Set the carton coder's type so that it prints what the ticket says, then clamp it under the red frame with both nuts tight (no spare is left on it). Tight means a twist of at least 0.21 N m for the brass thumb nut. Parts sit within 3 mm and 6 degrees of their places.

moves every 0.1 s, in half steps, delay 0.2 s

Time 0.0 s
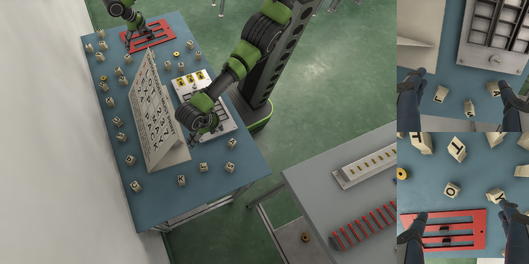C565 R427711477500600500412500452126t500425646i512574647m488574647e483625508 L509711346500600500588500548126t500575645i512426647m488426647e550626397

R503498502 L502498504
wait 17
R502496504t500501500i500499500m500499500 L502496501t500499500i500501500m500501500
R497496505499496502500t500509500i500491500m500491500 L504496498499504502500t500491500i500509500m500509500
R492496509499492502500t500512500i500488500m500488500 L504496493498510503500t500488500i500512500m500512500
R483498513498486503500t500511500i500489500m500489500 L506498490498518503500t500489500i500511500m500511500
R475498517496480502500t500510499i500490499m500490499 L507498488495524504500t500489500i500511500m500511500
R470498521496474502500t500511500i500489500m500489500 L510498488496532507500t500489500i500511500m500511500
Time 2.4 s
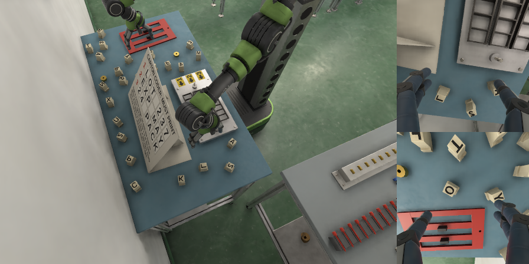C565 R425711478499600500415499448108t500436646i512562647m488562647e482624508 L509711344499600499590501543109t500564646i512438647m488438647e550627397

R466496524498468503500t500511500i500489500m500489500 L513500487495536508500t500489500i500511500m500511500
R467496526497466505500t500512500i500488500m500488500 L516498486497540508500t500489500i500511500m500511500
R469496530497466505500t500511500i500489500m500489500 L517498487497540508500t500489500i500511500m500511500
R473496532495466504500t500511500i500489500m500489500 L518498490497542508500t500489500i500511500m500511500
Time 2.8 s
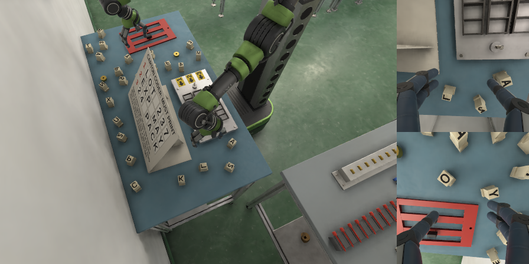C565 R419711482498600497426497433082t500449646i512549647m488549647e478620508 L511711341494600498597507523084t500551646i512450647m488450647e554631400

R474496533496466502500t500511500i500488500m500488500 L520498494497542508500t500489500i500511500m500511500
R479496537498466503500t500512500i500488500m500488500 L520496498497542505500t500489500i500512500m500512500
R483496539498466503500t500506499i500495499m500495499 L522494502498540503500t500497499i500503499m500503499
R491498541498466503500t500502500i500498500m500498500 L524492510500540504500t500489498i500509499m500509499
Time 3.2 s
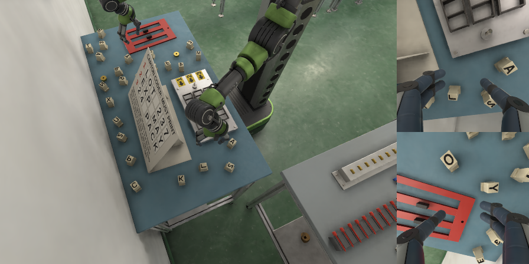C565 R413711487497600494442493419055t500463646i512535647m488535647e477621511 L514711340489599499599511496057t500538646i512463647m488463647e559636404

R497496543499466502500t500505499i500496499m500496499 L527490517500540504500t500498500i500502500m500502500
R504494547499466502500t500513497i500490498m500490498 L529490525499542502500t500490498i500508499m500508499
R511494550500466500500t500504500i500497500m500497500 L530490531498542499500t500500501i500500501m500500501
R523494557502466501500t500497501i500501501m500501501 L532488539498542499500t500501500
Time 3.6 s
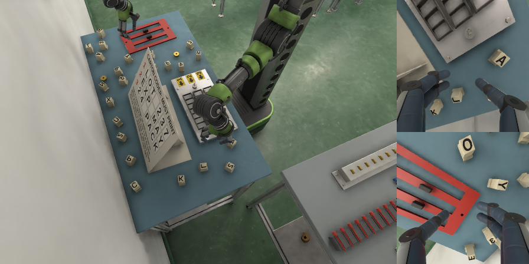C565 R411710495498600492462492408042t500471645i512530646m488530646e483627516 L518710342487599502595513471044t500531645i512469646m488469646e566641411

R532492562502466501500 L536488548499542497500t500504501
R545490568503466499500 L539488558498542496500i500499500m500499500
R554488572504466500500 L541486566496540495500
R563488573504468500500i500501500m500501500 L541486573496540495500
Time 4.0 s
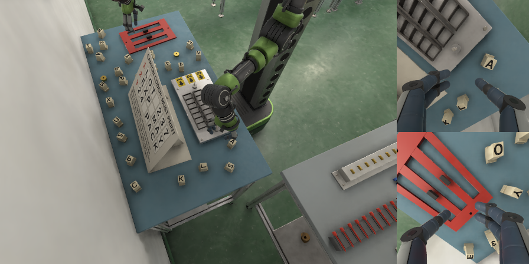C565 R416709506500600492483492402045t500468646i512530647m488530647e494637523 L524708350489599505583512446046t500532645i512469647m488469647e574647421

R571488571506472501500 L541486578495540492500
R573486567506474501500 L542488580495542492500
R575486566506476501500 L543490581494542494500
R573486565504478500500 L546492581494540494500
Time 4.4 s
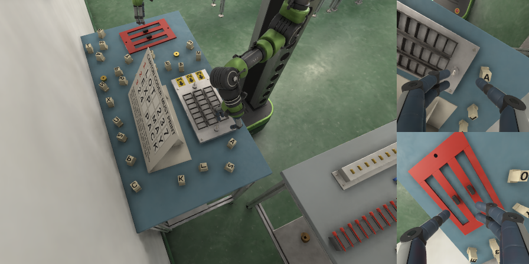C565 R428707519500600495502495400046t500468646i512531647m488531647e511646531 L532705364495600504567506426046t500532645i512469647m488469647e585651435

R573486565504478500500 L547494579494540494500
R575486566504480500500 L546498574495540497500
R573484565504480500500 L545500568497540498500
R568484561504480500500 L540502556497538498500
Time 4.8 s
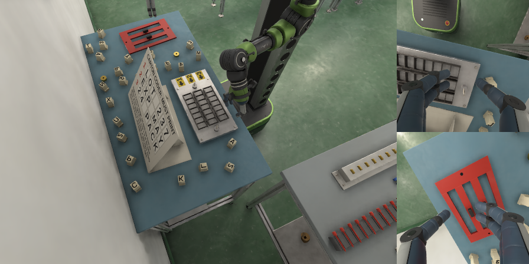C565 R440704529500600498514498401046t500468646i512531647m488531647e524650535 L539704377499600501549502413046t500532645i512469647m488469647e596652445

R558486555503482499500 L535504546498534499500
R547488546502484501500 L528504534500528500500
R539488536502488501500 L522504525500524500500
R531490526500490500500 L515502517500518500500
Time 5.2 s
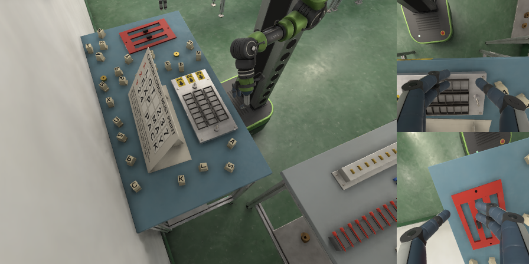C565 R452702541500600499527500404046t500468646i512531647m488531647e542652540 L546705388500600499525499403046t500532645i512469647m488469647e611649456

R523492519500492500500 L511502512500514500500
R514496511
hold
hold
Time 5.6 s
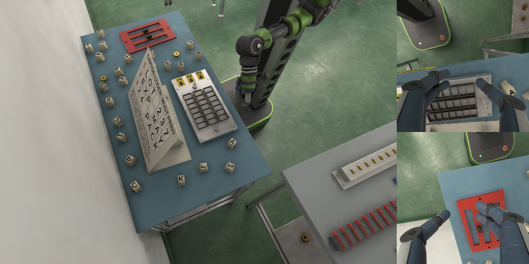C565 R457700545500600499532500405046t500468646i512531647m488531647e548652541 L548705390500600499516499401046t500532645i512469647m488469647e615648459

hold
hold
R502498501
hold
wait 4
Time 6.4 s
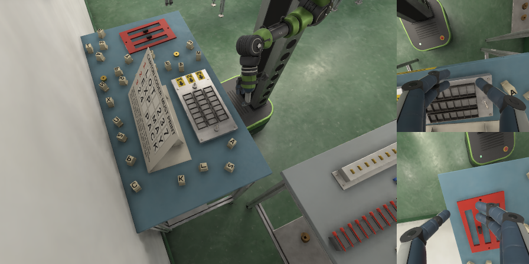C565 R457700546500600500532500405046t500468646i512531647m488531647e548652541 L548705390500600499515499401046t500532645i512469647m488469647e615648459

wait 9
R502492501e498494499 L502494501e500494500
R502480501e498480499 L502480501e500480500
R502466501e498466499 L502466501e500466500
R502462501e498462499 L502462501e500462500
R502472501e498472499 L503472499e500472500
hold
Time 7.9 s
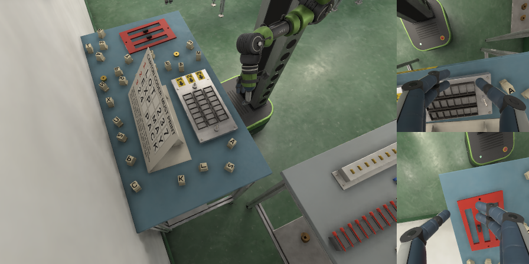C565 R457696546500600500532500405046t500468646i512531647m488531647e548647541 L548701390500600499515499401046t500532645i512469647m488469647e615643459

hold
L502500501
hold
hold
B502502500
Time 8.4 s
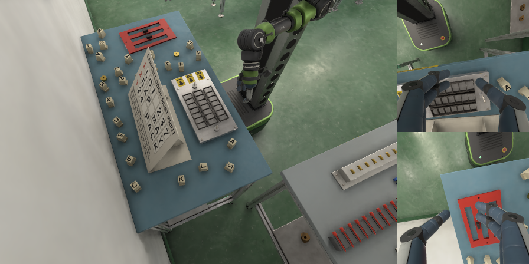C565 R457694546500600500532500405046t500468646i512531647m488531647e548645541 L548699390500600499515499401046t500532645i512469647m488469647e615642459

B508506500
B517513500
B525520500
B533526500
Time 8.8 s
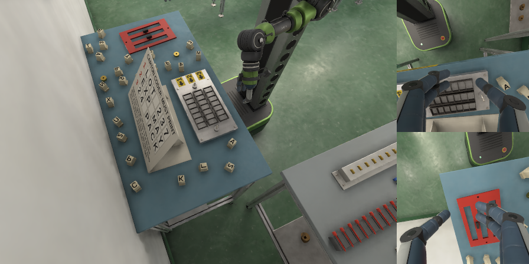C565 R456694544499600499532499405046t500468646i512531647m488531647e547645540 L548698388500600499515499401046t500532645i512469647m488469647e614642457

B540530500
B545535500
B548538500
B551539499
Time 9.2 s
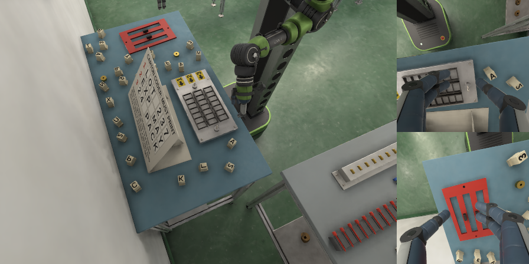C565 R447694522499600500533500405046t500468646i512531647m488531647e538645518 L538699366500600499516499401046t500532645i512469647m488469647e605642435

B552540499
B551540500
B549538500
B546535500
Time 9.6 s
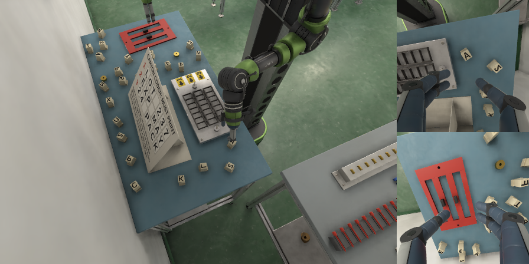C565 R437694499500600500532500405046t500468646i512531647m488531647e529645498 L528699343500600499515499401046t500532645i512469647m488469647e596642416

B540531500
R504500505500500500500 B534526500
B526521500
B518515500
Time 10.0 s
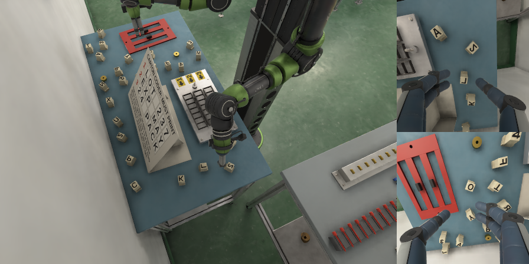C565 R426694474500600500532500405046t500468646i512531647m488531647e517645470 L517699318500600500515500401046t500532645i512469647m488469647e585642388

B510507500
hold
R500500507
hold
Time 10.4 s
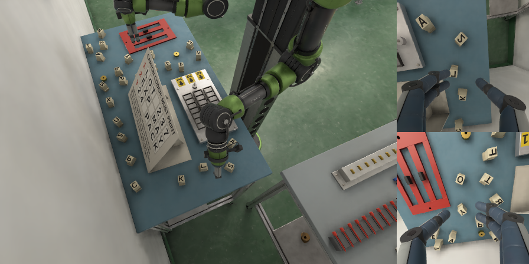C565 R424693468500600500532500405046t500468646i512531647m488531647e515645464 L515699312500600500515500401046t500532645i512469647m488469647e582642382

hold
hold
hold
hold
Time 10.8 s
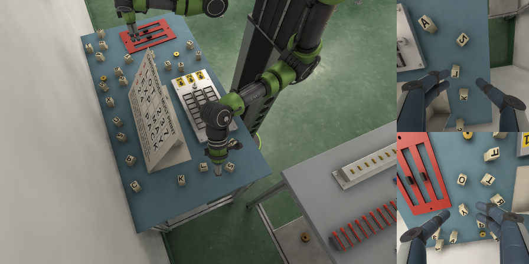C565 R424694470500600500532500405046t500468646i512531647m488531647e514645465 L515699314500600499515499401046t500532645i512469647m488469647e582642382

hold
hold
L497504505i500501500m500501500
L490512508t500496499i500504499m500504499
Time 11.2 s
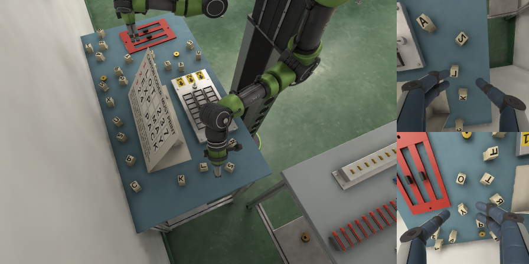C565 R423694469500600500532500405046t500468646i512531647m488531647e514645464 L515699313500600499515499401046t500532645i512469647m488469647e582642382

L482520510t500498500i500502500m500502500
L478530512t500495499i500504499m500504499
L473540516t500500501i500500501m500500501
L472550518i500499500m500499500
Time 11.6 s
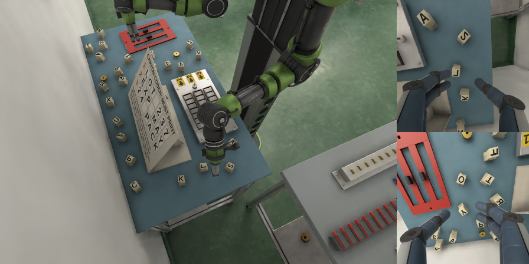C565 R424694469500600500532500405046t500468646i512531647m488531647e514645464 L512702315500600499515499401041t500529645i512471646m488471646e581642380

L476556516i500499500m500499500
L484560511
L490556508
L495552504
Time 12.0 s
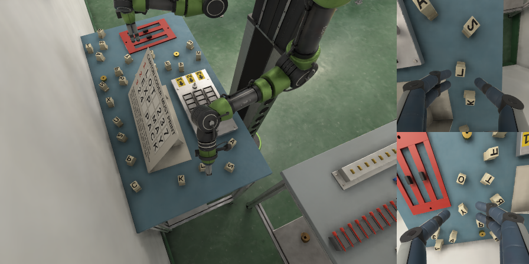C565 R423694469500600500532500405046t500468646i512531647m488531647e514645464 L508711317500600499515499401042t500530646i512471647m488471647e579643377

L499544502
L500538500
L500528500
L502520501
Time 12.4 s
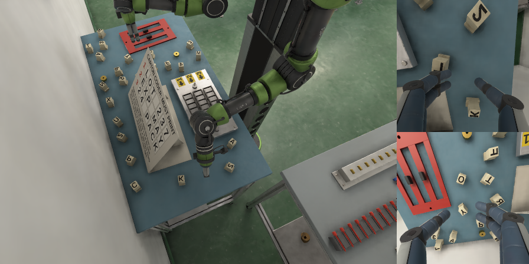C565 R424694469500600500532500405046t500468646i512531647m488531647e514645464 L506721318500600499515499401042t500530646i512471646m488471646e577644375

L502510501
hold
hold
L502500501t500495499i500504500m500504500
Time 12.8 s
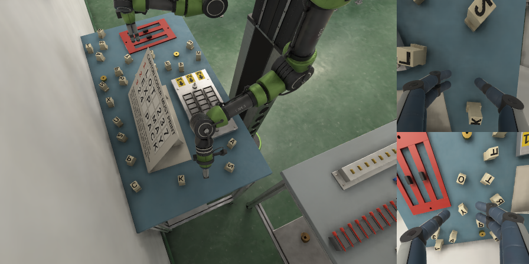C565 R423694469500600500532500405046t500468646i512531647m488531647e514645464 L506724318500600499515499401042t500530646i512471646m488471646e576644375

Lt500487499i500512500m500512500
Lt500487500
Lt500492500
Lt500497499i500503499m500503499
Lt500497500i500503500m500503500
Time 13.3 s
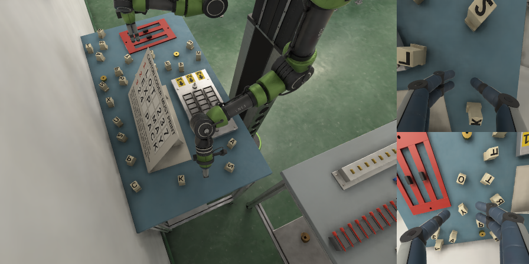C565 R424694469500600500532500405046t500468646i512531647m488531647e514645464 L506724318500600499515499401023t500520645i512480647m488480647e576644375

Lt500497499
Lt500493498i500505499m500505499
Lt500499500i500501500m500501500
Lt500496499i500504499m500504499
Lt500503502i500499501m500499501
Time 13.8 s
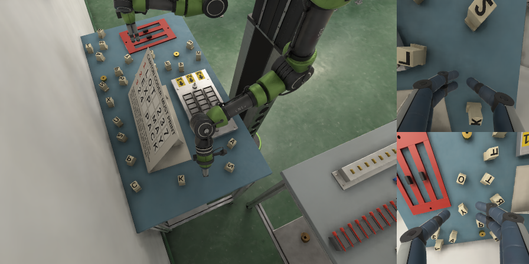C565 R424694469500600500532500405046t500468646i512531647m488531647e514645464 L506724318500600499515499401010t500513644i512486646m488486646e576644375

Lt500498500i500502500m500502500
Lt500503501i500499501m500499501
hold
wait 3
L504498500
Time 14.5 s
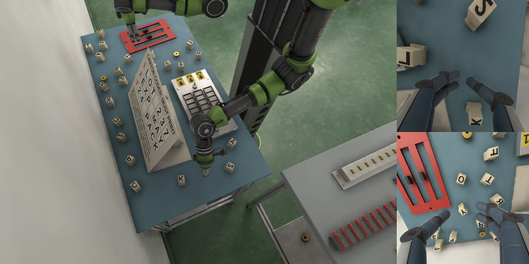C565 R424694469500600500532500405046t500468646i512531647m488531647e514645464 L506724318500600499515499401012t500515645i512486647m488486647e576644375

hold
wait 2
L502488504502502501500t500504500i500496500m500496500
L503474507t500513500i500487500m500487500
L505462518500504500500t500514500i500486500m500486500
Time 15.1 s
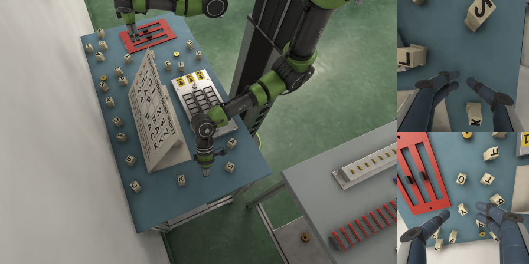C565 R424694469500600500532500405046t500468646i512531647m488531647e514645464 L506724318500600499515499401012t500515645i512486647m488486647e577644375

L507454530500508500500i500489500m500489500
L515456552500512500500
L517462570502516501500
L520476577502516501500
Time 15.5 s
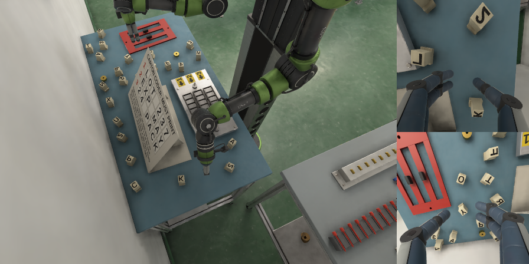C565 R423694469500600500532500405046t500468646i512531647m488531647e514645464 L507717322500600500512500401039t500529645i512473647m488473647e582642377

L520486574502514501500
L517496563
L512502552500506500500
L509504539
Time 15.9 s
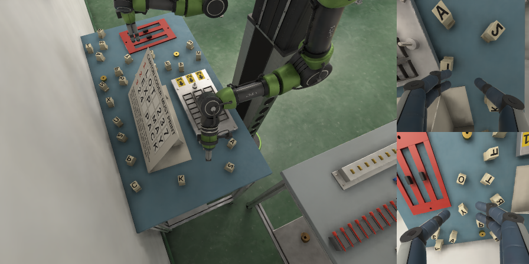C565 R424694469500600500532500405046t500468646i512531647m488531647e514645464 L510713335499600500502500400041t500530645i512471647m488471647e592640375

L508504529
hold
L503502507
hold
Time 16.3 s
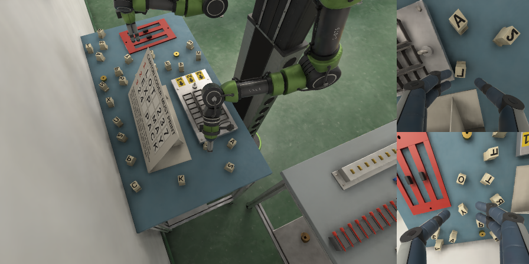C565 R424694469500600500532500405046t500468646i512531647m488531647e514645464 L512713342500600499500499400041t500530645i512471647m488471647e595639372

L502500501
hold
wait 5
L500504500
L499510502
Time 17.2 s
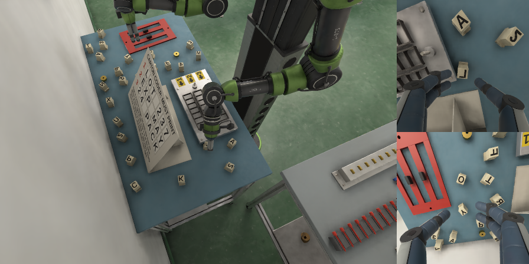C565 R424694469500600500532500405046t500468646i512531647m488531647e514645464 L512714342500600500501500400041t500530645i512471647m488471647e595639371

L499518502
L500526504
L501530503
L499532502
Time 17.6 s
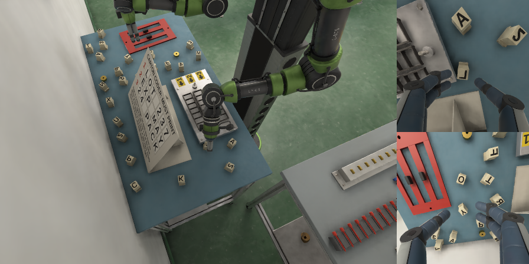C565 R424694469500600500532500405046t500468646i512531647m488531647e514645464 L511716343500600500501500400041t500530645i512471647m488471647e595639371

L500530500
L500526500502500501500
L502518501
L502512501
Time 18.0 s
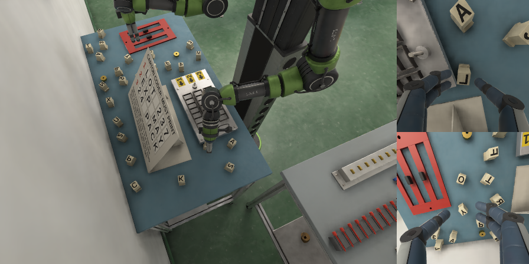C565 R424694469500600500532500405046t500468646i512531647m488531647e514645464 L511722343500600500500500400041t500530645i512471647m488471647e593640371

L501506503
hold
L502500501
Lt500496500i500505500m500505500
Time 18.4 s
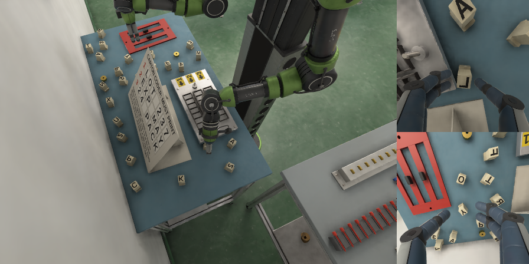C565 R424694469500600500532500405046t500468646i512531647m488531647e514645464 L511724343499600501500501400041t500530645i512471647m488471647e592640371

Lt500488500i500513500m500513500
hold
Li500504500m500504500
Lt500497499i500503499m500503499
Lt500493497i500506497m500506497
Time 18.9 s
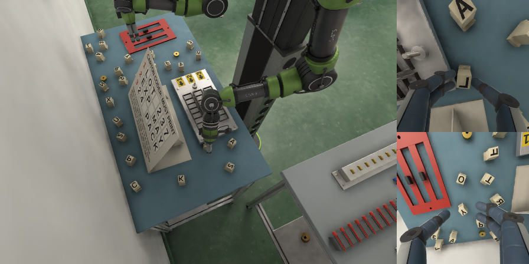C565 R424694469500600500532500405046t500468646i512531647m488531647e514645464 L511724343499600501500501400023t500521645i512480647m488480647e592640371

Lt500489495i500511496m500511496
hold
Lt500489496i500510497m500510497
hold
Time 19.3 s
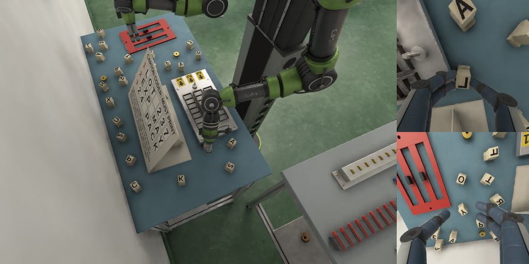C565 R424694469500600500532500405046t500468646i512531647m488531647e514645464 L511724343499600501500501400020t500519645i512482646m488482646e592640371

hold
L502484501
L502468501500498500500
L504446505503494499500
L506432509504488500500
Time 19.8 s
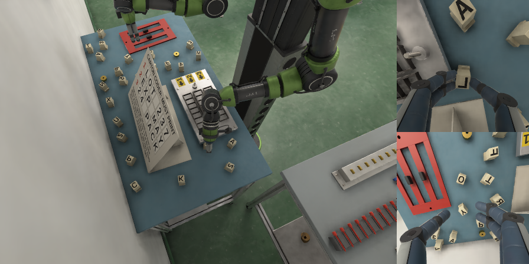C565 R424694469500600500532500405046t500468646i512531647m488531647e514645464 L511722343499600501501501400020t500519644i512482646m488482646e593640371

L512426515509476501500
L516430520512466503500
L518444521514460504500
L517460522514460504500
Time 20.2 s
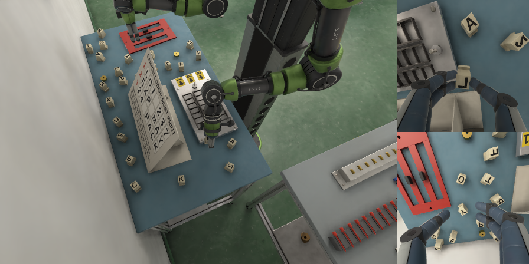C565 R424694469500600500532500405046t500468646i512531647m488531647e514645464 L513709345498600505514505401020t500519644i512482646m488482646e596638372

L517476522514458504500
L518484523513458506500
L518488523512458507500
L517492522512458507500
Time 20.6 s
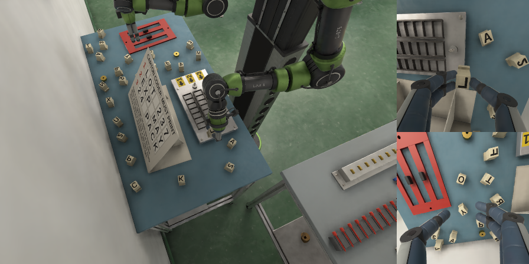C565 R424694469500600500532500405046t500468646i512531647m488531647e514645464 L515704349493599512536513408020t500519644i512482646m488482646e597638373

L514496523512458507500
L514498523510458506500
L513500525509458508500
L513502525509458508500
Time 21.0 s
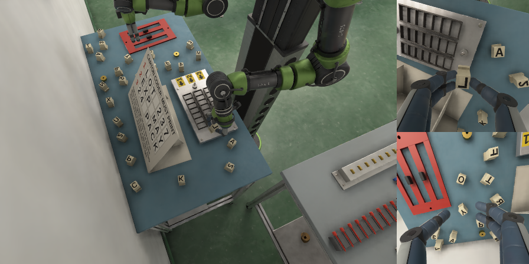C565 R424694469500600500532500405046t500468646i512531647m488531647e514645464 L518702354484597516558522422020t500519644i512482646m488482646e600636374

L512502526509458508500
L510502525507458507500
L509502527506458509500
L506504528505456508500
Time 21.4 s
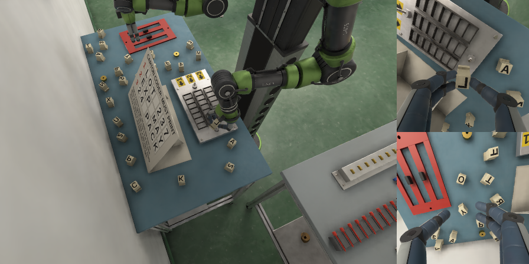C565 R424694469500600500532500405046t500468646i512531647m488531647e514645464 L519703359474595514578530444020t500519644i512482646m488482646e605634374

L504504528505456508500
L502504530506456506500
L501506529504458505500
L499506528502458504500
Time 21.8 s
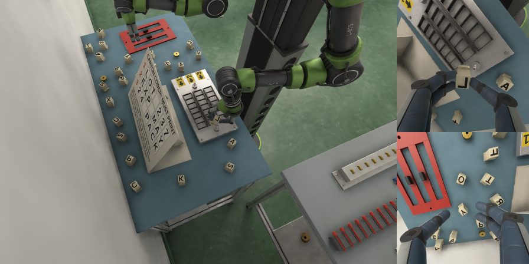C565 R424694469500600500532500405046t500468646i512531647m488531647e514645464 L520703363467594509587534465020t500519644i512482646m488482646e608633371

L497506527502456504500
L495504527503456502500
L492504528503456502500
L491502530503456499500
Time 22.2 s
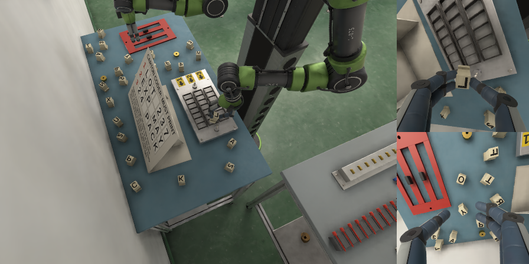C565 R424694469500600500532500405046t500468646i512531647m488531647e514645464 L519705368463593501592537491020t500519644i512482646m488482646e609632365

L488502530501456498500
L485502531502456497500
L483502532502456497500
L483502532503456495500
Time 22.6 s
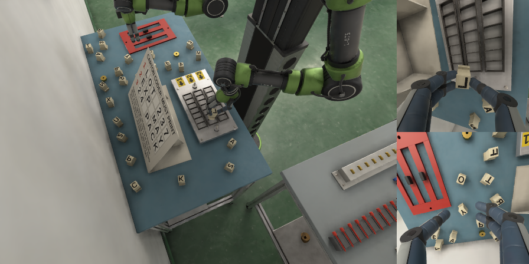C565 R424694469500600500532500405046t500468646i512531647m488531647e514645464 L517705373464593491591537517020t500519644i512482646m488482646e605634358

L479500529505456496500
L477500528506456494500
L476498530506458494500
L475496532507458493500
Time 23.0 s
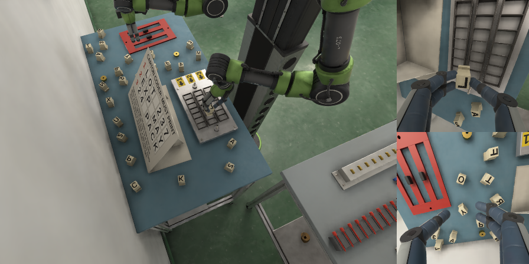C565 R424694469500600500532500405046t500468646i512531647m488531647e514645464 L513706379472594483582533546020t500519644i512482646m488482646e597638356

L475496532507458493500
L474496531507458493500
L472494530509458494500
L473496528509456494500
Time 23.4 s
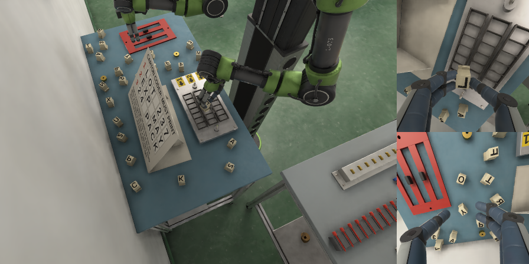C565 R424694469500600500532500405046t500468646i512531647m488531647e514645464 L509705384480596480570528566020t500519644i512482646m488482646e591640357

L473496528510456495500
L474496526510458495500
L476496527510458495500
L475496529509458496500
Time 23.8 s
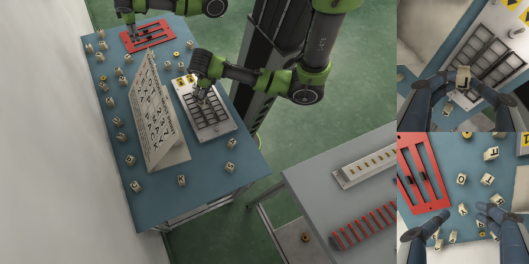C565 R424694469500600500532500405046t500468646i512531647m488531647e514645464 L503705389491598482548521586020t500519644i512482646m488482646e583642360

L476496530511458497500
L476496527510458499500
L477498526510456499500
L475500525510456499500
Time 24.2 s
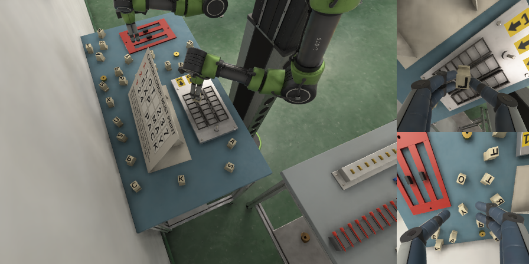C565 R423694469500600500532500405046t500468646i512531647m488531647e514645464 L498704395497599486523514596020t500519644i512482646m488482646e579643361

L474500526510456499500
L474502526509458501500
L476506527508458503500
L477512526508458503500
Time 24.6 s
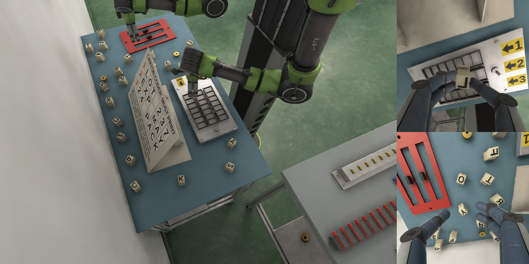C565 R423694469500600500532500405046t500468646i512531647m488531647e514645464 L493704399501600492495508600020t500519644i512482646m488482646e576644362

L481518523508460503500
L483522523506464501500
L488530519505472503500
L490538515503478502500
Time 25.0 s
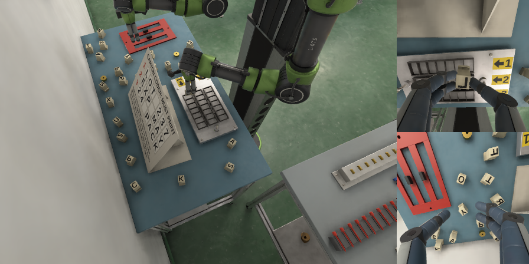C565 R423694469500600500532500405046t500468646i512531647m488531647e514645464 L489707404502600497470504595020t500519644i512482646m488482646e575644362

L496538510503486502500
L500532504502492501500
L502520501
hold
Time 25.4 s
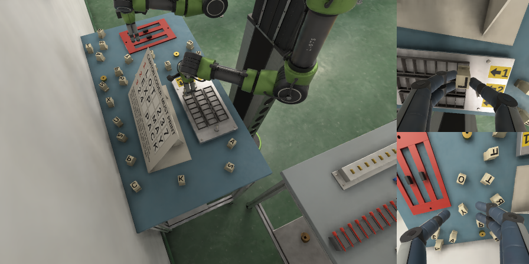C565 R423694469500600500532500405046t500468646i512531647m488531647e514645464 L488713406502600499460502592020t500519644i512482646m488482646e574644362

hold
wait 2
L503502499
L504504498
L504506498499500502500
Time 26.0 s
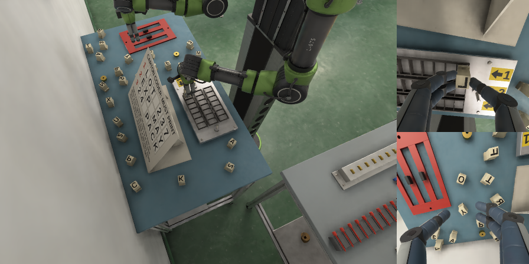C565 R423694469500600500532500405046t500468646i512531647m488531647e514645464 L488715406501600499460502592020t500519644i512482646m488482646e574644362

L504506498
L504506498
L504506498
L503506499
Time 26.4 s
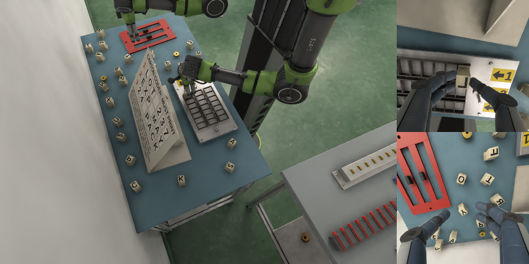C565 R423694469500600500532500405046t500468646i512531647m488531647e514645464 L488717406501600498460502592020t500519644i512482646m488482646e574644362

L502506501
L502500501
L500496500
hold
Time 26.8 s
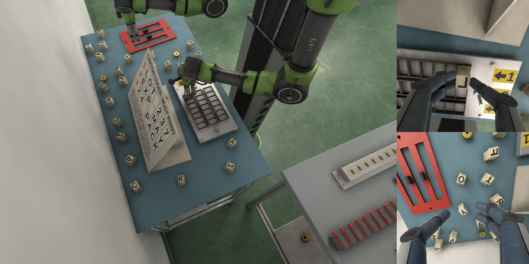C565 R424694469500600500532500405046t500468646i512531647m488531647e514645464 L488718406501600498460502592020t500519644i512482646m488482646e574644362

hold
hold
hold
hold
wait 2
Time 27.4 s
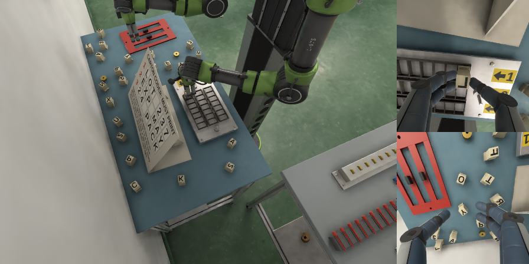C565 R424694469500600500532500405046t500468646i512531647m488531647e514645464 L488717406501600498460502592020t500519644i512482646m488482646e574644362

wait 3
L502500501
L502502501
L502506501
L502508501
L502508501
hold
L503504499
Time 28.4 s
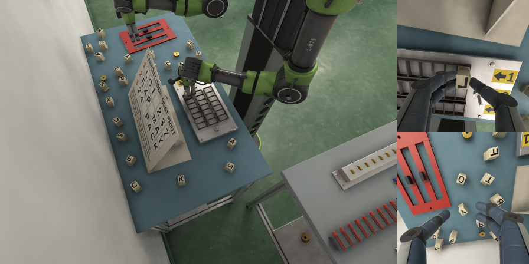C565 R424694469500600500532500405046t500468646i512531647m488531647e514645464 L488718406501600498460502592020t500519644i512482646m488482646e574644362

L503504499
L503504499
hold
hold
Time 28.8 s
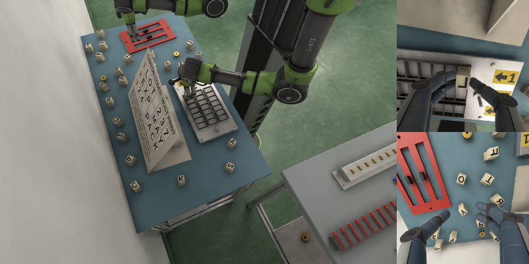C565 R424694469500600500532500405046t500468646i512531647m488531647e514645464 L488719406501600498460502592020t500519644i512482646m488482646e574644362

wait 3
Lt500490497i500511496m500511496
hold
Lt500495498i500506498m500506498
Lt500499500i500501500m500501500
Lt500501500i500498500m500498500
Lt500502500i500497500m500497500
Lt500503500i500496500m500496500
Lt500503500
Li500497500m500497500
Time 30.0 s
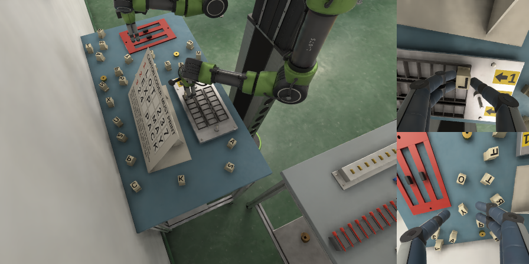C565 R424694469500600500532500405046t500468646i512531647m488531647e514645464 L488720406501600498460502592024t500521645i512480646m488480646e574644362

Li500498500m500498500
L502500501t500501500i500498500
Lt500502500m500499500
hold
Lt500501501
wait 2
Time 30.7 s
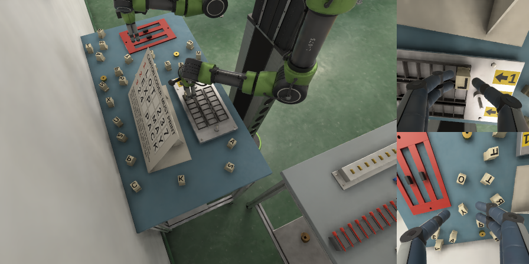C565 R423694469500600500532500405046t500468646i512531647m488531647e514645464 L488720406501600498460502592033t500526646i512476646m488476646e574644362

R500502496497504501500t500502500i500498500m500498500 L503492499
R496508491496510500500t500509498i500493499m500493499 L503482499
R489514484491516499500t500503499i500497499m500497499 L502470497500498500500
R483518478488522500500t500510497i500492498m500492498 L503462492500496500500
R478522472484528499500t500498501i500501501m500501501 L506454480500492500500
R471524468482532498500i500502501m500502501 L510452469500488500500t500504500i500496500m500496500
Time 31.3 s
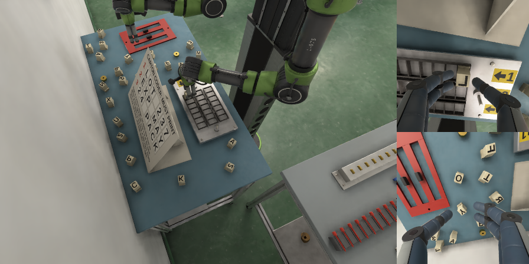C565 R422696467500600496526496403036t500473644i512527646m488527646e511645464 L488716405501600498459502591033t500526646i512476646m488476646e575644362

R468524464481536500500t500495502 L514462455500482500500
R467522463481538500500 L517478447498478499500i500497500
R466520460481538500500 L518492441498476499500
R464518459480536502500 L518500438498478499500
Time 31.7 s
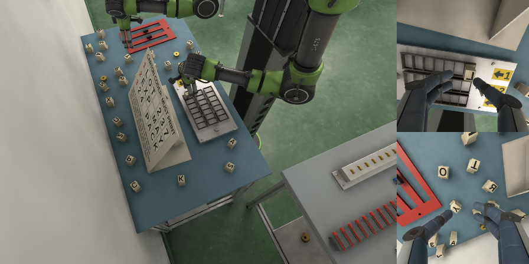C565 R416700460498599485505486401038t500472645i512527647m488527647e503645463 L490709399501600499451502587039t500529646i512472647m488473646e581643361

R467516458482536503500 L519506436501478498500
R467514458482538503500 L519508436501478498500
R470510458482538503500 L519510436501478498500
R470508458483538504500 L516510437500480500500
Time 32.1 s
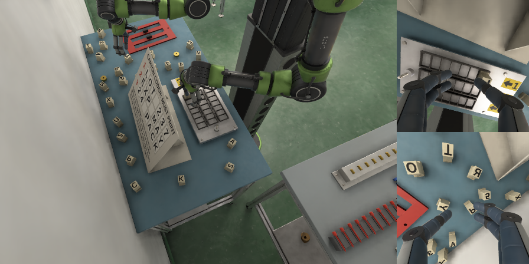C565 R410704452493597475482474405039t500471646i512528647m488528647e495645462 L493709388502600499439502579040t500529646i512472647m488472646e588641364

R471506456485538505500 L516510437501482498500
R473504457485538505500 L514510436501482498500
R475502456485538505500 L514508436501482498500
R478498456485540505500 L514506436501482498500
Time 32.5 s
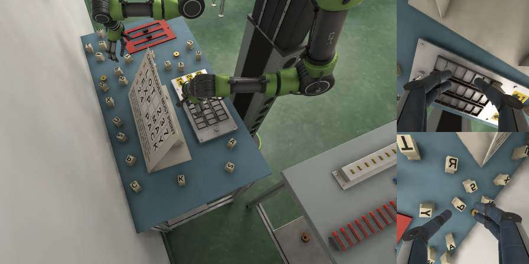C565 R404705445485594469463465414039t500471646i512528647m488528647e491644461 L495710377503600501431502572040t500529646i512472647m488472646e591640368

R483496456487540506500 L515504434501482498500
R487496457490540505500 L516504432501484498500
R489494453490540505500 L516504432501484498500
R492492452491540504500 L515502434502484497500
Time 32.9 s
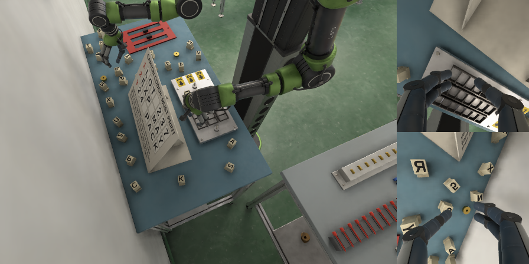C565 R399706436472590466442456431039t500471646i512528647m488528647e489643460 L498712364504600503422501562040t500529646i512472647m488472646e590640377

R495492452491540504500 L514500433502484497500
R498490451493540503500 L514498433503484499500
R502488452493540503500 L511498434503484499500
R506486452493542503500 L511500434503484499500
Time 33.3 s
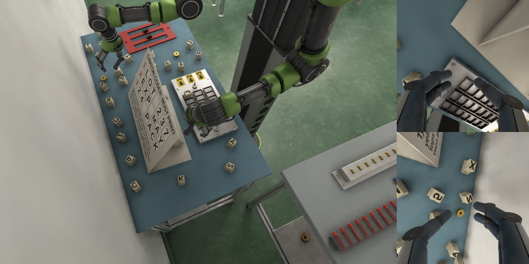C565 R397705428463588469429452448039t500471646i512528647m488528647e489643459 L500712353505600505417501555040t500529646i512472647m488472646e587641381

R510486454494542501500 L511500434502484497500
R513486454496542500500 L509498433501484498500
R516486451496540500500 L508494434501484498500
R520484449497540498500 L508494434503484499500
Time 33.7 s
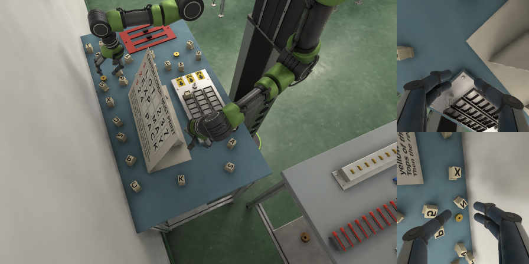C565 R397702419454586477419449470039t500471646i512528647m488528647e490644457 L502712341505600508411500546040t500529646i512472647m488472646e580642383

R525484449497540498500 L505492435503484499500
R527482449496542495500 L504492434503482499500
R527480449496542495500 L502490433503482499500
R528478447497542493500 L502488433501482498500
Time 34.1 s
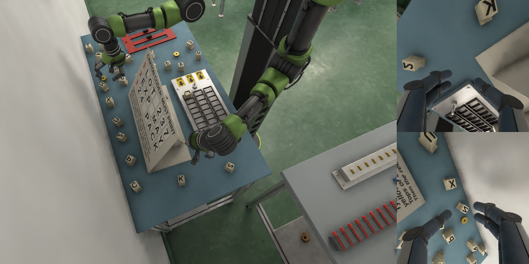C565 R401700410450586488414450493039t500471646i512528647m488528647e490643455 L503712329504599511407500537040t500529646i512472647m488472646e573643381

R531478446497540493500 L498488435500480500500
R534476446496540491500 L494488437500478500500
R536476447496540491500 L486486444499478502500
R537474448496540488500 L480484452497478501500
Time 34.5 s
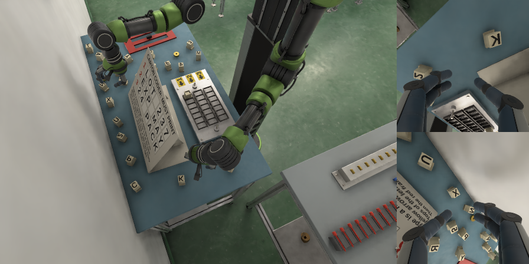C565 R407696400453588501414453520039t500471646i512528647m488528647e489643451 L503710315503599513403499524040t500529646i512472647m488472646e566645374

R539474449497540486500 L476484463494478501500
R539472449495538485500 L471484470493478500500
R537472448496538483500 L466486479493478500500
R538474451496536481500 L462488486491478499500
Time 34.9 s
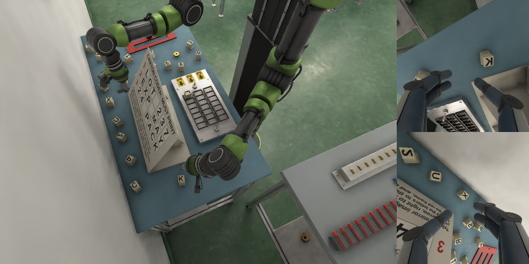C565 R414691390461591511419460543039t500471646i512528647m488528647e487641446 L499707306500599512400499510040t500529646i512472647m488472646e563645370

R538474451497536479500 L457492494490478501500
R539474453495534478500 L455496500488478500500
R534476457495530478500 L458504507488482500500
R528482466495526478500 L463514510491484499500
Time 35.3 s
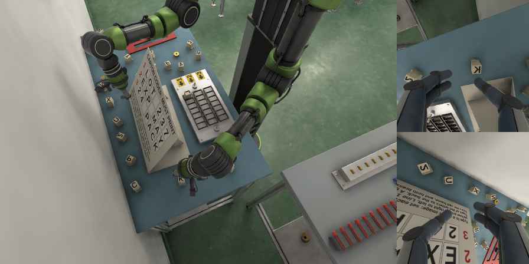C565 R421687380475595517427470562039t500471646i512528647m488528647e484639441 L492705303500600506400500496040t500529646i512472647m488472646e562645369

R523486472497520479500 L472522511493488500500
R518490478497516482500 L480526509
R513492482497510486500 L491522506497496501500
R509494489499508490500 L498518503
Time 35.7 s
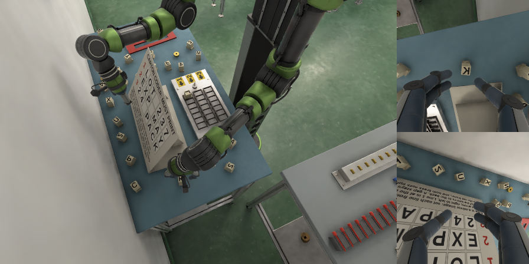C565 R426684374491598517434481573039t500471646i512528647m488528647e480637437 L485708304500600501401500486040t500529646i512472647m488472646e562645368

R506496494499504494500
hold
hold
hold
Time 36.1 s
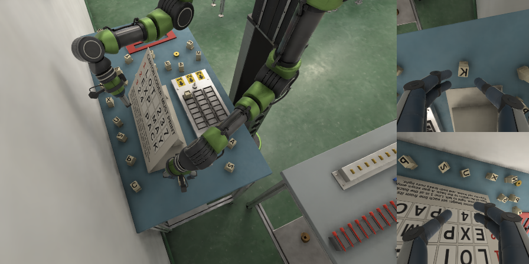C565 R428683371498599517437486576039t500471646i512528647m488528647e479637436 L484711304500600500401500485040t500529646i512472647m488472646e562645368

hold
hold
hold
R502498504
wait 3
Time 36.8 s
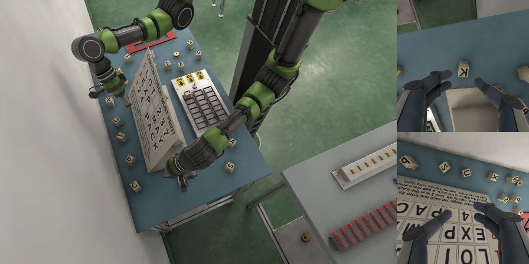C565 R428683372498599517437486576039t500471646i512528647m488528647e479637436 L484711304500600500401500485040t500529646i512472647m488472646e562645368

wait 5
R501502498497498501500t500501500i500499500m500499500 L502502501
R500508493495494504500 L502504501
R499514487491490506500 L501508503
R496520483487488509500 L501510503
R492526479482484510500 L501512503
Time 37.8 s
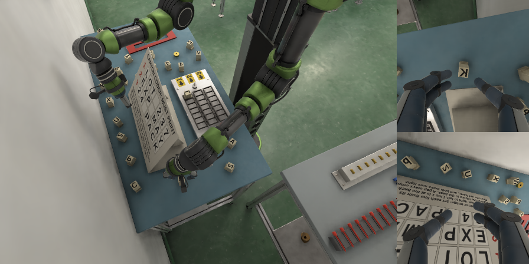C565 R428684371496599515435487575038t500472646i512527647m488527647e480637436 L485712304500600500401500485040t500529646i512472647m488472646e562645368

R490532475481480512500 L501514503
R488534474478476512500 L501516503
R488536474478476512500 L500518504
R486538477476476511500 L501518503498502499500
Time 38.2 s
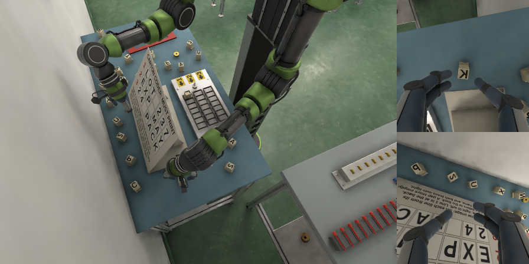C565 R426689366489599504428490569037t500472646i512527647m488527647e481637437 L484715305500600500401500485040t500529646i512472647m488472646e562645368

R485538479476476511500 L501518503
R485540479478476510500 L502516501
R484540480478476510500 L501516503
R483542478476476508500 L502518501
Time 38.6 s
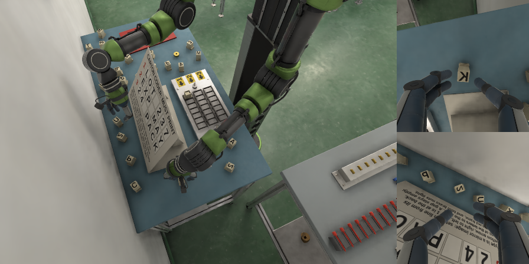C565 R422697360483597485418494556037t500472646i512527647m488527647e481638438 L484719305501600500401501486040t500529646i512472647m488472646e561645367

R482544479477476507500 L502516501499500502500
R484542480478478505500 L502516501
R485540483481482504500 L501514503
R487536487483484504500 L499510502
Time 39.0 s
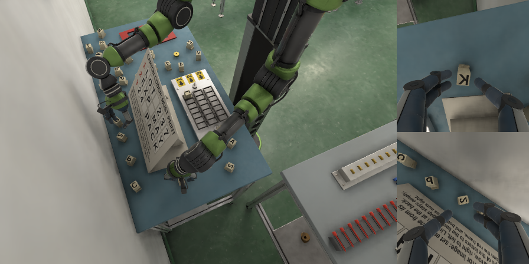C565 R419705355482593469410498544037t500472646i512527647m488527647e477636437 L484722305500600500401500486040t500529646i512472647m488472646e561645367

R488534490486488503500 L501508503
R491526492489492503500 L502506501
R494522494 L502504501
L500502500
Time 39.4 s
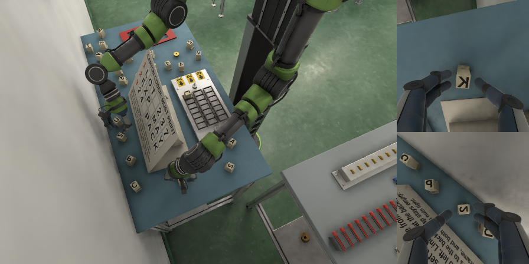C565 R417711353484590460407500537037t500472646i512527647m488527647e474634435 L484724305500600500401500486040t500529646i512472647m488472646e561645367

hold
hold
Lt500495500i500504500m500504500
Lt500487500i500512500m500512500
Lt500487500i500512500
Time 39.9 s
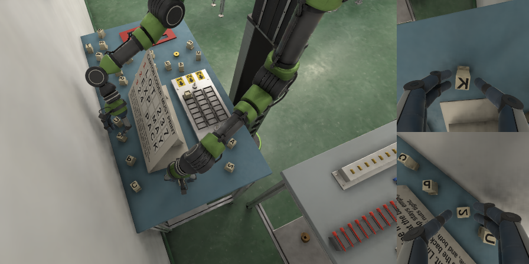C565 R416714352483589458407500536037t500472646i512527647m488527647e472633434 L484725305500600500401500486040t500529646i512472647m488472646e560645366

Lt500498499i500504500m500504500
Lt500495498i500503499m500503499
Lt500490496i500506498m500506498
Lt500486495i500509497m500509497
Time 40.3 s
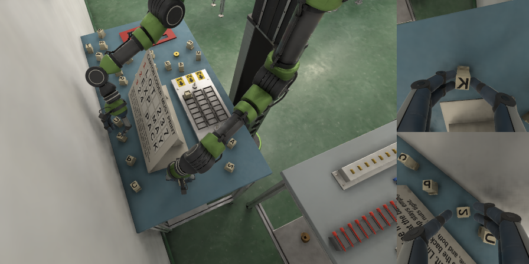C565 R416714352483589458407500536037t500472646i512527647m488527647e472633434 L484725305500600500401500486023t500521646i512480647m488480647e560645366

Li500510497
Lm500510497
Li500511496
hold
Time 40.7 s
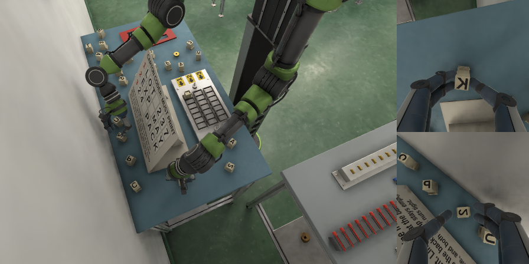C565 R416714352483589458407500536037t500472646i512527647m488527647e472633434 L484725305500600500401500486020t500518645i512481647m488481647e560645366

hold
R502500501 L503484502
R502502501 L503466502
R502504501 L508444498500504500500
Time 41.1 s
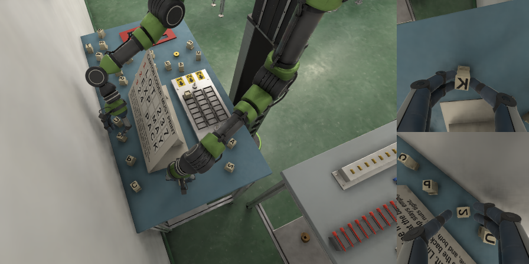C565 R416714352483589458407500536037t500472646i512527647m488527647e472633434 L484725305500600500401500486020t500518645i512481646m488481647e560645366

R502504501 L515430495502508501500
R502506501 L530418490504516500500
R502508501 L547414489506524501500
R502508501500498500500 L559424489507532500500
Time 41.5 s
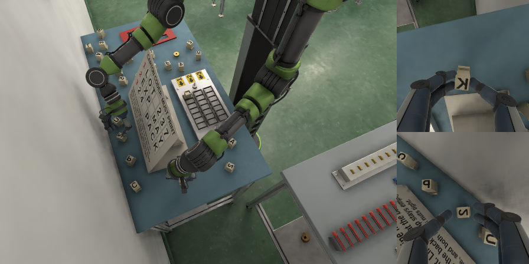C565 R416715352484589458407500536037t500472646i512527647m488527647e471633433 L486714304500600500401500489020t500518645i512481646m488481647e562645369

R502508501 L561440496507538500500
R503508502 L557458510506540499500
R503510502 L552470526504540498500
R503508502 L546478548502540497500
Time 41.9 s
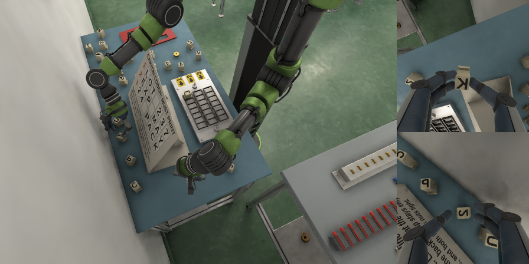C565 R416717352484589458406500535037t500472646i512527647m488527647e470632432 L496701303499600504400499509020t500518645i512481646m488481647e563645370

R503508502 L540484568502540497500
R502508504 L533488587500540496500
R502508504 L527490600498540496500
R501508503 L525494608498540496500
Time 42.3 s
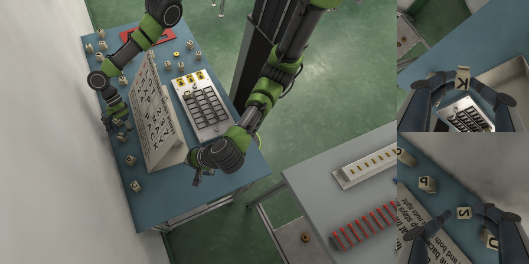C565 R417718352484589458406500535037t500472646i512527647m488527647e469631432 L503698310502600505405500531020t500518645i512481646m488481647e566645375

R501508503 L527500611497538498500m500511496
R501508503 L528502614498536499500
R503510502 L530504613497534501500
R502508501 L533504613497534501500
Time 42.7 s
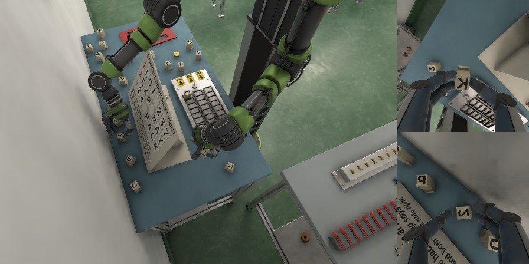C565 R416720352484589458406500535037t500472646i512527647m488527647e468630431 L508697329505600502416503554020t500518645i512481646m488481646e575643384

R502508501 L537508611497534501500
R500508500 L544514608497534501500
R502510501 L549520602499534502500
R503510499 L554528598499534502500
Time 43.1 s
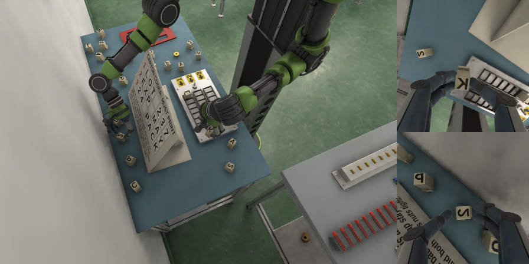C565 R417722352484589458406500535037t500472646i512527647m488527647e467629429 L514698352505600498432505573020t500518645i512481646m488481646e596635390

R503510502 L555534593499534502500
R502508501 L552542582499530502500t500490497
R502506501 L545546568499524502500
R502506501 L535548550502518501500
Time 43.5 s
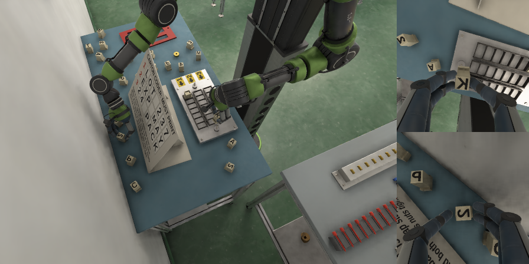C565 R417724352484589458406500535037t500472646i512527647m488527647e465628428 L522703367504600495447506585020t500518645i512481646m488481646e609630384

R503506502 L524546534502512501500
R501504503 L513540520
L507532511
L504518505
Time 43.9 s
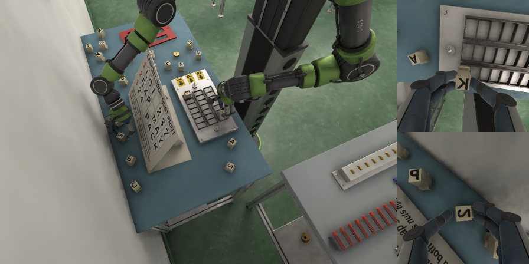C565 R417726352484589458406500535037t500472646i512527647m488527647e464626427 L529712377503600495458506591020t500518645i512482646m488482646e616627371

hold
hold
Rt500504500i500496500m500496500
Rt500512500i500488500m500488500
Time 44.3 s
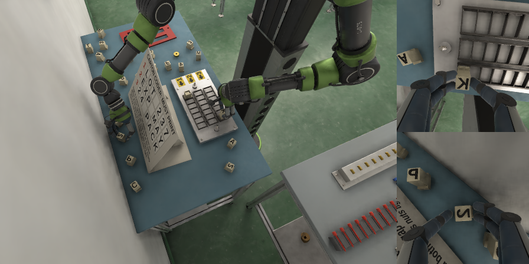C565 R417726352484589458406500535037t500472646i512527647m488527647e464626427 L529716378502600495459506591020t500518645i512482646m488482646e616628369

Rt500512500i500488500m500488500
Rt500504499i500497499m500497499
Rt500507497i500496498m500496498
Rt500512494i500492496m500492496
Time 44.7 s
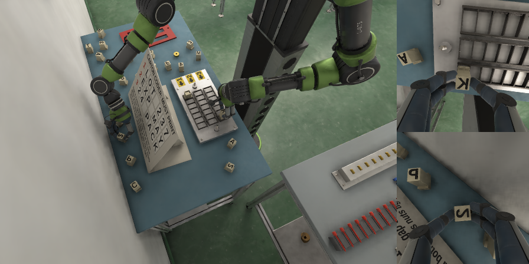C565 R417726352484589458406500535023t500479647i512520647m488520647e463626427 L529716378502600495459506591020t500518645i512482646m488482646e616628369

R502498501i500491497m500491497
Rt500512496i500489497m500490497
hold
hold
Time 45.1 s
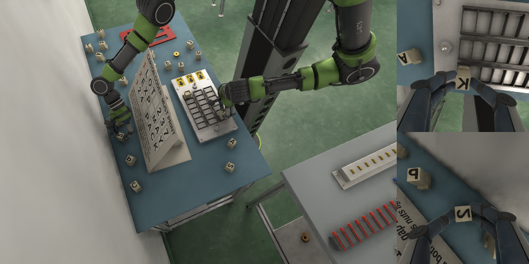C565 R417726352484589458406500535022t500481644i512520646m488520646e463626427 L529716378502600495459506591020t500518645i512482646m488482646e616628369

L502500501502502501500
L503502499503504502500
L503504499505504503500
L502504501
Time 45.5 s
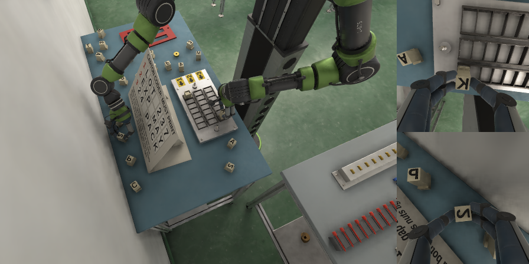C565 R417726352484589458406500535022t500481645i512520647m488520646e464626427 L529716378502600495460505591020t500518645i512482646m488482646e616628370

L501504503
L501504503
L502506501
L502506501
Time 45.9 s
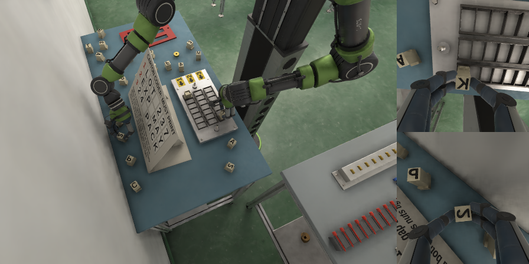C565 R417726352484589458406500535022t500481645i512520647m488520646e464626427 L529717378501600497461503592020t500518645i512482646m488482646e615628374

L502508501
L502508501
L502510501
L502508501
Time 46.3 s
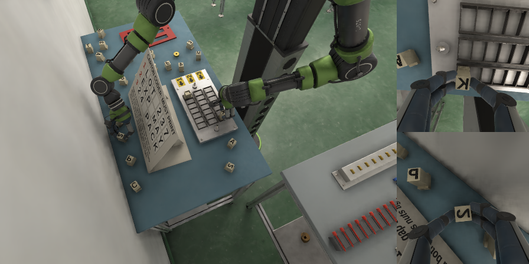C565 R417726352484589458406500535022t500481645i512520647m488520646e464626427 L530718378501600497461503592020t500518645i512482646m488482646e615628373

L502508501
L501506503
L501504503
hold
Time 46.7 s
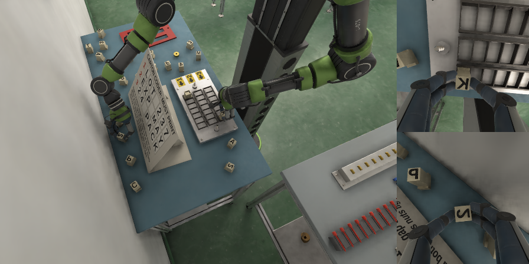C565 R417726352484589458406500535022t500481645i512520647m488520646e464626427 L530720378501600497461503592020t500518645i512482646m488482646e614628374

L502500501
hold
hold
hold
hold
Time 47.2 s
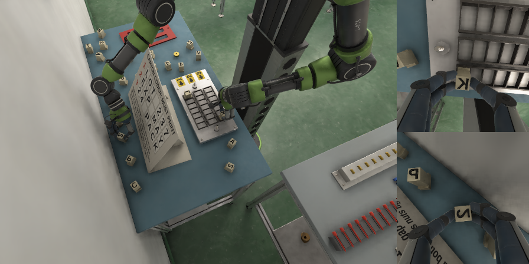C565 R417726352484589458406500535022t500481645i512520647m488520646e463626427 L530720378501600497461503592020t500518645i512482646m488482646e614628374

hold
Lt500491497i500508497m500509497
Lt500496499i500504499m500504499
L501500503t500501500i500499500m500499500
Lt500502500i500498500m500498500
Lt500503500i500497500m500497500
Lt500504500i500496500m500496500
Li500497500m500497500
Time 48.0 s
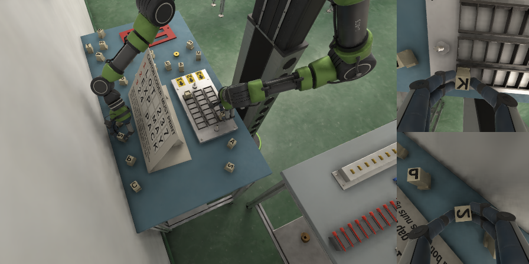C565 R417726352484589458406500535022t500481645i512520647m488520646e464626427 L530720378501600497461503592024t500521645i512479646m488479646e614628373

Lt500503500
Lt500502500
Li500499500m500499500
hold
hold
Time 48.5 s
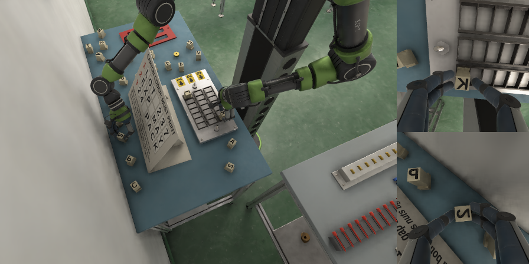C565 R417726352484589458406500535022t500481645i512520647m488520646e464626427 L530720378501600497461503592032t500525645i512476646m488476646e614628373

R501486503 L502492501
R502472504502498501500 L502484501
R506456506505496503500 L502476501
R510444504510492504500 L500468500
R512438503516486508500 L499460494497506501500
R514440504521480511500 L497456486496512500500t500503500i500497500m500497500
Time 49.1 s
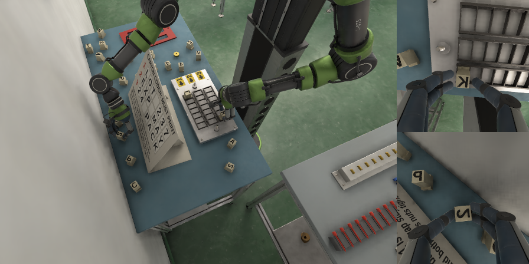C565 R417722352484590459406499534022t500481645i512520647m488520646e467630430 L529718378501600497461503592032t500525645i512476646m488476646e615628374

R514450504523476512500 L491458473490524496500
R513460506522476514500t500510497i500489496m500489497 L487462461487532494500
R508468505521474516500 L482474453484538495500
R509472508521474516500 L483486452484540495500
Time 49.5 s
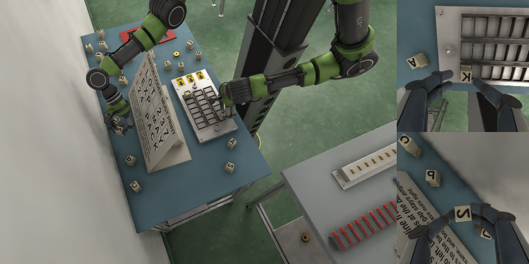C565 R419712353482593468403490523022t500481645i512520647m488520646e473633431 L529710375501600495467505594036t500527645i512474646m488474646e615628376

R508476510520474517500 L482496453483540497500
R508478510518472516500 L484500454483540497500
R506482513515472517500 L482504453482540498500
R505484515514472518500 L480504452484542499500
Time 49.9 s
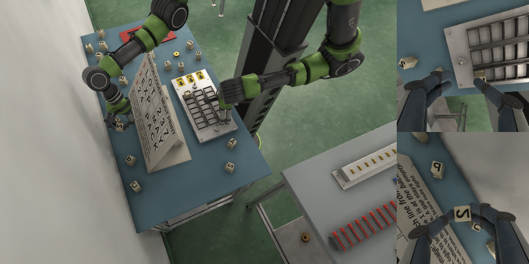C565 R420706354477595477403478505022t500480645i512519646m488519646e475633430 L525707366501599485492515598038t500528645i512473646m488473646e608632379

R503488521513472520500 L479506451486542500500
R501490524512470519500 L477506450486542500500
R496490528510470518500 L475506449485540502500
R493490531508468517500 L473506450485540502500
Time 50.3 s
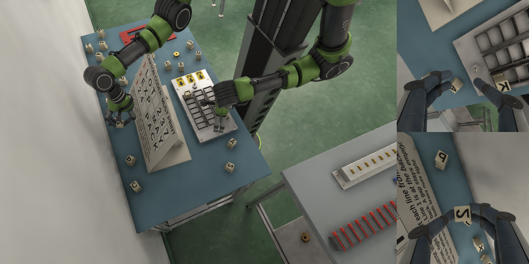C565 R421703357469593481408466482022t500480645i512519646m488519646e479635430 L521708356495597475521526594038t500528645i512473646m488473646e600636380

R490492539507468516500 L473506450486542503500
R487492544504468517500 L473504450488542504500
R484494551502468515500 L474502448488542504500
R480494558501466513500 L474502448491542504500
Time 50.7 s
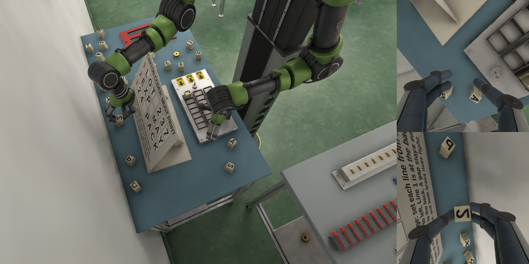C565 R419702363464591478418458462022t500480645i512519646m488519646e482637435 L516709346485594469544534583038t500528645i512473646m488473646e595638381

R477494566501464510500 L469500448491542504500
R474496571499464509500 L467498447492542505500
R474496578499464506500 L467498447492542505500
R473498585500466504500 L468498445493542503500
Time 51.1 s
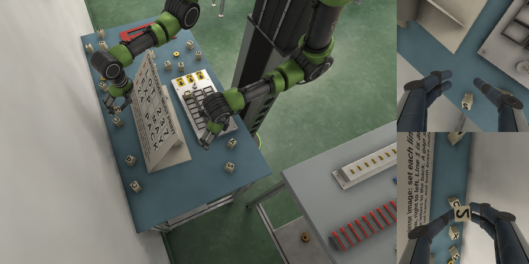C565 R416701372462588471429452447022t500480645i512519646m488519646e485640441 L511710337476592469561539569038t500528645i512473646m488473646e590640382

R475500588499464502500 L468496442493544503500
R479500590499464502500 L466496441494544501500
R483500591500464500500 L463494442497544501500
R488500591501464498500 L461494442498542499500
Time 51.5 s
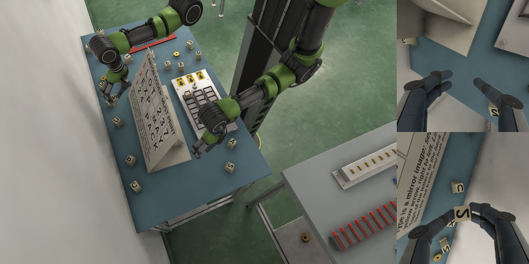C565 R411701387468587462444450433022t500480645i512519646m488519646e488642449 L504709327465590474576543548038t500528645i512473646m488473646e582642381

R493500590504464498500 L458492443499542497500
R500498587505464496500 L458492443499542494500
R510496582507464497500 L458492443497542493500
R517492579507464497500 L459494446498544492500
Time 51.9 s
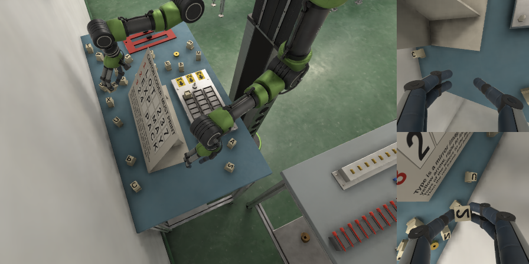C565 R408701405480587455463451421022t500480645i512519646m488519646e490643455 L496708315459590485588543522038t500528645i512473646m488473646e568645373

R530494576508464498500 L456494449498542492500
R537492573510466499500 L455492451497542489500
R545494568510466499500 L452492453496542488500
R548494563512466500500 L448490455496542488500
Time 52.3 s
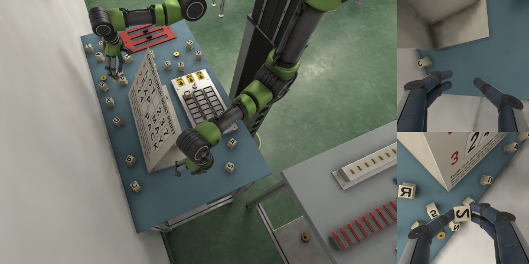C565 R411700419492589456482455413022t500480645i512519646m488519646e495644459 L488708305461592495592539496038t500528645i512473646m488473646e557645364

R550494560511464502500 L443490459493540489500
R553492555511464502500 L439488462491540487500
R558492551511464502500 L435488469490540486500
R560492544511466502500 L432488476487540487500
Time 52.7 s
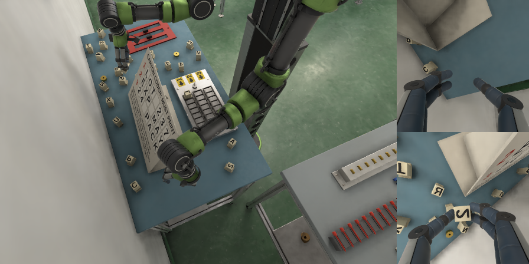C565 R420699431501592461502461408022t500480645i512519646m488519646e504645462 L478706297468595502591531471038t500528645i512473646m488473646e545643354

R561492538510466504500 L424488485484538488500
R561492534511466505500 L416488495483538489500
R565492529511464505500 L404488506480536490500
R565490524511466505500 L398492516478536493500
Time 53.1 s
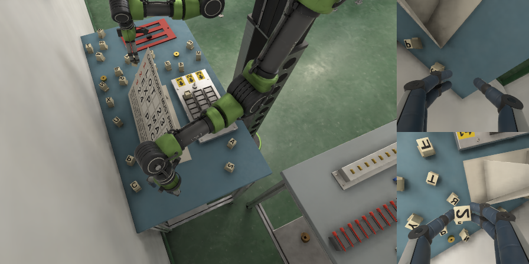C565 R431698439507594468523467409022t500480645i512519646m488519646e515645466 L465705292477597501582520447038t500528645i512473646m488473646e533639349

R561490519508468505500 L401502525479532496500
R554490515507472504500 L414512528481526497500
R547492511505476503500 L433524529485518498500
R541494507503480502500 L452532524491512499500
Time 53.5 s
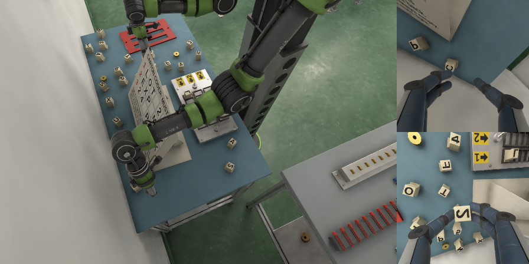C565 R442696444510597476543474414022t500480645i512519646m488519646e527643470 L447704295481598493569508428038t500528645i512473646m488473646e521634348

R532496501503484502500 L472534518494506501500
R524496499502490501500 L488528511
R514498500502494501500 L499518506
hold
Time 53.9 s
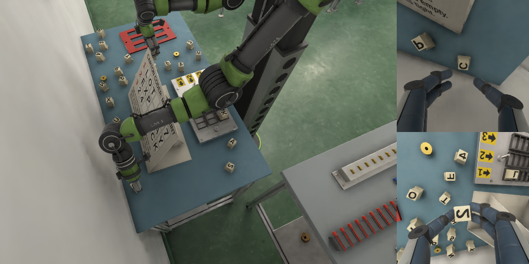C565 R449695445512597480554477419022t500480645i512519646m488519646e533641473 L438710298482598489564503423038t500528645i512473646m488473646e514631349

hold
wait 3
R503498499
hold
hold
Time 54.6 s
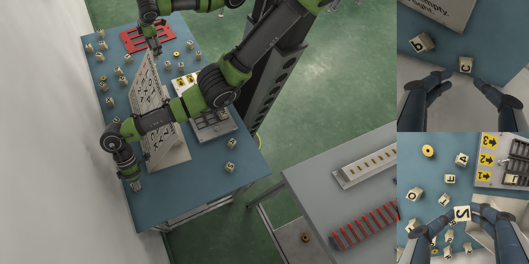C565 R450695445512597481556477420022t500480645i512519646m488519646e533641474 L438712299481598488564503423038t500528645i512473646m488473646e514631349

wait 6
R514496497502496501500 L502504501
R527494491503490502500 L503508499
R544490483507482504500 L503516499
R556490474507476504500 L506522499500502500500
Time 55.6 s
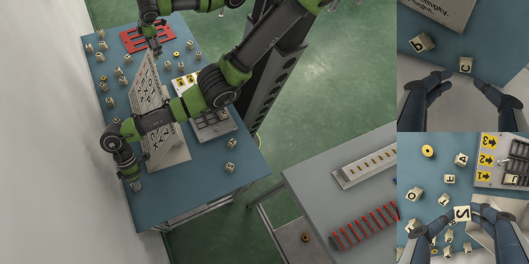C565 R451695444512598481557478421022t500480645i512519646m488519646e534641475 L438712299481598488564503423038t500528645i512473646m488473646e514631349

R567490462507470507500 L506530499
R571490450507464507500 L506534499
R572492441509460508500 L503534499
R571496436507460507500 L502528501
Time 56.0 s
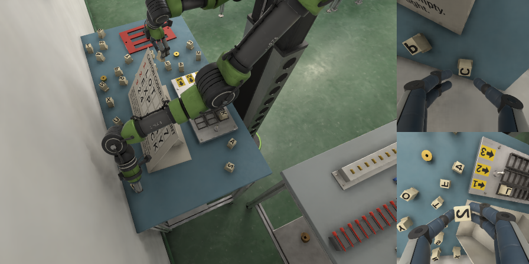C565 R459694440511599487567483428022t500480645i512519646m488519646e537639483 L438716299481598489563503423038t500528645i512473646m488473646e512630348

R568498434507460507500 L502524501502500501500
R566500433506458506500 L502518501
R562502431506458506500 L503514499
R560504427507458504500t500512496i500491497m500490496 L504510500
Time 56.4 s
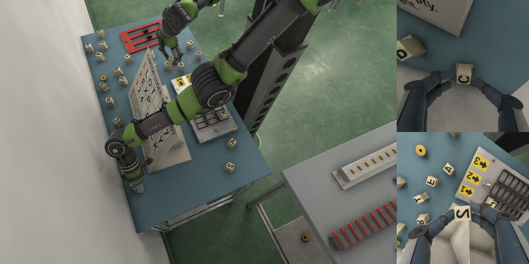C565 R472693429507600495584491446022t500480645i512519646m488519646e527637496 L438722298481598489563503423038t500528645i512473646m488473646e509627346

R556506426508458505500 L503506499
R554508425510460504500
R550512425510460504500
R548516424512460503500 Lt500496500i500504500m500504500
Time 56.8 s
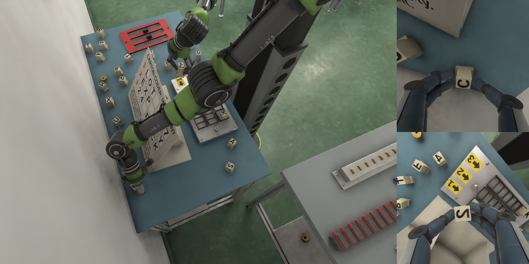C565 R484694415503600503596498474022t500480645i512519646m488519646e511641493 L438725298481598489563504423038t500528645i512473646m488473646e507626345

R543520428515460502500 Lt500488500i500512500m500511500
R542524429518462502500 Lm500511500
R536528431518462502500 Lt500499500i500501500m500501500
R534530431521464501500 Lt500496498i500502499m500503499
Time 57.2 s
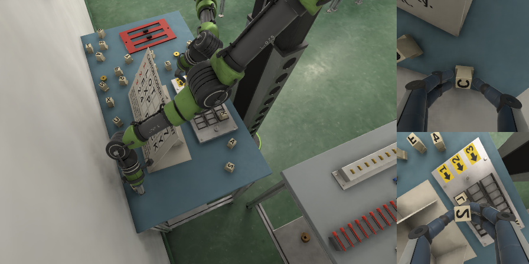C565 R491697403499599510600502496022t500480645i512519646m488519646e507643483 L438725298481598489563504423030t500524645i512476646m488476646e507626345

R527536434524466503500 Lt500491496i500506497m500506497
R523540437526468504500 Lt500488495i500509497m500509497
R521542444524472503500 Li500509497
R517544454522476502500 Lt500489496i500510497m500509497
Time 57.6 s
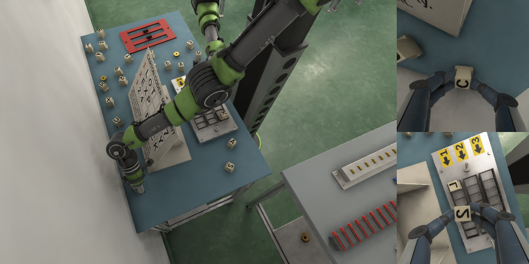C565 R497703389492596525598502522022t500480645i512519646m488519646e508645462 L438725298481598489563504423023t500520645i512480646m488480646e507626345

R514544466519482503500 Lm500510497
R510544473517486503500
R505540484511490502500
R503532492 L501496503
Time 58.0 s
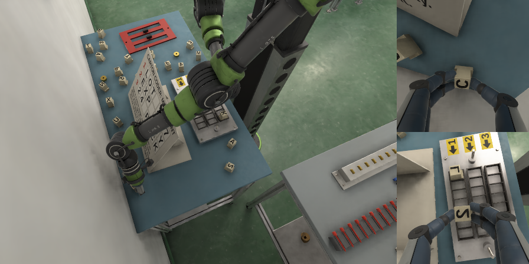C565 R500711382486592537594500535022t500480645i512519646m488519646e510645451 L438725298481598489563504423022t500519644i512480646m488480646e507626345

R500520500
hold
R501502503500500500500
hold
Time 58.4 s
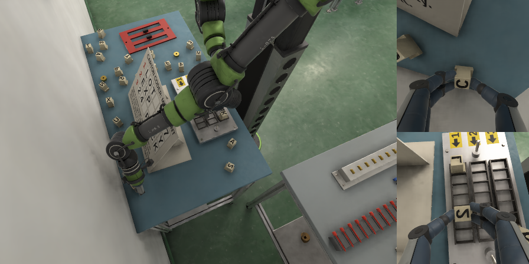C565 R500717379484590541592499539022t500480645i512519646m488519646e511644445 L438725298481598489563504423022t500519644i512480646m488480646e507626345

hold
hold
hold
R501498503
L502496504
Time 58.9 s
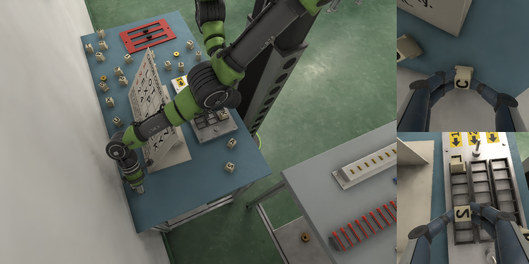C565 R500717379484590541592499539022t500480645i512519646m488519646e511644445 L438725298481598489563504423022t500519644i512480646m488480646e507626345

hold
hold
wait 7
R499500502501498503500
R499502502501496503500
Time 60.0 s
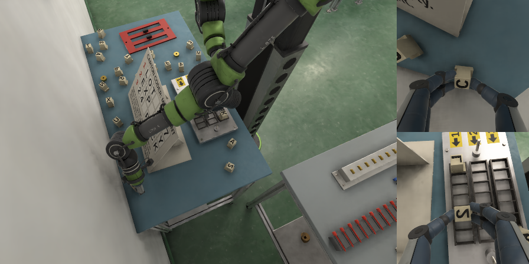C565 R500717380484590541592499539022t500480645i512519646m488519646e511644445 L438724298481598489563504423022t500519644i512480646m488480646e507626346

hold
R502504501
R502504501
R502506501 Lt500490497
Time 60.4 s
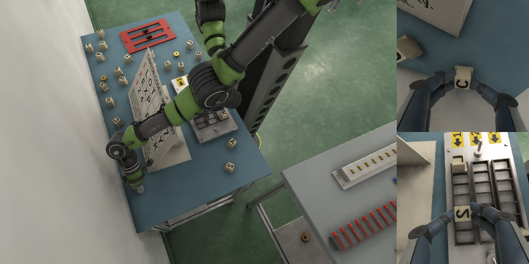C565 R500718380482589541591500541022t500480645i512519646m488519646e511644445 L438724298481598489563504423022t500519644i512480646m488480646e507626346

R501506503
R501508503
R501508503
R501510503
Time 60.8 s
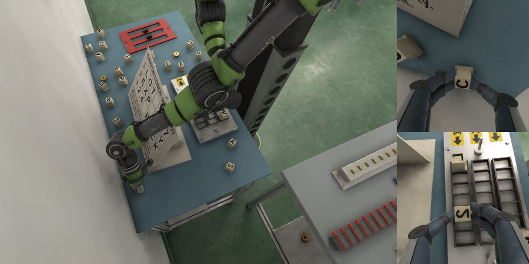C565 R500719380482589541591500541022t500480645i512519646m488519646e511643445 L438724298481598489563504423022t500519645i512480646m488480646e507626346

R501510503
R502508501
R502506501
R502504501
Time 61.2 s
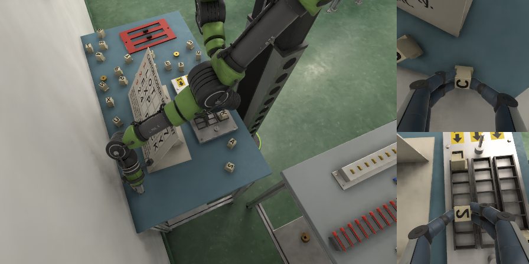C565 R500721380482589541591500541022t500480645i512519646m488519646e511643444 L438724298481598489563504423022t500520645i512480646m488480646e507626346

R501504503
R501498503
hold
hold
R502500501
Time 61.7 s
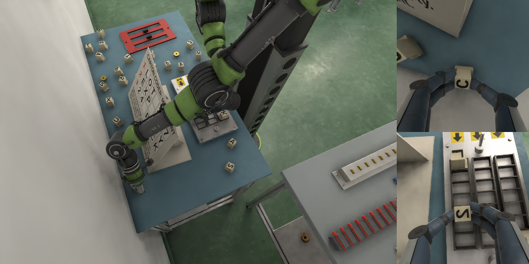C565 R500721380482589541591500541022t500480645i512519646m488519646e511643444 L438724298481598489563504423022t500520645i512480646m488480646e507626346

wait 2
Rt500509497i500493498m500492498
Rt500504499i500497499m500497499
Rt500499500i500501500m500501500
Rt500498500i500502500m500502500
R501500503t500497500i500503500m500503500
Ri500503500
Rt500498500i500502500
Rm500502500
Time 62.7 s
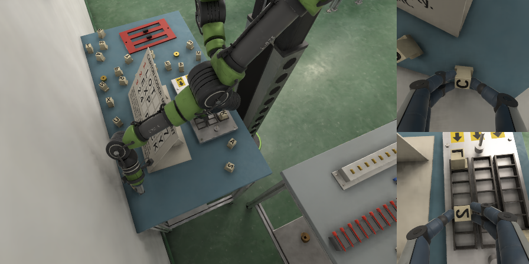C565 R500721380482589541591500541028t500477645i512522646m488522646e511643444 L438724298481598489563504423022t500520645i512480646m488480646e507626346

Rt500499500i500501500
Rt500499500
Ri500501500
hold
Rm500501500
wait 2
R501492503
R499484502
R499476502
R501470503
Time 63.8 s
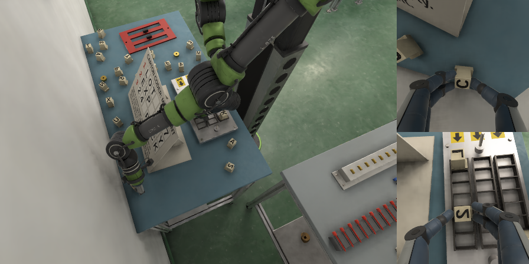C565 R500721380482589541591500541032t500475645i512524646m488525646e511643444 L438724298481598489563504423022t500520645i512480646m488480646e507626346

R499466513498504499500 L503484502
R495464527497508498500t500497500i500503500m500502500 L504468500
R485466554490518496500 L513448499500504500500
R477470578486526496500 L522432495501508498500
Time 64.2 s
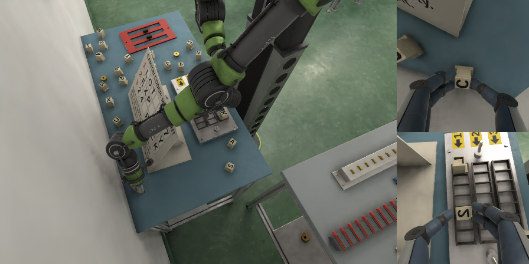C565 R499716380482590541592500540032t500475645i512524646m488525646e511644447 L438724298481598489563504423022t500520645i512480646m488480646e508626346

R472480593482532496500 L540416492501516498500
R467490597482532496500 L555406492502522497500
R464498598482534496500 L575406493502530497500
R460502598483534497500 L590414493503536495500
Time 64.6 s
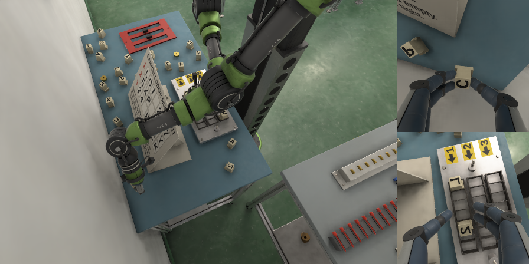C565 R496711392491593535596500526037t500472645i512527646m488526646e508645462 L441713297481598491559504420022t500520645i512480646m488480646e518633349

R457504596482534498500 L599432493503542495500
R452502595483534501500 L601448497503544495500
R448502595483534501500 L603466505503546495500
R446502594483534501500 L601480512500546496500
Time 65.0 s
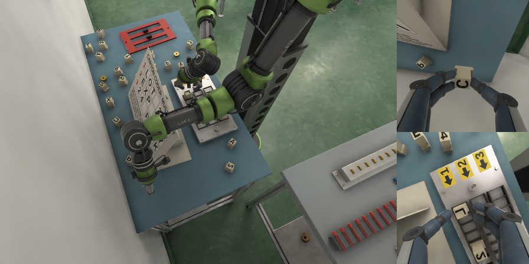C565 R487711411501597523600498503038t500472645i512527646m488526646e509643486 L459696296482598498538505408022t500520645i512480646m488480646e540642355

R442500593485534502500 L599496519500546496500
R438496588486534503500 L597510526499544497500
R432492582486534503500 L594522538499544497500
R426488576488534504500 L592532548501544498500
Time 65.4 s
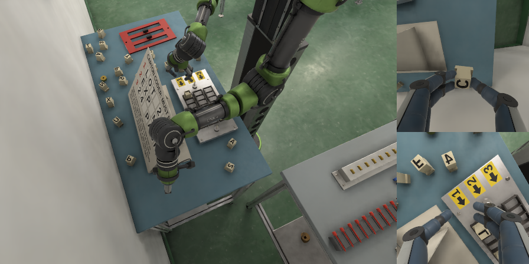C565 R477711428505599512598497481038t500472645i512527646m488526646e522638498 L477693298485599504510505401022t500520645i512480646m488480646e556645364

R421482569488536504500 L587534561501546498500
R418478559490536505500 L582532573500546500500
R409472547491536506500 L572528585498544499500
R402466535492534505500 L565524595498544499500
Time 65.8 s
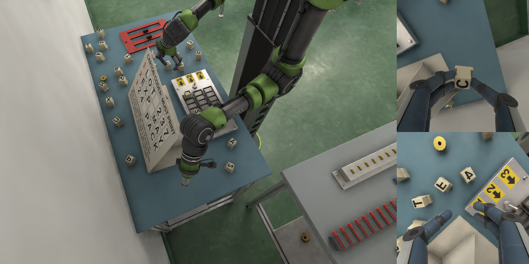C565 R465709440506600503592496462038t500472645i512527646m488526646e535636493 L492698306488599507485505401022t500520645i512480646m488480646e569645373

R397458521495534504500 L555518605498542499500
R399454507496532502500 L546512611499542502500
R401450492499532502500 L541508615501540503500
R407450479499530502500 L541504620502538501500
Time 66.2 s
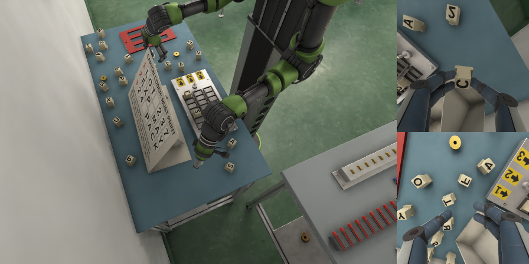C565 R448703446504600496582495443038t500472645i512527646m488526646e536640478 L504702323491599509458504409022t500520645i512480646m488480646e586640385

R411452465499528502500 L539500622502538501500
R413454457500528500500 L538498620503538502500t500491498i500510497m500510497
R419458449500526500500 L536500615505536503500
R425464446499524502500 L532502610507534504500
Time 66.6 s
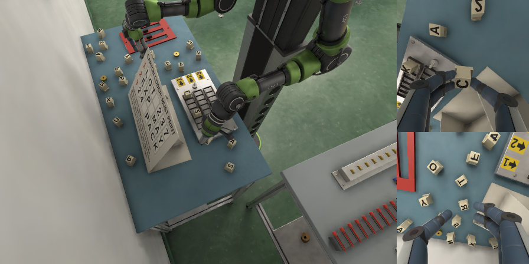C565 R430695443502600494569494428038t500472645i512527646m488526646e520644469 L511703345493599510437504423022t500520645i512480646m488480646e605632385

R432472443499524502500 L533504606508534503500
R436480444498522503500 L535504602508534503500t500489496
R439488438498522503500 L538504597508534503500
R439500431499524506500 L535506588508532503500
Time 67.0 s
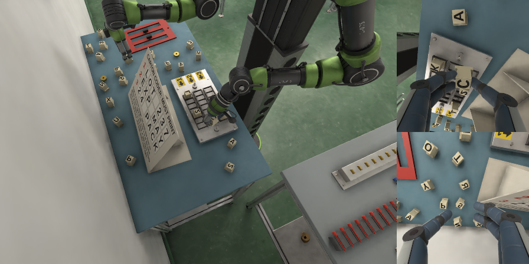C565 R415688432500600493555494417038t500472645i512527646m488526646e498645459 L518703368494599515419504441022t500521645i512481646m488481646e618625356

R440512422499524509500 L531512574509526501500
R447528419500524512500 L525520554507520500500
R456544420500522512500 L517524537504512500500
R466558422500522512500 L511526521
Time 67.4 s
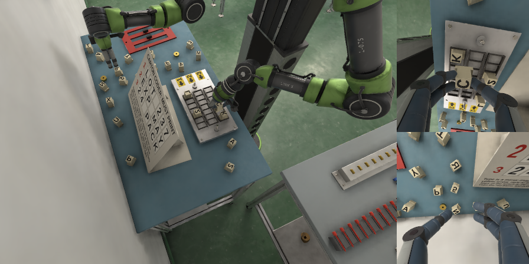C565 R403688419495600493542496409038t500472645i512527646m488526646e485642450 L524705383496598520409505458022t500520645i512481646m488481646e609624332

R475564427500518512500 L506524509
R483566437500514512500 L503528502
R491564450499510509500 L502528501
R497556463499508506500 L502530501
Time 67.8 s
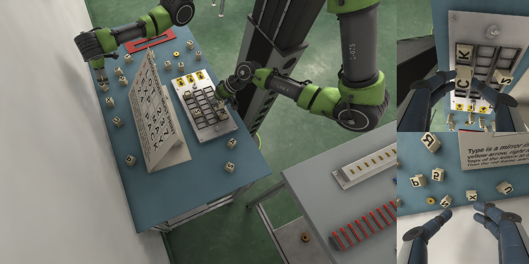C565 R397699404487599495530499405038t500472645i512527646m488526646e478638441 L525710386497598522408505461022t500520645i512481646m488481646e606625329

R499548476500504504500 L502526501
R500538486 L503520502
R500526493499500502500 L503512502
R501514498 L502506501500502500500
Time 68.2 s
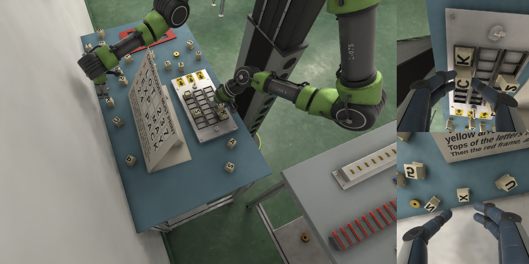C565 R396709398483599496526500403038t500472645i512527646m488526646e475635437 L525715386497598522408506461022t500520645i512481646m488481646e605626330

hold
hold
L502498504
hold
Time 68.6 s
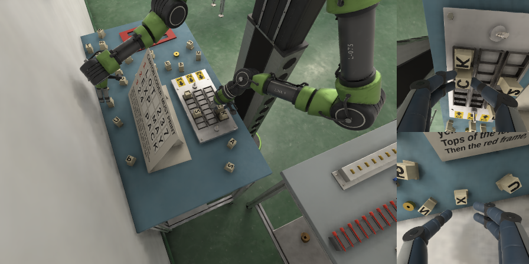C565 R395712397483598496526500403038t500472645i512527646m488526646e474635435 L525716386497598522408506462022t500520645i512481646m488481646e605626331

hold
hold
hold
L501500503
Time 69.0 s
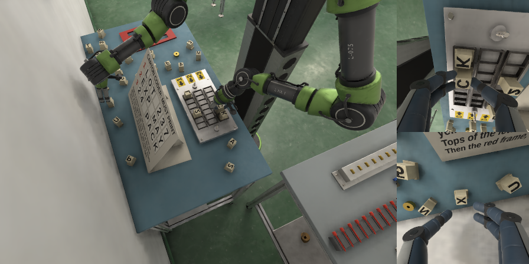C565 R395712397483598495526500403038t500472645i512527646m488526646e474635436 L525716386497598522408506462022t500520645i512481646m488481646e605626331

hold
hold
R501498503
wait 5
L504500500
L509500496498498503500
L511500493497496505500
L511500493497496505500
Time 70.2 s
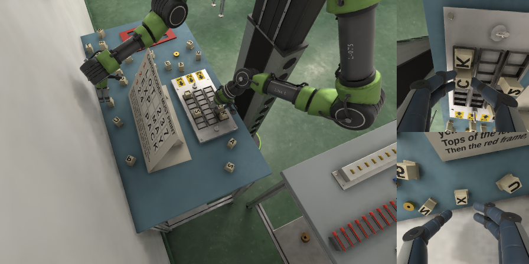C565 R395712397483598495526500403038t500472645i512527646m488526646e474635436 L526717385496598522408505462022t500520645i512481646m488481646e604626330

hold
hold
L501500503
L501504503
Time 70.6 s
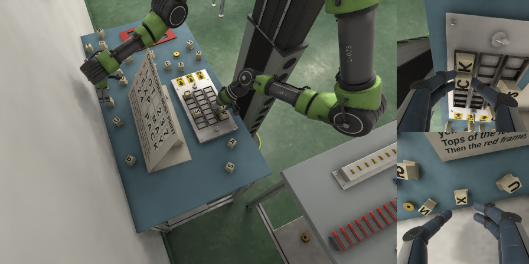C565 R395712397483598495526500403038t500472645i512527646m488526646e474635436 L527717384494598520408503460022t500520645i512481646m488481646e602625326

L501506503
L501508503
L501508503
L501508503
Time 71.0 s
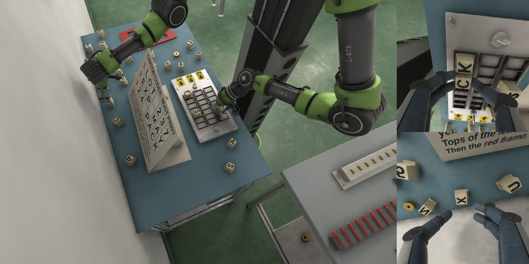C565 R395712397483598495526500403038t500472645i512527646m488526646e474635436 L527717384494598520408503460022t500520645i512481646m488481646e602625326

L501506503
L501506503
L502506501
L502506501
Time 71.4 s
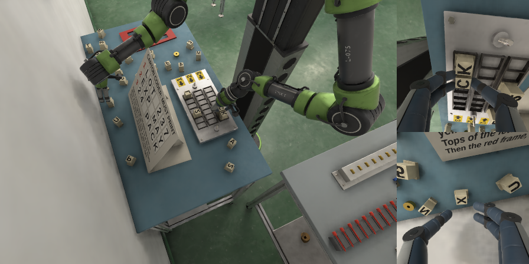C565 R395712397483598495526500403038t500472645i512527646m488526646e474635436 L527719384494598520408503460022t500520645i512481646m488481646e602626327

L502504501
L502504501
hold
hold
L501500503
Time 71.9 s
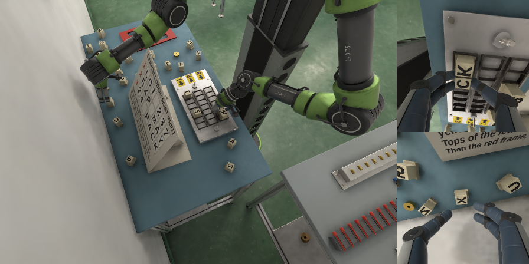C565 R395712397483598495526500403038t500472645i512527646m488526646e474635436 L527720384494598520408503460022t500520645i512481646m488481646e602626327

hold
hold
L502500501
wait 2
R502506504
R504514505
R506526506
R504534505
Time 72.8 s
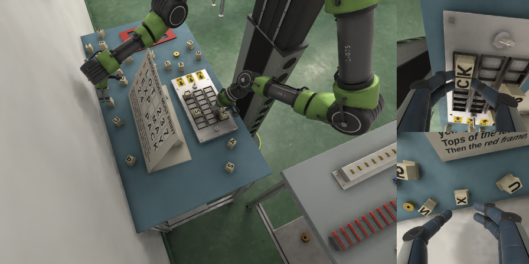C565 R395713397483598495526500403038t500472645i512527646m488526646e474635436 L527720384494598520408503460022t500520645i512481646m488481646e602626327

R502538504
R502538504
R502532504
R502526504
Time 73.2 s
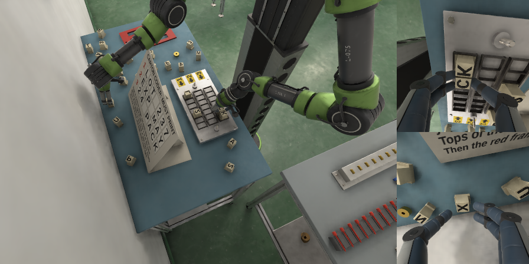C565 R396719398483598495526500403038t500472645i512527646m488526646e473634435 L527720384494598520408503460022t500520645i512481646m488481646e602626327

R501516503
R499510502
hold
hold
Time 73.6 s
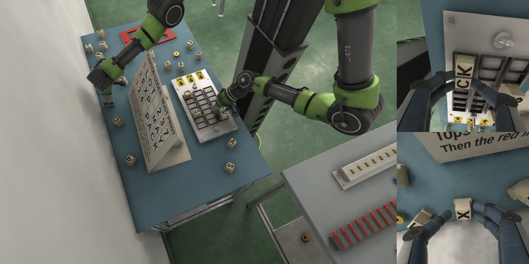C565 R396724398483598495526500403038t500472645i512527646m488526646e471632433 L527720384494598520408503460022t500520645i512481646m488481646e602626327

hold
Rt500504500i500497500m500497500
Rt500512500i500489500m500489500
Rt500512500i500489500m500489500
Rt500502500i500499500m500499500
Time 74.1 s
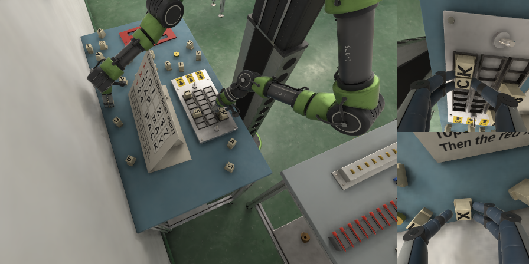C565 R396725398483598495526500403031t500476646i512524646m488523646e470632433 L527720384494598520408503460022t500520645i512481646m488481646e602626327

Rt500504498i500498499m500498499
Rt500509496i500494498m500494498 L501500503
Rt500513495i500490497m500490497
Rt500511496
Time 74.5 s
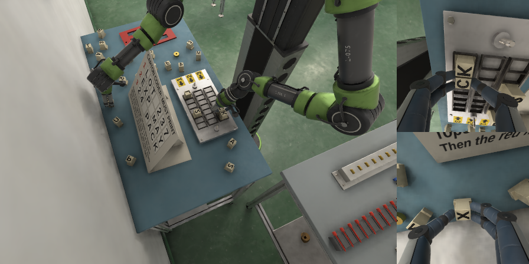C565 R396725398483598495526500403023t500480645i512521646m488521646e470632433 L527720384494598520408503460022t500520645i512481646m488481646e602626327

Rt500511496i500490497m500490497
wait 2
Lt500494499i500504499m500504499
Lt500501500i500501500m500501500
Lt500502500i500499500m500499500
Lt500503500i500497500m500497500
Lt500503500i500497500m500497500
hold
Li500498500m500498500
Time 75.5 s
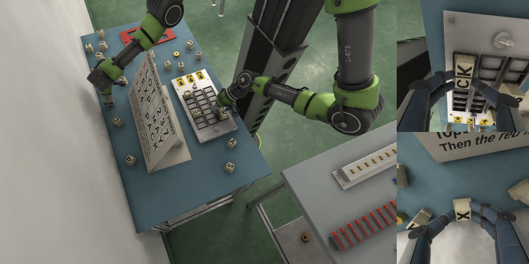C565 R396725398483598495526500403022t500481645i512520646m488520646e470632433 L527720384494598520408503460026t500523645i512479646m488479646e602626327

Lt500501500
hold
Li500499500m500499500
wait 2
R502492501 L501492503
R502484501 L501484503
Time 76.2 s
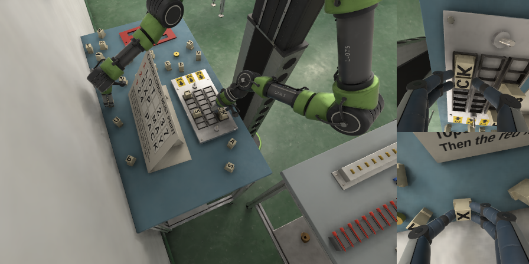C565 R396725398483598495526500403022t500481645i512520646m488520646e470632433 L527720384494598520408503460032t500525645i512476646m488476646e602626327

R502476501 L503474502
R502468501 L502468501
R501456506 L496462491499498502500
R501446510500498496500 L490462475499494502500t500502500i500498500m500498500
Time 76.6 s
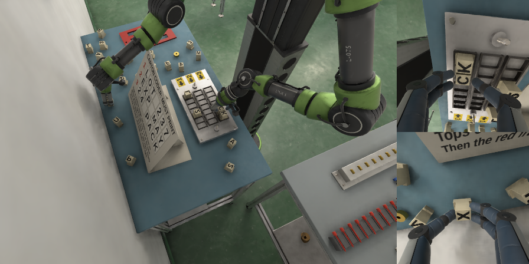C565 R396721398483598495526500403022t500481645i512520646m488520646e472633434 L527716384494598520408503460032t500525645i512476646m488476646e603625326

R503438518501492494500 L483466456498488499500
R503432525501488491500 L477472446498484499500
R506430532502486489500 L473476438497482501500
R511432540502482489500 L471480433497480501500
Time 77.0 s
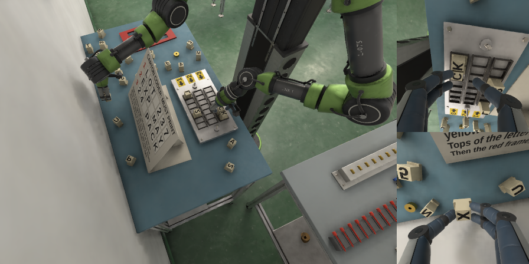C565 R396712399485599495529500404022t500481645i512520646m488520646e474635437 L525710378493598520410503456035t500527645i512474646m488474646e612623333

R519440549504478490500 L467484428497480501500
R527448559504474490500 L466486419497478501500
R540456575503468492500 L461484407497476501500
R555468589500462496500 L461480397496472500500
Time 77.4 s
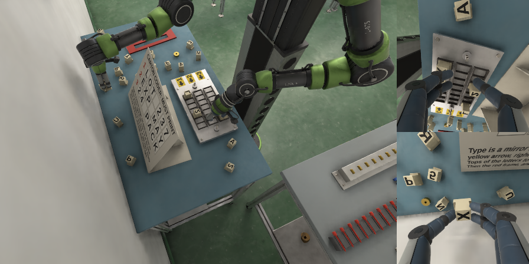C565 R399699408493600496542499409022t500481645i512520646m488520646e481639445 L518707364491598518418502443036t500527645i512474647m488474646e619625373

R569484597498458499500 L459474392496470500500
R575494594497458501500 L461472393496472500500
R581502589497458505500 L460472395497474498500
R587508580497458505500t500510497i500489496m500489496 L454474396497476498500
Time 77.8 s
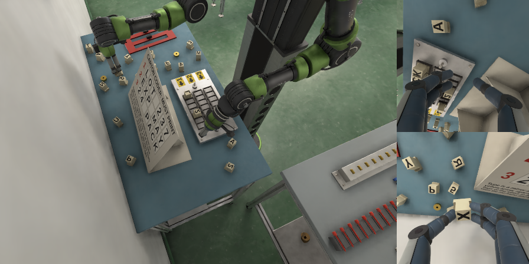C565 R410695425496600493563497423022t500481645i512520646m488520646e498645458 L510703345488598514429501430036t500527645i512474647m488474646e604631391

R594512573494456506500 L446476398498480496500
R598510562495456504500 L441480399498484496500
R603506546495458504500 L436480403498488496500
R608504528495458504500 L434482406498490496500
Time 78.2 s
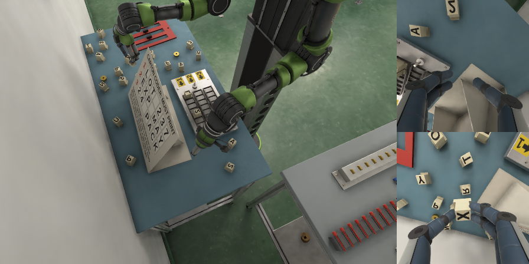C565 R426697439496599489582497443022t500480645i512520646m488519646e522644470 L501698326488599512439502421036t500527645i512474647m488474646e586640387

R615504508496458502500 L429482410498490496500
R620504493498458503500 L423484416499492494500
R620504478499458502500 L415488425497492493500
R616504466499460502500 L407492437497490493500
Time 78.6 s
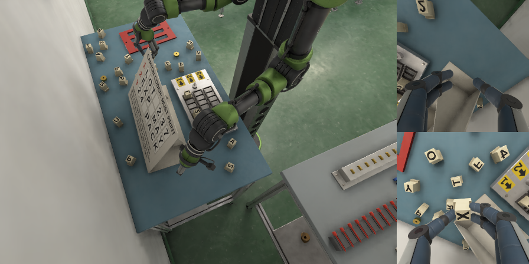C565 R447697442497599486594498467022t500480645i512520646m488519646e543637480 L488695309490599510444503417036t500527645i512474647m488474646e569645374

R610508453497462501500 L394496462494488494500
R603512444498464499500 L387500488494486494500
R598514438498466499500 L388506520494486494500
R593514435498466499500 L397512539494486494500
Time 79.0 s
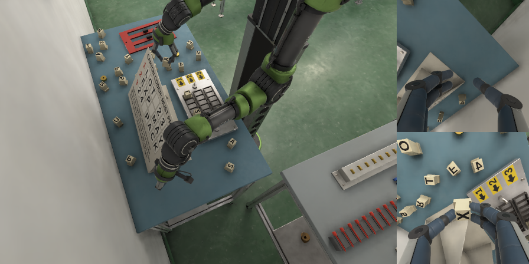C565 R468699434499599486600499491022t500480645i512520646m488519646e544629502 L469695300494600508450504413036t500527645i512474647m488474646e552645361

R591516430498466499500 L404518555493486496500
R591520427497466498500 L409522563493488496500
R591520423497464498500 L411526570494490494500
R591520423498464496500 L416532570494492494500
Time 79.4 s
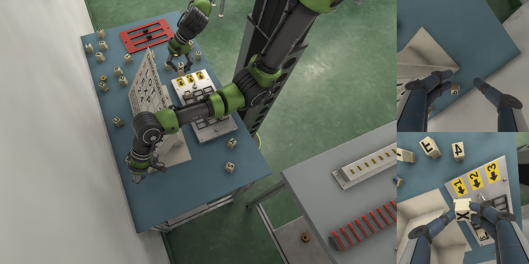C565 R482701423502599486599499511022t500480645i512519646m488519646e526629514 L453697307497600504457502410036t500527645i512474647m488474646e542643357

R584526426498466496500 L426536565496492495500
R573532437498470496500 L436540557497494498500
R552542455498478496500 L452540543498496499500
R534546472497486498500 L468540532498498499500
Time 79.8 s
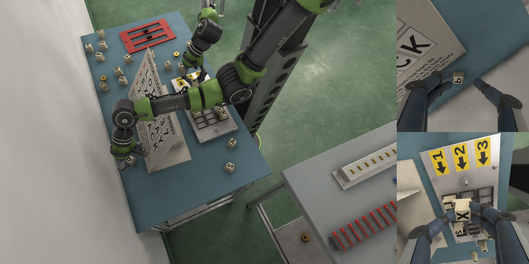C565 R499707409507599485594499535022t500480645i512519646m488519646e502634507 L436705320501600500463501407036t500527645i512474647m488474646e525638358

R518544486498492499500 L483536520
R511534493 L494530510
R506520499 L498520503
hold
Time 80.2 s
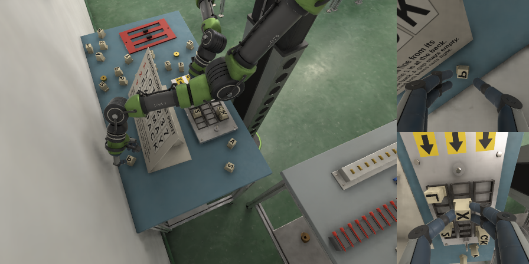C565 R503714405509598485591498541022t500480645i512519646m488519646e501637503 L431712325502600499464500407036t500527645i512474647m488474646e519635358

hold
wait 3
R503500499 L503498499
R504500498
L504498498
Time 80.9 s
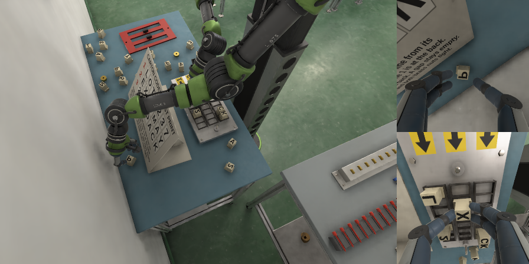C565 R504716405509598485591498541022t500480645i512519646m488519646e501637503 L431713325502600499464500407036t500527645i512474647m488474646e518635358

hold
hold
hold
hold
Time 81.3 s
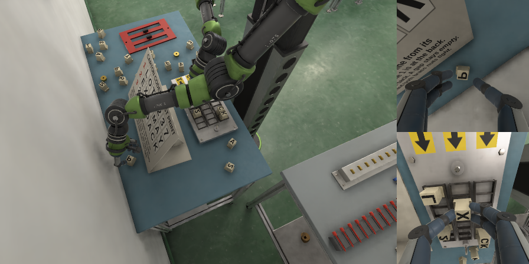C565 R504716405509598485591498541022t500480645i512519646m488519646e500637502 L431713325502600500464500407036t500527645i512474647m488474646e518635358

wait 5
R499500502
R496502502497500501500
R496502502
R498502503
R500504500
R500506500
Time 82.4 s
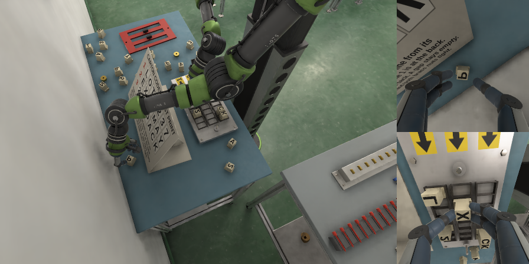C565 R503716405509598484591499541022t500480645i512519646m488519646e501636503 L431713325502600500464500407036t500527645i512474647m488474646e518635358

R501506498
R502506501
R503508499
R503510499
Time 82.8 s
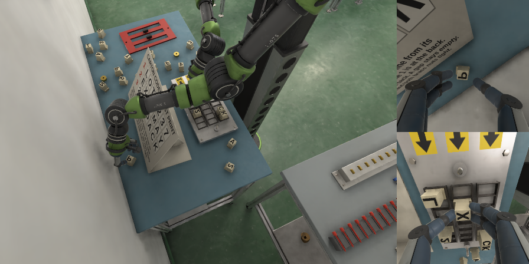C565 R503717405509598484591499541022t500480645i512519646m488519646e501637503 L431713325502600500464500407036t500527645i512474647m488474646e518635358

R502510501
R502508501
R502506501
R503506499
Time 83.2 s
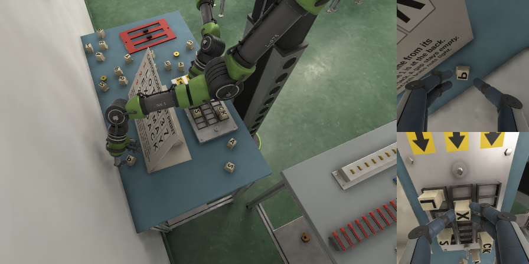C565 R503719405509598484591499541022t500480645i512519646m488519646e501637502 L431713325502600499464500407036t500527645i512474647m488474646e518635358

R503506499 L502498501
hold
R502500501
hold
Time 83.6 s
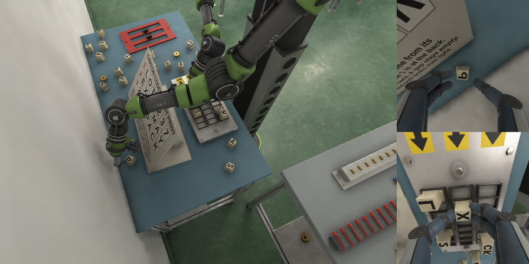C565 R503720405509598483591499541022t500480645i512519646m488519646e501637502 L431713325502600499464500407036t500527645i512474647m488474646e518635358

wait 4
R500500500
Ri500491497 L500504500
L497512501
L496522502
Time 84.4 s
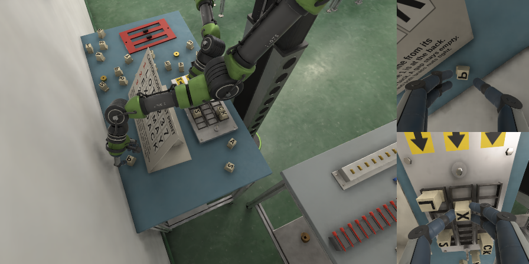C565 R503720405509598484591499541022t500480645i512519646m488519646e501637502 L431713325502600500464500407036t500527645i512474647m488474646e518635358

L495530504
L496534502
L497534501
L502530501501502503500
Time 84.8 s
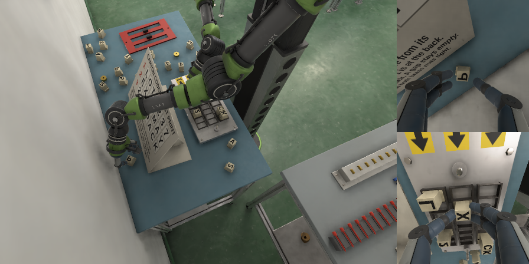C565 R503720405509598484591499541022t500480645i512520646m488519646e501637502 L430717325502600500464500407036t500527645i512474647m488474646e516634358

L502522501
L502514501
L500508500500500500500
hold
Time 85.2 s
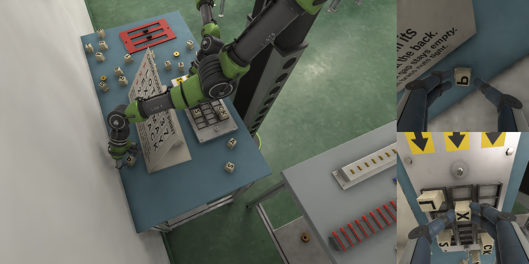C565 R503720405509598484591499541022t500480645i512520646m488519646e501637502 L430723325501600500463500407036t500527645i512474647m488474646e513632357

hold
hold
Lt500496500i500504500m500504500
Lt500488500i500512500m500512500
hold
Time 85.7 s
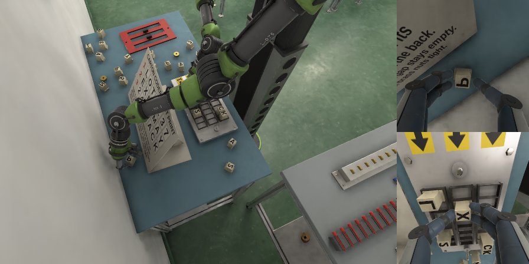C565 R503720405509598484591499541022t500480645i512520646m488519646e501637502 L430724325501600500463500407036t500527645i512474647m488474646e512631357

Lt500496499i500503499m500503499
Lt500493497i500505498m500504498
Lt500488494i500508496m500508496
Li500509497m500509497
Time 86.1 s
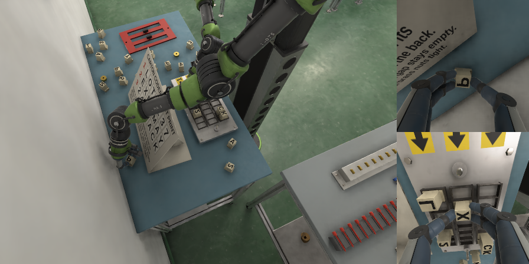C565 R503720405509598484591499541022t500480645i512520646m488519646e501637502 L430724325501600500463500407024t500521646i512480647m488480647e512631357

Lt500488496i500511497m500511497
hold
hold
Rt500506499i500495499m500495499
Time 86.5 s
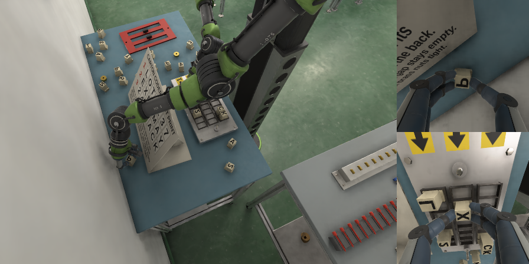C565 R503720405509598484591499541022t500480645i512520646m488519646e501637502 L430724325501600500463500407022t500519644i512480646m488480646e512631357

Rt500501500i500499500m500499500
Rt500498500i500501500m500501500
Rt500497500i500502500m500502500
Rt500497500i500502500m500502500
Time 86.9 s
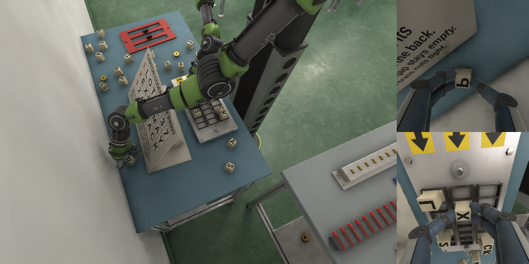C565 R503720405509598484591499541024t500480645i512521646m488520646e501637502 L430724325501600500463500407022t500520645i512481647m488481646e512631357

hold
hold
hold
Rt500499500
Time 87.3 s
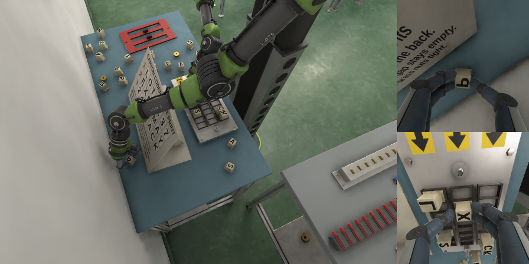C565 R503720405509598484591499541031t500475645i512523646m488523646e501637502 L430724325501600500463500407022t500520645i512481647m488481646e512631357

Rt500498500i500501500m500501500
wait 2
Ri500501500m500501500
hold
R502496501
R502490501
R502480501
R503472499
R507468493502498501500
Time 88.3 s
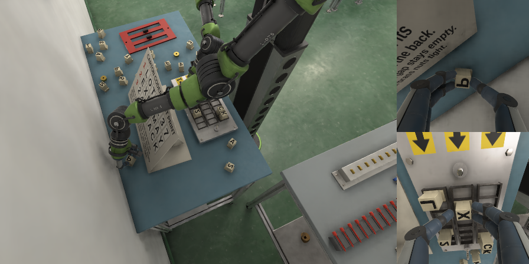C565 R503718405509598484591499541032t500475645i512524646m488524647e501637503 L430724325501600500463500407022t500520645i512481647m488481646e512631357

R514466481503496502500
R526468459505492503500t500497500i500503500m500503500
R540472433510488506500
R552480413515484507500i500502500
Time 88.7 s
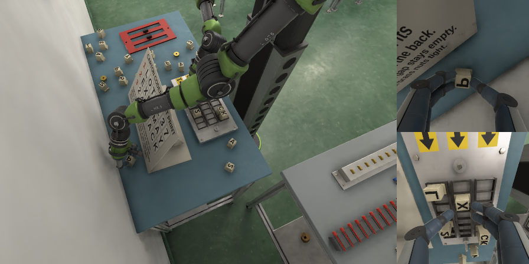C565 R505712402508599485590499543034t500474645i512525646m488525647e500638500 L430724325501600500463500407022t500520645i512481647m488481646e512631357

R557488401515482507500
R559496402514480509500
R559502402514480509500
R560504405512482510500
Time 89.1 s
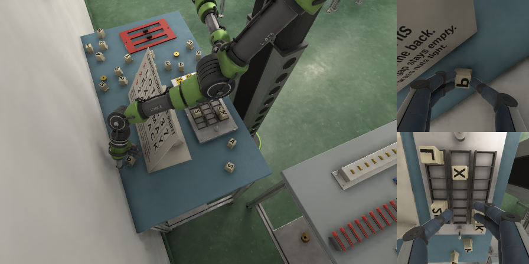C565 R513710388505600493586499551038t500472645i512527646m488527647e501643486 L429724325501600500463500407022t500520645i512481647m488481646e512631357

R561504403512482510500
R561504403512482510500
R562502404511482509500
R556500410511482509500
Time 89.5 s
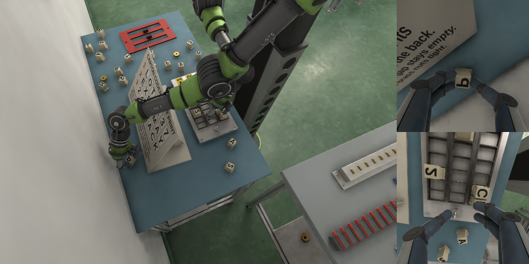C565 R525711368498600503578500562038t500472645i512527646m488527647e510645457 L430724325501600500463500407022t500520645i512481647m488481646e512631357

R551498419509484508500
R542498429507486507500
R534500441505488508500
R525504457504490505500
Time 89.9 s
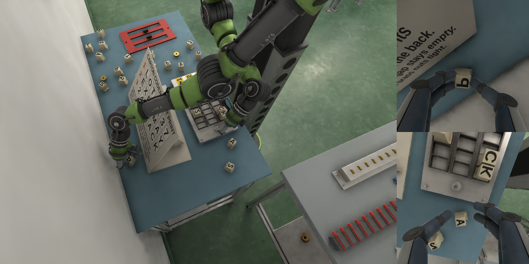C565 R534711353491599509571499570038t500472645i512527646m488527647e518641438 L430724325501600500463500407022t500520645i512481647m488481646e512631357

R518508471504494505500
R511508483
hold
hold
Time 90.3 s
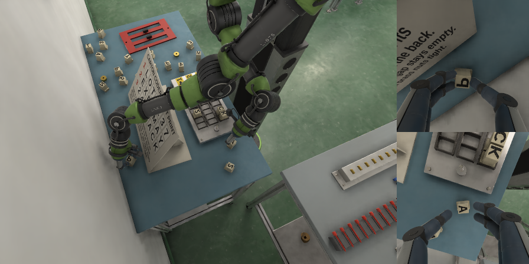C565 R538713346488599512568500573038t500472645i512527646m488527647e523637429 L430724325501600500463500407022t500520645i512481647m488481646e512631357

R501500503
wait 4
R500500504
hold
hold
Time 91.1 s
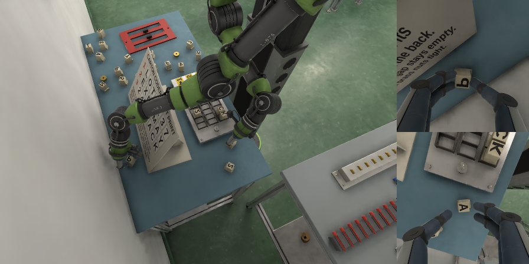C565 R538713345488599512568500573038t500472645i512527646m488527647e523637429 L430724325501600500463500407022t500520645i512481647m488481646e512631357

hold
hold
Lt500489497i500511496
hold
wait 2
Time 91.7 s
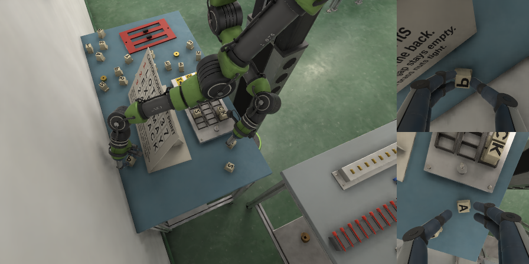C565 R538713346488599512568500573038t500472645i512527646m488527647e523637429 L430724325501600500463500407022t500520645i512481647m488481646e512631357

R502506501500498500500
R502514501
R503524502500498500500
R503532502
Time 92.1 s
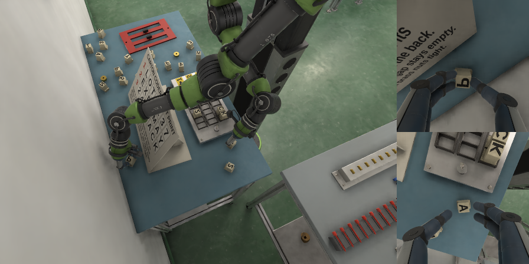C565 R538713346488599512568500573038t500472645i512527646m488527647e523637429 L430724325501600500463500407022t500520645i512481646m488481646e512631357

R503538502500498500500
R502538501
R502534501
R501526503
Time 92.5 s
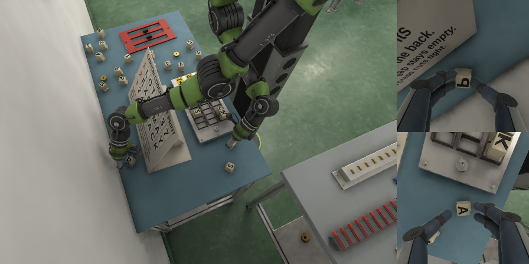C565 R538719346488599512567500574038t500472645i512527646m488527647e524636427 L430724325501600500463500407022t500520645i512481646m488481646e512631357

R502516501
R502508501
hold
hold
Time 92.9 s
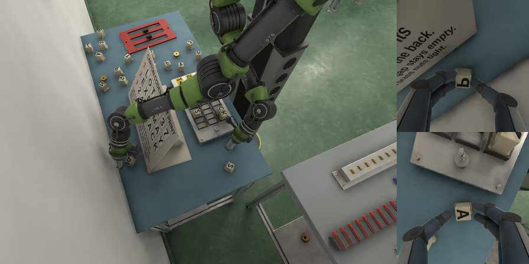C565 R538724345487599512567500574038t500472645i512527646m488527647e525635424 L430724325501600500463500407022t500520645i512481646m488481646e512631357

R501500503
Rt500508500i500492500m500492500
Rt500512500i500488500m500488500
Rt500512500i500488500m500488500
Rt500503499i500497499m500497499
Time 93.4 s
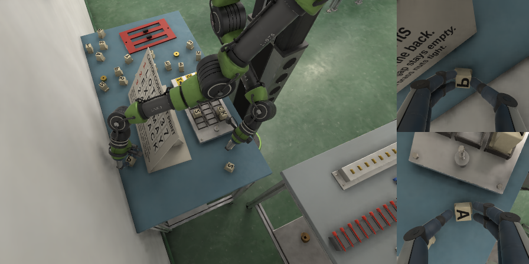C565 R538725345488599512567500574031t500475646i512524647m488524647e525635424 L430724325501600500463500407022t500520645i512481646m488481646e512631357

Rt500507497i500495498m500495498
Rt500512494i500492496m500492496
hold
Rt500513496i500489497m500489497
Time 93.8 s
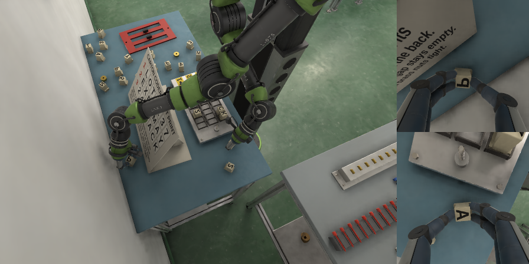C565 R538725345488599512567500574022t500480645i512520647m488520647e525635424 L430724325501600500463500407022t500520645i512481646m488481646e512631357

Ri500489497m500489497
hold
Rt500512496
hold
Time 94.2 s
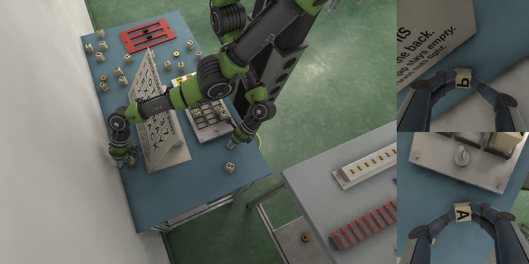C565 R538725345488599512567500574022t500481645i512520647m488520647e525635424 L430724325501600500463500407022t500520645i512481646m488481646e512631357

R501494503
R501488503
R501480503
R502472504
R504460505498502499500
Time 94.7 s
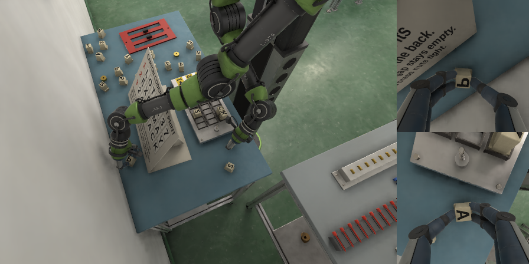C565 R538723345488599512567500574022t500481645i512520647m488520647e525635425 L430724325501600500463500407022t500520645i512481646m488481646e512631357

R507450507499506497500
R513440513498514492500
R522428521497526486500
R527428529496534483500
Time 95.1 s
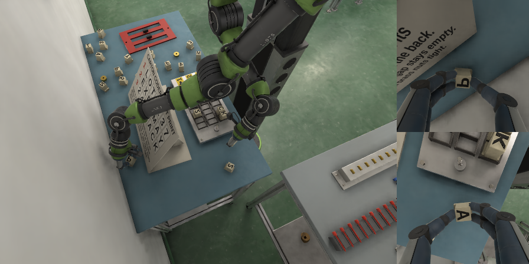C565 R539715346490599511570499572022t500481645i512520647m488520647e523637429 L430724325501600500463500407022t500520645i512481646m488481646e512631357

R530436531497540482500
R529450532498542480500
R529460530497542479500
R527470529496540481500
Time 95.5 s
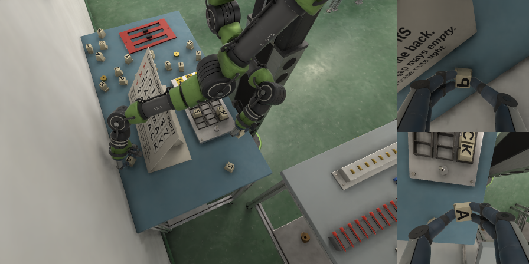C565 R545703351504599509584491554022t500481645i512520647m488520647e521639434 L430724325501600500463500407022t500520645i512481646m488481646e512631357

R522476528497540482500
R518482528497542482500
R514490527497542482500
R512496526496542483500
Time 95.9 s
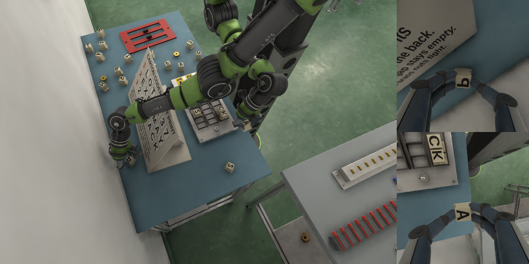C565 R549699356517599504593483534022t500481645i512520647m488520647e520641437 L430724325501600500463500407022t500520645i512481646m488481646e512631357

R509500527496542483500
R506504525496542483500
R503508525496542483500
R500510523496542483500
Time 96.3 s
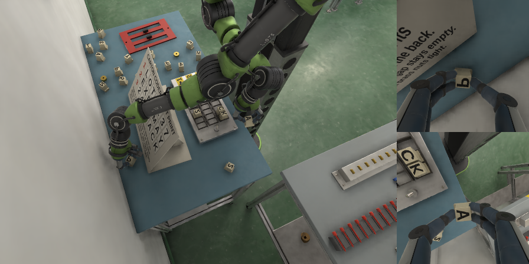C565 R551698360528596496596473508022t500481645i512520647m488520647e518642442 L430724325501600500463500407022t500520645i512481646m488481646e512631357

R497512524497542486500
R495512523497542486500
R494514525499544487500
R494514525497544486500
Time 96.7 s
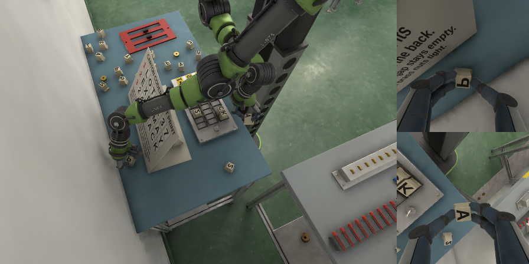C565 R551700364535592484591463481022t500481645i512520647m488520647e514644449 L430724325501600500463500407022t500520645i512481646m488481646e512631357

R491514525497544489500
R490514524497544489500
R491512522496544491500
R491510522498544492500
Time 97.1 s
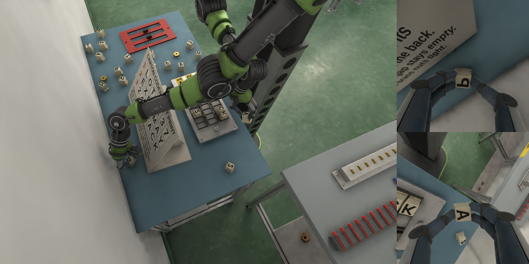C565 R549703368535589472578455457022t500481645i512520647m488520647e511645456 L430724325501600500463500407022t500520645i512481646m488481646e512631357

R492508521498544492500
R492508521500544493500
R491506522500544493500
R489504521501544494500
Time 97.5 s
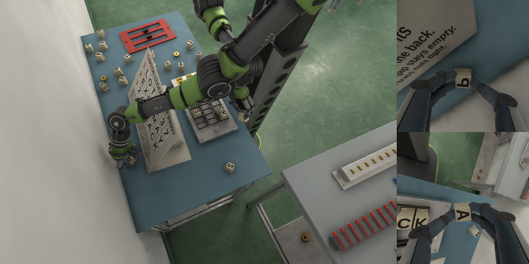C565 R547705371531587462561451438022t500481645i512519647m488520647e508645462 L430724325501600500463500407022t500520645i512481646m488481646e512631357

R489502521501544494500
R489500521503546495500
R489500521503546495500
R489500521506544494500
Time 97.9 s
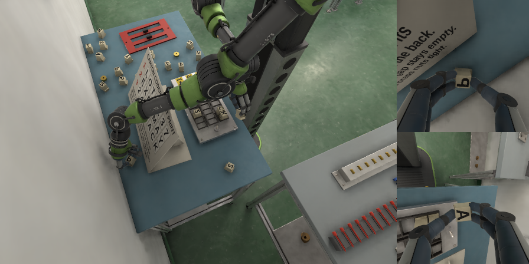C565 R545705374523586455542450424022t500481645i512519647m488519647e507645465 L430724325501600500463500407022t500520645i512481646m488481646e512631357

R490498520504544493500
R488496519506544494500
R487496520506544494500
R487496520507544493500
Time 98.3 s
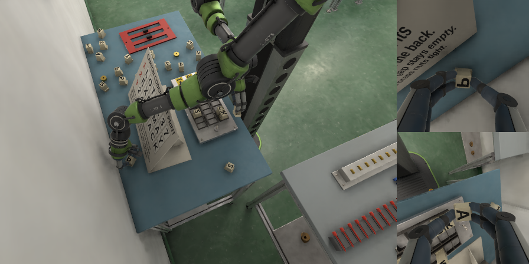C565 R542705378513587453516451414022t500481645i512519647m488519647e505645469 L430724325501600500463500407022t500520645i512481646m488481646e512631357

R486496522507544493500
R484496521507544493500
R484496521509544494500
R486494519510544492500
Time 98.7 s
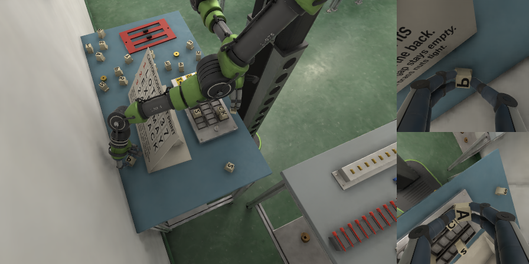C565 R538704382502589455486456412022t500481645i512519647m488519647e504645472 L430724325501600500463500407022t500520645i512481646m488481646e512631357

R483494520511544490500
R480494521509544489500
R480496521509542489500
R478496519512542489500
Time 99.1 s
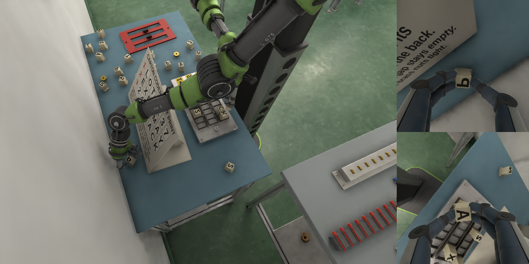C565 R535704385496592460462462416022t500481645i512519647m488519647e504645474 L430724325501600500463500407022t500520645i512481646m488481646e512631357

R478494519512542489500
R479496518511542486500
R478498517511540486500
R478504517511540483500
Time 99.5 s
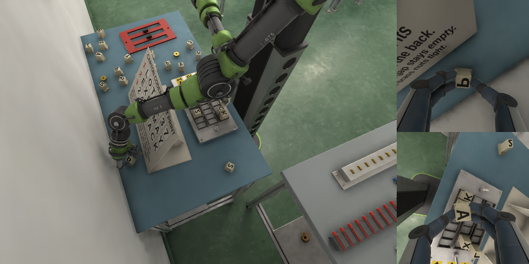C565 R531703389493595470435473429022t500481645i512519647m488519647e504644478 L430724325501600500463500407022t500520645i512481646m488481646e512631357

R476508516511540483500
R476514516511538483500
R479520515511534483500
R484528511507528485500
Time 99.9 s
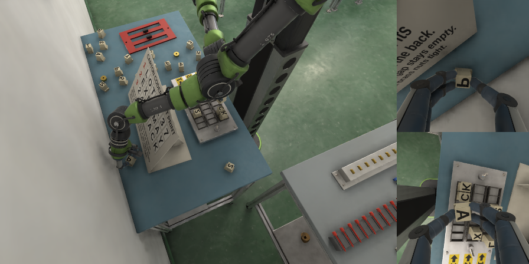C565 R526704392497598478417485446022t500481645i512519647m488519647e506644481 L430724325501600500463500407022t500520645i512481646m488481646e512631357

R489538507505522489500
R493546503503516492500
R499546497
R500536496499504497500
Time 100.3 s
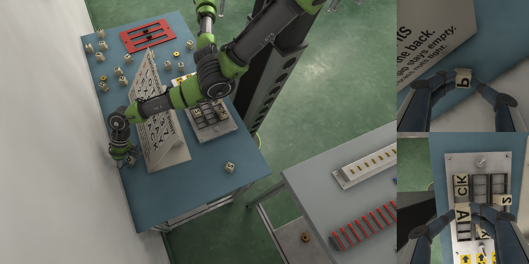C565 R523710394502598482409494458022t500481645i512519647m488519647e508643482 L430724325501600500463500407022t500520645i512481646m488481646e512631357

hold
hold
hold
R503500502
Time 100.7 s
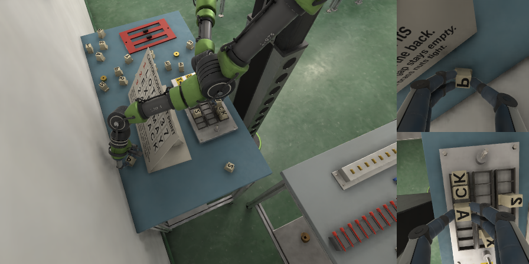C565 R523716393503598482408496461022t500481645i512519647m488519647e508644481 L430724325501600500463500407022t500520645i512481646m488481646e512631357

hold
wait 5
R501500498501500498500
R503500492t500511496i500488496m500489496
R505502489504500498500
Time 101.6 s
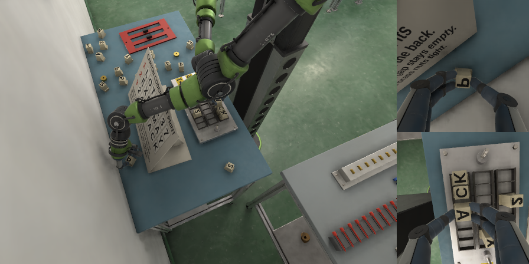C565 R523716393503598482408496461022t500481645i512519647m488519647e508644481 L430724325501600500463500407022t500520645i512481646m488481646e512631357

R505502489504500498500
R504502490
R503502495
R503504499 Lt500488496i500509497m500510496
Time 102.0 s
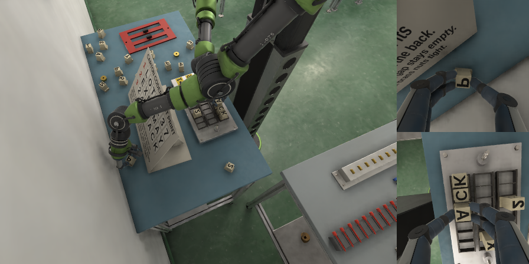C565 R524716391505599484408498461022t500480645i512519646m488519646e508644478 L430724325501600500463500407022t500520645i512481646m488481646e512631357

R503504502
R502506501
R503506499
R501508498
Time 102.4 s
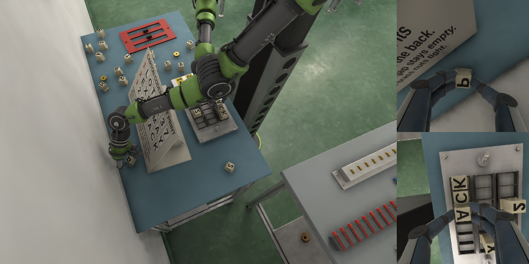C565 R524717391505599484408498461022t500480645i512519646m488519646e508644478 L430724325501600500463500407022t500520645i512481646m488481646e512631357

R502508501
R502510501500502500500
R502508501
R502508501
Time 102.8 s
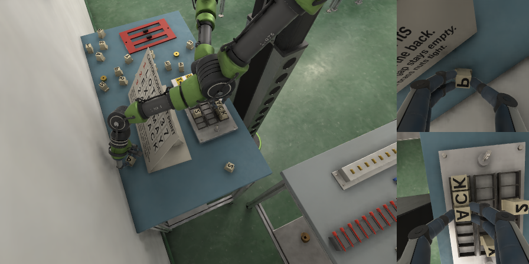C565 R524718391505599484408498461022t500480645i512519646m488519646e508644477 L430724325501600500463500407022t500520645i512481646m488481646e512631357

R502506501
R502506501
hold
hold
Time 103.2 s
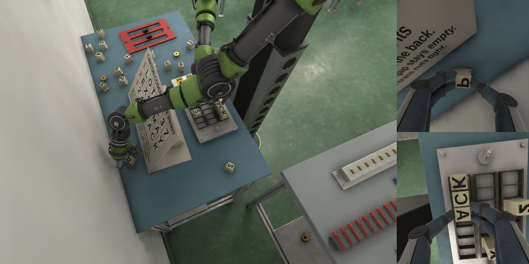C565 R524720391505599484408499461022t500480645i512519646m488519646e508644477 L430724325501600500463500407022t500520645i512481646m488481646e512631357

Rt500508498i500492498m500493498
Rt500502499i500498499m500498499
Rt500499500i500501500m500501500
R503504499t500498500i500502500m500502500
Rt500497500i500503500m500503500
Rt500497500i500503500m500503500
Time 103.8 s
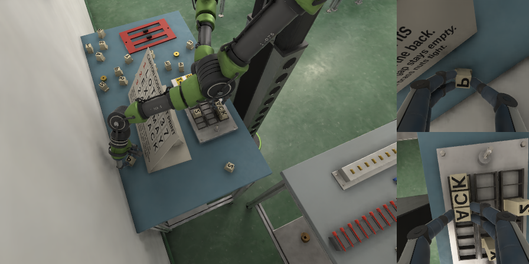C565 R524720391505599484408498461024t500478645i512520646m488520646e508644477 L430724325501600500463500407022t500520645i512481646m488481646e512631357

hold
R502498501i500502500m500502500
Rt500499500
Ri500501500
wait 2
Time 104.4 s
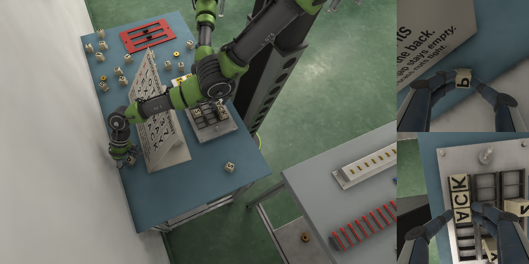C565 R524721391505599484408498461032t500475645i512524646m488524646e508644477 L430724325501600500463500407022t500520645i512481646m488481646e512631357

R502494501 L502492501
R501486503 L502482501
R501476503 L503474502
R501470503 L504468500
R500468507499498502500 L510458499
R498470515499494502500t500497500i500503500m500503500 L518446495
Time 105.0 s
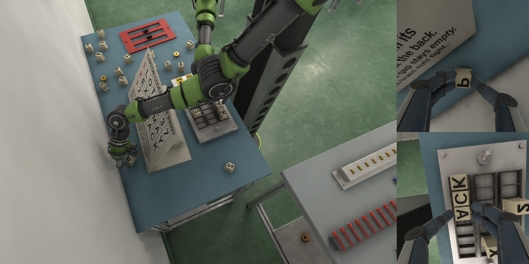C565 R524718391505599484408498461032t500475645i512524647m488524646e508644478 L430721325501600500463500407022t500520645i512481646m488481646e515633358

R493472531499488506500 L534432484502500501500
R486472541499484509500 L548420469503502502500
R485476550500480512500 L566422454503504502500
R484482549500480512500 L578434443503506502500
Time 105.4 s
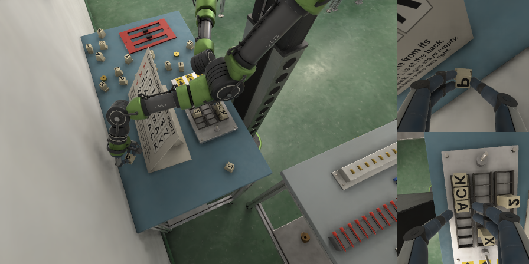C565 R522712395504598483410496457037t500472645i512526647m488526646e508643483 L433711323501600500463500407022t500520645i512481646m488481646e524638358

R484488549498480511500 L586446434503508502500
R480490547498480511500 L590454429505508503500
R480494547497478512500 L593458431505510503500
R483498546497478512500 L598462434505512503500
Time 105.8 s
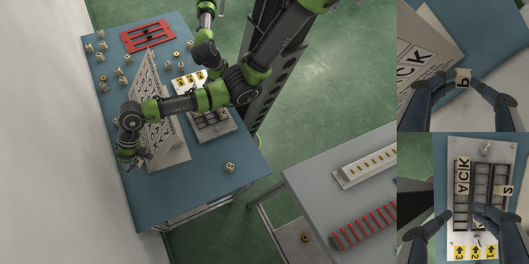C565 R519709403499598482416490446038t500472645i512527647m488527646e509641490 L447699313499600503459502409022t500520645i512481646m488481646e538642358

R485500547496478510500 L604468447503514502500
R483500546496480510500 L609472465503514502500
R482500548497480508500 L613478493502512501500
R480500547497478508500 L614484517502512501500
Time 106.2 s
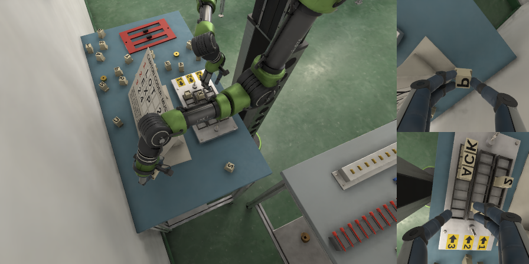C565 R516708411496598480425484436038t500472645i512527647m488527646e509640496 L463693302497600506453504412022t500520645i512481646m488481646e547644359

R479502548497478508500 L610492543502512501500
R479504548497478508500 L602498559499512502500
R479506546497478508500 L591500576499512502500
R478506543497478508500 L583502585499512502500
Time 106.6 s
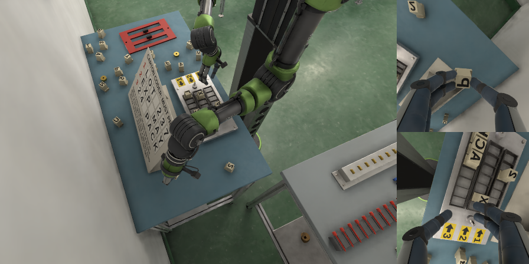C565 R512709419494597477435479427038t500472645i512527647m488527646e511636504 L484690304496600507446504416022t500520645i512481646m488481646e562645368

R476506542499478506500 L573506595500514500500
R474506541499478506500 L565512600498516499500
R476506539500476504500 L556516606498518499500
R477506537500476504500 L550518609498522499500
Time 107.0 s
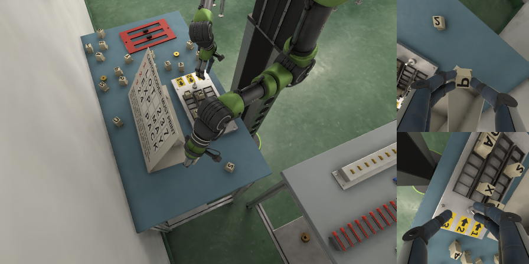C565 R507710427494597475447475419038t500472645i512527647m488527646e515633510 L499690319496600507439503420022t500520645i512481646m488481646e580642382

R475504536501476503500 L543518612498524499500
R474504533501478503500 L539518614499524497500
R474502531502478504500 L534518611499524497500
R474500526502480504500 L529520608499524497500
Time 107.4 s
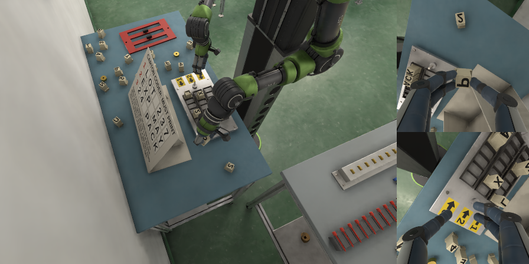C565 R502711435496596473462474411038t500472645i512527647m488527646e526630512 L509694342498600505428502430022t500520645i512481646m488481646e605633383

R473500523505480503500 L523520606498522499500
R472500522505480503500 L518520606498522499500
R472500522506480501500 L517516605498520499500
R475500522506480501500 L514514606499520497500
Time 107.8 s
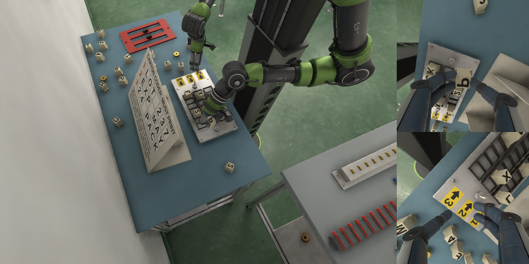C565 R498711440498597474474475407038t500472645i512527647m488527646e534629510 L514697362500600503419502442022t500520645i512481646m488481646e613629357

R473500521506480501500 L516514607499518497500
R470500521506480501500 L519516609497518498500
R468498520508478503500 L522520608497516498500m500509498
R470498521508478503500 L519526597497514498500
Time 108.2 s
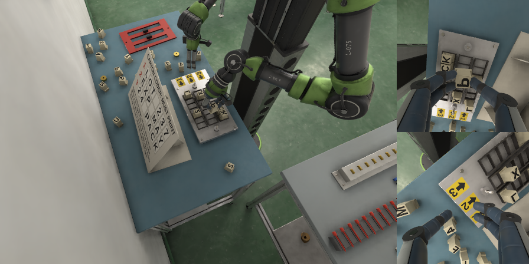C565 R493711444501597478487478403038t500472645i512527647m488527646e540629505 L517700381501600502412501452022t500520645i512481646m488481646e597632335

R471498520508478503500 L516530576499510497500
R471498520508480503500 L511534550499506497500
R471498517510478504500 L506532528501504498500
R471498517510478504500 L504526512501502498500
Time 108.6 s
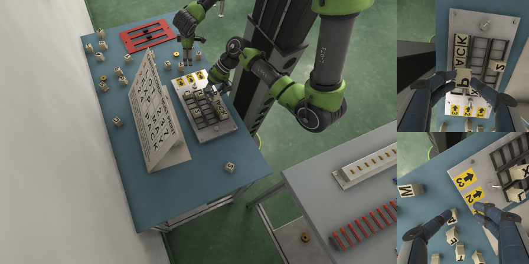C565 R488711447503598482499482402038t500472645i512527647m488527646e542630501 L520704396501600499409500459022t500520645i512481646m488481647e584636333

R472500515510480504500 L502522504
R474500515510482504500 L502522501
R478502512510484504500 L500522500
R482504510508486503500 L500520500
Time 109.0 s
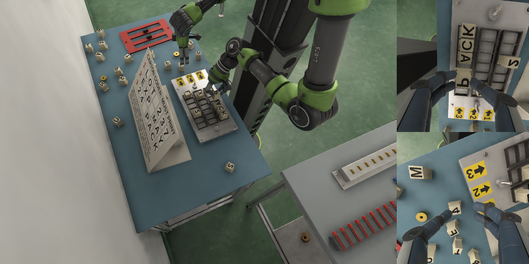C565 R482711450503599487513487402038t500472645i512527647m488527646e543632497 L521709399502600499408501460022t500520645i512481646m488481647e580638335

R486506508505490503500 L500518500
R491510506503492502500 L500514500
R495510504 L500510500
hold
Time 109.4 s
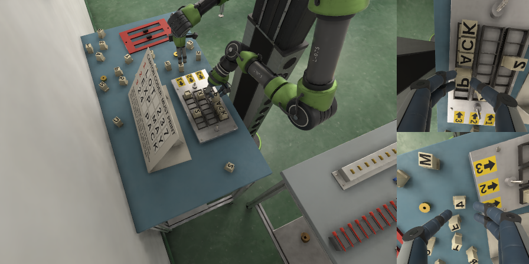C565 R479711452502600493522492403038t500472645i512527647m488527646e543633495 L521713399502600499408502460022t500520645i512481646m488481647e580638335

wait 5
L500500500
hold
hold
hold
hold
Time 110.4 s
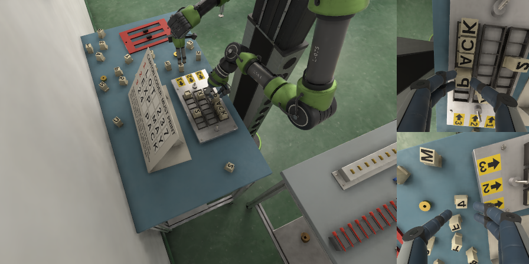C565 R478713453502600493524493403038t500472645i512527647m488527646e543633495 L521715399502600499408502460022t500520645i512481646m488481647e580638336

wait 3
L500500500
L500502496
L501502491
L503502488
L503504492
hold
L500506500
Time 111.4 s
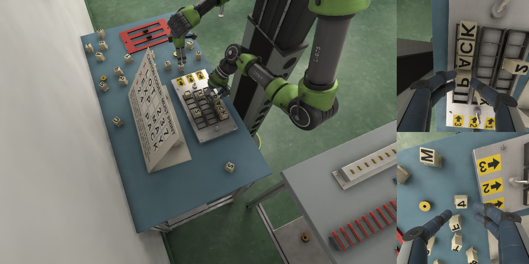C565 R478713453502600493524493403038t500472645i512527647m488527646e543633495 L521715398502600500408502460022t500520645i512481646m488481647e581637335

L499506502
L500506500
L500506500
L500508500
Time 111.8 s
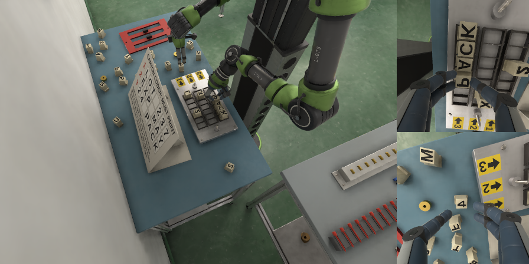C565 R478713453502600493524493403038t500472645i512527647m488527646e543633495 L521717398502600499408502460022t500520645i512481646m488481647e581638335

L500510500
L500510500
L499508497
L498506499
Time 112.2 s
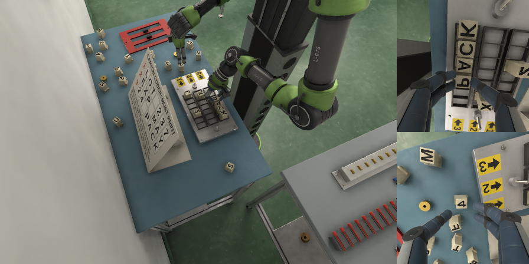C565 R478713453502600493524493403038t500472645i512527647m488527646e543633495 L521718398502600499408502460022t500520645i512481646m488481647e581638335

L498504499
L500504500m500510496
hold
hold
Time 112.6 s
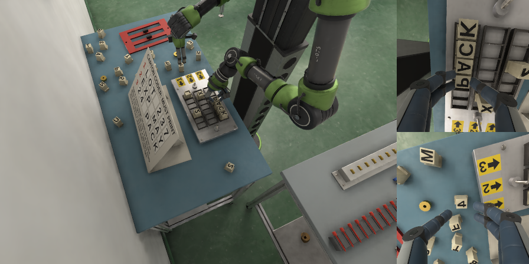C565 R478713453502600493524493403038t500472645i512527647m488527646e543633495 L521719397502600500408502460022t500520645i512481646m488481647e581638336

R500506500500504500500
R500514500500510500500
R499524502500512500500
R499532502500512500500
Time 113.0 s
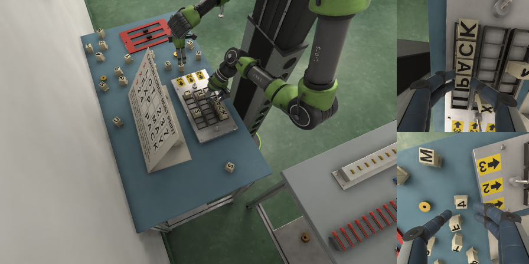C565 R478713453502600493523493403038t500472645i512527647m488527646e542633495 L521719397502600500408502460022t500520645i512481646m488481646e581638336

R500538500499510502500
R500542500
R500536500500504500500
R500528500
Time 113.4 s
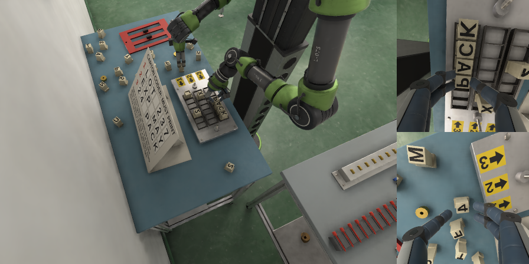C565 R478720453501600493515493401038t500472645i512527647m488527646e541634493 L521719397502600499408502460022t500520645i512481646m488481646e581638336

R498516499
R498508499
R499504502
hold
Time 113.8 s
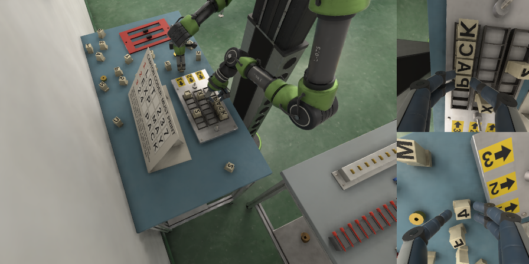C565 R478724453501600493514493401038t500472645i512527647m488527646e540635492 L521719397502600499408502460022t500519645i512481646m488481646e581638336

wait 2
Rt500508500i500492500m500492500
Rt500512500i500488500m500488500
Rt500512500i500488500m500488500
Rt500503499i500498499m500498499
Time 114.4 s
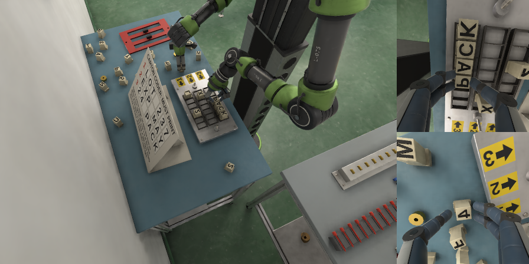C565 R478725453501600493514493401031t500475645i512524647m488524647e540635491 L521719397502600499408502460022t500520645i512481646m488481646e581638336

Rt500506497i500496498m500496498
Rt500511494i500492496m500492496
Ri500491497m500491497
Rt500512496i500490497m500490497
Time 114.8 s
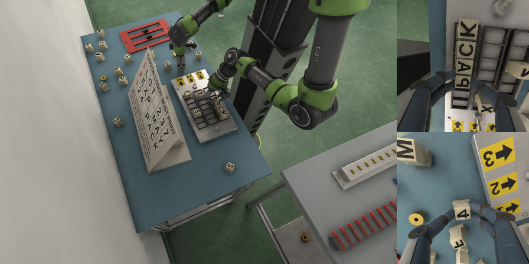C565 R478725453501600493514493401024t500479645i512520647m488520647e540635491 L521719397502600499408502460022t500520645i512481646m488481646e581638336

hold
Rt500511497
hold
hold
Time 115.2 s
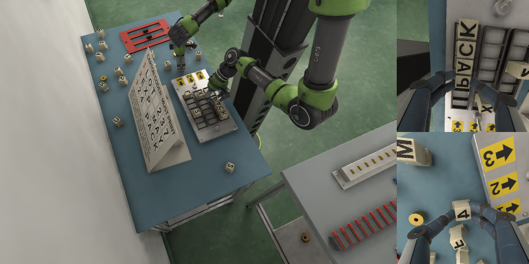C565 R478725453501600493514493401022t500480644i512520646m488520646e540635491 L521719397502600499408502460022t500520645i512481646m488481646e581638336

hold
hold
R499500497
hold
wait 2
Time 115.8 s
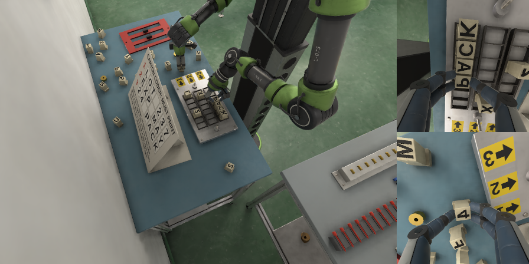C565 R478725453501600493514493401022t500480645i512519646m488519646e540635491 L521719397502600499408502460022t500520645i512481646m488481646e581638336

L500500500
hold
hold
hold
L500500500
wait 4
Lt500495499i500505499m500505499
Lt500501500i500499500m500499500
Lt500502500i500498500m500498500
Lt500503500i500497500m500497500
Lt500503500i500497500m500497500
hold
Lt500502500
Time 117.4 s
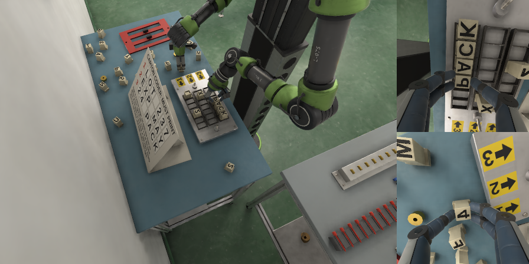C565 R478725453501600493514493401022t500480645i512519646m488519646e540635491 L521719397502600499408502460027t500522645i512478647m488478646e581638336

Li500499500
Lt500501500
Lt500501500m500499500
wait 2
R502492501 L500494500
R503486502 L502488501
R503476502 L502478501
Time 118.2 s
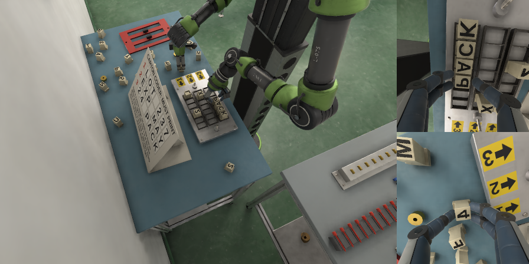C565 R478725453501600493514493401022t500480645i512519646m488519646e540635491 L521719397502600499408502460033t500525645i512476647m488476647e581638336

R501470498500498500500 L503472499
R501458494500494500500 L503470492500494500500
R506450490499488502500 L502472482498486499500t500503500i500497500m500498500
R513438480499476502500 L503476469498474499500
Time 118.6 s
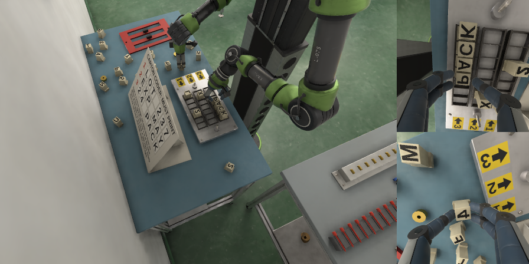C565 R478721453501600493515493401022t500480645i512519646m488519646e541634493 L521716397502600499408502460033t500526645i512476647m488475647e581637335

R518432471499466502500 L506482457499466497500t500502500m500498500
R520434465497460501500 L507488450499462497500
R522444464497458501500 L506492449498460496500
R522456464497456501500 L506496449497458498500
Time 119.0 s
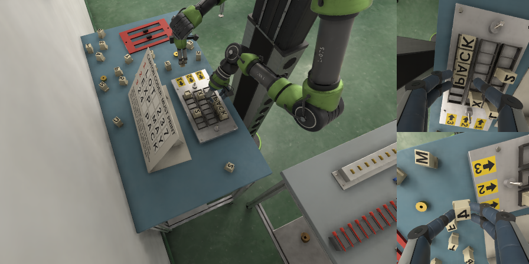C565 R480709449501600493531493405022t500480645i512519646m488519646e537632502 L522711391503600500416502445038t500528646i512473647m488474647e586636334

R522466464497456501500 L507498448498458496500
R523472467498456499500 L509502449498458496500
R524476465498458499500 L509504449499460497500
R524480465498458499500 L509506449499460497500
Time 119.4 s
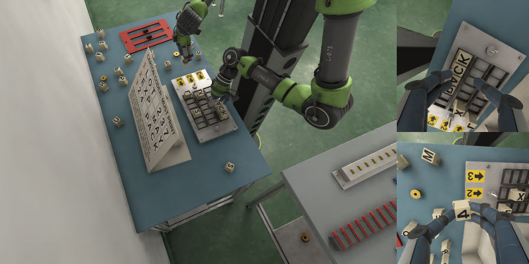C565 R485701442503600492556492417022t500480645i512519646m488519646e528631510 L523710382505600500433504425038t500528646i512473647m488473647e593634337

R526484467498456499500 L509506449499458497500
R527488468500456500500 L509504449498458496500
R528492466500456500500 L507504448498458496500
R528498466500458500500 L507502448499460497500
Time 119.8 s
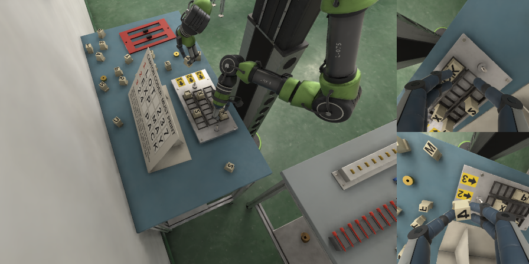C565 R488697437505600492574491433022t500480645i512519646m488519646e520631512 L525711374507600502452505412038t500528646i512473647m488473647e598634341

R530502467502458501500 L507502448499460497500
R533506466502458501500 L509500449499460497500
R538508465502456501500 L509500449499458497500
R540512466502456501500 L509500449499458497500
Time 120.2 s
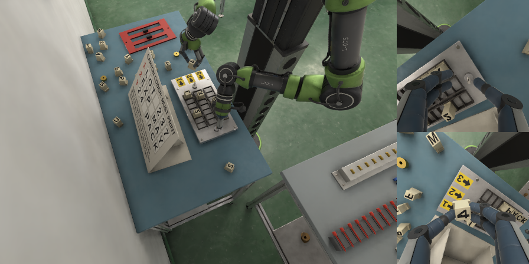C565 R495697430506600495591493459022t500480645i512519646m488519646e507633511 L527712363509600504480506402038t500528646i512473647m488473647e605633355

R540514466502456501500 L507498448499460497500
R539514463500458500500 L507498448499460497500
R539514463501458498500 L509498449501460498500
R539512463501458498500 L510498450502458497500
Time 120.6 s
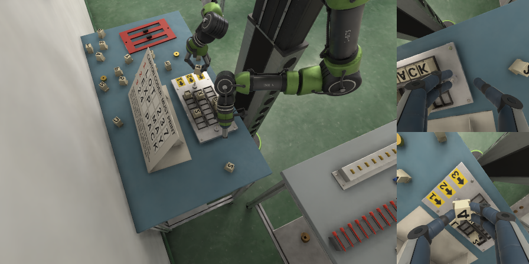C565 R501699425506600498598494482022t500480645i512519646m488519646e500634507 L528712355509599506503506400038t500528646i512473647m488473647e605634365

R538514462501456498500 L510498450502458497500
R536514461501456498500 L509498449500460496500
R536518461501458498500 L509498449499460497500
R531524465499462497500 L509498449501460498500
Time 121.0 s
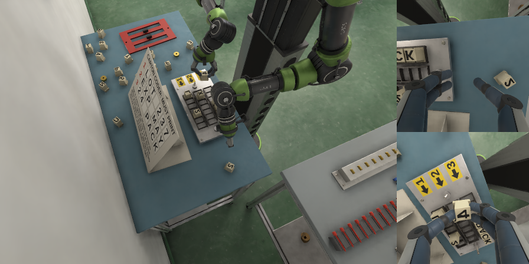C565 R508701418506600500599494509022t500480645i512519646m488519646e495637501 L529711345509599511530508405038t500528646i512473647m488473647e601636377

R527530472499468497500 L512498451502458497500
R520534479499478497500 L510496450502458497500
R513532487500486500500 L510496450502460497500
R504526493 L510496450504460498500
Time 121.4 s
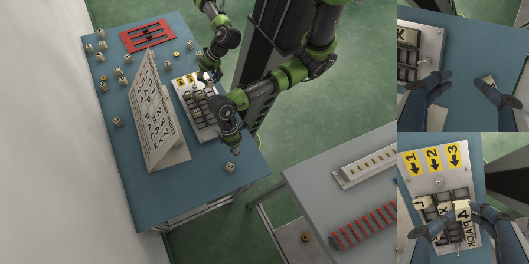C565 R514707411507600503593492535022t500480645i512519646m488519646e495639494 L531711335507599515556508418038t500528646i512473647m488473647e589639385

R502520497 L510498450503460499500
R500516500 L508500453503462499500
R500516500 L507504459501466498500
R500516500 L503506464501472498500
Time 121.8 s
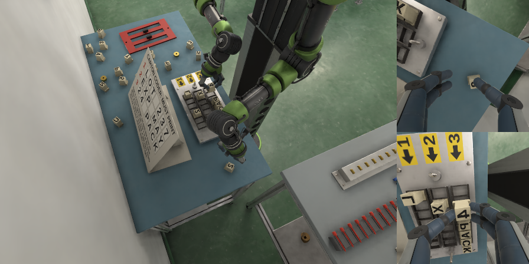C565 R515711410507600503592492539022t500480645i512519646m488519646e495640493 L533710326503598518575510435038t500528646i512473647m488473647e579642385

R502514501 L504508472501478498500
R501512503 L502510478501484498500
R501508503 L502510485500488500500
L501508494
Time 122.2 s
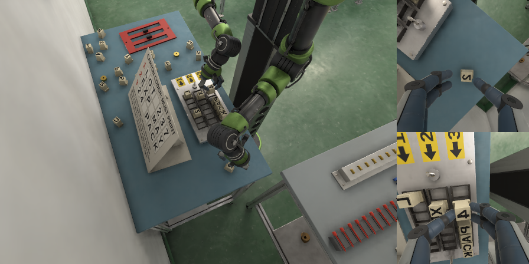C565 R515714410507600503592492539022t500480645i512519646m488519646e495640493 L534712319500598520586510449038t500528646i512473647m488473647e573643382

L501504498500498500500
hold
hold
hold
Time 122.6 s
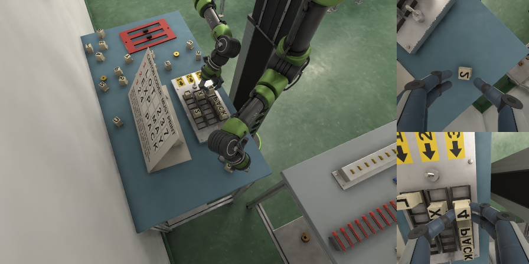C565 R515715410507600503592492539022t500480645i512519646m488519646e495640493 L534713318500598520588510453038t500528646i512473647m488473647e572644381

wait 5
R502504501499500497500
R503508499
R500510500499500497500
R500508500
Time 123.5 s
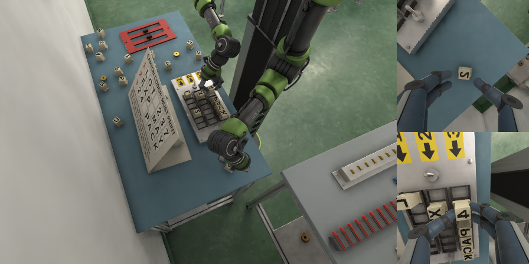C565 R516716410508600503592491539022t500480645i512519646m488519646e496640493 L534713318500598520587510452038t500528646i512473647m488473647e572644381

R499506502
R502506501t500510497i500489496m500489496
R502508501
R502510501
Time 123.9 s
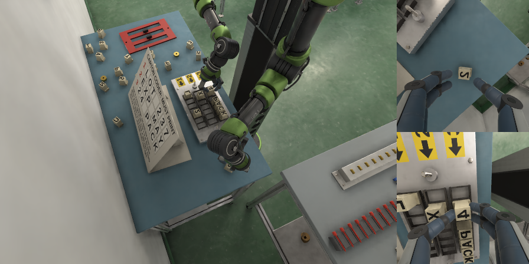C565 R515717410509600503592491539022t500480645i512519646m488519646e496640493 L534713318500598520587510452038t500528646i512473647m488473647e572644381

R502510501
R502508501
R502506501
R500506500
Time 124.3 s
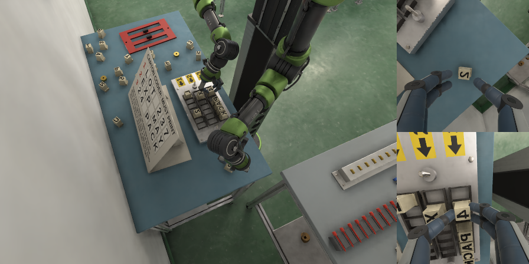C565 R516719410509600503592491539022t500480645i512519646m488519646e496640492 L534713318500598520587510452038t500528646i512473647m488473647e572644381

hold
R502504501
R502504501
hold
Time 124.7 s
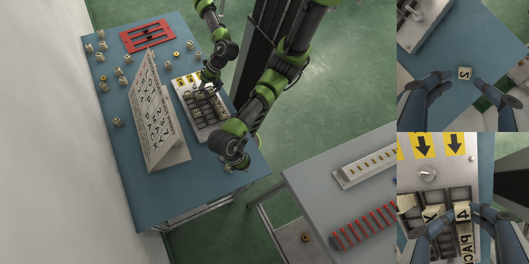C565 R516720410509600503592491539022t500480645i512519646m488519646e496640492 L534713318500598520587510452038t500528646i512473647m488473647e572644381

R500500500
hold
hold
hold
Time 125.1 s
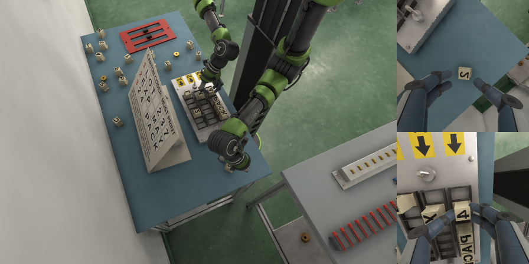C565 R516720410509600503592491539022t500480645i512519646m488519646e496640492 L534713318500598520587510452038t500528646i512473647m488473647e572644381

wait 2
R501500503 L502506501
L502514501
L502524501
L502532501
L502536501499498502500
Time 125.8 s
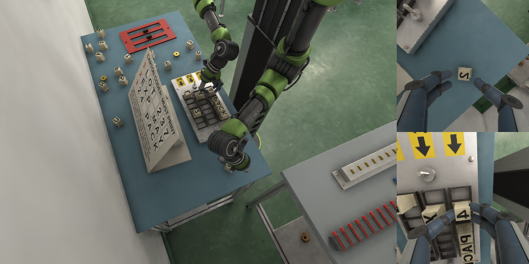C565 R516720410509600503592491539022t500480645i512519646m488519646e496640492 L534715318500598520587510452038t500528646i512473647m488473647e572644381

L501538503
Rt500511496i500491497m500491497 L501532503
L501526503500500500500
L502518501
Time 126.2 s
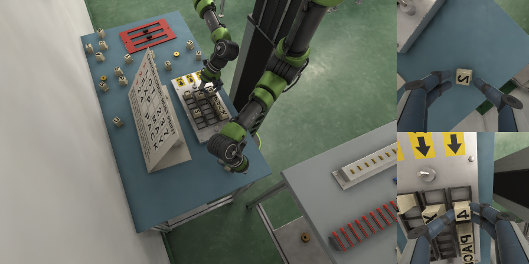C565 R516720410509600503592491539022t500480645i512519646m488519646e496640492 L534721318499598520588510453038t500528646i512473647m488473647e572644380

L502510501
hold
hold
Lt500496500i500505500m500504500
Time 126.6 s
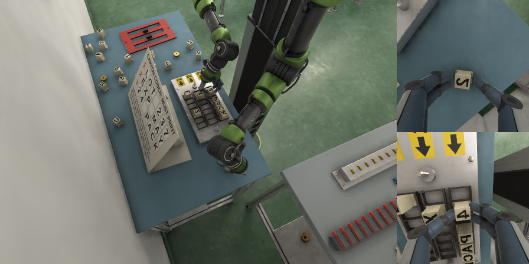C565 R516720410509600503592491539022t500480645i512519646m488519646e496640492 L534725318499598520588510453038t500528646i512473647m488473647e571644379

R500500500 Lt500488500i500512500m500512500
Lt500488500i500512500m500512500
Lt500497499i500503499m500502499
Lt500495497i500504498m500504498
Lt500489495i500508496m500508496
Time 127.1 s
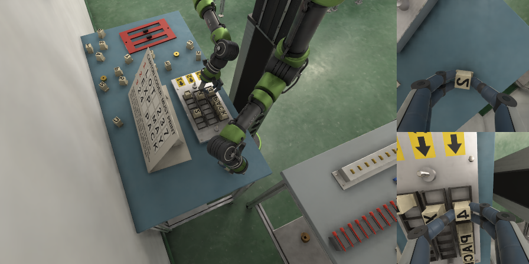C565 R516720410509600503592491539022t500480645i512519646m488519646e496640492 L534725318499598520588510453023t500521646i512480648m488480647e571644379

Lt500488495i500509497m500509497
L500500500t500488496i500510497m500509497
hold
hold
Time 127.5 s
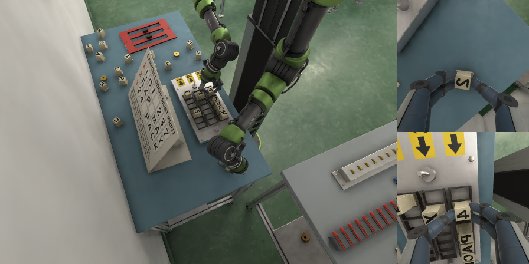C565 R516720410509600503592491539022t500480645i512519646m488519646e496640492 L534725318499598520588510453022t500520644i512481646m488480646e571644379

hold
Rt500506499i500495499m500495499
Rt500500499i500499500m500499500
Rt500498500i500501500m500501500
Rt500498500i500502500m500502500
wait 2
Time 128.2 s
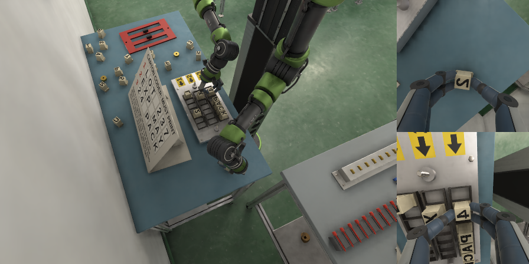C565 R516720410509600503592491539025t500478645i512520646m488520646e496640492 L534725318499598520588510453022t500520644i512481646m488480646e571644379

hold
hold
R502494501 L502492501
R502486501 L502484501
R502476501 L501474503
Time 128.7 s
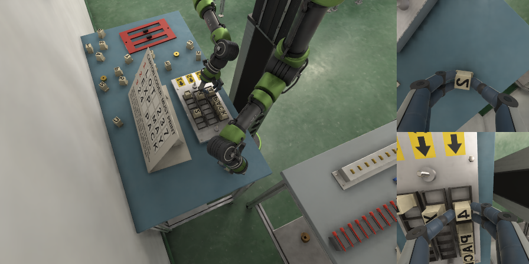C565 R515720410509600503592491539027t500477645i512521646m488522646e496640492 L534725318499598520588510453022t500520644i512481646m488480646e571644379

R500468500i500501500 L501466503
R496468502t500499500m500501500 L500458507499500502500
R489472507500504500500t500495500i500505500m500505500 L499448513498502503500
R474476515500508500500 L496430533496504507500
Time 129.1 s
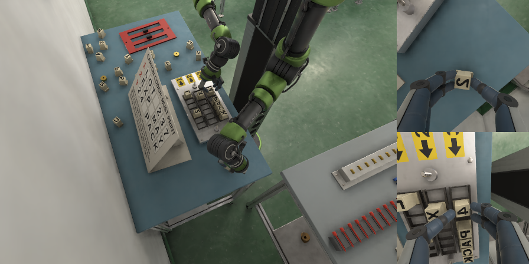C565 R516716410509600503592491539027t500477645i512522646m488522646e496640493 L534721318499598520588510453022t500520644i512481646m488480646e572644380

R462478523499510502500i500504500 L493414552493504512500
R451482529499512502500 L495414575491504518500
R448488531501514503500 L498424591490500520500
R447494533501516503500 L505446605492494521500
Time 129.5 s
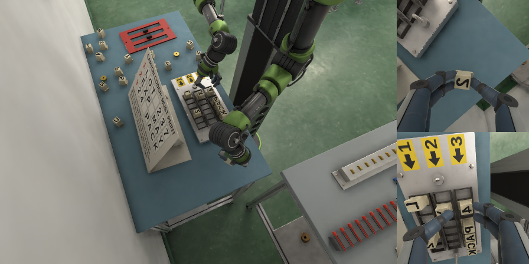C565 R510711412509600502593491535036t500473645i512526646m488526646e497638499 L533707324494599516586513451022t500520644i512481646m488480646e582641388

R448496531501516503500 L512468609496488521500
R447500533499516502500 L516494609502478520500
R445504532499514502500 L519512609505468518500
R447506533501514503500 L518524606508462514500
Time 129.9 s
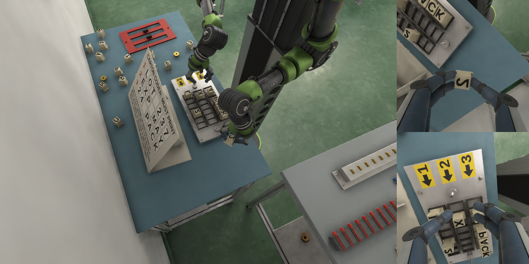C565 R500710418508600502596492525037t500473645i512527646m488526646e504635506 L533698343481598510586521454022t500520644i512481646m488480646e603632392

R448506531501514503500 L515530604510460511500
R449506529501514503500 L508530600511458505500
R445506527499514502500 L502526595511458502500
R445508527501516503500 L491518598511458497500
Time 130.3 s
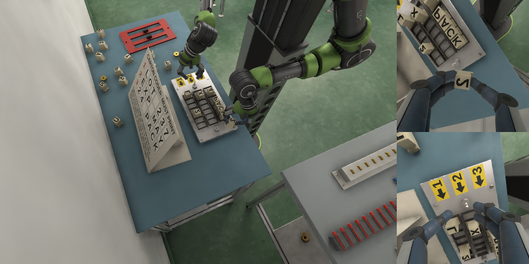C565 R491710423508600501598492517037t500473645i512527646m488526646e511634509 L535701360472596508591529472022t500520644i512481646m488480646e617626380

R444508529502516501500 L482512604511458493500
R443508530502514501500 L471504610511458490500
R440508531499514502500 L462498613512460489500
R441506534499514502500 L453494612513464487500
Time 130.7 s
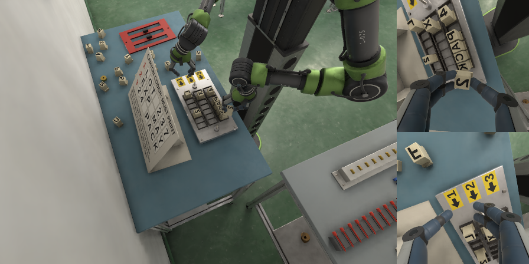C565 R480712429508600501599492507037t500473645i512527646m488526646e527633506 L533704380470595505596529502022t500519644i512481646m488480646e609629346

R445504534499516502500 L447494611516466486500
R447502533502516501500 L441494609516468486500
R447500533502516501500 L438498607514472485500
R444498533502514501500 L441506590513476487500
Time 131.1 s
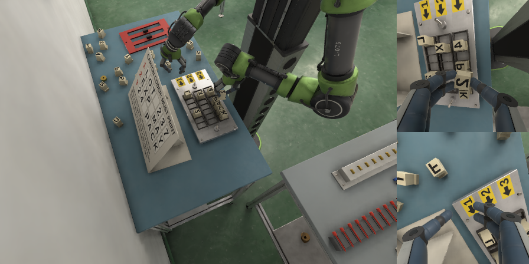C565 R470713435508600499600492497037t500473645i512527646m488526646e538634497 L525704400477597506594521526022t500519644i512481646m488481646e591638347

R444496533501514503500 L449514570512482489500
R445496534501514503500 L465524544509488494500
R448496534502516501500 L478530524507494497500
R447494533502516501500 L491530511
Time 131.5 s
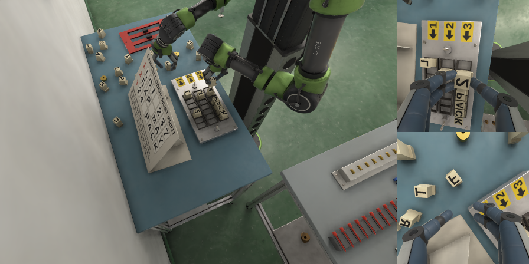C565 R459713441507600499599493488037t500473645i512527646m488526646e542636486 L515705416483598510591512540022t500519644i512481646m488480646e578643355

R448494531502514501500 L496526502
R450494527502514501500 L500522500
R456496525500512500500 L501522498
R463500522500510500500 L500520500t500490497m500510497
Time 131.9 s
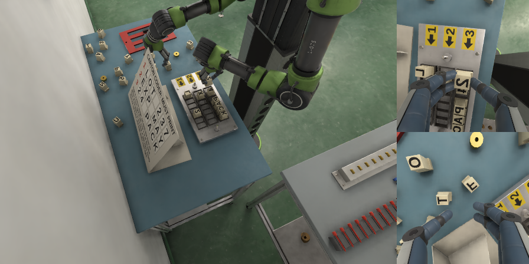C565 R450712447507600499597493479037t500473645i512527646m488526646e539639477 L513710418484598512590510542022t500519644i512481646m488480646e577643356

R472502518502508501500 L500520500
R481506512501506503500 L500516500
R490510508 L502510501
R495508504 L502506501
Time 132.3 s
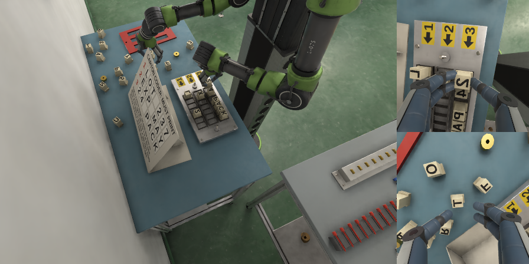C565 R443712450507600499596493473037t500473645i512527646m488526646e537640473 L512714418484598512590510542022t500520645i512481646m488481646e576643356

hold
hold
hold
hold
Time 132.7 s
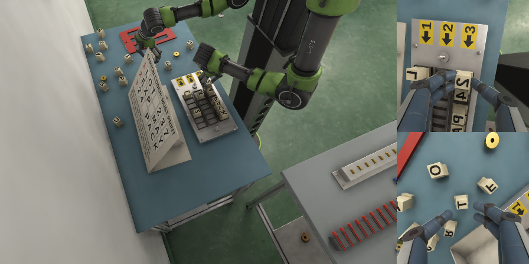C565 R442714451506600499596494472037t500473645i512527646m488526646e536641473 L512715418483598512590510542022t500520645i512481646m488481646e576644356

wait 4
L501498498
L503500492499500497500
L505502489500502496500
L505502489
L503504495
hold
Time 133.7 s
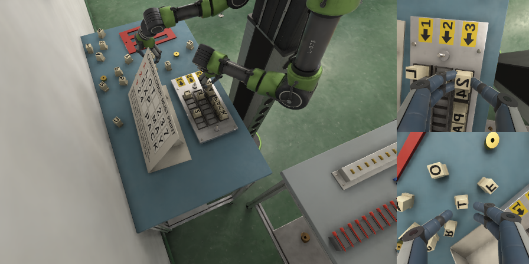C565 R442713451506600499596494472037t500473645i512527646m488526646e536641473 L513716417485598512591509542022t500520645i512481646m488481646e576644357

L502504501
L500504500
L500506500
L503508499
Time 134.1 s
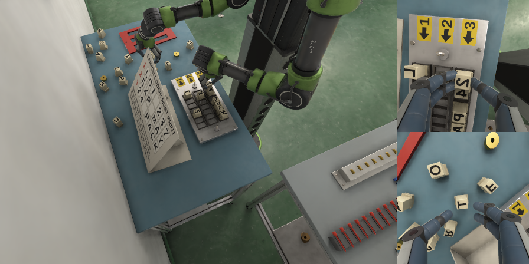C565 R442713451506600499596494472037t500473645i512527646m488526646e536641473 L513716416486598512591508541022t500520645i512481646m488481646e576644357

L503510499
L503510499
L502508501
L502508501
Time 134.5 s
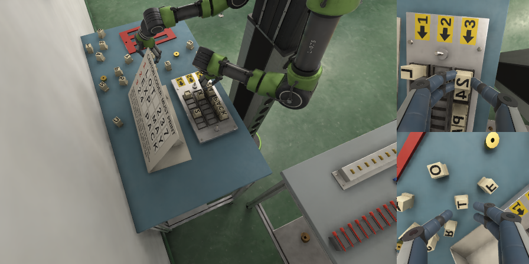C565 R442713451506600499596494472037t500473645i512527646m488526646e536641473 L513718416486598512591508541022t500520645i512481646m488481646e576644357

L500506500
L500504500
L500502500
hold
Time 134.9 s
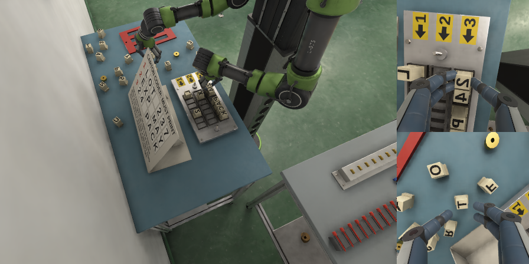C565 R442713451506600499596494472037t500473645i512527646m488526646e536641473 L513720416486598512591508541022t500520645i512481646m488481646e576644357

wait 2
R503506499
R502512501
R500522500
R499530502
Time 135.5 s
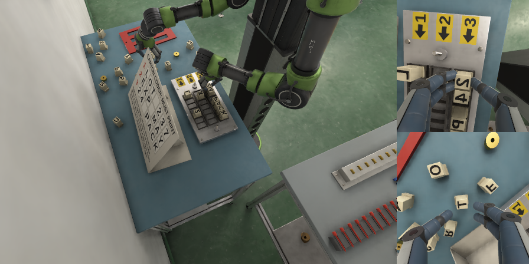C565 R442714451506600499596494472037t500473645i512527646m488526646e536641473 L513720416486598512591508541022t500520645i512481646m488481646e576644357

R502536501
R502538501
R502534501
R502526501
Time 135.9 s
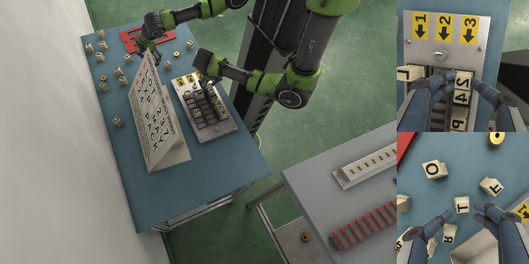C565 R442720451506600499596494472037t500473645i512527646m488526646e534641472 L513720416486598512591508541022t500520645i512481646m488481646e576644357

R503516499
R503508499
hold
hold
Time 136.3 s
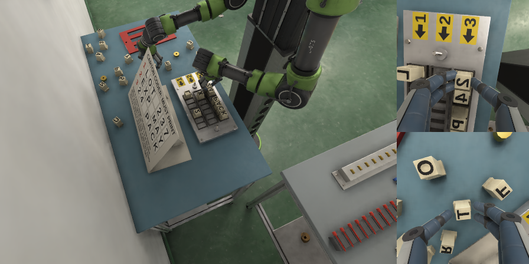C565 R442724451506600499596494472037t500473645i512527646m488526646e534641472 L513720416486598512591508541022t500520645i512481646m488481646e576644357

hold
Rt500507500i500492500m500492500
Rt500511500i500488500m500489500
Rt500511500i500488500m500489500
Rt500501500i500499500m500499500
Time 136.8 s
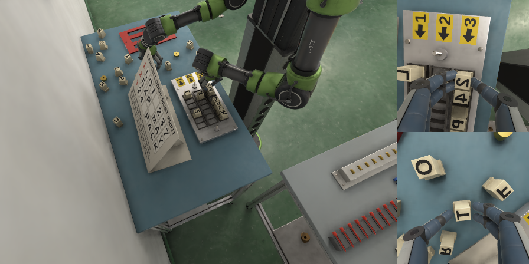C565 R442725451506600499596494472026t500478645i512521647m488521646e534641472 L513720416486598512591508541022t500520645i512481646m488481646e576644357

Rt500505498i500496498m500496498
Rt500510495i500493496m500493496
Rt500511495i500491496m500491496
R500500500t500512496i500490497m500490497
hold
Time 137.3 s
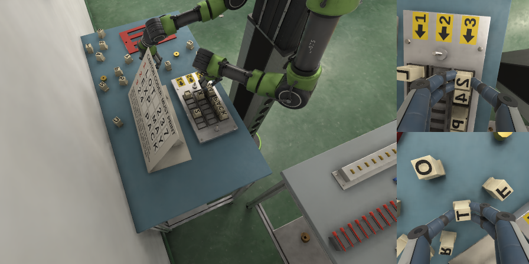C565 R442725451506600499596494472022t500480645i512520646m488519646e534641472 L513720416486598512591508541022t500520645i512481646m488481646e576644357

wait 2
Lt500492497i500508497m500506498
Lt500497499i500503499m500502499
Lt500501500i500499500m500499500
Lt500502500i500498500m500498500
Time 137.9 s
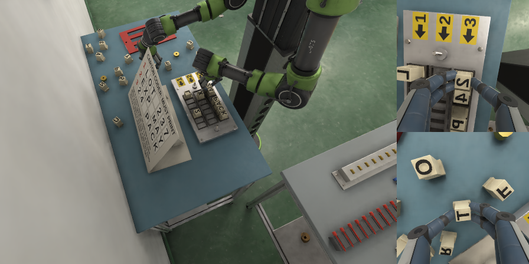C565 R442725451506600499596494472022t500480645i512519646m488519646e533641472 L513720416486598512591508541022t500520645i512481646m488481646e576644357

Lt500502500i500497500m500498500
Li500498500
hold
Li500499500m500499500
Lt500501500i500499500m500499500
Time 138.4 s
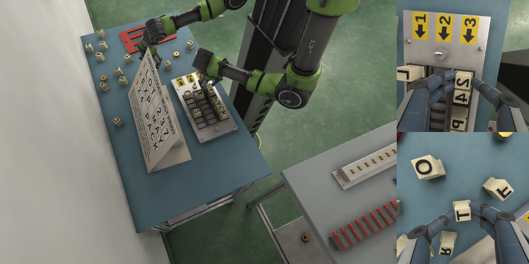C565 R442725451506600499596494472022t500480645i512519646m488519646e533641472 L513720416486598512591508541029t500524645i512477646m488478646e576644357

Li500499500m500499500
Li500499500
Lt500501500m500499500
hold
L500494500
L500486500
R502492501 L500476500
R502484501 L502470497
R502474501 L504464486496502502500
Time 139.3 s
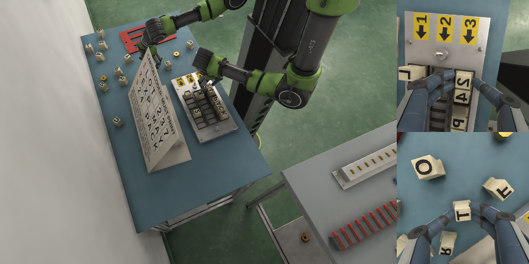C565 R442725451506600499596494472022t500480645i512519646m488519646e533641472 L513719416485598512591508541030t500524645i512477646m488477646e576644357

R502468501 L507462469491504506500
R504462500 L510462438487506513500
R510458499500498500500 L511466410482510517500
R520448494499494502500 L512474390479512518500
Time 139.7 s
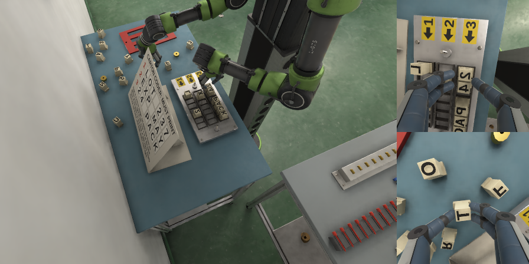C565 R442721451506600499596494472022t500480645i512519646m488519646e535641472 L513712414484598510591510540030t500524645i512477646m488477646e578643356

R532436490499490502500 L511482382479514518500
R543432487498488503500 L511490382480514516500
R550434484498486503500 L508496382483512515500
R556444478498482503500 L504500380485512512500
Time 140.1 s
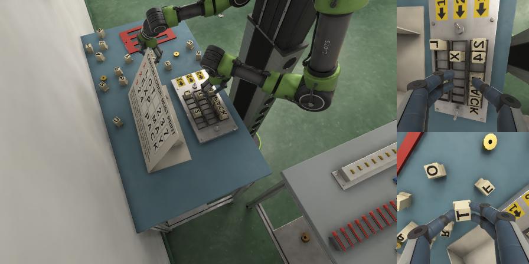C565 R445712451505600498597495475022t500480645i512519646m488519646e539639474 L515707395474597501592524532031t500524645i512477646m488477646e591639353

R559452473499480502500 L503502379486510510500
R562462466497478501500 L501504378487510506500
R560472460497478501500 L501508378489508503500
R559484452497478501500 L501510378491508499500
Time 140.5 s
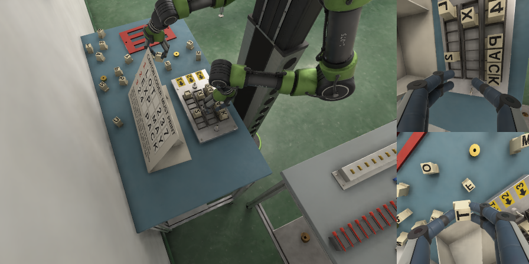C565 R455701447503600498599497485022t500480645i512519646m488519646e547634483 L516707373466594496592534522031t500524645i512477646m488477646e603635362

R556492445497478501500 L501512378492506497500
R553504441500478500500 L505510378493506496500
R549512436501478498500 L510508379494504494500
R547518433501480498500 L521508381496502491500
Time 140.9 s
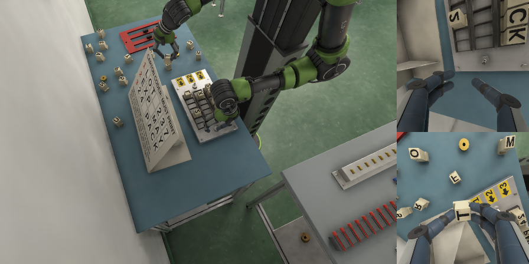C565 R466697438502600497600498499022t500480645i512519646m488519646e544631498 L516708351465594493592535516031t500524645i512477646m488477646e599636380

R544518431501480498500 L529508382496500491500
R543518428501482498500 L543504386499498490500
R542516429502482497500 L555500390501498491500
R545514429500482496500 L570496400501496491500
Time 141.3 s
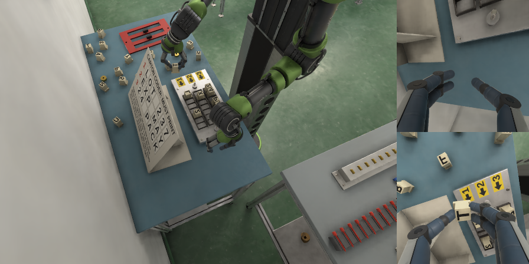C565 R476700425503600499599498514022t500480645i512519646m488519646e525634506 L521710327470595493594531513031t500524645i512477646m488477646e581641388

R545512429502482497500 L581490409500494493500
R543510428502482497500 L593484424501492494500
R542506429502482497500 L600478435503490495500
R542504429500482496500 L606476444505490496500
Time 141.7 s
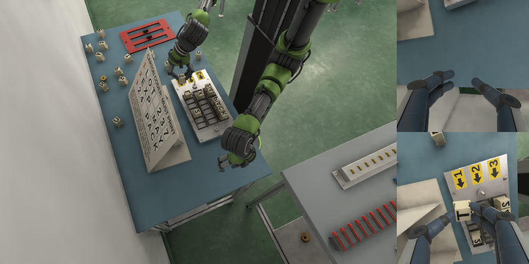C565 R482703414504600500597496524022t500480645i512519646m488519646e516637501 L532709311474596493595527516031t500524645i512477646m488477646e572643387

R541506431500482496500 L608476448504490498500
R535512437500484496500 L611474454504490498500
R527518449499488497500 L613474460504488498500
R517522468 L617474465504488498500
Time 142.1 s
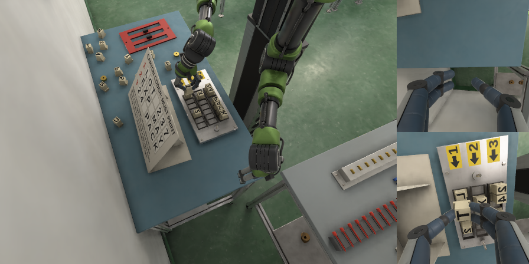C565 R491704399506600502593494536022t500480645i512519646m488519646e509642489 L553704299475597495594525523031t500524645i512477646m488477646e563644383

R511524483500496500500 L617474467504488500500
R505522496 L618472470504488500500
R502520501 L614472472504488500500
R500520504 L606472474504488500500
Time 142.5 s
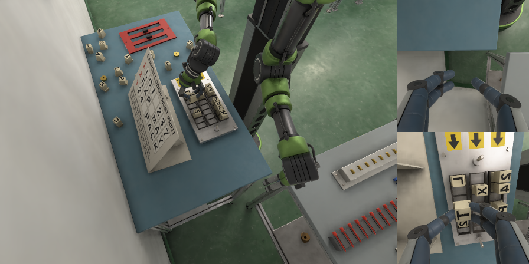C565 R494708393507600503591493540022t500480645i512519646m488519646e508643485 L571700294475597496592525530031t500524645i512477646m488477646e560645377

R499522502498500499500 L593474476504490500500
R499522502 L579478479503492499500
R499520502 L567484480503492499500
R499514502 L550486484
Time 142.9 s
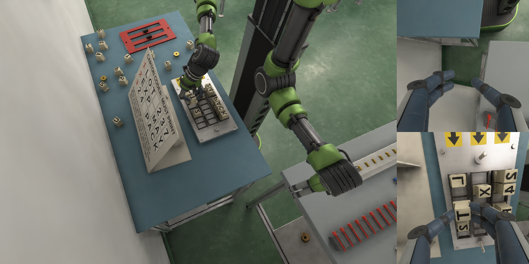C565 R494712393507600503591493540022t500480645i512519646m488519646e508643484 L592695288474596497589525538031t500524645i512477646m488477646e562645363

R501510503 L536488487502496501500
L520492494
hold
R499500502 L502498501
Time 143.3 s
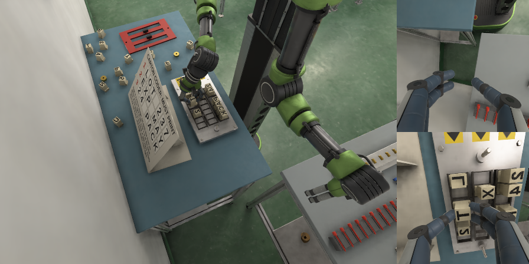C565 R494715393507600503591492540022t500480645i512519646m488519646e508643484 L601693286474596497588525541031t500524645i512477646m488477646e565645358

hold
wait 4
R501500503
hold
hold
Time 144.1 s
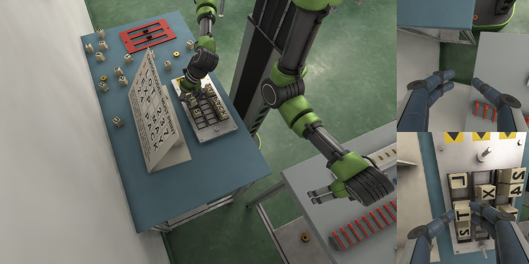C565 R494715393507600502591493540022t500480645i512519646m488519646e508643484 L602692285474596497588525541031t500524645i512477646m488477646e565645357

R501498503
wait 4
R499500502
R499502502499500502500
R499504502
R499504502
R498504503
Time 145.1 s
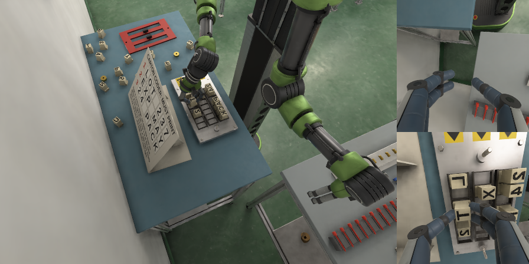C565 R494716393506600502591493540022t500480645i512519646m488519646e508643484 L602692285474596497588525541031t500524645i512477646m488477646e565645357

R499504502
R501506503
R501508503
R501508503
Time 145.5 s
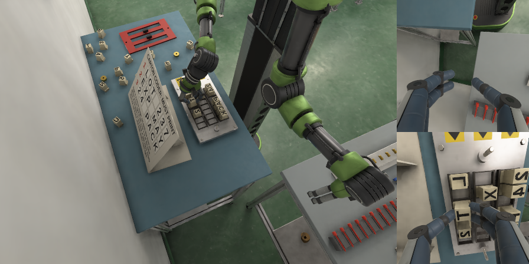C565 R494716393506600502591493540022t500480645i512519646m488519646e508643484 L602692285474596497588525541031t500524645i512477646m488477646e565645357

R499510502
R500508500
R501508503
R501506503
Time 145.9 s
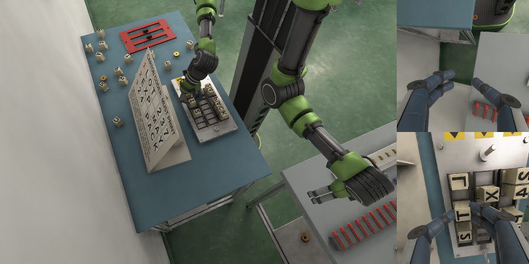C565 R494718393506600502591493540022t500480645i512519646m488519646e508643483 L602692285474596497588525541031t500524645i512477646m488477646e565645357

R501506503
hold
R501502503
R501502503
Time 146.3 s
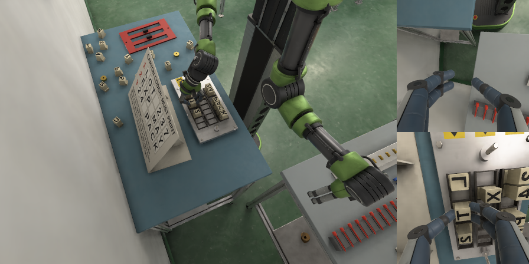C565 R494720393506600502591493540022t500480645i512519646m488519646e508643483 L602692285474596497588525541031t500524645i512477646m488477646e565645357

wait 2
Rt500509497i500492497m500492498
Rt500503499i500497499m500497499
Rt500499500i500501500m500501500
Rt500498500i500502500m500502500
Rt500498500i500502500m500502500
hold
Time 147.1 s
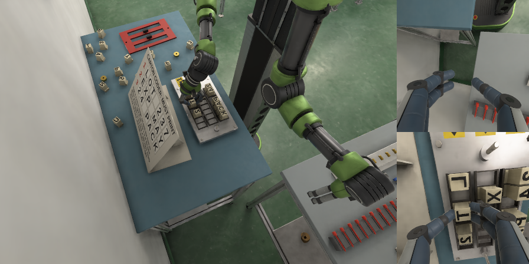C565 R494720393506600502591493540026t500478645i512521646m488521646e508643483 L602692285474596497588525541031t500524645i512477646m488477646e565645357

Ri500501500m500501500
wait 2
R500492500
R500484500
R501474503i500501500m500501500
R500470504
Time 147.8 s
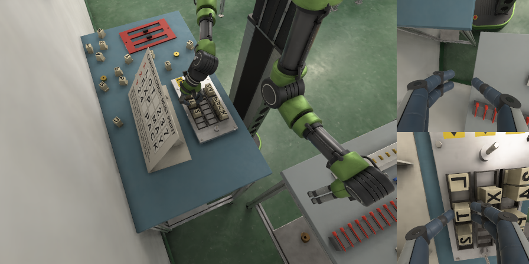C565 R494720393506600502591493540028t500477645i512522646m488522646e508643483 L602692285474596497588525541031t500524645i512477646m488477646e565645357

R501466513502506501500t500499500i500501500m500501500
R501466524502516501500t500495501i500504500m500504500
R502468542501528503500i500504500m500504500
R504472554499536502500
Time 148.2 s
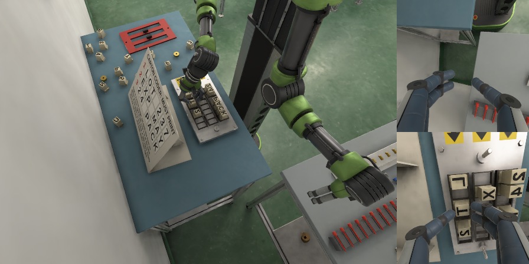C565 R494714394506600502592493539029t500477645i512523646m488523646e508643484 L602692285474596497588525541031t500524645i512477646m488477646e565645357

R503478563501540503500m500502500
R503484563502542501500 L500498504
R502492565502544501500
R502496565502544501500
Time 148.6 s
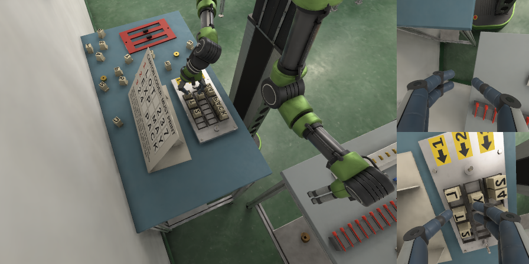C565 R494709404505600501598495517037t500472646i512526647m488527646e507641493 L602692285474596497588525541031t500524645i512477646m488477646e565645357

R502500568502542501500
R502504568502542501500
R501506569500542500500
R502506568500542500500
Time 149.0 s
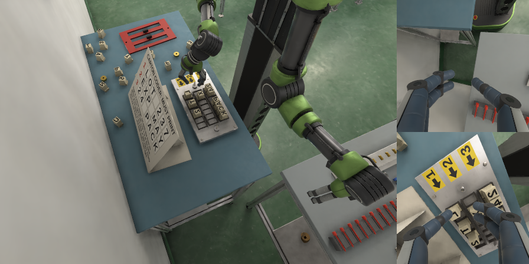C565 R495708414505600500600495492037t500472646i512527647m488527646e506639498 L601692285474596497588525541031t500524645i512477646m488477646e565645357

R501508569501542498500
R501510569503544499500
R501510567503544499500
R502510565501544498500
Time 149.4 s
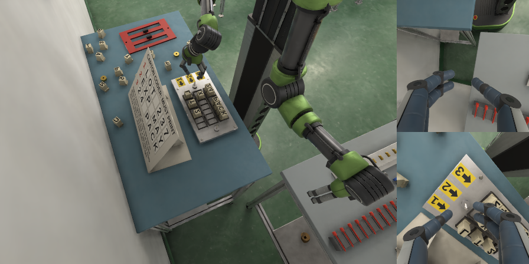C565 R495709426505600499594495466037t500472646i512527647m488527646e506635506 L601692285474596497588525541031t500524645i512477646m488477646e565645357

R503508563501542498500
R505508564501542498500
R507508564502542501500
R507506564502542501500
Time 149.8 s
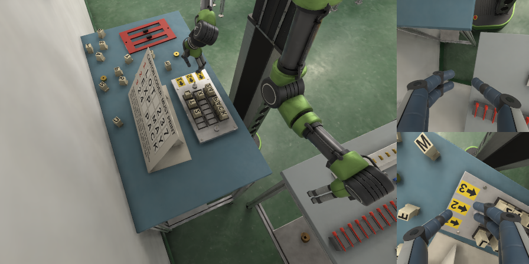C565 R495711438505600498581495441037t500472646i512527647m488527646e509632512 L601692285474596497588525541031t500524645i512477646m488477646e565645357

R508502562502542501500
R508500562503544499500
R509498560503544499500
R509496560503542499500
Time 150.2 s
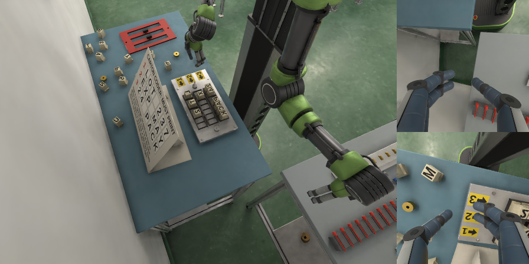C565 R496712451504600497559496420037t500472646i512527647m488527646e515626520 L601692285474596497588525541031t500524645i512477646m488477646e565645357

R513494558504542500500
R513494555504542500500
R511496550504538500500
R509498546503534499500
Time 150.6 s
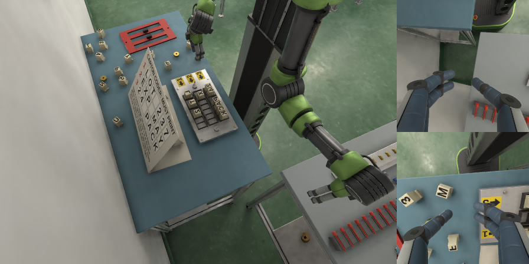C565 R498712461503600498538497408037t500472646i512527647m488527646e524623522 L602692285474596497588525541031t500524645i512477646m488477646e565645357

R507498538503530499500
R507500530503524499500
R505504522502518501500
R504510517502512501500
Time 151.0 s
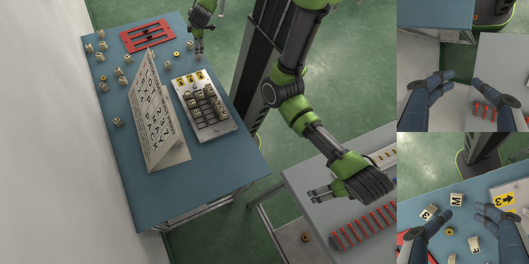C565 R500711469503600500516499401037t500472646i512527647m488527646e542619519 L601692286474596497588525541031t500524645i512477646m488477646e565645357

R500508512
R499504506 L497498501
hold
hold
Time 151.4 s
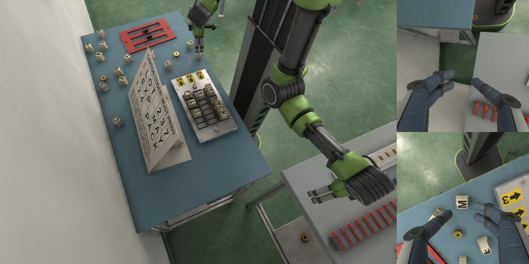C565 R501712473503600500507500400037t500472646i512527647m488527646e552618513 L602692285473596497588525541031t500524645i512477646m488477646e565645357

hold
hold
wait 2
R497502501
hold
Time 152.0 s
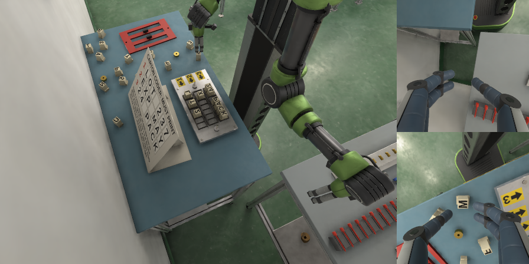C565 R501712473503600500507500400037t500472646i512527647m488527646e552618512 L602692285473596497588525541031t500524645i512477646m488477646e565645357

hold
hold
hold
hold
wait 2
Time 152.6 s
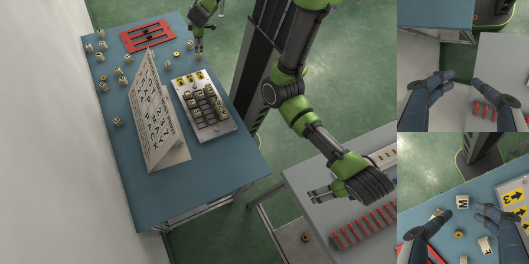C565 R500712473503600500507500400037t500472646i512527647m488527646e552619512 L602692285474596497588525541031t500524645i512477646m488477646e565645357

R500500500
R500500500500502500500
R500504500500504500500
R500512500500508500500
R502522501499510502500
R502530501499512502500
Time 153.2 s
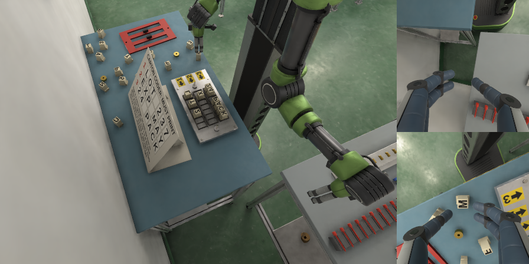C565 R500713473503600500506500400037t500472646i512527647m488527646e552619511 L602692285474596497588525541031t500524645i512477646m488477646e565645357

R502536501
R500538500500506500500
R499534502
R497526501
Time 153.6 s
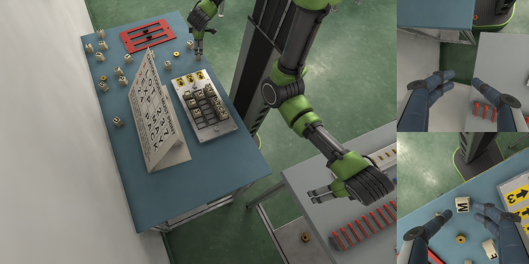C565 R501719473502600500500500400037t500472646i512527647m488527646e552621508 L602692285473596497588525541031t500524645i512477646m488477646e565645357

R499518502
R499510502
R499506502
hold
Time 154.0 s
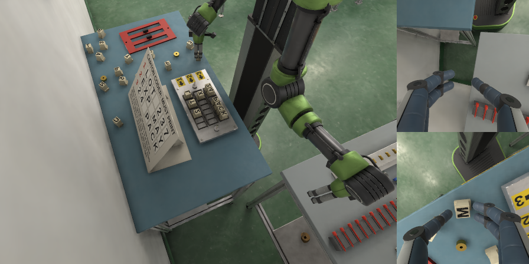C565 R501723473502600500499500400037t500472646i512527647m488527646e552622506 L601692285474596497588525541031t500524645i512477646m488477646e565645357

hold
hold
Rt500508500i500493500m500493500
Rt500512500i500488500m500488500
Rt500511500m500488500
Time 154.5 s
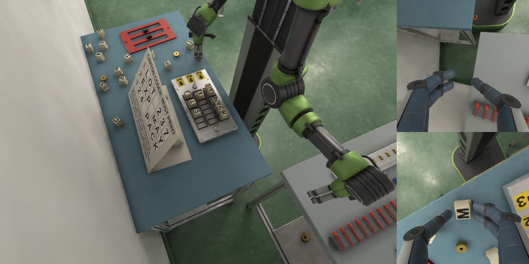C565 R501724473502600500499500400035t500474646i512526647m488526647e552623506 L602692285473596497588525541031t500524645i512477646m488477646e565645357

Rt500503499i500498499m500498499
Rt500507497i500496498m500496498
Rt500512494i500492496m500492496
Rt500512495i500491497m500491497
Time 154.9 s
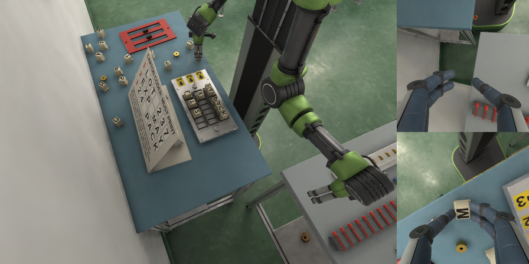C565 R501724473502600500499500400024t500479646i512520647m488520647e552623506 L602692285473596497588525541031t500524645i512477646m488477646e565645357

Rt500512496i500489497m500489497
Rt500512496
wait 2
R500492500
R500484500
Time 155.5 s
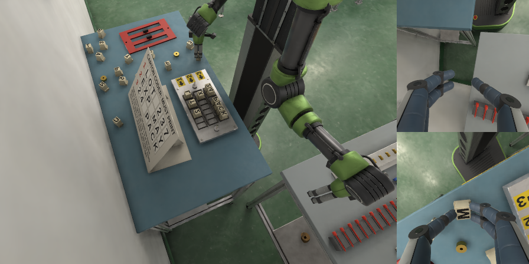C565 R501724473502600500499500400022t500481645i512520647m488520647e552623506 L602692285474596497588525541031t500524645i512477646m488477646e565645357

R500476500
R500470500
R498460496500496500500
R495450490499488502500
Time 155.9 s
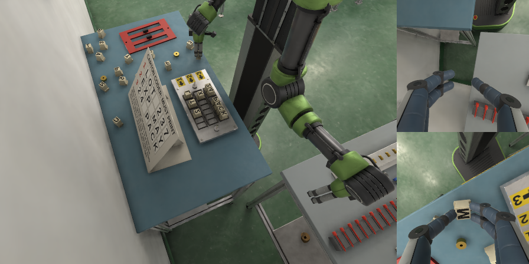C565 R501721473502600500499500400022t500481645i512520647m488520647e552622507 L601692285474596497588525541031t500524645i512477646m488477646e565645357

R491442480496476502500
R486438473494466501500
R485442464493458500500
R484450462494456499500
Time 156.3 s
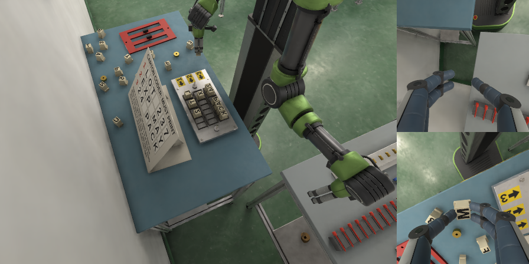C565 R500711470501600499508499400022t500481645i512520647m488520647e548619515 L602692285473596497588525541031t500524645i512477646m488477646e565645357

R486460458494456499500
R488468455494458499500
R491476454494456499500
R491482454494456499500
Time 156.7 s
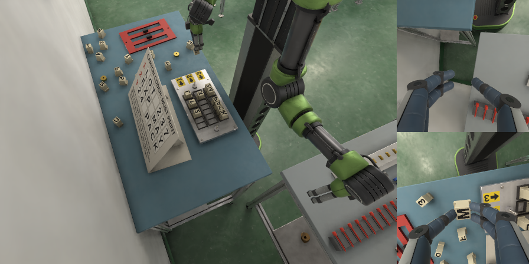C565 R497702462503600495538494408022t500481645i512520647m488520647e530618525 L601692285474596497588525541031t500524645i512477646m488477646e565645357

R493488451496456500500
R494492446496458500500
R498498442497458501500
R501502439498456499500
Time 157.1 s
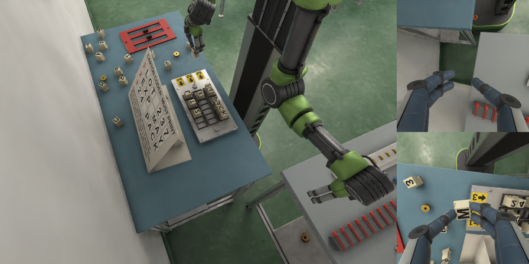C565 R496699454505600493560492420022t500481645i512520647m488520647e522620526 L601692285474596497588525541031t500524645i512477646m488477646e565645357

R505506435498456499500
R509510430500456500500
R513514426499456502500
R515516424501456503500
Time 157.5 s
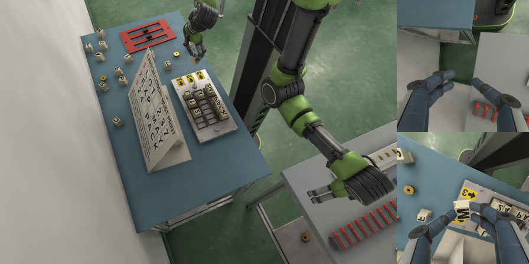C565 R496700443507600494579491440022t500481645i512520647m488520647e511626521 L601692285474596497588525541031t500524645i512477646m488477646e565645357

R517516423501456503500
R519514420501456503500
R522510417501458503500
R524508413501458503500
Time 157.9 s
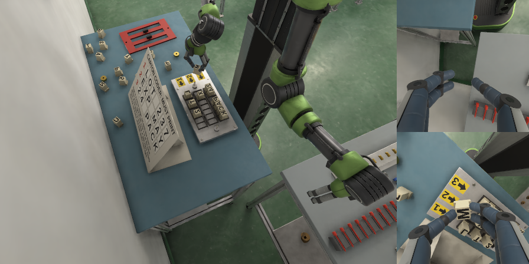C565 R499703429507600497593492464022t500481645i512520647m488520647e503633510 L601692285474596497588525541031t500524645i512477646m488477646e565645357

R525504412501456503500
R525500414501456503500
R526496417501456503500
R528496418501456503500
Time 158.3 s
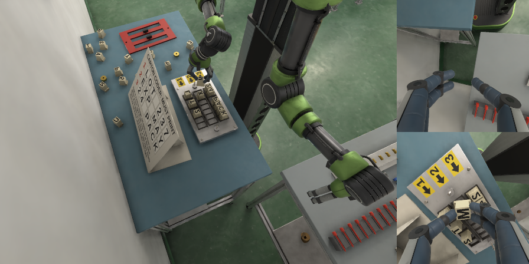C565 R504704410505600500600495495022t500481645i512520647m488520647e501640494 L601692285474596497588525541031t500524645i512477646m488477646e565645357

R526498417501456503500
R524500421499458502500t500511497i500489496m500489496
R521504428499462502500
R518510441499468502500
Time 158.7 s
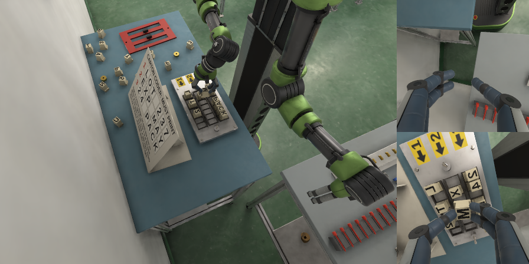C565 R509704395503600502597496522022t500481645i512520647m488520647e503644481 L601692285474596497588525541031t500524645i512477646m488477646e565645357

R514518459500478500500
R509522475500486500500
R505522489
R501520498
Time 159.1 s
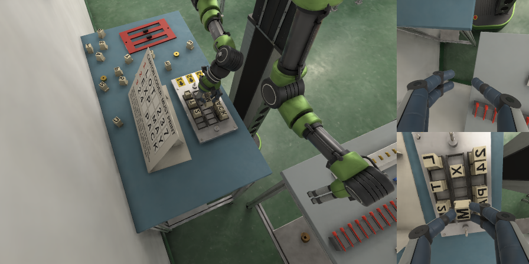C565 R512706386502600503593497537022t500480645i512519646m488519646e504645475 L601692285474596497588525541031t500524645i512477646m488477646e565645357

R499520502
R499522502
R499522502
R499520502
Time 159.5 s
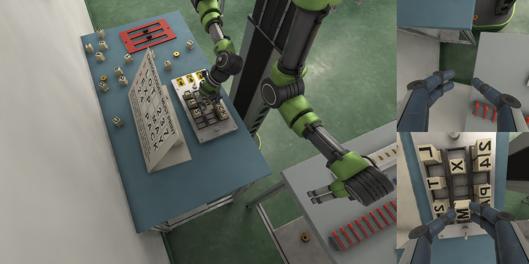C565 R512710385502600503592497539022t500480645i512519646m488519646e505645474 L601692285474596497588525541031t500524645i512477646m488477646e565645357

R499516502
R499510502
R499506502
hold
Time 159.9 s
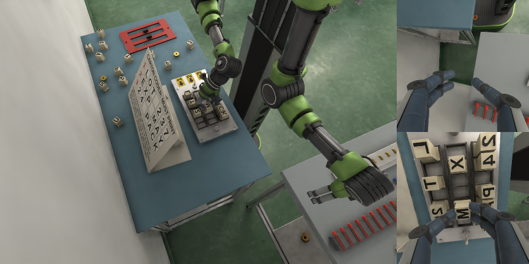C565 R512714385502600503592497539022t500480645i512519646m488519646e505645473 L601692285474596497588525541031t500524645i512477646m488477646e565645357

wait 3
R501498503
hold
R502498504
hold
hold
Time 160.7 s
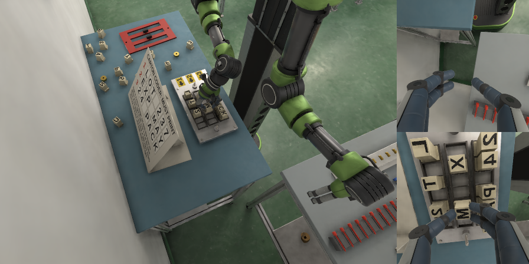C565 R512714385502600503592497539022t500480645i512519646m488519646e505645473 L601692285474596497588525541031t500524645i512477646m488477646e565645357

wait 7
R500502504498498503500
R500504504496498507500
R500506504
R500504504
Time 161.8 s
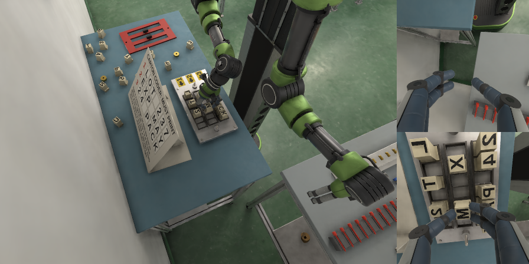C565 R512714385502600502592497539022t500480645i512519646m488519646e505645473 L601692285474596497588525541031t500524645i512477646m488477646e565645357

R500504504
R500506504
R501506503
R500506500
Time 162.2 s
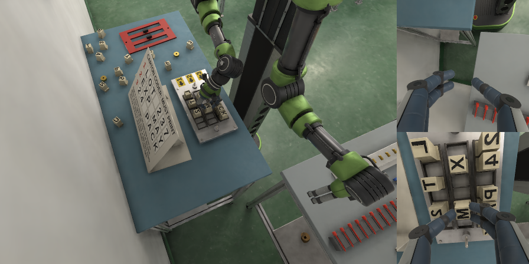C565 R512715386499600501592500539022t500480645i512519646m488519646e505645474 L601692285474596497588525541031t500524645i512477646m488477646e565645357

R500508500
R499510502
R501508503
R499508502
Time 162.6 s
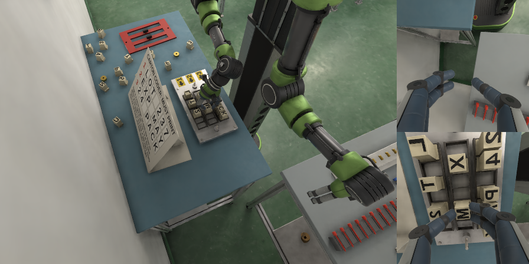C565 R512717386499600501592500539022t500480645i512519646m488519646e505645473 L601692285474596497588525541031t500524645i512477646m488477646e565645357

R499506502
R501506503
hold
R501502503
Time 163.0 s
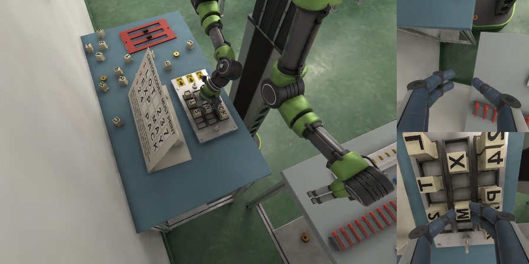C565 R512719386499600501592500539022t500480645i512519646m488519646e505645473 L601692285474596497588525541031t500524645i512477646m488477646e565645357

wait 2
Rt500507498i500495499m500495499
Rt500501500i500499500m500499500
Rt500499500i500501500m500501500
Rt500497500i500503500m500503500
hold
Rt500498500
Rt500498500
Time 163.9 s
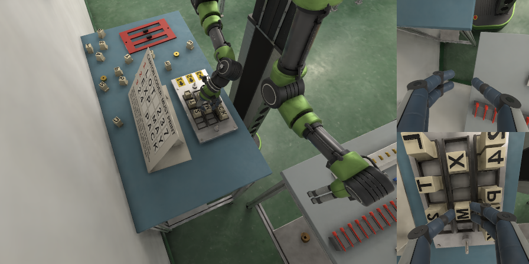C565 R512719386499600501592500539027t500478646i512521646m488521646e505645473 L601692285474596497588525541031t500524645i512477646m488477646e565645357

Ri500501500
Rm500501500
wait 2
R499492502
R501484503
R501476503
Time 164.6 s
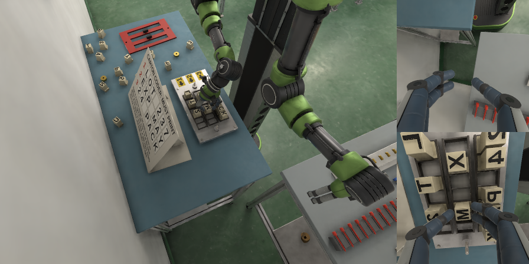C565 R512719386499600501592500539031t500475646i512523646m488523646e505645473 L601692285474596497588525541031t500524645i512477646m488477646e565645357

R500470504500502500500
R499470509501508498500
R497474517500518496500t500497500i500504500m500504500
R493480526500532493500
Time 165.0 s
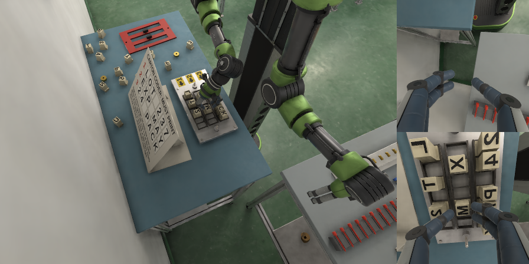C565 R512715386499600501592500539031t500475646i512523646m488523646e505645474 L601692285474596497588525541031t500524645i512477646m488477646e565645357

R490484534500542488500t500497500m500503500
R488488538499548487500
R488492538499552487500
R489496540499552487500
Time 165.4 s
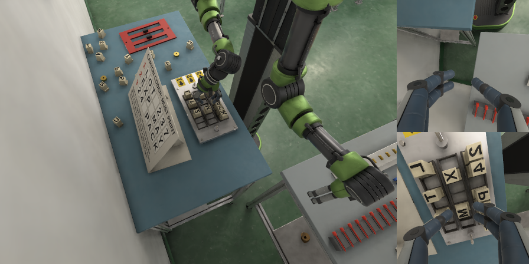C565 R510711391506600500599494515038t500472646i512527647m488527647e504644477 L601692285474596497588525541031t500524645i512477646m488477646e565645357

R490498539497552489500
R490500539496552488500
R489502540495552490500
R489502540495552490500
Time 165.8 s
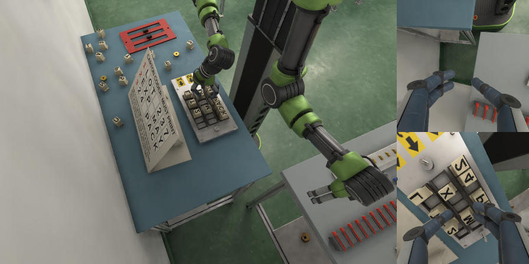C565 R509710398513599495597486482038t500472646i512527647m488527647e504643482 L601692285474596497588525541031t500524645i512477646m488477646e565645357

R491502541494552491500
R492502540493552493500
R492502540493552493500
R491502537493552493500
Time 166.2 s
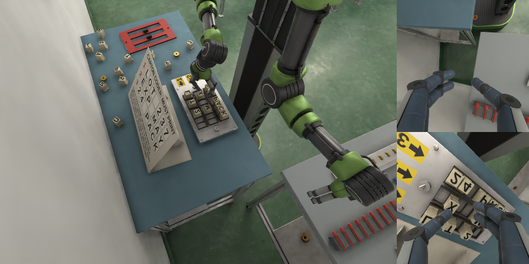C565 R507711405516598485585479452038t500472646i512527647m488527647e505642489 L601692285474596497588525541031t500524645i512477646m488477646e565645357

R491502537493552493500
R493502538493552496500
R493502538493552496500
R495500535494552499500
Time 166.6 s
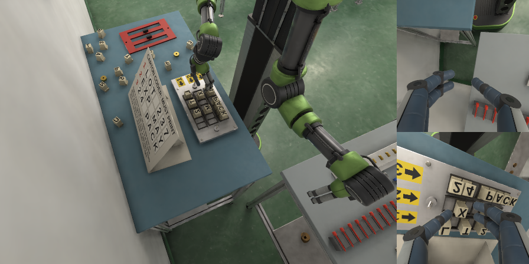C565 R505711411513596476564473428038t500472646i512527647m488527647e507639497 L601692285474596497588525541031t500524645i512477646m488477646e565645357

R495500535494552499500
R497500531494552499500
R497500531494552499500
R498500529496552500500
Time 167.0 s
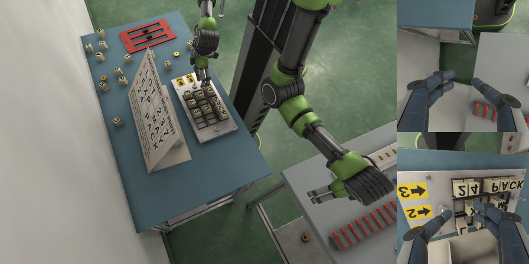C565 R504711416506595470540470413038t500472646i512527647m488527647e507637502 L601692285474596497588525541031t500524645i512477646m488477646e565645357

R499498528497552501500
R500496526498552499500
R501496524498554499500
R501498524500554500500
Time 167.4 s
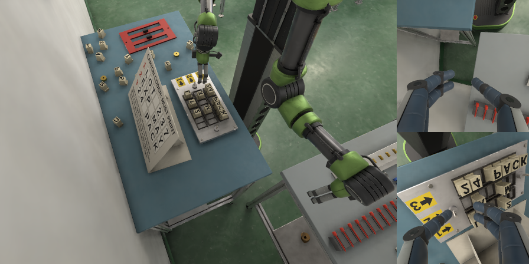C565 R503711422494594467505467406038t500472646i512527647m488527647e507634508 L601692285474596497588525541031t500524645i512477646m488477646e565645357

R502498523500552500500
R502496520501552498500
R502494520502552497500
R502492520504554498500
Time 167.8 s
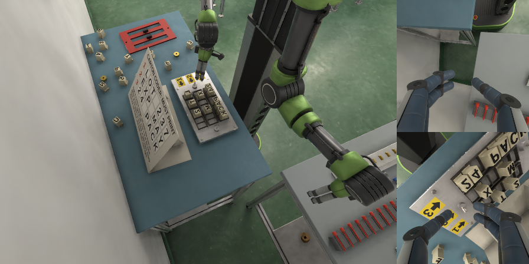C565 R503710425484594470478467408038t500472646i512527647m488527647e507633510 L601692285474596497588525541031t500524645i512477646m488477646e565645357

R503494518504554498500
R504494517505552496500
R505494515504552493500
R505492515504552493500
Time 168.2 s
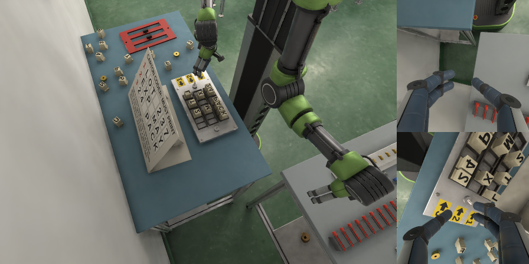C565 R504709429476595480444470423038t500472646i512527647m488527647e508632511 L601692285474596497588525541031t500524645i512477646m488477646e565645357

R507492516504552493500
R506490513503552492500
R506490513503552492500
R505490510501552491500
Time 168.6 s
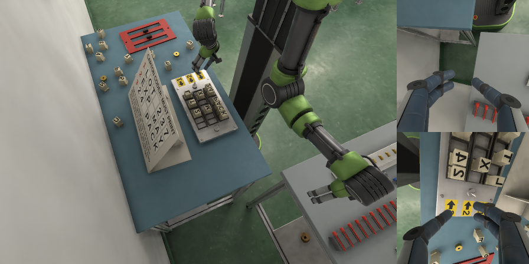C565 R505708432476597491420475445038t500472646i512527647m488527647e512632512 L601692285474596497588525541031t500524645i512477646m488477646e565645357

R505492510502552489500
R507492511500552488500
R507490511499552490500
R508490514499552490500
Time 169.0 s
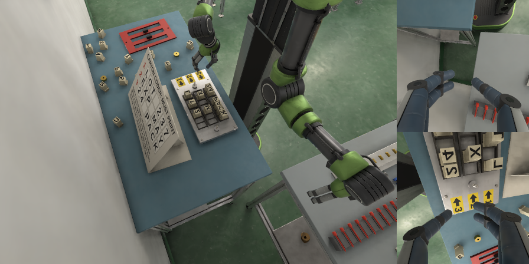C565 R506706434480598499405481474038t500472646i512527647m488527647e518631512 L601692285474596497588525541031t500524645i512477646m488477646e565645357

R506492513498552492500
R508492514496552491500
R509492513496552491500
R509492513494552491500
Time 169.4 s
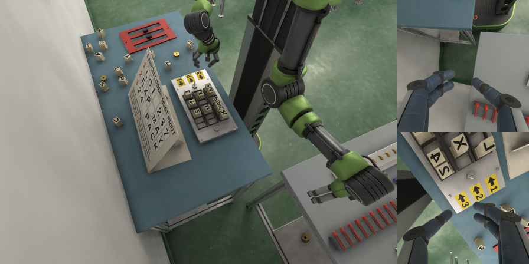C565 R507704436487599504401486507038t500472646i512527647m488527647e526628514 L601692285474596497588525541031t500524645i512477646m488477646e565645357

R508492514495550492500
R508492514494548494500
R507494511495542497500
R507496511495536497500
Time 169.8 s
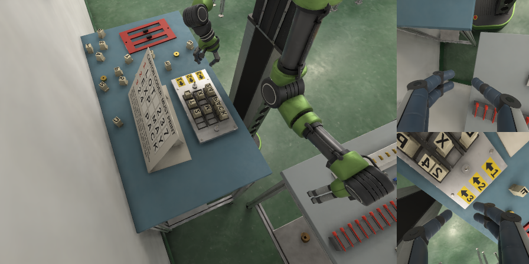C565 R509703439493600505407492535038t500472646i512527647m488527647e534625516 L601692285474596497588525541031t500524645i512477646m488477646e565645357

R505498508497530498500
R503498507498522499500
R502498504497516501500
R502498504
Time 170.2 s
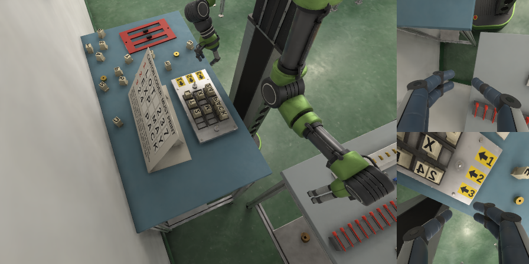C565 R510702440496600504417494556038t500472646i512527647m488527647e541621517 L602692285473596497588525541031t500524645i512477646m488477646e565645357

R501500503
R499500502500502500500
hold
R500500500500500500500
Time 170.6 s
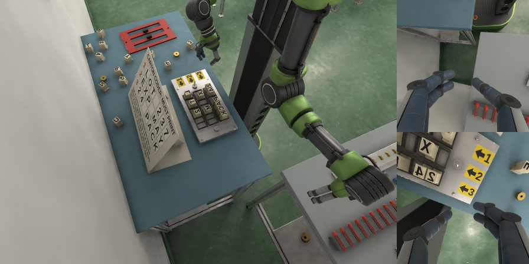C565 R510702441496600503420495560038t500472646i512527647m488527647e543619519 L601692285474596497588525541031t500524645i512477646m488477646e565645357

hold
hold
B500499500
B499493500
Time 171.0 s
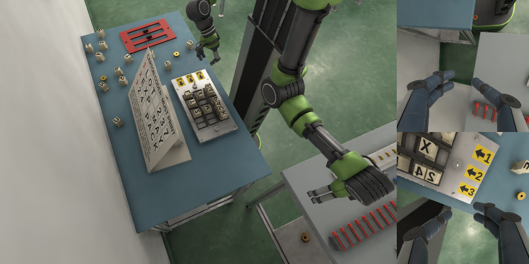C565 R510702441496600503420495560038t500472646i512527647m488527647e542619519 L602692285474596497588525541031t500524645i512477646m488477646e565645357

B498482500
B496468501
B495457501
B494448501
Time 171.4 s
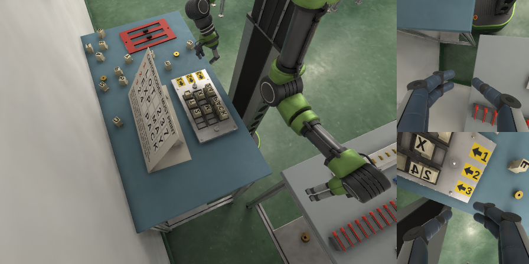C565 R508702446495600504420494560038t500472646i512527647m488527647e540619526 L599693291473596498587525541031t500524645i512477646m488477646e562645365

B494443501
B493440501
B493442501
B494446501
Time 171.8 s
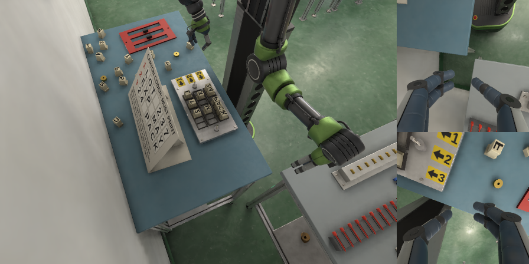C565 R498702471496600503420495560038t500472646i512527647m488527647e530619548 L589692316474596497587525541031t500524645i512477646m488477646e553645387

B495453501
B496463501
B497475500
B499488500
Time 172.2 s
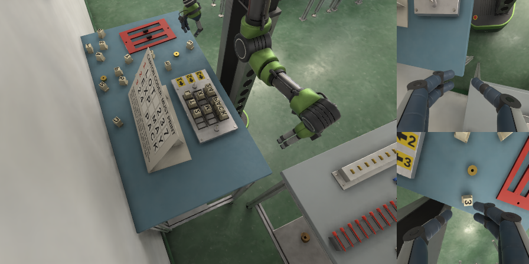C565 R490702489496600503420495560038t500472646i512527647m488527647e523619565 L582692334474596497587525542031t500524645i512477646m488477646e547645403

hold
hold
hold
hold
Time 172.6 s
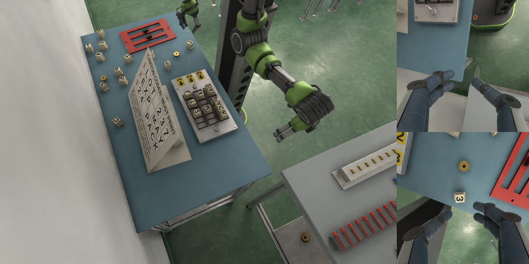C565 R488702493496600503420495560038t500472646i512527647m488527647e519619571 L581692338474596497587525542031t500524645i512477646m488477646e544645409

hold
hold
hold
hold
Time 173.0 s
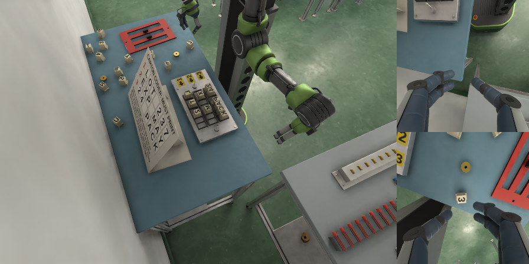C565 R489702492496600503420495560038t500472646i512527647m488527647e520619571 L581692338474596497587525542031t500524645i512477646m488477646e544645409

hold
hold
R500506500e500506500 L500506500e500506500
R499522502e500522500 L499520502e500522500
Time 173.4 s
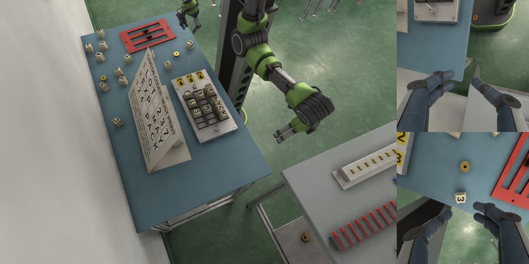C565 R489702492496600503420495560038t500472646i512527647m488527647e520619571 L581692338474596497587525542031t500524645i512477646m488477646e544645409

R499540502e500538500 L498538503e500538500
R499548502e500548500 L499548502e500548500
R499546502e502548501 L499546502e500548500
R500534500e502536501 L500532500e500538500
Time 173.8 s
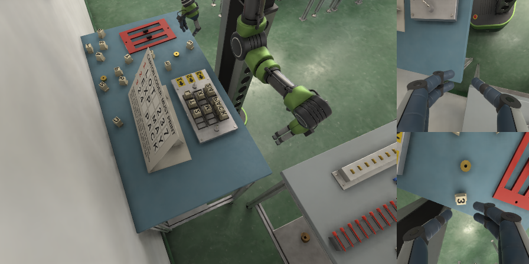C565 R489708492496600503420495560038t500472646i512527647m488527647e520625571 L581698338474596497587525542031t500524645i512477646m488477646e544650409

R500516500
L500504500
hold
hold
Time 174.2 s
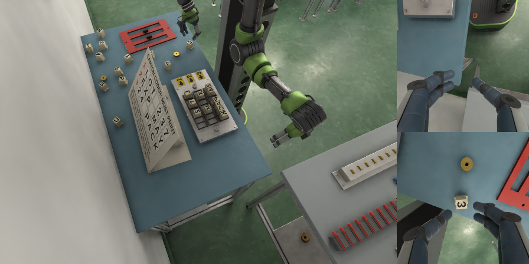C565 R489712492496600503420495560038t500472646i512527647m488527647e520629571 L581702338474596497587525542031t500524645i512477646m488477646e544655409

hold
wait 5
R500508500
R503516499
R502526501500502500500
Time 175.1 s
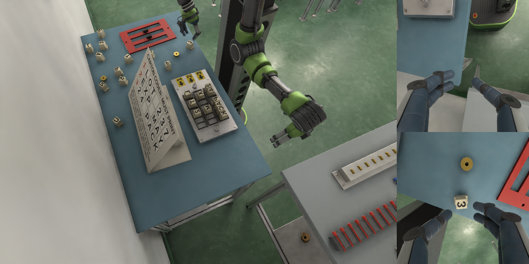C565 R489713492496600503420495560038t500472646i512527647m488527647e520629571 L581703338474596497587525542031t500524645i512477646m488477646e544655409

R502534501
R500540500
R502540501
R501536503
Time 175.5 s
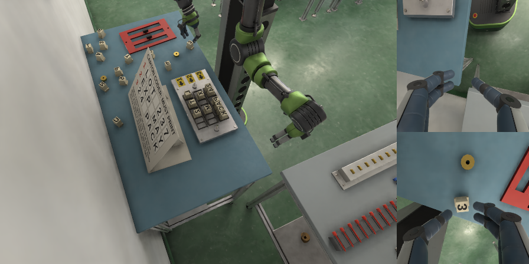C565 R489719492496600503420495560038t500472646i512527647m488527647e518631571 L581703338474596497587525542031t500524645i512477646m488477646e544655409

R499528502
R498518499
R498512499
hold
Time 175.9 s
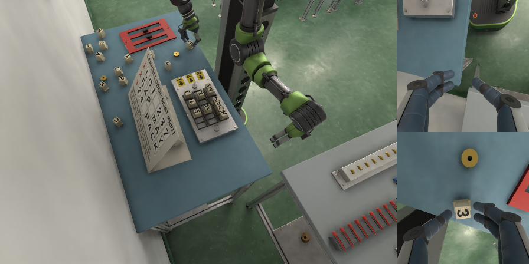C565 R489724492496600503420495560038t500472646i512527647m488527647e517632569 L581703338474596497587525542031t500524645i512477646m488477646e544655409

hold
hold
Rt500505500i500496500m500496500
Rt500513500i500488500m500488500
Rm500488500
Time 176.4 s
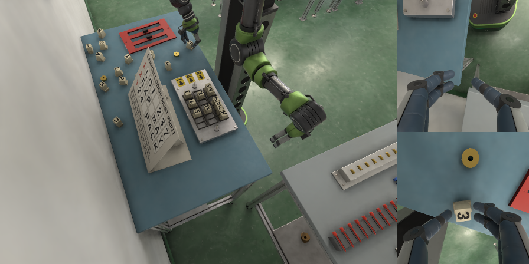C565 R489725492496600503420495560037t500473646i512526647m488526647e517632569 L581703338474596497587525542031t500524645i512477646m488477646e544655409

Rt500503499i500498500m500498500
Rt500506497i500496498m500496498
Rt500511495i500492497m500492497
Rt500513495i500490497m500490497
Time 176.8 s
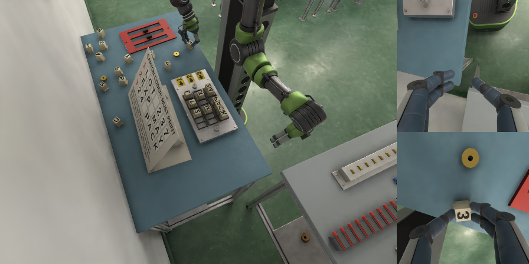C565 R489725492496600503420495560024t500479646i512521647m488521647e517632569 L581703338474596497587525542031t500524645i512477646m488477646e544655409

Ri500490497m500489497
hold
hold
R499492502i500490497 L502498497
R499484502 L508498491502500501500
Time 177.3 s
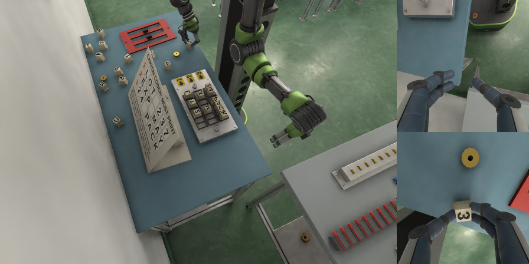C565 R489725492496600503420495560022t500481645i512520647m488520647e517632569 L581703338474596497587525542031t500524645i512477646m488477646e544655409

R499476502 L515496483503500502500
R500468500 L521496478505500503500
R500458496502494501500 L527494472506500501500
R501446491501486503500 L532492468506500501500
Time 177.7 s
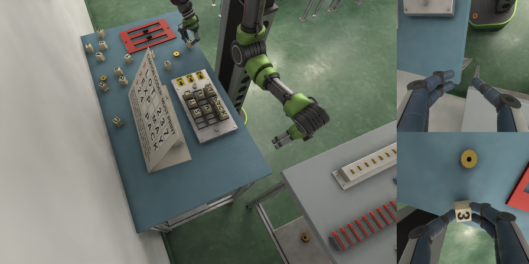C565 R489722492496600503420495560022t500481645i512520647m488520647e518632569 L583702336473596498587525542031t500524645i512477646m488477646e545655407

R502434482502470508500 L533492466508500503500
R503426473501454513500 L533492466508500503500
R504434467502444515500 L533492466508500503500
R503446464502442515500 L534490465506500501500
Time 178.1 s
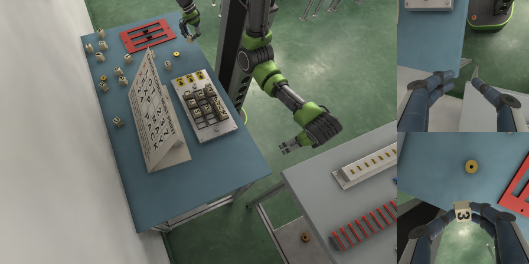C565 R489710489490600503412490546022t500481645i512520647m488520647e506631575 L589701329471596503587525543031t500524645i512477646m488477646e551652396

R503458464501442517500 L533492462505500503500
R505466463501442517500 L533492462505500503500
R505474463499442516500 L535492463508500503500
R505480463498442515500 L536490466508500503500
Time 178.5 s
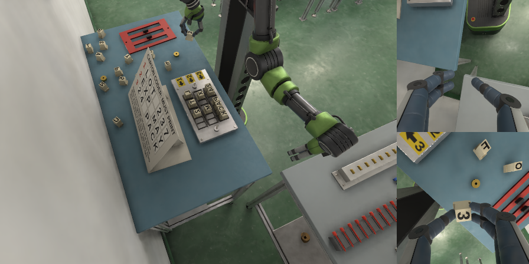C565 R490702483481598498403481515022t500481645i512520647m488520647e492635573 L595700323469595507586525544031t500524645i512477646m488477646e556649389

R503486464497442517500 L536490466508500503500
R503492464497442517500 L533490466505500503500
R502496463495442516500 L533490466505500503500
R502500463493442515500 L533492466506500501500
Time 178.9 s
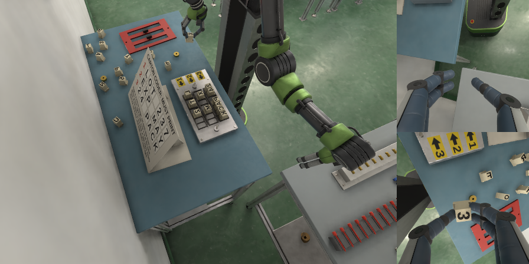C565 R491698475472595487408470475022t500481645i512520647m488520647e480642564 L602698316467593512586525546031t500524645i512477646m488477646e563642376

R500504462493442515500 L533492466506500501500
R499508460491442514500 L528492470506500501500
R499510460491442514500 L523492474
R500514458491440514500 L519494481503500502500
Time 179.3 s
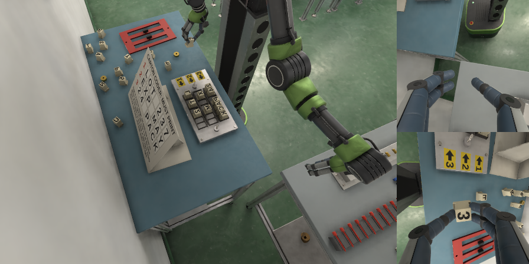C565 R491698468471592474423461449022t500481645i512520647m488520647e478644559 L607697310465592516585524547031t500524645i512477646m488477646e568636369

R500516458491440511500 L515496488
R499516457491440511500 L510496492502500501500
R500514455490442508500
R501514453490440508500
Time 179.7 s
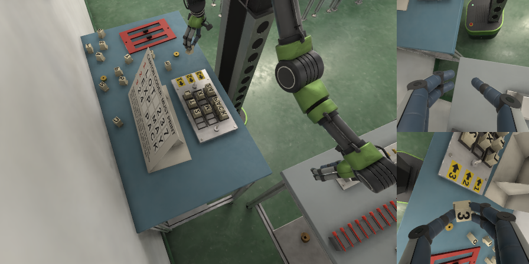C565 R491701458479588457454452425022t500481645i512520647m488520647e478647554 L611697306464591518585524547031t500524645i512477646m488477646e573628362

R499512450491440506500
R495512447493440507500
R496510446496440507500
R497510444496440507500
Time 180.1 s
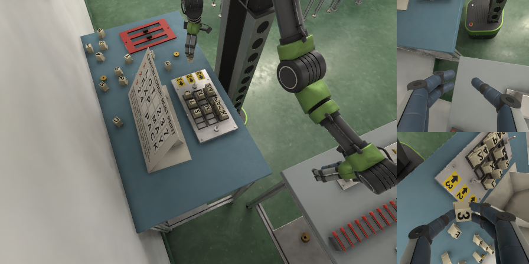C565 R491703450491585447483447417022t500481645i512520647m488520647e480648551 L611697306464591518585524547031t500524645i512477646m488477646e573628361

R497506441497440505500
R496504439497440505500
R496502434499440506500
R498500432500440507500
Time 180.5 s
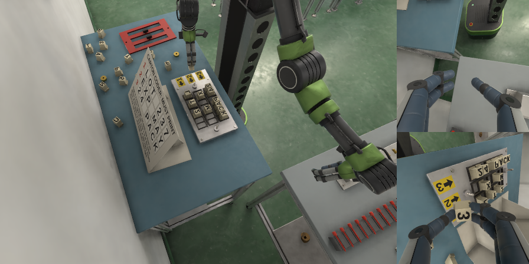C565 R491705439509583445517445418022t500481645i512520647m488520647e484651543 L611697306464591518585524547031t500524645i512477646m488477646e573628361

R499498431502440508500
R500496429504440509500t500511497i500489496m500489496
R502494426504440509500
R505494425505440510500
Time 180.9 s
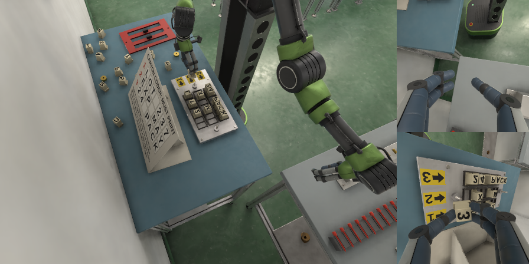C565 R491705426526584453549446431022t500481645i512520647m488520647e486655529 L611697306464591518585524547031t500524645i512477646m488477646e573628361

R506492423506440513500 L501498503
R507492422505440515500
R509490421507442516500
R511492422507442516500
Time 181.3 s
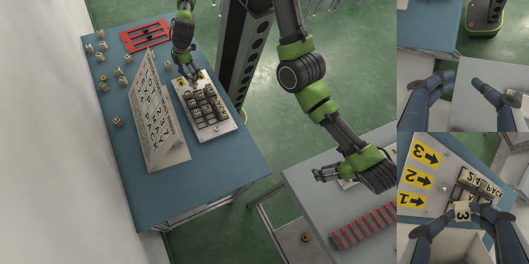C565 R493705412535588468575453454022t500480645i512519646m488519646e486656511 L611697306464591518585524547031t500524645i512477646m488477646e573628361

R514492421507444519500
R518494419506444520500
R522494419507444523500
R524494421506444525500
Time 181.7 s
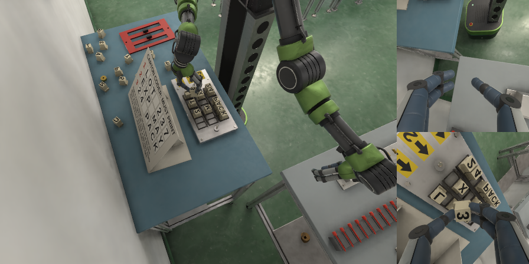C565 R495704395533593487593465487022t500480645i512519646m488519646e487651487 L611697306464592518585524547031t500524645i512477646m488477646e573628361

R526498422502446527500
R526502424502448527500
R526508436500454526500
R523514448498460522500
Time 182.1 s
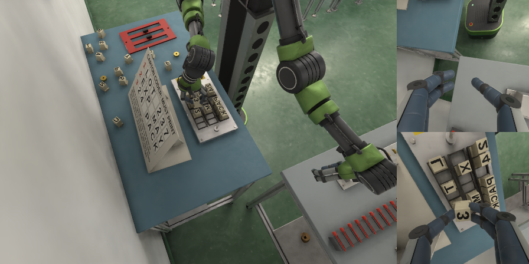C565 R499704383522598499596478516022t500480645i512519646m488519646e491646474 L611697306464592518585524547031t500524645i512477646m488477646e573628362

R517522466498472515500
R511528479498484511500
R505524492499492506500
R501520498
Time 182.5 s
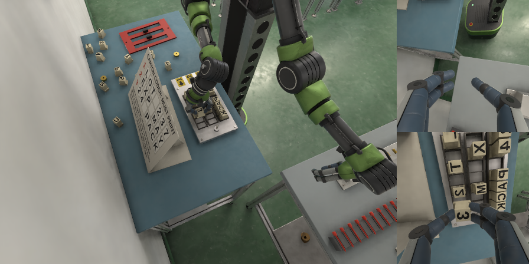C565 R502708373508600503592491539022t500480645i512519646m488519646e497638462 L611697306464591518585524547031t500524645i512477646m488477646e573628362

R500518500
R499520502
R501520503
R501520503498500499500
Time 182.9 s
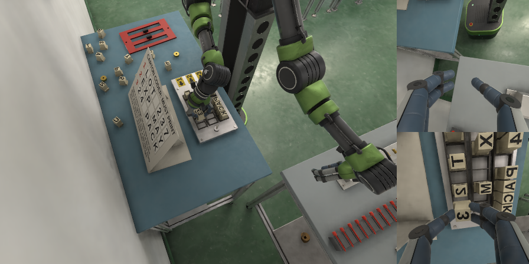C565 R503711372507600503591492540022t500480645i512519646m488519646e497638461 L611697306464591518585524547031t500524645i512477646m488477646e573628362

R501516503
R501510503t500512496i500491498
hold
hold
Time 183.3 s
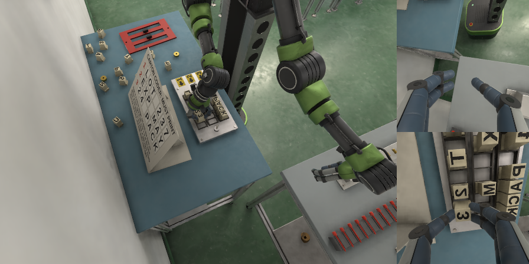C565 R503715372508600502591492540022t500480645i512519646m488519646e497637460 L611697306464591518585524547031t500524645i512477646m488477646e573628362

hold
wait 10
R500500504499500502500
R499500509500500504500
R499502513500500504500
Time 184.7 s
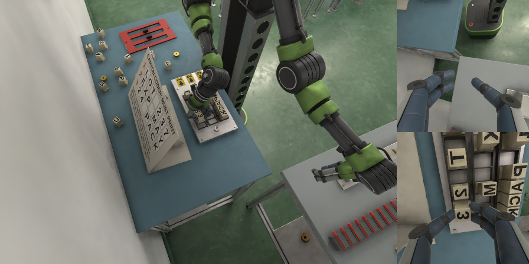C565 R503715372507600502591492540022t500480645i512519647m488519646e497637460 L611697306464591518585524547031t500524645i512477646m488477646e573628362

R498502515500500504500
R497502512
R499502506 L500496504
R501504503
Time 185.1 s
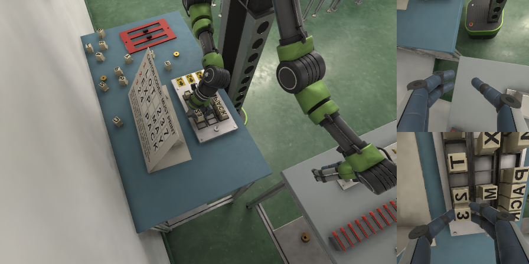C565 R502716374505600502591495540022t500480645i512519647m488519646e497638462 L611697306464591518585524547031t500524645i512477646m488477646e573628362

R501504503
R499504502
R499504502
R498506503
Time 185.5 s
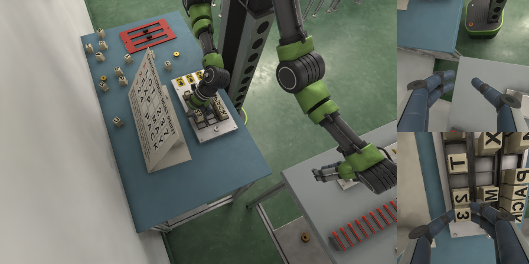C565 R502717374505600502591495540022t500480645i512519647m488519646e497638462 L611697306464591518585524547031t500524645i512477646m488477646e573629362

R500508504
R501508503
R501506503i500490496m500490497
R501504503
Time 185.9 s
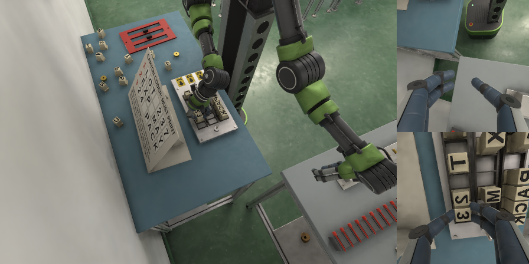C565 R502719374505600502591495540022t500480645i512519647m488519646e497638461 L611696306464591518585524547031t500524645i512477646m488477646e573629362

R501504503
R500502504
R500502504
hold
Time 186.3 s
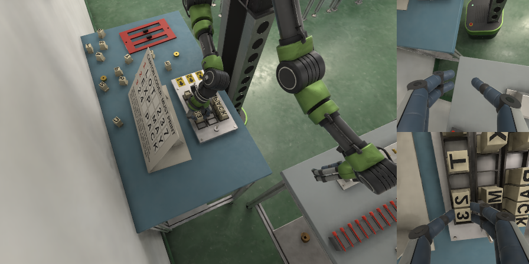C565 R502720374505600502591495540022t500480645i512519646m488519646e498638461 L611697306464591518585524547031t500524645i512477646m488477646e573629362

hold
Rt500510496i500492497m500492497
Rt500504499i500497499m500497499
Rt500499500i500501500m500501500
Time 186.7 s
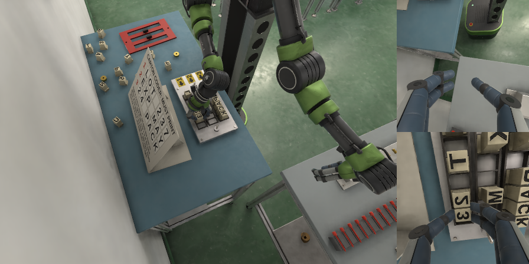C565 R502720374505600502591495540022t500480645i512519646m488519646e498638461 L611697306464591518585524547031t500524645i512477646m488477646e573629362

Rt500498500i500502500m500502500
Rt500497500i500503500m500503500
hold
Rt500498500
R501498503
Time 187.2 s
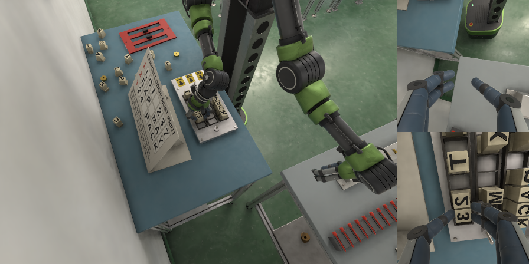C565 R502720374505600502591495540028t500477645i512522646m488522646e498638461 L611697306464591518585524547031t500524645i512477646m488477646e573629362

Rt500499500
hold
Rm500501500
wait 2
R501492503
R501484503
R501474503i500501500
R500468504
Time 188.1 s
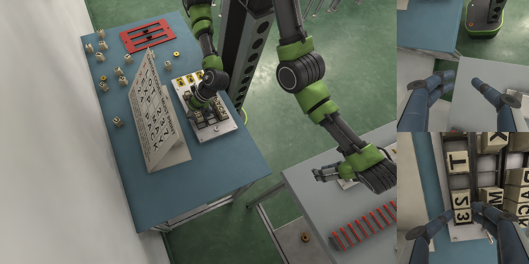C565 R502720374505600502591495540030t500476646i512523646m488524646e497638461 L611696306464591518585524547031t500524645i512477646m488477646e573629362

R494462517499504502500
R487462536497508501500t500496500i500504500m500503500
R470464566494516501500
R457464591494524501500m500503500
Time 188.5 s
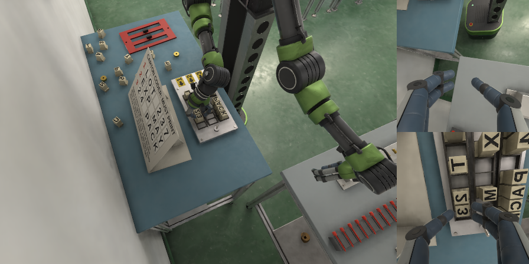C565 R501714376504600502592496539031t500476646i512524646m488524646e496641466 L611697306464591518585524547031t500524645i512477646m488477646e573629362

R449472607493530503500i500501500
R446478612492532502500
R442488612492532502500
R438492610493534503500
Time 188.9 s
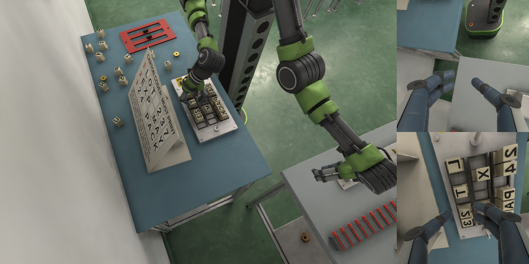C565 R495708389504600497596497527038t500472646i512527646m488527646e493649480 L611696306464591518585524547031t500524645i512477646m488477646e573629362

R434500610495534504500
R431504610495534504500
R429508606493534503500 L501498503
R425508601493536503500
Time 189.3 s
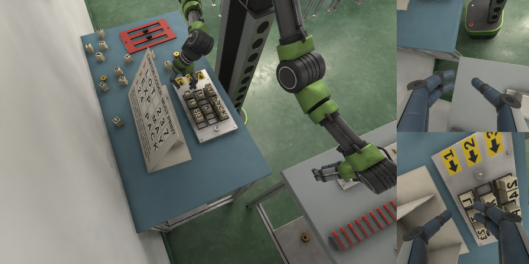C565 R484707408501600491600499507038t500472646i512527646m488527646e488654500 L611696306464591518585524547031t500524645i512477646m488477646e573628362

R421510597495536504500
R415510591495536504500
R411512588495534504500
R409510585495534504500
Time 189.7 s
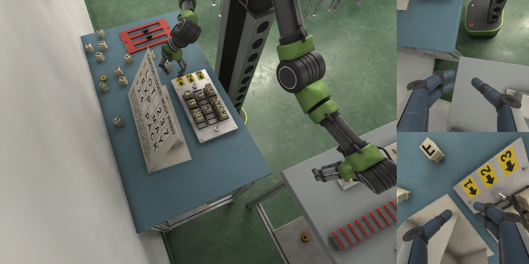C565 R469708427497599487599501484038t500472646i512527646m488527646e486656517 L611696306464591518585524547031t500524645i512477646m488477646e573628362

R407510581496534502500
R403508576496536502500
R400508572497534505500
R398506568497534505500
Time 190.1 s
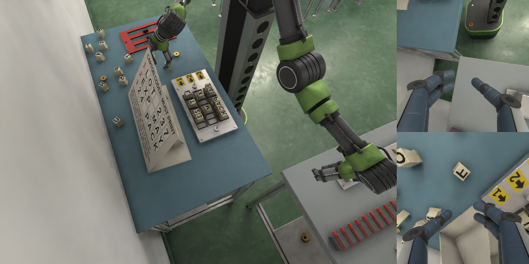C565 R453710442493599485593501463038t500472646i512527646m488527646e488655529 L611696306464591518585524547031t500524645i512477646m488477646e573628361

R394504563497532505500
R392502560498532503500
R391500557498532503500
R391500554498532503500
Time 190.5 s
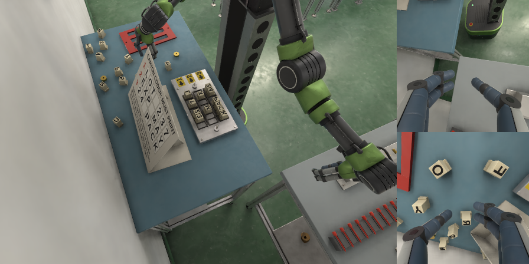C565 R434711454488598485583501444038t500472646i512527646m488527646e493654530 L611696306464591518585524547031t500524645i512477646m488477646e573628361

R389498553497532505500
R387498552497530505500
R385494551497530505500
R385492548500530504500
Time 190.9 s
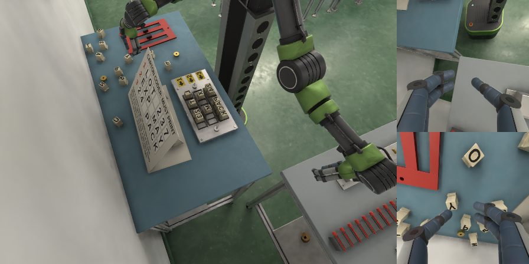C565 R411711465484598485568500427038t500472646i512527646m488527646e492655521 L611696306464591518585524547031t500524645i512477646m488477646e573628361

R383490547500530504500
R383492547499530506500
R383494547499530506500
R389496546499530506500
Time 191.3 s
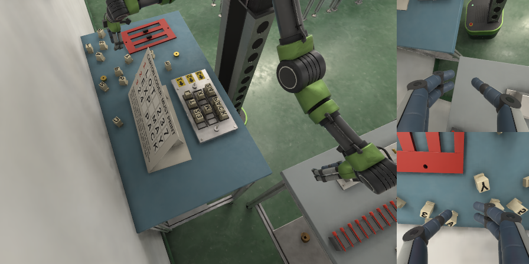C565 R390710474479597487553500415038t500472646i512527646m488527646e481655512 L611696306464591518585524547031t500524645i512477646m488477646e573628361

R398500542499528506500
R409504535500526504500
R424504528500520504500
R437504522500516504500
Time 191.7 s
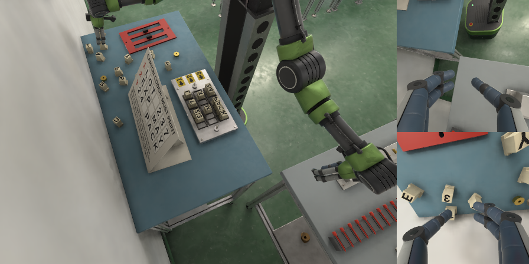C565 R372710481475596490538500408038t500472646i512527646m488527646e470654508 L611696306464591518585524547031t500524645i512477646m488477646e573628361

R454506513498512503500
R464508508499508502500
hold
R492502502
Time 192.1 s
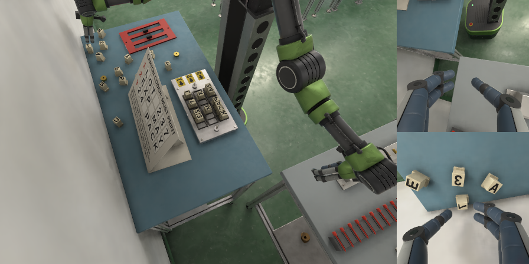C565 R358711485472596492527500404038t500472646i512527646m488527646e458651504 L611696306464591518585524547031t500524645i512477646m488477646e573628361

hold
hold
hold
hold
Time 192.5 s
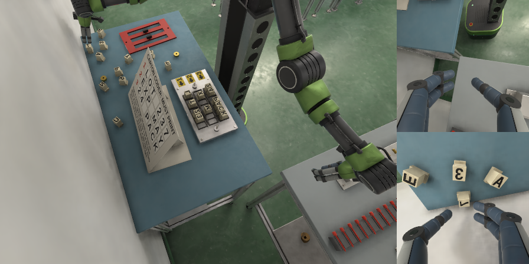C565 R357712485471596493526501404038t500472646i512527646m488527646e457650504 L611696306464591518585524547031t500524645i512477646m488477646e573628361

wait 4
R496506500
R489516498
R486528496
R488536497
R491542499
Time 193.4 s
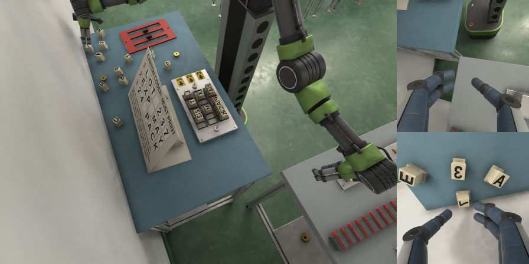C565 R355714484471596493526501404038t500472646i512527646m488527646e456650503 L611696306464591518585524547031t500524645i512477646m488477646e573628361

R494540499
R499536502
R501528503
R501518503
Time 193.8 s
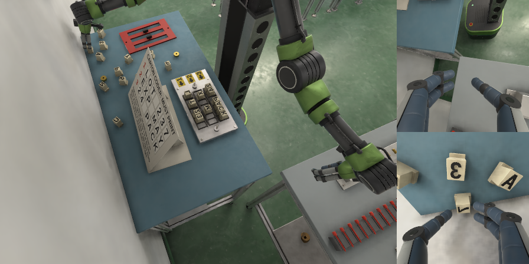C565 R354722483472596493526501404038t500472646i512527646m488527646e452648502 L611696306464591518585524547031t500524645i512477646m488477646e573628361

R501510503
R501506503
hold
hold
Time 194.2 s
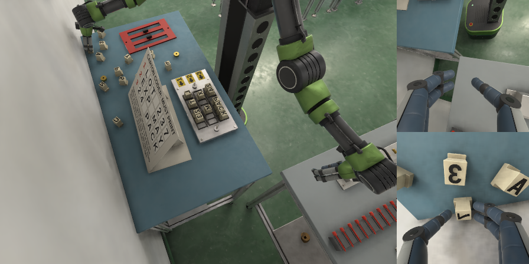C565 R354725483471596493526501404038t500472646i512527646m488527646e451648501 L611696306464591518585524547031t500524645i512477646m488477646e573628361

hold
Rt500509500i500492500m500492500
Rt500512500i500488500m500488500
Rt500512500i500488500m500488500
Rt500503499i500498499m500498499
Rt500507497i500496498m500496498
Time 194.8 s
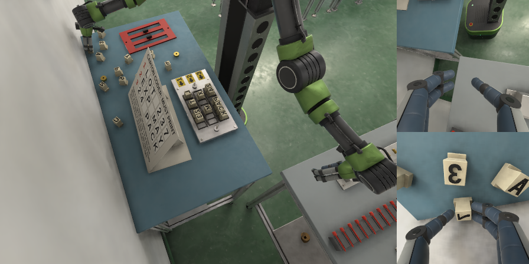C565 R354725483471596493526501404024t500479646i512520647m488520647e451648501 L611696306464591518585524547031t500524645i512477646m488477646e573628361

Rt500512494i500492496m500492496
Rt500512495i500491497m500491497
Rt500512496i500489497m500489497
hold
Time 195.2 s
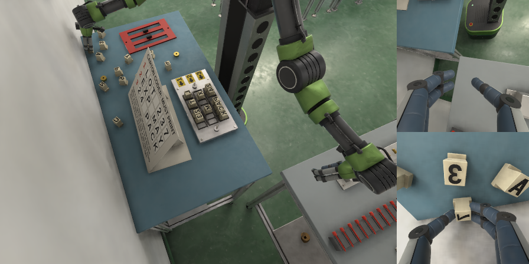C565 R354725483471596493526501404022t500481645i512520646m488520646e451648501 L611696306464591518585524547031t500524645i512477646m488477646e573628361

hold
R501492503t500512496
R501484503
R501474503
R502466504
R508456503498498499500
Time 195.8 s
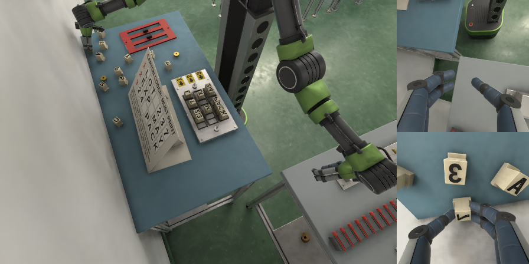C565 R353724483471596493526501404022t500481645i512520646m488520647e451648502 L611696306464591518585524547031t500524645i512477646m488477646e573628361

R519446500
R536428495501494498500
R551412490501490498500
R567408483501484498500
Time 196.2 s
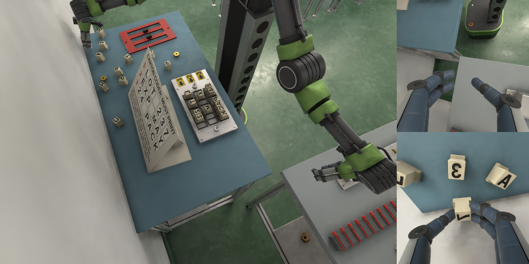C565 R356715483472596492527500404022t500481645i512520647m488520647e456650503 L611696306464592518585524547031t500524645i512477646m488477646e573628361

R578416478500482496500
R585440470500480496500
R588464468502480497500
R592486466502478497500
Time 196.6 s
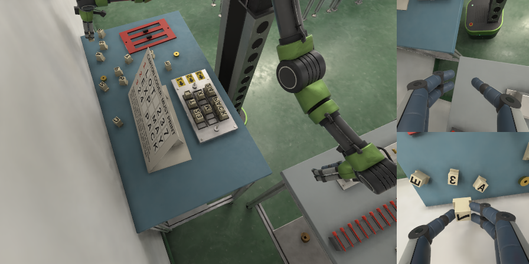C565 R368699479474596490536500407022t500481645i512520647m488520647e468653506 L611696306464591518585524547031t500524645i512477646m488477646e573628361

R598496465502476497500
R604500462502472497500
R610500460502472497500
R611500459501470498500
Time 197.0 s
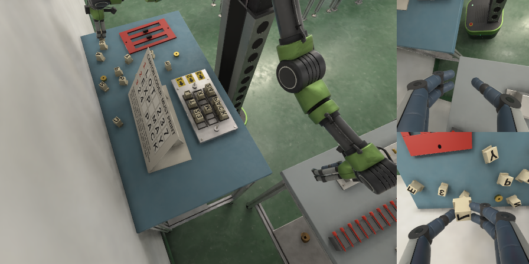C565 R385696473477597488549501413022t500481645i512520647m488520647e480655511 L611696306464592518585524547031t500524645i512477646m488477646e573628361

R609502458501470498500
R609502458498470499500
R610500456498472499500
R609500455498472499500
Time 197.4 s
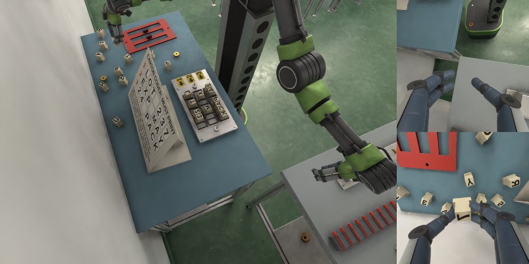C565 R406696464480597486565503424022t500481645i512520647m488520647e490655520 L611696306464591518585524547031t500524645i512477646m488477646e573628361

R607500454500472500500
R604502452500470500500
R604504447498470499500
R603506444499470497500
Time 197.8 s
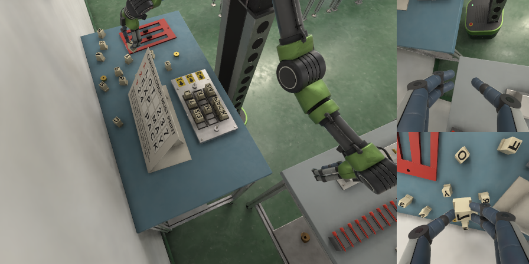C565 R426696456482597483577503437022t500481645i512520646m488519647e493654528 L611696306464591518585524547031t500524645i512477646m488477646e573628361

R601508441499470497500
R599512437498468499500
R597514431498468499500
R596514423498468499500
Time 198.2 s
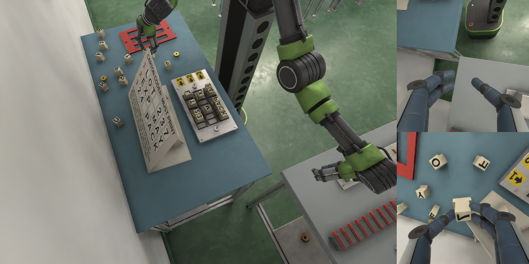C565 R442697447485597481587503450022t500481645i512520646m488519647e491654531 L611696306464591518585524547031t500524645i512477646m488477646e573628361

R594512417498468499500
R589510414498466499500
R586508412499466497500
R581506409498466496500
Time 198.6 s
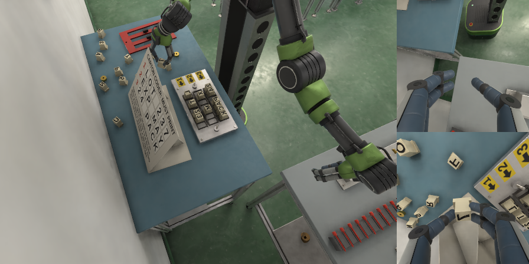C565 R462700431489597477596504471022t500481645i512520646m488519647e486655524 L611696306464592518585524547031t500524645i512477646m488477646e573628361

R577504407497468498500
R574504405497468498500
R572502401497468498500
R568500396497468498500
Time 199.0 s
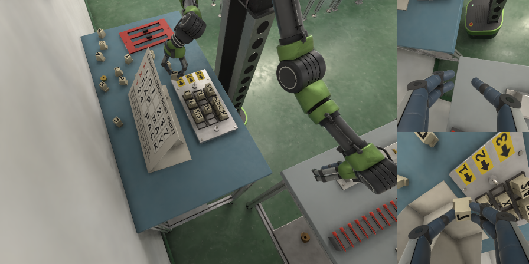C565 R477701415495597475600503492022t500481645i512520646m488519647e486656511 L611697306464592518585524547031t500524645i512477646m488477646e573628362

R564500394497468498500
R560500393498468496500
R559500395498468496500
R555500393496468495500
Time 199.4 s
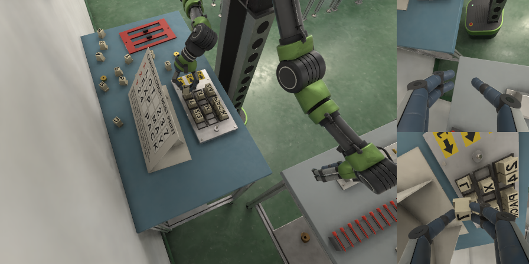C565 R490702395501597474599502512022t500481645i512520646m488519647e490653495 L611697306464592518585524547031t500524645i512477646m488477646e573628362

R554504395495470497500
R548510405495474497500
R540518421497478498500
R526524448497484498500
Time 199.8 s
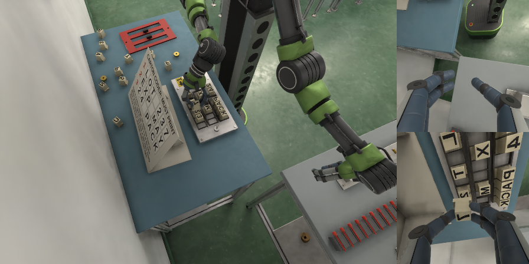C565 R499703378508596474596500529022t500481645i512520646m488519647e493649482 L611697306464592518585524547031t500524645i512477646m488477646e573628362

R516526470497490498500
R507526488
R504522498
R501522503
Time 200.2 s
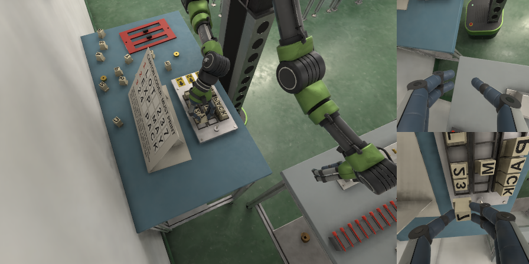C565 R506707366512596474592499540022t500481645i512520646m488519647e496644472 L611697306464591518585524547031t500524645i512477646m488477646e573629362

R500522504
R500524504
R500522504
R500518504t500511496i500489496m500489496
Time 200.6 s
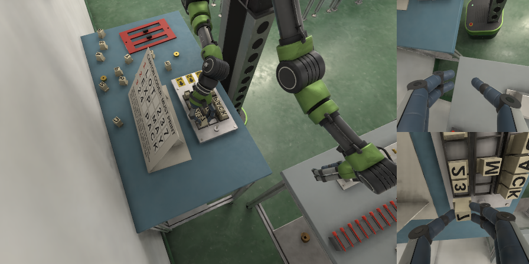C565 R506712366513595473591499540022t500481645i512520646m488519647e496644471 L611697306464591518585524547031t500524645i512477646m488477646e573629362

R500512504
hold
hold
hold
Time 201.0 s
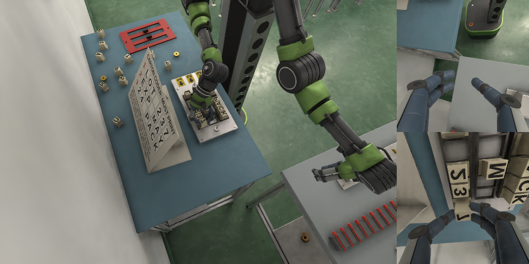C565 R506715366513595473592499540022t500480645i512519646m488519646e496644471 L611697306464591518585524547031t500524645i512477646m488477646e573629362

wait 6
R499500506
R496502510502500501500
R494502513503500499500
R494502513
R497504512
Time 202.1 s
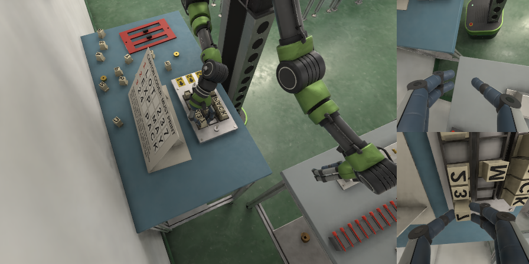C565 R505716367512596474592499540022t500480645i512519646m488519646e496644471 L611697306464591518585524547031t500524645i512477646m488477646e573629362

hold
R500504504
R501504503
R501506503
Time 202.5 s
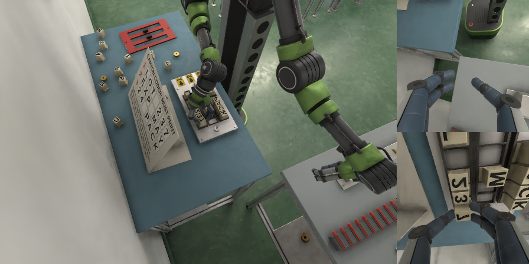C565 R505717368513596474592499540022t500480645i512519646m488519646e495645472 L611696306464591518585524547031t500524645i512477646m488477646e573629362

R501506503
R501506503
R501508503
R501510503
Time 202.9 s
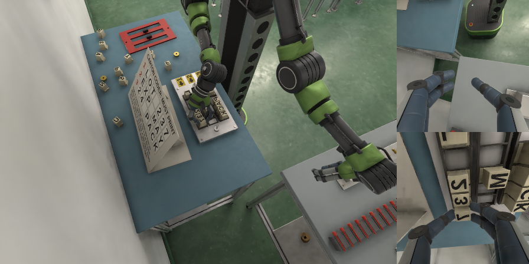C565 R505718368513596474592499540022t500480645i512519646m488519646e495645472 L611697306464591518585524547031t500524645i512477646m488477646e573628362

R501498503
hold
hold
hold
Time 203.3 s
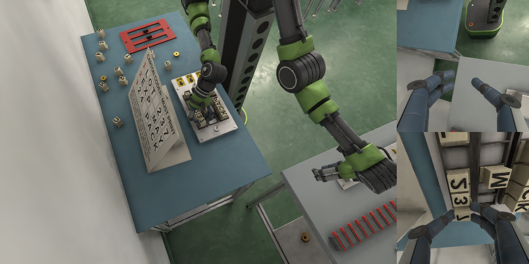C565 R505718368513596474592499540022t500480645i512519646m488519646e495644472 L611697306464591518585524547031t500524645i512477646m488477646e573628362

hold
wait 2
R498498503498500499500
R498496503497502498500
hold
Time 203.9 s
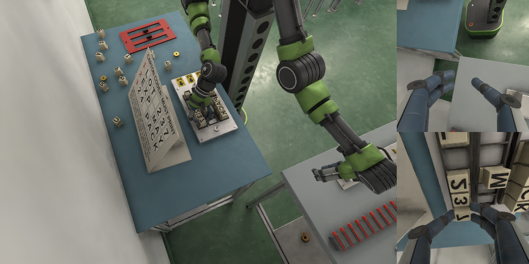C565 R505718368513596474592499540022t500480645i512519646m488519646e495645472 L611696306464591518585524547031t500524645i512477646m488477646e573629362

R500496504
hold
R501500503
R501502503
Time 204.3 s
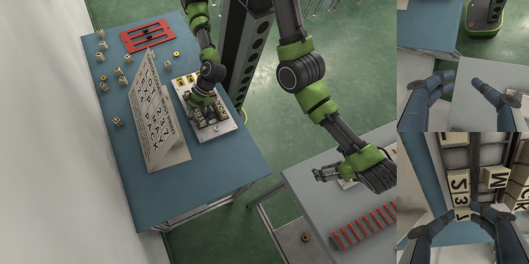C565 R505718368513595473592498539022t500480645i512519646m488519646e495645473 L611696306464591518585524547031t500524645i512477646m488477646e573629362

R499504502
R499506502
R500506504
R500508504
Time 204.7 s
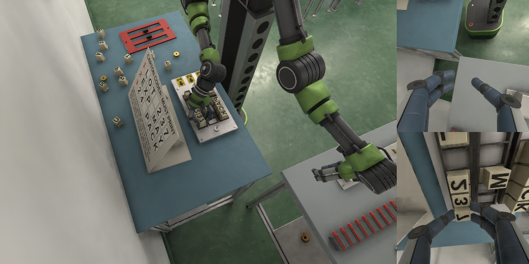C565 R505718368513595473592498539022t500480645i512519646m488519646e495645473 L611697306464591518585524547031t500524645i512477646m488477646e573629362

R500508504
R500508504
hold
R501502503
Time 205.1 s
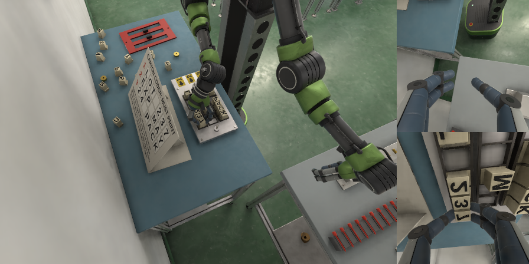C565 R505720368513595473592498540022t500480645i512519646m488519646e495645472 L611697306464591518585524547031t500524645i512477646m488477646e573629362

R500502504
hold
R500502504
hold
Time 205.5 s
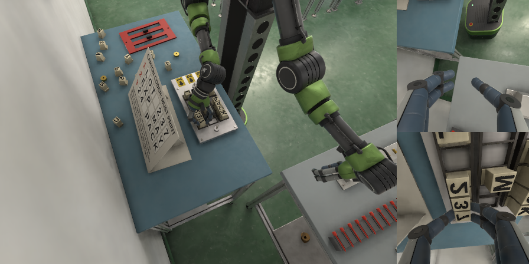C565 R505720368513595473592498540022t500480645i512519646m488519646e495645472 L611697306464591518585524547031t500524645i512477646m488477646e573629362

hold
R501498503
hold
hold
hold
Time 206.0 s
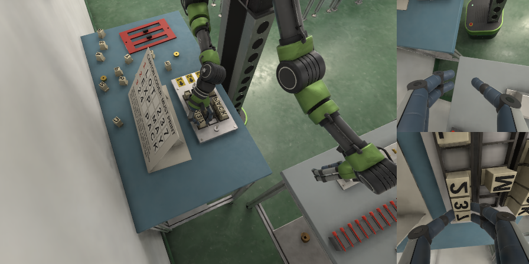C565 R505720368513595473592498540022t500480645i512519646m488519646e495645472 L611697306464591518585524547031t500524645i512477646m488477646e573629362

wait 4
Rt500509498i500492498m500492497
Rt500503499i500497499m500497499
Rt500499500i500501500m500501500
Rt500498500i500502500m500502500
Rt500498500i500502500m500502500
hold
Rm500501500
Ri500501500m500501500
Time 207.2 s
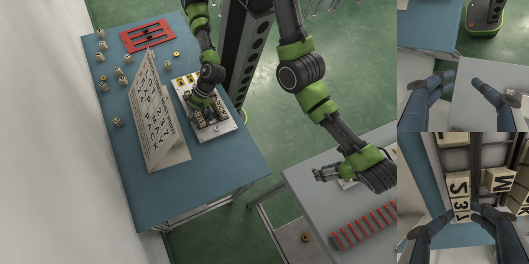C565 R505720368513595473592498539026t500477645i512521646m488521646e495645472 L611697306464591518585524547031t500524645i512477646m488477646e573629362

Rt500499500i500501500m500501500
Ri500502500m500501500
Rt500499500m500501500
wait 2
R501494503
R500488504
R500478504
R500472504
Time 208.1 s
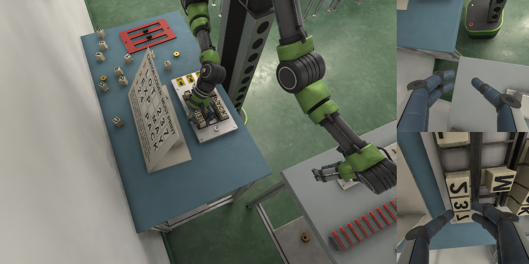C565 R505720368513595473592498539030t500476645i512524646m488523646e495645472 L611697306464591518585524547031t500524645i512477646m488477646e573629362

R496464514
R488458530500502500500t500496500i500503500m500504500
R475450555501506503500
R463448578502512504500i500503500
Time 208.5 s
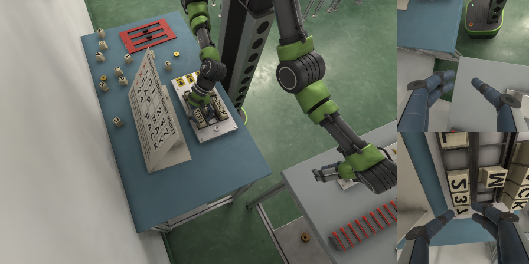C565 R504715369513595473592498539030t500476645i512524646m488523646e495646474 L611697306464591518585524547031t500524645i512477646m488477646e573629362

R457452596502514504500
R454460603502514504500
R449470607504514505500
R443480606504516505500
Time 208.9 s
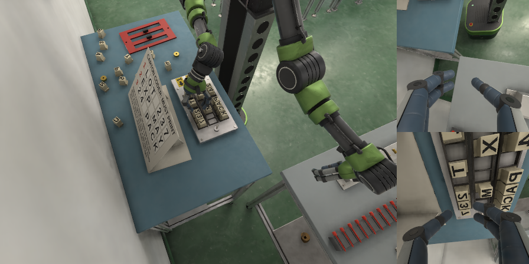C565 R499706381510596473594500534037t500472645i512527646m488527646e492651487 L611696306464591518585524547031t500524645i512477646m488477646e573629362

R438492607504516505500
R434502605504516505500
R431510606504516505500
R429516602504516505500
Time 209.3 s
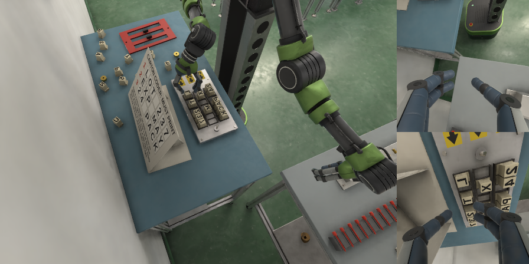C565 R488702400505596473597502525038t500472645i512527646m488527646e488655504 L611696306464591518585524547031t500524645i512477646m488477646e573628362

R426522600504516505500
R423526596505516503500
R419526591505516503500
R414524588507514504500
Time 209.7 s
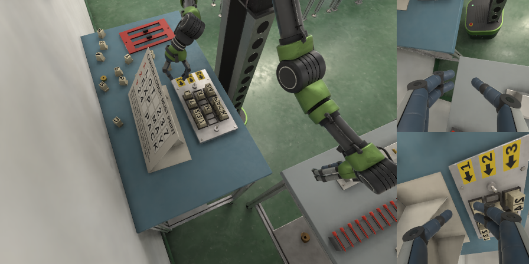C565 R473705421500597476599504514038t500472645i512527646m488527646e485655525 L611696306464591518585524547031t500524645i512477646m488477646e573628362

R410520583507514504500
R406518578508514503500
R400514569507514500500
R392508562509514501500
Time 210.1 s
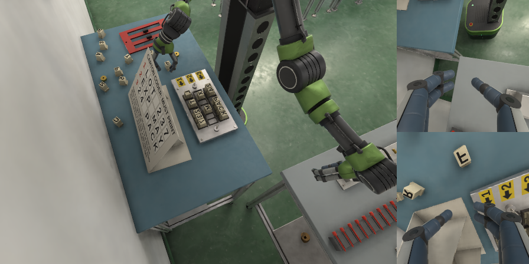C565 R459709434497598479600505506038t500472645i512527646m488527646e488654533 L611696306464591518585524547031t500524645i512477646m488477646e573628361

R387504556509512501500
R384498553509512501500
R383496547510512499500
R382492544510512499500
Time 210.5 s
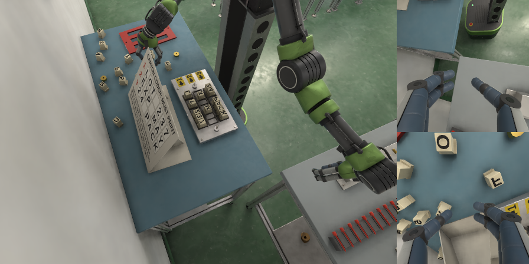C565 R437711447496599485600504497038t500472645i512527646m488527646e495654532 L611696306464591518585524547031t500524645i512477646m488477646e573628361

R382492542508510498500
R384492543508510498500
R383494540509510496500
R382494542511512497500
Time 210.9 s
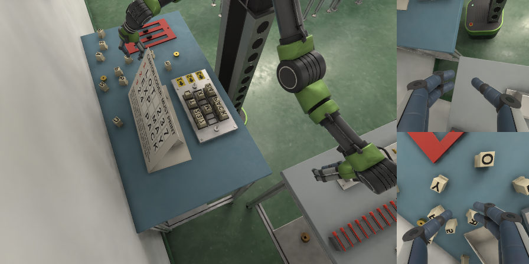C565 R416710455497600491600502490038t500472645i512527646m488527646e492655522 L611696306464591518585524547031t500524645i512477646m488477646e573628361

R382496542511512497500
R385498541508510498500
R392500536507508497500
R403502534506508499500
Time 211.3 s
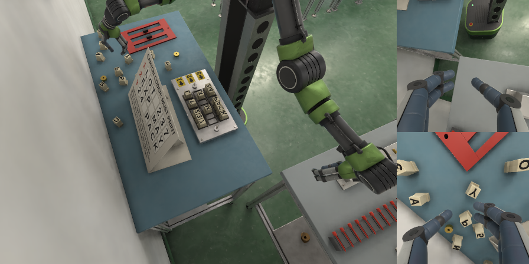C565 R395710463499600497599500483038t500472645i512527646m488527646e480655511 L611696306464591518585524547031t500524645i512477646m488477646e573628361

R420502530506508499500
R434504527506506499500
R451506519504504500500
R465508511
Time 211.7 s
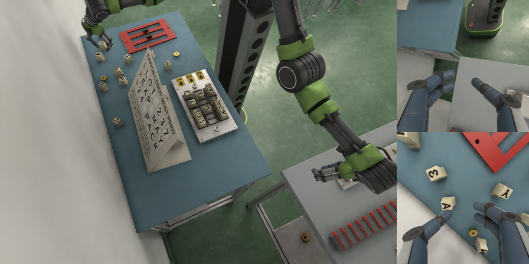C565 R377711468501600500598499478038t500472645i512527646m488527646e468653506 L611696306464591518585524547031t500524645i512477646m488477646e573628361

R481506507502502501500
hold
hold
R501500503
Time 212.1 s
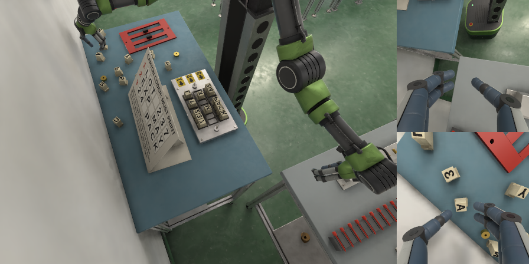C565 R371712470501600502597499477038t500472645i512527646m488527646e464652504 L611696306464591518585524547031t500524645i512477646m488477646e573628361

hold
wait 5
R500506500
R498516496497500501500
R494526494
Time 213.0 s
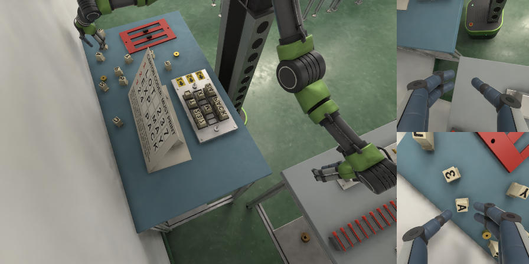C565 R371712470501600503597499477038t500472645i512527646m488527646e464652504 L611696306464591518585524547031t500524645i512477646m488477646e573628361

R494534494
R496538495
R499540497
R500534500
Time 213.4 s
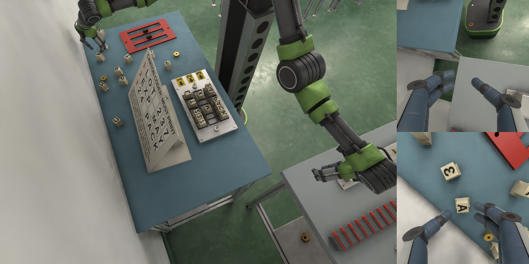C565 R370717469501600502597499477038t500472645i512527646m488527646e462652503 L611696306464591518585524547031t500524645i512477646m488477646e573628361

R501526503
R501518503
hold
R501504503
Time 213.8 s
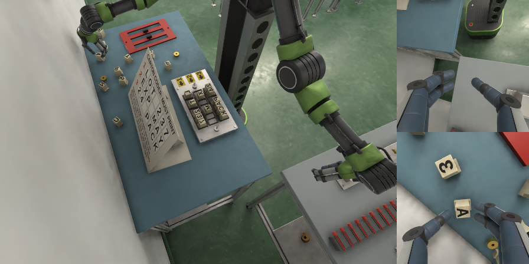C565 R370723468501600502597499477038t500472645i512527646m488527646e462652503 L611696306464591518585524547031t500524645i512477646m488477646e573628361

hold
Rt500504500i500496500m500496500
Rt500512500i500488500m500488500
hold
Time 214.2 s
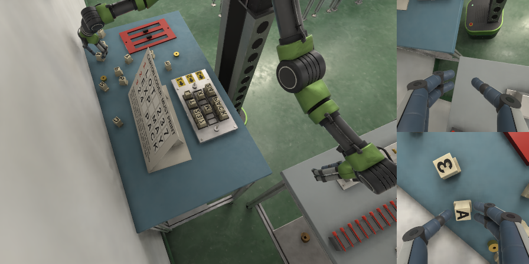C565 R370724468501600501597499477037t500473645i512526646m488526646e461652503 L611696306464591518585524547031t500524645i512477646m488477646e573628361

Rt500501500i500499500m500499500
Rt500504498i500497499m500497499
Rt500510496i500493497m500493497
Rt500513495i500491497m500491497
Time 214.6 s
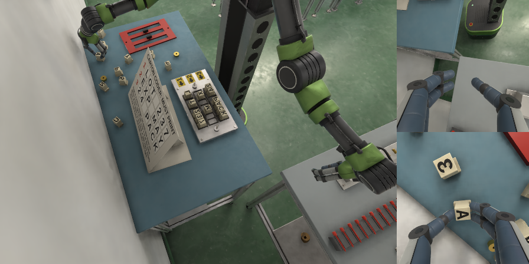C565 R370724468501600501597499477025t500478646i512521647m488521647e461652503 L611696306464591518585524547031t500524645i512477646m488477646e573628361

Rt500511496i500491497m500491497
Rt500512496i500490497m500490497
hold
hold
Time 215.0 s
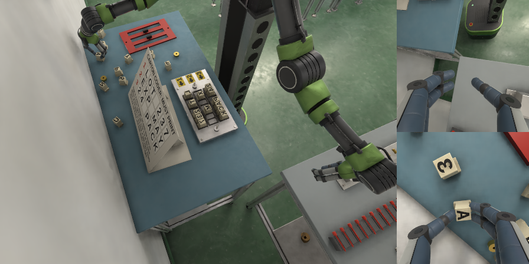C565 R370724468501600501597499477022t500481645i512520646m488520646e461652503 L611696306464591518585524547031t500524645i512477646m488477646e573628361

R501492503
R501484503
R501476503
R503468502
R506458501498502499500
R514446500497504498500
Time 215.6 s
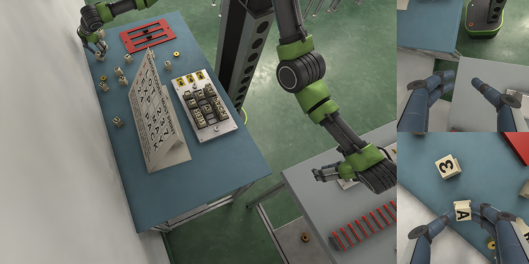C565 R370721468501600501597499477022t500481645i512520646m488520646e462652503 L611696306464591518585524547031t500524645i512477646m488477646e573628361

R531426496494512494500
R548410492491520492500
R564410488488526490500
R574422483484530488500
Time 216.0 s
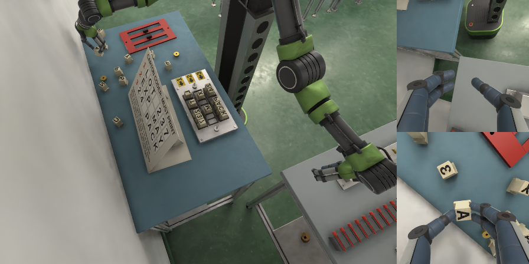C565 R373710467503600499596497472022t500481645i512520646m488520646e465653504 L611696306464592518585524547031t500524645i512477646m488477646e573628361

R584446479482534487500
R589470478481538486500
R593488476481540486500
R591496472478540486500
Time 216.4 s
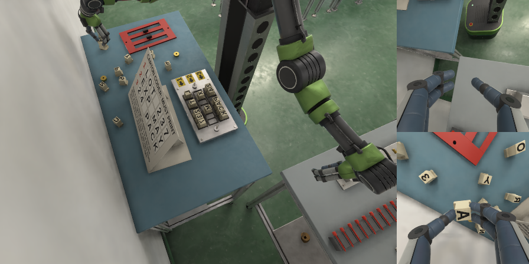C565 R385698464507599489590489457022t500481645i512520646m488520646e470654506 L611696306464591518585524547031t500524645i512477646m488477646e573628361

R592500470480538487500
R593502469480538487500
R595502465480538487500
R593500464480540487500
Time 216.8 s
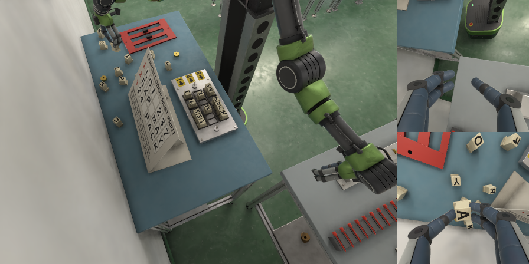C565 R404697458511596473573474437022t500481645i512520646m488520646e481655512 L611696306464591518585524547031t500524645i512477646m488477646e573628361

R594502462480540487500
R593504461481540488500
R594508460481540488500
R593512457483540489500t500510497i500489497m500489497
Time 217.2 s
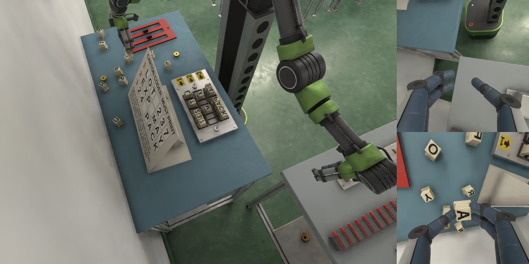C565 R419697451509591460556463426022t500481645i512520646m488520646e487656517 L611696306464591518585524547031t500524645i512477646m488477646e573628361

R594520455486540489500
R593524454486542489500
R591528453489542488500
R589526452489542488500
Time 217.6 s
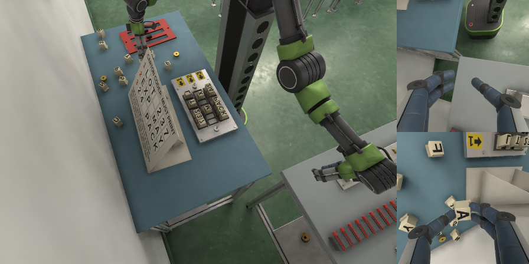C565 R436699443502586450533452419022t500480645i512519646m488519646e493655524 L611696306464591518585524547031t500524645i512477646m488477646e573628361

R588522449490542486500
R587516448492542486500
R583512446492542486500
R580508444494542487500
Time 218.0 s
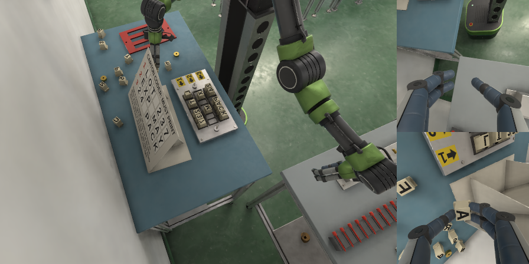C565 R453703433494583445507445417022t500480645i512519646m488519647e492654529 L611696306464591518585524547031t500524645i512477646m488477646e573628361

R579506441495542485500
R582502438497542486500
R582502438498542485500
R580498437500542486500
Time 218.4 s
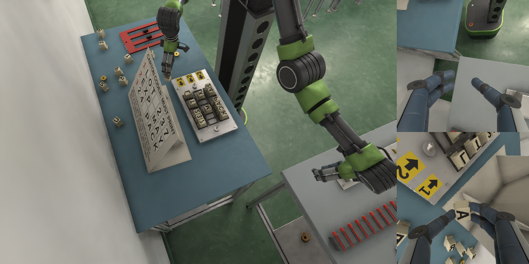C565 R469705422484582445477443421022t500480645i512519646m488519646e487655523 L611696306464592518585524547031t500524645i512477646m488477646e573628361

R578494436502542485500
R576492435505542484500
R575492434509540482500
R573490432512538481500
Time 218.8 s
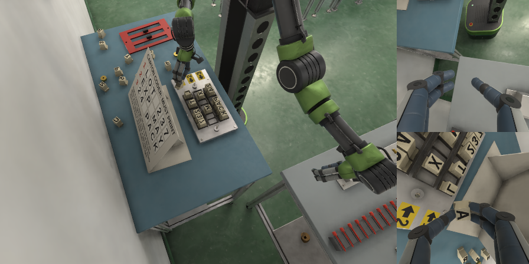C565 R482705412477584450455446429022t500480645i512519646m488519646e486656514 L611696306464592518585524547031t500524645i512477646m488477646e573628362

R571488431516536479500
R568488429518534478500
R563490429521532478500
R561492429522530476500
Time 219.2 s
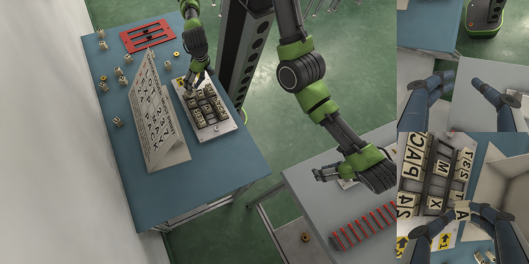C565 R497704398476591465430459441022t500480645i512519646m488519646e489652490 L611697306464592518585524547031t500524645i512477646m488477646e573628362

R556496434525528475500
R549500436526524474500
R543504447523520474500
R535508456518518478500
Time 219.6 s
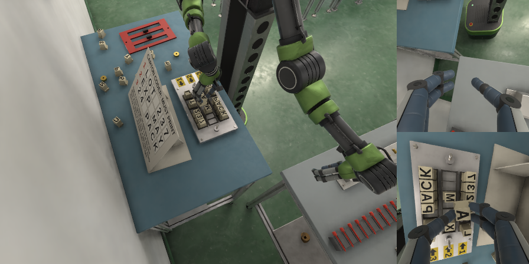C565 R509703385484597484415478451022t500480645i512519646m488519646e491644469 L611697306464592518585524547031t500524645i512477646m488477646e573629362

R525516471512512484500
R515522483507508488500
R506522494
R503520499
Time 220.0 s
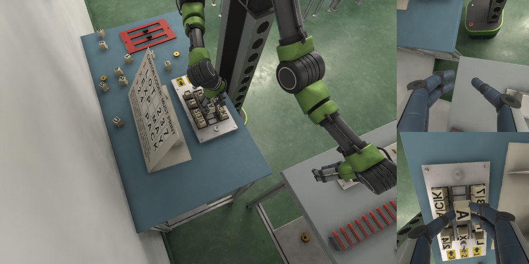C565 R515705378494600496409493458022t500480645i512519646m488519646e492637459 L611697306464592518585524547031t500524645i512477646m488477646e573629362

R501520503
R500522504
R500522504
R500520504
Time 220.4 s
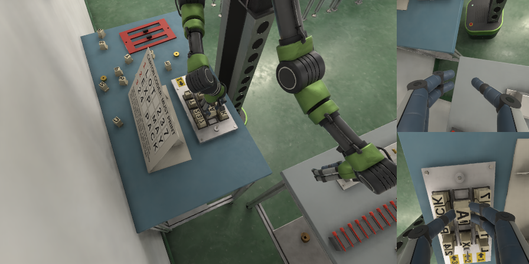C565 R515710377497600498409497460022t500480645i512519646m488519646e492634455 L611696306464591518585524547031t500524645i512477646m488477646e573629362

R499516506
R500510507
R500506507
hold
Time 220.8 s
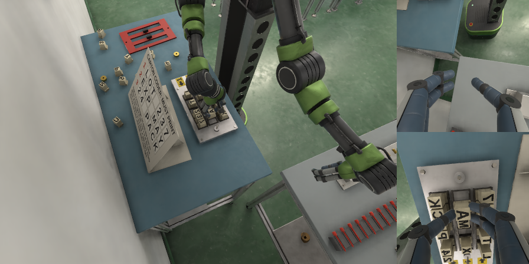C565 R515714377497600498409497460022t500480645i512519646m488519646e492633455 L611697306464591518585524547031t500524645i512477646m488477646e573629362

hold
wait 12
R499500506
R498502511503500499500
R497502512
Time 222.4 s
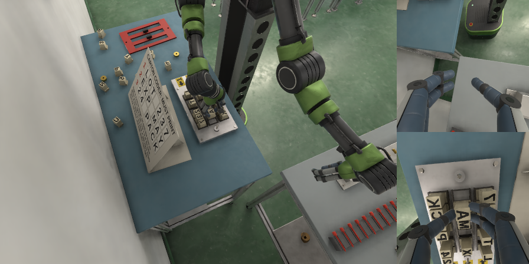C565 R515715377497600497409497460022t500480645i512519646m488519646e492634455 L611697306464591518585524547031t500524645i512477646m488477646e573629362

R497502512501502498500
R497502508
R499504506
R499504502500500500500
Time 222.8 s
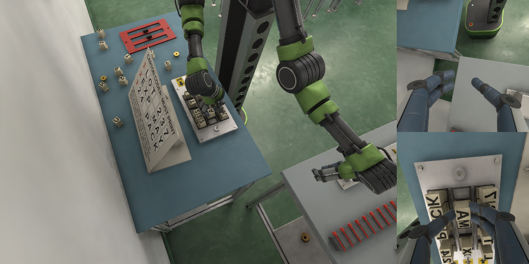C565 R515715379498600499408497460022t500480645i512519646m488519646e491634456 L611697306464591518585524547031t500524645i512477646m488477646e573629362

R501504503
R501504503
R501504503
R501506503
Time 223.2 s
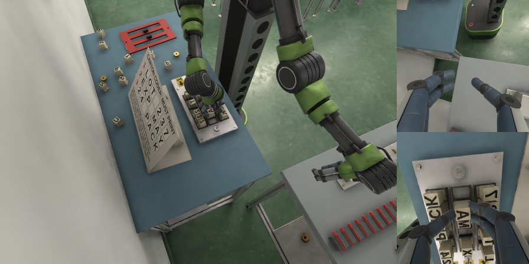C565 R514717379498600499408498460022t500480645i512519646m488519646e491634455 L611697306464591518585524547031t500524645i512477646m488477646e573629362

R501508503
R500508504
R501506503
R501504503
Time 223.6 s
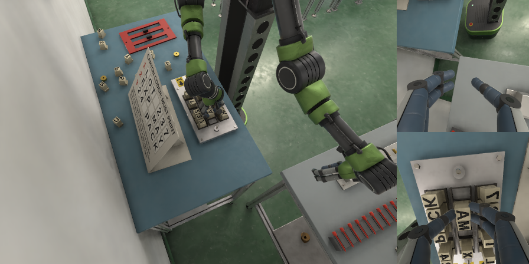C565 R514718379498600499408498460022t500480645i512519646m488519646e491634455 L611696306464591518585524547031t500524645i512477646m488477646e573629362

R501504503
hold
hold
hold
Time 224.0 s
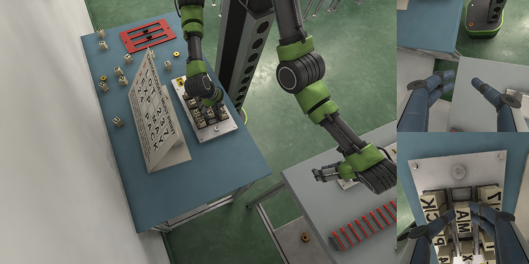C565 R514719379498600499408498460021t500480645i512519646m488519646e491633454 L611697306464591518585524547031t500524645i512477646m488477646e573629362

R501502503t500506498i500494498m500494498
Rt500501500i500499500m500499500
Rt500499500i500501500m500501500
Rt500498500i500503500m500503500
Rt500497500i500503500m500503500
R501498503
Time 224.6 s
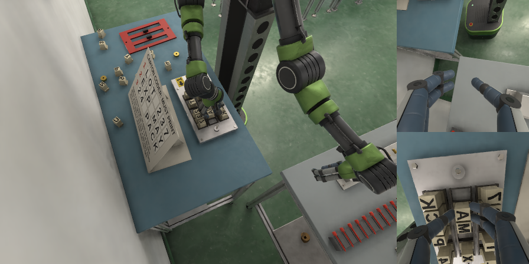C565 R514720379498600499408498460024t500479645i512520647m488520647e491633454 L611697306464591518585524547031t500524645i512477646m488477646e573629362

Rt500499500i500502500m500502500
hold
hold
Rt500499500
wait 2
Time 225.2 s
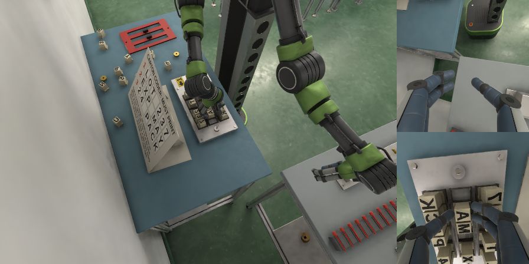C565 R514720379498600499408498460031t500476645i512523647m488523647e491633454 L611697306464591518585524547031t500524645i512477646m488477646e573629362

R501492503
R500484504
R500474504
R499468506
R491468518498498503500
R479470534496498507500t500497500i500504500m500504500
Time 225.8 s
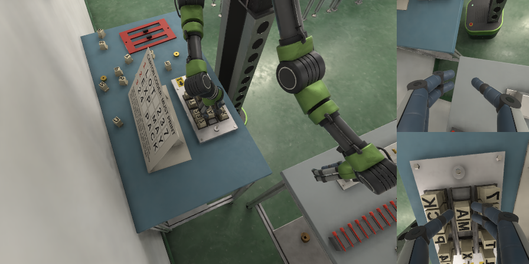C565 R514717379498600499408498460031t500475645i512523647m488523647e491634456 L611697306464591518585524547031t500524645i512477646m488477646e573629362

R457474561490496512500
R439478582488494516500t500497500i500503500m500503500
R426484600486492519500
R421490604484492521500
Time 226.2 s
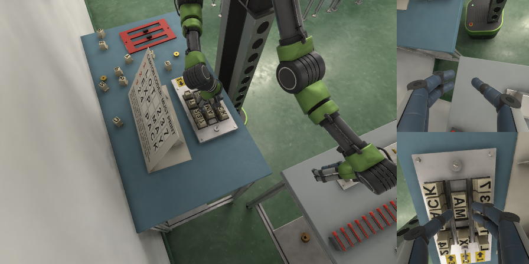C565 R511712384495600496409493459035t500473645i512526647m488526647e490641465 L611697306464591518585524547031t500524645i512477646m488477646e573629362

R419496603486492522500
R418500600487490520500
R419502598488490519500
R421502597488488519500
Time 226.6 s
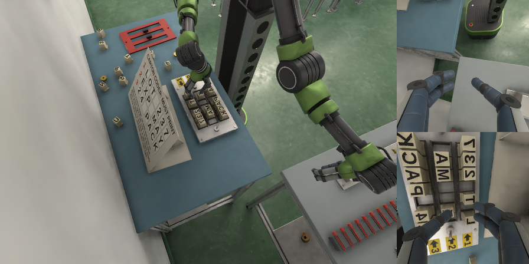C565 R496710401483597485413478456038t500472645i512527647m488527647e487652489 L611696306464591518585524547031t500524645i512477646m488477646e573628362

R420500594491488518500
R421500592491488518500
R419500591492488516500
R419500591493486515500
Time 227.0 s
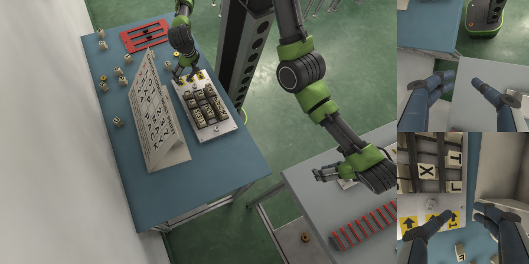C565 R479710420473593475420464451038t500472645i512527647m488527647e486656514 L611696306464591518585524547031t500524645i512477646m488477646e573628362

R419500591496484514500
R417498592496482514500
R414498592497482512500
R410496590498480511500
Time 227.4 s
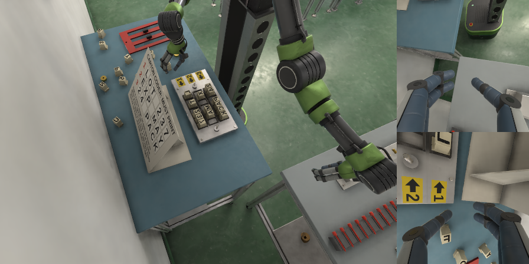C565 R464710436468590469428456446038t500472645i512527647m488527647e490654530 L611696306464591518585524547031t500524645i512477646m488477646e573628361

R410494587501478510500
R411494586504478509500
R407498584505478508500
R404504581506476506500
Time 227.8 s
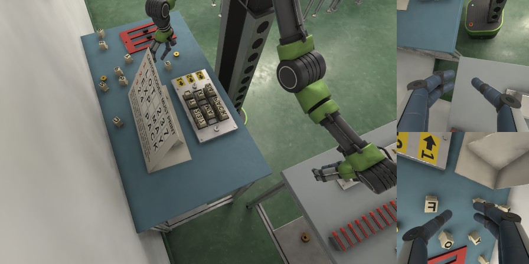C565 R449709450468587463438451439038t500472645i512527647m488527647e497652536 L611696306464591518585524547031t500524645i512477646m488477646e573628361

R402506580508476505500
R402506578510476504500
R402504578511476505500
R400502577512476503500
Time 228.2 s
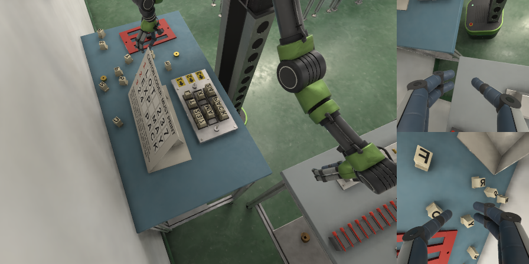C565 R430709467471587461451452427038t500472645i512527647m488527647e504653529 L611696306464591518585524547031t500524645i512477646m488477646e573628361

R400502577513478501500
R398500576514480500500
R397498574517482499500
R394498575518484497500
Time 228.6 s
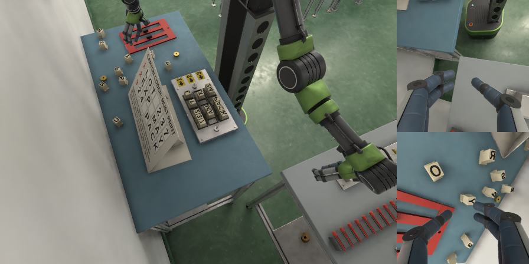C565 R415709479476589462462456419038t500472645i512527647m488527647e500654522 L611696306464591518585524547031t500524645i512477646m488477646e573628361

R394498575519486496500
R395498573521490492500
R396498572525496490500
R397498570526500488500
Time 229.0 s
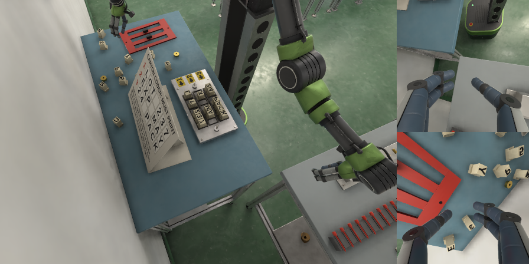C565 R394709494482594471471466410038t500472645i512527647m488527647e480655514 L611696306464591518585524547031t500524645i512477646m488477646e573628361

R404500563525504487500
R416500556523506486500
R430502544520508487500
R442504537517508487500
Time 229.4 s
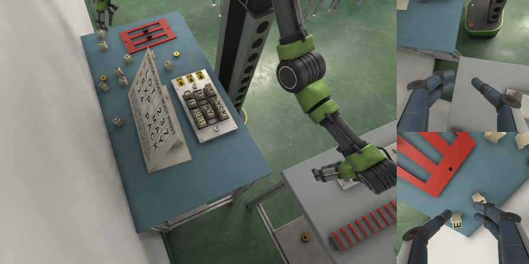C565 R376710506490598485469483406038t500472645i512527647m488527647e459652511 L611696306464591518585524547031t500524645i512477646m488477646e573628361

R455508526513508491500
R468508518509506494500
R483506508
hold
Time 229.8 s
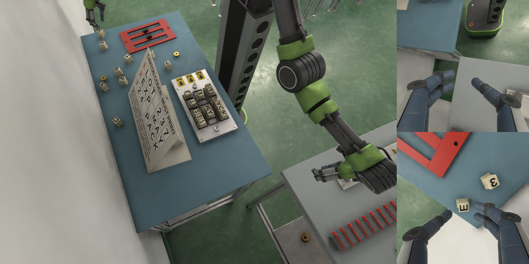C565 R366711512497600495464495407038t500472645i512527647m488527647e445646510 L611696306464592518585524547031t500524645i512477646m488477646e573628361

hold
hold
R501500503
hold
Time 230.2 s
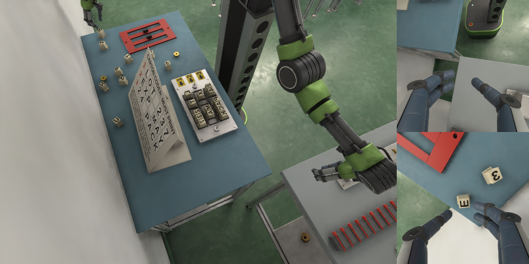C565 R364711513498600497463496407038t500472645i512527647m488527647e444646510 L611696306464591518585524547031t500524645i512477646m488477646e573628361

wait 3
R500506500
R498516499
R497528498
R497536498
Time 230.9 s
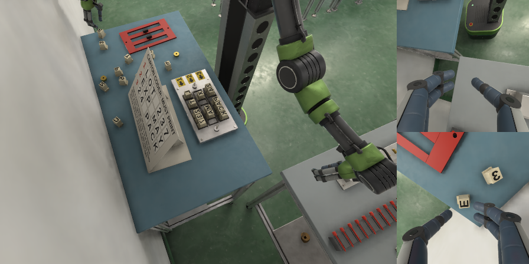C565 R364713512498600497463496407038t500472645i512527647m488527647e443645510 L611696306464591518585524547031t500524645i512477646m488477646e573628361

R499542497
R499542497500502500500
R500536500
R501528503
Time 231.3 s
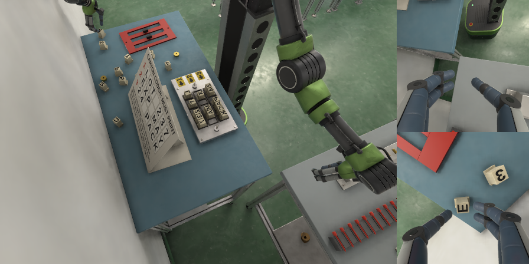C565 R364719512498600497463497407038t500472645i512527647m488527647e442644509 L611696306464591518585524547031t500524645i512477646m488477646e573628361

R502520504
R500512504
hold
hold
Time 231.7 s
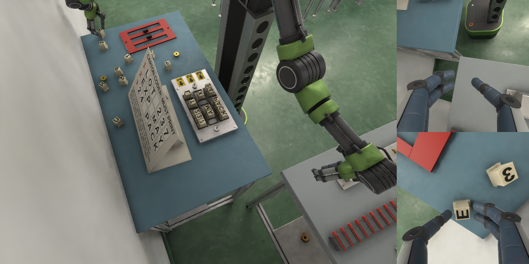C565 R363724512499600497462497408038t500472645i512527647m488527647e439643509 L611696306464591518585524547031t500524645i512477646m488477646e573628361

hold
Rt500504500i500496500m500495500
Rt500512500i500488500m500488500
Ri500488500m500488500
Rt500502499i500498499m500498499
Rt500505498i500496498m500496498
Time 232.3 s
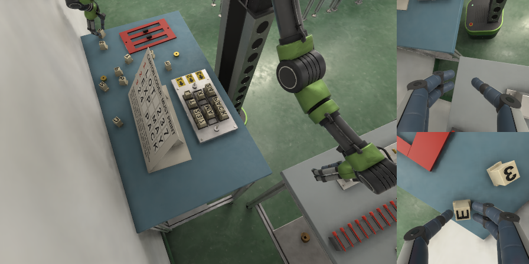C565 R363725512498600497462497408025t500478645i512521647m488521647e439643509 L611696306464591518585524547031t500524645i512477646m488477646e573628361

Rt500510496i500493497m500492497
Rt500513496i500491497m500490497
hold
Ri500490497m500490497
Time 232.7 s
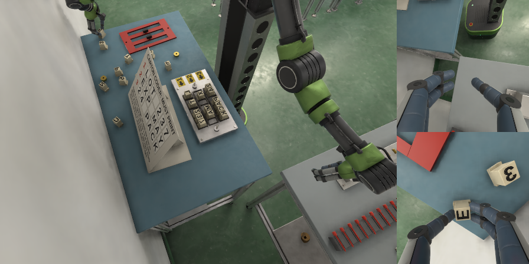C565 R363725512498600497462497408023t500480645i512520646m488519646e439643509 L611696306464591518585524547031t500524645i512477646m488477646e573628361

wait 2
R501492503
R501486503
R501476503
R503468502
R509458501498498503500
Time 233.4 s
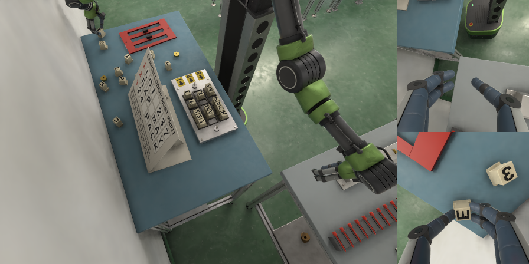C565 R363722512498600497462497408022t500480645i512519646m488519646e440644509 L611696306464591518585524547031t500524645i512477646m488477646e573628361

R517448499496494507500
R534432495489490514500
R557420488484486521500
R577424480479486527500
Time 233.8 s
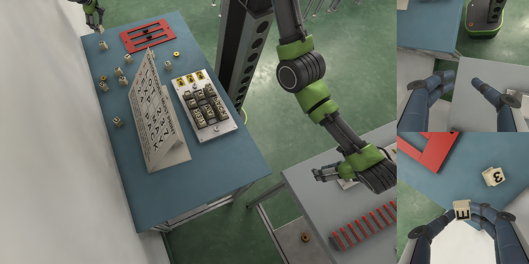C565 R365715511495600495464494407022t500480645i512519646m488519646e444646509 L611696306464592518585524547031t500524645i512477646m488477646e573628361

R589440471474486526500
R597464462473492523500
R602484453474498519500
R606498448475504513500
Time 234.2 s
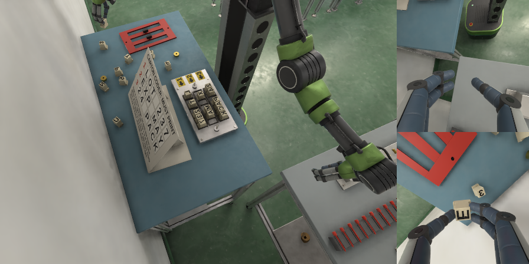C565 R378702506481596481475476406022t500480645i512519646m488519646e466654512 L611696306464591518585524547031t500524645i512477646m488477646e573628361

R606502448479510508500
R606506448481516504500
R605508445483520501500
R603512444484524499500
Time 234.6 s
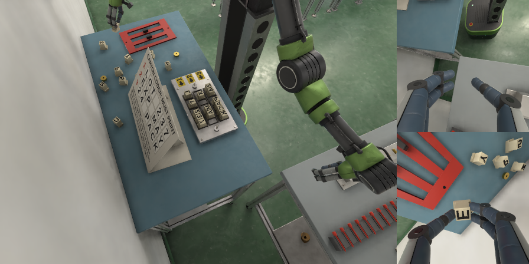C565 R397701496472591469474461412022t500480645i512519646m488519646e489656516 L611696306464591518585524547031t500524645i512477646m488477646e573628361

R602514443485526498500
R600516442486528496500
R597516440487528494500
R597514436488530493500
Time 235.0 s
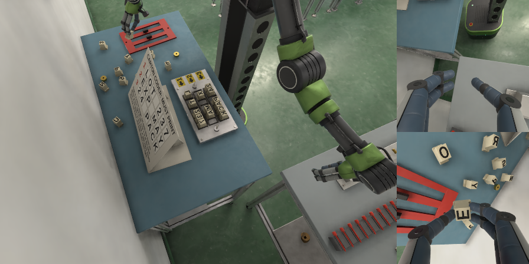C565 R416703486466588465461454421022t500480645i512519646m488519646e506653523 L611697306464591518585524547031t500524645i512477646m488477646e573628361

R598512434488532493500
R596510433488532490500
R596508433489534488500
R595502432489534488500
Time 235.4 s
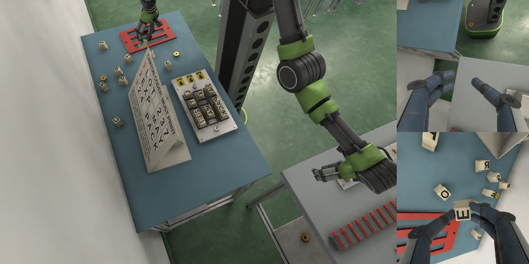C565 R434705474462586467444450433022t500480645i512519646m488519646e511650535 L611696306464591518585524547031t500524645i512477646m488477646e573628361

R596496430490534486500
R595492427490534486500
R593490426491534485500
R592490425492532483500
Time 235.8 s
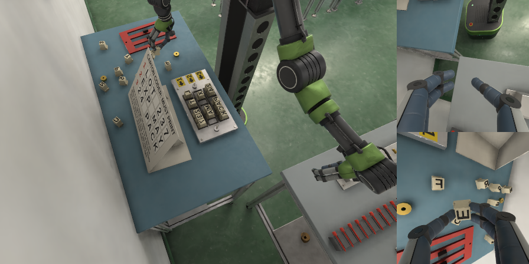C565 R454705460461587470427451453022t500480645i512519646m488519646e501649546 L611696306464591518585524547031t500524645i512477646m488477646e573628361

R588490423492530483500
R588488423495528482500
R589488421496526481500
R585488417499520478500
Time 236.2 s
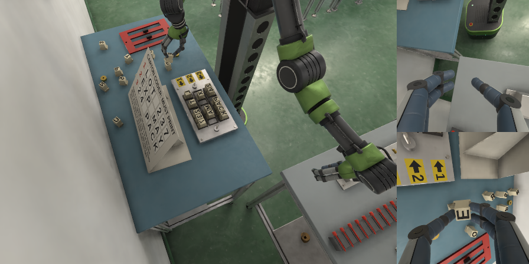C565 R469704448463589474416456469022t500480645i512519646m488519646e492651543 L611696306464591518585524547031t500524645i512477646m488477646e573628361

R582492414503514476500
R576494413510504473500
R570500414515496472500
R560510420521488471500
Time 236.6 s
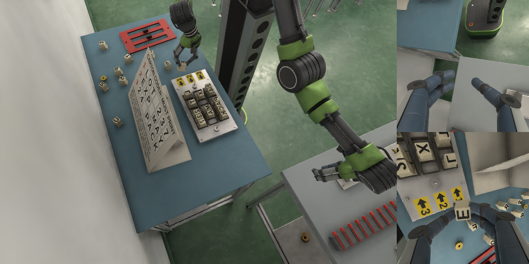C565 R485702433472594479408468479021t500480645i512519646m488519646e486655530 L611696306464592518585524547031t500524645i512477646m488477646e573628361

R549520429524482473500
R536526442523480479500
R525530452520482484500
R518530464514486490500
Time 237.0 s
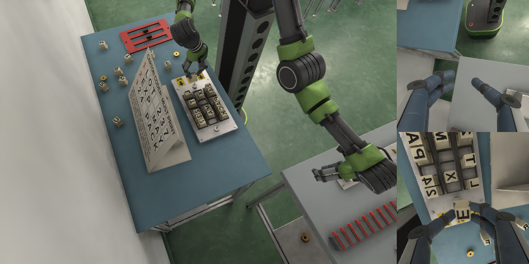C565 R496705419489599491406487469021t500480645i512519646m488519646e486655508 L611697306464591518585524547031t500524645i512477646m488477646e573628362

R511528474507490493500
R507522488
R504516498
R502514501500500500500
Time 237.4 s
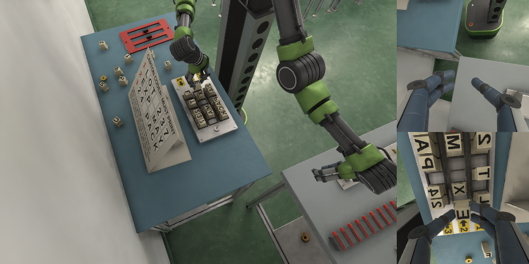C565 R499711412496600499408496460021t500480645i512519646m488519646e486653493 L611697306464591518585524547031t500524645i512477646m488477646e573628362

R501514503
R501514503
R501514503
R501512503
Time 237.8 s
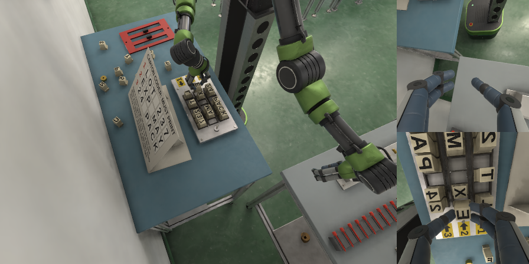C565 R499714412496600499408496460021t500480645i512519646m488519646e486653493 L611696306464591518585524547031t500524645i512477646m488477646e573628362

R501508503
hold
hold
hold
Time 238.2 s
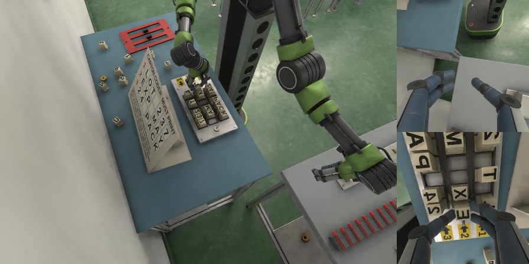C565 R500716413496600499408496460021t500480645i512519646m488519646e486653493 L611696306464591518585524547031t500524645i512477646m488477646e573628362

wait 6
R503500499
R506502494498502499500
R506502494
R504502498
R501504503
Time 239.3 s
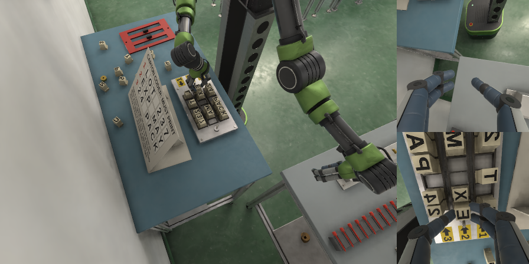C565 R500716412496600499408496461021t500480645i512519646m488519646e486653492 L611696306464591518585524547031t500524645i512477646m488477646e573628362

R501504503
R501506503
R501506503
R501506503
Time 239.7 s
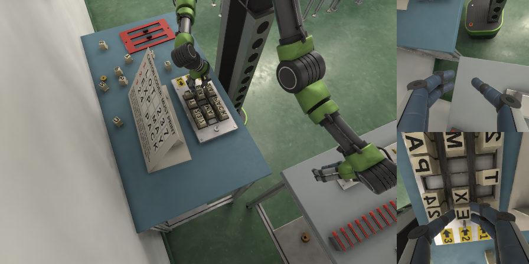C565 R500717411497600499408496461021t500480645i512519646m488519646e486653492 L611696306464591518585524547031t500524645i512477646m488477646e573628362

R500508504
R501508503
R501508503
R499506502
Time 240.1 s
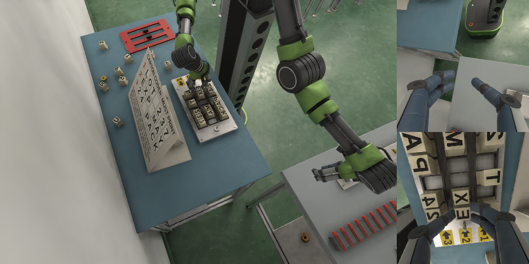C565 R500719412497600499408496461021t500480645i512519646m488519646e486653492 L611697306464591518585524547031t500524645i512477646m488477646e573628362

R499506502
R501504503
R501504503
hold
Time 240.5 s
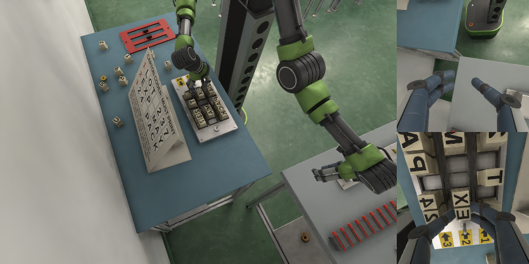C565 R500720411497600499408496461021t500480645i512519646m488519646e486653492 L611696306464591518585524547031t500524645i512477646m488477646e573628362

hold
R501498503
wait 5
R501500503t500506498i500495499m500494498
Rt500501500i500499500m500499500
Rt500499500i500501500m500501500
Rt500497500i500503500m500503500
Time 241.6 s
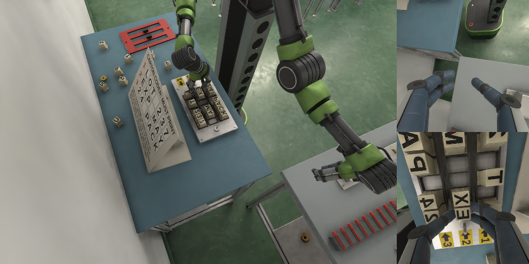C565 R500720411497600499408496461024t500479645i512520647m488520647e486653492 L611697306464591518585524547031t500524645i512477646m488477646e573628362

hold
hold
Ri500501500m500502500
Rt500499500i500501500
Ri500501500
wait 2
R501492503t500499500
R500484504
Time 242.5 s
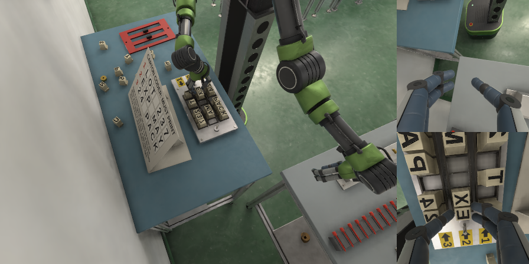C565 R500720412497600499408496461030t500476645i512523647m488523647e486653492 L611696306464591518585524547031t500524645i512477646m488477646e573628362

R500474504
R500468504
R495466511500506500500
R488468519500514500500t500497500i500504500m500504500
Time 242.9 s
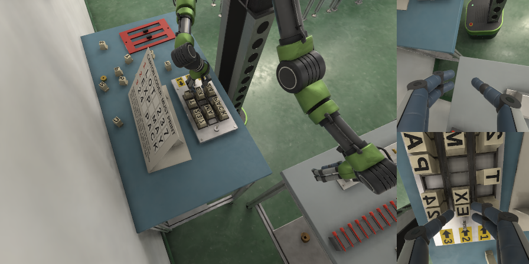C565 R500717412497600499408496461031t500475645i512523647m488523647e486653492 L611697306464591518585524547031t500524645i512477646m488477646e573628362

R477474533499526502500
R465482544499536502500m500503500
R458490552499542502500
R456496555499544502500
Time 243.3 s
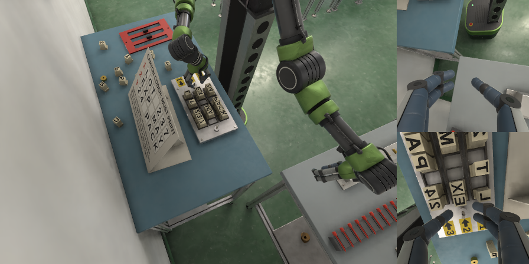C565 R497711417496600499403496474037t500473645i512526647m488527647e485654500 L611697306464591518585524547031t500524645i512477646m488477646e573628362

R457502553499544502500
R455504550499544502500
R453504548499544502500
R450504549499544502500
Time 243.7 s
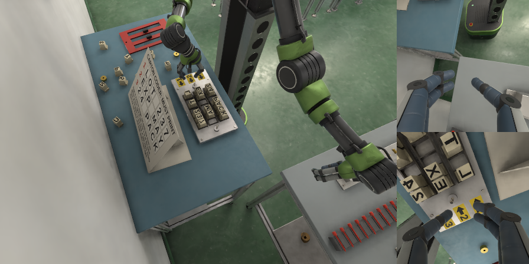C565 R488711426495600499400495502037t500472645i512527647m488527647e485656512 L611696306464591518585524547031t500524645i512477646m488477646e573628362

R450504549499544502500
R449504548497544501500
R450502546498544499500
R449500544498544499500
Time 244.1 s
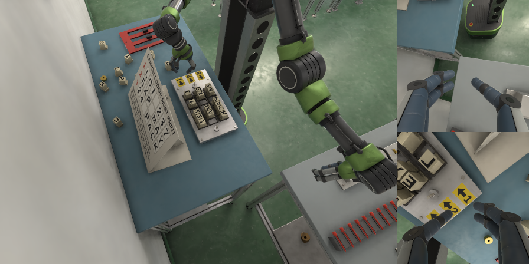C565 R480712433495600500404495527037t500472645i512527647m488527647e487655521 L611696306464591518585524547031t500524645i512477646m488477646e573628361

R451500540500544500500
R449500539500544500500
R449500536500544500500
R447498535497544501500
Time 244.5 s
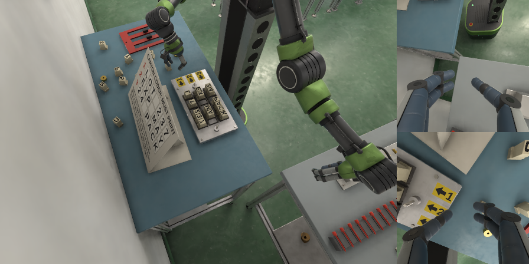C565 R471712441496600501415496553037t500472645i512527647m488527647e491655529 L611696306464591518585524547031t500524645i512477646m488477646e573628361

R447498535499544502500
R445498534500544500500
R445498532500544500500
R444498529498544499500
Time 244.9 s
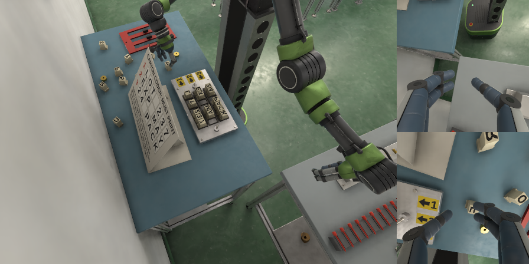C565 R461712447497600501433497574037t500472645i512527647m488527647e496653533 L611696306464591518585524547031t500524645i512477646m488477646e573628361

R443498528497544501500
R444498526499544502500
R444500526500544500500
R444502526500544500500
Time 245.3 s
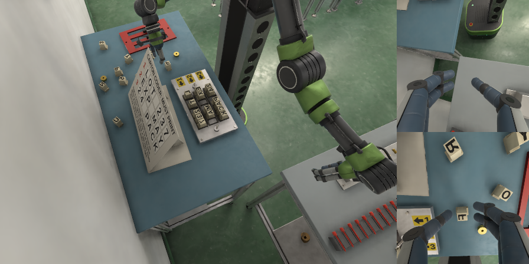C565 R449711452498600501460499592037t500472645i512527647m488527647e501653532 L611696306464591518585524547031t500524645i512477646m488477646e573628361

R442502525500544500500
R443500523500544500500
R442500520500544500500
R442500520499544502500
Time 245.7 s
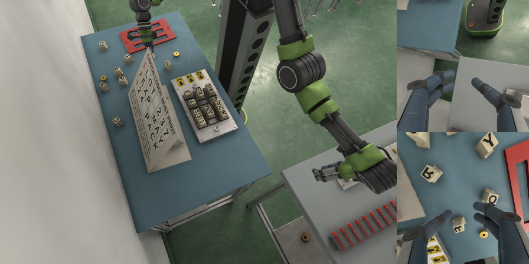C565 R439712456500600501487499599037t500472645i512527647m488527647e502653529 L611696306464591518585524547031t500524645i512477646m488477646e573628361

R442498520499542502500
R442496520500542500500
R442496518500544500500
R440496517499544502500
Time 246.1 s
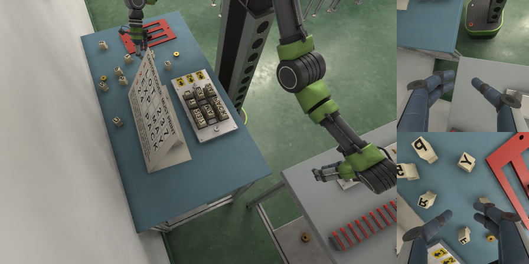C565 R429711459500600501511499599037t500472645i512527647m488527647e502653527 L611696306464591518585524547031t500524645i512477646m488477646e573628361

R443496516499544502500
R444496517499544502500
R449496518500540500500
R454498513500536500500
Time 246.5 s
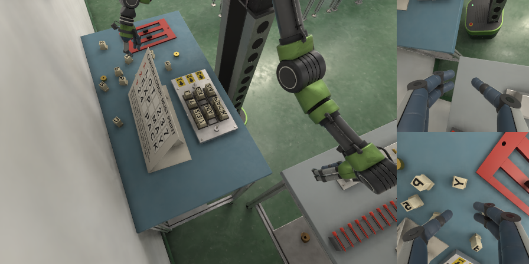C565 R417711462500600500542500591037t500472645i512527647m488527647e499654523 L611696306464591518585524547031t500524645i512477646m488477646e573628361

R462502512500530500500
R468504510499524502500
R476508508499518502500
R485510509499512502500
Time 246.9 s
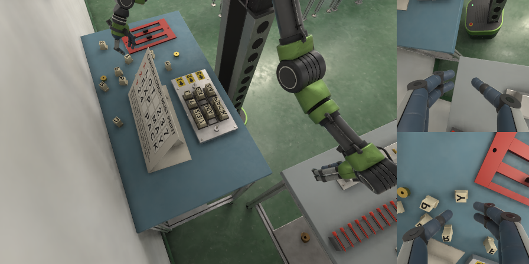C565 R410711464500600500559500580037t500472645i512527647m488527647e495655520 L611696306464591518585524547031t500524645i512477646m488477646e573628361

R491508506500508500500
hold
hold
hold
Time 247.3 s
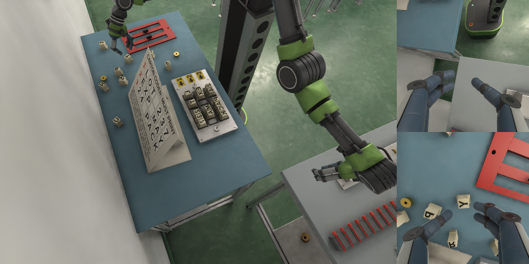C565 R408712465500600499564500577037t500472645i512527647m488527647e495655520 L611696306464591518585524547031t500524645i512477646m488477646e573628361

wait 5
R501506503
R502516501
R502526501
R501534503499498502500
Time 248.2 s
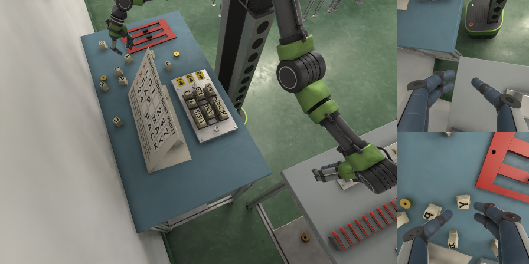C565 R408714465500600500564500577037t500472645i512527647m488527647e494655520 L611696306464591518585524547031t500524645i512477646m488477646e573628361

R502540504
R501540506
R502534504
R502526501
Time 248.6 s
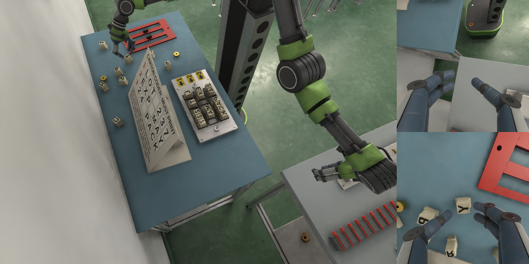C565 R408720465500600499564501577037t500472645i512527647m488527647e494655520 L611696306464591518585524547031t500524645i512477646m488477646e573628361

R500518500
R501512503
hold
hold
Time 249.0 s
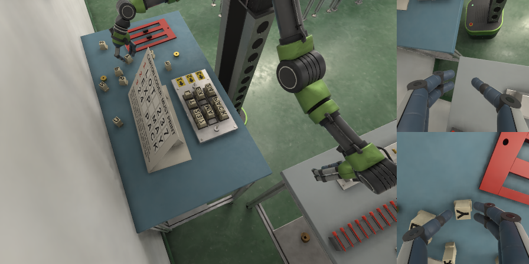C565 R408725465500600499563501577037t500472645i512527647m488527647e494655520 L611696306464591518585524547031t500524645i512477646m488477646e573628361

hold
Rt500508500i500491500m500491500
Rt500511500i500488500m500488500
Rt500511500i500488500m500488500
Rt500502499i500497499m500497499
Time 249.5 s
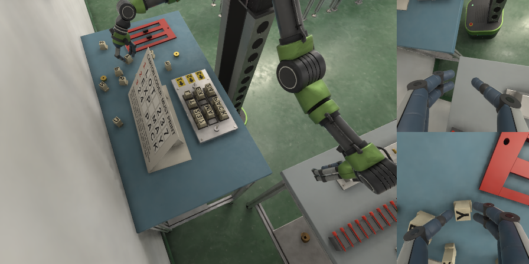C565 R408725465500600499563501577030t500476645i512523647m488523647e494655520 L611696306464591518585524547031t500524645i512477646m488477646e573628361

Rt500506497i500495497m500495497
Rt500512495i500492496m500492496
Ri500491497
Rt500512496m500491497
hold
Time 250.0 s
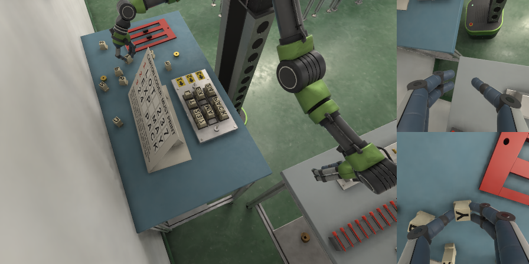C565 R408725465500600499563501577022t500480645i512519646m488519646e494655520 L611696306464591518585524547031t500524645i512477646m488477646e573628361

Ri500490497
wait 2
R500492500
R500484500
R501476503
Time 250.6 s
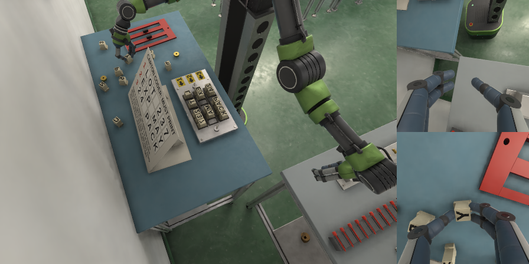C565 R408725465500600499564501577022t500480645i512519646m488519646e494655520 L611696306464591518585524547031t500524645i512477646m488477646e573628361

R502468504
R507456504503494499500
R512444500503484499500
R528430494506460499500
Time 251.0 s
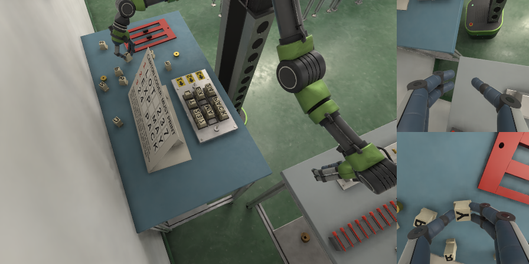C565 R408719465500600500563500578022t500480645i512519646m488519646e495655520 L611696306464591518585524547031t500524645i512477646m488477646e573628361

R544420490508438495500
R555424487510424495500
R558436487512418496500
R558456487513416499500
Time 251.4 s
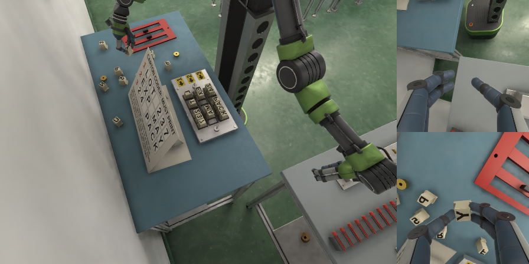C565 R415705463500600505534496594022t500480645i512519646m488519646e495655521 L611696306464591518585524547031t500524645i512477646m488477646e573628361

R559470485513416501500
R561484486515416502500
R564492488516416505500
R564496488515416507500
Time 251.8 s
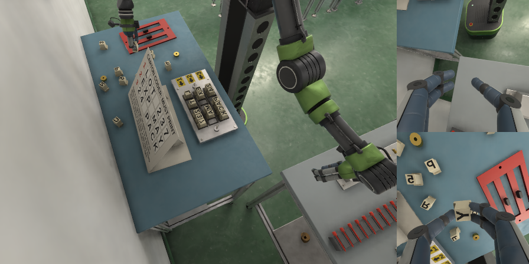C565 R424699461495599511489488599022t500480645i512519646m488519646e495655521 L611696306464591518585524547031t500524645i512477646m488477646e573628361

R564500488512418510500
R564502488511418512500
R565504487510418514500
R563506485509418515500
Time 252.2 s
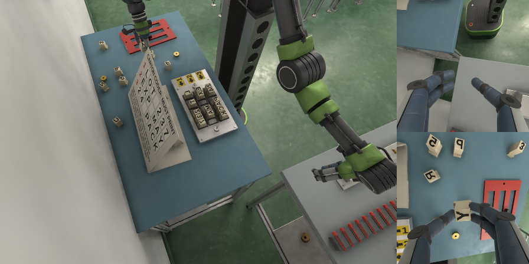C565 R437699458480597515437476574022t500480645i512519646m488519646e495655525 L611696306464591518585524547031t500524645i512477646m488477646e573628361

R563508483507418516500
R560512479505418515500
R560514476504418517500
R556516474502418515500
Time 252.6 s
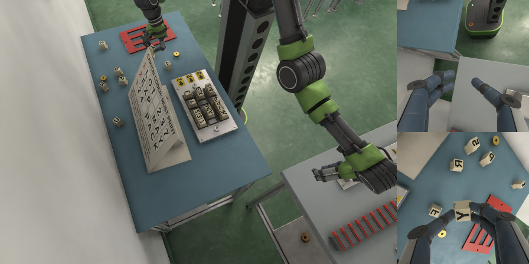C565 R447700455466594506414466537022t500480645i512519646m488519646e496654530 L611696306464591518585524547031t500524645i512477646m488477646e573628361

R553518472502418515500
R549516467500418514500
R547514463498418515500
R544510459498418515500
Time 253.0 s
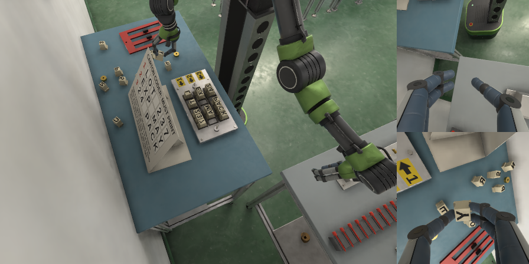C565 R458703448457589485412455484022t500480645i512519646m488519646e492653536 L611696306464591518585524547031t500524645i512477646m488477646e573628361

R542508456498418515500
R541506453499418513500
R541504450497418512500
R538502446496416510500
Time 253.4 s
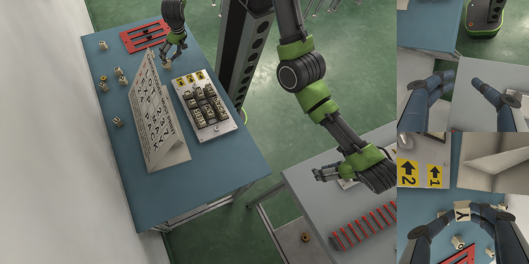C565 R466705439463585462437447444022t500480645i512519646m488519646e489653536 L611696306464591518585524547031t500524645i512477646m488477646e573628361

R537502445496416510500
R535500444497416508500
R534500441499416509500
R534498439499416509500
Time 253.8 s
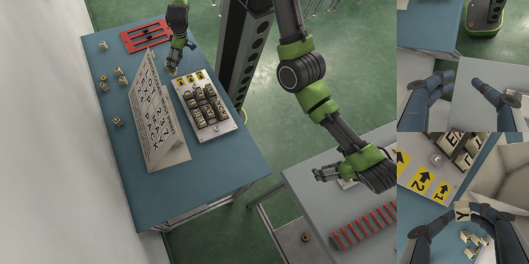C565 R474705429483582445478443421022t500480645i512519646m488519646e487654532 L611696306464591518585524547031t500524645i512477646m488477646e573628361

R535498437502416508500
R536496435505416508500
R538496432508418510500
R540498428510418511500
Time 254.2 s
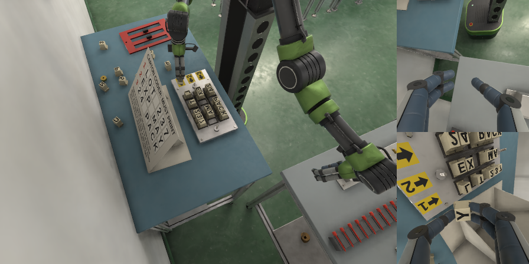C565 R480705418506582443518443420022t500480645i512519646m488519646e486655524 L611696306464591518585524547031t500524645i512477646m488477646e573628361

R544500426511418512500
R548500427514418516500
R551498426516420520500
R556496426516420524500
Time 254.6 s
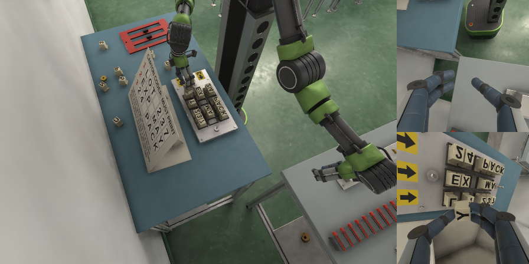C565 R488705405527586457560451437022t500480645i512519646m488519646e485655507 L611697306464592518585524547031t500524645i512477646m488477646e573628362

R558494426515422526500
R564492424512422529500
R568490425511424531500
R571492424509424534500
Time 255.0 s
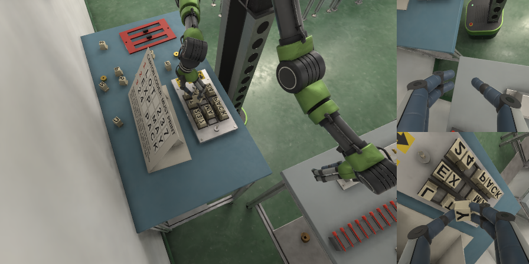C565 R500705390528595484593469478022t500480645i512519646m488519646e490649481 L611697306464592518585524547031t500524645i512477646m488477646e573628362

R573494425508426536500
R569500435505434534500
R560504446501446529500
R541516464497462519500
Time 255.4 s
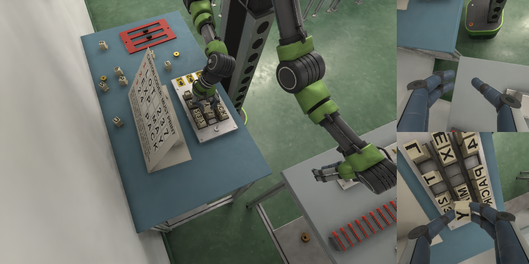C565 R511705377512599498598488517022t500480645i512519646m488519646e498642467 L611697306464592518585524547031t500524645i512477646m488477646e573629362

R524522480498476511500
R511524493499488506500
R504520498499496502500
R501520503
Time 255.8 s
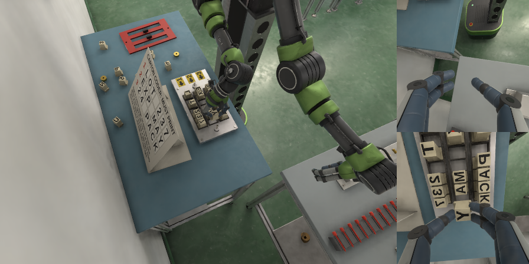C565 R519708371500600500592500540022t500480645i512519646m488519646e506633457 L611696306464591518585524547031t500524645i512477646m488477646e573629362

R500522504
R499522506
R499520506
R497516505
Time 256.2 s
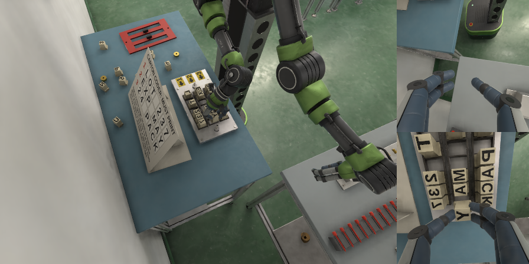C565 R519712371500600500591500541022t500480645i512519646m488519646e507632456 L611697306464591518585524547031t500524645i512477646m488477646e573629362

R498512503
R498506503
hold
hold
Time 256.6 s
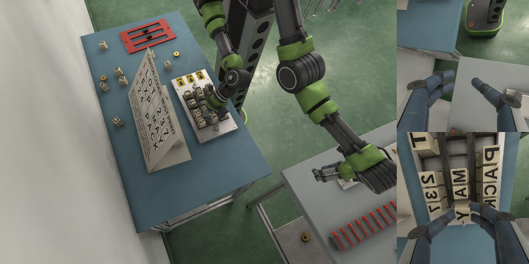C565 R518716371500600500591500540022t500480645i512519646m488519646e507631455 L611696306464591518585524547031t500524645i512477646m488477646e573629362

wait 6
R500498504
R496500510
R496500514
R495502516499500497500
R496502510
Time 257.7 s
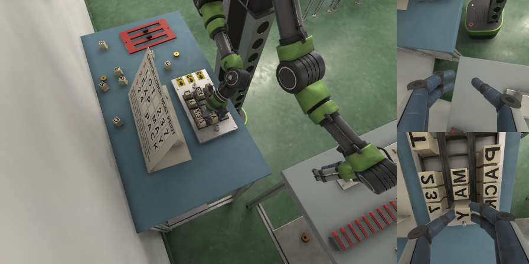C565 R518716371500600500591500540022t500480645i512519646m488519646e507632456 L611697306464591518585524547031t500524645i512477646m488477646e573629362

R497502505
R498504503
R500504504
R501504503
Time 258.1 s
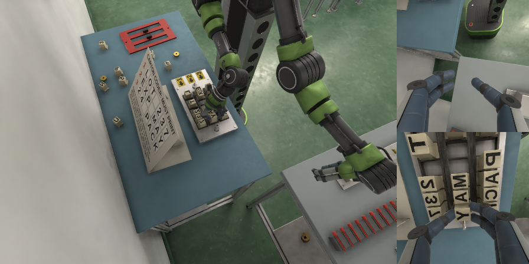C565 R517716373501600500591499540022t500480645i512519646m488519646e506634458 L611696306464591518585524547031t500524645i512477646m488477646e573629362

R501504503
R501506503
R498508503
R498508503
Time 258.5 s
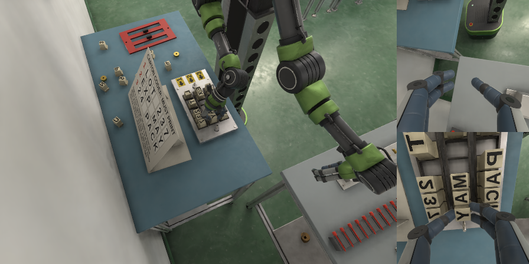C565 R517718373501600500591499540022t500480645i512519646m488519646e506633457 L611697306464591518585524547031t500524645i512477646m488477646e573629362

R501506503
R501504503
R501504503
R501502503
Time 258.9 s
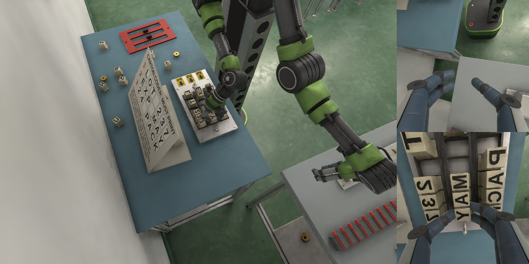C565 R517719373501600500591499540022t500480645i512519646m488519646e506633457 L611697306464591518585524547031t500524645i512477646m488477646e573629362

R500502504
hold
hold
Rt500506499i500495499m500495499
Rt500499500i500499500m500499500
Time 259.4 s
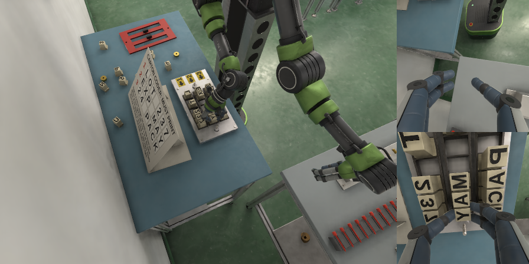C565 R517720373501600500591499540022t500480645i512519647m488519646e506632456 L611697306464591518585524547031t500524645i512477646m488477646e573629362

Rt500498500i500502500m500502500
R500502504t500498500i500503500m500503500
Rt500499500
hold
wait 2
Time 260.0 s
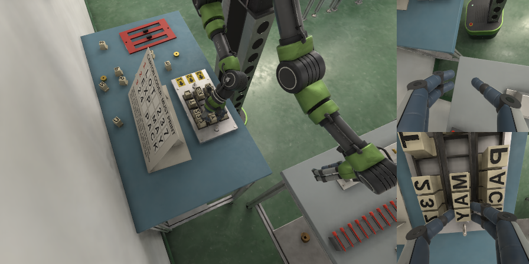C565 R517720373502600500591499540027t500477645i512521646m488521646e506632456 L611696306464591518585524547031t500524645i512477646m488477646e573629362

R502492504
R502484504i500502500m500502500
R501474503
R498466503i500501500m500501500
R488460511i500499500m500499500
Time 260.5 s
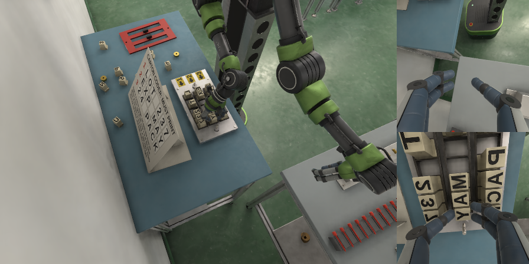C565 R518719373501600500591499540028t500477645i512522646m488522646e506633457 L611697306464591518585524547031t500524645i512477646m488477646e573629362

R477458526t500496500i500504500m500504500
R459458547499502502500t500495500
R444462571497502501500
R431468587
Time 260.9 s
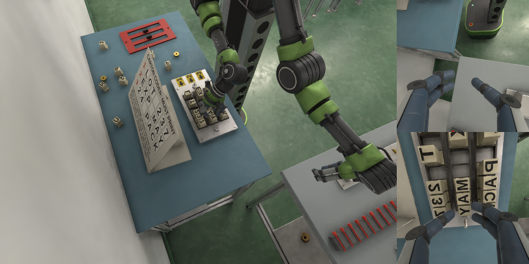C565 R514711376501600499592499540033t500475645i512525647m488525646e502640465 L611697306464591518585524547031t500524645i512477646m488477646e573629362

R425476593497500501500
R422486595496500502500
R421496597496502502500
R422504598496502502500
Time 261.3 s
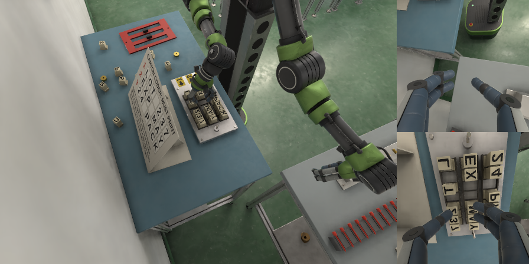C565 R500706392501600497592500540037t500472645i512527647m488527646e494650485 L611696306464591518585524547031t500524645i512477646m488477646e573629362

R428508596496502502500
R429512597494502501500
R427514594
R423514593496502502500
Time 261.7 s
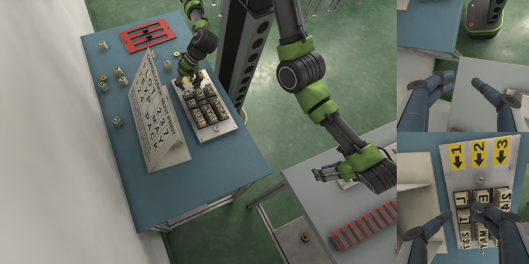C565 R488707407500600494592502539037t500472645i512527647m488527646e489654500 L611697306464591518585524547031t500524645i512477646m488477646e573628362

R422512590496502502500
R420514589496502502500
R418514586496500502500
R415514579
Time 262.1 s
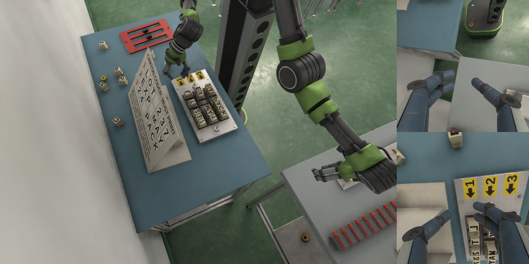C565 R472710426500600491593503537037t500472645i512527647m488527646e485655523 L611696306464591518585524547031t500524645i512477646m488477646e573628362

R410514571499502502500
R400510562
R393506553
R388502543502502501500
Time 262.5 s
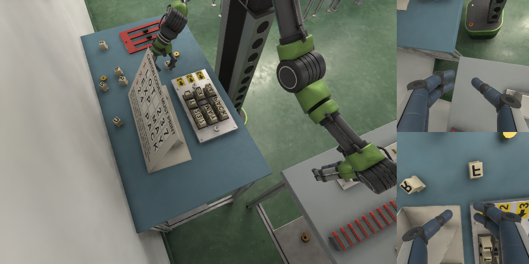C565 R458712437500600490593504537037t500472645i512527647m488527646e488654533 L611696306464591518585524547031t500524645i512477646m488477646e573628361

R386498535504502500500
R384494524506502501500
R380490514507502500500
R378492506509502501500
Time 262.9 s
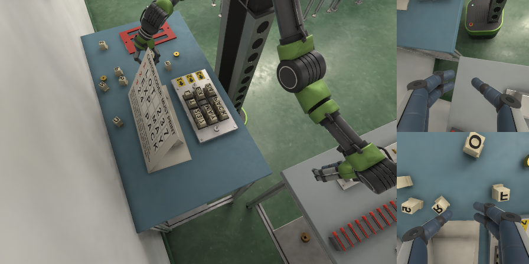C565 R437712445500600492593503536037t500472645i512527647m488527646e494654532 L611696306464591518585524547031t500524645i512477646m488477646e573628361

R378492499509502501500
R389494496509500501500
R402494495507500500500
R418498496507502500500
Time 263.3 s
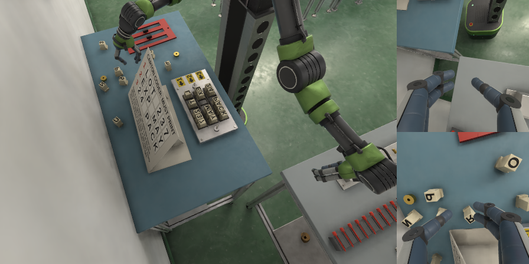C565 R413711445501600498594500535037t500472645i512527647m488527646e487656516 L611696306464591518585524547031t500524645i512477646m488477646e573628361

R434500496
R454506497504500500500
R469510500
hold
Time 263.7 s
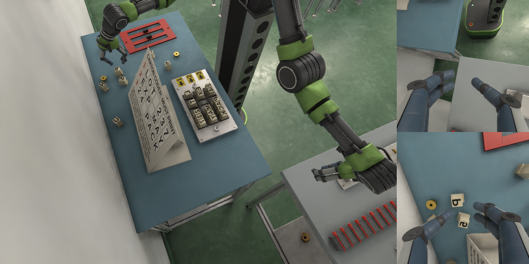C565 R400711444501600501594498535037t500472645i512527647m488527646e480655509 L611696306464591518585524547031t500524645i512477646m488477646e573628361

hold
R499500502
R501500503
hold
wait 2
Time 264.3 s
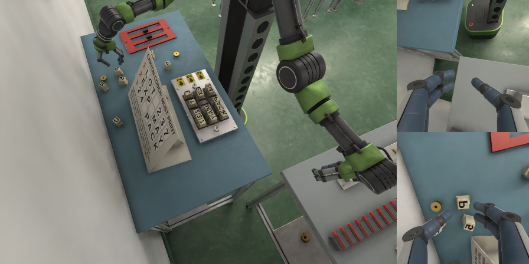C565 R397713444501600502594498535037t500472645i512527647m488527646e477655507 L611696306464591518585524547031t500524645i512477646m488477646e573628361

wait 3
R501506503
R501514503
R502524504
R502530504
R502536504
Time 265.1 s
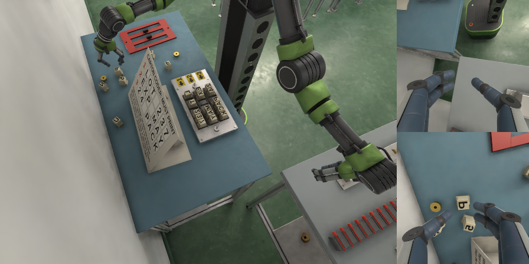C565 R397714444501600502594498535037t500472645i512527647m488527646e477655507 L611696306464591518585524547031t500524645i512477646m488477646e573628361

R501540503
R501536503
R502528504
R502518504
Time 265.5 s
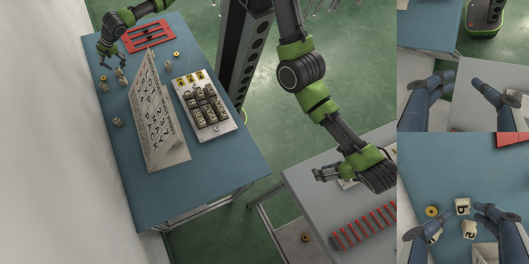C565 R398720444501600502594498535037t500472645i512527647m488527646e477655507 L611696306464591518585524547031t500524645i512477646m488477646e573628361

R501510503
R501504503
hold
hold
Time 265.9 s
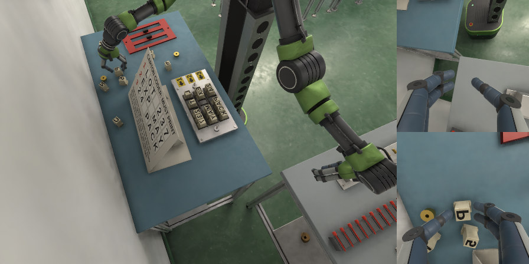C565 R398725444501600502594498535037t500472645i512527647m488527646e476655507 L611696306464591518585524547031t500524645i512477646m488477646e573628361

Rt500507500i500492500m500492500
Rt500511500i500488500m500488500
Rt500511500i500488500m500488500
Rt500501500i500498500m500499500
Rt500505498i500496498m500497498
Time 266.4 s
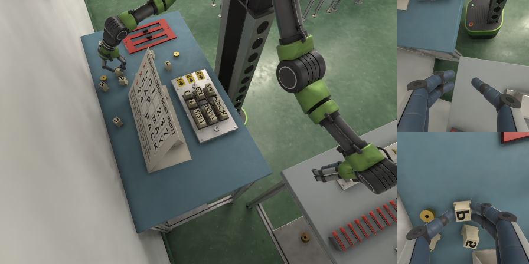C565 R398724444501600502594498535023t500479646i512520647m488520647e476655507 L611696306464591518585524547031t500524645i512477646m488477646e573628361

Rt500510495i500493496m500493496
Rt500512495i500492496m500492496
Rt500512496i500490497m500490497
hold
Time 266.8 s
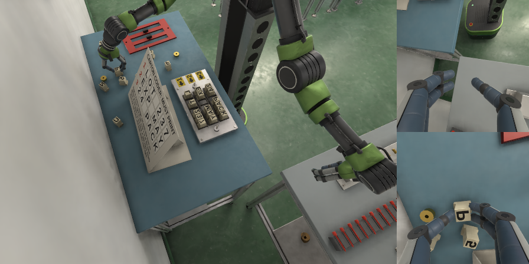C565 R398725444501600502594498535022t500480645i512519646m488520646e476655507 L611696306464591518585524547031t500524645i512477646m488477646e573628361

hold
R501492503
R501484503
R501476503
R501468503
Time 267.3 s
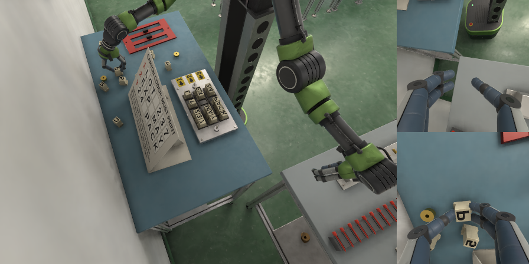C565 R398723444501600502594498535022t500480644i512519646m488519646e477655507 L611696306464591518585524547031t500524645i512477646m488477646e573628361

R506456501
R515444502
R537430505
R561422508497500501500
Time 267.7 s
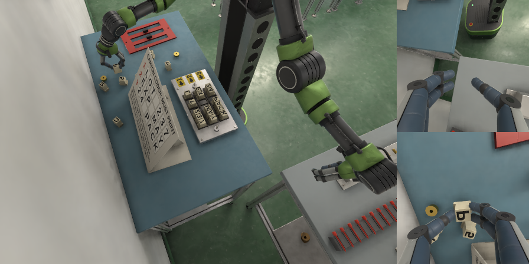C565 R398718444501600502594498535022t500480644i512519646m488519646e477655507 L611696306464591518585524547031t500524645i512477646m488477646e573628361

R585424508494498501500
R598436509494498501500
R610454510494498501500
R616472511494498501500
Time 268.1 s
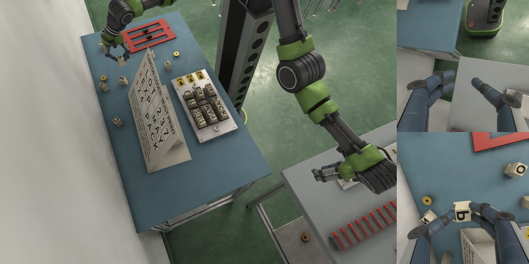C565 R410704445500600500593500536022t500480644i512519646m488519646e484656513 L611697306464591518585524547031t500524645i512477646m488477646e573628361

R620486509
R622496505494498501500
R622504501
R624512495496496500500
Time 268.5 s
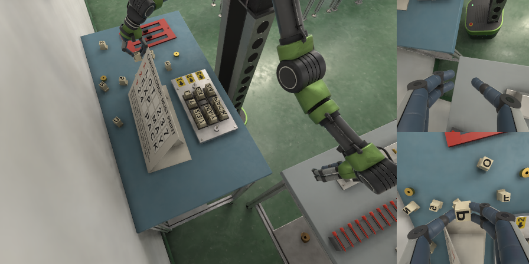C565 R434699446498600496593503537022t500480644i512519646m488519646e494654529 L611696306464591518585524547031t500524645i512477646m488477646e573628361

R619518483
R615522471498498499500
R610522456
R604520443501498498500
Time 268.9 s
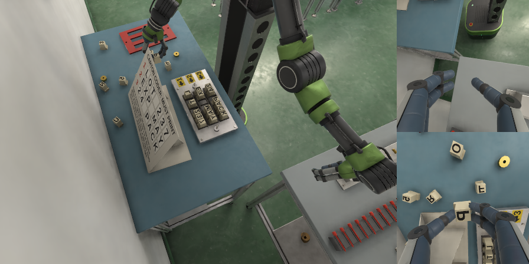C565 R456702443497600495592505538022t500480644i512519646m488519646e490653538 L611696306464591518585524547031t500524645i512477646m488477646e573628361

R597512431502498497500
R590506424
R587504418505500496500
R586504412505500496500
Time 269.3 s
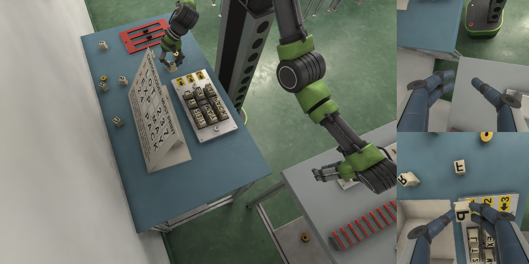C565 R472704434497600495592504539022t500480644i512519646m488519646e485654531 L611696306464592518585524547031t500524645i512477646m488477646e573628361

R586500408505500496500
R585494407505498496500
R585492409505498496500
R586492412505500496500
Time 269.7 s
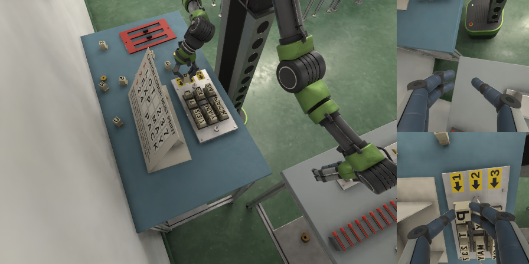C565 R490705415499600499592501539022t500480644i512519646m488519646e488655507 L611697306464592518585524547031t500524645i512477646m488477646e573628362

R577498423502500497500
R564504436502500497500
R541516457
R522524476
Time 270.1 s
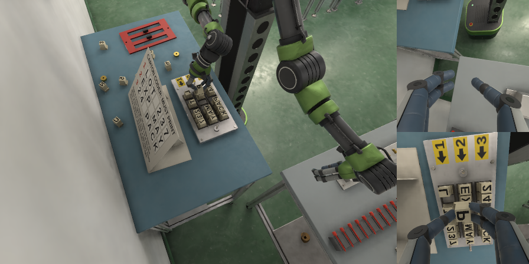C565 R504705400501600502592499539022t500480644i512519646m488519646e494652489 L611697306464591518585524547031t500524645i512477646m488477646e573628362

R509526494
R503520499
R500520504
R500522504
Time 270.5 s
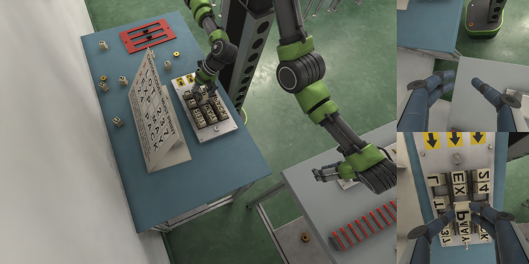C565 R507709397501600502592498539022t500480644i512519646m488519646e496650485 L611696306464591518585524547031t500524645i512477646m488477646e573629362

R499524506
R498522503
R497516505
R497512505
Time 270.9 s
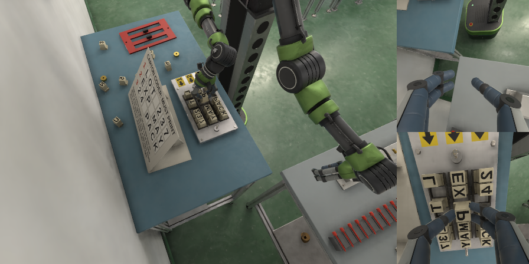C565 R507713397501600502592498539022t500480644i512519646m488519646e495650485 L611697306464591518585524547031t500524645i512477646m488477646e573628362

hold
hold
hold
hold
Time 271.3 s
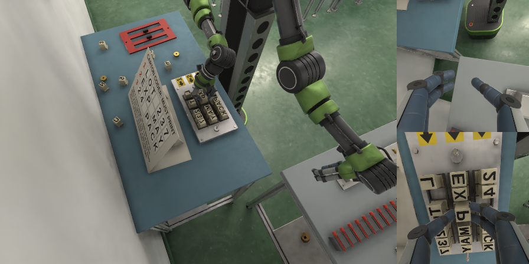C565 R507715398501600502592498539022t500480644i512519646m488519646e495650486 L611696306464591518585524547031t500524645i512477646m488477646e573628362

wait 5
R499500506501498498500
R495502508500498496500
R494504510500498496500
R495504508
R497506505
R499506502
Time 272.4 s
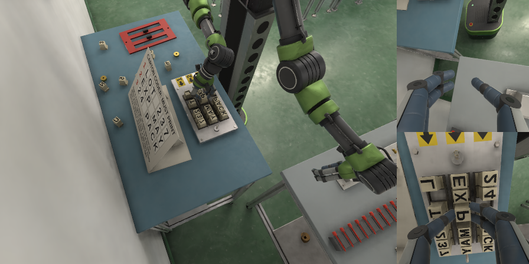C565 R506716399503600502591496540022t500480644i512519646m488519646e495651487 L611697306464591518585524547031t500524645i512477646m488477646e573628362

R499506502
R501506503i500489496
R501506503
R501508503
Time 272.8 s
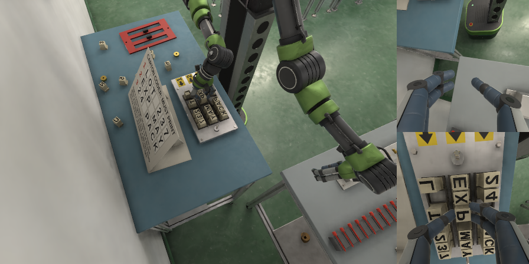C565 R506717399504600502591496540022t500480644i512519646m488519646e494651487 L611697306464591518585524547031t500524645i512477646m488477646e573628362

R499508502
R498508503
R500508504
R500506504
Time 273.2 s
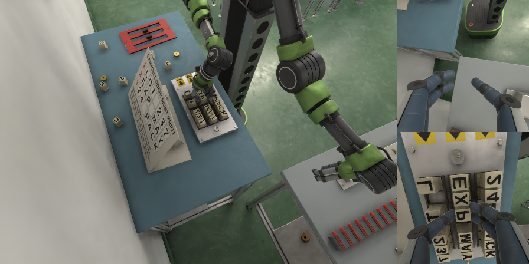C565 R506719399504600502591496540022t500480645i512519646m488519646e494651487 L611696306464591518585524547031t500524645i512477646m488477646e573628362

R501506503
hold
hold
hold
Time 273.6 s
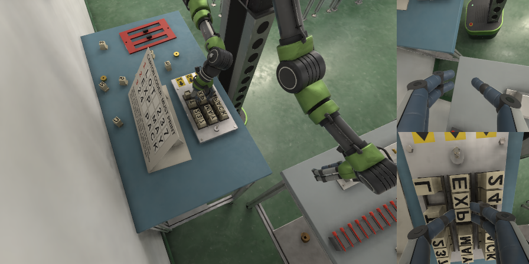C565 R506720399504600502591496540022t500480644i512519646m488519646e494651487 L611697306464591518585524547031t500524645i512477646m488477646e573628362

Rt500507498i500494498m500494498
Rt500501500i500499500m500499500
Rt500499500i500501500m500501500
Rt500497500i500502500m500502500
Rm500502500
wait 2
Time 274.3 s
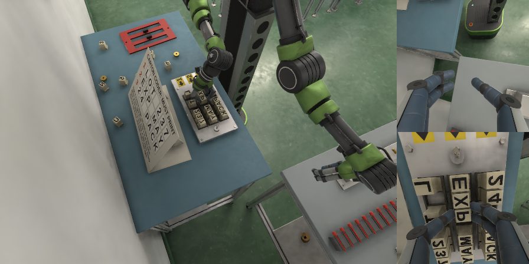C565 R506720399503600502591496540026t500478645i512521647m488521646e494651487 L611697306464591518585524547031t500524645i512477646m488477646e573628362

Ri500502500m500501500
Rt500499500m500501500
Rt500499501
Rm500501500
hold
R501496503t500499500
R501492503
R501484503
R501474503
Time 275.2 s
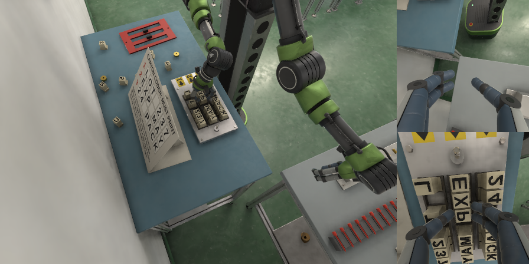C565 R506719399504600502591496540031t500475645i512523647m488523647e494651487 L611696306464591518585524547031t500524645i512477646m488477646e573628362

R496468507
R487466518500502500500
R473468532500506500500t500497500i500504500m500504500
R452472555500512500500
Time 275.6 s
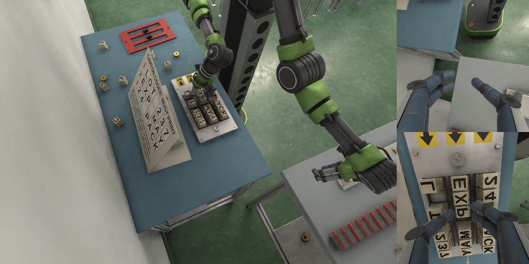C565 R506715399504600502591496540031t500475645i512523647m488523647e494651488 L611697306464591518585524547031t500524645i512477646m488477646e573628362

R434478572500514500500i500503500m500503500
R426486581500516500500
R425494585500516500500
R426502584500516500500
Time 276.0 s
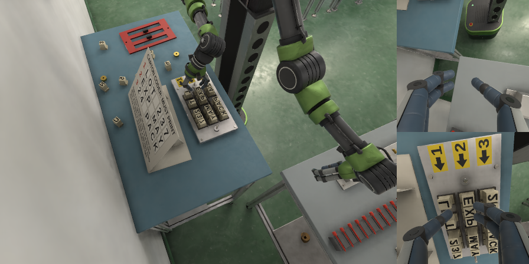C565 R496710409504600501594496534037t500472645i512527647m488527647e490654497 L611697306464591518585524547031t500524645i512477646m488477646e573628362

R425506585500518500500
R425506585502518501500
R424504587501518503500
R424504587499516502500
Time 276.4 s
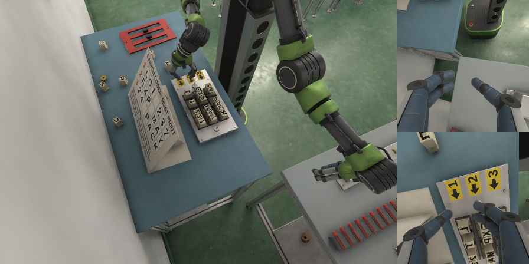C565 R482711424505600501597495523038t500472645i512527647m488527647e486656512 L611696306464591518585524547031t500524645i512477646m488477646e573628362

R424504587500516500500
R425502585500516500500
R426500584500516500500
R426500584500516500500
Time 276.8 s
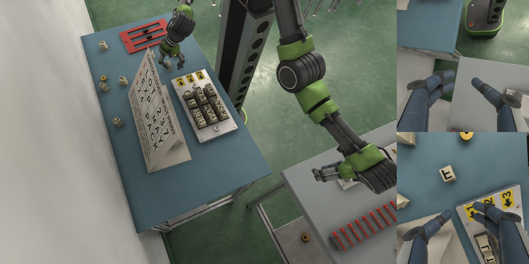C565 R466711442505600500599495512038t500472645i512527647m488527647e487654530 L611696306464591518585524547031t500524645i512477646m488477646e573628361

R424500584502518501500
R422498586502518501500
R424498584502516501500
R431500577499514502500
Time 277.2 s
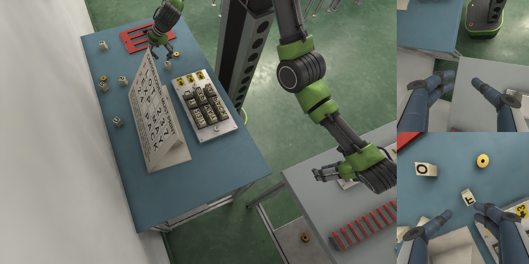C565 R454711455506600500600494502038t500472645i512527647m488527647e491653537 L611696306464591518585524547031t500524645i512477646m488477646e573628361

R439504568499512502500
R449506555501512503500
R461508544502510501500
R471512531
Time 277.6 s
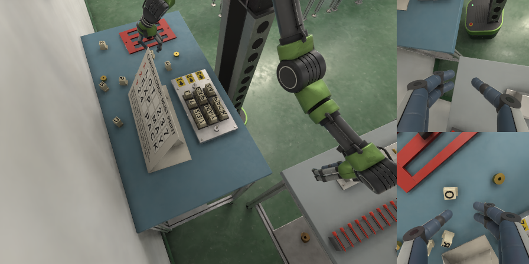C565 R441712469506600499600494492038t500472645i512527647m488527647e502651540 L611696306464591518585524547031t500524645i512477646m488477646e573628361

R480512521
hold
R497502505
hold
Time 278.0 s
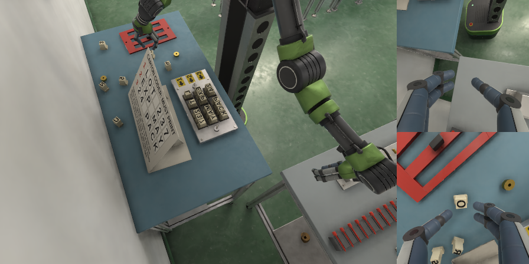C565 R437713473506600499599494490038t500472645i512527647m488527647e505651539 L611696306464591518585524547031t500524645i512477646m488477646e573628361

hold
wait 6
R501506503500502500500
R500512504
R498522503
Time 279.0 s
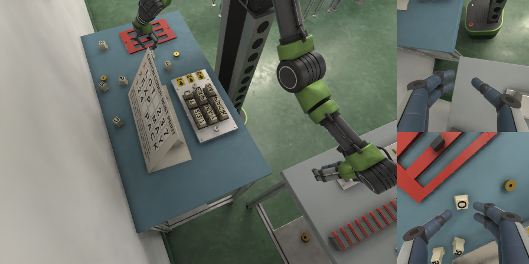C565 R436714473506600499599494490038t500472645i512527647m488527647e505651539 L611696306464591518585524547031t500524645i512477646m488477646e573628361

R498528503
R499534502499500502500
R499536502
R499532502
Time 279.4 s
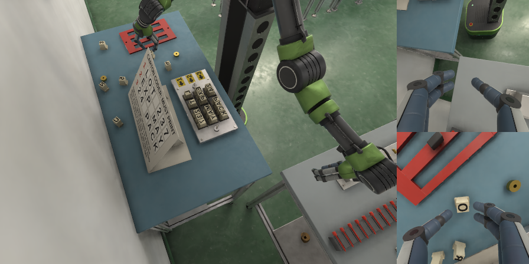C565 R436718474506600500599494489038t500472645i512527647m488527647e505651538 L611696306464591518585524547031t500524645i512477646m488477646e573628361

R499524502
R499516502
R499510502
hold
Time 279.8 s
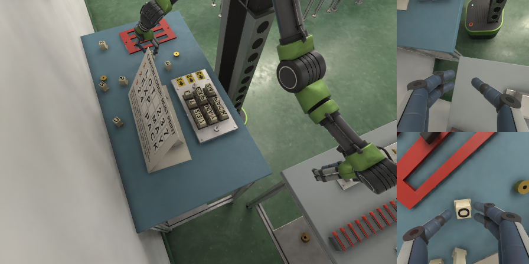C565 R436724474505600499599495489038t500472645i512527647m488527647e504651538 L611696306464591518585524547031t500524645i512477646m488477646e573628361

hold
hold
R501500503t500508500i500492500m500492500
Rt500512500i500488500m500488500
Rt500511500i500488500m500488500
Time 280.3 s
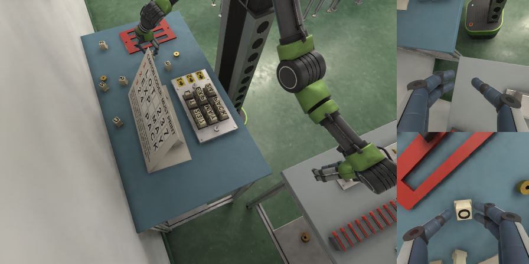C565 R436724474505600499599495489035t500474645i512526647m488526647e504651538 L611696306464591518585524547031t500524645i512477646m488477646e573628361

Rt500503499i500497499m500497499
Rt500507496i500495497m500495497
Rt500512494i500492496m500492496
hold
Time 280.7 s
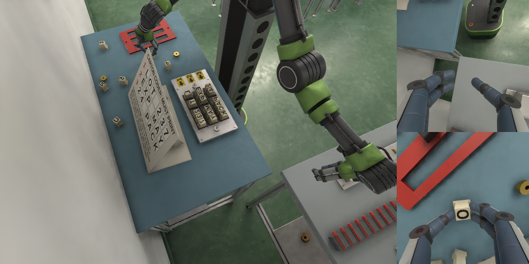C565 R436724474505600499599495489023t500479645i512520647m488520647e504651538 L611696306464591518585524547031t500524645i512477646m488477646e573628361

Rt500512496i500490497m500490497
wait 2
R499494502
R499486502
R501476503
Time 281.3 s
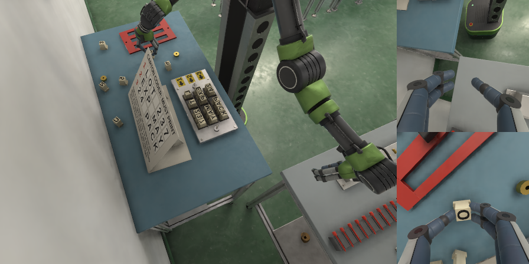C565 R436724474505600499599495489022t500481644i512520646m488520646e504651538 L611696306464591518585524547031t500524645i512477646m488477646e573628361

R502468504
R507456497
R512446489
R526430474500498500500
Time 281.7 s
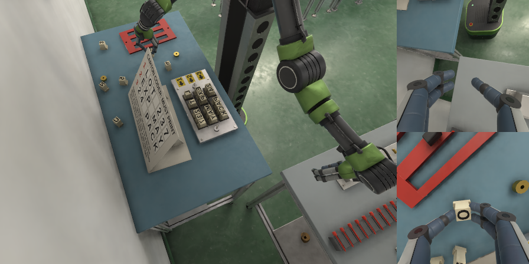C565 R436720474505600499599495489022t500481644i512520646m488520646e505651539 L611696306464591518585524547031t500524645i512477646m488477646e573628361

R539418461502496501500
R550418446502494501500
R555430438502494501500
R562454431500492500500
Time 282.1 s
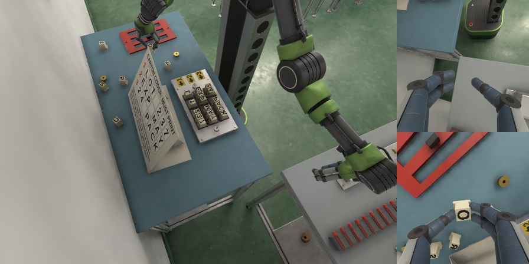C565 R442707468504600500599496490022t500481644i512520646m488520646e500651541 L611696306464591518585524547031t500524645i512477646m488477646e573628361

R567476424503492499500
R571490417503490499500
R574498412503490499500
R575500410500488500500
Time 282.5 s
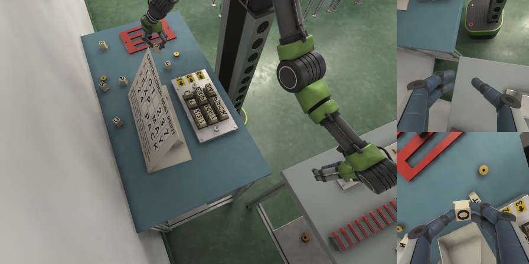C565 R453699455503600501600497495022t500481644i512520646m488520646e490653535 L611696306464591518585524547031t500524645i512477646m488477646e573628361

R573500409500486500500
R565500411499484497500
R558504411499482497500
R551514414499480497500
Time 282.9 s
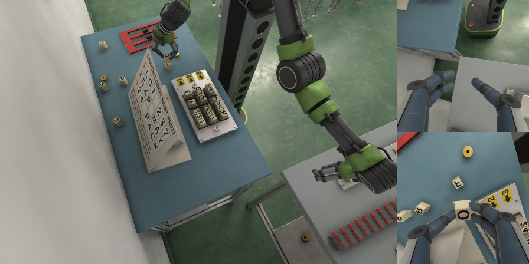C565 R465699441502600502600498502022t500481644i512520646m488520646e486655525 L611697306464592518585524547031t500524645i512477646m488477646e573628361

R551524411498478496500
R555524409499474494500
R558518407496472495500
R556508410496472495500
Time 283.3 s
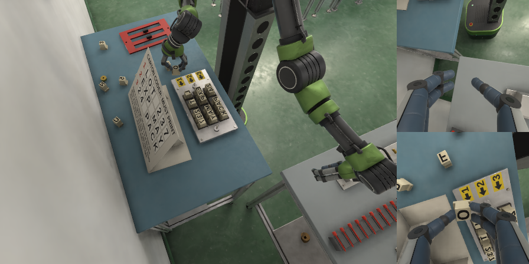C565 R475701424503600503599497514022t500481644i512520646m488520646e486656511 L611697306464591518585524547031t500524645i512477646m488477646e573628362

R550504420496474495500
R541504434498478496500
R534510450498482496500
R521516466498488496500
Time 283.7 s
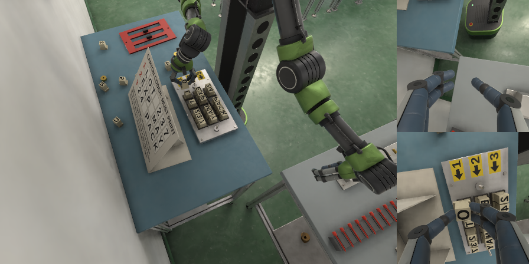C565 R486704407505600502595495531022t500481644i512520646m488520646e488654497 L611697306464591518585524547031t500524645i512477646m488477646e573628362

R511522483
R506516494498498499500
hold
Rt500510497
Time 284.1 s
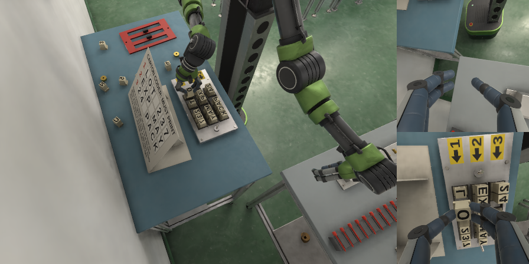C565 R491707400507600502592493539022t500481644i512520646m488520646e489652491 L611697306464591518585524547031t500524645i512477646m488477646e573628362

hold
hold
hold
hold
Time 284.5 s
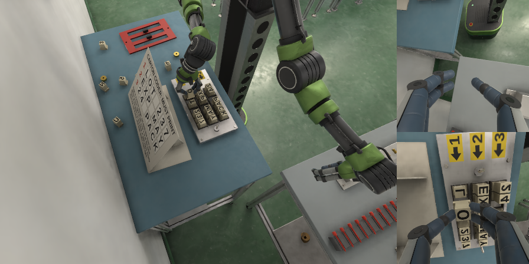C565 R491708399507600502592493540022t500480645i512519646m488519646e490652491 L611697306464591518585524547031t500524645i512477646m488477646e573628362

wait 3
R501500503
R501502503499498502500
R501506503500498504500
R501510503
R501510503
R501512503
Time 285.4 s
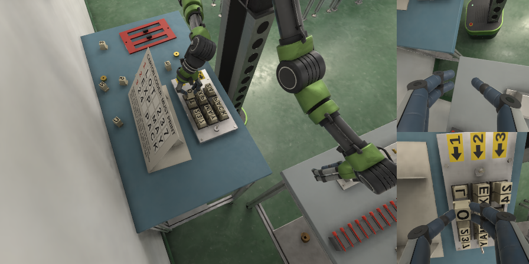C565 R491708399505600502591494540022t500480645i512519646m488519646e490652491 L611697306464591518585524547031t500524645i512477646m488477646e573628362

R501512503
R501512503
R501512503
R501512503
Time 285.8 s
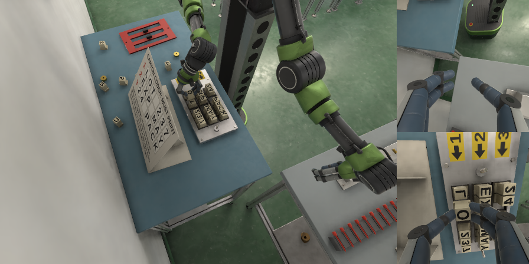C565 R491711399505600502591495540022t500480645i512519646m488519646e490652491 L611697306464591518585524547031t500524645i512477646m488477646e573628362

R499512502
R499510502
R501510503
R501510503
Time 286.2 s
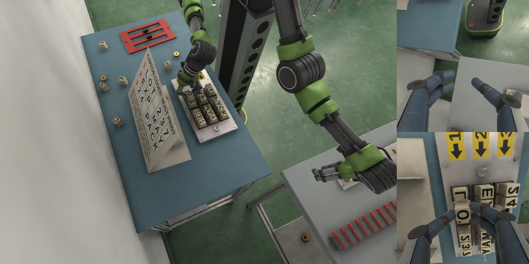C565 R491713399505600502591495540022t500480645i512519646m488519646e490652491 L611697306464591518585524547031t500524645i512477646m488477646e573628362

R501508503
hold
hold
hold
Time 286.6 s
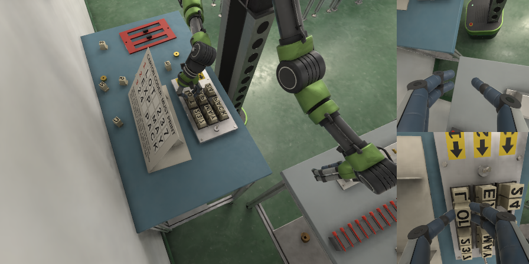C565 R491715399505600502591495540022t500480645i512519646m488519646e490652491 L611697306464591518585524547031t500524645i512477646m488477646e573628362

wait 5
R501500503
R499504502499500497500
R499506502
R499506502499500497500
R501506503
R501506503
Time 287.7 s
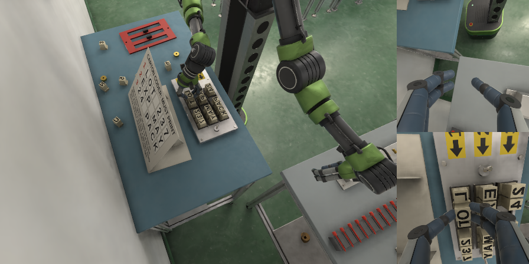C565 R491716399506600502591494540022t500480645i512519646m488519646e490652491 L611697306464591518585524547031t500524645i512477646m488477646e573628362

R501506503
R501508503
R501508503
R501508503
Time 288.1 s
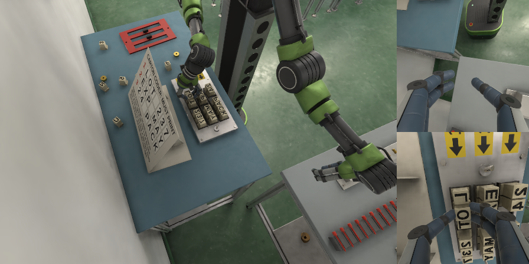C565 R491717399507600502591493540022t500480645i512519646m488519646e490652491 L611697306464591518585524547031t500524645i512477646m488477646e573628362

R502506501
R502506501
R501504503
R501504503
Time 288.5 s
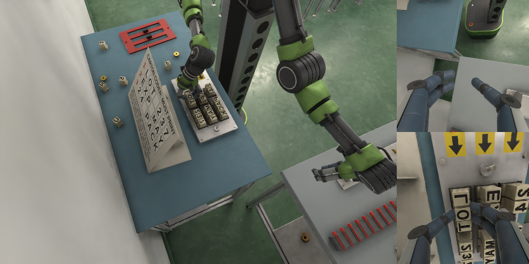C565 R491719399507600502591493540022t500480645i512519646m488519646e490652491 L611696306464591518585524547031t500524645i512477646m488477646e573628362

hold
hold
R501498503
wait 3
Rt500510497
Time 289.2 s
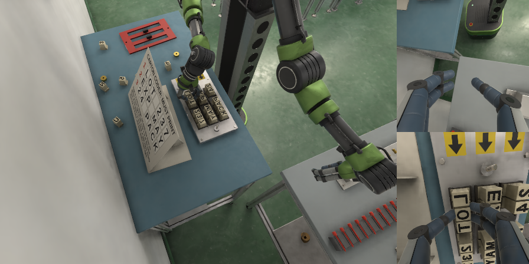C565 R491720399507600502591493540022t500480645i512519646m488519646e490652490 L611697306464591518585524547031t500524645i512477646m488477646e573628362

Rt500505499i500495499m500496499
Rt500499500i500501500m500501500
Rt500498500i500502500m500502500
Rt500498500i500503500m500503500
Rm500502500
R499500502i500501500m500501500
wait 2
Rt500499500i500501500m500501500
R501494503
R501488503t500498500
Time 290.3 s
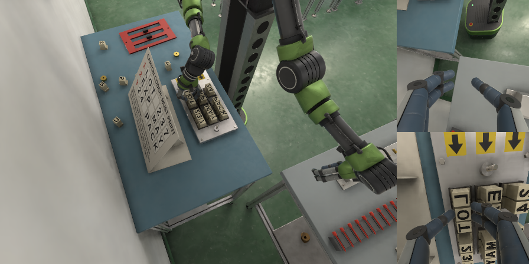C565 R491720399507600502591493540028t500477645i512522646m488522646e490652490 L611696306464591518585524547031t500524645i512477646m488477646e573628362

R501478503
R500470504500502500500
R494464517500506500500
R485464535500514500500t500498500i500502500m500502500
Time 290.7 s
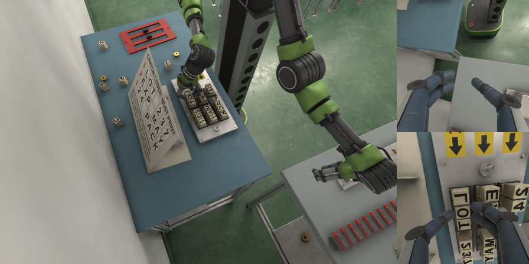C565 R491716399507600501591493540031t500475645i512523647m488523646e490652491 L611697306464591518585524547031t500524645i512477646m488477646e573628362

R468464562499524502500
R453464586499534502500t500497500i500504500m500504500
R444472604501540503500
R444480611501542503500t500496500i500504500m500504500
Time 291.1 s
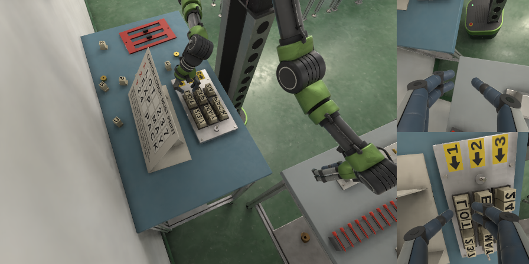C565 R487710407506600500595494530034t500474645i512525647m488525647e488654496 L611697306464591518585524547031t500524645i512477646m488477646e573628362

R443484613501542503500t500496500i500504500m500504500
R444486611501542503500t500496500i500504500m500504500
R443486610501542503500t500495500i500505500m500505500
R441486609502542501500m500504500
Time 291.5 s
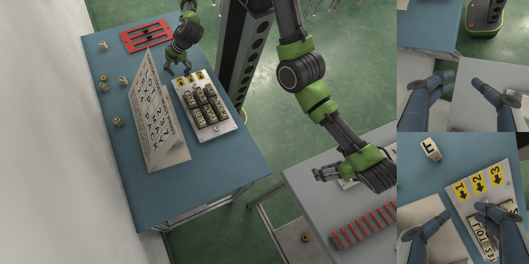C565 R476706426505600498600495504042t500470645i512529647m488529647e486656512 L611696306464591518585524547031t500524645i512477646m488477646e573628362

R441488609502540501500t500493500i500507500m500507500
R441488609502538501500t500496500i500504500m500504500
R443490610502538501500t500493500i500507500m500507500
R444490609502538501500t500496500i500504500m500504500
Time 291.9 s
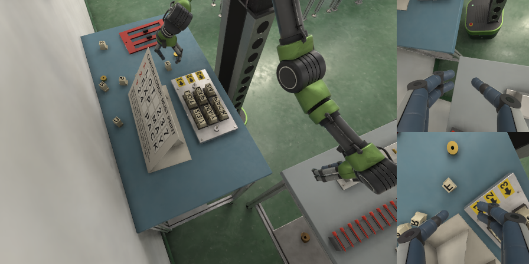C565 R465704446504600497598495478054t500464645i512535647m488535647e486655528 L611696306464591518585524547031t500524645i512477646m488477646e573628361

R445494607502540501500t500493500i500508500m500508500
R445498607502540501500t500497500i500504500m500504500
R445504607503538502500t500492500i500508500m500508500
R445510607503538502500
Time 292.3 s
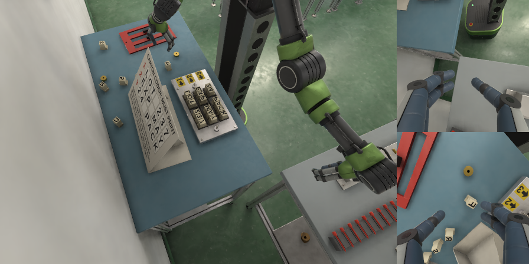C565 R454702468503600497588495452068t500457645i512542647m488542647e495651543 L611696306464591518585524547031t500524645i512477646m488477646e573628361

R445516607502538504500
R443522606502538504500
R444528609503538502500
R445532610503538502500
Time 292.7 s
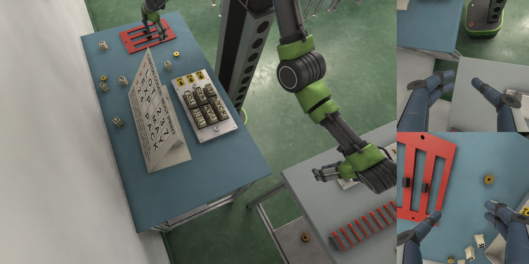C565 R445704485502600497576496435079t500451645i512547647m488547647e505649545 L611696306464591518585524547031t500524645i512477646m488477646e573628361

R449534600503536502500
R453534586503532502500
R459532569503526502500
R466528554503520502500
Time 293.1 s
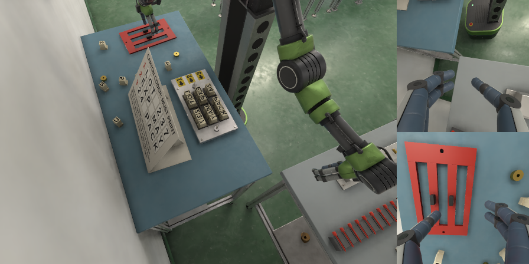C565 R435710503501600498558497419080t500451645i512548647m488548647e518648536 L611696306464591518585524547031t500524645i512477646m488477646e573628361

R474526541503514502500
R482522529503510502500
R489516517
hold
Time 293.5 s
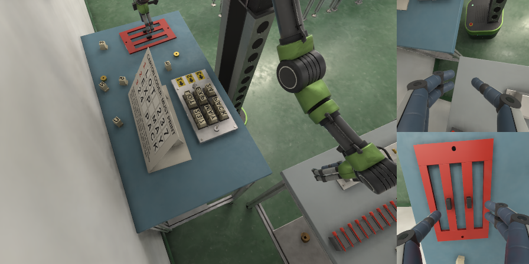C565 R429715513500600499547499412080t500451645i512548647m488548647e518649526 L611696306464591518585524547031t500524645i512477646m488477646e573628361

hold
hold
hold
hold
hold
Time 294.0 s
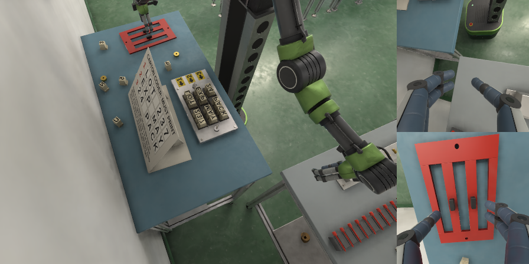C565 R428716514500600500546500411080t500451645i512548647m488548647e517650526 L611696306464591518585524547031t500524645i512477646m488477646e573628361

R499502502
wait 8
R499506502
R496514502t500501500
R496524502
R498532503i500499500m500499500
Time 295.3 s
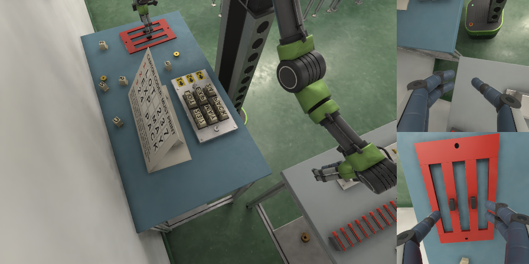C565 R428717514500600500546500411080t500451645i512548647m488548647e517650526 L611696306464591518585524547031t500524645i512477646m488477646e573628361

R498538503498498499500t500505500i500497500m500497500
R500540504t500501500i500499500m500499500
R501534503i500499500m500499500
R501526503t500499500
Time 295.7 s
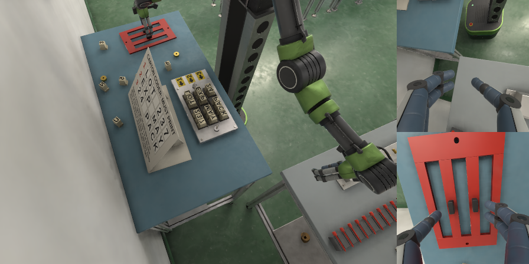C565 R428722514500600500547500412078t500452645i512547647m488547647e516650525 L611696306464591518585524547031t500524645i512477646m488477646e573628361

R499518502
R497510501
hold
R499502502
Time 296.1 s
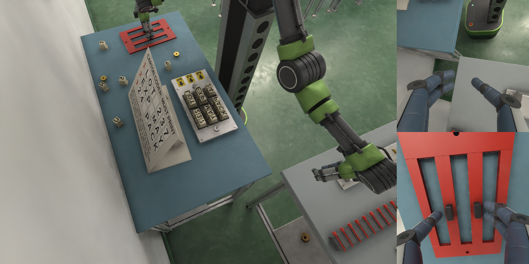C565 R428727514500600499547499412076t500453645i512546647m488546647e515650525 L611696306464591518585524547031t500524645i512477646m488477646e573628361

hold
Rt500509500i500492500m500492500
Rt500512500i500488500m500488500
Rt500511500i500488500m500488500
Rt500503500i500497500m500497500
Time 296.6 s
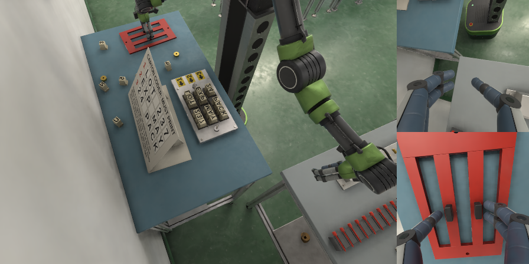C565 R428728514500600499547499412073t500454645i512545647m488545647e515651524 L611696306464591518585524547031t500524645i512477646m488477646e573628361

Rt500512498i500491499m500491499
Rt500521495i500484497m500484497
Rt500523495i500482497m500482497
Rt500525494i500479496m500479496
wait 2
Ri500479496
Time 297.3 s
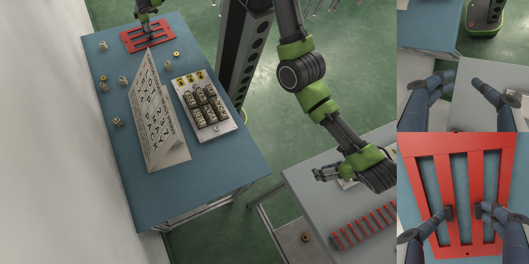C565 R428728514500600499547499412060t500462645i512539647m488539647e515651524 L611696306464591518585524547031t500524645i512477646m488477646e573628361

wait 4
R501492503
R501484503
R501474503
R499468502
R500470500
hold
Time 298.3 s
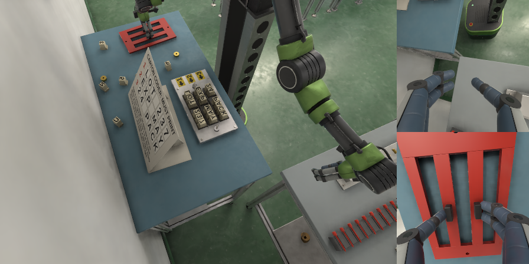C565 R428726514500600499547499412060t500462645i512539647m488539647e516650525 L611696306464592518585524547031t500524645i512477646m488477646e573628361

hold
hold
hold
hold
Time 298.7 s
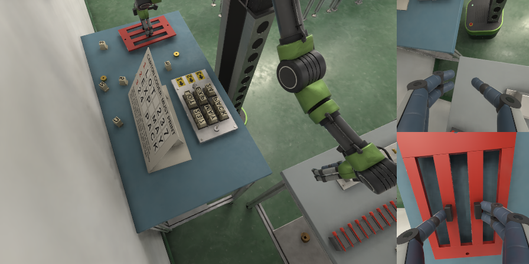C565 R428723514500600499547499412060t500462645i512539647m488539647e516650525 L611696306464591518585524547031t500524645i512477646m488477646e573628361

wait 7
R502476501502498501500
R505456496502496501500
R512436484502490501500
R521428473500484500500
R533432462500476500500
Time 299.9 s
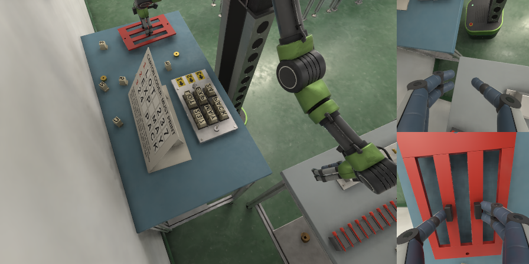C565 R428720513500600500548500412060t500462645i512539647m488539647e517650526 L611696306464592518585524547031t500524645i512477646m488477646e573628361

R539440456498472499500
R541454453498470499500
R542464451498470499500
R544474452498470499500
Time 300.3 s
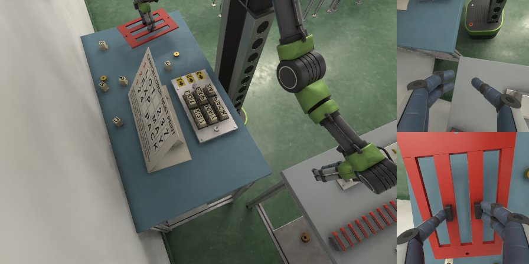C565 R434707506499600500561501421060t500462645i512539647m488539647e520647536 L611696306464591518585524547031t500524645i512477646m488477646e573628361

R544480452498470499500
R546484453498472499500
R549486453500470500500
R550490451500470500500
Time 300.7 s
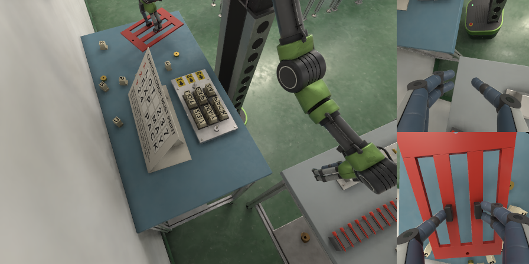C565 R441703498500600500574500432060t500462645i512539647m488539647e518645544 L611696306464591518585524547031t500524645i512477646m488477646e573628361

R550494451498470499500
R548494450498470499500
R551494449498470499500
R552496443498470499500
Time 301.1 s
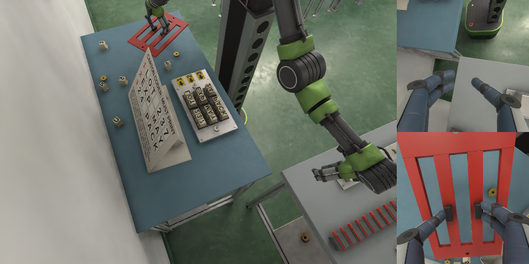C565 R450702489499600500585501447060t500462645i512539647m488539647e508644555 L611696306464591518585524547031t500524645i512477646m488477646e573628361

R553498441499472497500
R555498438499472497500
R558500435498470499500
R557500432498470499500
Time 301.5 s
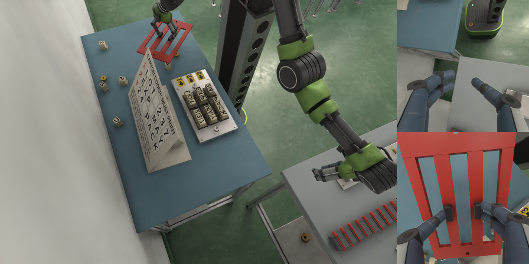C565 R461702477499600500594501466060t500462645i512539647m488539647e491646555 L611696306464591518585524547031t500524645i512477646m488477646e573628361

R556500429498472499500
R554498425498474499500
R552500424499474497500
R551500423499474497500
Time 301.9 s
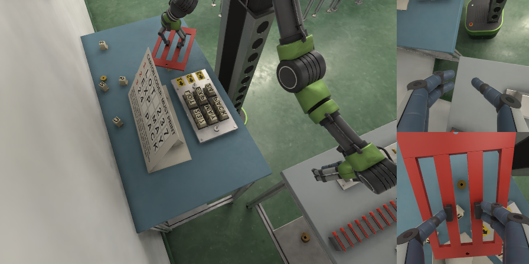C565 R470703466499600499598501482060t500462645i512539647m488539647e484649549 L611696306464592518585524547031t500524645i512477646m488477646e573628361

R548500424498476499500
R548498424498478499500
R546498423500480500500
R545500420500480500500
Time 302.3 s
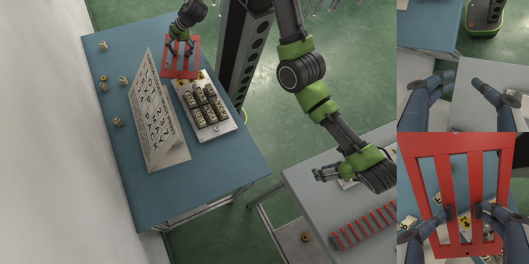C565 R481704450500600499600500500060t500462645i512539647m488539647e482654533 L611697306464591518585524547031t500524645i512477646m488477646e573628361

R544502419498480499500
R542502418499480497500
R542502418499482497500
R538502417500484500500
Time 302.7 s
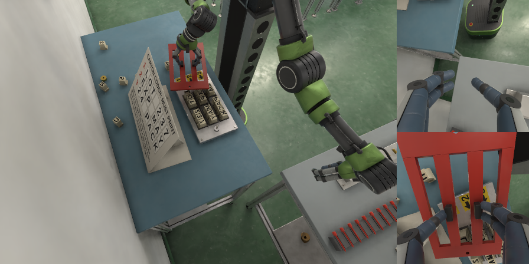C565 R489705435500600500599500513060t500462645i512539647m488539647e485656519 L611697306464591518585524547031t500524645i512477646m488477646e573628362

R537500419500484500500
R538498420498484499500
R540498421498484499500
R537498419498484499500
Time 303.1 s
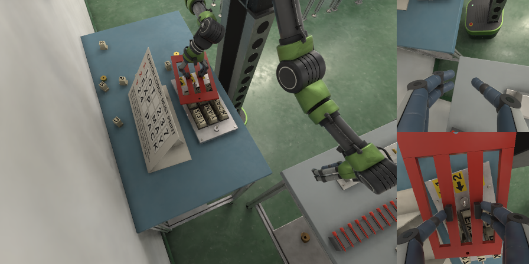C565 R496706421500600500597500522060t500462645i512539647m488539647e488655508 L611697306464591518585524547031t500524645i512477646m488477646e573628362

R534500420498484499500
R530502426498486499500
R527504434500488500500
R524506447500490500500
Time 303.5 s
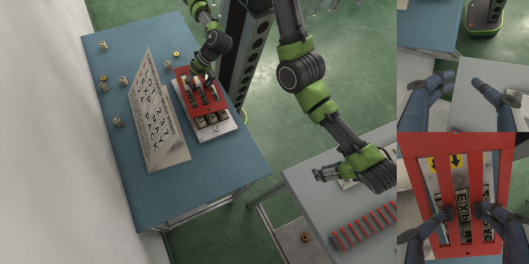C565 R503707404501600500594499534060t500462645i512539647m488539647e494652491 L611697306464592518585524547031t500524645i512477646m488477646e573628362

R520504456498492499500
R516506470498494499500
R510506480
hold
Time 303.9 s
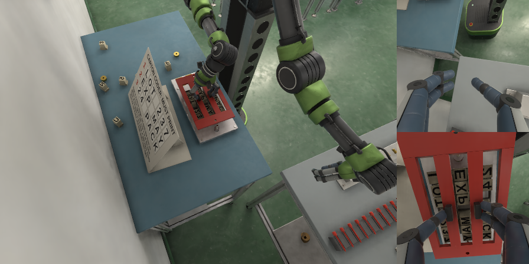C565 R508709394501600501592499539060t500462645i512539647m488539647e497649482 L611697306464591518585524547031t500524645i512477646m488477646e573629362

hold
hold
R501494503
hold
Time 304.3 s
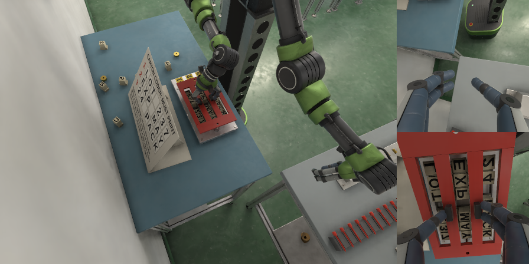C565 R509711392501600500592499540060t500462645i512539647m488539647e497648481 L611697306464591518585524547031t500524645i512477646m488477646e573629362

hold
R502494504
hold
hold
hold
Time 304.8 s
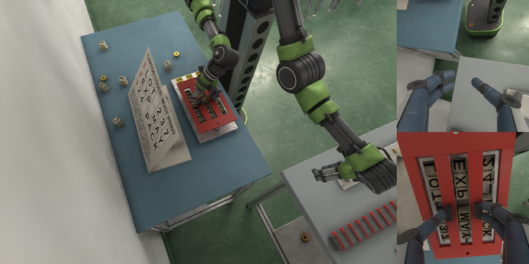C565 R509711392501600500592499540060t500462645i512539647m488539647e497648481 L611697306464591518585524547031t500524645i512477646m488477646e573629362

hold
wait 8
R502496501
R500498500
R500500500500498500500
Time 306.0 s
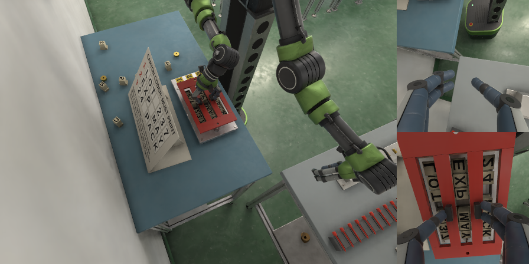C565 R509710392501600500592499540060t500462645i512539647m488539647e497649481 L611697306464591518585524547031t500524645i512477646m488477646e573629362

R499500502
R499500502
R499500502
R501500503
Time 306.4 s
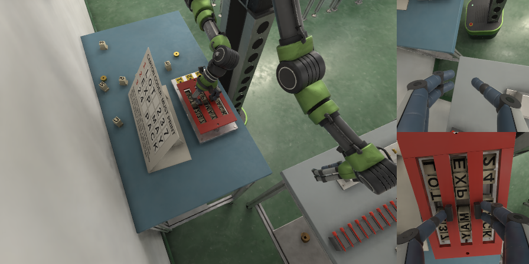C565 R509711391501600500591499541060t500462645i512539647m488539647e497648481 L611697306464591518585524547031t500524645i512477646m488477646e573629362

R502500504
R502500504
R501500503
hold
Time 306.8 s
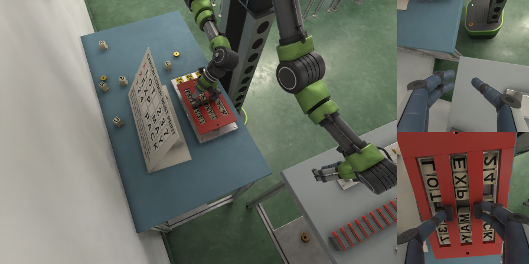C565 R509713392501600500591499541060t500462645i512539647m488539647e497648481 L611697306464591518585524547031t500524645i512477646m488477646e573629362

R499498502
R499498502
R501500503
R501502503
R501494503
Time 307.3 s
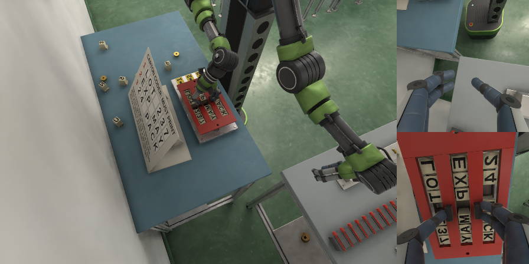C565 R509713392501600500591499541060t500462645i512539647m488539647e497648480 L611697306464591518585524547031t500524645i512477646m488477646e573629362

hold
hold
hold
hold
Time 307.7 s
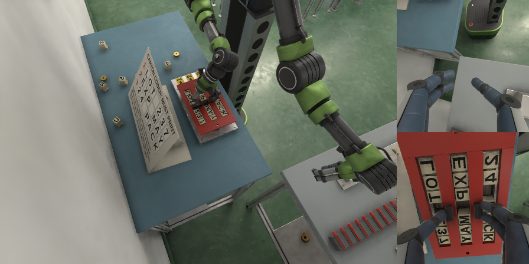C565 R509713392501600500591499541060t500462645i512539647m488539647e497648481 L611697306464591518585524547031t500524645i512477646m488477646e573629362

hold
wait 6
R501494503498500499500
hold
R500496504
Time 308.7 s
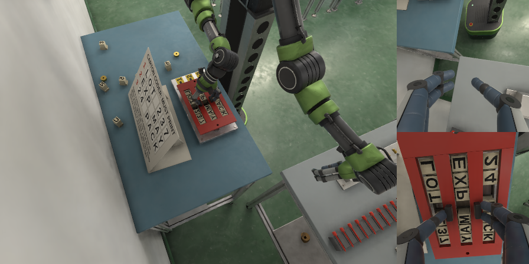C565 R509713392501600500591499541060t500462645i512539647m488539647e497648481 L611697306464591518585524547031t500524645i512477646m488477646e573629362

hold
R501498503
R501498503
R501498503
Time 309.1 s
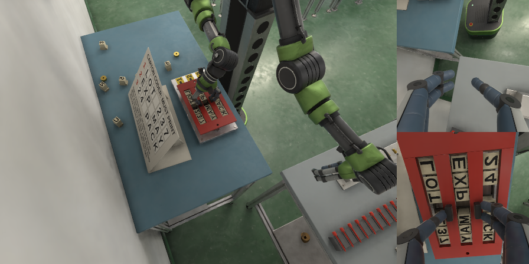C565 R509714392501600500591499541060t500462645i512539647m488539647e497649481 L611697306464591518585524547031t500524645i512477646m488477646e573629362

R501498503
R501500503
R501500503
R501500503
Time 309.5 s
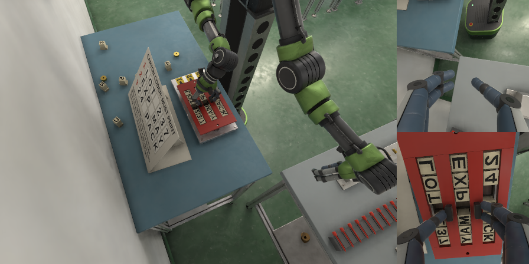C565 R509714392501600500591499541060t500462645i512539647m488539647e497649481 L611697306464591518585524547031t500524645i512477646m488477646e573629362

R501500503
hold
R501498503
R501498503
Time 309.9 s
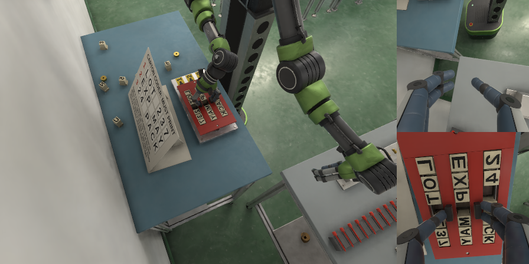C565 R509715392501600500591499541060t500462645i512539647m488539647e497648481 L611697306464591518585524547031t500524645i512477646m488477646e573629362

R501498503
R501498503
hold
hold
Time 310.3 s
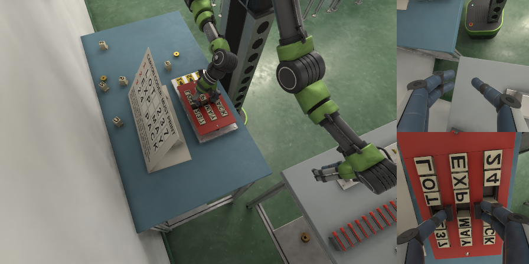C565 R509716392501600500591499541060t500462645i512539647m488539647e497648481 L611697306464591518585524547031t500524645i512477646m488477646e573629362

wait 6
R502500501t500512499i500489499m500489499
Rt500501500i500499500m500499500
Rt500499500i500502500m500502500
Rt500498499i500503500m500503500
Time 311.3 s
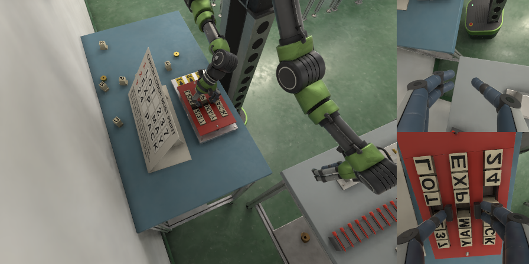C565 R509716392502600500591499541061t500461645i512539647m488539647e497648481 L611696306464591518585524547031t500524645i512477646m488477646e573628362

Rt500496500i500505500m500505500
Ri500504500
Ri500505500m500505500
Rm500505500
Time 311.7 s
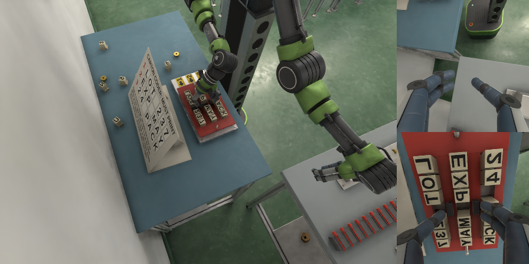C565 R509716391501600500591499541065t500458645i512540647m488540647e497648480 L611697306464591518585524547031t500524645i512477646m488477646e573628362

Ri500505500m500506500
Ri500505500m500506500
Ri500506500m500507500
hold
Rm500507500
Ri500506501
Rm500508501
hold
Ri500507500m500508500
Rm500508500
hold
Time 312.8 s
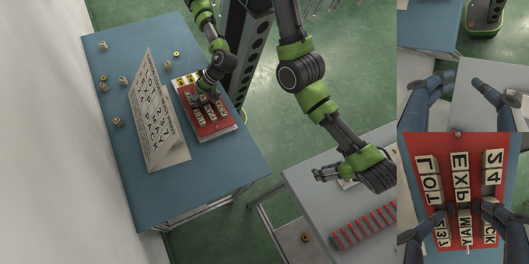C565 R508716391501600500591499541068t500457645i512543647m488543647e497648480 L611697306464591518585524547031t500524645i512477646m488477646e573628362

Rm500508500
hold
R503500507m500509500
R503494507i500507500
R501484506
R502474504
R498468511t500501500i500498499m500498499
R489468526i500496500m500491500
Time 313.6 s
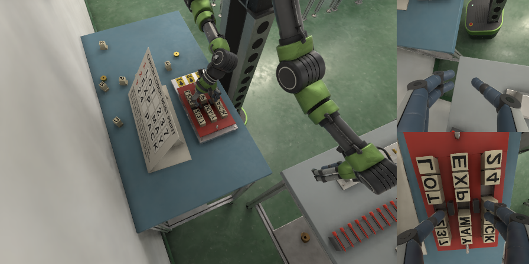C565 R509714391501600500591499541075t500457645i512548647m488550647e497648481 L611697306464591518585524547031t500524645i512477646m488477646e573628362

R478476550t500503500i500490500m500489500
R466484578t500507500i500496500m500497500
R457490598499500502500t500503500m500498500
R452496607t500502500i500495500m500495500
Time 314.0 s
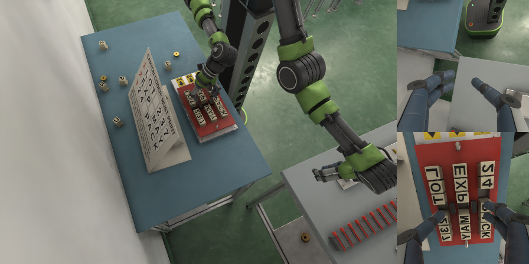C565 R506709397501600499591499541066t500459645i512543647m488542647e494652489 L611697306464591518585524547031t500524645i512477646m488477646e573629362

R451500608t500502500m500495500
R451504608m500495500
R451504608t500504500i500495500m500495500
R453506610i500495500m500495500
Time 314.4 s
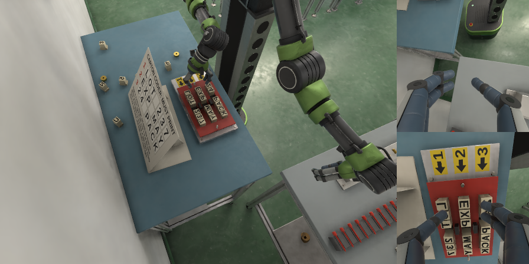C565 R497708416501600499591500541058t500463645i512538647m488539647e487655509 L611696306464591518585524547031t500524645i512477646m488477646e573628362

R455506609t500504500i500495500m500495500
R457506610t500501500i500499500m500499500
R458506613t500508499i500494499m500494499
R458508613t500502500i500497500m500497500
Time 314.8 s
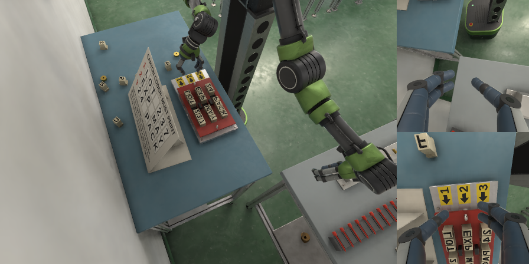C565 R489709436501600499591500541049t500467645i512533647m488533647e482654530 L611696306464591518585524547031t500524645i512477646m488477646e573628362

R455512613t500504500i500495500m500495500
R454516611t500501500i500499500m500499500
R456518604t500508499i500494499m500494499
R459520592t500501500i500498500m500498500
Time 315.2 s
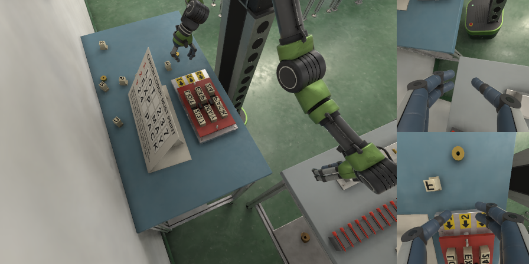C565 R480711456501600499591500541041t500471645i512529647m488529647e479648551 L611696306464591518585524547031t500524645i512477646m488477646e573628361

R464524579t500504499i500496499m500496499
R472528563t500497501i500500501m500500501
R480528547t500498501
R486528529
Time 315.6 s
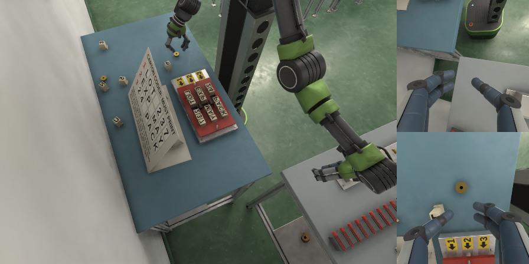C565 R474714471501600499591499541035t500475645i512526646m488526646e481643563 L611696306464591518585524547031t500524645i512477646m488477646e573628361

R492522516
hold
hold
R499502502
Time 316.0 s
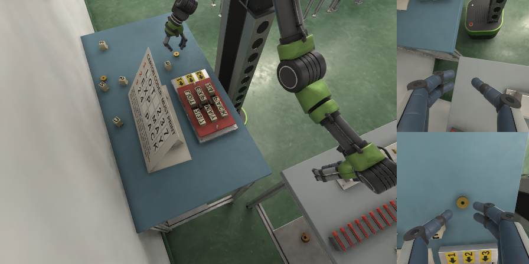C565 R471720477501600499591500541037t500473646i512527647m488527647e484640568 L611696306464591518585524547031t500524645i512477646m488477646e573628361

hold
hold
hold
hold
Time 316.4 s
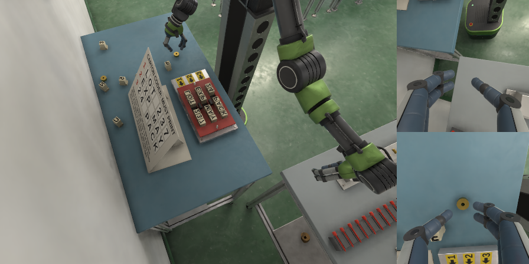C565 R471720477501600499591500541037t500473646i512527647m488527647e484640567 L611696306464591518585524547031t500524645i512477646m488477646e573628361

R497500501
hold
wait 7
R499506502500486500500t500499500
R501514503502472501500
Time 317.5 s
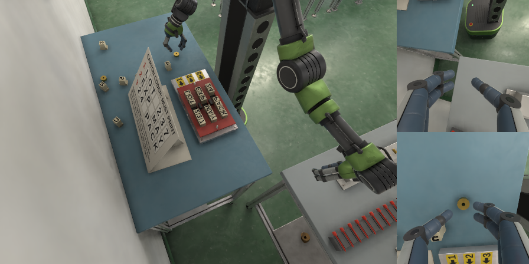C565 R470720477501600499591500541037t500473646i512527647m488527647e485640567 L611696306464591518585524547031t500524645i512477646m488477646e573628361

R501524503502466501500
R499530502499466502500
R498534503499472502500
R498536503498480499500
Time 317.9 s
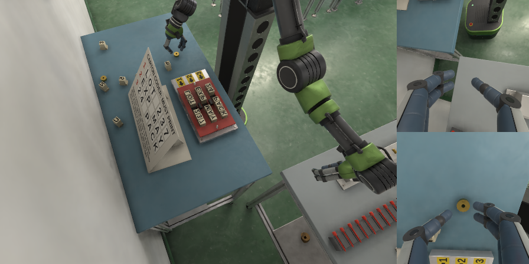C565 R471724477500600500582500557038t500472646i512527647m488527647e487639568 L611696306464591518585524547031t500524645i512477646m488477646e573628361

R499532502
R500524500
R500514500
R499508502
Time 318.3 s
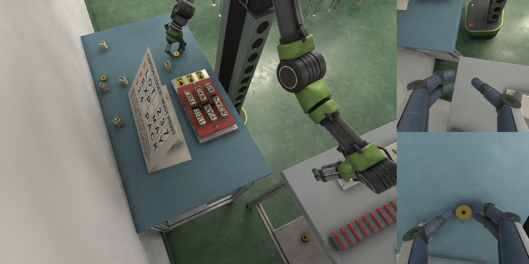C565 R470729477500600500577500564038t500472646i512527647m488527647e490639568 L611696306464591518585524547031t500524645i512477646m488477646e573628361

R499504502
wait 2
R501500503t500503499i500497499m500497499
R501498503t500507498i500494498m500494498
Rt500511497i500491498m500492498
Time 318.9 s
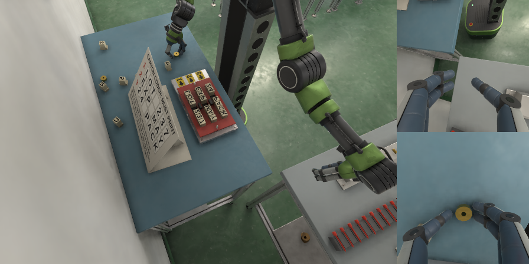C565 R471731477501600500577500564038t500472646i512527647m488526647e490640567 L611696306464591518585524547031t500524645i512477646m488477646e573628361

Rt500510497i500492498m500492498
Rt500499501i500500501m500500501
hold
Rt500501500i500499500m500499500
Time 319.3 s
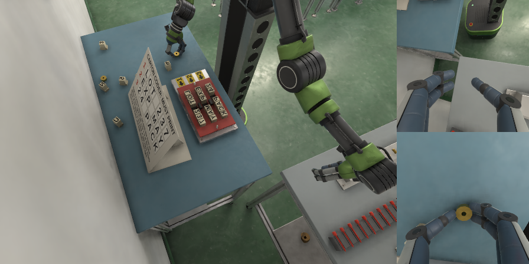C565 R471730477501600499577500564022t500480643i512520645m488520645e489640567 L611696306464591518585524547031t500524645i512477646m488477646e573628361

Rt500508498i500494498m500494498
Rt500509497i500493498m500493498
Ri500493499
Rm500494499
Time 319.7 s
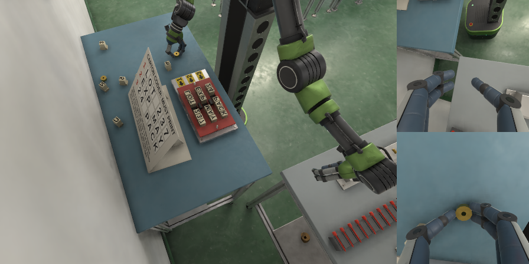C565 R471730477501600499577500564022t500481644i512519645m488519645e489640567 L611696306464591518585524547031t500524645i512477646m488477646e573628361

hold
Rt500507499i500493498
hold
hold
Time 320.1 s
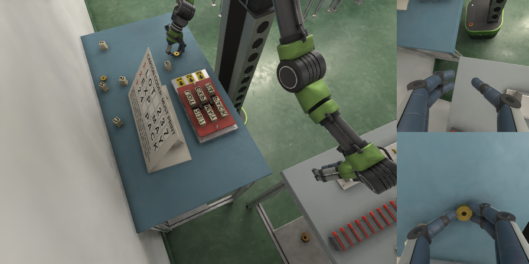C565 R471730477501600499577500564020t500481643i512519646m488519646e489640567 L611696306464591518585524547031t500524645i512477646m488477646e573628361

R499496502t500508497i500492497m500493498
R499490502
R499480502
R501474503
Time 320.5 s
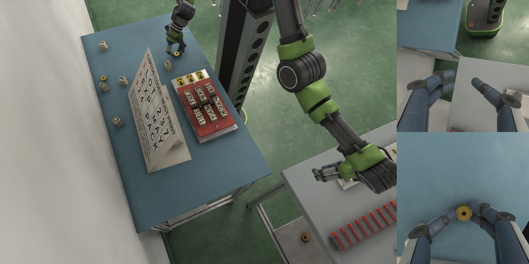C565 R471730477501600499577500564020t500481644i512519646m488519646e489640567 L611696306464591518585524547031t500524645i512477646m488477646e573628361

R501464498
R504456493
R509444478
R517434458500502500500
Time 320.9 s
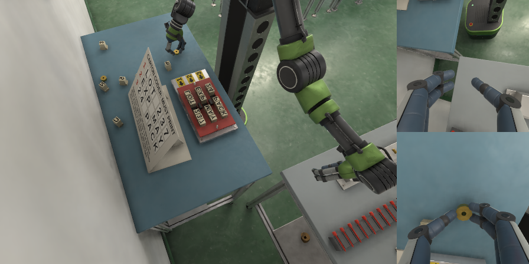C565 R471726477500600500577500564020t500481644i512518646m488518646e489639569 L611696306464591518585524547031t500524645i512477646m488477646e573628361

R525432438500504500500
R533436421
R538450413500504500500
R541462408500504500500
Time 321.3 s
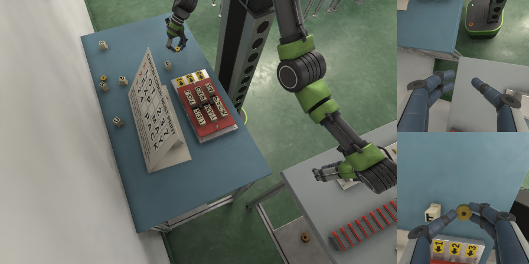C565 R474713468500600499578500563020t500481644i512518646m488518646e482643563 L611696306464591518585524547031t500524645i512477646m488477646e573628361

R545474406500504500500
R544480403501504498500
R546486401501504498500
R543490402501504498500
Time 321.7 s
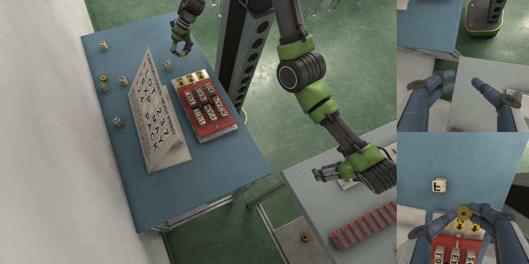C565 R481707453500600499579501561020t500481644i512518646m488518646e479649549 L611696306464591518585524547031t500524645i512477646m488477646e573628361

R540496407500504500500
R534500415
R529504428500502500500
R524508442500502500500
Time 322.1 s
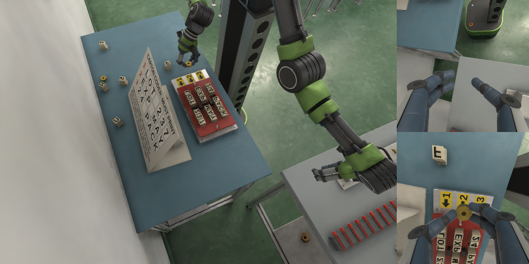C565 R490705433500600500581500559020t500481644i512518646m488518646e483655525 L611697306464591518585524547031t500524645i512477646m488477646e573628362

R519512458
R513514472498502499500
R509512486
hold
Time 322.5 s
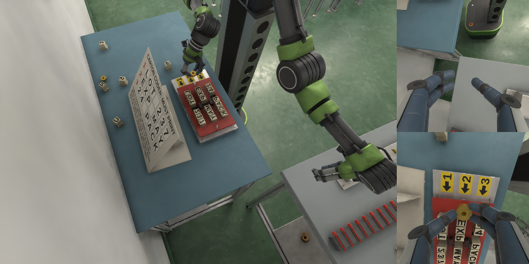C565 R495707422500600500582500558020t500481644i512518646m488518646e486656515 L611697306464591518585524547031t500524645i512477646m488477646e573628362

R502502501
hold
hold
hold
hold
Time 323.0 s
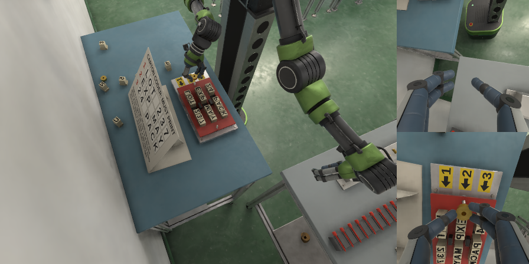C565 R495708421501600500582500558020t500481644i512518646m488518646e486656514 L611697306464591518585524547031t500524645i512477646m488477646e573628362

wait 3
R501502503
R501508503
R501514503
R501516503
R502518501
R502518501
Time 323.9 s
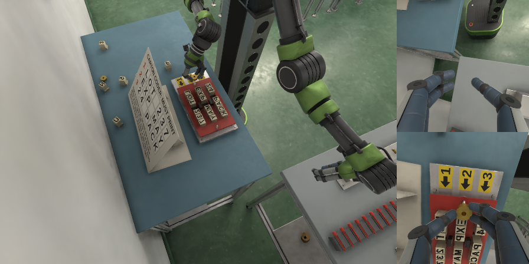C565 R496710421501600500582500558020t500481644i512518646m488518646e486656515 L611696306464591518585524547031t500524645i512477646m488477646e573628362

R502516501
R499512502
R499508502
hold
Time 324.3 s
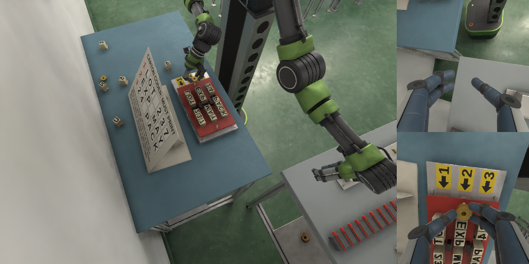C565 R496714421501600500582500558020t500481644i512518646m488518646e486656514 L611696306464591518585524547031t500524645i512477646m488477646e573628362

R499502502
hold
hold
hold
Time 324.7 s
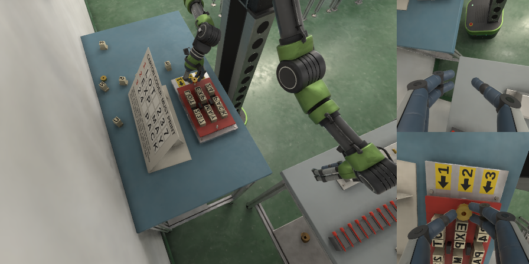C565 R496715421501600500582500558020t500481644i512518646m488518646e486656514 L611696306464591518585524547031t500524645i512477646m488477646e573628362

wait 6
R501500503
R502500504
hold
R502500504
hold
hold
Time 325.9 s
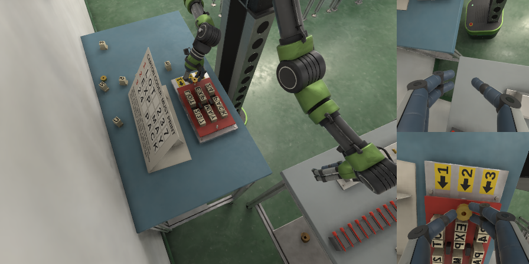C565 R496715421501600500582500558020t500481644i512518646m488518646e486656514 L611696306464591518585524547031t500524645i512477646m488477646e573628362

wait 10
R500502500
hold
R502502501
R502502501
R501502503
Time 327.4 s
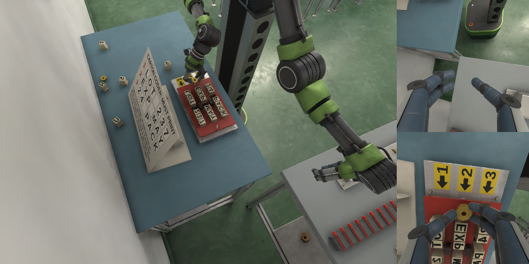C565 R496715421501600500582500558020t500481644i512518646m488518646e486656514 L611696306464591518585524547031t500524645i512477646m488477646e573628362

hold
R500502504
hold
R501502503
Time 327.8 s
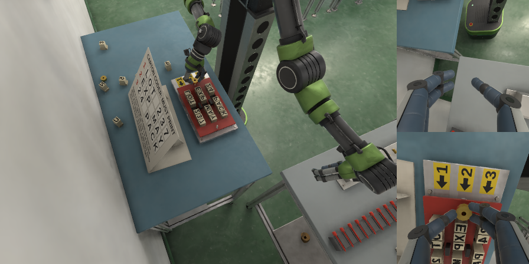C565 R496716421501600500582500558020t500481644i512518646m488518646e486656514 L611696306464591518585524547031t500524645i512477646m488477646e573628362

R501502503
R499502502
R499502502
R501502503
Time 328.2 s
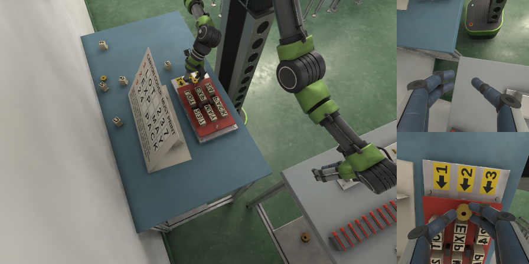C565 R496716421501600500582500558020t500481644i512518646m488518646e486656514 L611697306464591518585524547031t500524645i512477646m488477646e573628362

R501502503
R501502503
R499504502
hold
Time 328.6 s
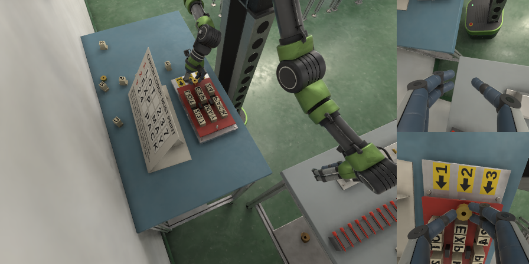C565 R496717421501600500582500558020t500481644i512518646m488518646e486656514 L611696306464591518585524547031t500524645i512477646m488477646e573628362

R499502502
R499502502
hold
hold
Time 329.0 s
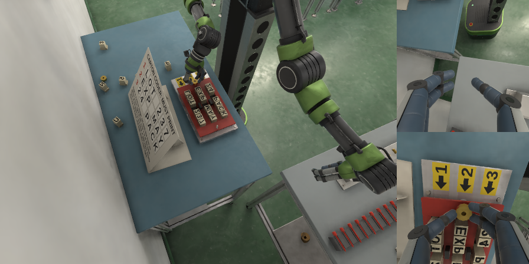C565 R496718421501600500582500558020t500481644i512518646m488518646e486656514 L611696306464591518585524547031t500524645i512477646m488477646e573628362

hold
hold
R501500503
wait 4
R500500500
R502502501
hold
R501502503
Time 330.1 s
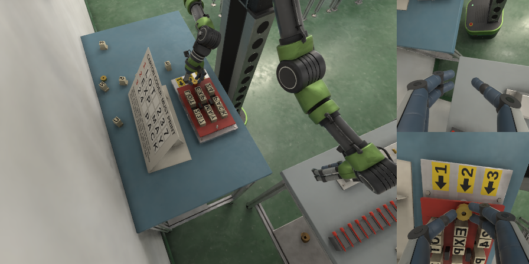C565 R496718421501600500582500558020t500481644i512518646m488518646e486656514 L611696306464591518585524547031t500524645i512477646m488477646e573628362

hold
R499502502
R499502502
R499504502
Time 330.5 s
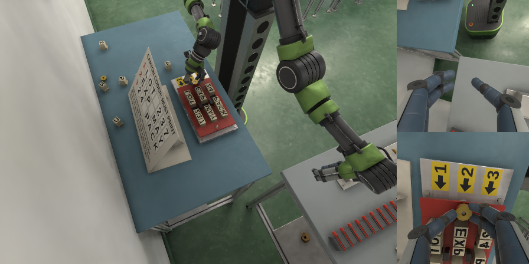C565 R496719421501600500582500558020t500481644i512518646m488518646e486656514 L611696306464591518585524547031t500524645i512477646m488477646e573628362

hold
R501498503
hold
hold
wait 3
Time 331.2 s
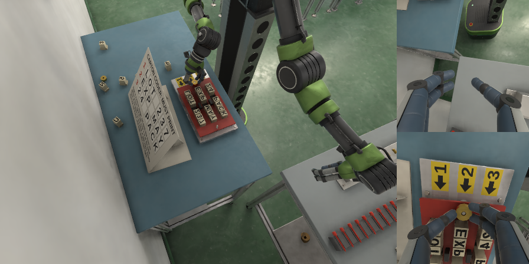C565 R496719421501600500582500558020t500481644i512518646m488518646e486656514 L611696306464591518585524547031t500524645i512477646m488477646e573628362

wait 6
R501500503
R501502503
hold
R501504503
hold
R501502503
hold
hold
R501500503
hold
hold
hold
hold
hold
Rt500508498i500494499m500495499
Rt500507498i500495499
Rm500496499
Rt500506499
R499502502i500496499m500497499
hold
Rt500505498
R501502503
hold
Rt500505499
hold
hold
hold
hold
R501500503
hold
hold
hold
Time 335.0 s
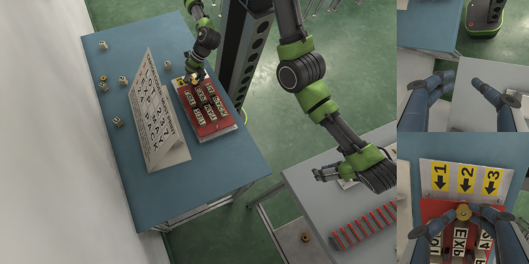C565 R496719421501600500582500558021t500480645i512518646m488518646e486656514 L611696306464591518585524547031t500524645i512477646m488477646e573628362

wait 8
R501502503500508500500
R501502503500518500500
R502500501500528500500
R502500501500534500500
R500500500500536500500
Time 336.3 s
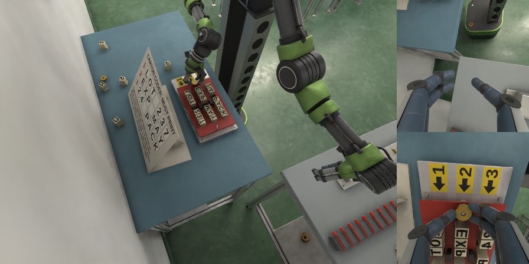C565 R496719421501600500585500552020t500480645i512518646m488518646e486656513 L611696306464591518585524547031t500524645i512477646m488477646e573628362

R501502503500536500500
R502500501500536500500
R502500501500536500500
R502500501500536500500
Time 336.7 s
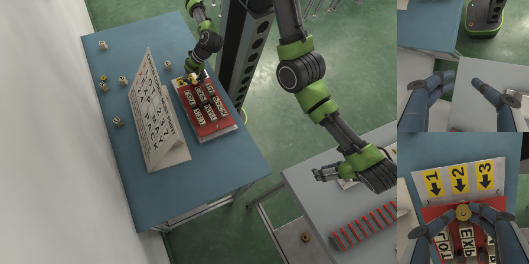C565 R496719421501600500596500529021t500480645i512518646m488518646e488655509 L611696306464591518585524547031t500524645i512477646m488477646e573628362

R502500501500528500500
R502500501500516500500
hold
hold
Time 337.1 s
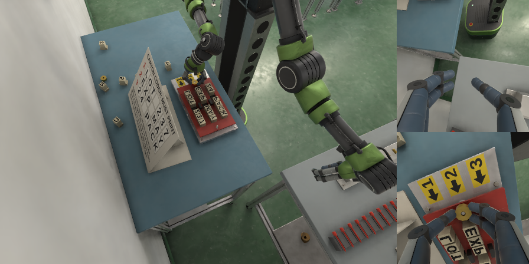C565 R496719421500600500599500512021t500480645i512518646m488518646e488655506 L611696306464591518585524547031t500524645i512477646m488477646e573628362

hold
Rt500503499i500498500m500499500
Rt500500499i500499500m500499500
Rt500498500i500502500m500502500
Rt500497500i500503500m500503500
Rt500497500i500505500m500505500
R499500502
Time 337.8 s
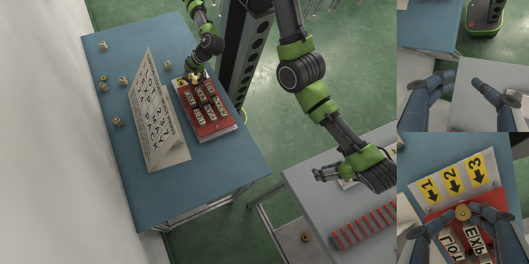C565 R496719421500600500599500511023t500478645i512519646m488518646e489655506 L611697306464591518585524547031t500524645i512477646m488477646e573628362

hold
Rt500499500i500502500m500502500
Rt500498501m500502501
hold
Ri500501501m500502501
Rm500501500
Ri500501500
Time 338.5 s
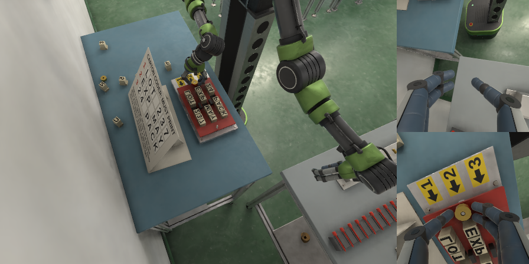C565 R496719421500600500599500511034t500474646i512525646m488525647e489655506 L611696306464591518585524547031t500524645i512477646m488477646e573628362

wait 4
R499500502500490500500
R498498503500478500500
R498498503500464500500
R501500503500452500500
R501500503498432499500
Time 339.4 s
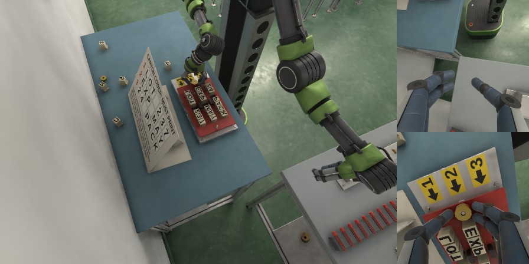C565 R496719421500600500598500520034t500474646i512525646m488525647e488655508 L611697306464591518585524547031t500524645i512477646m488477646e573628362

R501500503498412499500
R499498502498400499500
R499498502497400501500
R499500502497416501500
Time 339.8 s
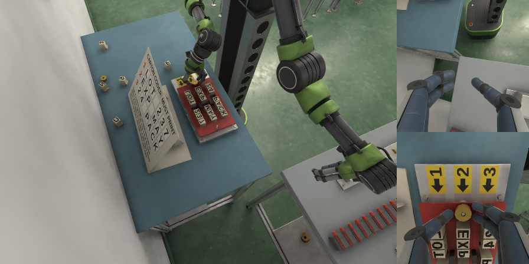C565 R496719421501600501579499561034t500474646i512525646m488525647e486656516 L611697306464591518585524547031t500524645i512477646m488477646e573628362

R499500502497436501500
R499498502498462499500
R499500502
R499500502498496499500
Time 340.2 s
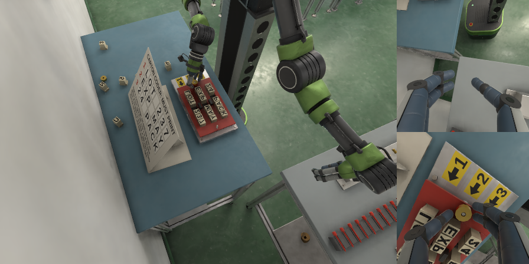C565 R496719421500600500540500592034t500474646i512525646m488525647e484655521 L611696306464591518585524547031t500524645i512477646m488477646e573628362

hold
hold
hold
hold
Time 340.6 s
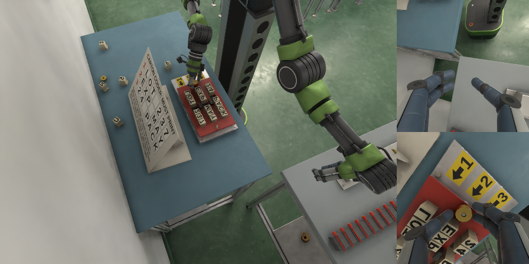C565 R496719421501600500536500593034t500474646i512525646m488525647e484655522 L611696306464591518585524547031t500524645i512477646m488477646e573628362

Rt500505500i500496500m500495500
hold
Rt500505500i500496500m500495500
Rt500505500i500496500m500495500
Ri500496500
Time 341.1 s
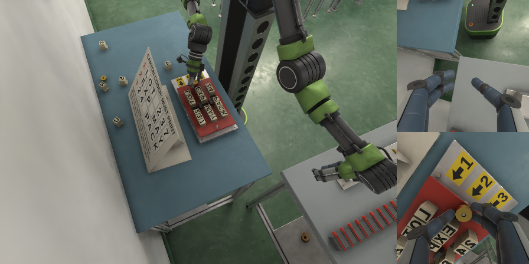C565 R496719421501600500536500593025t500478646i512521646m488520647e484655522 L611697306464591518585524547031t500524645i512477646m488477646e573628362

Rt500502499i500499500m500499500
Rt500505497i500498499m500496498
Rt500507497i500497499m500495498
R501498503500512500500i500496499m500494498
R501498503500534500500
R501498503500564500500i500497499
R502498501500596500500t500506499i500499500m500495499
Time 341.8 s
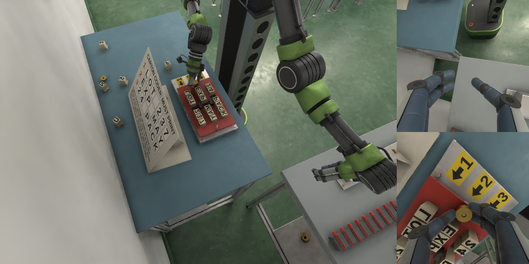C565 R496719421501600500538500593022t500480645i512519646m488519646e484655522 L611697306464591518585524547031t500524645i512477646m488477646e573628362

R502498501502616501500t500505499m500496499
R502498501502626501500t500506499
R502498501502616501500t500506498i500498499m500495498
R502498501502594501500m500494498
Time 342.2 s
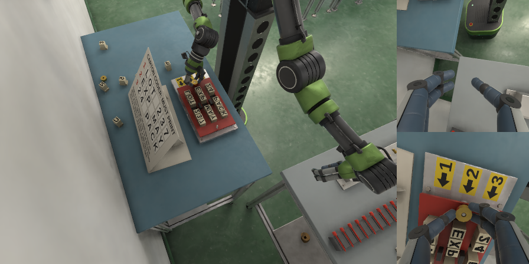C565 R496719421501600500585499553022t500480645i512518646m488519647e487656512 L611696306464592518585524547031t500524645i512477646m488477646e573628362

R502498501502564501500t500506498i500497499
R502498501502534501500m500495499
Rt500503499i500499499m500498499
R501498503t500500501i500499500m500501500
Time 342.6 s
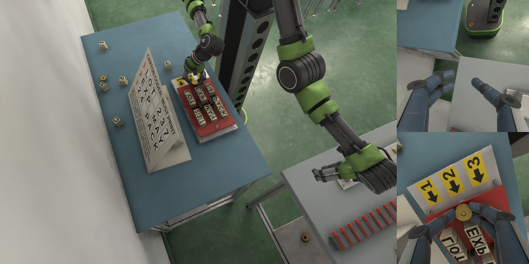C565 R496719421501600500600499501021t500480645i512519646m488519646e489655504 L611697306464591518585524547031t500524645i512477646m488477646e573628362

Rt500498500i500502500m500502500
Rt500497500i500503500m500503500
Rt500496499i500504500m500504500
Ri500504500m500504500
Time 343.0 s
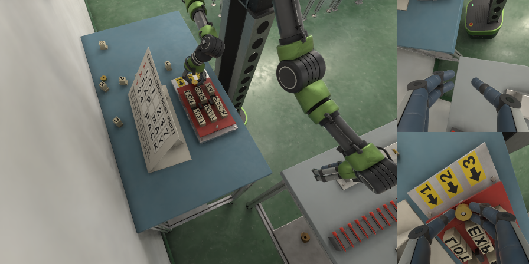C565 R496719421500600500600500498025t500478646i512520646m488520646e489655503 L611697306464591518585524547031t500524645i512477646m488477646e573628362

Rt500497500
Ri500502500m500502500
R501500503498488499500
R501500503498466499500
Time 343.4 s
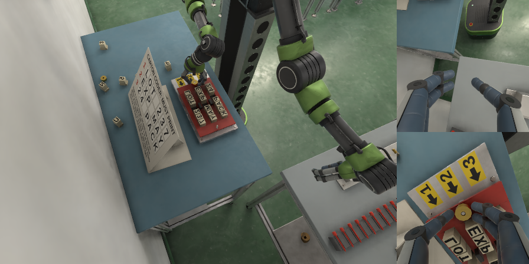C565 R496719421500600500600500498033t500474645i512524646m488524646e489655503 L611696306464591518585524547031t500524645i512477646m488477646e573628362

R501500503498434499500
R499498502500404500500i500501500
R501498503500386500500
R501498503497376501500
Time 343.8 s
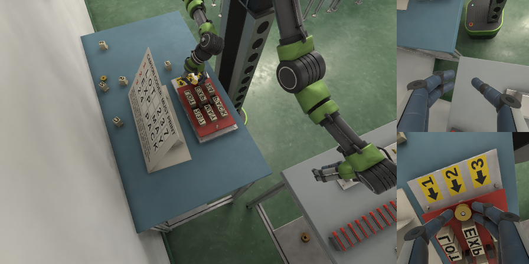C565 R496719421501600501594499534034t500474645i512525646m488525646e487655509 L611697306464591518585524547031t500524645i512477646m488477646e573628362

R499498502496386500500
R499498502496406500500
R500498500496436500500
hold
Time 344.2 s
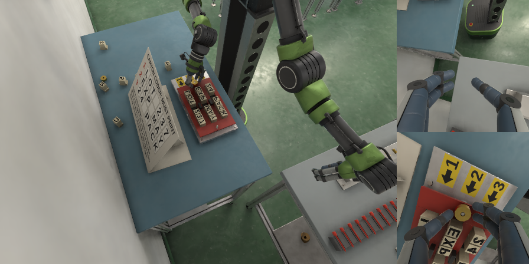C565 R496719421501600501549499587034t500474645i512525646m488525646e485656520 L611696306464591518585524547031t500524645i512477646m488477646e573628362

R499500502498488499500
hold
hold
hold
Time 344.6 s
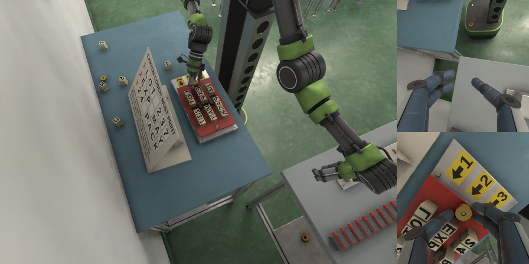C565 R496719421501600500536500593034t500474645i512525646m488525646e484655522 L611697306464591518585524547031t500524645i512477646m488477646e573628361

Rt500505500i500496500m500496500
hold
Rt500505500i500496500m500496500
Rt500505500i500496500m500496500
Ri500496500m500496500
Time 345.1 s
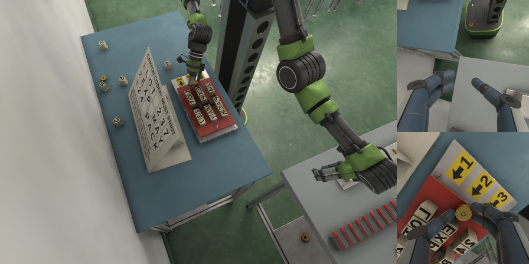C565 R496719421501600500536500593025t500479646i512521646m488521646e484655522 L611697306464591518585524547031t500524645i512477646m488477646e573628362

Rt500501500i500499500m500499500
Rt500503499i500499500m500499500
Rt500507498i500496499m500497499
R501500503500512500500
R501500503500534500500t500508498i500495499m500495499
R500500504502566501500
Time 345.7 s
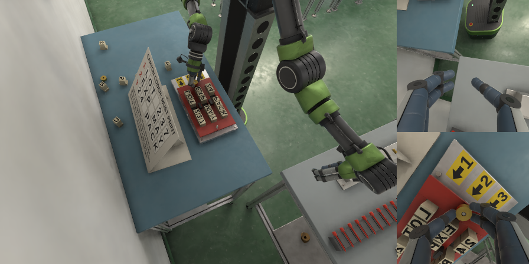C565 R496719421501600500536500593022t500480646i512520646m488519646e484655522 L611696306464591518585524547031t500524645i512477646m488477646e573628362

R500500504502596501500
R501500503502616501500
R501500503502624501500m500497499
R501498503502616501500
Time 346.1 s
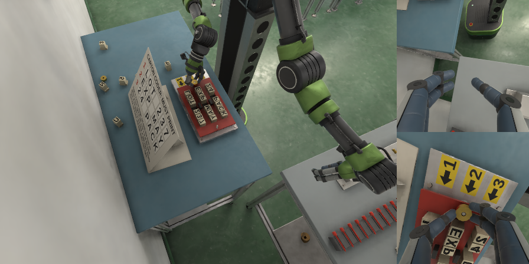C565 R496719421501600500573499568021t500481646i512519647m488518646e485656518 L611696306464591518585524547031t500524645i512477646m488477646e573628362

R501498503502596501500
R501498503502566501500
hold
R502498501500512500500t500503499i500498499m500498499
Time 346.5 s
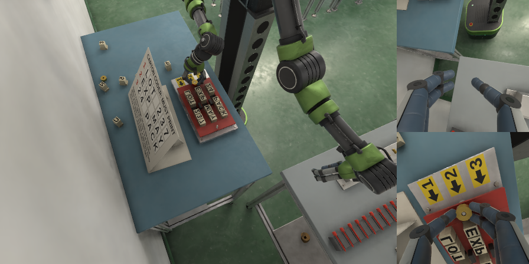C565 R496719421501600500600499503021t500481646i512520647m488518646e489655505 L611697306464591518585524547031t500524645i512477646m488477646e573628362

Rt500499500i500499500m500499500
Rt500498500i500501500m500502500
Rt500497500i500503500m500503500
R501500503t500497500i500504500m500505500
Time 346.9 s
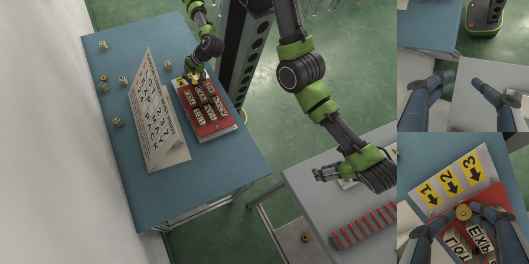C565 R496719421501600499600499498023t500479646i512520647m488519647e489655504 L611696306464591518585524547031t500524645i512477646m488477646e573628362

Rt500495500i500505500m500505500
Ri500503500m500504500
hold
hold
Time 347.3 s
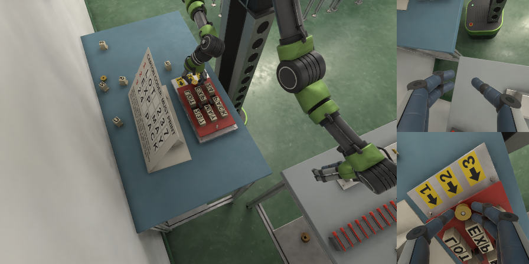C565 R496719421501600500600499498033t500474646i512525647m488524647e489655504 L611697306464591518585524547031t500524645i512477646m488477646e573628362

hold
R499500502500488500500
R501500503500466500500
R501500503500434500500
R501498503498404499500
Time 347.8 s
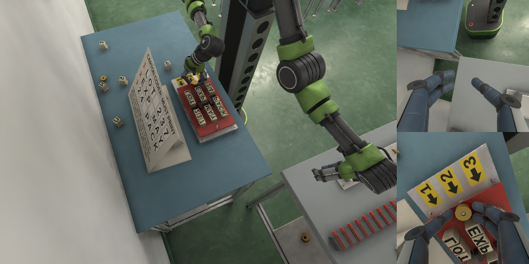C565 R496719421501600500600499506035t500473646i512525647m488525647e489655505 L611697306464591518585524547031t500524645i512477646m488477646e573628362

R501500503498384499500
R501498503497376501500
R499498502497386501500
R499498502496406500500
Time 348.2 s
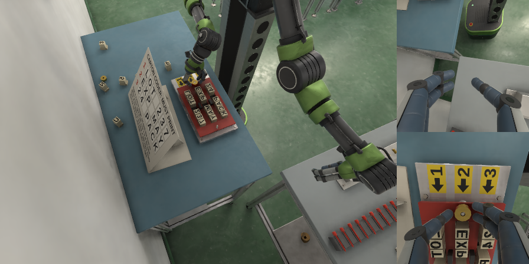C565 R496719421501600501581498559035t500473646i512525647m488525647e486656513 L611696306464591518585524547031t500524645i512477646m488477646e573628362

R499498502496436500500
hold
R499500502
R500500500498498499500
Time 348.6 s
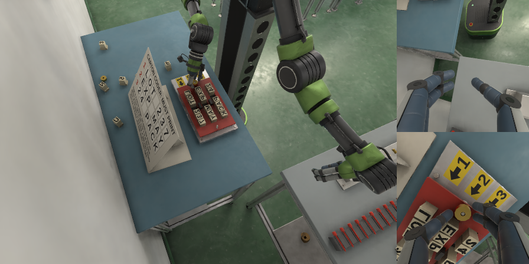C565 R496719421500600500537500593035t500473646i512525647m488525647e484655522 L611696306464591518585524547031t500524645i512477646m488477646e573628361

R499500502
hold
hold
hold
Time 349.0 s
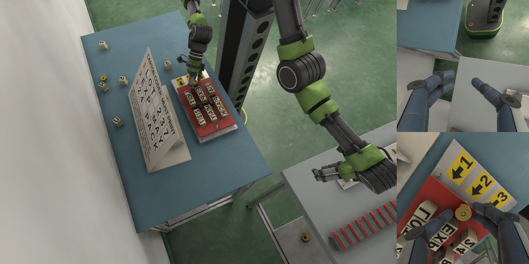C565 R496719421501600499536500593035t500473646i512525647m488525647e484655522 L611696306464591518585524547031t500524645i512477646m488477646e573628362

hold
hold
R501500503
R502500504
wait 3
Rt500506499i500495500m500496500
Rm500495500
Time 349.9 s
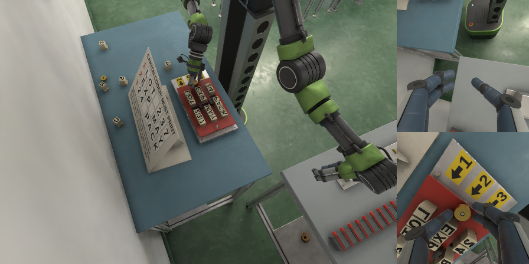C565 R496719421501600499536500593035t500473646i512525647m488525647e484655522 L611696306464591518585524547031t500524645i512477646m488477646e573628362

Rt500506500i500494500
Rt500501500i500495500m500495500
Rt500502499i500499499m500499499
Rt500505498i500497499m500498499
R501498503500504500500t500506498m500498499
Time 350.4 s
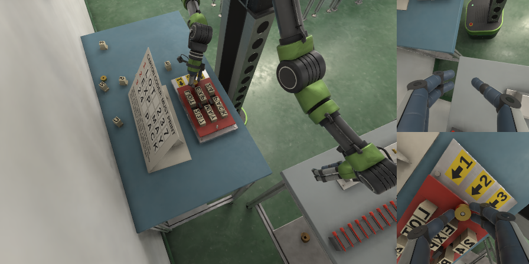C565 R496719421501600499536500593024t500477646i512519647m488519646e484655522 L611697306464591518585524547031t500524645i512477646m488477646e573628362

R499498502502524501500t500504499i500499500m500499500
R499498502503548499500t500505498i500499499m500498499
R501498503501582498500i500498499
R501500503500608500500t500506499i500497499m500496499
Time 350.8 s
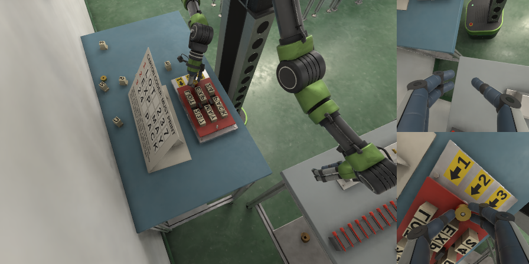C565 R496719421501600500548499588022t500479645i512518646m488519646e484655521 L611696306464591518585524547031t500524645i512477646m488477646e573628362

R501498503502624501500t500506499
R501498503502624501500t500507498i500496499
R501498503502608501500t500507498m500496499
R502500501502582501500t500508498i500495499
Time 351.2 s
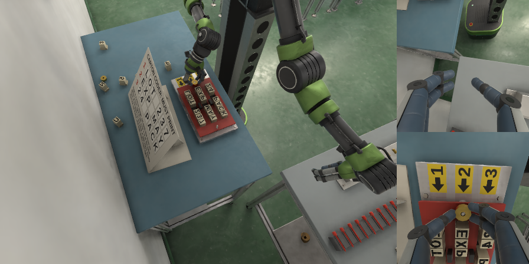C565 R496719421502600500590499543021t500480645i512518646m488518646e486656513 L611696306464591518585524547031t500524645i512477646m488477646e573628362

R502500501502550501500
Rt500506498i500496499m500497499
Rt500502500i500499500m500499500
Rt500499500i500501500m500501500
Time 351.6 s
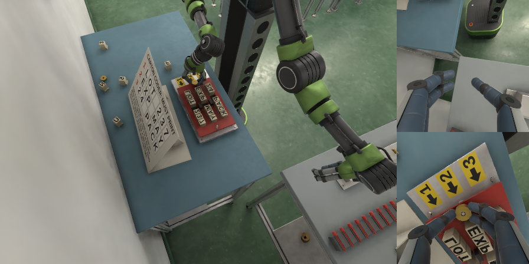C565 R496719421501600499600499496020t500480645i512517646m488518646e489655504 L611696306464591518585524547031t500524645i512477646m488477646e573628362

Rt500498500i500502500m500503500
Rt500497500i500504500m500504500
Rt500497500i500504500m500504500
Rt500497500
Ri500503500m500502500
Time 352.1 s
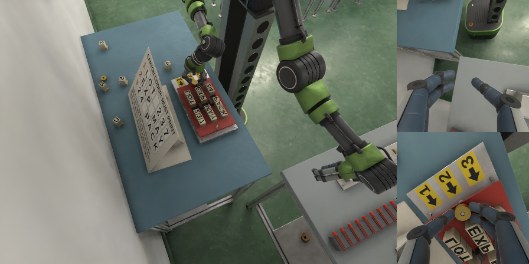C565 R496719421501600500600499496026t500477645i512520646m488521646e489655503 L611697306464591518585524547031t500524645i512477646m488477646e573628362

Ri500503500m500502501
Rm500502501
R501498503500496500500
R501498503500476500500t500499500m500501500
R499498502500450500500m500501500
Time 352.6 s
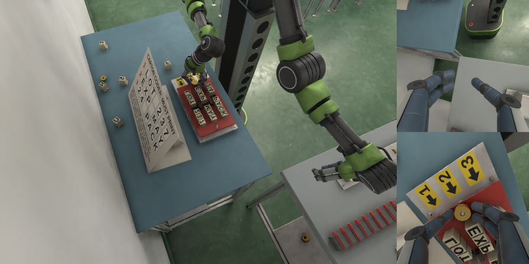C565 R496719421501600500600499496033t500474645i512524646m488524647e489655503 L611696306464591518585524547031t500524645i512477646m488477646e573628362

R498500503500418500500
R498498503498392499500
R500500504497378501500
R498500503496376500500
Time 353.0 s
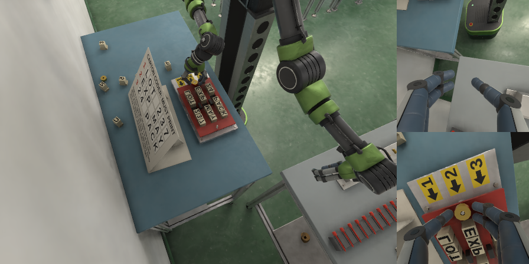C565 R496719421501600501595499532034t500474645i512525646m488525647e487656511 L611697306464591518585524547031t500524645i512477646m488477646e573628362

R499500502496394500500
R498498499496418500500
R501498498497452501500
hold
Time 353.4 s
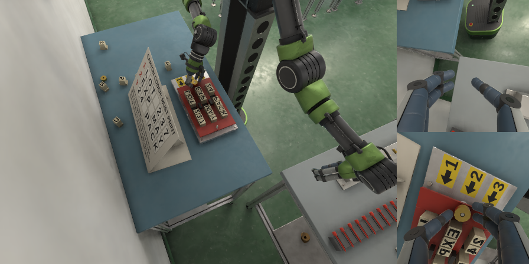C565 R496719422501600501549499587034t500474645i512525646m488525647e484655521 L611696306464591518585524547031t500524645i512477646m488477646e573628362

R500498500498494499500
R499498502
hold
Rt500504500i500496500m500496500
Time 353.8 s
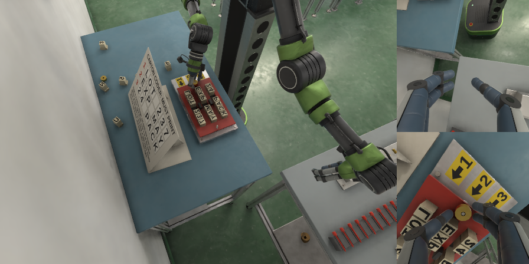C565 R496719421501600500536500593034t500474645i512525646m488525647e484655522 L611697306464591518585524547031t500524645i512477646m488477646e573628362

Rt500505500m500495500
Rt500505500i500496500m500495500
Rt500505500i500496500m500495500
Rt500501500i500499500m500499500
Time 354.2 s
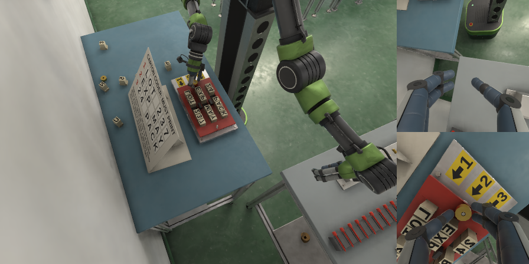C565 R496719421501600500536500593029t500476645i512522646m488522647e484655522 L611696306464591518585524547031t500524645i512477646m488477646e573628362

Rt500503499i500499500m500498499
Rt500506498i500497499m500496499
Rt500507497i500496498m500495498
R501500503500504500500t500508497i500494498m500494498
R501500503500524500500i500495499
R501498503500550500500
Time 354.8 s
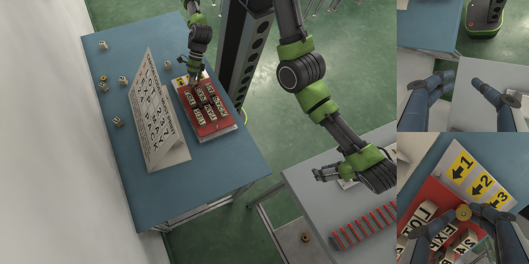C565 R496719421501600500536500593022t500480645i512519646m488518646e484655522 L611697306464591518585524547031t500524645i512477646m488477646e573628362

R502498504500582500500
R502498504502608501500t500508498
R501498503502624501500
R501498503502624501500m500496499
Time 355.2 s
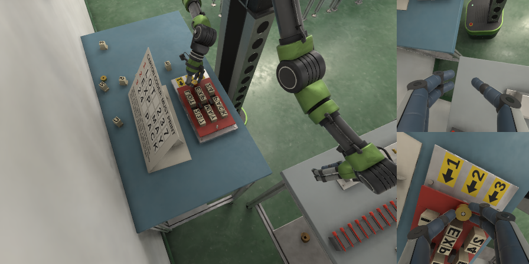C565 R496719421501600500573499568021t500479645i512518646m488517646e485656516 L611696306464592518585524547031t500524645i512477646m488477646e573628362

R501498503502608501500
R501498503502582501500
R501498503502550501500
Rt500506498i500497499m500496499
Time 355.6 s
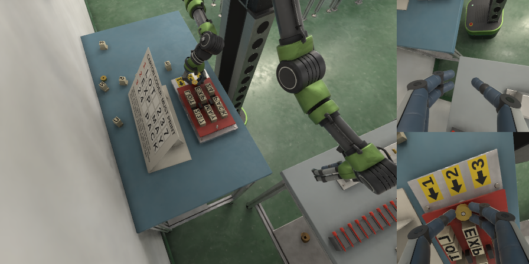C565 R496719421501600499600499506021t500480645i512519646m488518646e489655505 L611697306464591518585524547031t500524645i512477646m488477646e573628362

Rt500502500i500499500m500499500
Rt500499500i500501500m500501500
Rt500498500i500502500m500502500
Rt500497500i500503500m500503500
Rt500496500i500504500m500504500
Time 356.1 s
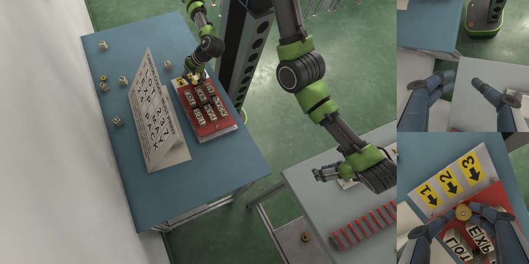C565 R496719421500600500600500496024t500478646i512520646m488519646e489655503 L611696306464591518585524547031t500524645i512477646m488477646e573628362

hold
Ri500503500m500504500
hold
hold
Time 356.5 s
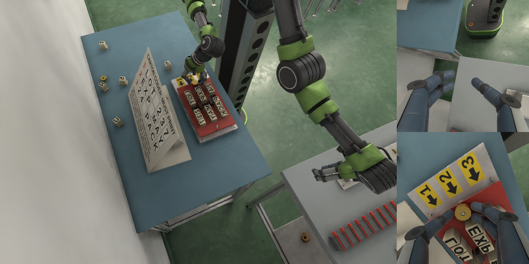C565 R496719421500600500600500496032t500474646i512524646m488523646e489655503 L611696306464591518585524547031t500524645i512477646m488477646e573628362

R501500503500496500500i500501500
R501500503500476500500m500501500
R501500503498452499500
R501500503498418499500
R499498502498392499500
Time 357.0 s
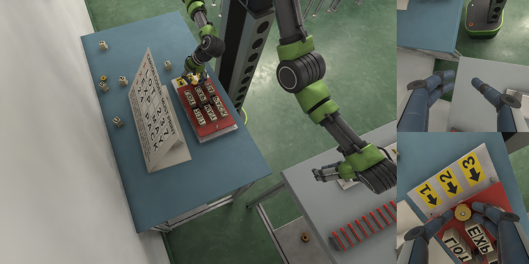C565 R496719421500600500600500505034t500474646i512525647m488525646e489655506 L611697306464591518585524547031t500524645i512477646m488477646e573628362

R499498502498376499500
R499498502497376501500
R499498502496394500500
R500498500496418500500
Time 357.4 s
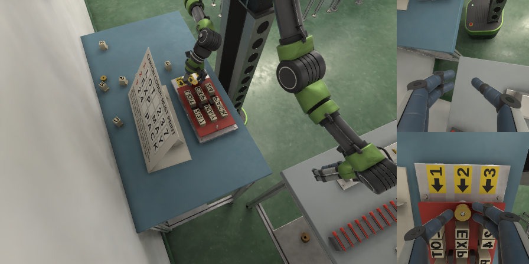C565 R496719421501600501575498566034t500474646i512525647m488525646e485656517 L611696306464591518585524547031t500524645i512477646m488477646e573628362

R500498500496452500500
hold
hold
hold
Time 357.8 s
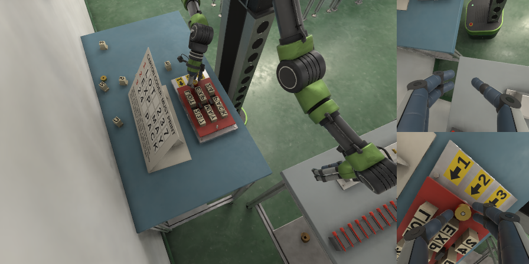C565 R496719421501600500538500592034t500474646i512525647m488525646e484655521 L611696306464591518585524547031t500524645i512477646m488477646e573628361

R499500502500500500500t500504500i500496500m500496500
Rt500505500i500495500m500495500
Rt500505500i500495500
Rt500505500i500495500m500495500
Rt500502500i500499500m500499500
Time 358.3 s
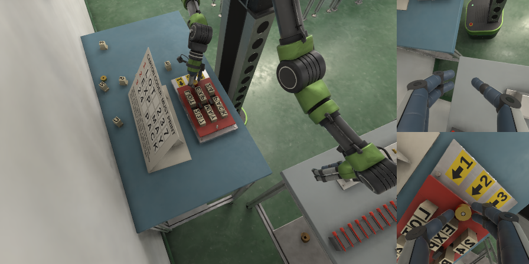C565 R496719421501600500536500593029t500477646i512522647m488523646e484655522 L611696306464591518585524547031t500524645i512477646m488477646e573628362

Rt500504498i500498499m500498499
Rt500507497i500496498m500496498
Rt500508497i500495498m500494498
R501498503500504500500i500495499
R501498503500524500500
R501498503500548500500
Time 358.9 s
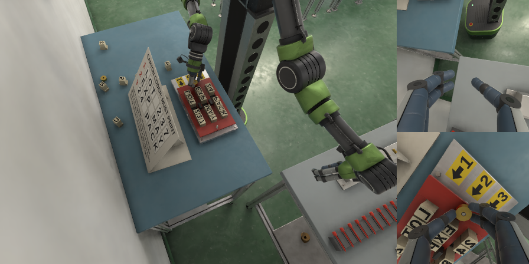C565 R496719421501600500537500593021t500480645i512518646m488519646e484655522 L611697306464591518585524547031t500524645i512477646m488477646e573628362

R501498503501582498500t500508498
R501498503501608498500
R501498503502624501500
R501498503502624501500
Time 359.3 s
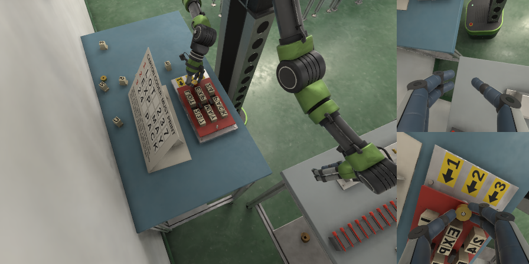C565 R496719421502600500573499568021t500480645i512518646m488518646e485656516 L611696306464591518585524547031t500524645i512477646m488477646e573628362

R503498502502608501500
R503498502502582501500
R502500501502550501500
R502500501t500506498i500497499m500497499
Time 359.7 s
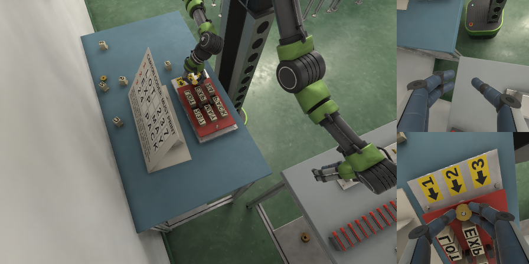C565 R496719421501600499599499511020t500480645i512518646m488518646e488655508 L611697306464592518585524547031t500524645i512477646m488477646e573628362

Rt500502500i500499500m500499500
Rt500499500i500501500m500501500
Rt500498500i500502500m500502500
Rt500497500i500504500m500504500
Rt500496500i500504500m500505500
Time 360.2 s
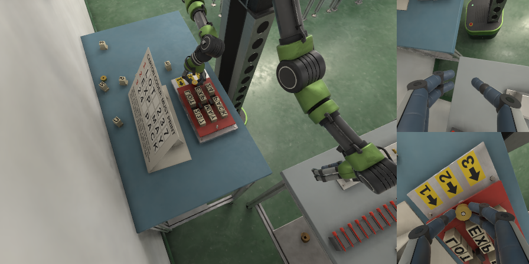C565 R496719421501600499600499496022t500479646i512518646m488518646e489655503 L611696306464591518585524547031t500524645i512477646m488477646e573628362

Rm500503500
Ri500503500m500502500
Rt500499500m500502501
Rt500499500i500502500
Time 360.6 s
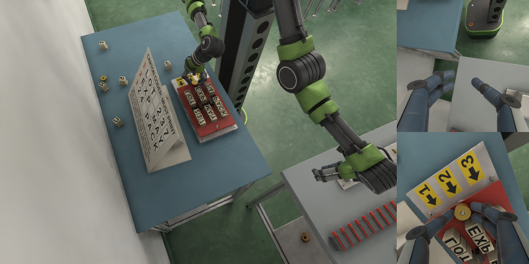C565 R496719421501600500600499496031t500475646i512523646m488523646e489655503 L611697306464591518585524547031t500524645i512477646m488477646e573628362

R501498503500496500500
R501498503500476500500m500501500
R501498503500450500500
R500500504500418500500
R498500503498392499500
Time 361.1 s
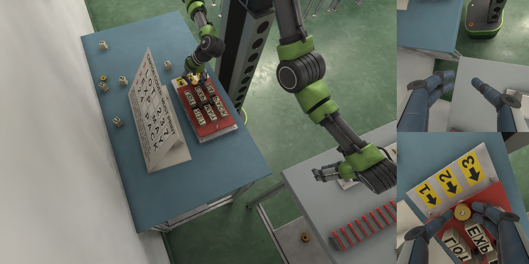C565 R496719421501600500600499501034t500474646i512525646m488525647e489655504 L611697306464591518585524547031t500524645i512477646m488477646e573628362

R498500503497378501500
R498498503496376500500
R499498502496394500500
R498498499496418500500
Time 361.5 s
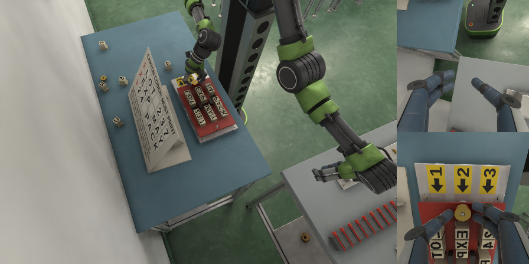C565 R496719421501600501581498558034t500474646i512525646m488525647e486656514 L611696306464591518585524547031t500524645i512477646m488477646e573628362

R499498497497452501500
R500500500
R500500500498494499500
hold
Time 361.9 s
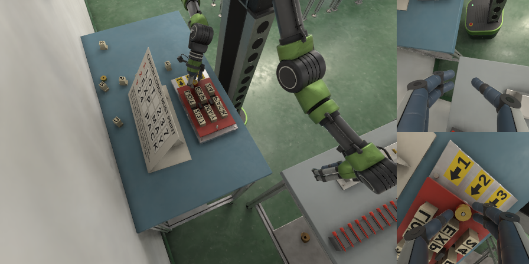C565 R496719421500600500538499592034t500474646i512525646m488525647e484655521 L611696306464591518585524547031t500524645i512477646m488477646e573628361

hold
R501500503t500505500i500496500m500496500
Ri500495500m500495500
Rt500505500m500495500
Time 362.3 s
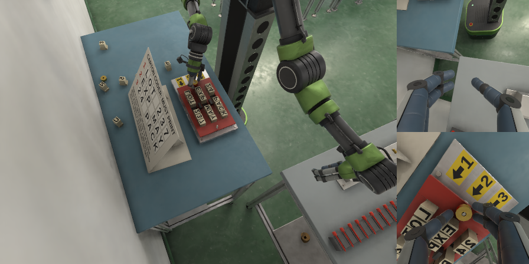C565 R496719421501600500536500593034t500474646i512525646m488525647e484655522 L611696306464591518585524547031t500524645i512477646m488477646e573628362

Rt500505500i500495500m500495500
Rt500502500i500499500m500499500
Rt500505498i500497499m500497499
Rt500508497i500495498m500495498
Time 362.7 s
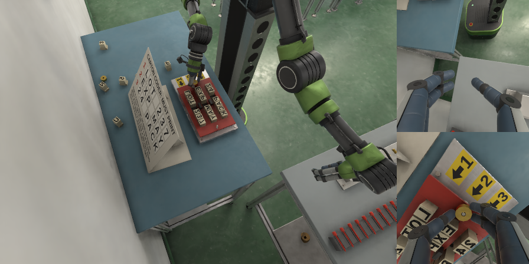C565 R496720421501600500536500593022t500480645i512520646m488519646e484655522 L611696306464591518585524547031t500524645i512477646m488477646e573628362

Rt500508497i500494498
R501498503500504500500t500509497i500493498m500494498
R501498503500524500500
R500498504500550500500
R500498504500582500500m500495499
R500498504502608501500
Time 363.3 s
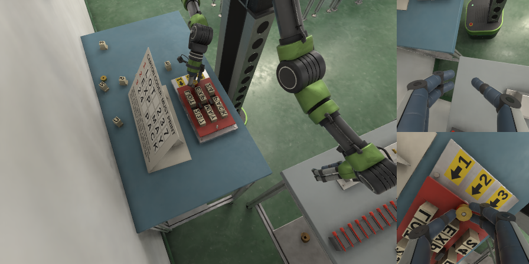C565 R496720421501600500548500588021t500480645i512519646m488518646e484655520 L611696306464591518585524547031t500524645i512477646m488477646e573628362

R501498503502624501500
R501498503502626501500
R501498503502608501500
R501498503502582501500
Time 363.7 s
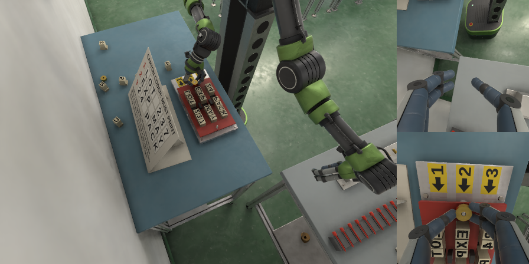C565 R496720421501600499594499534021t500480645i512519646m488518646e487655510 L611697306464592518585524547031t500524645i512477646m488477646e573628362

R502498501502548501500
Rt500506498i500495499m500497499
Rt500502500i500498500m500499500
Rt500499500i500501500m500501500
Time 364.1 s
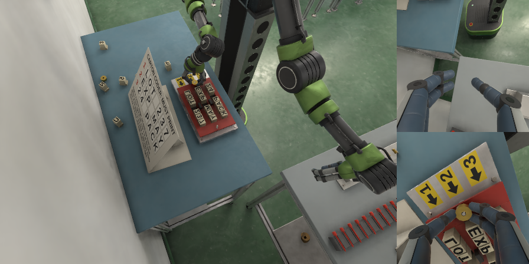C565 R496720421500600499600500498021t500480645i512519646m488518646e489655504 L611697306464591518585524547031t500524645i512477646m488477646e573628362

Rt500498500i500502500m500502500
Rt500497500i500504500m500504500
Rt500496500i500505500m500505500
Ri500503500
Ri500502500m500503500
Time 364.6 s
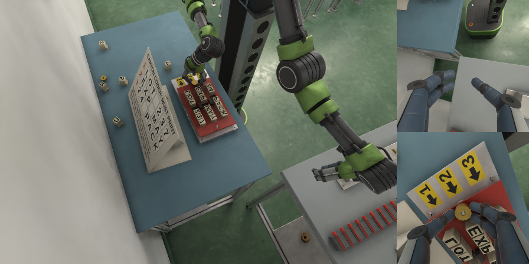C565 R496719421500600500600500497027t500477646i512522647m488520646e489655503 L611697306464591518585524547031t500524645i512477646m488477646e573628362

Rm500502500
Rt500499500m500502500
R500498504500498500500
R501500503500478500500
R501500503500452500500
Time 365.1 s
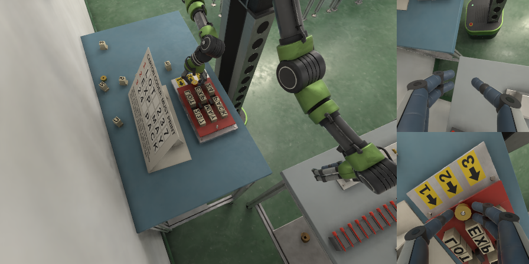C565 R496719421500600500600500497034t500474646i512525647m488525646e489655503 L611696306464591518585524547031t500524645i512477646m488477646e573628362

R499500502498418499500
R498498503498392499500
R500500504498376499500
R500498504497376501500
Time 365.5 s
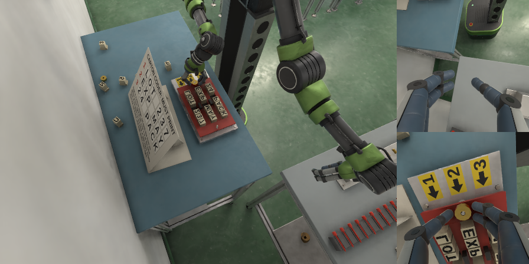C565 R496720421501600500595499532034t500474646i512525647m488525646e488655507 L611697306464591518585524547031t500524645i512477646m488477646e573628362

R499498502496394500500
R498498499496418500500
R500498500496452500500
R500500500498478499500
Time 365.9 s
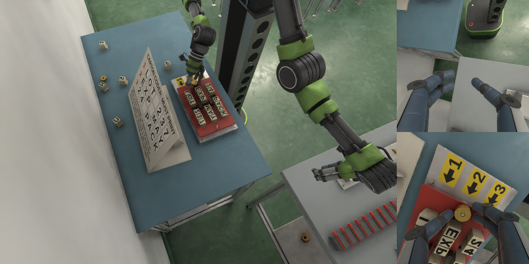C565 R496719421501600501545499589034t500474646i512525647m488525646e484655521 L611696306464591518585524547031t500524645i512477646m488477646e573628362

hold
R499500502
hold
hold
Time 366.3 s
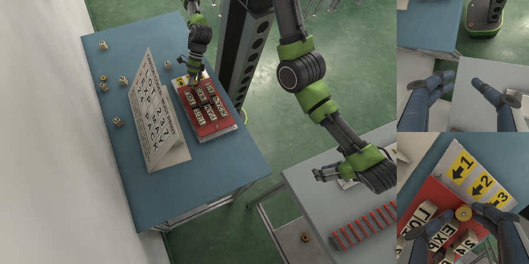C565 R496720421501600500536499593034t500474646i512525647m488525646e484655522 L611697306464591518585524547031t500524645i512477646m488477646e573628362

Rt500506500i500495500m500495500
hold
Rt500506500i500495500
Rt500504500i500495500m500495500
Rt500503499i500499500m500499500
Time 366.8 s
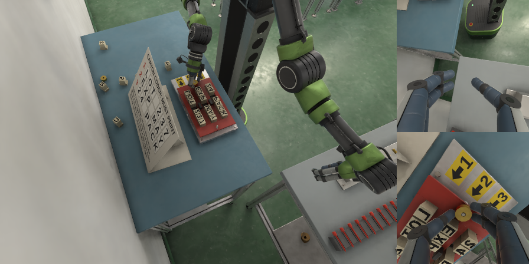C565 R496720421501600500536500593026t500478646i512521647m488521646e484655522 L611696306464591518585524547031t500524645i512477646m488477646e573628362

Rt500505498i500497499m500497499
Rt500508497i500495498m500495498
Rt500508497
R501498503500512500500t500509497i500494498m500494498
R501498503500536500500
R501498503500566500500
R501498503502596501500
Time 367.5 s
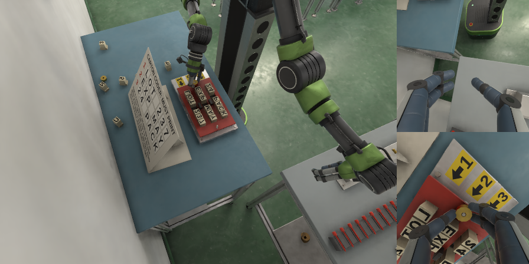C565 R496720421501600500538499593021t500481645i512518646m488520646e484655522 L611696306464591518585524547031t500524645i512477646m488477646e573628362

R502498501502616501500
R502498501502626501500
R502496501501618503500
R502496501501598503500
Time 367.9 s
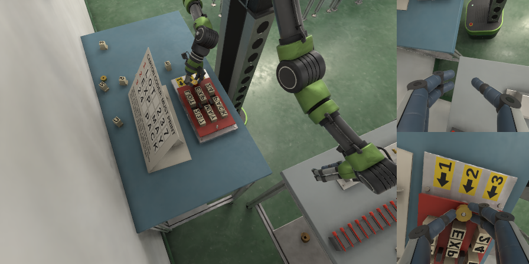C565 R496720421502600500579499561020t500481645i512517646m488519646e486656515 L611696306464592518585524547031t500524645i512477646m488477646e573628362

R503496499502566501500
R503496499502534501500
Rt500504498i500498499m500497499
Rt500501500i500499500m500501500
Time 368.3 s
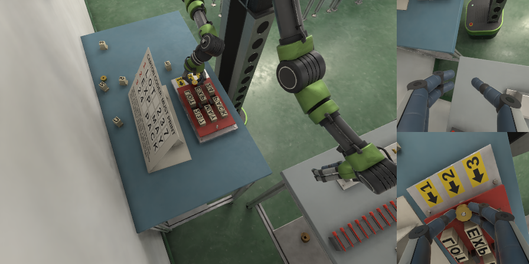C565 R496720421501600500600499499020t500481645i512517646m488519646e489655504 L611696306464591518585524547031t500524645i512477646m488477646e573628362

Rt500499500i500502500m500502500
Rt500498500i500503500m500503500
Rt500497500i500504500m500504500
Rt500497500i500504500
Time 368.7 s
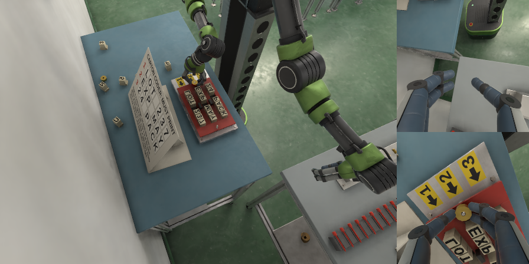C565 R496720421500600500600500496023t500479646i512518646m488520646e489655503 L611696306464591518585524547031t500524645i512477646m488477646e573628362

Rt500497500
Ri500502500
Ri500502500m500501500
Rt500499500
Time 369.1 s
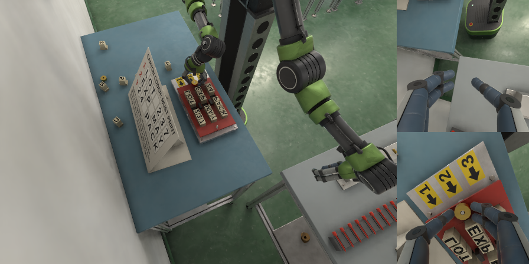C565 R496719421500600500600500497032t500475646i512523646m488524646e489655503 L611696306464591518585524547031t500524645i512477646m488477646e573628362

R498500503498488499500m500501500
R498500503498466499500i500501500
R498502503500434500500
R501500503500404500500
R501500503498384499500
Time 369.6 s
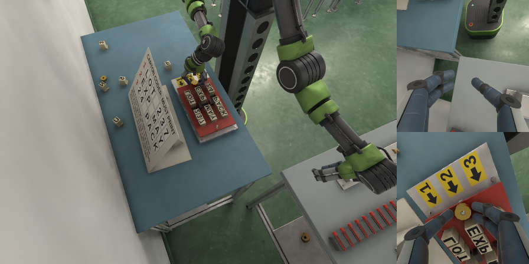C565 R496719421501600500600499505033t500474646i512525646m488524646e489655505 L611697306464591518585524547031t500524645i512477646m488477646e573628362

R501500503498374499500
R499500502497382501500
R499498502496404500500
R498498499496436500500
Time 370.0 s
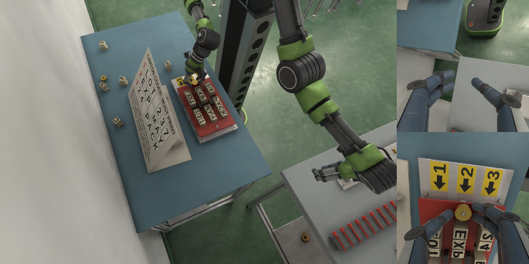C565 R496720421501600501575498566034t500474646i512525646m488525646e486656515 L611696306464591518585524547031t500524645i512477646m488477646e573628362

R500498500497468498500
R499500502498488499500
hold
hold
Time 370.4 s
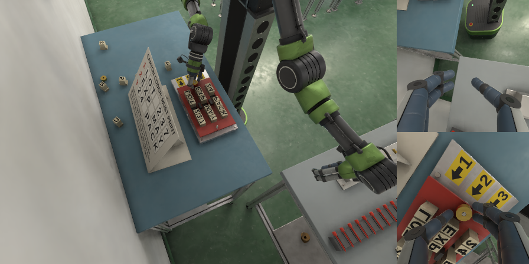C565 R496720421501600500536500593034t500474646i512525646m488525646e484655522 L611696306464591518585524547031t500524645i512477646m488477646e573628361

hold
Rt500505500i500495500m500496500
hold
Rt500505500
Rt500505500i500495500m500496500
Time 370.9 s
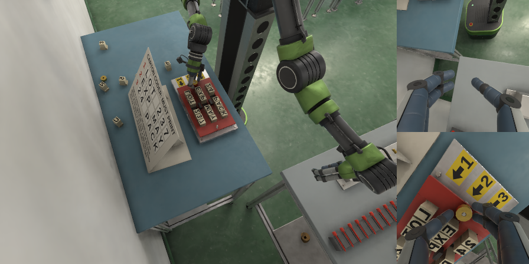C565 R496720421501600500536500593028t500477646i512522646m488522646e484655522 L611696306464591518585524547031t500524645i512477646m488477646e573628362

Rm500496501
Rt500501499i500499499m500501500
Rt500504498i500497499m500499499
R501500503t500508497i500495498m500496498
R501498503500512500500t500509497i500494498m500495498
R501498503500534500500i500493498
R501498503500566500500
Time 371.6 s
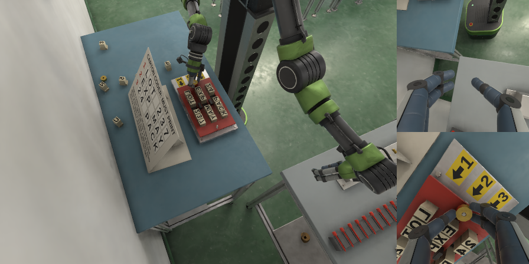C565 R496720421501600500536500593022t500481645i512520646m488519646e484655522 L611697306464591518585524547031t500524645i512477646m488477646e573628362

R501498503502596501500m500496499
R501498503502618501500
R501498503502628501500
R502498501502618501500
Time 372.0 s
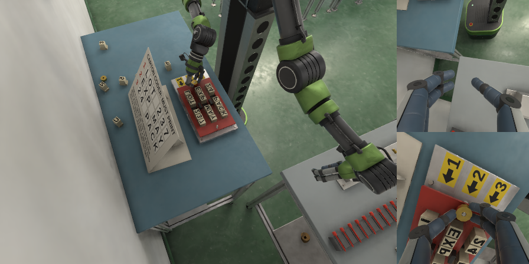C565 R496720421501600500573499568021t500481645i512519646m488519646e486656515 L611696306464592518585524547031t500524645i512477646m488477646e573628362

R503498502502596501500
R503496502502566501500
R502496501502534501500
Rt500504499i500497499m500499500
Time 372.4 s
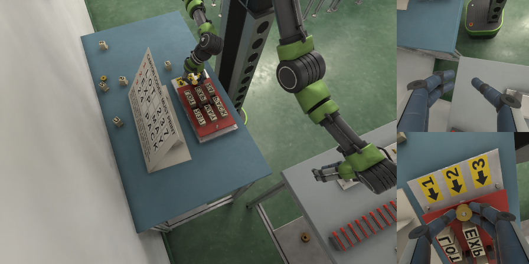C565 R496720421501600499600499506021t500481645i512519646m488518646e489655505 L611697306464592518585524547031t500524645i512477646m488477646e573628362

Rt500501500i500499500m500500499
Rt500498500i500501500m500501500
Rt500497500i500503500m500503500
Rt500497500i500504500m500505501
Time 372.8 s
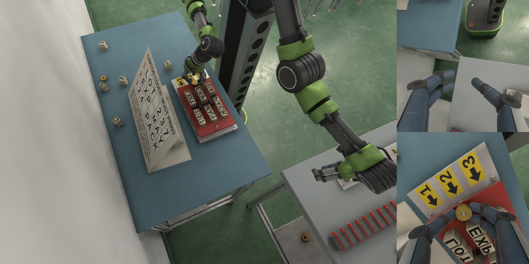C565 R496720421500600500600500497022t500480645i512520646m488519646e489655503 L611696306464591518585524547031t500524645i512477646m488477646e573628362

R501500503t500497500m500503500
Ri500503500m500502500
Rt500498500m500502500
Rm500502501
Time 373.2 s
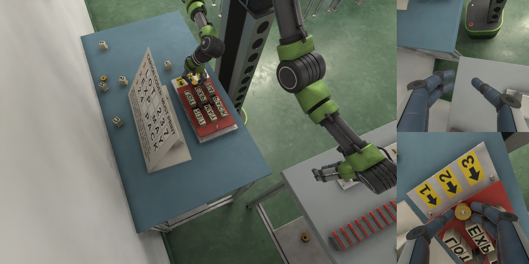C565 R496719421501600500600499497031t500475646i512524647m488522646e489655503 L611697306464591518585524547031t500524645i512477646m488477646e573628362

Rt500499500m500502501
R501500503500488500500t500499500
R501500503498466499500m500501500
R501500503498434499500
R500498504498404499500
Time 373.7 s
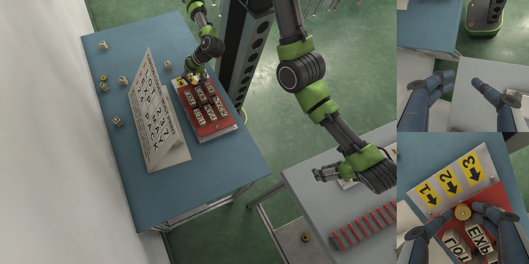C565 R496720421501600500600499505034t500474646i512525647m488525647e489655504 L611697306464591518585524547031t500524645i512477646m488477646e573628362

R500498504497384501500
R498498503497374501500
R499500502497384501500
R497498501497404501500
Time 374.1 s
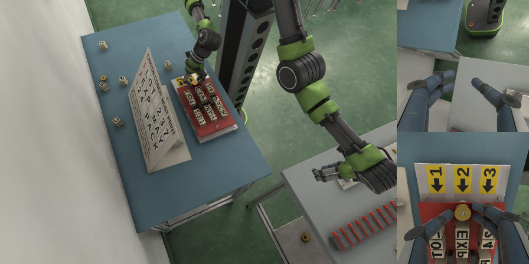C565 R496720421501600501581499558034t500474646i512525647m488525646e486656512 L611696306464591518585524547031t500524645i512477646m488477646e573628362

R500498500496434500500
R500498500
R499502502498488499500
R499500502
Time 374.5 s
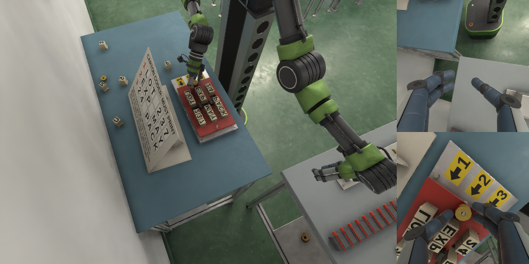C565 R496719421501600500537500593034t500474646i512525647m488525646e484655522 L611696306464591518585524547031t500524645i512477646m488477646e573628361

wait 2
Rt500505500i500495500m500495500
hold
Rt500505500i500495500
Rt500505500i500495500m500495500
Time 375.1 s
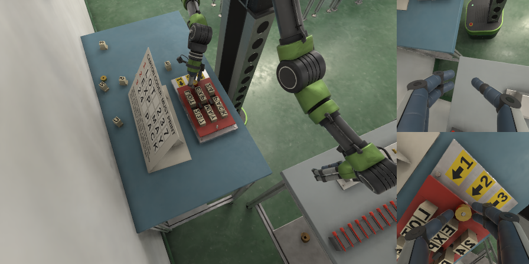C565 R496720421501600500536500593030t500476646i512523647m488523646e484655522 L611696306464591518585524547031t500524645i512477646m488477646e573628362

Rt500503499i500498500m500498500
Rt500505498i500497499m500497499
Rt500508497i500495498m500494498
hold
R501500503500512500500t500509497i500495498m500494498
R501500503500536500500
R501500503500566500500
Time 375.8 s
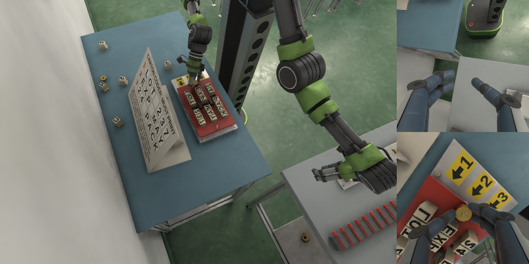C565 R496720421501600500536500593021t500480645i512518646m488519646e484655522 L611696306464591518585524547031t500524645i512477646m488477646e573628362

R501498503500596500500m500494498
R501498503502616501500
R501498503502628501500
R502498501502618501500
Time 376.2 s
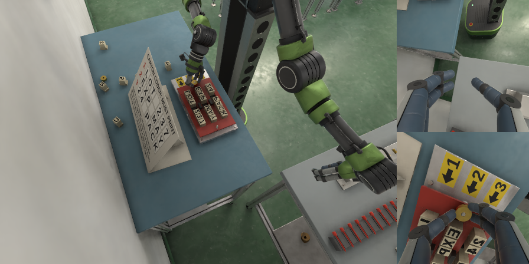C565 R496720421501600500573499568021t500480645i512517646m488519646e486656515 L611696306464591518585524547031t500524645i512477646m488477646e573628362

R502498501502598501500
R502498501502566501500
R502498501502534501500
Rt500504499i500498499m500497499
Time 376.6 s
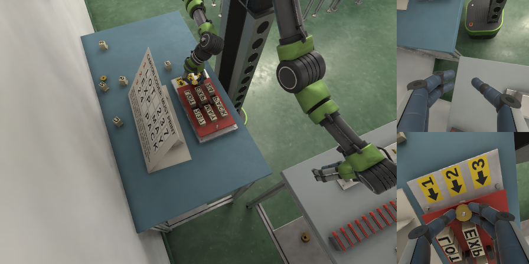C565 R496720421501600499600499506020t500480645i512517646m488519646e489655505 L611697306464591518585524547031t500524645i512477646m488477646e573628362

Rt500499500i500499500m500499500
Rt500498500i500501500m500502500
Rt500497500i500503500m500503500
Rt500497500i500504500m500504500
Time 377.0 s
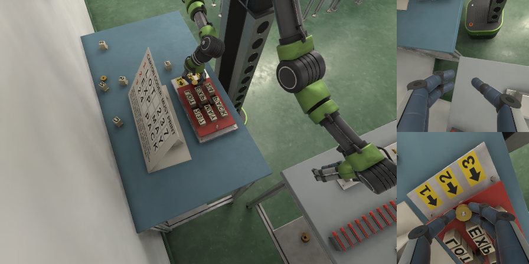C565 R496720421500600500600500496023t500479645i512518646m488519646e489655503 L611696306464591518585524547031t500524645i512477646m488477646e573628362

Ri500504500
Rt500498500
Ri500503500m500502500
R498500503500488500500t500498500
R498500503500466500500m500502500
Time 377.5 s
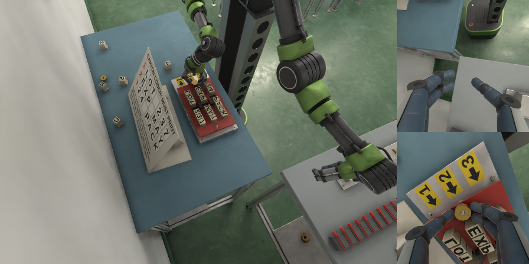C565 R496720421500600500600500497030t500475645i512522646m488523646e489655503 L611697306464591518585524547031t500524645i512477646m488477646e573628362

R501500503498434499500
R501498503498404499500i500501500
R501498503498382499500
R501498503497374501500
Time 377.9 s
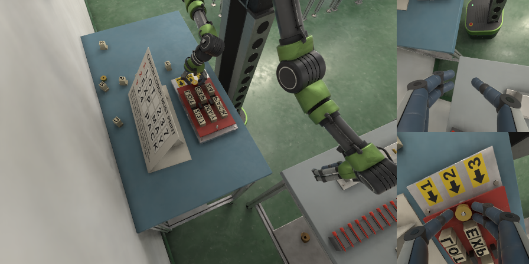C565 R496720421501600500597499524034t500474645i512524646m488525646e487655509 L611697306464591518585524547031t500524645i512477646m488477646e573628362

R499500502497384501500
R499498502496404500500
R499498502496434500500
R500500500
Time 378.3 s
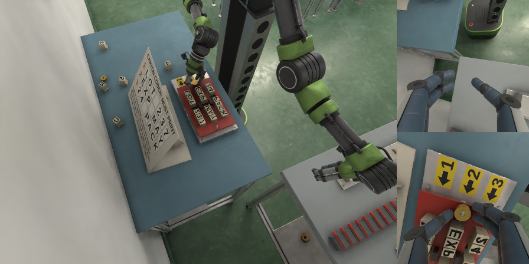C565 R496720421501600501555499583034t500474645i512525646m488525646e485656520 L611696306464591518585524547031t500524645i512477646m488477646e573628362

R499502502
hold
R499500502500500500500
hold
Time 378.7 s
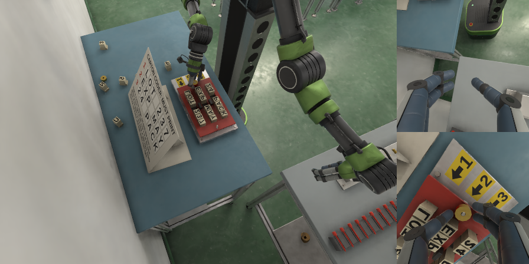C565 R496720421501600500536500593034t500474645i512525646m488525646e484655522 L611696306464591518585524547031t500524645i512477646m488477646e573628361

Rt500505500i500496500m500496500
hold
Rm500496500
Rt500505500i500496500m500496500
Rm500496500
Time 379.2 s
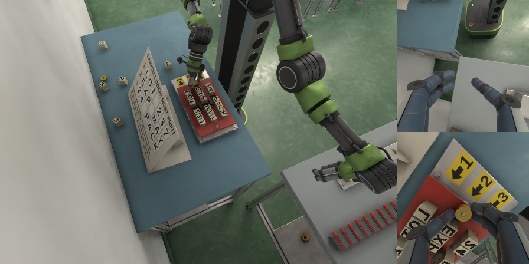C565 R496720421501600500536500593026t500478645i512521646m488521646e484655522 L611696306464591518585524547031t500524645i512477646m488477646e573628362

Rt500499500i500496500m500496500
Rt500502499i500499500m500499500
Rt500506498i500497499m500498499
Rt500510497i500495498m500496498
Rt500509497
R501498503500512500500t500509497i500494498m500495498
R501498503500534500500m500495499
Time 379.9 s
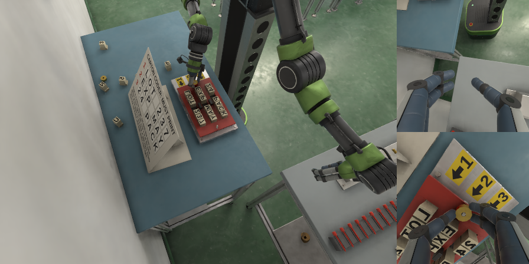C565 R496720421501600500536500593021t500480645i512519646m488518646e484655522 L611697306464591518585524547031t500524645i512477646m488477646e573628362

R501500503501566498500
R501500503501596498500
R501500503500618500500
R501500503502626501500
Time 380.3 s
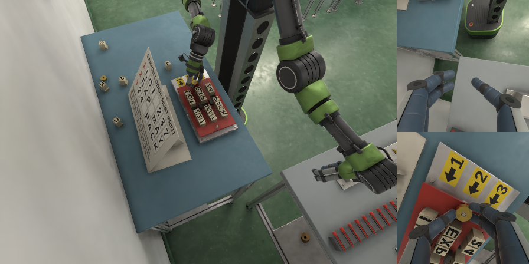C565 R496720421501600500560499580021t500481645i512519646m488518646e485656520 L611696306464591518585524547031t500524645i512477646m488477646e573628362

R501498503502618501500
R502498501502596501500
R502498501502566501500
R502498501502534501500
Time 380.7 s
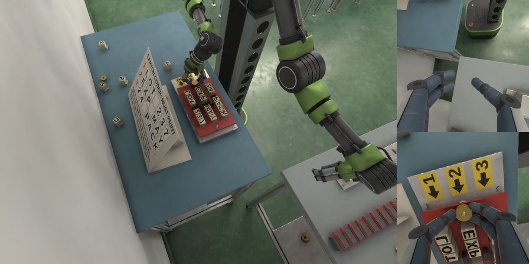C565 R496720421501600499599499512021t500481645i512519646m488518646e488655506 L611697306464591518585524547031t500524645i512477646m488477646e573628362

Rt500504499i500497499m500498499
Rt500499500i500499500m500501500
Rt500498500i500501500m500502500
Rt500498500i500503500m500503500
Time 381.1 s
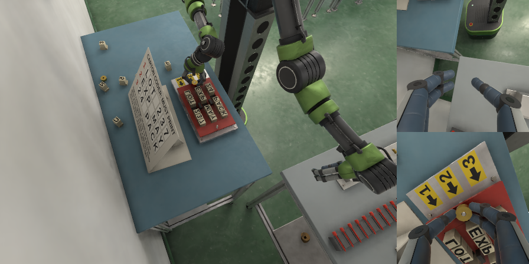C565 R496720421501600500600499497021t500480645i512519646m488518646e489655504 L611696306464591518585524547031t500524645i512477646m488477646e573628362

Rt500497500i500504500m500504500
Rt500497500i500504500
Ri500502500
Rt500498500i500501500m500503500
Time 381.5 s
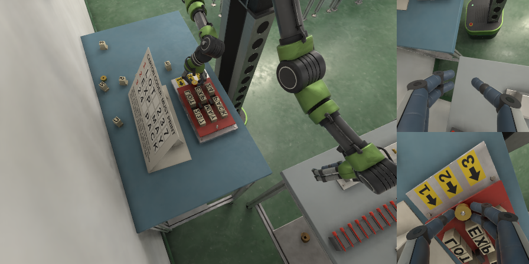C565 R496720421501600500600499497028t500477645i512523646m488521646e489655503 L611697306464591518585524547031t500524645i512477646m488477646e573628362

R501500503500488500500i500501500
R501498503500466500500t500499500
R501498503500434500500t500499500
R499498502498404499500
R499500502498384499500
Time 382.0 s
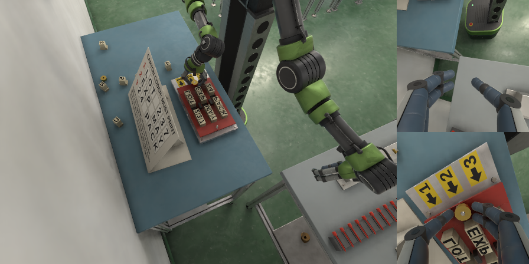C565 R496720421501600500600499510033t500474645i512525646m488525646e488655506 L611697306464591518585524547031t500524645i512477646m488477646e573628362

R500500504497374501500
R500498504496384500500
R499498502496404500500
R498498499496434500500
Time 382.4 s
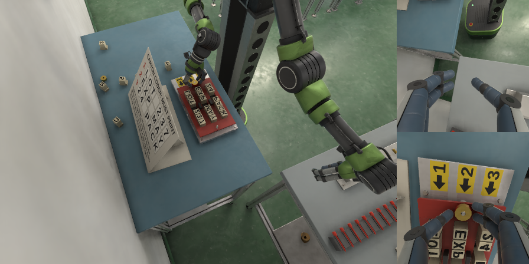C565 R496720421501600501575498566034t500474645i512525646m488525646e486656515 L611696306464591518585524547031t500524645i512477646m488477646e573628362

R500500500
R502502501498488499500
hold
R499500502
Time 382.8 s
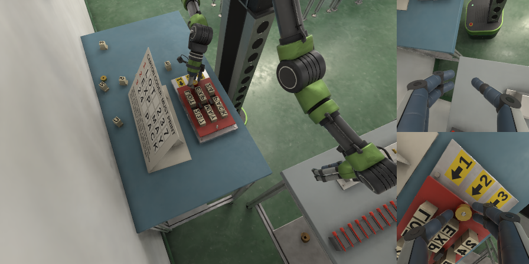C565 R496720421501600500536500593034t500474645i512525646m488525646e484655522 L611696306464591518585524547031t500524645i512477646m488477646e573628361

hold
hold
hold
Rt500505500i500496500m500496500
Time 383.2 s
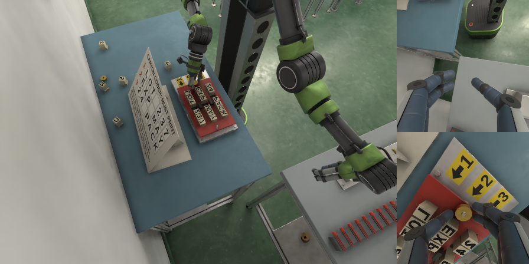C565 R496720421501600500536500593034t500474645i512525646m488525646e484655522 L611696306464591518585524547031t500524645i512477646m488477646e573628362

hold
Rt500505500
Rt500505500i500496500m500496500
Ri500496500m500496500
Rt500501499i500501500m500501500
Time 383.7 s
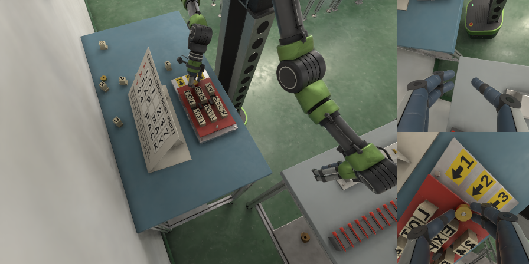C565 R496720421501600500536500593025t500479646i512521646m488521646e484655522 L611697306464591518585524547031t500524645i512477646m488477646e573628362

Rt500504498i500499499m500499499
Rt500507498i500496499m500496499
Rt500508497i500495498m500494498
R501498503i500495499m500495499
R501498503500512500500t500508498i500495499m500495499
R501498503500536500500t500508498
R501498503502566501500
R502498504502596501500
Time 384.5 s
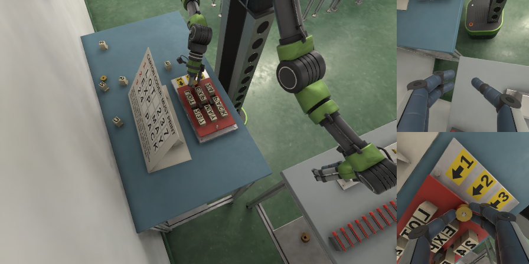C565 R496720421501600500540500592021t500481645i512519646m488519646e484655521 L611696306464591518585524547031t500524645i512477646m488477646e573628362

R502498504502616501500
R502498504502628501500
R502498504502618501500
R503498502501598503500
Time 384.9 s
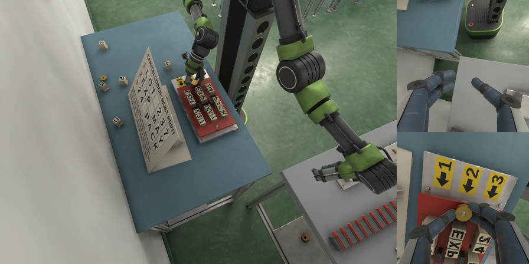C565 R496720421501600500579499561021t500480645i512518646m488519646e486656515 L611697306464592518585524547031t500524645i512477646m488477646e573628362

R502498501502566501500
R502498501502534501500
Rt500504498i500498499m500498499
Rt500499500i500499500m500499500
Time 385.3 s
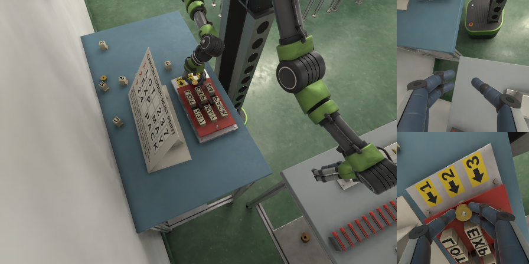C565 R496720421501600499600499502021t500480645i512518646m488519646e489655504 L611697306464592518585524547031t500524645i512477646m488477646e573628362

Rt500498500i500501500m500502500
Rt500498500i500503500m500503500
Rt500497500i500504500m500505500
Rt500497500i500504500
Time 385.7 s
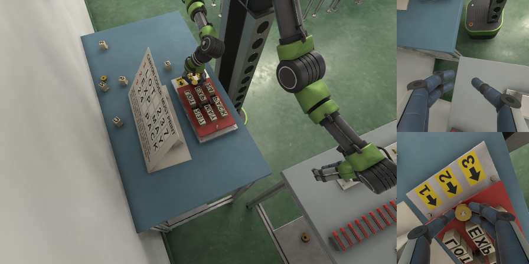C565 R496720421500600500600500496023t500478645i512519646m488519646e489655503 L611696306464591518585524547031t500524645i512477646m488477646e573628362

hold
Rt500498500i500502500
R501500503498488499500i500502500m500501500
R501500503498466499500
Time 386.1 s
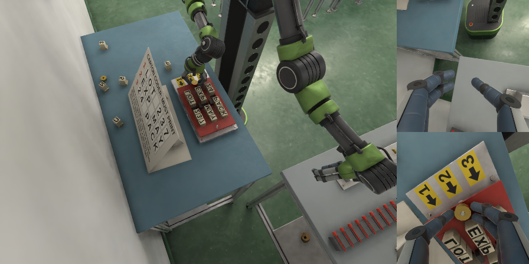C565 R496720421500600500600500497031t500475646i512523646m488524646e489655503 L611696306464591518585524547031t500524645i512477646m488477646e573628362

R500500504498434499500m500501500
R498498503500404500500
R498498503499382502500
R501498503497374501500
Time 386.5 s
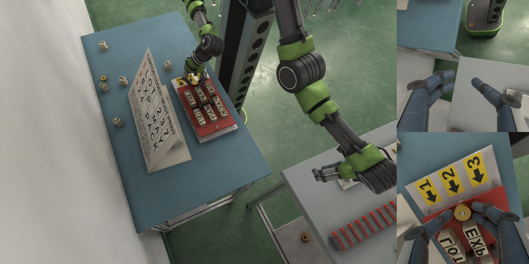C565 R496720421501600500599499516033t500474646i512524646m488524646e488655506 L611697306464591518585524547031t500524645i512477646m488477646e573628362

R501498503496384500500
R499498502496404500500
R497500501496436500500
R497500501498466499500
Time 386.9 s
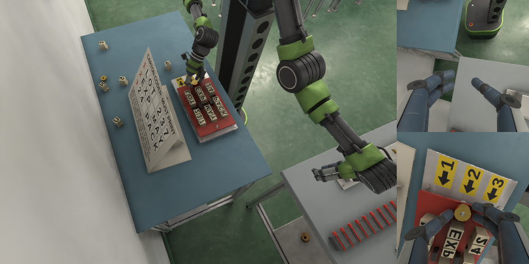C565 R496720421501600501555499583034t500474646i512525646m488525646e484656520 L611696306464591518585524547031t500524645i512477646m488477646e573628362

hold
hold
hold
hold
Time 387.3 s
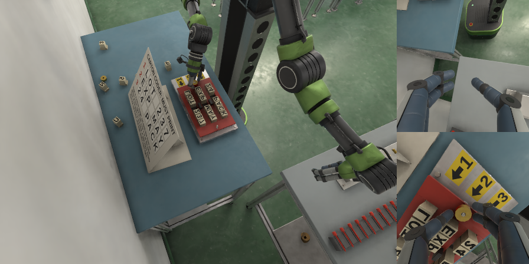C565 R496720421501600500535499593034t500474646i512525646m488525646e484655522 L611697306464591518585524547031t500524645i512477646m488477646e573628361

Rt500505500i500496500m500496500
hold
Rt500505500i500496500m500496500
Rt500505500i500496500m500496500
Rt500501500i500496500m500496500
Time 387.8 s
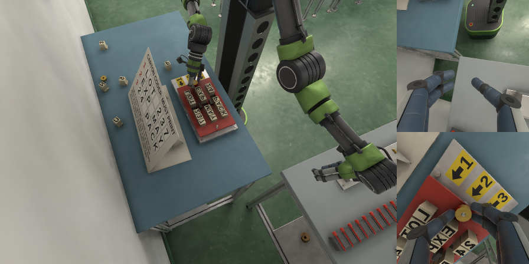C565 R496720421501600500536500593027t500478646i512522646m488522646e484655522 L611696306464591518585524547031t500524645i512477646m488477646e573628362

Rt500502499i500499500m500499500
Rt500505498i500498499m500498499
Rt500509496i500495498m500496498
R501498503500514500500t500509497
R501498503500536500500m500496499
R501498503500566500500i500495499
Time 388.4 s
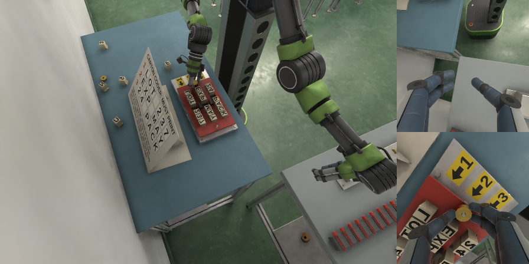C565 R496720421501600500536499593021t500480645i512519646m488519646e484655522 L611696306464591518585524547031t500524645i512477646m488477646e573628362

R501498503500596500500m500496499
R501496503502616501500
R501496503502626501500
R502496501501618503500
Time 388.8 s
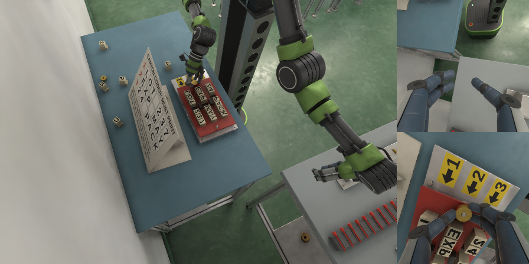C565 R496720421502600500573499568021t500480645i512519646m488518646e486656515 L611696306464592518585524547031t500524645i512477646m488477646e573628362

R502496501501598503500
R502496501502566501500
R502498501502534501500
Rt500504499i500497499m500498499
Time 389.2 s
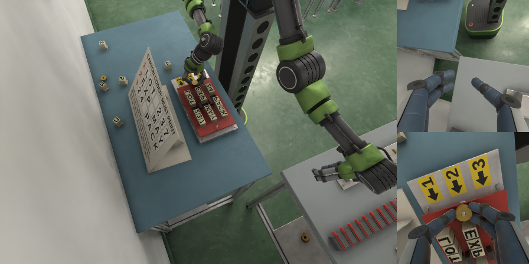C565 R496720421501600499599499512021t500480645i512519646m488518646e488655506 L611697306464591518585524547031t500524645i512477646m488477646e573628362

R502496501500504500500t500499500i500499500m500499500
Rt500498500i500502500m500502500
Rt500498500i500503500m500503500
Rt500497500i500504500m500505500
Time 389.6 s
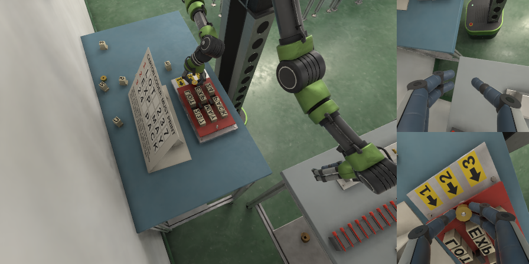C565 R496720421501600500600499496023t500479645i512519646m488519646e489655503 L611696306464591518585524547031t500524645i512477646m488477646e573628362

hold
Rt500498500i500503500
Rt500498500m500502500
R501500503500486500500
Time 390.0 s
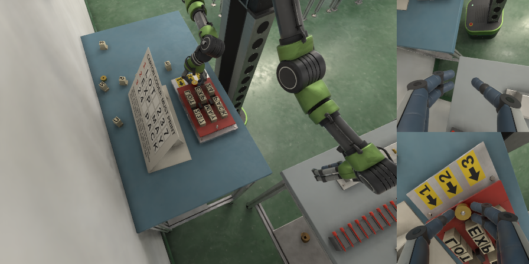C565 R496719421501600500600499496030t500476645i512523647m488523646e489655503 L611697306464591518585524547031t500524645i512477646m488477646e573628362

R501500503500464500500i500501500m500501501
R501500503500434500500t500499500m500501501
R499500502498404499500
R499500502498384499500
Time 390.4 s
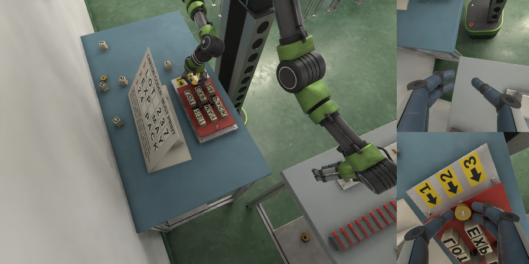C565 R496720421501600500599499510033t500474645i512525646m488525646e488655506 L611697306464591518585524547031t500524645i512477646m488477646e573628362

R498500503497374501500
R498498503497384501500
R499498502496404500500
R500498500496434500500
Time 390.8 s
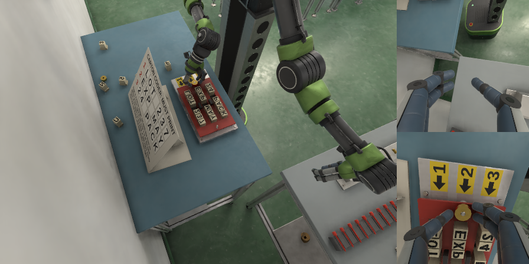C565 R496720421501600501568498573034t500474645i512525646m488525647e485656518 L611696306464591518585524547031t500524645i512477646m488477646e573628362

hold
R499500502498488499500
hold
hold
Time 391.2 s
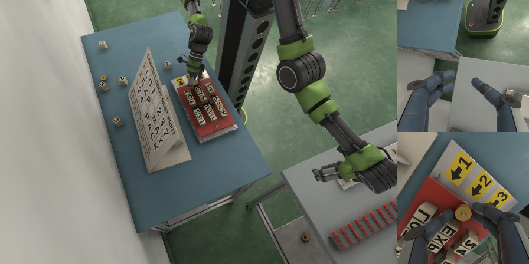C565 R496720421500600500537500593034t500474645i512525646m488525647e484655522 L611696306464591518585524547031t500524645i512477646m488477646e573628361

hold
Rt500504500i500496500m500495500
Rt500505500i500495500
Rm500494500
Rt500505500i500495500m500495500
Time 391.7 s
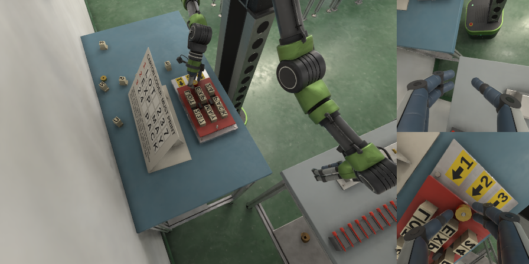C565 R496720421501600500536500593033t500474645i512524646m488524647e484655522 L611696306464591518585524547031t500524645i512477646m488477646e573628362

Rt500502500i500499500m500498500
Rt500505498i500497499m500496498
Rt500507497i500495498m500494497
Rt500508497m500493497
R501498503500504500500i500495499m500493498
R501498503500524500500t500506498i500497499
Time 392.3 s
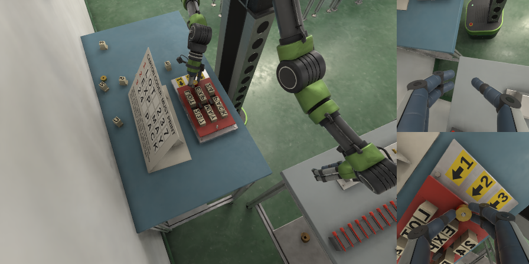C565 R496720421501600500536500593021t500480645i512518646m488519646e484655522 L611697306464591518585524547031t500524645i512477646m488477646e573628362

R501498503500548500500t500505499i500498500m500495499
R502498501502582501500
R502498501502608501500
R502498501502624501500
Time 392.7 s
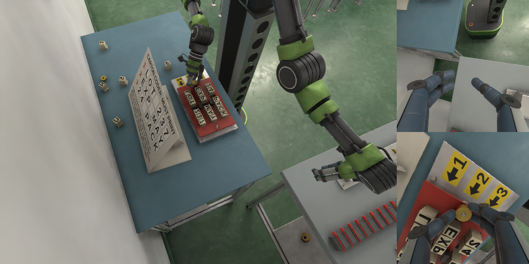C565 R496720421501600500560499580022t500480645i512517646m488519646e485656519 L611696306464591518585524547031t500524645i512477646m488477646e573628362

R502498501502626501500t500507498i500497499m500494498
R500498500502608501500
R500498500502582501500t500508497i500496498m500494498
R499498502502548501500
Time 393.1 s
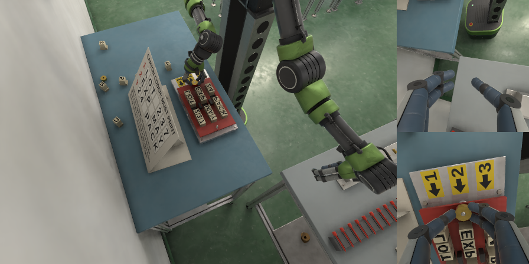C565 R496720421501600500598499518021t500480645i512518646m488518646e488655507 L611697306464592518585524547031t500524645i512477646m488477646e573628362

R501498503502522501500t500506498i500497499m500496499
R502498501t500502500i500499500m500498500
R502498501500502500500t500499500i500501500m500501500
Rt500497500i500502500m500502500
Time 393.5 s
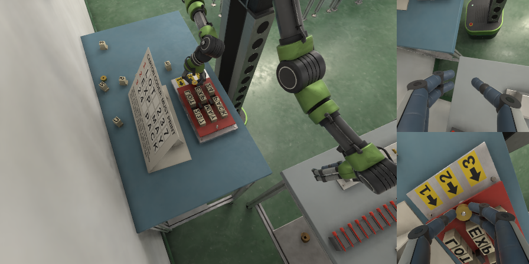C565 R496720421501600500600499496021t500480645i512518646m488519646e489655503 L611696306464591518585524547031t500524645i512477646m488477646e573628362

Rt500497500i500503500m500504500
Rt500496500i500504500m500505500
hold
Ri500504500
R498500503500496500500
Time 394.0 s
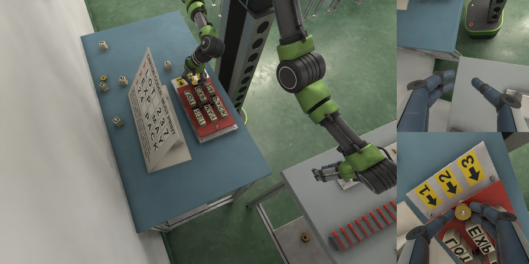C565 R496720421501600500600499496030t500476645i512522646m488523647e489655503 L611697306464591518585524547031t500524645i512477646m488477646e573628362

R499500502500476500500m500501500
R501498503500450500500
R501500503498418499500t500499500
R501500503498392499500
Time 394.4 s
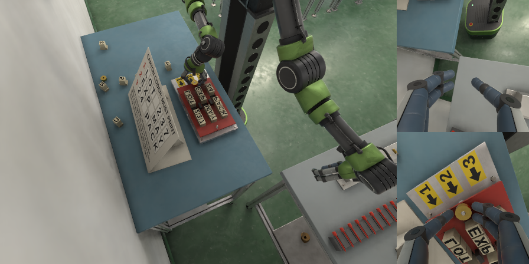C565 R496720421501600500600499501033t500474645i512525646m488524647e489655504 L611697306464591518585524547031t500524645i512477646m488477646e573628362

R501500503497378501500
R501498503497376501500
R499498502496394500500
R497498501496418500500
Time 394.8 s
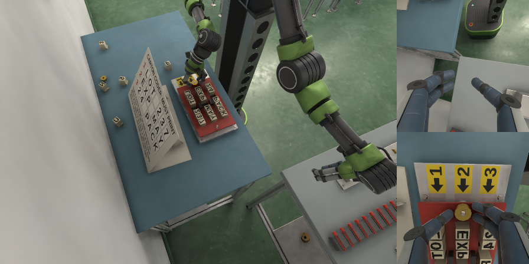C565 R496720421501600501581499558034t500474645i512525646m488525647e486656514 L611696306464591518585524547031t500524645i512477646m488477646e573628362

R499498502496452500500
R499500502498478499500
hold
hold
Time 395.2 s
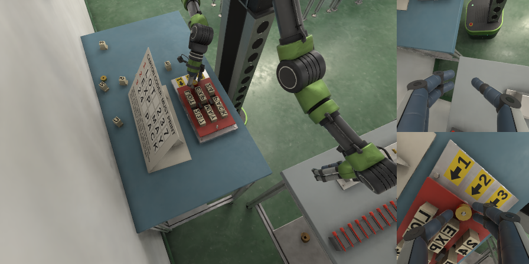C565 R496720421500600500538500592034t500473645i512525646m488525647e484655521 L611696306464591518585524547031t500524645i512477646m488477646e573628361

hold
Rt500504500i500497500m500496500
Ri500496500m500495500
Rt500505500m500495500
Rt500505500i500496500m500495500
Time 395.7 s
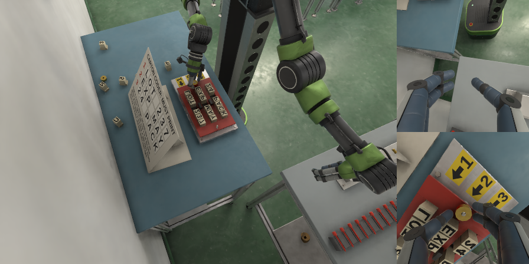C565 R496720421501600500536500593031t500475645i512524646m488523647e484655522 L611696306464591518585524547031t500524645i512477646m488477646e573628362

Rt500505500i500496500m500496500
Rt500501500i500496500
Rt500502499i500499500m500498499
Rt500506498i500497499m500496498
R501500503500504500500t500507497i500496498m500495498
R501500503500524500500t500508497i500495498m500494498
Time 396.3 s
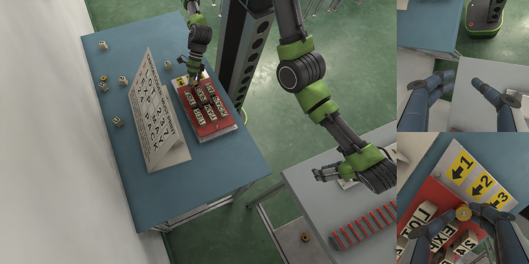C565 R496720421501600500536500593022t500480645i512520647m488518646e484655522 L611696306464591518585524547031t500524645i512477646m488477646e573628362

R501498503500548500500
R501498503500582500500
R501498503502608501500i500495499
R501498503502624501500t500508498
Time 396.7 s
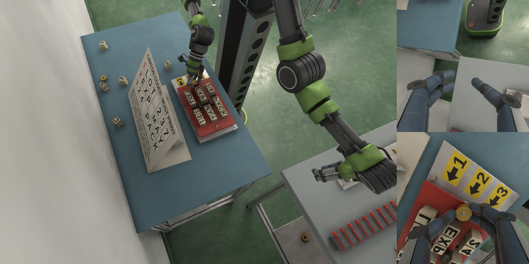C565 R496720421501600500553499585021t500480645i512519646m488518646e484655520 L611696306464591518585524547031t500524645i512477646m488477646e573628362

R501498503502624501500
R502498501502608501500
R502498501502584501500
R502498501502550501500
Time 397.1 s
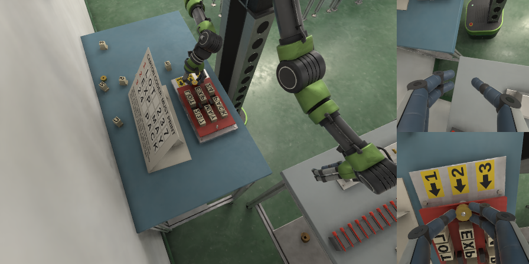C565 R496720421501600499598499518021t500480645i512519646m488518646e488655507 L611697306464591518585524547031t500524645i512477646m488477646e573628362

Rt500506498i500496499m500496499
Rt500502500i500499500m500499500
Rt500499500i500501500m500501500
Rt500498500i500502500m500502500
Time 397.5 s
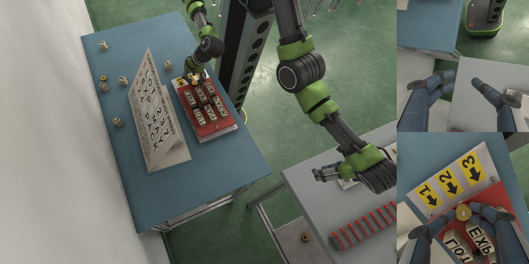C565 R496720421501600500600499496022t500479645i512519646m488518646e489655503 L611696306464591518585524547031t500524645i512477646m488477646e573628362

Rt500497500i500503500m500504500
Rt500496500i500504500m500505500
hold
Rm500503500
Ri500502500m500502500
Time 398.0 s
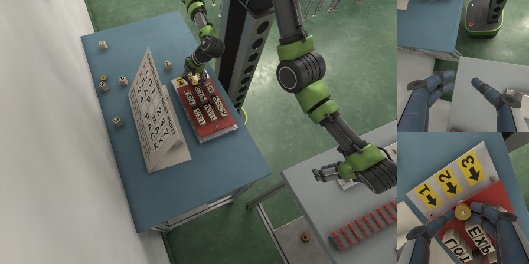C565 R496720421501600500600499496030t500476645i512523647m488522646e489655503 L611697306464591518585524547031t500524645i512477646m488477646e573628362

Rm500502500
R499500502500496500500
R499500502500476500500
R499500502500452500500
R500500504498418499500
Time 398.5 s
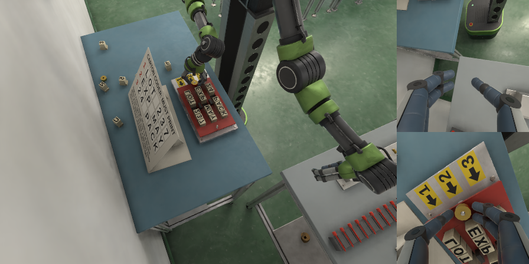C565 R496720421501600500600499497033t500474646i512525647m488525646e489655503 L611696306464591518585524547031t500524645i512477646m488477646e573628362

R501498503498392499500t500499500
R500500504497376501500
R498498503497376501500
R499498502496394500500
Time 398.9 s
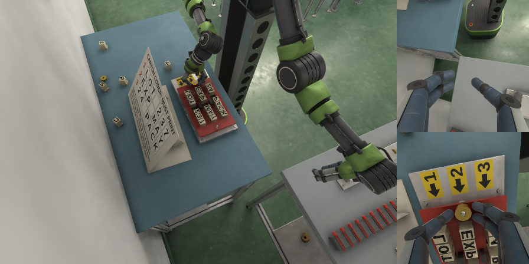C565 R496720421501600501591498541034t500474646i512525647m488525646e487656511 L611697306464591518585524547031t500524645i512477646m488477646e573628362

R498498499496418500500
R500500500496452500500
R499500502
hold
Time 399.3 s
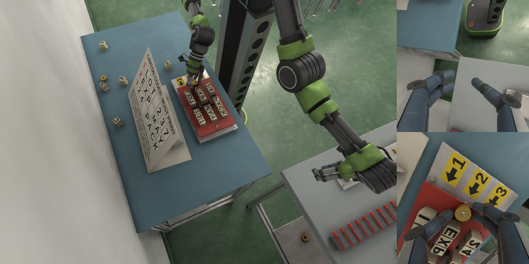C565 R496720421501600501544499590035t500473646i512525647m488525646e484655521 L611696306464591518585524547031t500524645i512477646m488477646e573628362

hold
R499500502500500500500
hold
hold
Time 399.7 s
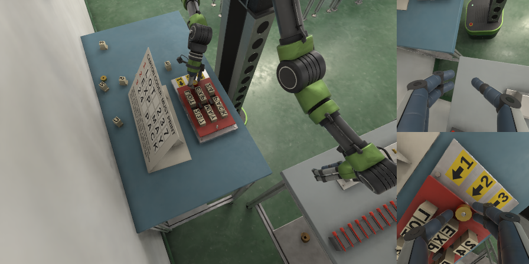C565 R496720421501600500536500593035t500473646i512525647m488525646e484655522 L611696306464591518585524547031t500524645i512477646m488477646e573628362

R501498503t500504500i500496500m500496500
Rt500505500i500495500
Rt500505500i500495500m500496500
Rt500505500i500495500m500496500
Rt500504500i500496500m500496500
Rt500502499i500499500m500499500
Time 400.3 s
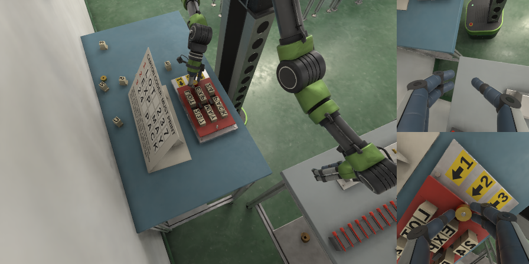C565 R496720421501600500536500593026t500478646i512521647m488521646e484655522 L611697306464591518585524547031t500524645i512477646m488477646e573628362

Rt500505498i500498499m500497499
Rt500507497i500496498m500496498
R499500502500504500500
R499500502500524500500t500508498i500495499m500494499
R501498503500548500500m500494499
R501498503501582498500i500495499
R501500503500608500500m500493498
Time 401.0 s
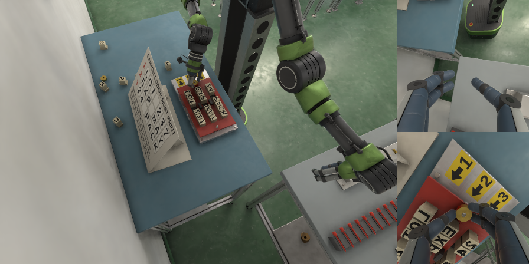C565 R496720421501600500544500590021t500481645i512518646m488520646e484655520 L611696306464591518585524547031t500524645i512477646m488477646e573628362

R502500501502624501500t500508497
R502500501502624501500
R502500501502608501500
R500500500502582501500
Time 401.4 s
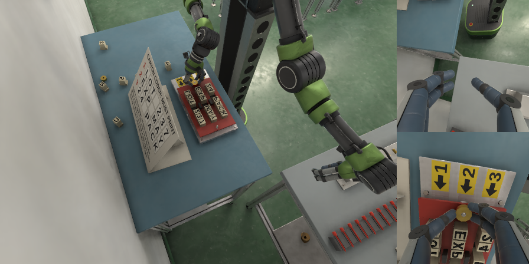C565 R496720421501600500585499552021t500480645i512517646m488519646e486656513 L611696306464592518585524547031t500524645i512477646m488477646e573628362

R500498500502550501500
Rt500506499i500497499m500495499
Rt500502500i500499500m500498500
Rt500499500i500501500m500501500
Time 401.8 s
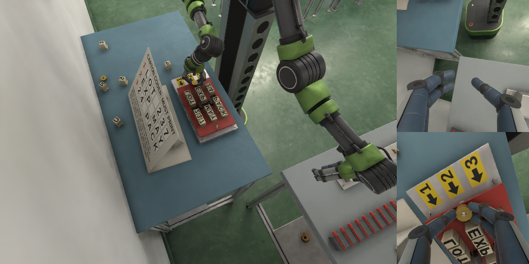C565 R496720421501600499600499499020t500481645i512517646m488519646e489655504 L611696306464591518585524547031t500524645i512477646m488477646e573628362

R500500500t500498500i500502500m500502500
Rt500497500i500503500m500503500
Rt500496500i500504500m500504500
hold
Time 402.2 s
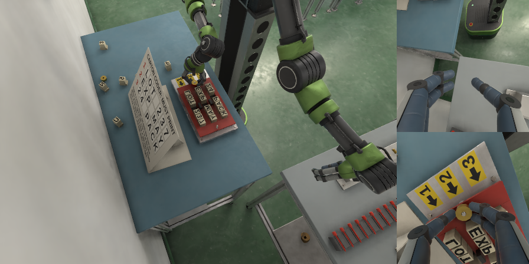C565 R496720421500600500600499496025t500478645i512520647m488521647e489655503 L611696306464591518585524547031t500524645i512477646m488477646e573628362

Ri500504500
Rt500498500
hold
R501500503500496500500
R501500503500476500500
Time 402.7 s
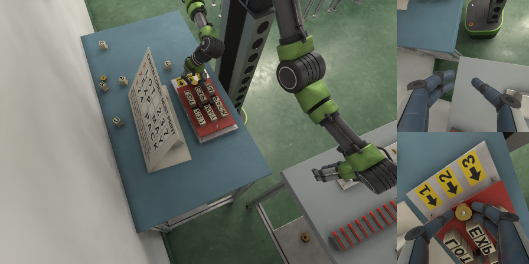C565 R496720421501600500600499496033t500475645i512525647m488525647e489655503 L611696306464591518585524547031t500524645i512477646m488477646e573628362

R501500503500452500500
R501500503498418499500
R501498503498392499500
R500498504497376501500
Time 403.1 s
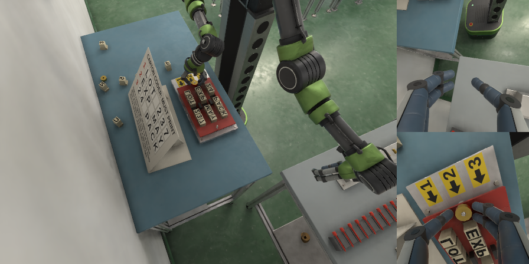C565 R496720421501600500597499523034t500474645i512525647m488525647e488655508 L611697306464591518585524547031t500524645i512477646m488477646e573628362

R500498504497376501500
R501498503496394500500
R500498500496418500500
R498500499497452501500
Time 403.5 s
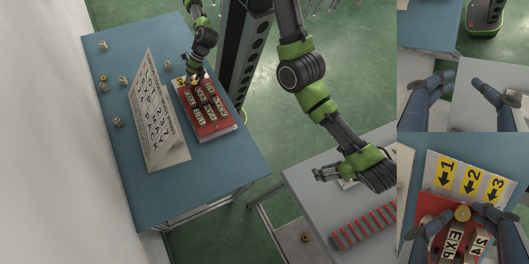C565 R496720422501600501555499583034t500474645i512525647m488525647e485656519 L611696306464591518585524547031t500524645i512477646m488477646e573628362

R497500501498478499500
R499500502
hold
hold
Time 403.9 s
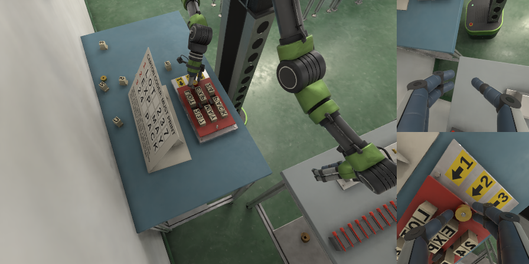C565 R496720421501600500536500593034t500474645i512525647m488525647e484655522 L611697306464591518585524547031t500524645i512477646m488477646e573628361

Rt500504500i500496500m500495500
Rt500505500i500495500
Rt500505500i500495500m500495500
Rt500505500i500495500m500495500
Rt500502499i500498499m500498499
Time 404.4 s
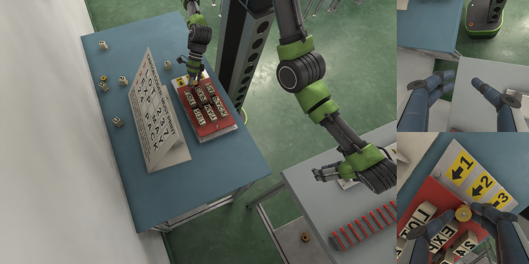C565 R496720421501600500536500593025t500478645i512521647m488520647e484655522 L611696306464591518585524547031t500524645i512477646m488477646e573628362

Rt500505498i500497499m500496499
R501500503500504500500t500507497i500496498m500495498
R501498503500524500500
R501498503500550500500t500507498i500495499m500494498
R501498503502582501500
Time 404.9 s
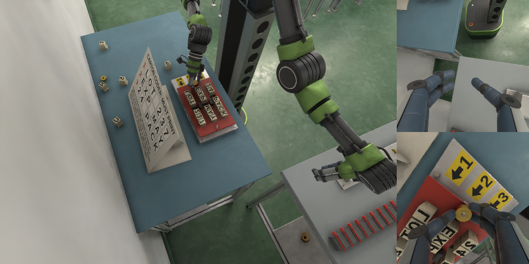C565 R496720421501600500540500592021t500480645i512519646m488518646e484655521 L611696306464591518585524547031t500524645i512477646m488477646e573628362

R501498503502608501500t500508498i500495499
R502498501502622501500
R502498501502624501500
R500496500502608501500
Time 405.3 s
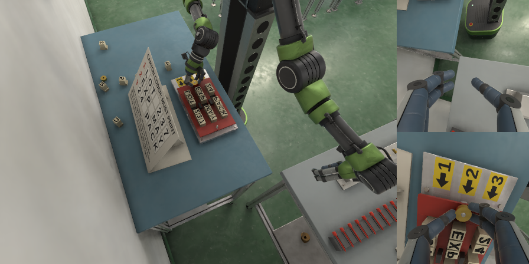C565 R496720421502600500585499552021t500480645i512518646m488518646e486656513 L611696306464591518585524547031t500524645i512477646m488477646e573628362

R500496500501584503500
R500498500502550501500
Rt500505498i500496499m500496499
Rt500502500i500499500m500499500
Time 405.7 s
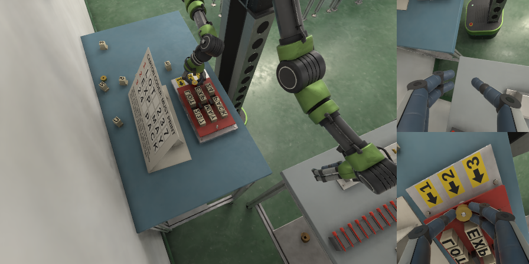C565 R496720421500600500600500499021t500480645i512519646m488518646e489655504 L611697306464591518585524547031t500524645i512477646m488477646e573628362

R500498500500500500500t500499500i500501500m500501500
Rt500498500i500502500m500502500
Rt500497500i500503500m500503500
Rt500496500i500504500m500504500
hold
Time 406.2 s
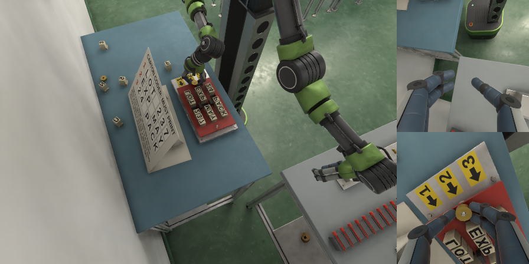C565 R496720421500600500600500496025t500478645i512521647m488519646e489655503 L611696306464591518585524547031t500524645i512477646m488477646e573628362

Rm500503500
Rt500498500m500503500
Ri500501500
R501498503500496500500
R501498503500476500500
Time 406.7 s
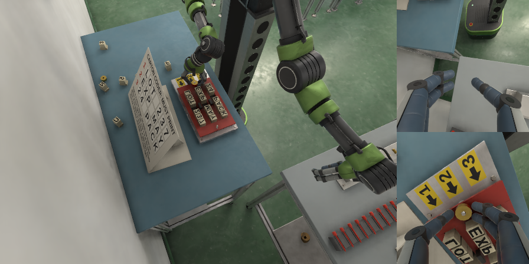C565 R496720421501600500600499496033t500474645i512524647m488524647e489655503 L611696306464591518585524547031t500524645i512477646m488477646e573628362

R501498503498452499500
R500500504498418499500
R500498504498392499500
R500500504497376501500
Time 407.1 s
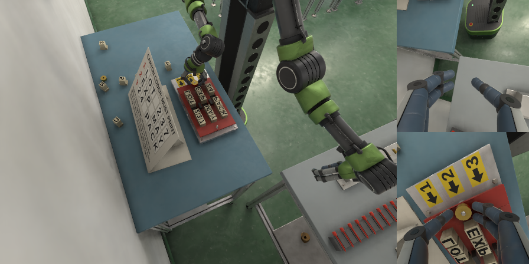C565 R496720421501600500599499516034t500474645i512525647m488525647e488655508 L611697306464591518585524547031t500524645i512477646m488477646e573628362

R499498502497376501500
R500498500497394501500
R498498499496418500500
R498500499496452500500
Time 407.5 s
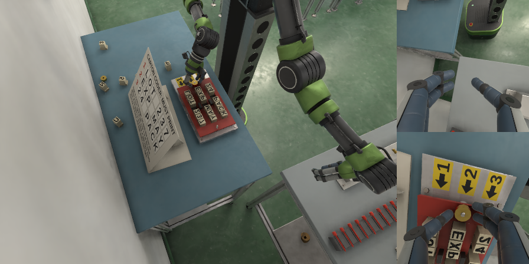C565 R496720422501600501568498573034t500474645i512525647m488525647e485656517 L611696306464591518585524547031t500524645i512477646m488477646e573628362

R499500502498478499500
hold
hold
hold
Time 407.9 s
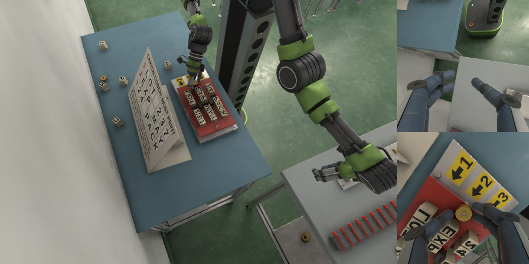C565 R496720421501600500536500593034t500474645i512525647m488525647e484655522 L611697306464591518585524547031t500524645i512477646m488477646e573628361

Rt500504500i500495500m500496500
Rt500505500i500494500m500495500
Rm500495500
Rt500505500i500495500m500495500
Rt500502500i500498500m500499500
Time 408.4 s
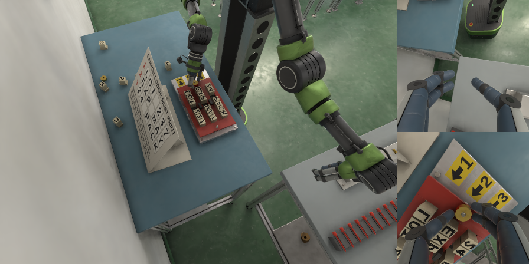C565 R496720421501600500536499593029t500477645i512522647m488523647e484655522 L611696306464591518585524547031t500524645i512477646m488477646e573628362

Rt500504499i500496499m500497499
R501498503500504500500t500505498i500496498m500496498
R501498503500524500500t500507498i500494498m500494498
R501498503500550500500m500495499
R502498501500582500500t500507498i500496499
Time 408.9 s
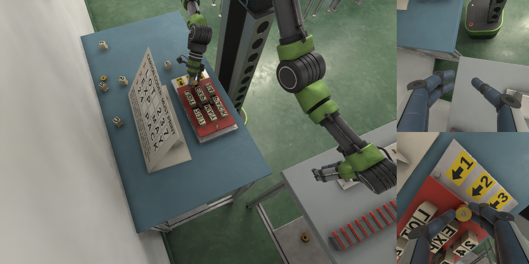C565 R496720421501600500536499593022t500479645i512518647m488519646e484655522 L611697306464591518585524547031t500524645i512477646m488477646e573628362

R502498501500608500500m500495499
R500498500502624501500t500508498i500496499
R500498500502624501500t500509497i500495498m500494498
R502498501502608501500m500493498
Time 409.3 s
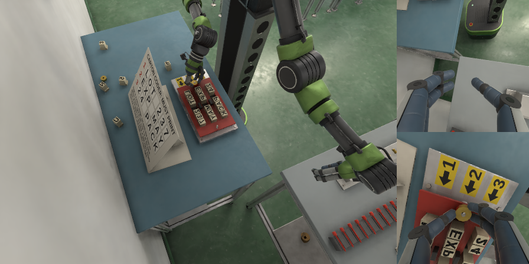C565 R496720421502600500573499568021t500480645i512517646m488519646e485656516 L611696306464592518585524547031t500524645i512477646m488477646e573628362

R502498501501582503500i500494498
R502498501502550501500
Rt500506498i500496499m500495499
Rt500502500i500499500m500498500
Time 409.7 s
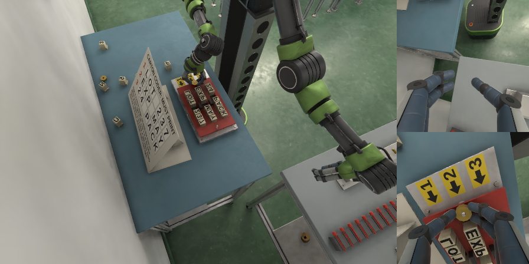C565 R496720421501600499600499502021t500480645i512517646m488519646e489655504 L611696306464591518585524547031t500524645i512477646m488477646e573628362

Rt500499500i500501500m500501500
Rt500498500i500502500m500502500
R500500500t500497500i500503500m500503500
Rt500496500i500504500m500505500
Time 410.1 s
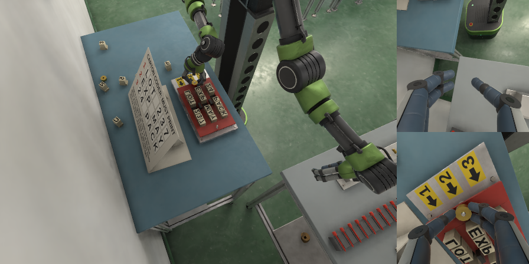C565 R496720421501600500600499496024t500478646i512518647m488520647e489655503 L611696306464591518585524547031t500524645i512477646m488477646e573628362

Rt500496500i500506500
hold
Rt500499500
hold
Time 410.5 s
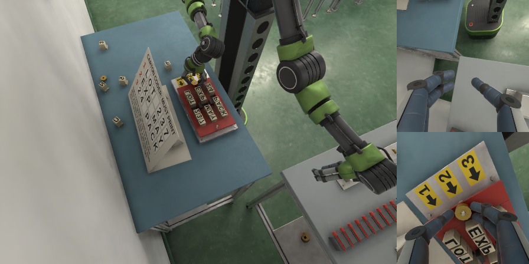C565 R496720421501600500600499496033t500474646i512524647m488525647e489655503 L611697306464591518585524547031t500524645i512477646m488477646e573628362

R501498503500496500500
R501498503500476500500
R501500503500450500500
R501500503498418499500
R499500502497392501500
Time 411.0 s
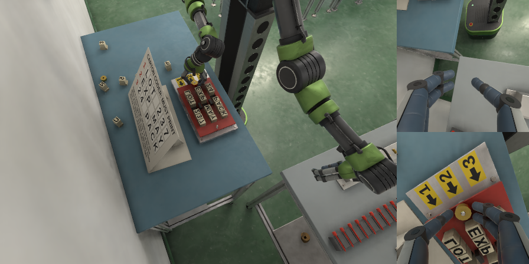C565 R496720421501600500600499505034t500474646i512525647m488525647e489655505 L611697306464591518585524547031t500524645i512477646m488477646e573628362

R498498503497378501500
R498498503497376501500
R499498502496394500500
R500500500496418500500
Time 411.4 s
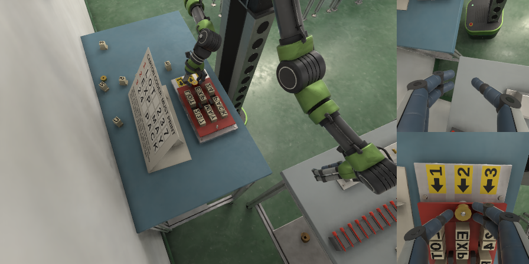C565 R496720421501600501581499558034t500474646i512525647m488525647e486656514 L611696306464591518585524547031t500524645i512477646m488477646e573628362

R500500500496452500500
R499500502498478499500
hold
hold
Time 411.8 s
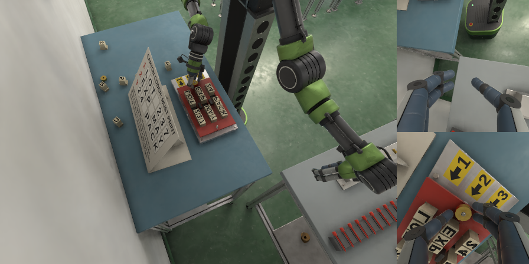C565 R496720421501600500537500593034t500474646i512525647m488525647e484655522 L611696306464591518585524547031t500524645i512477646m488477646e573628361

hold
Rt500504500i500496500m500495500
Rt500505500i500495500
Rt500505500i500495500m500494500
Rt500505500i500495500m500495500
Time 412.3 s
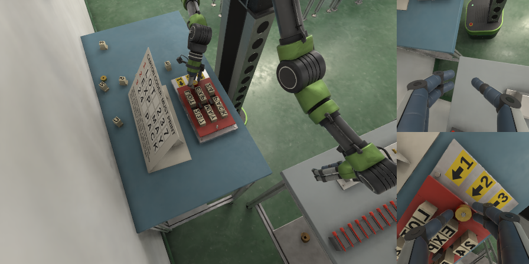C565 R496720421501600500536500593031t500476646i512524647m488523647e484655522 L611696306464591518585524547031t500524645i512477646m488477646e573628362

Rt500503499i500498499m500498499
Rt500505498i500497499m500496499
R501500503500504500500t500507497i500496498m500495498
R499498502500524500500
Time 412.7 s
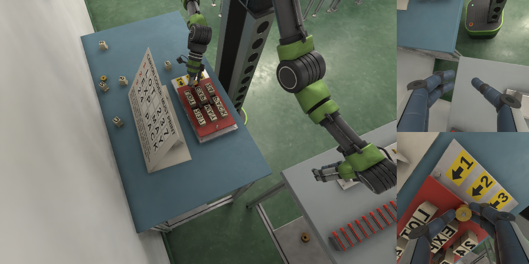C565 R496720421501600500536500593023t500480645i512519646m488519647e484655522 L611697306464591518585524547031t500524645i512477646m488477646e573628362

R499498502500550500500t500507498i500495499m500494498
R501498503500582500500
R502498501502608501500
R502498501502622501500t500507498
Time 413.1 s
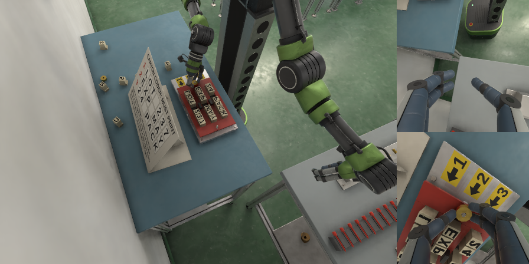C565 R496720421502600500560499580021t500480645i512518646m488518646e485656519 L611696306464591518585524547031t500524645i512477646m488477646e573628362

R500496500502624501500t500508497m500494498
R500496500502608501500
R502496501502584501500i500495498
R502498501502548501500t500507498
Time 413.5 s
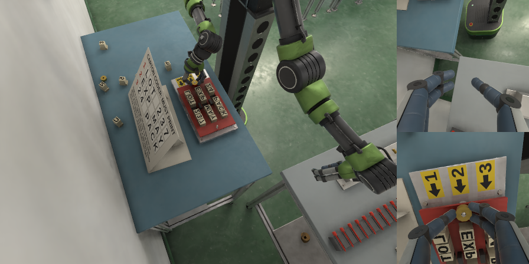C565 R496720421501600500597499526021t500481645i512518646m488518646e487655510 L611696306464592518585524547031t500524645i512477646m488477646e573628362

R500498500502522501500t500505499i500496499m500495499
Rt500502500i500499500m500499500
Rt500499500i500501500m500501500
Rt500498500i500502500m500502500
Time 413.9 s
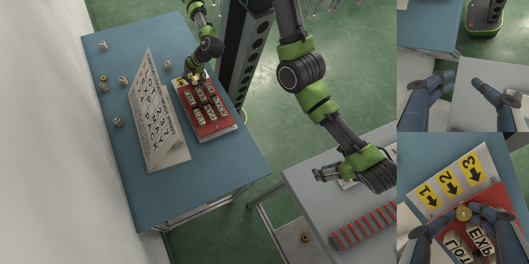C565 R496720421500600500600500496021t500480645i512519646m488519647e489655503 L611696306464591518585524547031t500524645i512477646m488477646e573628362

Rt500497500i500503500m500503500
Rt500496500i500504500m500504500
Rt500497500
Ri500503500m500503500
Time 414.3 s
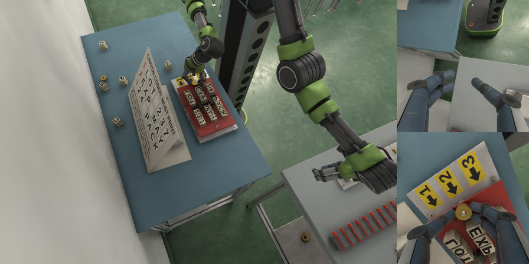C565 R496720421500600500600500496028t500477645i512522647m488521647e489655503 L611697306464591518585524547031t500524645i512477646m488477646e573628362

Rt500499500m500502500
Rt500499500
R501498503498496499500t500499500m500501500
R501498503498476499500t500499500
R501500503500450500500
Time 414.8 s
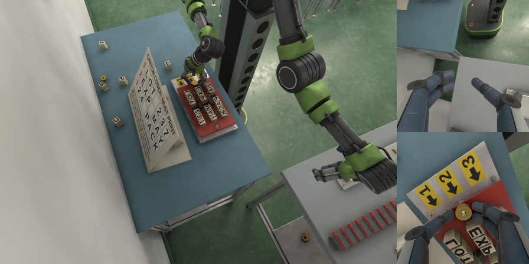C565 R496720421501600500600499496033t500475645i512525647m488524647e489655503 L611696306464591518585524547031t500524645i512477646m488477646e573628362

R501500503500418500500
R501500503497392501500
R501500503497376501500
R499500502497376501500
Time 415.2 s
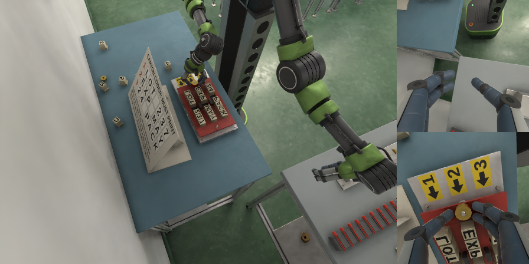C565 R496720421501600501595499532034t500474645i512525647m488525647e488655507 L611697306464591518585524547031t500524645i512477646m488477646e573628362

R499498502496394500500
R497498501496418500500
R499498502498452499500
R499498502498478499500
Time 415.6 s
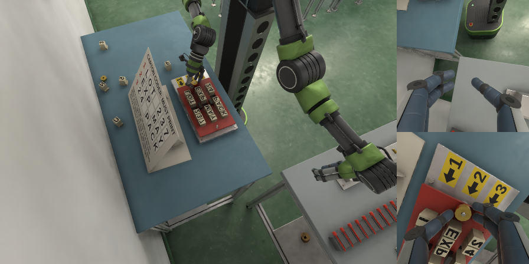C565 R496720421501600500545499589034t500474645i512525647m488525647e484655521 L611696306464591518585524547031t500524645i512477646m488477646e573628362

hold
R499500502
hold
hold
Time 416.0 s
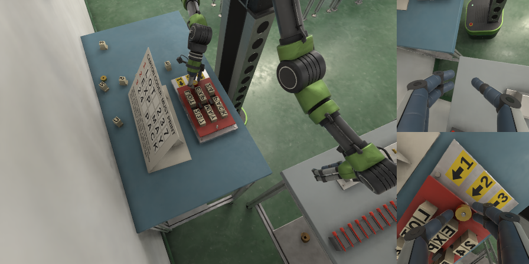C565 R496720421501600500536500593034t500474645i512525647m488525647e484655522 L611697306464591518585524547031t500524645i512477646m488477646e573628361

Rt500505500i500495500m500495500
hold
Ri500495500m500495500
Rt500504500i500495500m500495500
Rt500503499i500498499m500498499
Rt500506498i500497498m500496498
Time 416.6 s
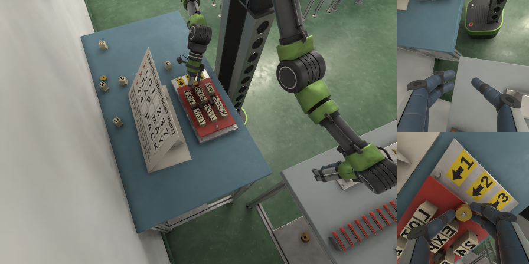C565 R496720421501600500536500593024t500479645i512520647m488520647e484655522 L611697306464591518585524547031t500524645i512477646m488477646e573628362

Rt500508497i500495498m500494498
hold
R501498503500508500500t500505499i500497500m500496499
R501498503500520500500
R501498503500540500500
R501500503500558500500
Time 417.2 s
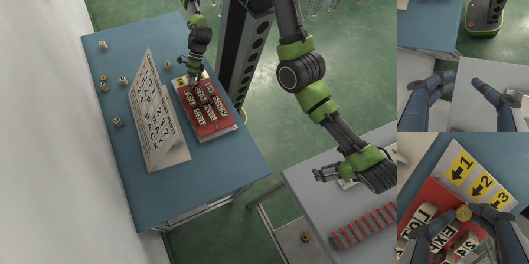C565 R496720421501600500540500591022t500480645i512518646m488519646e484655521 L611696306464591518585524547031t500524645i512477646m488477646e573628362

R502500501500570500500t500506498m500495498
R502500501502576501500t500507498i500497499m500494499
R502500501502578501500i500496499
R502498501502578501500t500508497m500493498
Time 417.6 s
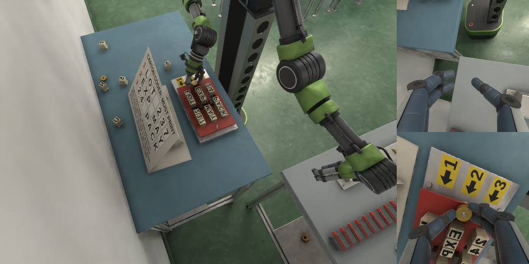C565 R496720421501600500573499568021t500480645i512518646m488519646e485656516 L611696306464591518585524547031t500524645i512477646m488477646e573628362

R502498501500578500500i500495499
R502498501500578500500
R500498500500572500500m500493498
R500498500502558501500
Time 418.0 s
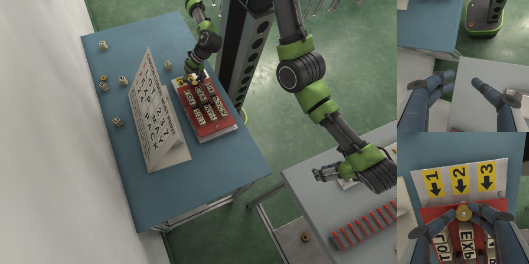C565 R496720421501600499597499525021t500480645i512518646m488519647e488655509 L611696306464591518585524547031t500524645i512477646m488477646e573628362

R500498500502540501500
hold
hold
hold
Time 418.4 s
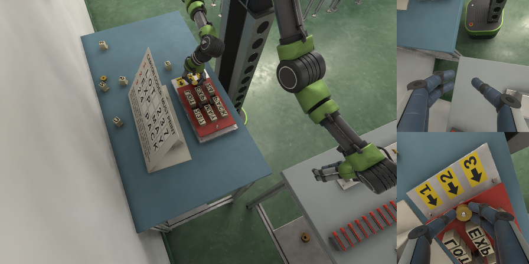C565 R496720421500600500600500498021t500480645i512518646m488519647e489655504 L611696306464591518585524547031t500524645i512477646m488477646e573628362

Rt500506498i500497498m500494498
Rt500502500i500499500m500498500
Rt500499500i500501500m500501500
Rt500498500i500502500m500502500
Rt500497500i500503500m500503500
Rt500496500i500504500m500504500
hold
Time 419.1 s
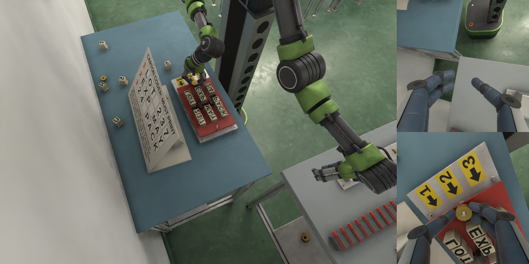C565 R496720421500600500600500496025t500478645i512520647m488521647e489655503 L611697306464591518585524547031t500524645i512477646m488477646e573628362

Ri500504500m500503500
Rt500499500
Rt500499500
R501500503500496500500
R502500501500478500500
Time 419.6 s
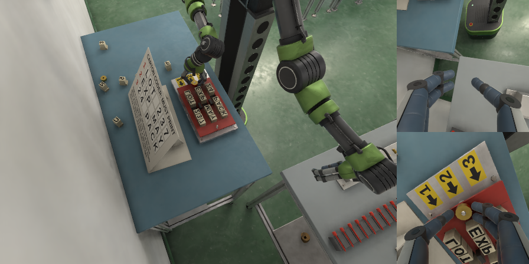C565 R496720421500600500600500497033t500475645i512525647m488525647e489655503 L611696306464591518585524547031t500524645i512477646m488477646e573628362

R502500501498452499500
R501500503498418499500
R500500504498392499500
R500498504498376499500
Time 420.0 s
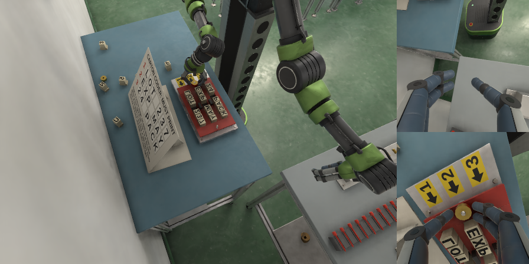C565 R496720421501600500599499516034t500474645i512525647m488525647e488655508 L611697306464591518585524547031t500524645i512477646m488477646e573628362

R498498503497374501500
R499498502497392501500
R497498501496418500500
R500498500496454500500
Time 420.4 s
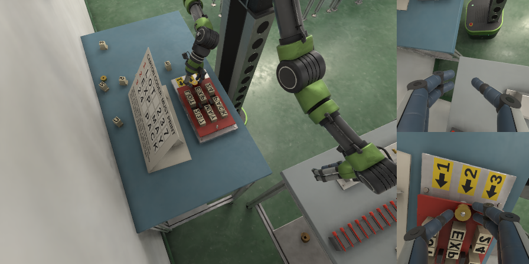C565 R496720421501600501568498573034t500474645i512525647m488525647e485656517 L611696306464591518585524547031t500524645i512477646m488477646e573628362

R500500500498480499500
hold
R499500502
hold
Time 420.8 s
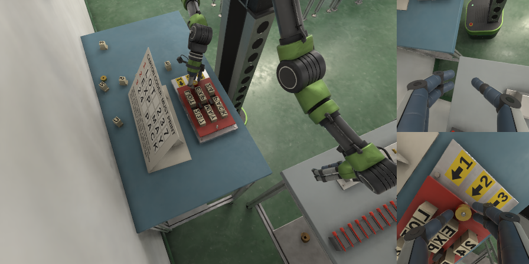C565 R496720421501600500536500593034t500474645i512525647m488525647e484655522 L611696306464591518585524547031t500524645i512477646m488477646e573628361

hold
Rt500504500i500495500m500494500
hold
Rt500504500i500495500m500494500
Rt500504500i500495500m500495500
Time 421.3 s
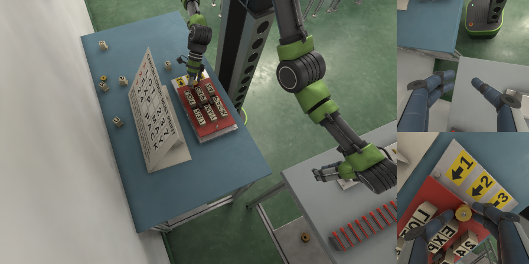C565 R496720421501600500536499593033t500475645i512524647m488524647e484655522 L611696306464591518585524547031t500524645i512477646m488477646e573628362

Rt500501500i500499500m500498500
Rt500503499i500498499m500496499
Rt500505498i500497498m500495498
Ri500496499
R499498502499508502500t500506498i500496499m500494498
R499498502499520502500
R499498502500538500500i500496499
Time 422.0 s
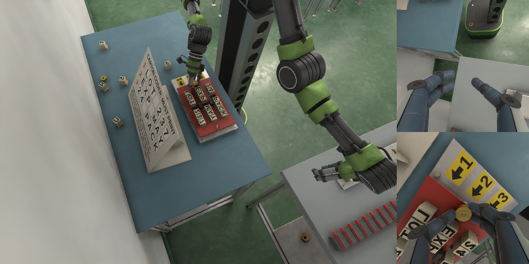C565 R496720421501600500536499593021t500480645i512518646m488518647e484655522 L611696306464591518585524547031t500524645i512477646m488477646e573628362

R499498502500558500500m500494498
R499498502500572500500
R499498502500576500500
R499498502500578500500t500506498
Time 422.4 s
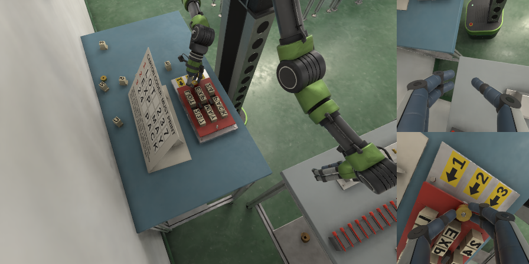C565 R496720421501600500560499580021t500480645i512518646m488518647e485656518 L611696306464591518585524547031t500524645i512477646m488477646e573628362

R499498502502578501500t500507498i500495499m500493498
R500498500502578501500m500492498
R500498500502578501500
R500498500500570500500i500494498
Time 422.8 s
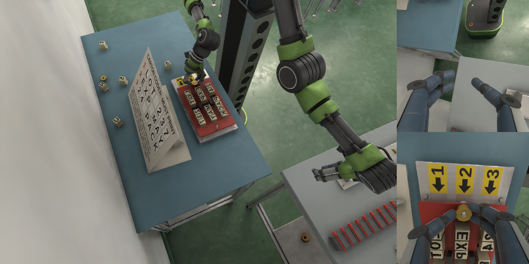C565 R496720421501600500591499542020t500481645i512518646m488518647e487656510 L611696306464591518585524547031t500524645i512477646m488477646e573628362

R500498500500558500500
R500498500500538500500
R500498500502520501500
hold
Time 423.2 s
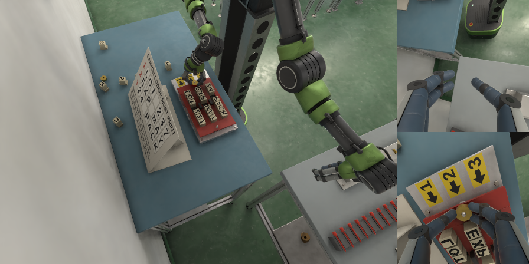C565 R496720421501600499600499501020t500481645i512518646m488518647e489655504 L611696306464591518585524547031t500524645i512477646m488477646e573628362

hold
hold
Rt500503499i500497499m500496499
Rt500501500i500499500m500499500
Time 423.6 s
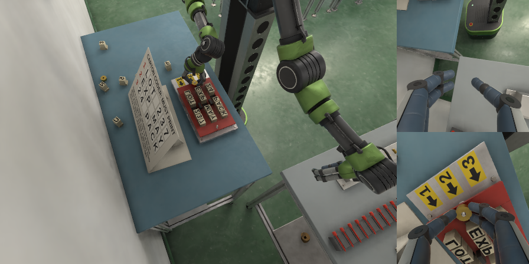C565 R496720421500600500600500496022t500480645i512519646m488519647e489655503 L611696306464591518585524547031t500524645i512477646m488477646e573628362

Rt500498500i500502500m500502500
Rt500497500i500503500m500503500
Rt500496500i500504500m500504500
Rt500496500i500505500m500506500
Ri500505500
Ri500503500
Rt500499500i500501500m500501499
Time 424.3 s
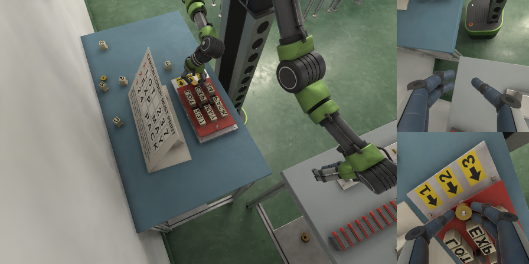C565 R496720421500600500600500496031t500476645i512523647m488524647e489655503 L611697306464591518585524547031t500524645i512477646m488477646e573628362

hold
R501500503498488499500
R501500503498466499500
R501500503498434499500
R501500503500402500500
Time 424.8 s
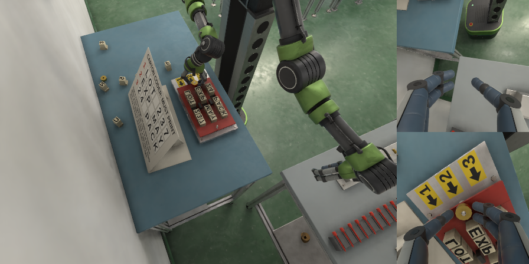C565 R496720421500600500600500498034t500474645i512525647m488525646e489655503 L611697306464591518585524547031t500524645i512477646m488477646e573628362

R501500503500382500500
R501498503497372501500
R499498502496382500500
R497498501496404500500
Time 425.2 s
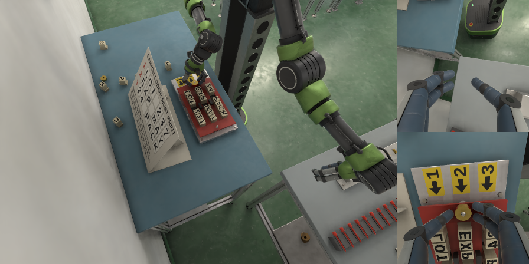C565 R496720421501600501587499550034t500474645i512525647m488525646e487656512 L611696306464591518585524547031t500524645i512477646m488477646e573628362

R497498501496436500500
R500498500498468499500
hold
hold
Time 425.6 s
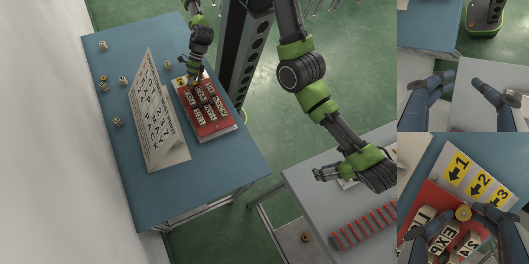C565 R496720421501600500541500591034t500474645i512525647m488525646e484655521 L611696306464591518585524547031t500524645i512477646m488477646e573628362

hold
hold
Rt500504500i500495500m500496500
hold
Ri500495500m500496500
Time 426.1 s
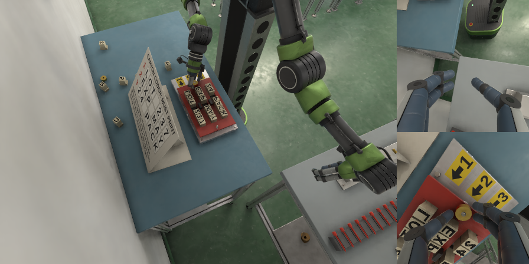C565 R496720421501600500536499593033t500475645i512525647m488525646e484655522 L611696306464591518585524547031t500524645i512477646m488477646e573628362

Rt500504500i500495500m500496500
Rt500499500i500496500m500496500
Rt500499500i500499500m500499500
Rt500502499i500498499m500499499
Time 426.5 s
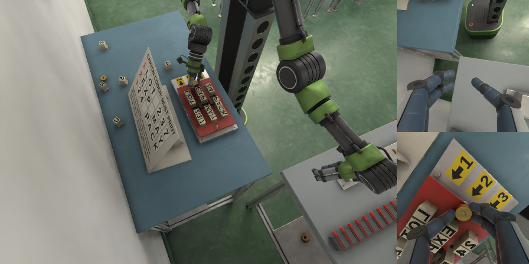C565 R496720421501600500536499593024t500478645i512519647m488520646e484655522 L611697306464591518585524547031t500524645i512477646m488477646e573628362

Rt500507498i500496498m500497499
Ri500495498m500496499
Rt500505499i500497499m500498500
R501500503500506500500t500505499i500496499m500497499
R501500503499520502500
R501500503500540500500i500495499
R501500503500558500500t500506499m500496499
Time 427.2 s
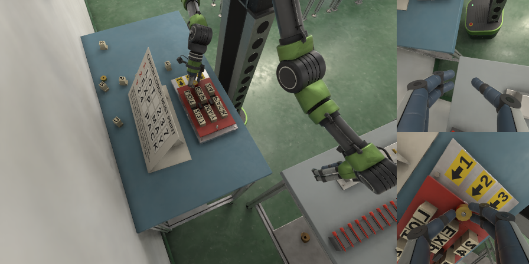C565 R496720421501600500540499591022t500479645i512518646m488519646e484655521 L611696306464591518585524547031t500524645i512477646m488477646e573628362

R501500503500570500500
R501500503500576500500t500507498
R501500503500578500500t500508497i500495498m500495498
R501500503502578501500
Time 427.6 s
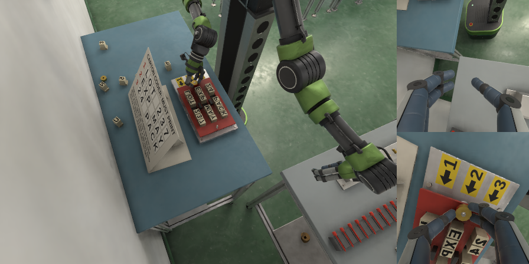C565 R496720421501600500573499568022t500479645i512518646m488519646e485656516 L611697306464591518585524547031t500524645i512477646m488477646e573628362

R501500503502578501500m500495499
R502498501502578501500t500507498
R501498503502572501500
R501498503502558501500
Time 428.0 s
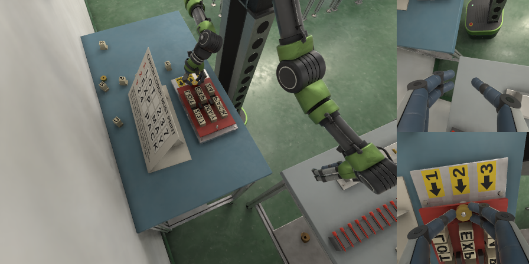C565 R496720421501600499595499531021t500480645i512518646m488519646e487656511 L611696306464591518585524547031t500524645i512477646m488477646e573628362

R501498503501538498500
R501498503501520498500
hold
hold
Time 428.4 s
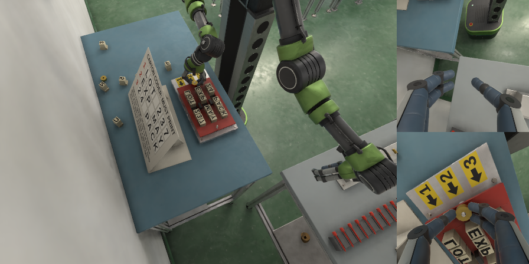C565 R496720421501600500600499498021t500480645i512518646m488519646e489655504 L611697306464591518585524547031t500524645i512477646m488477646e573628362

hold
Rt500503499i500497499m500497499
Rt500499500i500500501m500499500
Rt500498500i500502500m500502500
Rt500497500i500503500m500503500
Rt500497500i500504500m500504500
hold
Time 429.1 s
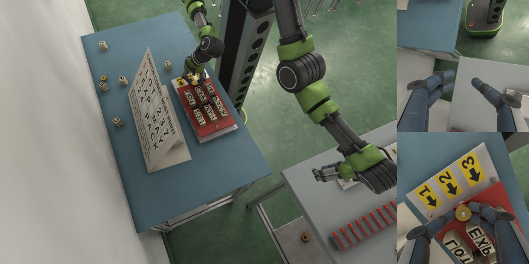C565 R496720421501600500600499496025t500477645i512519646m488520646e489655504 L611697306464591518585524547031t500524645i512477646m488477646e573628362

Ri500504500m500503500
Rt500499500
R499500502499488502500t500499500i500503500
R499500502499466502500m500501500
R501500503500434500500
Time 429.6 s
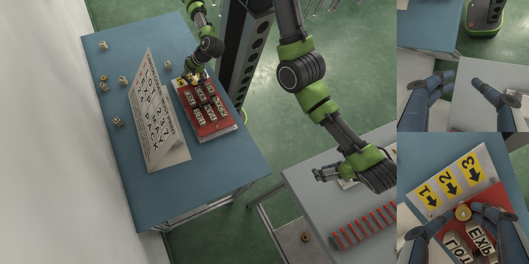C565 R496720421501600500600499496031t500475645i512523646m488524646e489655503 L611696306464591518585524547031t500524645i512477646m488477646e573628362

R501500503498402499500
R501500503498382499500
R501498503497372501500
R499498502497382501500
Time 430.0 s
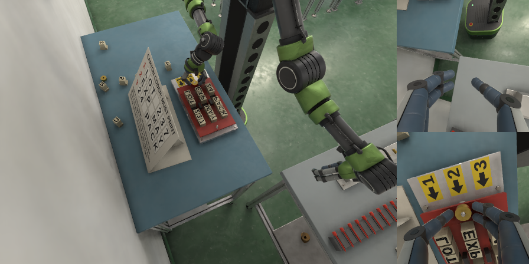C565 R496720421501600501591499541033t500474645i512525646m488525646e486656513 L611697306464591518585524547031t500524645i512477646m488477646e573628362

R497498501496404500500
R498498499496436500500
hold
R501500503498488499500
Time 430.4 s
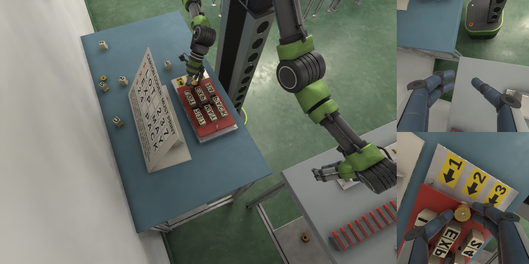C565 R496720421501600501544499590033t500474645i512525646m488525646e484655521 L611696306464591518585524547031t500524645i512477646m488477646e573628361

hold
hold
hold
Rt500503500i500496500m500496500
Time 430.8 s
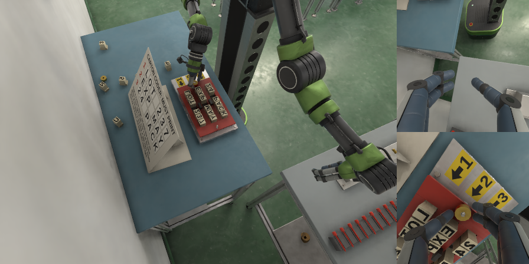C565 R496720421501600500535500594033t500474645i512525646m488525646e484655522 L611697306464591518585524547031t500524645i512477646m488477646e573628362

Rt500504500i500495500
Rm500496500
Rt500504500i500495500m500496500
Rt500504500i500496500m500496500
Rt500501500i500499500m500499500
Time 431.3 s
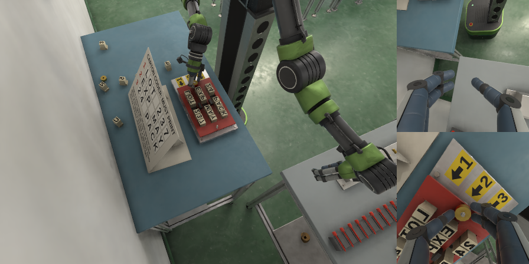C565 R496720421501600500536500593027t500477645i512521646m488521646e484655522 L611697306464591518585524547031t500524645i512477646m488477646e573628362

Rt500504499i500498499m500498499
Rt500507497i500496498m500496498
R499500502500504500500
R499498502500514500500t500508498i500495499m500495499
R499498502500530500500i500495499
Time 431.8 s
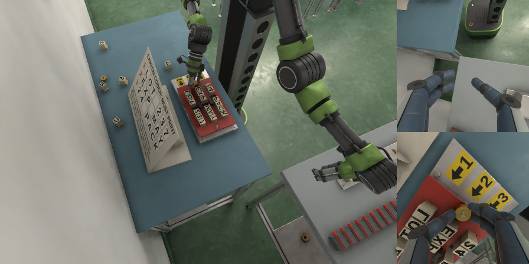C565 R496720421501600500536500593021t500480645i512518646m488518646e484655522 L611696306464591518585524547031t500524645i512477646m488477646e573628362

R501498503500550500500
R501498503500566500500
R501498503502574501500
R499498502502576501500
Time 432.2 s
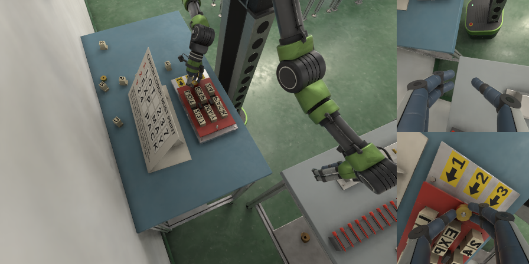C565 R496720421501600500555500583021t500480645i512517646m488518646e484655520 L611696306464591518585524547031t500524645i512477646m488477646e573628362

R500498500502578501500
R500498500500578500500
R502498501500578500500
R502498501500574500500
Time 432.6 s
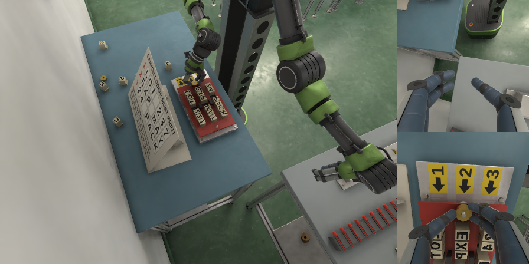C565 R496720421501600500591499542020t500480645i512518646m488518646e487656511 L611696306464591518585524547031t500524645i512477646m488477646e573628362

R499500502500494500500
hold
hold
hold
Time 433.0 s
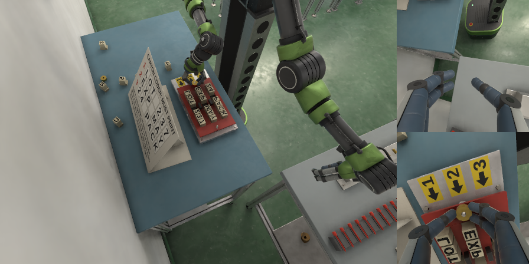C565 R496720421501600500595499531020t500481645i512518646m488518646e487655510 L611697306464591518585524547031t500524645i512477646m488477646e573628362

hold
R501500503500504500500
R499500502500506500500t500510496i500490497m500492497
R499500502500508500500t500512495i500489496m500490497
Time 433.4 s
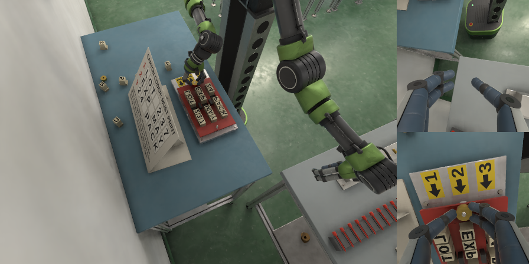C565 R496720421501600500595499532020t500481645i512518646m488518646e487655510 L611697306464591518585524547031t500524645i512477646m488477646e573628362

R501500503500508500500t500512495
R501500503500510500500t500512495i500488496m500489496
R501498503500510500500t500513495i500488496
R499498502500510500500t500514495i500487496m500488496
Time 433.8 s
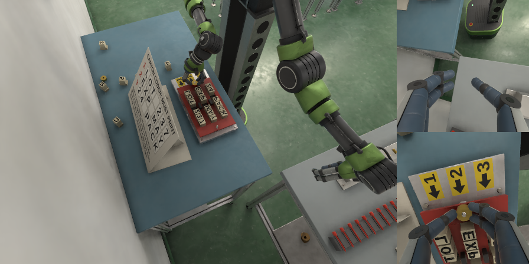C565 R496720421501600500596499528019t500481645i512518646m488518646e487655509 L611696306464591518585524547031t500524645i512477646m488477646e573628362

R499498502500508500500t500515494
R499498502500506500500
hold
hold
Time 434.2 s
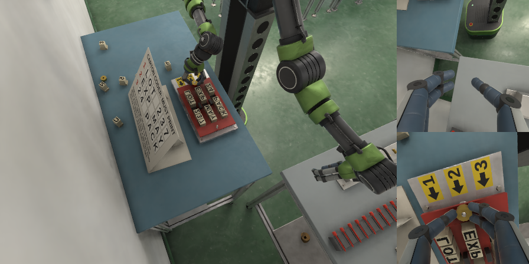C565 R496720421501600500597499523019t500481644i512518646m488518646e488655508 L611697306464591518585524547031t500524645i512477646m488477646e573628362

hold
hold
hold
Rt500514495
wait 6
R499498502499504502500t500517493i500485494m500486495
R499498502499506502500t500518492m500485494
R499498502500508500500i500484493
R499498502500508500500i500484494
R499498502500508500500
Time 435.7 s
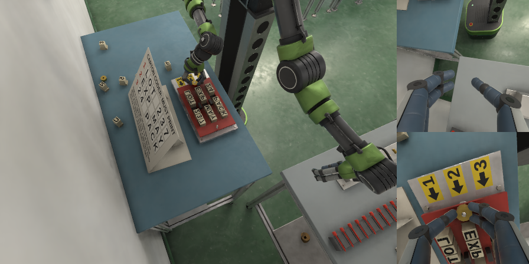C565 R496720421501600500598499521019t500482644i512518646m488518646e488655508 L611696306464591518585524547031t500524645i512477646m488477646e573628362

R499498502500508500500
R499498502500508500500
R499498502500508500500
hold
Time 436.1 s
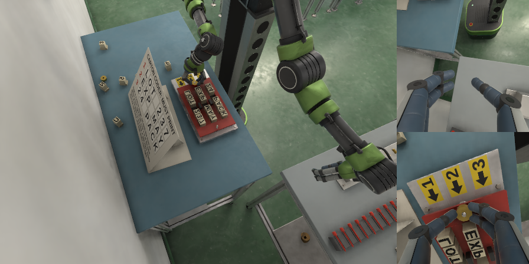C565 R496720421501600500599499517019t500482644i512518646m488518646e488655507 L611696306464591518585524547031t500524645i512477646m488477646e573628362

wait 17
Rt500510497i500491497m500491497
Rt500501500i500499500m500499500
Rt500499500i500501500m500501500
Rt500498500i500502500m500502500
Rt500497500i500503500m500503500
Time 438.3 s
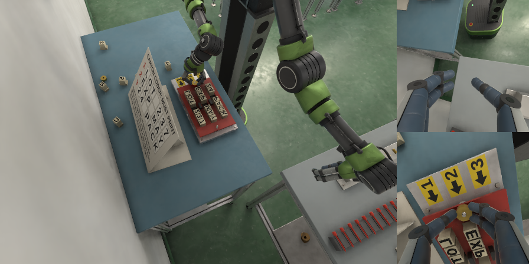C565 R496720421501600500599499514020t500481645i512518646m488519646e488655507 L611696306464591518585524547031t500524645i512477646m488477646e573628362

Rt500495500i500505500m500505500
Rt500495500i500505500
hold
hold
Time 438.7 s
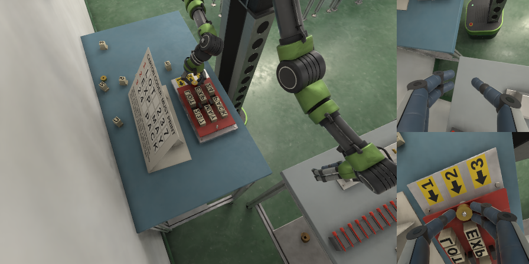C565 R495720421501600500599499514028t500477645i512522647m488522646e488655506 L611697306464591518585524547031t500524645i512477646m488477646e573628362

Rt500499501
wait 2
R501492503
R501484503
R499476502
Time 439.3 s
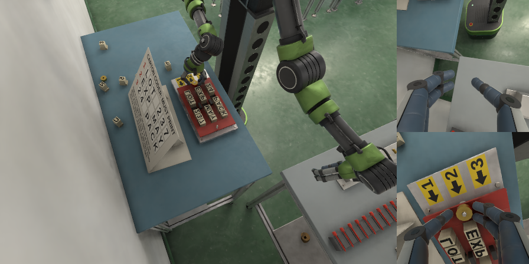C565 R496720421501600500599499514035t500473646i512526647m488525647e488655506 L611697306464591518585524547031t500524645i512477646m488477646e573628362

R497470505
R489464514498502499500
R477464528497504501500t500499500i500501500m500502500
R456466551497508501500
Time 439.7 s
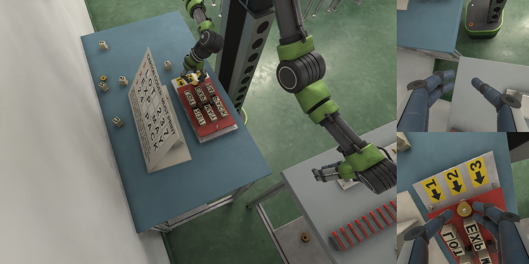C565 R495716422501600500599499514035t500473646i512526647m488525647e488655507 L611697306464591518585524547031t500524645i512477646m488477646e573628362

R438468572497512501500
R422474583497514501500
R416482584497516501500
R412490580496518502500
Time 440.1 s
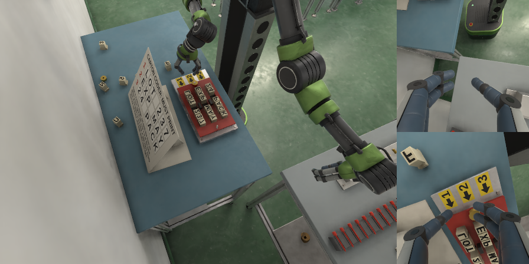C565 R485709433501600498600499507037t500472646i512527647m488527647e485655520 L611696306464591518585524547031t500524645i512477646m488477646e573628362

R409496573498518503500
R403500564498518503500
R396502553498518503500
R391502542498520503500
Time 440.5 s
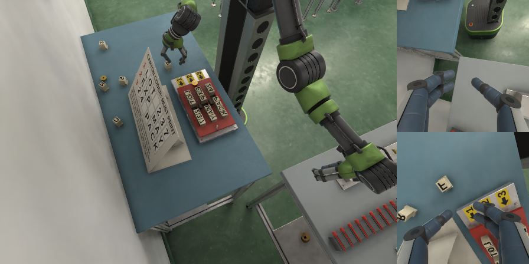C565 R470708445500600496600500497037t500472646i512527647m488527647e485654532 L611696306464591518585524547031t500524645i512477646m488477646e573628361

R388502531498520503500
R384502519498522503500
R381502508498522503500
R380504500500520504500
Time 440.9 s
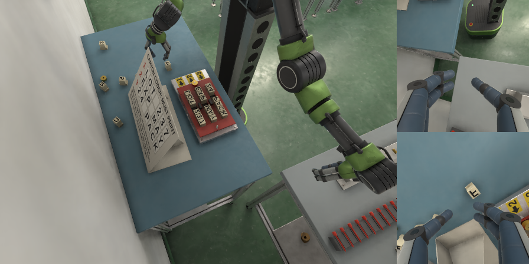C565 R447708452499600494599500483037t500472646i512527647m488527647e492653534 L611696306464591518585524547031t500524645i512477646m488477646e573628361

R381506494501520503500
R383508488501520503500
R382508481501520503500
R383510476500518504500
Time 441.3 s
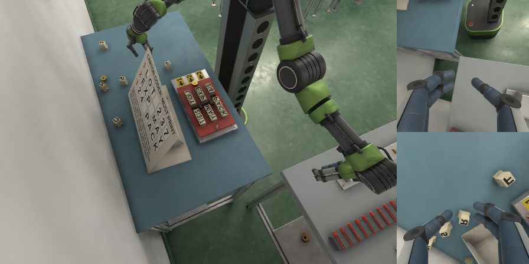C565 R429709452498600494596500472037t500472646i512527647m488527647e492655526 L611697306464591518585524547031t500524645i512477646m488477646e573628361

R385510473500516504500
R386514471501516503500
R390516469502516504500
R400518468502516504500
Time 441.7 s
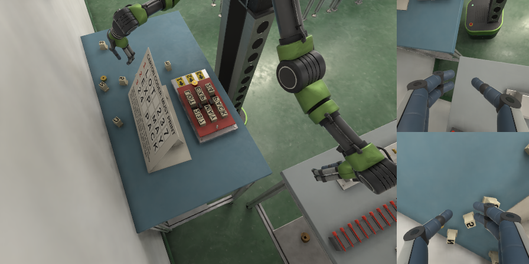C565 R405712446496600495592502460037t500472646i512527647m488527647e479655508 L611696306464591518585524547031t500524645i512477646m488477646e573628361

R414518467501512503500
R431520471499510502500
R447520476
R463520484501504503500
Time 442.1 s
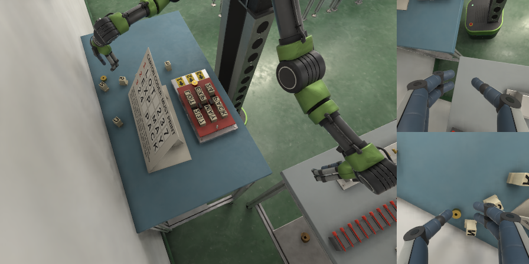C565 R388715440495600496588503452037t500472646i512527647m488527647e466651495 L611697306464592518585524547031t500524645i512477646m488477646e573628361

R474516489
R486510496
hold
hold
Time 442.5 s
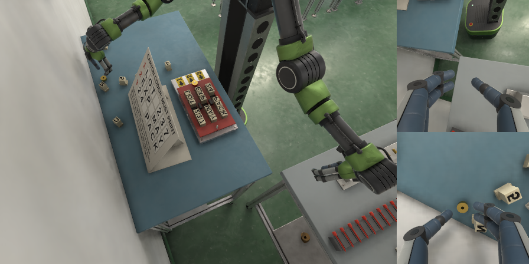C565 R382719437494600497587504451037t500472646i512527647m488527647e462649491 L611696306464591518585524547031t500524645i512477646m488477646e573628362

hold
hold
hold
R502500501
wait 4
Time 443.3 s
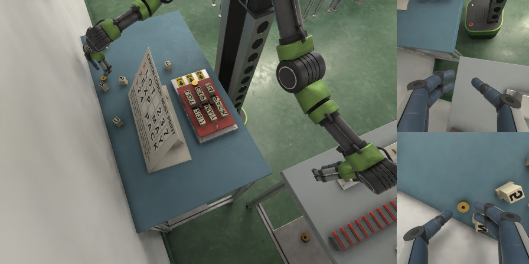C565 R382719437493600497587504451037t500472646i512527647m488527647e461649490 L611696306464591518585524547031t500524645i512477646m488477646e573628362

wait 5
R499502502
R497506501498502499500
R495510497499502497500
R495510497
R495510497
R496510500500502500500
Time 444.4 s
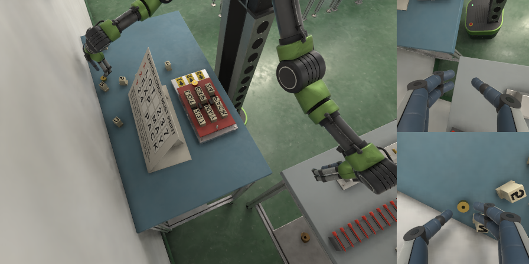C565 R382720436494600496587503450037t500472646i512527647m488527647e460648490 L611696306464591518585524547031t500524645i512477646m488477646e573628362

R497510501
R497512501
R498512499501500498500
R498512499
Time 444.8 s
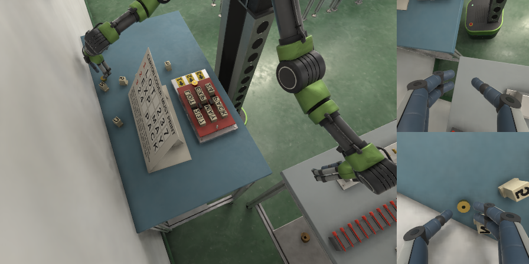C565 R381722435495600497586503450037t500472646i512527647m488527647e458647488 L611697306464591518585524547031t500524645i512477646m488477646e573628362

R498510499
R499512502
R499512502
R499512502
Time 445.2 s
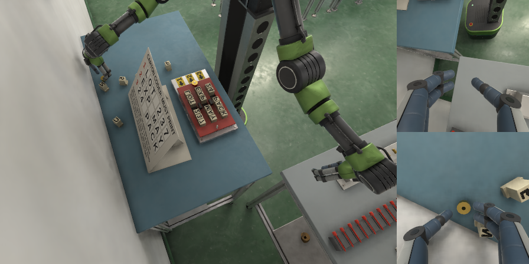C565 R380725435496600497586503450037t500472646i512527647m488527647e457646486 L611696306464591518585524547031t500524645i512477646m488477646e573628362

R499512502
R499512502
R501512503
R502510501
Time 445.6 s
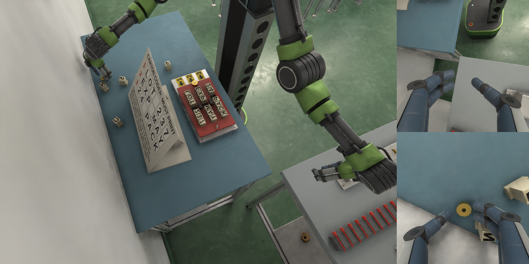C565 R380728435496600497586502450037t500472646i512527647m488527647e456646485 L611696306464591518585524547031t500524645i512477646m488477646e573628362

R502508501
R501506503
hold
hold
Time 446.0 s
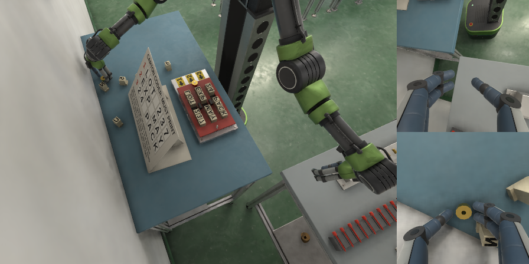C565 R380729434496600497586503450037t500472646i512527647m488527647e455645485 L611696306464591518585524547031t500524645i512477646m488477646e573628362

hold
R501502503t500502500i500499500m500499500
Rt500501500
R501502503
Ri500499500m500499500
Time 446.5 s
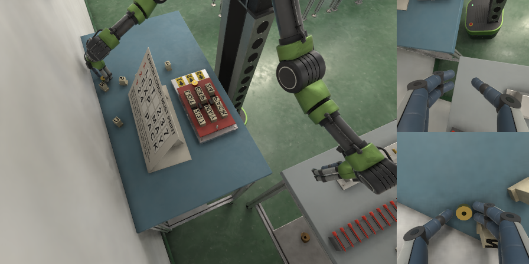C565 R380730435495600497586503450037t500473646i512527647m488527647e455645485 L611696306464591518585524547031t500524645i512477646m488477646e573628362

Rt500506500i500491500m500492500
Ri500489500m500489500
Rt500506500i500495500m500495500
Rt500506500i500494500m500495500
Rt500503499i500498499m500498499
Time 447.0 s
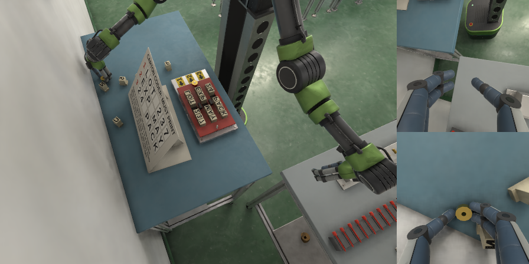C565 R380730435496600497586502450023t500478646i512519647m488519647e455645485 L611697306464591518585524547031t500524645i512477646m488477646e573628362

Rt500507497i500494498m500494498
Rt500510496i500492497m500492497
Rt500511496i500492497m500492497
Ri500491497m500491497
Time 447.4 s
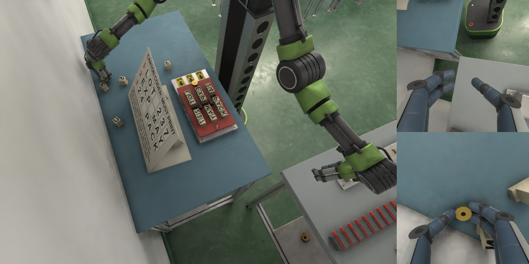C565 R380730435496600497586502450021t500480645i512518646m488518647e455645485 L611697306464591518585524547031t500524645i512477646m488477646e573628362

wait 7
R501492503
R501484503
R502474504
R504466505
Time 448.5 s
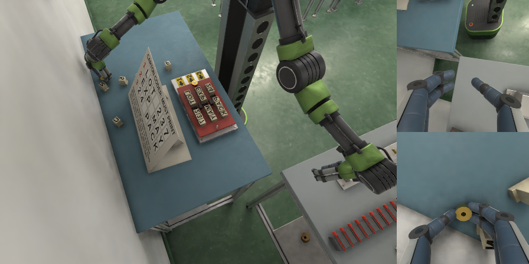C565 R380730435496600497586503450020t500481645i512518646m488518646e455645485 L611696306464591518585524547031t500524645i512477646m488477646e573628362

R511458509
R520450513499498502500
R544442528499492502500
R568436538499488502500
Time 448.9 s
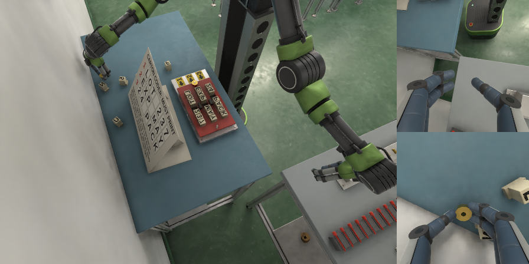C565 R380725435495600497586503450020t500481645i512518646m488518646e457647487 L611696306464591518585524547031t500524645i512477646m488477646e573628362

R590440549499484502500
R599450553500482500500
R602464552498480499500
R603474550499480497500
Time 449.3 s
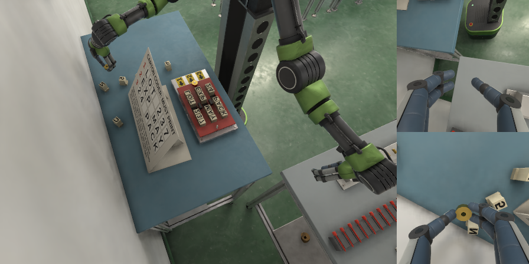C565 R391714441494600496589504455020t500481645i512518646m488518646e469653498 L611696306464591518585524547031t500524645i512477646m488477646e573628362

R605480547499480497500
R609484545501478498500
R615488542501478498500
R620490538501476498500
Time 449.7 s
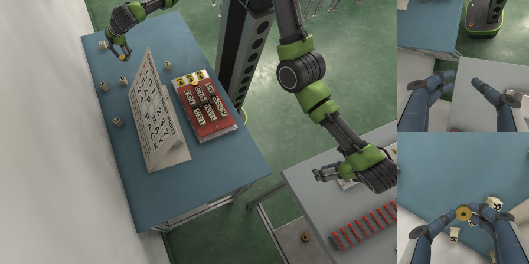C565 R412708451495600495595503468020t500481645i512518646m488518646e487656517 L611696306464591518585524547031t500524645i512477646m488477646e573628361

R622492532501476498500
R622492524501474498500
R619494513499472497500
R619496502500470496500
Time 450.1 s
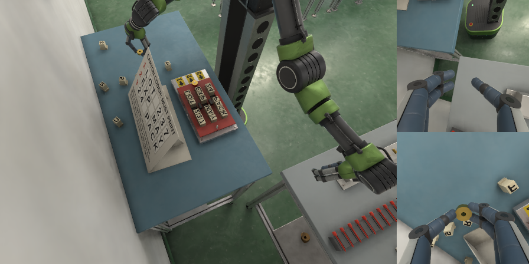C565 R434706457496600495598503483020t500481645i512518646m488518646e496653535 L611696306464591518585524547031t500524645i512477646m488477646e573628361

R616500488502470497500
R613500474501468498500
R609500458501466498500
R603498444499466497500
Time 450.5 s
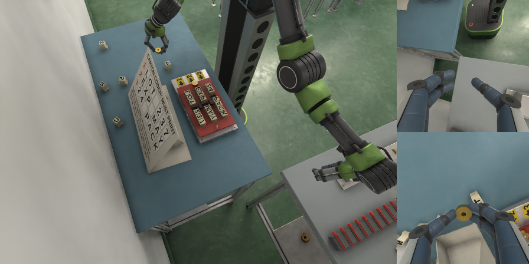C565 R456705457497600496600503502020t500481645i512518646m488518646e490651545 L611696306464591518585524547031t500524645i512477646m488477646e573628361

R596500430499466497500
R589502421499466497500
R582504410501466498500
R577504404501468498500
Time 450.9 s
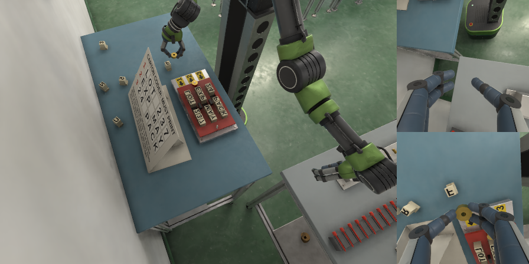C565 R473705449498600496598503520020t500481645i512518646m488518646e483652541 L611696306464592518585524547031t500524645i512477646m488477646e573628361

R568502399498468499500
R562502397498470499500
R559502395498472499500
R555502393498472499500
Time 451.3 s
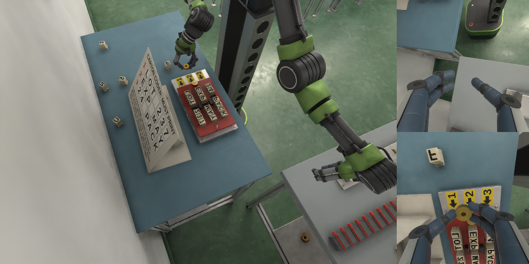C565 R489706429499600496590503543020t500481645i512518646m488518646e484655520 L611697306464591518585524547031t500524645i512477646m488477646e573628362

R551502393498474499500
R548504393498474499500
R544504400498478499500
R537502410498480499500
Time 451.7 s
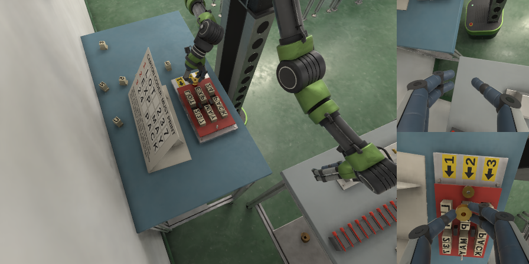C565 R498707412500600496583502556019t500481645i512517646m488518646e488655507 L611697306464592518585524547031t500524645i512477646m488477646e573628362

R530500426498484499500
R523500441498488499500
R516500456498490499500
R510500469
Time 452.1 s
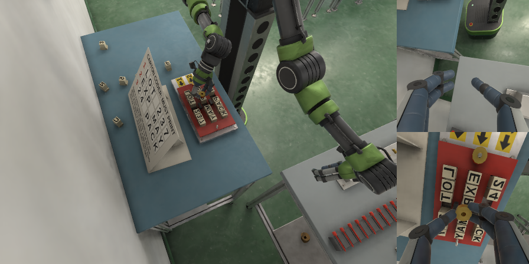C565 R506708393501600496574502567019t500481645i512517646m488518646e494652489 L611697306464591518585524547031t500524645i512477646m488477646e573628362

R506500483500496500500
hold
hold
hold
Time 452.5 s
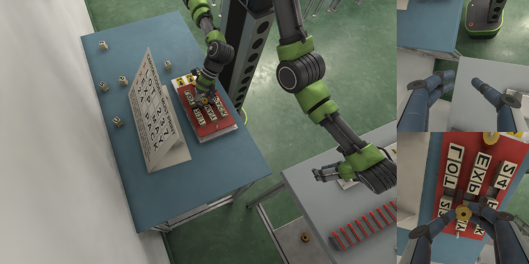C565 R507708387501600496571502570019t500481645i512517646m488518646e495650485 L611697306464591518585524547031t500524645i512477646m488477646e573629362

hold
B500507500
R499498502 B500518500
B500530500
B500538500
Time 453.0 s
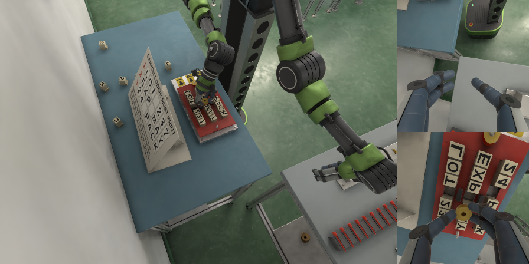C565 R508708387501600496571502570019t500481645i512517646m488518646e495650484 L611696306464592518585524547031t500524645i512477646m488477646e574628361

B500542500
B500541500
B500536501
B500527501
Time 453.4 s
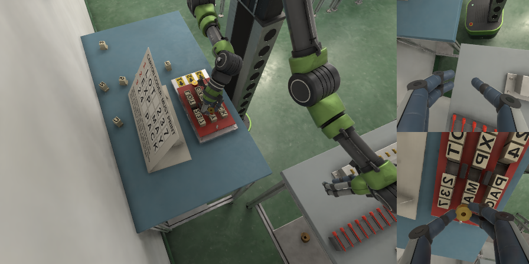C565 R517708370501600496571502570019t500481645i512517646m488518646e505650466 L621697289464591518585524547031t500524645i512477646m488477646e584628343

B500515500
hold
hold
hold
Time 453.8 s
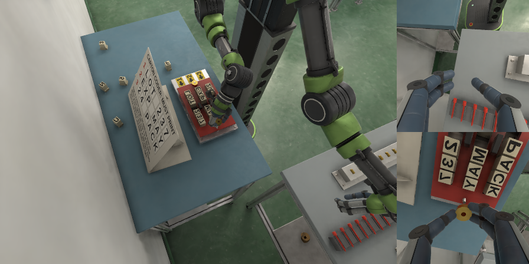C565 R522708361501600496571502570019t500481645i512517646m488518646e508650460 L626697280464591518585524547031t500524645i512477646m488477646e587629338

hold
hold
hold
hold
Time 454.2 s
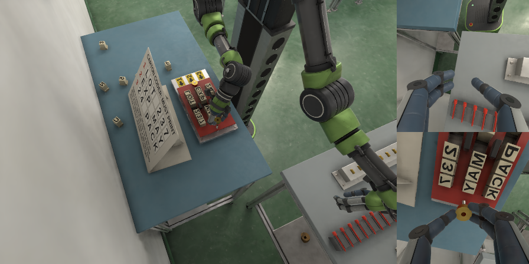C565 R521708363501600496571502570019t500481645i512517646m488518646e509650460 L625696282464592518585524547031t500524645i512477646m488477646e587629337

hold
hold
R500498504
hold
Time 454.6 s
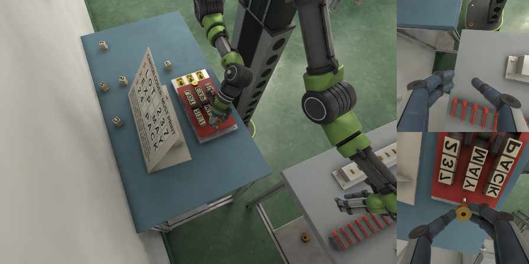C565 R522708362501600496571502570019t500481645i512517646m488518646e509650460 L626697281464591518585524547031t500524645i512477646m488477646e587629337

hold
hold
hold
R500502504
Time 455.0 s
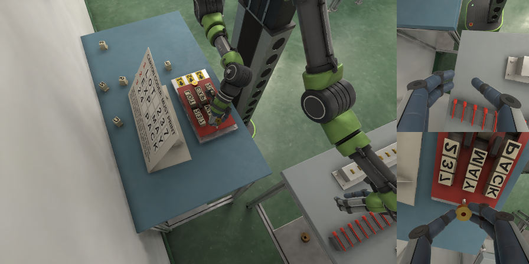C565 R521708362501600496571502570019t500481645i512517646m488518646e509650460 L625696281464591518585524547031t500524645i512477646m488477646e587628337

R500506504
R501512506501498498500
R501518503
R501520503
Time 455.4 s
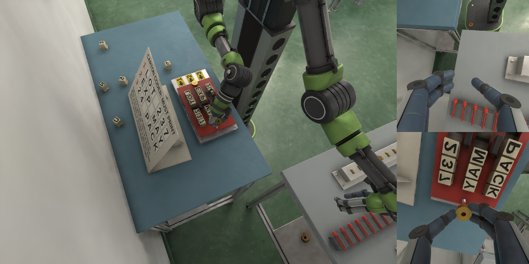C565 R522709362501600496571502570019t500481645i512517646m488518646e509650460 L625696281464591518585524547031t500524645i512477646m488477646e587629337

R501520503
R501518503
R501514503
hold
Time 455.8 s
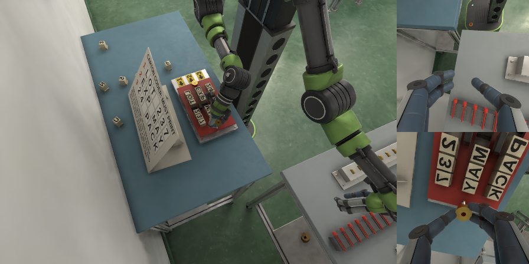C565 R522713362502600497571501571019t500481645i512517646m488518646e509650459 L625697281464591518585524547031t500524645i512477646m488477646e587628337

R499504502
hold
hold
hold
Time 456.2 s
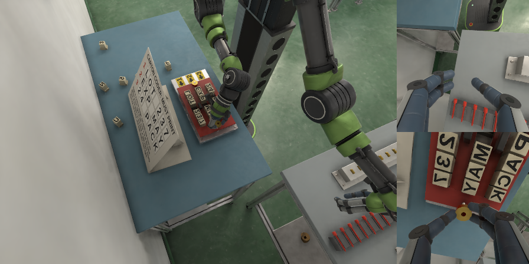C565 R522714362502600497571501571019t500481645i512517646m488518646e509650459 L625696281464591518585524547031t500524645i512477646m488477646e587628337

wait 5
R500498504
hold
R499500506
hold
R500500504
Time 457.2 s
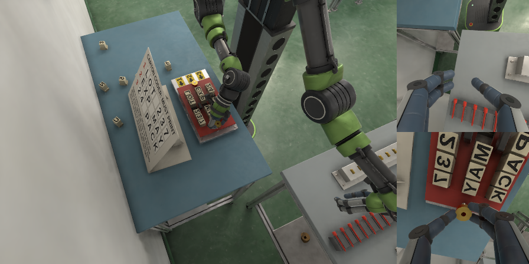C565 R522715362502600497571501571019t500481645i512517646m488518646e509650459 L625697281464591518585524547031t500524645i512477646m488477646e587628337

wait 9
R499500502
R499502502
hold
R501500503
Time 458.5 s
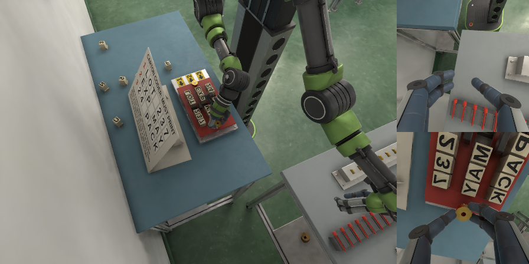C565 R521715363502600497571501571019t500481645i512517646m488518646e508650460 L625697281464591518585524547031t500524645i512477646m488477646e587628337

R501500503
R500502504
hold
R501502503
R501502503
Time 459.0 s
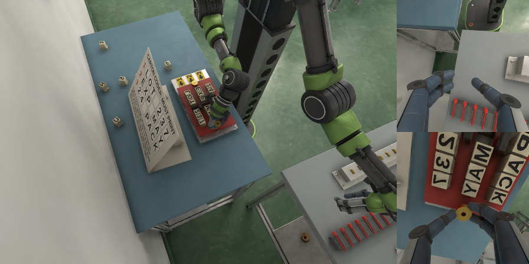C565 R521716363502600497571501571019t500481645i512517646m488518646e508650460 L625697281464591518585524547031t500524645i512477646m488477646e587628337

R501504503
hold
R501498503
hold
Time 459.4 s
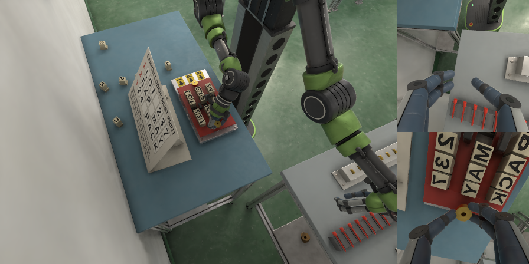C565 R521716363502600497571501571019t500481645i512517646m488517646e509650460 L625697281464591518585524547031t500524645i512477646m488477646e587628337

hold
hold
hold
hold
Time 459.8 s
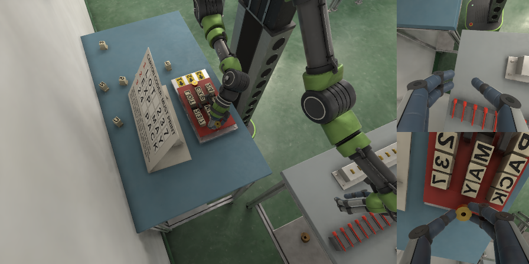C565 R521716363502600497571501571019t500481645i512517646m488517646e509650460 L625697281464591518585524547031t500524645i512477646m488477646e587629337

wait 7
R501500503
hold
R501500503
R501502503
R500504500
R500504500
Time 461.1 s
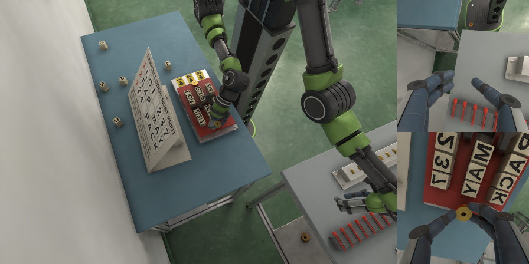C565 R521716363502600497571501571019t500481645i512517646m488517646e509650460 L625697281464591518585524547031t500524645i512477646m488477646e587629337

R500504500
R501504503
hold
R501502503
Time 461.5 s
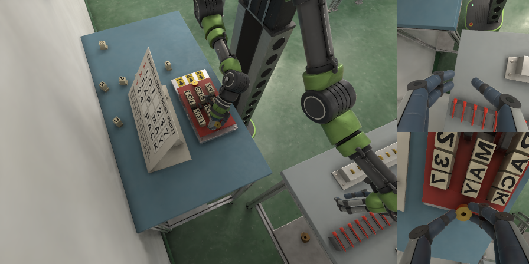C565 R521717362502600497571501571019t500481645i512517646m488517646e509650459 L625697281464591518585524547031t500524645i512477646m488477646e587628337

R501502503
R501504503
hold
R501502503
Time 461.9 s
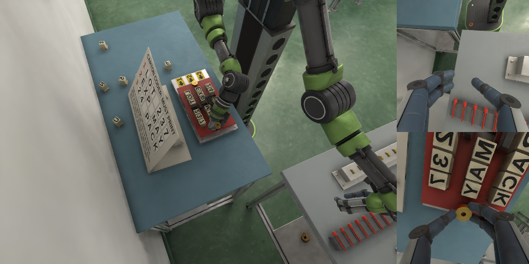C565 R522718363502600497571501571019t500481645i512517646m488517646e509650459 L625696281464591518585524547031t500524645i512477646m488477646e587628337

hold
R501502503
R499502502
hold
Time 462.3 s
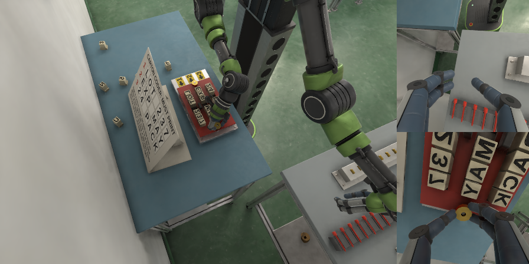C565 R522719363502600497571501571019t500481645i512517646m488517646e509650459 L625697281464591518585524547031t500524645i512477646m488477646e587628337

hold
R501500503
hold
R501502503
hold
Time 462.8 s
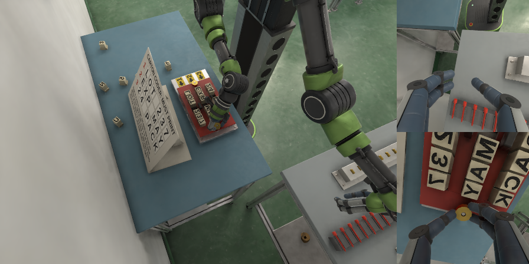C565 R521719362502600497571501571019t500481645i512517646m488517646e509650459 L625696281464591518585524547031t500524645i512477646m488477646e587628337

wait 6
R501500503504512500500
R501500503508524503500t500508497
R501502503508534503500
R501502503503540502500t500508498i500493498
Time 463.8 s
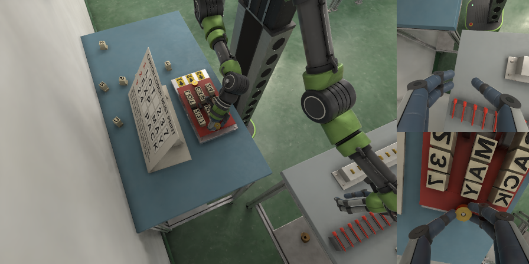C565 R521719362502600498573500568019t500481645i512517646m488517646e509650458 L625696281464591518585524547031t500524645i512477646m488477646e587628337

R501500503502556501500t500508498m500493498
R501500503500570500500
R499500502500580500500t500508498i500494498
R499500502502584501500
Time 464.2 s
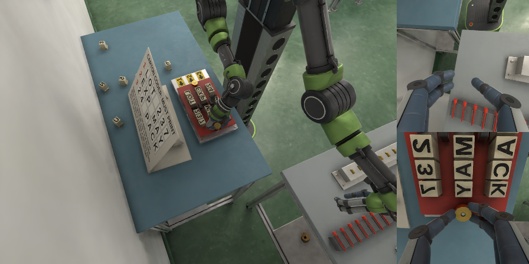C565 R522719363500600500590499544020t500480645i512517646m488517646e511647452 L625696281464591518585524547031t500524645i512477646m488477646e587628337

R499500502502584501500
R499500502502582501500
R499500502500570500500
R499500502500554500500
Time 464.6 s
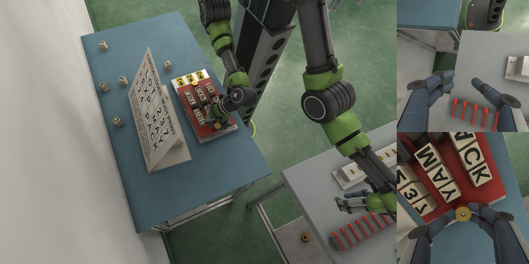C565 R522719363500600500599500487020t500480645i512517646m488517646e515640440 L625697281464591518585524547031t500524645i512477646m488477646e587628337

R499500502500532500500
hold
hold
hold
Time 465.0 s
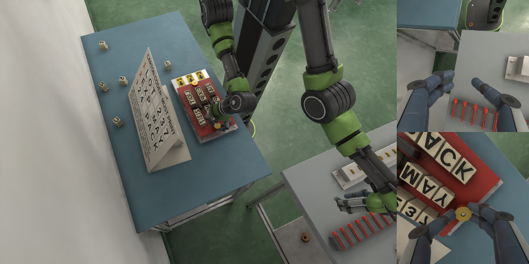C565 R522719363500600500593500463020t500480645i512517646m488517646e515636435 L625696281464591518585524547031t500524645i512477646m488477646e587629337

Rt500506499i500495499m500496499
R499500502t500502500i500498500m500498500
Rt500499500i500501500m500501500
Rt500498500i500502500m500502500
Rt500497500i500503500m500503500
Rt500496500i500504500m500504500
Rt500496500i500506500m500506500
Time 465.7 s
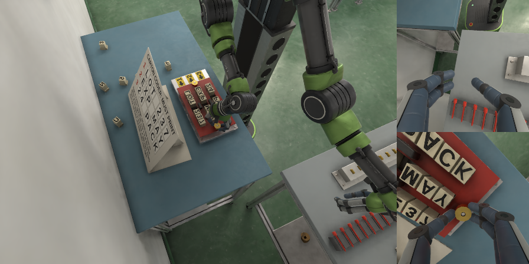C565 R522719363500600500593500463023t500478646i512518646m488518646e515636435 L625697281464591518585524547031t500524645i512477646m488477646e587629337

hold
hold
hold
R501498503500498500500
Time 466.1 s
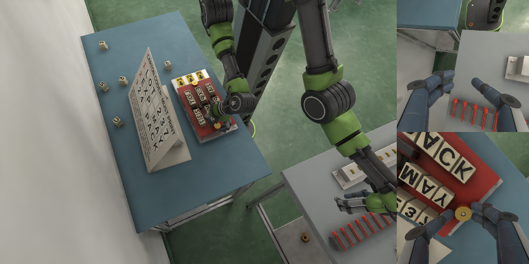C565 R521720362500600500593500463032t500474646i512524647m488524646e515636435 L625696281464591518585524547031t500524645i512477646m488477646e587629337

R501498503500490500500
R501498503500478500500
R501498503500462500500
R502498504500446500500
R501498506498424499500
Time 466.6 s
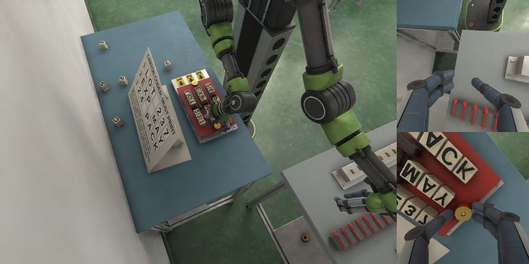C565 R521719362500600501596500471034t500474646i512525647m488525646e515638437 L625697281464591518585524547031t500524645i512477646m488477646e587629337

R502498504498402499500
R500498504498390499500
R499498502497388501500
R499498502497406501500
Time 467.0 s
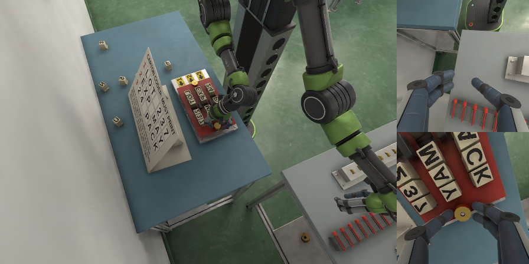C565 R522719363501600501598499522034t500474646i512525647m488525646e513645448 L625697281464591518585524547031t500524645i512477646m488477646e587629337

R499498502497428501500
R499498502497458501500
hold
R501500503500496500500
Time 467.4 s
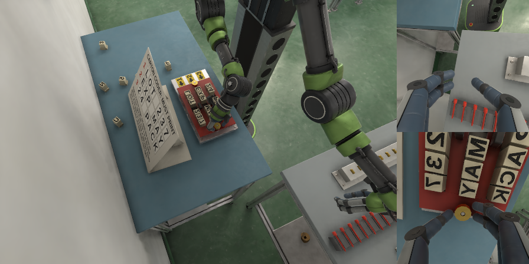C565 R522719363500600501571499570034t500474646i512525647m488525646e509649457 L625696281464591518585524547031t500524645i512477646m488477646e587628337

R501500503
hold
hold
Rt500506500i500495500m500496500
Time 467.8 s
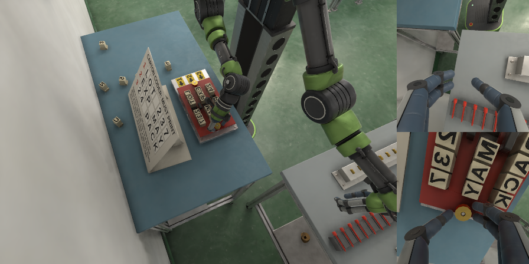C565 R522719362500600500568500573034t500474646i512525647m488525646e509649457 L625697281464591518585524547031t500524645i512477646m488477646e587628337

hold
Rt500506500i500495500m500496500
Rt500501500i500495500m500496500
Rm500496500
Rt500504499i500499500m500499500
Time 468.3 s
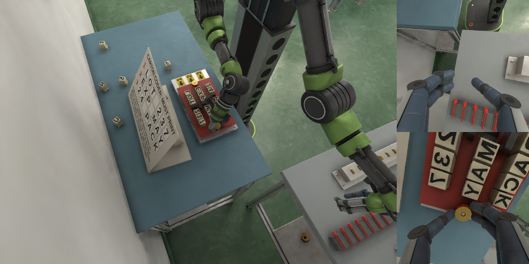C565 R522719362500600500568500573026t500478646i512521647m488522646e509649457 L625696281464591518585524547031t500524645i512477646m488477646e587628337

Rt500508497i500497498m500498499
Rt500511496i500495498m500496498
R501498503500512500500
R500498504500534500500
R500498504500564500500i500495498
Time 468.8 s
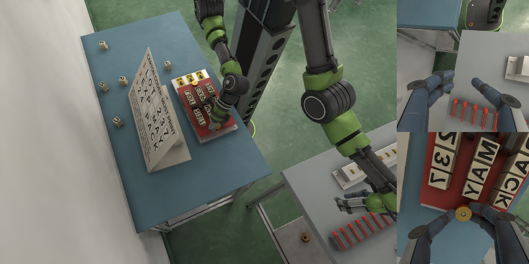C565 R522719362500600500568500573022t500480645i512519646m488518646e509649457 L625697281464591518585524547031t500524645i512477646m488477646e587628337

R502498504500596500500
R502498504500616500500
R502498504502626501500i500495499
R501496503502616501500
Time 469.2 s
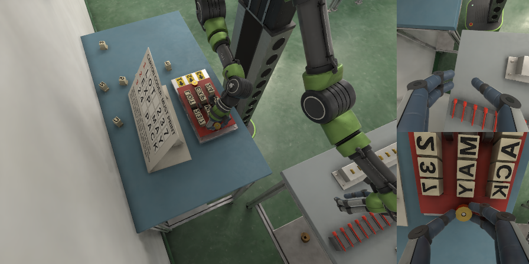C565 R521719362501600500589499545021t500480645i512518646m488518645e511647452 L625696281464592518585524547031t500524645i512477646m488477646e587629337

R501496503502596504500
R502496504501566503500
R502496504502534501500
Rt500504499i500497499m500498500
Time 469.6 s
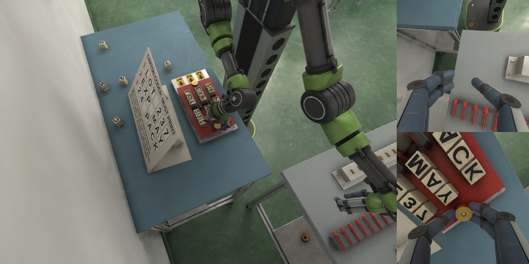C565 R521719363500600500595500470021t500480645i512519646m488518645e515637436 L625697281464592518585524547031t500524645i512477646m488477646e587629337

R502498501t500501500i500501500m500499500
Rt500499500i500502500m500501500
Rt500498500i500503500m500503500
Rt500497500i500504500m500504500
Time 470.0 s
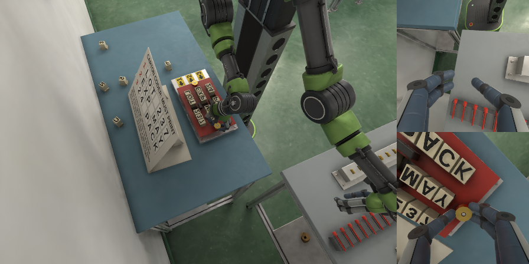C565 R521719363500600501592500461022t500479645i512519646m488519646e515636435 L625696281464592518585524547031t500524645i512477646m488477646e587629337

R501498503
Rt500498499
hold
R500498504500488500500t500499500i500501500m500501500
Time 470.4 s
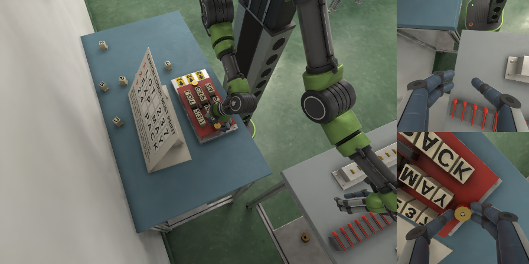C565 R522719362500600501592500461030t500476645i512523646m488522646e515636434 L625697281464591518585524547031t500524645i512477646m488477646e587629337

R500498504500466500500i500501500m500502500
R501498503498436499500t500499501m500502501
R501498503498406499500i500501500
R500500504498386499500
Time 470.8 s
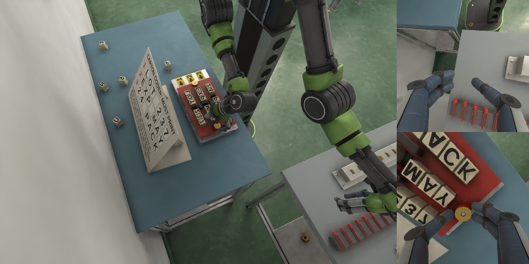C565 R522719362500600501598500480033t500474645i512524646m488524646e515639438 L625697281464591518585524547031t500524645i512477646m488477646e587629337

R500500504498376499500
R498498503497384501500
R499498502497404501500
R499498502497436501500
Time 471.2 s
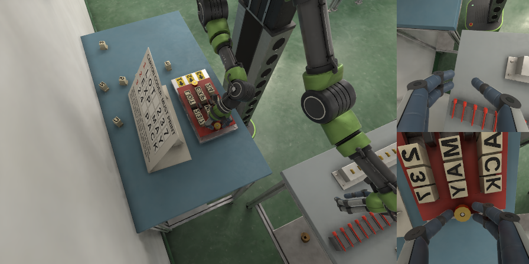C565 R522719363501600501586499551034t500474646i512525646m488525647e511647452 L625696281464591518585524547031t500524645i512477646m488477646e587629337

R499500502498468499500
hold
R501500503
hold
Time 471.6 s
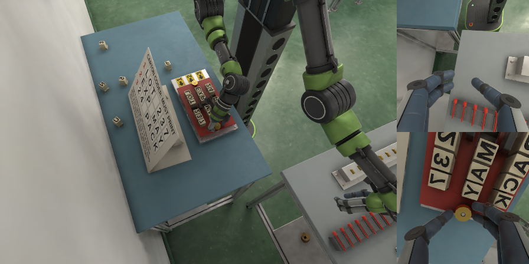C565 R521719363500600501568499573034t500474646i512525646m488525647e509649457 L625696281464591518585524547031t500524645i512477646m488477646e587628337

Rt500505500i500496500m500496500
Rt500506500m500495500
Rt500506500i500496500m500495500
Rt500505500i500496500m500495500
Rt500501500i500499501m500499500
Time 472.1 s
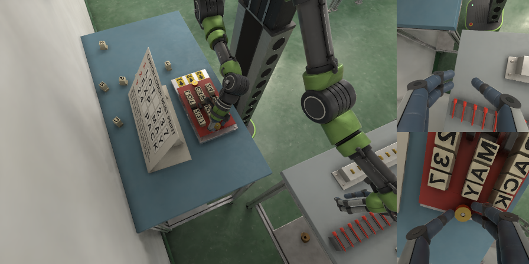C565 R522719363501600501568499573026t500478646i512522646m488521647e509649457 L625696281464591518585524547031t500524645i512477646m488477646e587628337

Rt500504498i500499499m500498499
Rt500507497i500497499m500495498
Rt500510496i500495498m500494498
R501498503500504500500t500509497
R501498503499522502500m500494498
R502498504499548502500
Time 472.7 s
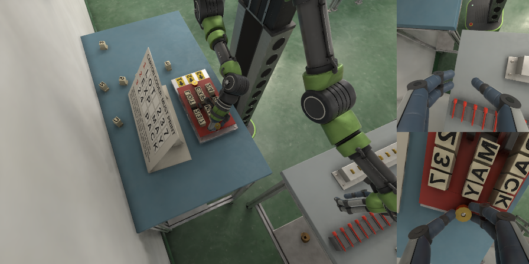C565 R521719363501600501568499573021t500480645i512518646m488519646e509649457 L625697281464591518585524547031t500524645i512477646m488477646e587628337

R502498504500580500500
R502496504500606500500
R502496504502622501500
R502496504502624501500
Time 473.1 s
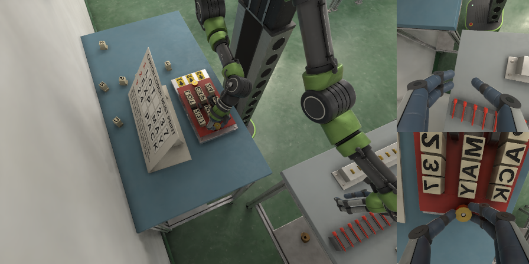C565 R521720363501600500585499553020t500480645i512518645m488518646e511647453 L625696281464592518585524547031t500524645i512477646m488477646e587629337

R501496503502606501500
R501496503502582501500
R501496503502550501500
Rt500506498m500496499
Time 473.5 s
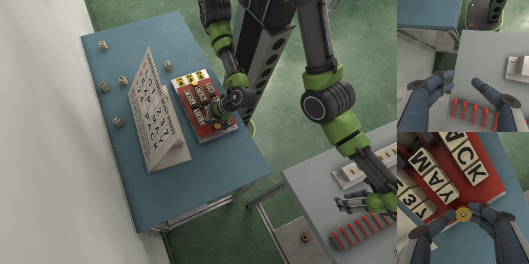C565 R521720363501600500598499482020t500480645i512517645m488518646e515639440 L625697281464592518585524547031t500524645i512477646m488477646e587629337

Rt500502500i500499500m500499500
Rt500499500i500501500m500501500
Rt500498500i500502500m500502500
Rt500497500i500504500m500503500
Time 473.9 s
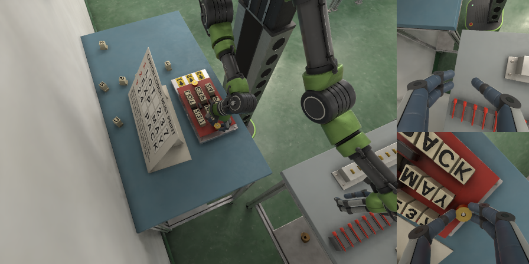C565 R522719363500600500592500461021t500480645i512518646m488519646e515636435 L625696281464591518585524547031t500524645i512477646m488477646e587629337

Rt500496500i500504500m500504500
hold
Ri500503500m500503500
Rt500499500
Rt500499500i500502501
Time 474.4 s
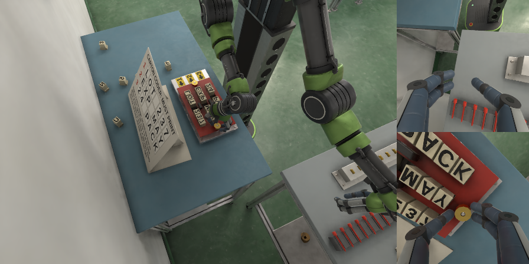C565 R522719363500600501592500461031t500475646i512523646m488524646e515636435 L625697281464591518585524547031t500524645i512477646m488477646e587629337

R501498503500496500500m500501500
R501498503500476500500
R501500503500452500500
R501500503498420499500
R501500503498394499500
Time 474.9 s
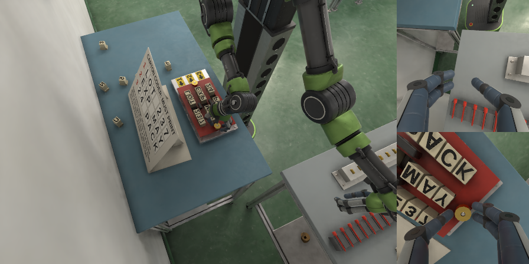C565 R522719363500600501597500474034t500474646i512525647m488525646e515638437 L625697281464591518585524547031t500524645i512477646m488477646e587629337

R500498504497378501500
R498498503497378501500
R498498503497394501500
R499498502497420501500
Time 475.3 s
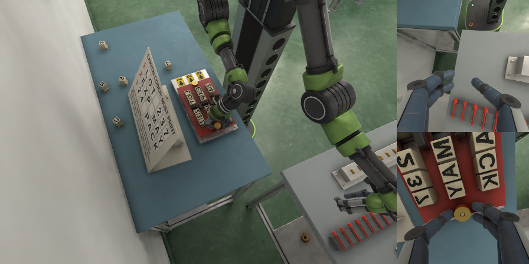C565 R522719363501600501590499543034t500474646i512525647m488525646e512646451 L625696281464591518585524547031t500524645i512477646m488477646e587629337

R500498500497452501500
hold
R499500502
hold
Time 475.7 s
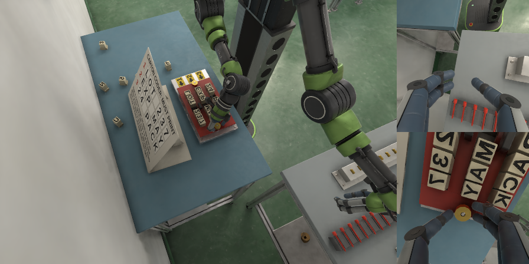C565 R522719363500600500568500573034t500474646i512525647m488525646e509649457 L625697281464591518585524547031t500524645i512477646m488477646e587628337

hold
hold
Rt500505500i500495500m500496500
hold
Rt500505500i500495500m500496500
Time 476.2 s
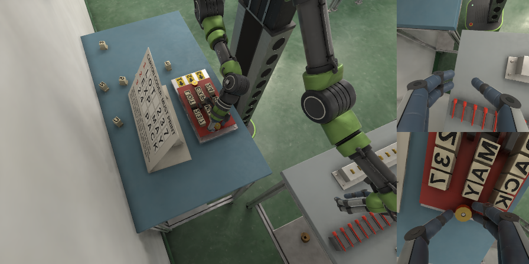C565 R521719363500600500568500573032t500475646i512524647m488524646e509649457 L625696281464591518585524547031t500524645i512477646m488477646e587628337

Rt500505500i500495500m500496500
Rt500501500i500499500m500499500
Rt500504499i500498499m500499500
Rt500507497i500496498m500497499
Rt500509496i500494497m500495498
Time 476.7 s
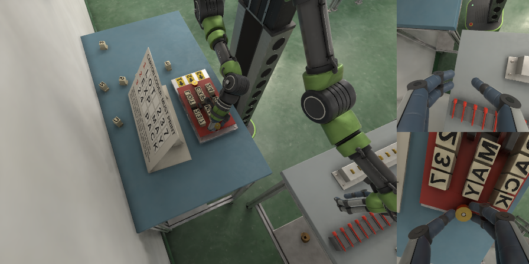C565 R521719363500600500568500573024t500479646i512519647m488520646e509649457 L625697281464591518585524547031t500524645i512477646m488477646e587628337

R501498503500512500500i500494498
R501498503500534500500t500509497i500494498m500495498
R502498504500564500500m500495499
R503498502500596500500
R502498501500616500500i500494499
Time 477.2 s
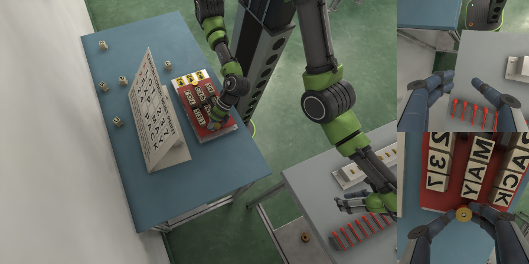C565 R521720363500600500581500559021t500480645i512518646m488519646e510648454 L625696281464591518585524547031t500524645i512477646m488477646e587629337

R502498501502624501500
R502498501502616501500
R502496501502596501500
R500496500502566501500
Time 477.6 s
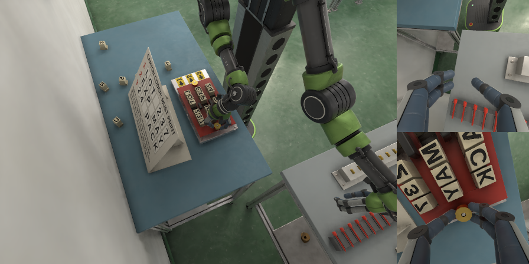C565 R521720363501600500600499498021t500480645i512518646m488518646e514642444 L625696281464592518585524547031t500524645i512477646m488477646e587628337

R500496500502534501500
Rt500504499i500497499m500498499
Rt500499500i500499500m500499500
Rt500499500i500501500m500501500
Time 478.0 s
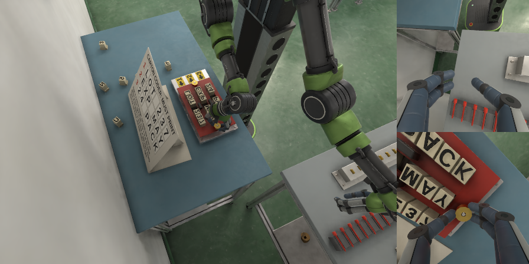C565 R521720363500600501592500462021t500480645i512518646m488518646e515636435 L625697281464591518585524547031t500524645i512477646m488477646e587628337

Rt500498500i500503500m500503500
Rt500497500i500504500m500505500
Ri500504500
Ri500503500
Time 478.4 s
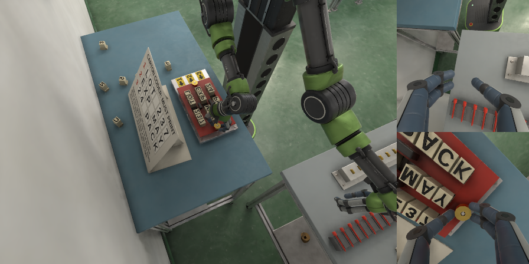C565 R522719362500600501592500461026t500477645i512520646m488520646e515635434 L625697281464591518585524547031t500524645i512477646m488477646e587629337

Rt500499500i500503500m500502500
R500500504500488500500t500499500
R500500504498466499500i500502500
R502500504498434499500
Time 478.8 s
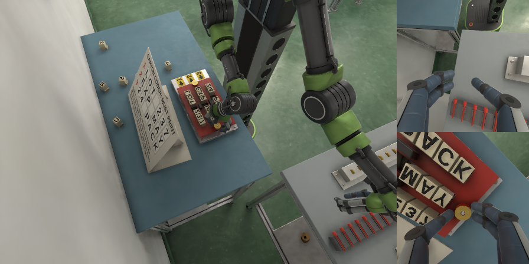C565 R521719362500600501592500462032t500475645i512524647m488524646e515635434 L625697281464591518585524547031t500524645i512477646m488477646e587629337

R502498504498404499500m500501500
R502498504500384500500
R500498504497376501500
R498498503497386501500
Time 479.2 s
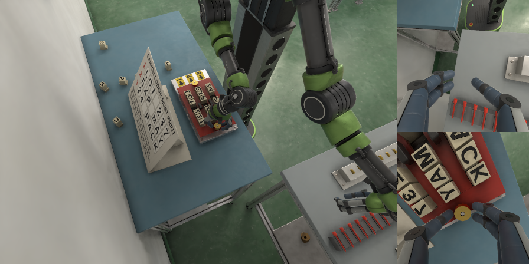C565 R522720362501600501600499506034t500474645i512525647m488525646e514641441 L625697281464591518585524547031t500524645i512477646m488477646e587629337

R498498503497406501500
R498498503497436501500
R498500503498468499500
hold
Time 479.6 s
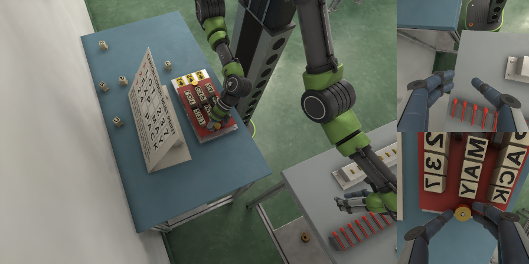C565 R521719363500600501572500570034t500474645i512525647m488525646e510649456 L625696281464591518585524547031t500524645i512477646m488477646e587628337

hold
R502500501500500500500
Rt500504500i500496500m500497500
R501498503t500505500i500495500m500496500
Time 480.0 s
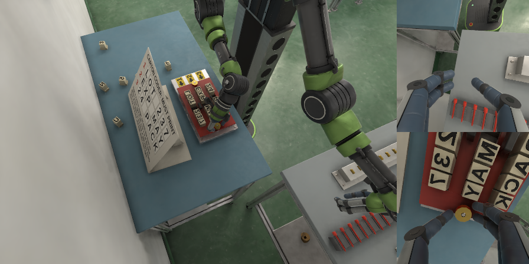C565 R521720363500600501568499573034t500474645i512525647m488525646e509649457 L625697281464591518585524547031t500524645i512477646m488477646e587628337

Rt500505500i500495500
Rt500505500i500495500m500496500
Rt500501500i500496500m500496500
Rt500499500m500496500
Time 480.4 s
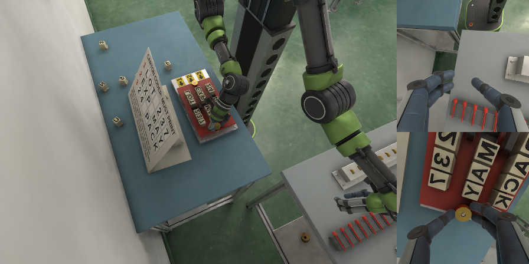C565 R521719363500600501568499573025t500479646i512520647m488521646e509649457 L625696281464591518585524547031t500524645i512477646m488477646e587628337

Rt500503499m500499500
Rt500507498i500497499m500498499
Rt500510497i500495498m500496499
Rm500495498
R501498503500504500500t500509497i500495498m500494498
R501498503500522500500
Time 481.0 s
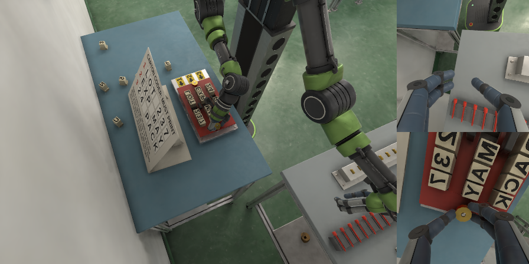C565 R521719363500600501568499573021t500481645i512517646m488520646e509649457 L625697281464591518585524547031t500524645i512477646m488477646e587628337

R501498503500548500500
R502500504500580500500
R503500502499606502500t500507498i500496499m500496499
R502500501501622503500t500506498i500497499m500497499
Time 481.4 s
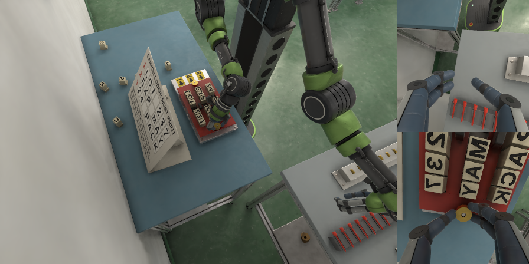C565 R521720363501600501585499553020t500481645i512517646m488519646e511647453 L625696281464592518585524547031t500524645i512477646m488477646e587628337

R502498501502624501500t500507498i500496499m500496499
R502498501502606501500t500508498
R499498502502582501500t500509497i500495499
R499498502502548501500m500496499
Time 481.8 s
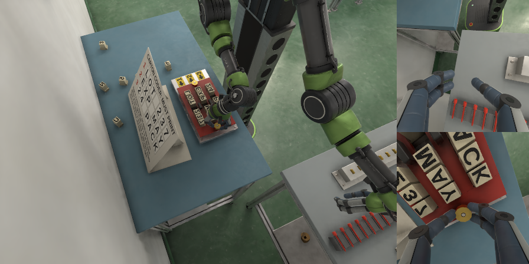C565 R522720363501600500598499482020t500480645i512517646m488519646e515639439 L625697281464592518585524547031t500524645i512477646m488477646e587628337

R499498502500522500500t500507498i500496499m500497499
Rt500502500i500499500m500499500
Rt500499500i500501500m500501500
Rt500497500i500502500m500502500
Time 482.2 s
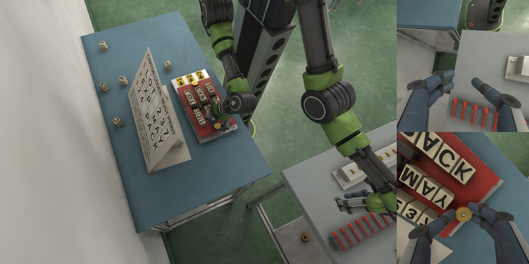C565 R521720363500600500592500461021t500480645i512517646m488519646e515636435 L625696281464591518585524547031t500524645i512477646m488477646e587629337

Rt500496500i500503500m500503500
Rt500496500i500504500m500504500
Rt500497500i500504500m500503500
R501498503m500501500
Rt500499500i500503500m500501500
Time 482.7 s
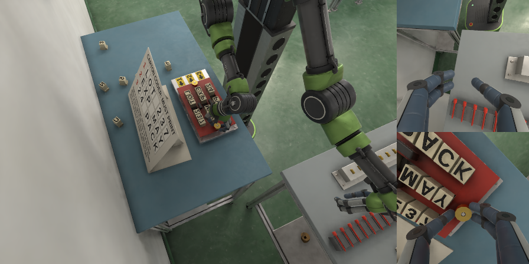C565 R521720363500600500592500461028t500476645i512520646m488522646e515636435 L625697281464591518585524547031t500524645i512477646m488477646e587629337

Rt500499500m500501500
R501498503500496500500m500502500
R501498503500476500500t500499500i500501500
R501498503500452500500
R500500504500420500500
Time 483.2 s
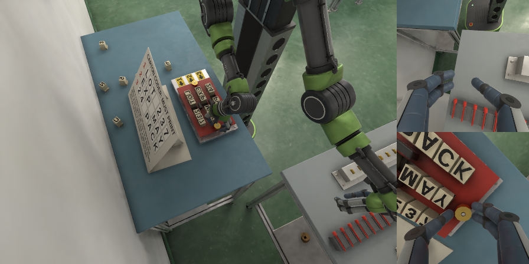C565 R522720363500600500592500462033t500474645i512524647m488524646e515636435 L625696281464591518585524547031t500524645i512477646m488477646e587629337

R500500504498394499500
R500500504498378499500
R500498504497378501500
R498498503497396501500
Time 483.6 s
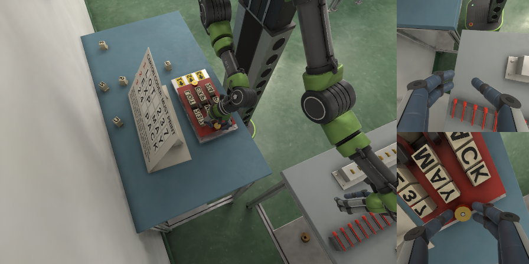C565 R522720363501600501600499505034t500474645i512525647m488525646e514642443 L625697281464591518585524547031t500524645i512477646m488477646e587629337

R499498502497420501500
R500498500497452501500
R502500501498478499500
hold
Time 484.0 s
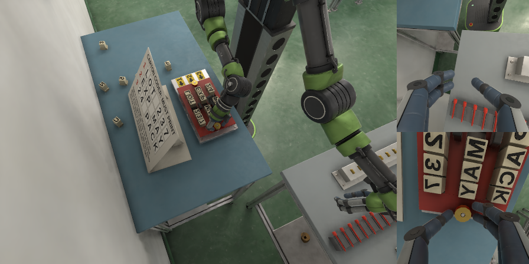C565 R521720363500600501572499570034t500474645i512525647m488525646e509649457 L625696281464591518585524547031t500524645i512477646m488477646e587628337

hold
hold
Rt500504500i500496500m500497500
Rt500505500i500495500m500496500
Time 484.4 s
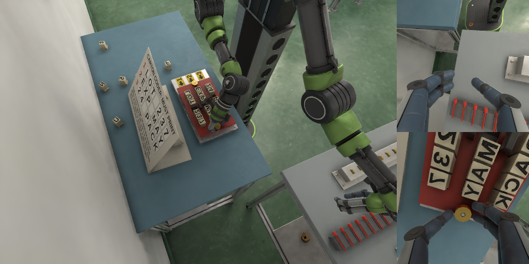C565 R522720363500600500568499573034t500474645i512525647m488525646e509649457 L625697281464591518585524547031t500524645i512477646m488477646e587628337

Rt500505500i500495500
Rt500502500i500495500m500496500
Rt500499500m500496500
Rt500499500m500496501
Rt500503499m500501500
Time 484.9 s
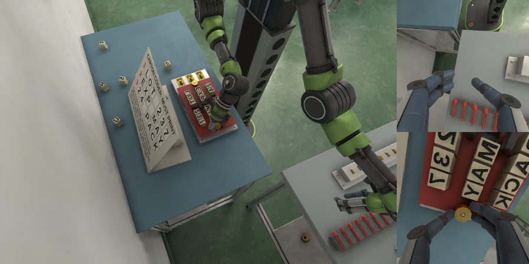C565 R521720363500600500568499573025t500477646i512519647m488521646e509649457 L625697281464591518585524547031t500524645i512477646m488477646e587628337

Rt500507498i500497499m500499499
R499498502500504500500t500508498i500496499m500498499
R499498502500524500500
R501498503500548500500t500507498i500495498m500497499
R502498504500580500500i500494498m500496499
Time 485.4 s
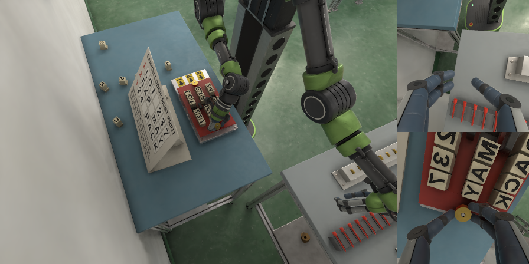C565 R521720363501600501569499572022t500479645i512518647m488519646e509649457 L625697281464591518585524547031t500524645i512477646m488477646e587628337

R502498504502606501500
R501498503501622503500t500508498
R501498503501624503500t500509497i500494498m500496499
R501496503501606503500
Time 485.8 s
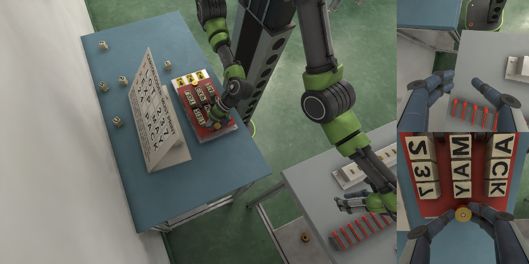C565 R522720363501600500596499527022t500479645i512517646m488518646e513644446 L625696281464592518585524547031t500524645i512477646m488477646e587628337

R501496503502582501500
R499496502502548501500
Rt500506498i500496499m500497499
Rt500502500i500498500m500499500
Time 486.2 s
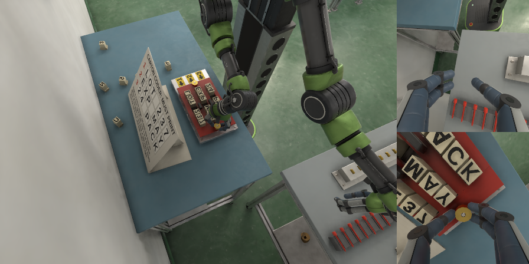C565 R522720363500600500595500470021t500479645i512517646m488518646e515638437 L625697281464591518585524547031t500524645i512477646m488477646e587629337

Rt500499500i500501500m500501500
Rt500498500i500502500m500502500
Rt500497500i500503500m500503500
Rt500496500i500503500m500504500
Rt500497500i500504500
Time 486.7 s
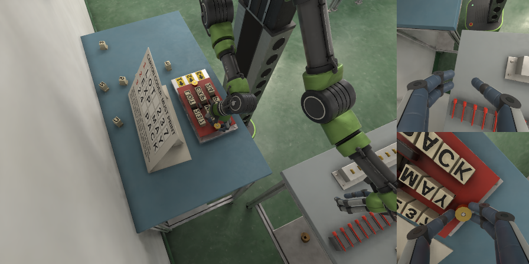C565 R522720363500600500592500461025t500478645i512519647m488520646e515636435 L625696281464591518585524547031t500524645i512477646m488477646e587629337

Ri500504500m500503500
R501500503500498500500
R501500503500478500500i500502500m500502500
R501498503498452499500
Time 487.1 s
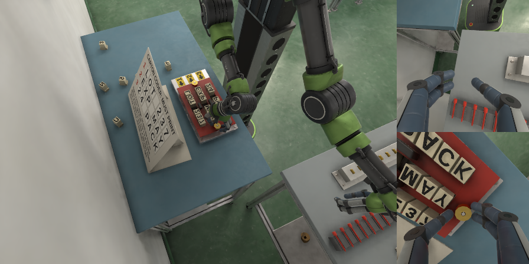C565 R521720363500600501592500462032t500474645i512523647m488524646e515636435 L625697281464591518585524547031t500524645i512477646m488477646e587629337

R500498504498418499500
R500498504498394499500
R500500504500380500500
R500498504500378500500
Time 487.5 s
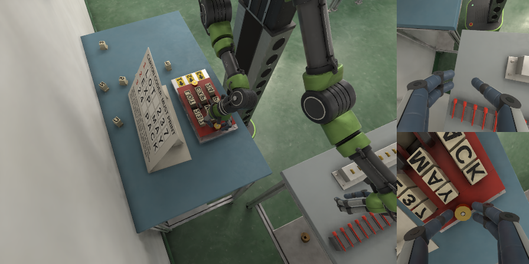C565 R522720362501600500600499496034t500474645i512525647m488525646e515640440 L625697281464591518585524547031t500524645i512477646m488477646e587629337

R498498503497394501500
R499498502497418501500
R499498502497452501500
hold
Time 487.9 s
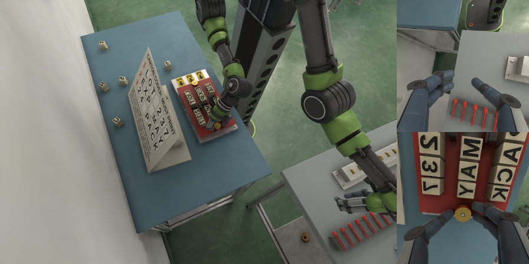C565 R521720363500600501578499563034t500474645i512525647m488525646e511647454 L625696281464591518585524547031t500524645i512477646m488477646e587629337

R501500503
hold
hold
Rt500504500i500495500m500497500
Rt500505500m500496500
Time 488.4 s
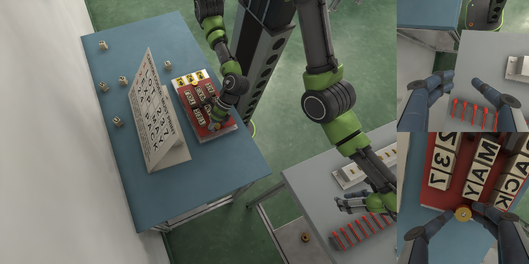C565 R521720363500600500568500573034t500474645i512525647m488525646e509649457 L625697281464591518585524547031t500524645i512477646m488477646e587628337

Ri500495500m500496500
Rt500505500i500495500m500496500
Rm500496500
Rt500501500i500499500m500499500
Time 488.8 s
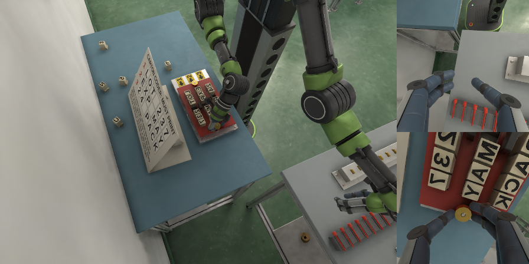C565 R521720363500600500568500573025t500478645i512520647m488522646e509649457 L625696281464591518585524547031t500524645i512477646m488477646e587628337

Rt500503499i500498499m500499500
Rt500506498i500495498m500497499
R501498503500504500500t500509497i500494498m500495498
R501498503500522500500t500508497m500495498
R501498503500548500500t500509497i500494498m500494498
R501498503500582500500m500495499
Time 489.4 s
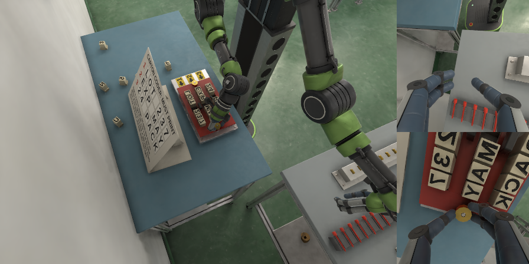C565 R521720363500600500570500572021t500480645i512517646m488519646e510649457 L625697281464591518585524547031t500524645i512477646m488477646e587628337

R502498501500606500500
R502498501500622500500
R503498502502622501500
R502496501502606501500
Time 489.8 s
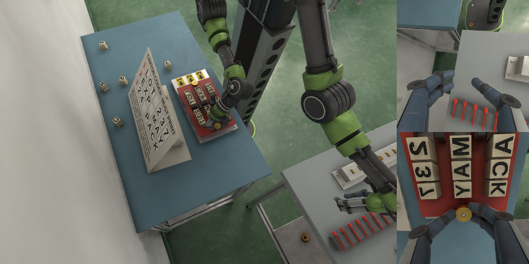C565 R521720363501600500596499527020t500481645i512517646m488519646e513644446 L625696281464592518585524547031t500524645i512477646m488477646e587628337

R502496501502582501500
R501496503502550501500
Rt500506498i500496499m500497499
Rt500502500i500499500m500499500
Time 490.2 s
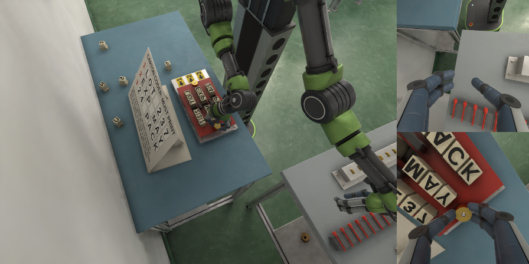C565 R522720363500600500594500466020t500480645i512517646m488518646e515637436 L625697281464591518585524547031t500524645i512477646m488477646e587628337

Rt500499500i500501500m500501500
Rt500498500i500502500m500502500
Rt500497500i500503500m500503500
Rt500496500i500504500m500505500
Ri500504500m500503500
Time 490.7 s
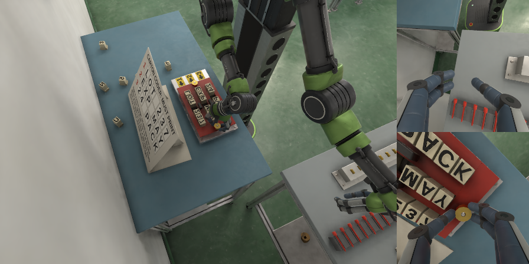C565 R522720363500600501592500461023t500479645i512518646m488520646e515636435 L625696281464591518585524547031t500524645i512477646m488477646e587629337

Ri500504500m500502500
Rt500499500i500503500m500501500
Rt500499500i500503500m500502500
R499498502500496500500
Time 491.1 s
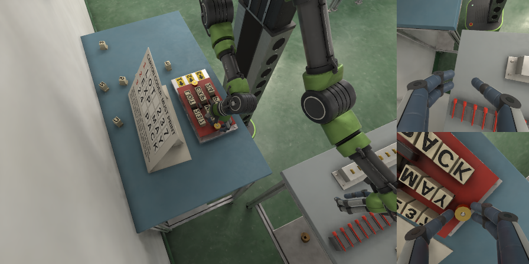C565 R522719363500600501592500461032t500475646i512524646m488524646e515636435 L625696281464591518585524547031t500524645i512477646m488477646e587629337

R499500502500476500500
R499500502498452499500
R501500503498420499500
R501498503498394499500
R500498504497378501500
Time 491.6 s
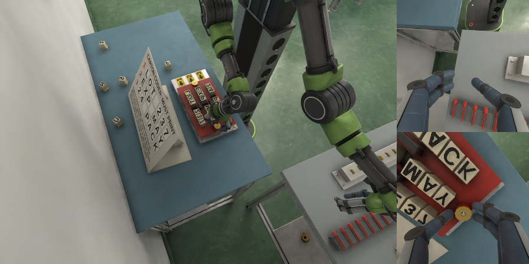C565 R521720362501600501598500480034t500474646i512525646m488525646e515640440 L625697281464591518585524547031t500524645i512477646m488477646e587629337

R500498504497378501500
R498498503497396501500
R499498502497420501500
R499498502497452501500
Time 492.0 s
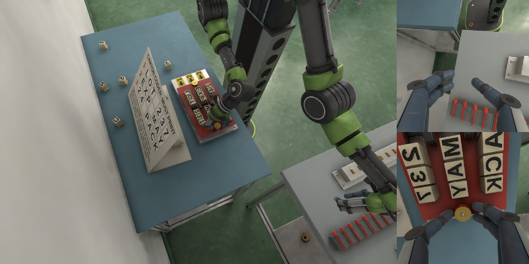C565 R522720363501600501586499551034t500474646i512525646m488525646e511648454 L625696281464591518585524547031t500524645i512477646m488477646e587629337

hold
R501500503500494500500
hold
hold
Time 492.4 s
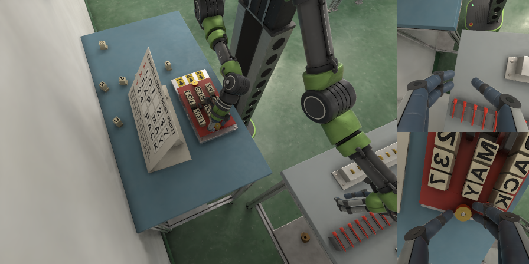C565 R521719363500600500568500573034t500474646i512525646m488525646e509649457 L625697281464591518585524547031t500524645i512477646m488477646e587628337

R501498503
hold
Rt500504500i500496500m500497500
Rt500505500i500495500m500496500
Rt500505500m500496500
Rt500502500i500495500m500496500
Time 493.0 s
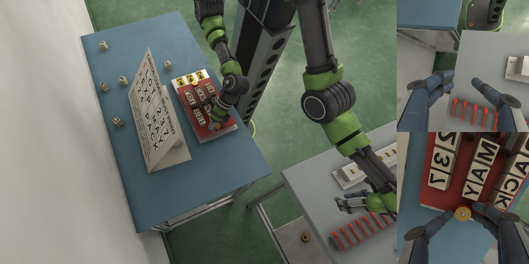C565 R522719363500600501568500573031t500476646i512524646m488524646e509649457 L625696281464591518585524547031t500524645i512477646m488477646e587628337

Rt500500499i500496500m500496500
Rm500496500
Rt500504499m500499500
Rt500508498i500497499m500498499
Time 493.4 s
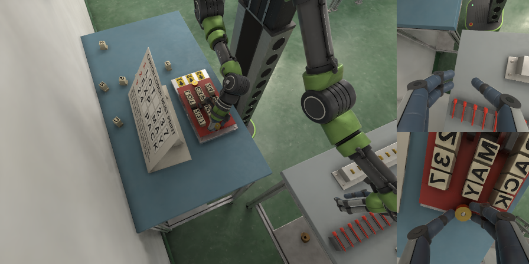C565 R521719363500600501568500573025t500477646i512519647m488520646e509649457 L625697281464591518585524547031t500524645i512477646m488477646e587628337

R501498503500504500500t500511497i500495498m500496498
R501498503500524500500t500509497
R501498503500548500500t500509498i500495498
R502498504500582500500m500496499
R502498504500606500500
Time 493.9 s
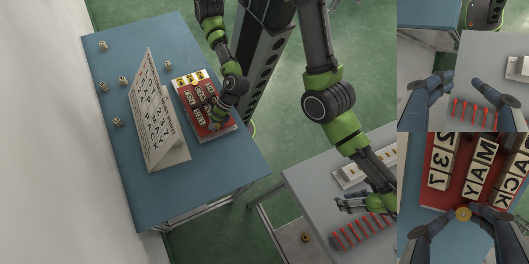C565 R521720363500600501574499567022t500479645i512518646m488518646e510648455 L625697281464591518585524547031t500524645i512477646m488477646e587628337

R501498503499622502500t500509497
R502498501501624503500
R500498500502606501500
R499498502502582501500
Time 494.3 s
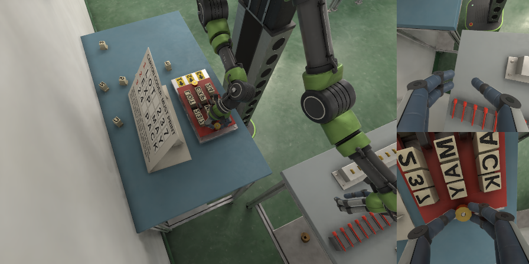C565 R521720363501600500600499508021t500479645i512517646m488518646e514641443 L625696281464592518585524547031t500524645i512477646m488477646e587628337

R499498502502548501500
R500498500502522501500t500506498i500496499m500497499
Rt500502500i500499500m500499500
Rt500499500i500501500m500501500
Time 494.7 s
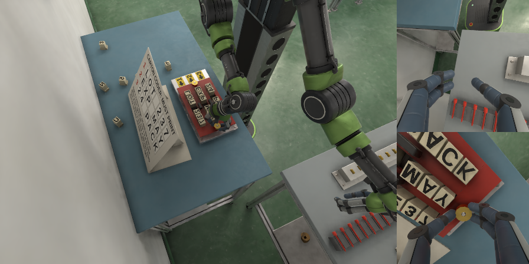C565 R521720363500600500593500463021t500480645i512518646m488519646e515636435 L625697281464591518585524547031t500524645i512477646m488477646e587629337

Rt500498500i500502500m500502500
R499498502t500497500i500503500m500504500
Rt500497500i500504500m500504500
Ri500503500
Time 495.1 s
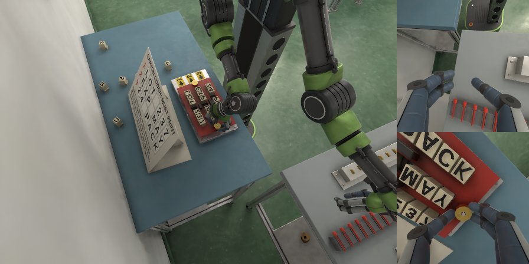C565 R522720362500600501592501461025t500477645i512519646m488520646e515635434 L625697281464591518585524547031t500524645i512477646m488477646e587629337

Ri500503500m500502500
R500498504498496499500t500499500i500503500m500502500
R501498503498478499500t500499500
R501498503498452499500
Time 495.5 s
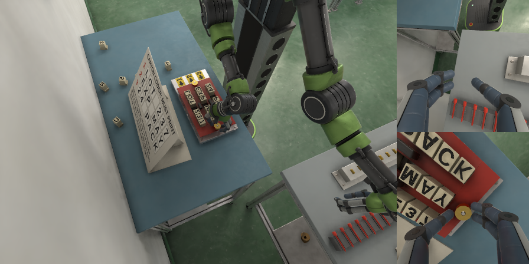C565 R521720362500600501592500462032t500475645i512524646m488524646e515636435 L625697281464591518585524547031t500524645i512477646m488477646e587629337

R502498504500420500500
R501500506500394500500
R501500506500378500500
R500498504497378501500
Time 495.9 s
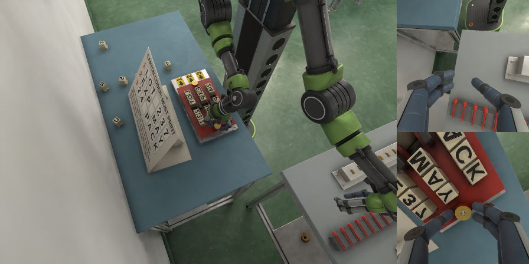C565 R522720362501600501600499505034t500474645i512525646m488525646e514642443 L625697281464591518585524547031t500524645i512477646m488477646e587629337

R499498502497394501500
R499498502497420501500
R499500502498452499500
hold
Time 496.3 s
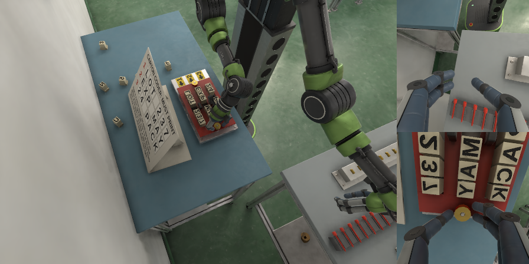C565 R522719363500600501574499567034t500474645i512525646m488525646e510648455 L625696281464591518585524547031t500524645i512477646m488477646e587628337

hold
hold
hold
Rt500505500i500496500m500496500
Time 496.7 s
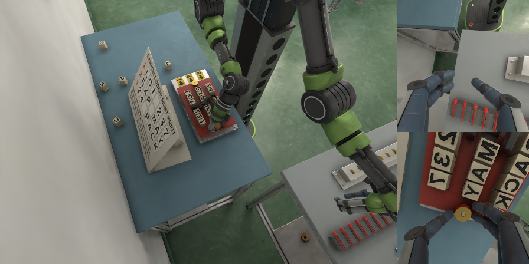C565 R522720363500600501568499573034t500474645i512525646m488525646e509649457 L625697281464591518585524547031t500524645i512477646m488477646e587628337

hold
Rt500505500i500496500
Rt500505500i500496500m500496500
R502498501t500499500i500496500
Rt500501500i500499501m500499501
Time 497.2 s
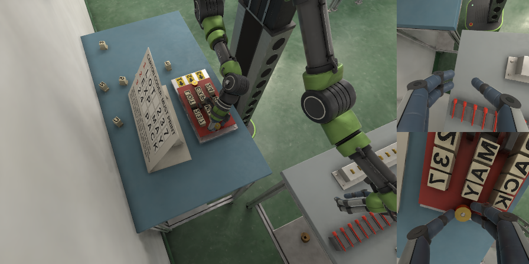C565 R521720363500600501568499573026t500478646i512521646m488521646e509649457 L625697281464591518585524547031t500524645i512477646m488477646e587628337

Rt500504499i500499500m500499500
Rt500508498i500497499m500497499
Rt500510497i500495498m500495498
hold
R501498503500512500500t500510497i500494499m500495499
R501498503500534500500t500509497i500495498
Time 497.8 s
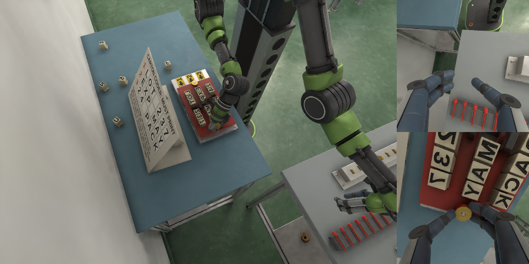C565 R521720362500600501568499573021t500480645i512518646m488518646e509649457 L625697281464591518585524547031t500524645i512477646m488477646e587628337

R501498503500564500500
R501498503499596502500
R501498503501616503500
R502498501501626503500
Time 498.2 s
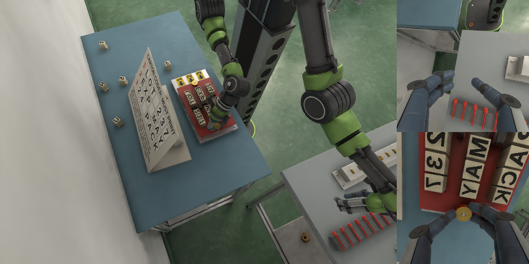C565 R521720362501600501581499559020t500481645i512518646m488518646e510648454 L625696281464592518585524547031t500524645i512477646m488477646e587628337

R502498501502616501500
R502496501502596501500
R501496503502566501500
hold
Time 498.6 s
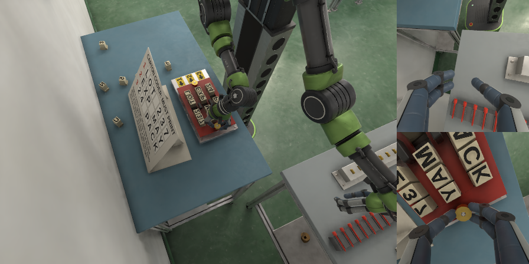C565 R521720363501600500598500482020t500481645i512518646m488518646e515638438 L625696281464592518585524547031t500524645i512477646m488477646e587628337

R502498501500514500500t500505498i500498499m500498499
Rt500499500i500499500m500499500
Rt500498500i500501500m500502500
Rt500498500i500503500m500503500
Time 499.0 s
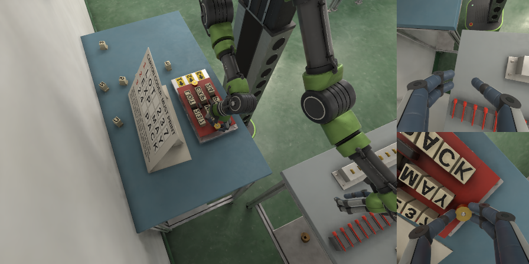C565 R522720363500600501592500461021t500480645i512518646m488518646e515636434 L625697281464591518585524547031t500524645i512477646m488477646e587629337

R499498502t500497500i500505500m500505500
Rt500496500i500506500m500505500
Rt500496500i500504501m500504501
Rt500498500
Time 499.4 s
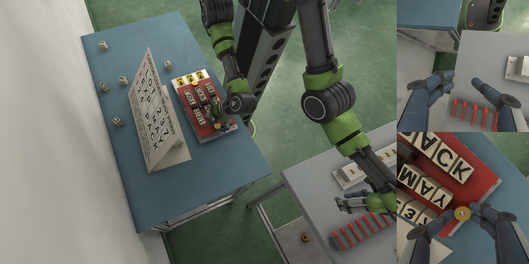C565 R522720362500600501592500461026t500477646i512520646m488520646e515635434 L625697281464591518585524547031t500524645i512477646m488477646e587629337

R500498504500486500500m500502500
R501498503500464500500i500501500
R501500503500434500500
R502498504498406499500
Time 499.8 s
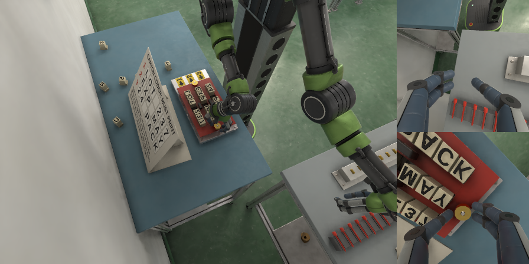C565 R522720362500600501593500463034t500474646i512525647m488524647e515636435 L625697281464591518585524547031t500524645i512477646m488477646e587629337

R501500506498386499500
R500498504497376501500
R498498503497386501500
R498498503497406501500
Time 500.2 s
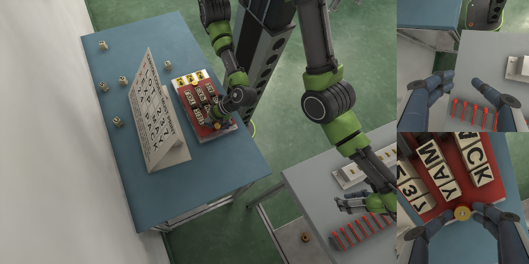C565 R522720362501600501599499515034t500474646i512525647m488525646e514643445 L625697281464591518585524547031t500524645i512477646m488477646e587629337

R499498502497436501500
R500500500498466499500
R502500501
hold
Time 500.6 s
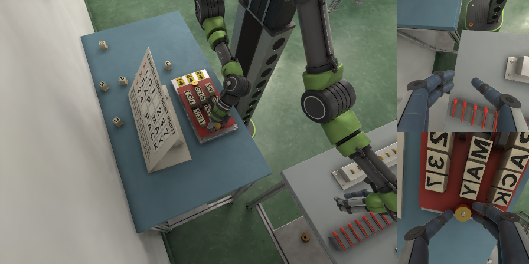C565 R522720363500600501570500572034t500474646i512525647m488525646e509649457 L625696281464591518585524547031t500524645i512477646m488477646e587628337

hold
hold
Rt500504500i500496500m500496500
Rt500505500i500495500
Rt500505500m500496500
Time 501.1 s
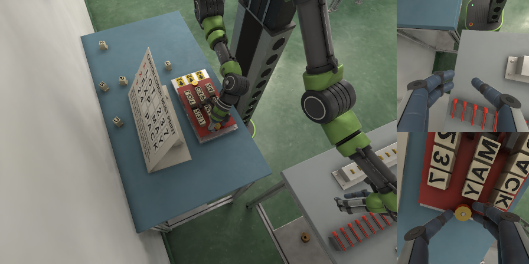C565 R522720362501600500568499573034t500474646i512525647m488525646e509649457 L625697281464591518585524547031t500524645i512477646m488477646e587628337

Rt500505500i500495500m500496500
Rt500500499i500496500m500496500
R501498503t500503499i500499500m500499500
Rt500506498i500498499m500498499
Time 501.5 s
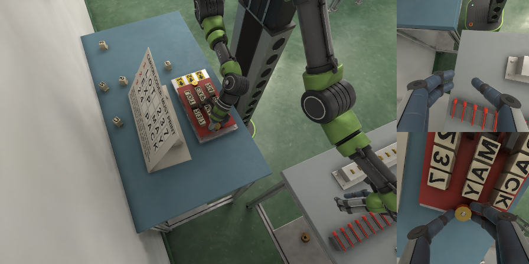C565 R522720362501600500568499573024t500478646i512520647m488520646e509649457 L625697281464591518585524547031t500524645i512477646m488477646e587628337

Rt500510497i500496498m500496498
R501498503500504500500t500509497i500495498
R501498503499522502500t500509497i500495498m500496499
R502498504499548502500
R502498504500582500500
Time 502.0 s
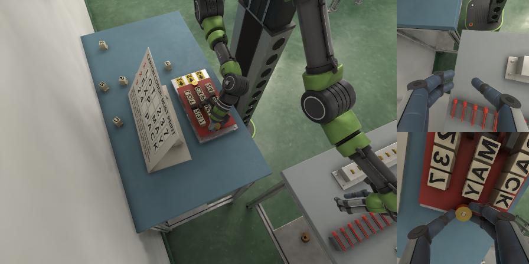C565 R522720362501600500571499570022t500480645i512518646m488518646e510649457 L625697281464591518585524547031t500524645i512477646m488477646e587629337

R502498504500608500500
R501498503502622501500
R501498503502622501500
R501498503502606501500
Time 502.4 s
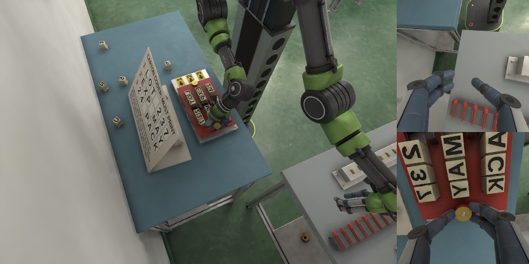C565 R522720362501600500598499518021t500479645i512518646m488518646e513644446 L625696281464592518585524547031t500524645i512477646m488477646e587628337

R502498504502582501500
R501496503502550501500
Rt500507498i500497499m500497499
Rt500502500i500499500m500499500
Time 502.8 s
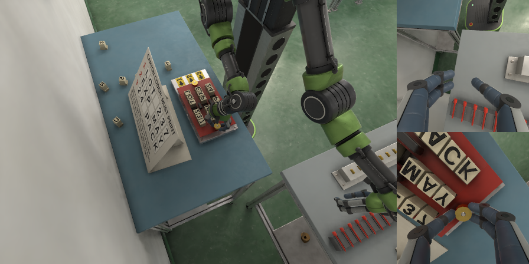C565 R521720363500600500593500464021t500479645i512518646m488518646e515636435 L625697281464592518585524547031t500524645i512477646m488477646e587629337

Rt500499500i500501500m500501500
Rt500498500i500502500m500502500
Rt500497500i500503500m500503500
Rt500497500i500503500m500504500
Rm500503500
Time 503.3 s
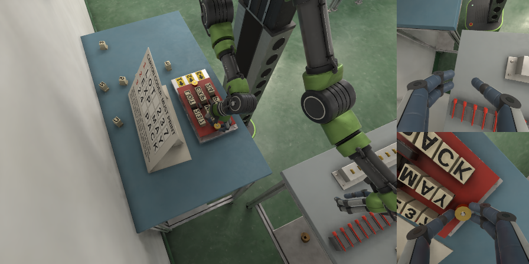C565 R522720362500600500592500461026t500477645i512520646m488520646e515636435 L625697281464591518585524547031t500524645i512477646m488477646e587629337

Ri500503500m500503500
R501500503500496500500
R501500503500478500500t500499500i500502501m500502501
R502500504500452500500i500502501
R501498506498418499500
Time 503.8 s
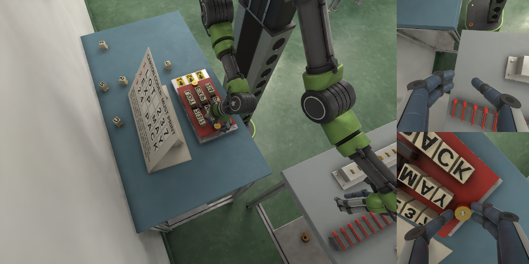C565 R522720362500600501592500462032t500475645i512523646m488523646e515636435 L625697281464591518585524547031t500524645i512477646m488477646e587629337

R500498504498394499500
R500498504498380499500
R498498503497378501500
R498498503497394501500
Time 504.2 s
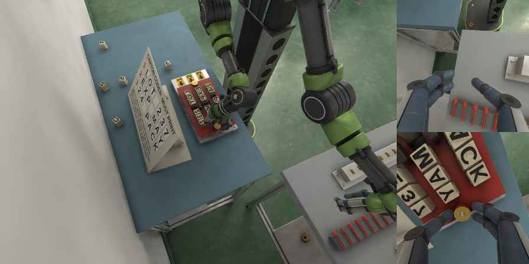C565 R522720363501600501600499505034t500474645i512525647m488525647e514642443 L625697281464591518585524547031t500524645i512477646m488477646e587629337

R499498502497418501500
R500498500497452501500
hold
hold
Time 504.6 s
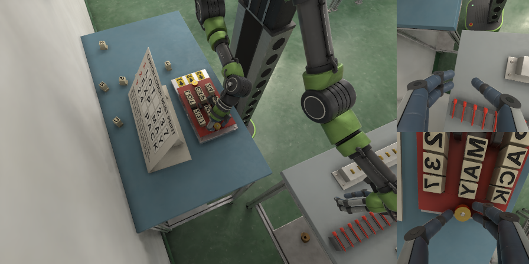C565 R522720363500600501571499570034t500474646i512525647m488525647e510649457 L625696281464591518585524547031t500524645i512477646m488477646e587628337

hold
hold
Rt500505500i500495500m500494500
hold
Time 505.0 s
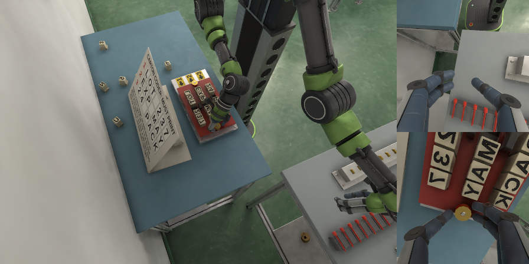C565 R522720362500600500568500573034t500474646i512525647m488525647e509649457 L625697281464591518585524547031t500524645i512477646m488477646e587628337

Rt500505500i500494500m500494500
Rt500505500i500495500m500496500
Rt500503499i500498499m500498499
Rt500506498i500496498m500496498
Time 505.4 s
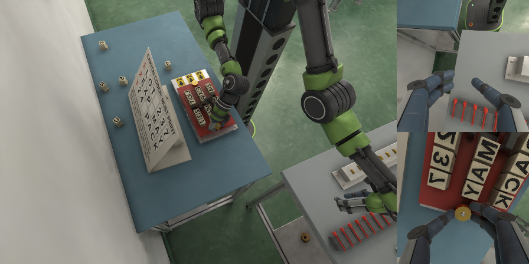C565 R522720363500600500568500573024t500478646i512520647m488519647e509649457 L625697281464591518585524547031t500524645i512477646m488477646e587628337

Rt500508497i500495498m500494498
hold
R501498503500512500500t500508497i500494498m500494498
R501498503500534500500
R501498503500564500500
R501498503500596500500i500495499
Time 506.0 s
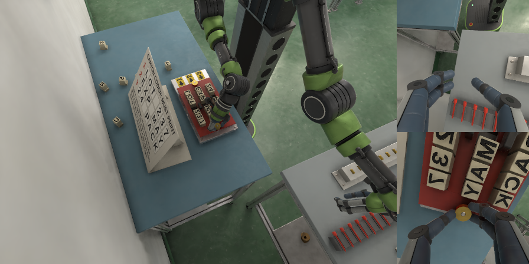C565 R522720362500600500574500567020t500480645i512518646m488517646e510649456 L625696281464591518585524547031t500524645i512477646m488477646e587628337

R502498501502616501500
R502496501502624501500
R501496503502616501500
R501496503502596501500
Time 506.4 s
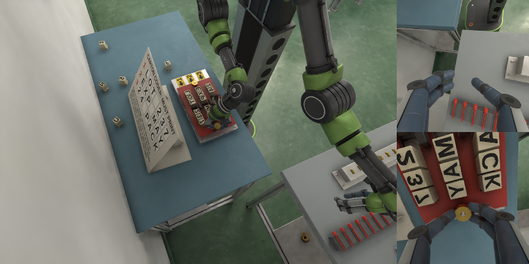C565 R522720362501600500600499508020t500480645i512517646m488517646e514642444 L625696281464592518585524547031t500524645i512477646m488477646e587628337

R499496502502566501500
R501496503502534501500
Rt500504499i500498499m500498499
Rt500499500i500499500m500499500
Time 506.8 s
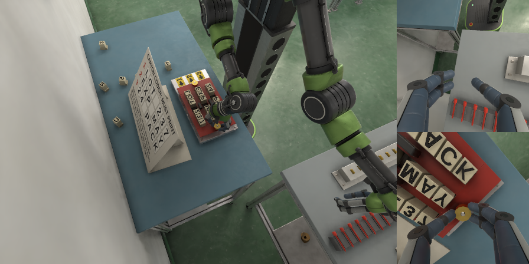C565 R522720363500600500593500463020t500480645i512517646m488517646e515637436 L625697281464591518585524547031t500524645i512477646m488477646e587629337

Rt500498500i500501500m500501500
Rt500497500i500503500m500503500
Rt500497500i500504500m500504500
R499498502t500497500i500504500m500504500
Rt500499500i500505500m500505500
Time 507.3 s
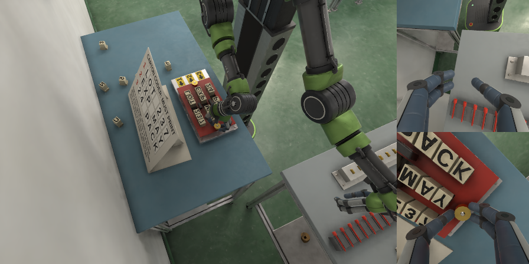C565 R522720362500600501592500461026t500476645i512520646m488519646e515636434 L625697281464591518585524547031t500524645i512477646m488477646e587629337

Rt500499500
hold
Rt500499500
R501498503500488500500m500501500
R502498504500466500500
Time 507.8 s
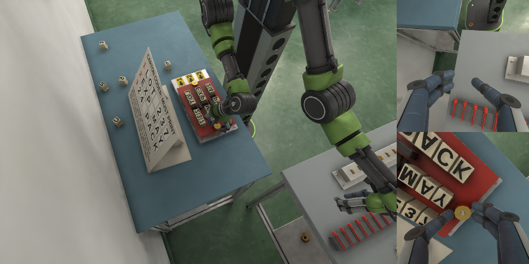C565 R522720362500600501592500461032t500475645i512524646m488524646e515635434 L625697281464591518585524547031t500524645i512477646m488477646e587629337

R502500504498434499500
R501500506498404499500
R500500504498384499500
R500498504497376501500
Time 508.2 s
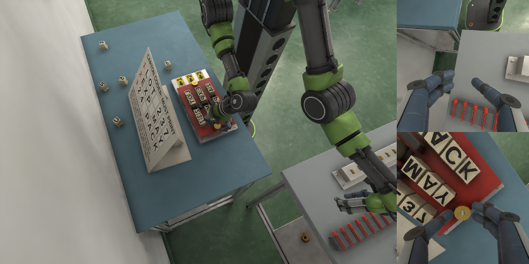C565 R522720362501600501599499487034t500474645i512525646m488525646e514641441 L625697281464591518585524547031t500524645i512477646m488477646e587629337

R498498503497386501500
R498498503497406501500
R497498501497436501500
hold
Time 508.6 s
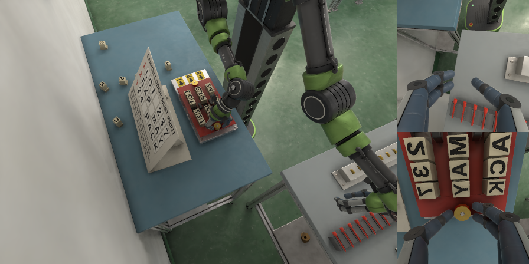C565 R522720363500600501586499551034t500474645i512525646m488525646e511647452 L625696281464591518585524547031t500524645i512477646m488477646e587629337

R501498503498488499500
R501500503
hold
hold
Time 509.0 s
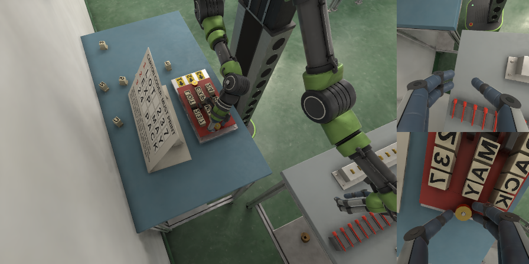C565 R522719362500600500568500573034t500474645i512525646m488525646e509649457 L625697281464591518585524547031t500524645i512477646m488477646e587628337

R501498503
hold
Rt500504500i500496500m500496500
hold
Rt500504500i500496500
Rt500504500i500496500m500496500
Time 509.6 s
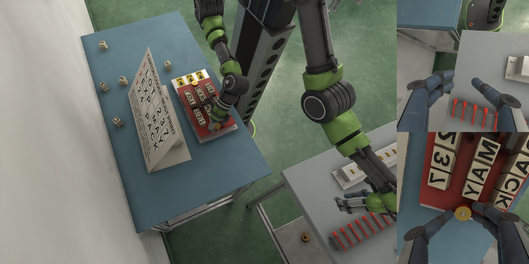C565 R522720363500600500568500573033t500475645i512524646m488524646e509649457 L625697281464591518585524547031t500524645i512477646m488477646e587628337

Rt500499500i500496500
Rt500500501i500499500m500499500
Rt500503499i500499500
Rt500507498i500497499m500498499
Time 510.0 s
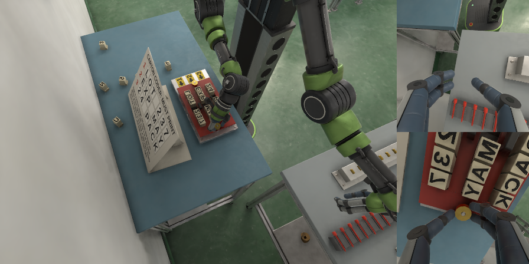C565 R522720363500600500568500573025t500477646i512519646m488519646e509649457 L625696281464591518585524547031t500524645i512477646m488477646e587628337

Rt500509497i500495498m500496499
hold
R501498503500512500500t500508497i500495498m500495499
R501498503500534500500
R501498503502566501500
R501498503502596501500t500508498i500495499
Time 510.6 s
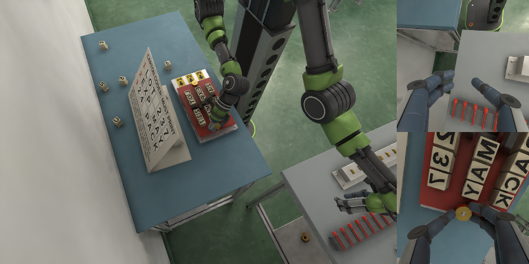C565 R521720362501600500574499568022t500479645i512518646m488518646e510649456 L625696281464591518585524547031t500524645i512477646m488477646e587629337

R501498503502616501500
R502498501501624503500
R501498503501616503500
R501496503501596503500
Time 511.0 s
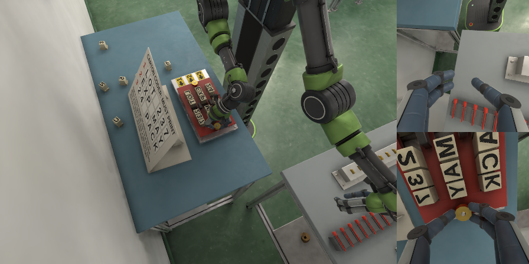C565 R522720363501600500598499518022t500479645i512518646m488518646e513644448 L625697281464592518585524547031t500524645i512477646m488477646e587628337

R501496503502566501500
hold
R501498503500512500500t500504499i500498500m500498500
Rt500500499i500499500m500499500
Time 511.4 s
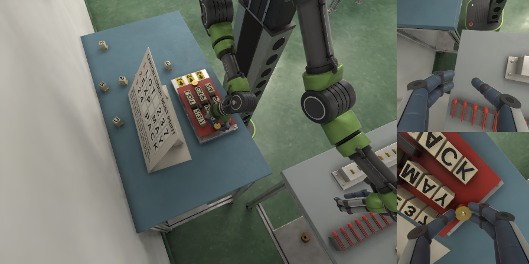C565 R522720363500600500593500463021t500479645i512518646m488518646e515637436 L625697281464591518585524547031t500524645i512477646m488477646e587629337

Rt500499500i500501500m500501500
Rt500497500i500503500m500503500
Rt500497500i500504500m500504500
Rt500497500i500504500m500504500
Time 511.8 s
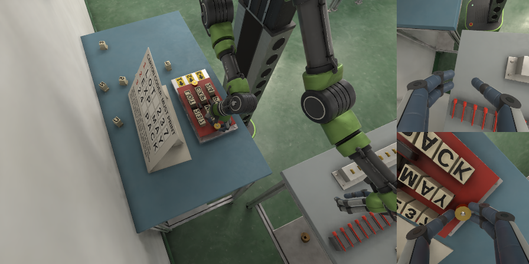C565 R522720363500600500592500461025t500477645i512519646m488519646e515636435 L625697281464591518585524547031t500524645i512477646m488477646e587629337

Ri500504500m500503500
Rm500503500
R501498503500488500500i500502500
R501498503500466500500m500502500
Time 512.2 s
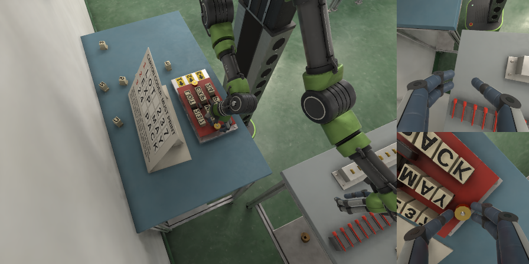C565 R522720362500600500592500461032t500474645i512523646m488523646e515636435 L625697281464591518585524547031t500524645i512477646m488477646e587629337

R501498503500434500500i500501500
R500500504499404497500
R500500504498384499500
R499498506498376499500
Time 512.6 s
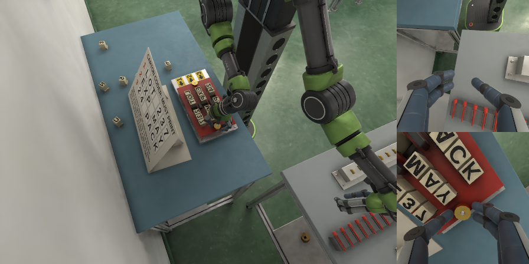C565 R522720362501600501600499496034t500474645i512525647m488525646e514641441 L625697281464591518585524547031t500524645i512477646m488477646e587629337

R500496504497386501500
R499498502497406501500
R497500501497436501500
hold
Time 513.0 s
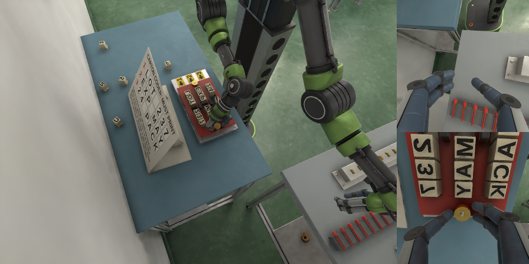C565 R522719363500600501578499563034t500474645i512525647m488525646e510648455 L625696281464591518585524547031t500524645i512477646m488477646e587629337

R499500502498488499500
hold
R501498503
hold
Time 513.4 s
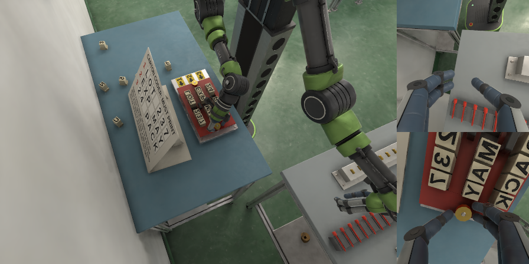C565 R521720363500600500568500573034t500474645i512525647m488525646e509649457 L625697281464591518585524547031t500524645i512477646m488477646e587628337

Rt500504500i500495500m500496500
hold
Rt500504500i500495500m500496500
Rt500504500i500495500m500496500
Rt500504500m500496500
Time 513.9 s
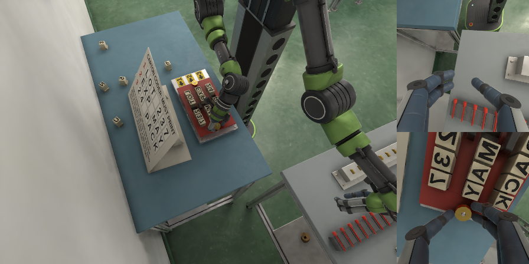C565 R521720363501600500568499573027t500477645i512521647m488522646e509649458 L625696281464591518585524547031t500524645i512477646m488477646e587628337

Rt500502500i500499500m500499500
Rt500505498i500497499m500497499
Rt500508497i500495498m500495498
R501500503500512500500
R501498503500534500500t500508497i500494498m500494498
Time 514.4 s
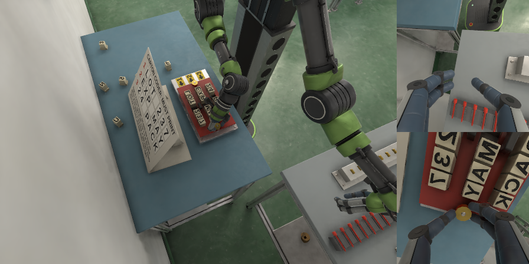C565 R521720363501600500568499573021t500480645i512518646m488519646e509649457 L625697281464591518585524547031t500524645i512477646m488477646e587628337

R502498504500566500500
R502498504502596501500
R503498502502616501500
R502498501501624503500
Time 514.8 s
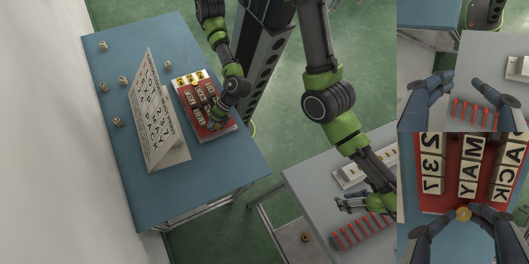C565 R521720363501600500585499553020t500480645i512517646m488518646e510648455 L625696281464592518585524547031t500524645i512477646m488477646e587628337

R502498501501616503500
R501498503501596503500
R501498503502566501500
hold
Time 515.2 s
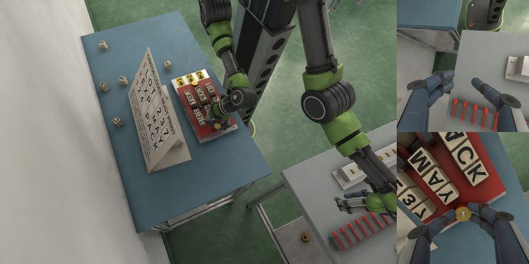C565 R522720363500600500598500482020t500480645i512517646m488518646e515640441 L625696281464592518585524547031t500524645i512477646m488477646e587628337

Rt500504499i500498500m500498500
Rt500500501i500499500m500499500
Rt500498500i500501500m500501500
Rt500497500i500503500m500503500
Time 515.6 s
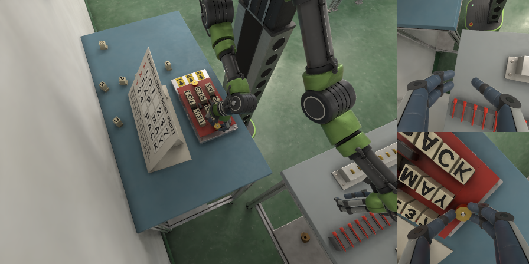C565 R522720363500600501592500462021t500479645i512517646m488518646e515636435 L625696281464591518585524547031t500524645i512477646m488477646e587629337

R499498502500502500500t500497500i500504500m500504500
R499498502t500497500i500504500m500504500
Ri500505500
Rm500502500
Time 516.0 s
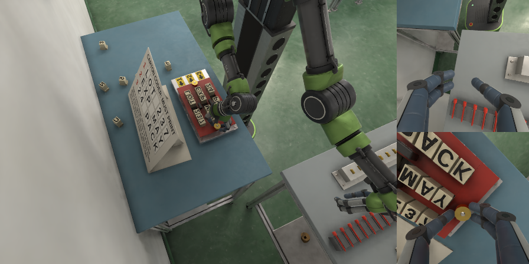C565 R522720363500600501592500461027t500476645i512520646m488521646e515636434 L625697281464591518585524547031t500524645i512477646m488477646e587629337

Rt500499500i500503500m500502500
hold
R501500503500486500500t500499500
R501500503500464500500
R501500503498434499500
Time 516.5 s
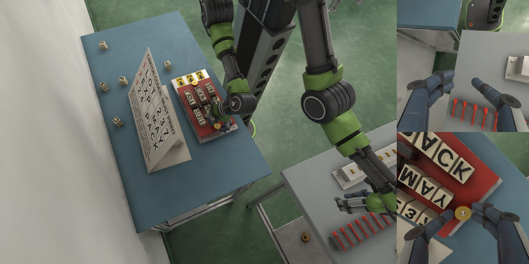C565 R522720363500600501592500461033t500474645i512524646m488524646e515636435 L625696281464591518585524547031t500524645i512477646m488477646e587629337

R502498504498406499500
R501498506498386499500
R500498504498376499500
R498498503497384501500
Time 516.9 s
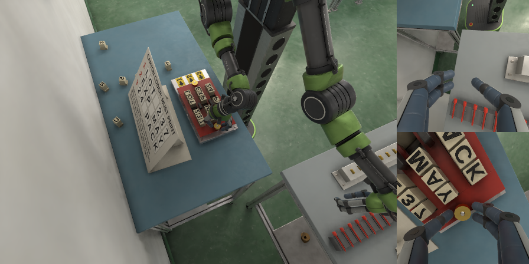C565 R522720362501600501600499496034t500474645i512525646m488524646e514641441 L625697281464591518585524547031t500524645i512477646m488477646e587629337

R496498502497406501500
R497498501497436501500
R499500502
R502500501498488499500
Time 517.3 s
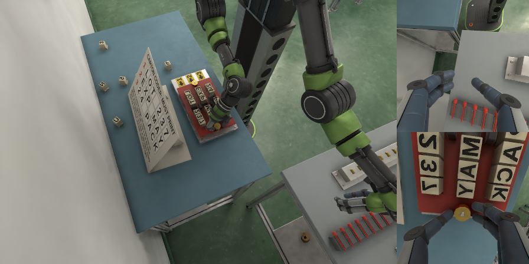C565 R522720363500600501578499563034t500474645i512525646m488524646e510648455 L625696281464591518585524547031t500524645i512477646m488477646e587628337

hold
hold
hold
Rt500503500i500497500m500497500
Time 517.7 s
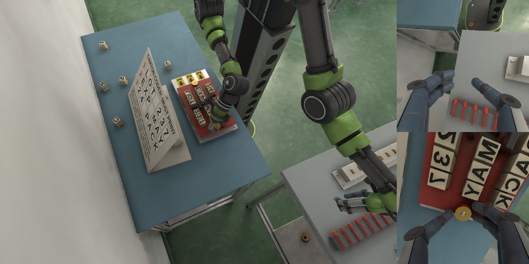C565 R522720362500600500568499573034t500474645i512525646m488524646e509649457 L625697281464591518585524547031t500524645i512477646m488477646e587628337

Rt500504500i500496500
Rt500504500i500496500m500496500
Rt500504500i500496500m500496500
Rt500499500i500496500
Rt500499500m500496500
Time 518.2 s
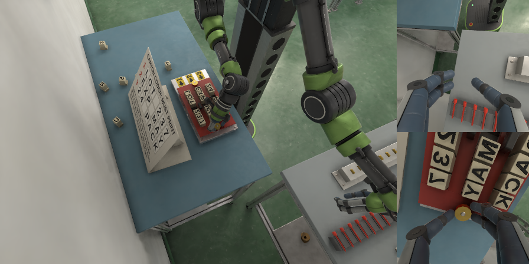C565 R522720363501600500568499573026t500477645i512521646m488521646e509649457 L625697281464591518585524547031t500524645i512477646m488477646e587628337

Rt500503499i500499500m500500501
Rt500507498i500498499m500498499
R499498502500504500500t500510497i500495498m500496498
R501498503500524500500
R501498503500548500500m500496499
R501498503502580501500
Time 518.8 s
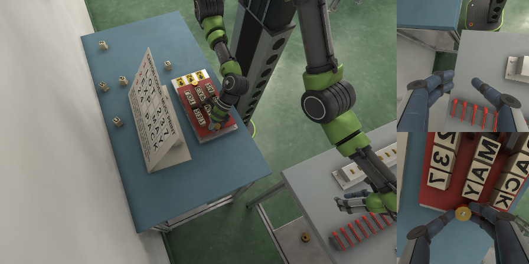C565 R522720362501600500568499573022t500479645i512518646m488518646e509649457 L625697281464591518585524547031t500524645i512477646m488477646e587628337

R501498503502606501500
R501498503501622503500
R501498503501624503500
R501496503501606503500
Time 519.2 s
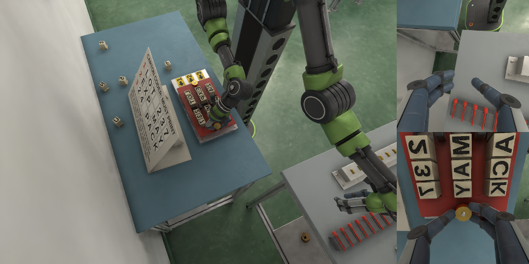C565 R522720363501600500596499527022t500479645i512518646m488518646e513643446 L625696281464592518585524547031t500524645i512477646m488477646e587628337

R501496503502582501500
R501496503502548501500
Rt500506498i500497499m500497499
R501496503500506500500t500502500i500499500m500499500
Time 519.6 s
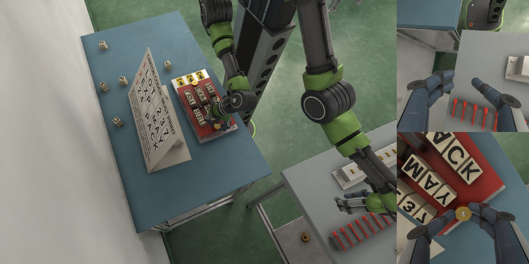C565 R521720363500600500594500466022t500479645i512518646m488518646e515636435 L625697281464591518585524547031t500524645i512477646m488477646e587629337

Rt500499500i500501500m500501500
Rt500498500i500502500m500502500
R501498503t500497500i500503500m500503500
Ri500503500m500503500
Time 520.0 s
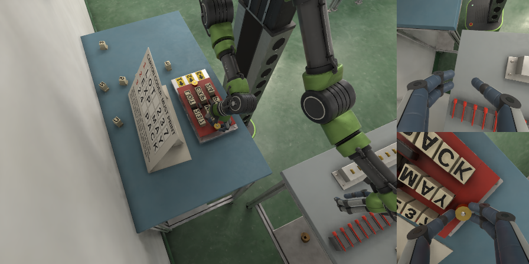C565 R522720363500600500592500461023t500478645i512519646m488519646e515636435 L625696281464591518585524547031t500524645i512477646m488477646e587629337

hold
Rt500499500i500503500m500503500
R501500503500496500500t500499500i500503500m500503500
R501500503500478500500t500499500
R501500503500452500500t500499500
R501500503498420499500
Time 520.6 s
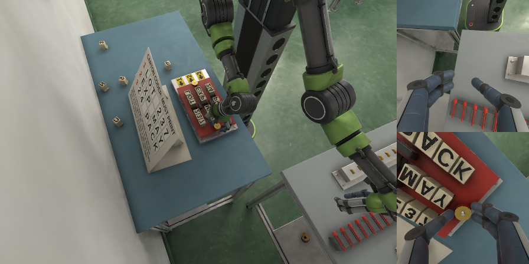C565 R522720362500600501593500463032t500475645i512524646m488524646e515636435 L625697281464591518585524547031t500524645i512477646m488477646e587629337

R501498503498394499500
R500498504498378499500
R498498503500378500500
R498498503497394501500
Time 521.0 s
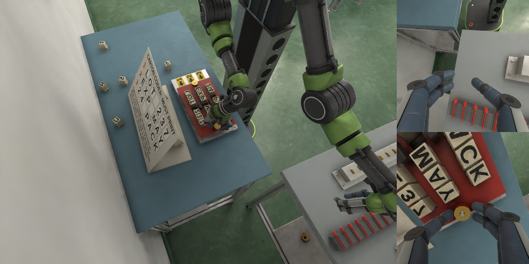C565 R522720362501600501599499515033t500474645i512525646m488524646e513644447 L625697281464591518585524547031t500524645i512477646m488477646e587629337

R499498502497420501500
R499498502497452501500
hold
hold
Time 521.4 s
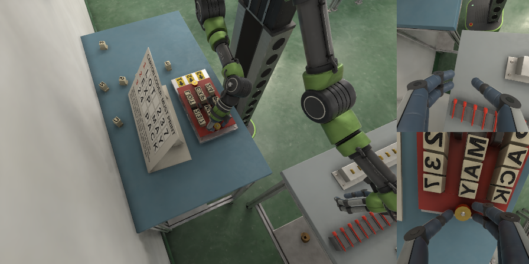C565 R522720363500600501574499567033t500474645i512525646m488524646e510648455 L625696281464591518585524547031t500524645i512477646m488477646e587628337

R501500503
hold
Rt500504500i500496500m500496500
hold
Rt500504500
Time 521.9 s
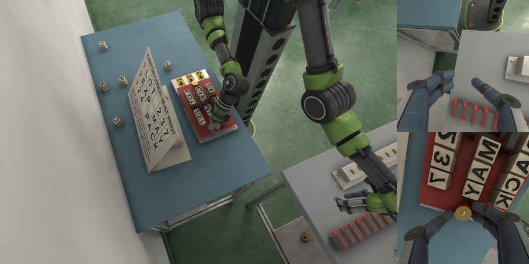C565 R522720362500600500568500573033t500474645i512525646m488524646e509649457 L625697281464591518585524547031t500524645i512477646m488477646e587628337

Rt500504500i500496500m500496500
Rt500504500m500496500
Rt500501500i500501500m500501500
Rt500503499i500499500m500499500
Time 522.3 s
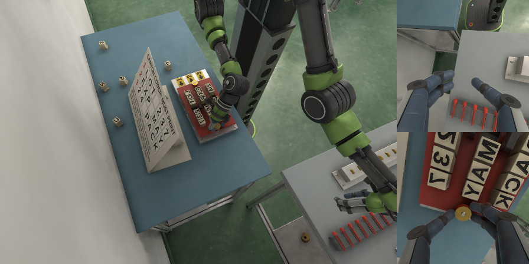C565 R522720362500600500568500573025t500478645i512520646m488520646e509649457 L625697281464591518585524547031t500524645i512477646m488477646e587628337

Rt500506498i500497499m500497499
Rt500508497i500495498m500495498
hold
R501498503500512500500t500508498i500495499m500495499
R501498503500534500500
R501498506500564500500
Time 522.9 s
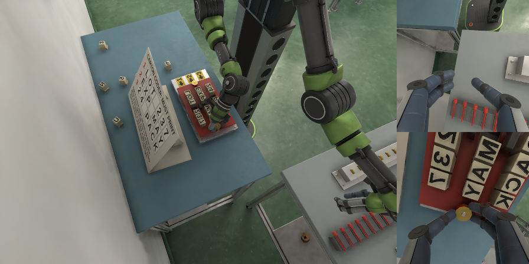C565 R521720362500600500568500573021t500481645i512519645m488519646e509649457 L625697281464591518585524547031t500524645i512477646m488477646e587628337

R502498504500596500500
R502498504500616500500t500508497
R502498501502624501500
R501498503502616501500
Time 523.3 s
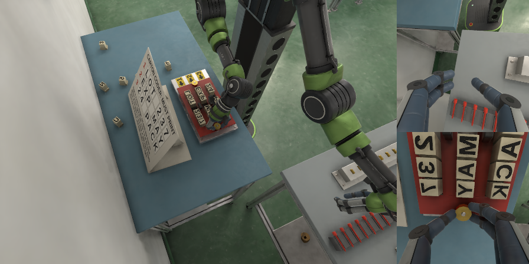C565 R522720363501600500589499545020t500480645i512518646m488518646e512646451 L625696281464592518585524547031t500524645i512477646m488477646e587628337

R501496503502596501500
R501496503502566501500
R502498501502534501500
Rt500504499i500498500m500498500
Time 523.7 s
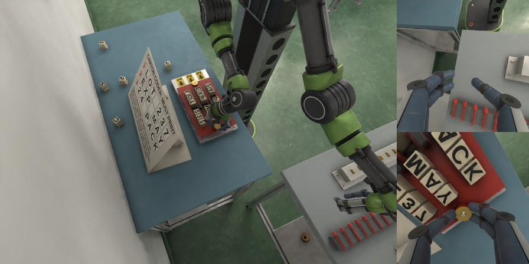C565 R521720363500600500597500475020t500480645i512518646m488518646e515638438 L625697281464592518585524547031t500524645i512477646m488477646e587628337

Rt500501500i500499500m500499500
Rt500499500i500502500m500502500
R501498503t500497500i500503500m500503500
R501498503t500496500i500504500m500505500
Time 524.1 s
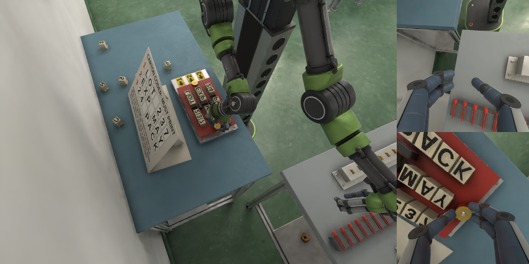C565 R522720363500600501592500461022t500479645i512518646m488518646e515635434 L625696281464592518585524547031t500524645i512477646m488477646e587629337

Ri500504500
Rm500504500
Rt500499500i500503500
Rt500499500m500502500
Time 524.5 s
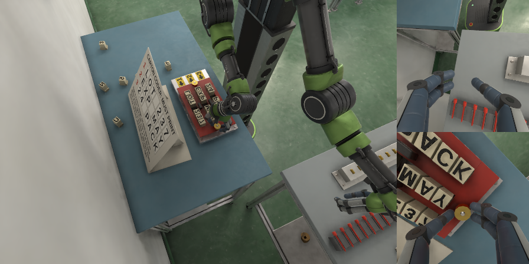C565 R522720362500600501592500461029t500476645i512522646m488522646e515636434 L625697281464591518585524547031t500524645i512477646m488477646e587629337

Rt500499500
R501498503500488500500t500499500
R501498503500466500500
R501498503498434499500
R501500503498404499500
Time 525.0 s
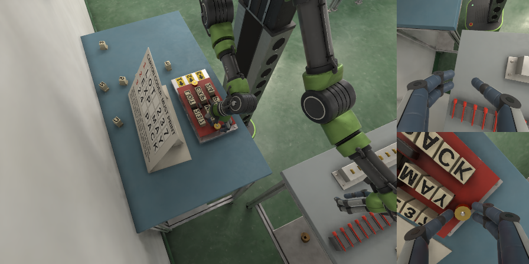C565 R522720362500600501594500465033t500474645i512525646m488525646e515636435 L625697281464591518585524547031t500524645i512477646m488477646e587629337

R500500504498384499500
R498500503498376499500
R498498503497386501500
R499498502497406501500
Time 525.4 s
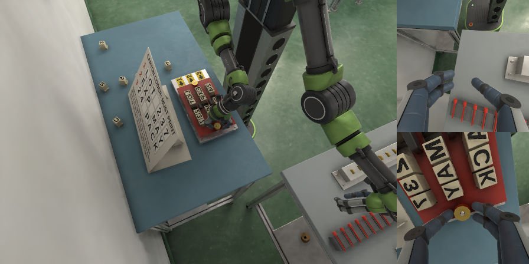C565 R522720363501600501594499535034t500474645i512525646m488525646e512645449 L625696281464591518585524547031t500524645i512477646m488477646e587629337

R499498502497436501500
hold
hold
R501500503500498500500
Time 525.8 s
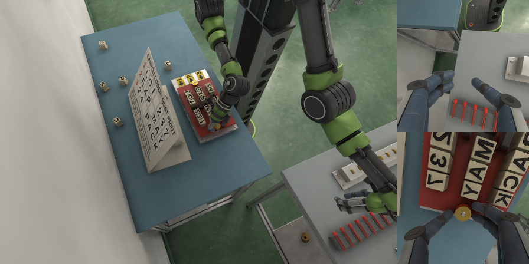C565 R522720362500600501570499572034t500474645i512525646m488525646e510649456 L625696281464591518585524547031t500524645i512477646m488477646e587628337

hold
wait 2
Rt500505500i500496500m500496500
hold
Rt500505500i500496500m500496500
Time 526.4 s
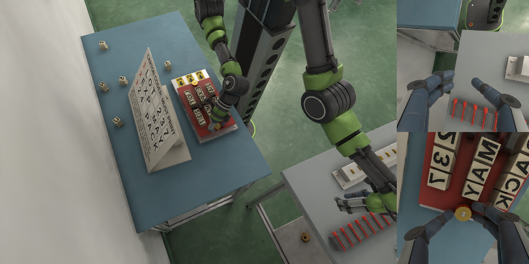C565 R522720363500600501568499573034t500474645i512525646m488525646e509649457 L625696281464591518585524547031t500524645i512477646m488477646e587628337

Rt500502500i500496500m500496500
Ri500499500m500499500
Rt500504499i500499500m500499500
R501498503t500507498i500497499m500497499
Rt500509496i500495498m500495498
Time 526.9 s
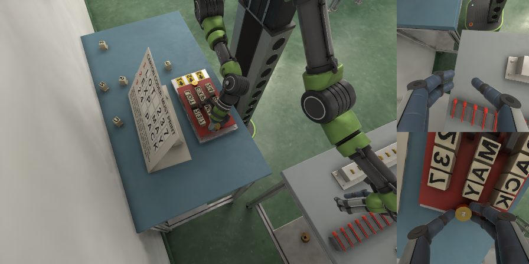C565 R521720362500600501568499573023t500479646i512519646m488519646e509649457 L625697281464591518585524547031t500524645i512477646m488477646e587628337

R501498503498512499500t500509497
R501498503498534499500t500509497i500495499m500495499
R502498504500564500500
R503498502502596501500
R503498502502616501500
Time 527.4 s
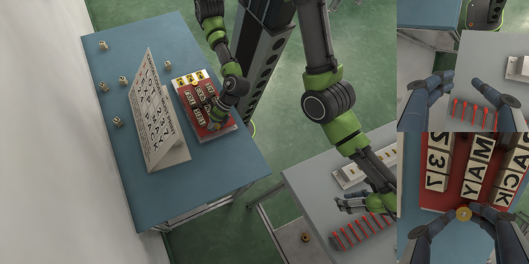C565 R521720363501600500581499559022t500480645i512518646m488519646e510648454 L625696281464592518585524547031t500524645i512477646m488477646e587629337

R502498501501626503500
R501496503501616503500
R501496503501596503500
R501496503502564501500
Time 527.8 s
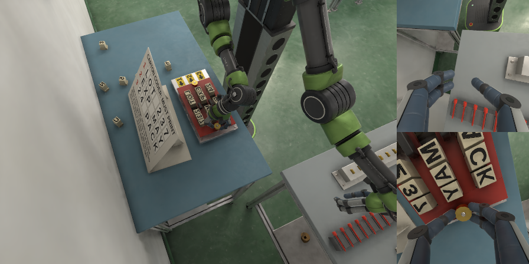C565 R521720363501600500599499489021t500480645i512518646m488518646e515640440 L625697281464592518585524547031t500524645i512477646m488477646e587628337

R502496501502534501500
Rt500505499i500498499m500498499
Rt500501500i500499500m500499500
Rt500499500i500502500m500502500
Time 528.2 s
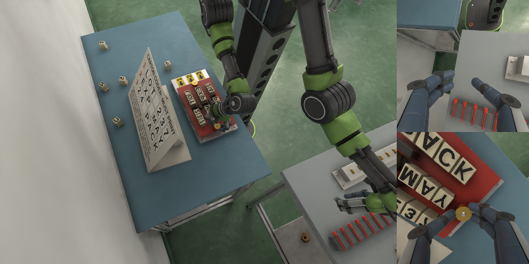C565 R521720363500600501592501461022t500479645i512518646m488518646e515636434 L625697281464592518585524547031t500524645i512477646m488477646e587629337

R501498503t500497500i500503500m500503500
Rt500497500i500504500m500504500
Rt500497499i500504500m500504500
Rm500503500
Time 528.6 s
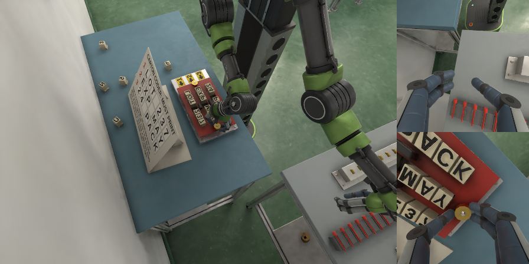C565 R522720362500600501592501461027t500476646i512520646m488520646e516635434 L625697281464591518585524547031t500524645i512477646m488477646e587629337

Rt500499500i500503500m500503500
R501498503498488499500
R501498503498466499500
R501500503498434499500
R500498504500404500500
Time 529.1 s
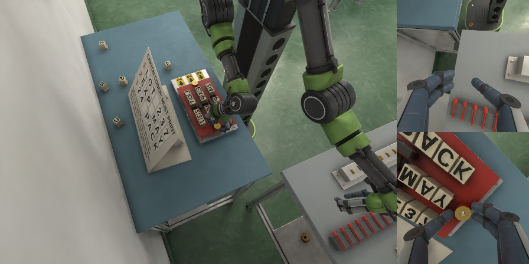C565 R522720362500600501593500463033t500474645i512524646m488524646e515636435 L625697281464591518585524547031t500524645i512477646m488477646e587629337

R500498504500384500500
R500498504498376499500
R498498503497386501500
R499498502497406501500
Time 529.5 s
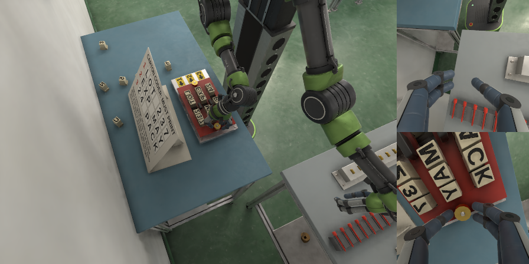C565 R522720363501600501597499525034t500474645i512525646m488525646e512645449 L625697281464591518585524547031t500524645i512477646m488477646e587629337

R499498502497436501500
R499500502
R501500503498488499500
hold
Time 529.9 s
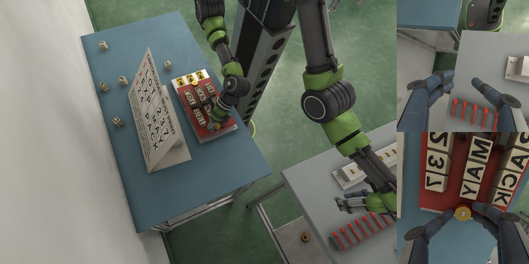C565 R522720363500600501570500572034t500474645i512525646m488525646e509649457 L625696281464591518585524547031t500524645i512477646m488477646e587628337

R501500503
hold
Rt500505500i500496500m500496500
hold
Rt500505500m500496500
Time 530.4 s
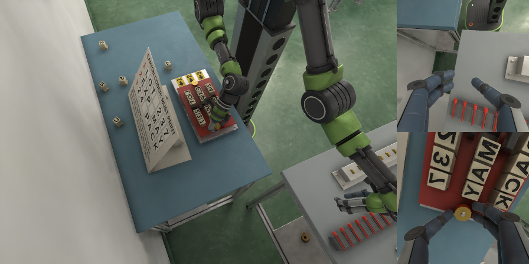C565 R522720363500600500568500574033t500474645i512525646m488525646e509649458 L625696281464591518585524547031t500524645i512477646m488477646e587628337

Rt500504500i500496500m500496500
Rt500499500i500496500m500496500
Rt500501499i500501500m500501500
Rt500504499i500499500m500499500
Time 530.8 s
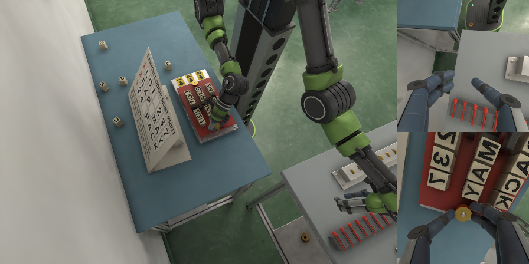C565 R521720363500600500568500573025t500479646i512521646m488521646e509649457 L625697281464591518585524547031t500524645i512477646m488477646e587628337

Rt500507498i500498499m500497499
R501498503500512500500t500505498i500498499m500497499
R501498503500534500500t500506498i500498499m500497499
R501498503500566500500m500497499
R501500503502596501500t500507498i500497499m500496499
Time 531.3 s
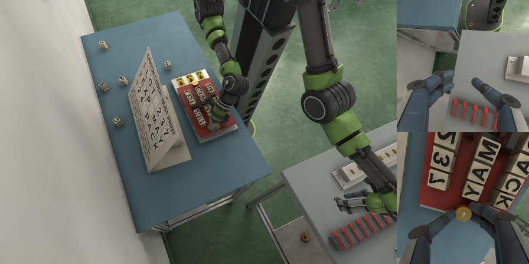C565 R521720363501600500569499572022t500480645i512519646m488519646e509649457 L625697281464591518585524547031t500524645i512477646m488477646e587628337

R502498501502616501500t500508498
R502498501502624501500m500495499
R501498503501616503500i500496500m500496499
R501498503501596503500
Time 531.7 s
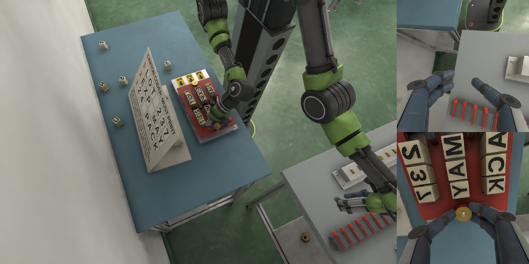C565 R521720363501600500596499527021t500480645i512518645m488518646e513644448 L625696281464592518585524547031t500524645i512477646m488477646e587628337

R501498503502564501500i500496499
R502498501502534501500
Rt500504499i500498500m500498500
Rt500501500i500500501m500500501
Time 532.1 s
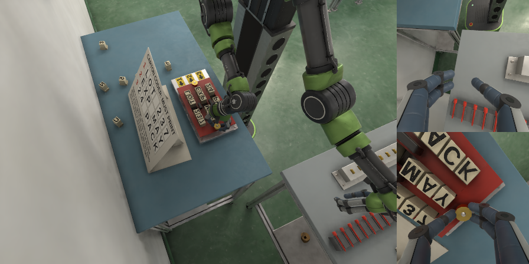C565 R521720363500600500593500464020t500480645i512518646m488518646e515636435 L625697281464591518585524547031t500524645i512477646m488477646e587629337

Rt500499500i500502500m500502500
Rt500497500i500503500m500503500
Rt500496500i500504500m500504500
Ri500504500m500504500
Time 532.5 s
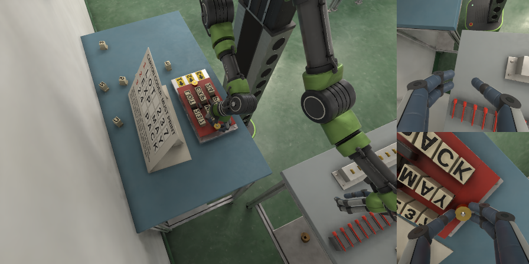C565 R522720363500600501592501461024t500478645i512519646m488519646e516635434 L625696281464591518585524547031t500524645i512477646m488477646e587629337

hold
Rt500499500i500503500m500502500
Rt500499500m500502500
Rt500499500
R500498504498488499500t500499500
R501498503498466499500m500501500
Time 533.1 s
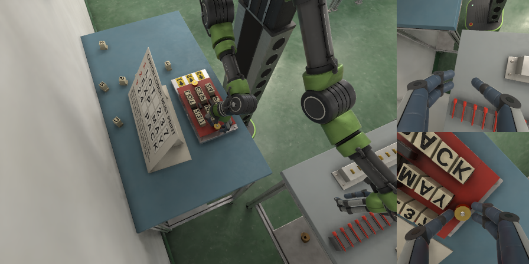C565 R522720362500600501592501461032t500475645i512524646m488524646e516635434 L625696281464591518585524547031t500524645i512477646m488477646e587629337

R501498503500434500500
R499498502500404500500
R500500504500384500500
R500500504498376499500
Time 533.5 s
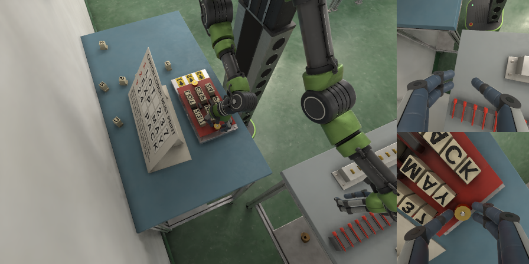C565 R522720362500600500598500480034t500474646i512525646m488525646e515638438 L625697281464591518585524547031t500524645i512477646m488477646e587629337

R498498503498386499500
R498498503497406501500
R499498502497436501500
hold
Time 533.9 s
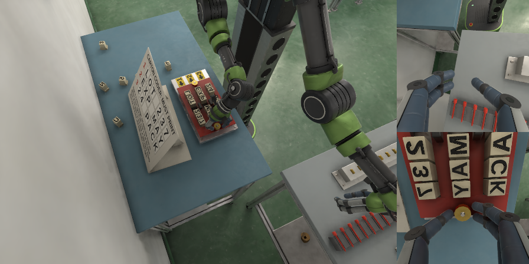C565 R522720363501600501586499551034t500474646i512525646m488525646e511647452 L625696281464591518585524547031t500524645i512477646m488477646e587629337

R500498500498488499500
hold
hold
hold
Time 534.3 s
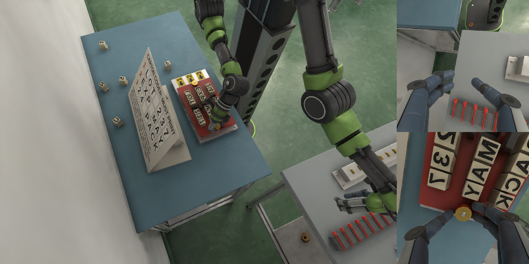C565 R521720362500600501568500573034t500474646i512525646m488525646e509649457 L625697281464591518585524547031t500524645i512477646m488477646e587628337

Rt500504500i500496500m500496500
Rt500505500m500495500
Rt500505500i500496500
Rt500505500i500496500m500495500
Rt500501500i500501500m500499500
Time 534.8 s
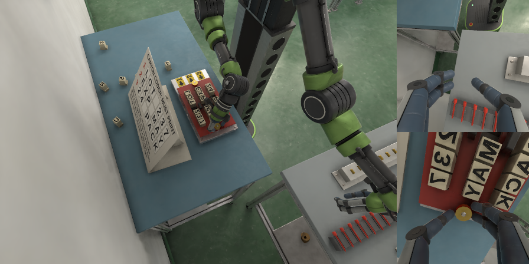C565 R521720362500600500568500573027t500478646i512522646m488522646e509649457 L625696281464591518585524547031t500524645i512477646m488477646e587628337

Rt500504498i500499499m500498499
Rt500507497i500496498m500496498
Rt500508497i500494498m500495498
R501498503500504500500i500495499
R502498504500524500500m500495499
R502498504500548500500
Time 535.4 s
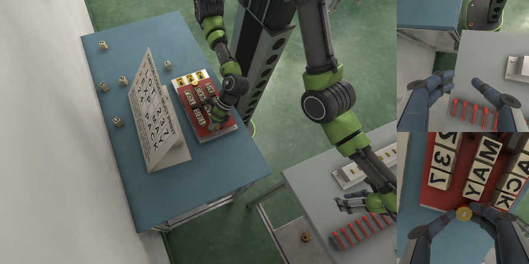C565 R521720362500600500568500573022t500480645i512519645m488519646e509649457 L625697281464591518585524547031t500524645i512477646m488477646e587628337

R502498504500580500500t500508498
R502498504500606500500
R501498503502622501500
R502498501501624503500
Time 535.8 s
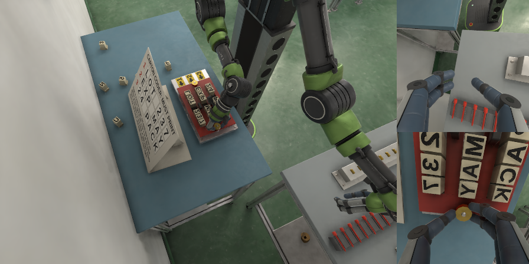C565 R521720363501600500589499546022t500480645i512518646m488518646e512646450 L625696281464592518585524547031t500524645i512477646m488477646e587628337

R502498501501608503500
R502498501501582503500
R500498500502550501500
Rt500506498i500498499m500497499
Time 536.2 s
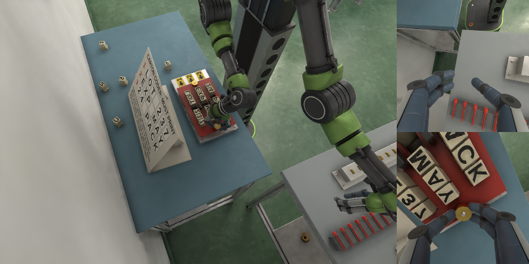C565 R521720363500600500597500476022t500480645i512518645m488518646e515637437 L625697281464592518585524547031t500524645i512477646m488477646e587628337

Rt500502500i500499500m500499500
Rt500499500i500501500m500501500
Rt500498500i500502500m500502500
Rt500497500i500504500m500504500
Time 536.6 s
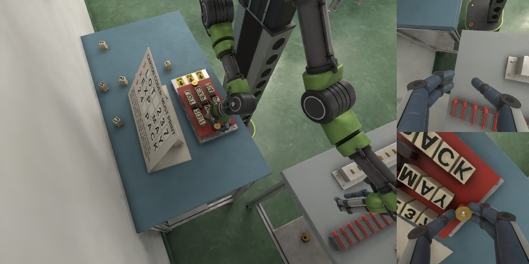C565 R521720363500600501592501461023t500479645i512519646m488519646e516635434 L625696281464591518585524547031t500524645i512477646m488477646e587629337

R501498503t500497500i500504500m500504500
Ri500502500
Ri500502500m500502500
R500498504500496500500t500499500i500502501m500502501
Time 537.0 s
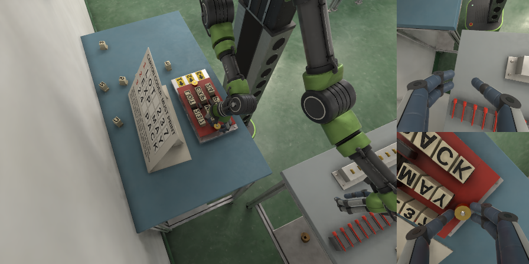C565 R522720362500600501592501461029t500476646i512522646m488522646e516635434 L625697281464591518585524547031t500524645i512477646m488477646e587629337

R500498504500476500500
R501498503498452499500m500502500
R501500503498420499500i500501500
R501500503498394499500
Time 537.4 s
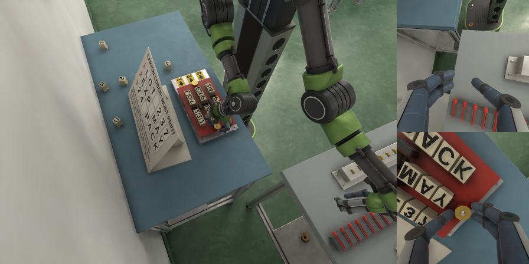C565 R522720362500600501595500469033t500474646i512524646m488524647e515637437 L625697281464591518585524547031t500524645i512477646m488477646e587629337

R500498504500378500500
R500498504498378499500
R499498502497394501500
R499500502497420501500
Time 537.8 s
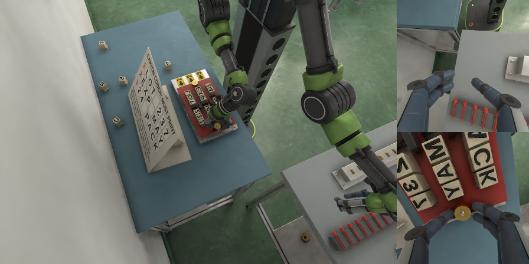C565 R522720362501600501594499534034t500474646i512525646m488525646e512646450 L625696281464591518585524547031t500524645i512477646m488477646e587629337

R499498502497452501500
hold
hold
hold
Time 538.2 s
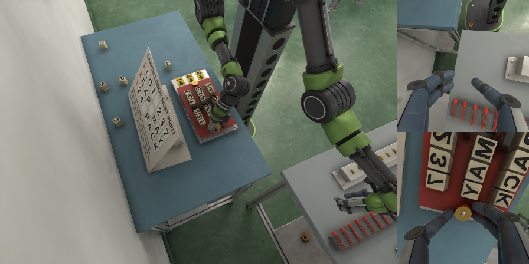C565 R522720362500600501569500573034t500474646i512525646m488525646e509649457 L625696281464591518585524547031t500524645i512477646m488477646e587628337

hold
Rt500505500i500495500m500496500
hold
Rt500505500m500496500
Rt500504500i500495500m500496500
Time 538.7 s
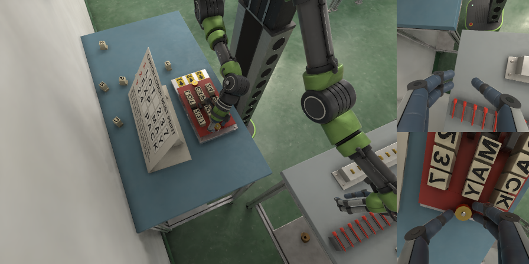C565 R522720362500600500568500573030t500476646i512523646m488524646e509649457 L625696281464591518585524547031t500524645i512477646m488477646e587628337

Rt500501500m500496500
Rt500502499i500499500m500500501
Rt500505498i500498499m500499499
Rt500508497i500496498m500496498
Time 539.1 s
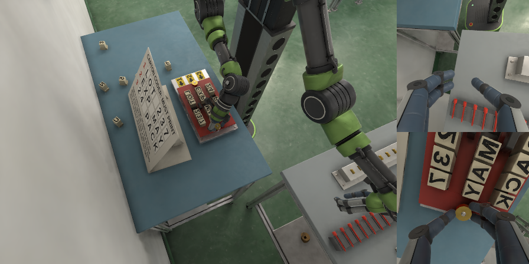C565 R522720362500600500568500573023t500480645i512519647m488520647e509649457 L625697281464591518585524547031t500524645i512477646m488477646e587628337

R501500503500512500500t500508497i500495498
R501498503500534500500t500508498m500496499
R502498504500564500500t500506499i500497499m500498500
R502498504500594500500t500506498i500496499m500497499
R502498504502616501500t500508498i500495499
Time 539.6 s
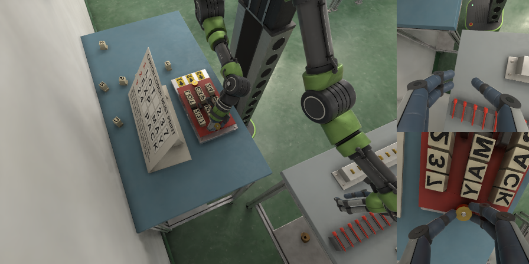C565 R521720362501600500581499559021t500481645i512518646m488519646e511648454 L625696281464592518585524547031t500524645i512477646m488477646e587628337

R502498501502626501500t500509497m500496499
R502498501502616501500m500497499
R501498503501596503500
R501498503502564501500
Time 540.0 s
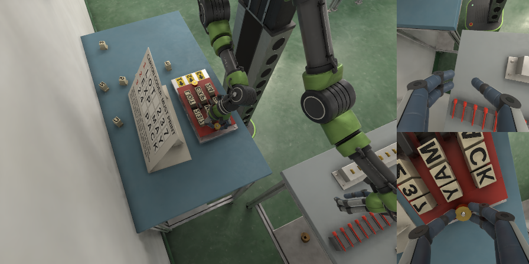C565 R521720363501600500599499489020t500480645i512518646m488518646e515640440 L625696281464592518585524547031t500524645i512477646m488477646e587628337

R502498501502534501500
Rt500504499i500497499m500499500
Rt500500501i500499500m500499500
Rt500499500i500502500m500502500
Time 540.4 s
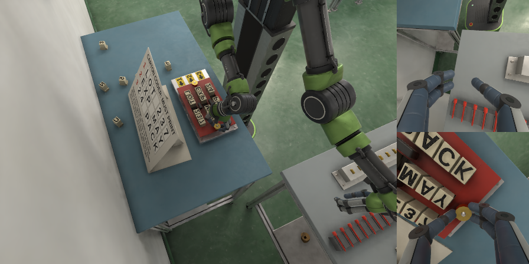C565 R521720363500600501592501461020t500480645i512518646m488518646e516635434 L625697281464591518585524547031t500524645i512477646m488477646e587629337

R501498503t500498500i500503500m500503500
Rt500497499i500505500m500505500
Rt500497499
Rt500497500i500503500m500502500
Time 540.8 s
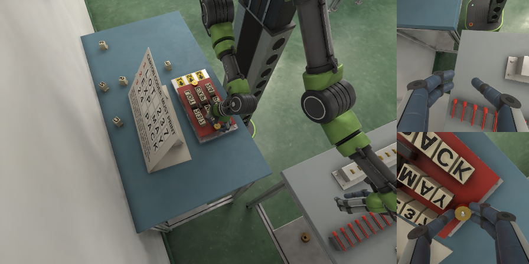C565 R522720362500600501592501461025t500478646i512520646m488520646e516635434 L625697281464591518585524547031t500524645i512477646m488477646e587629337

Ri500502500m500502500
R501498503498488499500i500502500
R501498503498466499500t500499500m500502501
R501500503498434499500
R501498503500404500500
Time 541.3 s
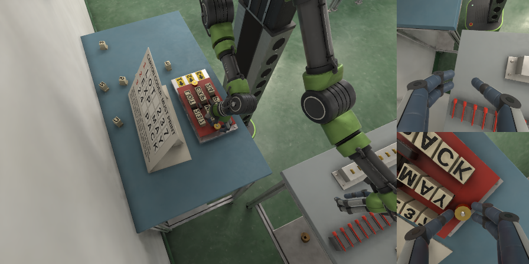C565 R522720362500600500594500465032t500475646i512524646m488524646e515637436 L625697281464591518585524547031t500524645i512477646m488477646e587629337

R501500503500384500500
R500498504498376499500
R500498504497386501500
R498498503497406501500
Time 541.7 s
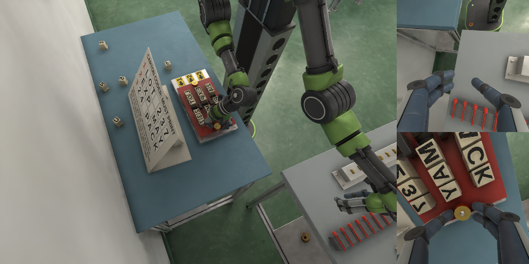C565 R522720362501600501599499515034t500474645i512525646m488525647e514643445 L625697281464591518585524547031t500524645i512477646m488477646e587629337

R499498502497436501500
hold
R502498501498488499500
hold
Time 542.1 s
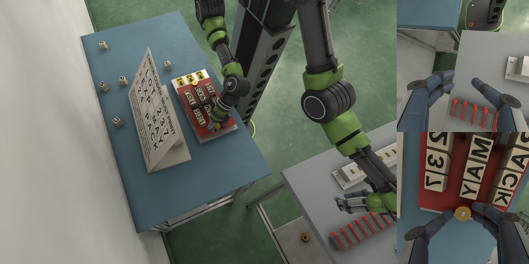C565 R522720363500600501570500572034t500474645i512525646m488525647e509649457 L625696281464591518585524547031t500524645i512477646m488477646e587628337

hold
hold
Rt500504500i500496500m500496500
Rt500505500m500495500
Rt500505500i500496500m500495500
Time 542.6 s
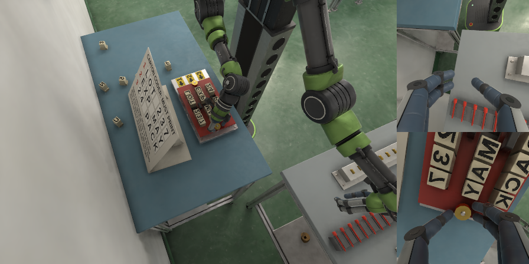C565 R522720362500600500568500574034t500474645i512525646m488525647e509649457 L625696281464591518585524547031t500524645i512477646m488477646e587628337

Rt500500501i500496500m500495500
Rt500501500i500499500m500499500
R501500503t500504498i500499499m500498499
Rt500508497i500497499m500497498
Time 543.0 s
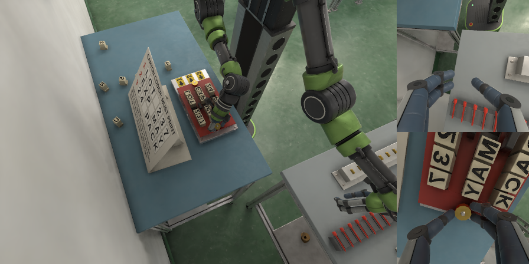C565 R522720362500600500568500574025t500477646i512520646m488519647e509649457 L625697281464591518585524547031t500524645i512477646m488477646e587628337

Rt500509497i500495499m500495498
R501498503500502500500
R501498503500512500500t500508498
R501498503500524500500m500495499
R501498503500540500500
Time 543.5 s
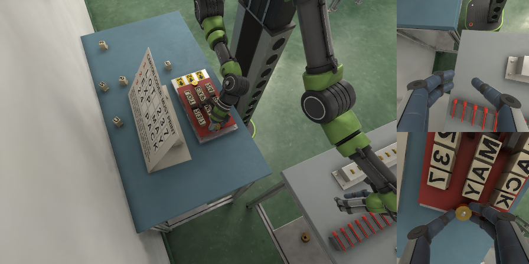C565 R522720362500600500568499573022t500479645i512519646m488518646e509649457 L625697281464591518585524547031t500524645i512477646m488477646e587629337

R500498504500554500500
R500498504500562500500
R500500504501564503500
R501500503501564503500
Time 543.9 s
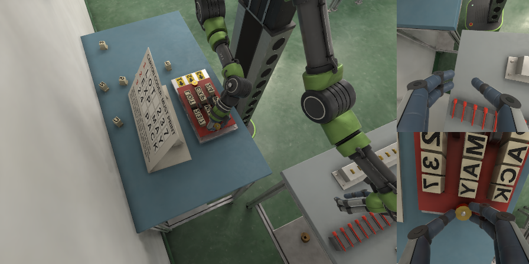C565 R522720362501600500585499552022t500479645i512518646m488517646e511647452 L625697281464591518585524547031t500524645i512477646m488477646e587629337

R501498503502564501500
R501498503500564500500
R500498504500564500500
R501498503500564500500
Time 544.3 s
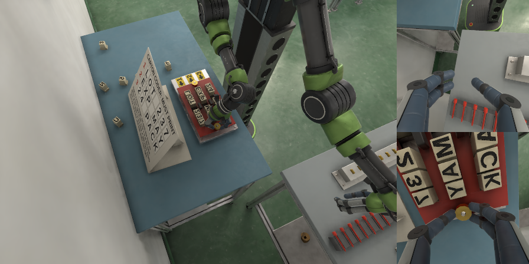C565 R522720362500600500598500519022t500479645i512518646m488517646e513643446 L625697281464591518585524547031t500524645i512477646m488477646e587629337

R502498504502562501500
R502498504502552501500
R501498503500540500500
R501498503500522500500
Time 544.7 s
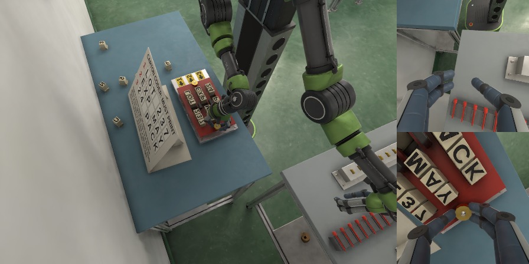C565 R521720362500600500597500474021t500479645i512518646m488517646e515637436 L625697281464591518585524547031t500524645i512477646m488477646e587629337

hold
R501498503500502500500
hold
hold
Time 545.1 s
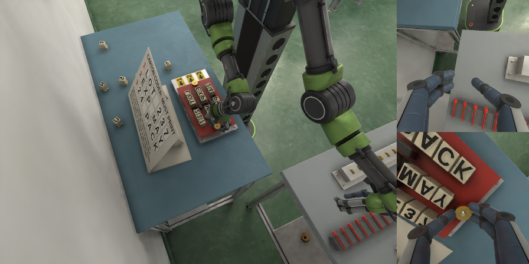C565 R521720362500600500592500461021t500479645i512518646m488517646e515636434 L625696281464591518585524547031t500524645i512477646m488477646e587629337

Rt500506498m500497499
Rt500502500i500499500m500499500
Rt500499500i500501500m500501500
Rt500498500i500502500m500502500
Rt500497500i500504500m500504500
Rt500496500i500504500m500504500
hold
Ri500503500m500503500
R501498503500496500500m500503500
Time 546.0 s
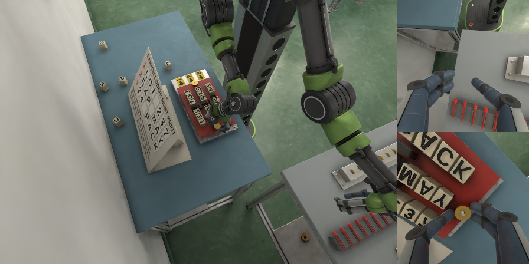C565 R522720362500600500592500461032t500474646i512523646m488522646e515636434 L625697281464591518585524547031t500524645i512477646m488477646e587629337

R501498503500478500500
R501498503500452500500
R500498504500420500500
R500498504498394499500
R500498504498378499500
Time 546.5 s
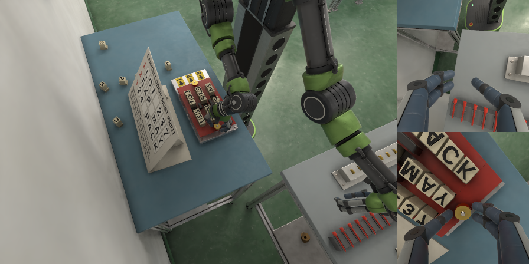C565 R522720362500600501598500479034t500474646i512525646m488525646e515639439 L625697281464591518585524547031t500524645i512477646m488477646e587629337

R500498504498376499500
R499496502497394501500
R499498502497420501500
R500498500497454501500
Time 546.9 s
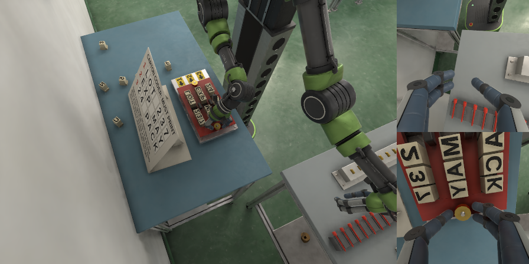C565 R522720363501600501590499543034t500474646i512525646m488525646e512646451 L625696281464591518585524547031t500524645i512477646m488477646e587629337

R501500503
R501500503500494500500
hold
hold
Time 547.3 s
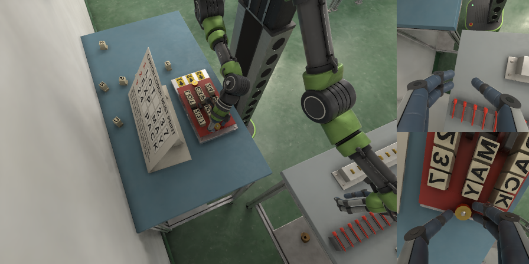C565 R522720363500600501568500573034t500474646i512525646m488525646e509649457 L625697281464591518585524547031t500524645i512477646m488477646e587628337

hold
Rt500505500i500496500m500496500
hold
Rt500505500i500496500m500496500
Rt500505500i500496500m500496500
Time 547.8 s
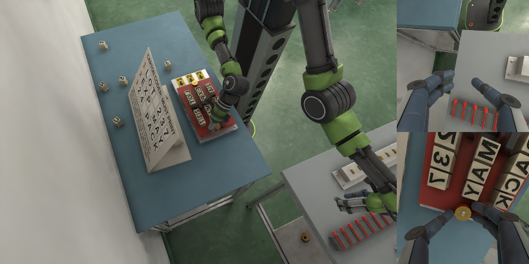C565 R522720363500600501568499573028t500477646i512522646m488522646e509649457 L625696281464591518585524547031t500524645i512477646m488477646e587628337

Rt500501500i500496500m500496500
Rt500503499i500499500m500499500
Rt500506498i500498499m500498499
Rt500509496i500496498m500496498
R501500503498506499500t500508497
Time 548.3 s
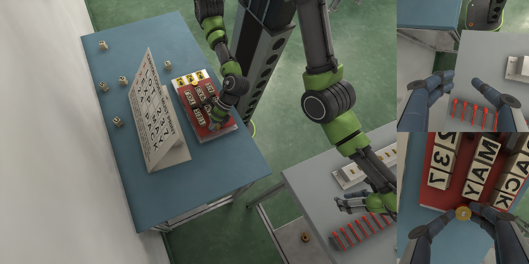C565 R522720363500600501568499573023t500479646i512519646m488519646e509649457 L625697281464591518585524547031t500524645i512477646m488477646e587628337

R501500503498518499500t500509498i500495499m500495499
R501498503500532500500t500508498
R501498506500548500500m500495499
R502500504502558501500
R501500503502564501500
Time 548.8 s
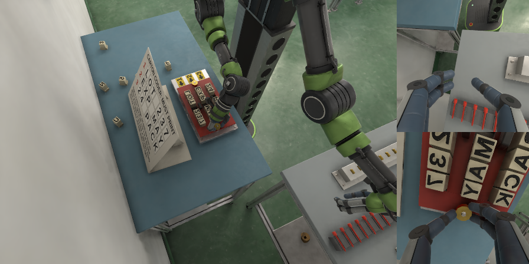C565 R521720362501600500577499564020t500481645i512518646m488518646e510648454 L625696281464592518585524547031t500524645i512477646m488477646e587628337

R501498503502564501500
R502498504499564502500
R502500504499564502500
R502500501500564500500
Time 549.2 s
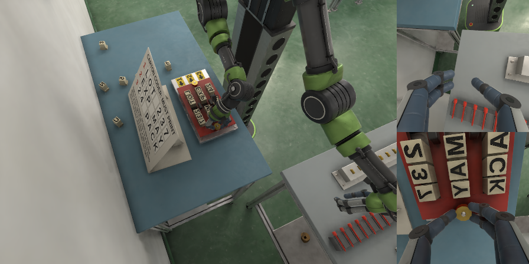C565 R521720363501600501594499534020t500481645i512518646m488518646e512645449 L625697281464591518585524547031t500524645i512477646m488477646e587628337

R502498501500564500500
R502498501502564501500
R502498501502560501500
R502498501500548500500
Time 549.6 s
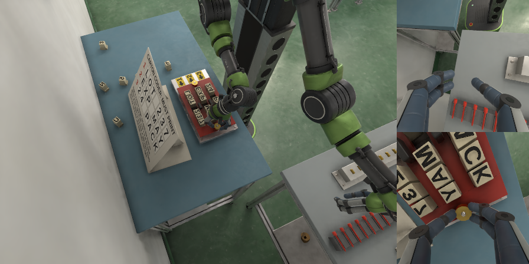C565 R521720363500600500599500489020t500480645i512518646m488518646e515639439 L625696281464592518585524547031t500524645i512477646m488477646e587629337

R502498501500532500500
hold
hold
hold
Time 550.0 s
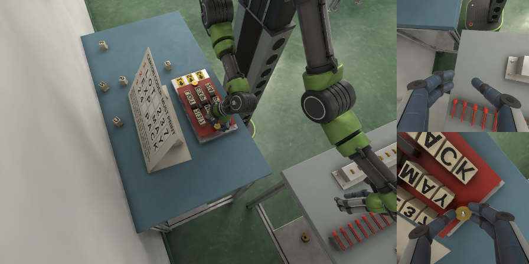C565 R522720363500600500593501464020t500480645i512518646m488518646e515636435 L625697281464591518585524547031t500524645i512477646m488477646e587628337

Rt500506498i500497499m500497499
Rt500502500i500499500m500499500
Rt500499500i500501500m500501500
Rt500498500i500502500m500502500
Rt500497500i500504500m500504500
Rt500496500i500505500m500505500
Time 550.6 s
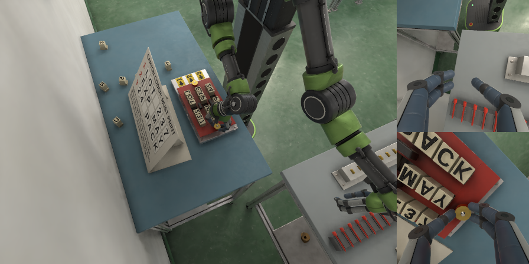C565 R522720362500600501592501462023t500479646i512518646m488518646e516635434 L625697281464591518585524547031t500524645i512477646m488477646e587629337

R498500503500502500500t500496499i500505500m500505500
hold
Rt500499500
R501498503
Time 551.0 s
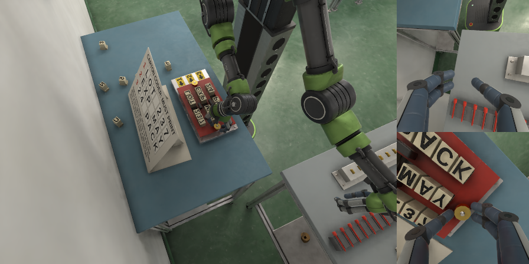C565 R522720362500600501592501461033t500474645i512524646m488524646e516635434 L625697281464591518585524547031t500524645i512477646m488477646e587629337

R501498503498496499500m500501501
R501498503498476499500i500501500
R501500503500452500500
R501498503500420500500
R501498503500394500500
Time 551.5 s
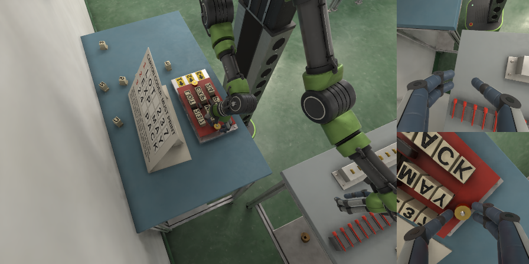C565 R522720362500600500595500469034t500474645i512525646m488525647e515637437 L625697281464591518585524547031t500524645i512477646m488477646e587629337

R500498504498378499500
R500498504498376499500
R498498503497394501500
R498498503497420501500
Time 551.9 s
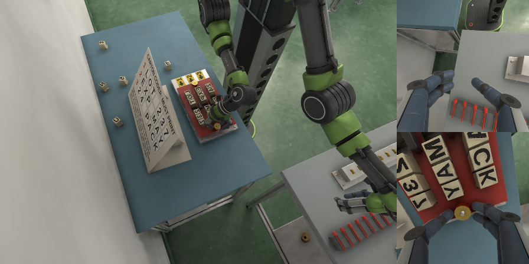C565 R522720362501600501597499525034t500474645i512525646m488525647e513644447 L625697281464591518585524547031t500524645i512477646m488477646e587629337

R499498502497454501500
R501500503498480499500
hold
hold
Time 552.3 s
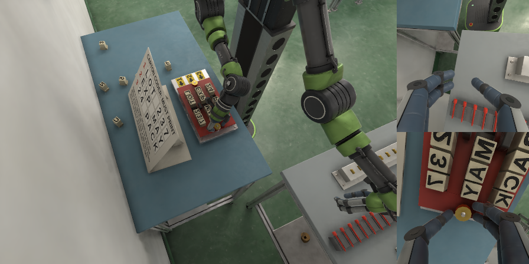C565 R521720363500600501570500572034t500474645i512525646m488525647e510649456 L625696281464591518585524547031t500524645i512477646m488477646e587628337

hold
hold
Rt500505500i500496501m500494500
hold
Rt500505500i500495500m500494500
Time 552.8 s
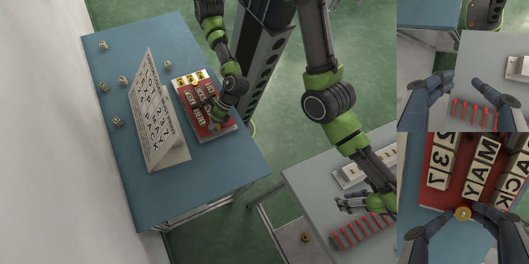C565 R522720363500600500568500573034t500474645i512525646m488525647e509649457 L625696281464591518585524547031t500524645i512477646m488477646e587628337

Rt500501500i500494500m500495500
Rt500503499i500498499m500498499
Rt500506498i500497499m500496499
Rm500497498
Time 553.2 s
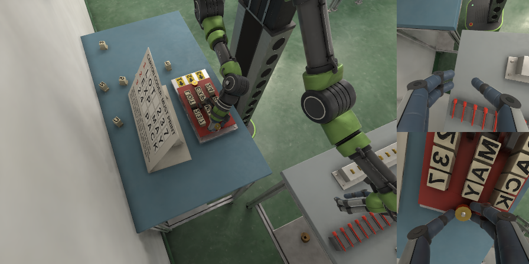C565 R521720363500600500568500573025t500478646i512520647m488519647e509649457 L625697281464591518585524547031t500524645i512477646m488477646e587628337

Rt500507498i500496499m500495499
R501498503500506500500
R501498503500516500500
R501498503500532500500t500507498m500495498
R501500503500548500500
R501500503500558500500
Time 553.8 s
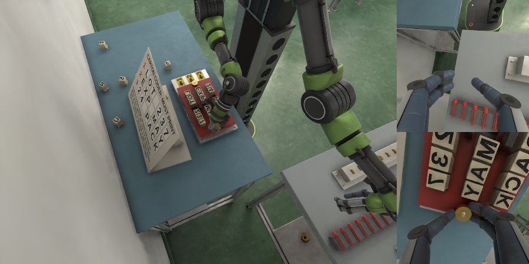C565 R521720363501600500573499569022t500479645i512518646m488518647e510648456 L625696281464591518585524547031t500524645i512477646m488477646e587629337

R501498503499562502500i500496499
R501498503501564503500t500508497m500495498
R502498501502564501500t500509497i500495498m500494498
R502498501502564501500
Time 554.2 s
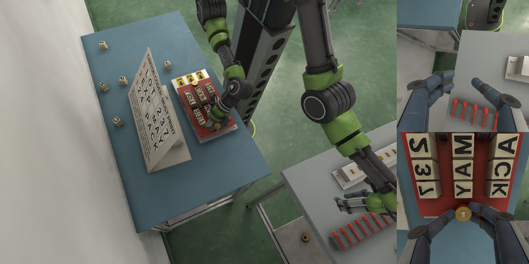C565 R521720363500600500592500538022t500479645i512518646m488518646e512645449 L625697281464591518585524547031t500524645i512477646m488477646e587628337

R502498501500564500500
R501498503500564500500
R501498503500564500500
R501498503500554500500
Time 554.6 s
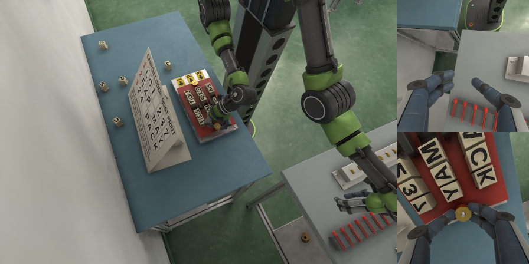C565 R522720363500600500600500504021t500479645i512517645m488518646e514642443 L625696281464592518585524547031t500524645i512477646m488477646e587629337

R502498501500536500500
R502498501500520500500
R500498500501514498500
R501498503500496500500
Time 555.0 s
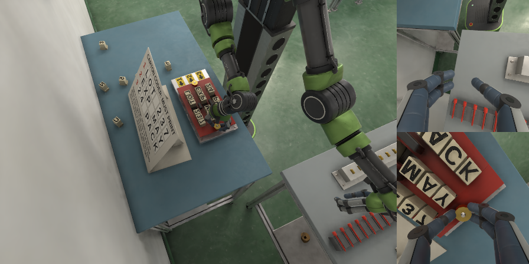C565 R522721363500600500595500469020t500480645i512517645m488518646e515637436 L625696281464591518585524547031t500524645i512477646m488477646e587629337

hold
hold
hold
hold
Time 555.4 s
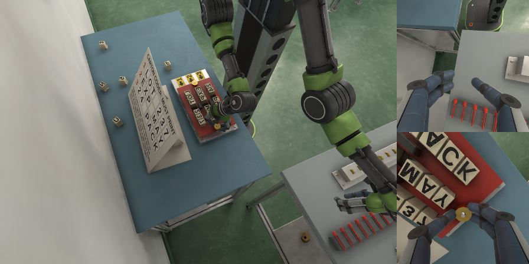C565 R522721363500600500595501469020t500480645i512517645m488518646e515637436 L625697281464591518585524547031t500524645i512477646m488477646e587629337

Rt500504499i500499500m500497499
Rt500499500i500499500m500499500
Rt500498500i500501500m500502500
Rt500497500i500503500m500503500
Rt500497500i500504500m500504500
Rt500497500i500504500m500504500
Ri500504500m500504500
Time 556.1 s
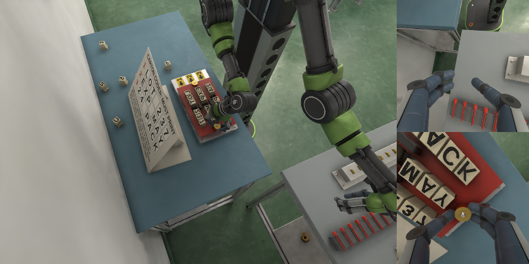C565 R522720363500600500595500470025t500477645i512519646m488520646e515637436 L625697281464591518585524547031t500524645i512477646m488477646e587629337

Rm500503500
R500498504500494500500t500499500i500503501
R499498502500482500500
R501498503500470500500m500501500
R501498503500462500500i500501500
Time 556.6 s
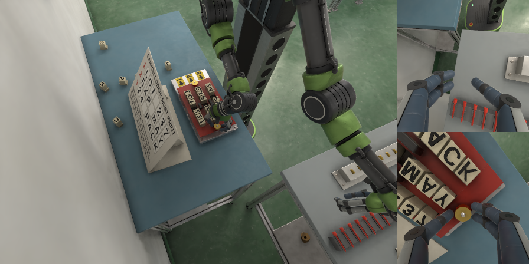C565 R522720363500600500597500474033t500474645i512524646m488524646e515638437 L625697281464591518585524547031t500524645i512477646m488477646e587629337

R501498503498448499500
R501498503498428499500
R500498504500424500500
R498500503499434502500
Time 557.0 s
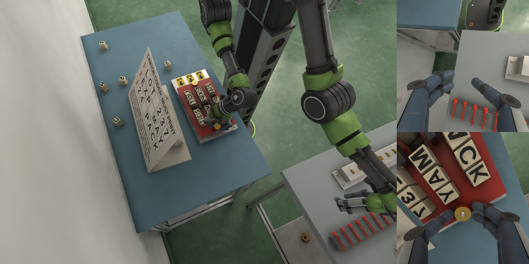C565 R522720363500600500600500499034t500474645i512525646m488525646e515640441 L625697281464591518585524547031t500524645i512477646m488477646e587629337

R498500503499454502500
hold
R501498503498492499500
hold
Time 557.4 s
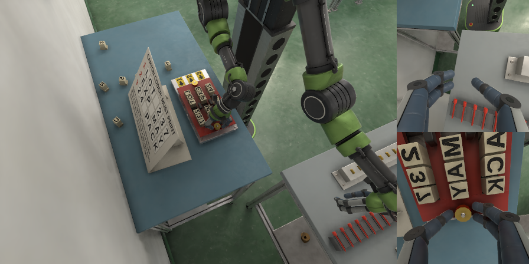C565 R521720363499600500593500538034t500474645i512525646m488525646e512646450 L625696281464591518585524547031t500524645i512477646m488477646e587628337

hold
hold
Rt500507500i500492500m500492500
Rt500501500i500499500m500498500
Rt500508498i500493499m500493499
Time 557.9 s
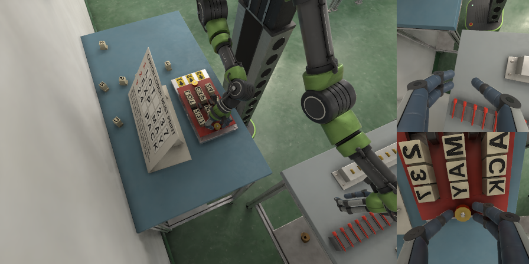C565 R522720363500600500592500538033t500474645i512525646m488525646e512646450 L625697281464591518585524547031t500524645i512477646m488477646e587628337

Rt500499500i500495500m500495500
Ri500496500m500496500
Ri500496501m500501501
Rt500506498i500496498m500496498
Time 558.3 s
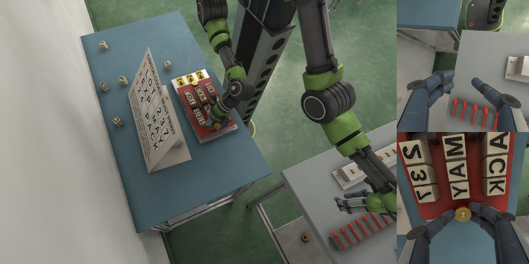C565 R522720363500600500592500538024t500477645i512518646m488518647e512646450 L625697281464591518585524547031t500524645i512477646m488477646e587629337

R499500502t500514495i500491496m500490496
Rt500512496i500493497m500491497
R499498502500504500500t500512496i500493497m500491497
R501498503500506500500i500492497m500490497
R501498503500508500500t500512496i500491497
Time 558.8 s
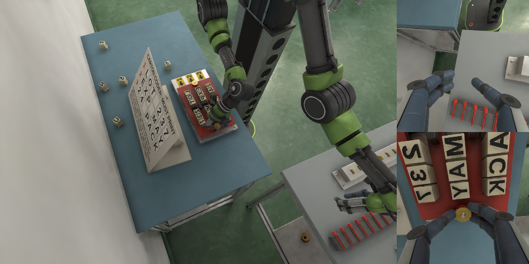C565 R521721363500600500593500538020t500480644i512516646m488517646e512646450 L625696281464591518585524547031t500524645i512477646m488477646e587629337

R501498503500508500500t500513496i500490497m500489497
R501498503500508500500t500515495i500489496m500487496
R501498503500508500500t500517494i500487496m500486495
R501498503500508500500t500518493i500486495m500485494
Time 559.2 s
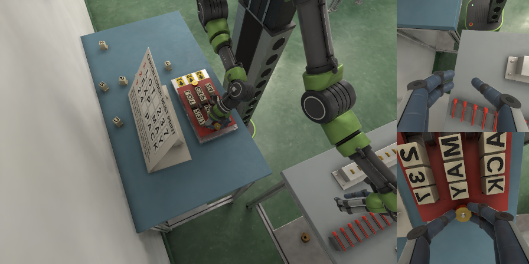C565 R522720363500600500594500534019t500480644i512516646m488517646e512645450 L625697281464591518585524547031t500524645i512477646m488477646e587629337

R501498503500508500500
hold
hold
hold
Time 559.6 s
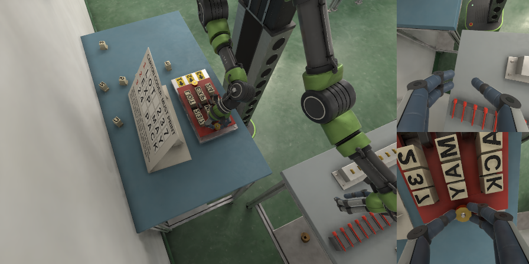C565 R522720363500600500596500530019t500480644i512515646m488517646e513645449 L625697281464591518585524547031t500524645i512477646m488477646e587629337

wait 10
R501498503499502502500
R501498503499506502500
hold
R501498503500508500500
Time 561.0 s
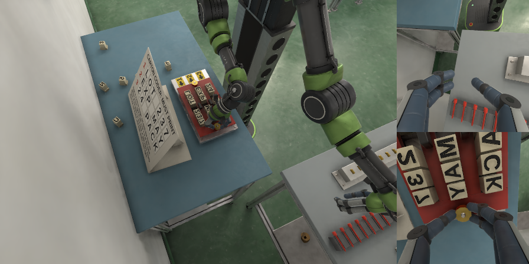C565 R522720363500600500596500529019t500480644i512515646m488517646e513645448 L625697281464591518585524547031t500524645i512477646m488477646e587629337

R501498503500508500500
R501498503500508500500
R501498503500508500500
hold
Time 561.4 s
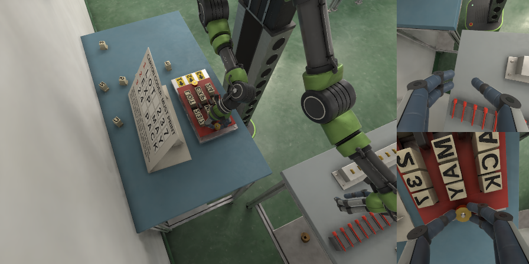C565 R522720363500600500597500525019t500480644i512515646m488517646e513644448 L625697281464591518585524547031t500524645i512477646m488477646e587629337

R501498503500506500500
R501498503500508500500
R501498503500508500500
R501498503500508500500
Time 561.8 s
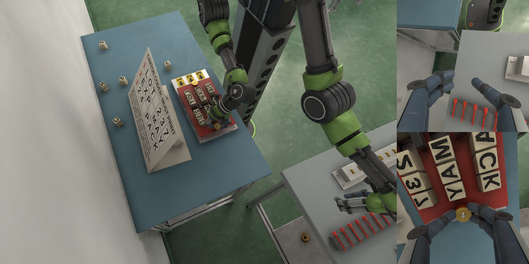C565 R522720363500600500598500522019t500480644i512515646m488517646e513644447 L625696281464591518585524547031t500524645i512477646m488477646e587629337

R501498503500508500500
hold
R501498503499506502500
hold
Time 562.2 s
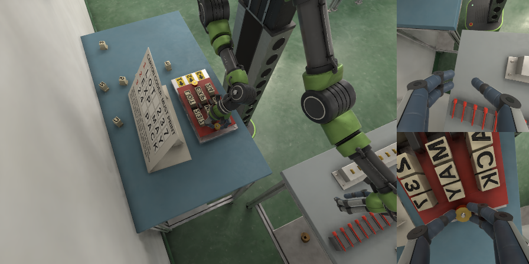C565 R522720363500600500598500518019t500480644i512515646m488517646e514643446 L625697281464591518585524547031t500524645i512477646m488477646e587629337

hold
hold
hold
hold
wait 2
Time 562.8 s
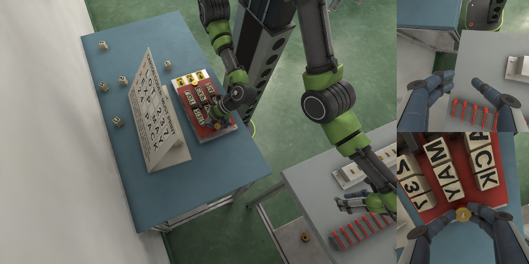C565 R522720363499600500599501516019t500480644i512515646m488517646e514643446 L625697281464591518585524547031t500524645i512477646m488477646e587629337

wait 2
R499498502498504499500
R499498502498506499500
R499498502500510500500
R499498502500510500500
R499498502500510500500
R499498502500510500500
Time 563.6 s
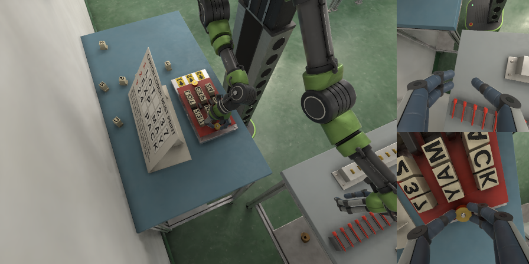C565 R522720363500600500599500513019t500480644i512515646m488517646e514643445 L625696281464591518585524547031t500524645i512477646m488477646e587629337

R499498502500510500500
R501498503500510500500
R501498503499510502500
R499498502499510502500
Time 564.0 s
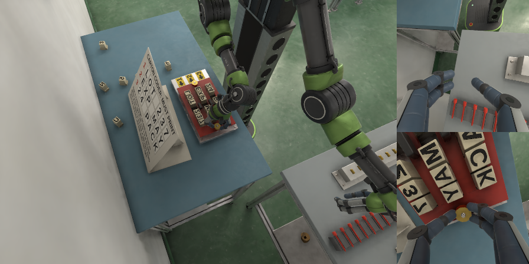C565 R522720363500600500600500508019t500480644i512515646m488517646e514642444 L625696281464591518585524547031t500524645i512477646m488477646e587629337

R500498500500510500500
R500498500500510500500
R500496500500510500500
R500496500500510500500
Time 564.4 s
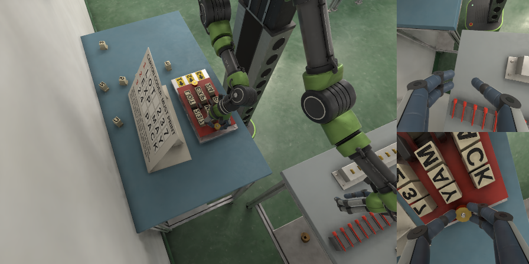C565 R522721363500600500600500502019t500480644i512515646m488517646e514641443 L625696281464591518585524547031t500524645i512477646m488477646e587629337

hold
hold
hold
hold
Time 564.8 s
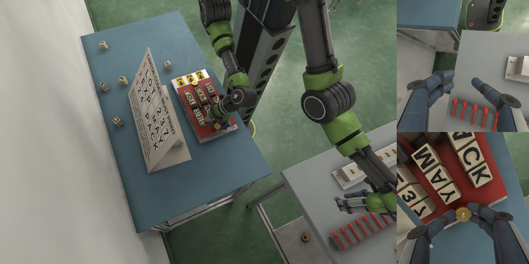C565 R522720363500600500600500497019t500480644i512515646m488517646e515641442 L625696281464591518585524547031t500524645i512477646m488477646e587629337

hold
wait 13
R500498500500506500500
R500498500500508500500i500488495
R500498500497510501500
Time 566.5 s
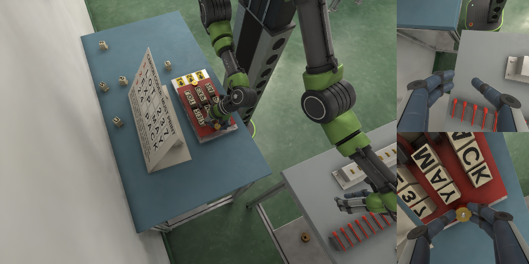C565 R522720363500600500600500497019t500480644i512516646m488517646e515641442 L625696281464591518585524547031t500524645i512477646m488477646e587628337

R499498502497510501500
R500498500500510500500
R500498500500510500500
R500498500500510500500
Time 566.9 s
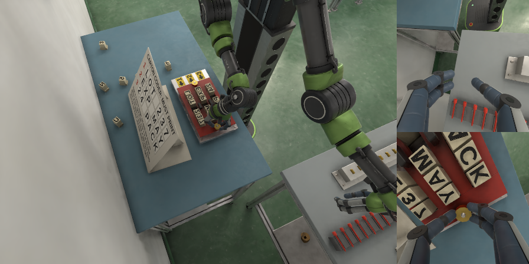C565 R522720363500600500600500493019t500480644i512516646m488517646e515640441 L625696281464591518585524547031t500524645i512477646m488477646e587628337

R499498502500510500500
hold
R499498502500506500500
hold
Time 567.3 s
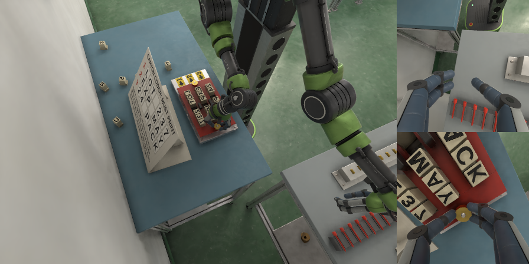C565 R522721363500600500599500488019t500480644i512516646m488517646e515640440 L625696281464591518585524547031t500524645i512477646m488477646e587628337

hold
R500498500499504502500
R502498501499506502500
hold
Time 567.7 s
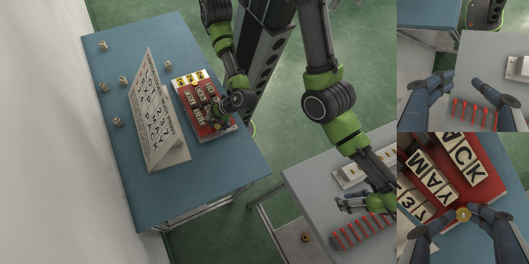C565 R522721363500600501599500486019t500480644i512516646m488517646e515639440 L625696281464591518585524547031t500524645i512477646m488477646e587629337

hold
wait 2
R499498502498502499500
hold
hold
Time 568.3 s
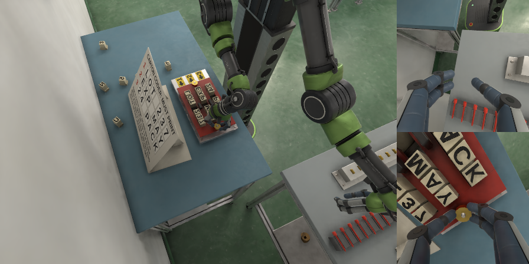C565 R522720363499600500599501484019t500480644i512516646m488517646e515639439 L625696281464591518585524547031t500524645i512477646m488477646e587628337

hold
hold
hold
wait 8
Rt500510496i500493498m500491497
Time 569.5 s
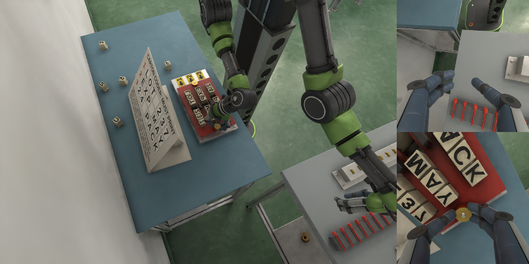C565 R522720363500600500599500484019t500480644i512516646m488517646e515639440 L625696281464591518585524547031t500524645i512477646m488477646e587629337

Rt500501500i500499500m500499500
Rt500499500i500501500m500501500
Rt500497500i500503500m500502500
Rt500497500i500504500m500503500
Rt500497500m500503500
Ri500502500
Rt500501500
Rt500501500
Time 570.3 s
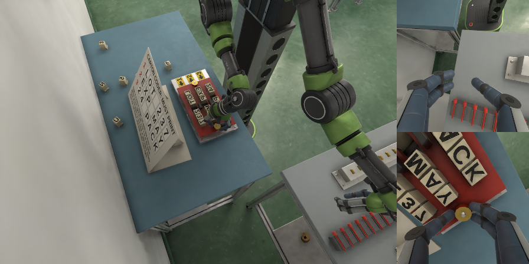C565 R521720363500600500599500484028t500476644i512521646m488521646e515639439 L625697281464591518585524547031t500524645i512477646m488477646e587629337

Rt500500501i500503500m500503500
Rt500498501i500504500
hold
Rt500498500
Rm500501500
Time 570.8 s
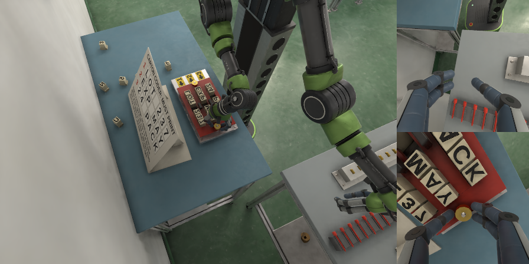C565 R521720363500600500599500483032t500475645i512524646m488524646e515639440 L625696281464591518585524547031t500524645i512477646m488477646e587629337

Rt500499500
R501498503
R501496503
R501488503
R501480503
R501472503
R497466508500498500500t500498500i500502500m500502500
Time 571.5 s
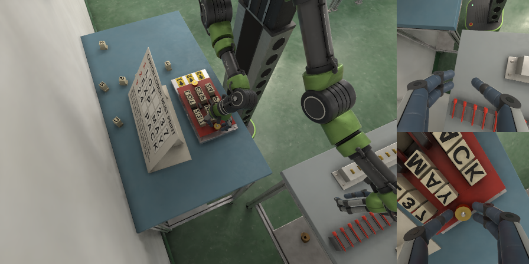C565 R522719363500600500599500484034t500474645i512525646m488525646e515640440 L625697281464591518585524547031t500524645i512477646m488477646e587629337

R492462521500490500500
R485462543500482500500
R474462568500470500500
R469468587500462500500
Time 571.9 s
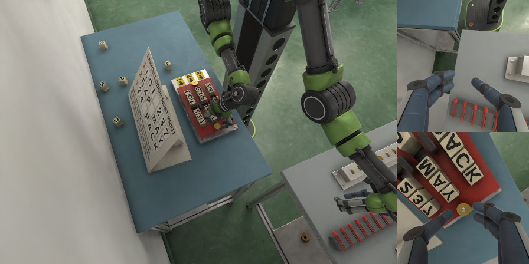C565 R521714364500600500599500486037t500472645i512526646m488527647e514642443 L625697281464591518585524547031t500524645i512477646m488477646e587629337

R463478597500456500500
R462486599500456500500
R460492598502456501500
R459496595502456501500
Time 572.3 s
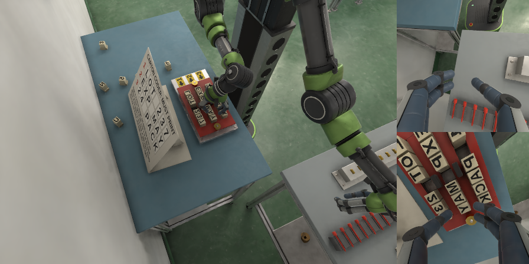C565 R515708380500600499599500511038t500472645i512527646m488527647e506653468 L625696281464591518585524547031t500524645i512477646m488477646e587629337

R459500595500454500500
R459502595500456500500
R458504597500456500500
R460506593500458500500
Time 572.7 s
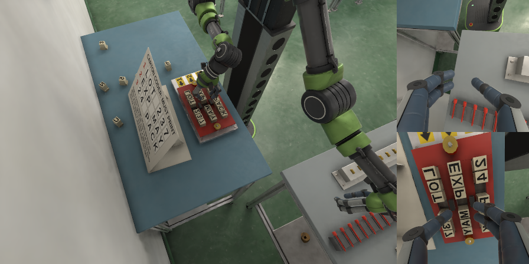C565 R507707397500600500592500539038t500472645i512527646m488527647e500656490 L625697281464591518585524547031t500524645i512477646m488477646e587628337

R465506586500462500500
R470508574500466500500
R475510562500472500500
R480512547500478500500
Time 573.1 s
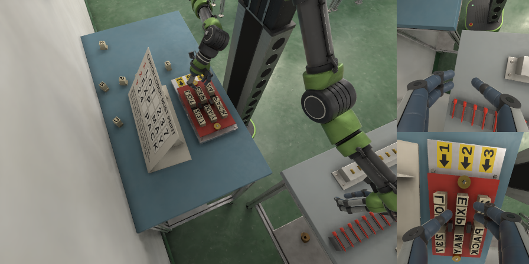C565 R500708413500600500579499561038t500472645i512527646m488527647e495653510 L625696281464591518585524547031t500524645i512477646m488477646e587628337

R486516534500484500500
R490516520
R495510511
hold
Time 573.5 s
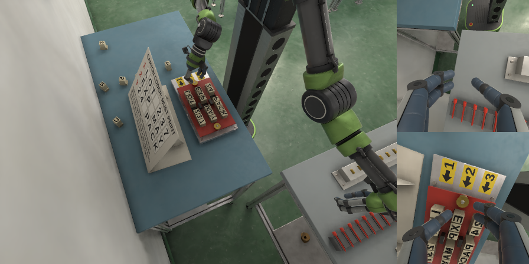C565 R497711421500600501570499571038t500472645i512527646m488527647e495651519 L625696281464591518585524547031t500524645i512477646m488477646e587628337

hold
R499500502
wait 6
R499502502
R500506500
R498510499497498501500
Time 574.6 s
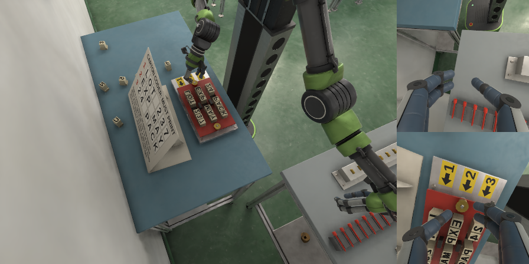C565 R496712422500600501570499571038t500472645i512527646m488527647e495651519 L625696281464591518585524547031t500524645i512477646m488477646e587628337

R498512499
R497514501
R497514501
R499512502
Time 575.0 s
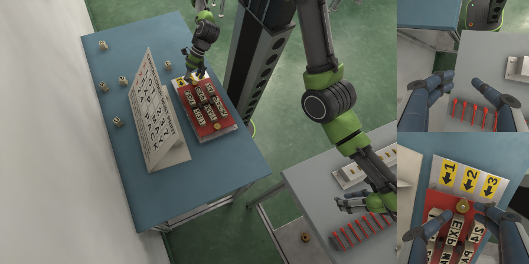C565 R496714421500600500569500572038t500472645i512527646m488527647e495651519 L625696281464591518585524547031t500524645i512477646m488477646e587628337

R499512502
R500514500
R500514500
R502514501
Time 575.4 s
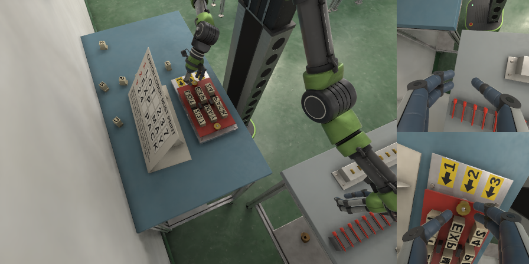C565 R496716421500600500569500572038t500472645i512527646m488527647e495651519 L625696281464591518585524547031t500524645i512477646m488477646e587628337

R501514503
R501514503
R501510503
hold
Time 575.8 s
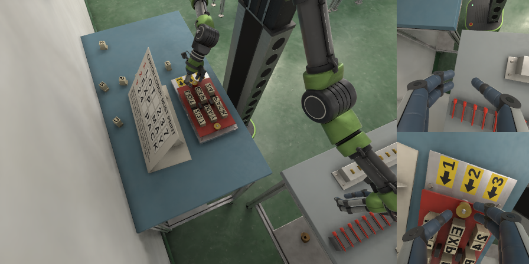C565 R496719421500600500569500572038t500472645i512527646m488527647e495651518 L625696281464591518585524547031t500524645i512477646m488477646e587628337

R499502502
hold
hold
hold
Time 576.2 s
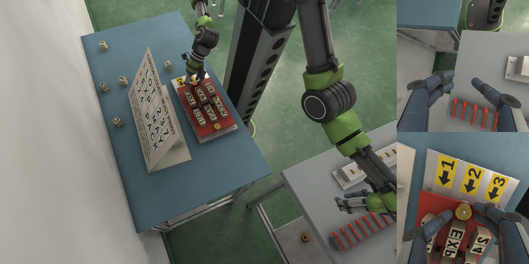C565 R496720421500600499569500572038t500472645i512527646m488527647e495651518 L625696281464591518585524547031t500524645i512477646m488477646e587628337

R500500504t500502500i500499500m500499500
Rt500507499i500495499m500495499
Rt500507500i500493500m500493500
R499500502t500504500i500498500m500497500
Rt500508498i500494499m500494499
Rt500515494i500489496m500489496
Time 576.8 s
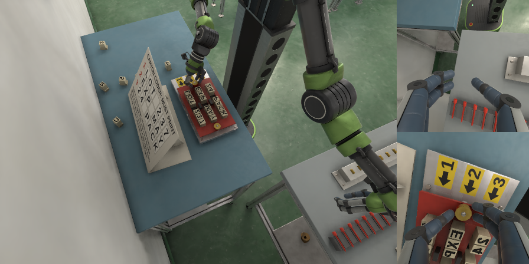C565 R496720421500600499569500572029t500477645i512523646m488524646e495651519 L625696281464591518585524547031t500524645i512477646m488477646e587628337

Rt500519492i500485495m500485495
Rm500488496
Rt500518493i500486496m500487496
hold
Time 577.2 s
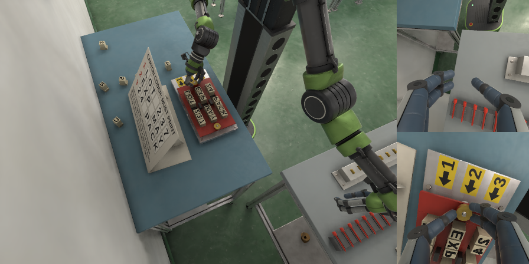C565 R496720421500600499569500572020t500481644i512519645m488518645e495651518 L625697281464591518585524547031t500524645i512477646m488477646e587628337

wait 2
R501500503500504500500
R501500503500506500500
R500500504500506500500
R500500504500506500500
R501500503500508500500
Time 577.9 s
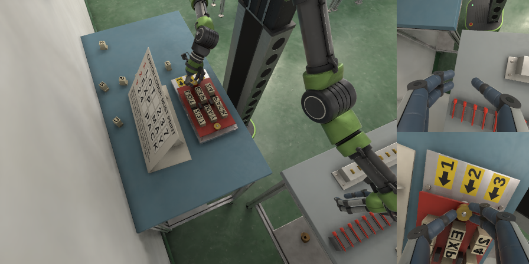C565 R496720421500600500571500571020t500481644i512518645m488518645e495651518 L625696281464591518585524547031t500524645i512477646m488477646e587628337

R501500503499508502500
R501498503499508502500
R501498503500508500500
R501500503500508500500
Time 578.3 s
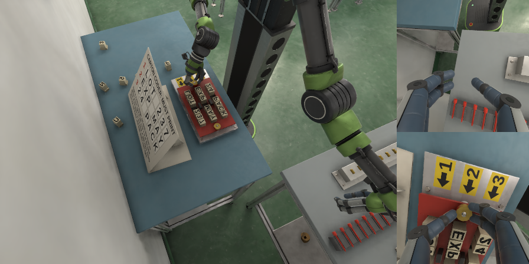C565 R496720421500600500574500567020t500481644i512518645m488518645e495651517 L625697281464591518585524547031t500524645i512477646m488477646e587628337

hold
R501500503498504499500
hold
R501500503500502500500
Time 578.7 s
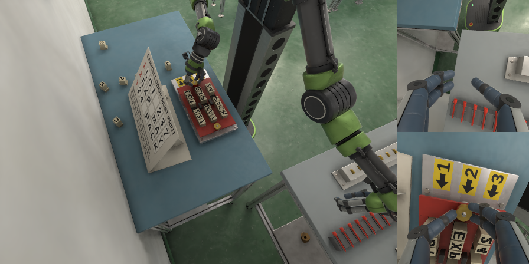C565 R496720421500600500576500565020t500481644i512518645m488518645e495652517 L625696281464591518585524547031t500524645i512477646m488477646e587628337

hold
hold
hold
hold
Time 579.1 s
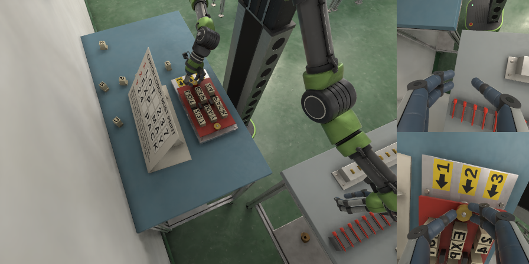C565 R496720421500600500577500564020t500481644i512517645m488518645e495652517 L625696281464591518585524547031t500524645i512477646m488477646e587628337

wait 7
R502500501500504500500
hold
R501498503500506500500
R501498503497508501500
R502498501497508501500
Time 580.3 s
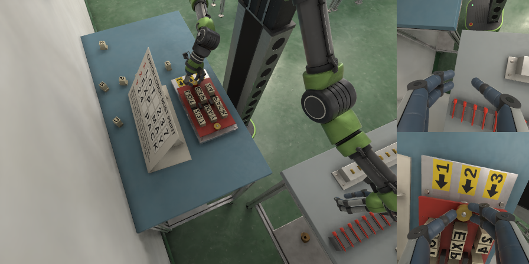C565 R496720421500600500578500563020t500481644i512517645m488518645e495652516 L625696281464591518585524547031t500524645i512477646m488477646e587628337

R502500501500508500500
R500500500500506500500
R500500500500506500500
R502500501500508500500
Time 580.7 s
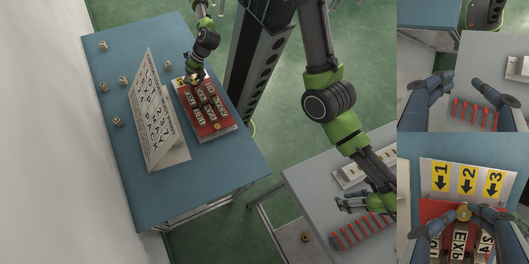C565 R496720421500600500580500559019t500481644i512517645m488519645e495652516 L625696281464591518585524547031t500524645i512477646m488477646e587628337

R502498501500508500500
R502498501500508500500
hold
R502500501497504501500
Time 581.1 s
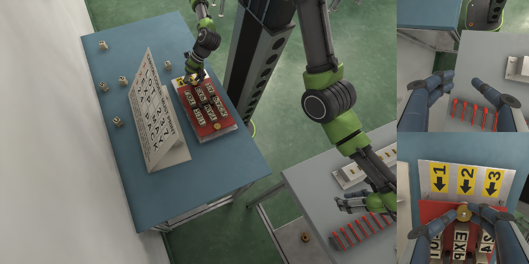C565 R496720421500600500583500556019t500481644i512516645m488519646e495652515 L625696281464591518585524547031t500524645i512477646m488477646e587628337

Ri500490496m500486495
hold
R502498501500502500500
hold
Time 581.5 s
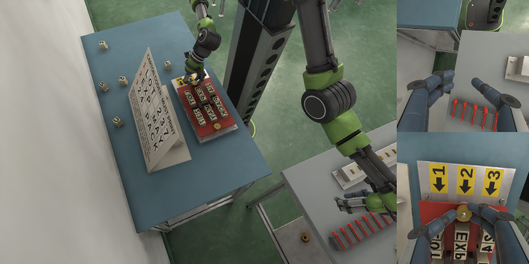C565 R496720421500600499584500555019t500481644i512516645m488519646e495652516 L625696281464591518585524547031t500524645i512477646m488477646e587628337

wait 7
Rt500510496i500495498m500492497
Rt500501500i500499500m500499500
Rt500499500i500501500m500501500
Rt500498500i500503500m500502500
R500500500t500497500i500503500m500503500
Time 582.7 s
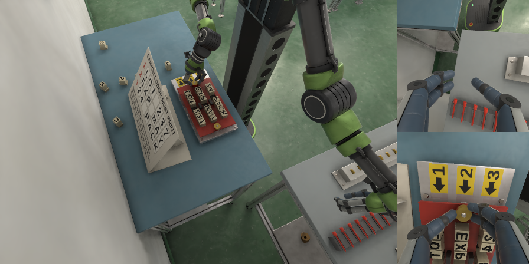C565 R496720421500600500584500554021t500480644i512517645m488520646e495652515 L625696281464591518585524547031t500524645i512477646m488477646e587628337

hold
hold
Rt500500499i500501500
R499500502500508500500t500501500
R502500501500522500500t500499500i500503500m500501500
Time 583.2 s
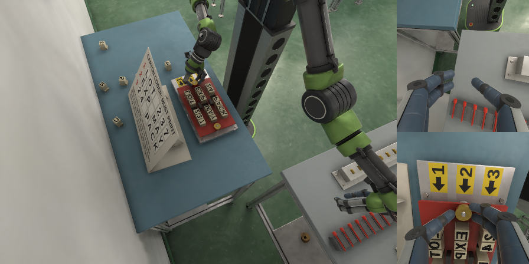C565 R496720421500600499584500554027t500477644i512520645m488523646e495652515 L625697281464591518585524547031t500524645i512477646m488477646e587628337

R502500501500534500500t500498501i500504500m500502500
R501500498500542500500t500497501i500504501
R500500500500536500500m500501501
R500500500500522500500m500501501
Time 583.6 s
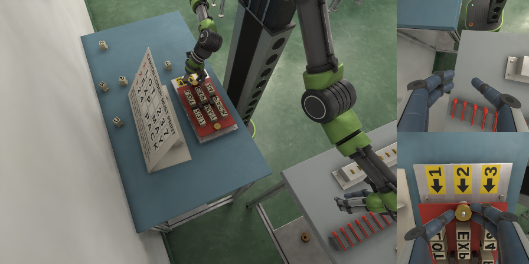C565 R496720421500600499591500541030t500476644i512523646m488524646e495653512 L625696281464591518585524547031t500524645i512477646m488477646e587628337

hold
Ri500501500
hold
hold
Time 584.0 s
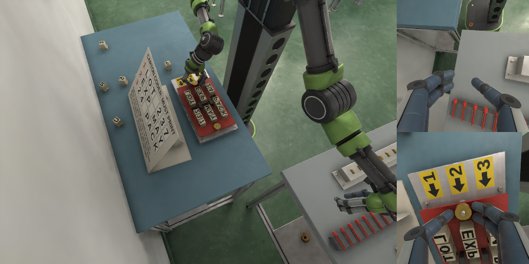C565 R496720421500600499596500529033t500474645i512525646m488525647e495653510 L625696281464591518585524547031t500524645i512477646m488477646e587628337

hold
Rt500503500i500496500m500495499
Rt500511500i500488500m500487499
Rm500488500
Rt500501500i500499500m500499500
Rt500506497i500494497m500498498
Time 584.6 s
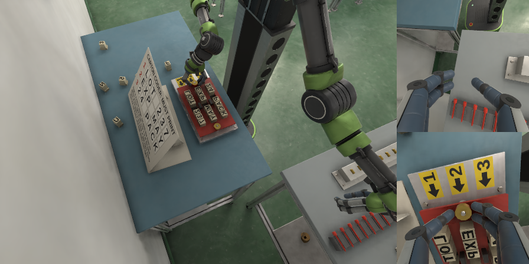C565 R496720421500600499596500529026t500478645i512522647m488521646e495653510 L625697281464591518585524547031t500524645i512477646m488477646e587628337

Rt500515493i500488495m500492496
Rt500520491i500484494m500487495
Ri500484494m500488495
Rt500520492i500482494m500486495
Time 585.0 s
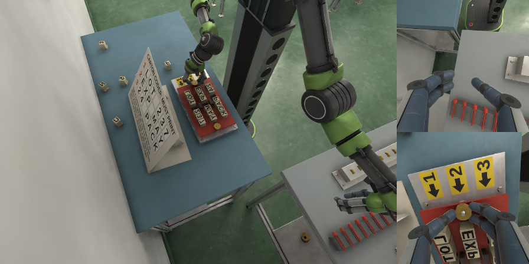C565 R496721421500600499596500529020t500481645i512520646m488516646e495653510 L625696281464591518585524547031t500524645i512477646m488477646e587628337

R501498503500504500500t500514495i500486495m500491497
R501498503500506500500
R501498503500508500500
R501498503500508500500
R501498503500508500500t500517493i500485494m500489496
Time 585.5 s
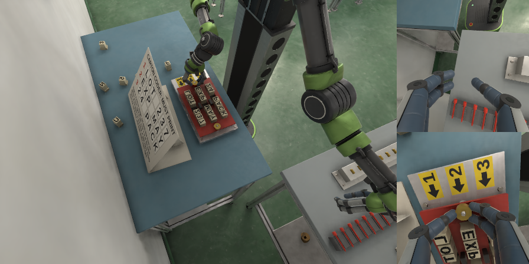C565 R496721421500600500596500527019t500481644i512519646m488516645e496654510 L625696281464591518585524547031t500524645i512477646m488477646e587628337

R501498503500508500500t500519492i500483494m500487495
R499498502500508500500t500521491i500482493m500486495
R499498502500508500500
R499498502499508502500
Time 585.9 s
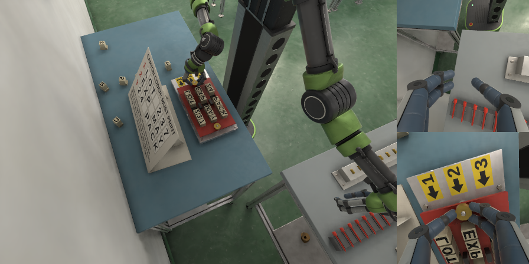C565 R496721421500600500597500523019t500481644i512519646m488515645e496654509 L625696281464591518585524547031t500524645i512477646m488477646e587628337

R501498503499508502500i500481493
R501498503500508500500
hold
R501498503500504500500
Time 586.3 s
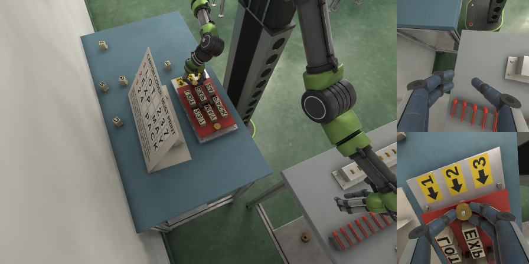C565 R496721421500600500598500518018t500482644i512519646m488515645e496654508 L625696281464591518585524547031t500524645i512477646m488477646e587628337

hold
R501498503500504500500
hold
R501498503500504500500
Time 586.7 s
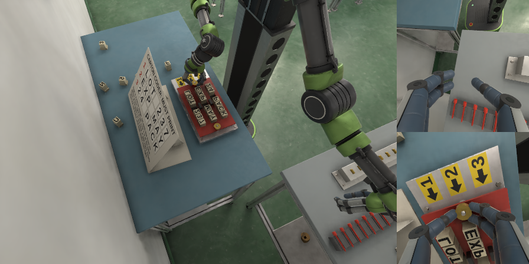C565 R496721421500600500599500516018t500482644i512519646m488515645e496654508 L625696281464591518585524547031t500524645i512477646m488477646e587628337

R501498503500504500500
hold
R501498503500504500500
R501498503499506502500
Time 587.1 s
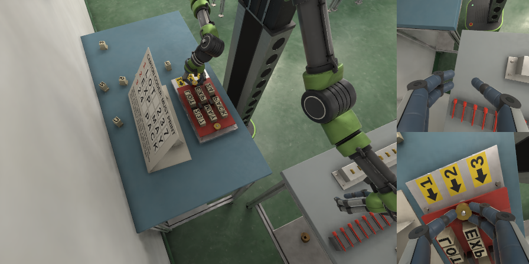C565 R496721421500600500599500514018t500482644i512519646m488515645e496654507 L625697281464591518585524547031t500524645i512477646m488477646e587628337

hold
hold
R501498503498504499500
hold
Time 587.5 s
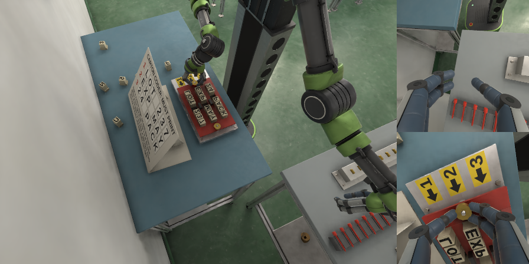C565 R496721421500600500599500512018t500482644i512519646m488515645e496654507 L625696281464591518585524547031t500524645i512477646m488477646e587628337

R501498503500504500500
R501498503500504500500
R501498503500506500500
hold
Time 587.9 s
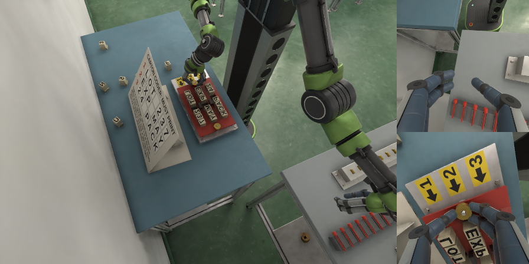C565 R496721420500600499599500511018t500482644i512519646m488515645e496654507 L625696281464591518585524547031t500524645i512477646m488477646e587628337

hold
R501498503500504500500
hold
R501498506500504500500
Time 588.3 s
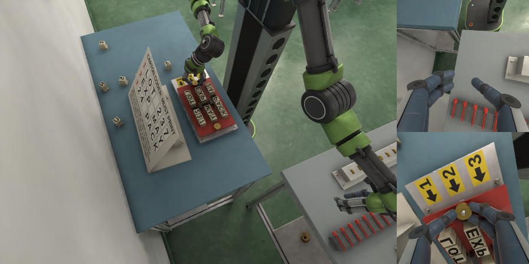C565 R496721420500600499600500509018t500482644i512519646m488515645e496654507 L625697281464591518585524547031t500524645i512477646m488477646e587628337

R501498506500504500500
hold
hold
hold
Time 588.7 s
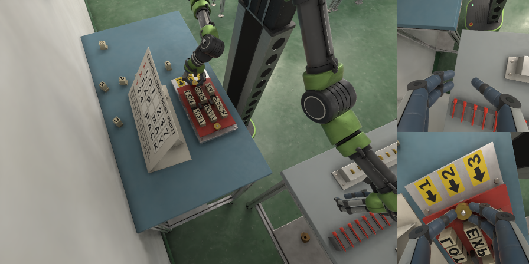C565 R496721420500600499600500508018t500482644i512519646m488515645e496654506 L625697281464591518585524547031t500524645i512477646m488477646e587628337

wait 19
R501500503500500500500
hold
hold
hold
hold
R501500503500500500500
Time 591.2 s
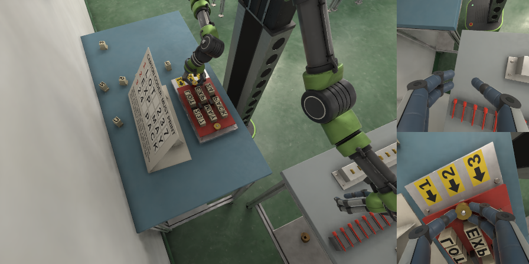C565 R496721420500600499600500508018t500482644i512519646m488515645e496654506 L625697281464591518585524547031t500524645i512477646m488477646e587628337

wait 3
Rt500514494i500487495m500492497
Rt500503499i500497499m500498499
Rt500499500i500501500m500501500
Rt500498500i500502500m500502500
Rt500497500i500503500m500503500
Rt500495500i500505500m500507500
Rt500493500i500505500m500508500
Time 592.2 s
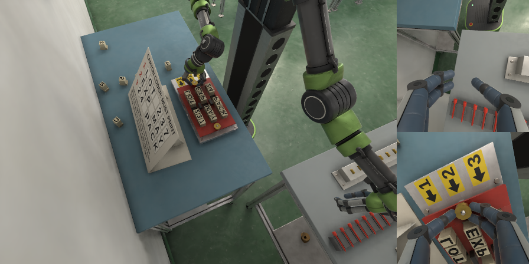C565 R496721420500600500600500509023t500479645i512521646m488517646e496654506 L625697281464591518585524547031t500524645i512477646m488477646e587628337

Rt500495501m500507501
hold
hold
Rm500501500
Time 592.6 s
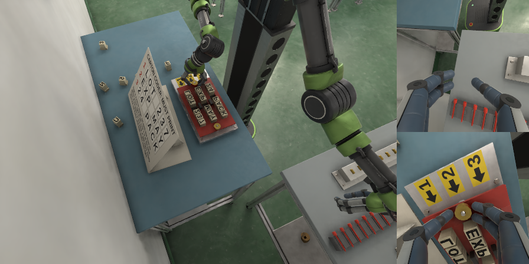C565 R496721421500600500600500508035t500473645i512526646m488525646e496654506 L625696281464591518585524547031t500524645i512477646m488477646e587628337

Rm500501500
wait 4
R499500502500502500500
R497500501500504500500
Rt500499500
hold
hold
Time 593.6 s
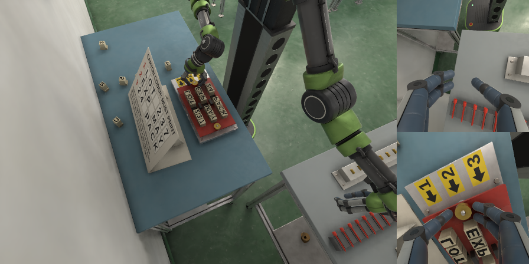C565 R496721420500600500600500507036t500473645i512526646m488526646e496654506 L625696281464591518585524547031t500524645i512477646m488477646e587628337

R501494503
R502484504
R502474504
R501468506t500498500i500503500m500502500
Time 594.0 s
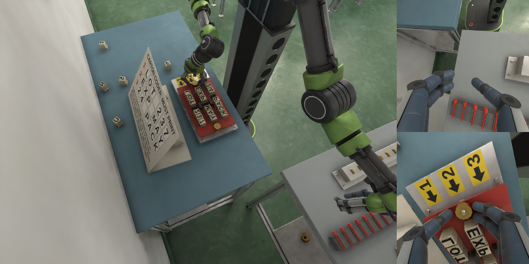C565 R496720420500600500600500507037t500472645i512526646m488526646e496654506 L625696281464591518585524547031t500524645i512477646m488477646e587628337

R496462510500496500500
R493456519500494500500t500497500i500504500m500504500
R487442539500488500500
R483432558500482500500t500496500i500504500m500504500
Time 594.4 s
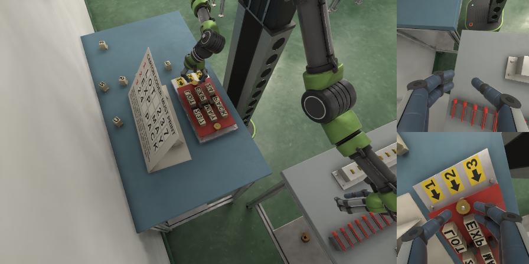C565 R496713422500600500600500508041t500470645i512529646m488528647e496654508 L625697281464591518585524547031t500524645i512477646m488477646e587628337

R478432576500478500500t500497500
R474440583502476501500t500496500i500504500m500504500
R472452582501478503500
R475462574499480502500t500496500i500504500m500504500
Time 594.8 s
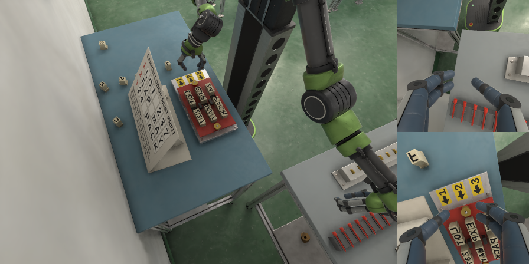C565 R492701434500600500598500521049t500466645i512532646m488532647e494650523 L625696281464591518585524547031t500524645i512477646m488477646e587628337

R478472562500484500500
R480478554500486500500t500496500i500504500m500504500
R483486542500490500500
R487490532500494500500
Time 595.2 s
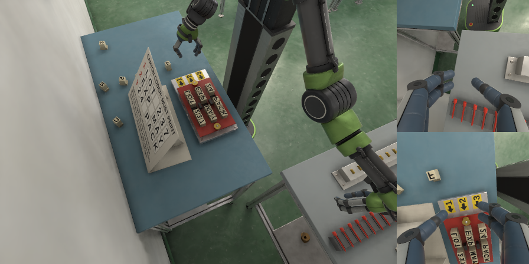C565 R488695445500600500595500531055t500463645i512536646m488535647e494645534 L625696281464591518585524547031t500524645i512477646m488477646e587628337

R491494518
R494498510500498500500
R498500503
hold
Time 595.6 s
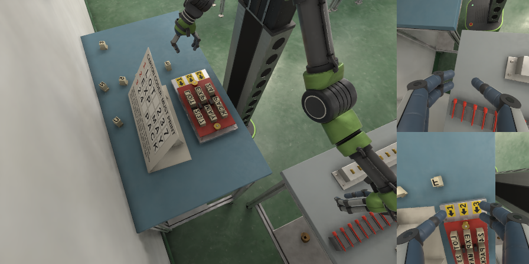C565 R486694450500600500594500535060t500461645i512538646m488538646e496640542 L625696281464591518585524547031t500524645i512477646m488477646e587628336

hold
hold
hold
hold
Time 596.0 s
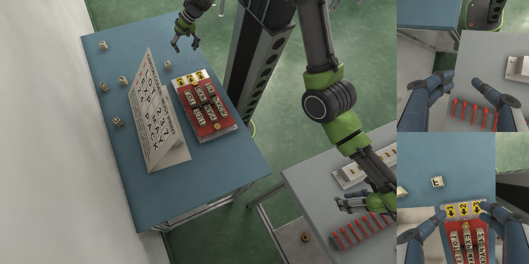C565 R486694450500600500594500535060t500461645i512538646m488538646e496640542 L625696281464591518585524547031t500524645i512477646m488477646e587628336

hold
hold
hold
hold
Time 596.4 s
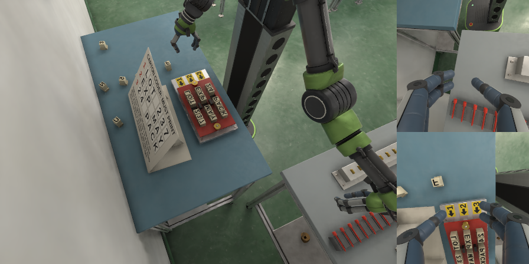C565 R486694450500600500594500535060t500461645i512538646m488538646e496640542 L625696281464591518585524547031t500524645i512477646m488477646e587628337

hold
hold
hold
hold
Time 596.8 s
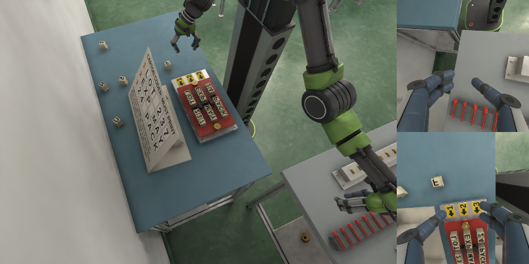C565 R486694450500600500594500535060t500461645i512538646m488538646e496640542 L625696281464591518585524547031t500524645i512477646m488477646e587628337

done
